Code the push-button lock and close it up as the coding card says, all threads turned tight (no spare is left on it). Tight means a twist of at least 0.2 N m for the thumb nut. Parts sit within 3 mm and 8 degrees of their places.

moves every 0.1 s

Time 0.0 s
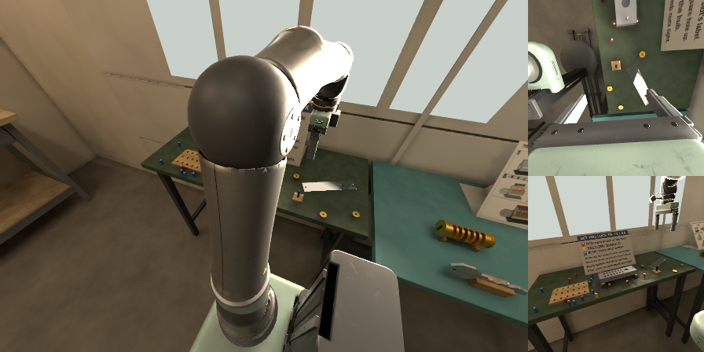C546 R539592363503600501533498595110e495524288

hold
R495502504502501499500
R488505511504502497500
R481507517507502496500
R476509521509503495500
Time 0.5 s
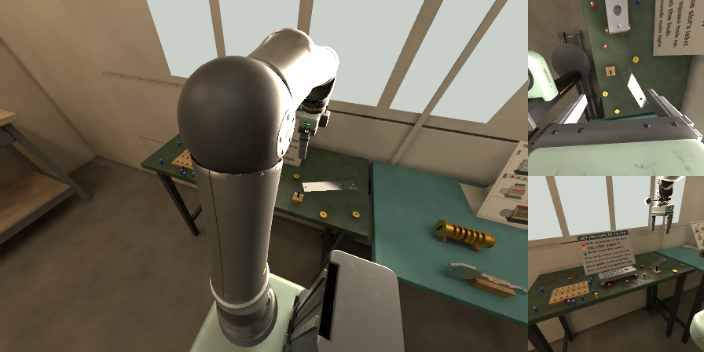C546 R533595369508599509535489593110e494523287

R472511522509504495500
R470513524510504494500
R467513526511504494500
R464512526512505493500
R463513528512505493500
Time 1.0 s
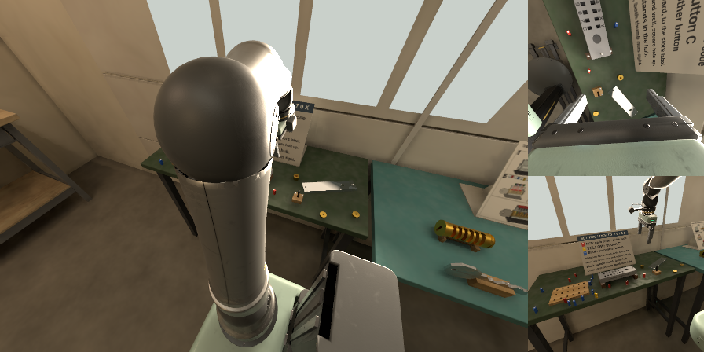C546 R515603383521594527540466585110e490523284

R463513529513505493500
R464514529513505493500
R464515528512505493500
R466514528512505494500
R467513527512504494500
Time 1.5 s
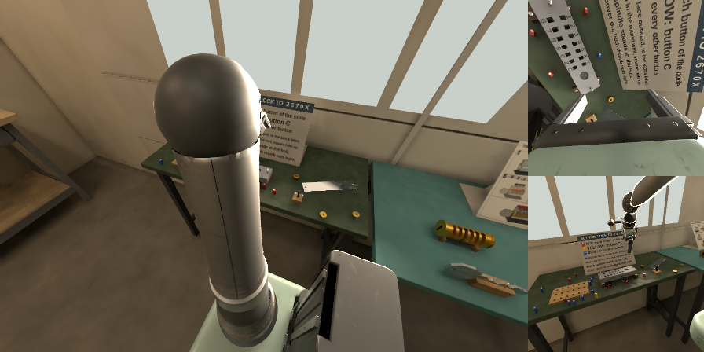C546 R495611400536582545542443571110e487524292

R469512524511504494500
R471510523510504495500
R475508520509504495500
R479507515507503496500
R485504510505502497500
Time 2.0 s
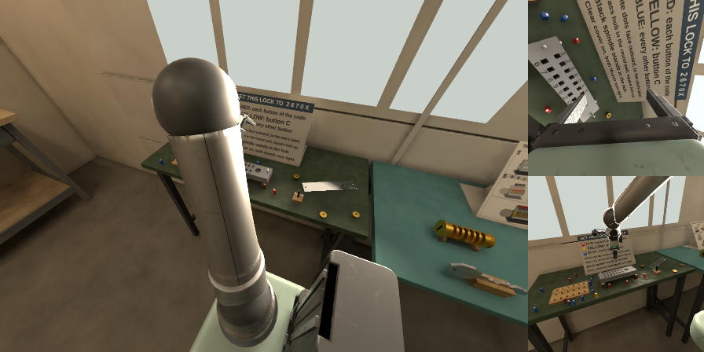C546 R481616411546570555540429558110e479528304

R494502504
hold
R501500500
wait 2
B501500500
B510500500
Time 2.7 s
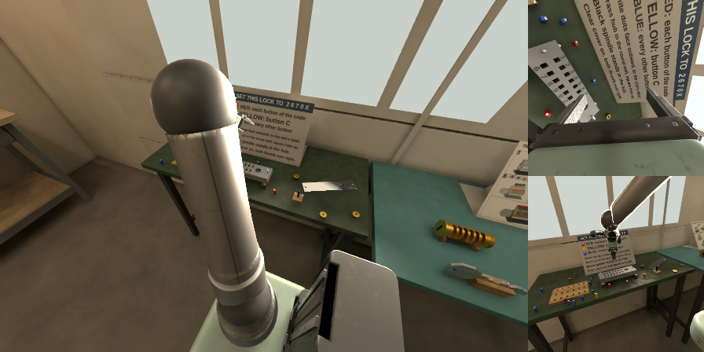C545 R481617411547569555539428557110e478528305

B525500500
B540500500
B549501500
B553501499
B551500499
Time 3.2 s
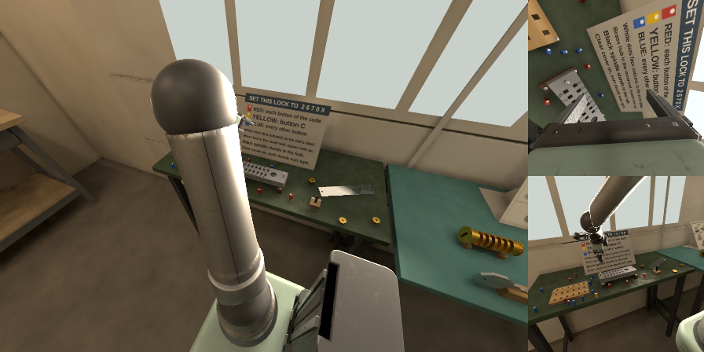C545 R481616411547569555539428557110e478528305

B542500500
B529500500
B513500500
hold
hold
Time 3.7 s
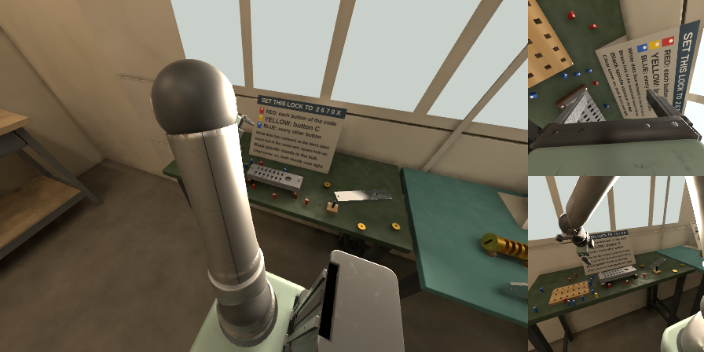C545 R481617411547569555539428557110e478528305

hold
hold
hold
R502504501497499502490
R504509502495499504481
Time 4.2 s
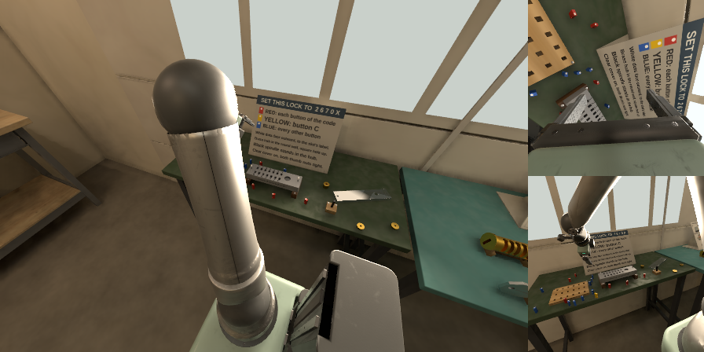C545 R481618412545571553540430559095e479528306

R507512503493499505500
R507514504492498506490
R508515504491498507500
R509516505490498507491
R509518505489497507500
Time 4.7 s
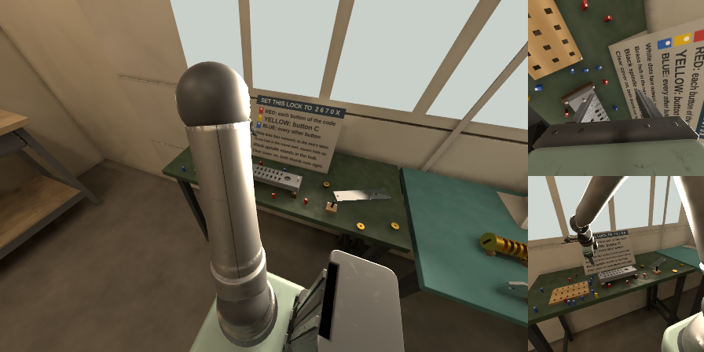C545 R485625413536583543545444570072e482531312

R510518506489497508490
R509518505488497508500
R509519505488497508491
R508519504489498508500
R508517504489498508490
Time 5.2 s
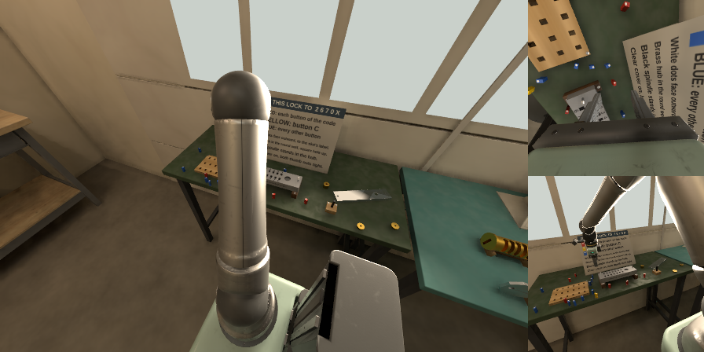C545 R490635415519595523548471583043e490536323

R508516504489497508500
R508516504490498507491
R508515505491498506500
R507514505491498506490
R506512503492498506500
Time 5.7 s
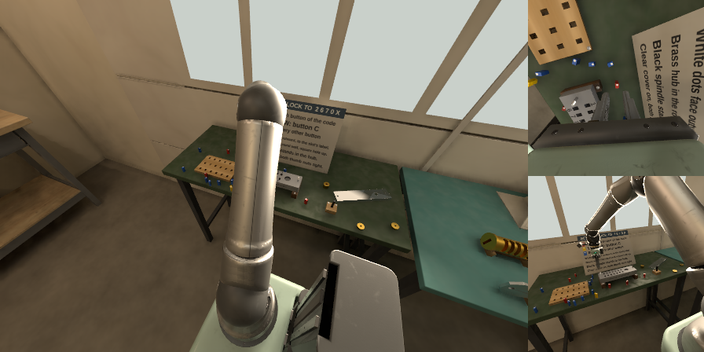C546 R494643417506600505547493588024e498545335

R505509501494499505500
R503505500
hold
hold
hold
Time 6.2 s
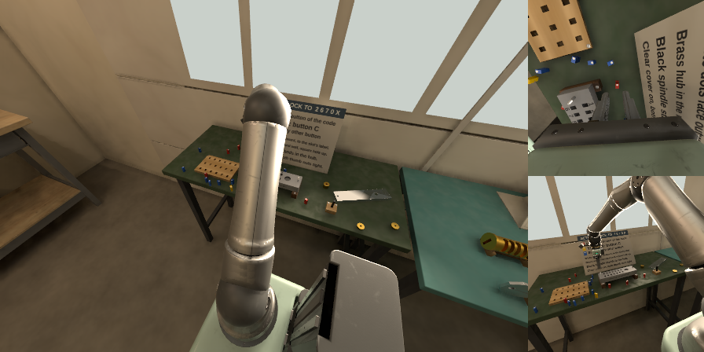C546 R495644417503600501546498589024e500548338

R500505501
R499511501499501500503
R500515501499502500500
R501517501500502500495
R501517500501502500500
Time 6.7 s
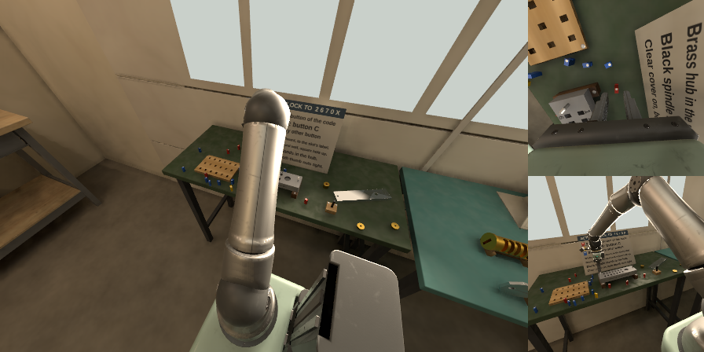C545 R495650418503600500548498588027e500551340

R500518500500502500500
R500516500500502500500
R501513501500502500500
R501506500
hold
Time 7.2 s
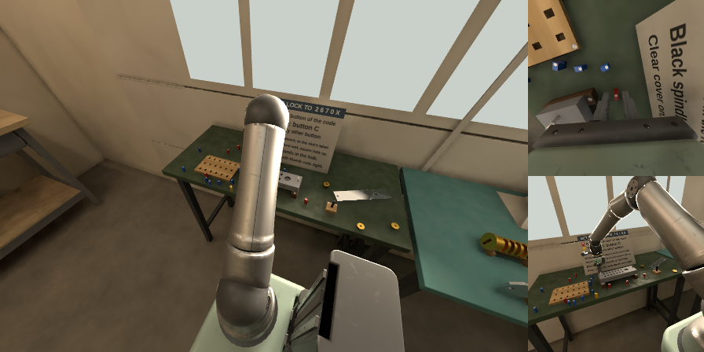C546 R495658418503600500551498586022e500554343

hold
R500500500500500500497
hold
R500500500500500500497
R500500500500500500497
R500500500500500500497
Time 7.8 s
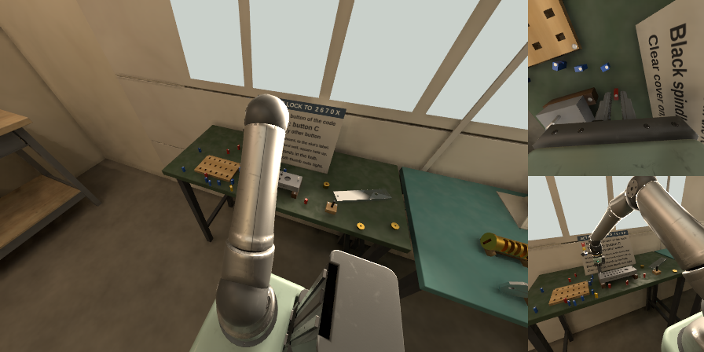C546 R495658418503600500551498586016e500553343

R500500500500500500497
R500500500500500500497
R500500500500500500497
R500500500500500500497
hold
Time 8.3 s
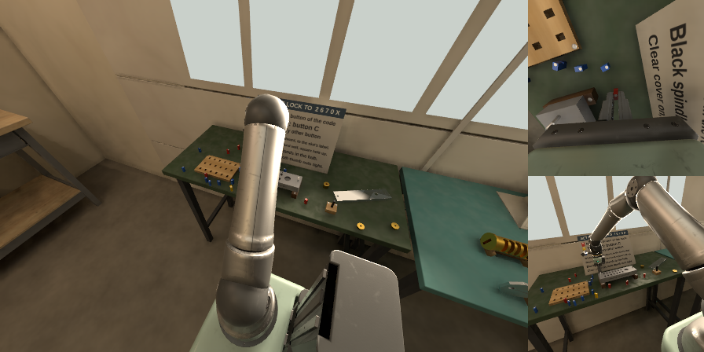C546 R495658418503600500551498586008e500553343

R500500500500500500497
hold
hold
hold
R500497500500501500500
R500493500500502500500
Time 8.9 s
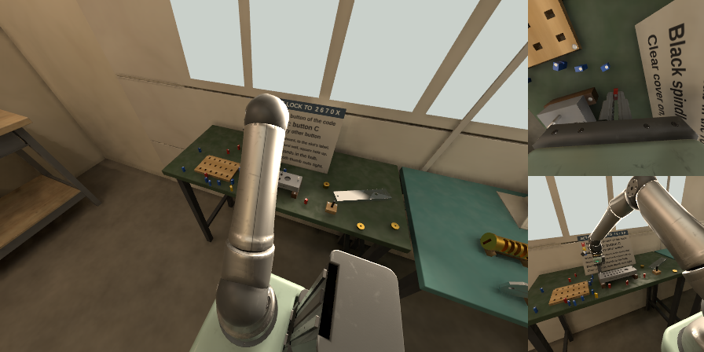C546 R495657418503600500552498585007e500553343

R500487500500503500500
R500481499500504500500
R501472499500506500500
R501468499500508500500e500489489
R501471497500512500500
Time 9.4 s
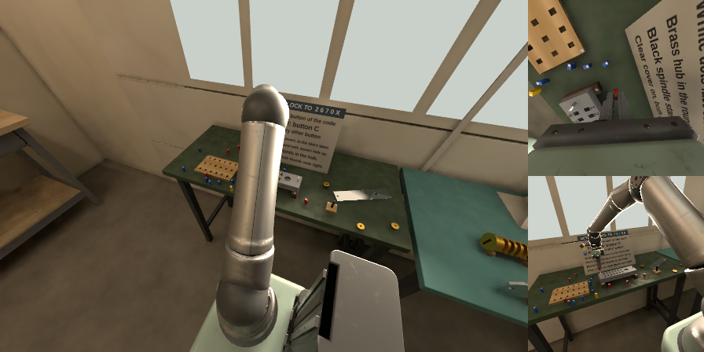C546 R495645418503600500560498580007e500549338

R500479494500515500500
R500489492500516500500
R500496491500517500500
R500499490499517500500
R500498490499516500500
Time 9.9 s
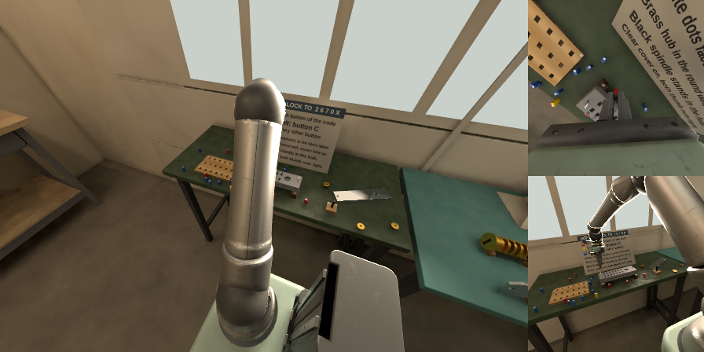C545 R494639414503600499581498558007e497544334

R502498490500516500500
R501498490500517500500
R500499490500517500500
R500499491500517500500
R501499490500517500500
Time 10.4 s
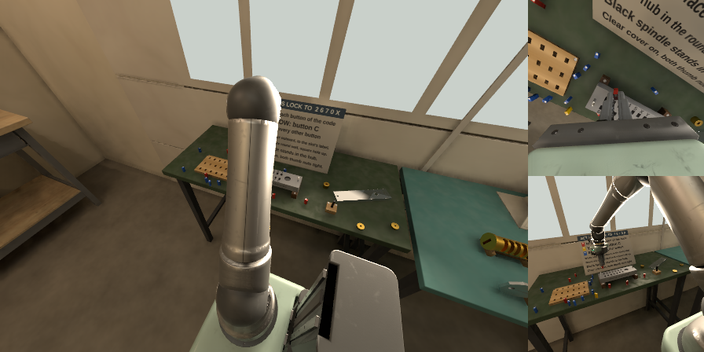C546 R493638409502600498597498526007e495541329

R500499490499516500500
R500499490499516500500
R501499490500517500500
R501498490500517499500
R501499490500516500500
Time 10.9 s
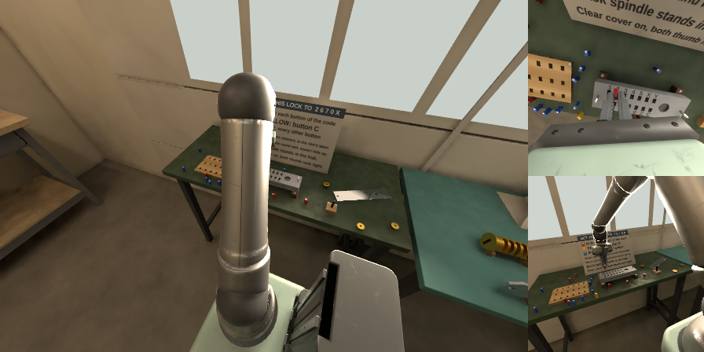C546 R493638404502600497600498494007e492538325

R501499492500516500500
R501499491500515500500
R500499493500512500500
R501499494500510500500
R500499497500507500500
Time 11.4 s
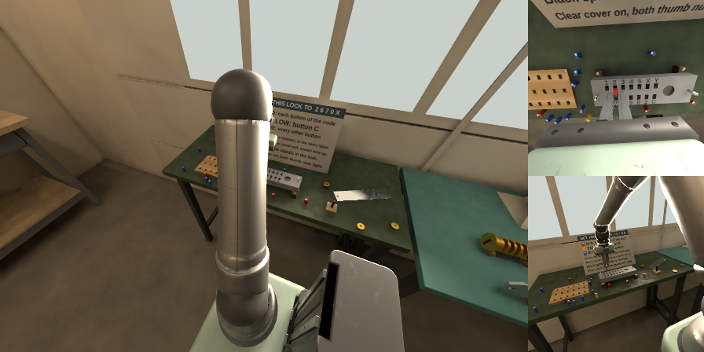C545 R493637401501600497595498470007e491535322

R499500498
R500500499500501500500
hold
hold
hold
R499502499
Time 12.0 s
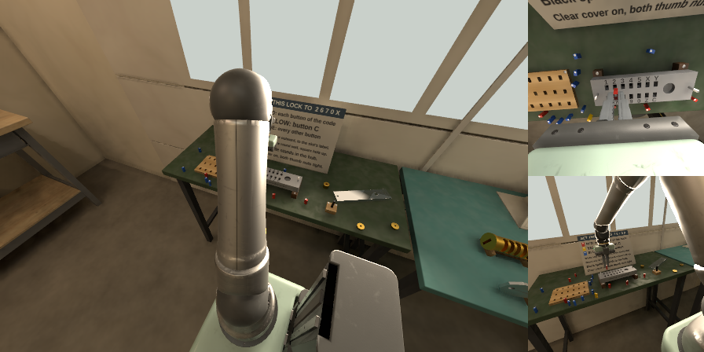C546 R493637401501600497595498469007e490535321

R499504499
R499506499
R499508499
R499510500
R499509501500501500500
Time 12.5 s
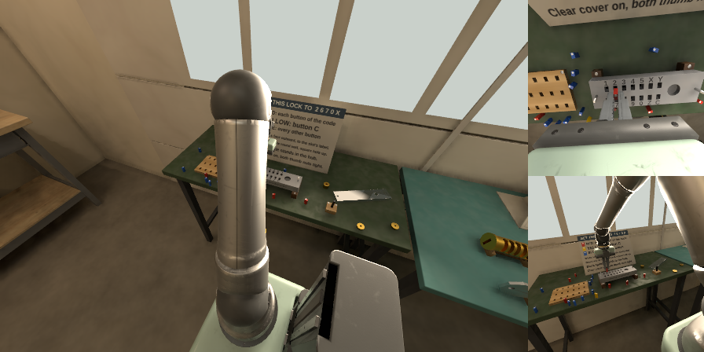C546 R493641401501600497595498469007e490536322

R499507501
R499504500
hold
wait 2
R500501500
hold
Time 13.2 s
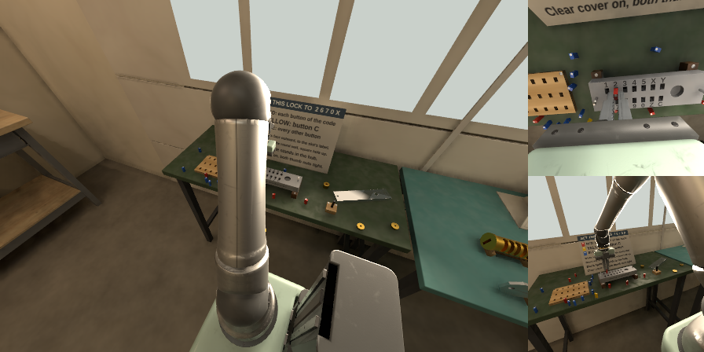C545 R492643401501600497595498468007e490536323

R500502500e504501501
R500502500
R500502500
R499502500
R499503500
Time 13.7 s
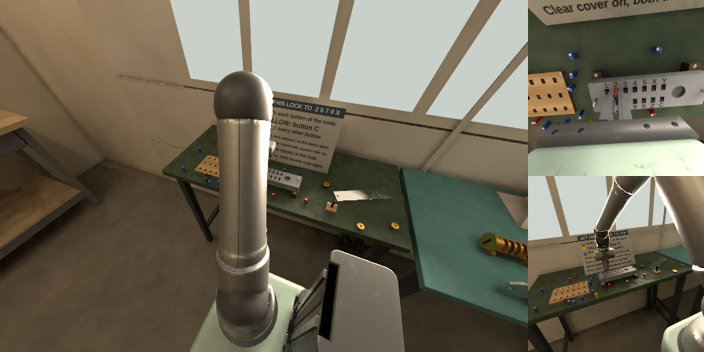C545 R492644401501600497595498468007e491537324

R499503500
hold
hold
hold
R499502500
R500504500
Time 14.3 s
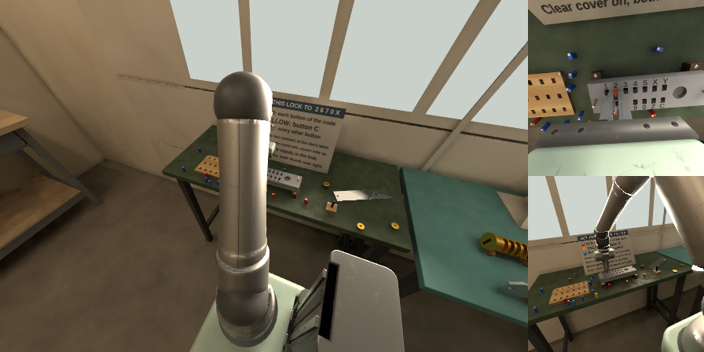C545 R492645401501600497595498468007e491537324

R500505500
R500505500
R500505501
R500504501500500500509
R500502501
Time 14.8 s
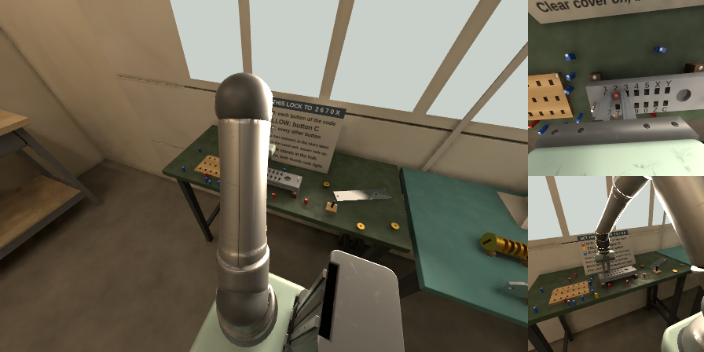C546 R492648401501600497595498468016e491538325

hold
hold
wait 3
R500497500
R500493499
R500487499500498500500
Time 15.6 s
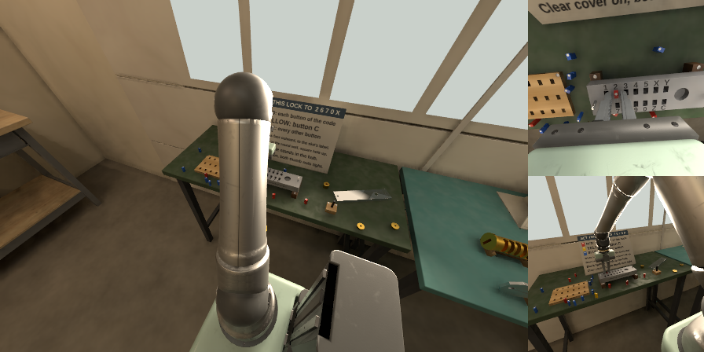C546 R492646401501600497595498468016e491537325

R501483499500495500500
R503483498500491500500
R507486495500488500500
R516491488500486500500
R524496482500486500504
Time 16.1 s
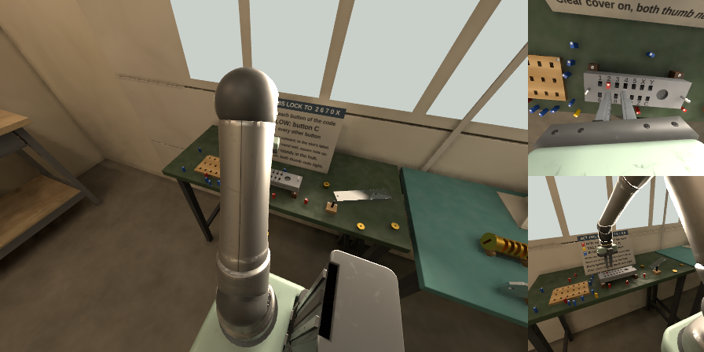C546 R498638396502600498599498488017e493534319

R529498479500487500500
R529500477499487500500
R529501476499488500500
R529501476500488500500
R529501476500488500500
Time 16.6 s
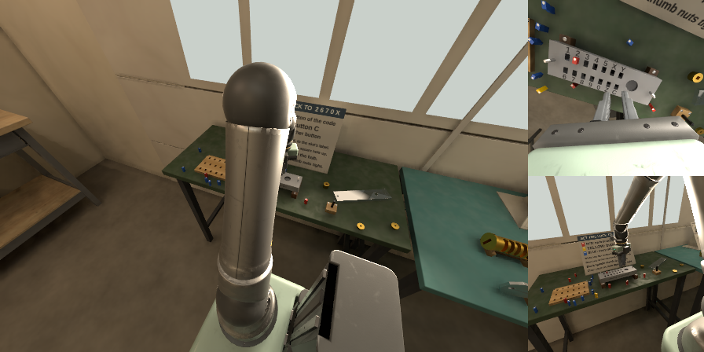C546 R512638384502600498599498510020e498531311

R530501476500488500500
R530500477500488500500
R531498476500488499500
R531498477500488499500
R530500476499488500504
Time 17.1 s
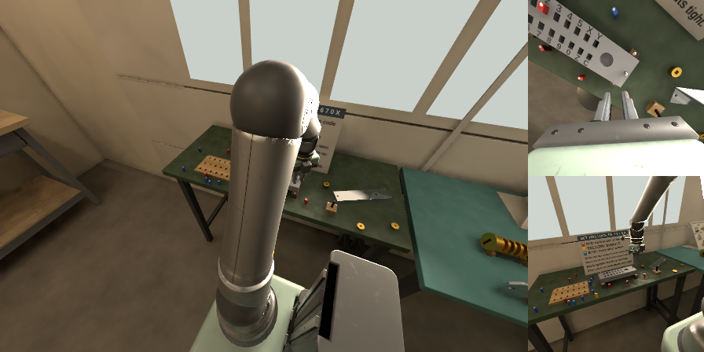C545 R531638369503600499594498535022e502528304

R528505478499487500500
R525510480500485500497
R516515486500485500500
R508519493500487500500e511504504
R503519498500489499500
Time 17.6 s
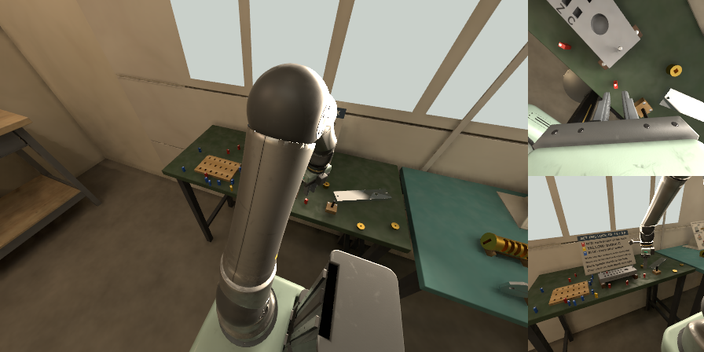C546 R542646360503600499581498558021e507529303

R502516500500491500500
R500511501500494500500
R500507500500497500500
R500503500
R500501500
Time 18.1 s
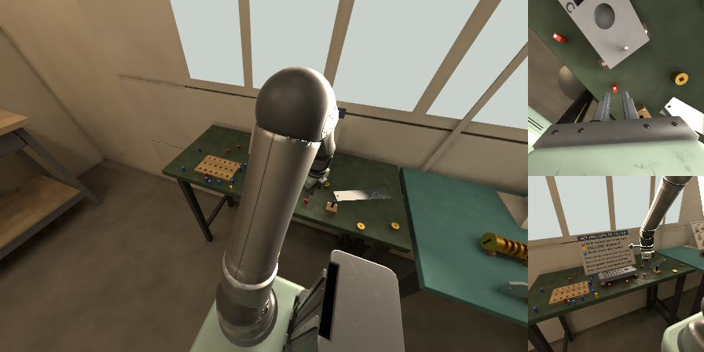C545 R542650361503600500576498565021e509530305

hold
hold
R499502500
R498504500500499500500
R497508499
R497511499500499500500
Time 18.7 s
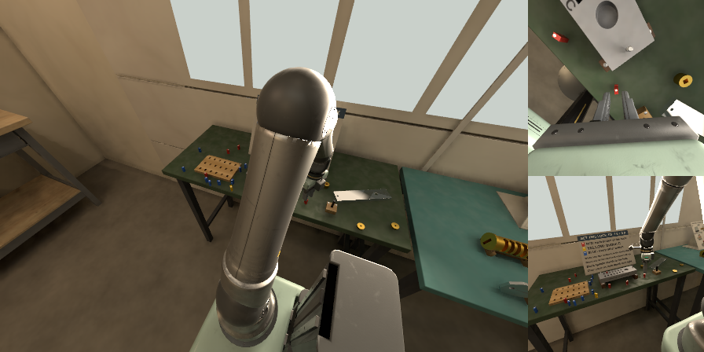C545 R541653360503600500576498565021e509531306

R498513500
R499512501
R500509500
R500506499
hold
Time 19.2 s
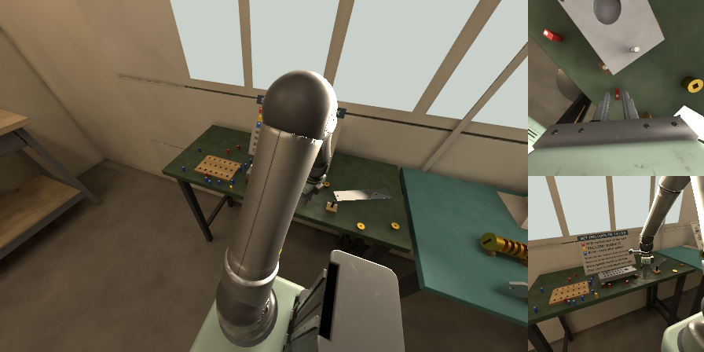C545 R541658360503600499575498566021e511532309

R500501500
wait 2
R501500501
R501500501500500500497
R501500501
R501499500500500500497
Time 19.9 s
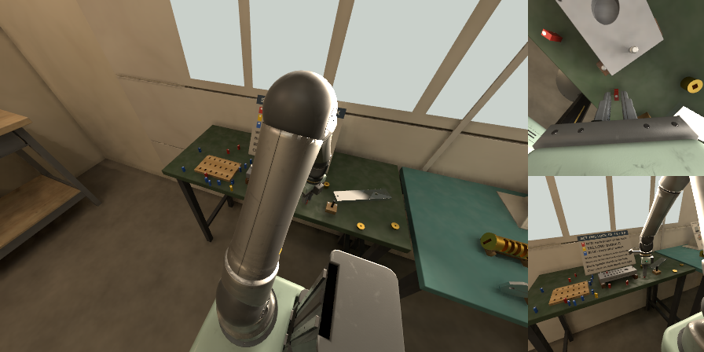C545 R541658361503600500575498566018e511532310

hold
R500500500500500500497
hold
R500500500500500500497
R500500500
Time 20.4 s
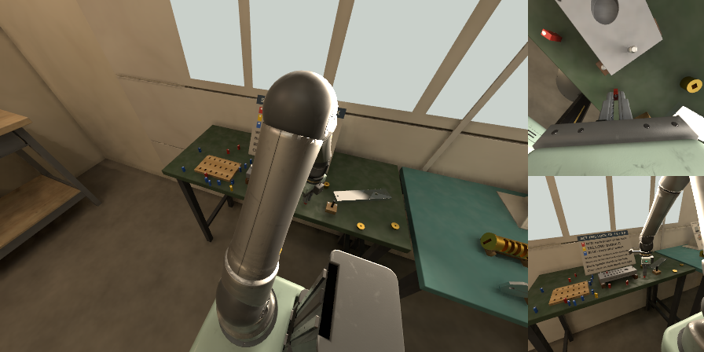C546 R541658361503600499575498566008e511532309

R500500500500500500497
hold
hold
hold
R500498500
R500495500
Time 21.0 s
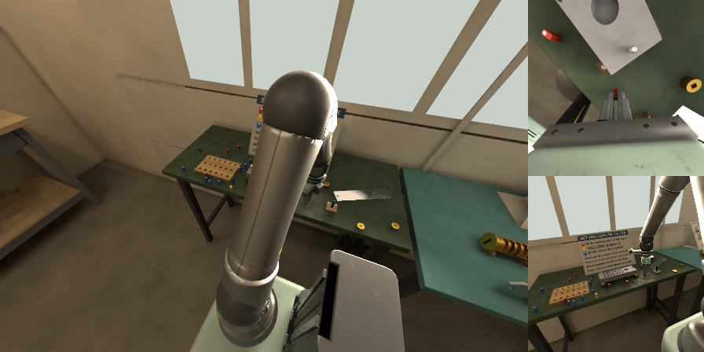C546 R541657360503600499575498566007e511532309

R499491500
R499486500500501500500
R500480500500504500500
R501475501500507500500
R499473502500510500500
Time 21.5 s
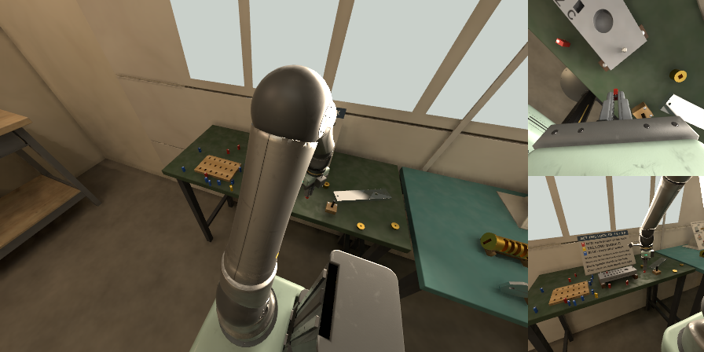C546 R541648361503600499579498561007e508530304

R497473504500514500500
R492478508500515500500
R488486513500515500500
R485493516500516500500
R483498518500516500500
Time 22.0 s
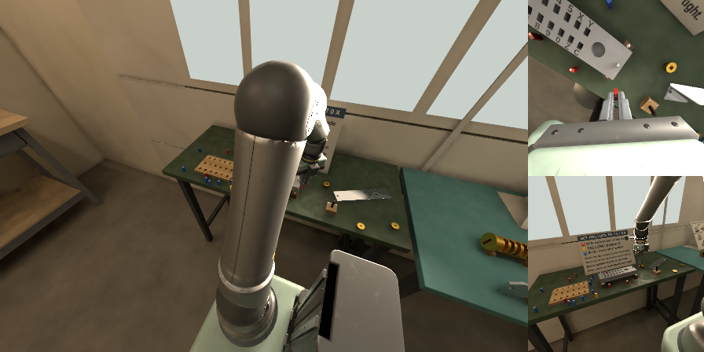C545 R535638367503600499593498537007e503528302

R481500519499516500500
R480500521500515500500
R480500521500515500500
R481499520500516500500
R481499519500516500500
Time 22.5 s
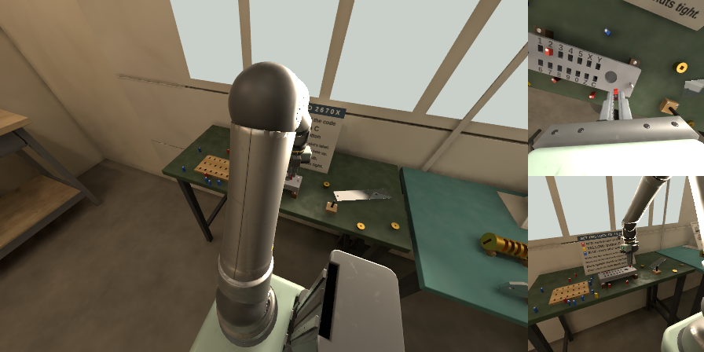C546 R523638380502600497600498504007e500530309

R481499519501515500500
R482500520501515500500e498504511
R483500520500515501500
R485500516500513501500
R486500513500511500500
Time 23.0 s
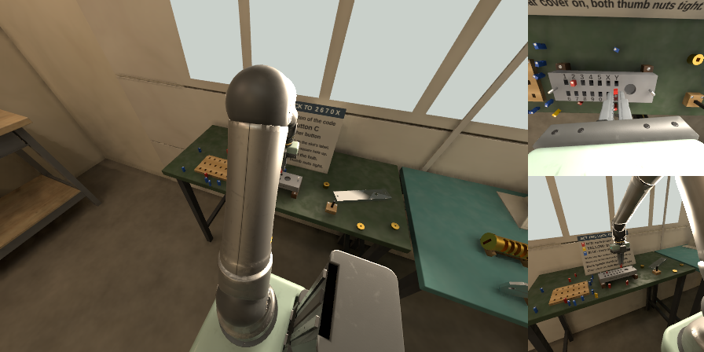C545 R513638391501600497597498477007e498532315

R490501511500509500500
R493503509500507500500
R495503505
R497504501
R500503500
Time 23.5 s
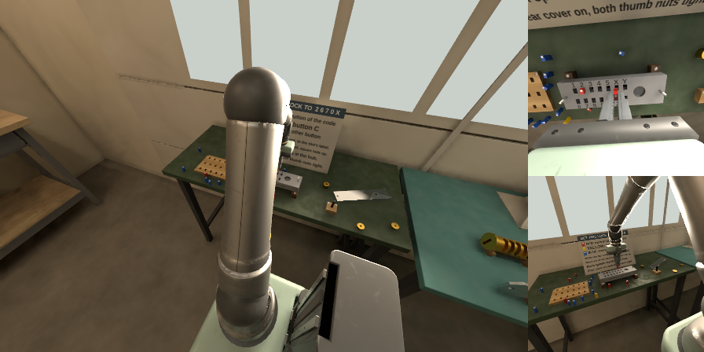C546 R510639394501600497595498469007e496534318

R500501500500501500500
hold
hold
R500502500
R500504500
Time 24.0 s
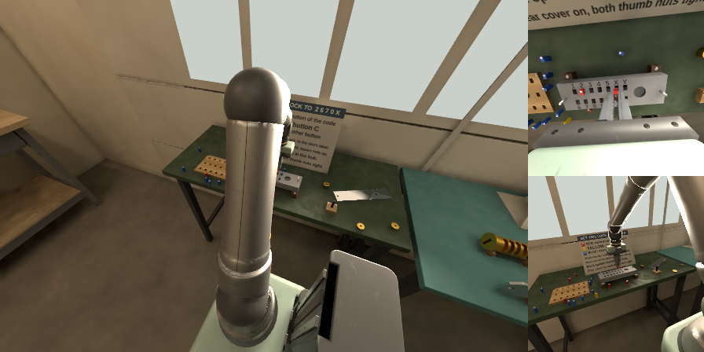C545 R510640394501600497595498468007e496534318

R501505500
R501505500
R500504500
R500502500
R500502500
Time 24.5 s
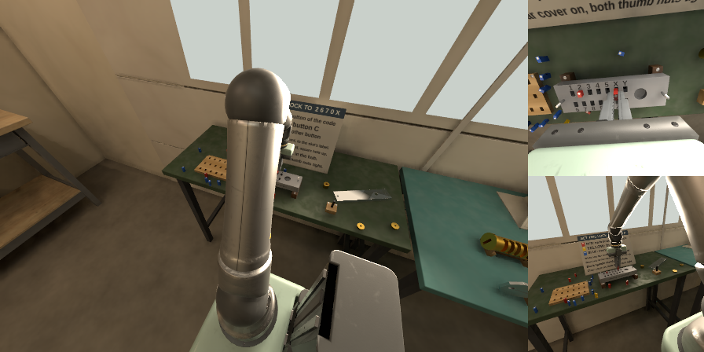C545 R510642394501600497595498468007e497535319

hold
R500501500
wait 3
R500501499
R500502499
R500502500
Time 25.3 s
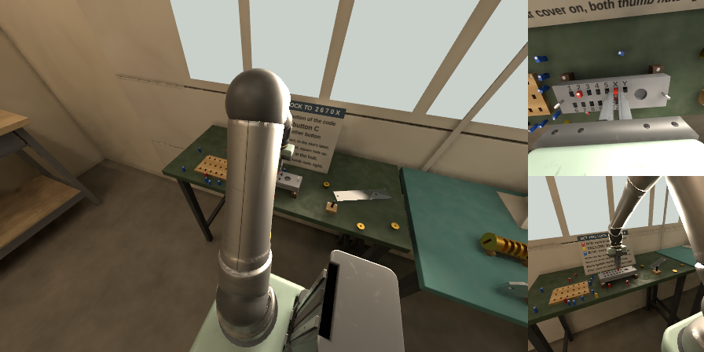C545 R510643394501600497595498468007e497535320

R500502501
R500502501
R499503500
R499504500
R499505500
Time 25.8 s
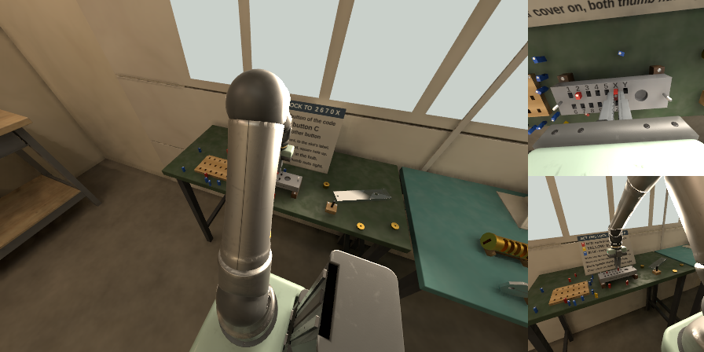C545 R510644394501600497595498468007e497535320

R500505500
R500506500
R500506500
R500504500
R500502501
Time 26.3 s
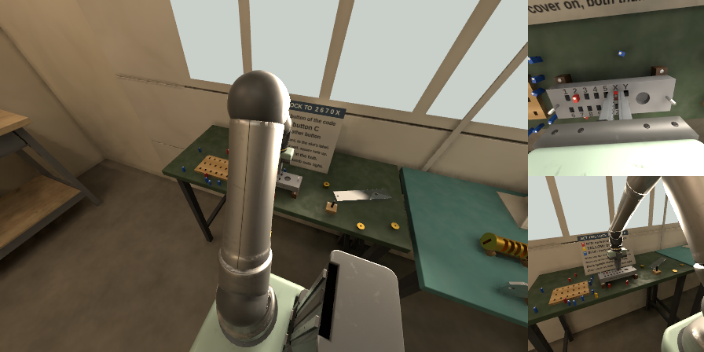C546 R510647394501600497595498468007e497536322

hold
hold
R500500501500500500507
hold
hold
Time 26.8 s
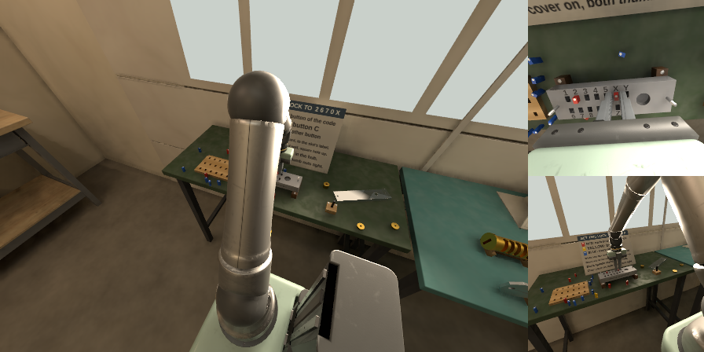C546 R510647394501600497595498468014e497536322

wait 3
R500497499
R499494499
R500489500500502500500
R500485500500505500500
R500485498500509500500
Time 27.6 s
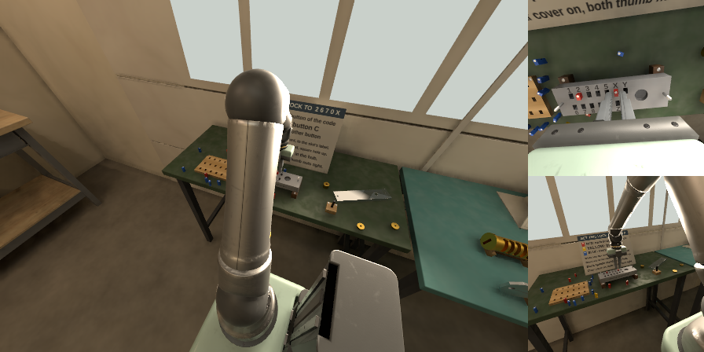C546 R510643394501600497594498465014e496535320

R500488496500513500504
R499492493500515500500
R497496489500516500500
R496499486500516500500
R497499486500516500500
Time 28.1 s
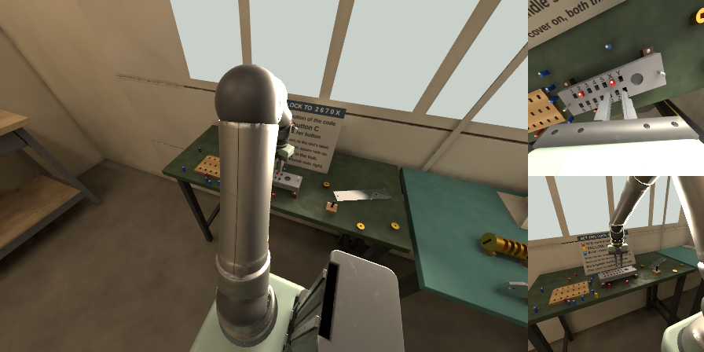C546 R509639390500600497580498440018e494532315

R497499486500516500500
R497500485500516500500
R497500484500516500500
R497500484500516500504
R497500485500516500500
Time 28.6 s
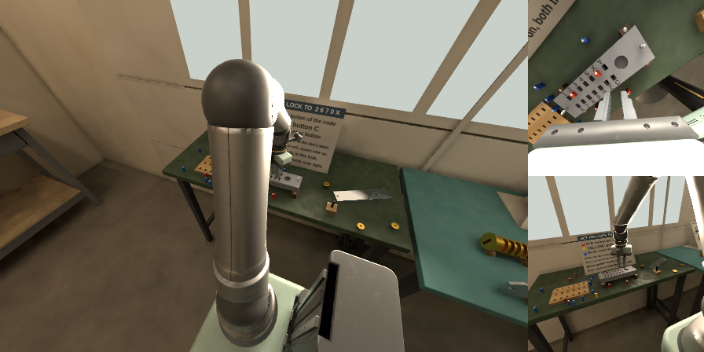C545 R508639383499600497558498418018e492529308

R498500486499517500500
R497500486499516500500
R496500486500516500500
R497503487500516500500
R498508489500516500500
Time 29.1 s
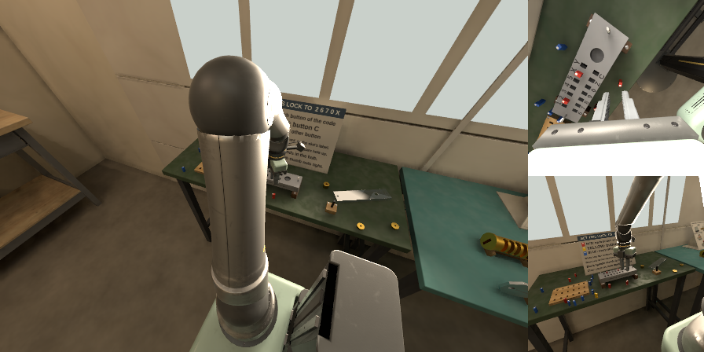C545 R507639376498600497530498405022e490527303

R499514493500515500503
R500517496500514500500
R500518499500512500497
R500515500500509500500
R500511500500506500500e503503507
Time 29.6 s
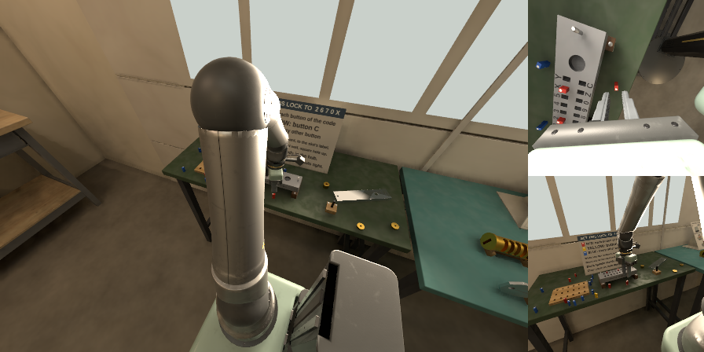C545 R507648375498600498506498400022e489528306

R501507500500503500500
R501504500
R500501501500501500500
R500500500500500500503
hold
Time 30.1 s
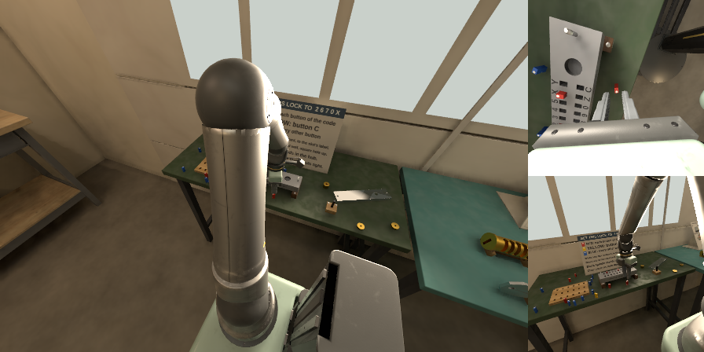C545 R508650375498600498502498400025e490529308

R500500500500500500497
hold
hold
R499502500
R499504500
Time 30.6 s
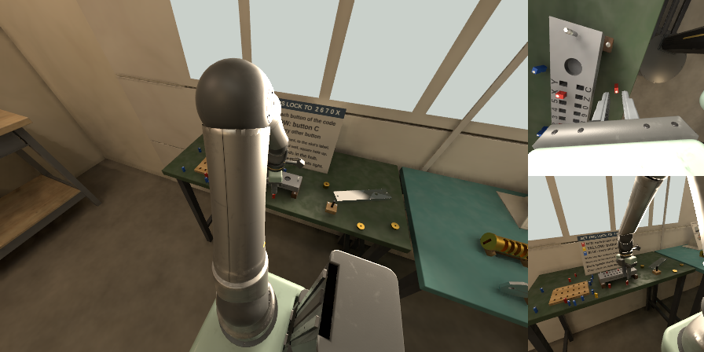C545 R508650375498600498502498400022e490529308

R499508501
R499511500500501500503
R500513500
R501513500500500500497
R501510500
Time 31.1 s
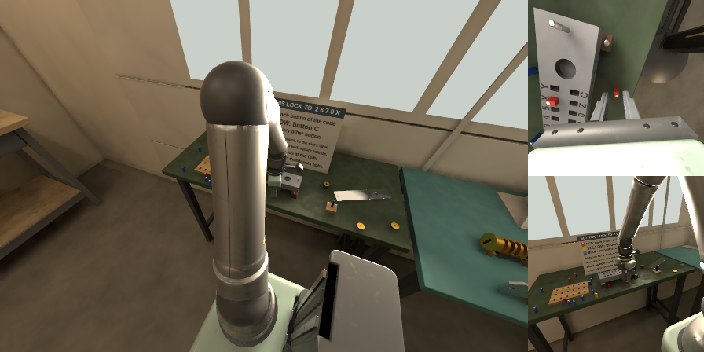C546 R508656375498600498502498400022e490531312

R500506500
R499503500
hold
hold
R500500500500500500503
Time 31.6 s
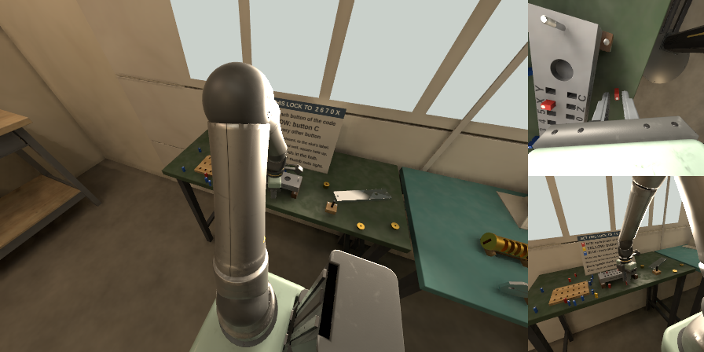C545 R507658375498600498502498400022e490531313

hold
R500500500500500500497
hold
hold
hold
R500500499500500500497
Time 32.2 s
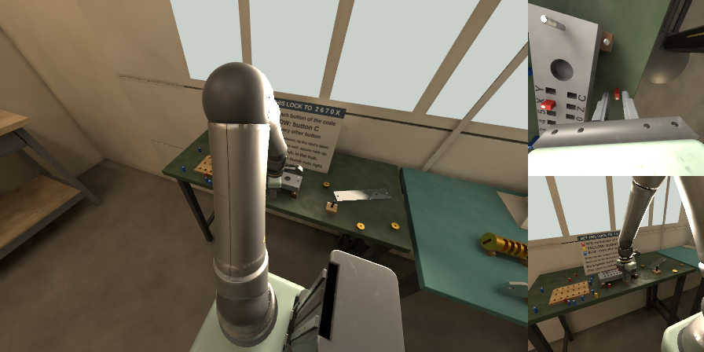C546 R507658375498600498502498400022e490531313

hold
R501500500500500500497
hold
R500500500500500500497
hold
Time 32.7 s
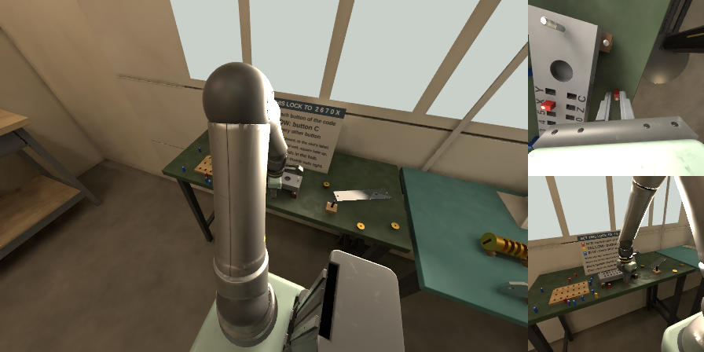C546 R508658375498600498502498400013e490531313

R500500500500500500497
R500500500
R500500500500500500497
hold
hold
hold
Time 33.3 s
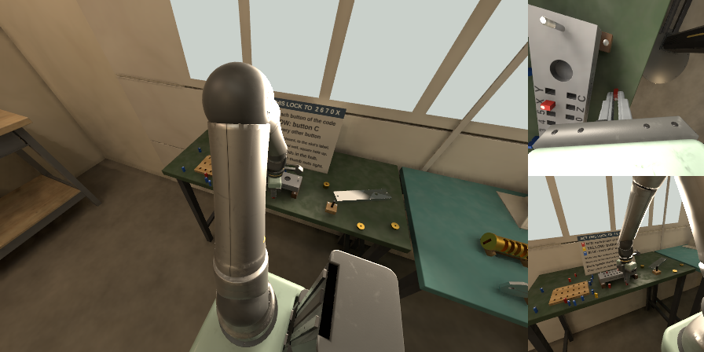C546 R508658375498600498502498400007e490531313

R500497500
R500494500
R500489500
R500484499500499500500
R500478499500495500500
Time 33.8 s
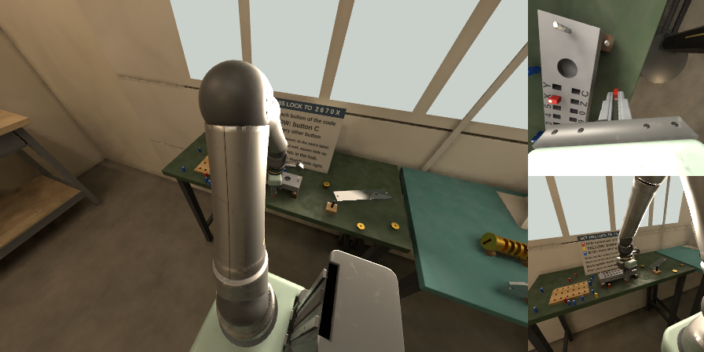C546 R508653375498600498502498400007e490529310

R501474499500491500500
R501472500500488500500
R500472502500486500500
R499479505500484500500
R498488507500483500500
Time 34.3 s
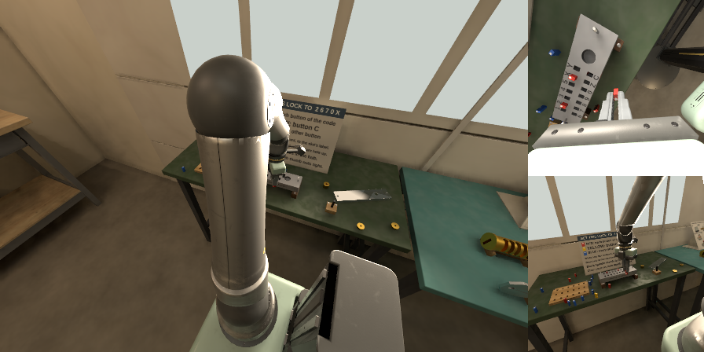C545 R507639375498600498526498403007e490526301

R498495509499484500500
R499498510500484500500
R499500511500484500500
R499499511500484500500
R498500511500484500500
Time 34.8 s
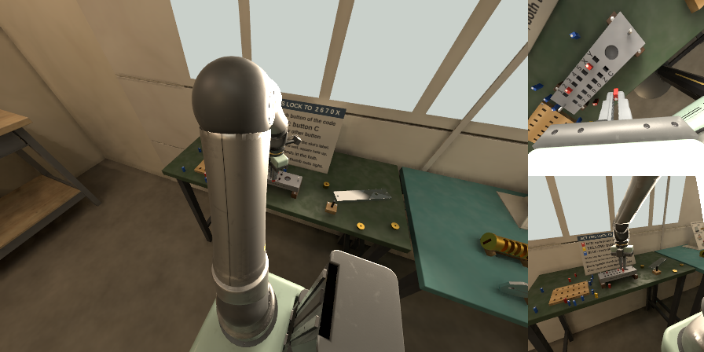C546 R505638380499600497555498416007e491527304

R498500510500484500500
R498500509500484500500
R498500509500483500500
R498500510500483500500
R498500510500484500500
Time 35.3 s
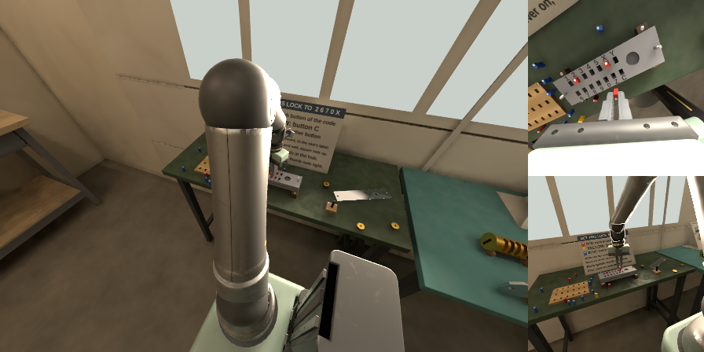C545 R504638384500600496576498435007e491529309

R499500510500484500500
R500500509500485500500
R500500508500486500500e506502505
R499501507501487500500
R500502506501490500500
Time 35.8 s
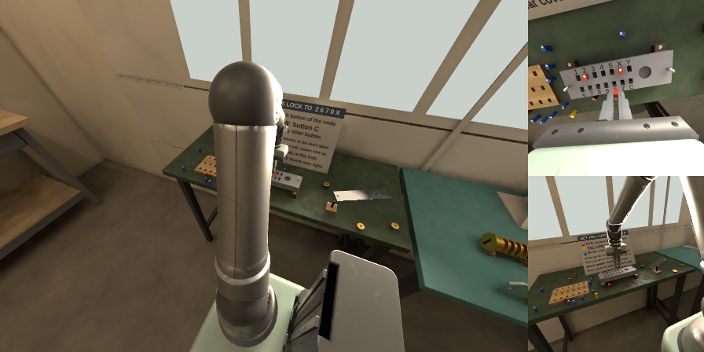C545 R503638387501600497591498460007e493530312

R499503504500493500500
R500504502500496500500
R500504501
R500503500
hold
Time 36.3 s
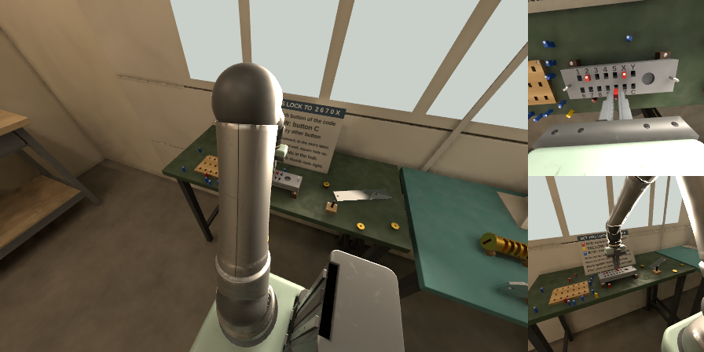C546 R503640389501600497595498468007e493531314

R500500500
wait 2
R500502501
R499504501
R500504501
R500504501
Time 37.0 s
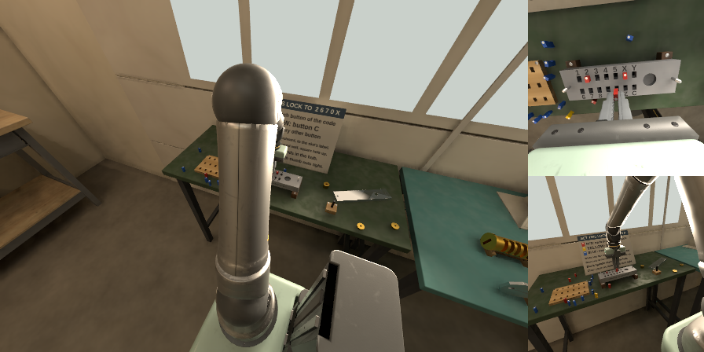C546 R503641389501600497595498468007e493532314

R501503500
R500502500
R500501500
R500502500
hold
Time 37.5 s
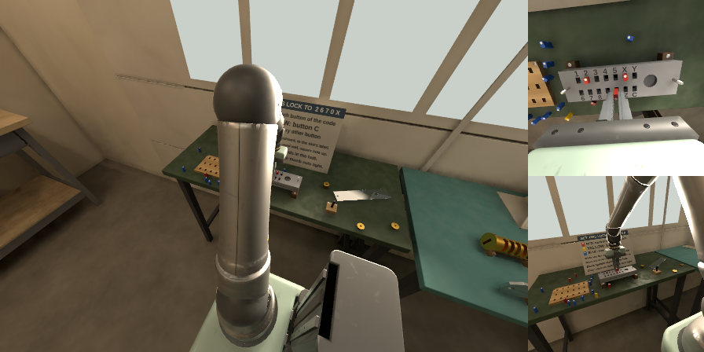C546 R503642389501600497595498468007e494532315

hold
hold
R500501499
R500502499
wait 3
R500501500
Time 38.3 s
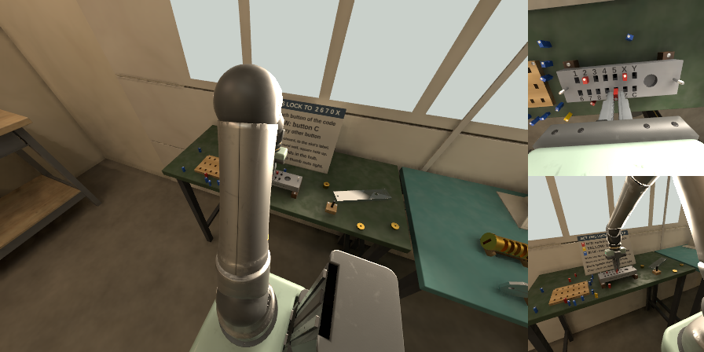C545 R503643389501600497595498468007e494532315

hold
R500502500
hold
R500502500
R500502500
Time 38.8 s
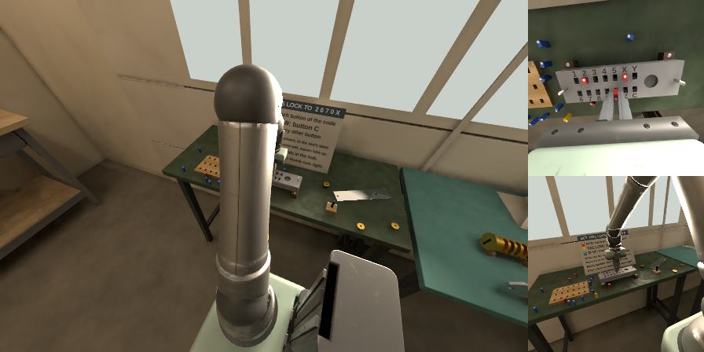C545 R503644389501600497595498468007e494532316

R500503500
R500503500
hold
hold
hold
R500501500
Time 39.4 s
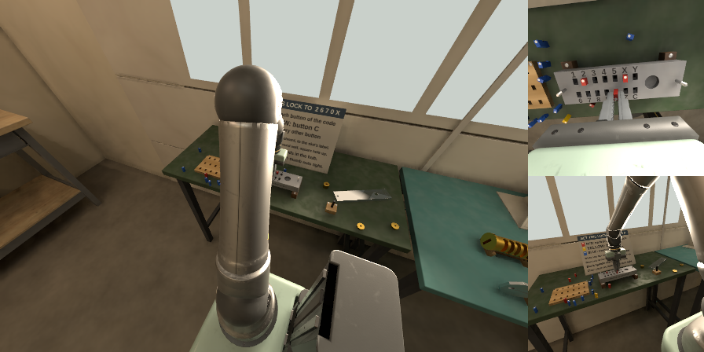C546 R503645389501600497595498468007e494533316

R500503500
R500505499
R500506499
R499505499
R499504499
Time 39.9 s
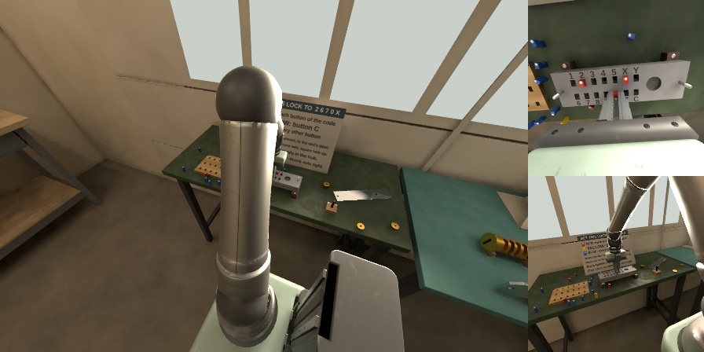C546 R503647389501600498595498468007e494533317

R500503499
hold
hold
R499500499
R499500499499500500506
hold
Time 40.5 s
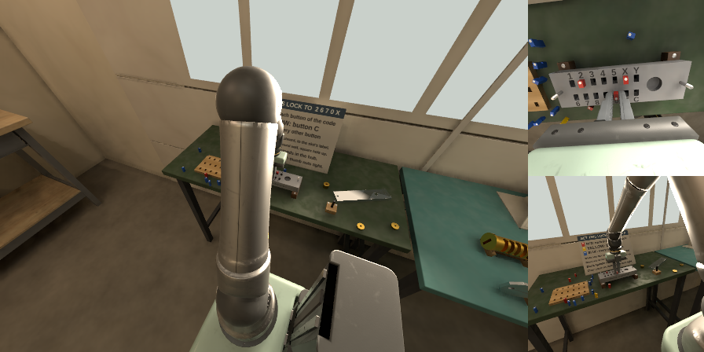C545 R503648389501600497595498468013e494533318

hold
hold
hold
R500498500
R500494500
R500488501500498500500
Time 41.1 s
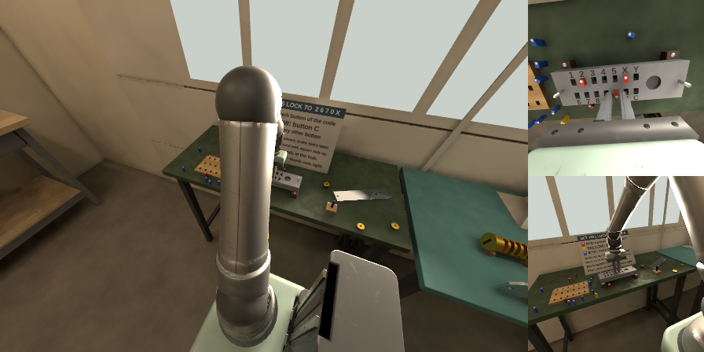C546 R503647389501600497595498468013e494533317

R499484501500495500500
R497484502500491500500
R494486505500487500504
R488491513500485500500
R482495520500485500500
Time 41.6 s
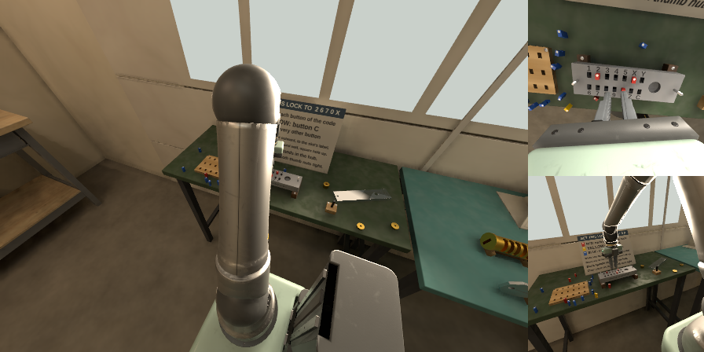C545 R499639392502600497599498490017e493532315

R477498525500484500500
R476498526500484500500
R475499527500484500500
R474499527500484500500
R473499526500484500500
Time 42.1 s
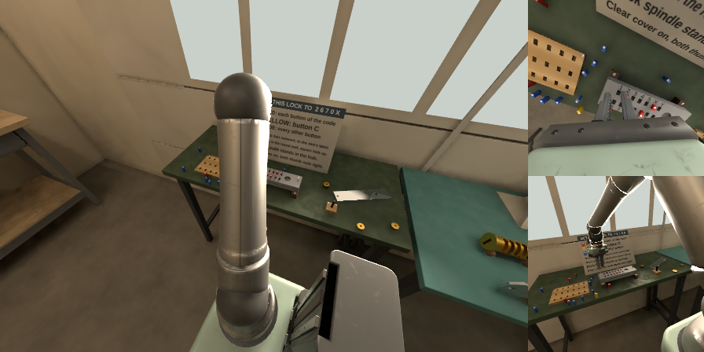C546 R485638406503600498598498521017e490538325

R473500524500484500500
R474500524501484501500
R475500524501484501500
R475500525500484500500e497517521
R473501526500484500504
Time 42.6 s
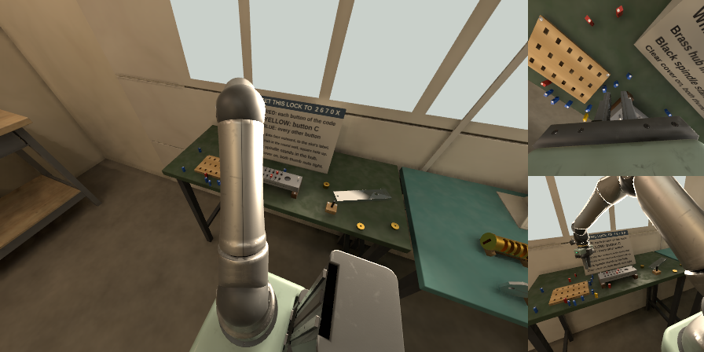C546 R472638418503600499587498550017e488546336

R474501527500485500500
R475500527501484500500
R476501527501484500500
R476501526500484500500
R475501527500484500500
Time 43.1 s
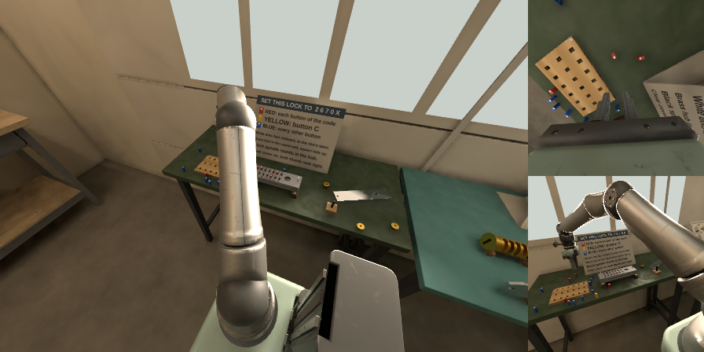C546 R459638433503600499568498574021e482559349

R477502528500484500500
R481505524501484500500
R484509519501484500500
R490514512500485500500
R494519506500487500500
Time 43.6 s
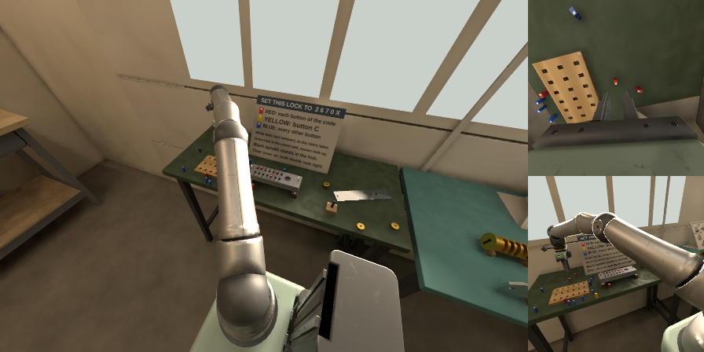C546 R452643442503600500543498590021e475578359

R496519502500489501500
R497516500500491500500
R499512501501494500500
R500506500501497500500
R501502499500499500500
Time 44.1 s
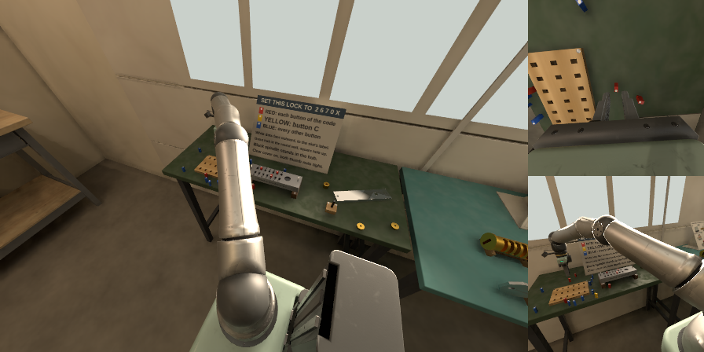C545 R451650443503600501532498595021e475580360

R500501500
hold
hold
R500501500500501500500
R499502500500502500500
R499505500500504500500
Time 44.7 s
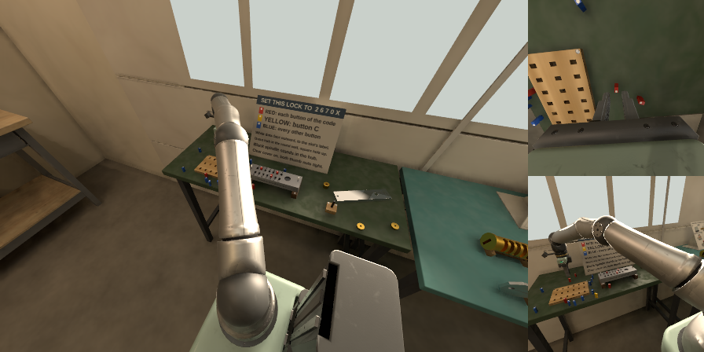C546 R451651443503600501534498594021e475580360

R499507500500506500500
R498510500500505500500
R498512500500504500500
R499512501
R500510500
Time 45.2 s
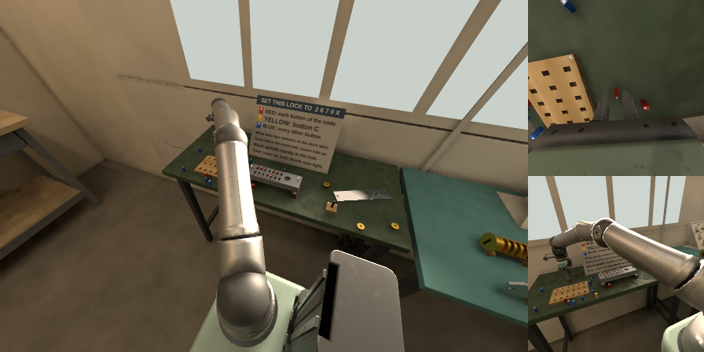C546 R450656443503600501540498592021e475582361

R500507500
R501503500
hold
hold
R500500500
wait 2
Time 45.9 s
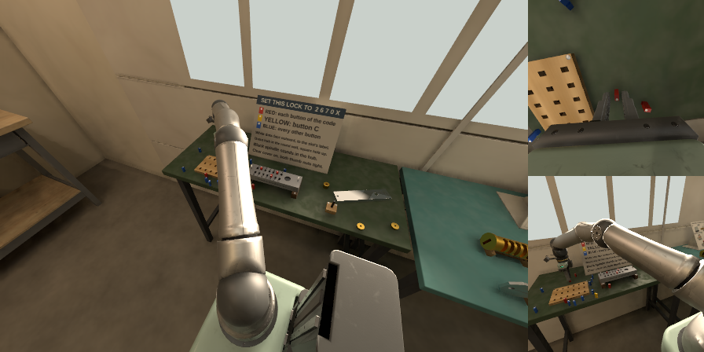C546 R450658443503600501540498592021e475582361

R500501501500498500500
R501502501500496500500
R501501501500497500500
hold
hold
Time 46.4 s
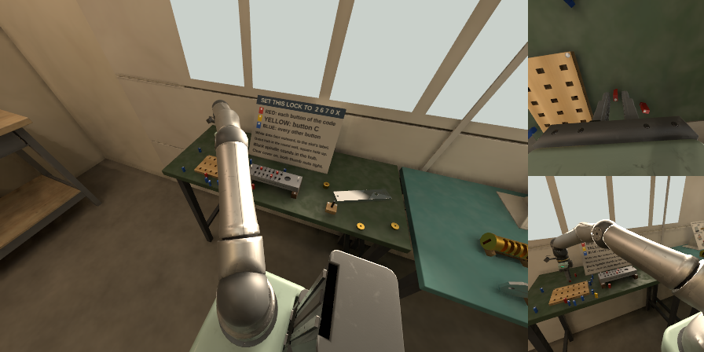C546 R450658443503600501537498593021e475583361

hold
R500500500500500500497
hold
R500500500500500500497
hold
R500500500500500500497
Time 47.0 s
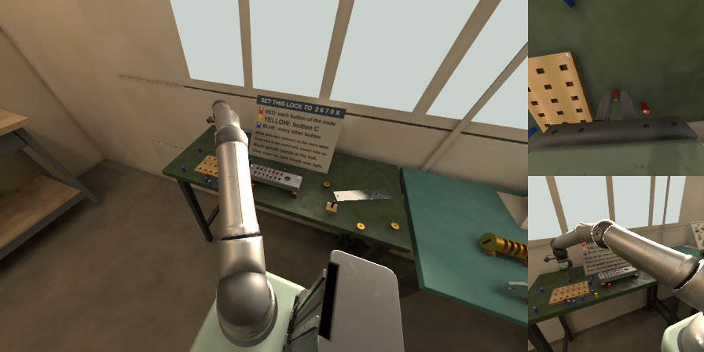C546 R450658443503600501537498593015e475583361

hold
R500500500500500500497
hold
R500500500500500500497
hold
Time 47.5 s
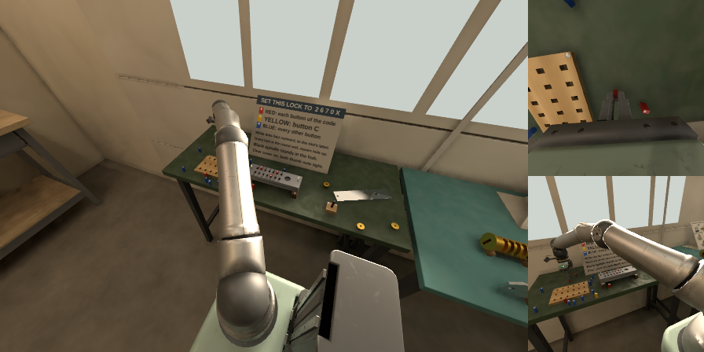C546 R450658443503600501537498593007e475583361

hold
hold
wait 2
R499498500
R499494500
R499489500
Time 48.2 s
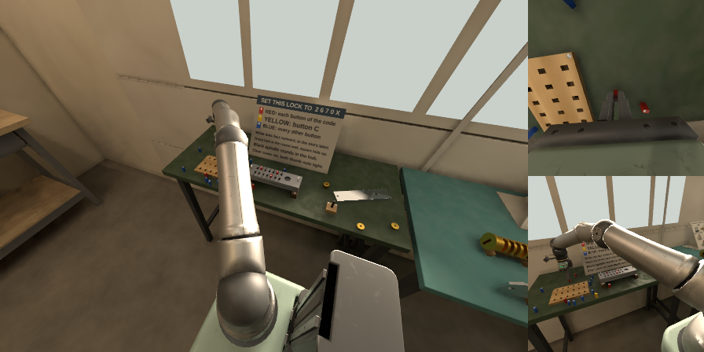C546 R450657443503600501537498593007e475583361

R500483500
R500477500500503500500
R501472500500507500500
R500468500500510500500
R500466500500512500500
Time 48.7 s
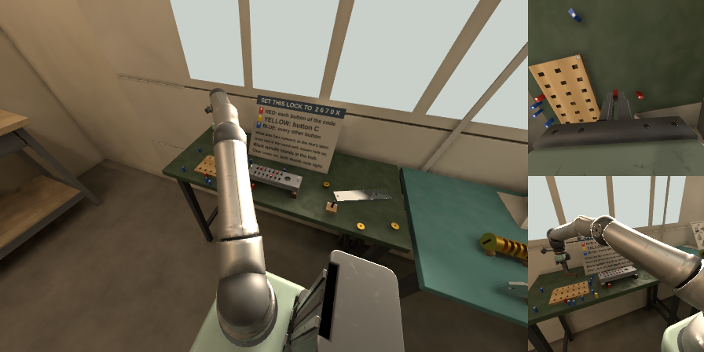C546 R450643443503600501545498589007e474580360

R503470494500514500500
R508477487500516500500
R511486480500516500500
R513495476500516500500
R514499473499516500500
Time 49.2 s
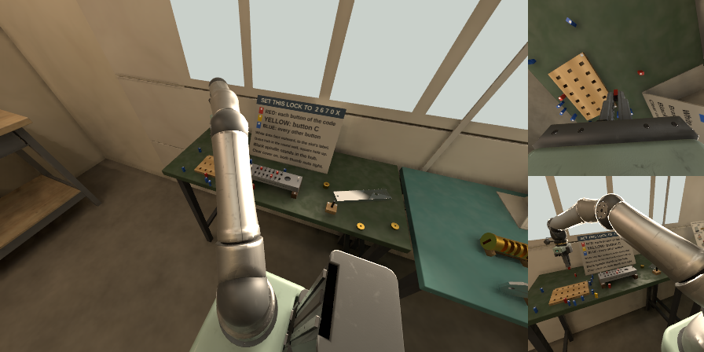C546 R453633436503600500569497572007e477564352

R514499472499516500500
R514500473500516500500e512472477
R515499473500517500500
R515499472500517500500
R514499472500516500500
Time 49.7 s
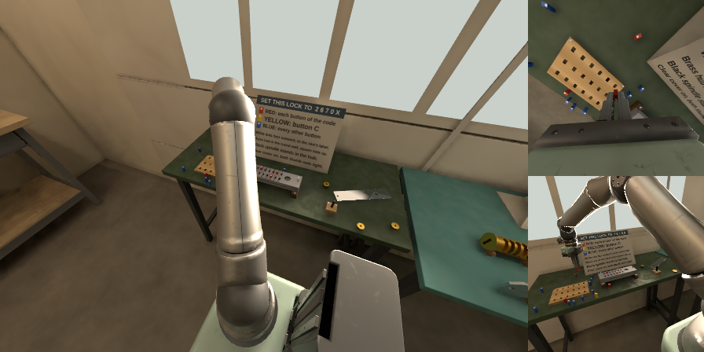C546 R460633421503600499588498547007e483548339

R514499473499516500500
R513499474499516500500
R513499474500516500500
R514498474500516500500
R516499475499516500500
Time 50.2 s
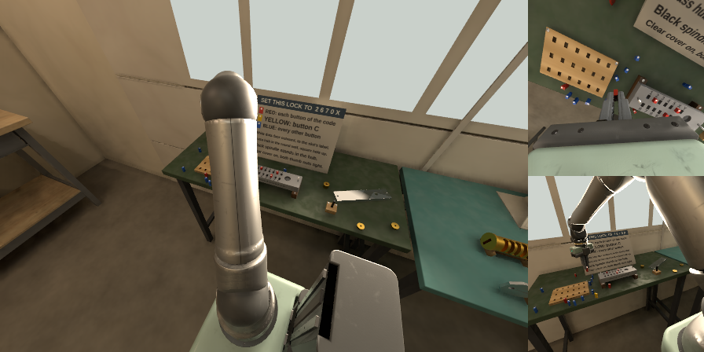C545 R467632407502600498598498517007e484538326

R518500477499516500500
R523501480500516500500
R527502484500516500500
R530502487499516500500
R531503489500516500500
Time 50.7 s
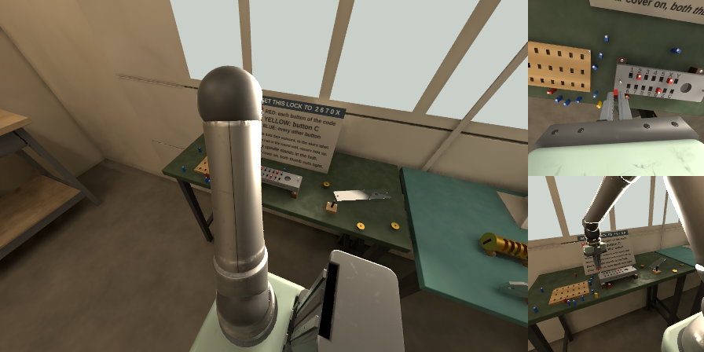C546 R480633398501600497599498487007e487533318

R528505489500514500500
R522507490499512500500
R514512494500508499500
R507515497500503499500
R502511499
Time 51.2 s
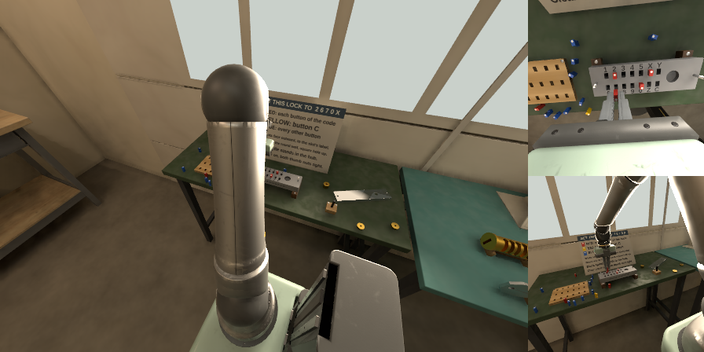C545 R490638394501600497595498468007e489533317

R500506500
R500502499
R500501500
hold
hold
R499501500
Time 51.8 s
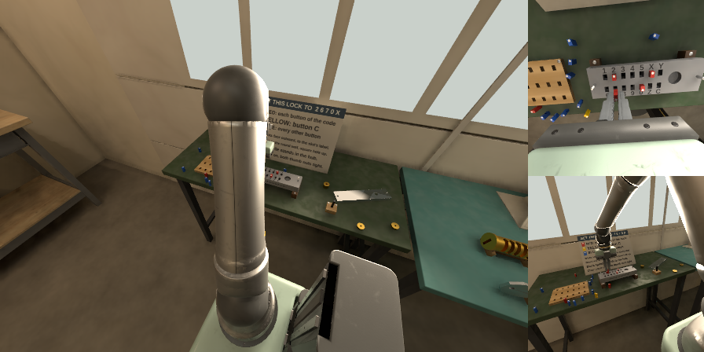C546 R490640394502600497595497469007e489533317

R499503501
R499504501
R499503501
R499502501
R499502501
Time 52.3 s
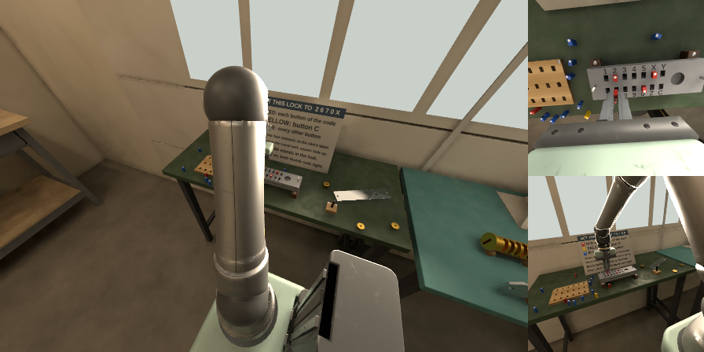C545 R490641395502600497595497469007e489534318

R500503500
R500503499
hold
hold
hold
R501500500
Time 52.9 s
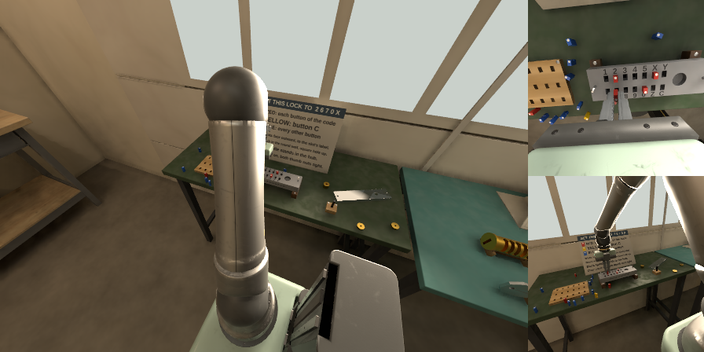C546 R490643395502600497595497469007e489534319

R501501499
hold
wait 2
R500501500
hold
R500501501
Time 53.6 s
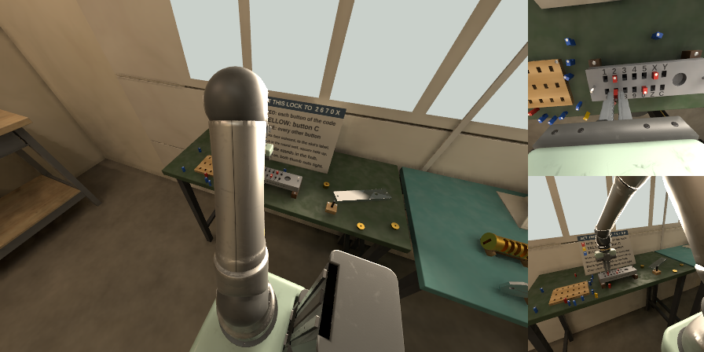C546 R490643394502600497595497469007e489534319

R500501501
R500502500
R500502500
R500502500
R500502500
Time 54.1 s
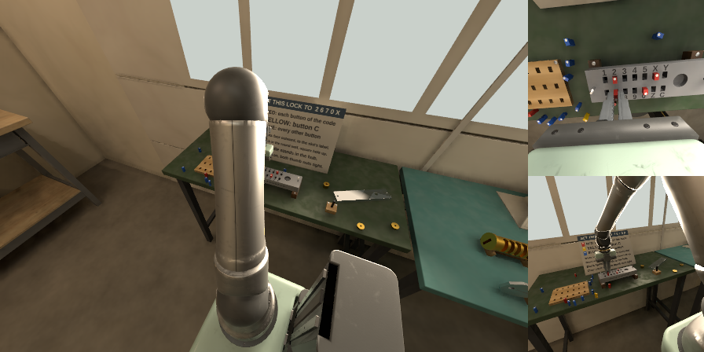C546 R490644395502600497595497469007e489534320

hold
hold
hold
R500502500
R500505500
R500507500
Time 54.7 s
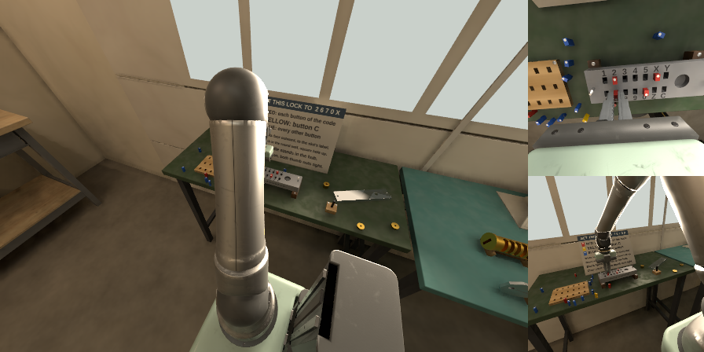C546 R490645395502600497595497469007e489535320

R500506500
R500505500
R499505501
hold
hold
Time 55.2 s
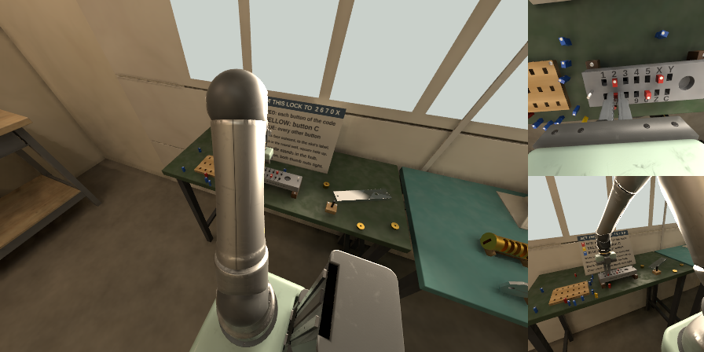C545 R490648395502600497595497469007e489535322

hold
R499500501500500501507
hold
R500500500
hold
hold
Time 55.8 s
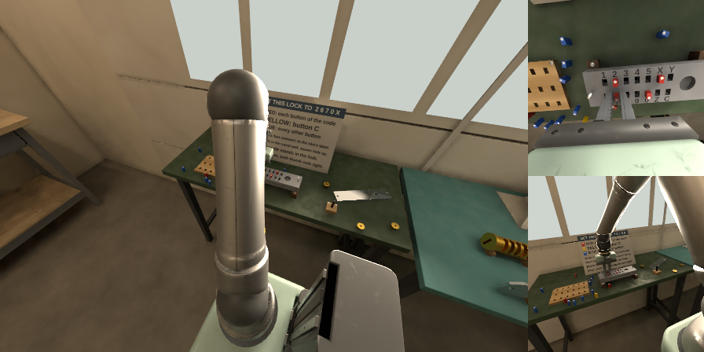C546 R490648395501600497595498469014e489535322

hold
R500497500
R500493500
R501487499
R499483500500501500500
R489482501
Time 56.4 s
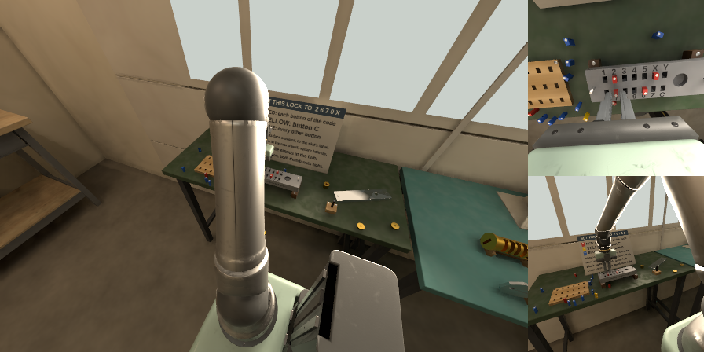C545 R490643395501600497595498468014e489534319

R477485502500501500505
R468492503
R463498504e491501502
R461499504
R461499504
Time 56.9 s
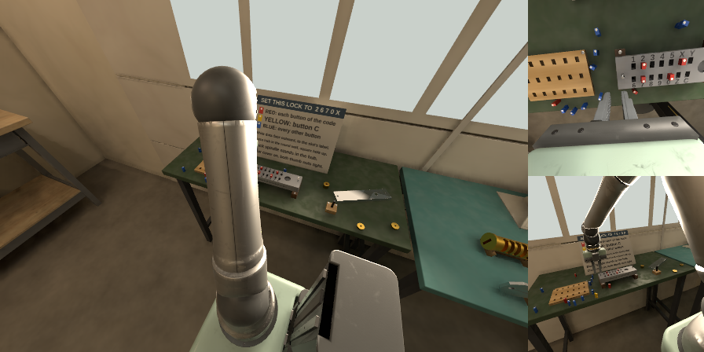C546 R472638396501600497594498467019e484534318

R461500503
R461501503500499500504
R461499504
R461498505
R461499505
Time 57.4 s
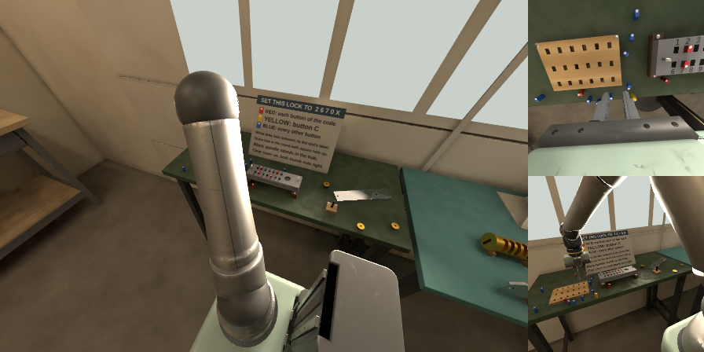C546 R451638398501600497595498468023e476536321

R461500505
R460501505
R461503504
R466511502e488510510
R475518502
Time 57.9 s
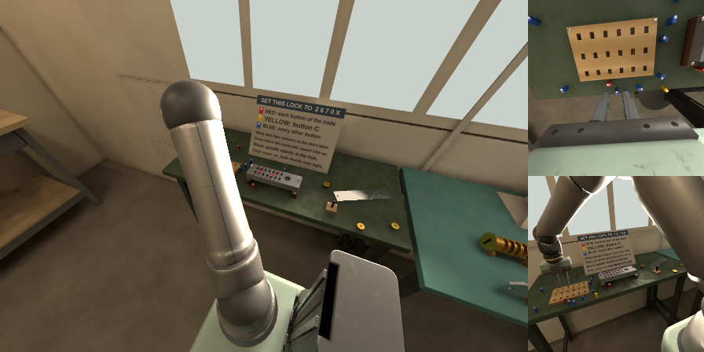C545 R431639400501600497595498468023e467541327

R487521502
R497520500501501500500
R501515500
R500509500
R500504500
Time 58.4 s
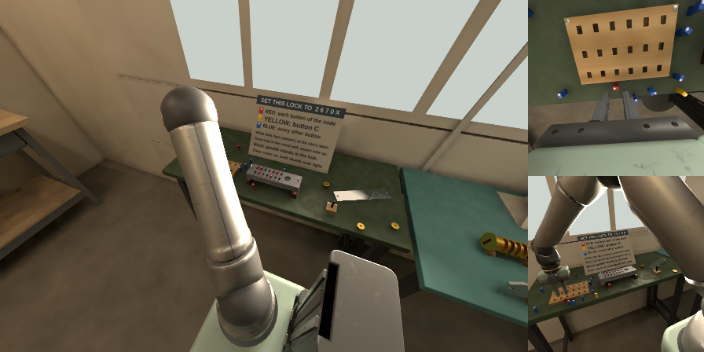C546 R427649401501600497594498467023e464545330

hold
hold
hold
R500501501
R500504502500499500500
R500508502500498500500
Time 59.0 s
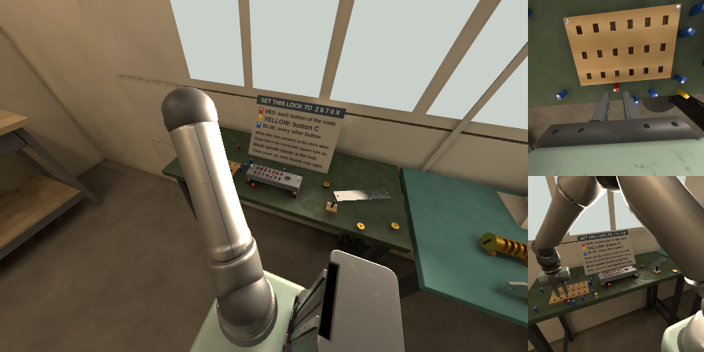C546 R427651401501600497595498468023e464545331

R500512502500498500500
R501514502
R501513502
R500509502
R499506501
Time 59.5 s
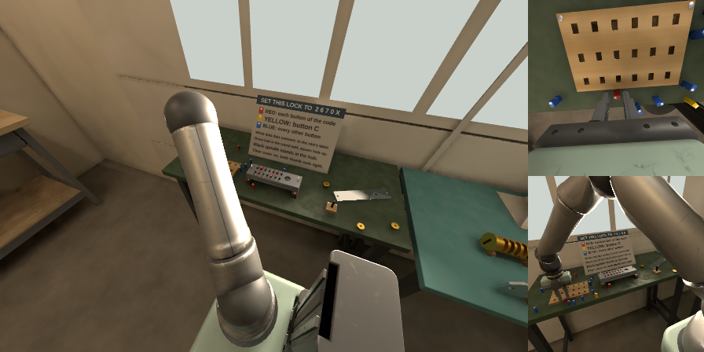C545 R427657402501600497595498469023e463548334

hold
hold
R500500500
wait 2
R501500499
R501501499
hold
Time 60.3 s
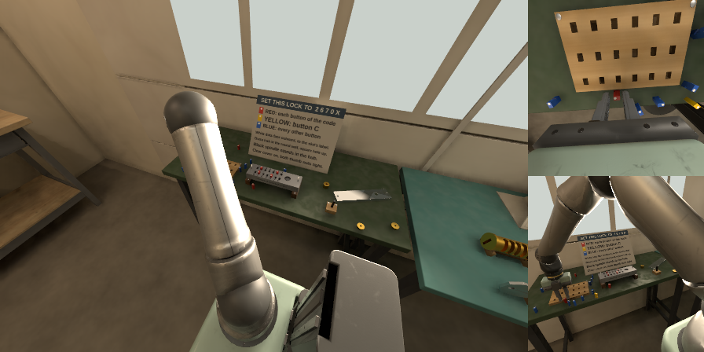C545 R427657402501600497595498469023e463548334

hold
hold
R500500500500500500497
hold
R500500500500500500497
hold
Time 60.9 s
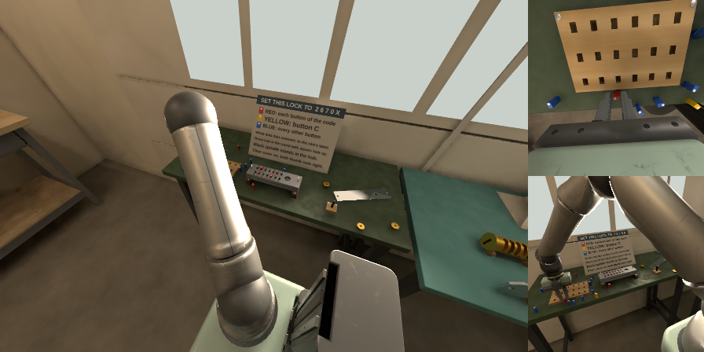C546 R427658402501600497595498469017e463548334

R500500500500500500497
hold
R500500500500500500497
hold
R500500500500500500497
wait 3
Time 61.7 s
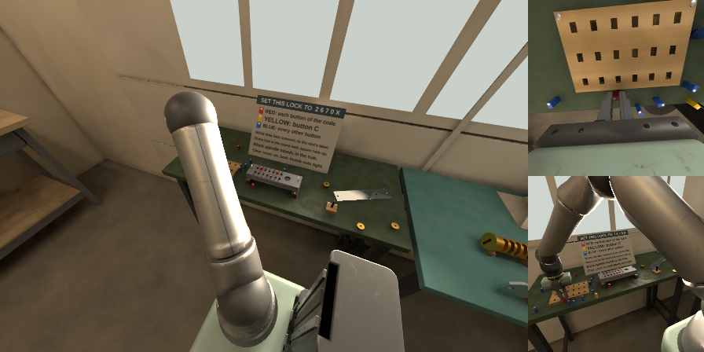C546 R427658402501600497595498469011e463548334

R501498500
R501495500
R500489499500499500500
R499484499
R499478500500496500500
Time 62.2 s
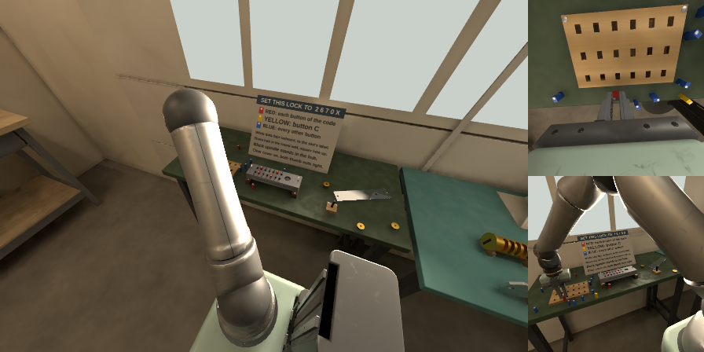C545 R427652402501600497596498471011e464546332

R499472501500493500500
R500466500499490500500
R501464498499488500500
R507470498500485500500
R514478498500484500500
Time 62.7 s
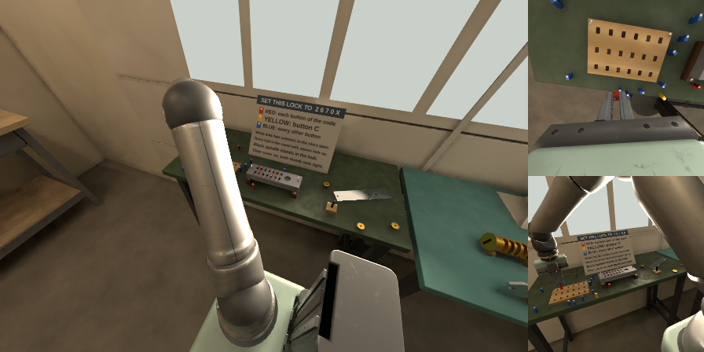C545 R429635401502600498600498494011e468541327

R520489497500484500500
R521497496500483500500
R521500496500483500500
R521500497500484500500
R522499496500484500500
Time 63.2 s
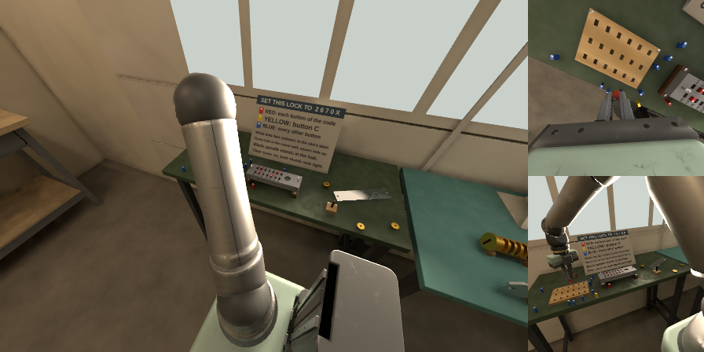C545 R441633397502600498597498525011e475537323

R523499496499484500500
R524499496500484500500e515496496
R523500496500483500500
R524499496500483500500
R523499496500484499500
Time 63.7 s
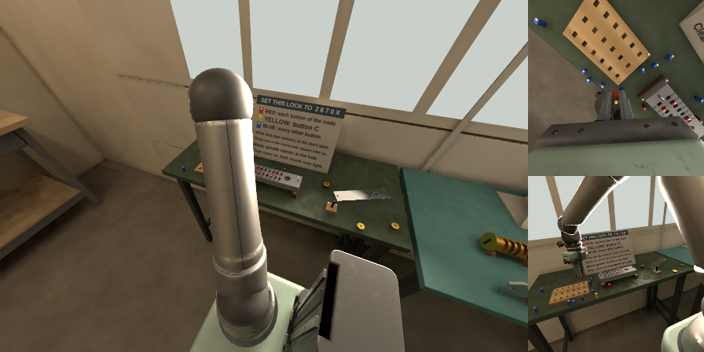C546 R455633395503600499584498554011e482535320

R524499496500484499500
R524499495500484500500
R524500495500484500500
R523501496500484500500
R524501496500483500500
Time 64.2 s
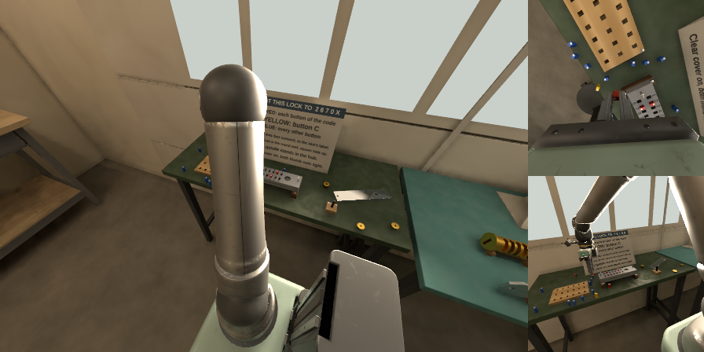C546 R469633392503600500563498578011e488532316

R526501497500483500500
R528501500500484500500
R531502502499484500500
R531504502500486500500
R527507502500488499500
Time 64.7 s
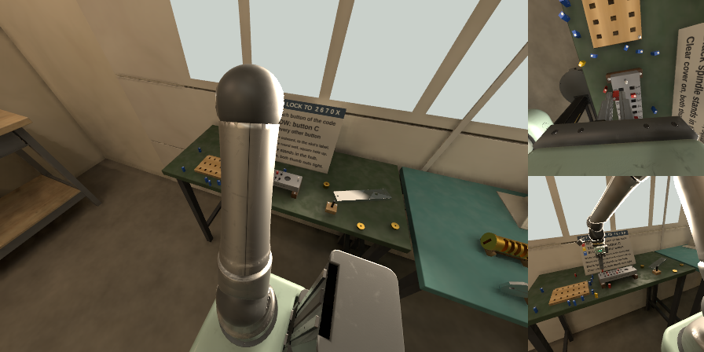C545 R486634392503600501538498593011e494532315

R517511502500492499500
R508513503500496500500
R502510501
R499507501
hold
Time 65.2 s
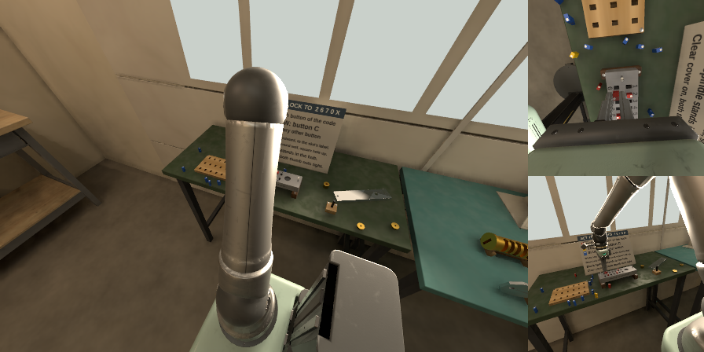C546 R490639393503600501532498595011e496534318

hold
hold
R499501500
R499503501
R499505501
R500505501
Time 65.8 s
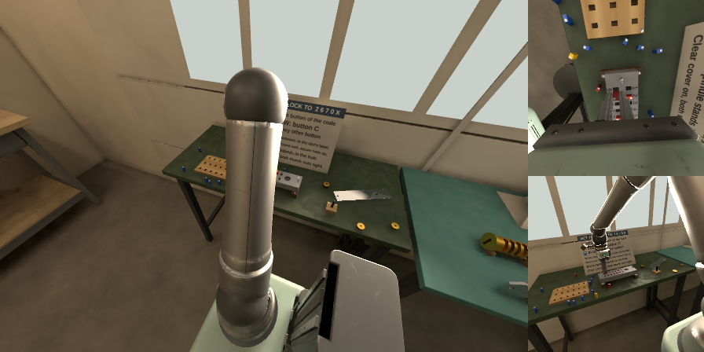C546 R489641393503600501532498595011e496534319

R500503500
R500502500
R500502500
R500502500
hold
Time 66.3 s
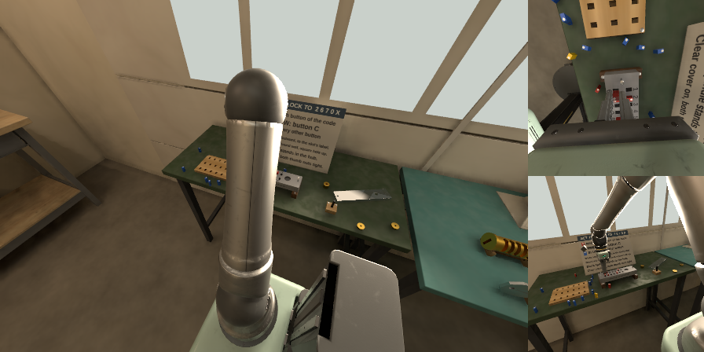C546 R489642393503600501532498595011e496535320

hold
R500502499
R500503499
hold
R500501500
hold
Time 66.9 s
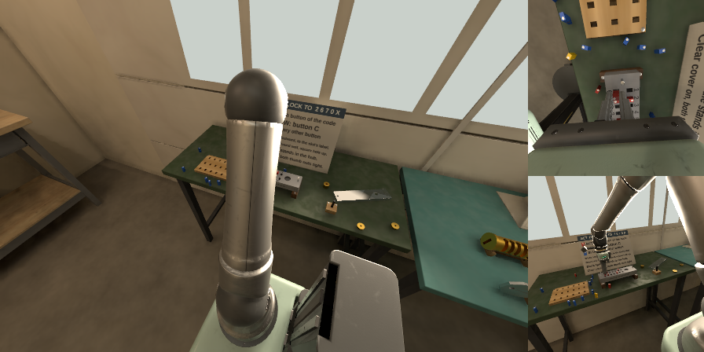C545 R489643393503600501532498595011e496535320

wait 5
R499501500
hold
R500502499
R500502499
R500503499
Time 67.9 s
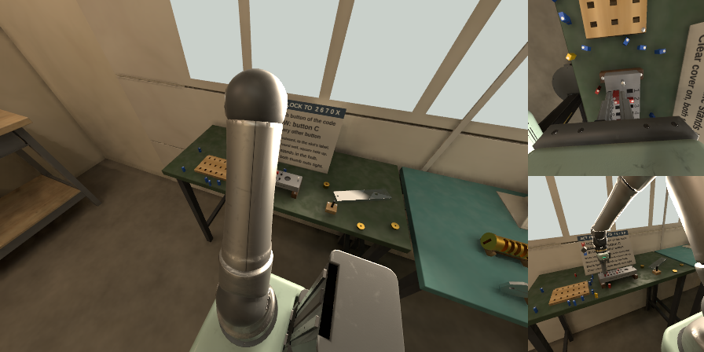C546 R489643393503600501532498595011e496535320

hold
hold
hold
R500503499e504501502
R500506500
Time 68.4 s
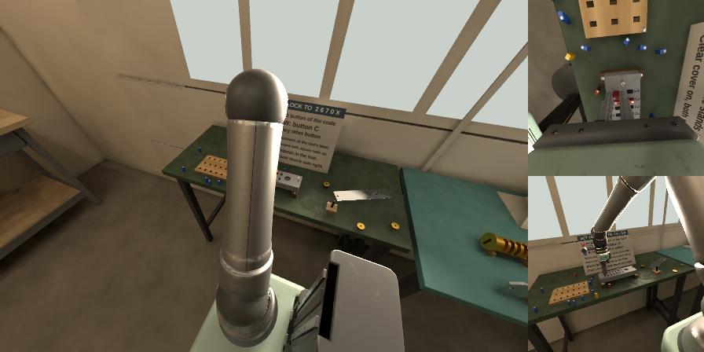C546 R489644393503600502532498595011e497535321

R501507500
R501506499
R501505500
R501504500
hold
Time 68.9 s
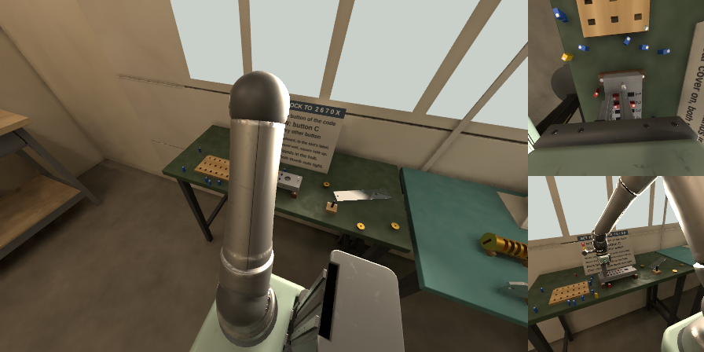C546 R489647393503600501532498595011e497536322

hold
R501501499500500500506
hold
hold
hold
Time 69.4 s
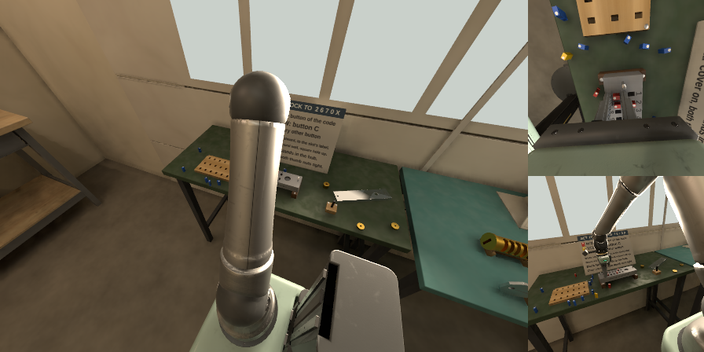C546 R489648393503600501532498595017e497536322

R500497501
R500494501
R501490500500501500500
R501486500500503500500
R499481499500507500500
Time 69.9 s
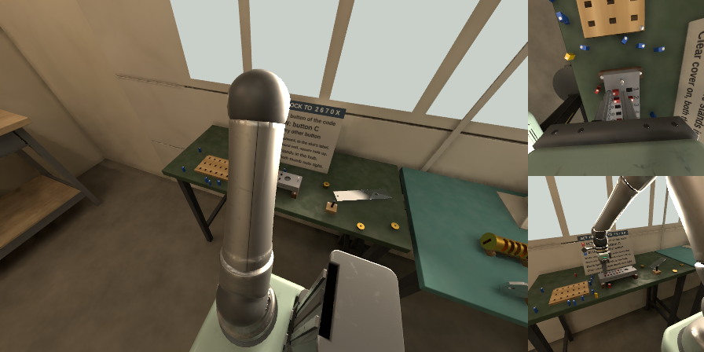C546 R490642393503600501536498593017e497535320

R496480497500511500500
R488483494500513500500
R480488490500515500505
R473495485500516500500
R469499482500516500500
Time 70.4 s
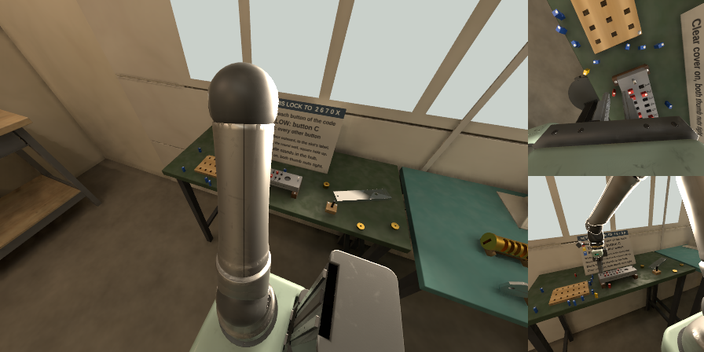C545 R479636387503600501560498580022e492531314

R468499481499516500500
R469499481499516500500
R472504483500516500500
R475511486500515500503
R484518492500513500500
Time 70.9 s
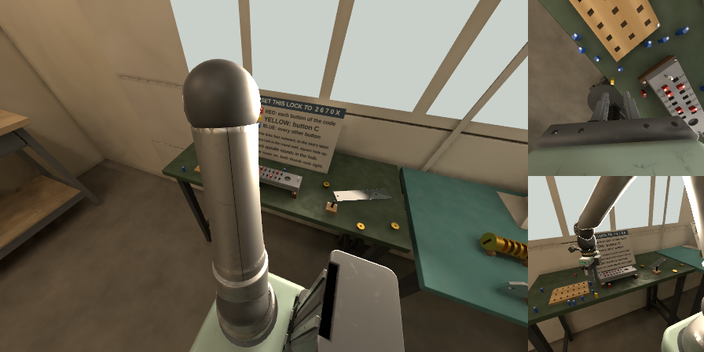C545 R462639379504600499581498559025e486529309

R492523497500510500497
R497523499500508501500
R499519499500506501500
R500512499500503500500
R500507499500502500500
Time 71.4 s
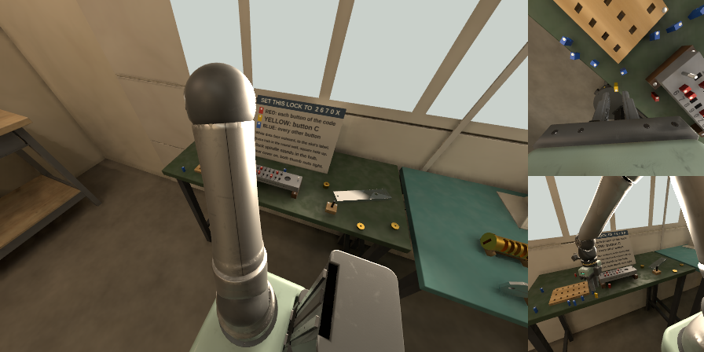C546 R461649378503600499587498549022e484531314

R500503500
R500501500500500500503
hold
R500500500500500500497
hold
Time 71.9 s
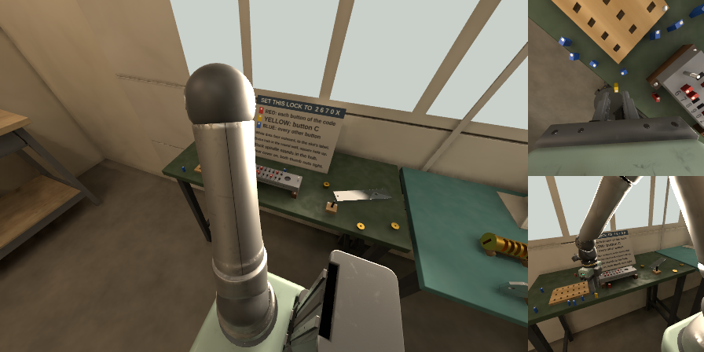C545 R461649378503600499587498549022e484532314

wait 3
R500501500
R500503499500500500503
R500506499
R500509500500500500497
R500512501
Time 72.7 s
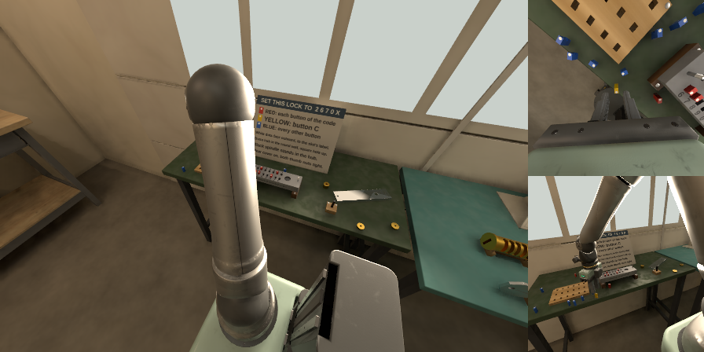C545 R461651378503600499587498549025e484532316

R500513501
R500511500
R500509500e503503506
R500506500
R501503500500500500503
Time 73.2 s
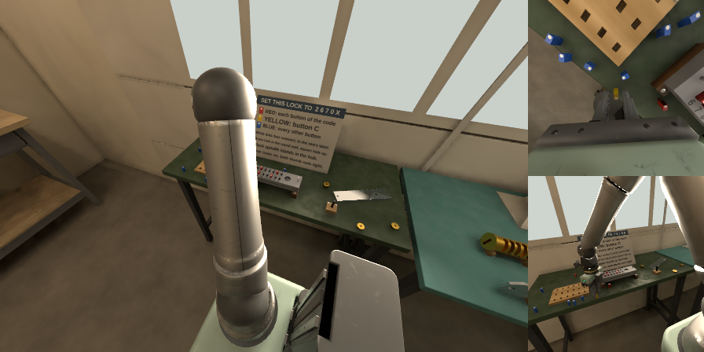C546 R461657378503600499587498549022e484534320

R500501499
R500501500500500500497
R500500500
hold
hold
hold
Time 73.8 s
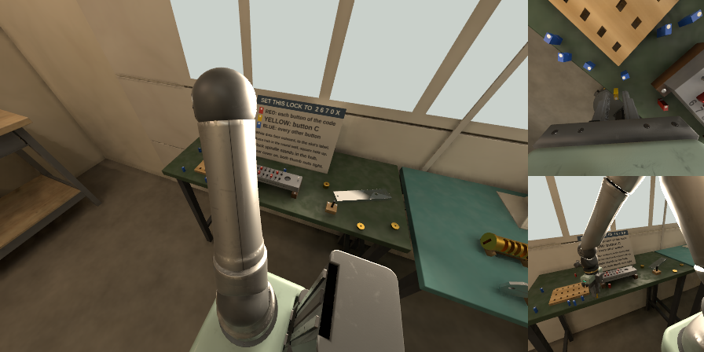C546 R461658378503600499587498549022e484534320

R500500500500500500497
hold
R500500500500500500497
hold
R500500500500500500497
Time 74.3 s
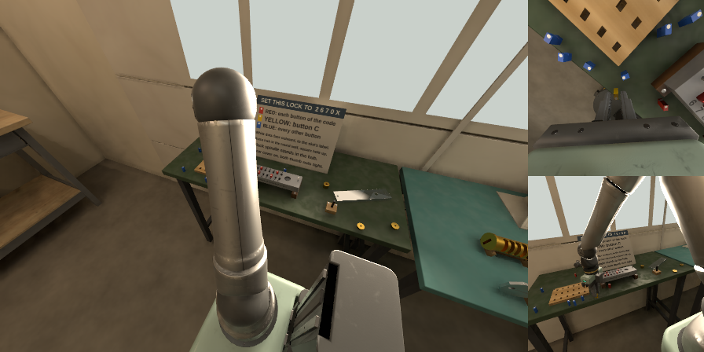C546 R461658378503600499587498549013e484534320

hold
R500500500500500500497
hold
R500500500500500500497
hold
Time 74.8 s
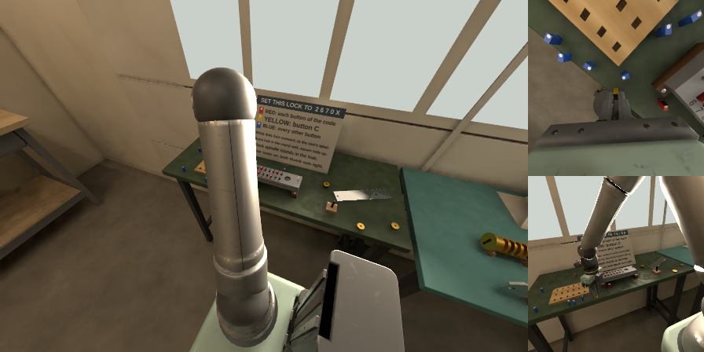C546 R461658378503600499587498549007e484534320

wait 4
R500497500
R500494500
R499488501
R499483501500501500500
R500477500500504500500
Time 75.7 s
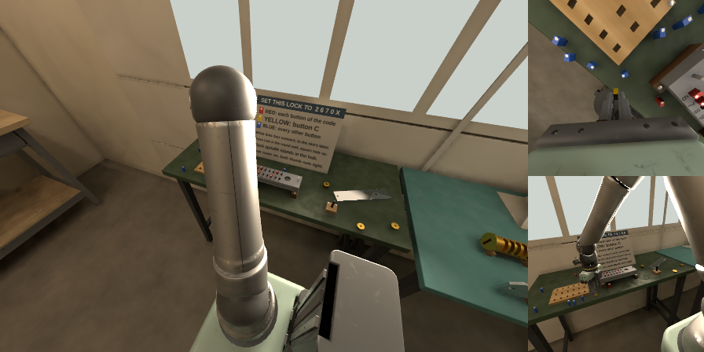C546 R461653378503600499588498548007e484533317

R502473501500508500500
R505469501500512500500
R508468500500515500500
R518475501500516500500
R529486504499515500500
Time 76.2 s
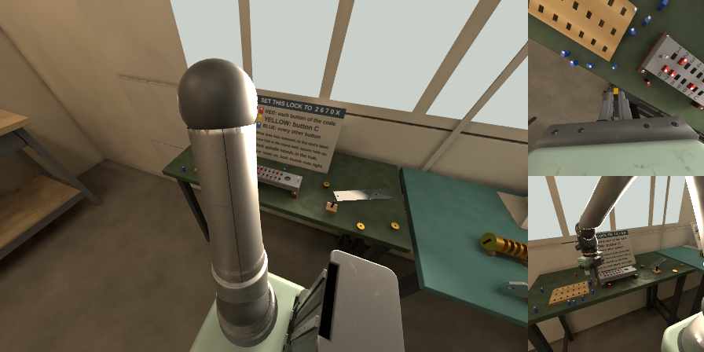C545 R465637379503600499596498526007e485528307

R536495506499514500500
R538498506500514500500
R538498505500514500500
R538498504500513500500
R539499502500513499500
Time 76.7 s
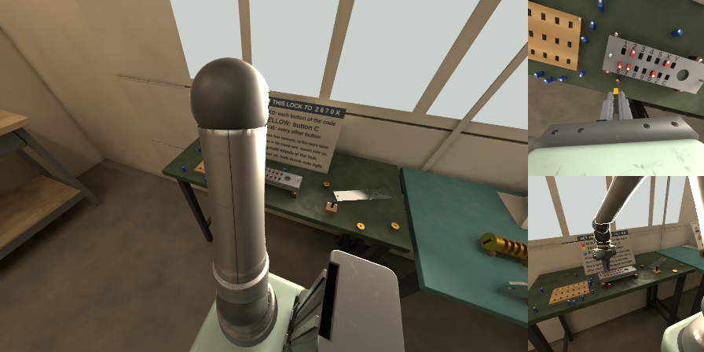C546 R484635383502600497600498500007e489528307

R539499501500514499500
R540499502500513500500
R541500503500513500500
R537501503500512500500
R530502502500510500500
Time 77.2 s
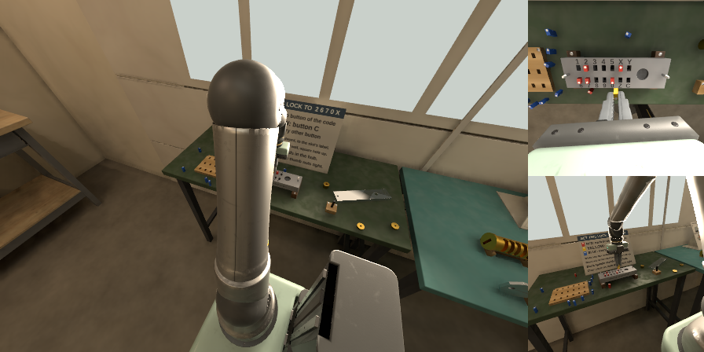C546 R506635385501600497597498475007e494529309

R519506502500507499500e509503506
R510511501500504499500
R504511500
R501507500
hold
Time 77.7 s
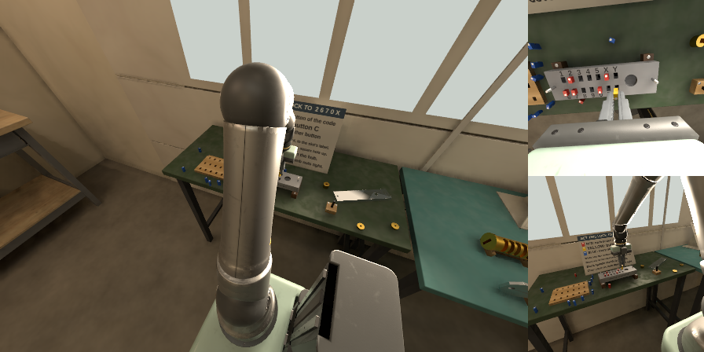C546 R512639386502600497595498468007e497531312

R500501500
hold
hold
R500502500
R500504499
R500505499
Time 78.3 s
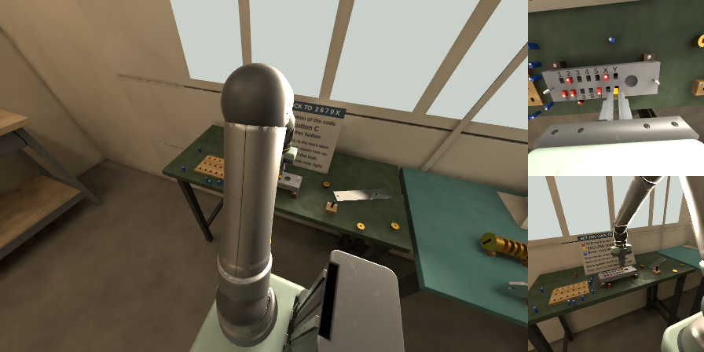C546 R512641386502600497595497469007e497531312

R500504499
R500503500
R500503500
hold
R500501499
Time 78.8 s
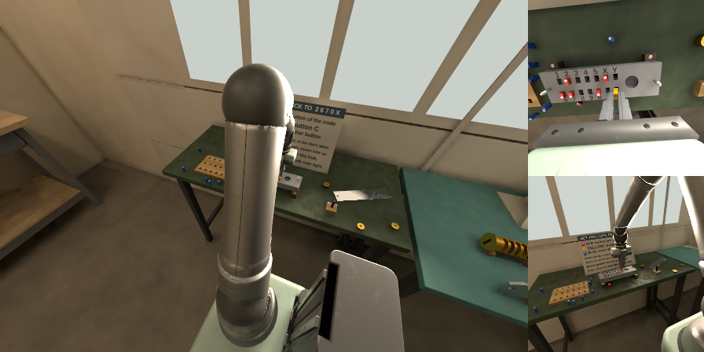C546 R512642386502600497595497469007e497531313

hold
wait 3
R501501501
R501502501
hold
hold
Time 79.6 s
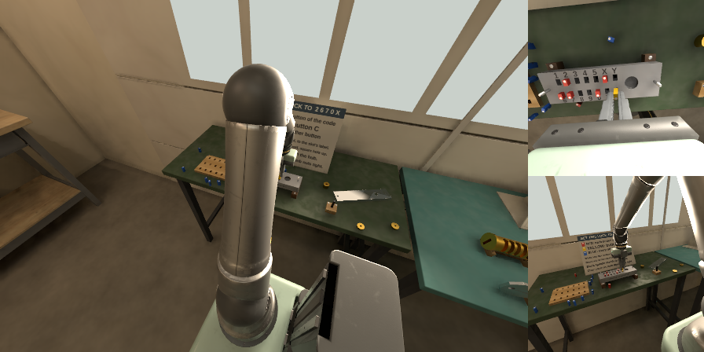C545 R512643386502600497595497469007e497532314

hold
hold
R500500499
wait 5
R500501500
hold
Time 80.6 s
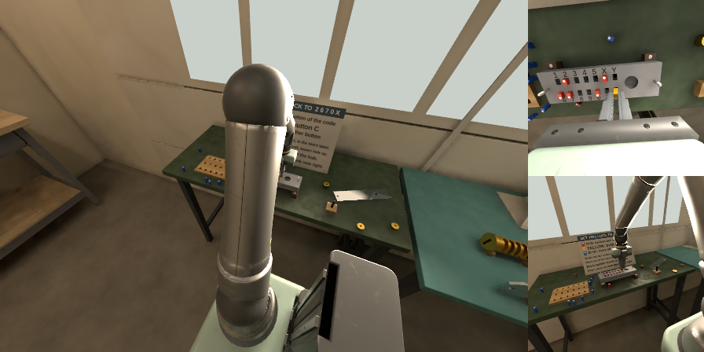C546 R512643385502600497595497469007e497532314

R500502500
R501502500
R501502500
hold
R500501500
hold
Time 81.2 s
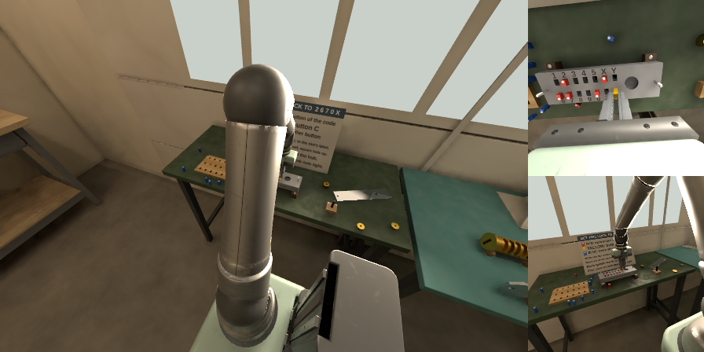C546 R512644385501600497595498469007e497532314

R500501500500500500497
hold
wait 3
R500501500
R499503500
R499505500
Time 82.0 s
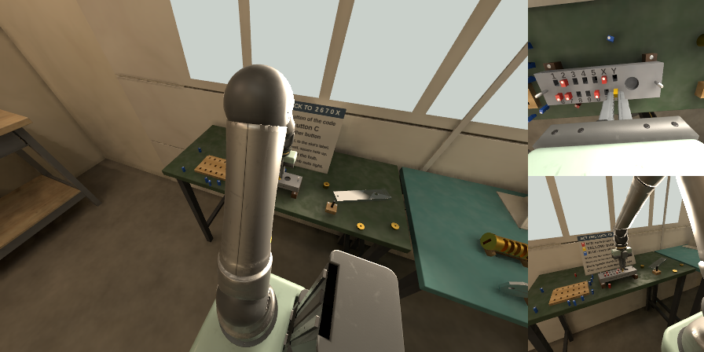C545 R512645385501600497595498469007e497532314

R499506500
R500505500
R500504501
hold
hold
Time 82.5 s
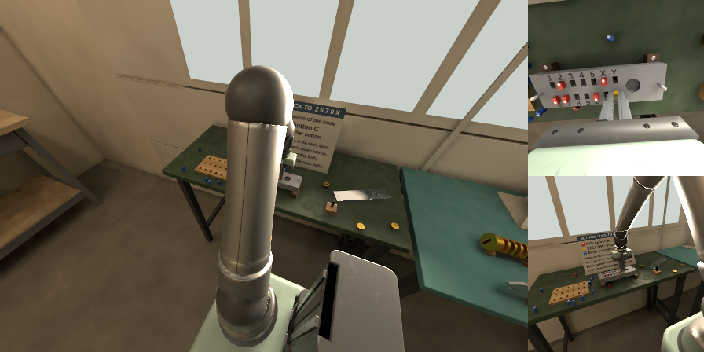C546 R512647386502600497595498469007e497533316

R499500500
hold
R499500500500500500507
hold
R500500500
hold
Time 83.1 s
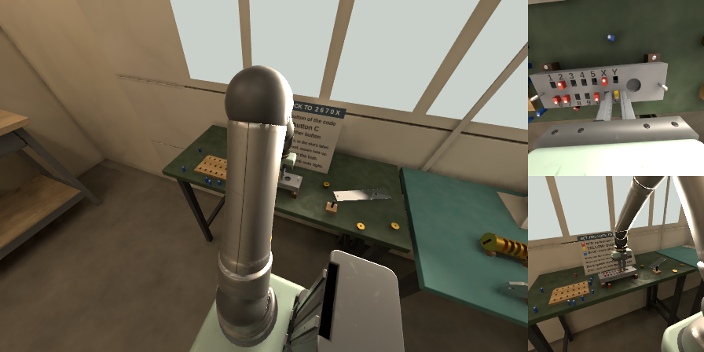C546 R512647386502600497595497469014e497533316

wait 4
R501500500
hold
hold
hold
R500498500
R500495499
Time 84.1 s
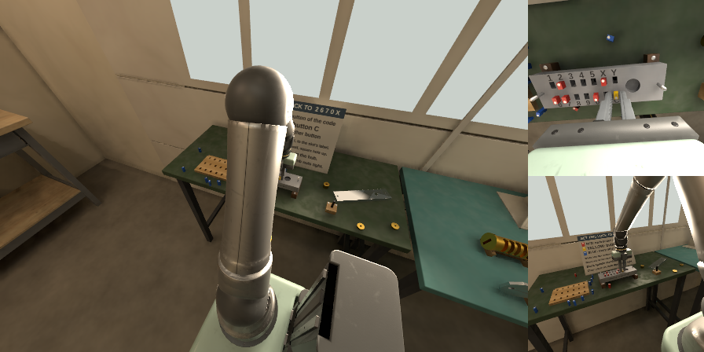C546 R512647386502600497595497469014e497533316

R500491499500502500500
R500488500500505500504
R502488504500508500500
R504489510500510500500
R508493522500508501500
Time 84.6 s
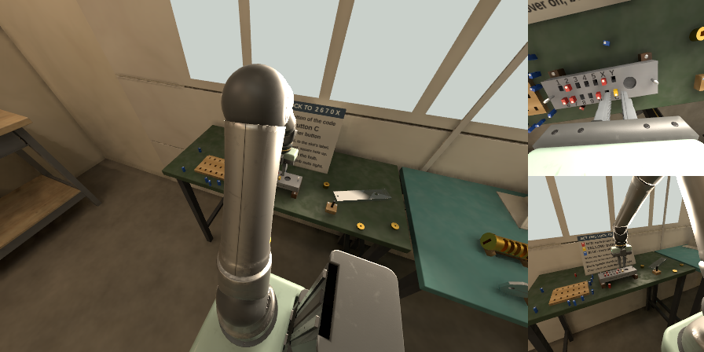C545 R513642387501600497592498460018e497532314

R512496532500504500504
R516499536500502500500
R515501536500502500500
R513507530500504500500
R508512523500506500500
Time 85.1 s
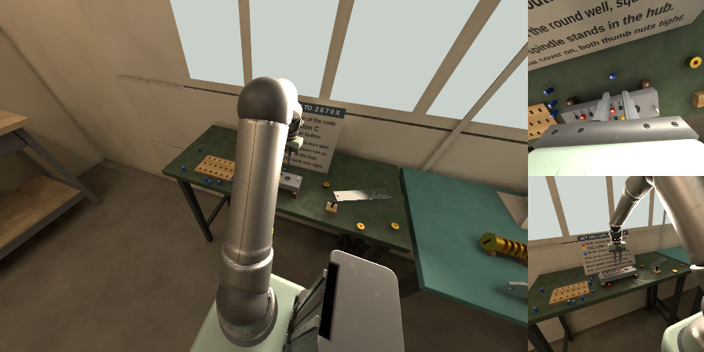C546 R520641406501600496588498452022e500541328

R503515512501508500500
R500515504501507500505
R500511500501505500500
R500508500500503500497
R500504499500502500500
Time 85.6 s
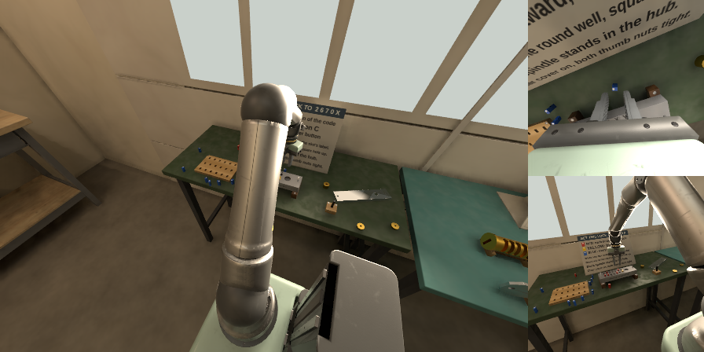C545 R521648410500600497582498443024e500545333

hold
hold
hold
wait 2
R500501501
R499503501
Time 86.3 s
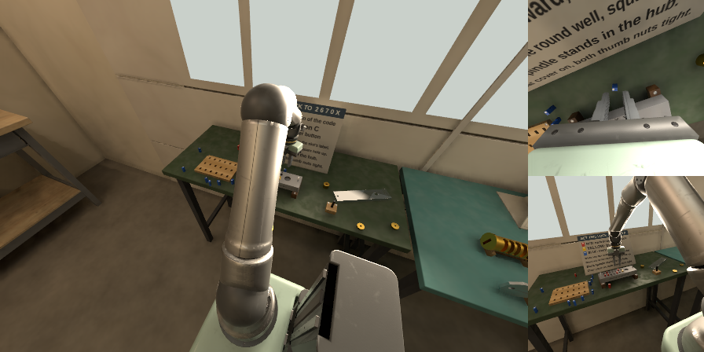C545 R521648410500600497581498442024e501545333

R498506500
R498510500
R499513501
R500515501
R500513500
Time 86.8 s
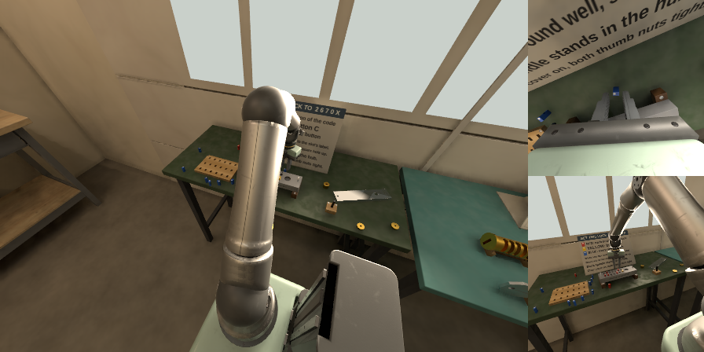C546 R520655410500600497581498442024e501547336

R500510500
R500507500
R500504499
R500502499
hold
hold
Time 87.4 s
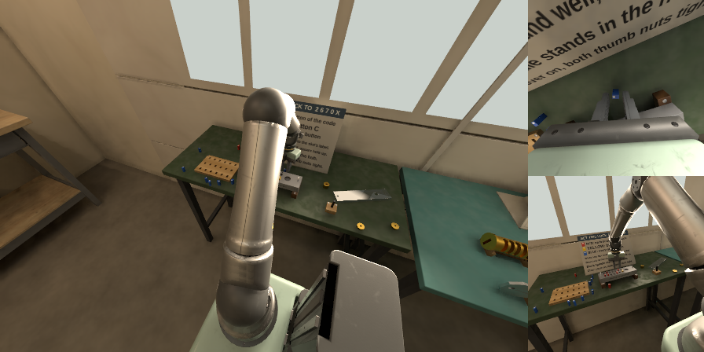C546 R520657410500600497581498442024e501548337

R500500500500500500497
hold
R500500500500500500497
hold
R500500500500500500497
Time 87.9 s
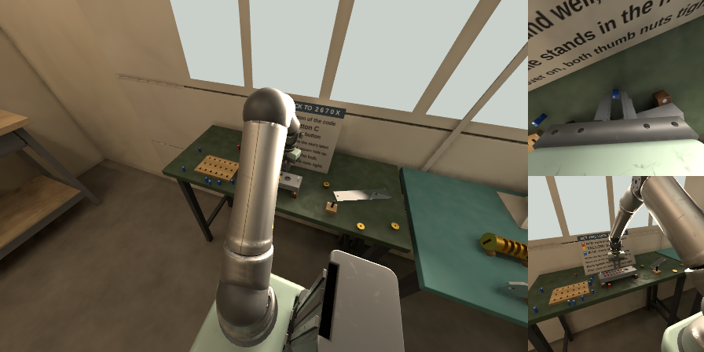C546 R520657410500600497581498442018e501548337

hold
R500500500500500500497
hold
R500500500500500500497
hold
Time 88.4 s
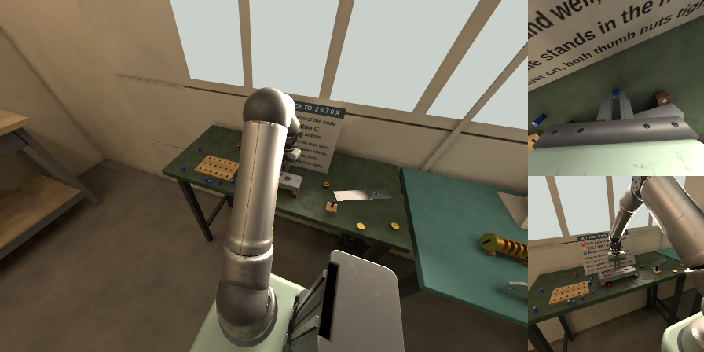C546 R520657410500600497581498442012e501548337

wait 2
R500497501
R500494501
R500489500
R500484500500499500500
R500477500500496500500
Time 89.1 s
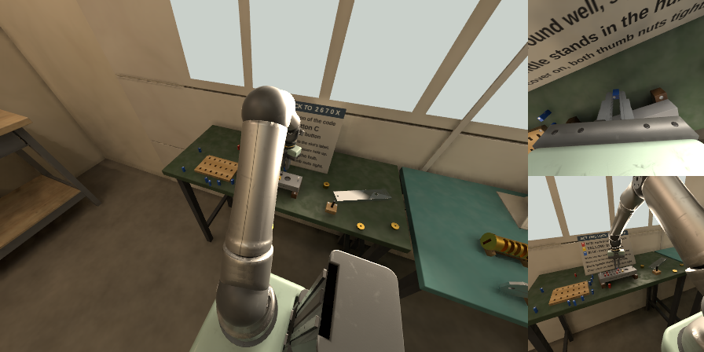C545 R520653410500600497582498442011e500546335

R500472501500492500500e503491489
R499469500500488500500
R498469499500485500500
R496478497500483500500
R496487496500483500500
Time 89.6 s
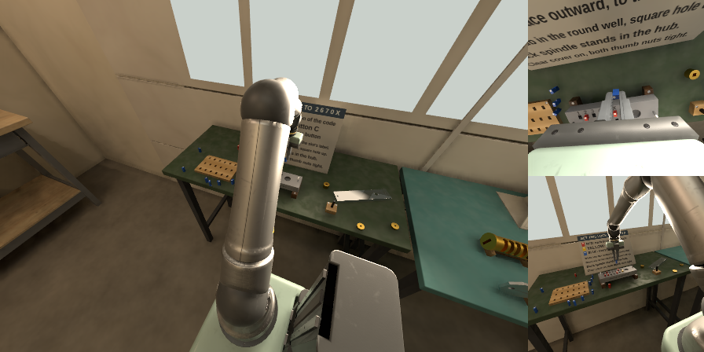C545 R519638409501600497593498463011e501541329

R494495494499483500500
R493498494500484500500
R493499494500484500500
R493499493500483500500
R493499493500483500500
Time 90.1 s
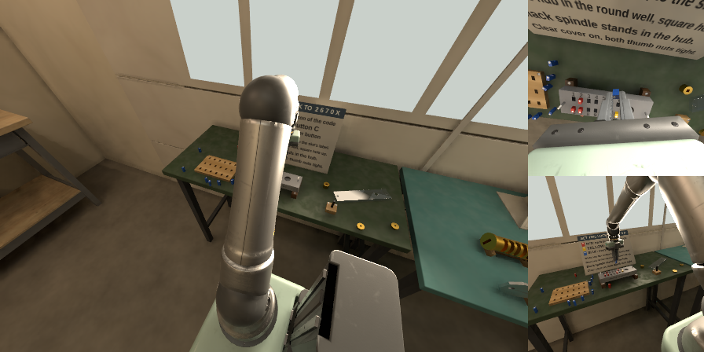C546 R516636404502600498600498495011e501538325

R493499493500484500500
R494499494500484500500
R493499494500483500500
R493500494500483500500
R493500493500484500500
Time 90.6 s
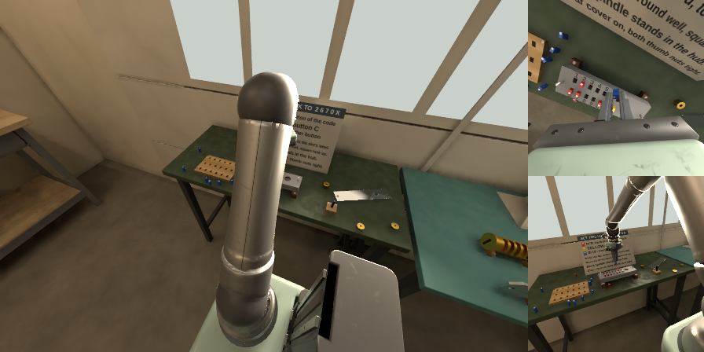C546 R513636400502600498597498524011e501536322

R493499494500484500500
R493498494500484500500
R492499494500483500500
R492498494500483500500
R493498493499484500500
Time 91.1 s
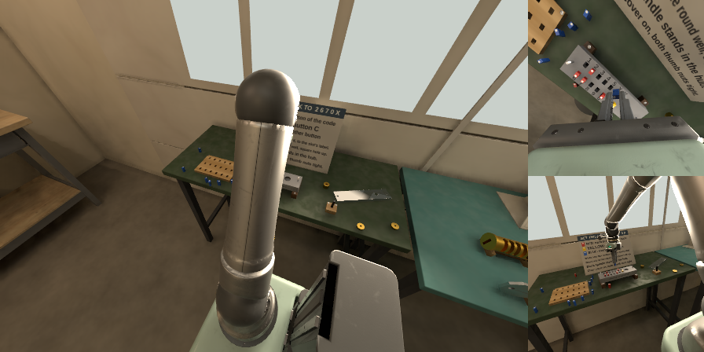C546 R510635395503600500583498556011e501534318

R493499493499484500500
R493499494500484500500
R493499493500483500500
R493499493500483500500
R493499494500484500500e503498493
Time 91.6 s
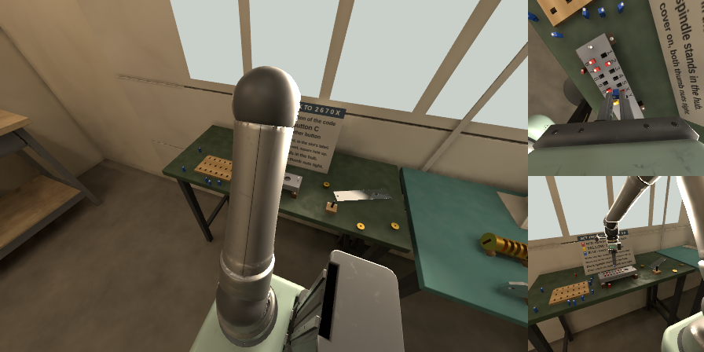C546 R507634391503600500561498579011e500533315

R493500495500484500500
R494500495500484500500
R493501495500485500500
R494503495500488500500
R495508496500491501500
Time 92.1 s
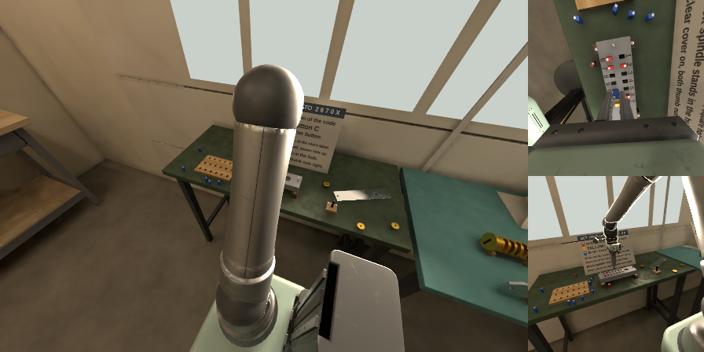C545 R504635388503600501537498593011e501531312

R497512498500495501500
R499511499500498500500
R499507500
hold
R500501500
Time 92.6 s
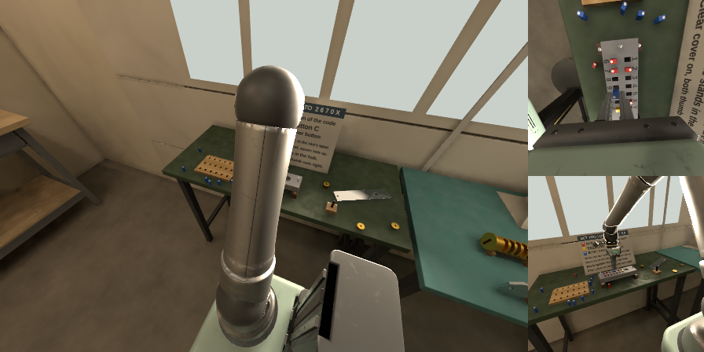C546 R503639387503600501532498595011e501532314

hold
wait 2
R500501500
R500503501
R500505501
R500505500
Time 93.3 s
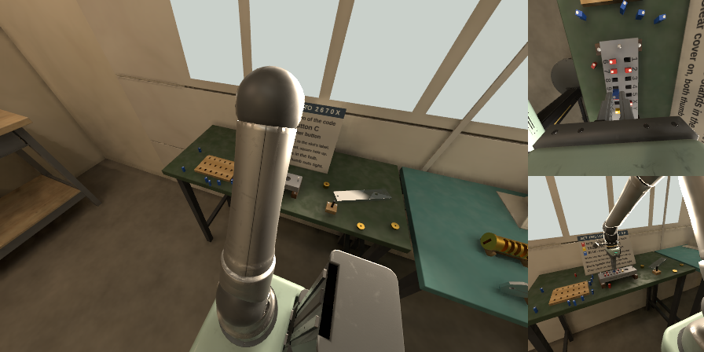C546 R503641388503600501532498595011e501533315

R500503499
R500502500
R500502500
hold
hold
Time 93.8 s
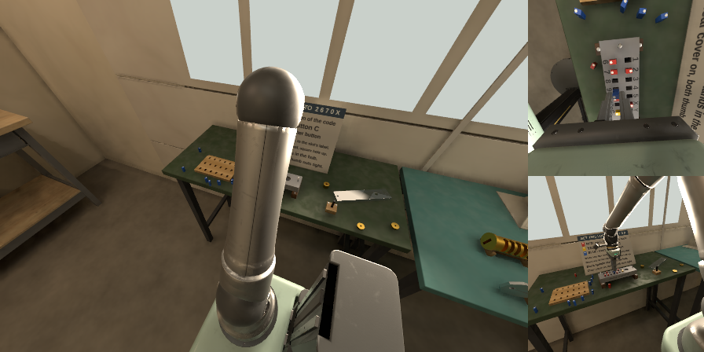C545 R503642387503600501532498595011e501533315

hold
R500502500
R500503500
hold
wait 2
R499500500
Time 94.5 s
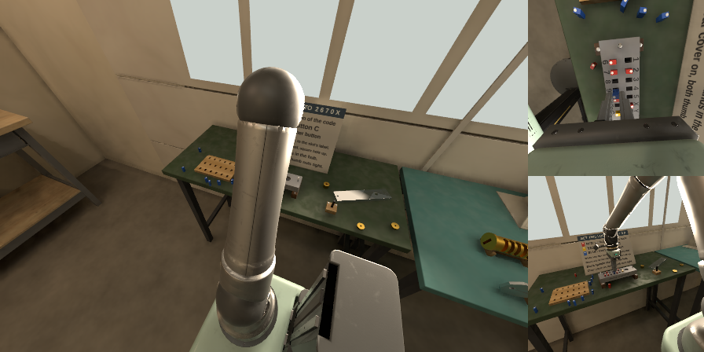C546 R503643387503600501532498595011e502533315

hold
R499500500
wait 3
R500501500
R500502500
hold
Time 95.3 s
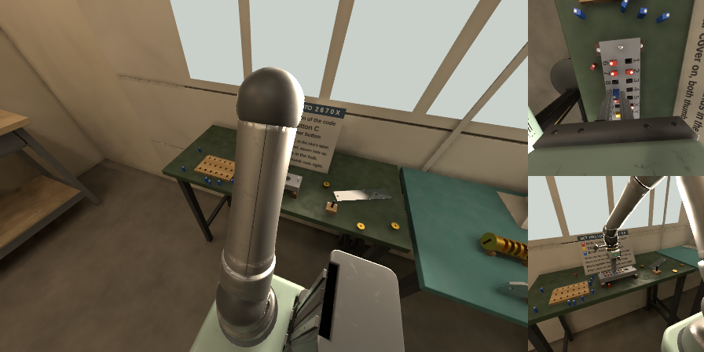C546 R503643387503600501532498595011e501533316

R500501500
R500501500
R500502500
R501503500
hold
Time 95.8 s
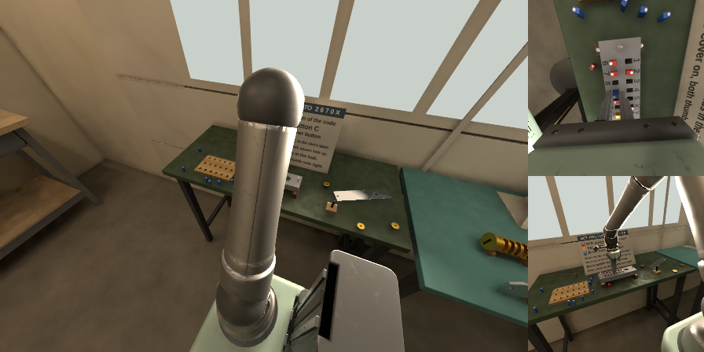C546 R503644387503600501532498595011e502533316

hold
R500500500
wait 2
R500501500
R500503500
R499505500
R499506500
R500505501
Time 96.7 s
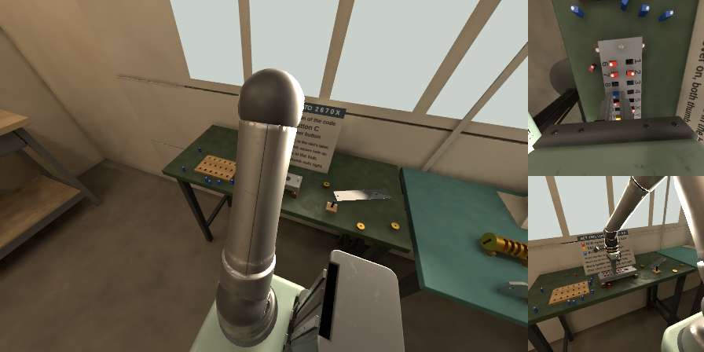C545 R503646387503600501532498595011e502534317

R500504501
hold
hold
hold
R500500501500500500506
hold
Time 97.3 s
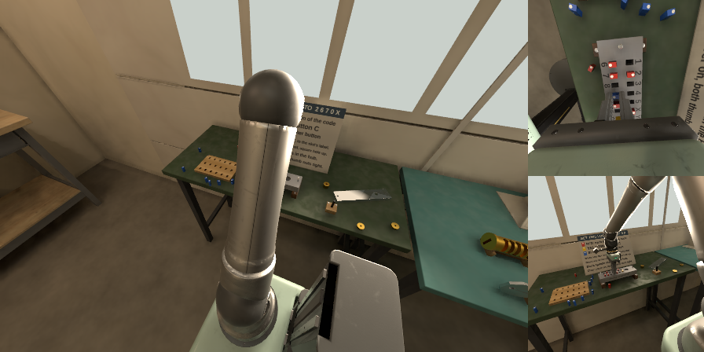C545 R503647388503600501532498595017e502534318

hold
hold
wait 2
R500498500
R500495500
R500489500500502500500
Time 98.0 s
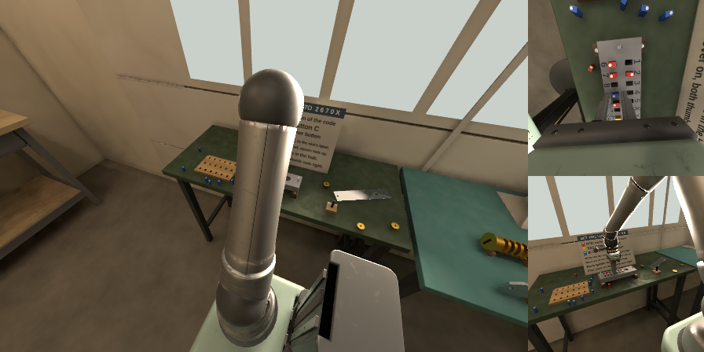C546 R503646388503600501533498595017e502534318

R499485500500504500500
R496484500500507500500
R491486500500510500504
R480490499500509500500
R470494499500507500500
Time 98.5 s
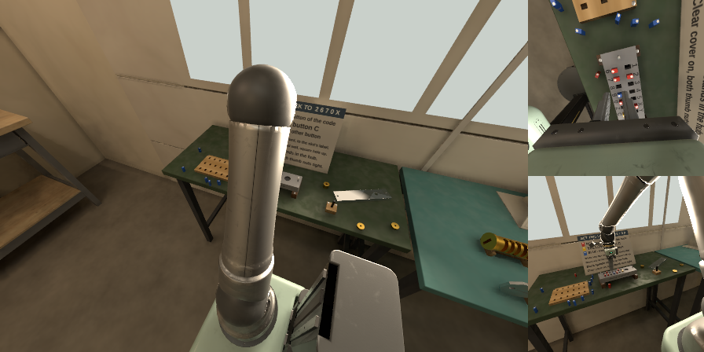C545 R496638388503600501546498589021e498532314

R463497500500505500500
R461499501500504500500
R460501500500503500500
R460501499500503500505
R460501499500504500500
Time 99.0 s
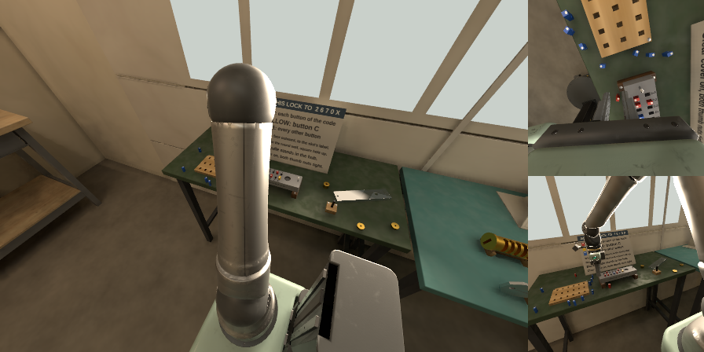C545 R474638387503600501552498585026e491532315

R462502500500505500500
R471510500500507500500e494504509
R482519498500508501500
R492521499500508501500
R497518500500507500500
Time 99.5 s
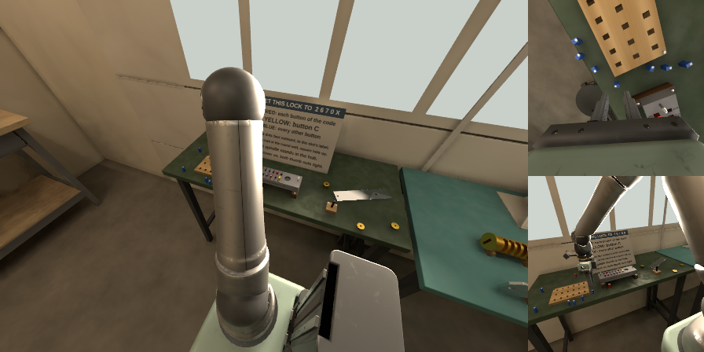C545 R462645387503600500562498578026e487534320

R501512501500505500503
R501507501
R501503500500501500497
hold
R500500500500500500496
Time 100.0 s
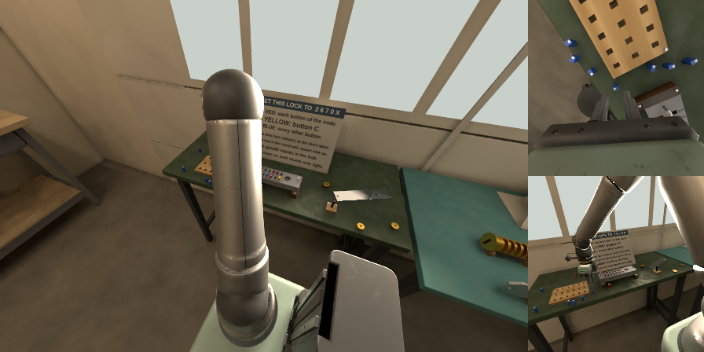C545 R462649387503600500566498575026e487535322

hold
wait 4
R500501500
R500503501
R500506501
R500509500
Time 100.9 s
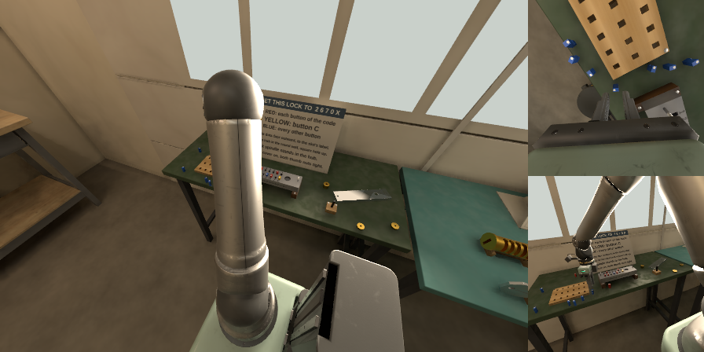C546 R462650388503600500566498575023e487536323

R500512500
R500513500
R500512500
R500510500
R500507500
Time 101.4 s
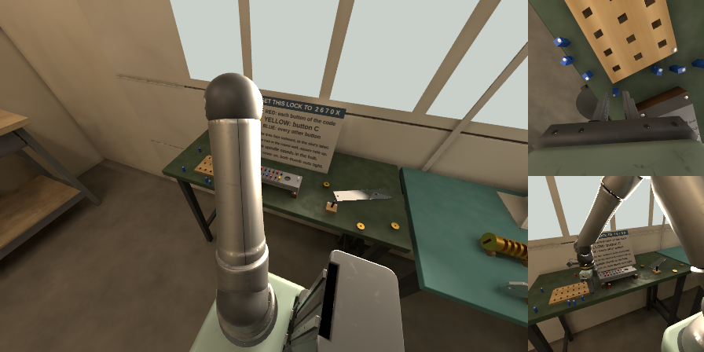C545 R462656388503600500566498575023e486538326

R500504500
hold
hold
hold
R500500500500500500497
hold
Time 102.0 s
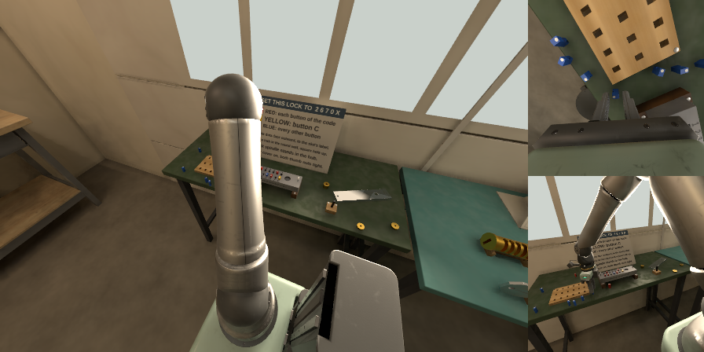C546 R462658388503600500566498575020e486538326

R500500500500500500497
hold
R500500500500500500497
hold
R500500500500500500497
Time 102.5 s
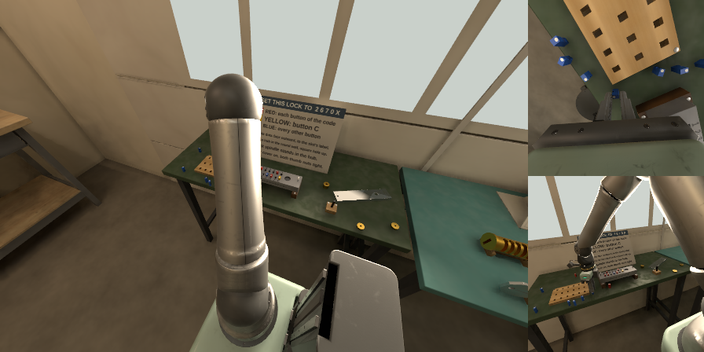C546 R462658388503600500566498575014e486538326

hold
R500500500500500500497
hold
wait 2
R499498500
R499494500
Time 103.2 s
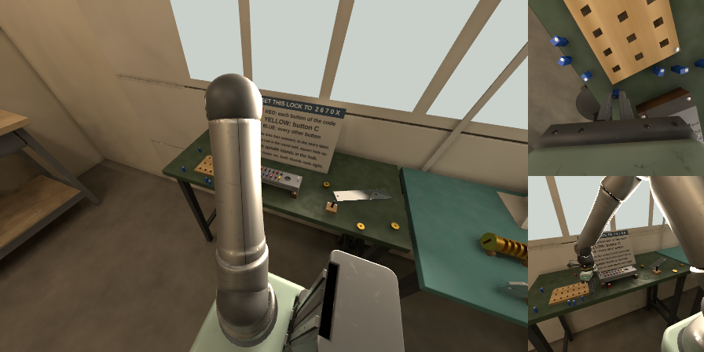C546 R462657388503600500566498575011e486538326

R500489500
R500485500500499500500
R500480500500497500500
R500476501500494500500
R500472500500492500500
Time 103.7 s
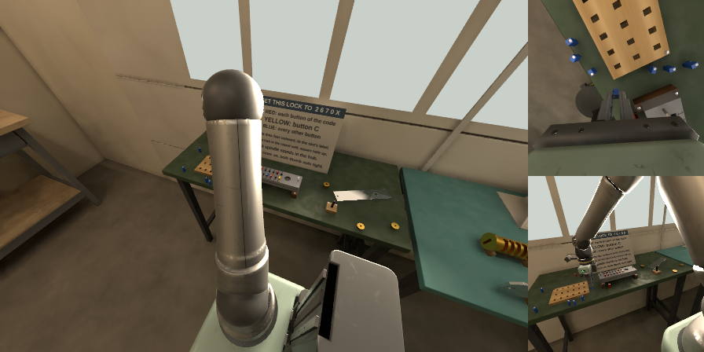C545 R462648388503600500562498578011e487535321

R501468499500490500500
R509469500500488500500
R519475501500488500500
R529486501499491500500
R534495500499493500500
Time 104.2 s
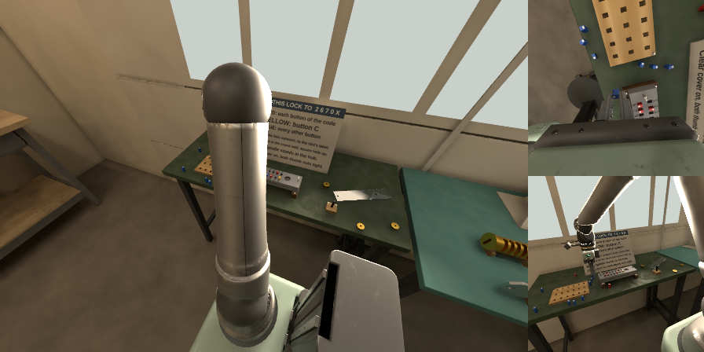C545 R471634388503600501546498589011e490531314

R536500501500494500500
R537501502500495500500
R537501502500495500500
R535501502500495500500
R530502501500495500500
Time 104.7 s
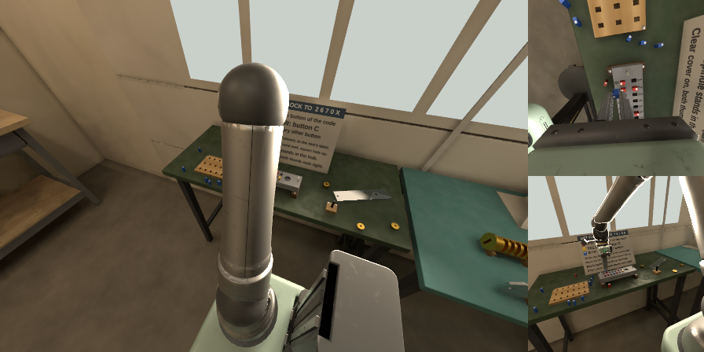C546 R489634388503600501537498593011e496531313

R525505501500496499500
R515508501e509502503
R506510500500499500500
R502509500
R501506500
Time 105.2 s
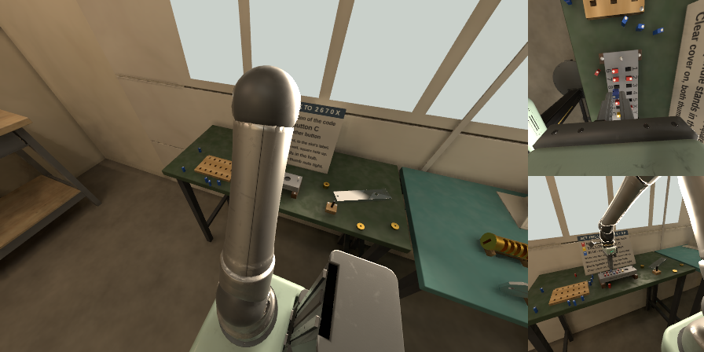C546 R499638389503600501532498595011e500532315

hold
hold
hold
R500503500
R501505500
R501506501
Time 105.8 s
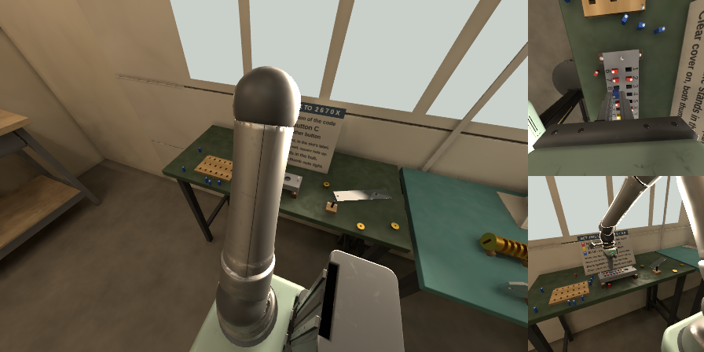C546 R499640389503600501532498595011e500533315

R501505501
R501504501
R501503500
R500503500
R500502501
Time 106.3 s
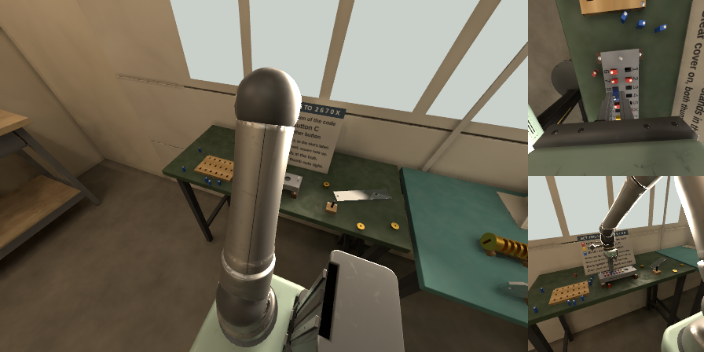C545 R499642389503600501532498595011e501534317

R500501501
hold
hold
R500501499
hold
hold
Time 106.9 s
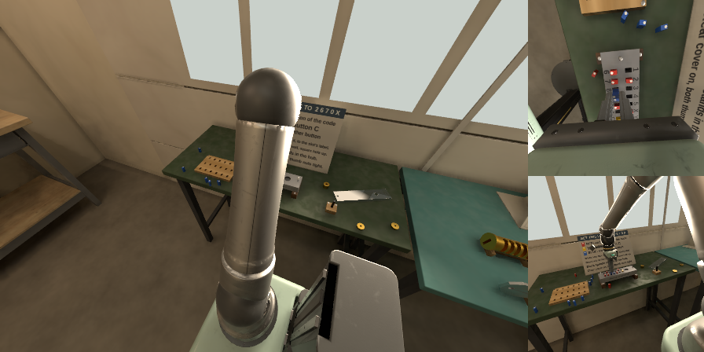C546 R499643389503600501532498595011e501534317

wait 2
R499500499
hold
R500501500
hold
R500502500
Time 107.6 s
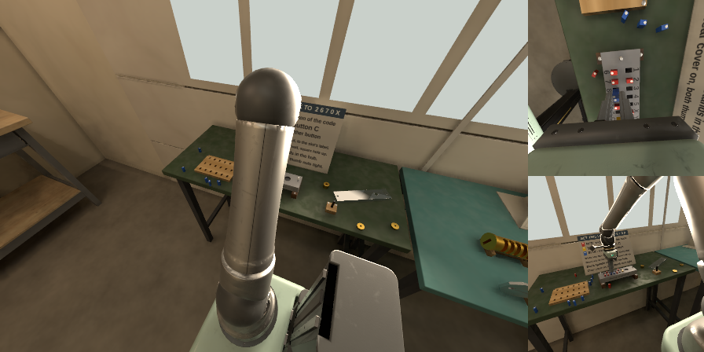C546 R499643389503600501532498595011e501534317

R500502500
R500502500
R501502500
R501502499
hold
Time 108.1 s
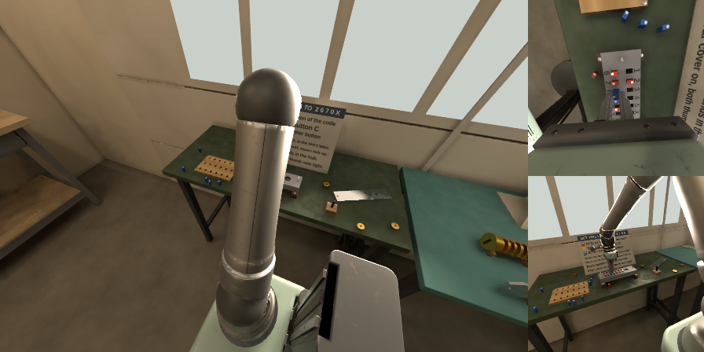C546 R499644389503600501532498595011e501534317

hold
R501502500
R501505501
R501507500
R501506500
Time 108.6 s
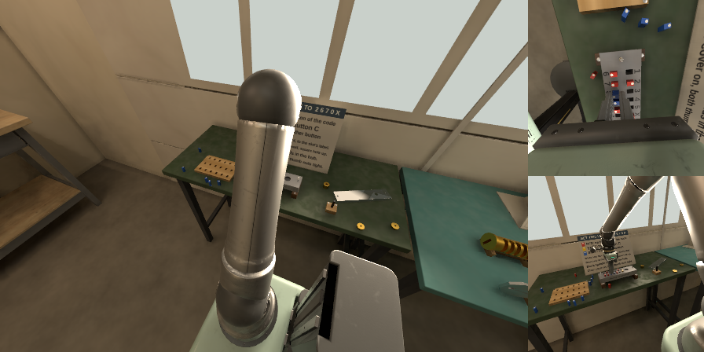C546 R499646389503600501532498595011e501535318

R501505500
R502505500
hold
hold
hold
R502501499500500499506
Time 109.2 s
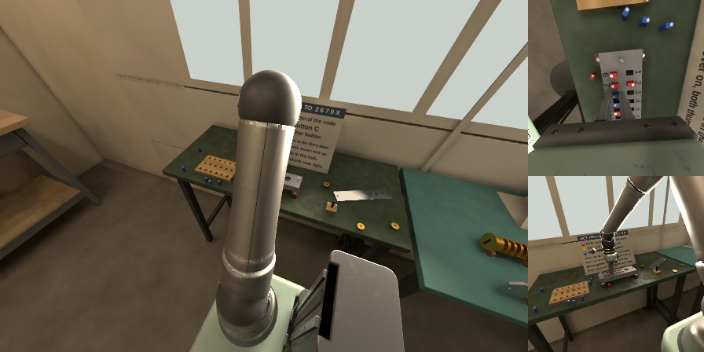C545 R499647389502600501532498595011e501535319

hold
R500500500
hold
hold
hold
R499498500
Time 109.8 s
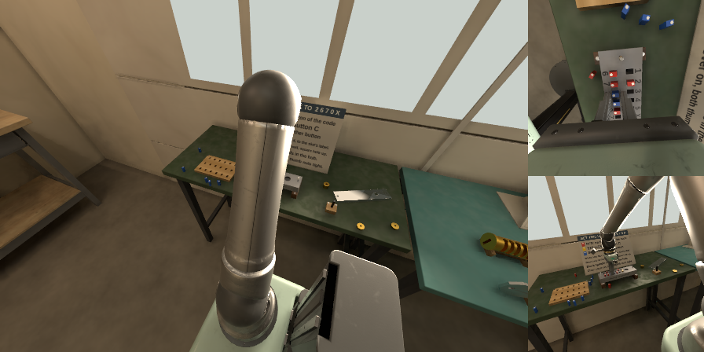C546 R500648389503600501532498595017e501535319

R499495500
R498490500500501500500
R498485501500503500500
R498482502500506500500
R496481505500509500504
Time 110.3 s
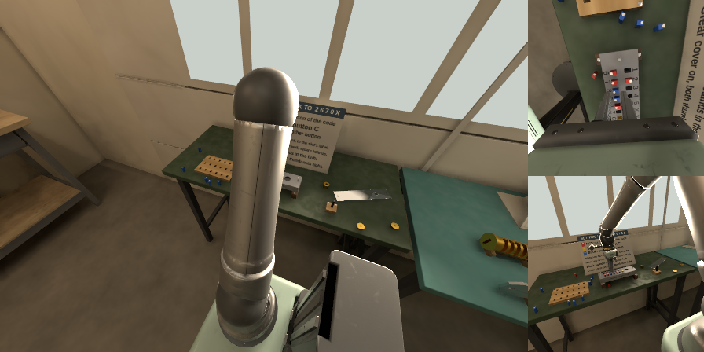C545 R499641390503600501537498593017e500533317

R489485513500507500500
R481491522
R477497527500499500500
R475500528500497500500
R475501527500497500500
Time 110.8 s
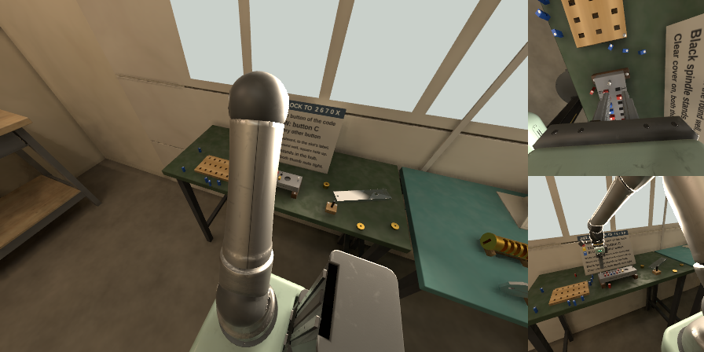C545 R488637401503600501540498591021e497537324

R476501527500497501505
R477505525
R479510523
R485517516501503500497
R493521509501506500500
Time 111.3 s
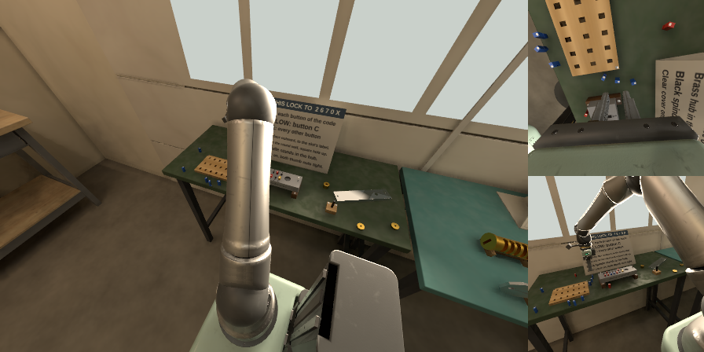C546 R477641413503600501540498592023e493545336

R498520504500506500500
R499515501500505500500
R499510500501504500500
R500506500501503500500
hold
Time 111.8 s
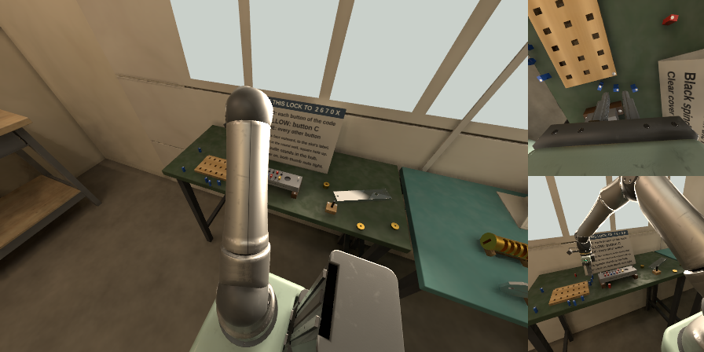C545 R476649415503600501548498588023e491548339

hold
hold
R501502499
R501504499
R501506499
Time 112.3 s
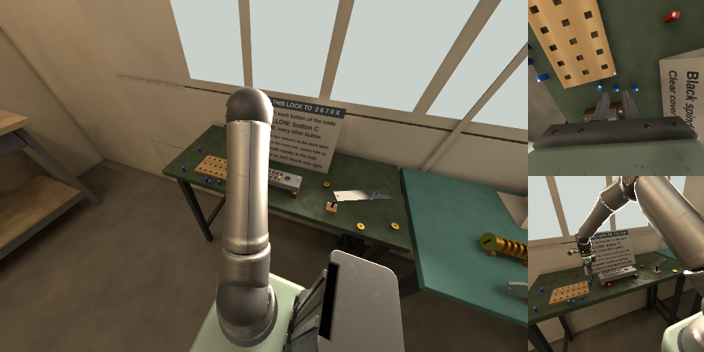C545 R476650414503600501548498588023e491548339

R501508500
R501511500e504505504
R500513499
R500512498
R500509499
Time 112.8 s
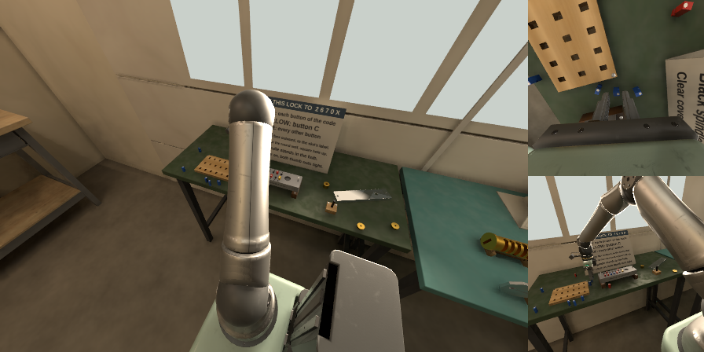C546 R476655414503600501548498588023e492550340

R500507500
R500505500
hold
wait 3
R500501501
hold
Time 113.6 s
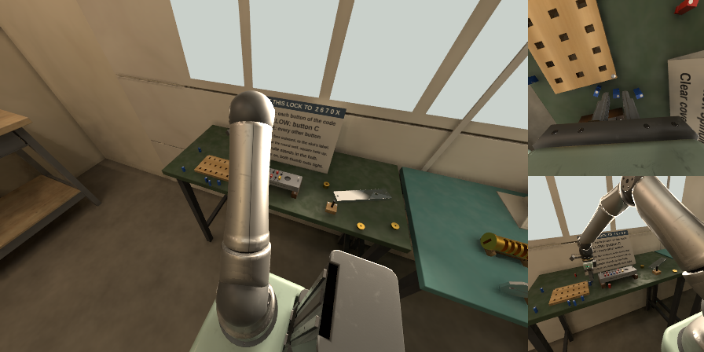C545 R476657414503600501548498588023e492551341

hold
hold
R500500500500500500497
hold
hold
R500500500500500500497
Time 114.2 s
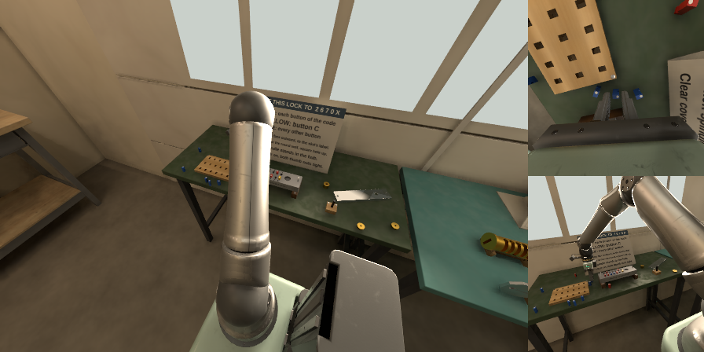C546 R476658414503600501548498588017e492551342

hold
R500500500500500500497
hold
R500500500500500500497
hold
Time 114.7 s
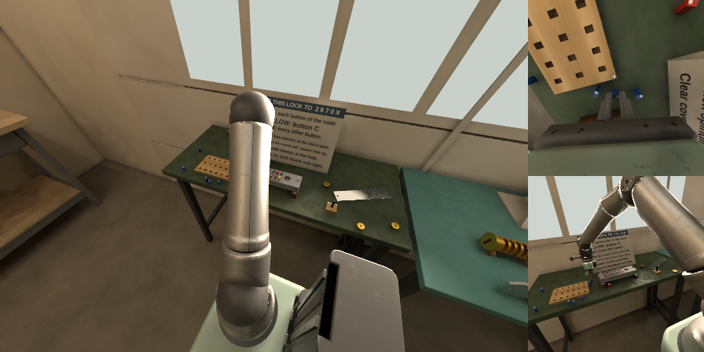C546 R476658414503600501548498588011e492551342

R500500500500500500497
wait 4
R500498500
R500494501
R500489501500499500500
R500485500
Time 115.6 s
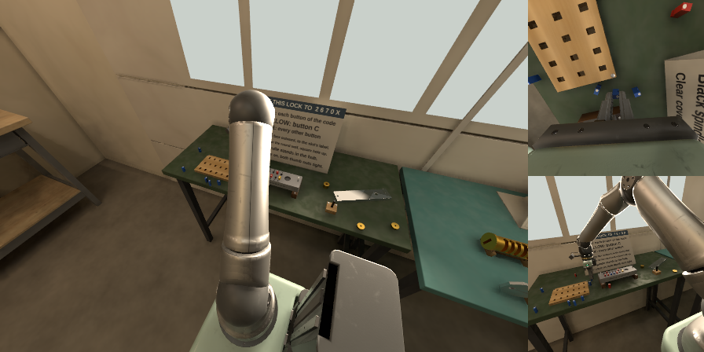C546 R476654414503600501547498588011e492550341

R500478499500497500500
R500473499500495500500
R500466500499494500500
R501463499499492500500
R509469491500493500500
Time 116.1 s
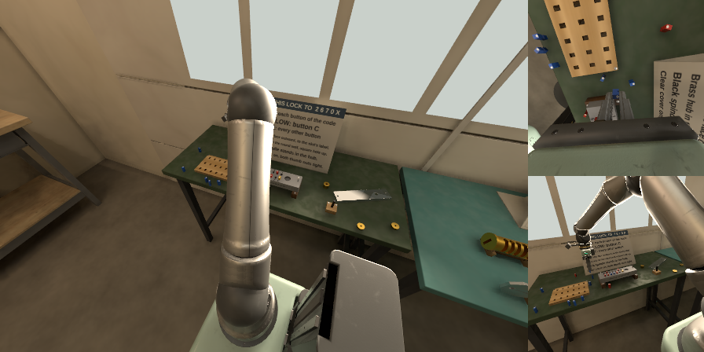C546 R477637413503600501537498593011e493545335

R518478482500495500500
R524489478500497500500
R526498477
R525503477
R521506480
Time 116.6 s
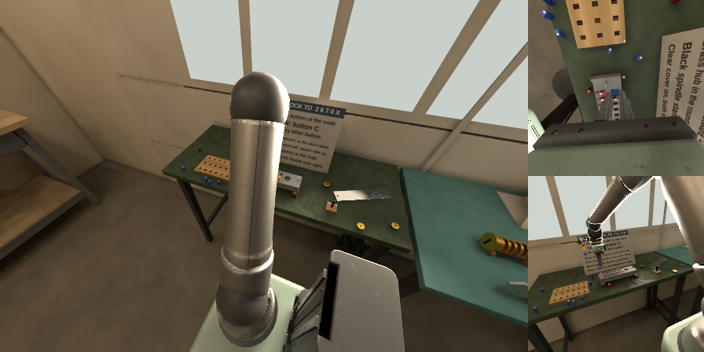C545 R490634401503600501534498594011e497537324

R513511488
R506514496
R501512500
R500508500
hold
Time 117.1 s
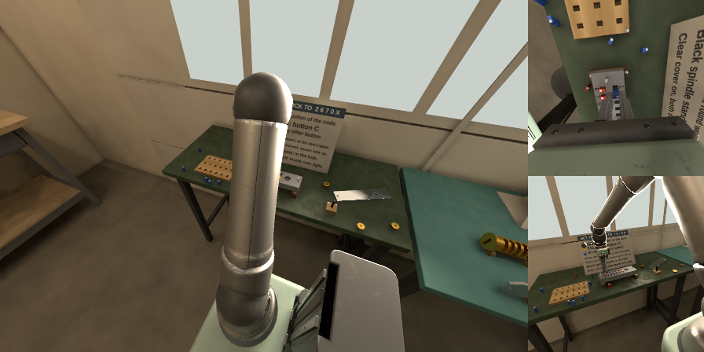C545 R493640399503600501534498594011e499537323

hold
hold
R500501500
R500503500
R499505499
R499505499
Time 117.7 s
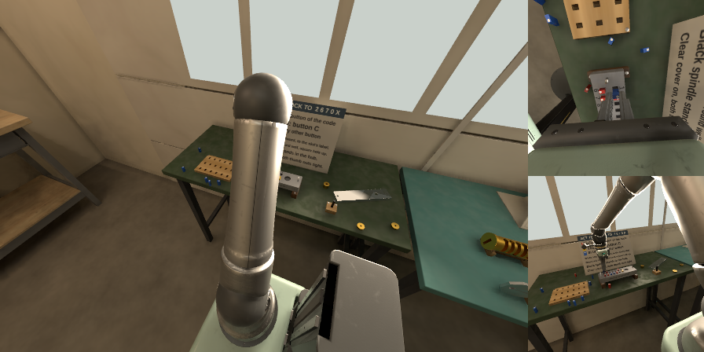C546 R493641399503600501534498594011e499537324

R500503499
R500502500
R500502500
R500502500
hold
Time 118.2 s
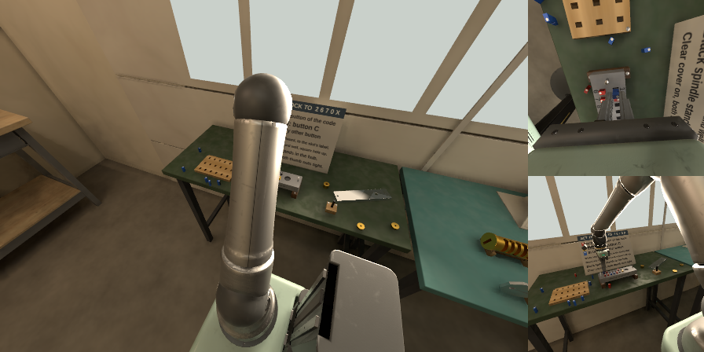C546 R493642399503600501534498594011e499538324

hold
R500501500
R499502500
R500502500
R501502499
R501502499
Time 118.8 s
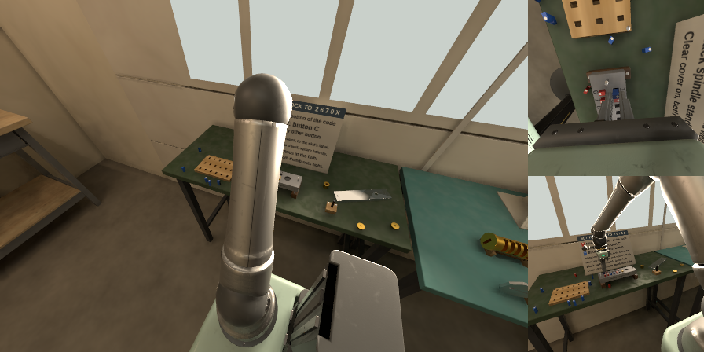C545 R493643399503600501534498594011e499538325

R500502500
R500502500
R500502500
hold
hold
hold
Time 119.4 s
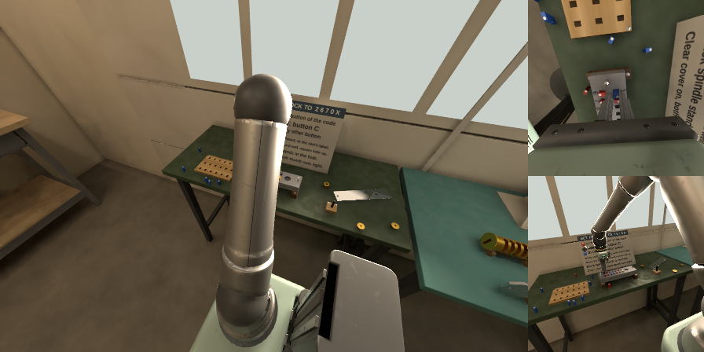C546 R493644399503600501534498594011e499538325

R500503500
R500505500
R500506500
R500506500
R500506499
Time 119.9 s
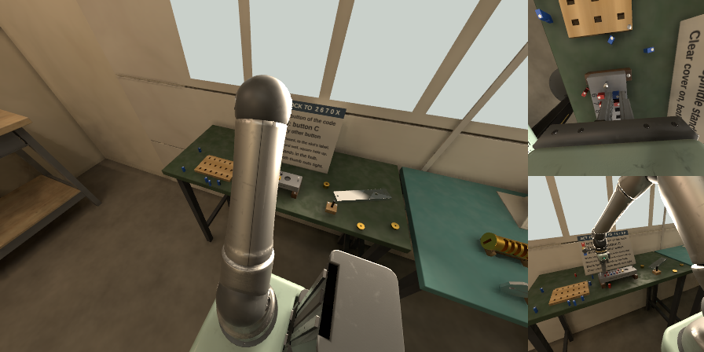C546 R493647399503600501534498594011e499539326

R500504499
hold
hold
hold
R500500499500500500506
hold
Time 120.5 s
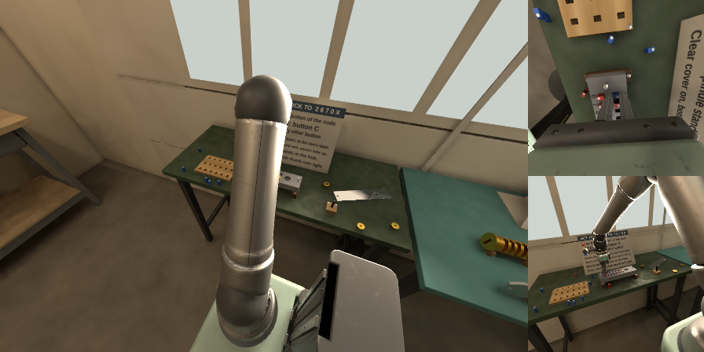C546 R493648399503600502534498594017e499539326

hold
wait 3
R501498501
R501495501
R501489500500499500500e504497496
R501484499500497500500
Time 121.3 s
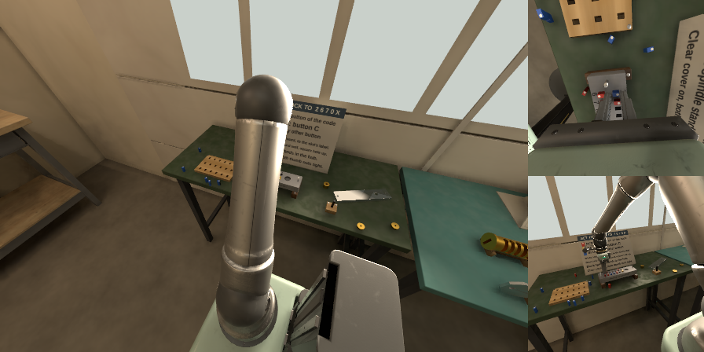C546 R493645399503600501533498594017e500538325

R501479501500493500500
R498477505499491500505
R492482516500493500500
R487490528
R484497534500500500500
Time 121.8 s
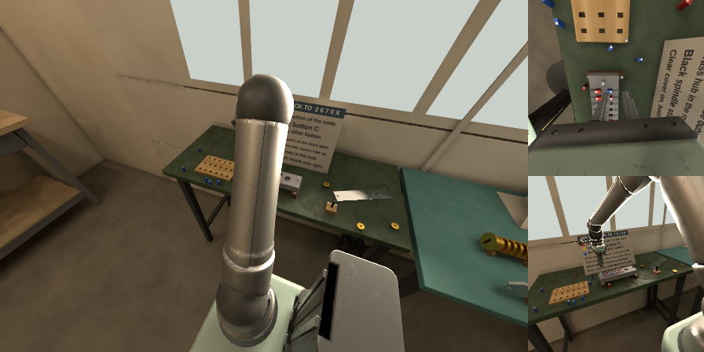C545 R490636406503600502523498597022e499539327

R484501534500502500500
R485505533
R487510531500500500500
R492518521500496500504
R497524509501494500500
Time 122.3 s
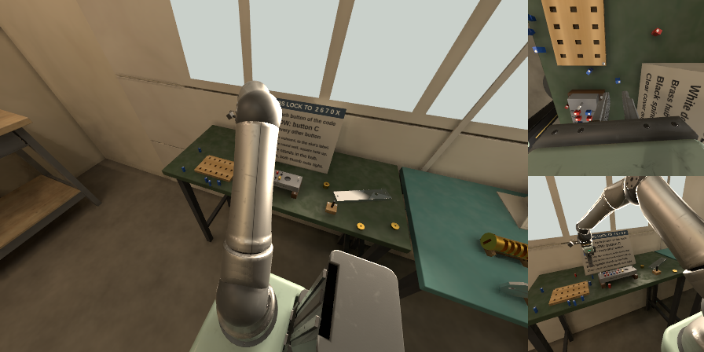C546 R483640422503600501522499598026e496551341

R499522503501494500497
R499518501500495500500
R499512501500496500500
R499507499500497500500
hold
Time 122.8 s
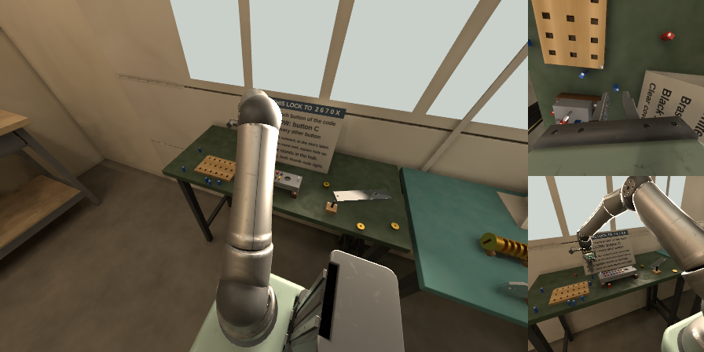C546 R483649423503600501513498599023e496554344

R500500500
hold
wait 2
R500502500
R501504500
R501507500
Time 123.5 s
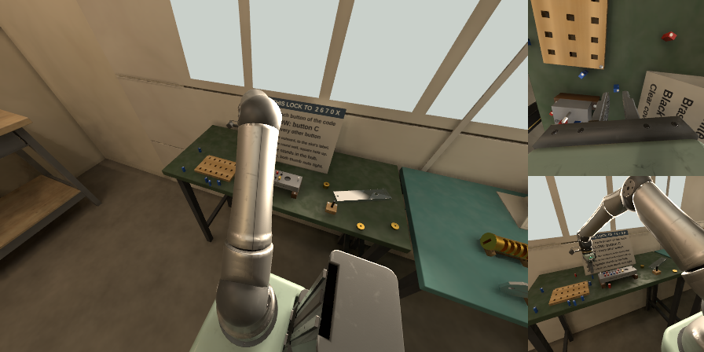C546 R483650423503600501513498599023e497554344

R501509500
R500512500
R500513500
R500512500
R501510500
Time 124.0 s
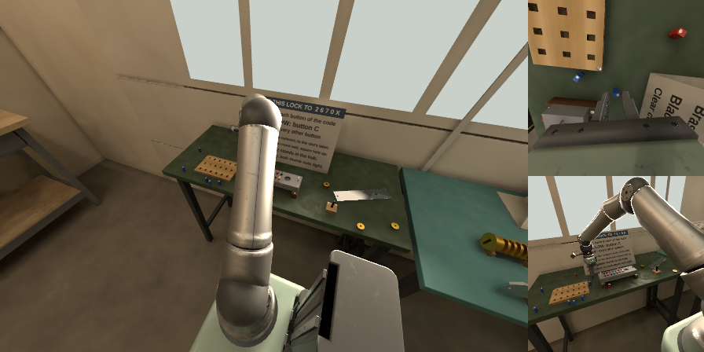C546 R483655423503600501513498599023e497557346

R500507500
R500504500
R500502500
hold
hold
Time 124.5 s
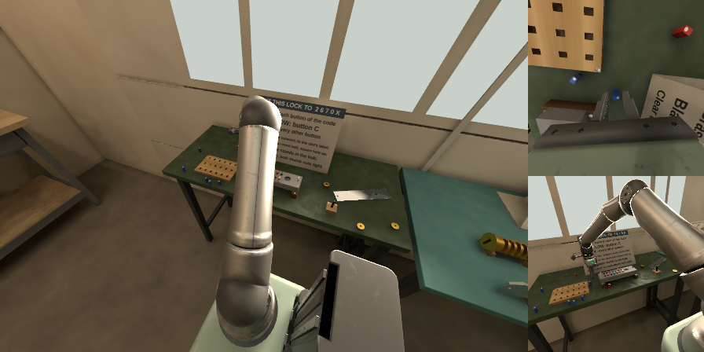C546 R483658423503600502513498599023e497557347

hold
R500499500500502500500
R500499501500503500500
hold
R500500500
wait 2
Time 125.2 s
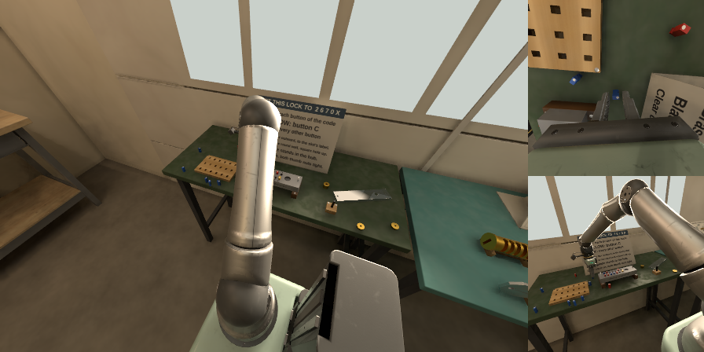C545 R483658423503600501515498599023e496557347

hold
R500500500500500500497
hold
R500500500500500500497
hold
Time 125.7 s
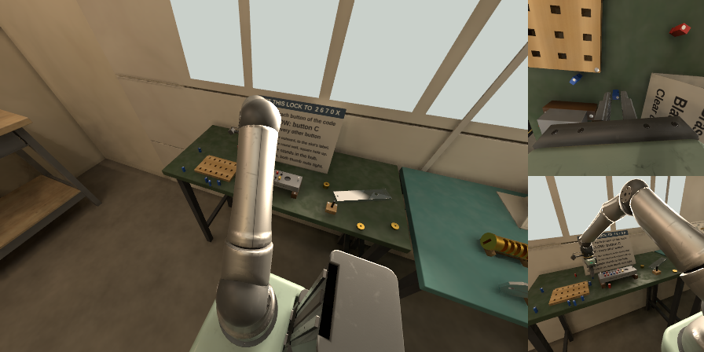C546 R483658423503600501515498599017e496557347

R500500500500500500497
hold
R500500500500500500497
hold
R500500500500500500497
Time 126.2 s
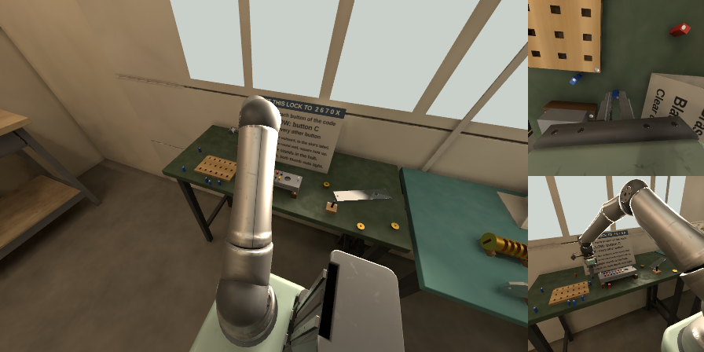C546 R483658423503600501515498599012e496557347

hold
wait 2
R500498500
R500495500
R500490500
R500484500500501500500
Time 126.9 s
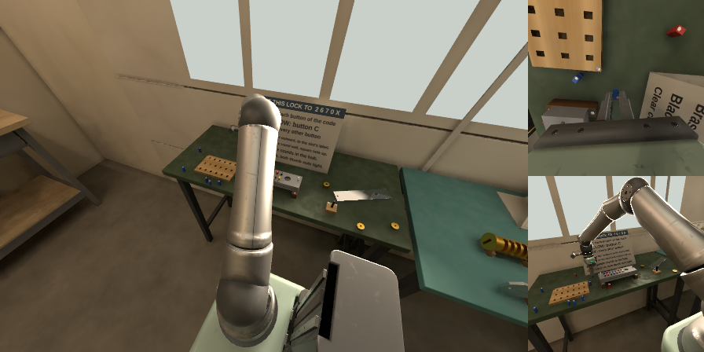C546 R483655423503600501516498599011e496556346

R500478500500503500500
R500474501500505500500
R501468500500508500500
R503465496500510500500
R509472488500508500500e505484483
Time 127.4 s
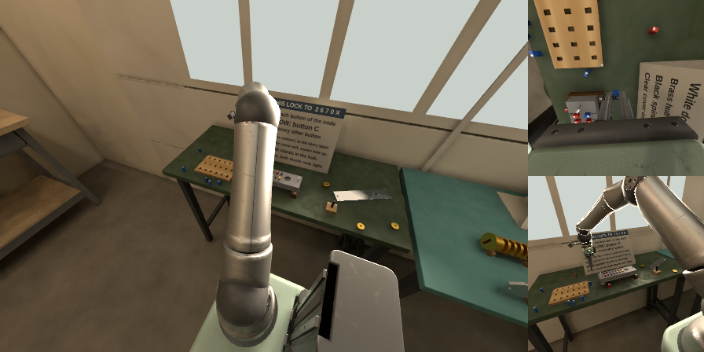C545 R484638422503600502529498596011e495551341

R516485479500505500500
R520494473
R520498470500501500500
R520499468
R520499468
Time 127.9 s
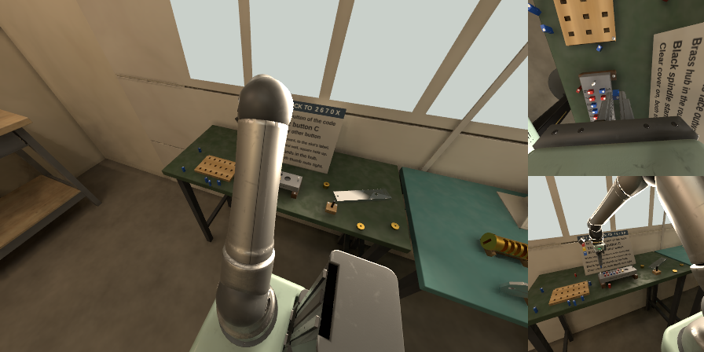C546 R495636406503600502532497595011e500540328

R519499471
R516502476
R511507484499500500500
R507511492
R503511497
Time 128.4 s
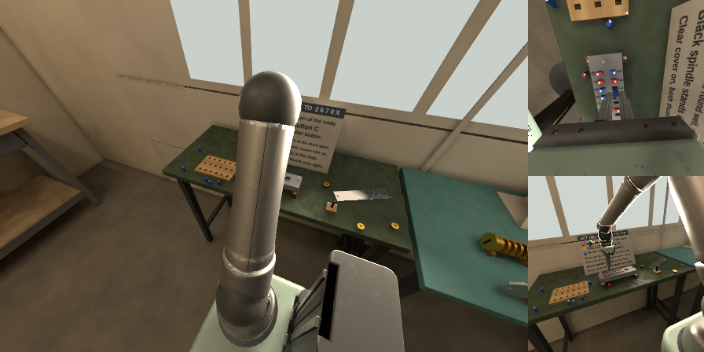C546 R501639396503600501532498595011e501536320

R501507499
R500503500
hold
hold
R500502500
R500503499
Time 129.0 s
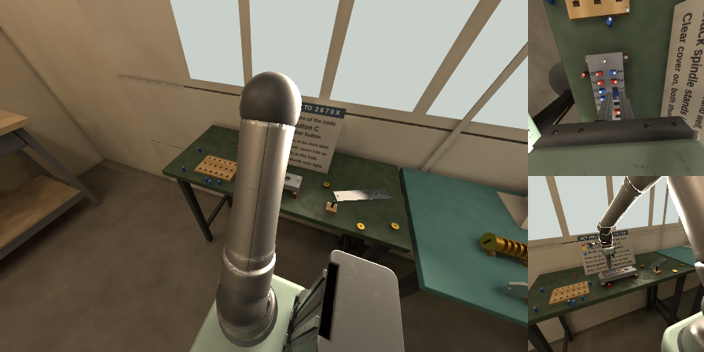C545 R501640396503600501532498595011e502536321

R500504498
R500504499
R500503500
R499502500
R499502499
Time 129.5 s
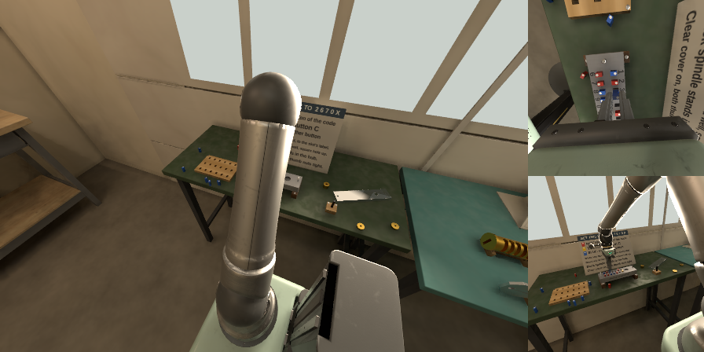C545 R501642396503600501532498595011e502536322

R500503499
hold
hold
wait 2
R500499500
hold
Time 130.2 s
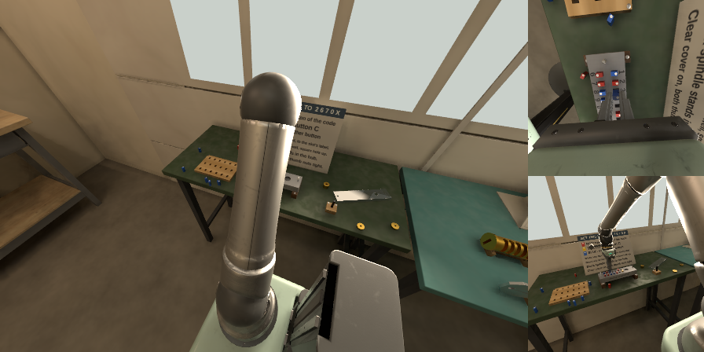C546 R501643396503600501532498595011e502537322

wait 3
R500501500
hold
R500501500
R500502500
hold
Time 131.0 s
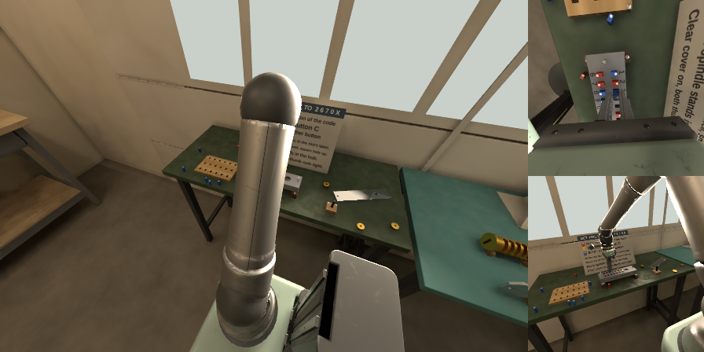C545 R501643396503600501532498595011e502537322

R500502500
R500502500
hold
hold
hold
R500503500
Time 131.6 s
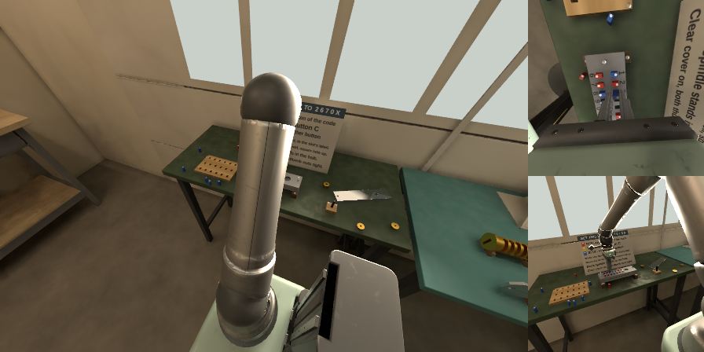C546 R501644396503600501532498595011e502537322

R501506500
R501508500
R501507500
R501506499
R501504499
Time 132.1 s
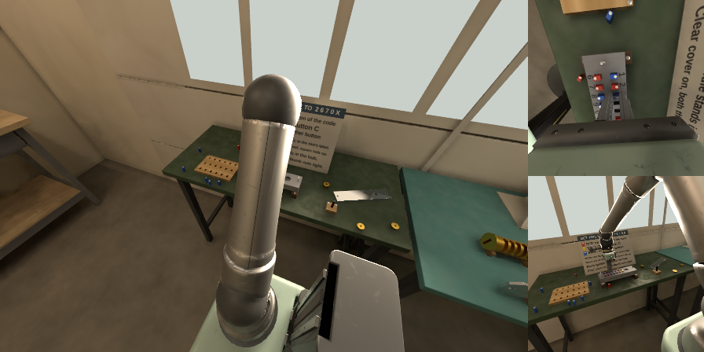C546 R501647396503600501532498595011e502538324

hold
hold
R501501500500500500506
hold
hold
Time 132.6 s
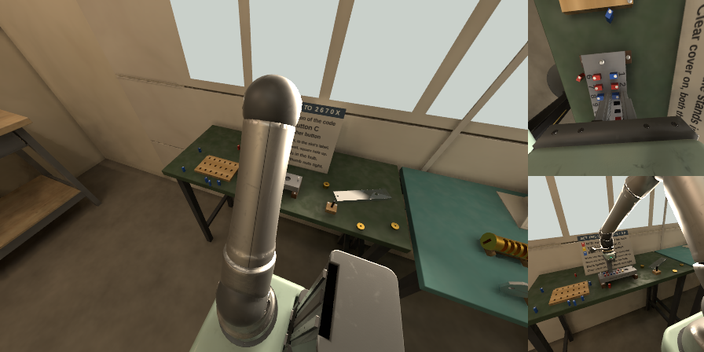C545 R501648396502600501532498595017e502538324

hold
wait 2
R500498499
R500494499
R500488500500499500500
R499483500500498500500
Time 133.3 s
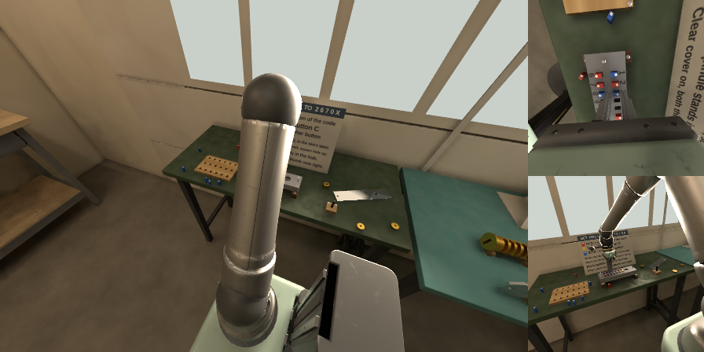C546 R501644395503600501531498595017e502537323

R493479499500497500500
R486478499500496500500
R473485499
R463494498500500500505
R459499496
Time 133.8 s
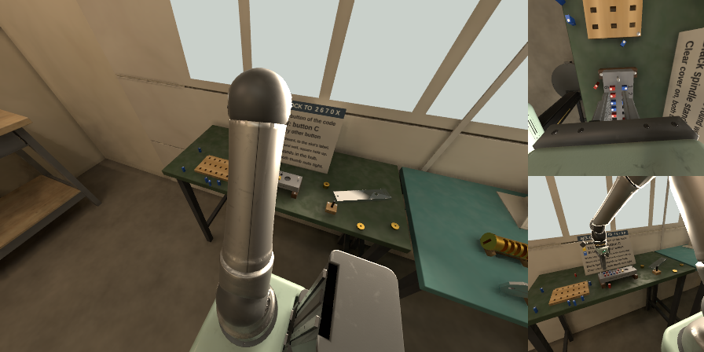C546 R490637395502600501528498596022e497534319

R459500496500501500497e489500501
R459500497
R459501498500501500500
R458501498
R459501498500501500500
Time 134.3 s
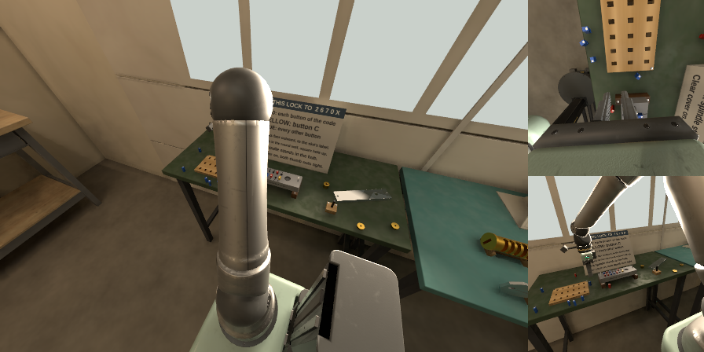C546 R465637393503600501529498596019e490534320

R460501498
R459501498500501500503
R460500497
R461500496
R463501496500501501500
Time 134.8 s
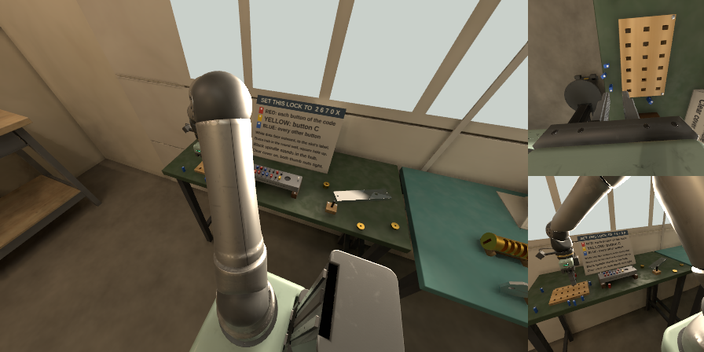C545 R443637391503600501531498595022e482536323

R465504497
R473512498500499500500
R483520499500497500504
R493523500500497500500e499508512
R499520499500497500497
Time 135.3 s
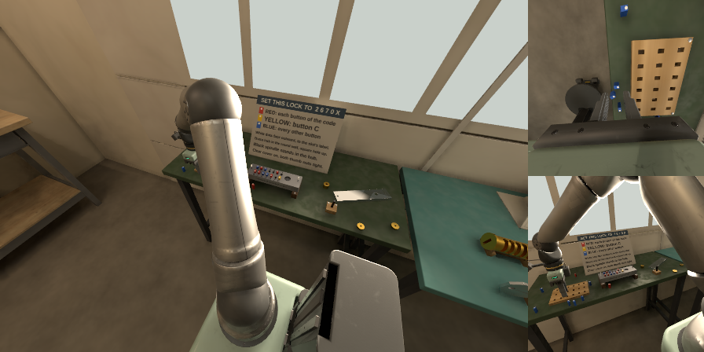C545 R433645390503600501528498596026e477541328

R501514500
R500508500
R500504500
hold
hold
hold
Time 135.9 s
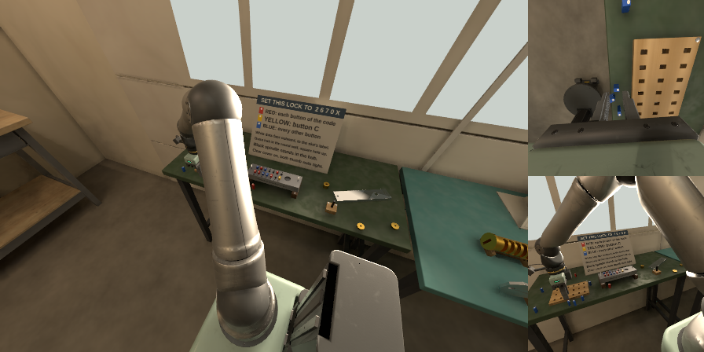C546 R433649390503600501527498596023e476542330

R500501500500499500500
R500503500
R500506500
R500508500
R500511500
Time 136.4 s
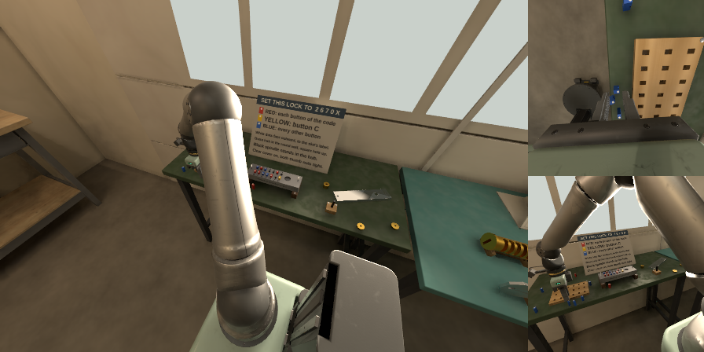C545 R433652390503600501526498597023e476543331

R499513501
R499513501
R500510500
R501506500
R501504501
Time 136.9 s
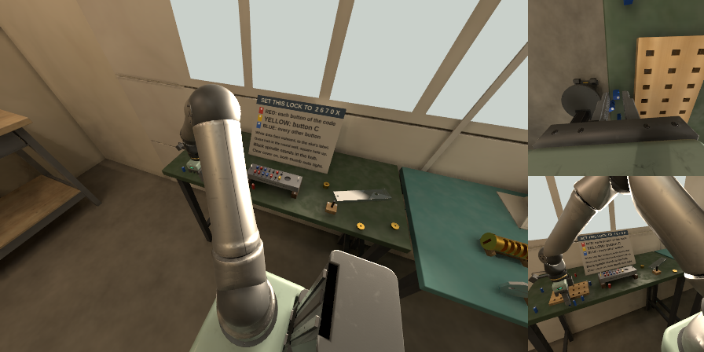C546 R433657391503600501526498597023e475545334

hold
hold
hold
R500500500500500500497
hold
R500500500500499500497
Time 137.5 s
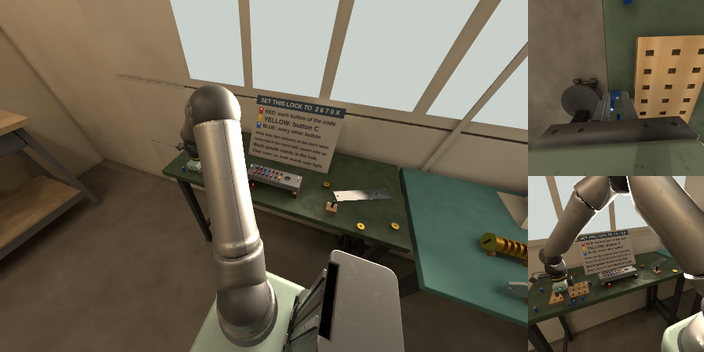C546 R433658391503600501526498597017e475545334

hold
R500500500500500500497
hold
R500500500500500500497
hold
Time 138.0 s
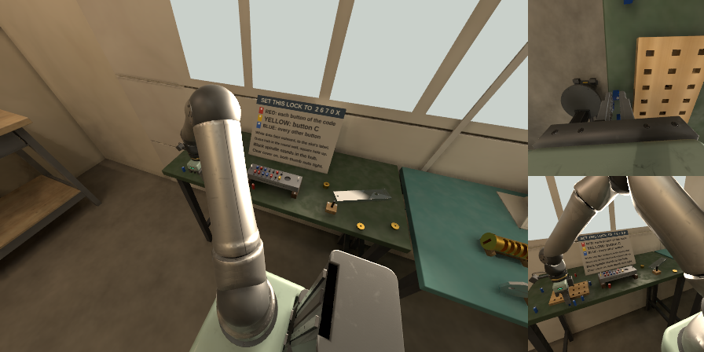C546 R433658391503600501525498597012e475545334

R500500500500500500497
hold
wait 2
R500498500
R500494499
R500489500
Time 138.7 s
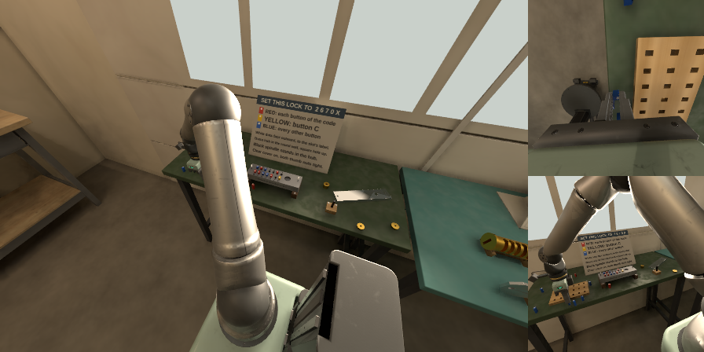C545 R433656391503600501525498597011e475545334

R501484500
R502478500500501500500
R501473500500503500500
R500469500500504500500
R502466501500504500500
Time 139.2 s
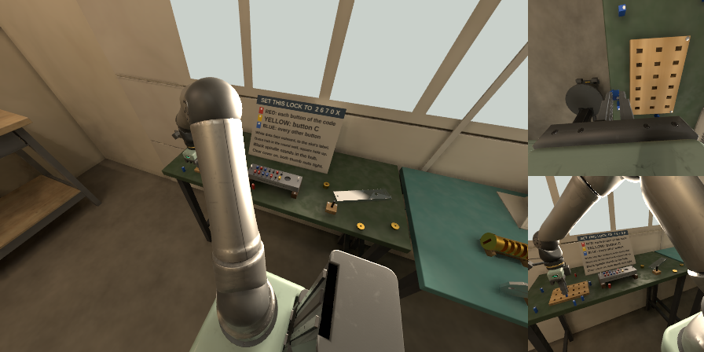C546 R434642391503600501530498595011e477540328

R512469501500503500500
R522477500499503500500
R531487501
R536496503
R539500503
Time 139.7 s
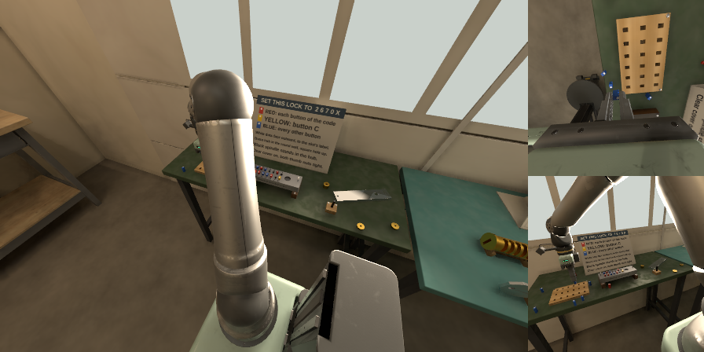C546 R448633392503600501533498594011e482536322

R538500501
R538500501
R538500502
R539499502
R539499502e516498495
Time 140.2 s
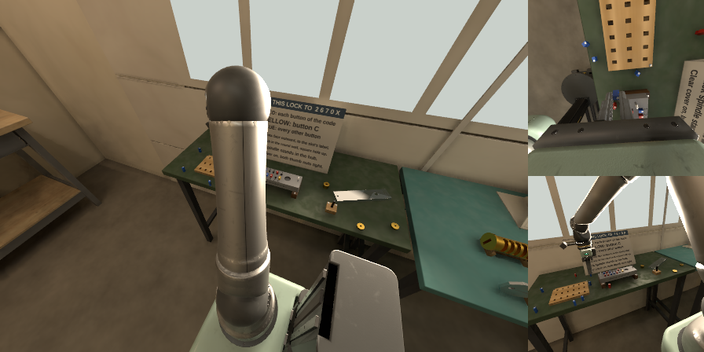C545 R470633393503600501533498594011e489533318

R539500502
R539500502
R537499501
R537498501
R538498501
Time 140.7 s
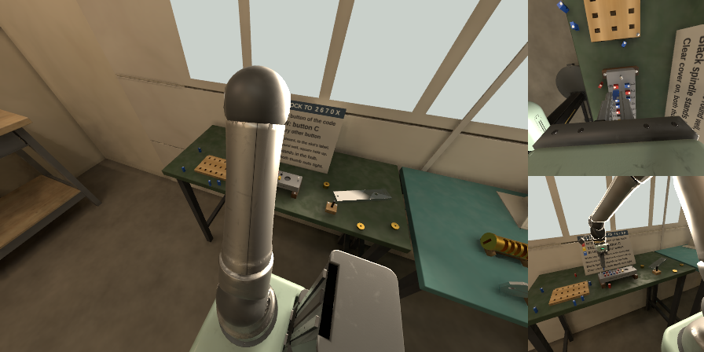C545 R491632393503600501533498594011e497533316

R538499502
R534503502
R528507502
R516512501
R507515501
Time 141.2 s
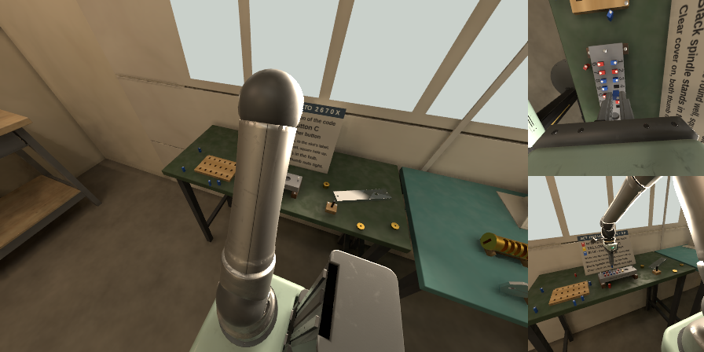C546 R505636394503600501533499594011e502534318

R501512500
R500508500
hold
hold
hold
R500502499
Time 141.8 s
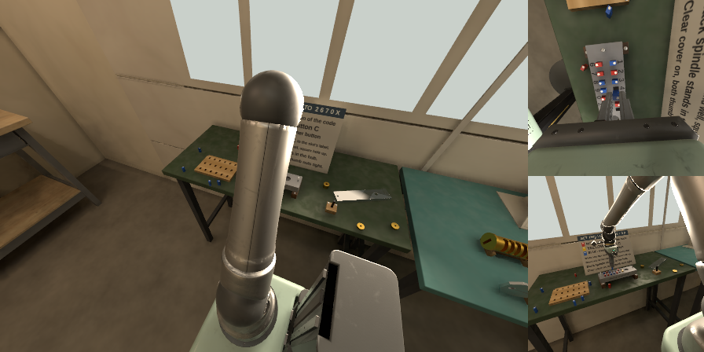C545 R505639394503600501533498594011e502535319

R501505499
R501506500
R501505501
R500503501501500500500
R500502500
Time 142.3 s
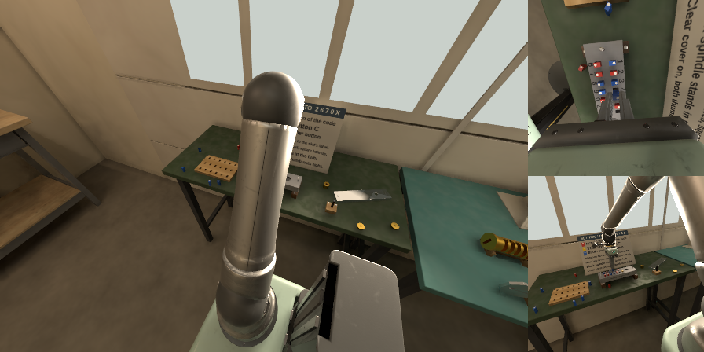C546 R505642394503600501533498594011e502536320

R500502499
R500502500
R500502500
hold
hold
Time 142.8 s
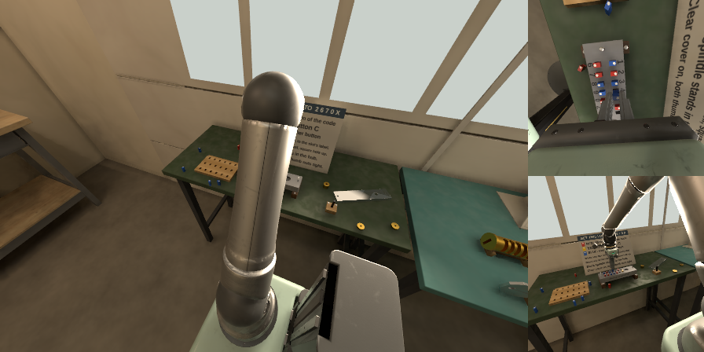C546 R506643394503600501533498594011e503536320

hold
hold
R499500500
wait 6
R500501500
R500502500
R500503500
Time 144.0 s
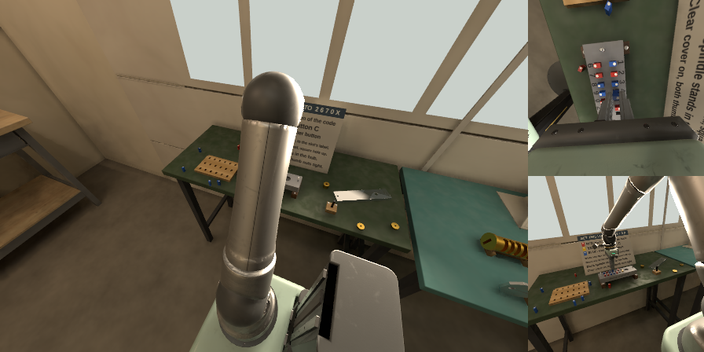C546 R505643394503600501533498594011e503536320

R500503500
R500503500
hold
hold
hold
R500502500
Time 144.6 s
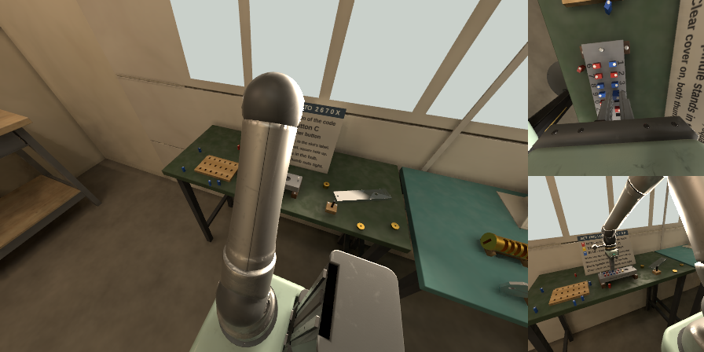C546 R505644394503600501533498594011e503536321

R501504500
R501506499
R501506499
R501506499
R500505499
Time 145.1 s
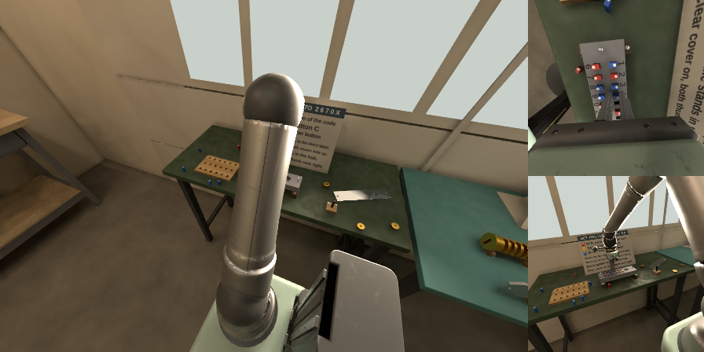C546 R505647394503600502533497594011e503537322

hold
hold
hold
R501500499499500500506
hold
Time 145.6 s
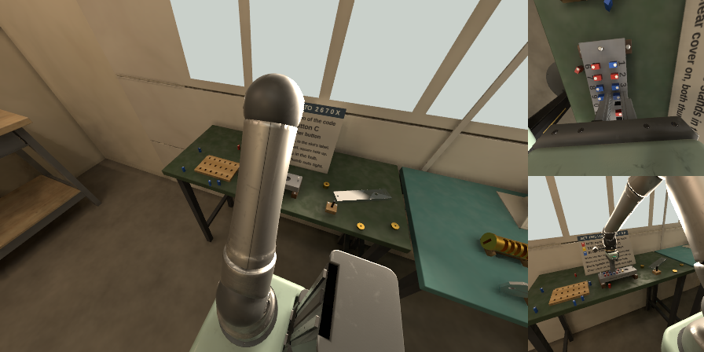C546 R505648394503600501533498594017e503537322

hold
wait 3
R500497500
R500494501
R499489501500499500500
R499485500500497500500
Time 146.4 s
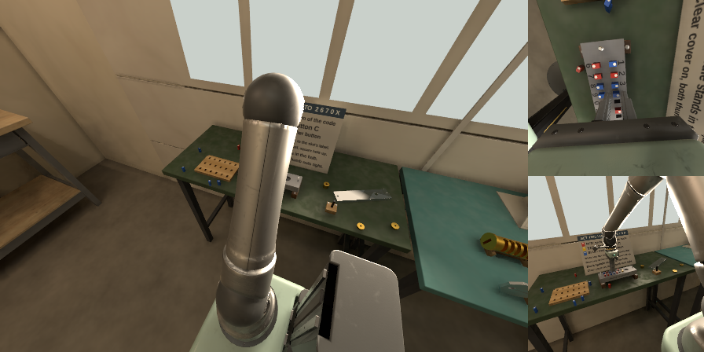C546 R505645394503600501532498595017e503537321

R498482499500493500500
R495481499500490500500
R483485498500491500500
R471491497500492500504
R464496496500494500500e492497496
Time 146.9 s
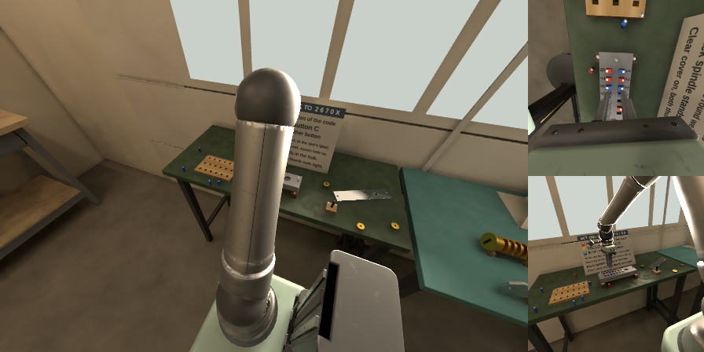C546 R499637393503600502518498598019e500534317

R464500495500496500500
R463502494500496500500
R462503495500496500500
R463501495500497500500
R464500496500497500500
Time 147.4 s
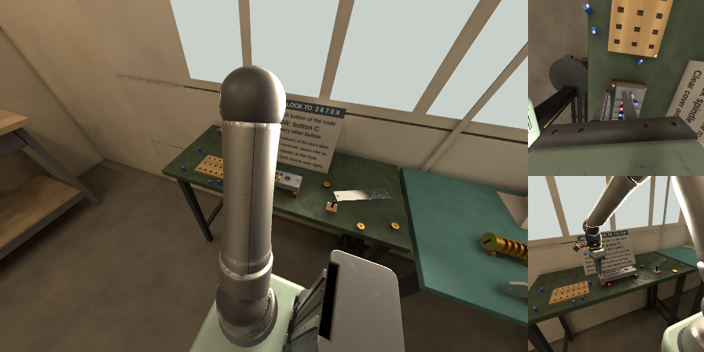C546 R478637390503600502510498599021e494533317

R463499496500496500500
R463500496500496501500
R462500495500497501500
R462500494500497500505
R462499495500496500500
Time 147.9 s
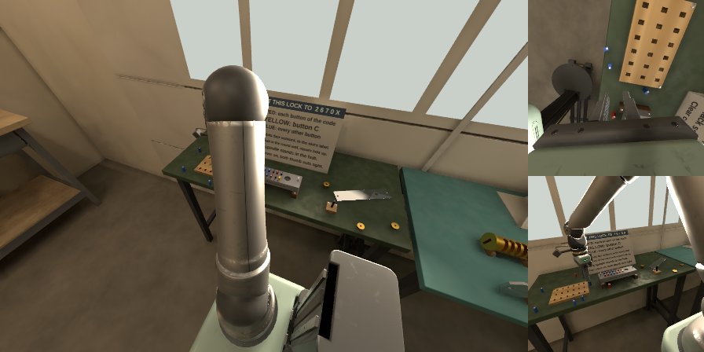C546 R458637388503600502504498600026e488533318

R463499496500496500500
R464501496500496500497
R466506495500494500500
R477514496500492500500e495507512
R489521498500492501500
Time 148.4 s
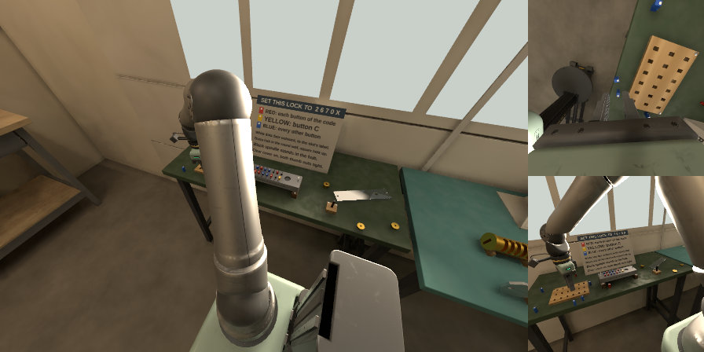C545 R440640385503600502493498600023e482536322

R497522499500493501500
R498518499500494500500
R499512500500496500500
R500507500500498500500
R500503500
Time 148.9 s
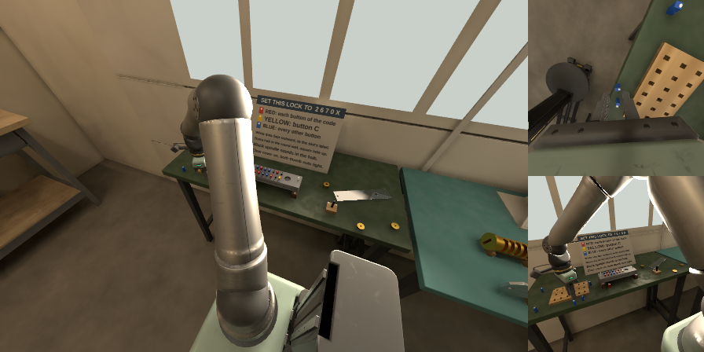C546 R440648385502600502484498599023e481539327

hold
hold
hold
R500501501
R500504501
R500507501
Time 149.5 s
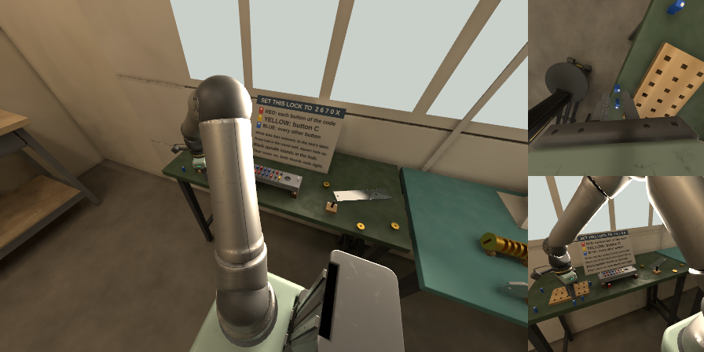C546 R439650386502600502484498599023e481539327

R500510502
R501513502
R501514502
R501513501
R500511500
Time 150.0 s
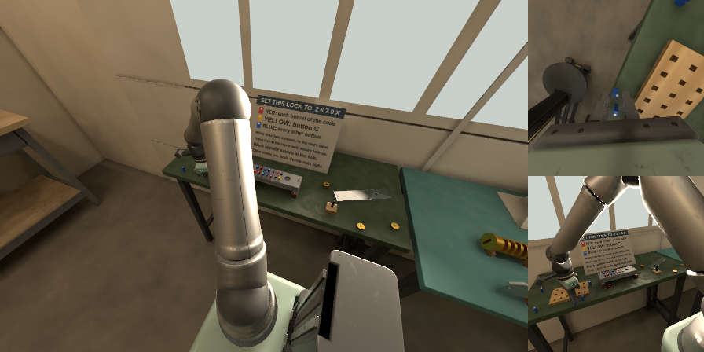C546 R440657386502600502484498599023e480542331

R499507500
R499504500
hold
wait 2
R500499499
hold
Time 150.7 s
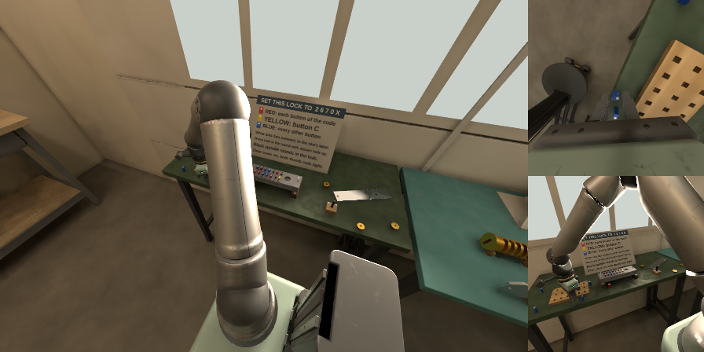C546 R440658386502600502484498599023e480543332

hold
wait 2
R500500500500500500497
hold
R500500500500500500497
hold
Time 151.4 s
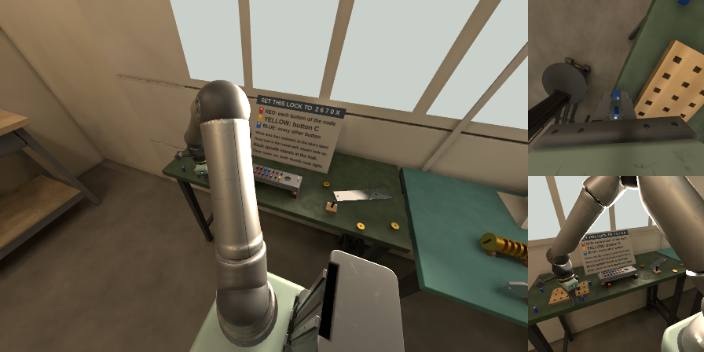C546 R440658386502600502484498599017e480543332

R500500500500500500497
hold
R500500500500500500497
hold
R500500500500500500497
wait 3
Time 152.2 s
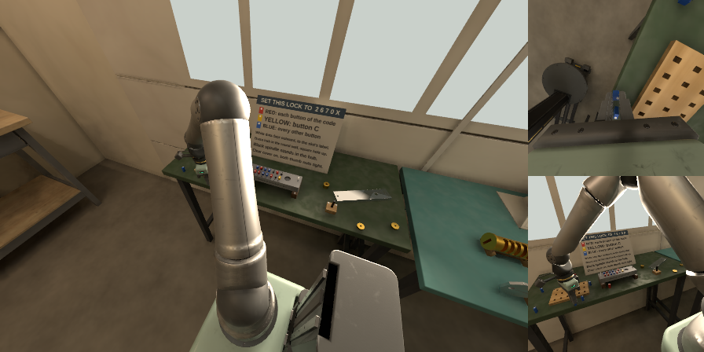C546 R440658386502600502484498599011e480543332

R500497500
R501494499
R501490499
R500485500500501500500
R499479501500503500500
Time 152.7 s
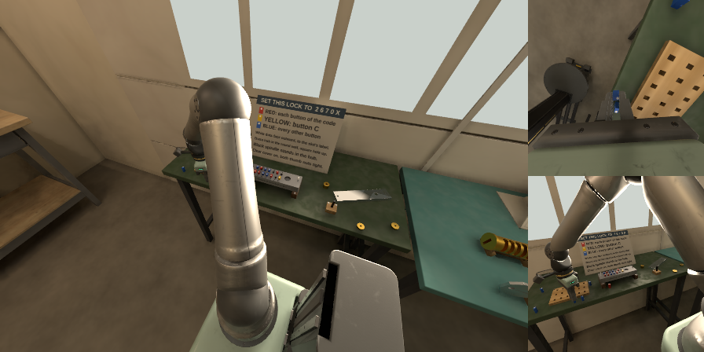C546 R440652386502600502485498599011e481541329

R500474500500506500500
R500467500500509500500
R503464500500511500500
R512468502500511500500
R523475504500511500500
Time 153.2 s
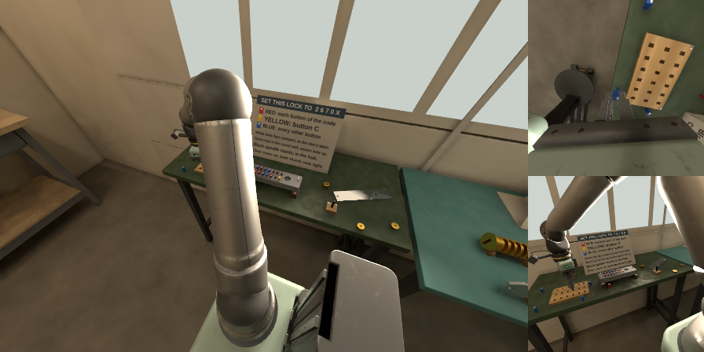C545 R443635386502600503503497600011e482535321

R532486504499508500500
R537495502499505500500
R538499502500505500500
R537499502500505500500
R537500504500505500500
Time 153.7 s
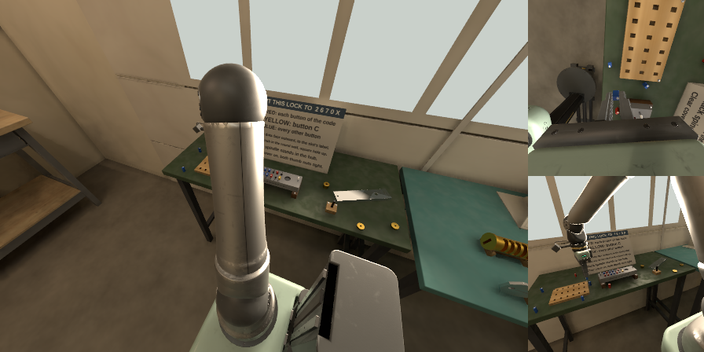C545 R462632388502600502514498599011e488532315

R537501506500504500500
R538500507500504499500e514500500
R540500507500505499500
R540501505500505500500
R538501503500504500500
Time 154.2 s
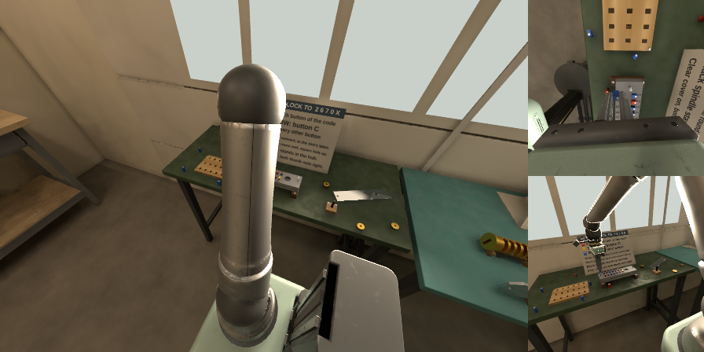C546 R483633391503600501523498597011e495532315

R537501502500504500500
R538500503500505500500
R539501503500505500500
R538502502500504500500
R534505502500504499500
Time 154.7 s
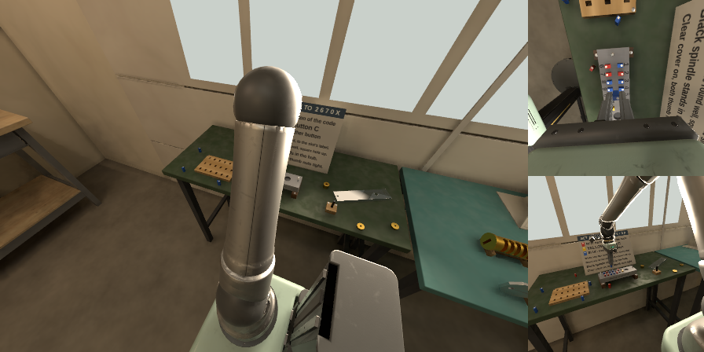C546 R502633392502600501530498595011e500533315

R528507502500503499500
R516511501500502500500
R507514500
R501512500
R499508500
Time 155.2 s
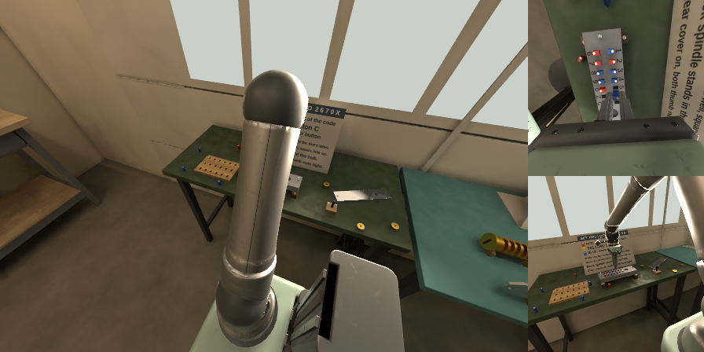C546 R510640393503600501533498594011e503535318

hold
hold
hold
R499501500
R499503500
R499504499
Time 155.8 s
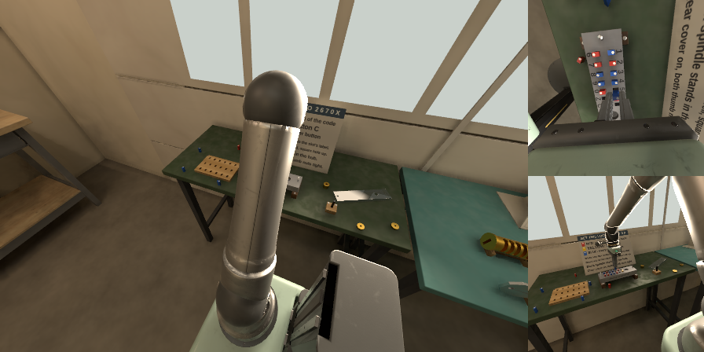C545 R510641393503600501533498594011e503535318

R499505499
R499504500
hold
R500501500
hold
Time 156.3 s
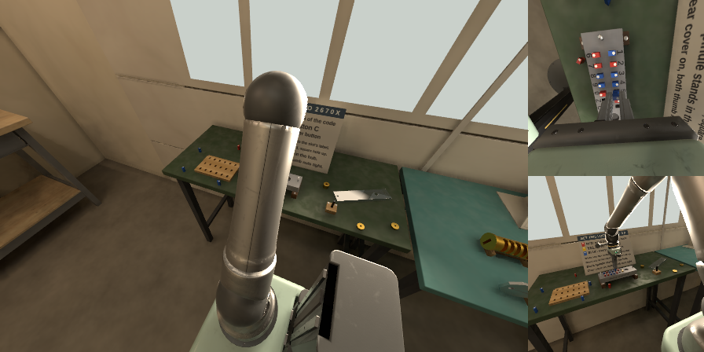C545 R509643392503600501533498594011e503535319

hold
hold
R501501500
R501503500
R501502500
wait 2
R500500500
hold
R500501500
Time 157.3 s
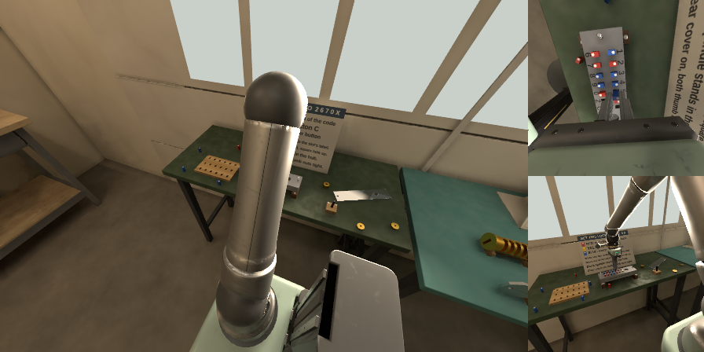C546 R510643392503600501533498594011e504536319

hold
R501501500
R501502500
R500502500
R500503500
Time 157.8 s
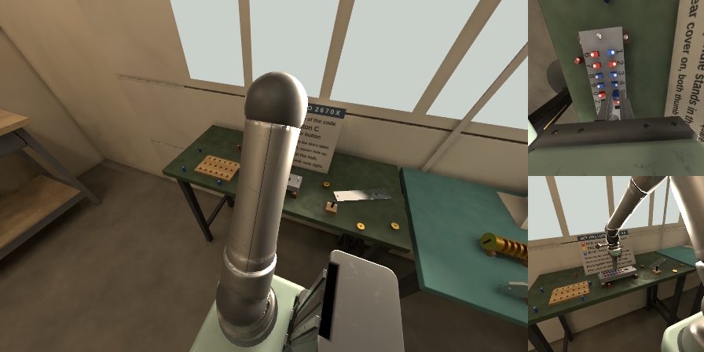C546 R510644392503600501533498594011e504536320

hold
hold
hold
R501502500
R501504500
R500506500
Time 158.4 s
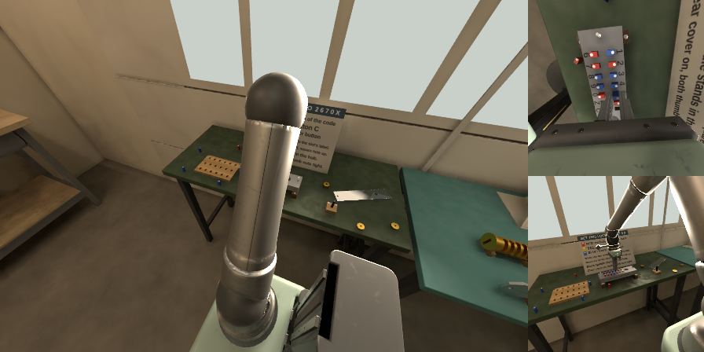C546 R510645393503600501533498594011e504536320

R500506500
R500505500
R500503499
R500502499
R501501500
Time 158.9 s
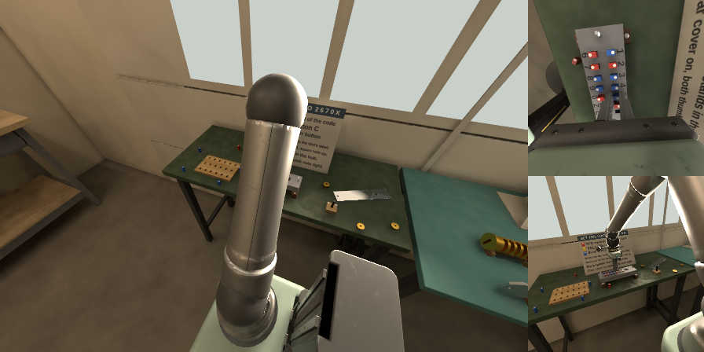C546 R510648392503600501533498594011e504537321

hold
hold
R500500500500500500506
hold
hold
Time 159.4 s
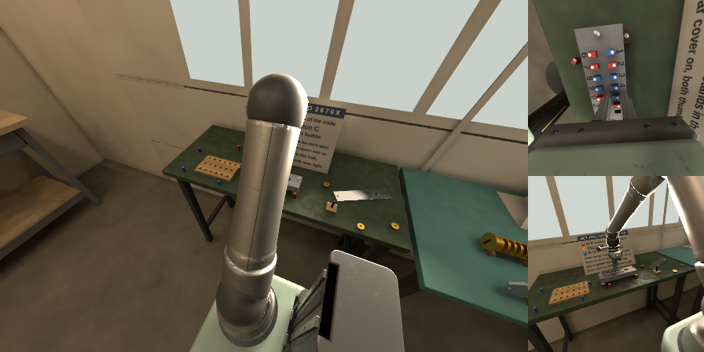C546 R510648393503600501533498594017e504537322

hold
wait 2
R500497500
R500493500
R500489500500502500500
R500486501500504500500
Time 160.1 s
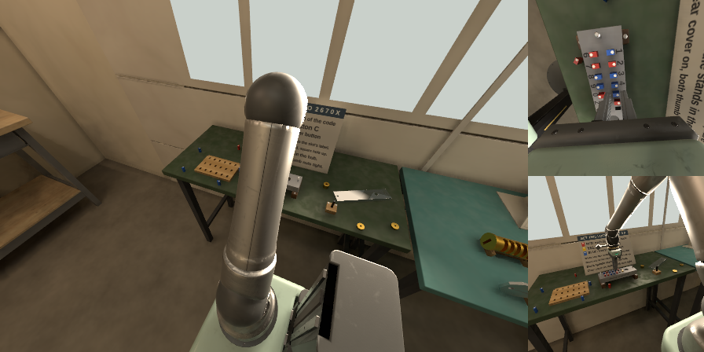C546 R510644393503600501535498594017e504536320

R499482501500508500500
R496481500500512500500
R487487499500514500500
R478494498500515500504
R474497498500517500500
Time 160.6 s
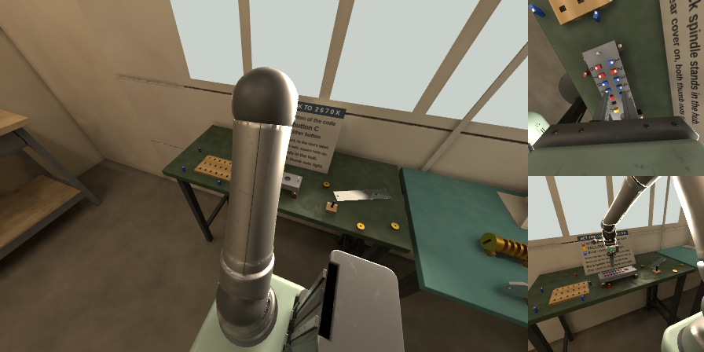C546 R502637392503600500557498582021e500534317

R472498498500517500500
R470499497500516500500
R469499496500517500500e491498497
R469499495500517500500
R469499495500516500500
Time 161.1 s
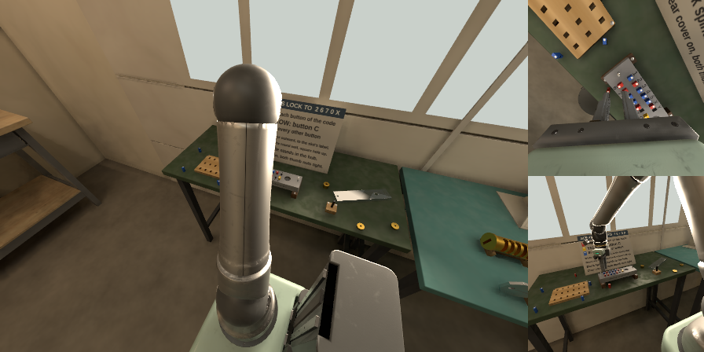C546 R484637390503600500580498560021e493532315

R469500496500517500500
R469500497500517501500
R469501497500517501500
R469501497500516500500
R469501497499516500500
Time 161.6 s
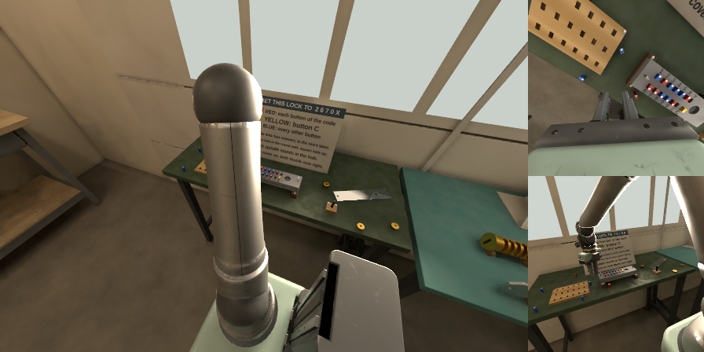C546 R466637389503600499595498531021e486532315

R468501497500517500505
R467500497500517500500
R468499496500517500500
R471502497500517500497
R474506498500516500500
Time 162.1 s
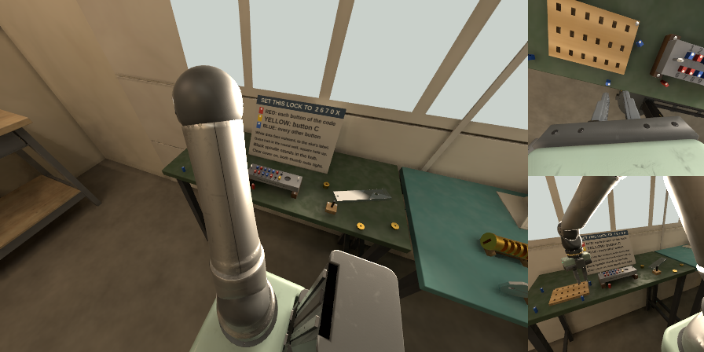C545 R448638389503600497600497499023e479533316

R482514499500514501500
R491520499500512501500
R497521500500510500500
R498518501500507500500
R500513500500504500500
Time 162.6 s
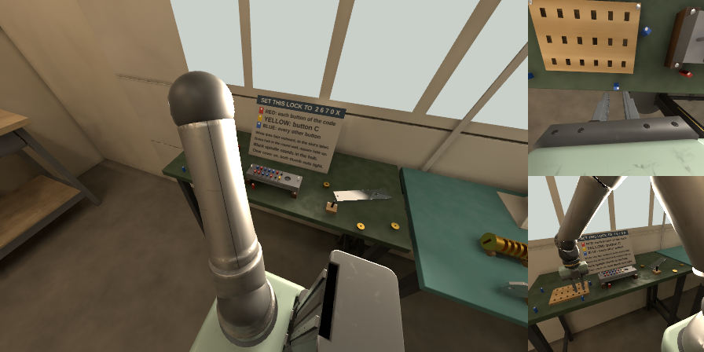C546 R444647389502600497598498480023e475536320

R501508500500502500500
hold
hold
R500500500
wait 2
R499502500
R499504500
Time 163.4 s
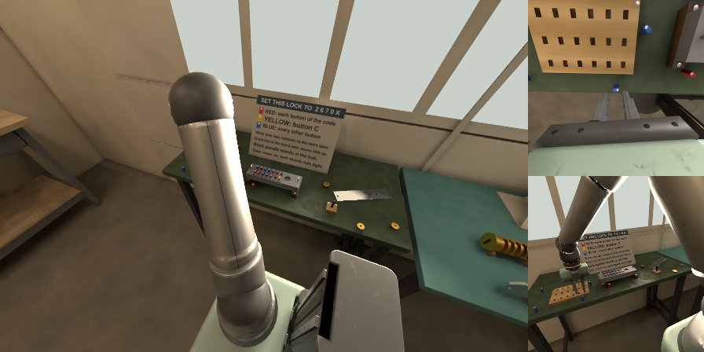C545 R444649389501600497598498479023e474536321

R499507499
R500509499
R499512499500501500500
R499514499
R499513499e501504506
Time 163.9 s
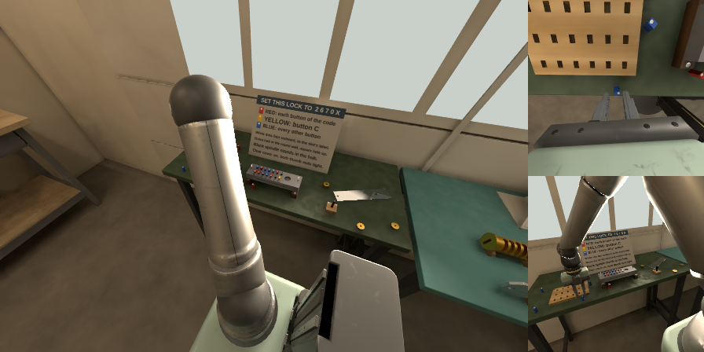C546 R444655389501600497597498478023e473538324

R500510500
R501506500
R500503500
R500501500
hold
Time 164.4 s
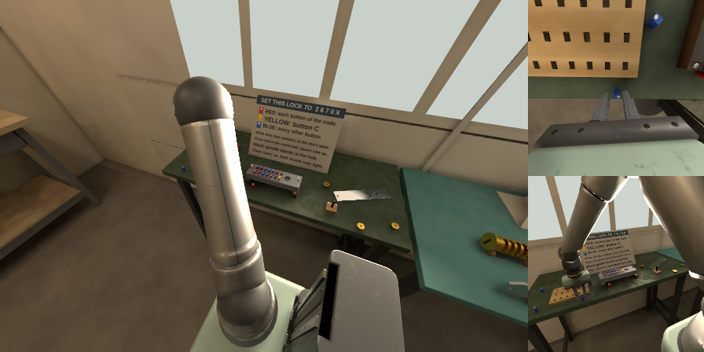C545 R444658389501600497598498478023e473539326

hold
R501500500
R502501500
hold
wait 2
R500500500500500500497
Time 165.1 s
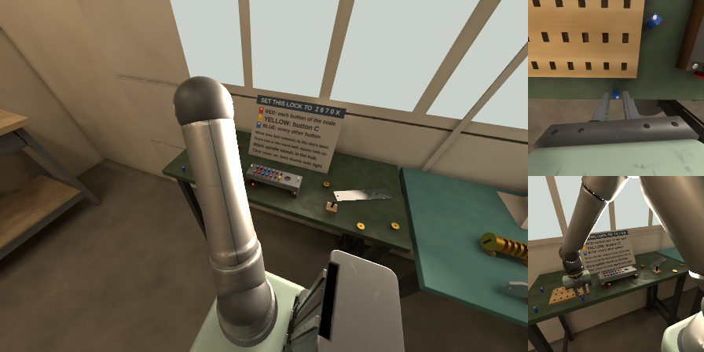C545 R444658389501600497597498478023e474539326

hold
R500500500500500500497
hold
R500500500500500500497
hold
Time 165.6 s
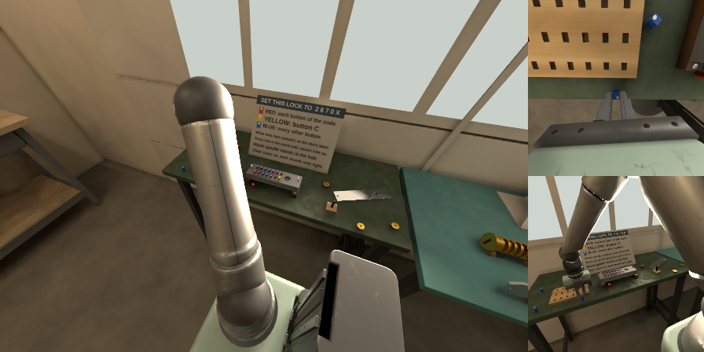C546 R444658389501600497598498478014e474539326

R500500500500500500497
hold
R500500500500500500497
hold
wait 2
R500497500
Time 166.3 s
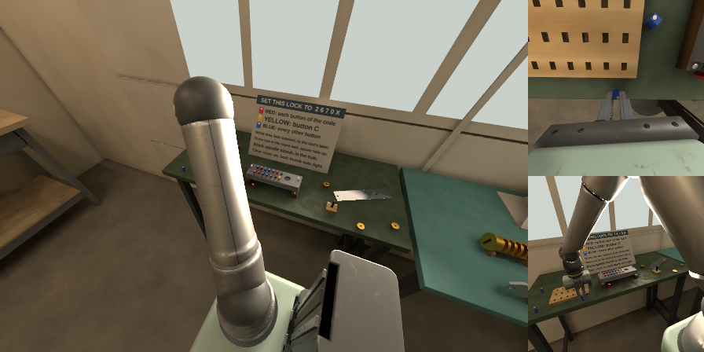C546 R444658389501600497598498478011e474539326

R499494500
R499489499
R499483499500501500500
R499476500500503500500
R499471501500506500500
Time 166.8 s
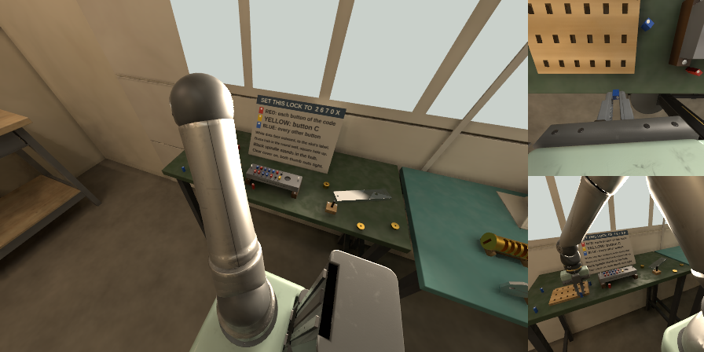C546 R444650389501600497597498476011e474536321

R500466501500510500500
R501463501500513500500
R507470500500514500500
R515479500500516500500
R521489500500517500500
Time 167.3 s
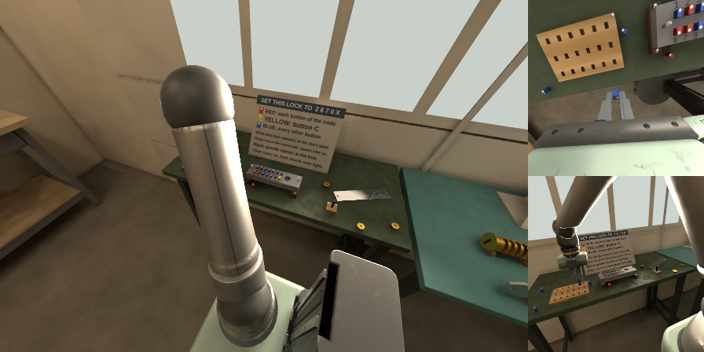C546 R447633390500600497588498453011e476532313

R524497500499516500500
R525500499499516500500
R525500498500517500500
R525500498500516499500
R526500500500516499500
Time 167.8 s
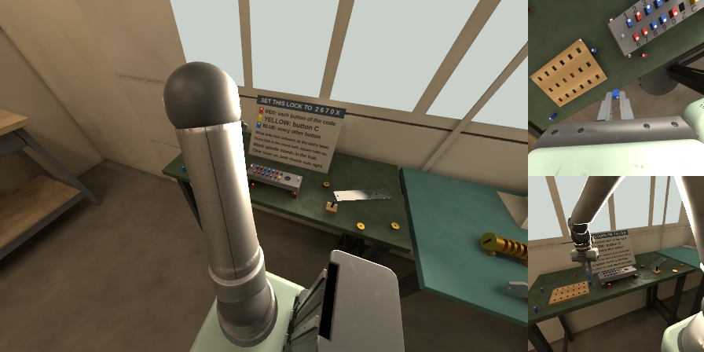C545 R461633390500600497569498428011e479530311

R525500501500517500500
R525500501500517500500
R525501501500516500500
R525501500500516500500
R525500499500516500500
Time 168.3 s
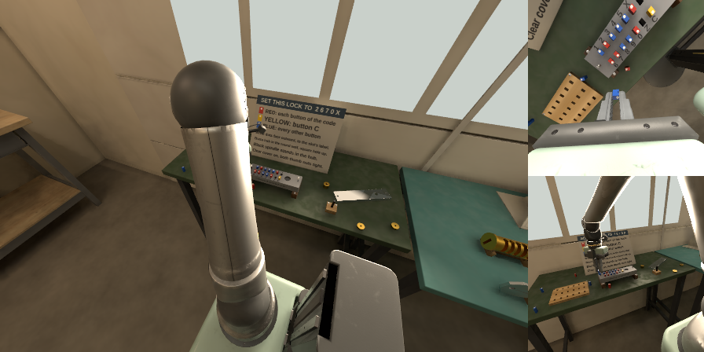C545 R475633392499600497543498410011e482530310

R524500499500516500500
R525501498500517500500
R526501497500517499500e508499499
R527501498500516499500
R527501499500516500500
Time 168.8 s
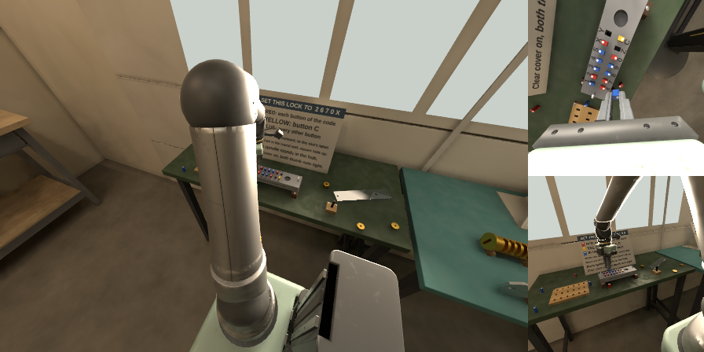C545 R490633392498600498512498401011e485529309

R525501499500517500500
R524500500500517500500
R523500500500516500500
R524500500500516500500
R522502500500514500500
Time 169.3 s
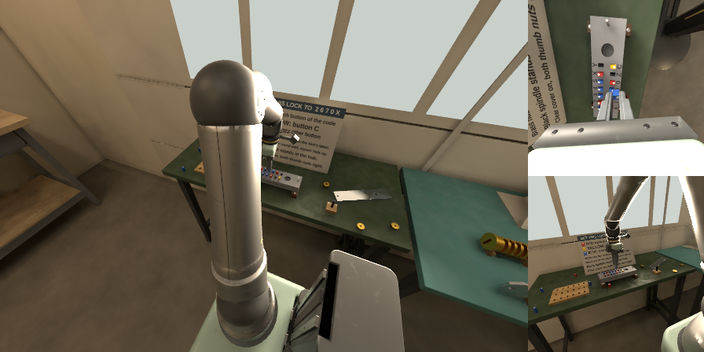C545 R505633392497600498480498402011e488530311

R520505500500512500500
R512511500500508500500
R506514500
R501512500
R500507500
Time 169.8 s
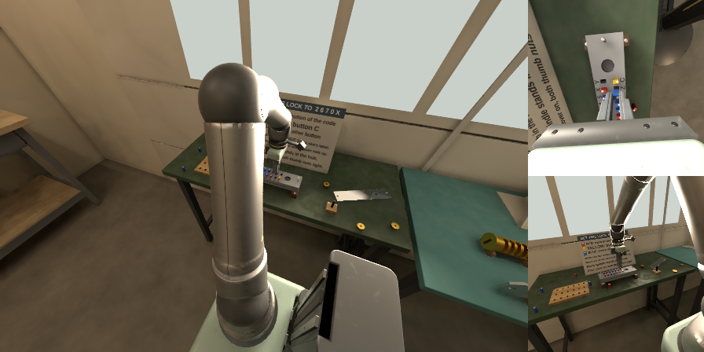C546 R511639392497600498468497405011e489532314

R499503500
hold
hold
R500500500
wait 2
R500503500
R500505500
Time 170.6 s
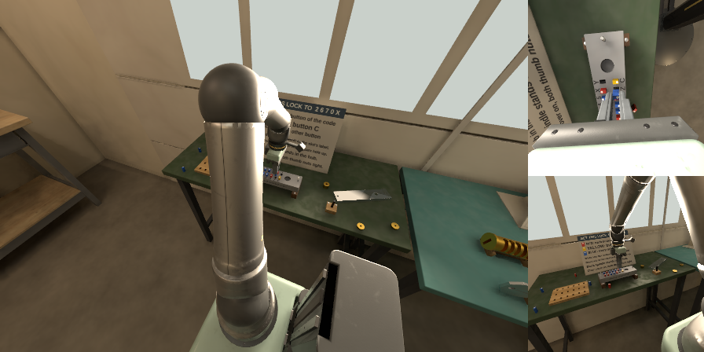C545 R511640392497600499469498405011e488532315

R499505500
R499504500
R499504500
hold
R500502500
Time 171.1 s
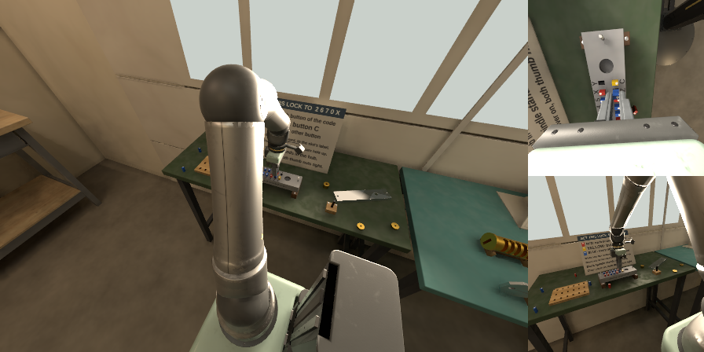C546 R511642392497600498469497405011e488532316

hold
R500501500
hold
hold
R500500501
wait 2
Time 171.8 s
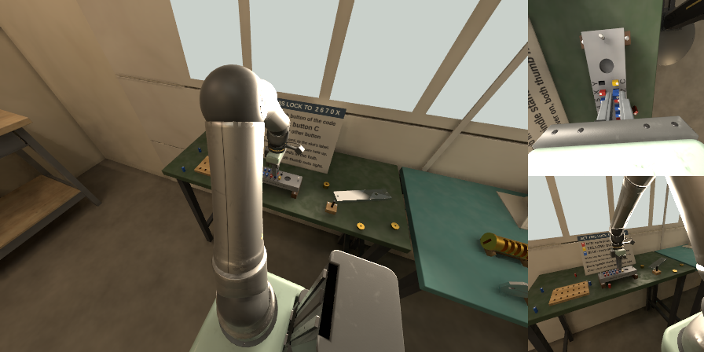C546 R511643392497600499469498405011e488533317

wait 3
R500501500
hold
R500502500
R500502500
R500502500
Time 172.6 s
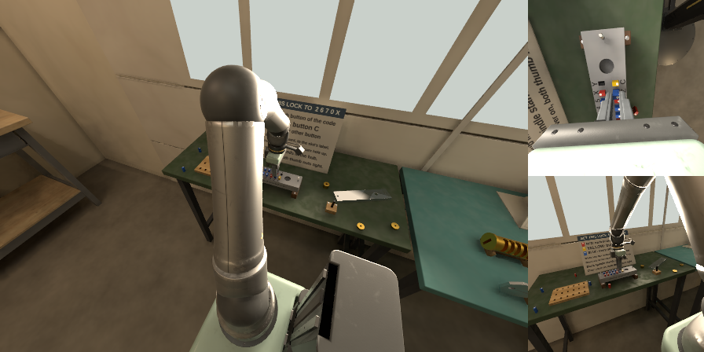C545 R511644392497600498469498405011e488533317

R500503500
R500504501
hold
hold
hold
R500502501
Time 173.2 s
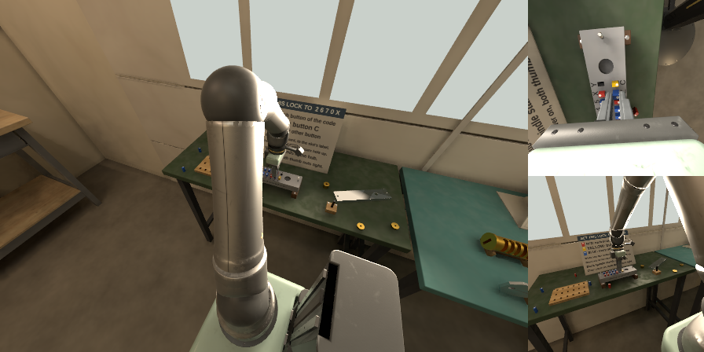C545 R511645392497600498469497405011e488533318

R500504501
R500506501
R500506501
R500506501
R500505501
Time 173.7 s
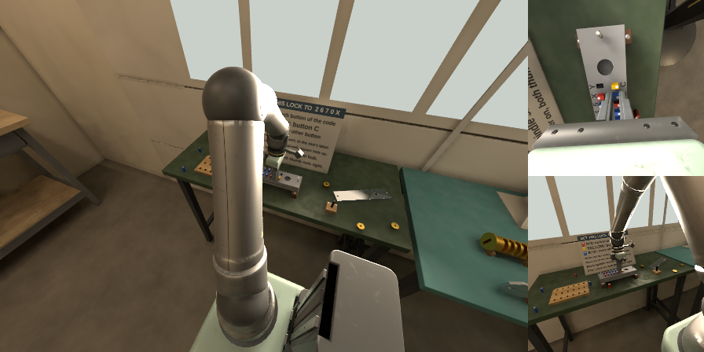C545 R511648392497600498469497405011e488534319

hold
hold
R500500501501500500506
hold
hold
R500500500
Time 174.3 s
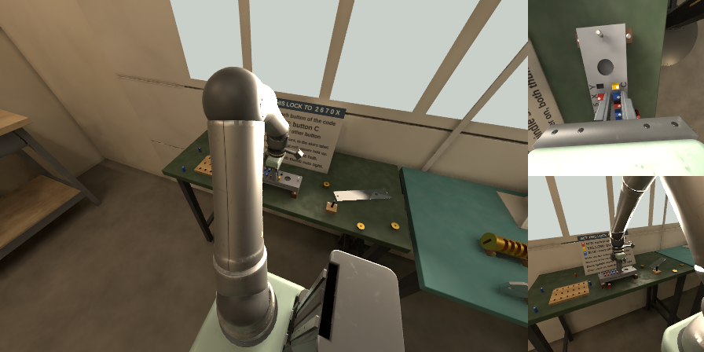C546 R511648392497600499469498405017e488534319

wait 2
R500497500
R500494500
R499489501500499500500
R499485501499497500500
R499482500499493500500
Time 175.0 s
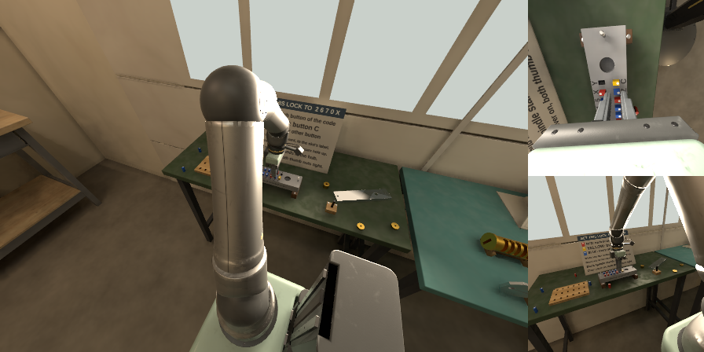C545 R510643392497600499471498404017e488533317

R496481502500489500500
R488484506500486500500
R480491510500484500505
R473497515500484500500
R469500518500484500500
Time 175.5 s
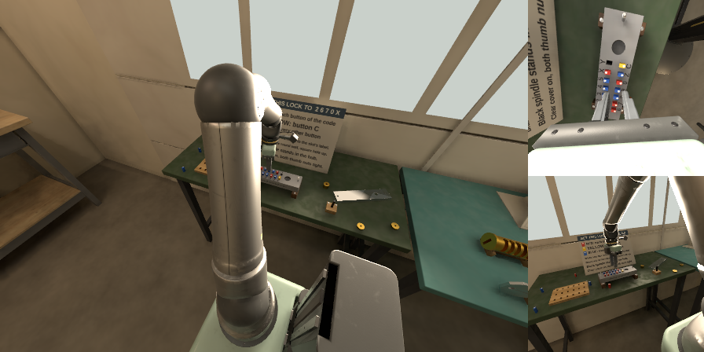C545 R501637396497600498497498400022e486532316

R467501519500484500500e495506511
R467500518500484500500
R469500518500483500500
R469501519500483500500
R471501518500484500500
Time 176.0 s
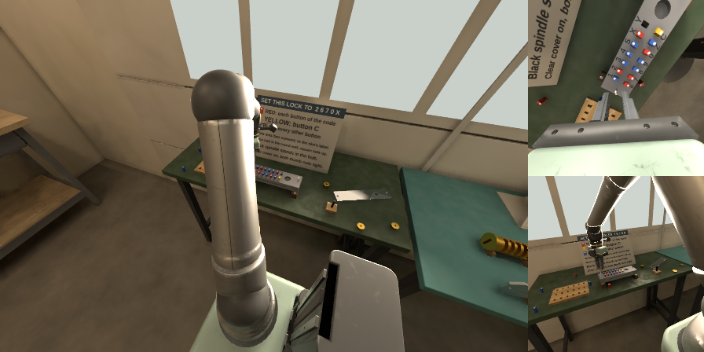C545 R482637406498600497528497404022e483536323

R472501517501484500504
R472503516501484500500
R475507515500484500497
R482514511500486501500
R490520506500488501500
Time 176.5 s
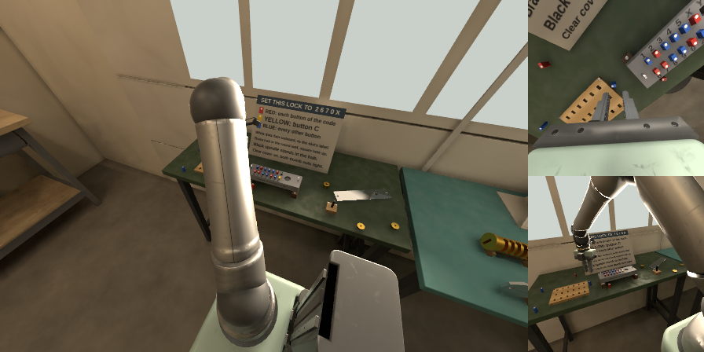C546 R468640413499600497555498417023e479542330

R496520502500491500500
R499517500500494500500
R500512499500496500500
R501507500500497500500
R500503501
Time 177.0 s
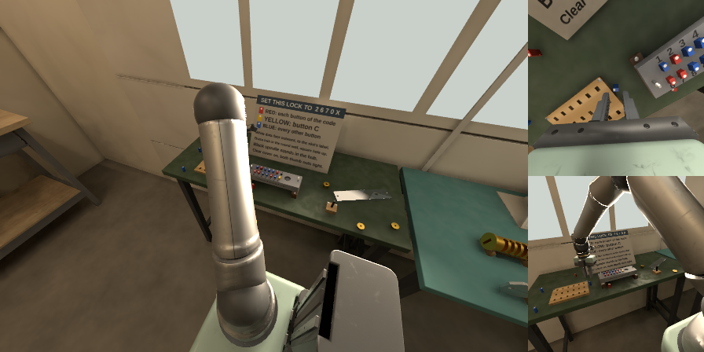C546 R467648413500600496565497424023e478544333

hold
hold
hold
R500501499
R500503499
R500506500
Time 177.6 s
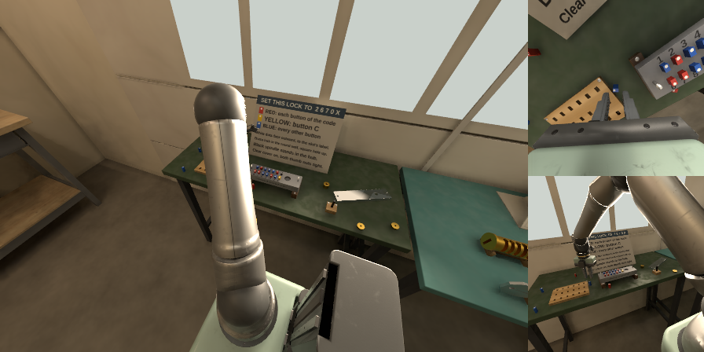C545 R467649413500600496565498424023e478544334

R499509501
R499512501
R500514500e503504505
R500513500
R500510500
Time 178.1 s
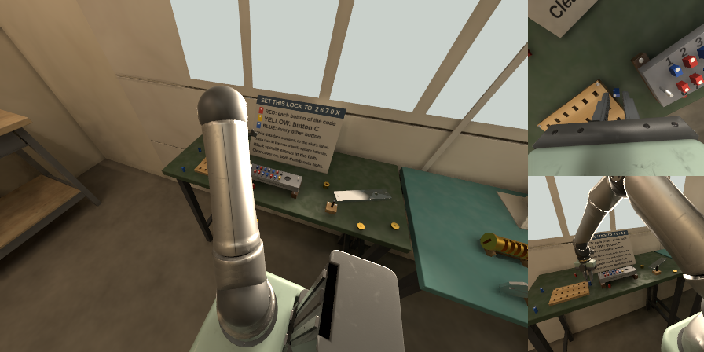C546 R467656414500600496565498424023e479547337

R499507500
R500505500
hold
hold
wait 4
R500500499
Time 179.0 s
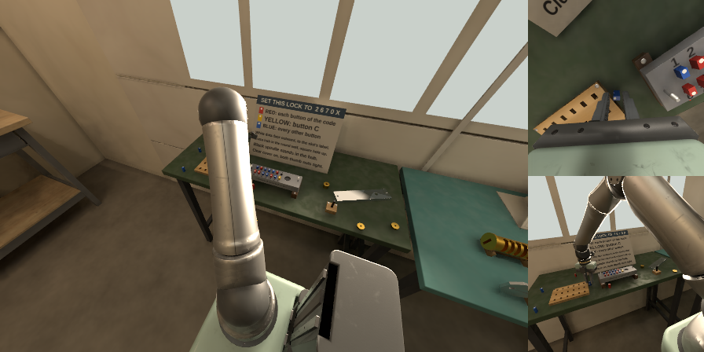C546 R467658414500600496565498424023e479548337

hold
R500500500
hold
hold
R500500500500500500497
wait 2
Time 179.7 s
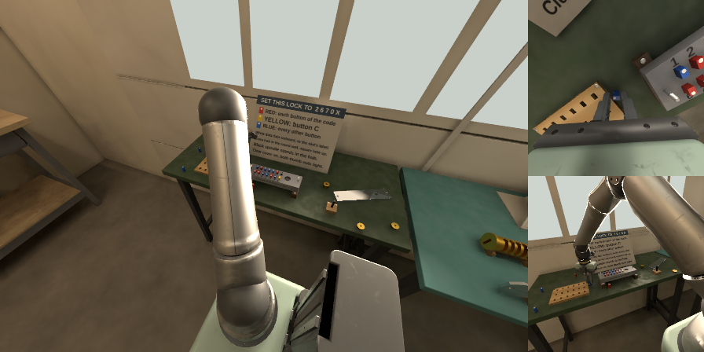C546 R467658414500600496565498424020e479548337

R500500500500500500497
hold
R500500500500500500497
hold
R500500500500500500497
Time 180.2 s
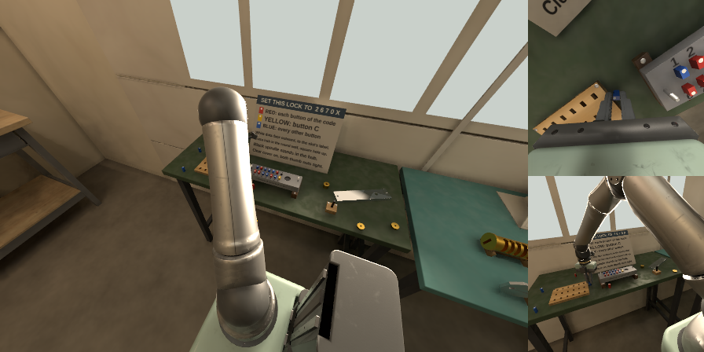C546 R467658414500600496565498424012e479548337

hold
R500500500500500500497
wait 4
R500497500
R500494500
R500489500501501500500
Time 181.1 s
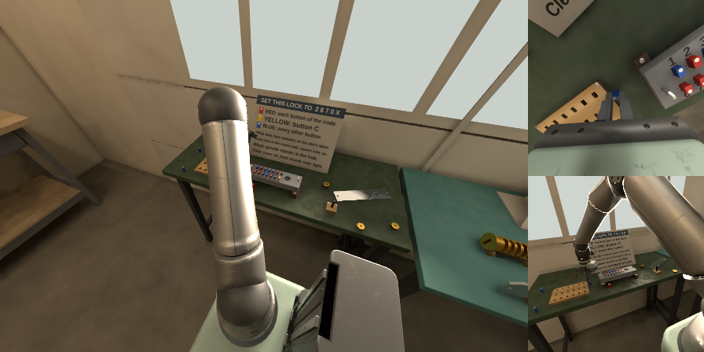C546 R467656414500600497565498424011e479547337

R500484500
R499477500500504500500
R499472501499507500500
R500466501500509500500
R503463501500512500500
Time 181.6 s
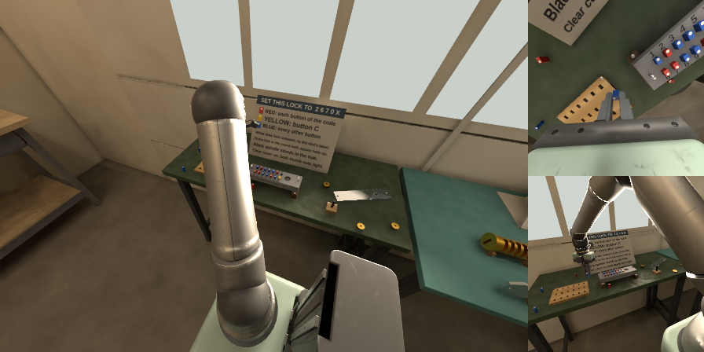C545 R467641414499600497555498417011e478543331

R510469497500514500500
R518479493500515500500
R527489489499517500500
R532496488499517500500
R535499486500516500500
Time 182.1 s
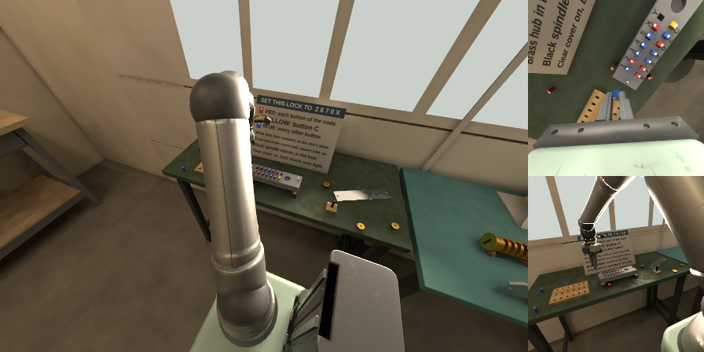C546 R480633410498600497527498404011e481538325

R535499485500516500500
R535499485500517500500
R533500486500517500500e511494491
R533500486500516500500
R535501487500516499500
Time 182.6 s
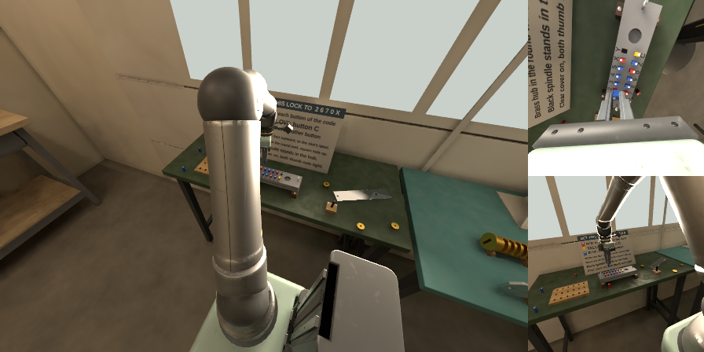C546 R501633403497600498496498400011e486534319

R534501487500516499500
R533501487499516500500
R530502489500514500500
R524505491500512500500
R515511494500508500500
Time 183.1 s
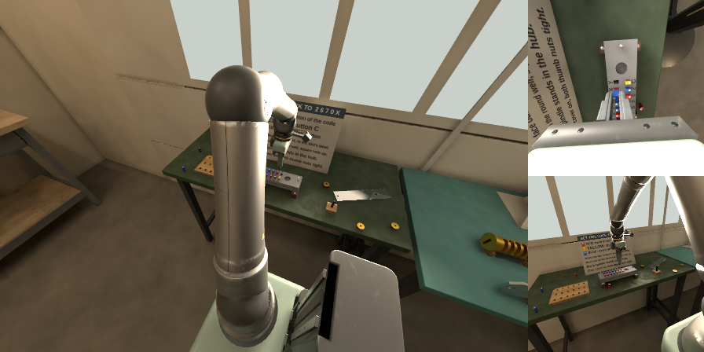C545 R516634397497600499471498404011e490533318

R507515498
R501513500
R500508499
hold
hold
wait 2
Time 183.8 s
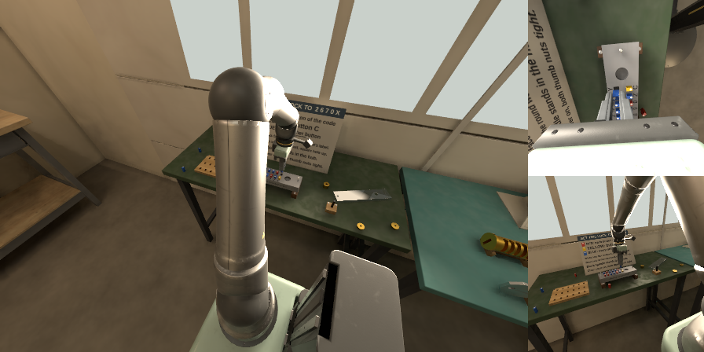C546 R518639397497600499469498405011e490534320

R499502501
R499505501
R499506500
R500506499
R500504500
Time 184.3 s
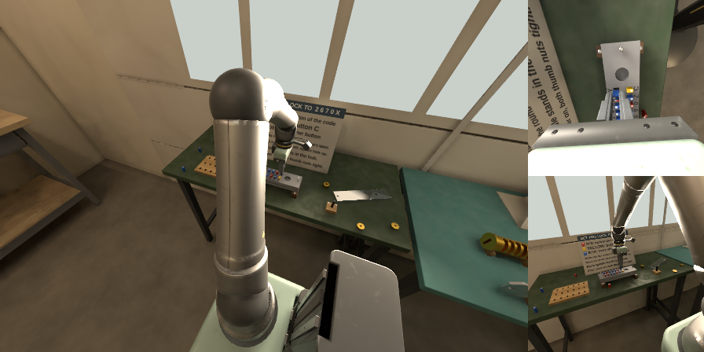C545 R518642397497600499469498405011e490535321

R500503500
hold
R500501500
R500501500
hold
hold
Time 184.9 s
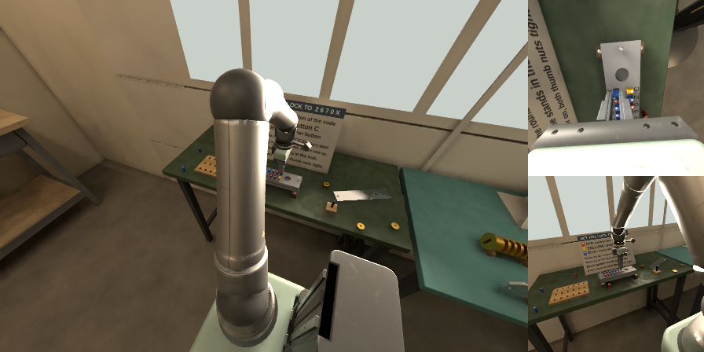C546 R518643397497600499469498405011e490535321

hold
R499501500
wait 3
R500500499
hold
hold
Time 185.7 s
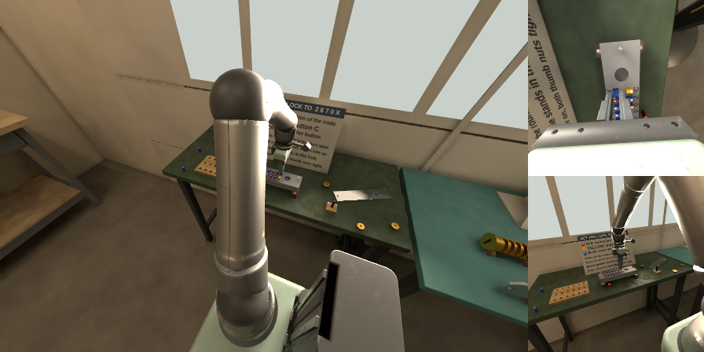C546 R518643397497600499469498405011e490535321

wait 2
R501500500
R502501501
hold
R501501500
R500501500
R500502500
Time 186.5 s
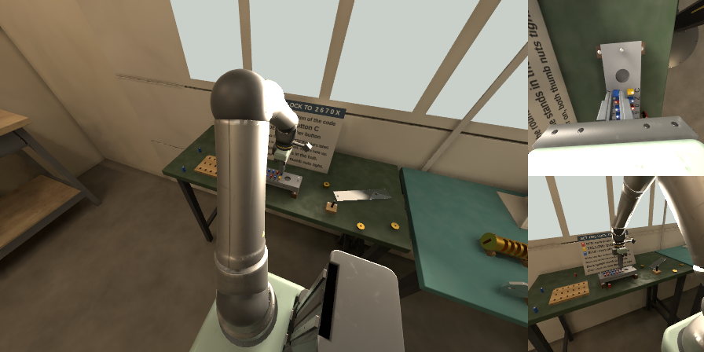C545 R518643397497600499469498405011e491535322

R500503500
R501503500
R501503500
hold
hold
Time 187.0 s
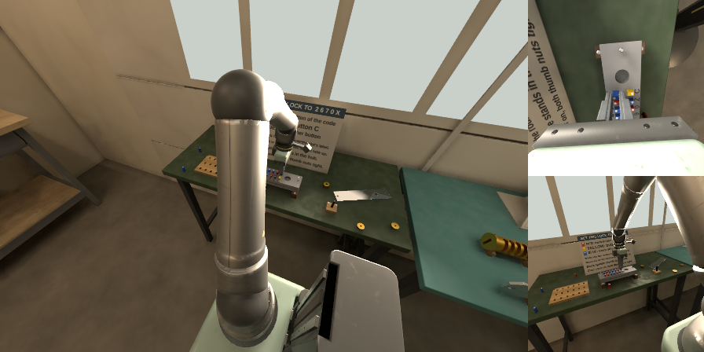C545 R518644397497600499469498405011e491536322

hold
R500502500
R500504500
R500505500
R500505500
R500505500
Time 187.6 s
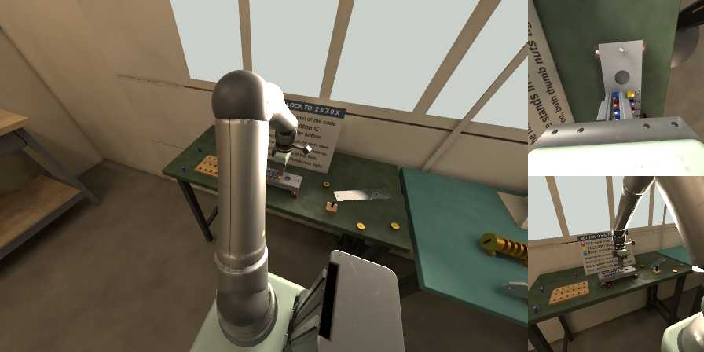C545 R518646396497600499469498405011e491536323

R500504501
hold
R500501501
hold
hold
R501500500500500500506
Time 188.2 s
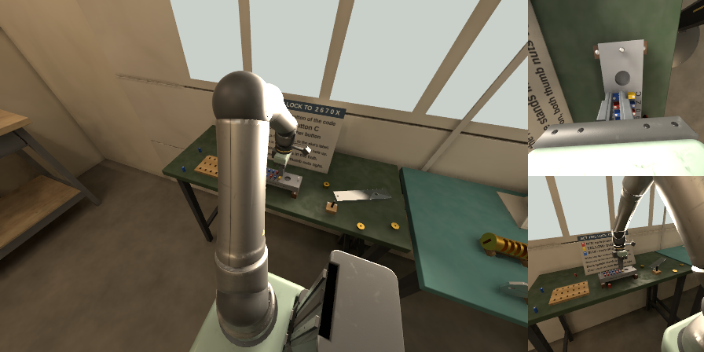C545 R518648397497600499469498405011e491537324

hold
hold
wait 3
R499497500
R500494500
R501488500
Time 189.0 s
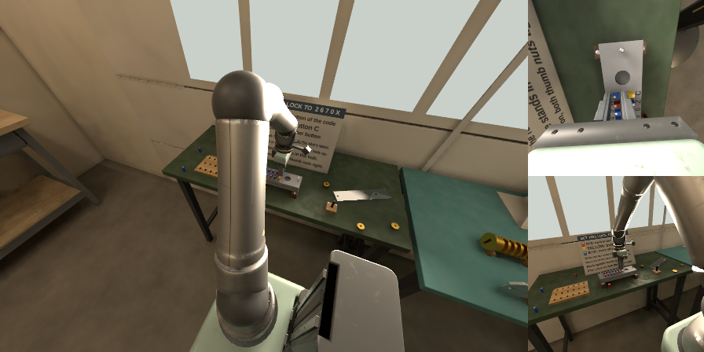C545 R518646397497600499469498405017e491536323

R502482500500500500503
R506477499
R513477498500500500506e507495490
R525485497
R534494497500500500510
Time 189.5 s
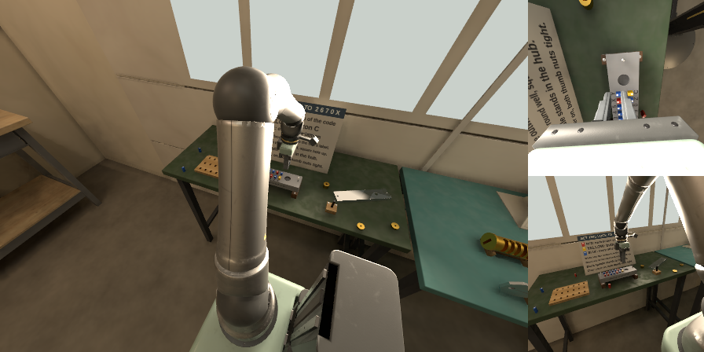C545 R525636396497600499469498405017e493534319

R538499497
R539500497500500500508
R539501496
R539503495500500500503
R538504495
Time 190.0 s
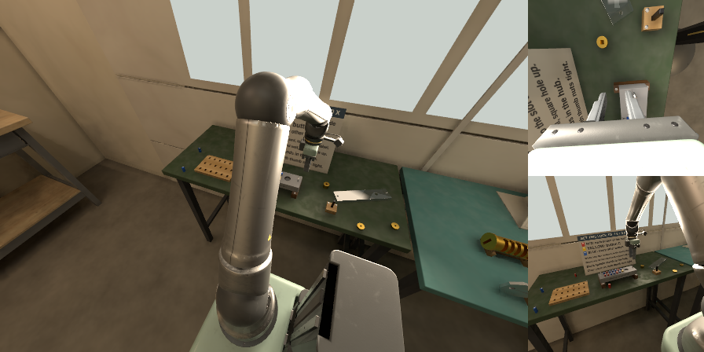C545 R546636394497600499469498405033e501537322

R536506496500500500503
R536510497
R536515497
R533520497
R527522497e519512509
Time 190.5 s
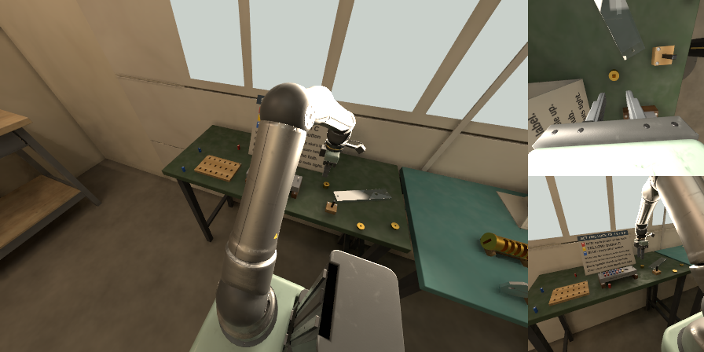C545 R565643392496600498469497405036e511543329

R515522498
R505520499500500499504
R500514500
R499508500500501500497
hold
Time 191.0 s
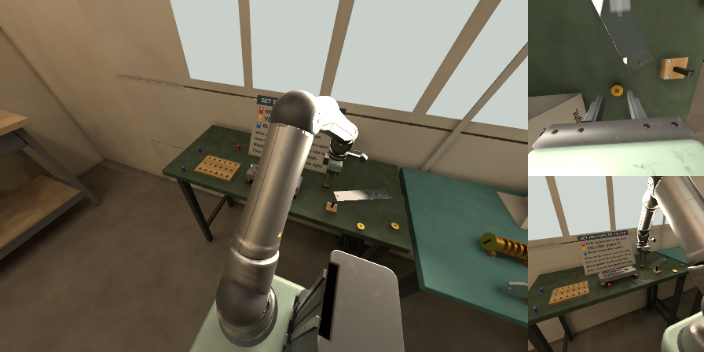C545 R569652391497600498468497405038e515547332

R500501500
hold
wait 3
R500502500
R499504499
R499507499
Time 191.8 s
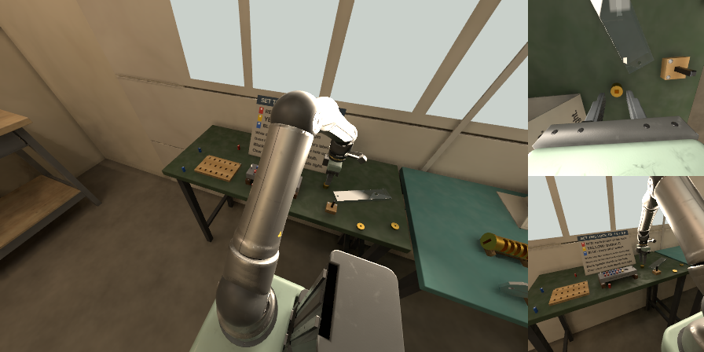C546 R569653391497600498468497405038e515547332

R498511500
R498513500
R499512500
R500509500
R500506500
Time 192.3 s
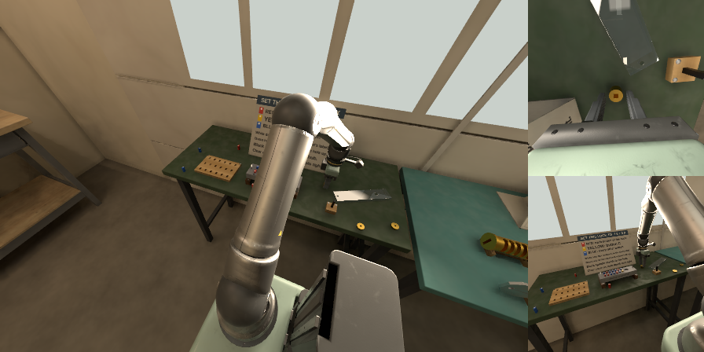C546 R569659391497600498468497405038e516549334

hold
hold
hold
R500500500500500500494
hold
R500500500500500500494
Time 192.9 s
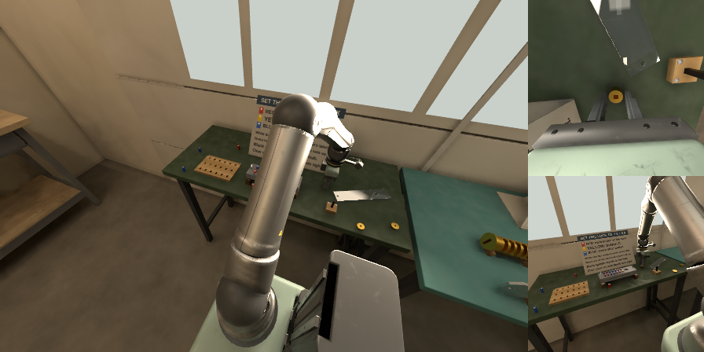C546 R569660391497600498468497405032e516550334

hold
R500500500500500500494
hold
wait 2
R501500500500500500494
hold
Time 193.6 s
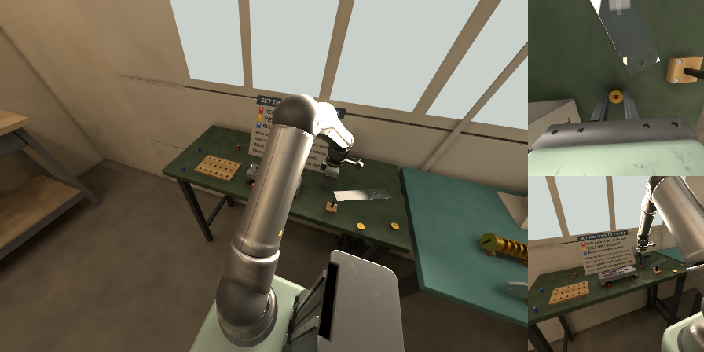C546 R569660391497600498468497405024e516550334

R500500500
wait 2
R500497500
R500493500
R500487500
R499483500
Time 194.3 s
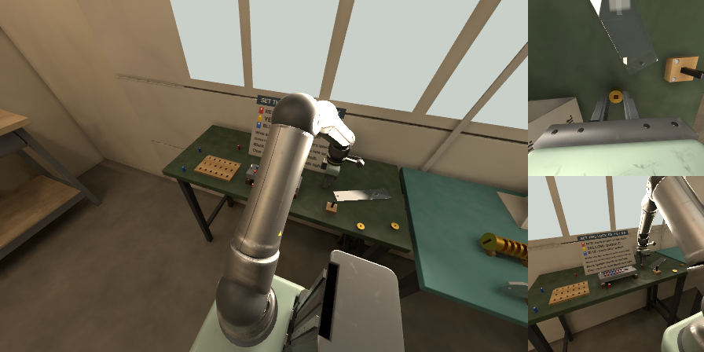C546 R569657391497600498468497405024e515548333

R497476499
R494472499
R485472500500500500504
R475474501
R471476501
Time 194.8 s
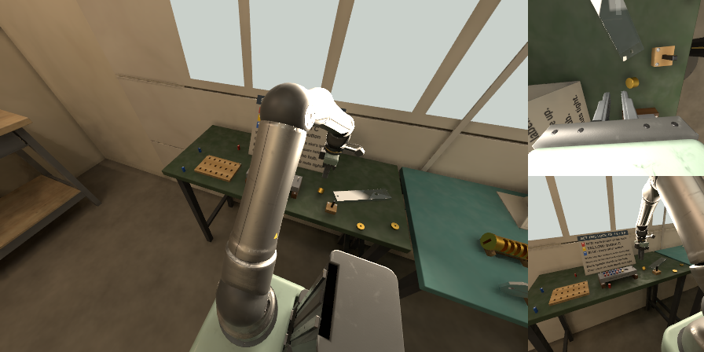C546 R562643391497600499468498405019e509542327

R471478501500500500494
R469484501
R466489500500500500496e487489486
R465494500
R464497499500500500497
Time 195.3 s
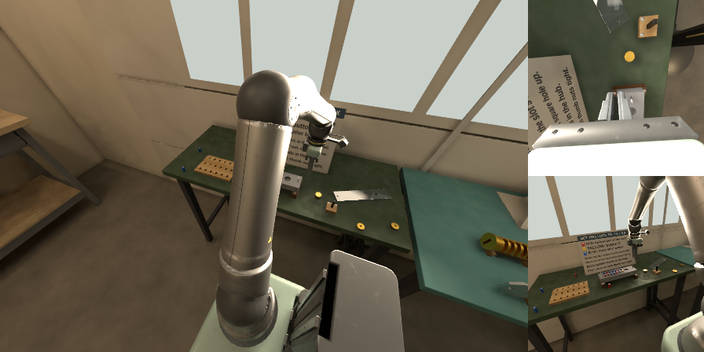C546 R546635391497600499468498405008e500535319

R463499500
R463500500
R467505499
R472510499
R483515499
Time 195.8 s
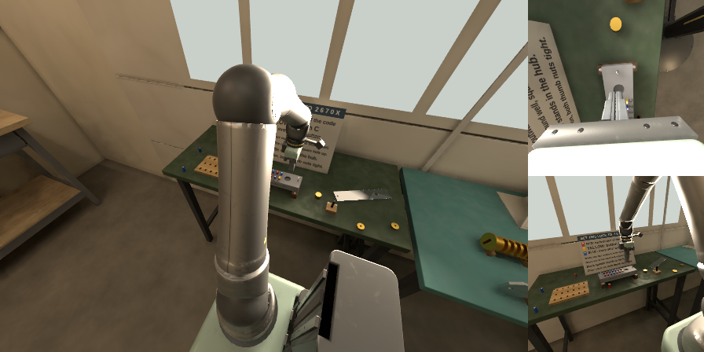C545 R526636391498600499468498405001e493532315

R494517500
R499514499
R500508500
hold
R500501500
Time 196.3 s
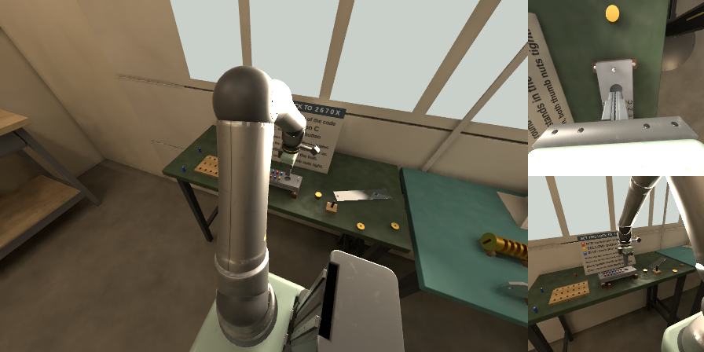C545 R524642391497600499468498405001e493533318

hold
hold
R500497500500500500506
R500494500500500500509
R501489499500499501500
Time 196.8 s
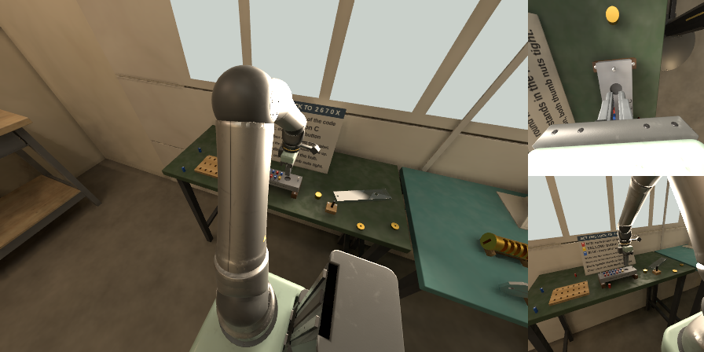C545 R524641391497600499468498405009e492533317

R503485498500498501507
R510487495501495502500
R516492492501490503505
R521496491501487504500
R523498492501486505506
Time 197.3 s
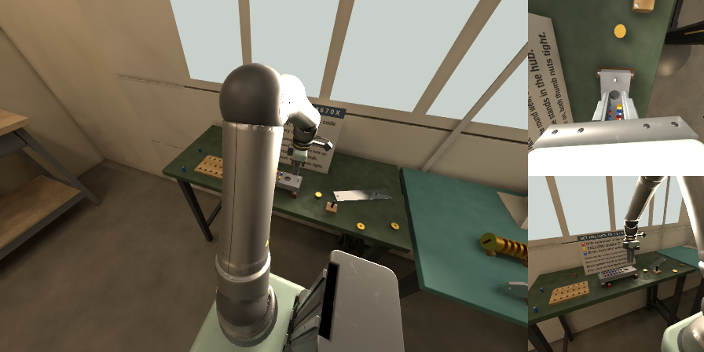C545 R531635387492600500484498401027e496531313

R524500491500485505500
R524501491500485505505
R523500491500486505500
R523500491500486505504
R520502492500486506500
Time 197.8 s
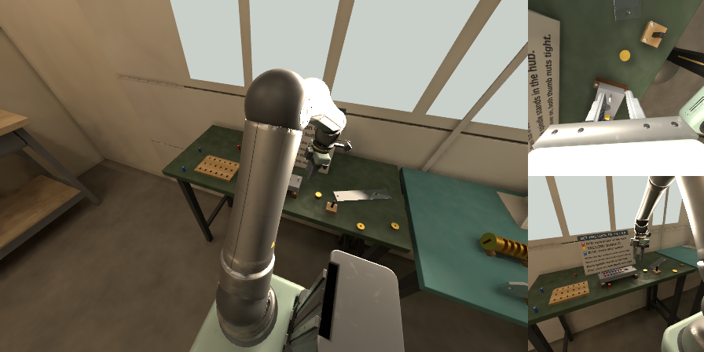C545 R543635382482598496512498401036e504534315

R518505492499487508500
R514506494499488510500e523511509
R510508495498490511500
R507509496497491512500
R505508496497491512504
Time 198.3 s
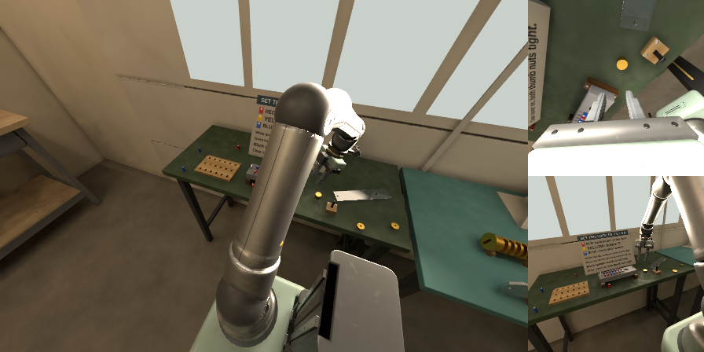C546 R548639378464593487533500406036e516540321

R505507496496491512500
R505507497495491512500
R506508497495492512500
R506509497495492511500
R505509497495491511500
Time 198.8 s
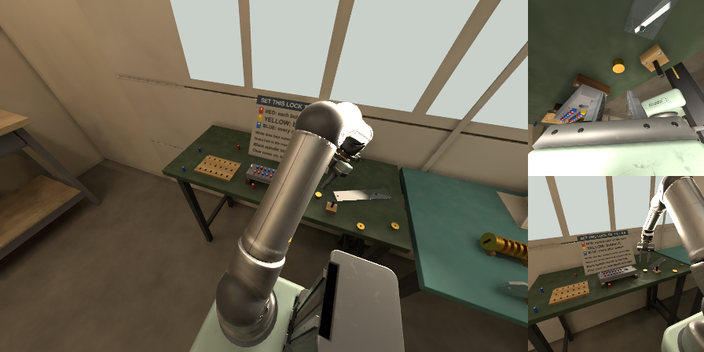C545 R551643376449581472548501412040e527551330

R505509498494491511500
R505510498494492510500
R504512499495493509500
R502514499497495506500
R501516499498498503500
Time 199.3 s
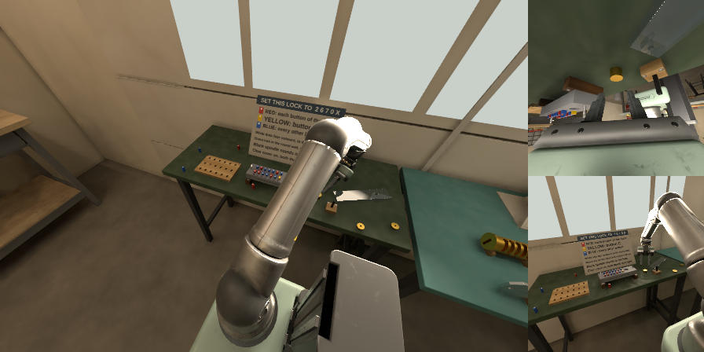C545 R552649374441569459559502419040e535564337

R500513498499499501500
R501508499
R501504499
hold
R500500500
hold
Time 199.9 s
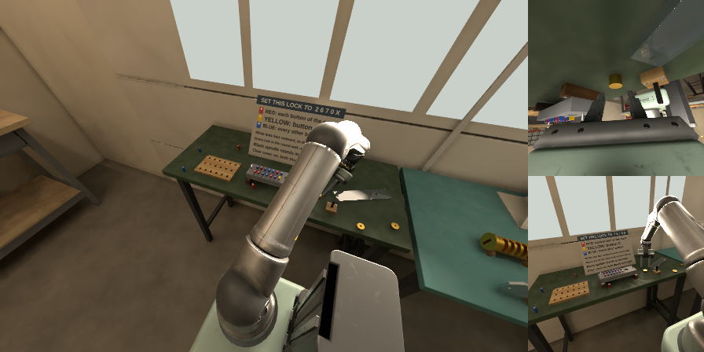C545 R553652374441569458559502419040e536567338

hold
hold
R500503500
R500506500
R500508500
R500509500
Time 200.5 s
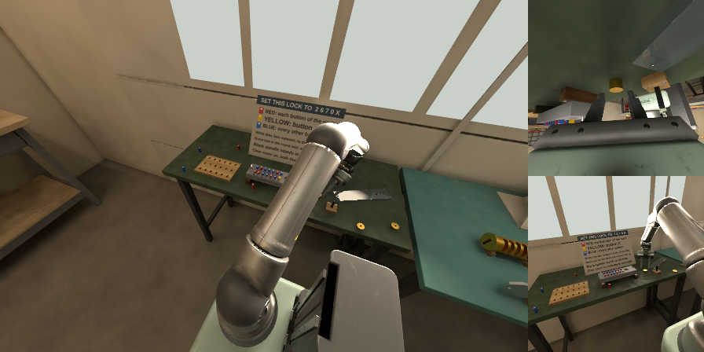C545 R553655374441569458559502419040e537568339

R501510499
R501510499
R501509499
R501507500
hold
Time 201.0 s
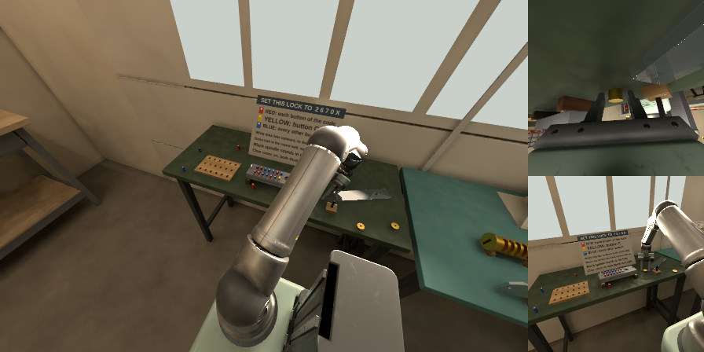C546 R553659374441569458559502419040e538570340

hold
hold
R500500500500500500497
hold
R500500500500500500497
hold
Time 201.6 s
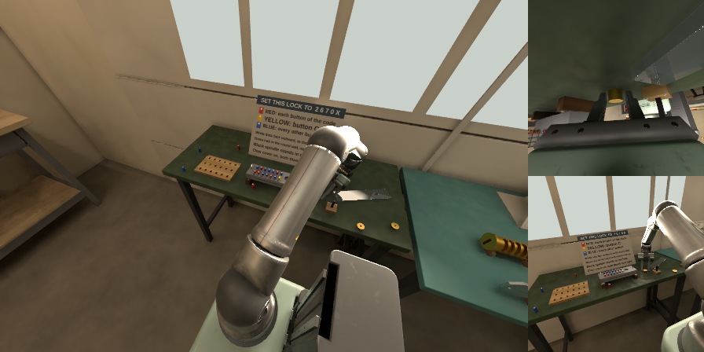C546 R553659374441569458559502419034e538570340

R500500500500500500497
hold
R500500500500500500497
hold
R500500500500500500497
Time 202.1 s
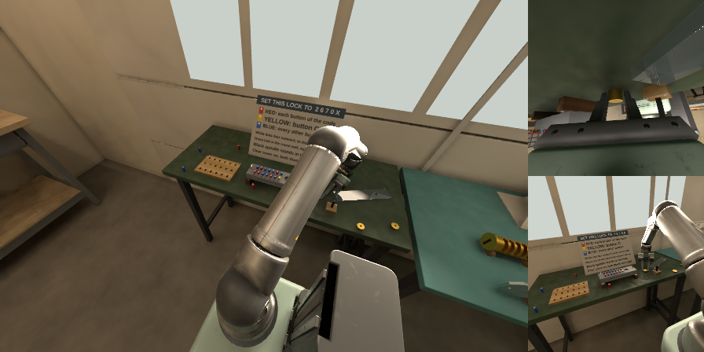C546 R553659374441569458559502419028e538570340

hold
R500500500500500500497
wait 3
R500498500
R500496500
R500494500
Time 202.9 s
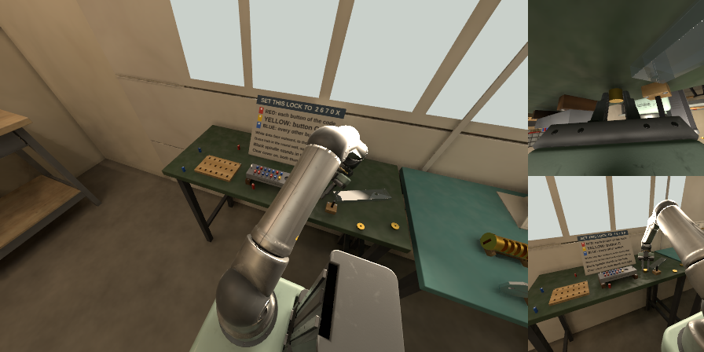C546 R553658374441569458559502419025e538570340

R500494500
R500494500
R500494500
R500496500
hold
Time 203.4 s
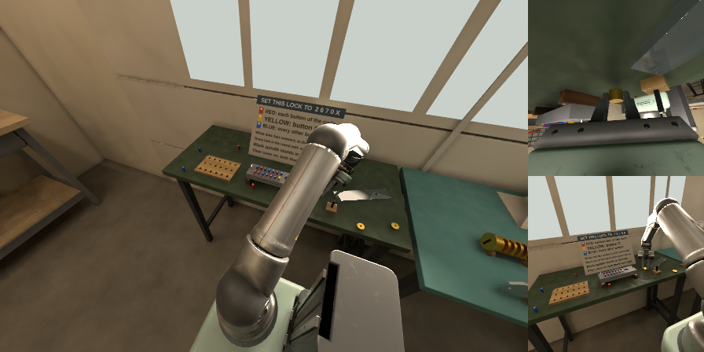C546 R553655374441569458559502419025e537568339

hold
hold
Re494501505
Re487503511
Re483505515
Re481506516
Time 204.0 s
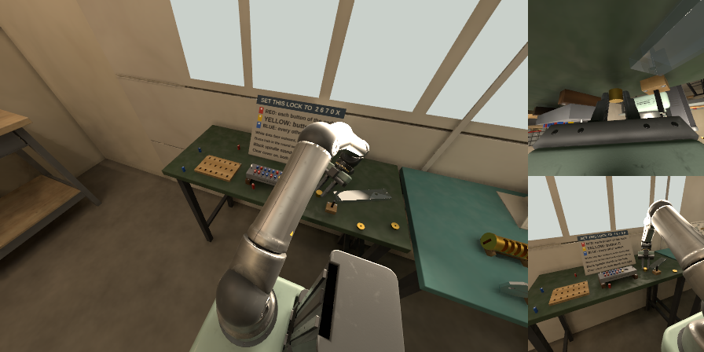C546 R553655374441569458559502419025e532570343

Re481507516
Re482509515
Re483511515
Re482512515
Re483514515
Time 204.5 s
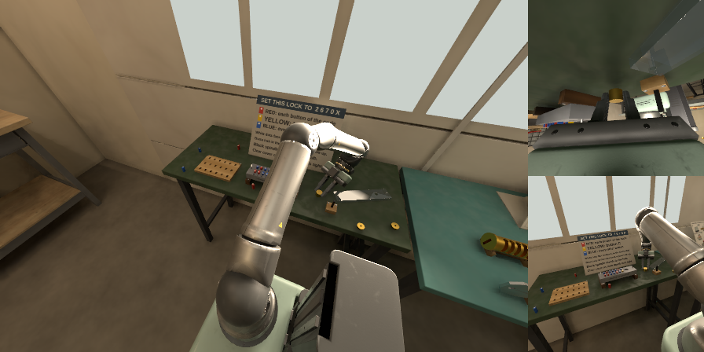C546 R553655374441569458559502419025e523575351

R500498501e488511511
R501496502
R504493503500499500500
R508491505500498499500
R514491506501495498500
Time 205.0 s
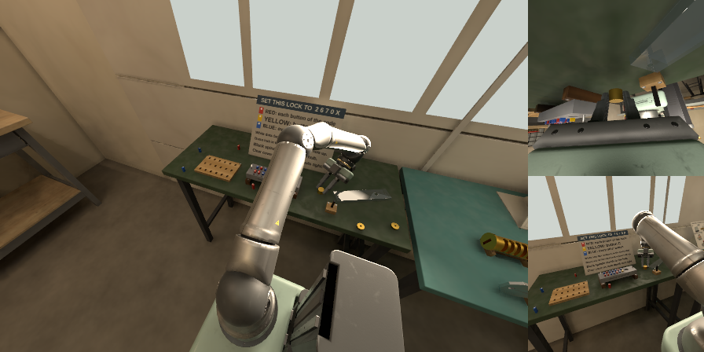C546 R556652376443570457561501421025e520578354

R523494506503492497500
R527497505504490496500
R526499503504489495500
R522499500505489494500
R518499497507490493500
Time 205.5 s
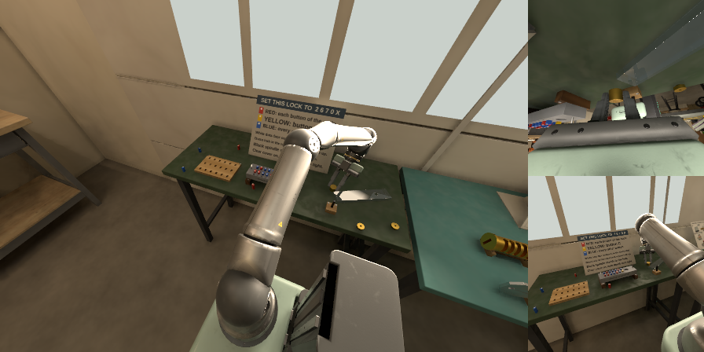C546 R568651377457577453574501433025e525580353

R514500495508491492500
R513501494509491492500
R513500494509490493500
R512499494509490493500
R511500494509491493500
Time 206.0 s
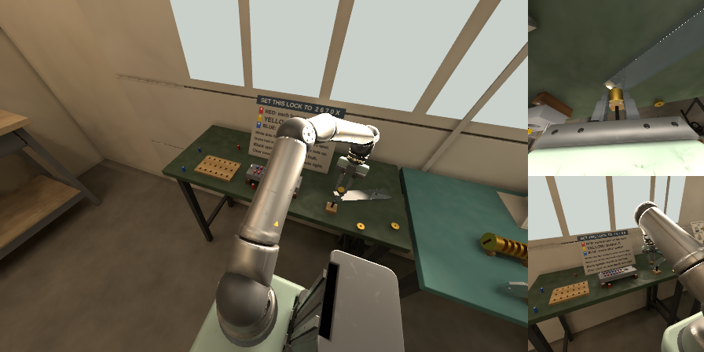C546 R576652372478590462586500449025e519570350

R512500494509491494500e490484494
R512500493509491495500
R511500493510491495500
R511500493510491495500
R511501494510491495500
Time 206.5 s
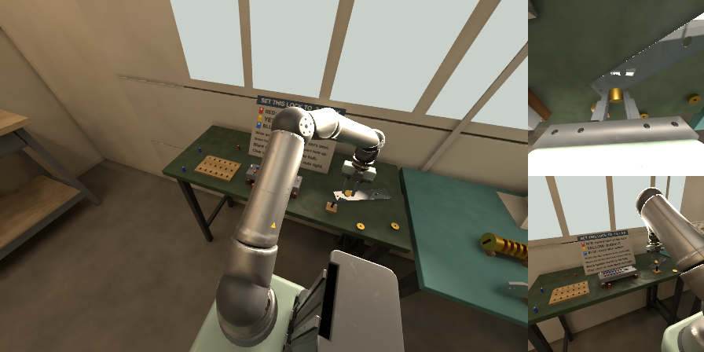C546 R582653368492597477594499465025e516561345

R510501494510491495500
R509499493511491496500
R507500493511491496500
R506501492511492497500
R507500492511492497500
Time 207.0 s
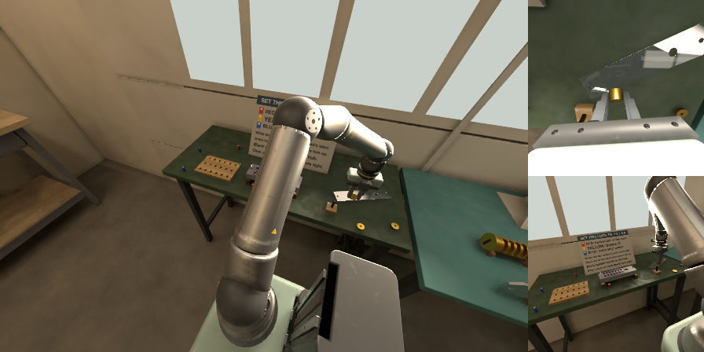C546 R586654364501600495598498479025e516552336

R507499492511491497500
R507499493511491498500
R507499494511491498500
R508500494511491499500
R507501492511492499500
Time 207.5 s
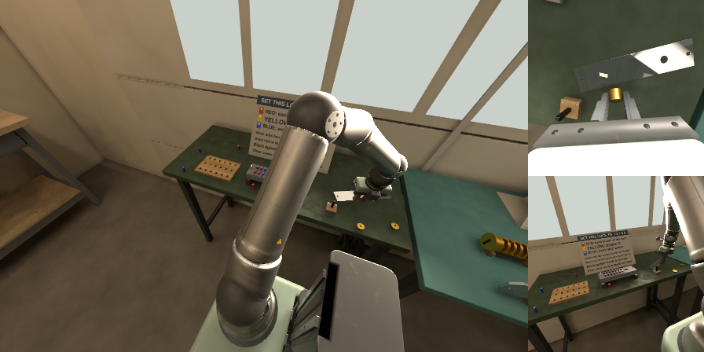C546 R591654360503598519600497497025e522545325

R507501492512492500500
R506500493512491500500
R506500493512491500500
R506500493512491500500
R507501493511491501500
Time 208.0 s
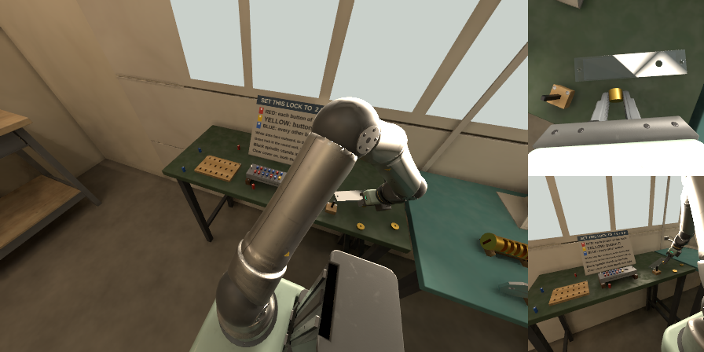C545 R595655356498591541599496513025e531543314

R507502493511492502500
R507502492511492502500
R507501491512491502500
R507501492511491503500
R506502494511492503500
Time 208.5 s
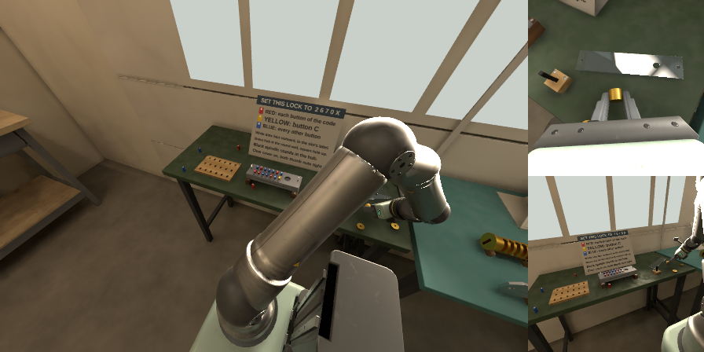C545 R598656352488582556596496527025e543547307

R504504496510494503500
R503507496508496503500
R501507498506497502500
R501506500504499501500
R500504501
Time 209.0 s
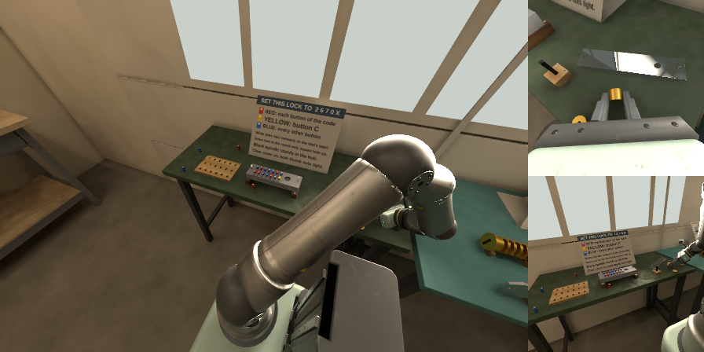C546 R600659351480573566594496534025e551552303

R500501500501500500500
hold
R500500500
hold
hold
R500501500
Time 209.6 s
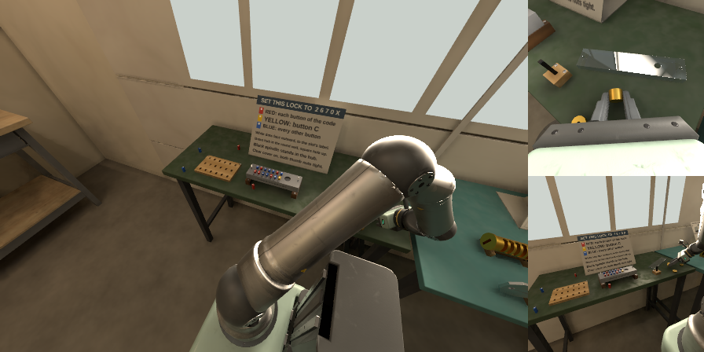C546 R600659351480572566594495534025e552553303

R500502500
R501502500
R501503499
R500503499
R500503499
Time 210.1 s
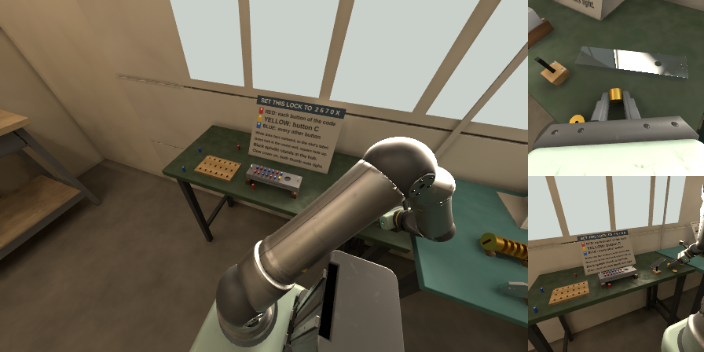C546 R600661350480572566594495534025e552554303

R500503500
R500503501
hold
R500501500
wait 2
R500501500500500500510
hold
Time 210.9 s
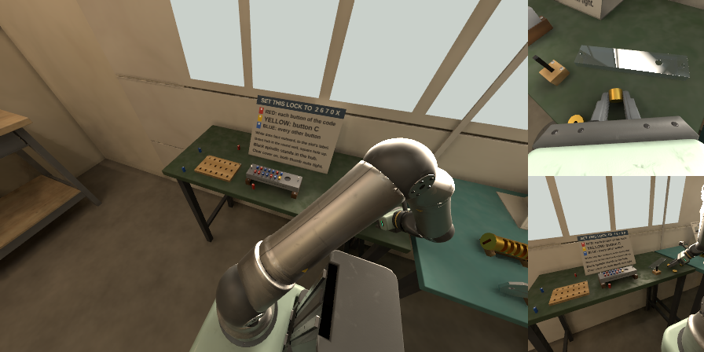C545 R600661351480572566594495534025e553554304

hold
hold
hold
hold
R500499500499500500500
R500499500497500499500
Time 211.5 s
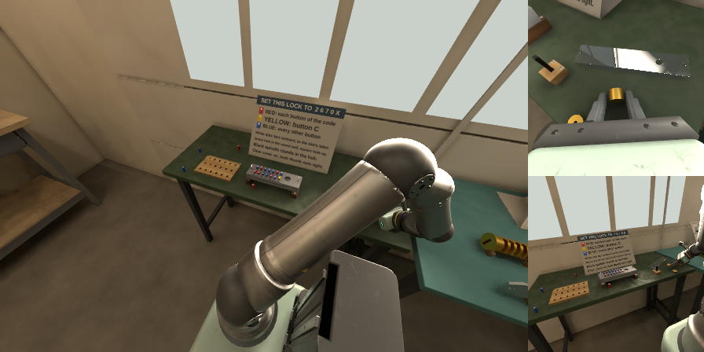C545 R600662351480573566594495534035e553554304

R500500500495500498500
R500500499494500498500
R500499499492500497500
R500498500489500497500
R499498501487500496500
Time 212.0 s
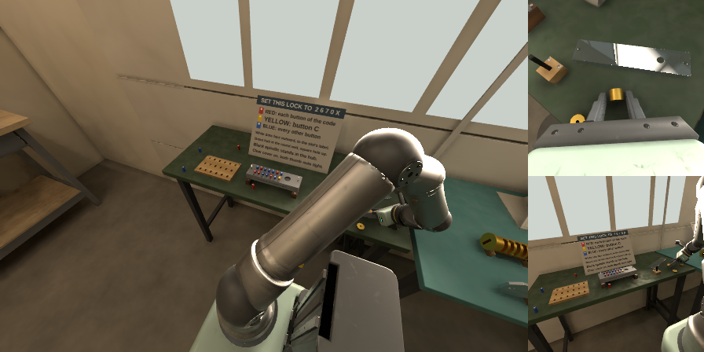C545 R600661350484582555594496534035e548551308

R500499500486500495500
R500500500486500495500
R500500501486500496500
R500500501486500496500
R501500500486500495500
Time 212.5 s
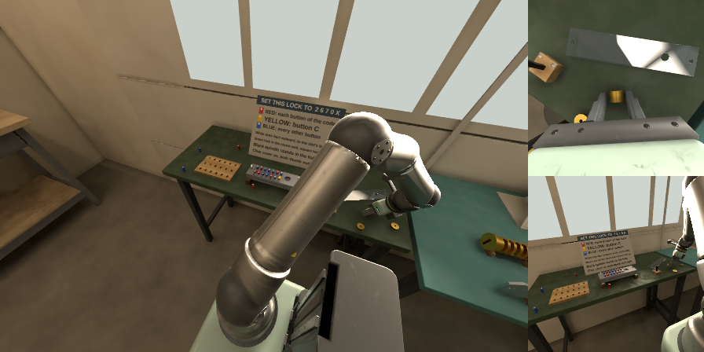C546 R600661350491594532593497535035e539549316

R501500500486500495500
R501500500486500495500
R500501500486500495500
R499501499486500495500
R499500499486500495500
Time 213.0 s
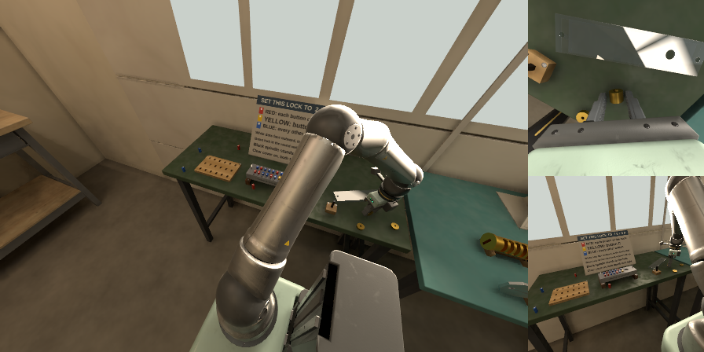C546 R601660349500600506593498536035e531551327

R500499500486500496500
R500499501486500496500
R500501501486500495500e484516525
R500501501486500495500
R500501501486500495500
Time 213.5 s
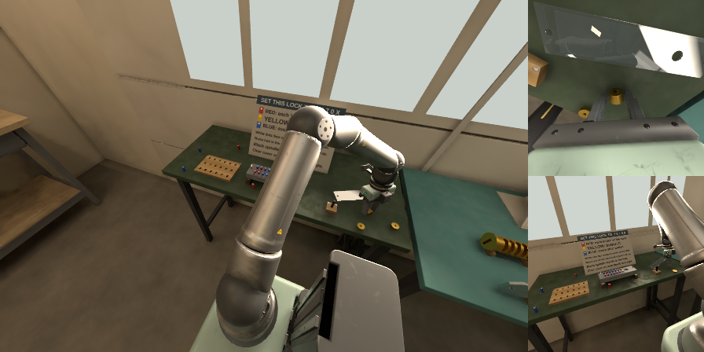C546 R601659349509597480593499536035e523558339

R501500500486500495500
R500500500486500495500
R500500500486500495500
R499500499486500496500
R499500499486500496500
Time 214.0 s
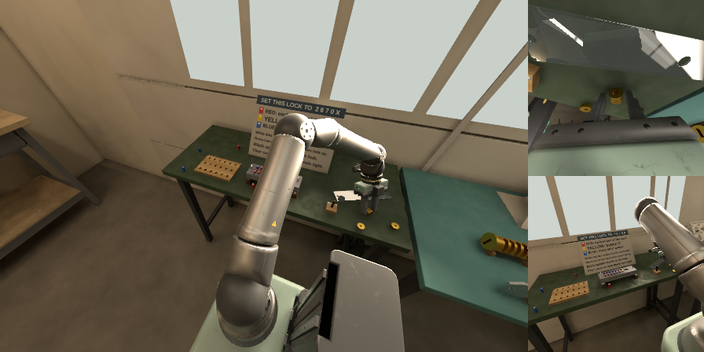C546 R601659349517589457593500536035e517568349

R500500500486500495500
R500501500486500495500
R499502500488500496500
R500501500490500497500
R501500500492500498500
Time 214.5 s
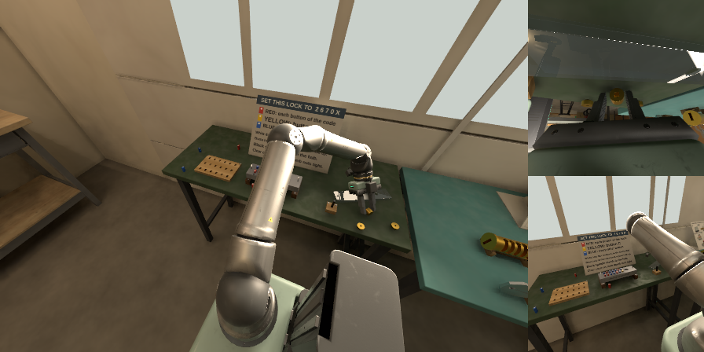C545 R601659349524573436593501536035e514579357

R501501500495500498500
R500500500497500499500
R500500500
hold
hold
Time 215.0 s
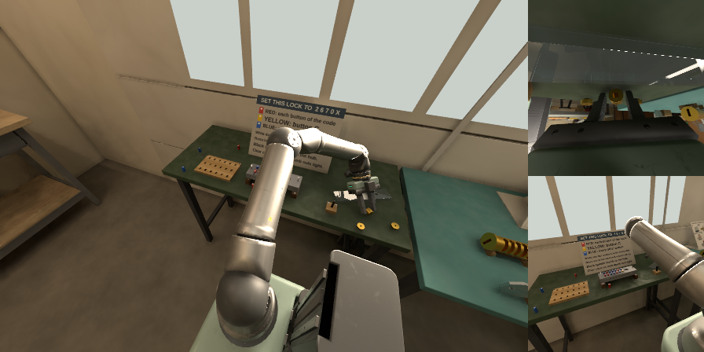C545 R601659349525569432593502536035e513582358

hold
R500500500500500500497
hold
R500500500500500500497
hold
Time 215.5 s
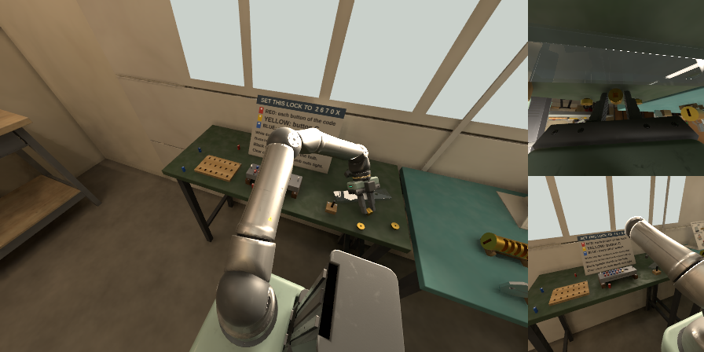C546 R601659349525569432593502536029e513582358

R500500500500500500497
hold
R500500500500500500497
hold
R500500500500500500497
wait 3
R499499500501500500500
R499498500502500501500
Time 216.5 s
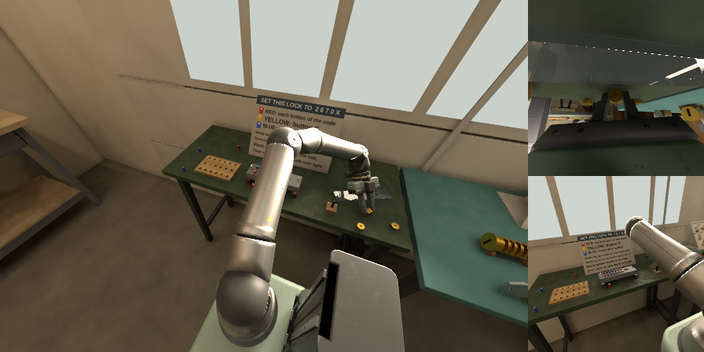C546 R601658348525569432593502536025e513582358

R499496500505500502500
R500495500507500502500
R500494500509500503500
R500496500511500504500
R500498501512500504500
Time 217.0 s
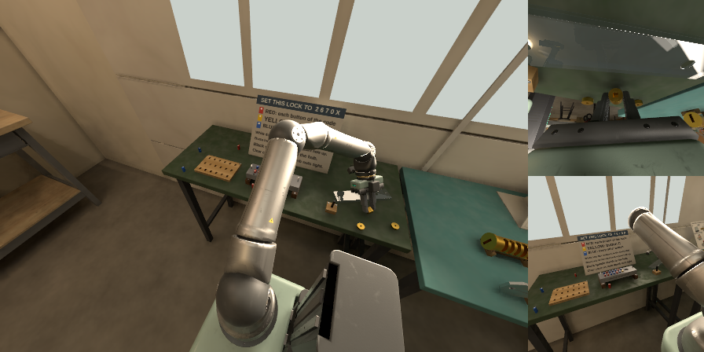C546 R600657349521580443593501536025e515573353

R500499500513500504500
R501500500514500504500
R500500500514500505500
R500500501514500505500
R501499501514500504500
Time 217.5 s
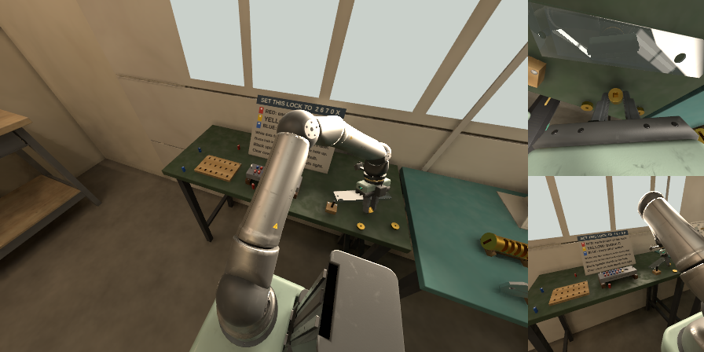C546 R601657349514593466593500537025e520562344

R500499500514500505500
R500500500514500505500
R501500500514500504500
R500500500514500505500
R500499500514500505500
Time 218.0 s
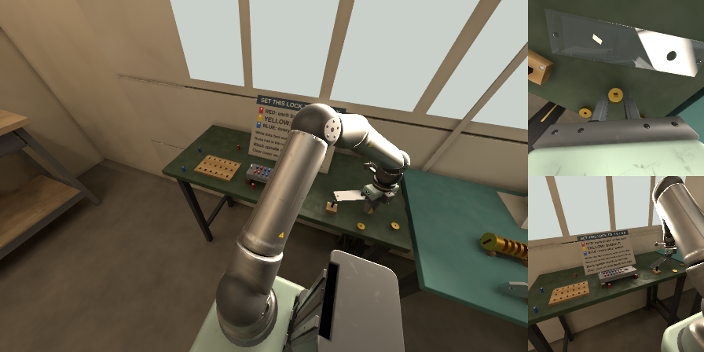C546 R601658349505600492593498536025e527554333

R500499500514500505500
R500499500514500504500
R500500500514500505500e512494483
R500500500514500505500
R500500501513500505500
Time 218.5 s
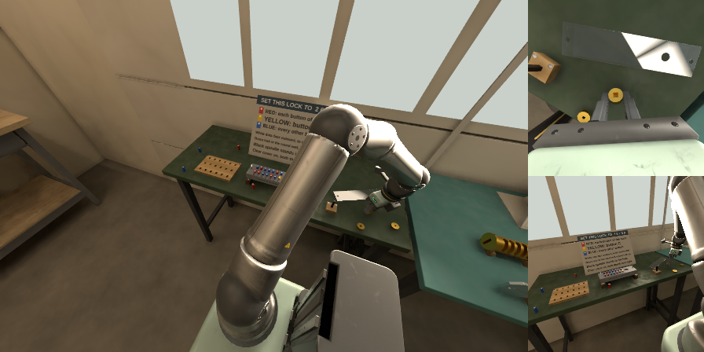C546 R600658350496598518593497536025e534550322

R500500500513500505500
R500500501514500504500
R500499500514500504500
R500499499514500505500
R500500500514500505500
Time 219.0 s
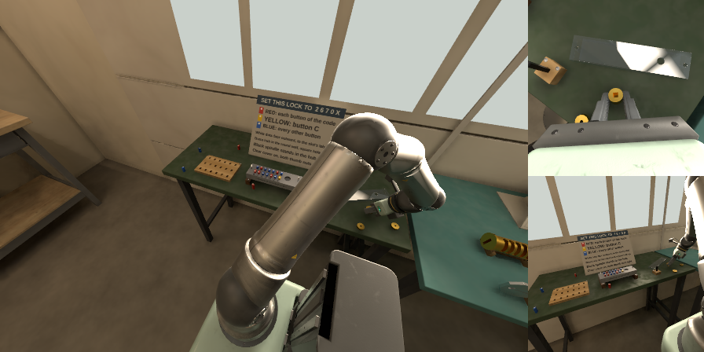C546 R600658351488590543594496535025e542549313

R500500500514500505500
R499500500513500504500
R500501500512500504500
R500502500510500504500
R500504499508500503500
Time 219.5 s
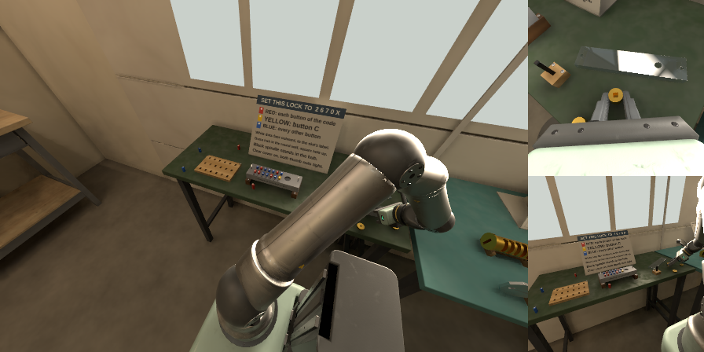C546 R600659351481576562594496534025e550552306

R499503500505500501500
R499502500503500501500
hold
hold
hold
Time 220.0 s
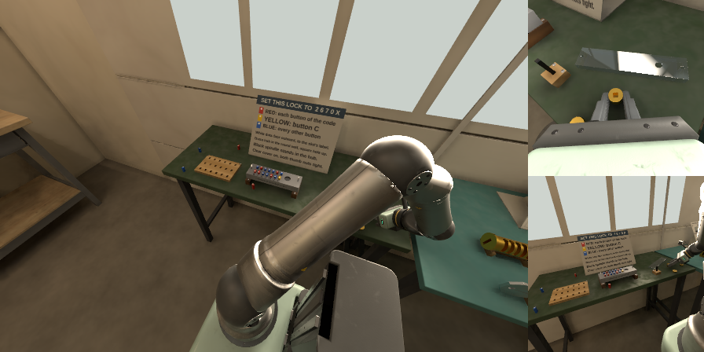C546 R600660351480572566594496534025e552554304

hold
R501501499
R500502499
R500502500
R500502500
R500502500
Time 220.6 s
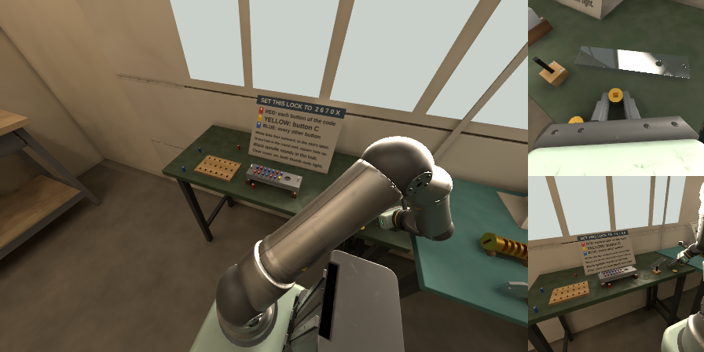C546 R600661351480573566594496534025e552554304

hold
hold
hold
R500500500500500500512
hold
hold
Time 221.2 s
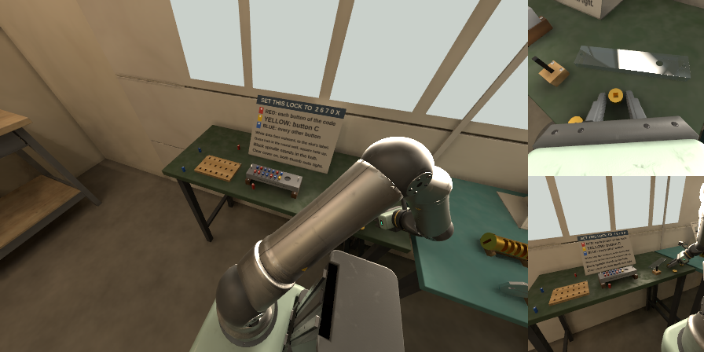C546 R600661351480572566594496534037e552554304

hold
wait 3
R500499500498500499500
R500499500495500498500
R500499500493500498500
R500499500491500497500
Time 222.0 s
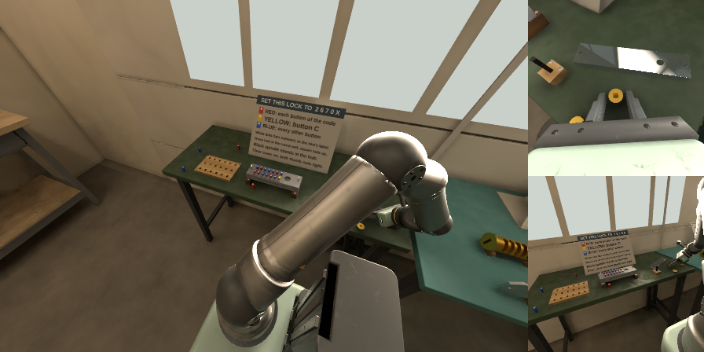C546 R600661351482578560594496534037e550553306

R501498500489500496500
R500498500488500496500
R501500500487500496500
R501500499486500495500
R500499499486500495500
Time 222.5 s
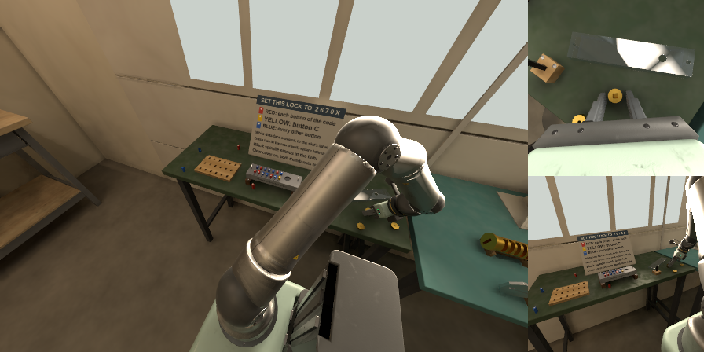C546 R600660350488590542594496535037e542550313

R500499500486500495500
R500501500486500495500
R500501500486500495500
R500501499486500496500
R500501499487500496500
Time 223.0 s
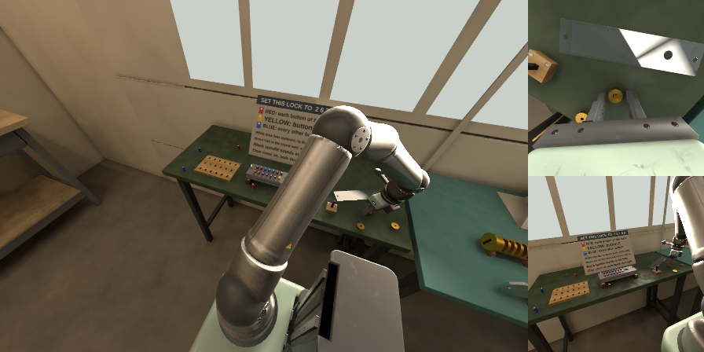C546 R601660349496599517593497536037e534550323

R500501499488500496500
R499502500490500496500
R500502501492500497500
R500501501495500498500
R500501501497500499500
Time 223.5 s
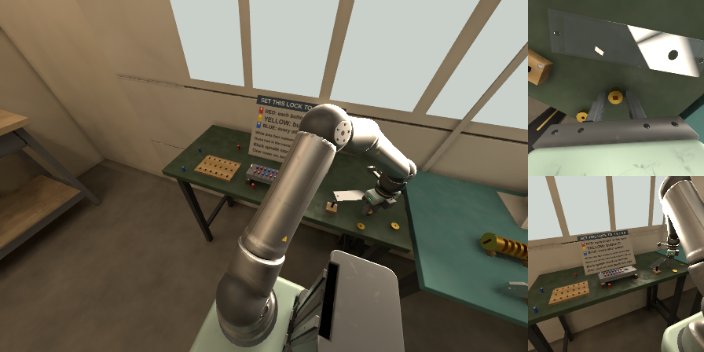C546 R601661349503600500593498536037e529553330

hold
hold
hold
R500500500500500500497
hold
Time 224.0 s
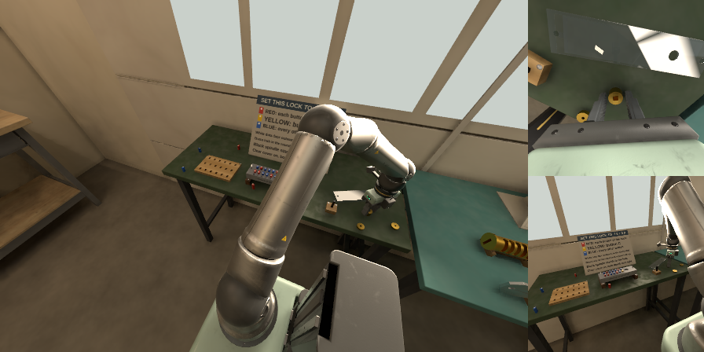C546 R601661349503600499593498536034e529553331

R500500500500500500497
hold
R500500500500500500497
hold
R500500500500500500497
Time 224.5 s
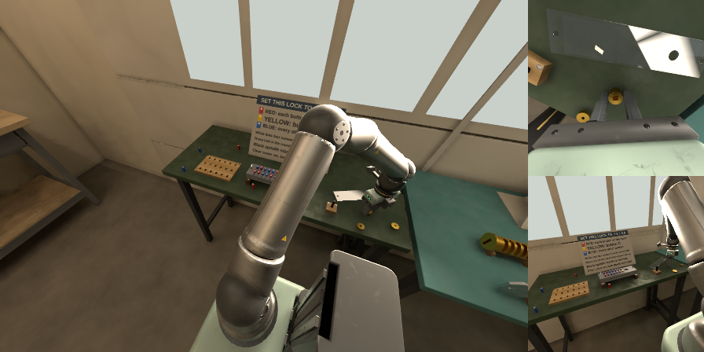C546 R601661349503600499593498536025e529553331

hold
R500500500500500500497
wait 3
R500498500
R500497500
R500495500
R501494500
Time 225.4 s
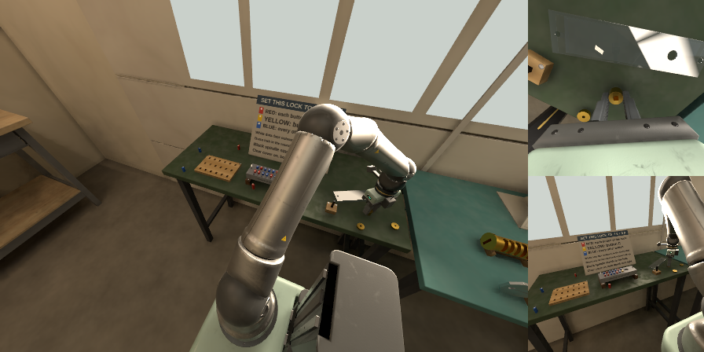C546 R601660349503600499593498536025e529553330

R500493500
R500494500
hold
hold
R500499500
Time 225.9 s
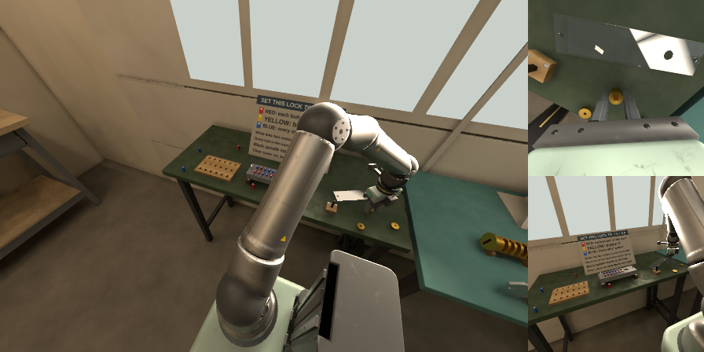C546 R601657349503600499593498536025e528552330

hold
hold
R499497501500501500500
R497494503500503500500
R495488505500505500500
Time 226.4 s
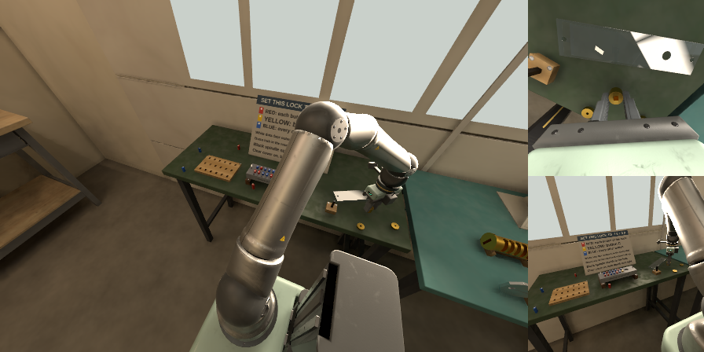C546 R600655350503600499594498533025e527551330

R493483506500508500500
R489480509500511500500
R486480511500514500500
R484485511500516500500
R484491509500517500500
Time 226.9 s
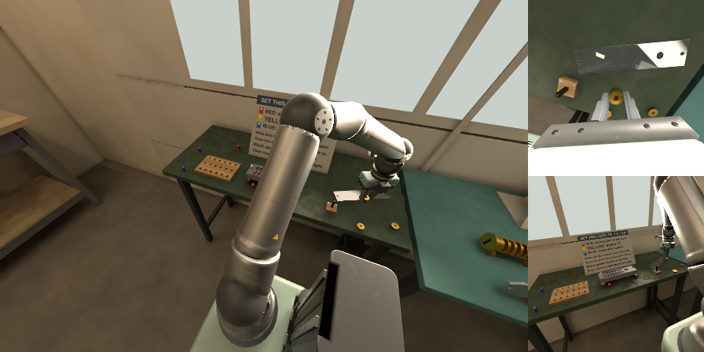C545 R592646356503600498600497509025e519547330

R483494509500517501500
R484495509500516501500
R484495510500516500500
R484495509499516500500
R484495509499517500500e484500506
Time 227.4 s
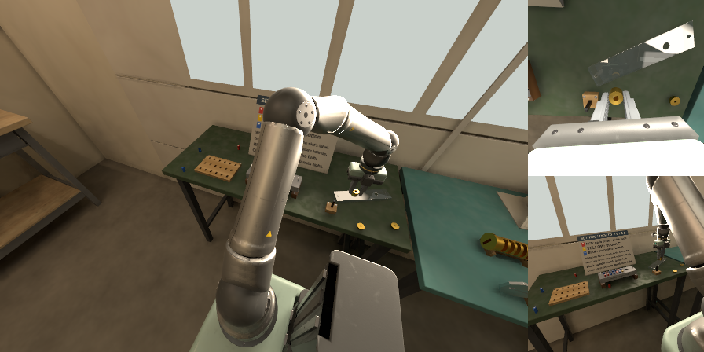C545 R583643362502600497597498477025e511545331

R485496509500517500500
R484495509500516500500
R485494509500516500500
R485495509500516501500
R485496509500517500500
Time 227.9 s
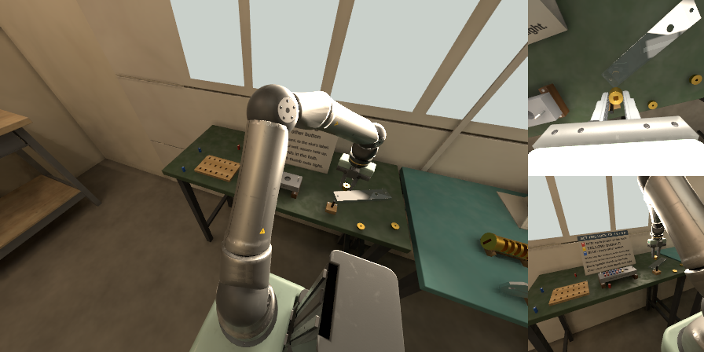C546 R574640368500600497585498448025e503545333

R485496509500517500500
R484496509500516500500
R484497507500516500500
R483497505500516500500e483500503
R482498506500516500500
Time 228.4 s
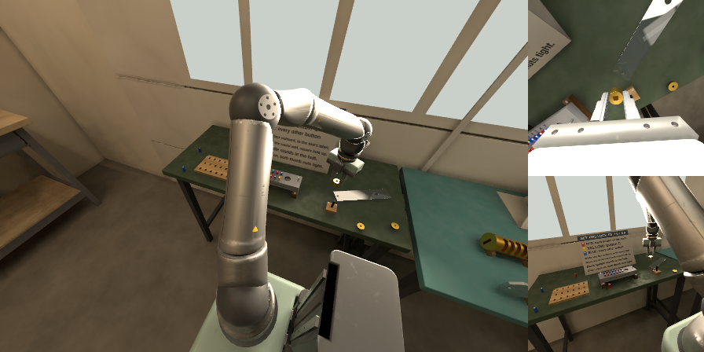C545 R566639373500600497565498424025e495545334

R482498507500517500500
R483497507500517500500
R482497507500516500500
R482498507500516500500
R483498505500517500500
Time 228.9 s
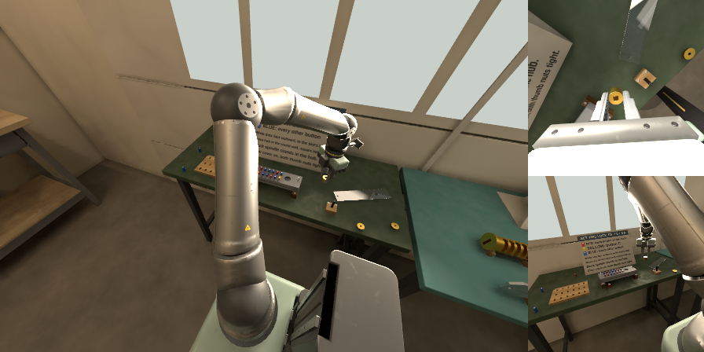C546 R557638378499600497537498407025e486545335

R483498505500517501500
R483498506500516501500
R483498506500516500500
R482498506500516500500
R481497507500516500500
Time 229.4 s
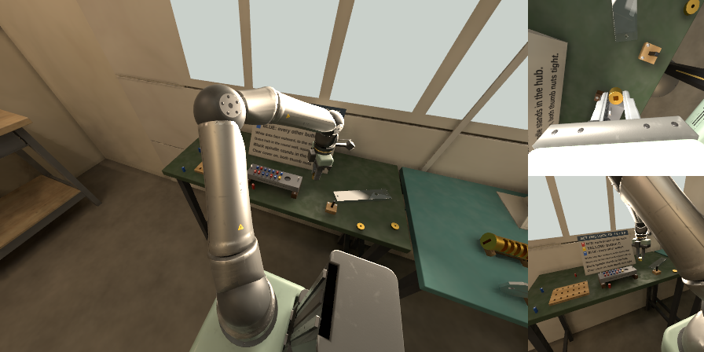C545 R548636382497600498506498400025e478546335

R480497508500516500500e480505501
R475498509500515500500
R470500510500514500500
R466500511500512500500
R464501512500511500500
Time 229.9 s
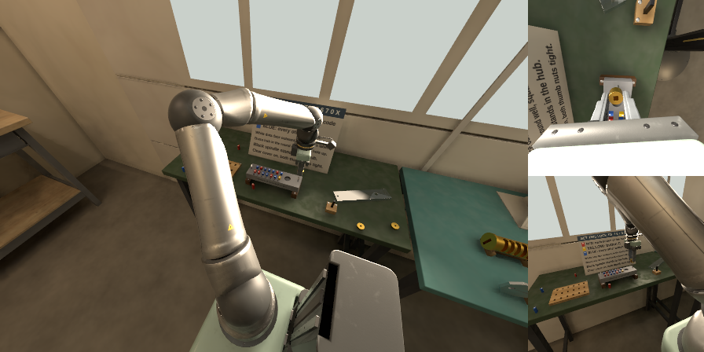C546 R533636388497600499479498402025e466547334

R467504512500510500500
R473508511500509500500
R484514507500506500500
R494518502
R500515499e498507507
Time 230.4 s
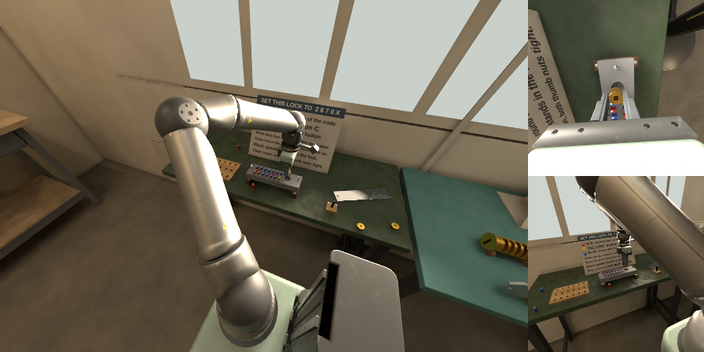C546 R523643392497600499468498405025e458551334

R501509498
R500504499
hold
hold
R501500499
R501501497
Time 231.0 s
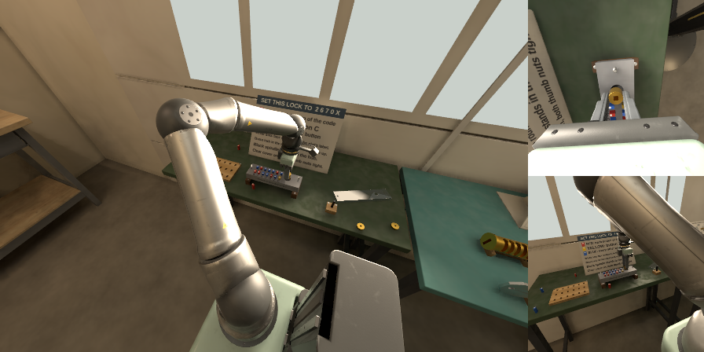C546 R524644391497600499469498405025e457552335

R501502498
R500502499
R500502500
hold
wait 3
R500500500
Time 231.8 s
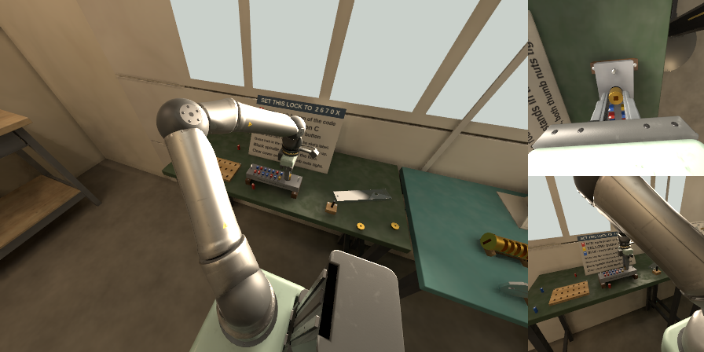C546 R524645390497600499469498405025e457552335

R500501500
hold
R500501500
R500502499
R500503499
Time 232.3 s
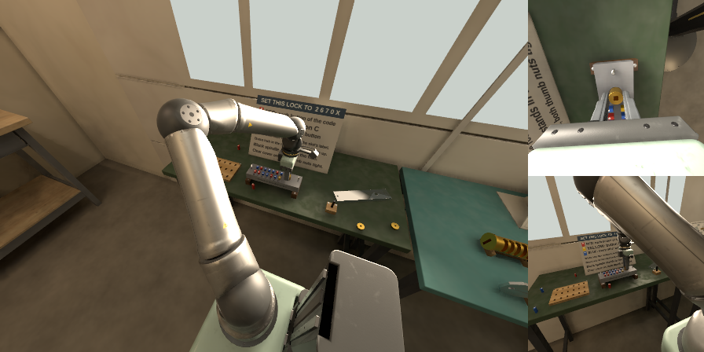C546 R524646390497600499469498405025e457552336

R500502500
hold
hold
R500502500
R500503501
R500502501
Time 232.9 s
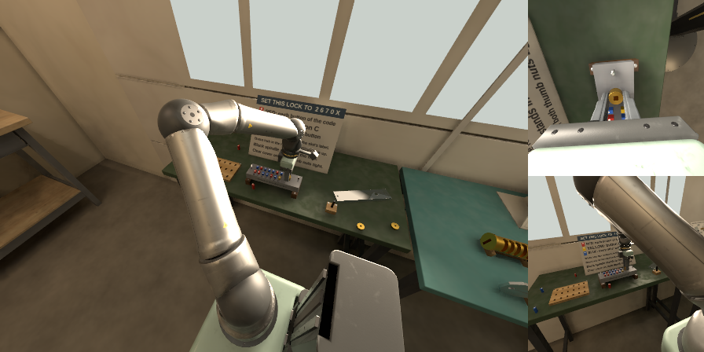C546 R524648390497600499469498405025e457553336

R500501500
R500502499
R499502500
R499501500
hold
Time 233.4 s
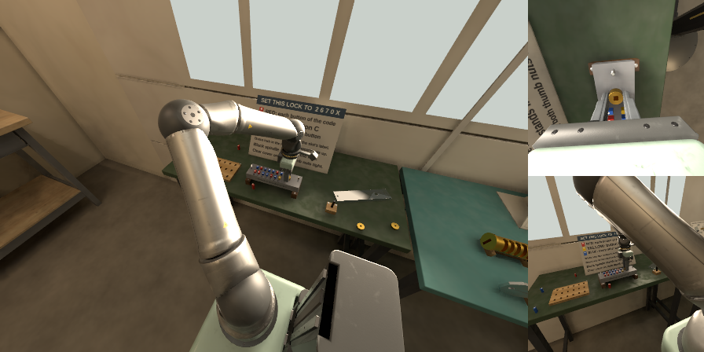C546 R524648390497600499469498405025e457553336

hold
hold
R500500500500500500508
hold
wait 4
R500497500
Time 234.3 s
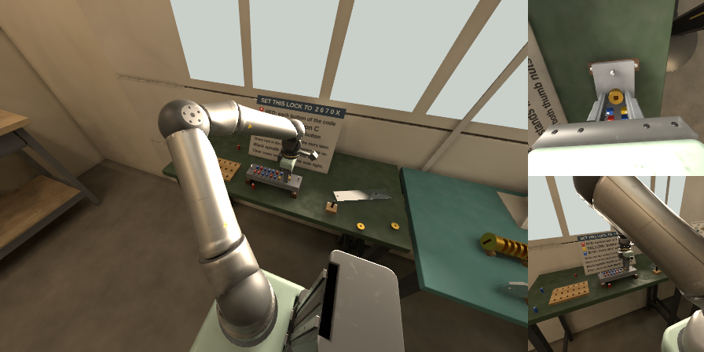C546 R524648390497600499469498405033e457553337

R500494500
R500488500
R501483499
R505479496
R511479492500500500503
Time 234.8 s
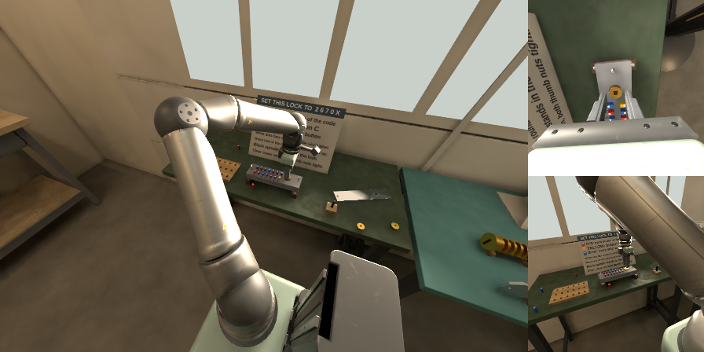C546 R525641390497600499469498405033e458550333

R521485486
R529494481500500500497
R531499479e517497503
R531499478499501500497
R530499478
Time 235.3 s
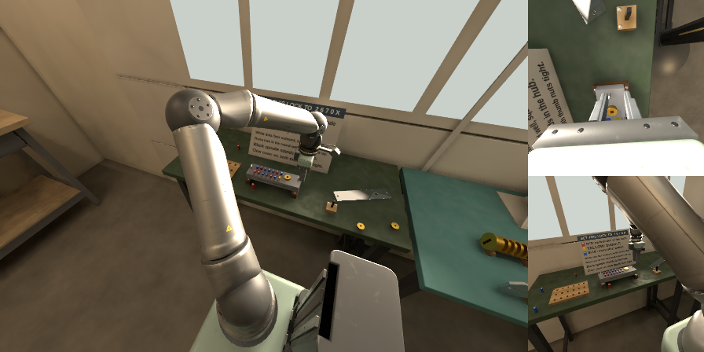C545 R537637381497600499469498405028e466547333

R530501479500500500496
R529503480
R530505479
R530506479
R530506479e521502507
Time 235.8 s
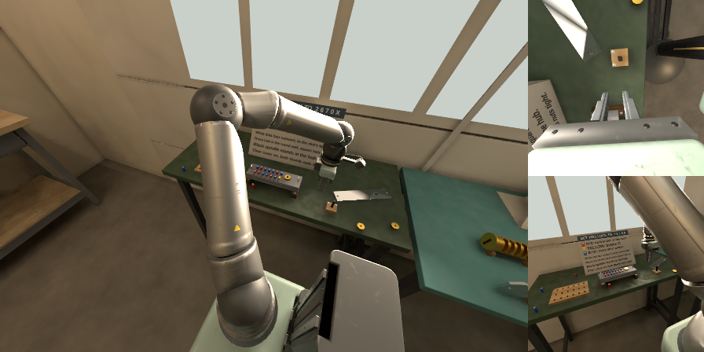C545 R556639368497600499468498405024e478545334

R529506480
R526506483500500500503
R518509489
R509513494500500500497
R503511498
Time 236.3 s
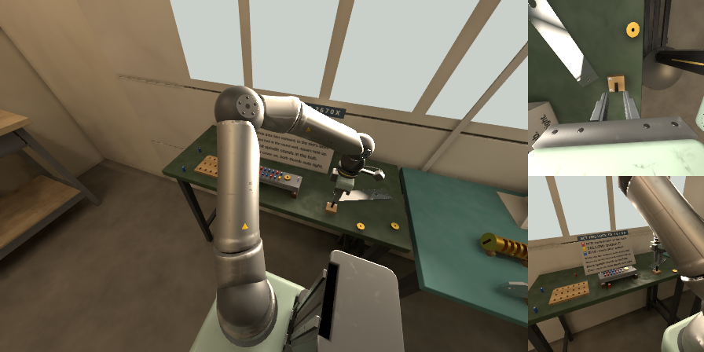C546 R567644360497600499468498405024e487547338

R501507499
R500504500
hold
hold
R500500500500500500503
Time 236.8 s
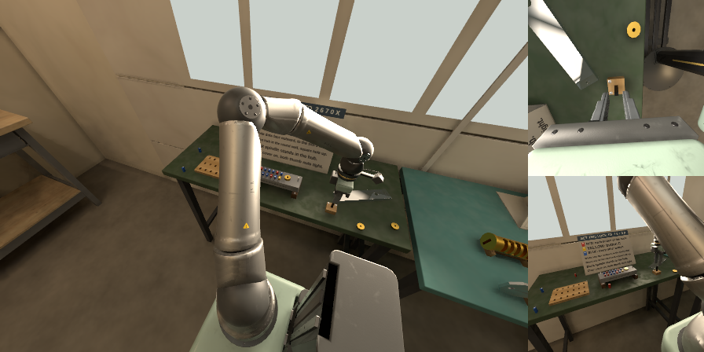C545 R567646360497600499468498405024e488548338

hold
R500501500500500500497
R500504499
R500508500
R499511500
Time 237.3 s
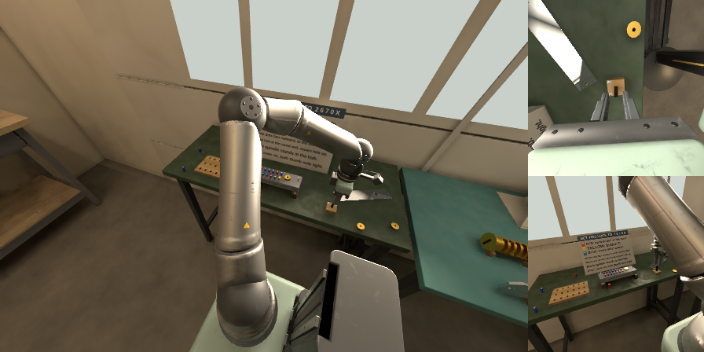C545 R568648360497600499468498405024e488548339

R499512500
R500511500
R500508501500500500503
R500506501
R500503500500500500497
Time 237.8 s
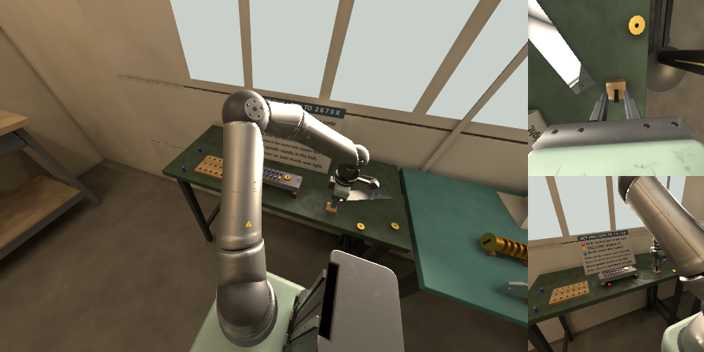C545 R567653360497600499468498405027e490550341

hold
hold
hold
hold
R500500500500500500497
hold
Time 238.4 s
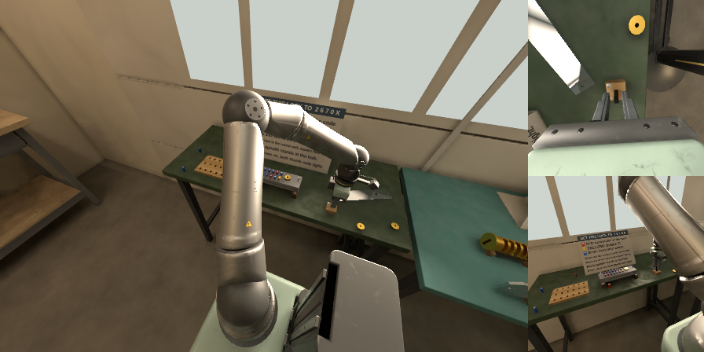C546 R567653360497600499468498405021e490550341

R500500500500500500497
hold
R500500500500500500497
hold
R500500500500500500497
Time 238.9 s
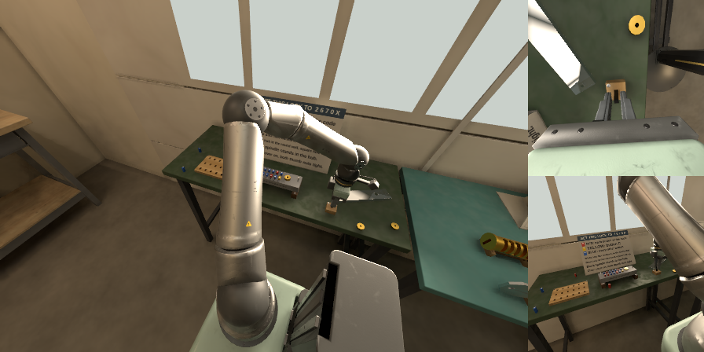C546 R567653360497600499468498405012e490550341

hold
R500500500500500500497
hold
R500500500500500500497
hold
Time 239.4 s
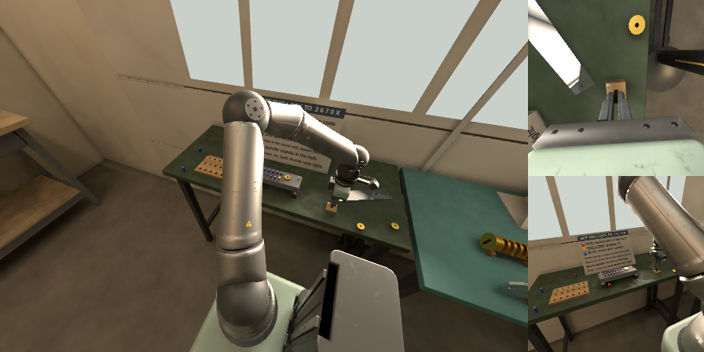C546 R567653360497600499468498405007e490550341

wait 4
R500499501
R500497501
R501495501
R501492500
R501489500
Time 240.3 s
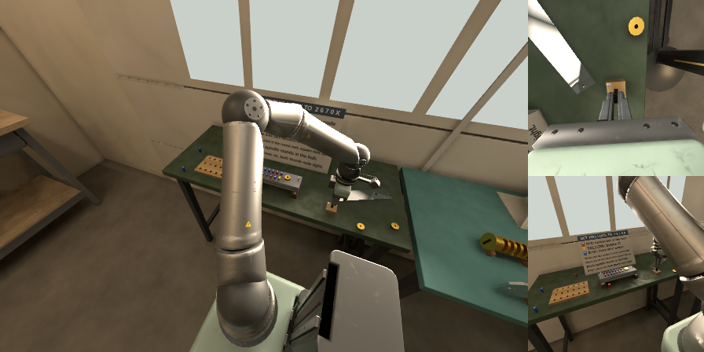C546 R567651360496600498468497405007e489550340

R500488500
R500489500
R499491500e495499498
R500494500
R500497501
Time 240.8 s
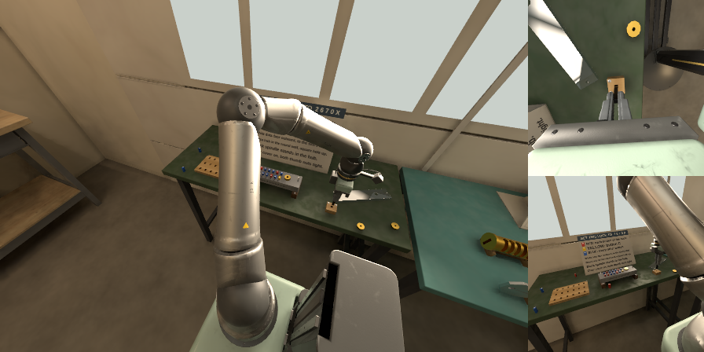C546 R567646360497600499468498405007e488548339

R500498500
hold
R500500500
hold
hold
R500497500
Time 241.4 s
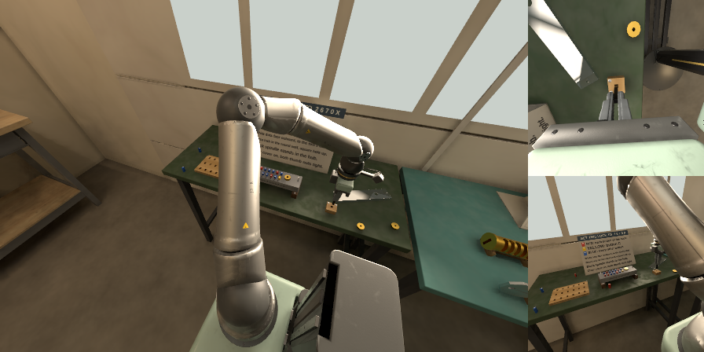C546 R567645361497600499468498405007e487548338

R500494500
R500489501
R498484502
R493480506
R487478510
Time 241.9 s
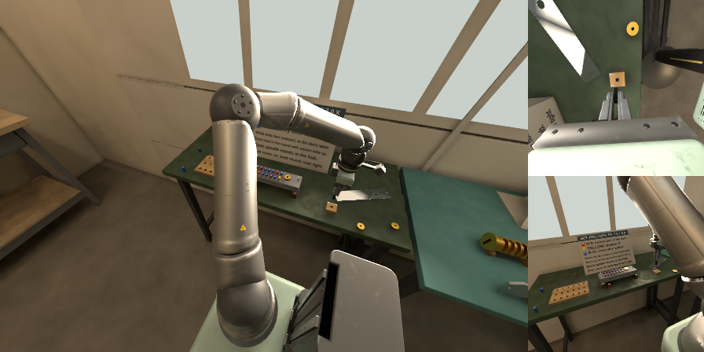C545 R565637362497600499468498405007e485545336

R480482515
R475487518
R474489518
R476489517e481500496
R476492517
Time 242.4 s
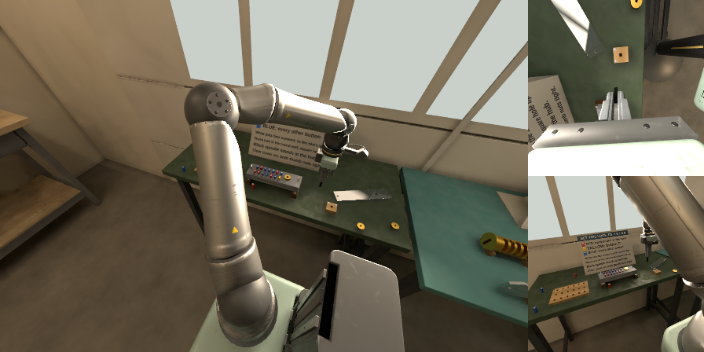C545 R552629372497600499468498405007e475543332

R475494518500500500500
R474496519
R472499519
R471501518
R472501517
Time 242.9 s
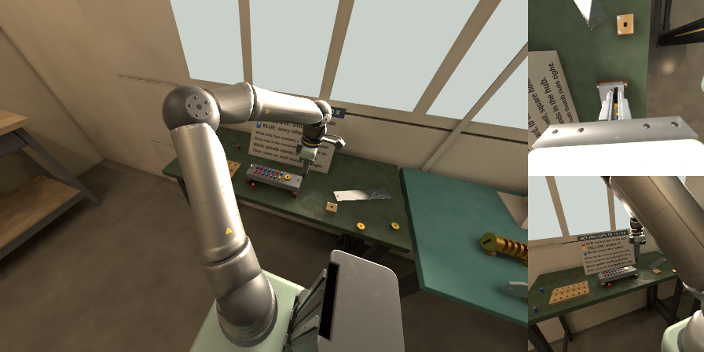C545 R537628382497600499468498405007e466544330

R474501517e483505500
R475501516
R479501514
R484501511
R489501508
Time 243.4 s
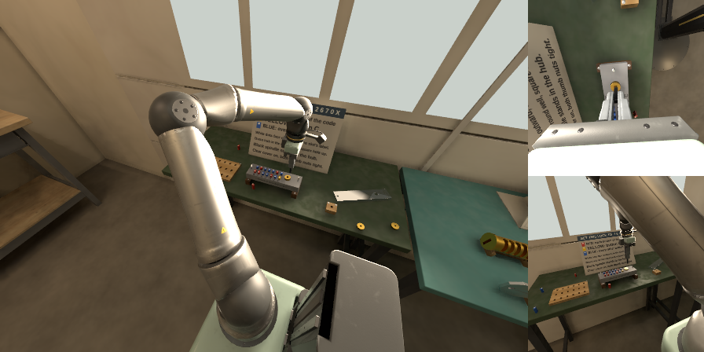C546 R526629389497600499468498405007e459547330

R493500505
R497500502
hold
hold
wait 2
R501502500
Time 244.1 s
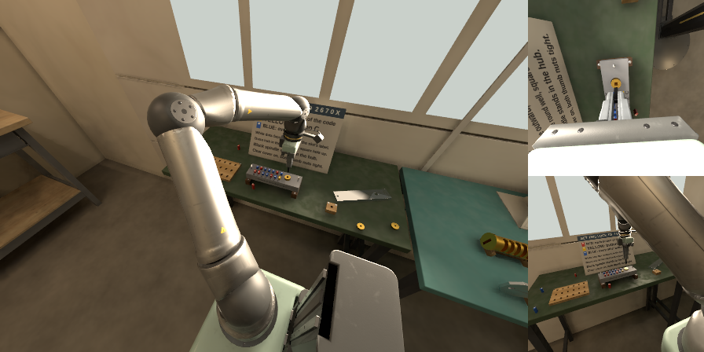C545 R524629390497600499468498405007e458547330

R500506499
R500508499
R500510499
R500512500
R500511501
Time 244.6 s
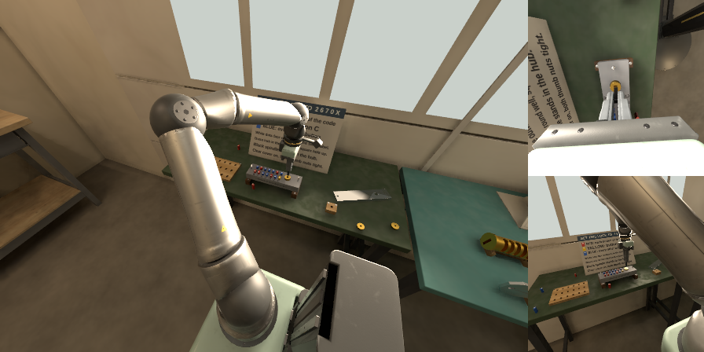C546 R524635390497600499468498405007e458548331

R500509501
R501506500
R500503500
R500502500
hold
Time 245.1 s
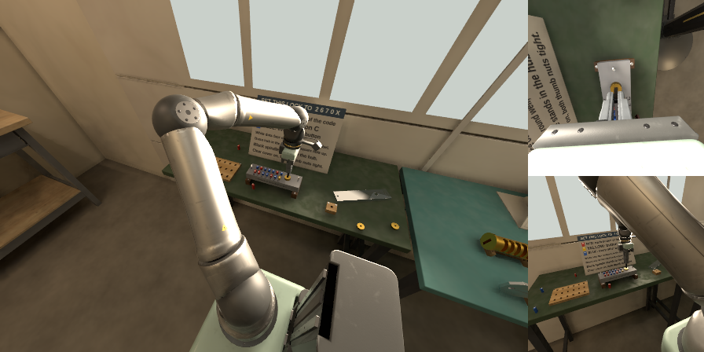C546 R525637390497600499468498405007e458549332

R500500500
hold
hold
R499500500
R499501501
hold
R500500500
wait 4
R499501500
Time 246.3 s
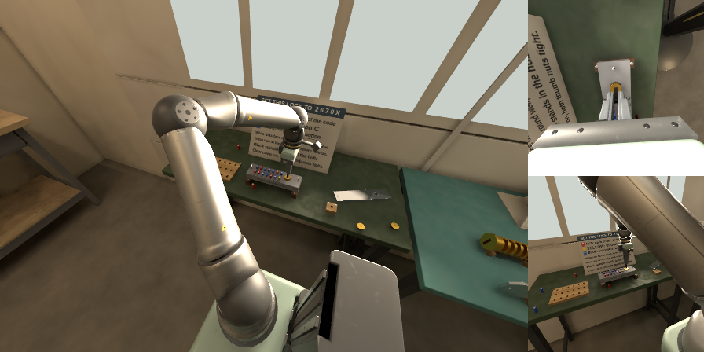C546 R524637390497600499468498405007e458549332

hold
R500501500
R500502500
R500502500
R500503500
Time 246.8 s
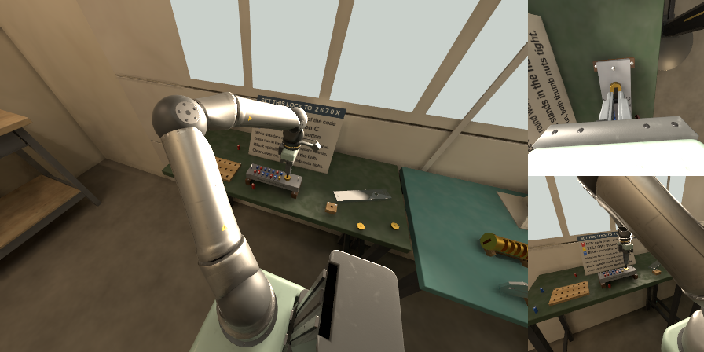C546 R524638390497600499468498405007e458549333

R501504501
hold
R501500500
hold
hold
R500501500
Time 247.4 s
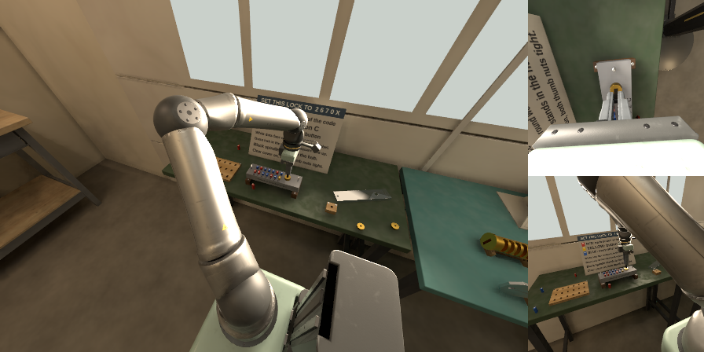C546 R524639390497600499468498405007e458550333

R500502500
R500503500
R499504500
R500503499
R500502499
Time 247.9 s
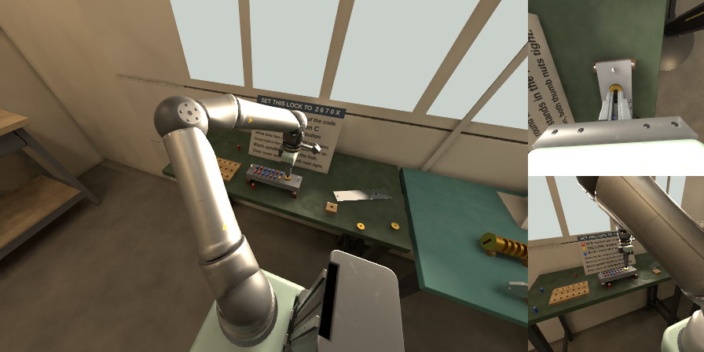C546 R524641390497600499468498405007e458550334

hold
hold
hold
R500500500500500500512
hold
hold
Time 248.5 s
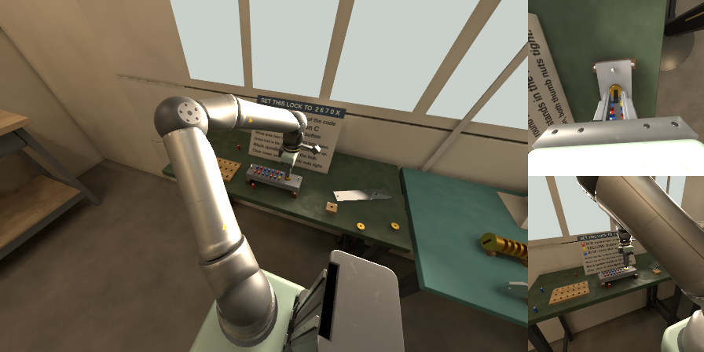C546 R524641390497600499468498405019e458550334

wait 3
R500497500
R500493500
R500487500e497498497
R501483500500500500503
R508483498500499500500
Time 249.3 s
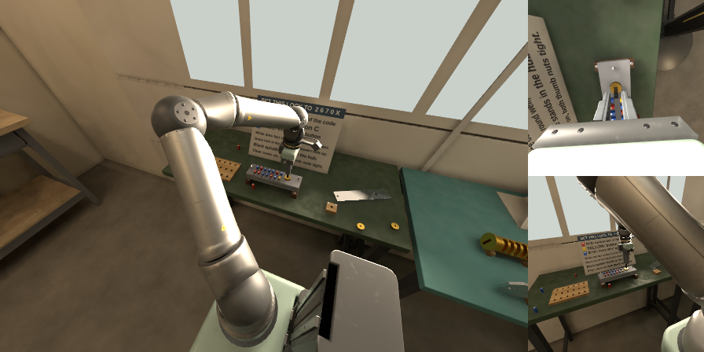C546 R524637390497600499468498405019e457549332

R519485495500498500506
R530491492500496500500
R536498492500495500506
R540503492500495500500
R540504493500495500505
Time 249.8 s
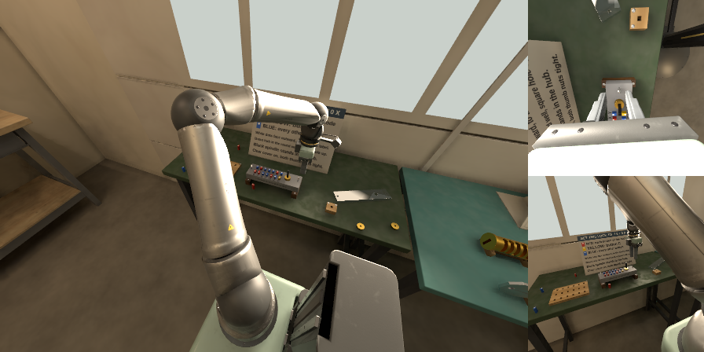C546 R540632386497600499475498403034e468547335

R540506494500495500500e527507514
R540508494500494500505
R539508495500493500500
R537507496500493499505
R536507496500493499500
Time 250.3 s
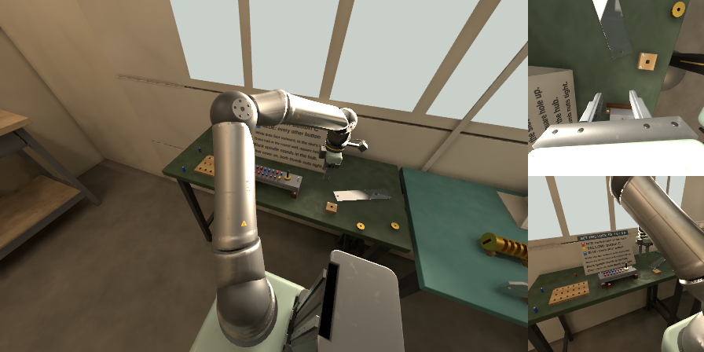C545 R561636383497600498487498401049e484551342

R537508494500493500505
R537509493500493500500
R536510494501493500505e528512508
R536509493501493500500
R537510492500493500505
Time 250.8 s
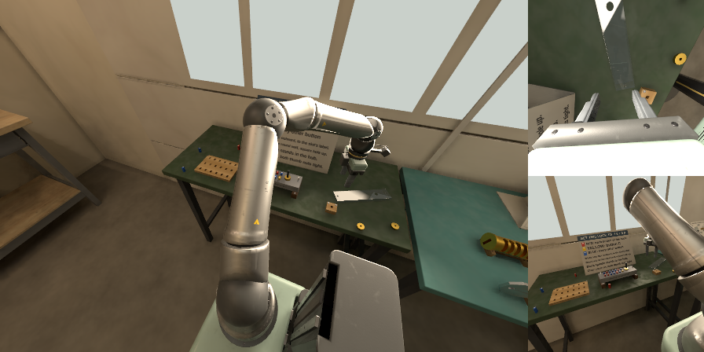C546 R579641380497600498499498400059e501557346

R538510493500493499500
R538511495500494499500
R531515496500495500500
R524520497
R516521498501499500500
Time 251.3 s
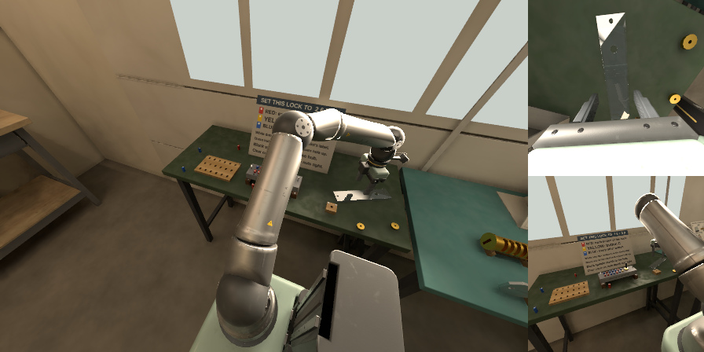C545 R599649377497600497511497401064e518565348

R511518499501499499505
R506513499
R503508499500500500497
R501504500
R500501500
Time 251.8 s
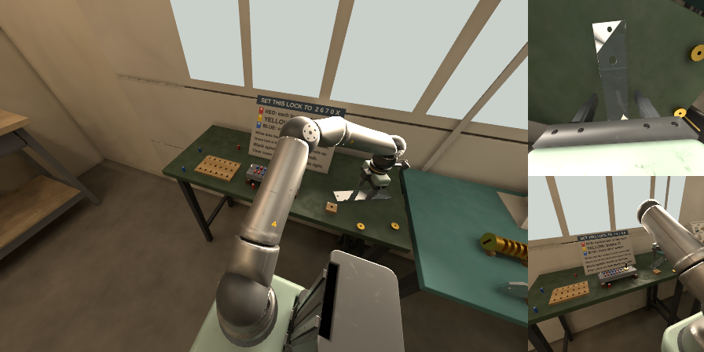C545 R602655376498600498512498401066e521569348

hold
hold
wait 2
R499502501
R498504501
R497507500
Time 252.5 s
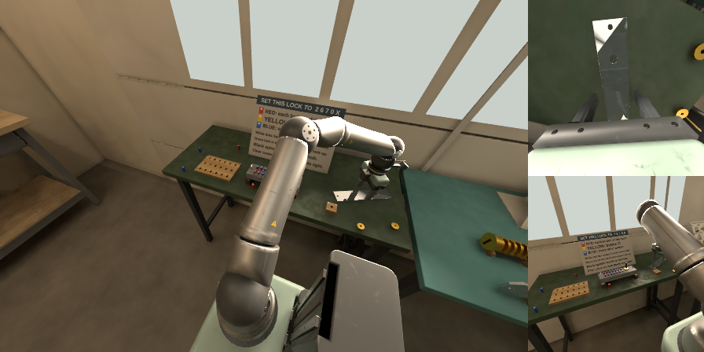C546 R602656376498600498512498401066e521569349

R496510500
R497512500
R498512500
R500510499
R500506499e499505504
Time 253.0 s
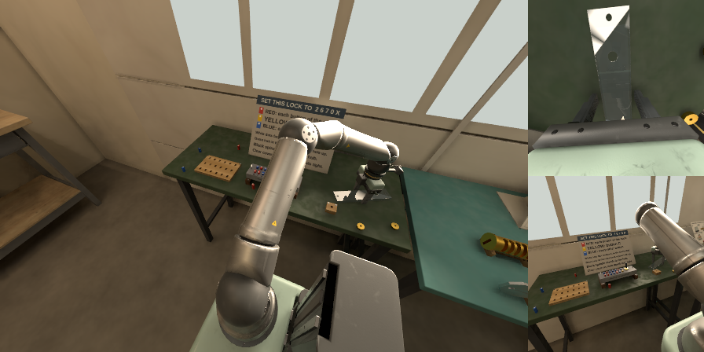C546 R601662376498600498512498401066e521571350

hold
hold
hold
R500500500500501500495
hold
hold
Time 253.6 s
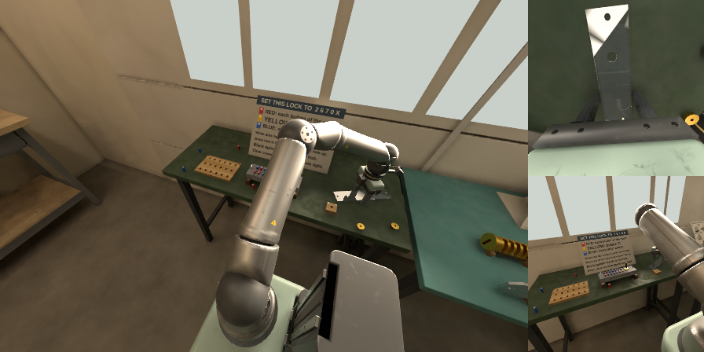C545 R601663376498600498511498401061e520572351

R500500500500500500495
hold
R500500500500500500495
hold
R500500500500500500495
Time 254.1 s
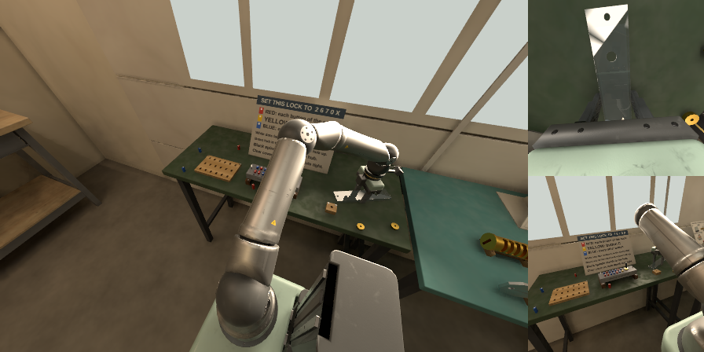C546 R601663376498600498511498401052e520572351

hold
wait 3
R500498500
R500495500
R500493500
R500492500
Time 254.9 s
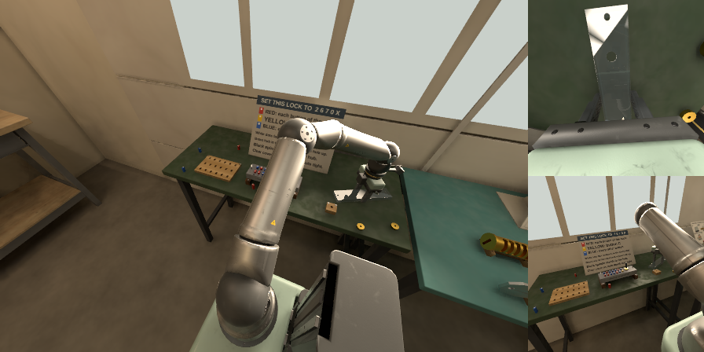C546 R601661376498600498511498401052e520571350

R499493500
R499494501
hold
hold
hold
R501497500
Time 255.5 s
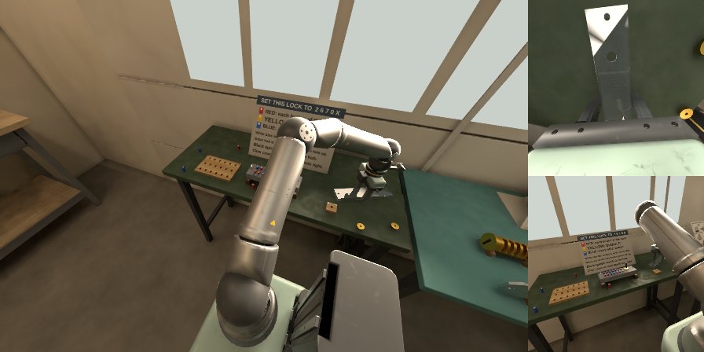C546 R600659377498600498511498401052e520570350

R501493500
R500486499
R498481500
R492478501500501500500
R485478503500503500500
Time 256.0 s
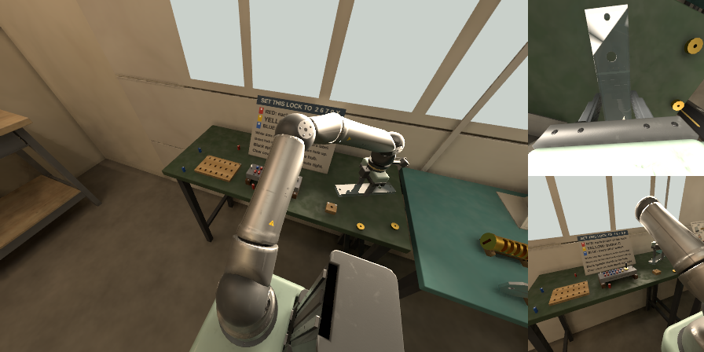C546 R599651377498600498510498401052e517566348

R477479505500505500500
R473481506499507500500
R470482506499507500500
R468483506500507500500
R468483506500507500500e471489496
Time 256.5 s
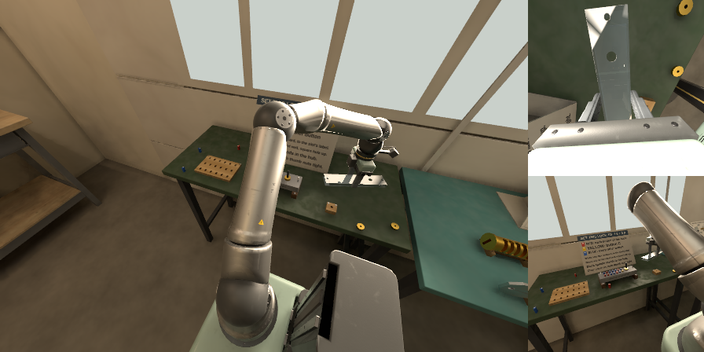C545 R584640380498600498498498400052e504557346

R469483506500506500500
R468486505500506501500
R467487504500507501500
R467492504499507500500
R466497503499507500500
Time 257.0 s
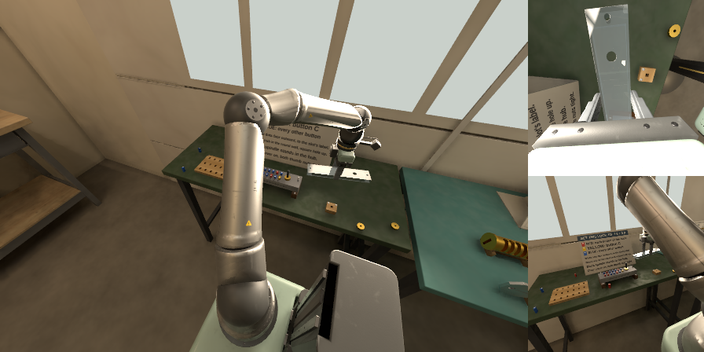C546 R569633382497600498486498401052e488551342

R465499503500507500500e472495494
R465499504500506500500
R465500504500506500500
R466501504500506500500
R466501506500504500500
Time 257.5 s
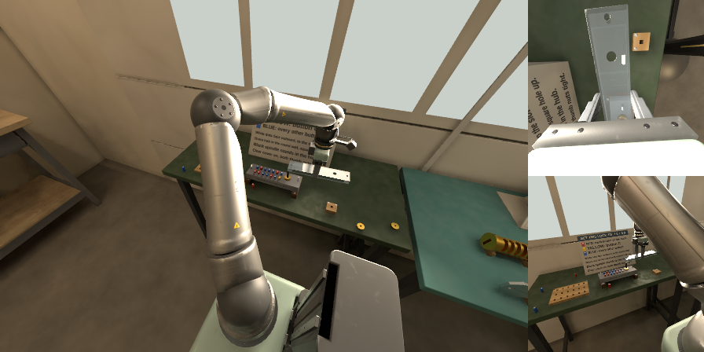C546 R550633384497600499474498403052e473548337

R466500508500503501500
R467499509e477501493
R466499510500501500500
R466499511
R467499510500501500500
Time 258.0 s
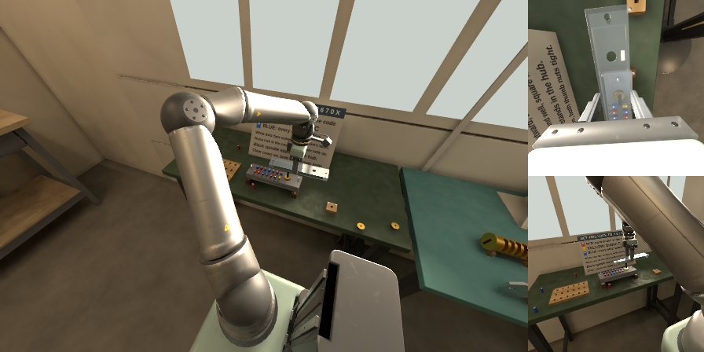C546 R530632390497600499470498405052e461548333

R467499510
R467500511
R469501511500501500500
R471502511
R477506508
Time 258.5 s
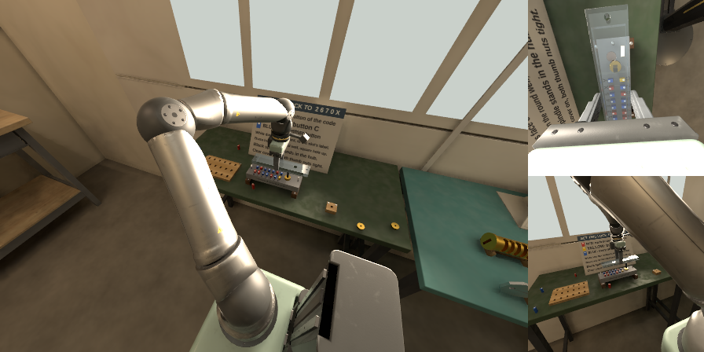C546 R512633395497600499468498405052e452549329

R486511504
R494511501500501501500
R498508500
R500504500500500500500
hold
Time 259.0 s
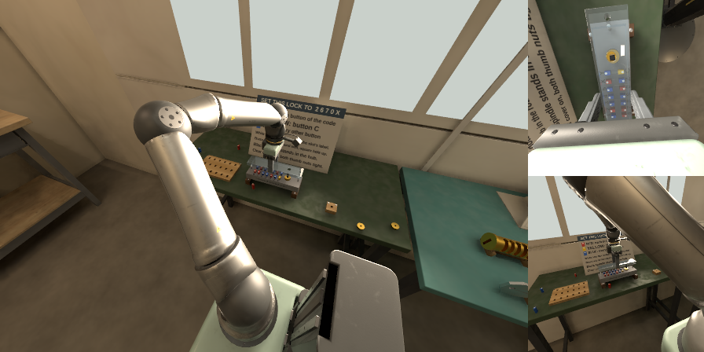C546 R508637396497600499468498405052e450551330

hold
R499499500
Re496503501
R499500500
R499502500
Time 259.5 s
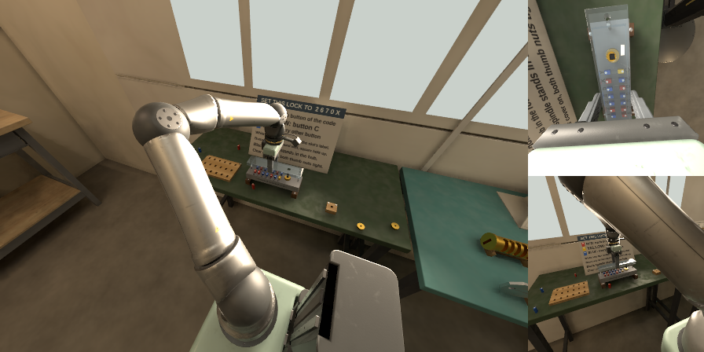C546 R508638396497600499468498405052e449552330

R500502500
R500503500
R500504500
R500504500
R500503500
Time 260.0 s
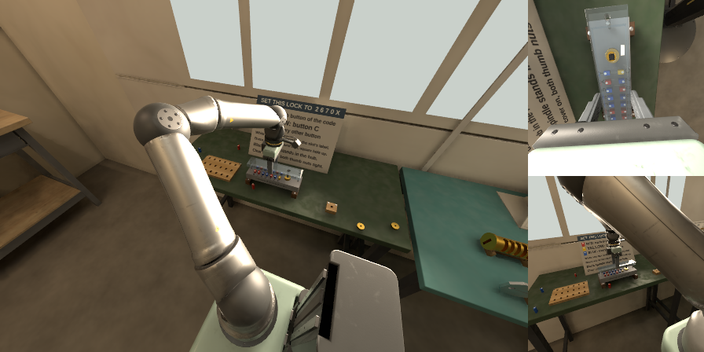C546 R508640396497600499468498405052e449552330

R500502500
R500502500
hold
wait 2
R500501500
R500501501
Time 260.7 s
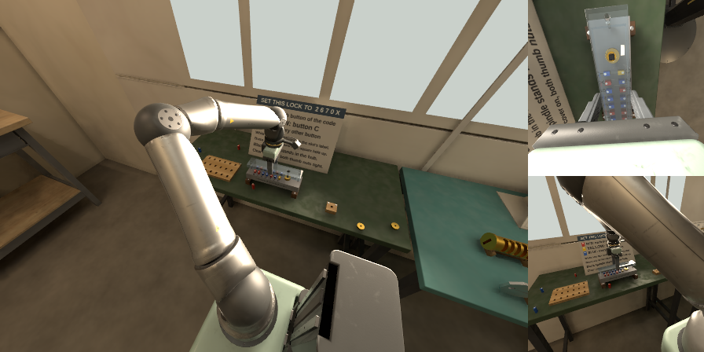C545 R508640397497600499468498405052e449553331

R500501501
R501501500
hold
hold
hold
R500500499
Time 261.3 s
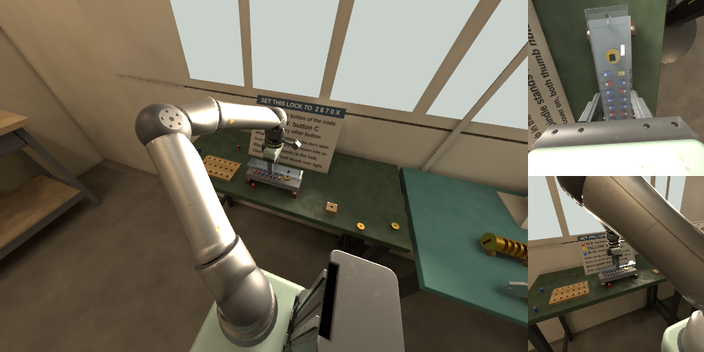C546 R508641397497600499468498405052e449553331

R499501499
R499501500
hold
R500501501
R500502501
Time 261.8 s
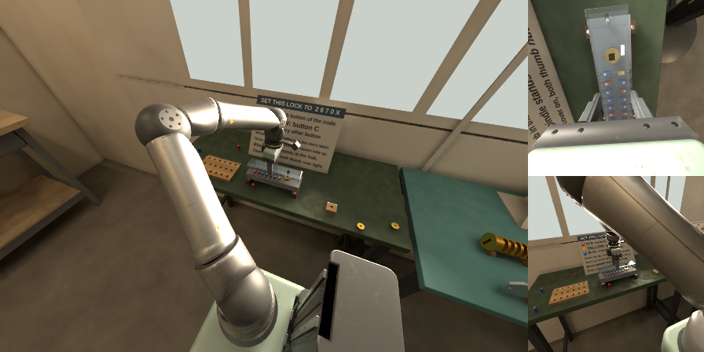C545 R508642397497600499468498405052e449553331

R500502501
R500502500
R500502500
R500502501
hold
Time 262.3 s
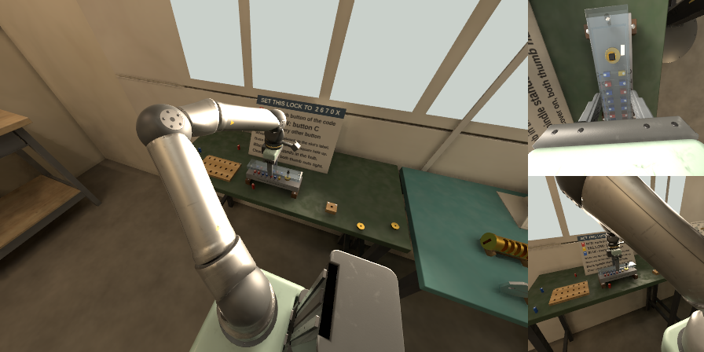C545 R508643397497600498468497405052e449553332

hold
R501501500
hold
R501502499
R500504500
R500505500
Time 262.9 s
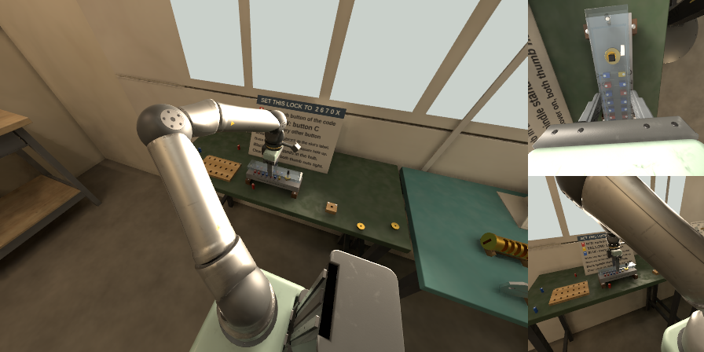C545 R508644397497600499468498405052e449554332

R500505499
R500508500
R500510500
R500512500
R500514500
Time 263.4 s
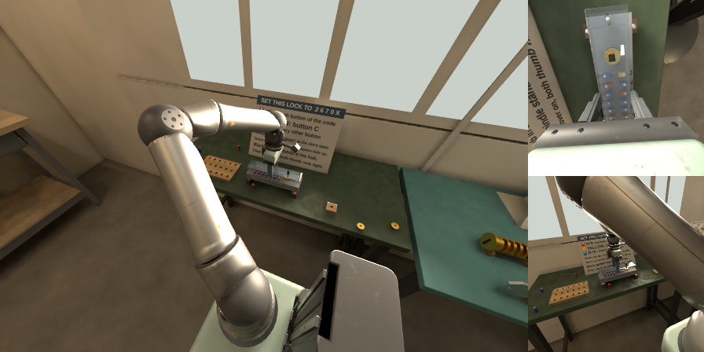C545 R508644397497600499468498405052e449554333

R500515500
hold
hold
R500500501
hold
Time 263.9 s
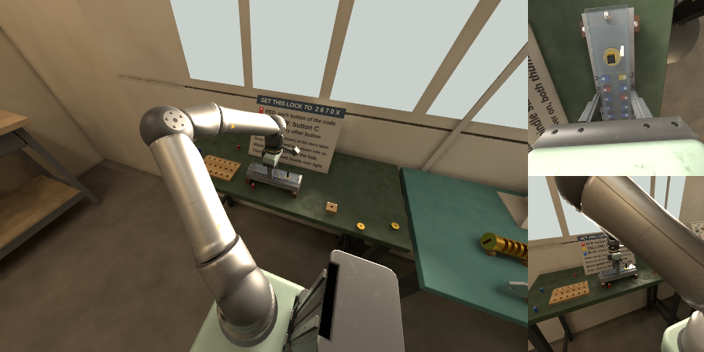C545 R508648397497600499468498405052e449555334

hold
R500500500500500500514
R500500500500500500511
hold
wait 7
R500497500
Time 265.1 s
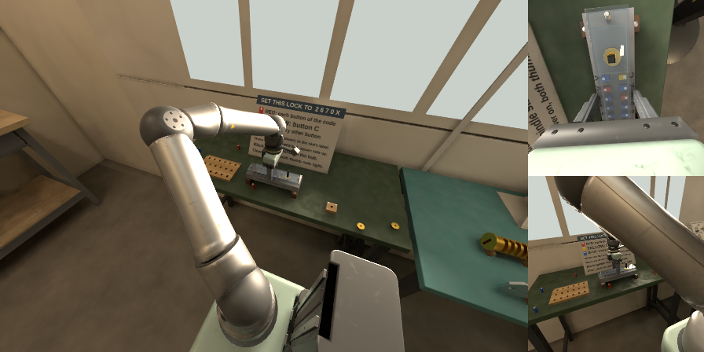C546 R508648397497600499468498405063e449555334

R501493500
R501486500
R501480500
R500473500
R501469499500499500503
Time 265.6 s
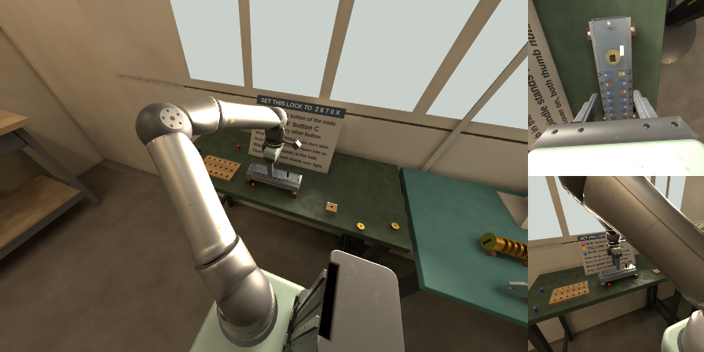C546 R508639397497600499468498405063e449552330

R508476494500493500500
R516487488500487500495e510489493
R520495485500484500500
R520500485500484500496
R520501485500484500500
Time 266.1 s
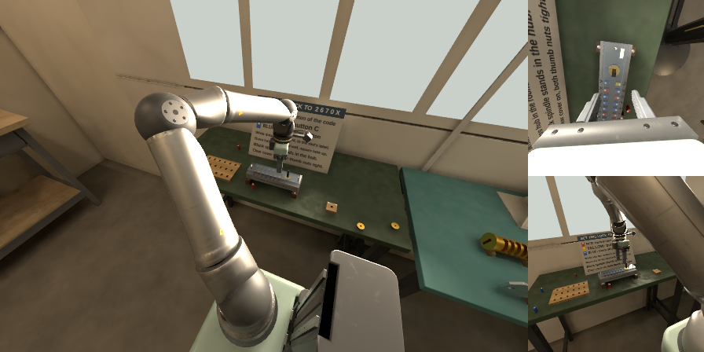C545 R516632391497600498490498400057e455545326

R520501484500484500500
R519500485500483500500
R518500486499483500495
R519500486500484500500
R519501485500484500500
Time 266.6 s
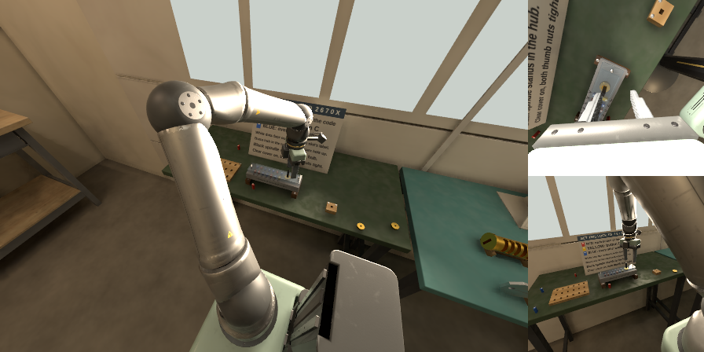C546 R524632383498600497519498402052e465539322

R519501484500484500500
R519500485500484500497
R519501484500484500500
R520504485500484499500
R521505485500484499500e513497499
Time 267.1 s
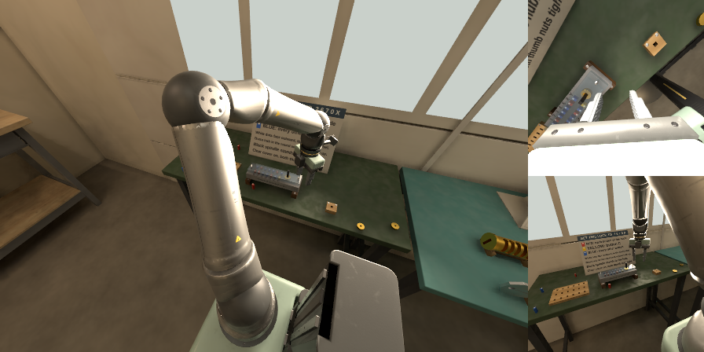C545 R535633373499600497551498414049e474535319

R521506485500484500497
R521507485500484500500
R522506485500484500500
R522505486500484500500
R522505485500484500500
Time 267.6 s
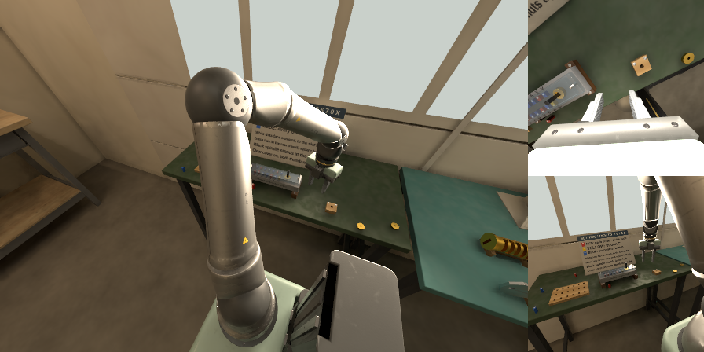C546 R546637363500600497575498434046e483534319

R521506485500484499500
R521507485500484499496
R522507486500483500500
R523506487500484500500
R522506487500484500500
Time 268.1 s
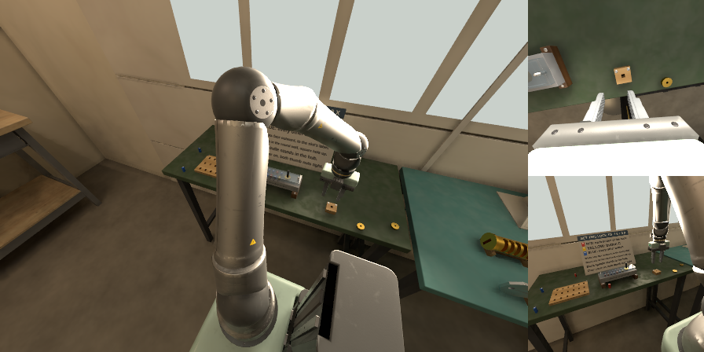C546 R558640354501600497592498461042e493534319

R521507485500484500500
R523507484500484500500
R523506484500484500496
R522506485500484499500
R522507485500484499497
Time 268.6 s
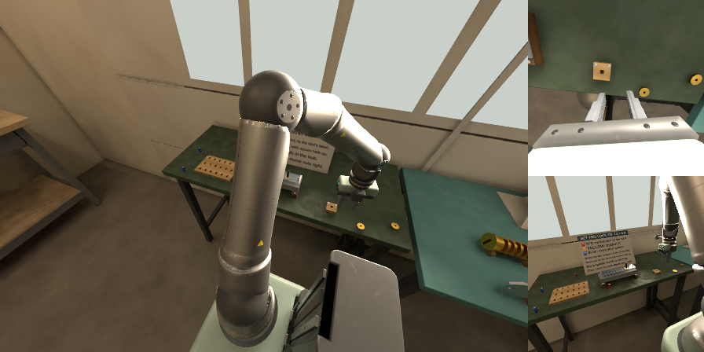C545 R571644345502600498600498491038e503535319

R522507486500483500500
R522507487500484500500
R521511487500486500500
R519517487500488500500
R515519490500491499500
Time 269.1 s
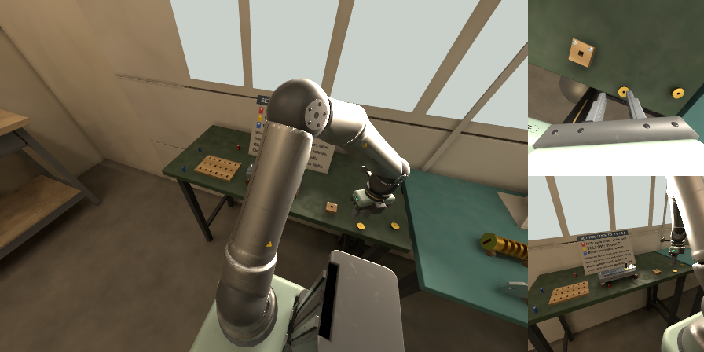C546 R582649337502600498599499517037e514539320

R510517494500495499500
R507512496500497500500
R504507497
R502503498
hold
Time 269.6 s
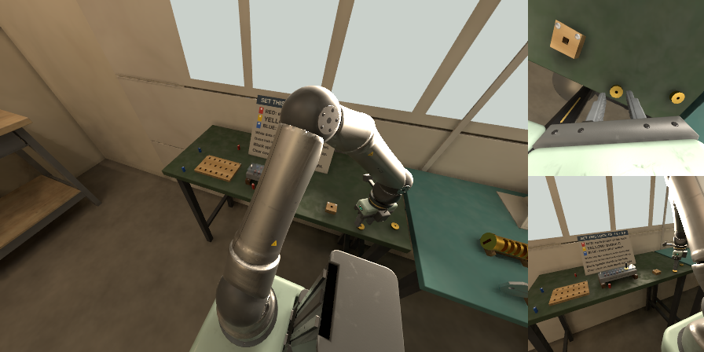C545 R587656334502600498597498525037e519541322

hold
hold
R500501500
R500503500
R500507501
R500510501500501500500
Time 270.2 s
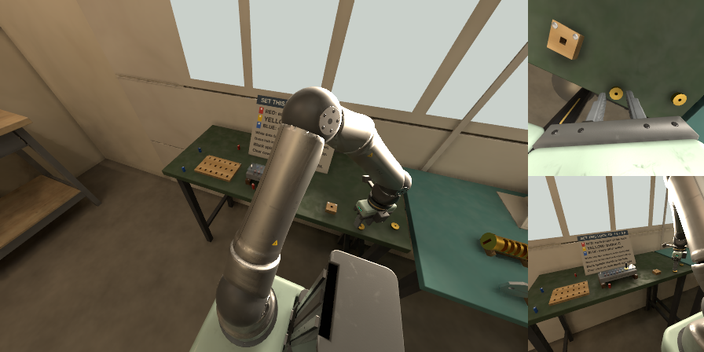C545 R587658334502600498597498525037e519542323

R500512501e503507508
R500512500
R500508500
R501504500
R500502500
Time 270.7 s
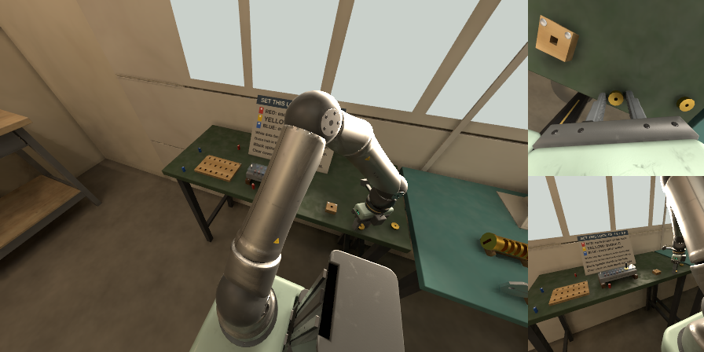C546 R587662334502600498597498524037e521545325

R500501500
hold
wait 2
R500500499500500500497
hold
hold
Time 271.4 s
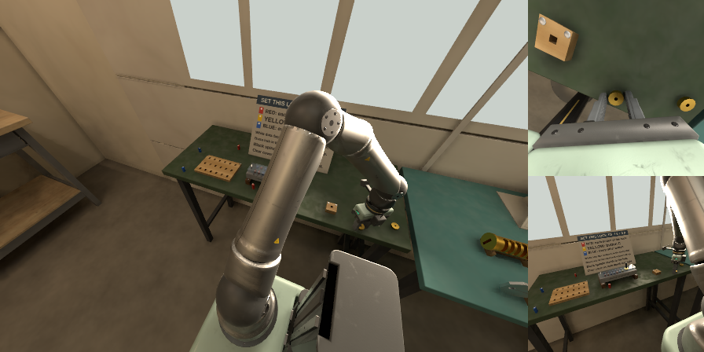C546 R587662334502600498597498524034e521545325

R500500500500500500497
hold
R500500500500500500497
hold
R500500500500500500497
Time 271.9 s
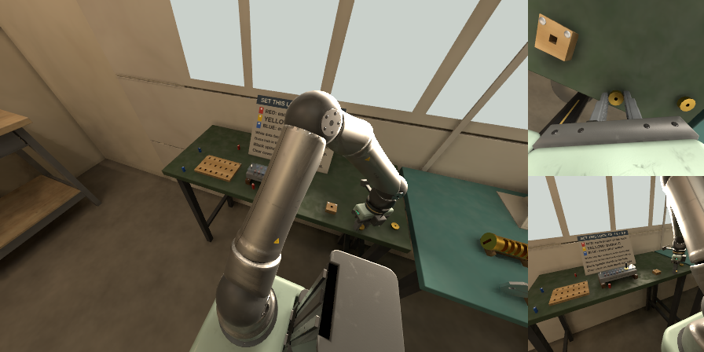C546 R587662334502600498597498524028e521545325

hold
R500500500500500500497
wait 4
R500498500
R500496500
R501494500
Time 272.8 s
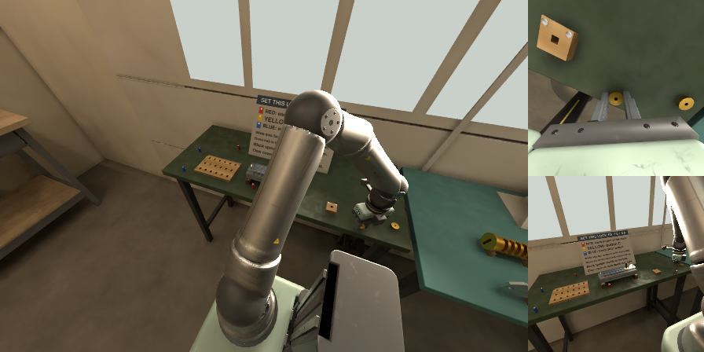C545 R587661334502600498597498524026e521544325

R501493500
R500494500
R500495501
R500497501
hold
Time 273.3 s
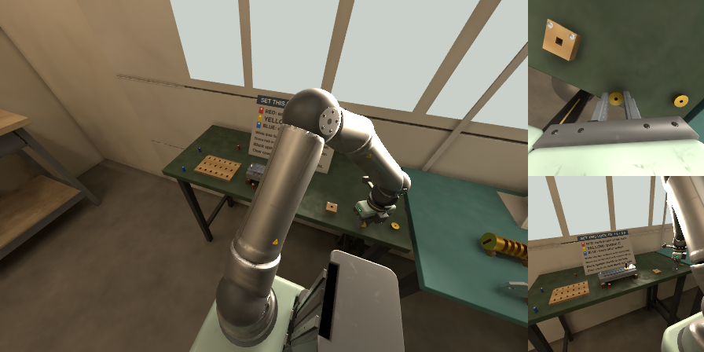C545 R587659334502600498597498524026e520543324

hold
R499496501
R498492502500499500500
R496487503500498500500
R494483505500497500500
R489477508500494500500
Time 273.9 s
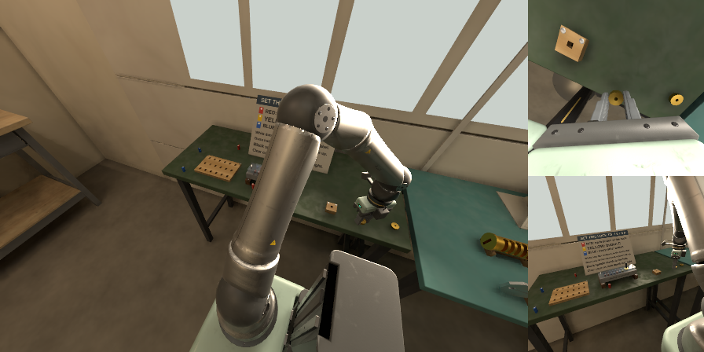C546 R585653336502600498596498527026e517541322

R484474511500492500500
R478477514500490500500
R474482516500487500500
R471485518500486500500
R470486519500486500500
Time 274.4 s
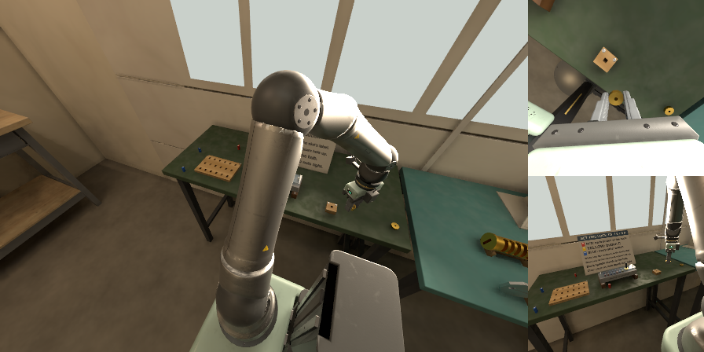C545 R574642343503600499589497546026e506533314

R469485518499486500500
R468485516499486500500
R468488516500486501500
R468491518500486501500
R467493519500485500500
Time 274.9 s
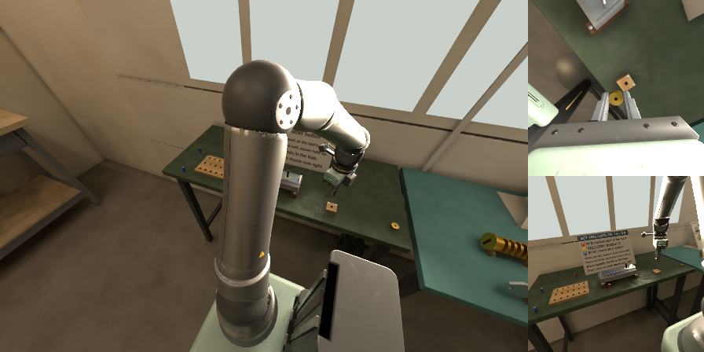C545 R557635352503600500573498568026e498529307

R465496518500485500500
R466498517500485500500
R466500518500485501500
R466500519500485501500
R467500519500485500500
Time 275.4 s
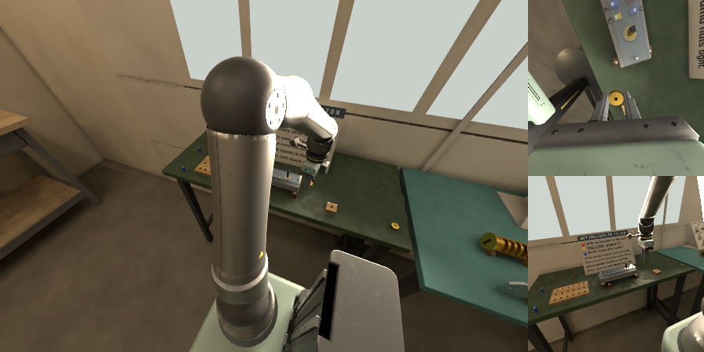C546 R539634362503600500550498586026e493527304

R467499519500485500500
R468498518500485500500
R468497519500485500500
R467497520501485501500
R468499521501487501500
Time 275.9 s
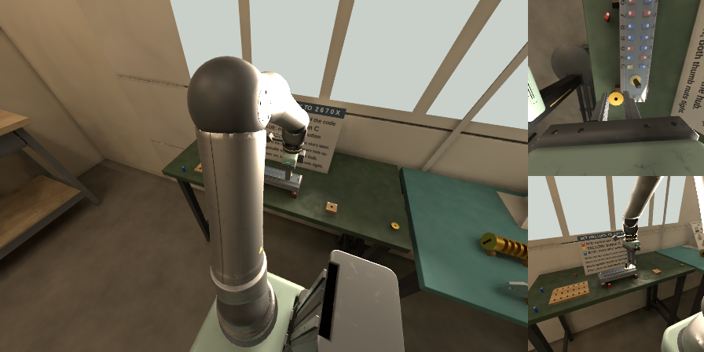C546 R522633372503600501523498597026e489528305

R469501522500488500500
R469502523500489500500
R469501523500490500500
R470500522500490500500
R471501520500490500500
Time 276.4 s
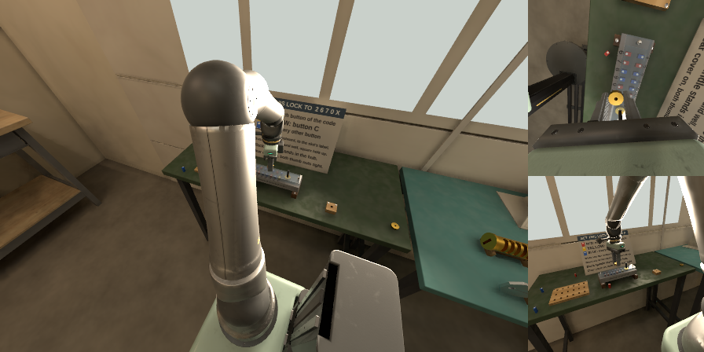C546 R505633385503600502502498600026e484530311

R470502520500490501500
R469502521500490501500
R470502522501490500500
R473504520501491500500
R482510514500494500500
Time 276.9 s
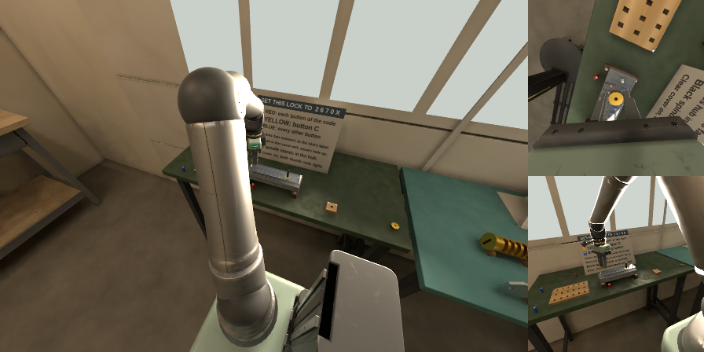C545 R491634395502600502485498599026e479534319

R491515508500497500500
R496513503e494505507
R499508500
R500504499
hold
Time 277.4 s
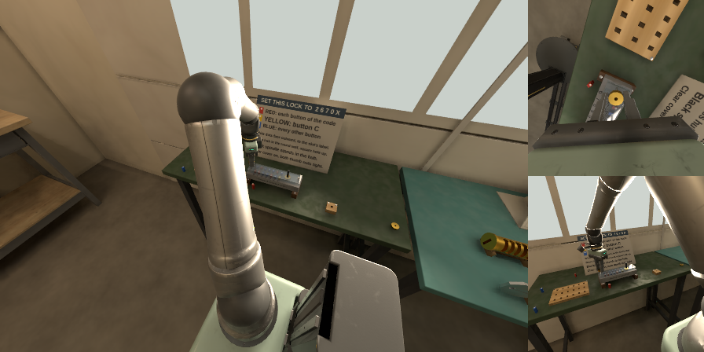C546 R487640398502600502481498598026e477537323

hold
hold
R499501502
R499501503
R499501502
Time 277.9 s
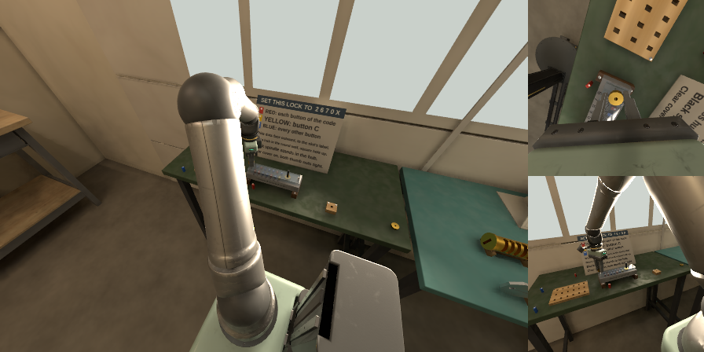C546 R487641399502600502481498598026e477537323

R500501500
R500501500
hold
hold
R499500500
hold
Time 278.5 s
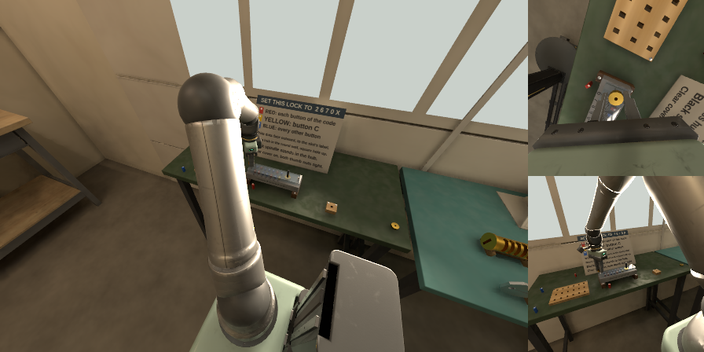C546 R487641399502600502481498598026e477537323

R500501499
R500502499
hold
R500501500
R500501500
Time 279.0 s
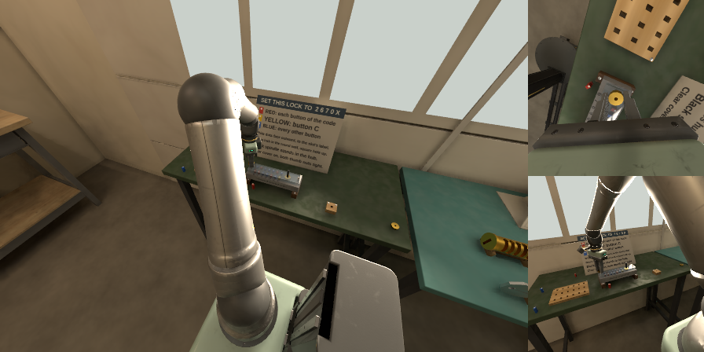C545 R487642399502600502481498598026e477537323

R500502500
R500502500
R500502500
hold
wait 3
R500501500
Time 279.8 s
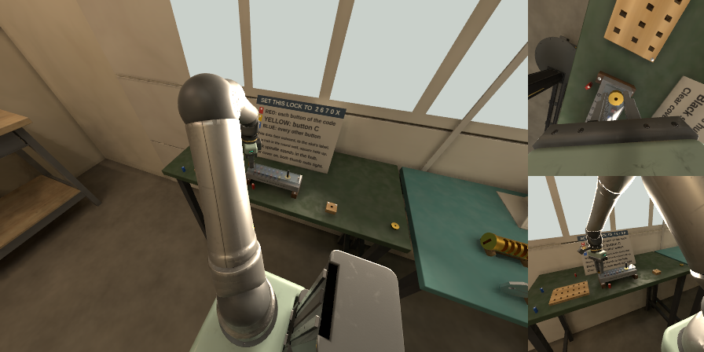C546 R487643399502600502481498598026e477538324

hold
R500501500
hold
R500501500
hold
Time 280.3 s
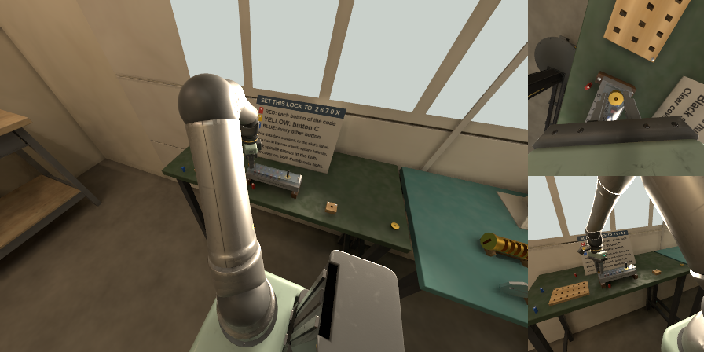C546 R487643399502600502481498598026e477538324

hold
R499500500500507500500
R499500500500515500500
R500500500500523500500
R500500500500531500500
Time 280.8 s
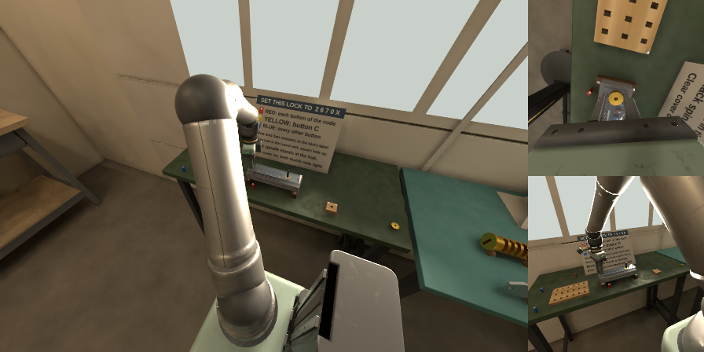C546 R486643398503600502508498600026e475538324

R500500500500539500500
R500500500500545500500
R500500500500548500500
R500500501500548500500
R500500501500548500500
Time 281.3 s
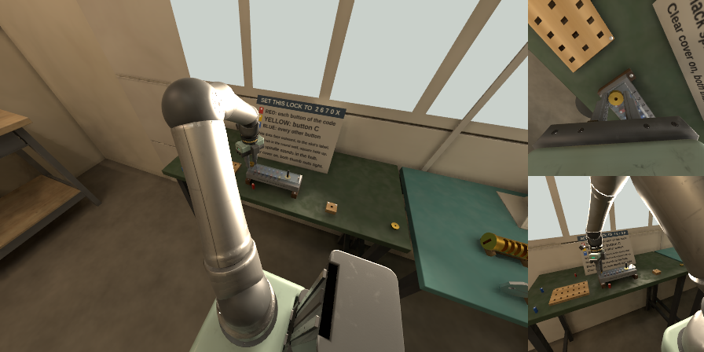C545 R483643399503600499581498558026e469539324

R500500501500548500500e483505502
R500500501500548500500
R500500501500548500500
R500500501500548500500
R500500501500548500500
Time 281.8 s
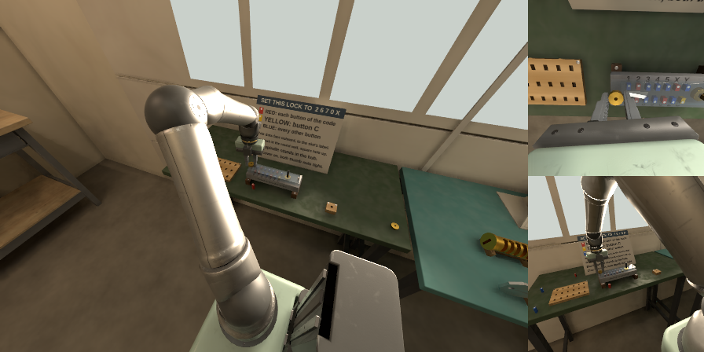C545 R481643402501600497595498470026e461542325

R500500500500548500500
R500500500500548500500
R500501500500548500500e481511502
R500501500500548500500
R500501500500548500500
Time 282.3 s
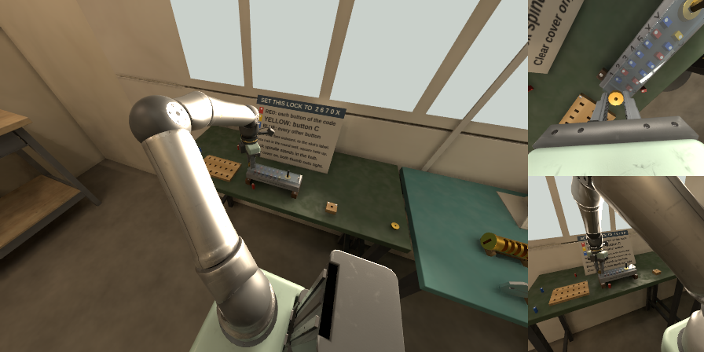C546 R482643405498600497534498406026e452547326

R501501500500548500500
R501501500500548500500
R500501500500548500500
R500501500500548500500e481516505
R500501500499547500500
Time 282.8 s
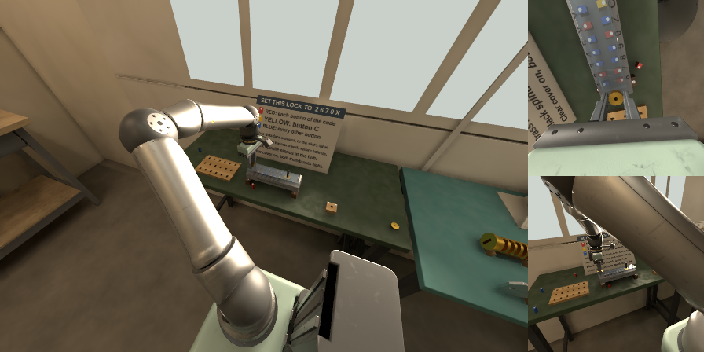C546 R486643406496600500446498416026e443554327

R500501500499542499500
R501501500500535499500
R501501500500527500500
R501501500500519500500
R501501500500510499500
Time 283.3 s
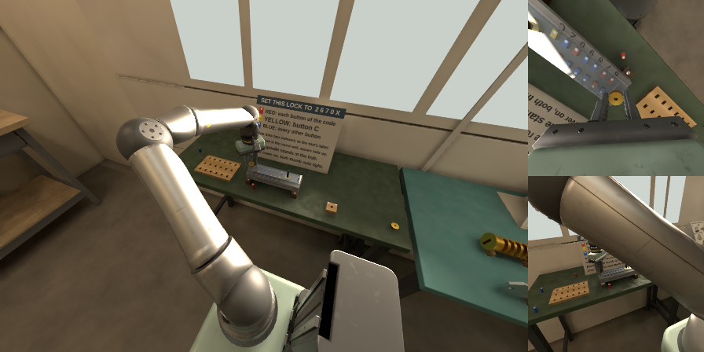C545 R487643405497600501412497453026e437559329

hold
hold
R501501500500500500510
hold
R500501500
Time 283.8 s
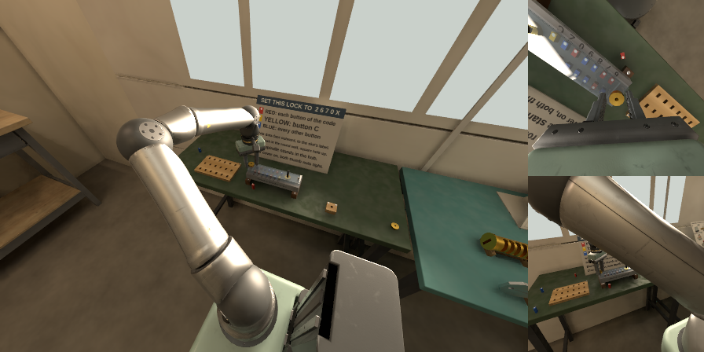C546 R488644405497600501410497456036e437560329

hold
hold
hold
R500500500500492500500
R500500500500484500500
R500500500500477500500
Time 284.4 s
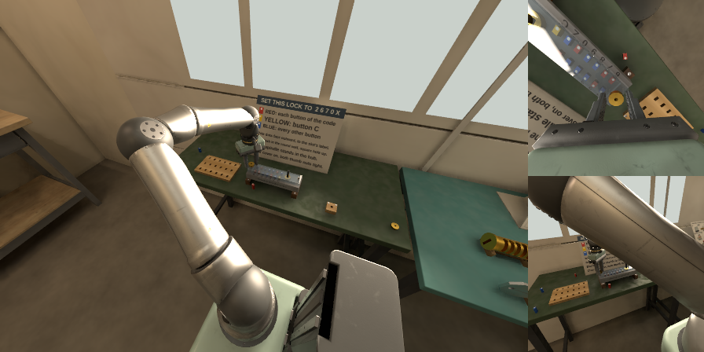C546 R487644405497600501414498449036e438558329

R500500500500470500500e508492498
R500500500500462500500
R500500500500456500500
R500500500500453500500
R500499500500453500500
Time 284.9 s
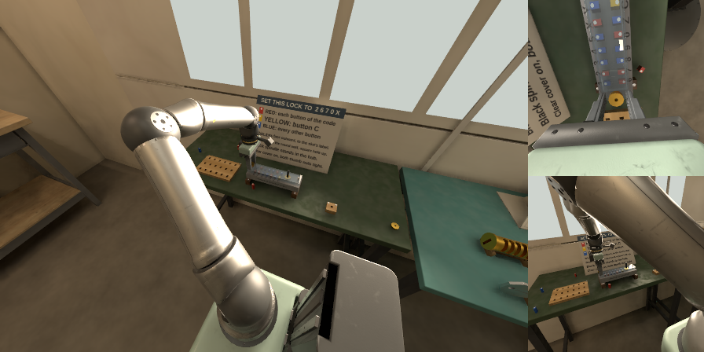C546 R484644406497600498475498403036e445552327

R500499500500453500500e515489497
R500500500500453501500
R500500500500454501500
R501499500500454500500
R500500500500453500500
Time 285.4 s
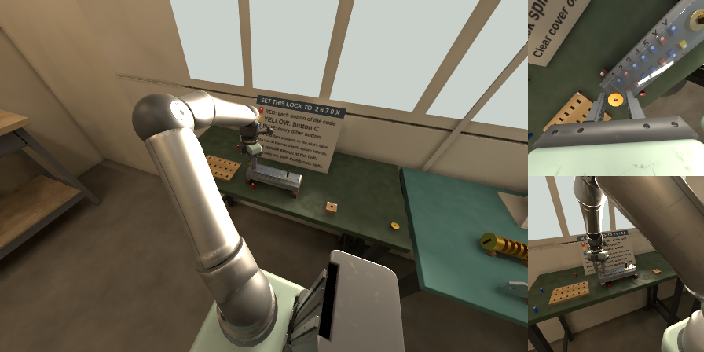C545 R482643404499600497560498420036e454546326

R500500500500453500500
R500500500500453500500e512493499
R499500501500453500500
R499500501500454500500
R501499500500454500500
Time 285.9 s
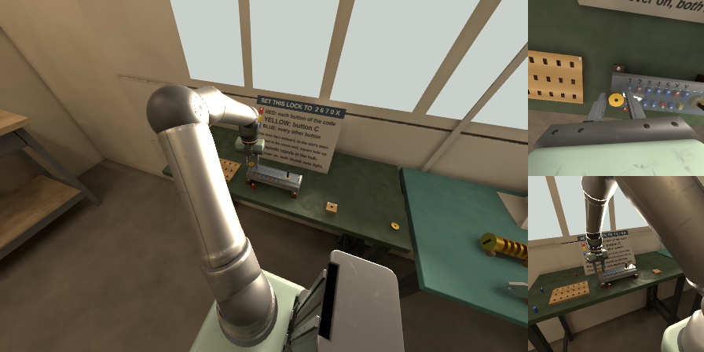C546 R481644401502600497600498497036e462542325

R500500500500453500500
R500500500500453500500
R500500500500453500500
R500500499500453500500
R500500500500453500500
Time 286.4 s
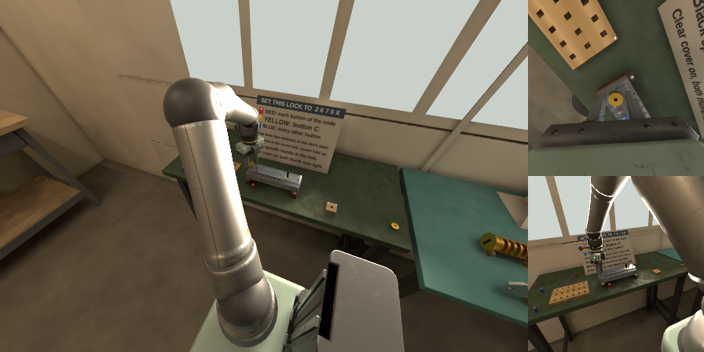C546 R484644398503600500564498577036e471539325

R499500500500454500500
R500500500500454500500
R500500500500454500500
R500500500500459501500e507499499
R500500500500465500500
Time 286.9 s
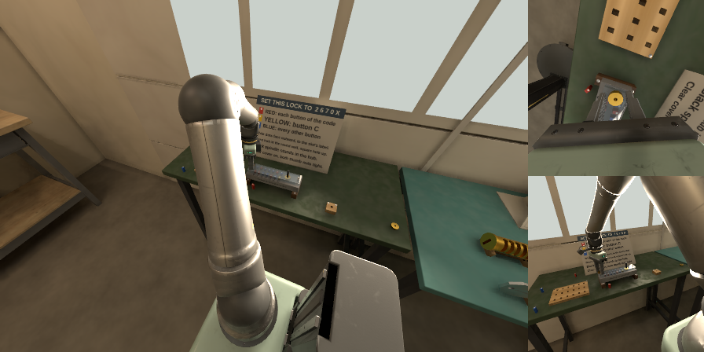C546 R487644399502600502484498599036e477538324

R500500500500474500500
R500500500500482500500
R500500500500491500500
hold
R500500500500500500500
hold
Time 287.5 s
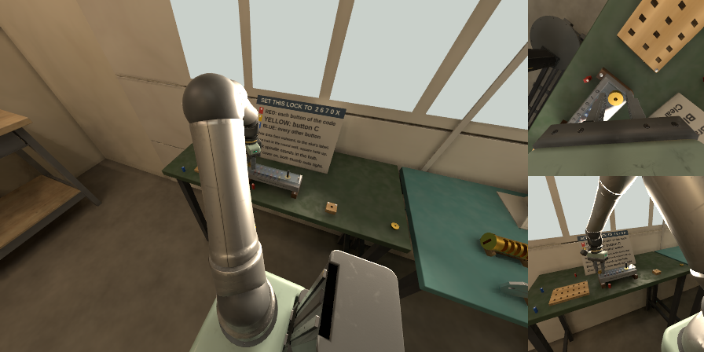C545 R488644400501600503456498590036e478538324

R500500500500500500496
hold
R501500500500500500496
hold
R500500500500500500496
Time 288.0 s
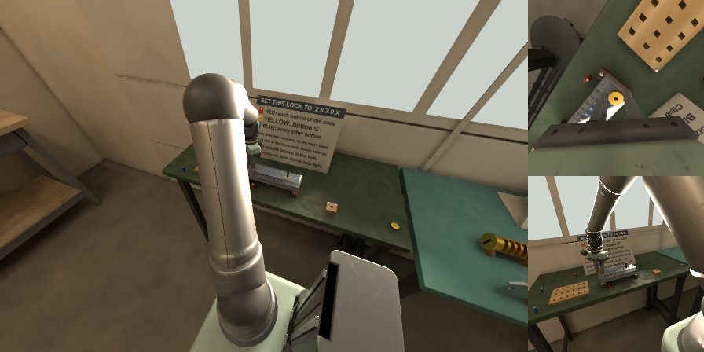C546 R488644400501600503456498590026e478538324

hold
R500500500500500500496
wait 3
R500500500500507500500
R499500500500516500500
R499500500500524500500
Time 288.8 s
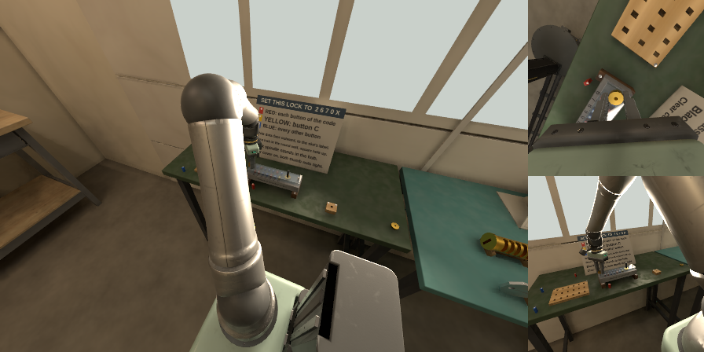C545 R487644399502600503471498596025e478538324

R499500500500531500500
R499500500500540500500
R499500500500546500500
R499501501500548500500
R499501501500548500500
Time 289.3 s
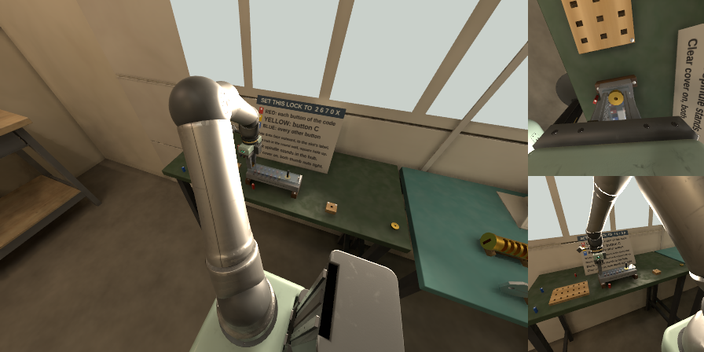C545 R485644398503600500549498587025e472539325

R499501501500548500500
R499501501500549500500
R499501501500549500500
R499501501500549500500e483506501
R499501501500549500500
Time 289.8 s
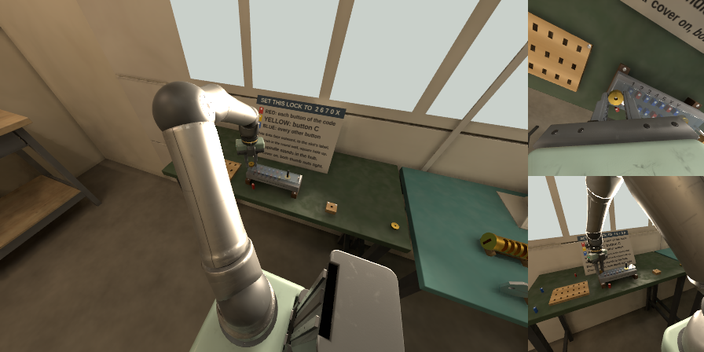C545 R482644400502600498599498512025e465541325

R500501502500549500500
R500501502500548500500
R501500501500548500500
R501500501500549500500
R501500501500549499500e480510503
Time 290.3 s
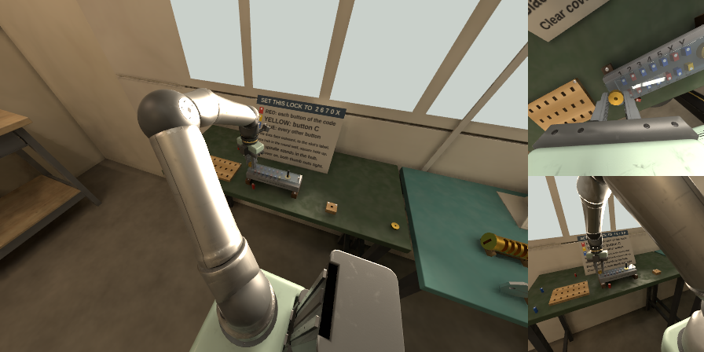C545 R481644403499600496570498428025e457544326

R502500501500549499500
R502500501500549499500
R502500501500549499500
R502500501500548499500
R502500500500548499500e481515504
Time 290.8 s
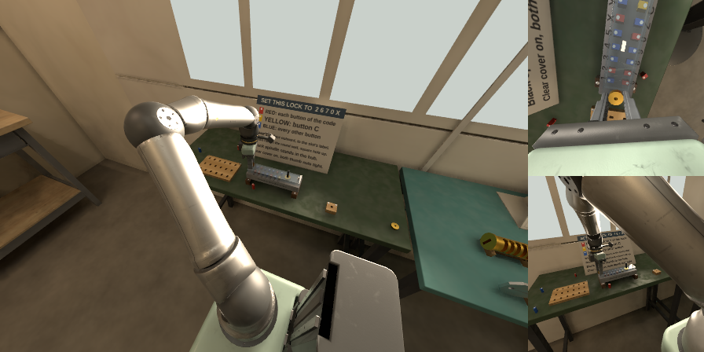C546 R484644406497600498484498401025e447550327

R502500500500549499500
R502500500500549499500
R502500500500549500500
R501500500500549500500
R501501499499548499500e483519505
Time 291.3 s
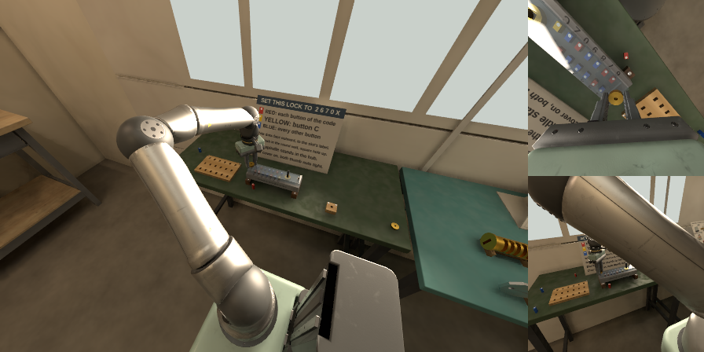C546 R487644405496600502411498454025e438558329

R501501499499542500500
R500501499500535500500
R500501499500527500500
R500501499499519500500
R500501499499510500500
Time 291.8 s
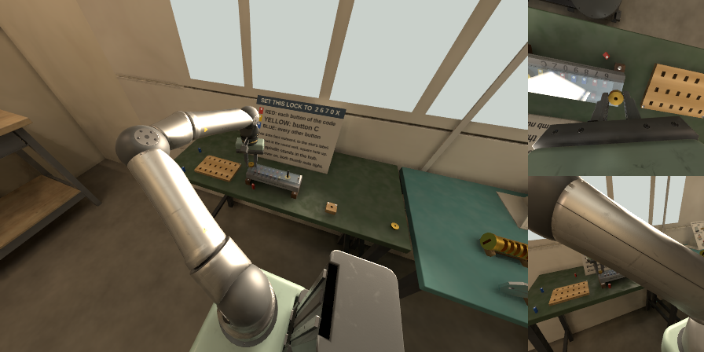C546 R488644404498600503400498504025e433564330

hold
hold
R499501499500500500515
R499501499500500500510
hold
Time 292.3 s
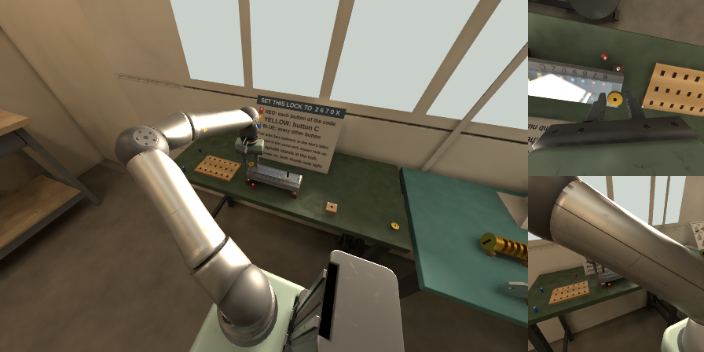C545 R488644403498600503400498507035e433565330

hold
hold
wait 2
R501500500500493500500e500501500
R501500500500484500500
R501500500500476500500
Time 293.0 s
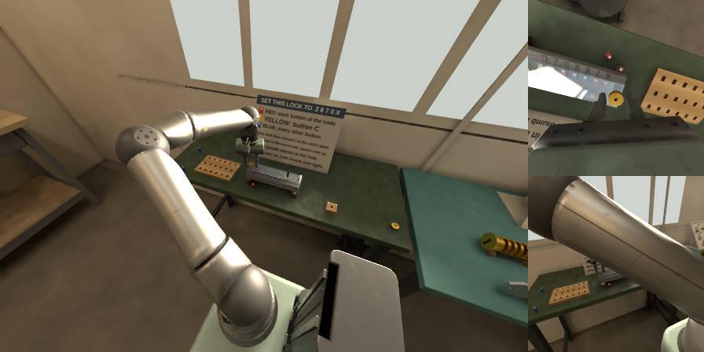C546 R488644404497600502401498490035e433564330

R500499500500468500500
R500500500500460500500
R500500500500455500500
R500500500500453500500e512486497
R500500500500452500500
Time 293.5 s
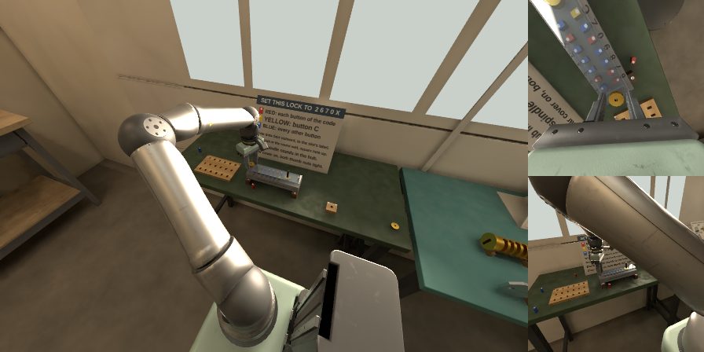C545 R486644406497600500439498421035e440557329

R500500500500451500500
R501500500500451500500
R500500500500452500500
R499500500500452500500
R500499500500452500500e515490497
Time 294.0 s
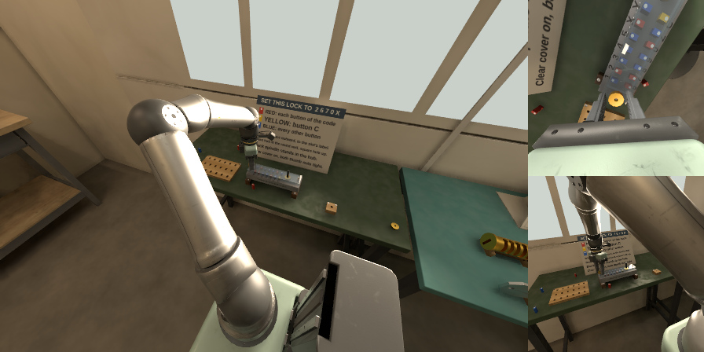C545 R483644405498600497527498404035e449549327

R500499500500452500500
R500499500500451500500
R500499500500452500500
R500500500500452500500
R499500500500452500500
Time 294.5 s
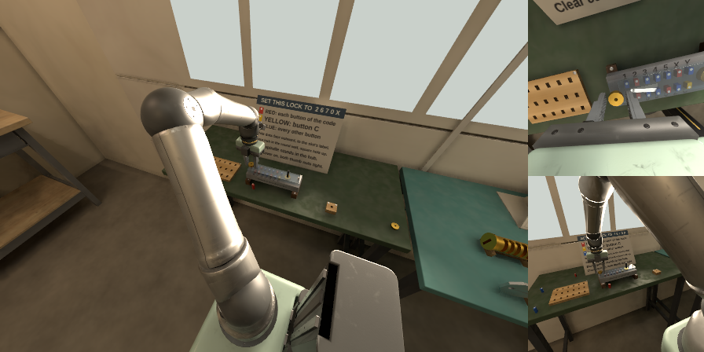C546 R481644402501600497593498464035e459543325

R500500500500452500500
R500500500500452500500e513495499
R500500500500452500500
R500501500500452500500
R501501500500451500500
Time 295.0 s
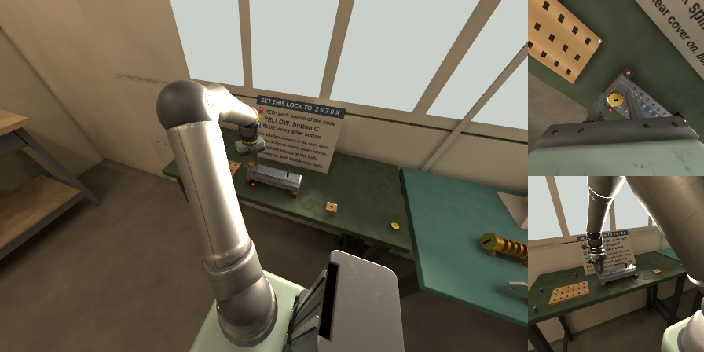C545 R482644399503600499590498544035e467540325

R501500500500451500500
R500499500500452500500
R500500500500452500500
R500500501500452500500
R500499500500453500500
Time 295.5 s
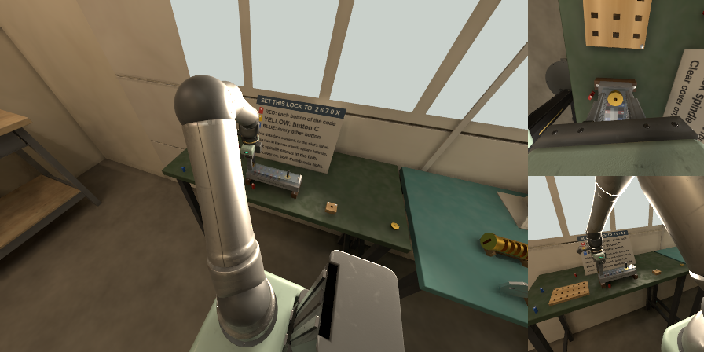C546 R486644399503600502509498600035e475538325

R499499500500458500500
R499500500500464500500
R500500500500473500500
R501500500500481500500
R500500500500490500500
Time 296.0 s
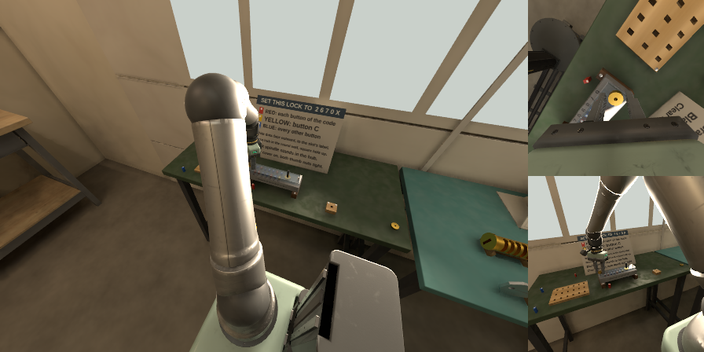C545 R488644400501600503456498590035e479538325

hold
hold
R500500499500500500496
R500501499
R500501500500500500496
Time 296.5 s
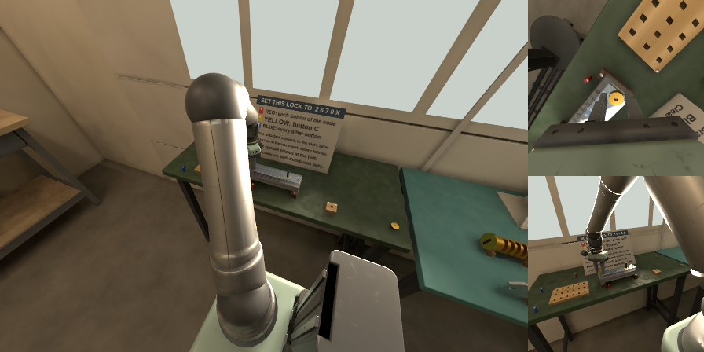C545 R488644399501600503455498590029e479538324

R500500500500500500496
R500500500500500500496
R500500500500500500496
R500500500500500500496
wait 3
R500500500500508500500
R500500500500516500500e492501500
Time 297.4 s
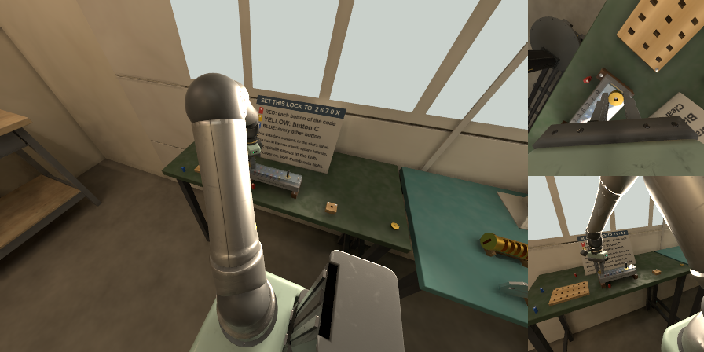C546 R488644399501600503460498592026e479538324

R500500500500524500500
R499500500500532500500
R499500500500539500500
R499500500500545500500
R499500500500548500500
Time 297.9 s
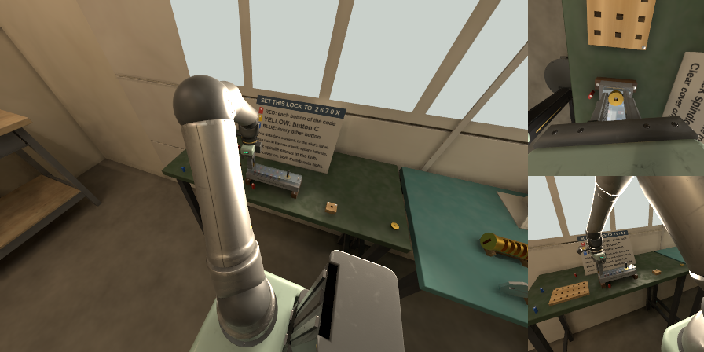C545 R486644398503600501524498597026e474539325

R499500501500549500500
R500500501500549500500
R500500500500548500500
R500500500500548500500
R500500500500548500500
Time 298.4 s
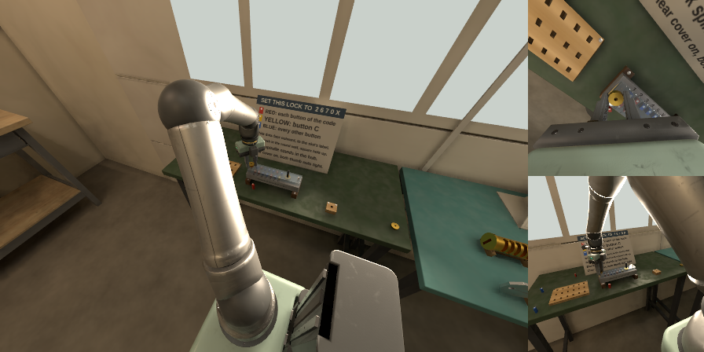C546 R483644399503600499588498548026e467540325

R500500500500548500500e483506501
R501500500500549500500
R501500500500549500500
R500500500500548500500
R500500500500548500500
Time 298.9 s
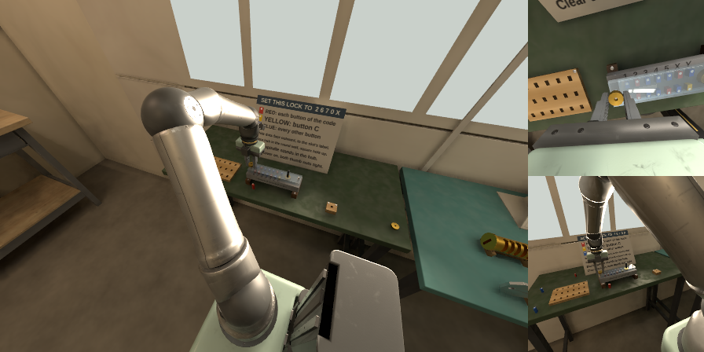C546 R481644402500600497587498450026e458544325

R501500500500548500500
R501500499500549500500e481511502
R501500499500549500500
R501500500500548500500
R500500500500548500500
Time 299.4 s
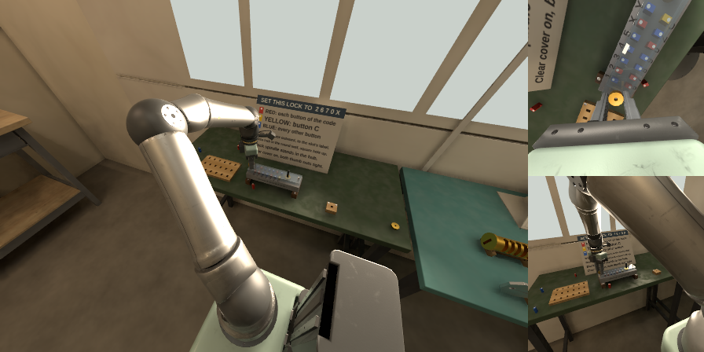C546 R483644405498600498521498402026e449549326

R500500499499549499500
R500500499499549499500
R500500499500548500500e482516504
R500500499500548500500
R501500499500549500500
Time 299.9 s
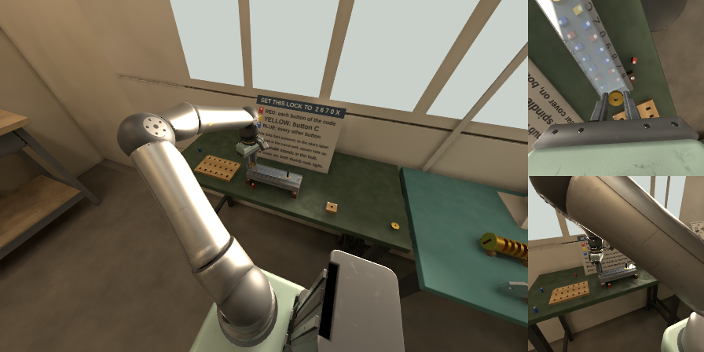C546 R486644405497600500434498425026e439557328

R501500498500548500500
R500500498499542500500
R500500498499535500500e488515504
R500500499499527500500
R500500499499519500500
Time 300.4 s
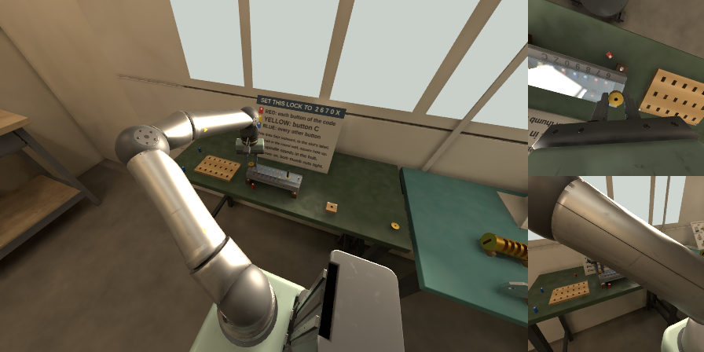C546 R488644403498600503400498497026e433565330

R500500499499510500500
hold
hold
R500500499500500500514
R500500499500500500510
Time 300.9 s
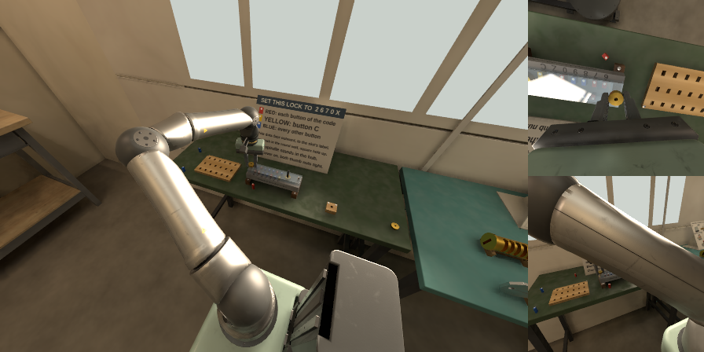C546 R488644403498600503400498507034e432565330

hold
hold
hold
hold
R500500500500493500500
R500500500500484500500
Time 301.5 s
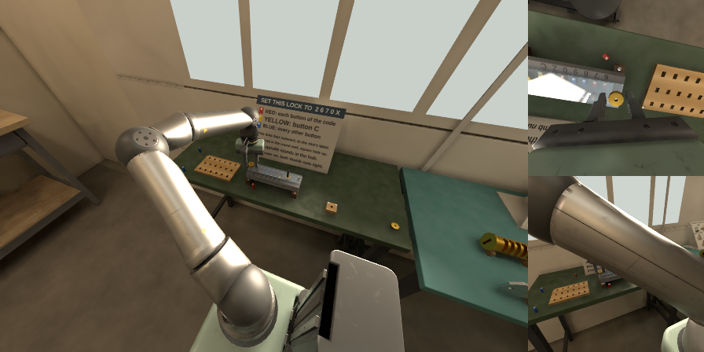C546 R488644403498600503400498502036e433565330

R500500499500475500500
R500499500500467500500
R500499500500459500500
R500500500500454500500e512486497
R500500500500451500500
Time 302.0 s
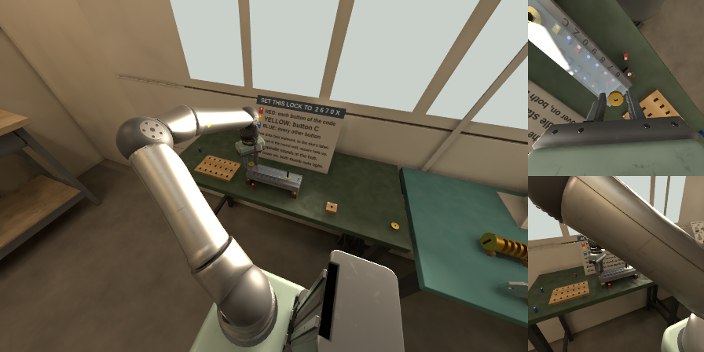C545 R487644405497600501420498439036e438558329

R500500500500450500500
R500499501500450500500
R500499501500451500500
R500500500500451500500e515488497
R500500499500450500500
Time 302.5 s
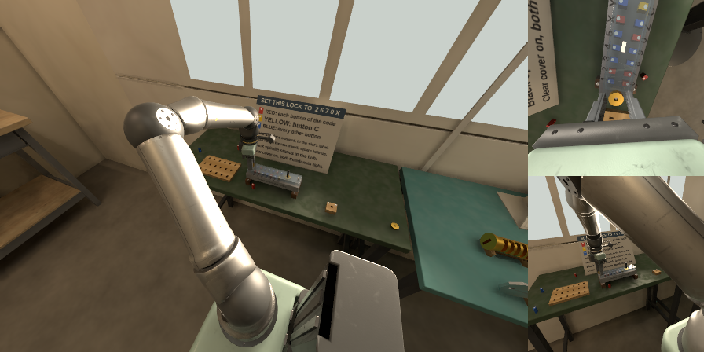C545 R483644405498600498503498400036e447550327

R500500500500450500500
R501499500500451500500
R500499500500451500500
R500500500500450500500
R501500500500450500500e515494499
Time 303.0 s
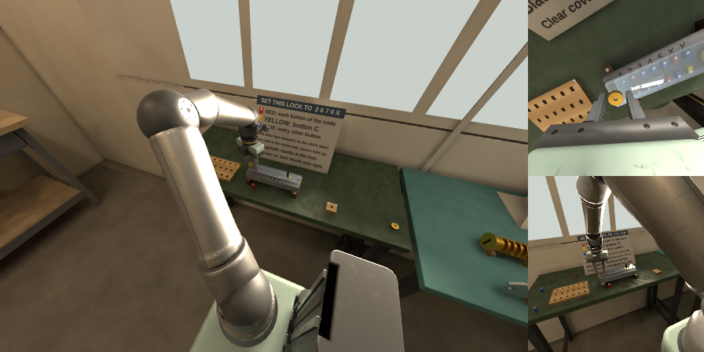C545 R481644402501600497583498445036e458544325

R500500500500450500500
R500500500500450500500
R501499500500451500500
R500499500500451500500
R499500500499451500500
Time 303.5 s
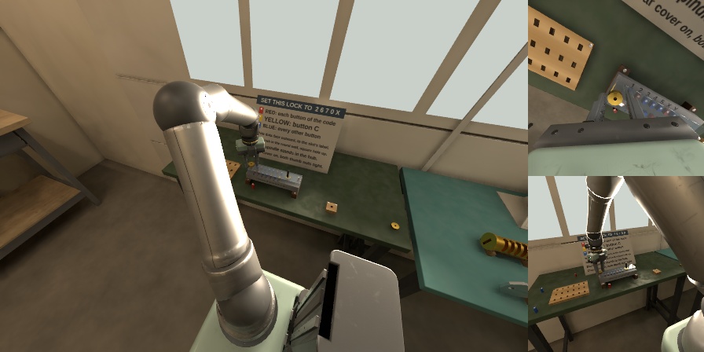C545 R482644399503600499593498536036e466540324

R500501500499450500500
R500500500500450500500
R500499500501450500500
R500500500500450500500
R500500500500451500500
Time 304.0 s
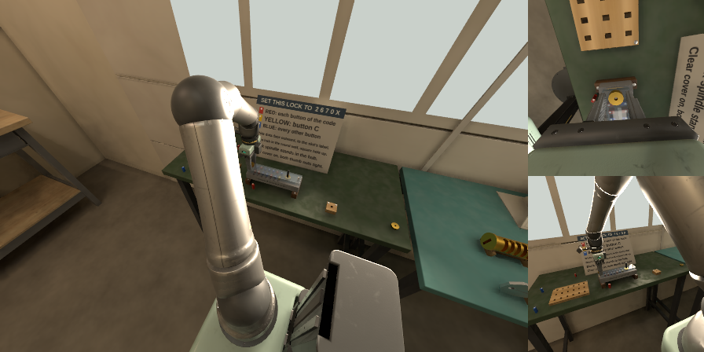C545 R486644398503600501524498597036e474538324

R499500500500451500500
R499500500500450500500e508499500
R500500500500451500500
R500500500500457500500
R501500500500464500500
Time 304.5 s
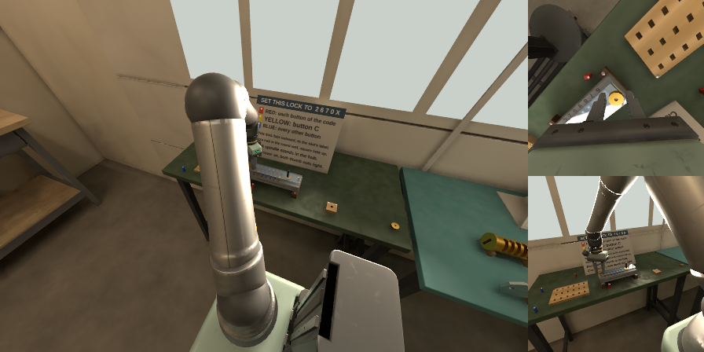C545 R488644400501600503438498579036e480537324

R500500500500472500500
R500500500500481500500
R500500500500490500500
hold
hold
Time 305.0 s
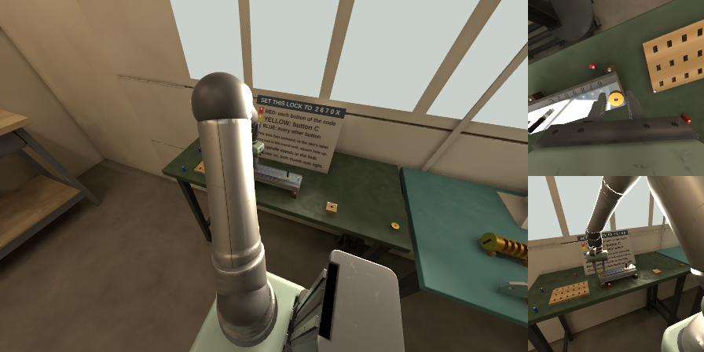C545 R489644401500600503417498556036e482537324

R500500500500500501496
hold
R500500500500500500496
hold
R500500500500500500496
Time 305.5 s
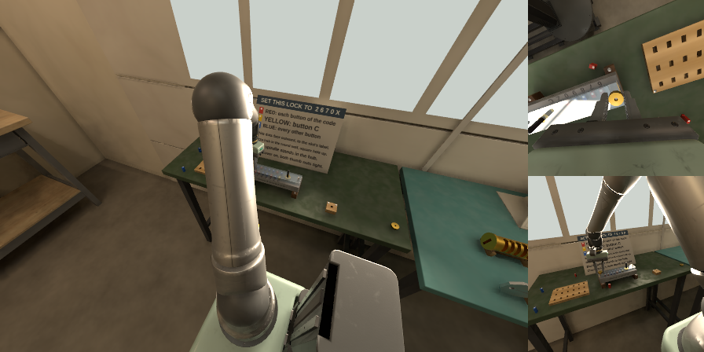C546 R489644401499600503417498555027e482537324

hold
R500500500500500500496
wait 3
R500500500500508500500
R500500500500516500500
R500500500500525500500
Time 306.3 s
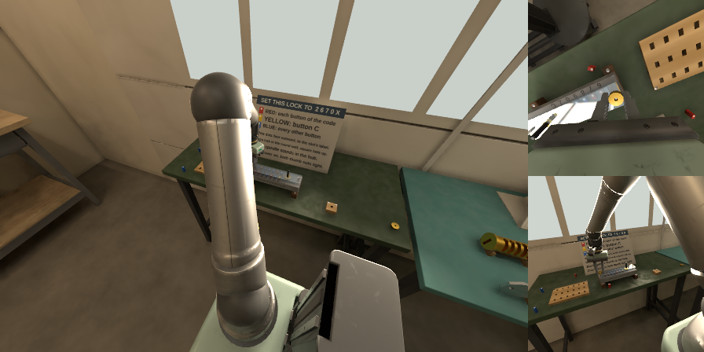C546 R488644401500600503424498565025e481537324

R500500500500533500500
R500500500500540500500
R500500499500546500500
R501500499500550500500
R501501499500550500500
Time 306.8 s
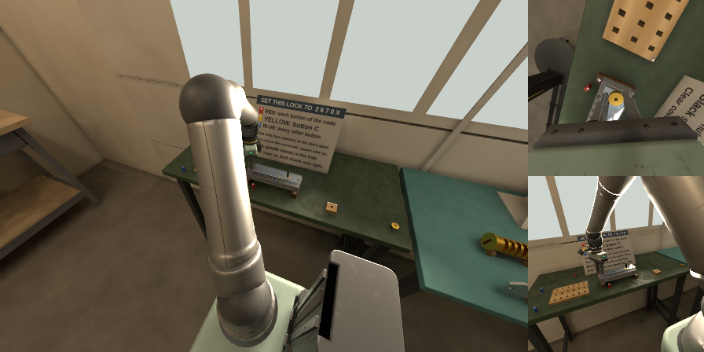C546 R487644398502600502493498600025e476538324

R501500500500550500500
R501500500500550500500
R501500500499550500500e483504501
R501500499499550500500
R501500499500550500500
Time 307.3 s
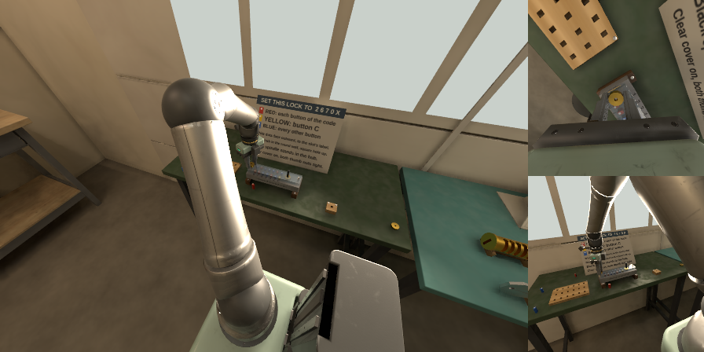C546 R483644399503600500577498564025e469540324

R501500499500550500500
R501500500499549500500
R500500500499549500500
R500500500499550500500
R500501500500550500500
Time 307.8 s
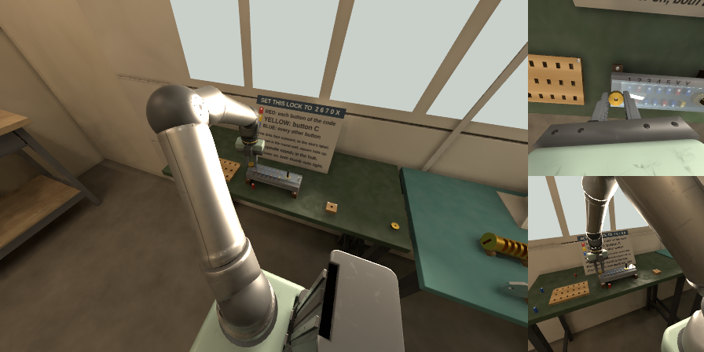C546 R481644401501600497597498474025e461543325

R500501500500550500500e480509502
R500501500500550500500
R500501500500550499500
R500501500500550500500
R500501500500549500500
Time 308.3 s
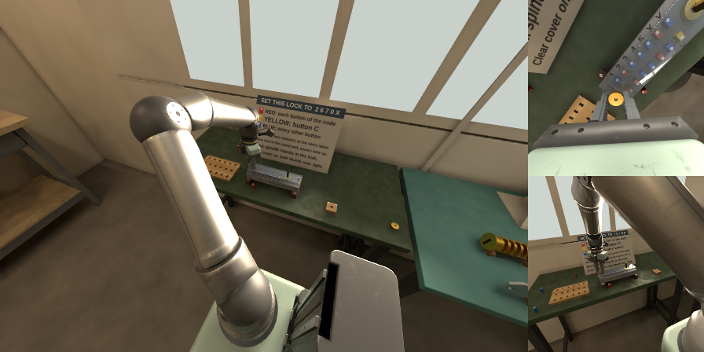C545 R482644404499600497543498410025e451548326

R500501500499549500500
R500501500499550500500e480516504
R500501500500550500500
R499501500500550499500
R500502500500550499500
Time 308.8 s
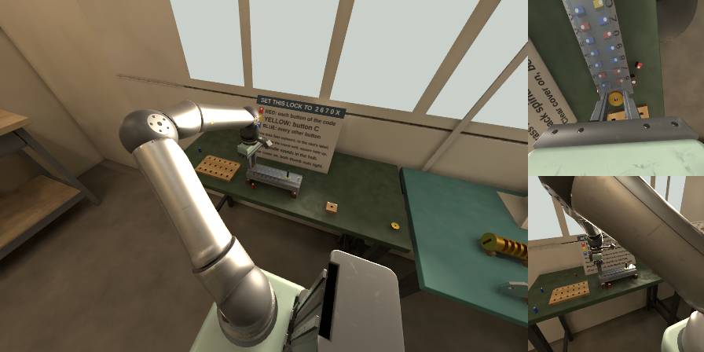C546 R486644405497600500443498418025e441555328

R500502500500549500500
R500502500500548500500e484518504
R500502500500544500500
R500501500500537500500
R500501500500528500500
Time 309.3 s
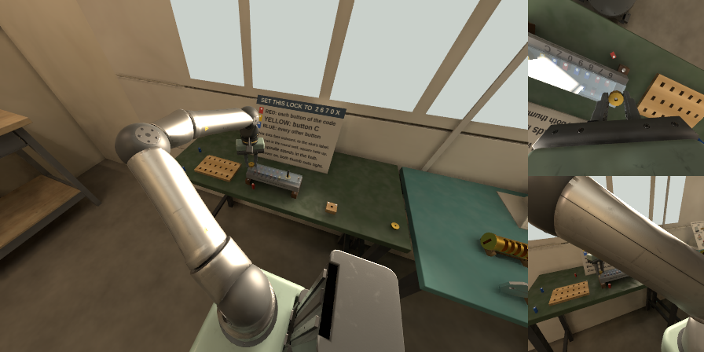C545 R488644404497600502401498488025e434563330

R500501500500519500500
R500500500500510500500
hold
hold
R500500500500500500515
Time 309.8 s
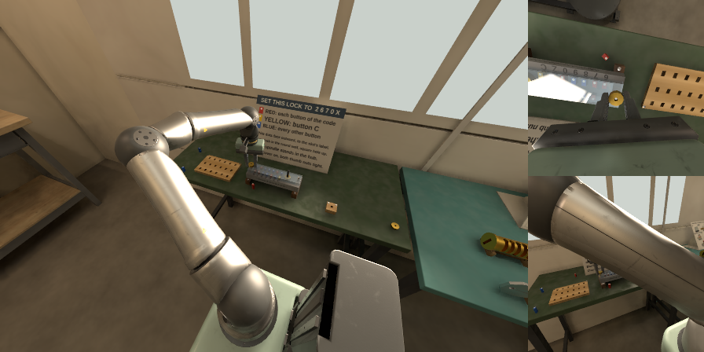C546 R488644403498600503400498507025e433565330

R500500500500500500510
hold
hold
hold
hold
R500501500500493500500
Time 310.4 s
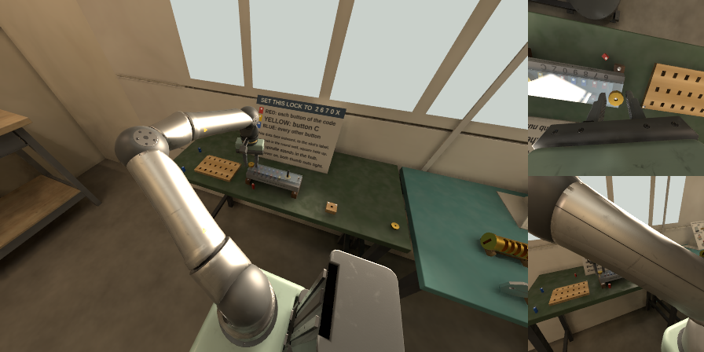C546 R488644403498600503400498507035e433565330

R500501500500484500500
R500500500500475500500e505494499
R500500500500467500500
R500500500500459500500
R500499500500454500500
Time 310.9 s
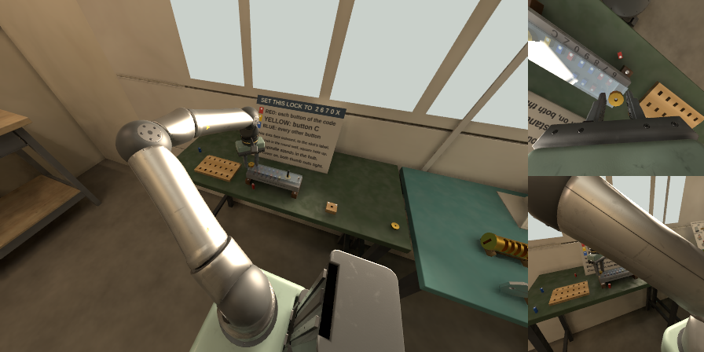C546 R487644405497600501411498455035e437560329

R500500500500451500500
R500500500500450500500e514486497
R499499500500450500500
R499500500500450500500
R501500500500451500500
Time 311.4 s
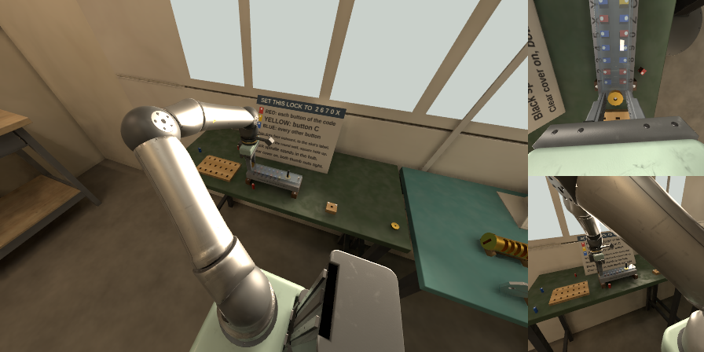C545 R484644405497600498485498401035e445552327

R501500500500451500500
R500500500500450500500
R500500500500450500500e515490498
R500499500500450500500
R500500500500450500500
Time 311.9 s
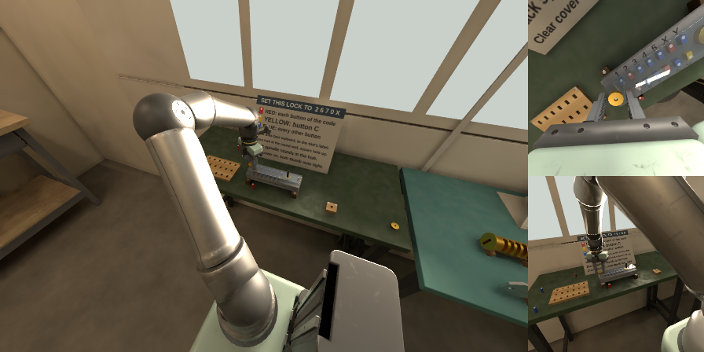C546 R481645403500600497572498430035e455545326

R501500500500451500500
R500500500500451500500
R500499499500451500500
R500499499500450500500
R500500500500450500500
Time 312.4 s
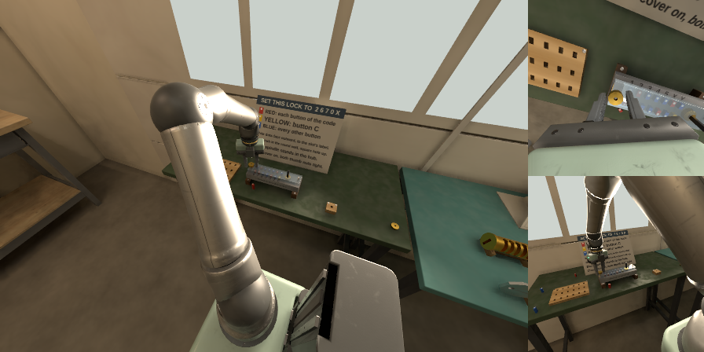C545 R482644400502600498598498518035e465541325

R500500501500451500500e512497500
R500500500500451500500
R500500500500450500500
R501500500500450500500
R500500500500450500500
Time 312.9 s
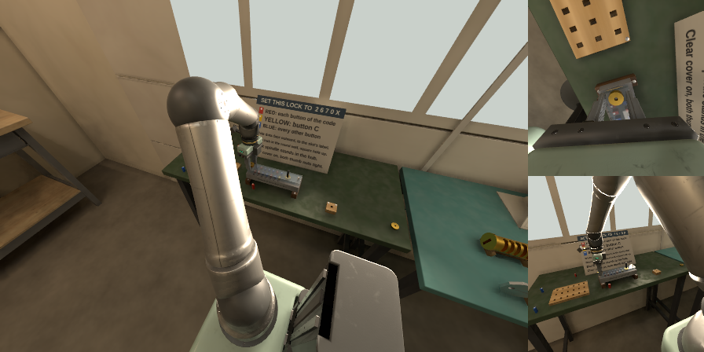C546 R485644398503600501542498591035e472539325

R499500500500450500500
R500500500500451500500
R500500500500451500500
R500500500500451500500
R501500500500456500500
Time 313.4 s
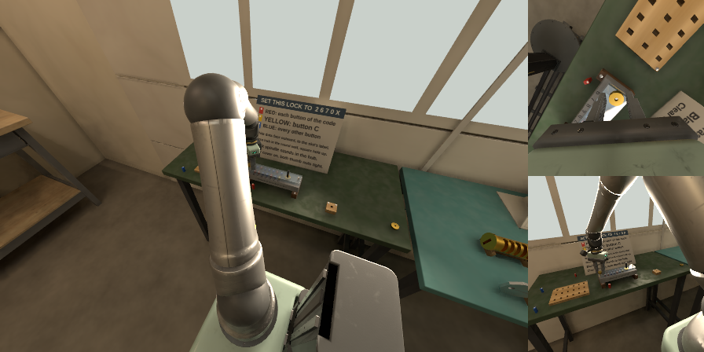C545 R488644399501600503451498587035e479538325

R501500500500464500500
R500500500500473500500
R500500500500481500500
R500500500500489500500
hold
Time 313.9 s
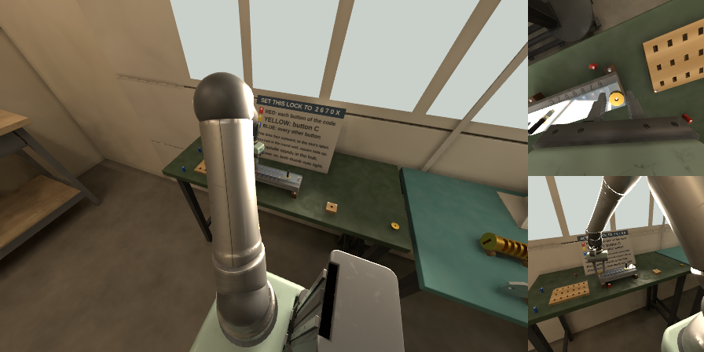C545 R489644401500600503417498556035e483537325

hold
R500500500500501500496
hold
R500500500500500500496
R500500500500500500496
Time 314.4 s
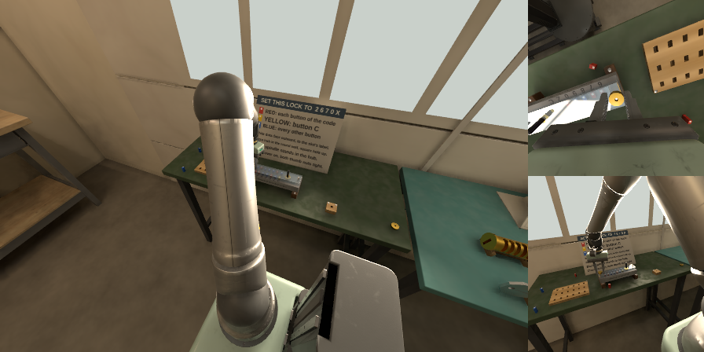C546 R489644401500600503417498556029e483537325

R500500500500500500496
R500500500500500500496
R501500500500500500496
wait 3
R501500500500507500500
R500500500500516500500
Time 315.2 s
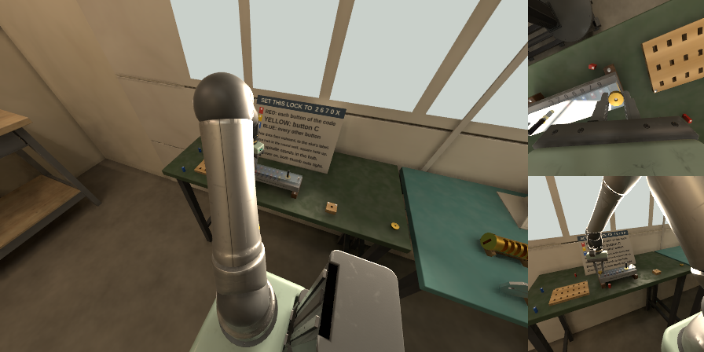C546 R489644401500600503419498559026e482537325

R500500500500525500500e491500499
R500500500500533500500
R500500500500541500500
R501500499500547500500
R501500499500549500500
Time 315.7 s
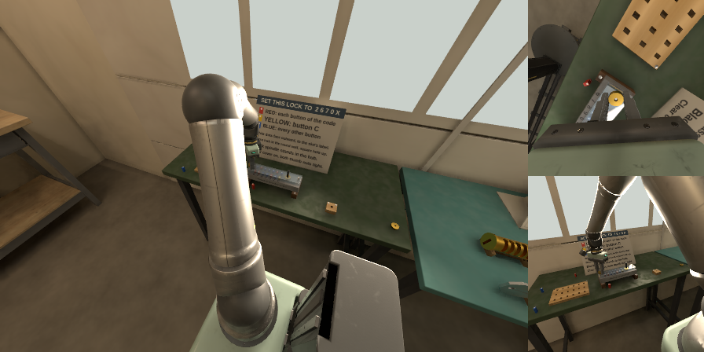C546 R487645399502600502474498597026e477538325

R501500499500550500500
R501500499500550500500
R501500500500550500500
R501500500500550499500
R501500500500550499500e483505501
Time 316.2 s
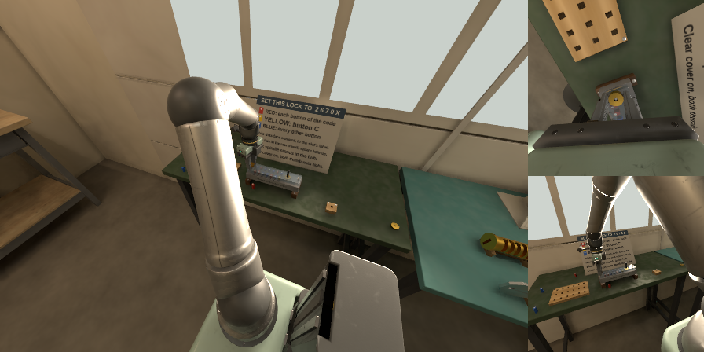C546 R484645398503600500564498577026e471539325

R500500500500550500500
R500500499500550500500
R500500499500549500500
R500500499500549500500
R500500499499550500500
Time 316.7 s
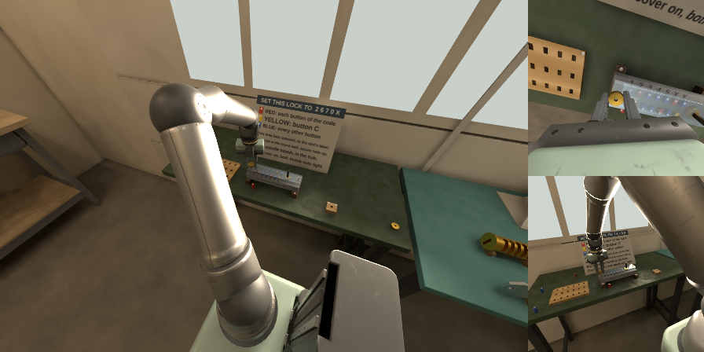C546 R481644401502600498600498493026e462542325

R500500500499550500500e480509502
R500500500500550500500
R500500500500550500500
R500500500500549500500
R500500500500549500500
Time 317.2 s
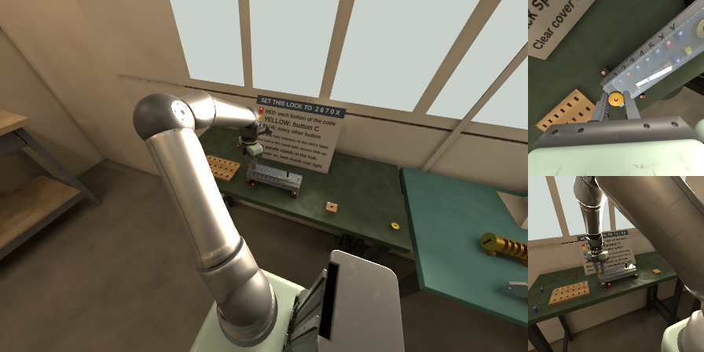C546 R482644404499600497552498415026e453547326

R500500500500550500500
R500500500500550500500e480515504
R500501500500550500500
R500501500499550499500
R500501500499550500500
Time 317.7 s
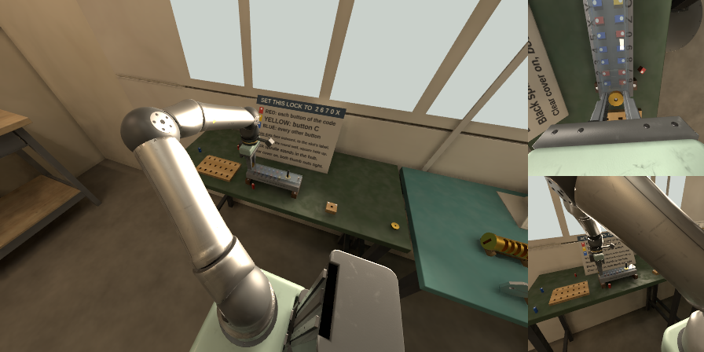C545 R485644406497600499460498408026e443554328

R500501500500550500500
R500501500500550500500
R500501500500549500500e483518504
R501501499500544500500
R501501500500537500500
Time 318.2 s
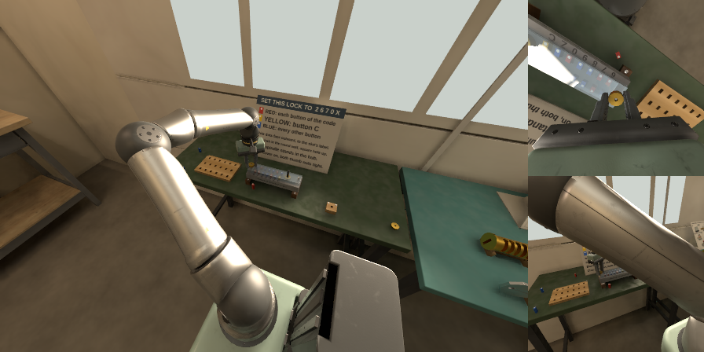C546 R488645404497600502403498475026e435562330

R500501500499528500500
R500500500499520500500
R500500500500511500500
hold
hold
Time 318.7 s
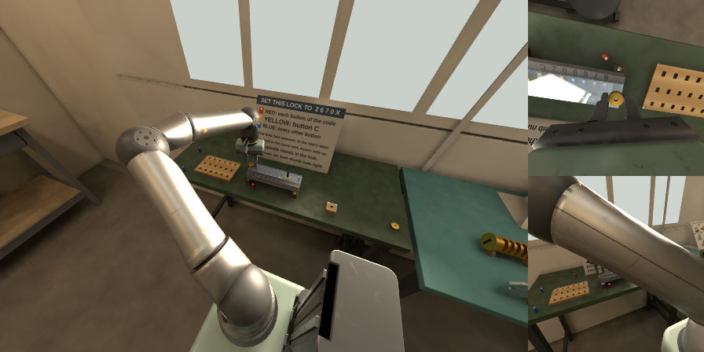C545 R488645403498600503400497506026e433565331

R500500500500500500514
R500500500500500500510
hold
hold
hold
hold
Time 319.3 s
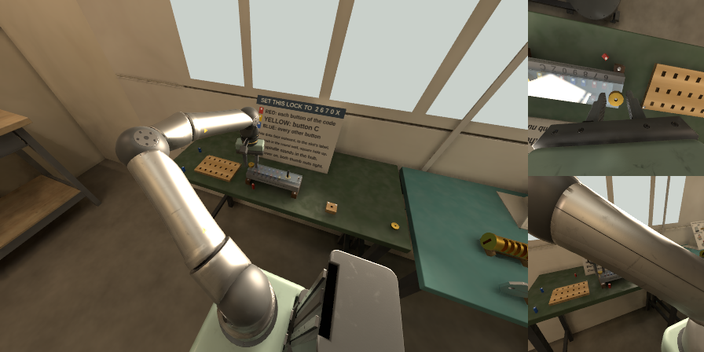C546 R488645403498600503400497506036e433565331

R500501500500493500500
R500501500500484500500
R501500500500476500500
R500500501500468500500e506492498
R500500500500459500500
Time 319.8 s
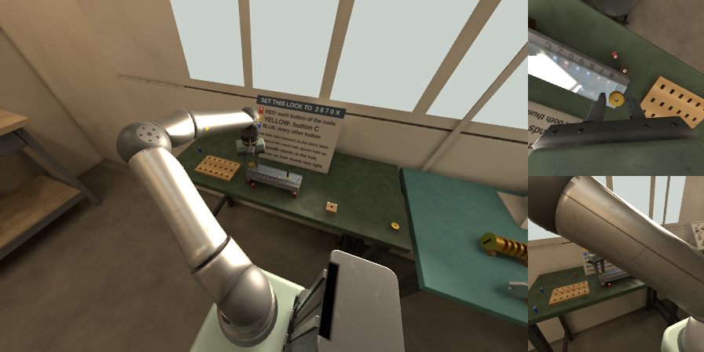C545 R488645404497600502404498471036e435562330

R499500500500453500500
R500500500500451500500
R500500500500450500500
R500500500500450500500e515486496
R500499500500450500500
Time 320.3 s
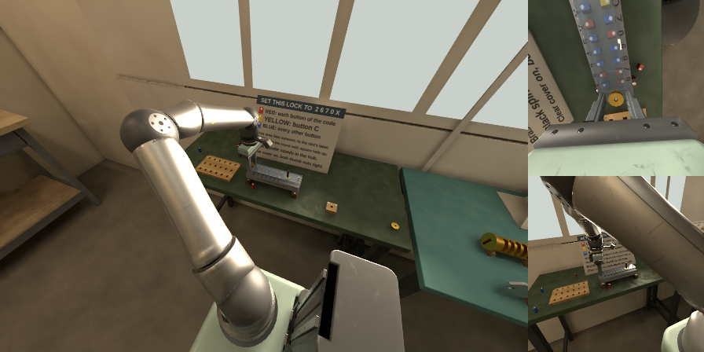C545 R485645406497600499466498406036e443553328

R499499500500451500500
R499499500500451501500
R500500500500450500500
R500499500500450500500e515490498
R500499500500450500500
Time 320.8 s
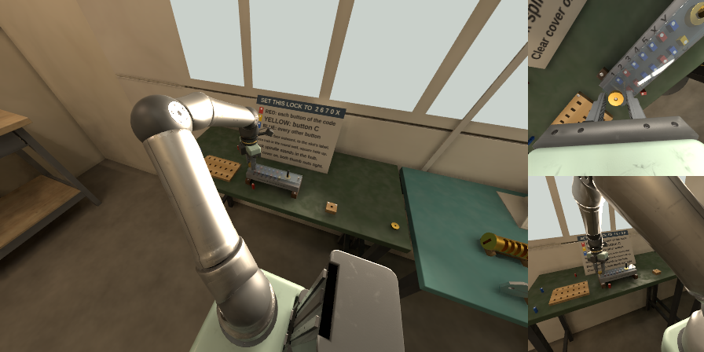C545 R482644404499600497557498418036e453546326

R500500500500451500500
R501500500500451500500
R500501500500450500500
R500501500500450500500
R500500500500451500500
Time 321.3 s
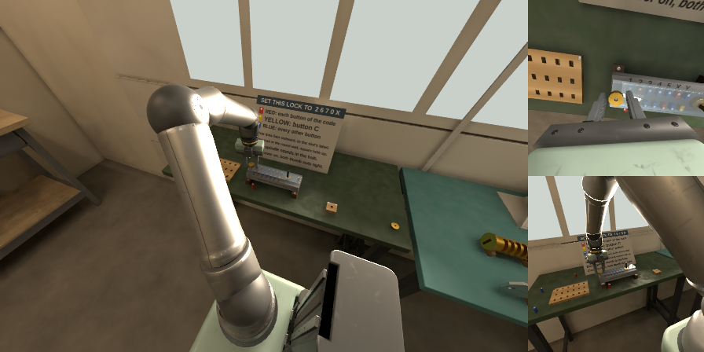C546 R481645400502600498600498499036e463542325

R501500500500451500500
R501500500500450500500
R500500500500450500500e511497499
R499500500500451500500
R499500500500451500500
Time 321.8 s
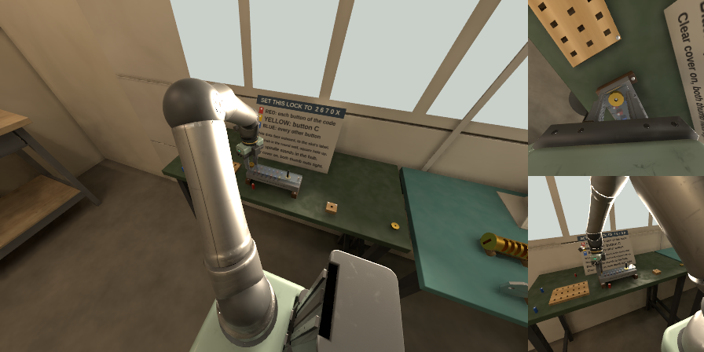C546 R484645398503600500559498581036e470539325

R500500500500450500500
R500500500500450500500
R500499500500450500500
R500499500500450500500
R500500500500452500500
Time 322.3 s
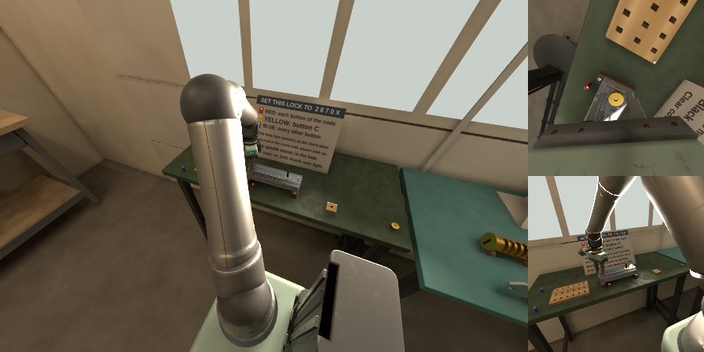C545 R487644399502600503468498595036e478538325

R501501500500457500500
R501500500500463500500
R500500500500472500500
R500500500500481500500
R500500500500490500500
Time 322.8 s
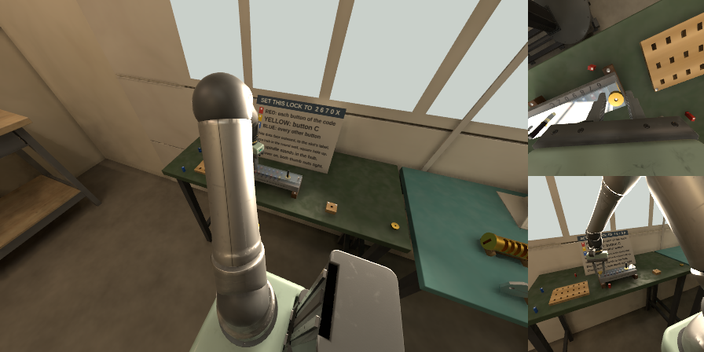C546 R489645401500600503418498558036e482538325

hold
hold
R500500501500506501500
R500500501500510500500
R499500500500510500500
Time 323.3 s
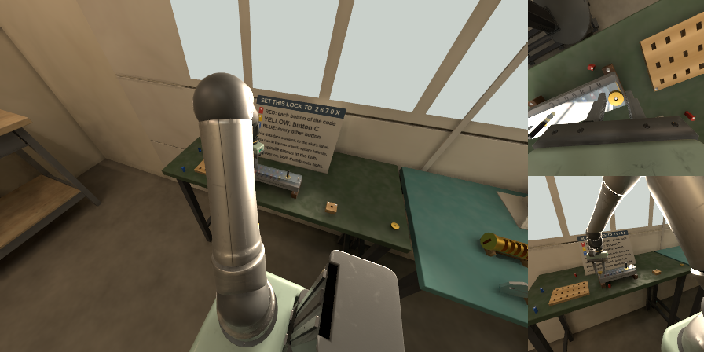C546 R489645401500600503421498562036e482538325

R499499500500508500500
hold
R500500500
hold
R500500500500500500493
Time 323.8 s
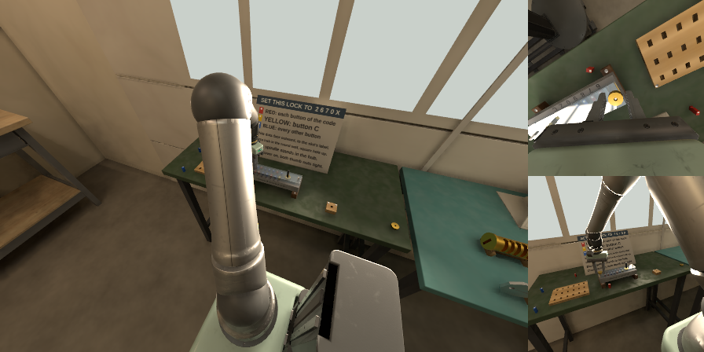C546 R488644401500600503426498567036e482538325

hold
R500500500500500500493
hold
R499500500500500500493
hold
hold
R500500500500500500504
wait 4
R499500500500504500500
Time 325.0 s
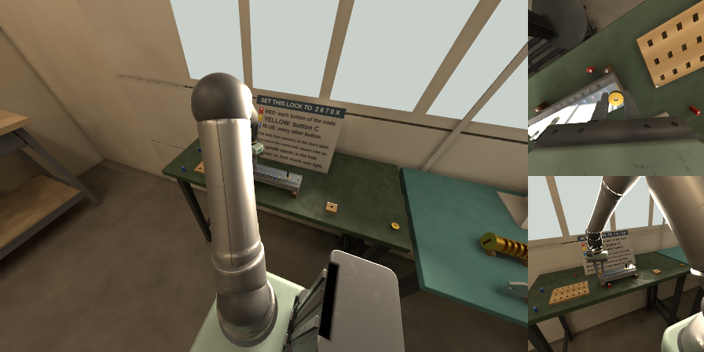C546 R488644401500600503426498567025e482538325

R499500500500508500500
R499500500500510500500
R500500500500511500500
R500500500500511500500
R500500500500510500500
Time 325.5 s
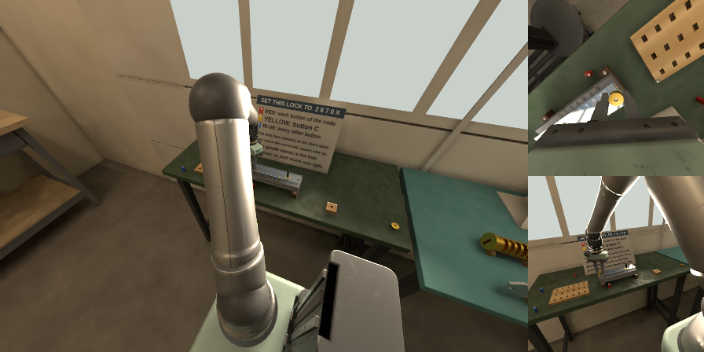C545 R488644400501600503437498578026e481538325

hold
R500500500500503500500
hold
hold
R500500500500501500515
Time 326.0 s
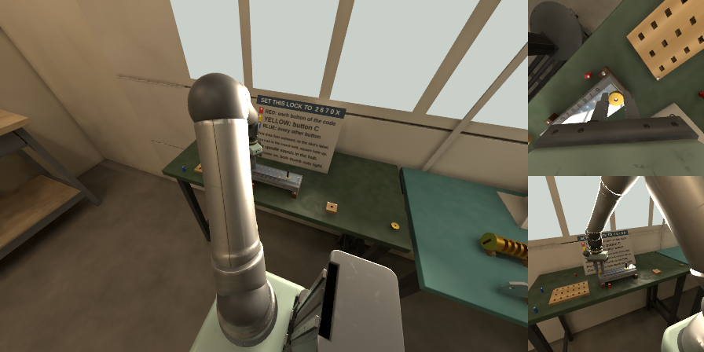C545 R488644400501600503441498581026e480538325

R500500500500501500510
hold
hold
hold
hold
R500497501
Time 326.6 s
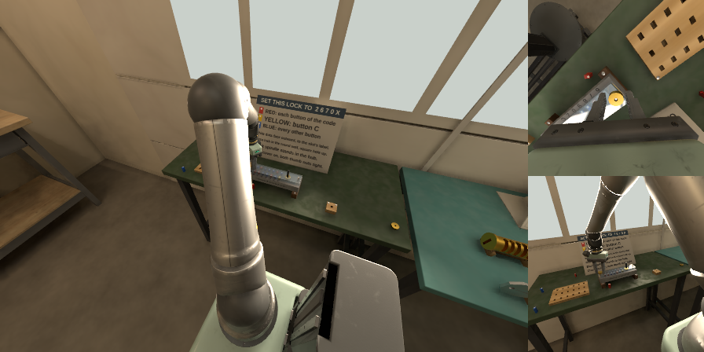C546 R488644400501600503442498581036e480538325

R500493501
R500487499
R500481498500502500500
R505478497500505500500
R511479495500508500500
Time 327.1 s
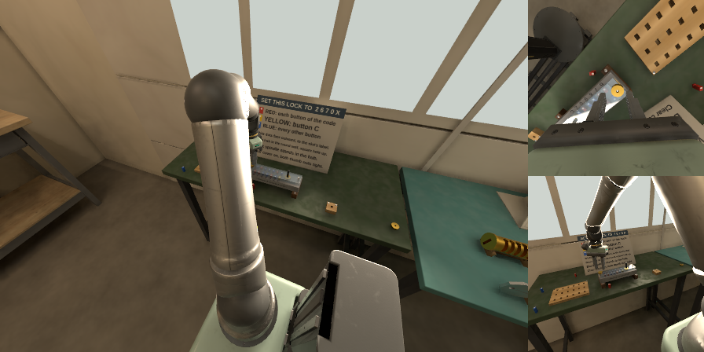C546 R489635399501600503446498584036e481535321

R520485490500512500500
R527494486500516500500
R531499484500517500500
R530501484500516500500
R530500484500516500500
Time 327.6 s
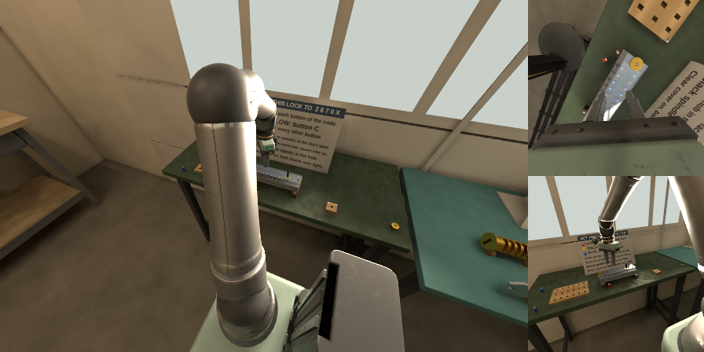C545 R504633390502600503473498596036e485532315

R530500483500516500500
R531500484500517500500
R532501485500517500500
R532500485499516500500
R532499485499516500500
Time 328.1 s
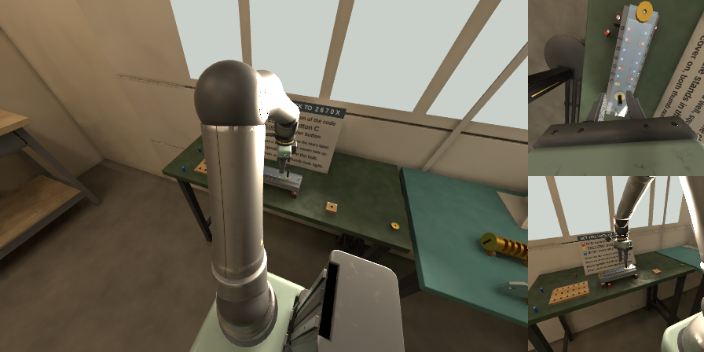C545 R518633382502600502501498600036e489530311

R530500486500516500500
R530501487500516499500e502500500
R530501487500517499500
R530502486500517500500
R534503484500516500500
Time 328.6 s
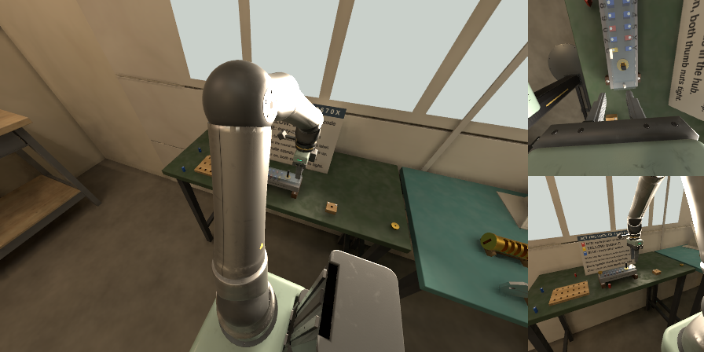C545 R536633373503600501536498593036e491530310

R537504483500516500500
R539506483500516500500
R541506482500515500500
R540507482499514500500
R540507483500514500500
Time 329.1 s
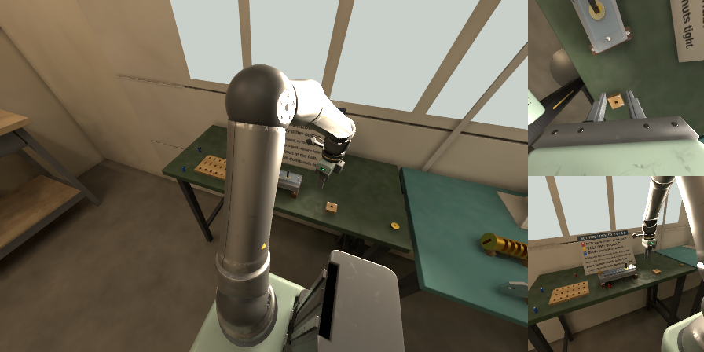C545 R556637364503600500561498579036e498532314

R540508482500515499500
R540508481500515499500
R539507481500514500500
R539507480500515500500
R539506480500515500500
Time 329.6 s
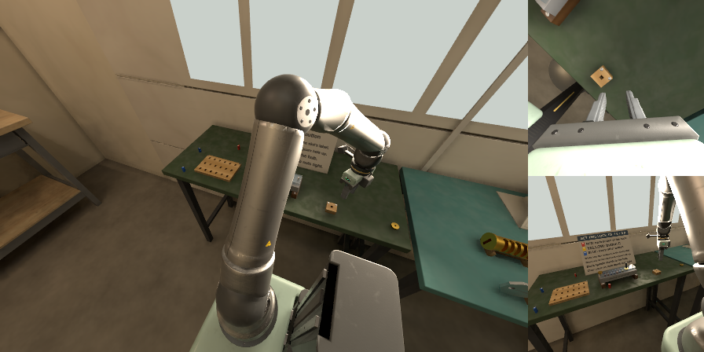C545 R577641353503600499581498558036e508537320

R539507480500514500500
R540507481500514499500
R539507481500515499500
R540507481500515500500
R541506481500515500500
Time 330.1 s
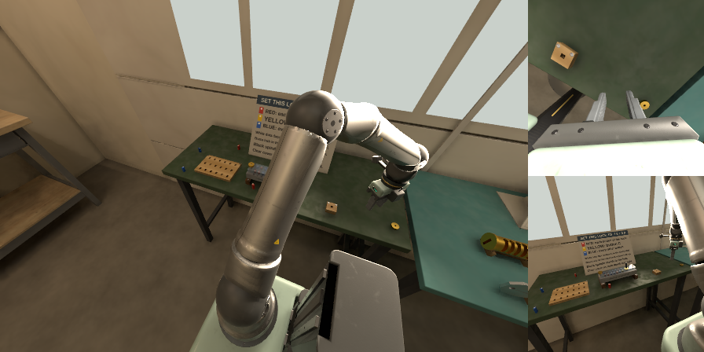C546 R599644343502600498594498534036e521544324

R540507482500514500500
R538509483500514500500e527521507
R533513484500513499500
R526517487500510499500
R518518492500508500500
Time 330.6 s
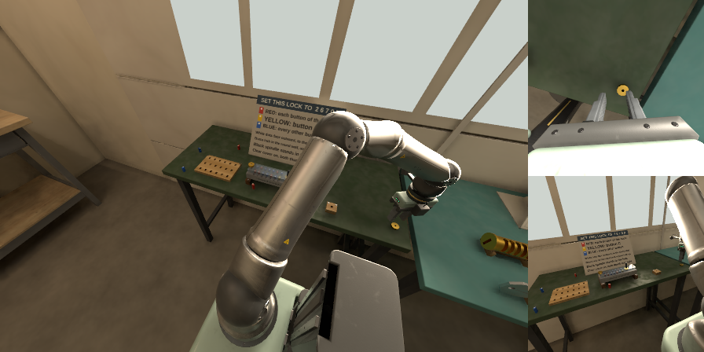C545 R616651336502600498599498511036e536555327

R512517496500506500500
R507511498500503499500
R504507497500502499500
R502503499
hold
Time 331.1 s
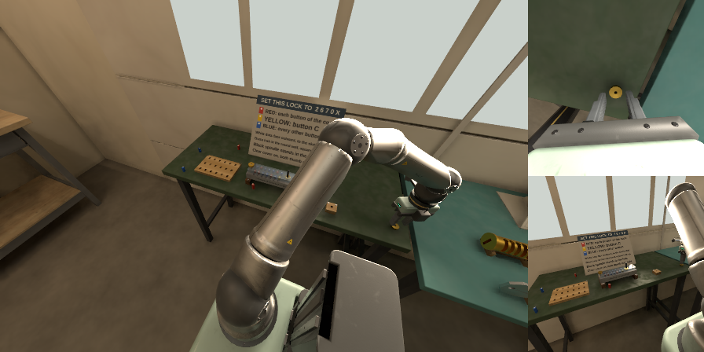C545 R619656335502600498600498506036e540559328

R500500500
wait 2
R500502500
R500504500
R499507500500499500500
R499510500
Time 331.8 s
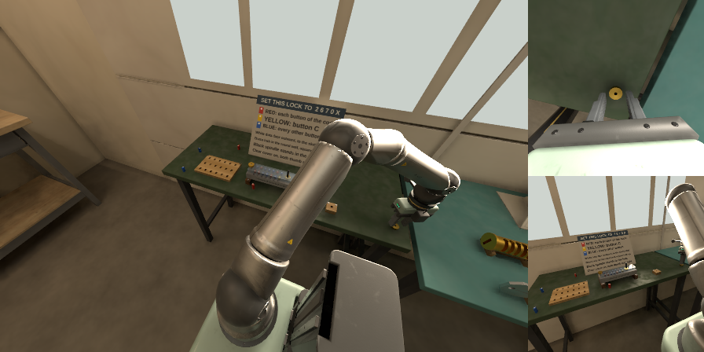C545 R619658335502600498600498507036e540560328

R500511501
R500511501
R500507501
R500504500
hold
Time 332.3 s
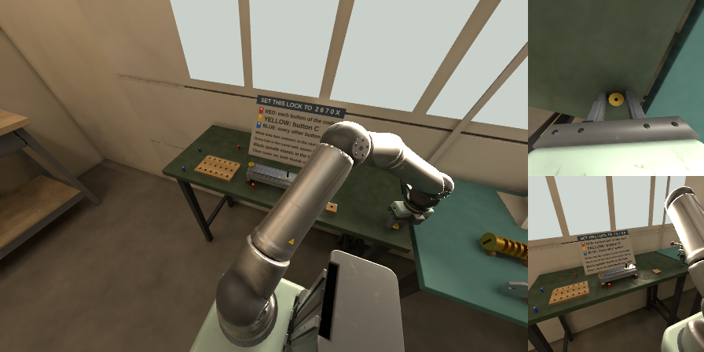C546 R619662335502600498600498507036e542561329

hold
hold
R501500499
R501501498500500500497
hold
R500500500500500500497
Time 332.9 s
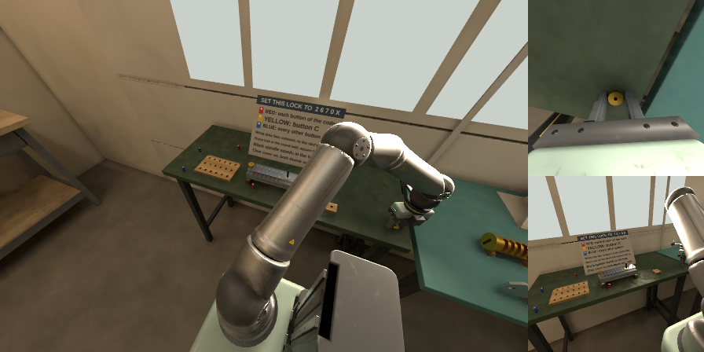C546 R619663335502600498600498507030e542562329

hold
R500500500500500500497
R500500500
R500500500500500500497
hold
R500500500500499500497
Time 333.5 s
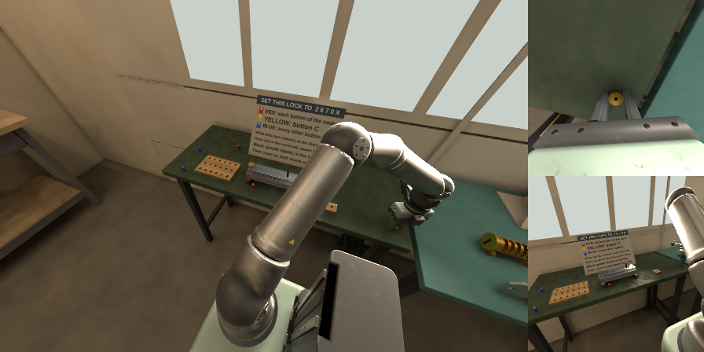C546 R619663335502600498600498507026e542562329

hold
R500500500500500500500
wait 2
R500498500
R500495500
R500493499
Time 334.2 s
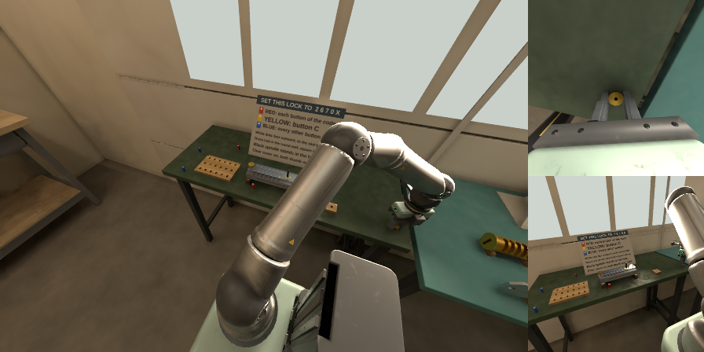C546 R619662335502600498600498507026e542561329

R500493499
R499494500
R499495501
hold
hold
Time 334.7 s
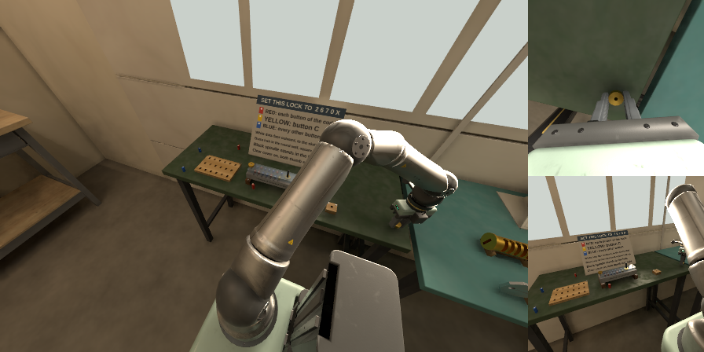C546 R619659335502600498600498507026e541560328

hold
R499498501
R498494502
R496488503
R493484504
R487481508
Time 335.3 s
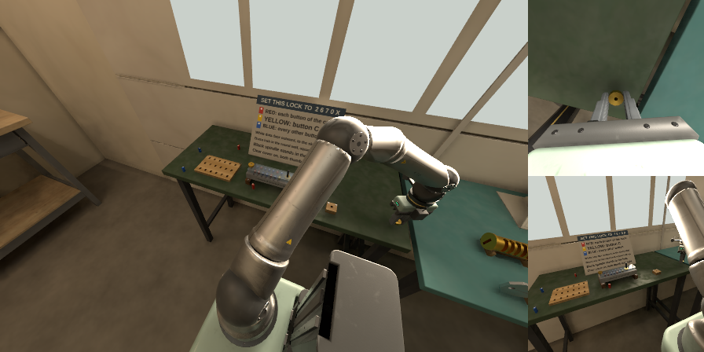C546 R617655336502600498600498507026e538557328

R482479513500501500500
R475484516500502500500e476487505
R470490517500502500500
R468492517500502500500
R469492514500502501500
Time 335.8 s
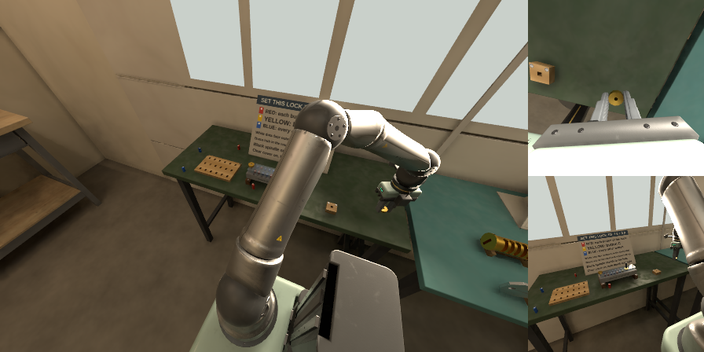C546 R603647344503600498600497504026e525549329

R469492515500502501500
R470492516500502500500
R470493516500502500500
R469494516
R467494517499502500500
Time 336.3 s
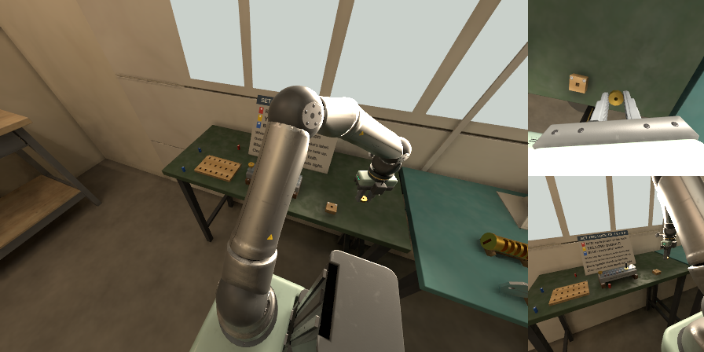C546 R586643353502600498600498501026e512543328

R467493518
R468493518500502501500e477494499
R468493517500503501500
R468494518500502500500
R468497517500502500500
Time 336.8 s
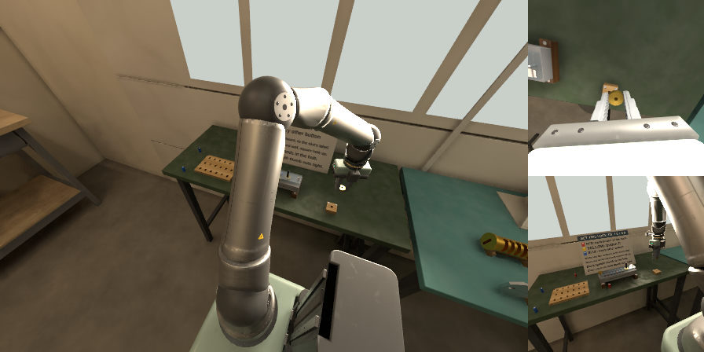C545 R568639363502600497600498496026e499539326

R468499517500502500500
R467499516500502500500
R468498516500502501500
R468498516500502501500
R467498517500502500500
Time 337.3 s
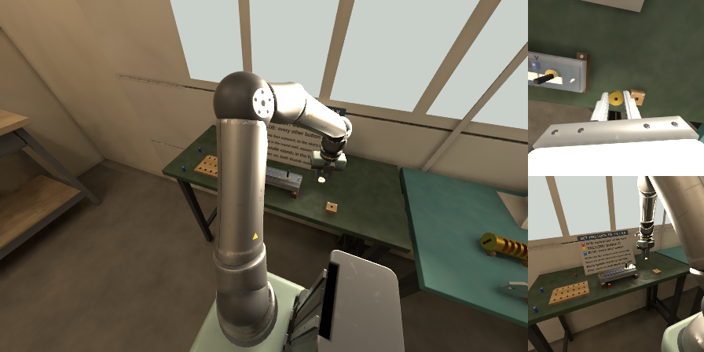C546 R550638372502600497600498492026e490537324

R466497518500502500500
R468497517500502501500
R471497516500502501500
R477501512500502500500e486502502
R485506508
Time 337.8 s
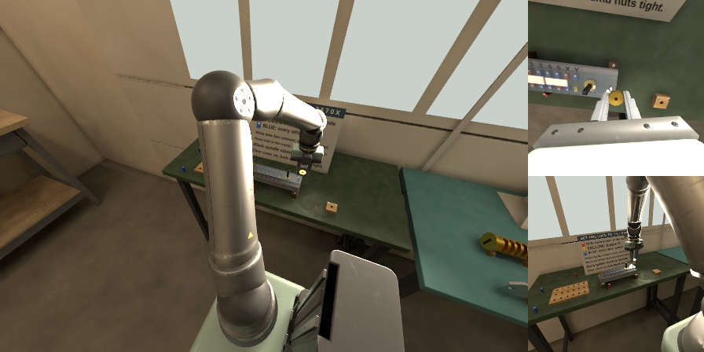C545 R534637380501600497599498489026e482536323

R493508503
R498507500
hold
hold
hold
R501501500
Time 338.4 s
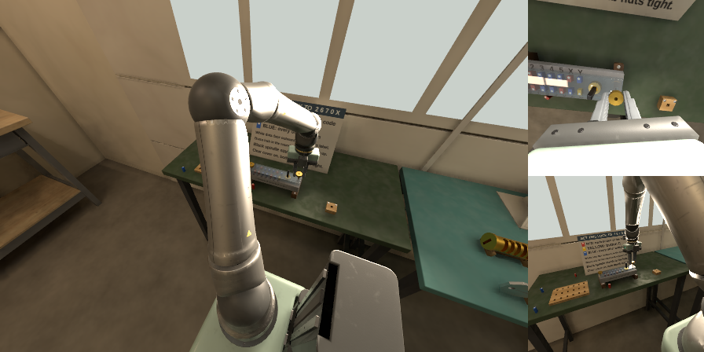C545 R531640381502600497599498488026e481537324

R501502499
R501502499
R501501500
hold
R500501501
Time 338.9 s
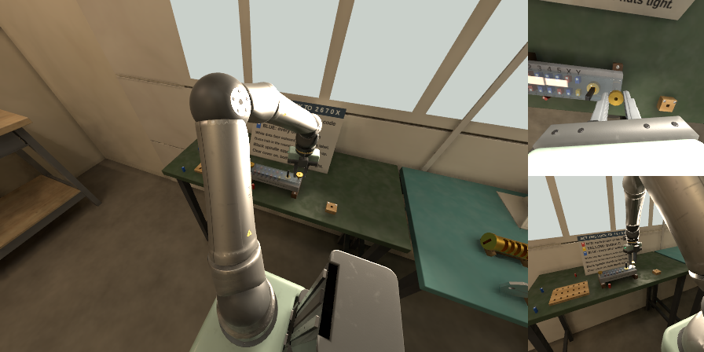C546 R532641381502600497599498488026e481538325

hold
hold
hold
R500500499
hold
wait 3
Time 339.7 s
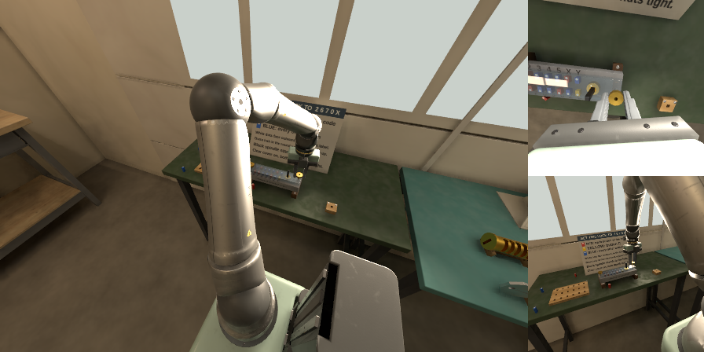C546 R532641381502600497599498488026e481538325

R499501499
hold
R499500500
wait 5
R500500499
R500501499
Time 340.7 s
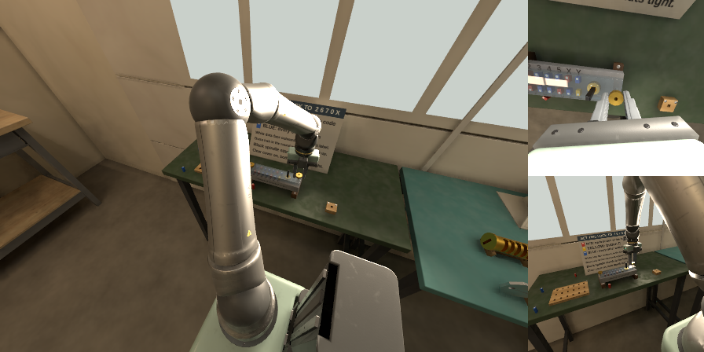C546 R532641381502600497599498488026e481538325

R500502500
hold
R500502500
R500502500
hold
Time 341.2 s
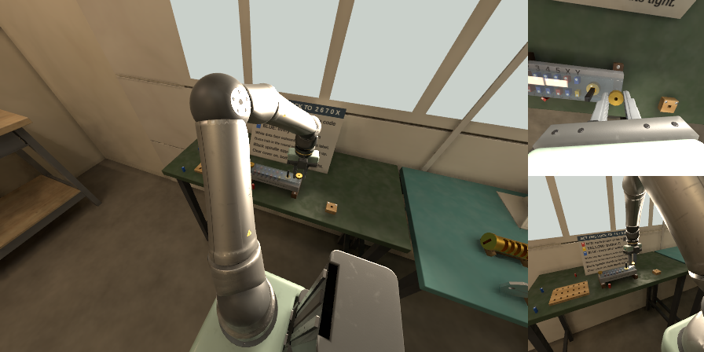C546 R532642381502600497599498488026e481538325

hold
R500501500
R500502500
R500502500
R500501499
R500501499
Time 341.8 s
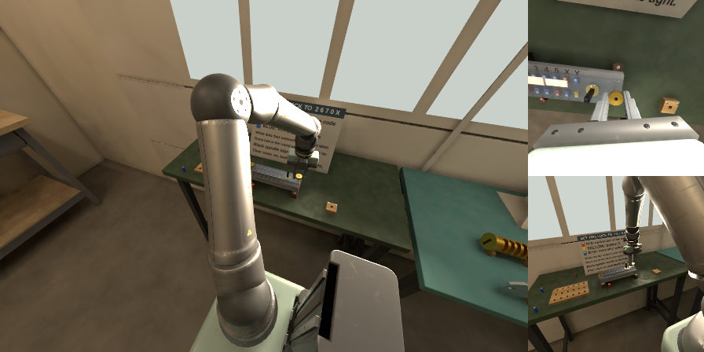C546 R532643381502600497599498488026e481538325

hold
R499501499
hold
hold
R499500499500507500500
R499500499500516500500
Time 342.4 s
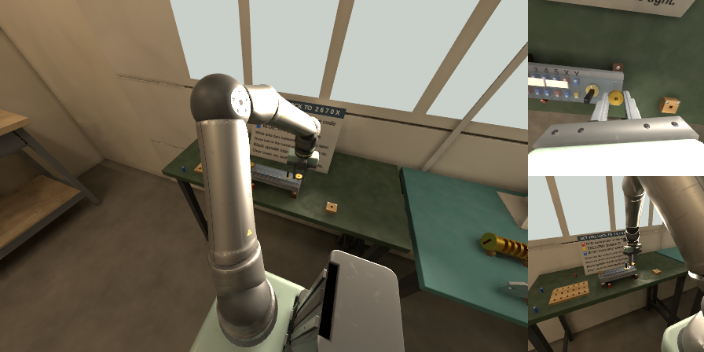C546 R532643381502600497599498487026e481538325

R499500499500525500500
R500500499500532500500
R500500499499540500500
R500500499499547500500
R500500499500549500500e481512512
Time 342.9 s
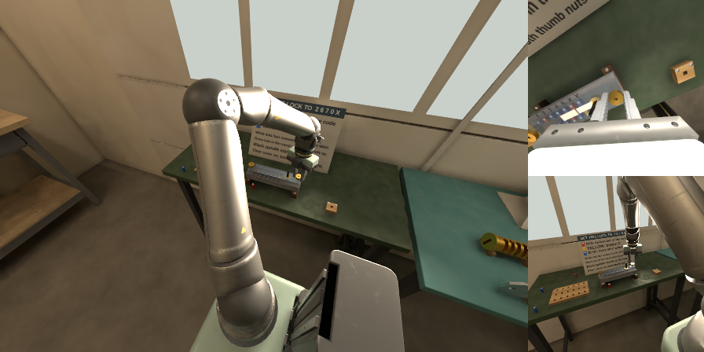C546 R532643383500600497575498434026e475541329

R499500499500549500500
R499500499500550500500
R499500499500550500500
R500500499499549500500
R500501499499549500500e483519514
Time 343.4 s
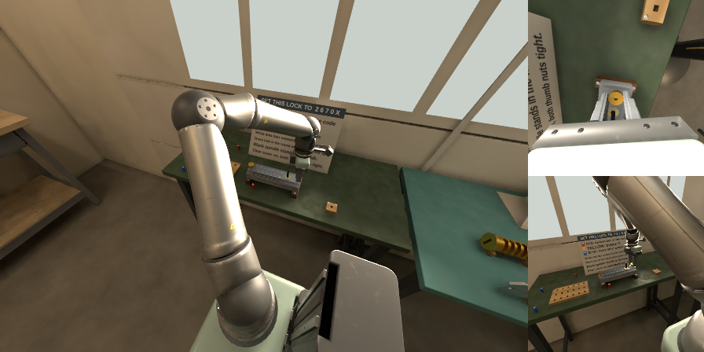C546 R534644386497600498482498402026e466549335

R500501499500550500500
R500501500500550500500
R501501499499549500500
R501501499499549500500e486522514
R501501499500549500500
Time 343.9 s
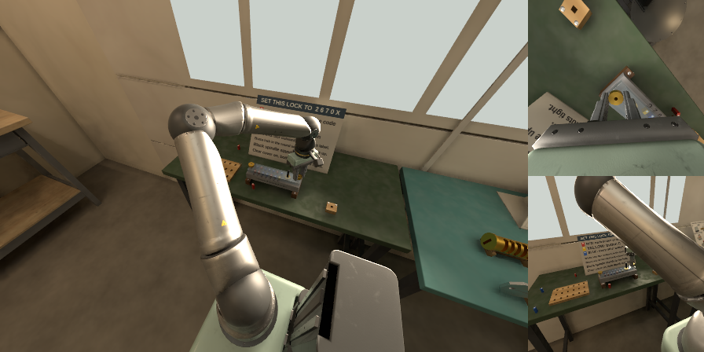C546 R538643385497600501410498456026e458559342

R501501499500548500500
R501501499499544500500
R500501499499537500500e492518509
R500501499500527500500
R501501499500519500500
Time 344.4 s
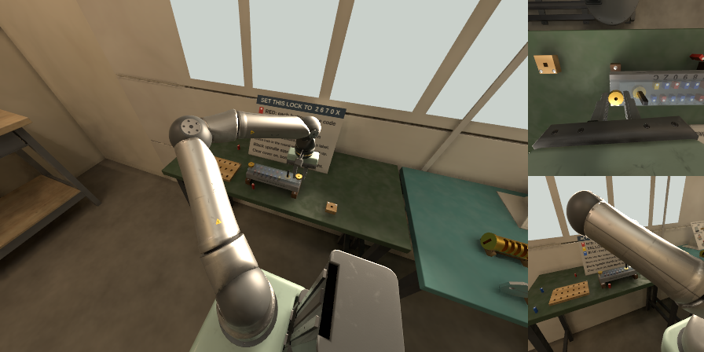C546 R539643383498600503403497525026e454568347

R501502499499511500500
hold
hold
R500502499500500500509
hold
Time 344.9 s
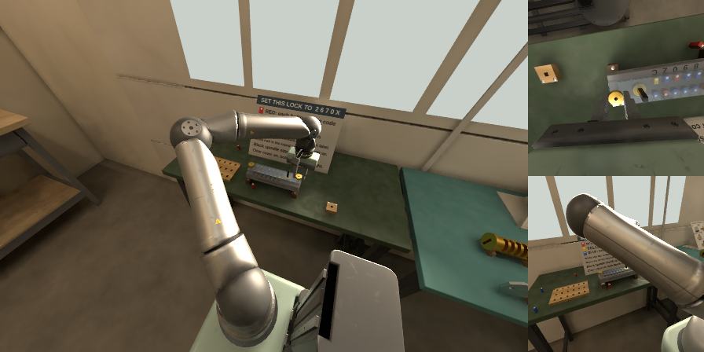C546 R539644383498600503407497538034e453569347

hold
hold
hold
hold
R501500500500492500500
R501500500500484500500
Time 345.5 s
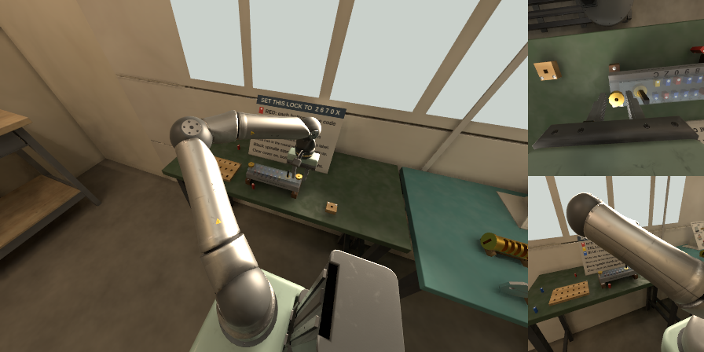C546 R539644383498600503405497530035e454568347

R500499500500475500500
R499499500500467500500e504489494
R500500500500460500500
R500500500500454500500
R500499500500451500500
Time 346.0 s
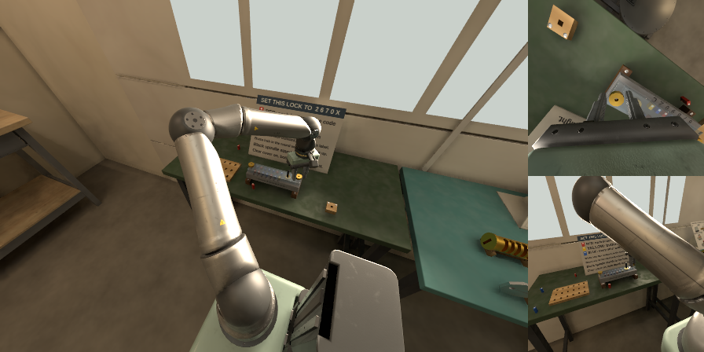C545 R538644385497600501409497459035e457561343

R500500500500450500500e511482489
R500500500500450500500
R500500500500450500500
R500500500501450500500
R500500500500450500500e514484489
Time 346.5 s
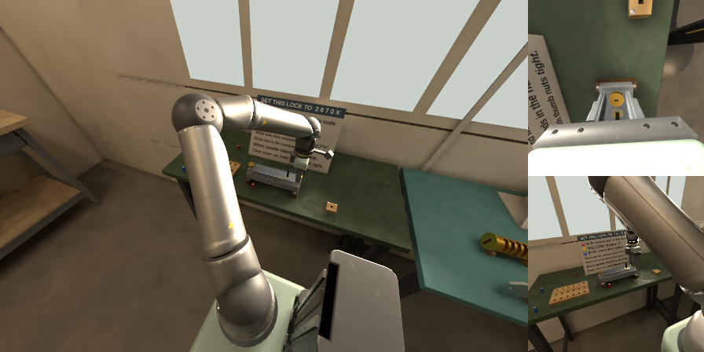C546 R535644386497600499473498404035e465550336

R500500500500451500500
R500501500500451500500
R500500499500450500500
R499500500500450500500e515489490
R500500500500450500500
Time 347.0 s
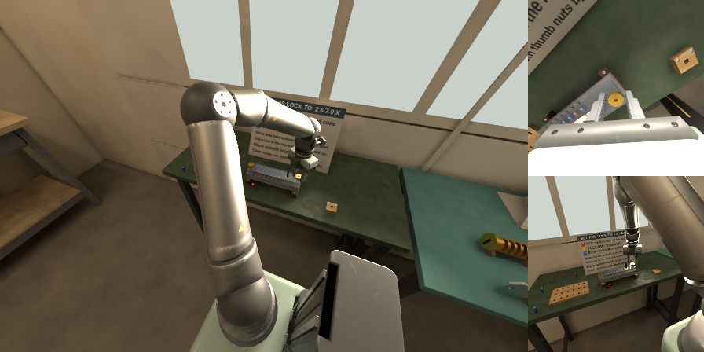C546 R532644384500600497570498428035e474543330

R500499500500451500500
R500499500500451500500
R500500500500450500500
R500500500500450500500
R500500500500450500500
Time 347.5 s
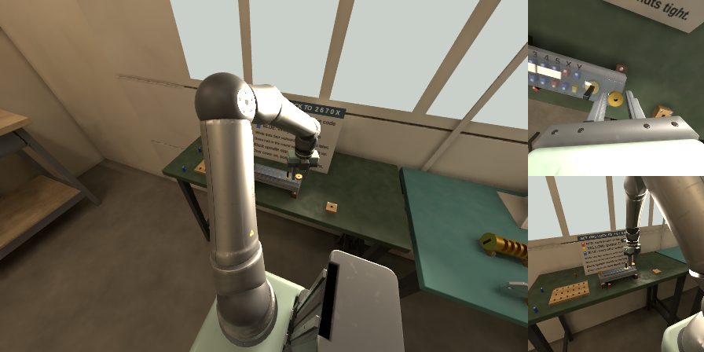C545 R532644380502600498599498515035e483538325

R500500500500451500500e511496494
R500500500500451500500
R499500500500450500500
R500499500500450500500
R500500500500451500500
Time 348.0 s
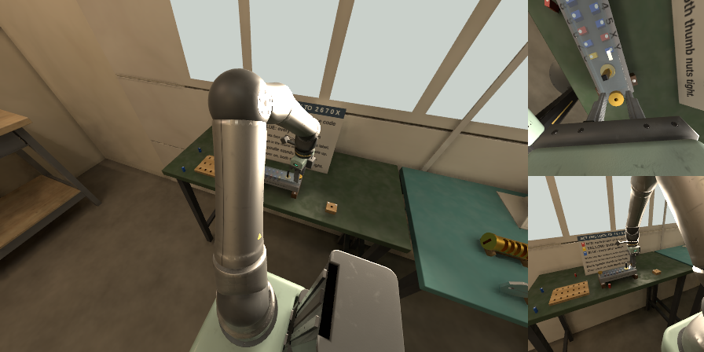C546 R535644379503600501545498589035e490535321

R499500500500451500500
R500499499500450500500
R500499500500451500500
R500500500500457500500
R500500501500464500500
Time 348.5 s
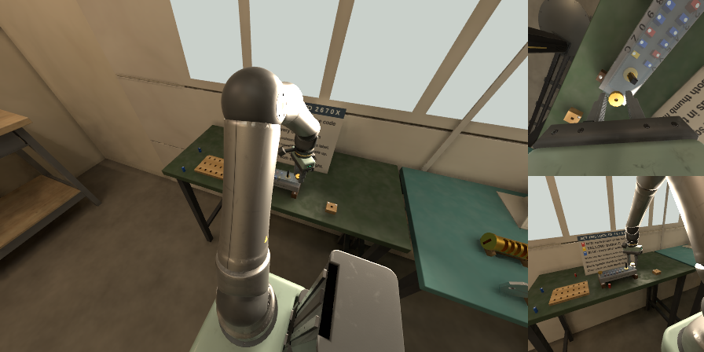C546 R538644380502600503460498591035e496534318

R500500501500472500500
R501501501500480500500
R501501500500490500500
hold
hold
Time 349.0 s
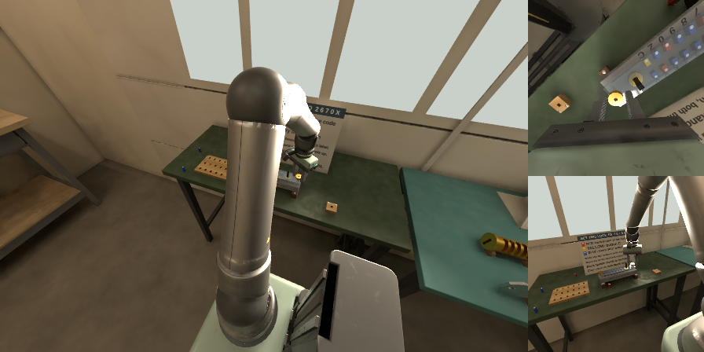C545 R539644381501600503438498579035e498534318

R500500500500500501496
hold
R500500500500500500496
hold
R500500500500500500496
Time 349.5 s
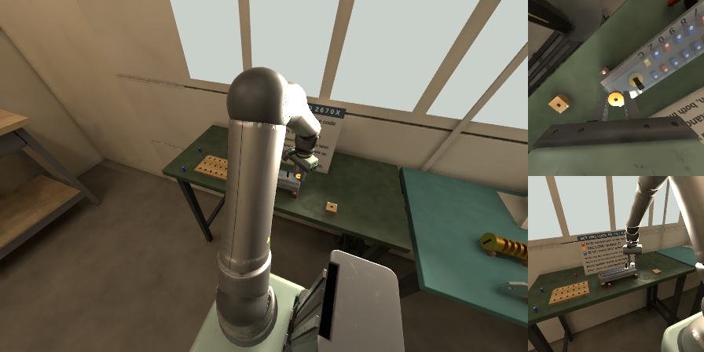C545 R539644381500600503438498578026e498534318

hold
R500500500500500500496
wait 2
R500500500500508500500
R500500500500517500500
R499500500500525500500
R499499499500532500500
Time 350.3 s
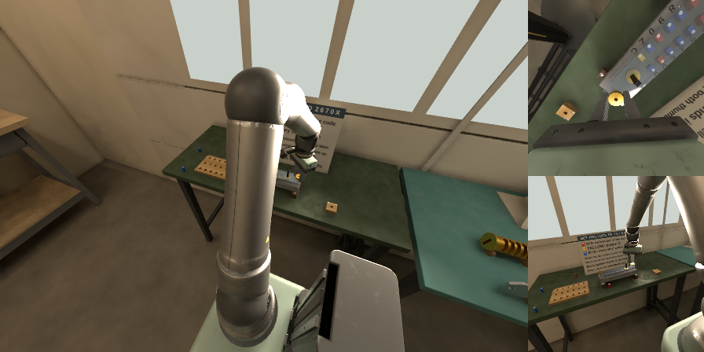C546 R538644380501600503458498591025e496534318

R499499499500540500500e489501504
R500499499500547500500
R500499499500549500500
R500499499500550500500
R499499499500550500500
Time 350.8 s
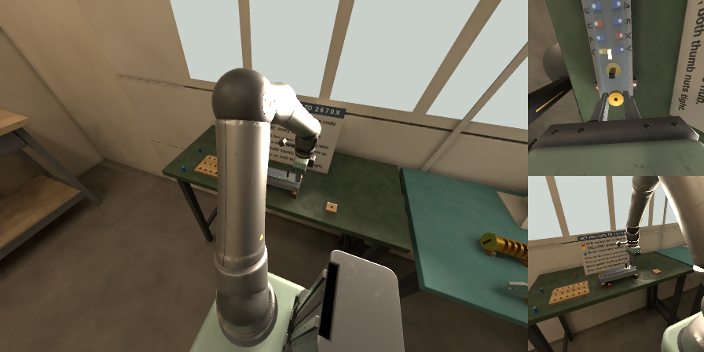C546 R535644379503600501542498591025e491535321

R499499499500550500500
R500500499500550500500
R500500500500550500500e485506509
R500500499499549500500
R500500499499550500500
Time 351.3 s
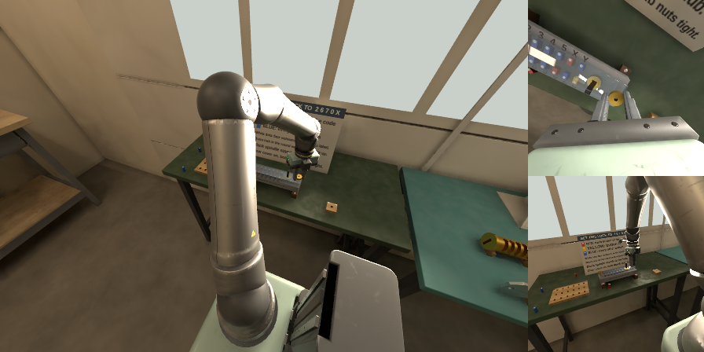C546 R532644380502600498598498519025e484537324

R500500499500550500500
R500500500500550500500
R500500500499550500500
R500500499500549500500e482511511
R500500500500549500500
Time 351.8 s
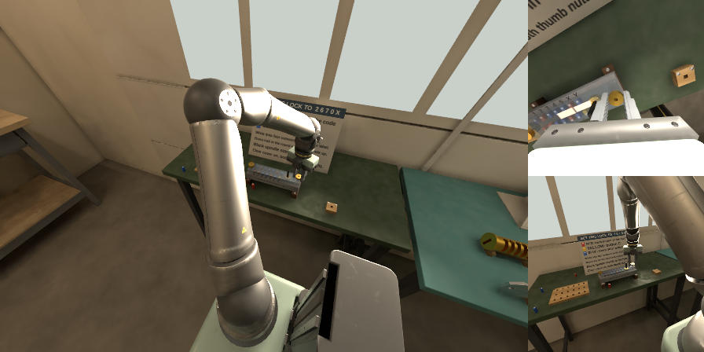C546 R532644384500600497572498431025e475542329

R500500500499550500500
R500500499500550500500
R501500499500550500500
R501500499499550500500e482517514
R501500498499550500500
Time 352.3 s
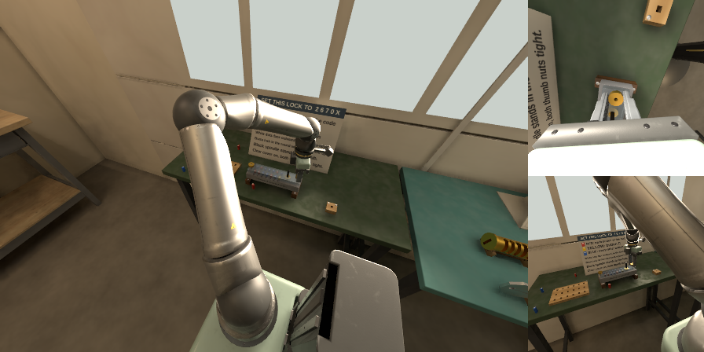C546 R534644386497600499485498401025e466549336

R501500498499550500500
R501500498499550500500
R500500498499549500500e484521513
R500501498499549500500
R500501497499550500500
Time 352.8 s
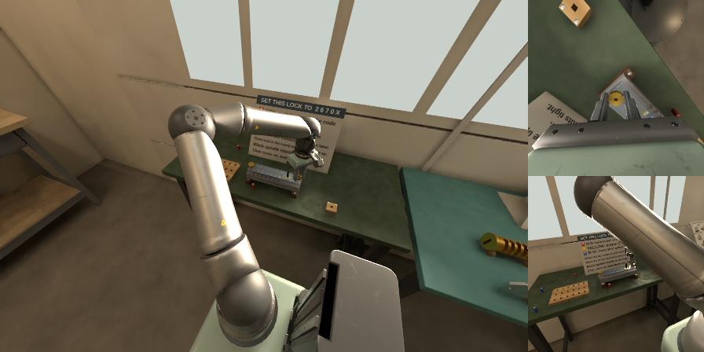C546 R538644385497600502411498455025e458559342

R500501497499549500500
R500501498499544500500
R500501498499537500500e492518509
R500501498499528500500
R500501498499519500500
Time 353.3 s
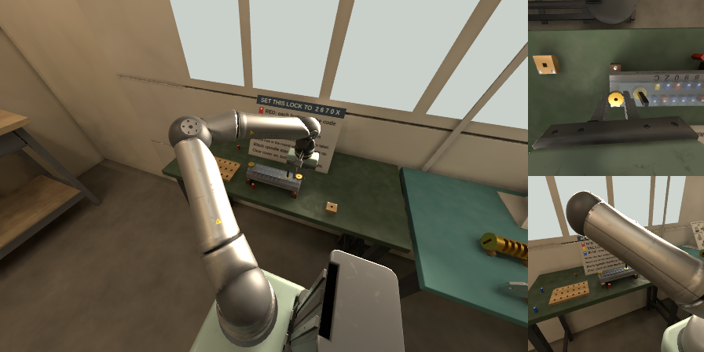C546 R539644383499600504404498529025e453568347

R499501498499510500500
hold
hold
R499501498499500500514
R499501498499500500509
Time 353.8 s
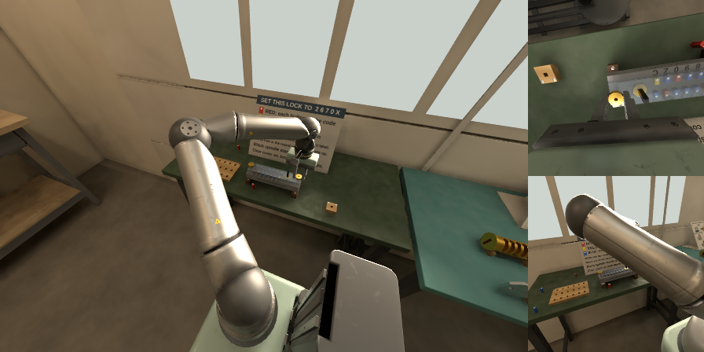C546 R539644383499600504407498538027e453569347

hold
hold
hold
hold
R501500500500492500500
R501499500500483500500
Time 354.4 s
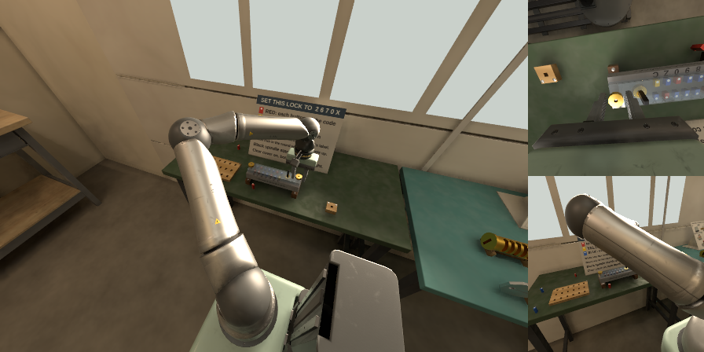C546 R539644382499600503406498533034e453568347

R500499499500475501500e505491496
R500500499500468500500
R501500500500460500500
R500500500500453500500
R500500501500451500500e511481490
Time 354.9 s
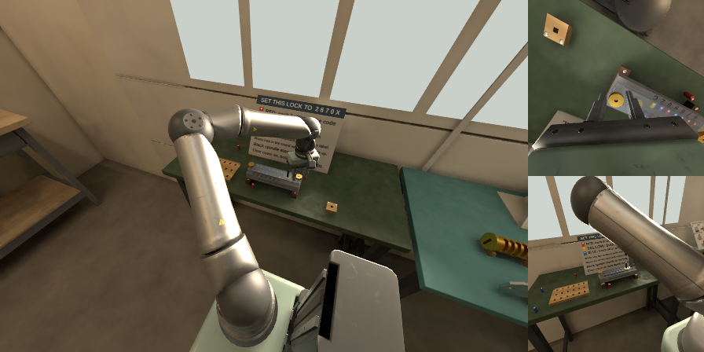C546 R538644384497600502406498467034e457560343

R500500501500450500500
R500500501500450500500
R500499500500450500500e513483488
R500499500500451500500
R500500500500451500500
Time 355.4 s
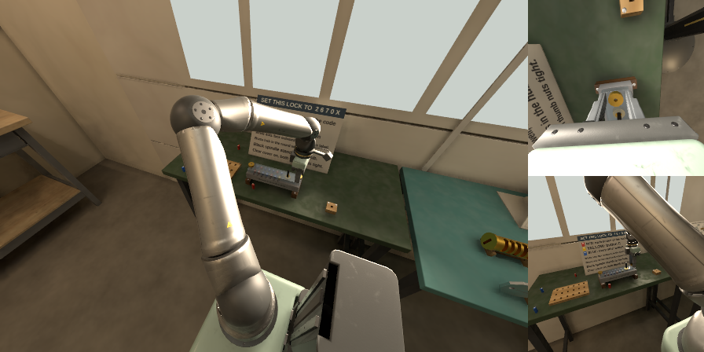C546 R535644386497600499472498404034e465551337

R500500500500450500500
R500499500500450500500e516486490
R500499500500450500500
R501500500500450500500
R501500499500451500500
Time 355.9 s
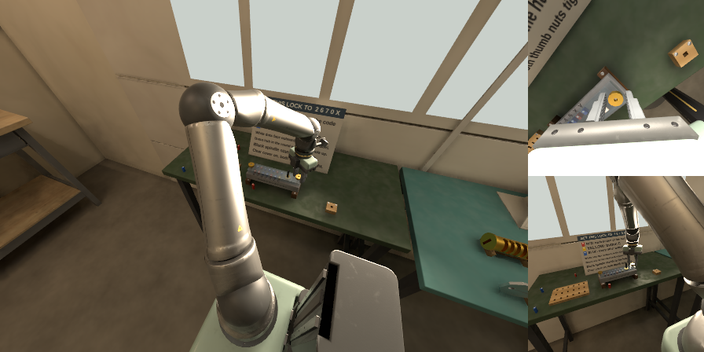C545 R532644384500600497562498422034e474543330

R500500500500451500500
R499500500500450500500
R500500500500450500500e513494492
R500500500500451500500
R499500501500451500500
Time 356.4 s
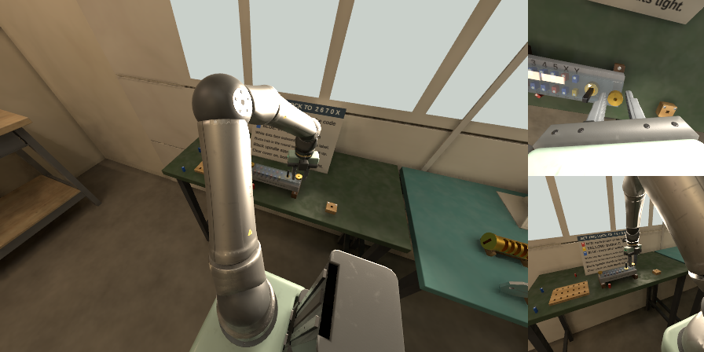C546 R532644381502600498600498505034e482538325

R499500500500450500500
R500500499500450500500
R500500500500451500500
R501500500500451500500
R500500500500450500500
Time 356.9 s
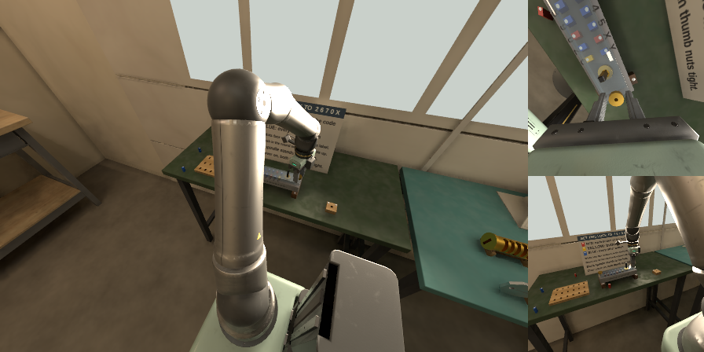C546 R535644379503600500554498584034e490535321

R500500500500450500500
R500500500500451500500
R499500500500451500500
R500500500500457500500
R500500500500464500500
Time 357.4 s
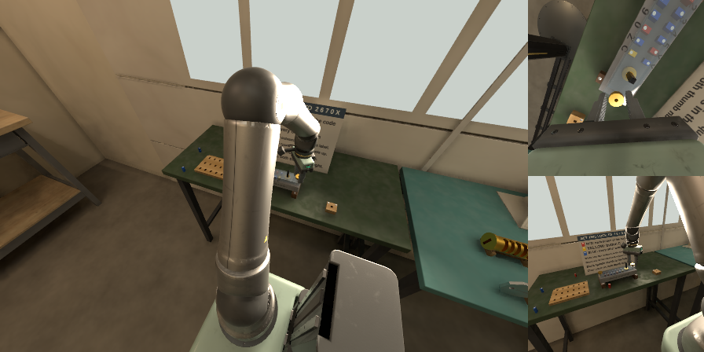C545 R538644380502600502466498594034e496534318

R500500500500472500500
R500499500500480500500
R500500500500490500500
hold
hold
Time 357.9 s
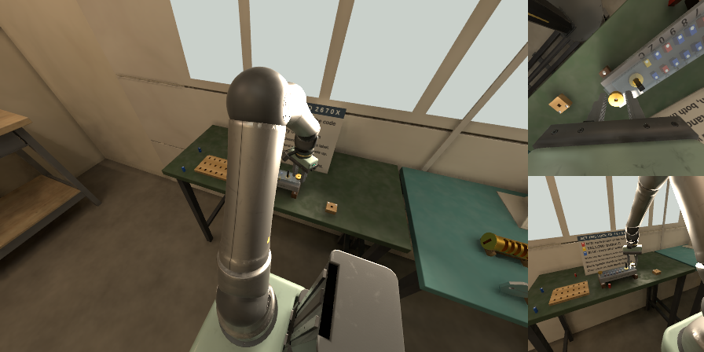C546 R538644380501600503438498579034e498534317

hold
R500500500500500500496
hold
R500500500500500500496
R500500500500500501496
R500500500500500501496
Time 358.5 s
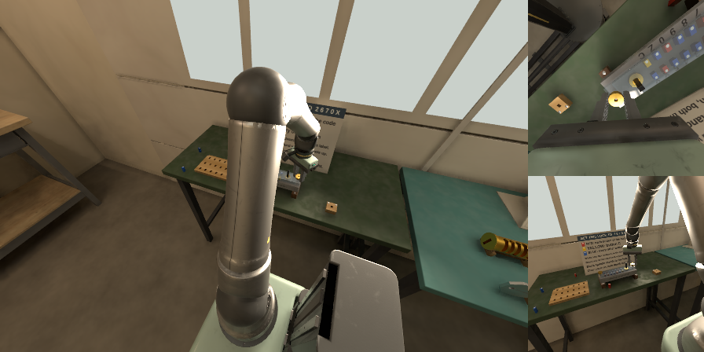C546 R538644381501600503438498579026e498534317

R500500500500500500496
hold
R500500500500500500496
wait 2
R500500499500508500500
R500500499500516500500e493500502
R500500499500525500500
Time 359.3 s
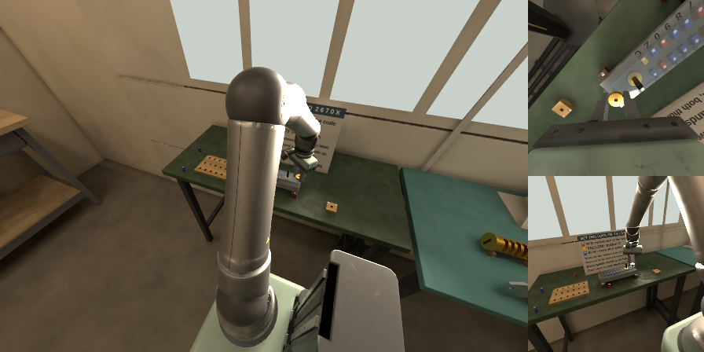C546 R538644380501600503448498585025e497534318

R500500499500533500500
R500500499500541500500
R500500499500547500500
R500500499500550500500
R500500499500550500500
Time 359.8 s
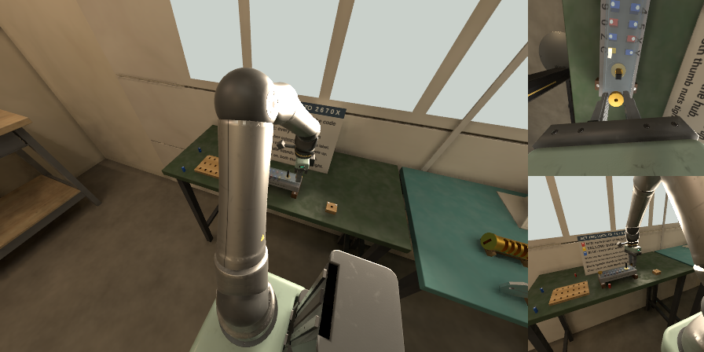C546 R536644379502600502524498597025e492535320

R500500499500550500500
R500500499499550500500
R500500499499551500500
R500501499500551500500e484505509
R500500499499550500500
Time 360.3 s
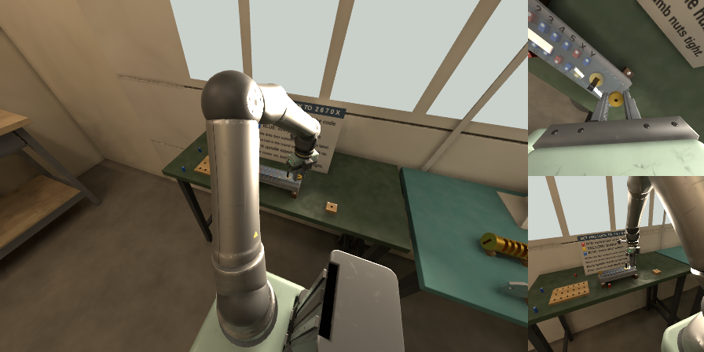C546 R532644380503600499593498537025e485537324

R500500498499550500500
R500500499500550500500
R500500499499550500500
R500500499499550500500
R501500499500550500500
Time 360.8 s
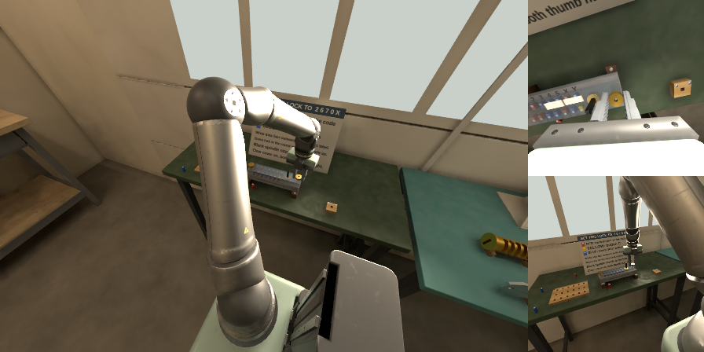C546 R532645383500600497583498445025e477541328

R500501499500549500500e482513512
R500501499500549500500
R500501499500550500500
R500501499499550500500
R500501499499550500500
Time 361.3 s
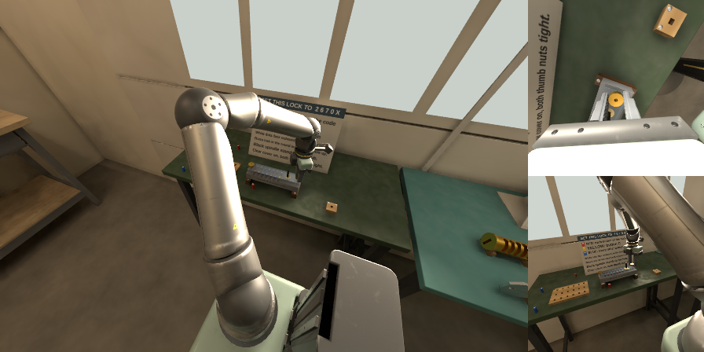C546 R534644386498600498504498400025e468547334

R500500499500550500500e482518514
R499500499500549500500
R499501500499549500500
R499501500499550500500
R499501500499550500500e485521512
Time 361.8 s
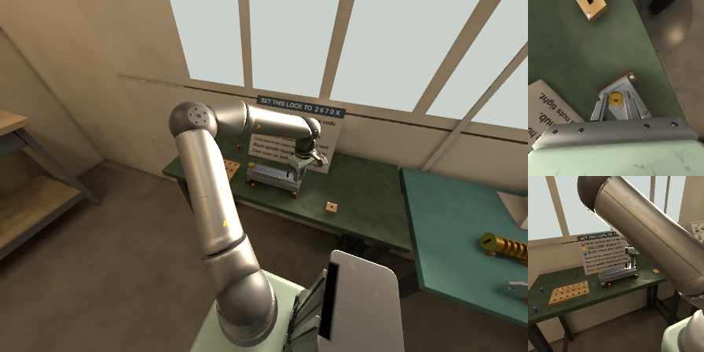C546 R537645386497600501421498439026e460557341

R499501500500550500500
R499501500500549500500
R500501500500543500500e490519510
R500501500500536500500
R500501499500528500500
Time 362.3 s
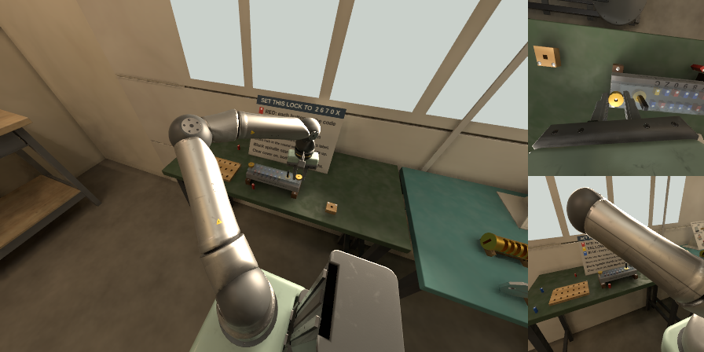C546 R539645383498600503401498513025e454567347

R500501499500520500500
R500500499499510500500
hold
R501500499500500500500
hold
R501500499500500500514
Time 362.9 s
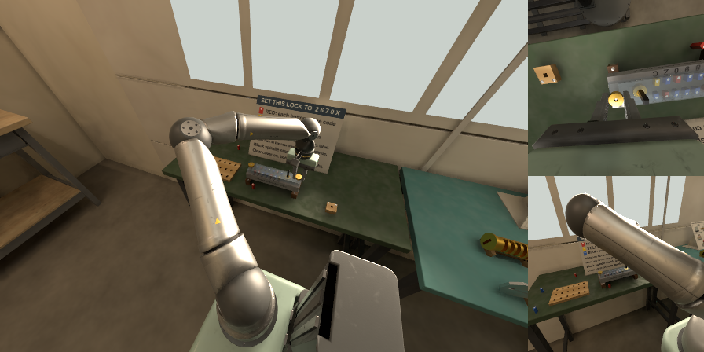C546 R539645382499600503407498537025e453569347

R500500499500500500509
hold
hold
hold
hold
R500500500500492500500
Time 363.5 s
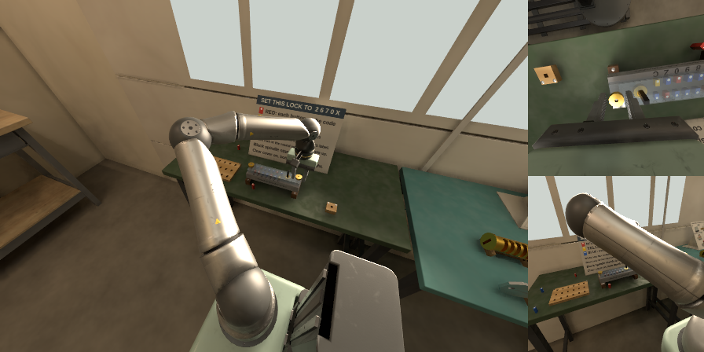C546 R539645382499600503407498536034e453569347

R500500500500484500500
R500500500500475500500e503493497
R501500500500467500500
R500500500500460500500
R500500500500454500500
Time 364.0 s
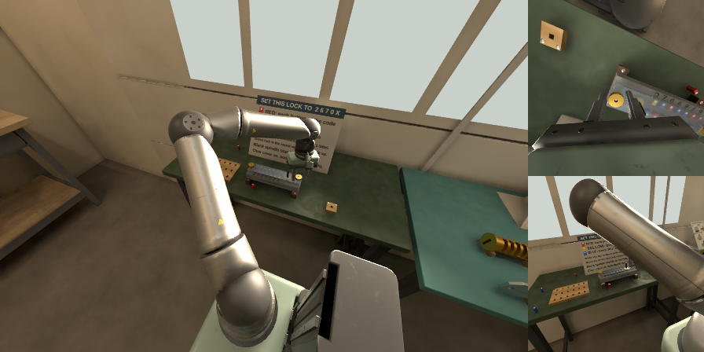C545 R538645384497600502403498476034e456563345

R500500501500451500500e511483490
R500500501500450500500
R500500500500450500500
R500499500500450500500
R500499500500451500500e514483489
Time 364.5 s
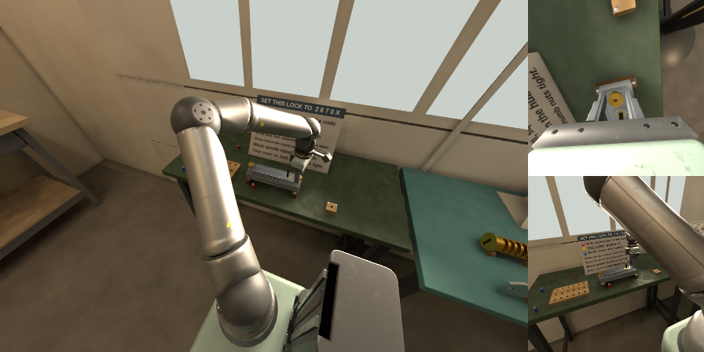C546 R535645386497600499463498407034e463552338

R500499500500450500500
R500500500500450500500
R501500499500451500500
R500500499500451500500e515488489
R500500500500450500500
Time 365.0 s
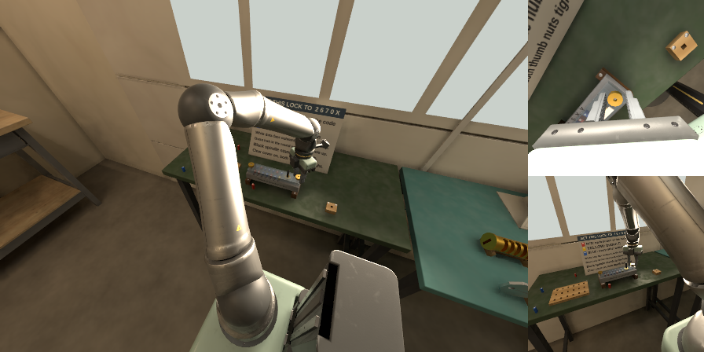C545 R532645384499600497554498416034e472544332

R500500500500450500500
R501499500500450500500
R500499500500451500500
R500499500500451500500
R500499500500450500500e513494493
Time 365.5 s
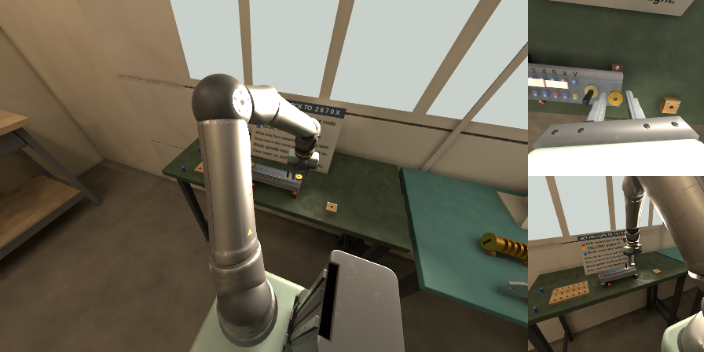C545 R532644381502600498600498496034e481538326

R500500501500450500500
R499500501500451500500
R500500500500451500500
R500500500500450500500
R500500500500450500500
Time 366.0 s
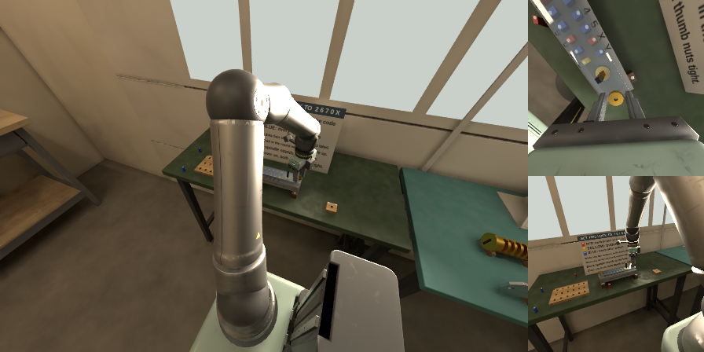C546 R534644379503600500561498579034e489536322

R500500500500450500500
R500500500500450500500
R500500500500451500500
R500500499500452500500
R500500499500457500500
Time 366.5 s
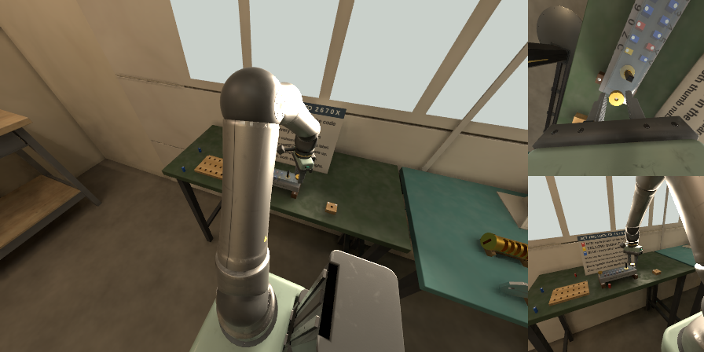C546 R537644379502600502481498598034e495534319

R500499500500463500500
R500500500500472500500
R500500500500481500500
R500500500500490501500
R500500500
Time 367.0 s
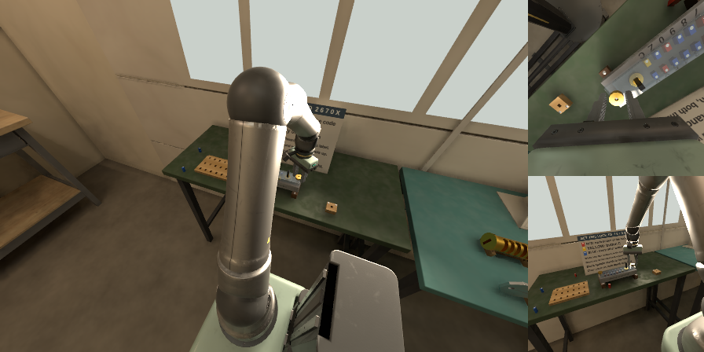C546 R539644380500600503438498579034e498533317

R500501499500500500500
R500500500
R500500500500500500496
hold
R500500500500500500496
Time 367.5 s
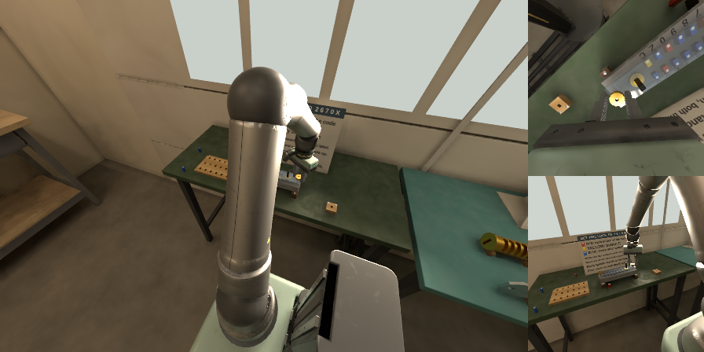C545 R539644380500600503438498578030e498533317

hold
R501500499500500500496
hold
hold
hold
R501500499500508500496
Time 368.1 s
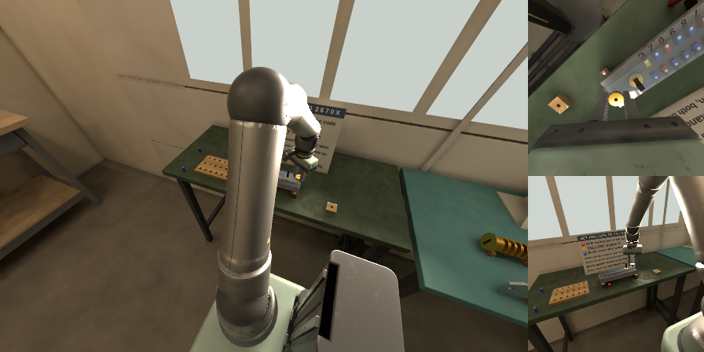C546 R538644380500600503439498579026e498534317

R501500499500517500500e493501503
R501500499500525500500
R501500500500533500500
R501500500500541500500
R501500500500547500500
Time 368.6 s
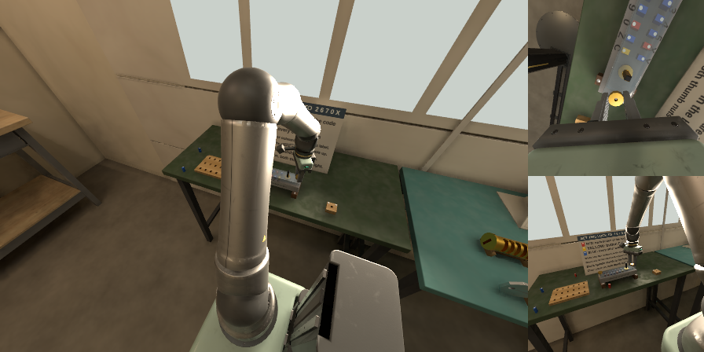C546 R537644379502600503495498600025e494534319

R501500500499550500500
R501500499499550500500
R501499499500550500500
R501499499499550500500
R501499499499550500500
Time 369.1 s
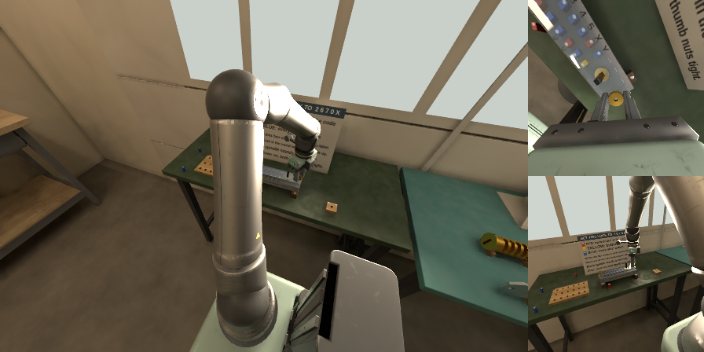C546 R533644379503600500579498562025e489536322

R501499499499550500500
R500500499499551500500e483506509
R500500498499550500500
R500500498499550500500
R500500498499550500500
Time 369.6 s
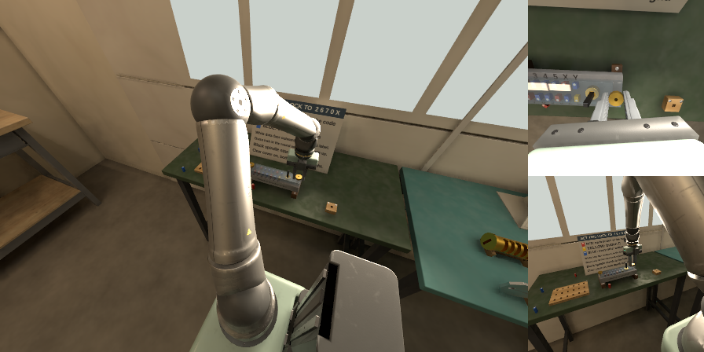C546 R532644382501600498596498472025e481539326

R500500498499550500500
R500500498499550500500e481511511
R500499498499550500500
R500499498499551500500
R500499498500550500500
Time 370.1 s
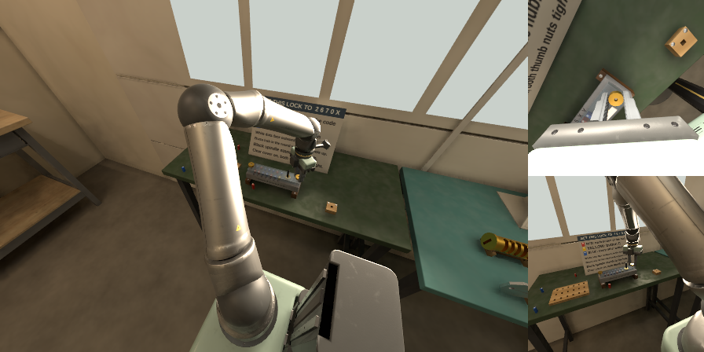C546 R533644385498600498532498405025e472544332

R500499498500550500500
R500499498499550500500e481517514
R500499499499550500500
R500499499499550500500
R500499499500550500500
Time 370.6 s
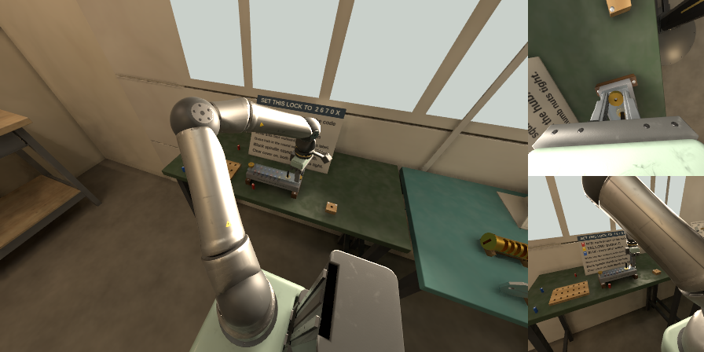C546 R536644386497600500441498419025e463553338

R500500499500550500500e485521513
R500500499499550500500
R501500499499550500500
R501500499500549500500
R500500499500543500500e490519510
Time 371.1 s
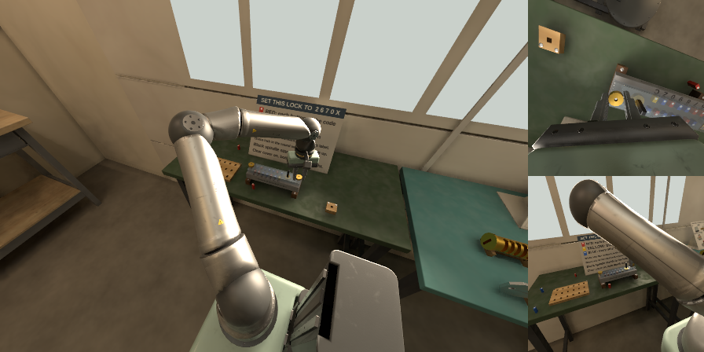C546 R539644384497600503400497499025e456563345

R500500499499536500500
R500499499499528500500
R500499499499520500500
R500499499500510500500
R500499499500503500500
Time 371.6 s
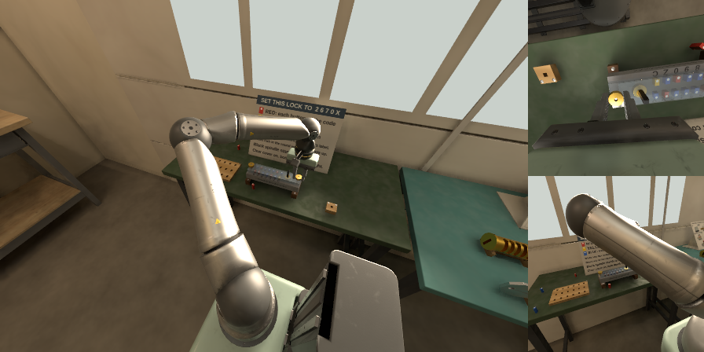C546 R539645382499600503407497537025e453569347

hold
hold
R500499499499499500515
R500499499499499500509
hold
R500500500500500500496
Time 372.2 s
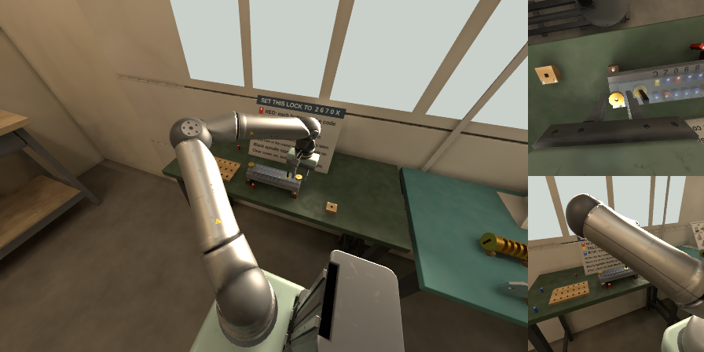C545 R539644382498600503407498537034e453569348

hold
hold
hold
hold
R500500500500492500500
R499500500500484500503
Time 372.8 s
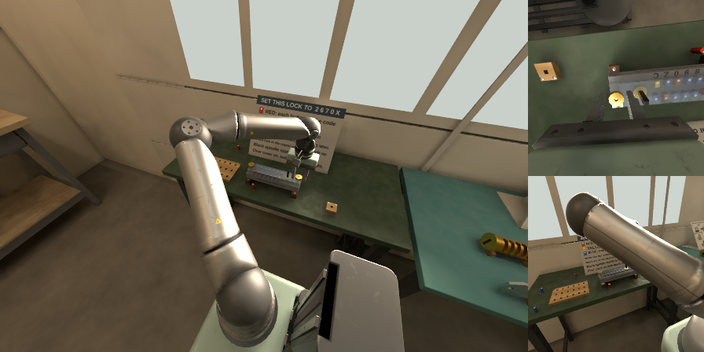C546 R539644382498600503406498533036e454568347

R499501500500475500500e502492496
R500501500500467500500
R501500500500460500500
R500499500500454500503e509482490
R500500501500451500503
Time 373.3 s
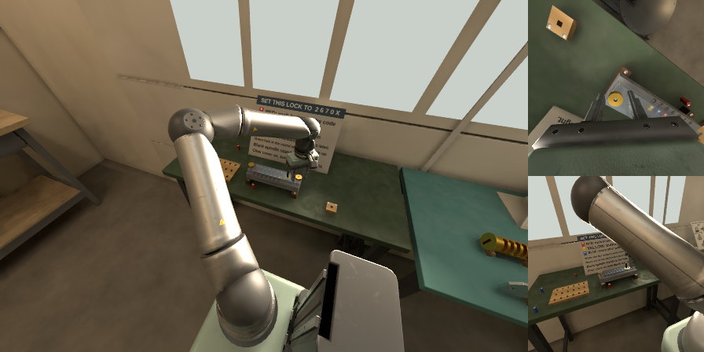C545 R538645385497600501409498458039e457561344

R500500501500450500496
R500500500501450500500e513482488
R499500500501450500500
R500500500500450500500
R501500500500450500500
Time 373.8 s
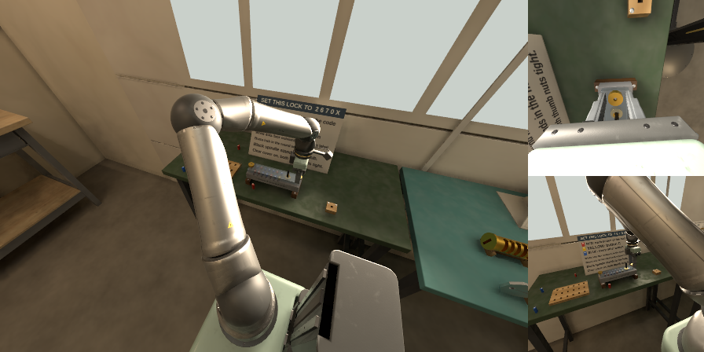C545 R534645386497600499482498402036e464550337

R500500500500451500500
R500499499500451500503e514487490
R500499499500450500500
R500500500500450500496
R500499500500451500500
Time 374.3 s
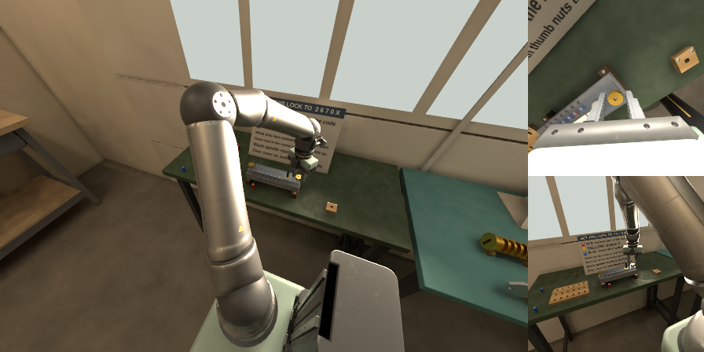C545 R532645384500600497570498428035e474543331

R501499501500451500500
R500499500500450500500
R500500500500450500500
R500500500500451500500
R500500501500451500500e511495494
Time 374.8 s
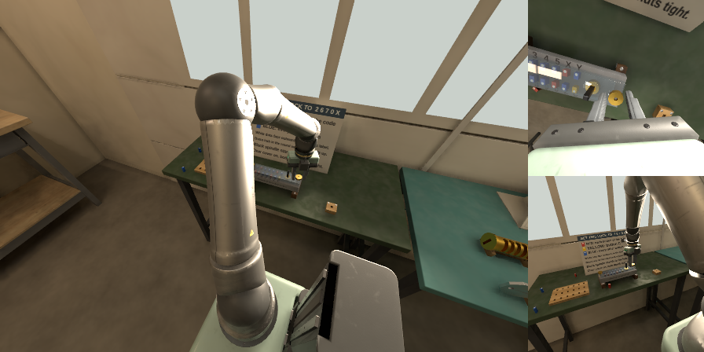C546 R532644381502600498600498505035e483538325

R500500500500450500500
R500500500500450500500
R501499499500450500500
R500499499500451500500
R500500499500451500500
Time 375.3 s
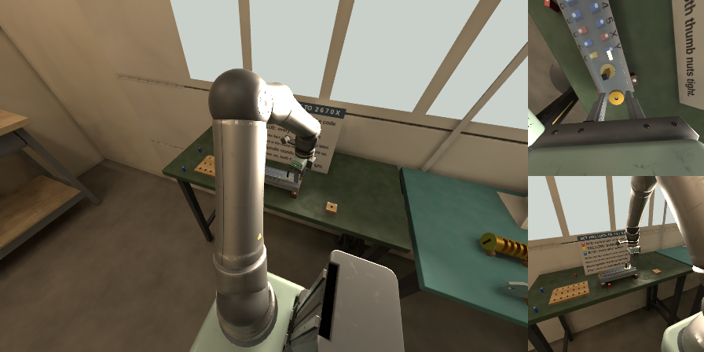C545 R535644378503600500545498589035e490535321

R500501500500450500500
R500500500500450500500
R500500500500451500500
R500499501501457500500
R500500500501464500500
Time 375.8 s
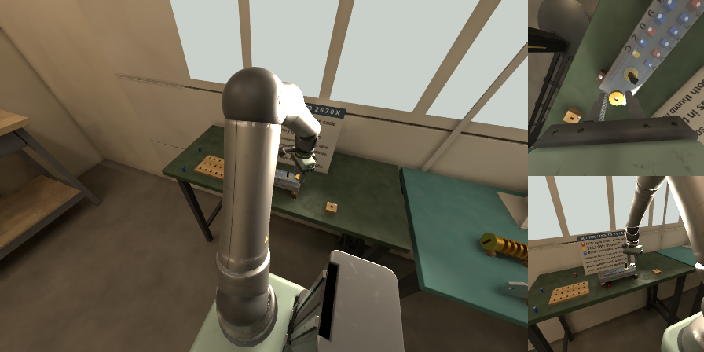C546 R538644380501600503460498591035e496534318

R500500500500472500500
R499500500500480500500
R500500500500490500500
hold
hold
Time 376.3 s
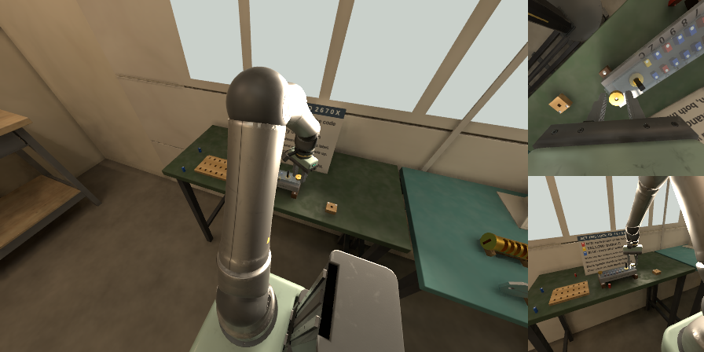C546 R539644380501600503438498578035e498533317

hold
R500500500500500500496
hold
R500500500500500500496
hold
R500500500500500500496
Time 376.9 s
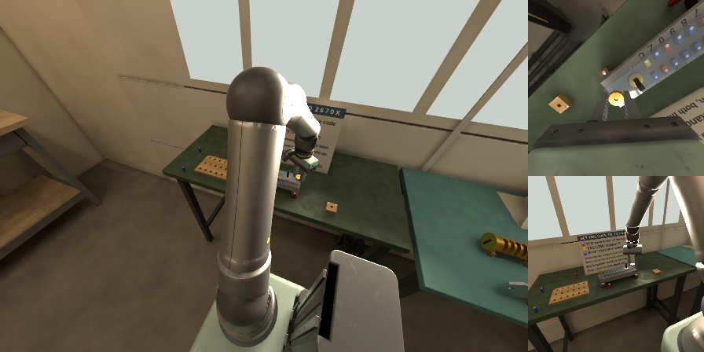C546 R538644380501600503438498579027e498533317

hold
R500500499500500500496
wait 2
R500500499500508500500
R500500499500516500500
R500500500500525500500
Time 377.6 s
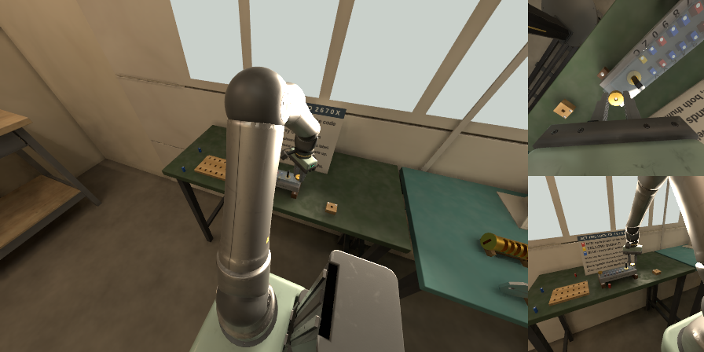C546 R538644380501600503452498588025e497534317

R500500500500533500500e490502505
R500500500500541500500
R500500500500547500500
R500500500500549500500
R500500500500549500500
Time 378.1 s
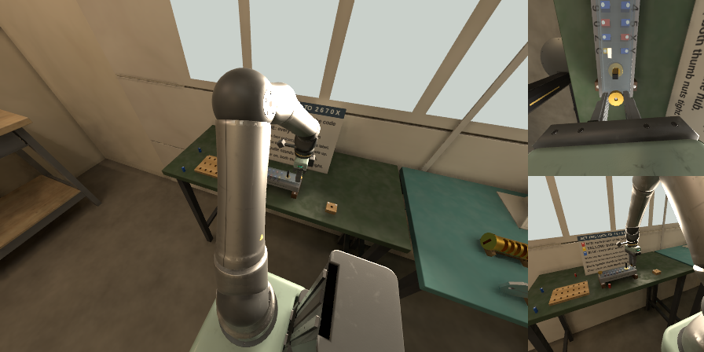C546 R535644379503600501533498594025e492535320

R500500499500550500500
R500500499500550500500
R500500499500550500500
R500500499500550500500
R500499499500550500500e485506508
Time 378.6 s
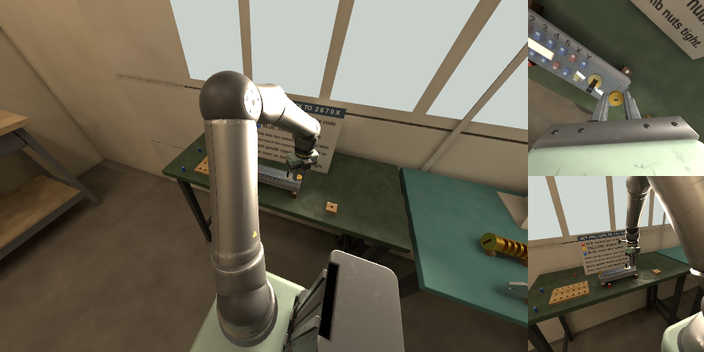C546 R532644380503600498596498527025e485537323

R500499499500549500500
R500500498500549500500
R500500498500550500500
R500500498499550500500
R500500499499550500500e482511512
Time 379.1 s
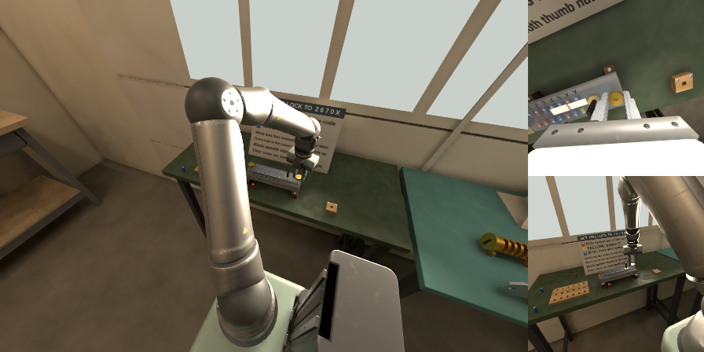C546 R532644383500600497578498438025e477540328

R500500499500550500500
R501500499500549500500
R501500499500550500500e482515513
R501501499500550500500
R501501499500550500500
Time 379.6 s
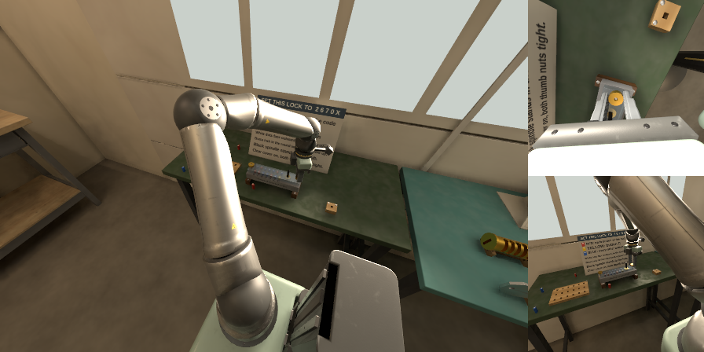C546 R534644386497600498494498400025e468548335

R501500499500550500500
R501500499499550500500e484519513
R500500499499550500500
R500500499500549500500
R500500499500550500500e486520513
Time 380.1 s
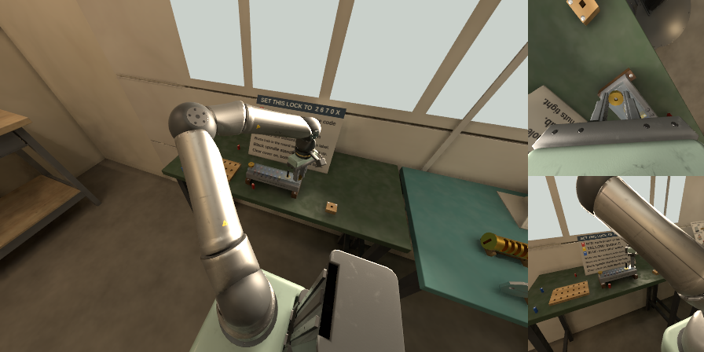C546 R537644385496600501416498446026e460557341

R500500499499550500500
R500500500499549500500
R500501500500544500506e490520510
R500501500500538500500
R500501500500529500500
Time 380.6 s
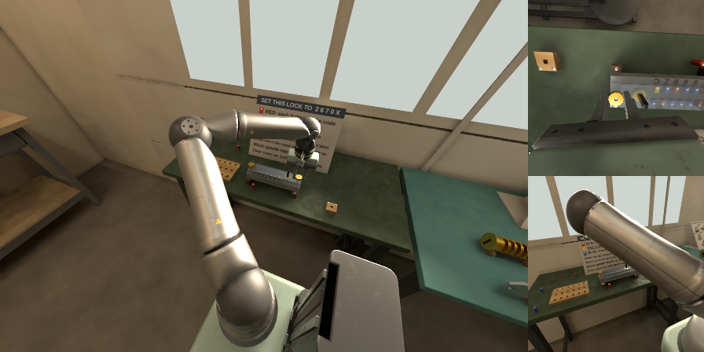C546 R539644383498600503403498524027e454567347

R500501500500520500500
R500501500500510500500
hold
R500501500500501500506
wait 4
R500501500500500500504
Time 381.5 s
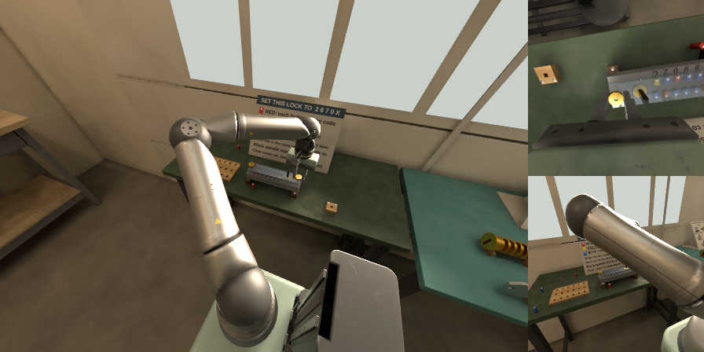C545 R539644382499600503407498537026e453569348

hold
hold
R500501500499504500500
R500501500499508500500
R500501500500510500500
R500500500500511500500
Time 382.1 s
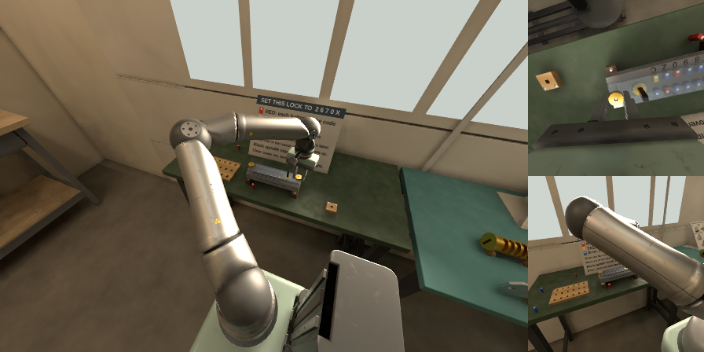C545 R539644382499600503412498548026e453570348

R500500500500511500500
R500500500500511500500
R500500499500511500500
R500500500500511500500e497507503
hold
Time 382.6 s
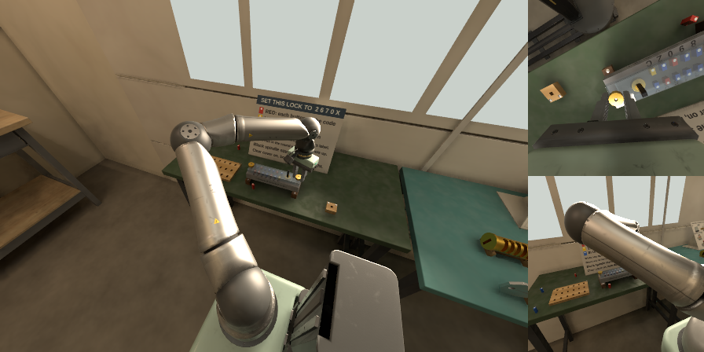C546 R539644381499600503422498563026e452572349

R501501500500503500500
hold
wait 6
R501500500500503499500
R501500500500506499500
R501500500500508500500
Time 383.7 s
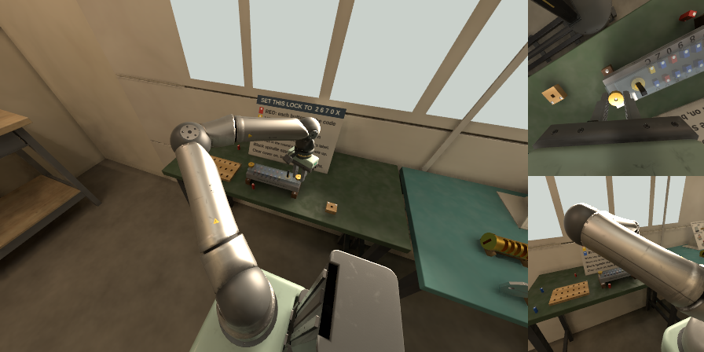C546 R539644381500600503425498567026e452573349

R500500500500508500500
R500500500500508500500
R500500500500508500500
R500500500500507500500
R500500500500507500500
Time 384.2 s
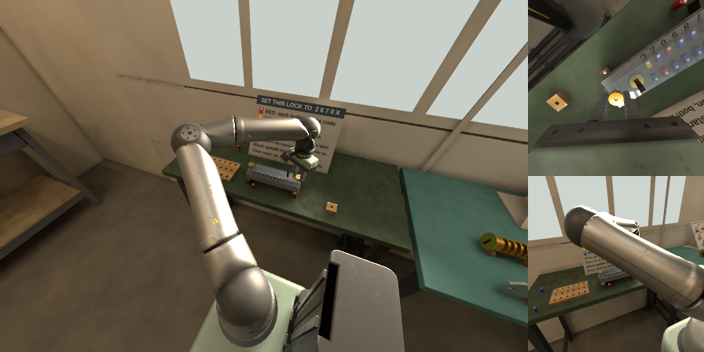C546 R538644381500600503435498576026e451574350

hold
hold
R500500500500501500515
R500500500500501500508
hold
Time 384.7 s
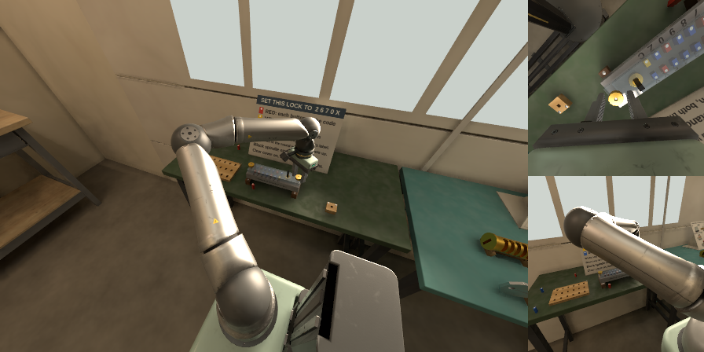C546 R538644381500600503438498579036e451575350

hold
hold
hold
R500500500500497500500
R500500500500494500500
R500500500500491500500
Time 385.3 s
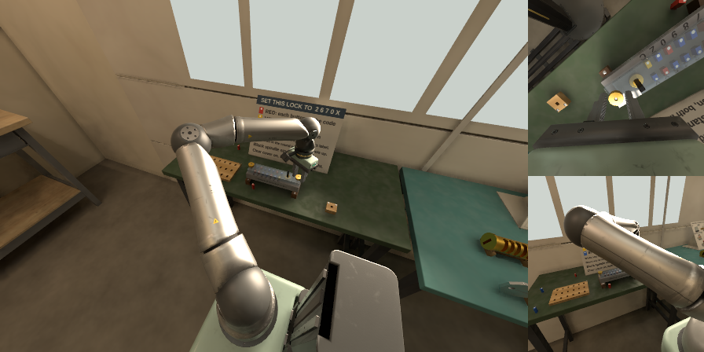C545 R538644381500600503435498576034e451574350

R500500500500489500500
R500500500500486500500e501497499
R500500500500484500500
R500500500500485500500
R500500500500487500500
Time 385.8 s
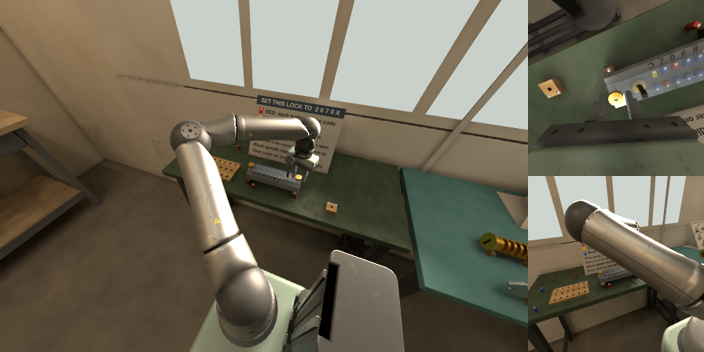C545 R539644382499600503416498554034e452572349

R500500500500490500500
R500500500500493500500
hold
R500500500500499500500
hold
hold
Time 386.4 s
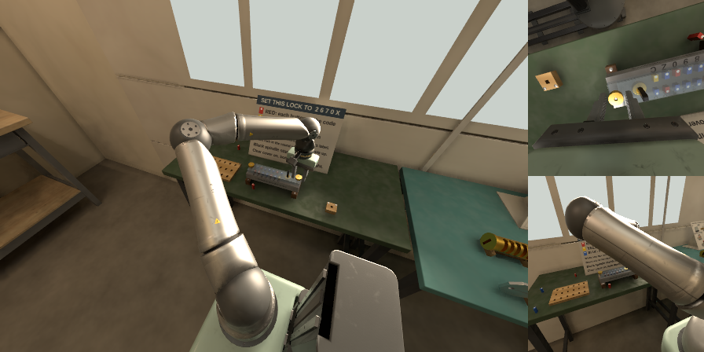C545 R539644382499600503412498547034e453570348

R500500500500500500492
hold
R500500500500500500492
hold
R500500500500500500492
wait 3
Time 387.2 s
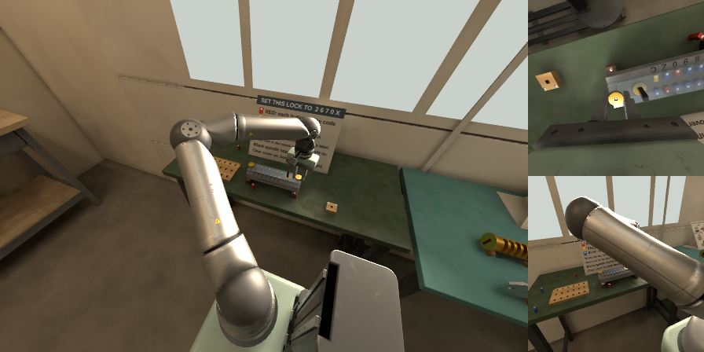C546 R539644382499600503412498547025e453570348

R500500500500504500500
R500500500500508500500
R500500500500510500500
R500500500500510500500
R500500500500510500500e497507503
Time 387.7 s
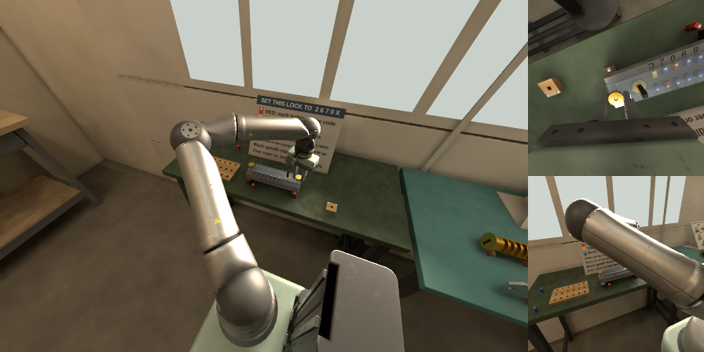C546 R539644382499600503417498555025e452571349

R500500499500510500500
R500500499500507500500
hold
hold
R500500500500501500514
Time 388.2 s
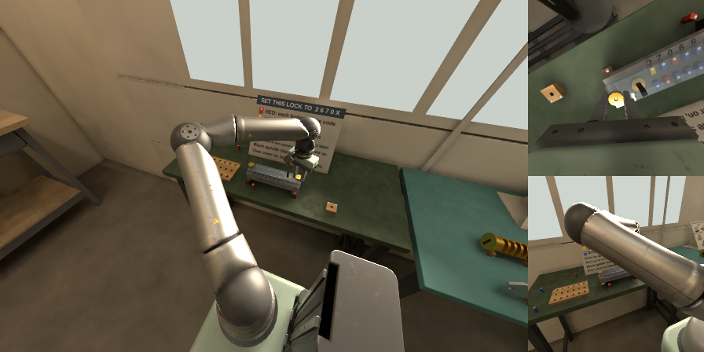C546 R539644381500600503423498563025e452573349

R500500500500501500509
hold
hold
R500498500
R500496500
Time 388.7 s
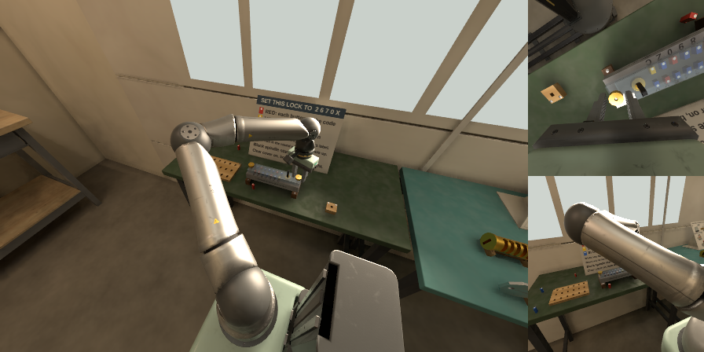C546 R539644381500600503423498564034e452573349

R500492500
R500488500
R500485500
R501483500
R501480501
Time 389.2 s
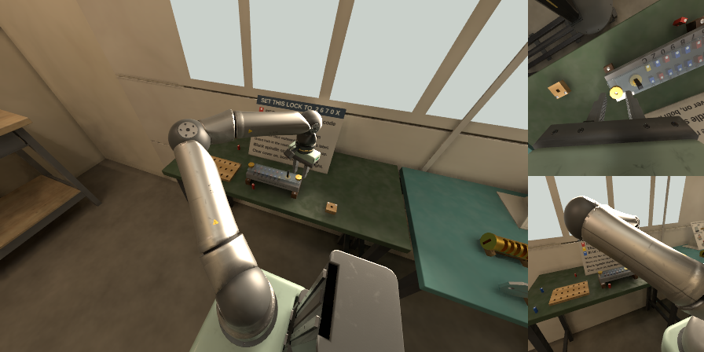C546 R539637381500600503423498564034e452570348

R500477500
R498476498500499500505e500493494
R497474497500498500500
R494474496500496500503
R490475495500494500500
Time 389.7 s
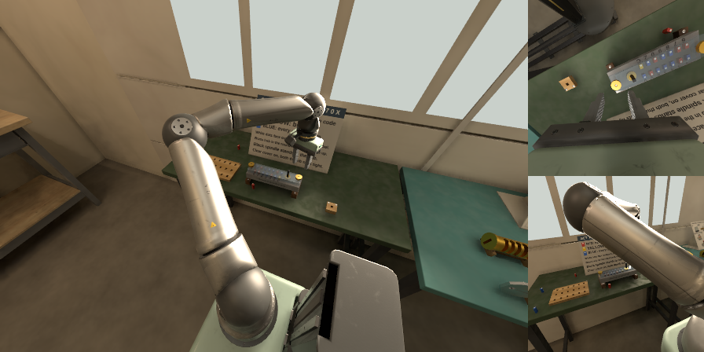C546 R538624380500600504422498562042e452564343

R487477495500491500508
R485478493499489500500
R484480491499488500508
R482483490500488500500
R483486490500489500505e488492484
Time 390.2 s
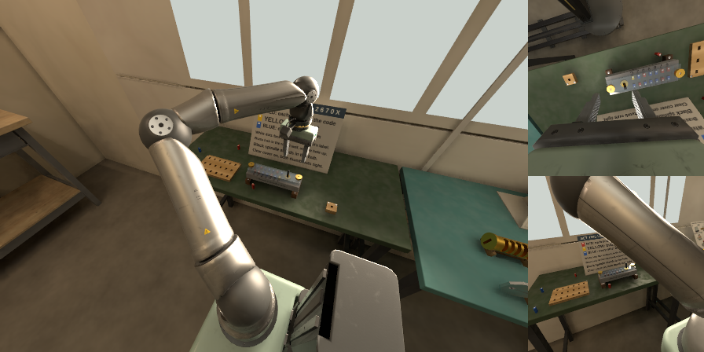C546 R529611377499600503410498544058e446556333

R486490492500491500500
R489494495500493501503
R493495496500495501500
R496497498499497500500
hold
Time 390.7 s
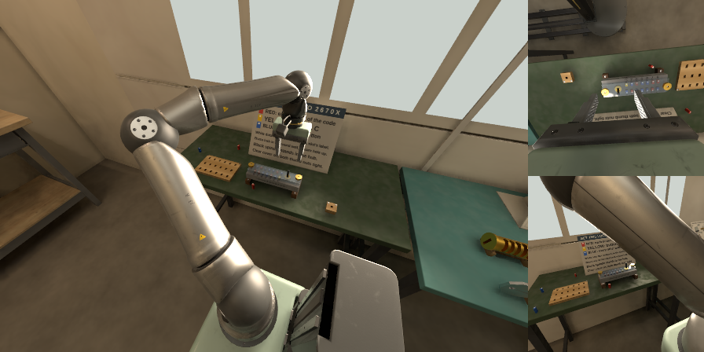C545 R524608374499600503406498533066e443554328

hold
hold
hold
hold
hold
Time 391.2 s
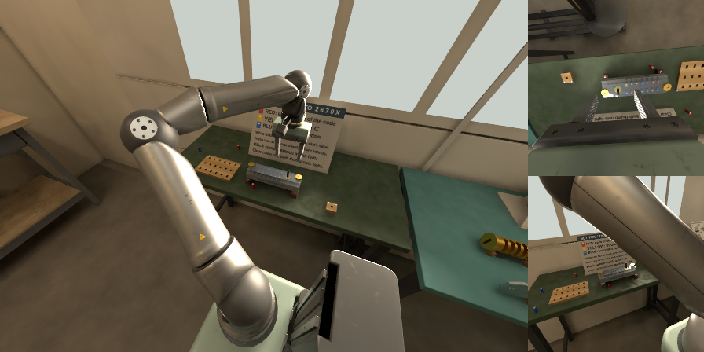C546 R524608374499600502405498533066e443554328

hold
hold
hold
hold
hold
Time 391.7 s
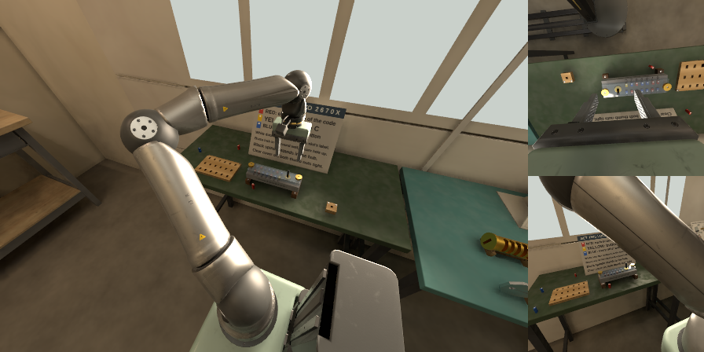C546 R524608374499600502405498533066e443554328

done
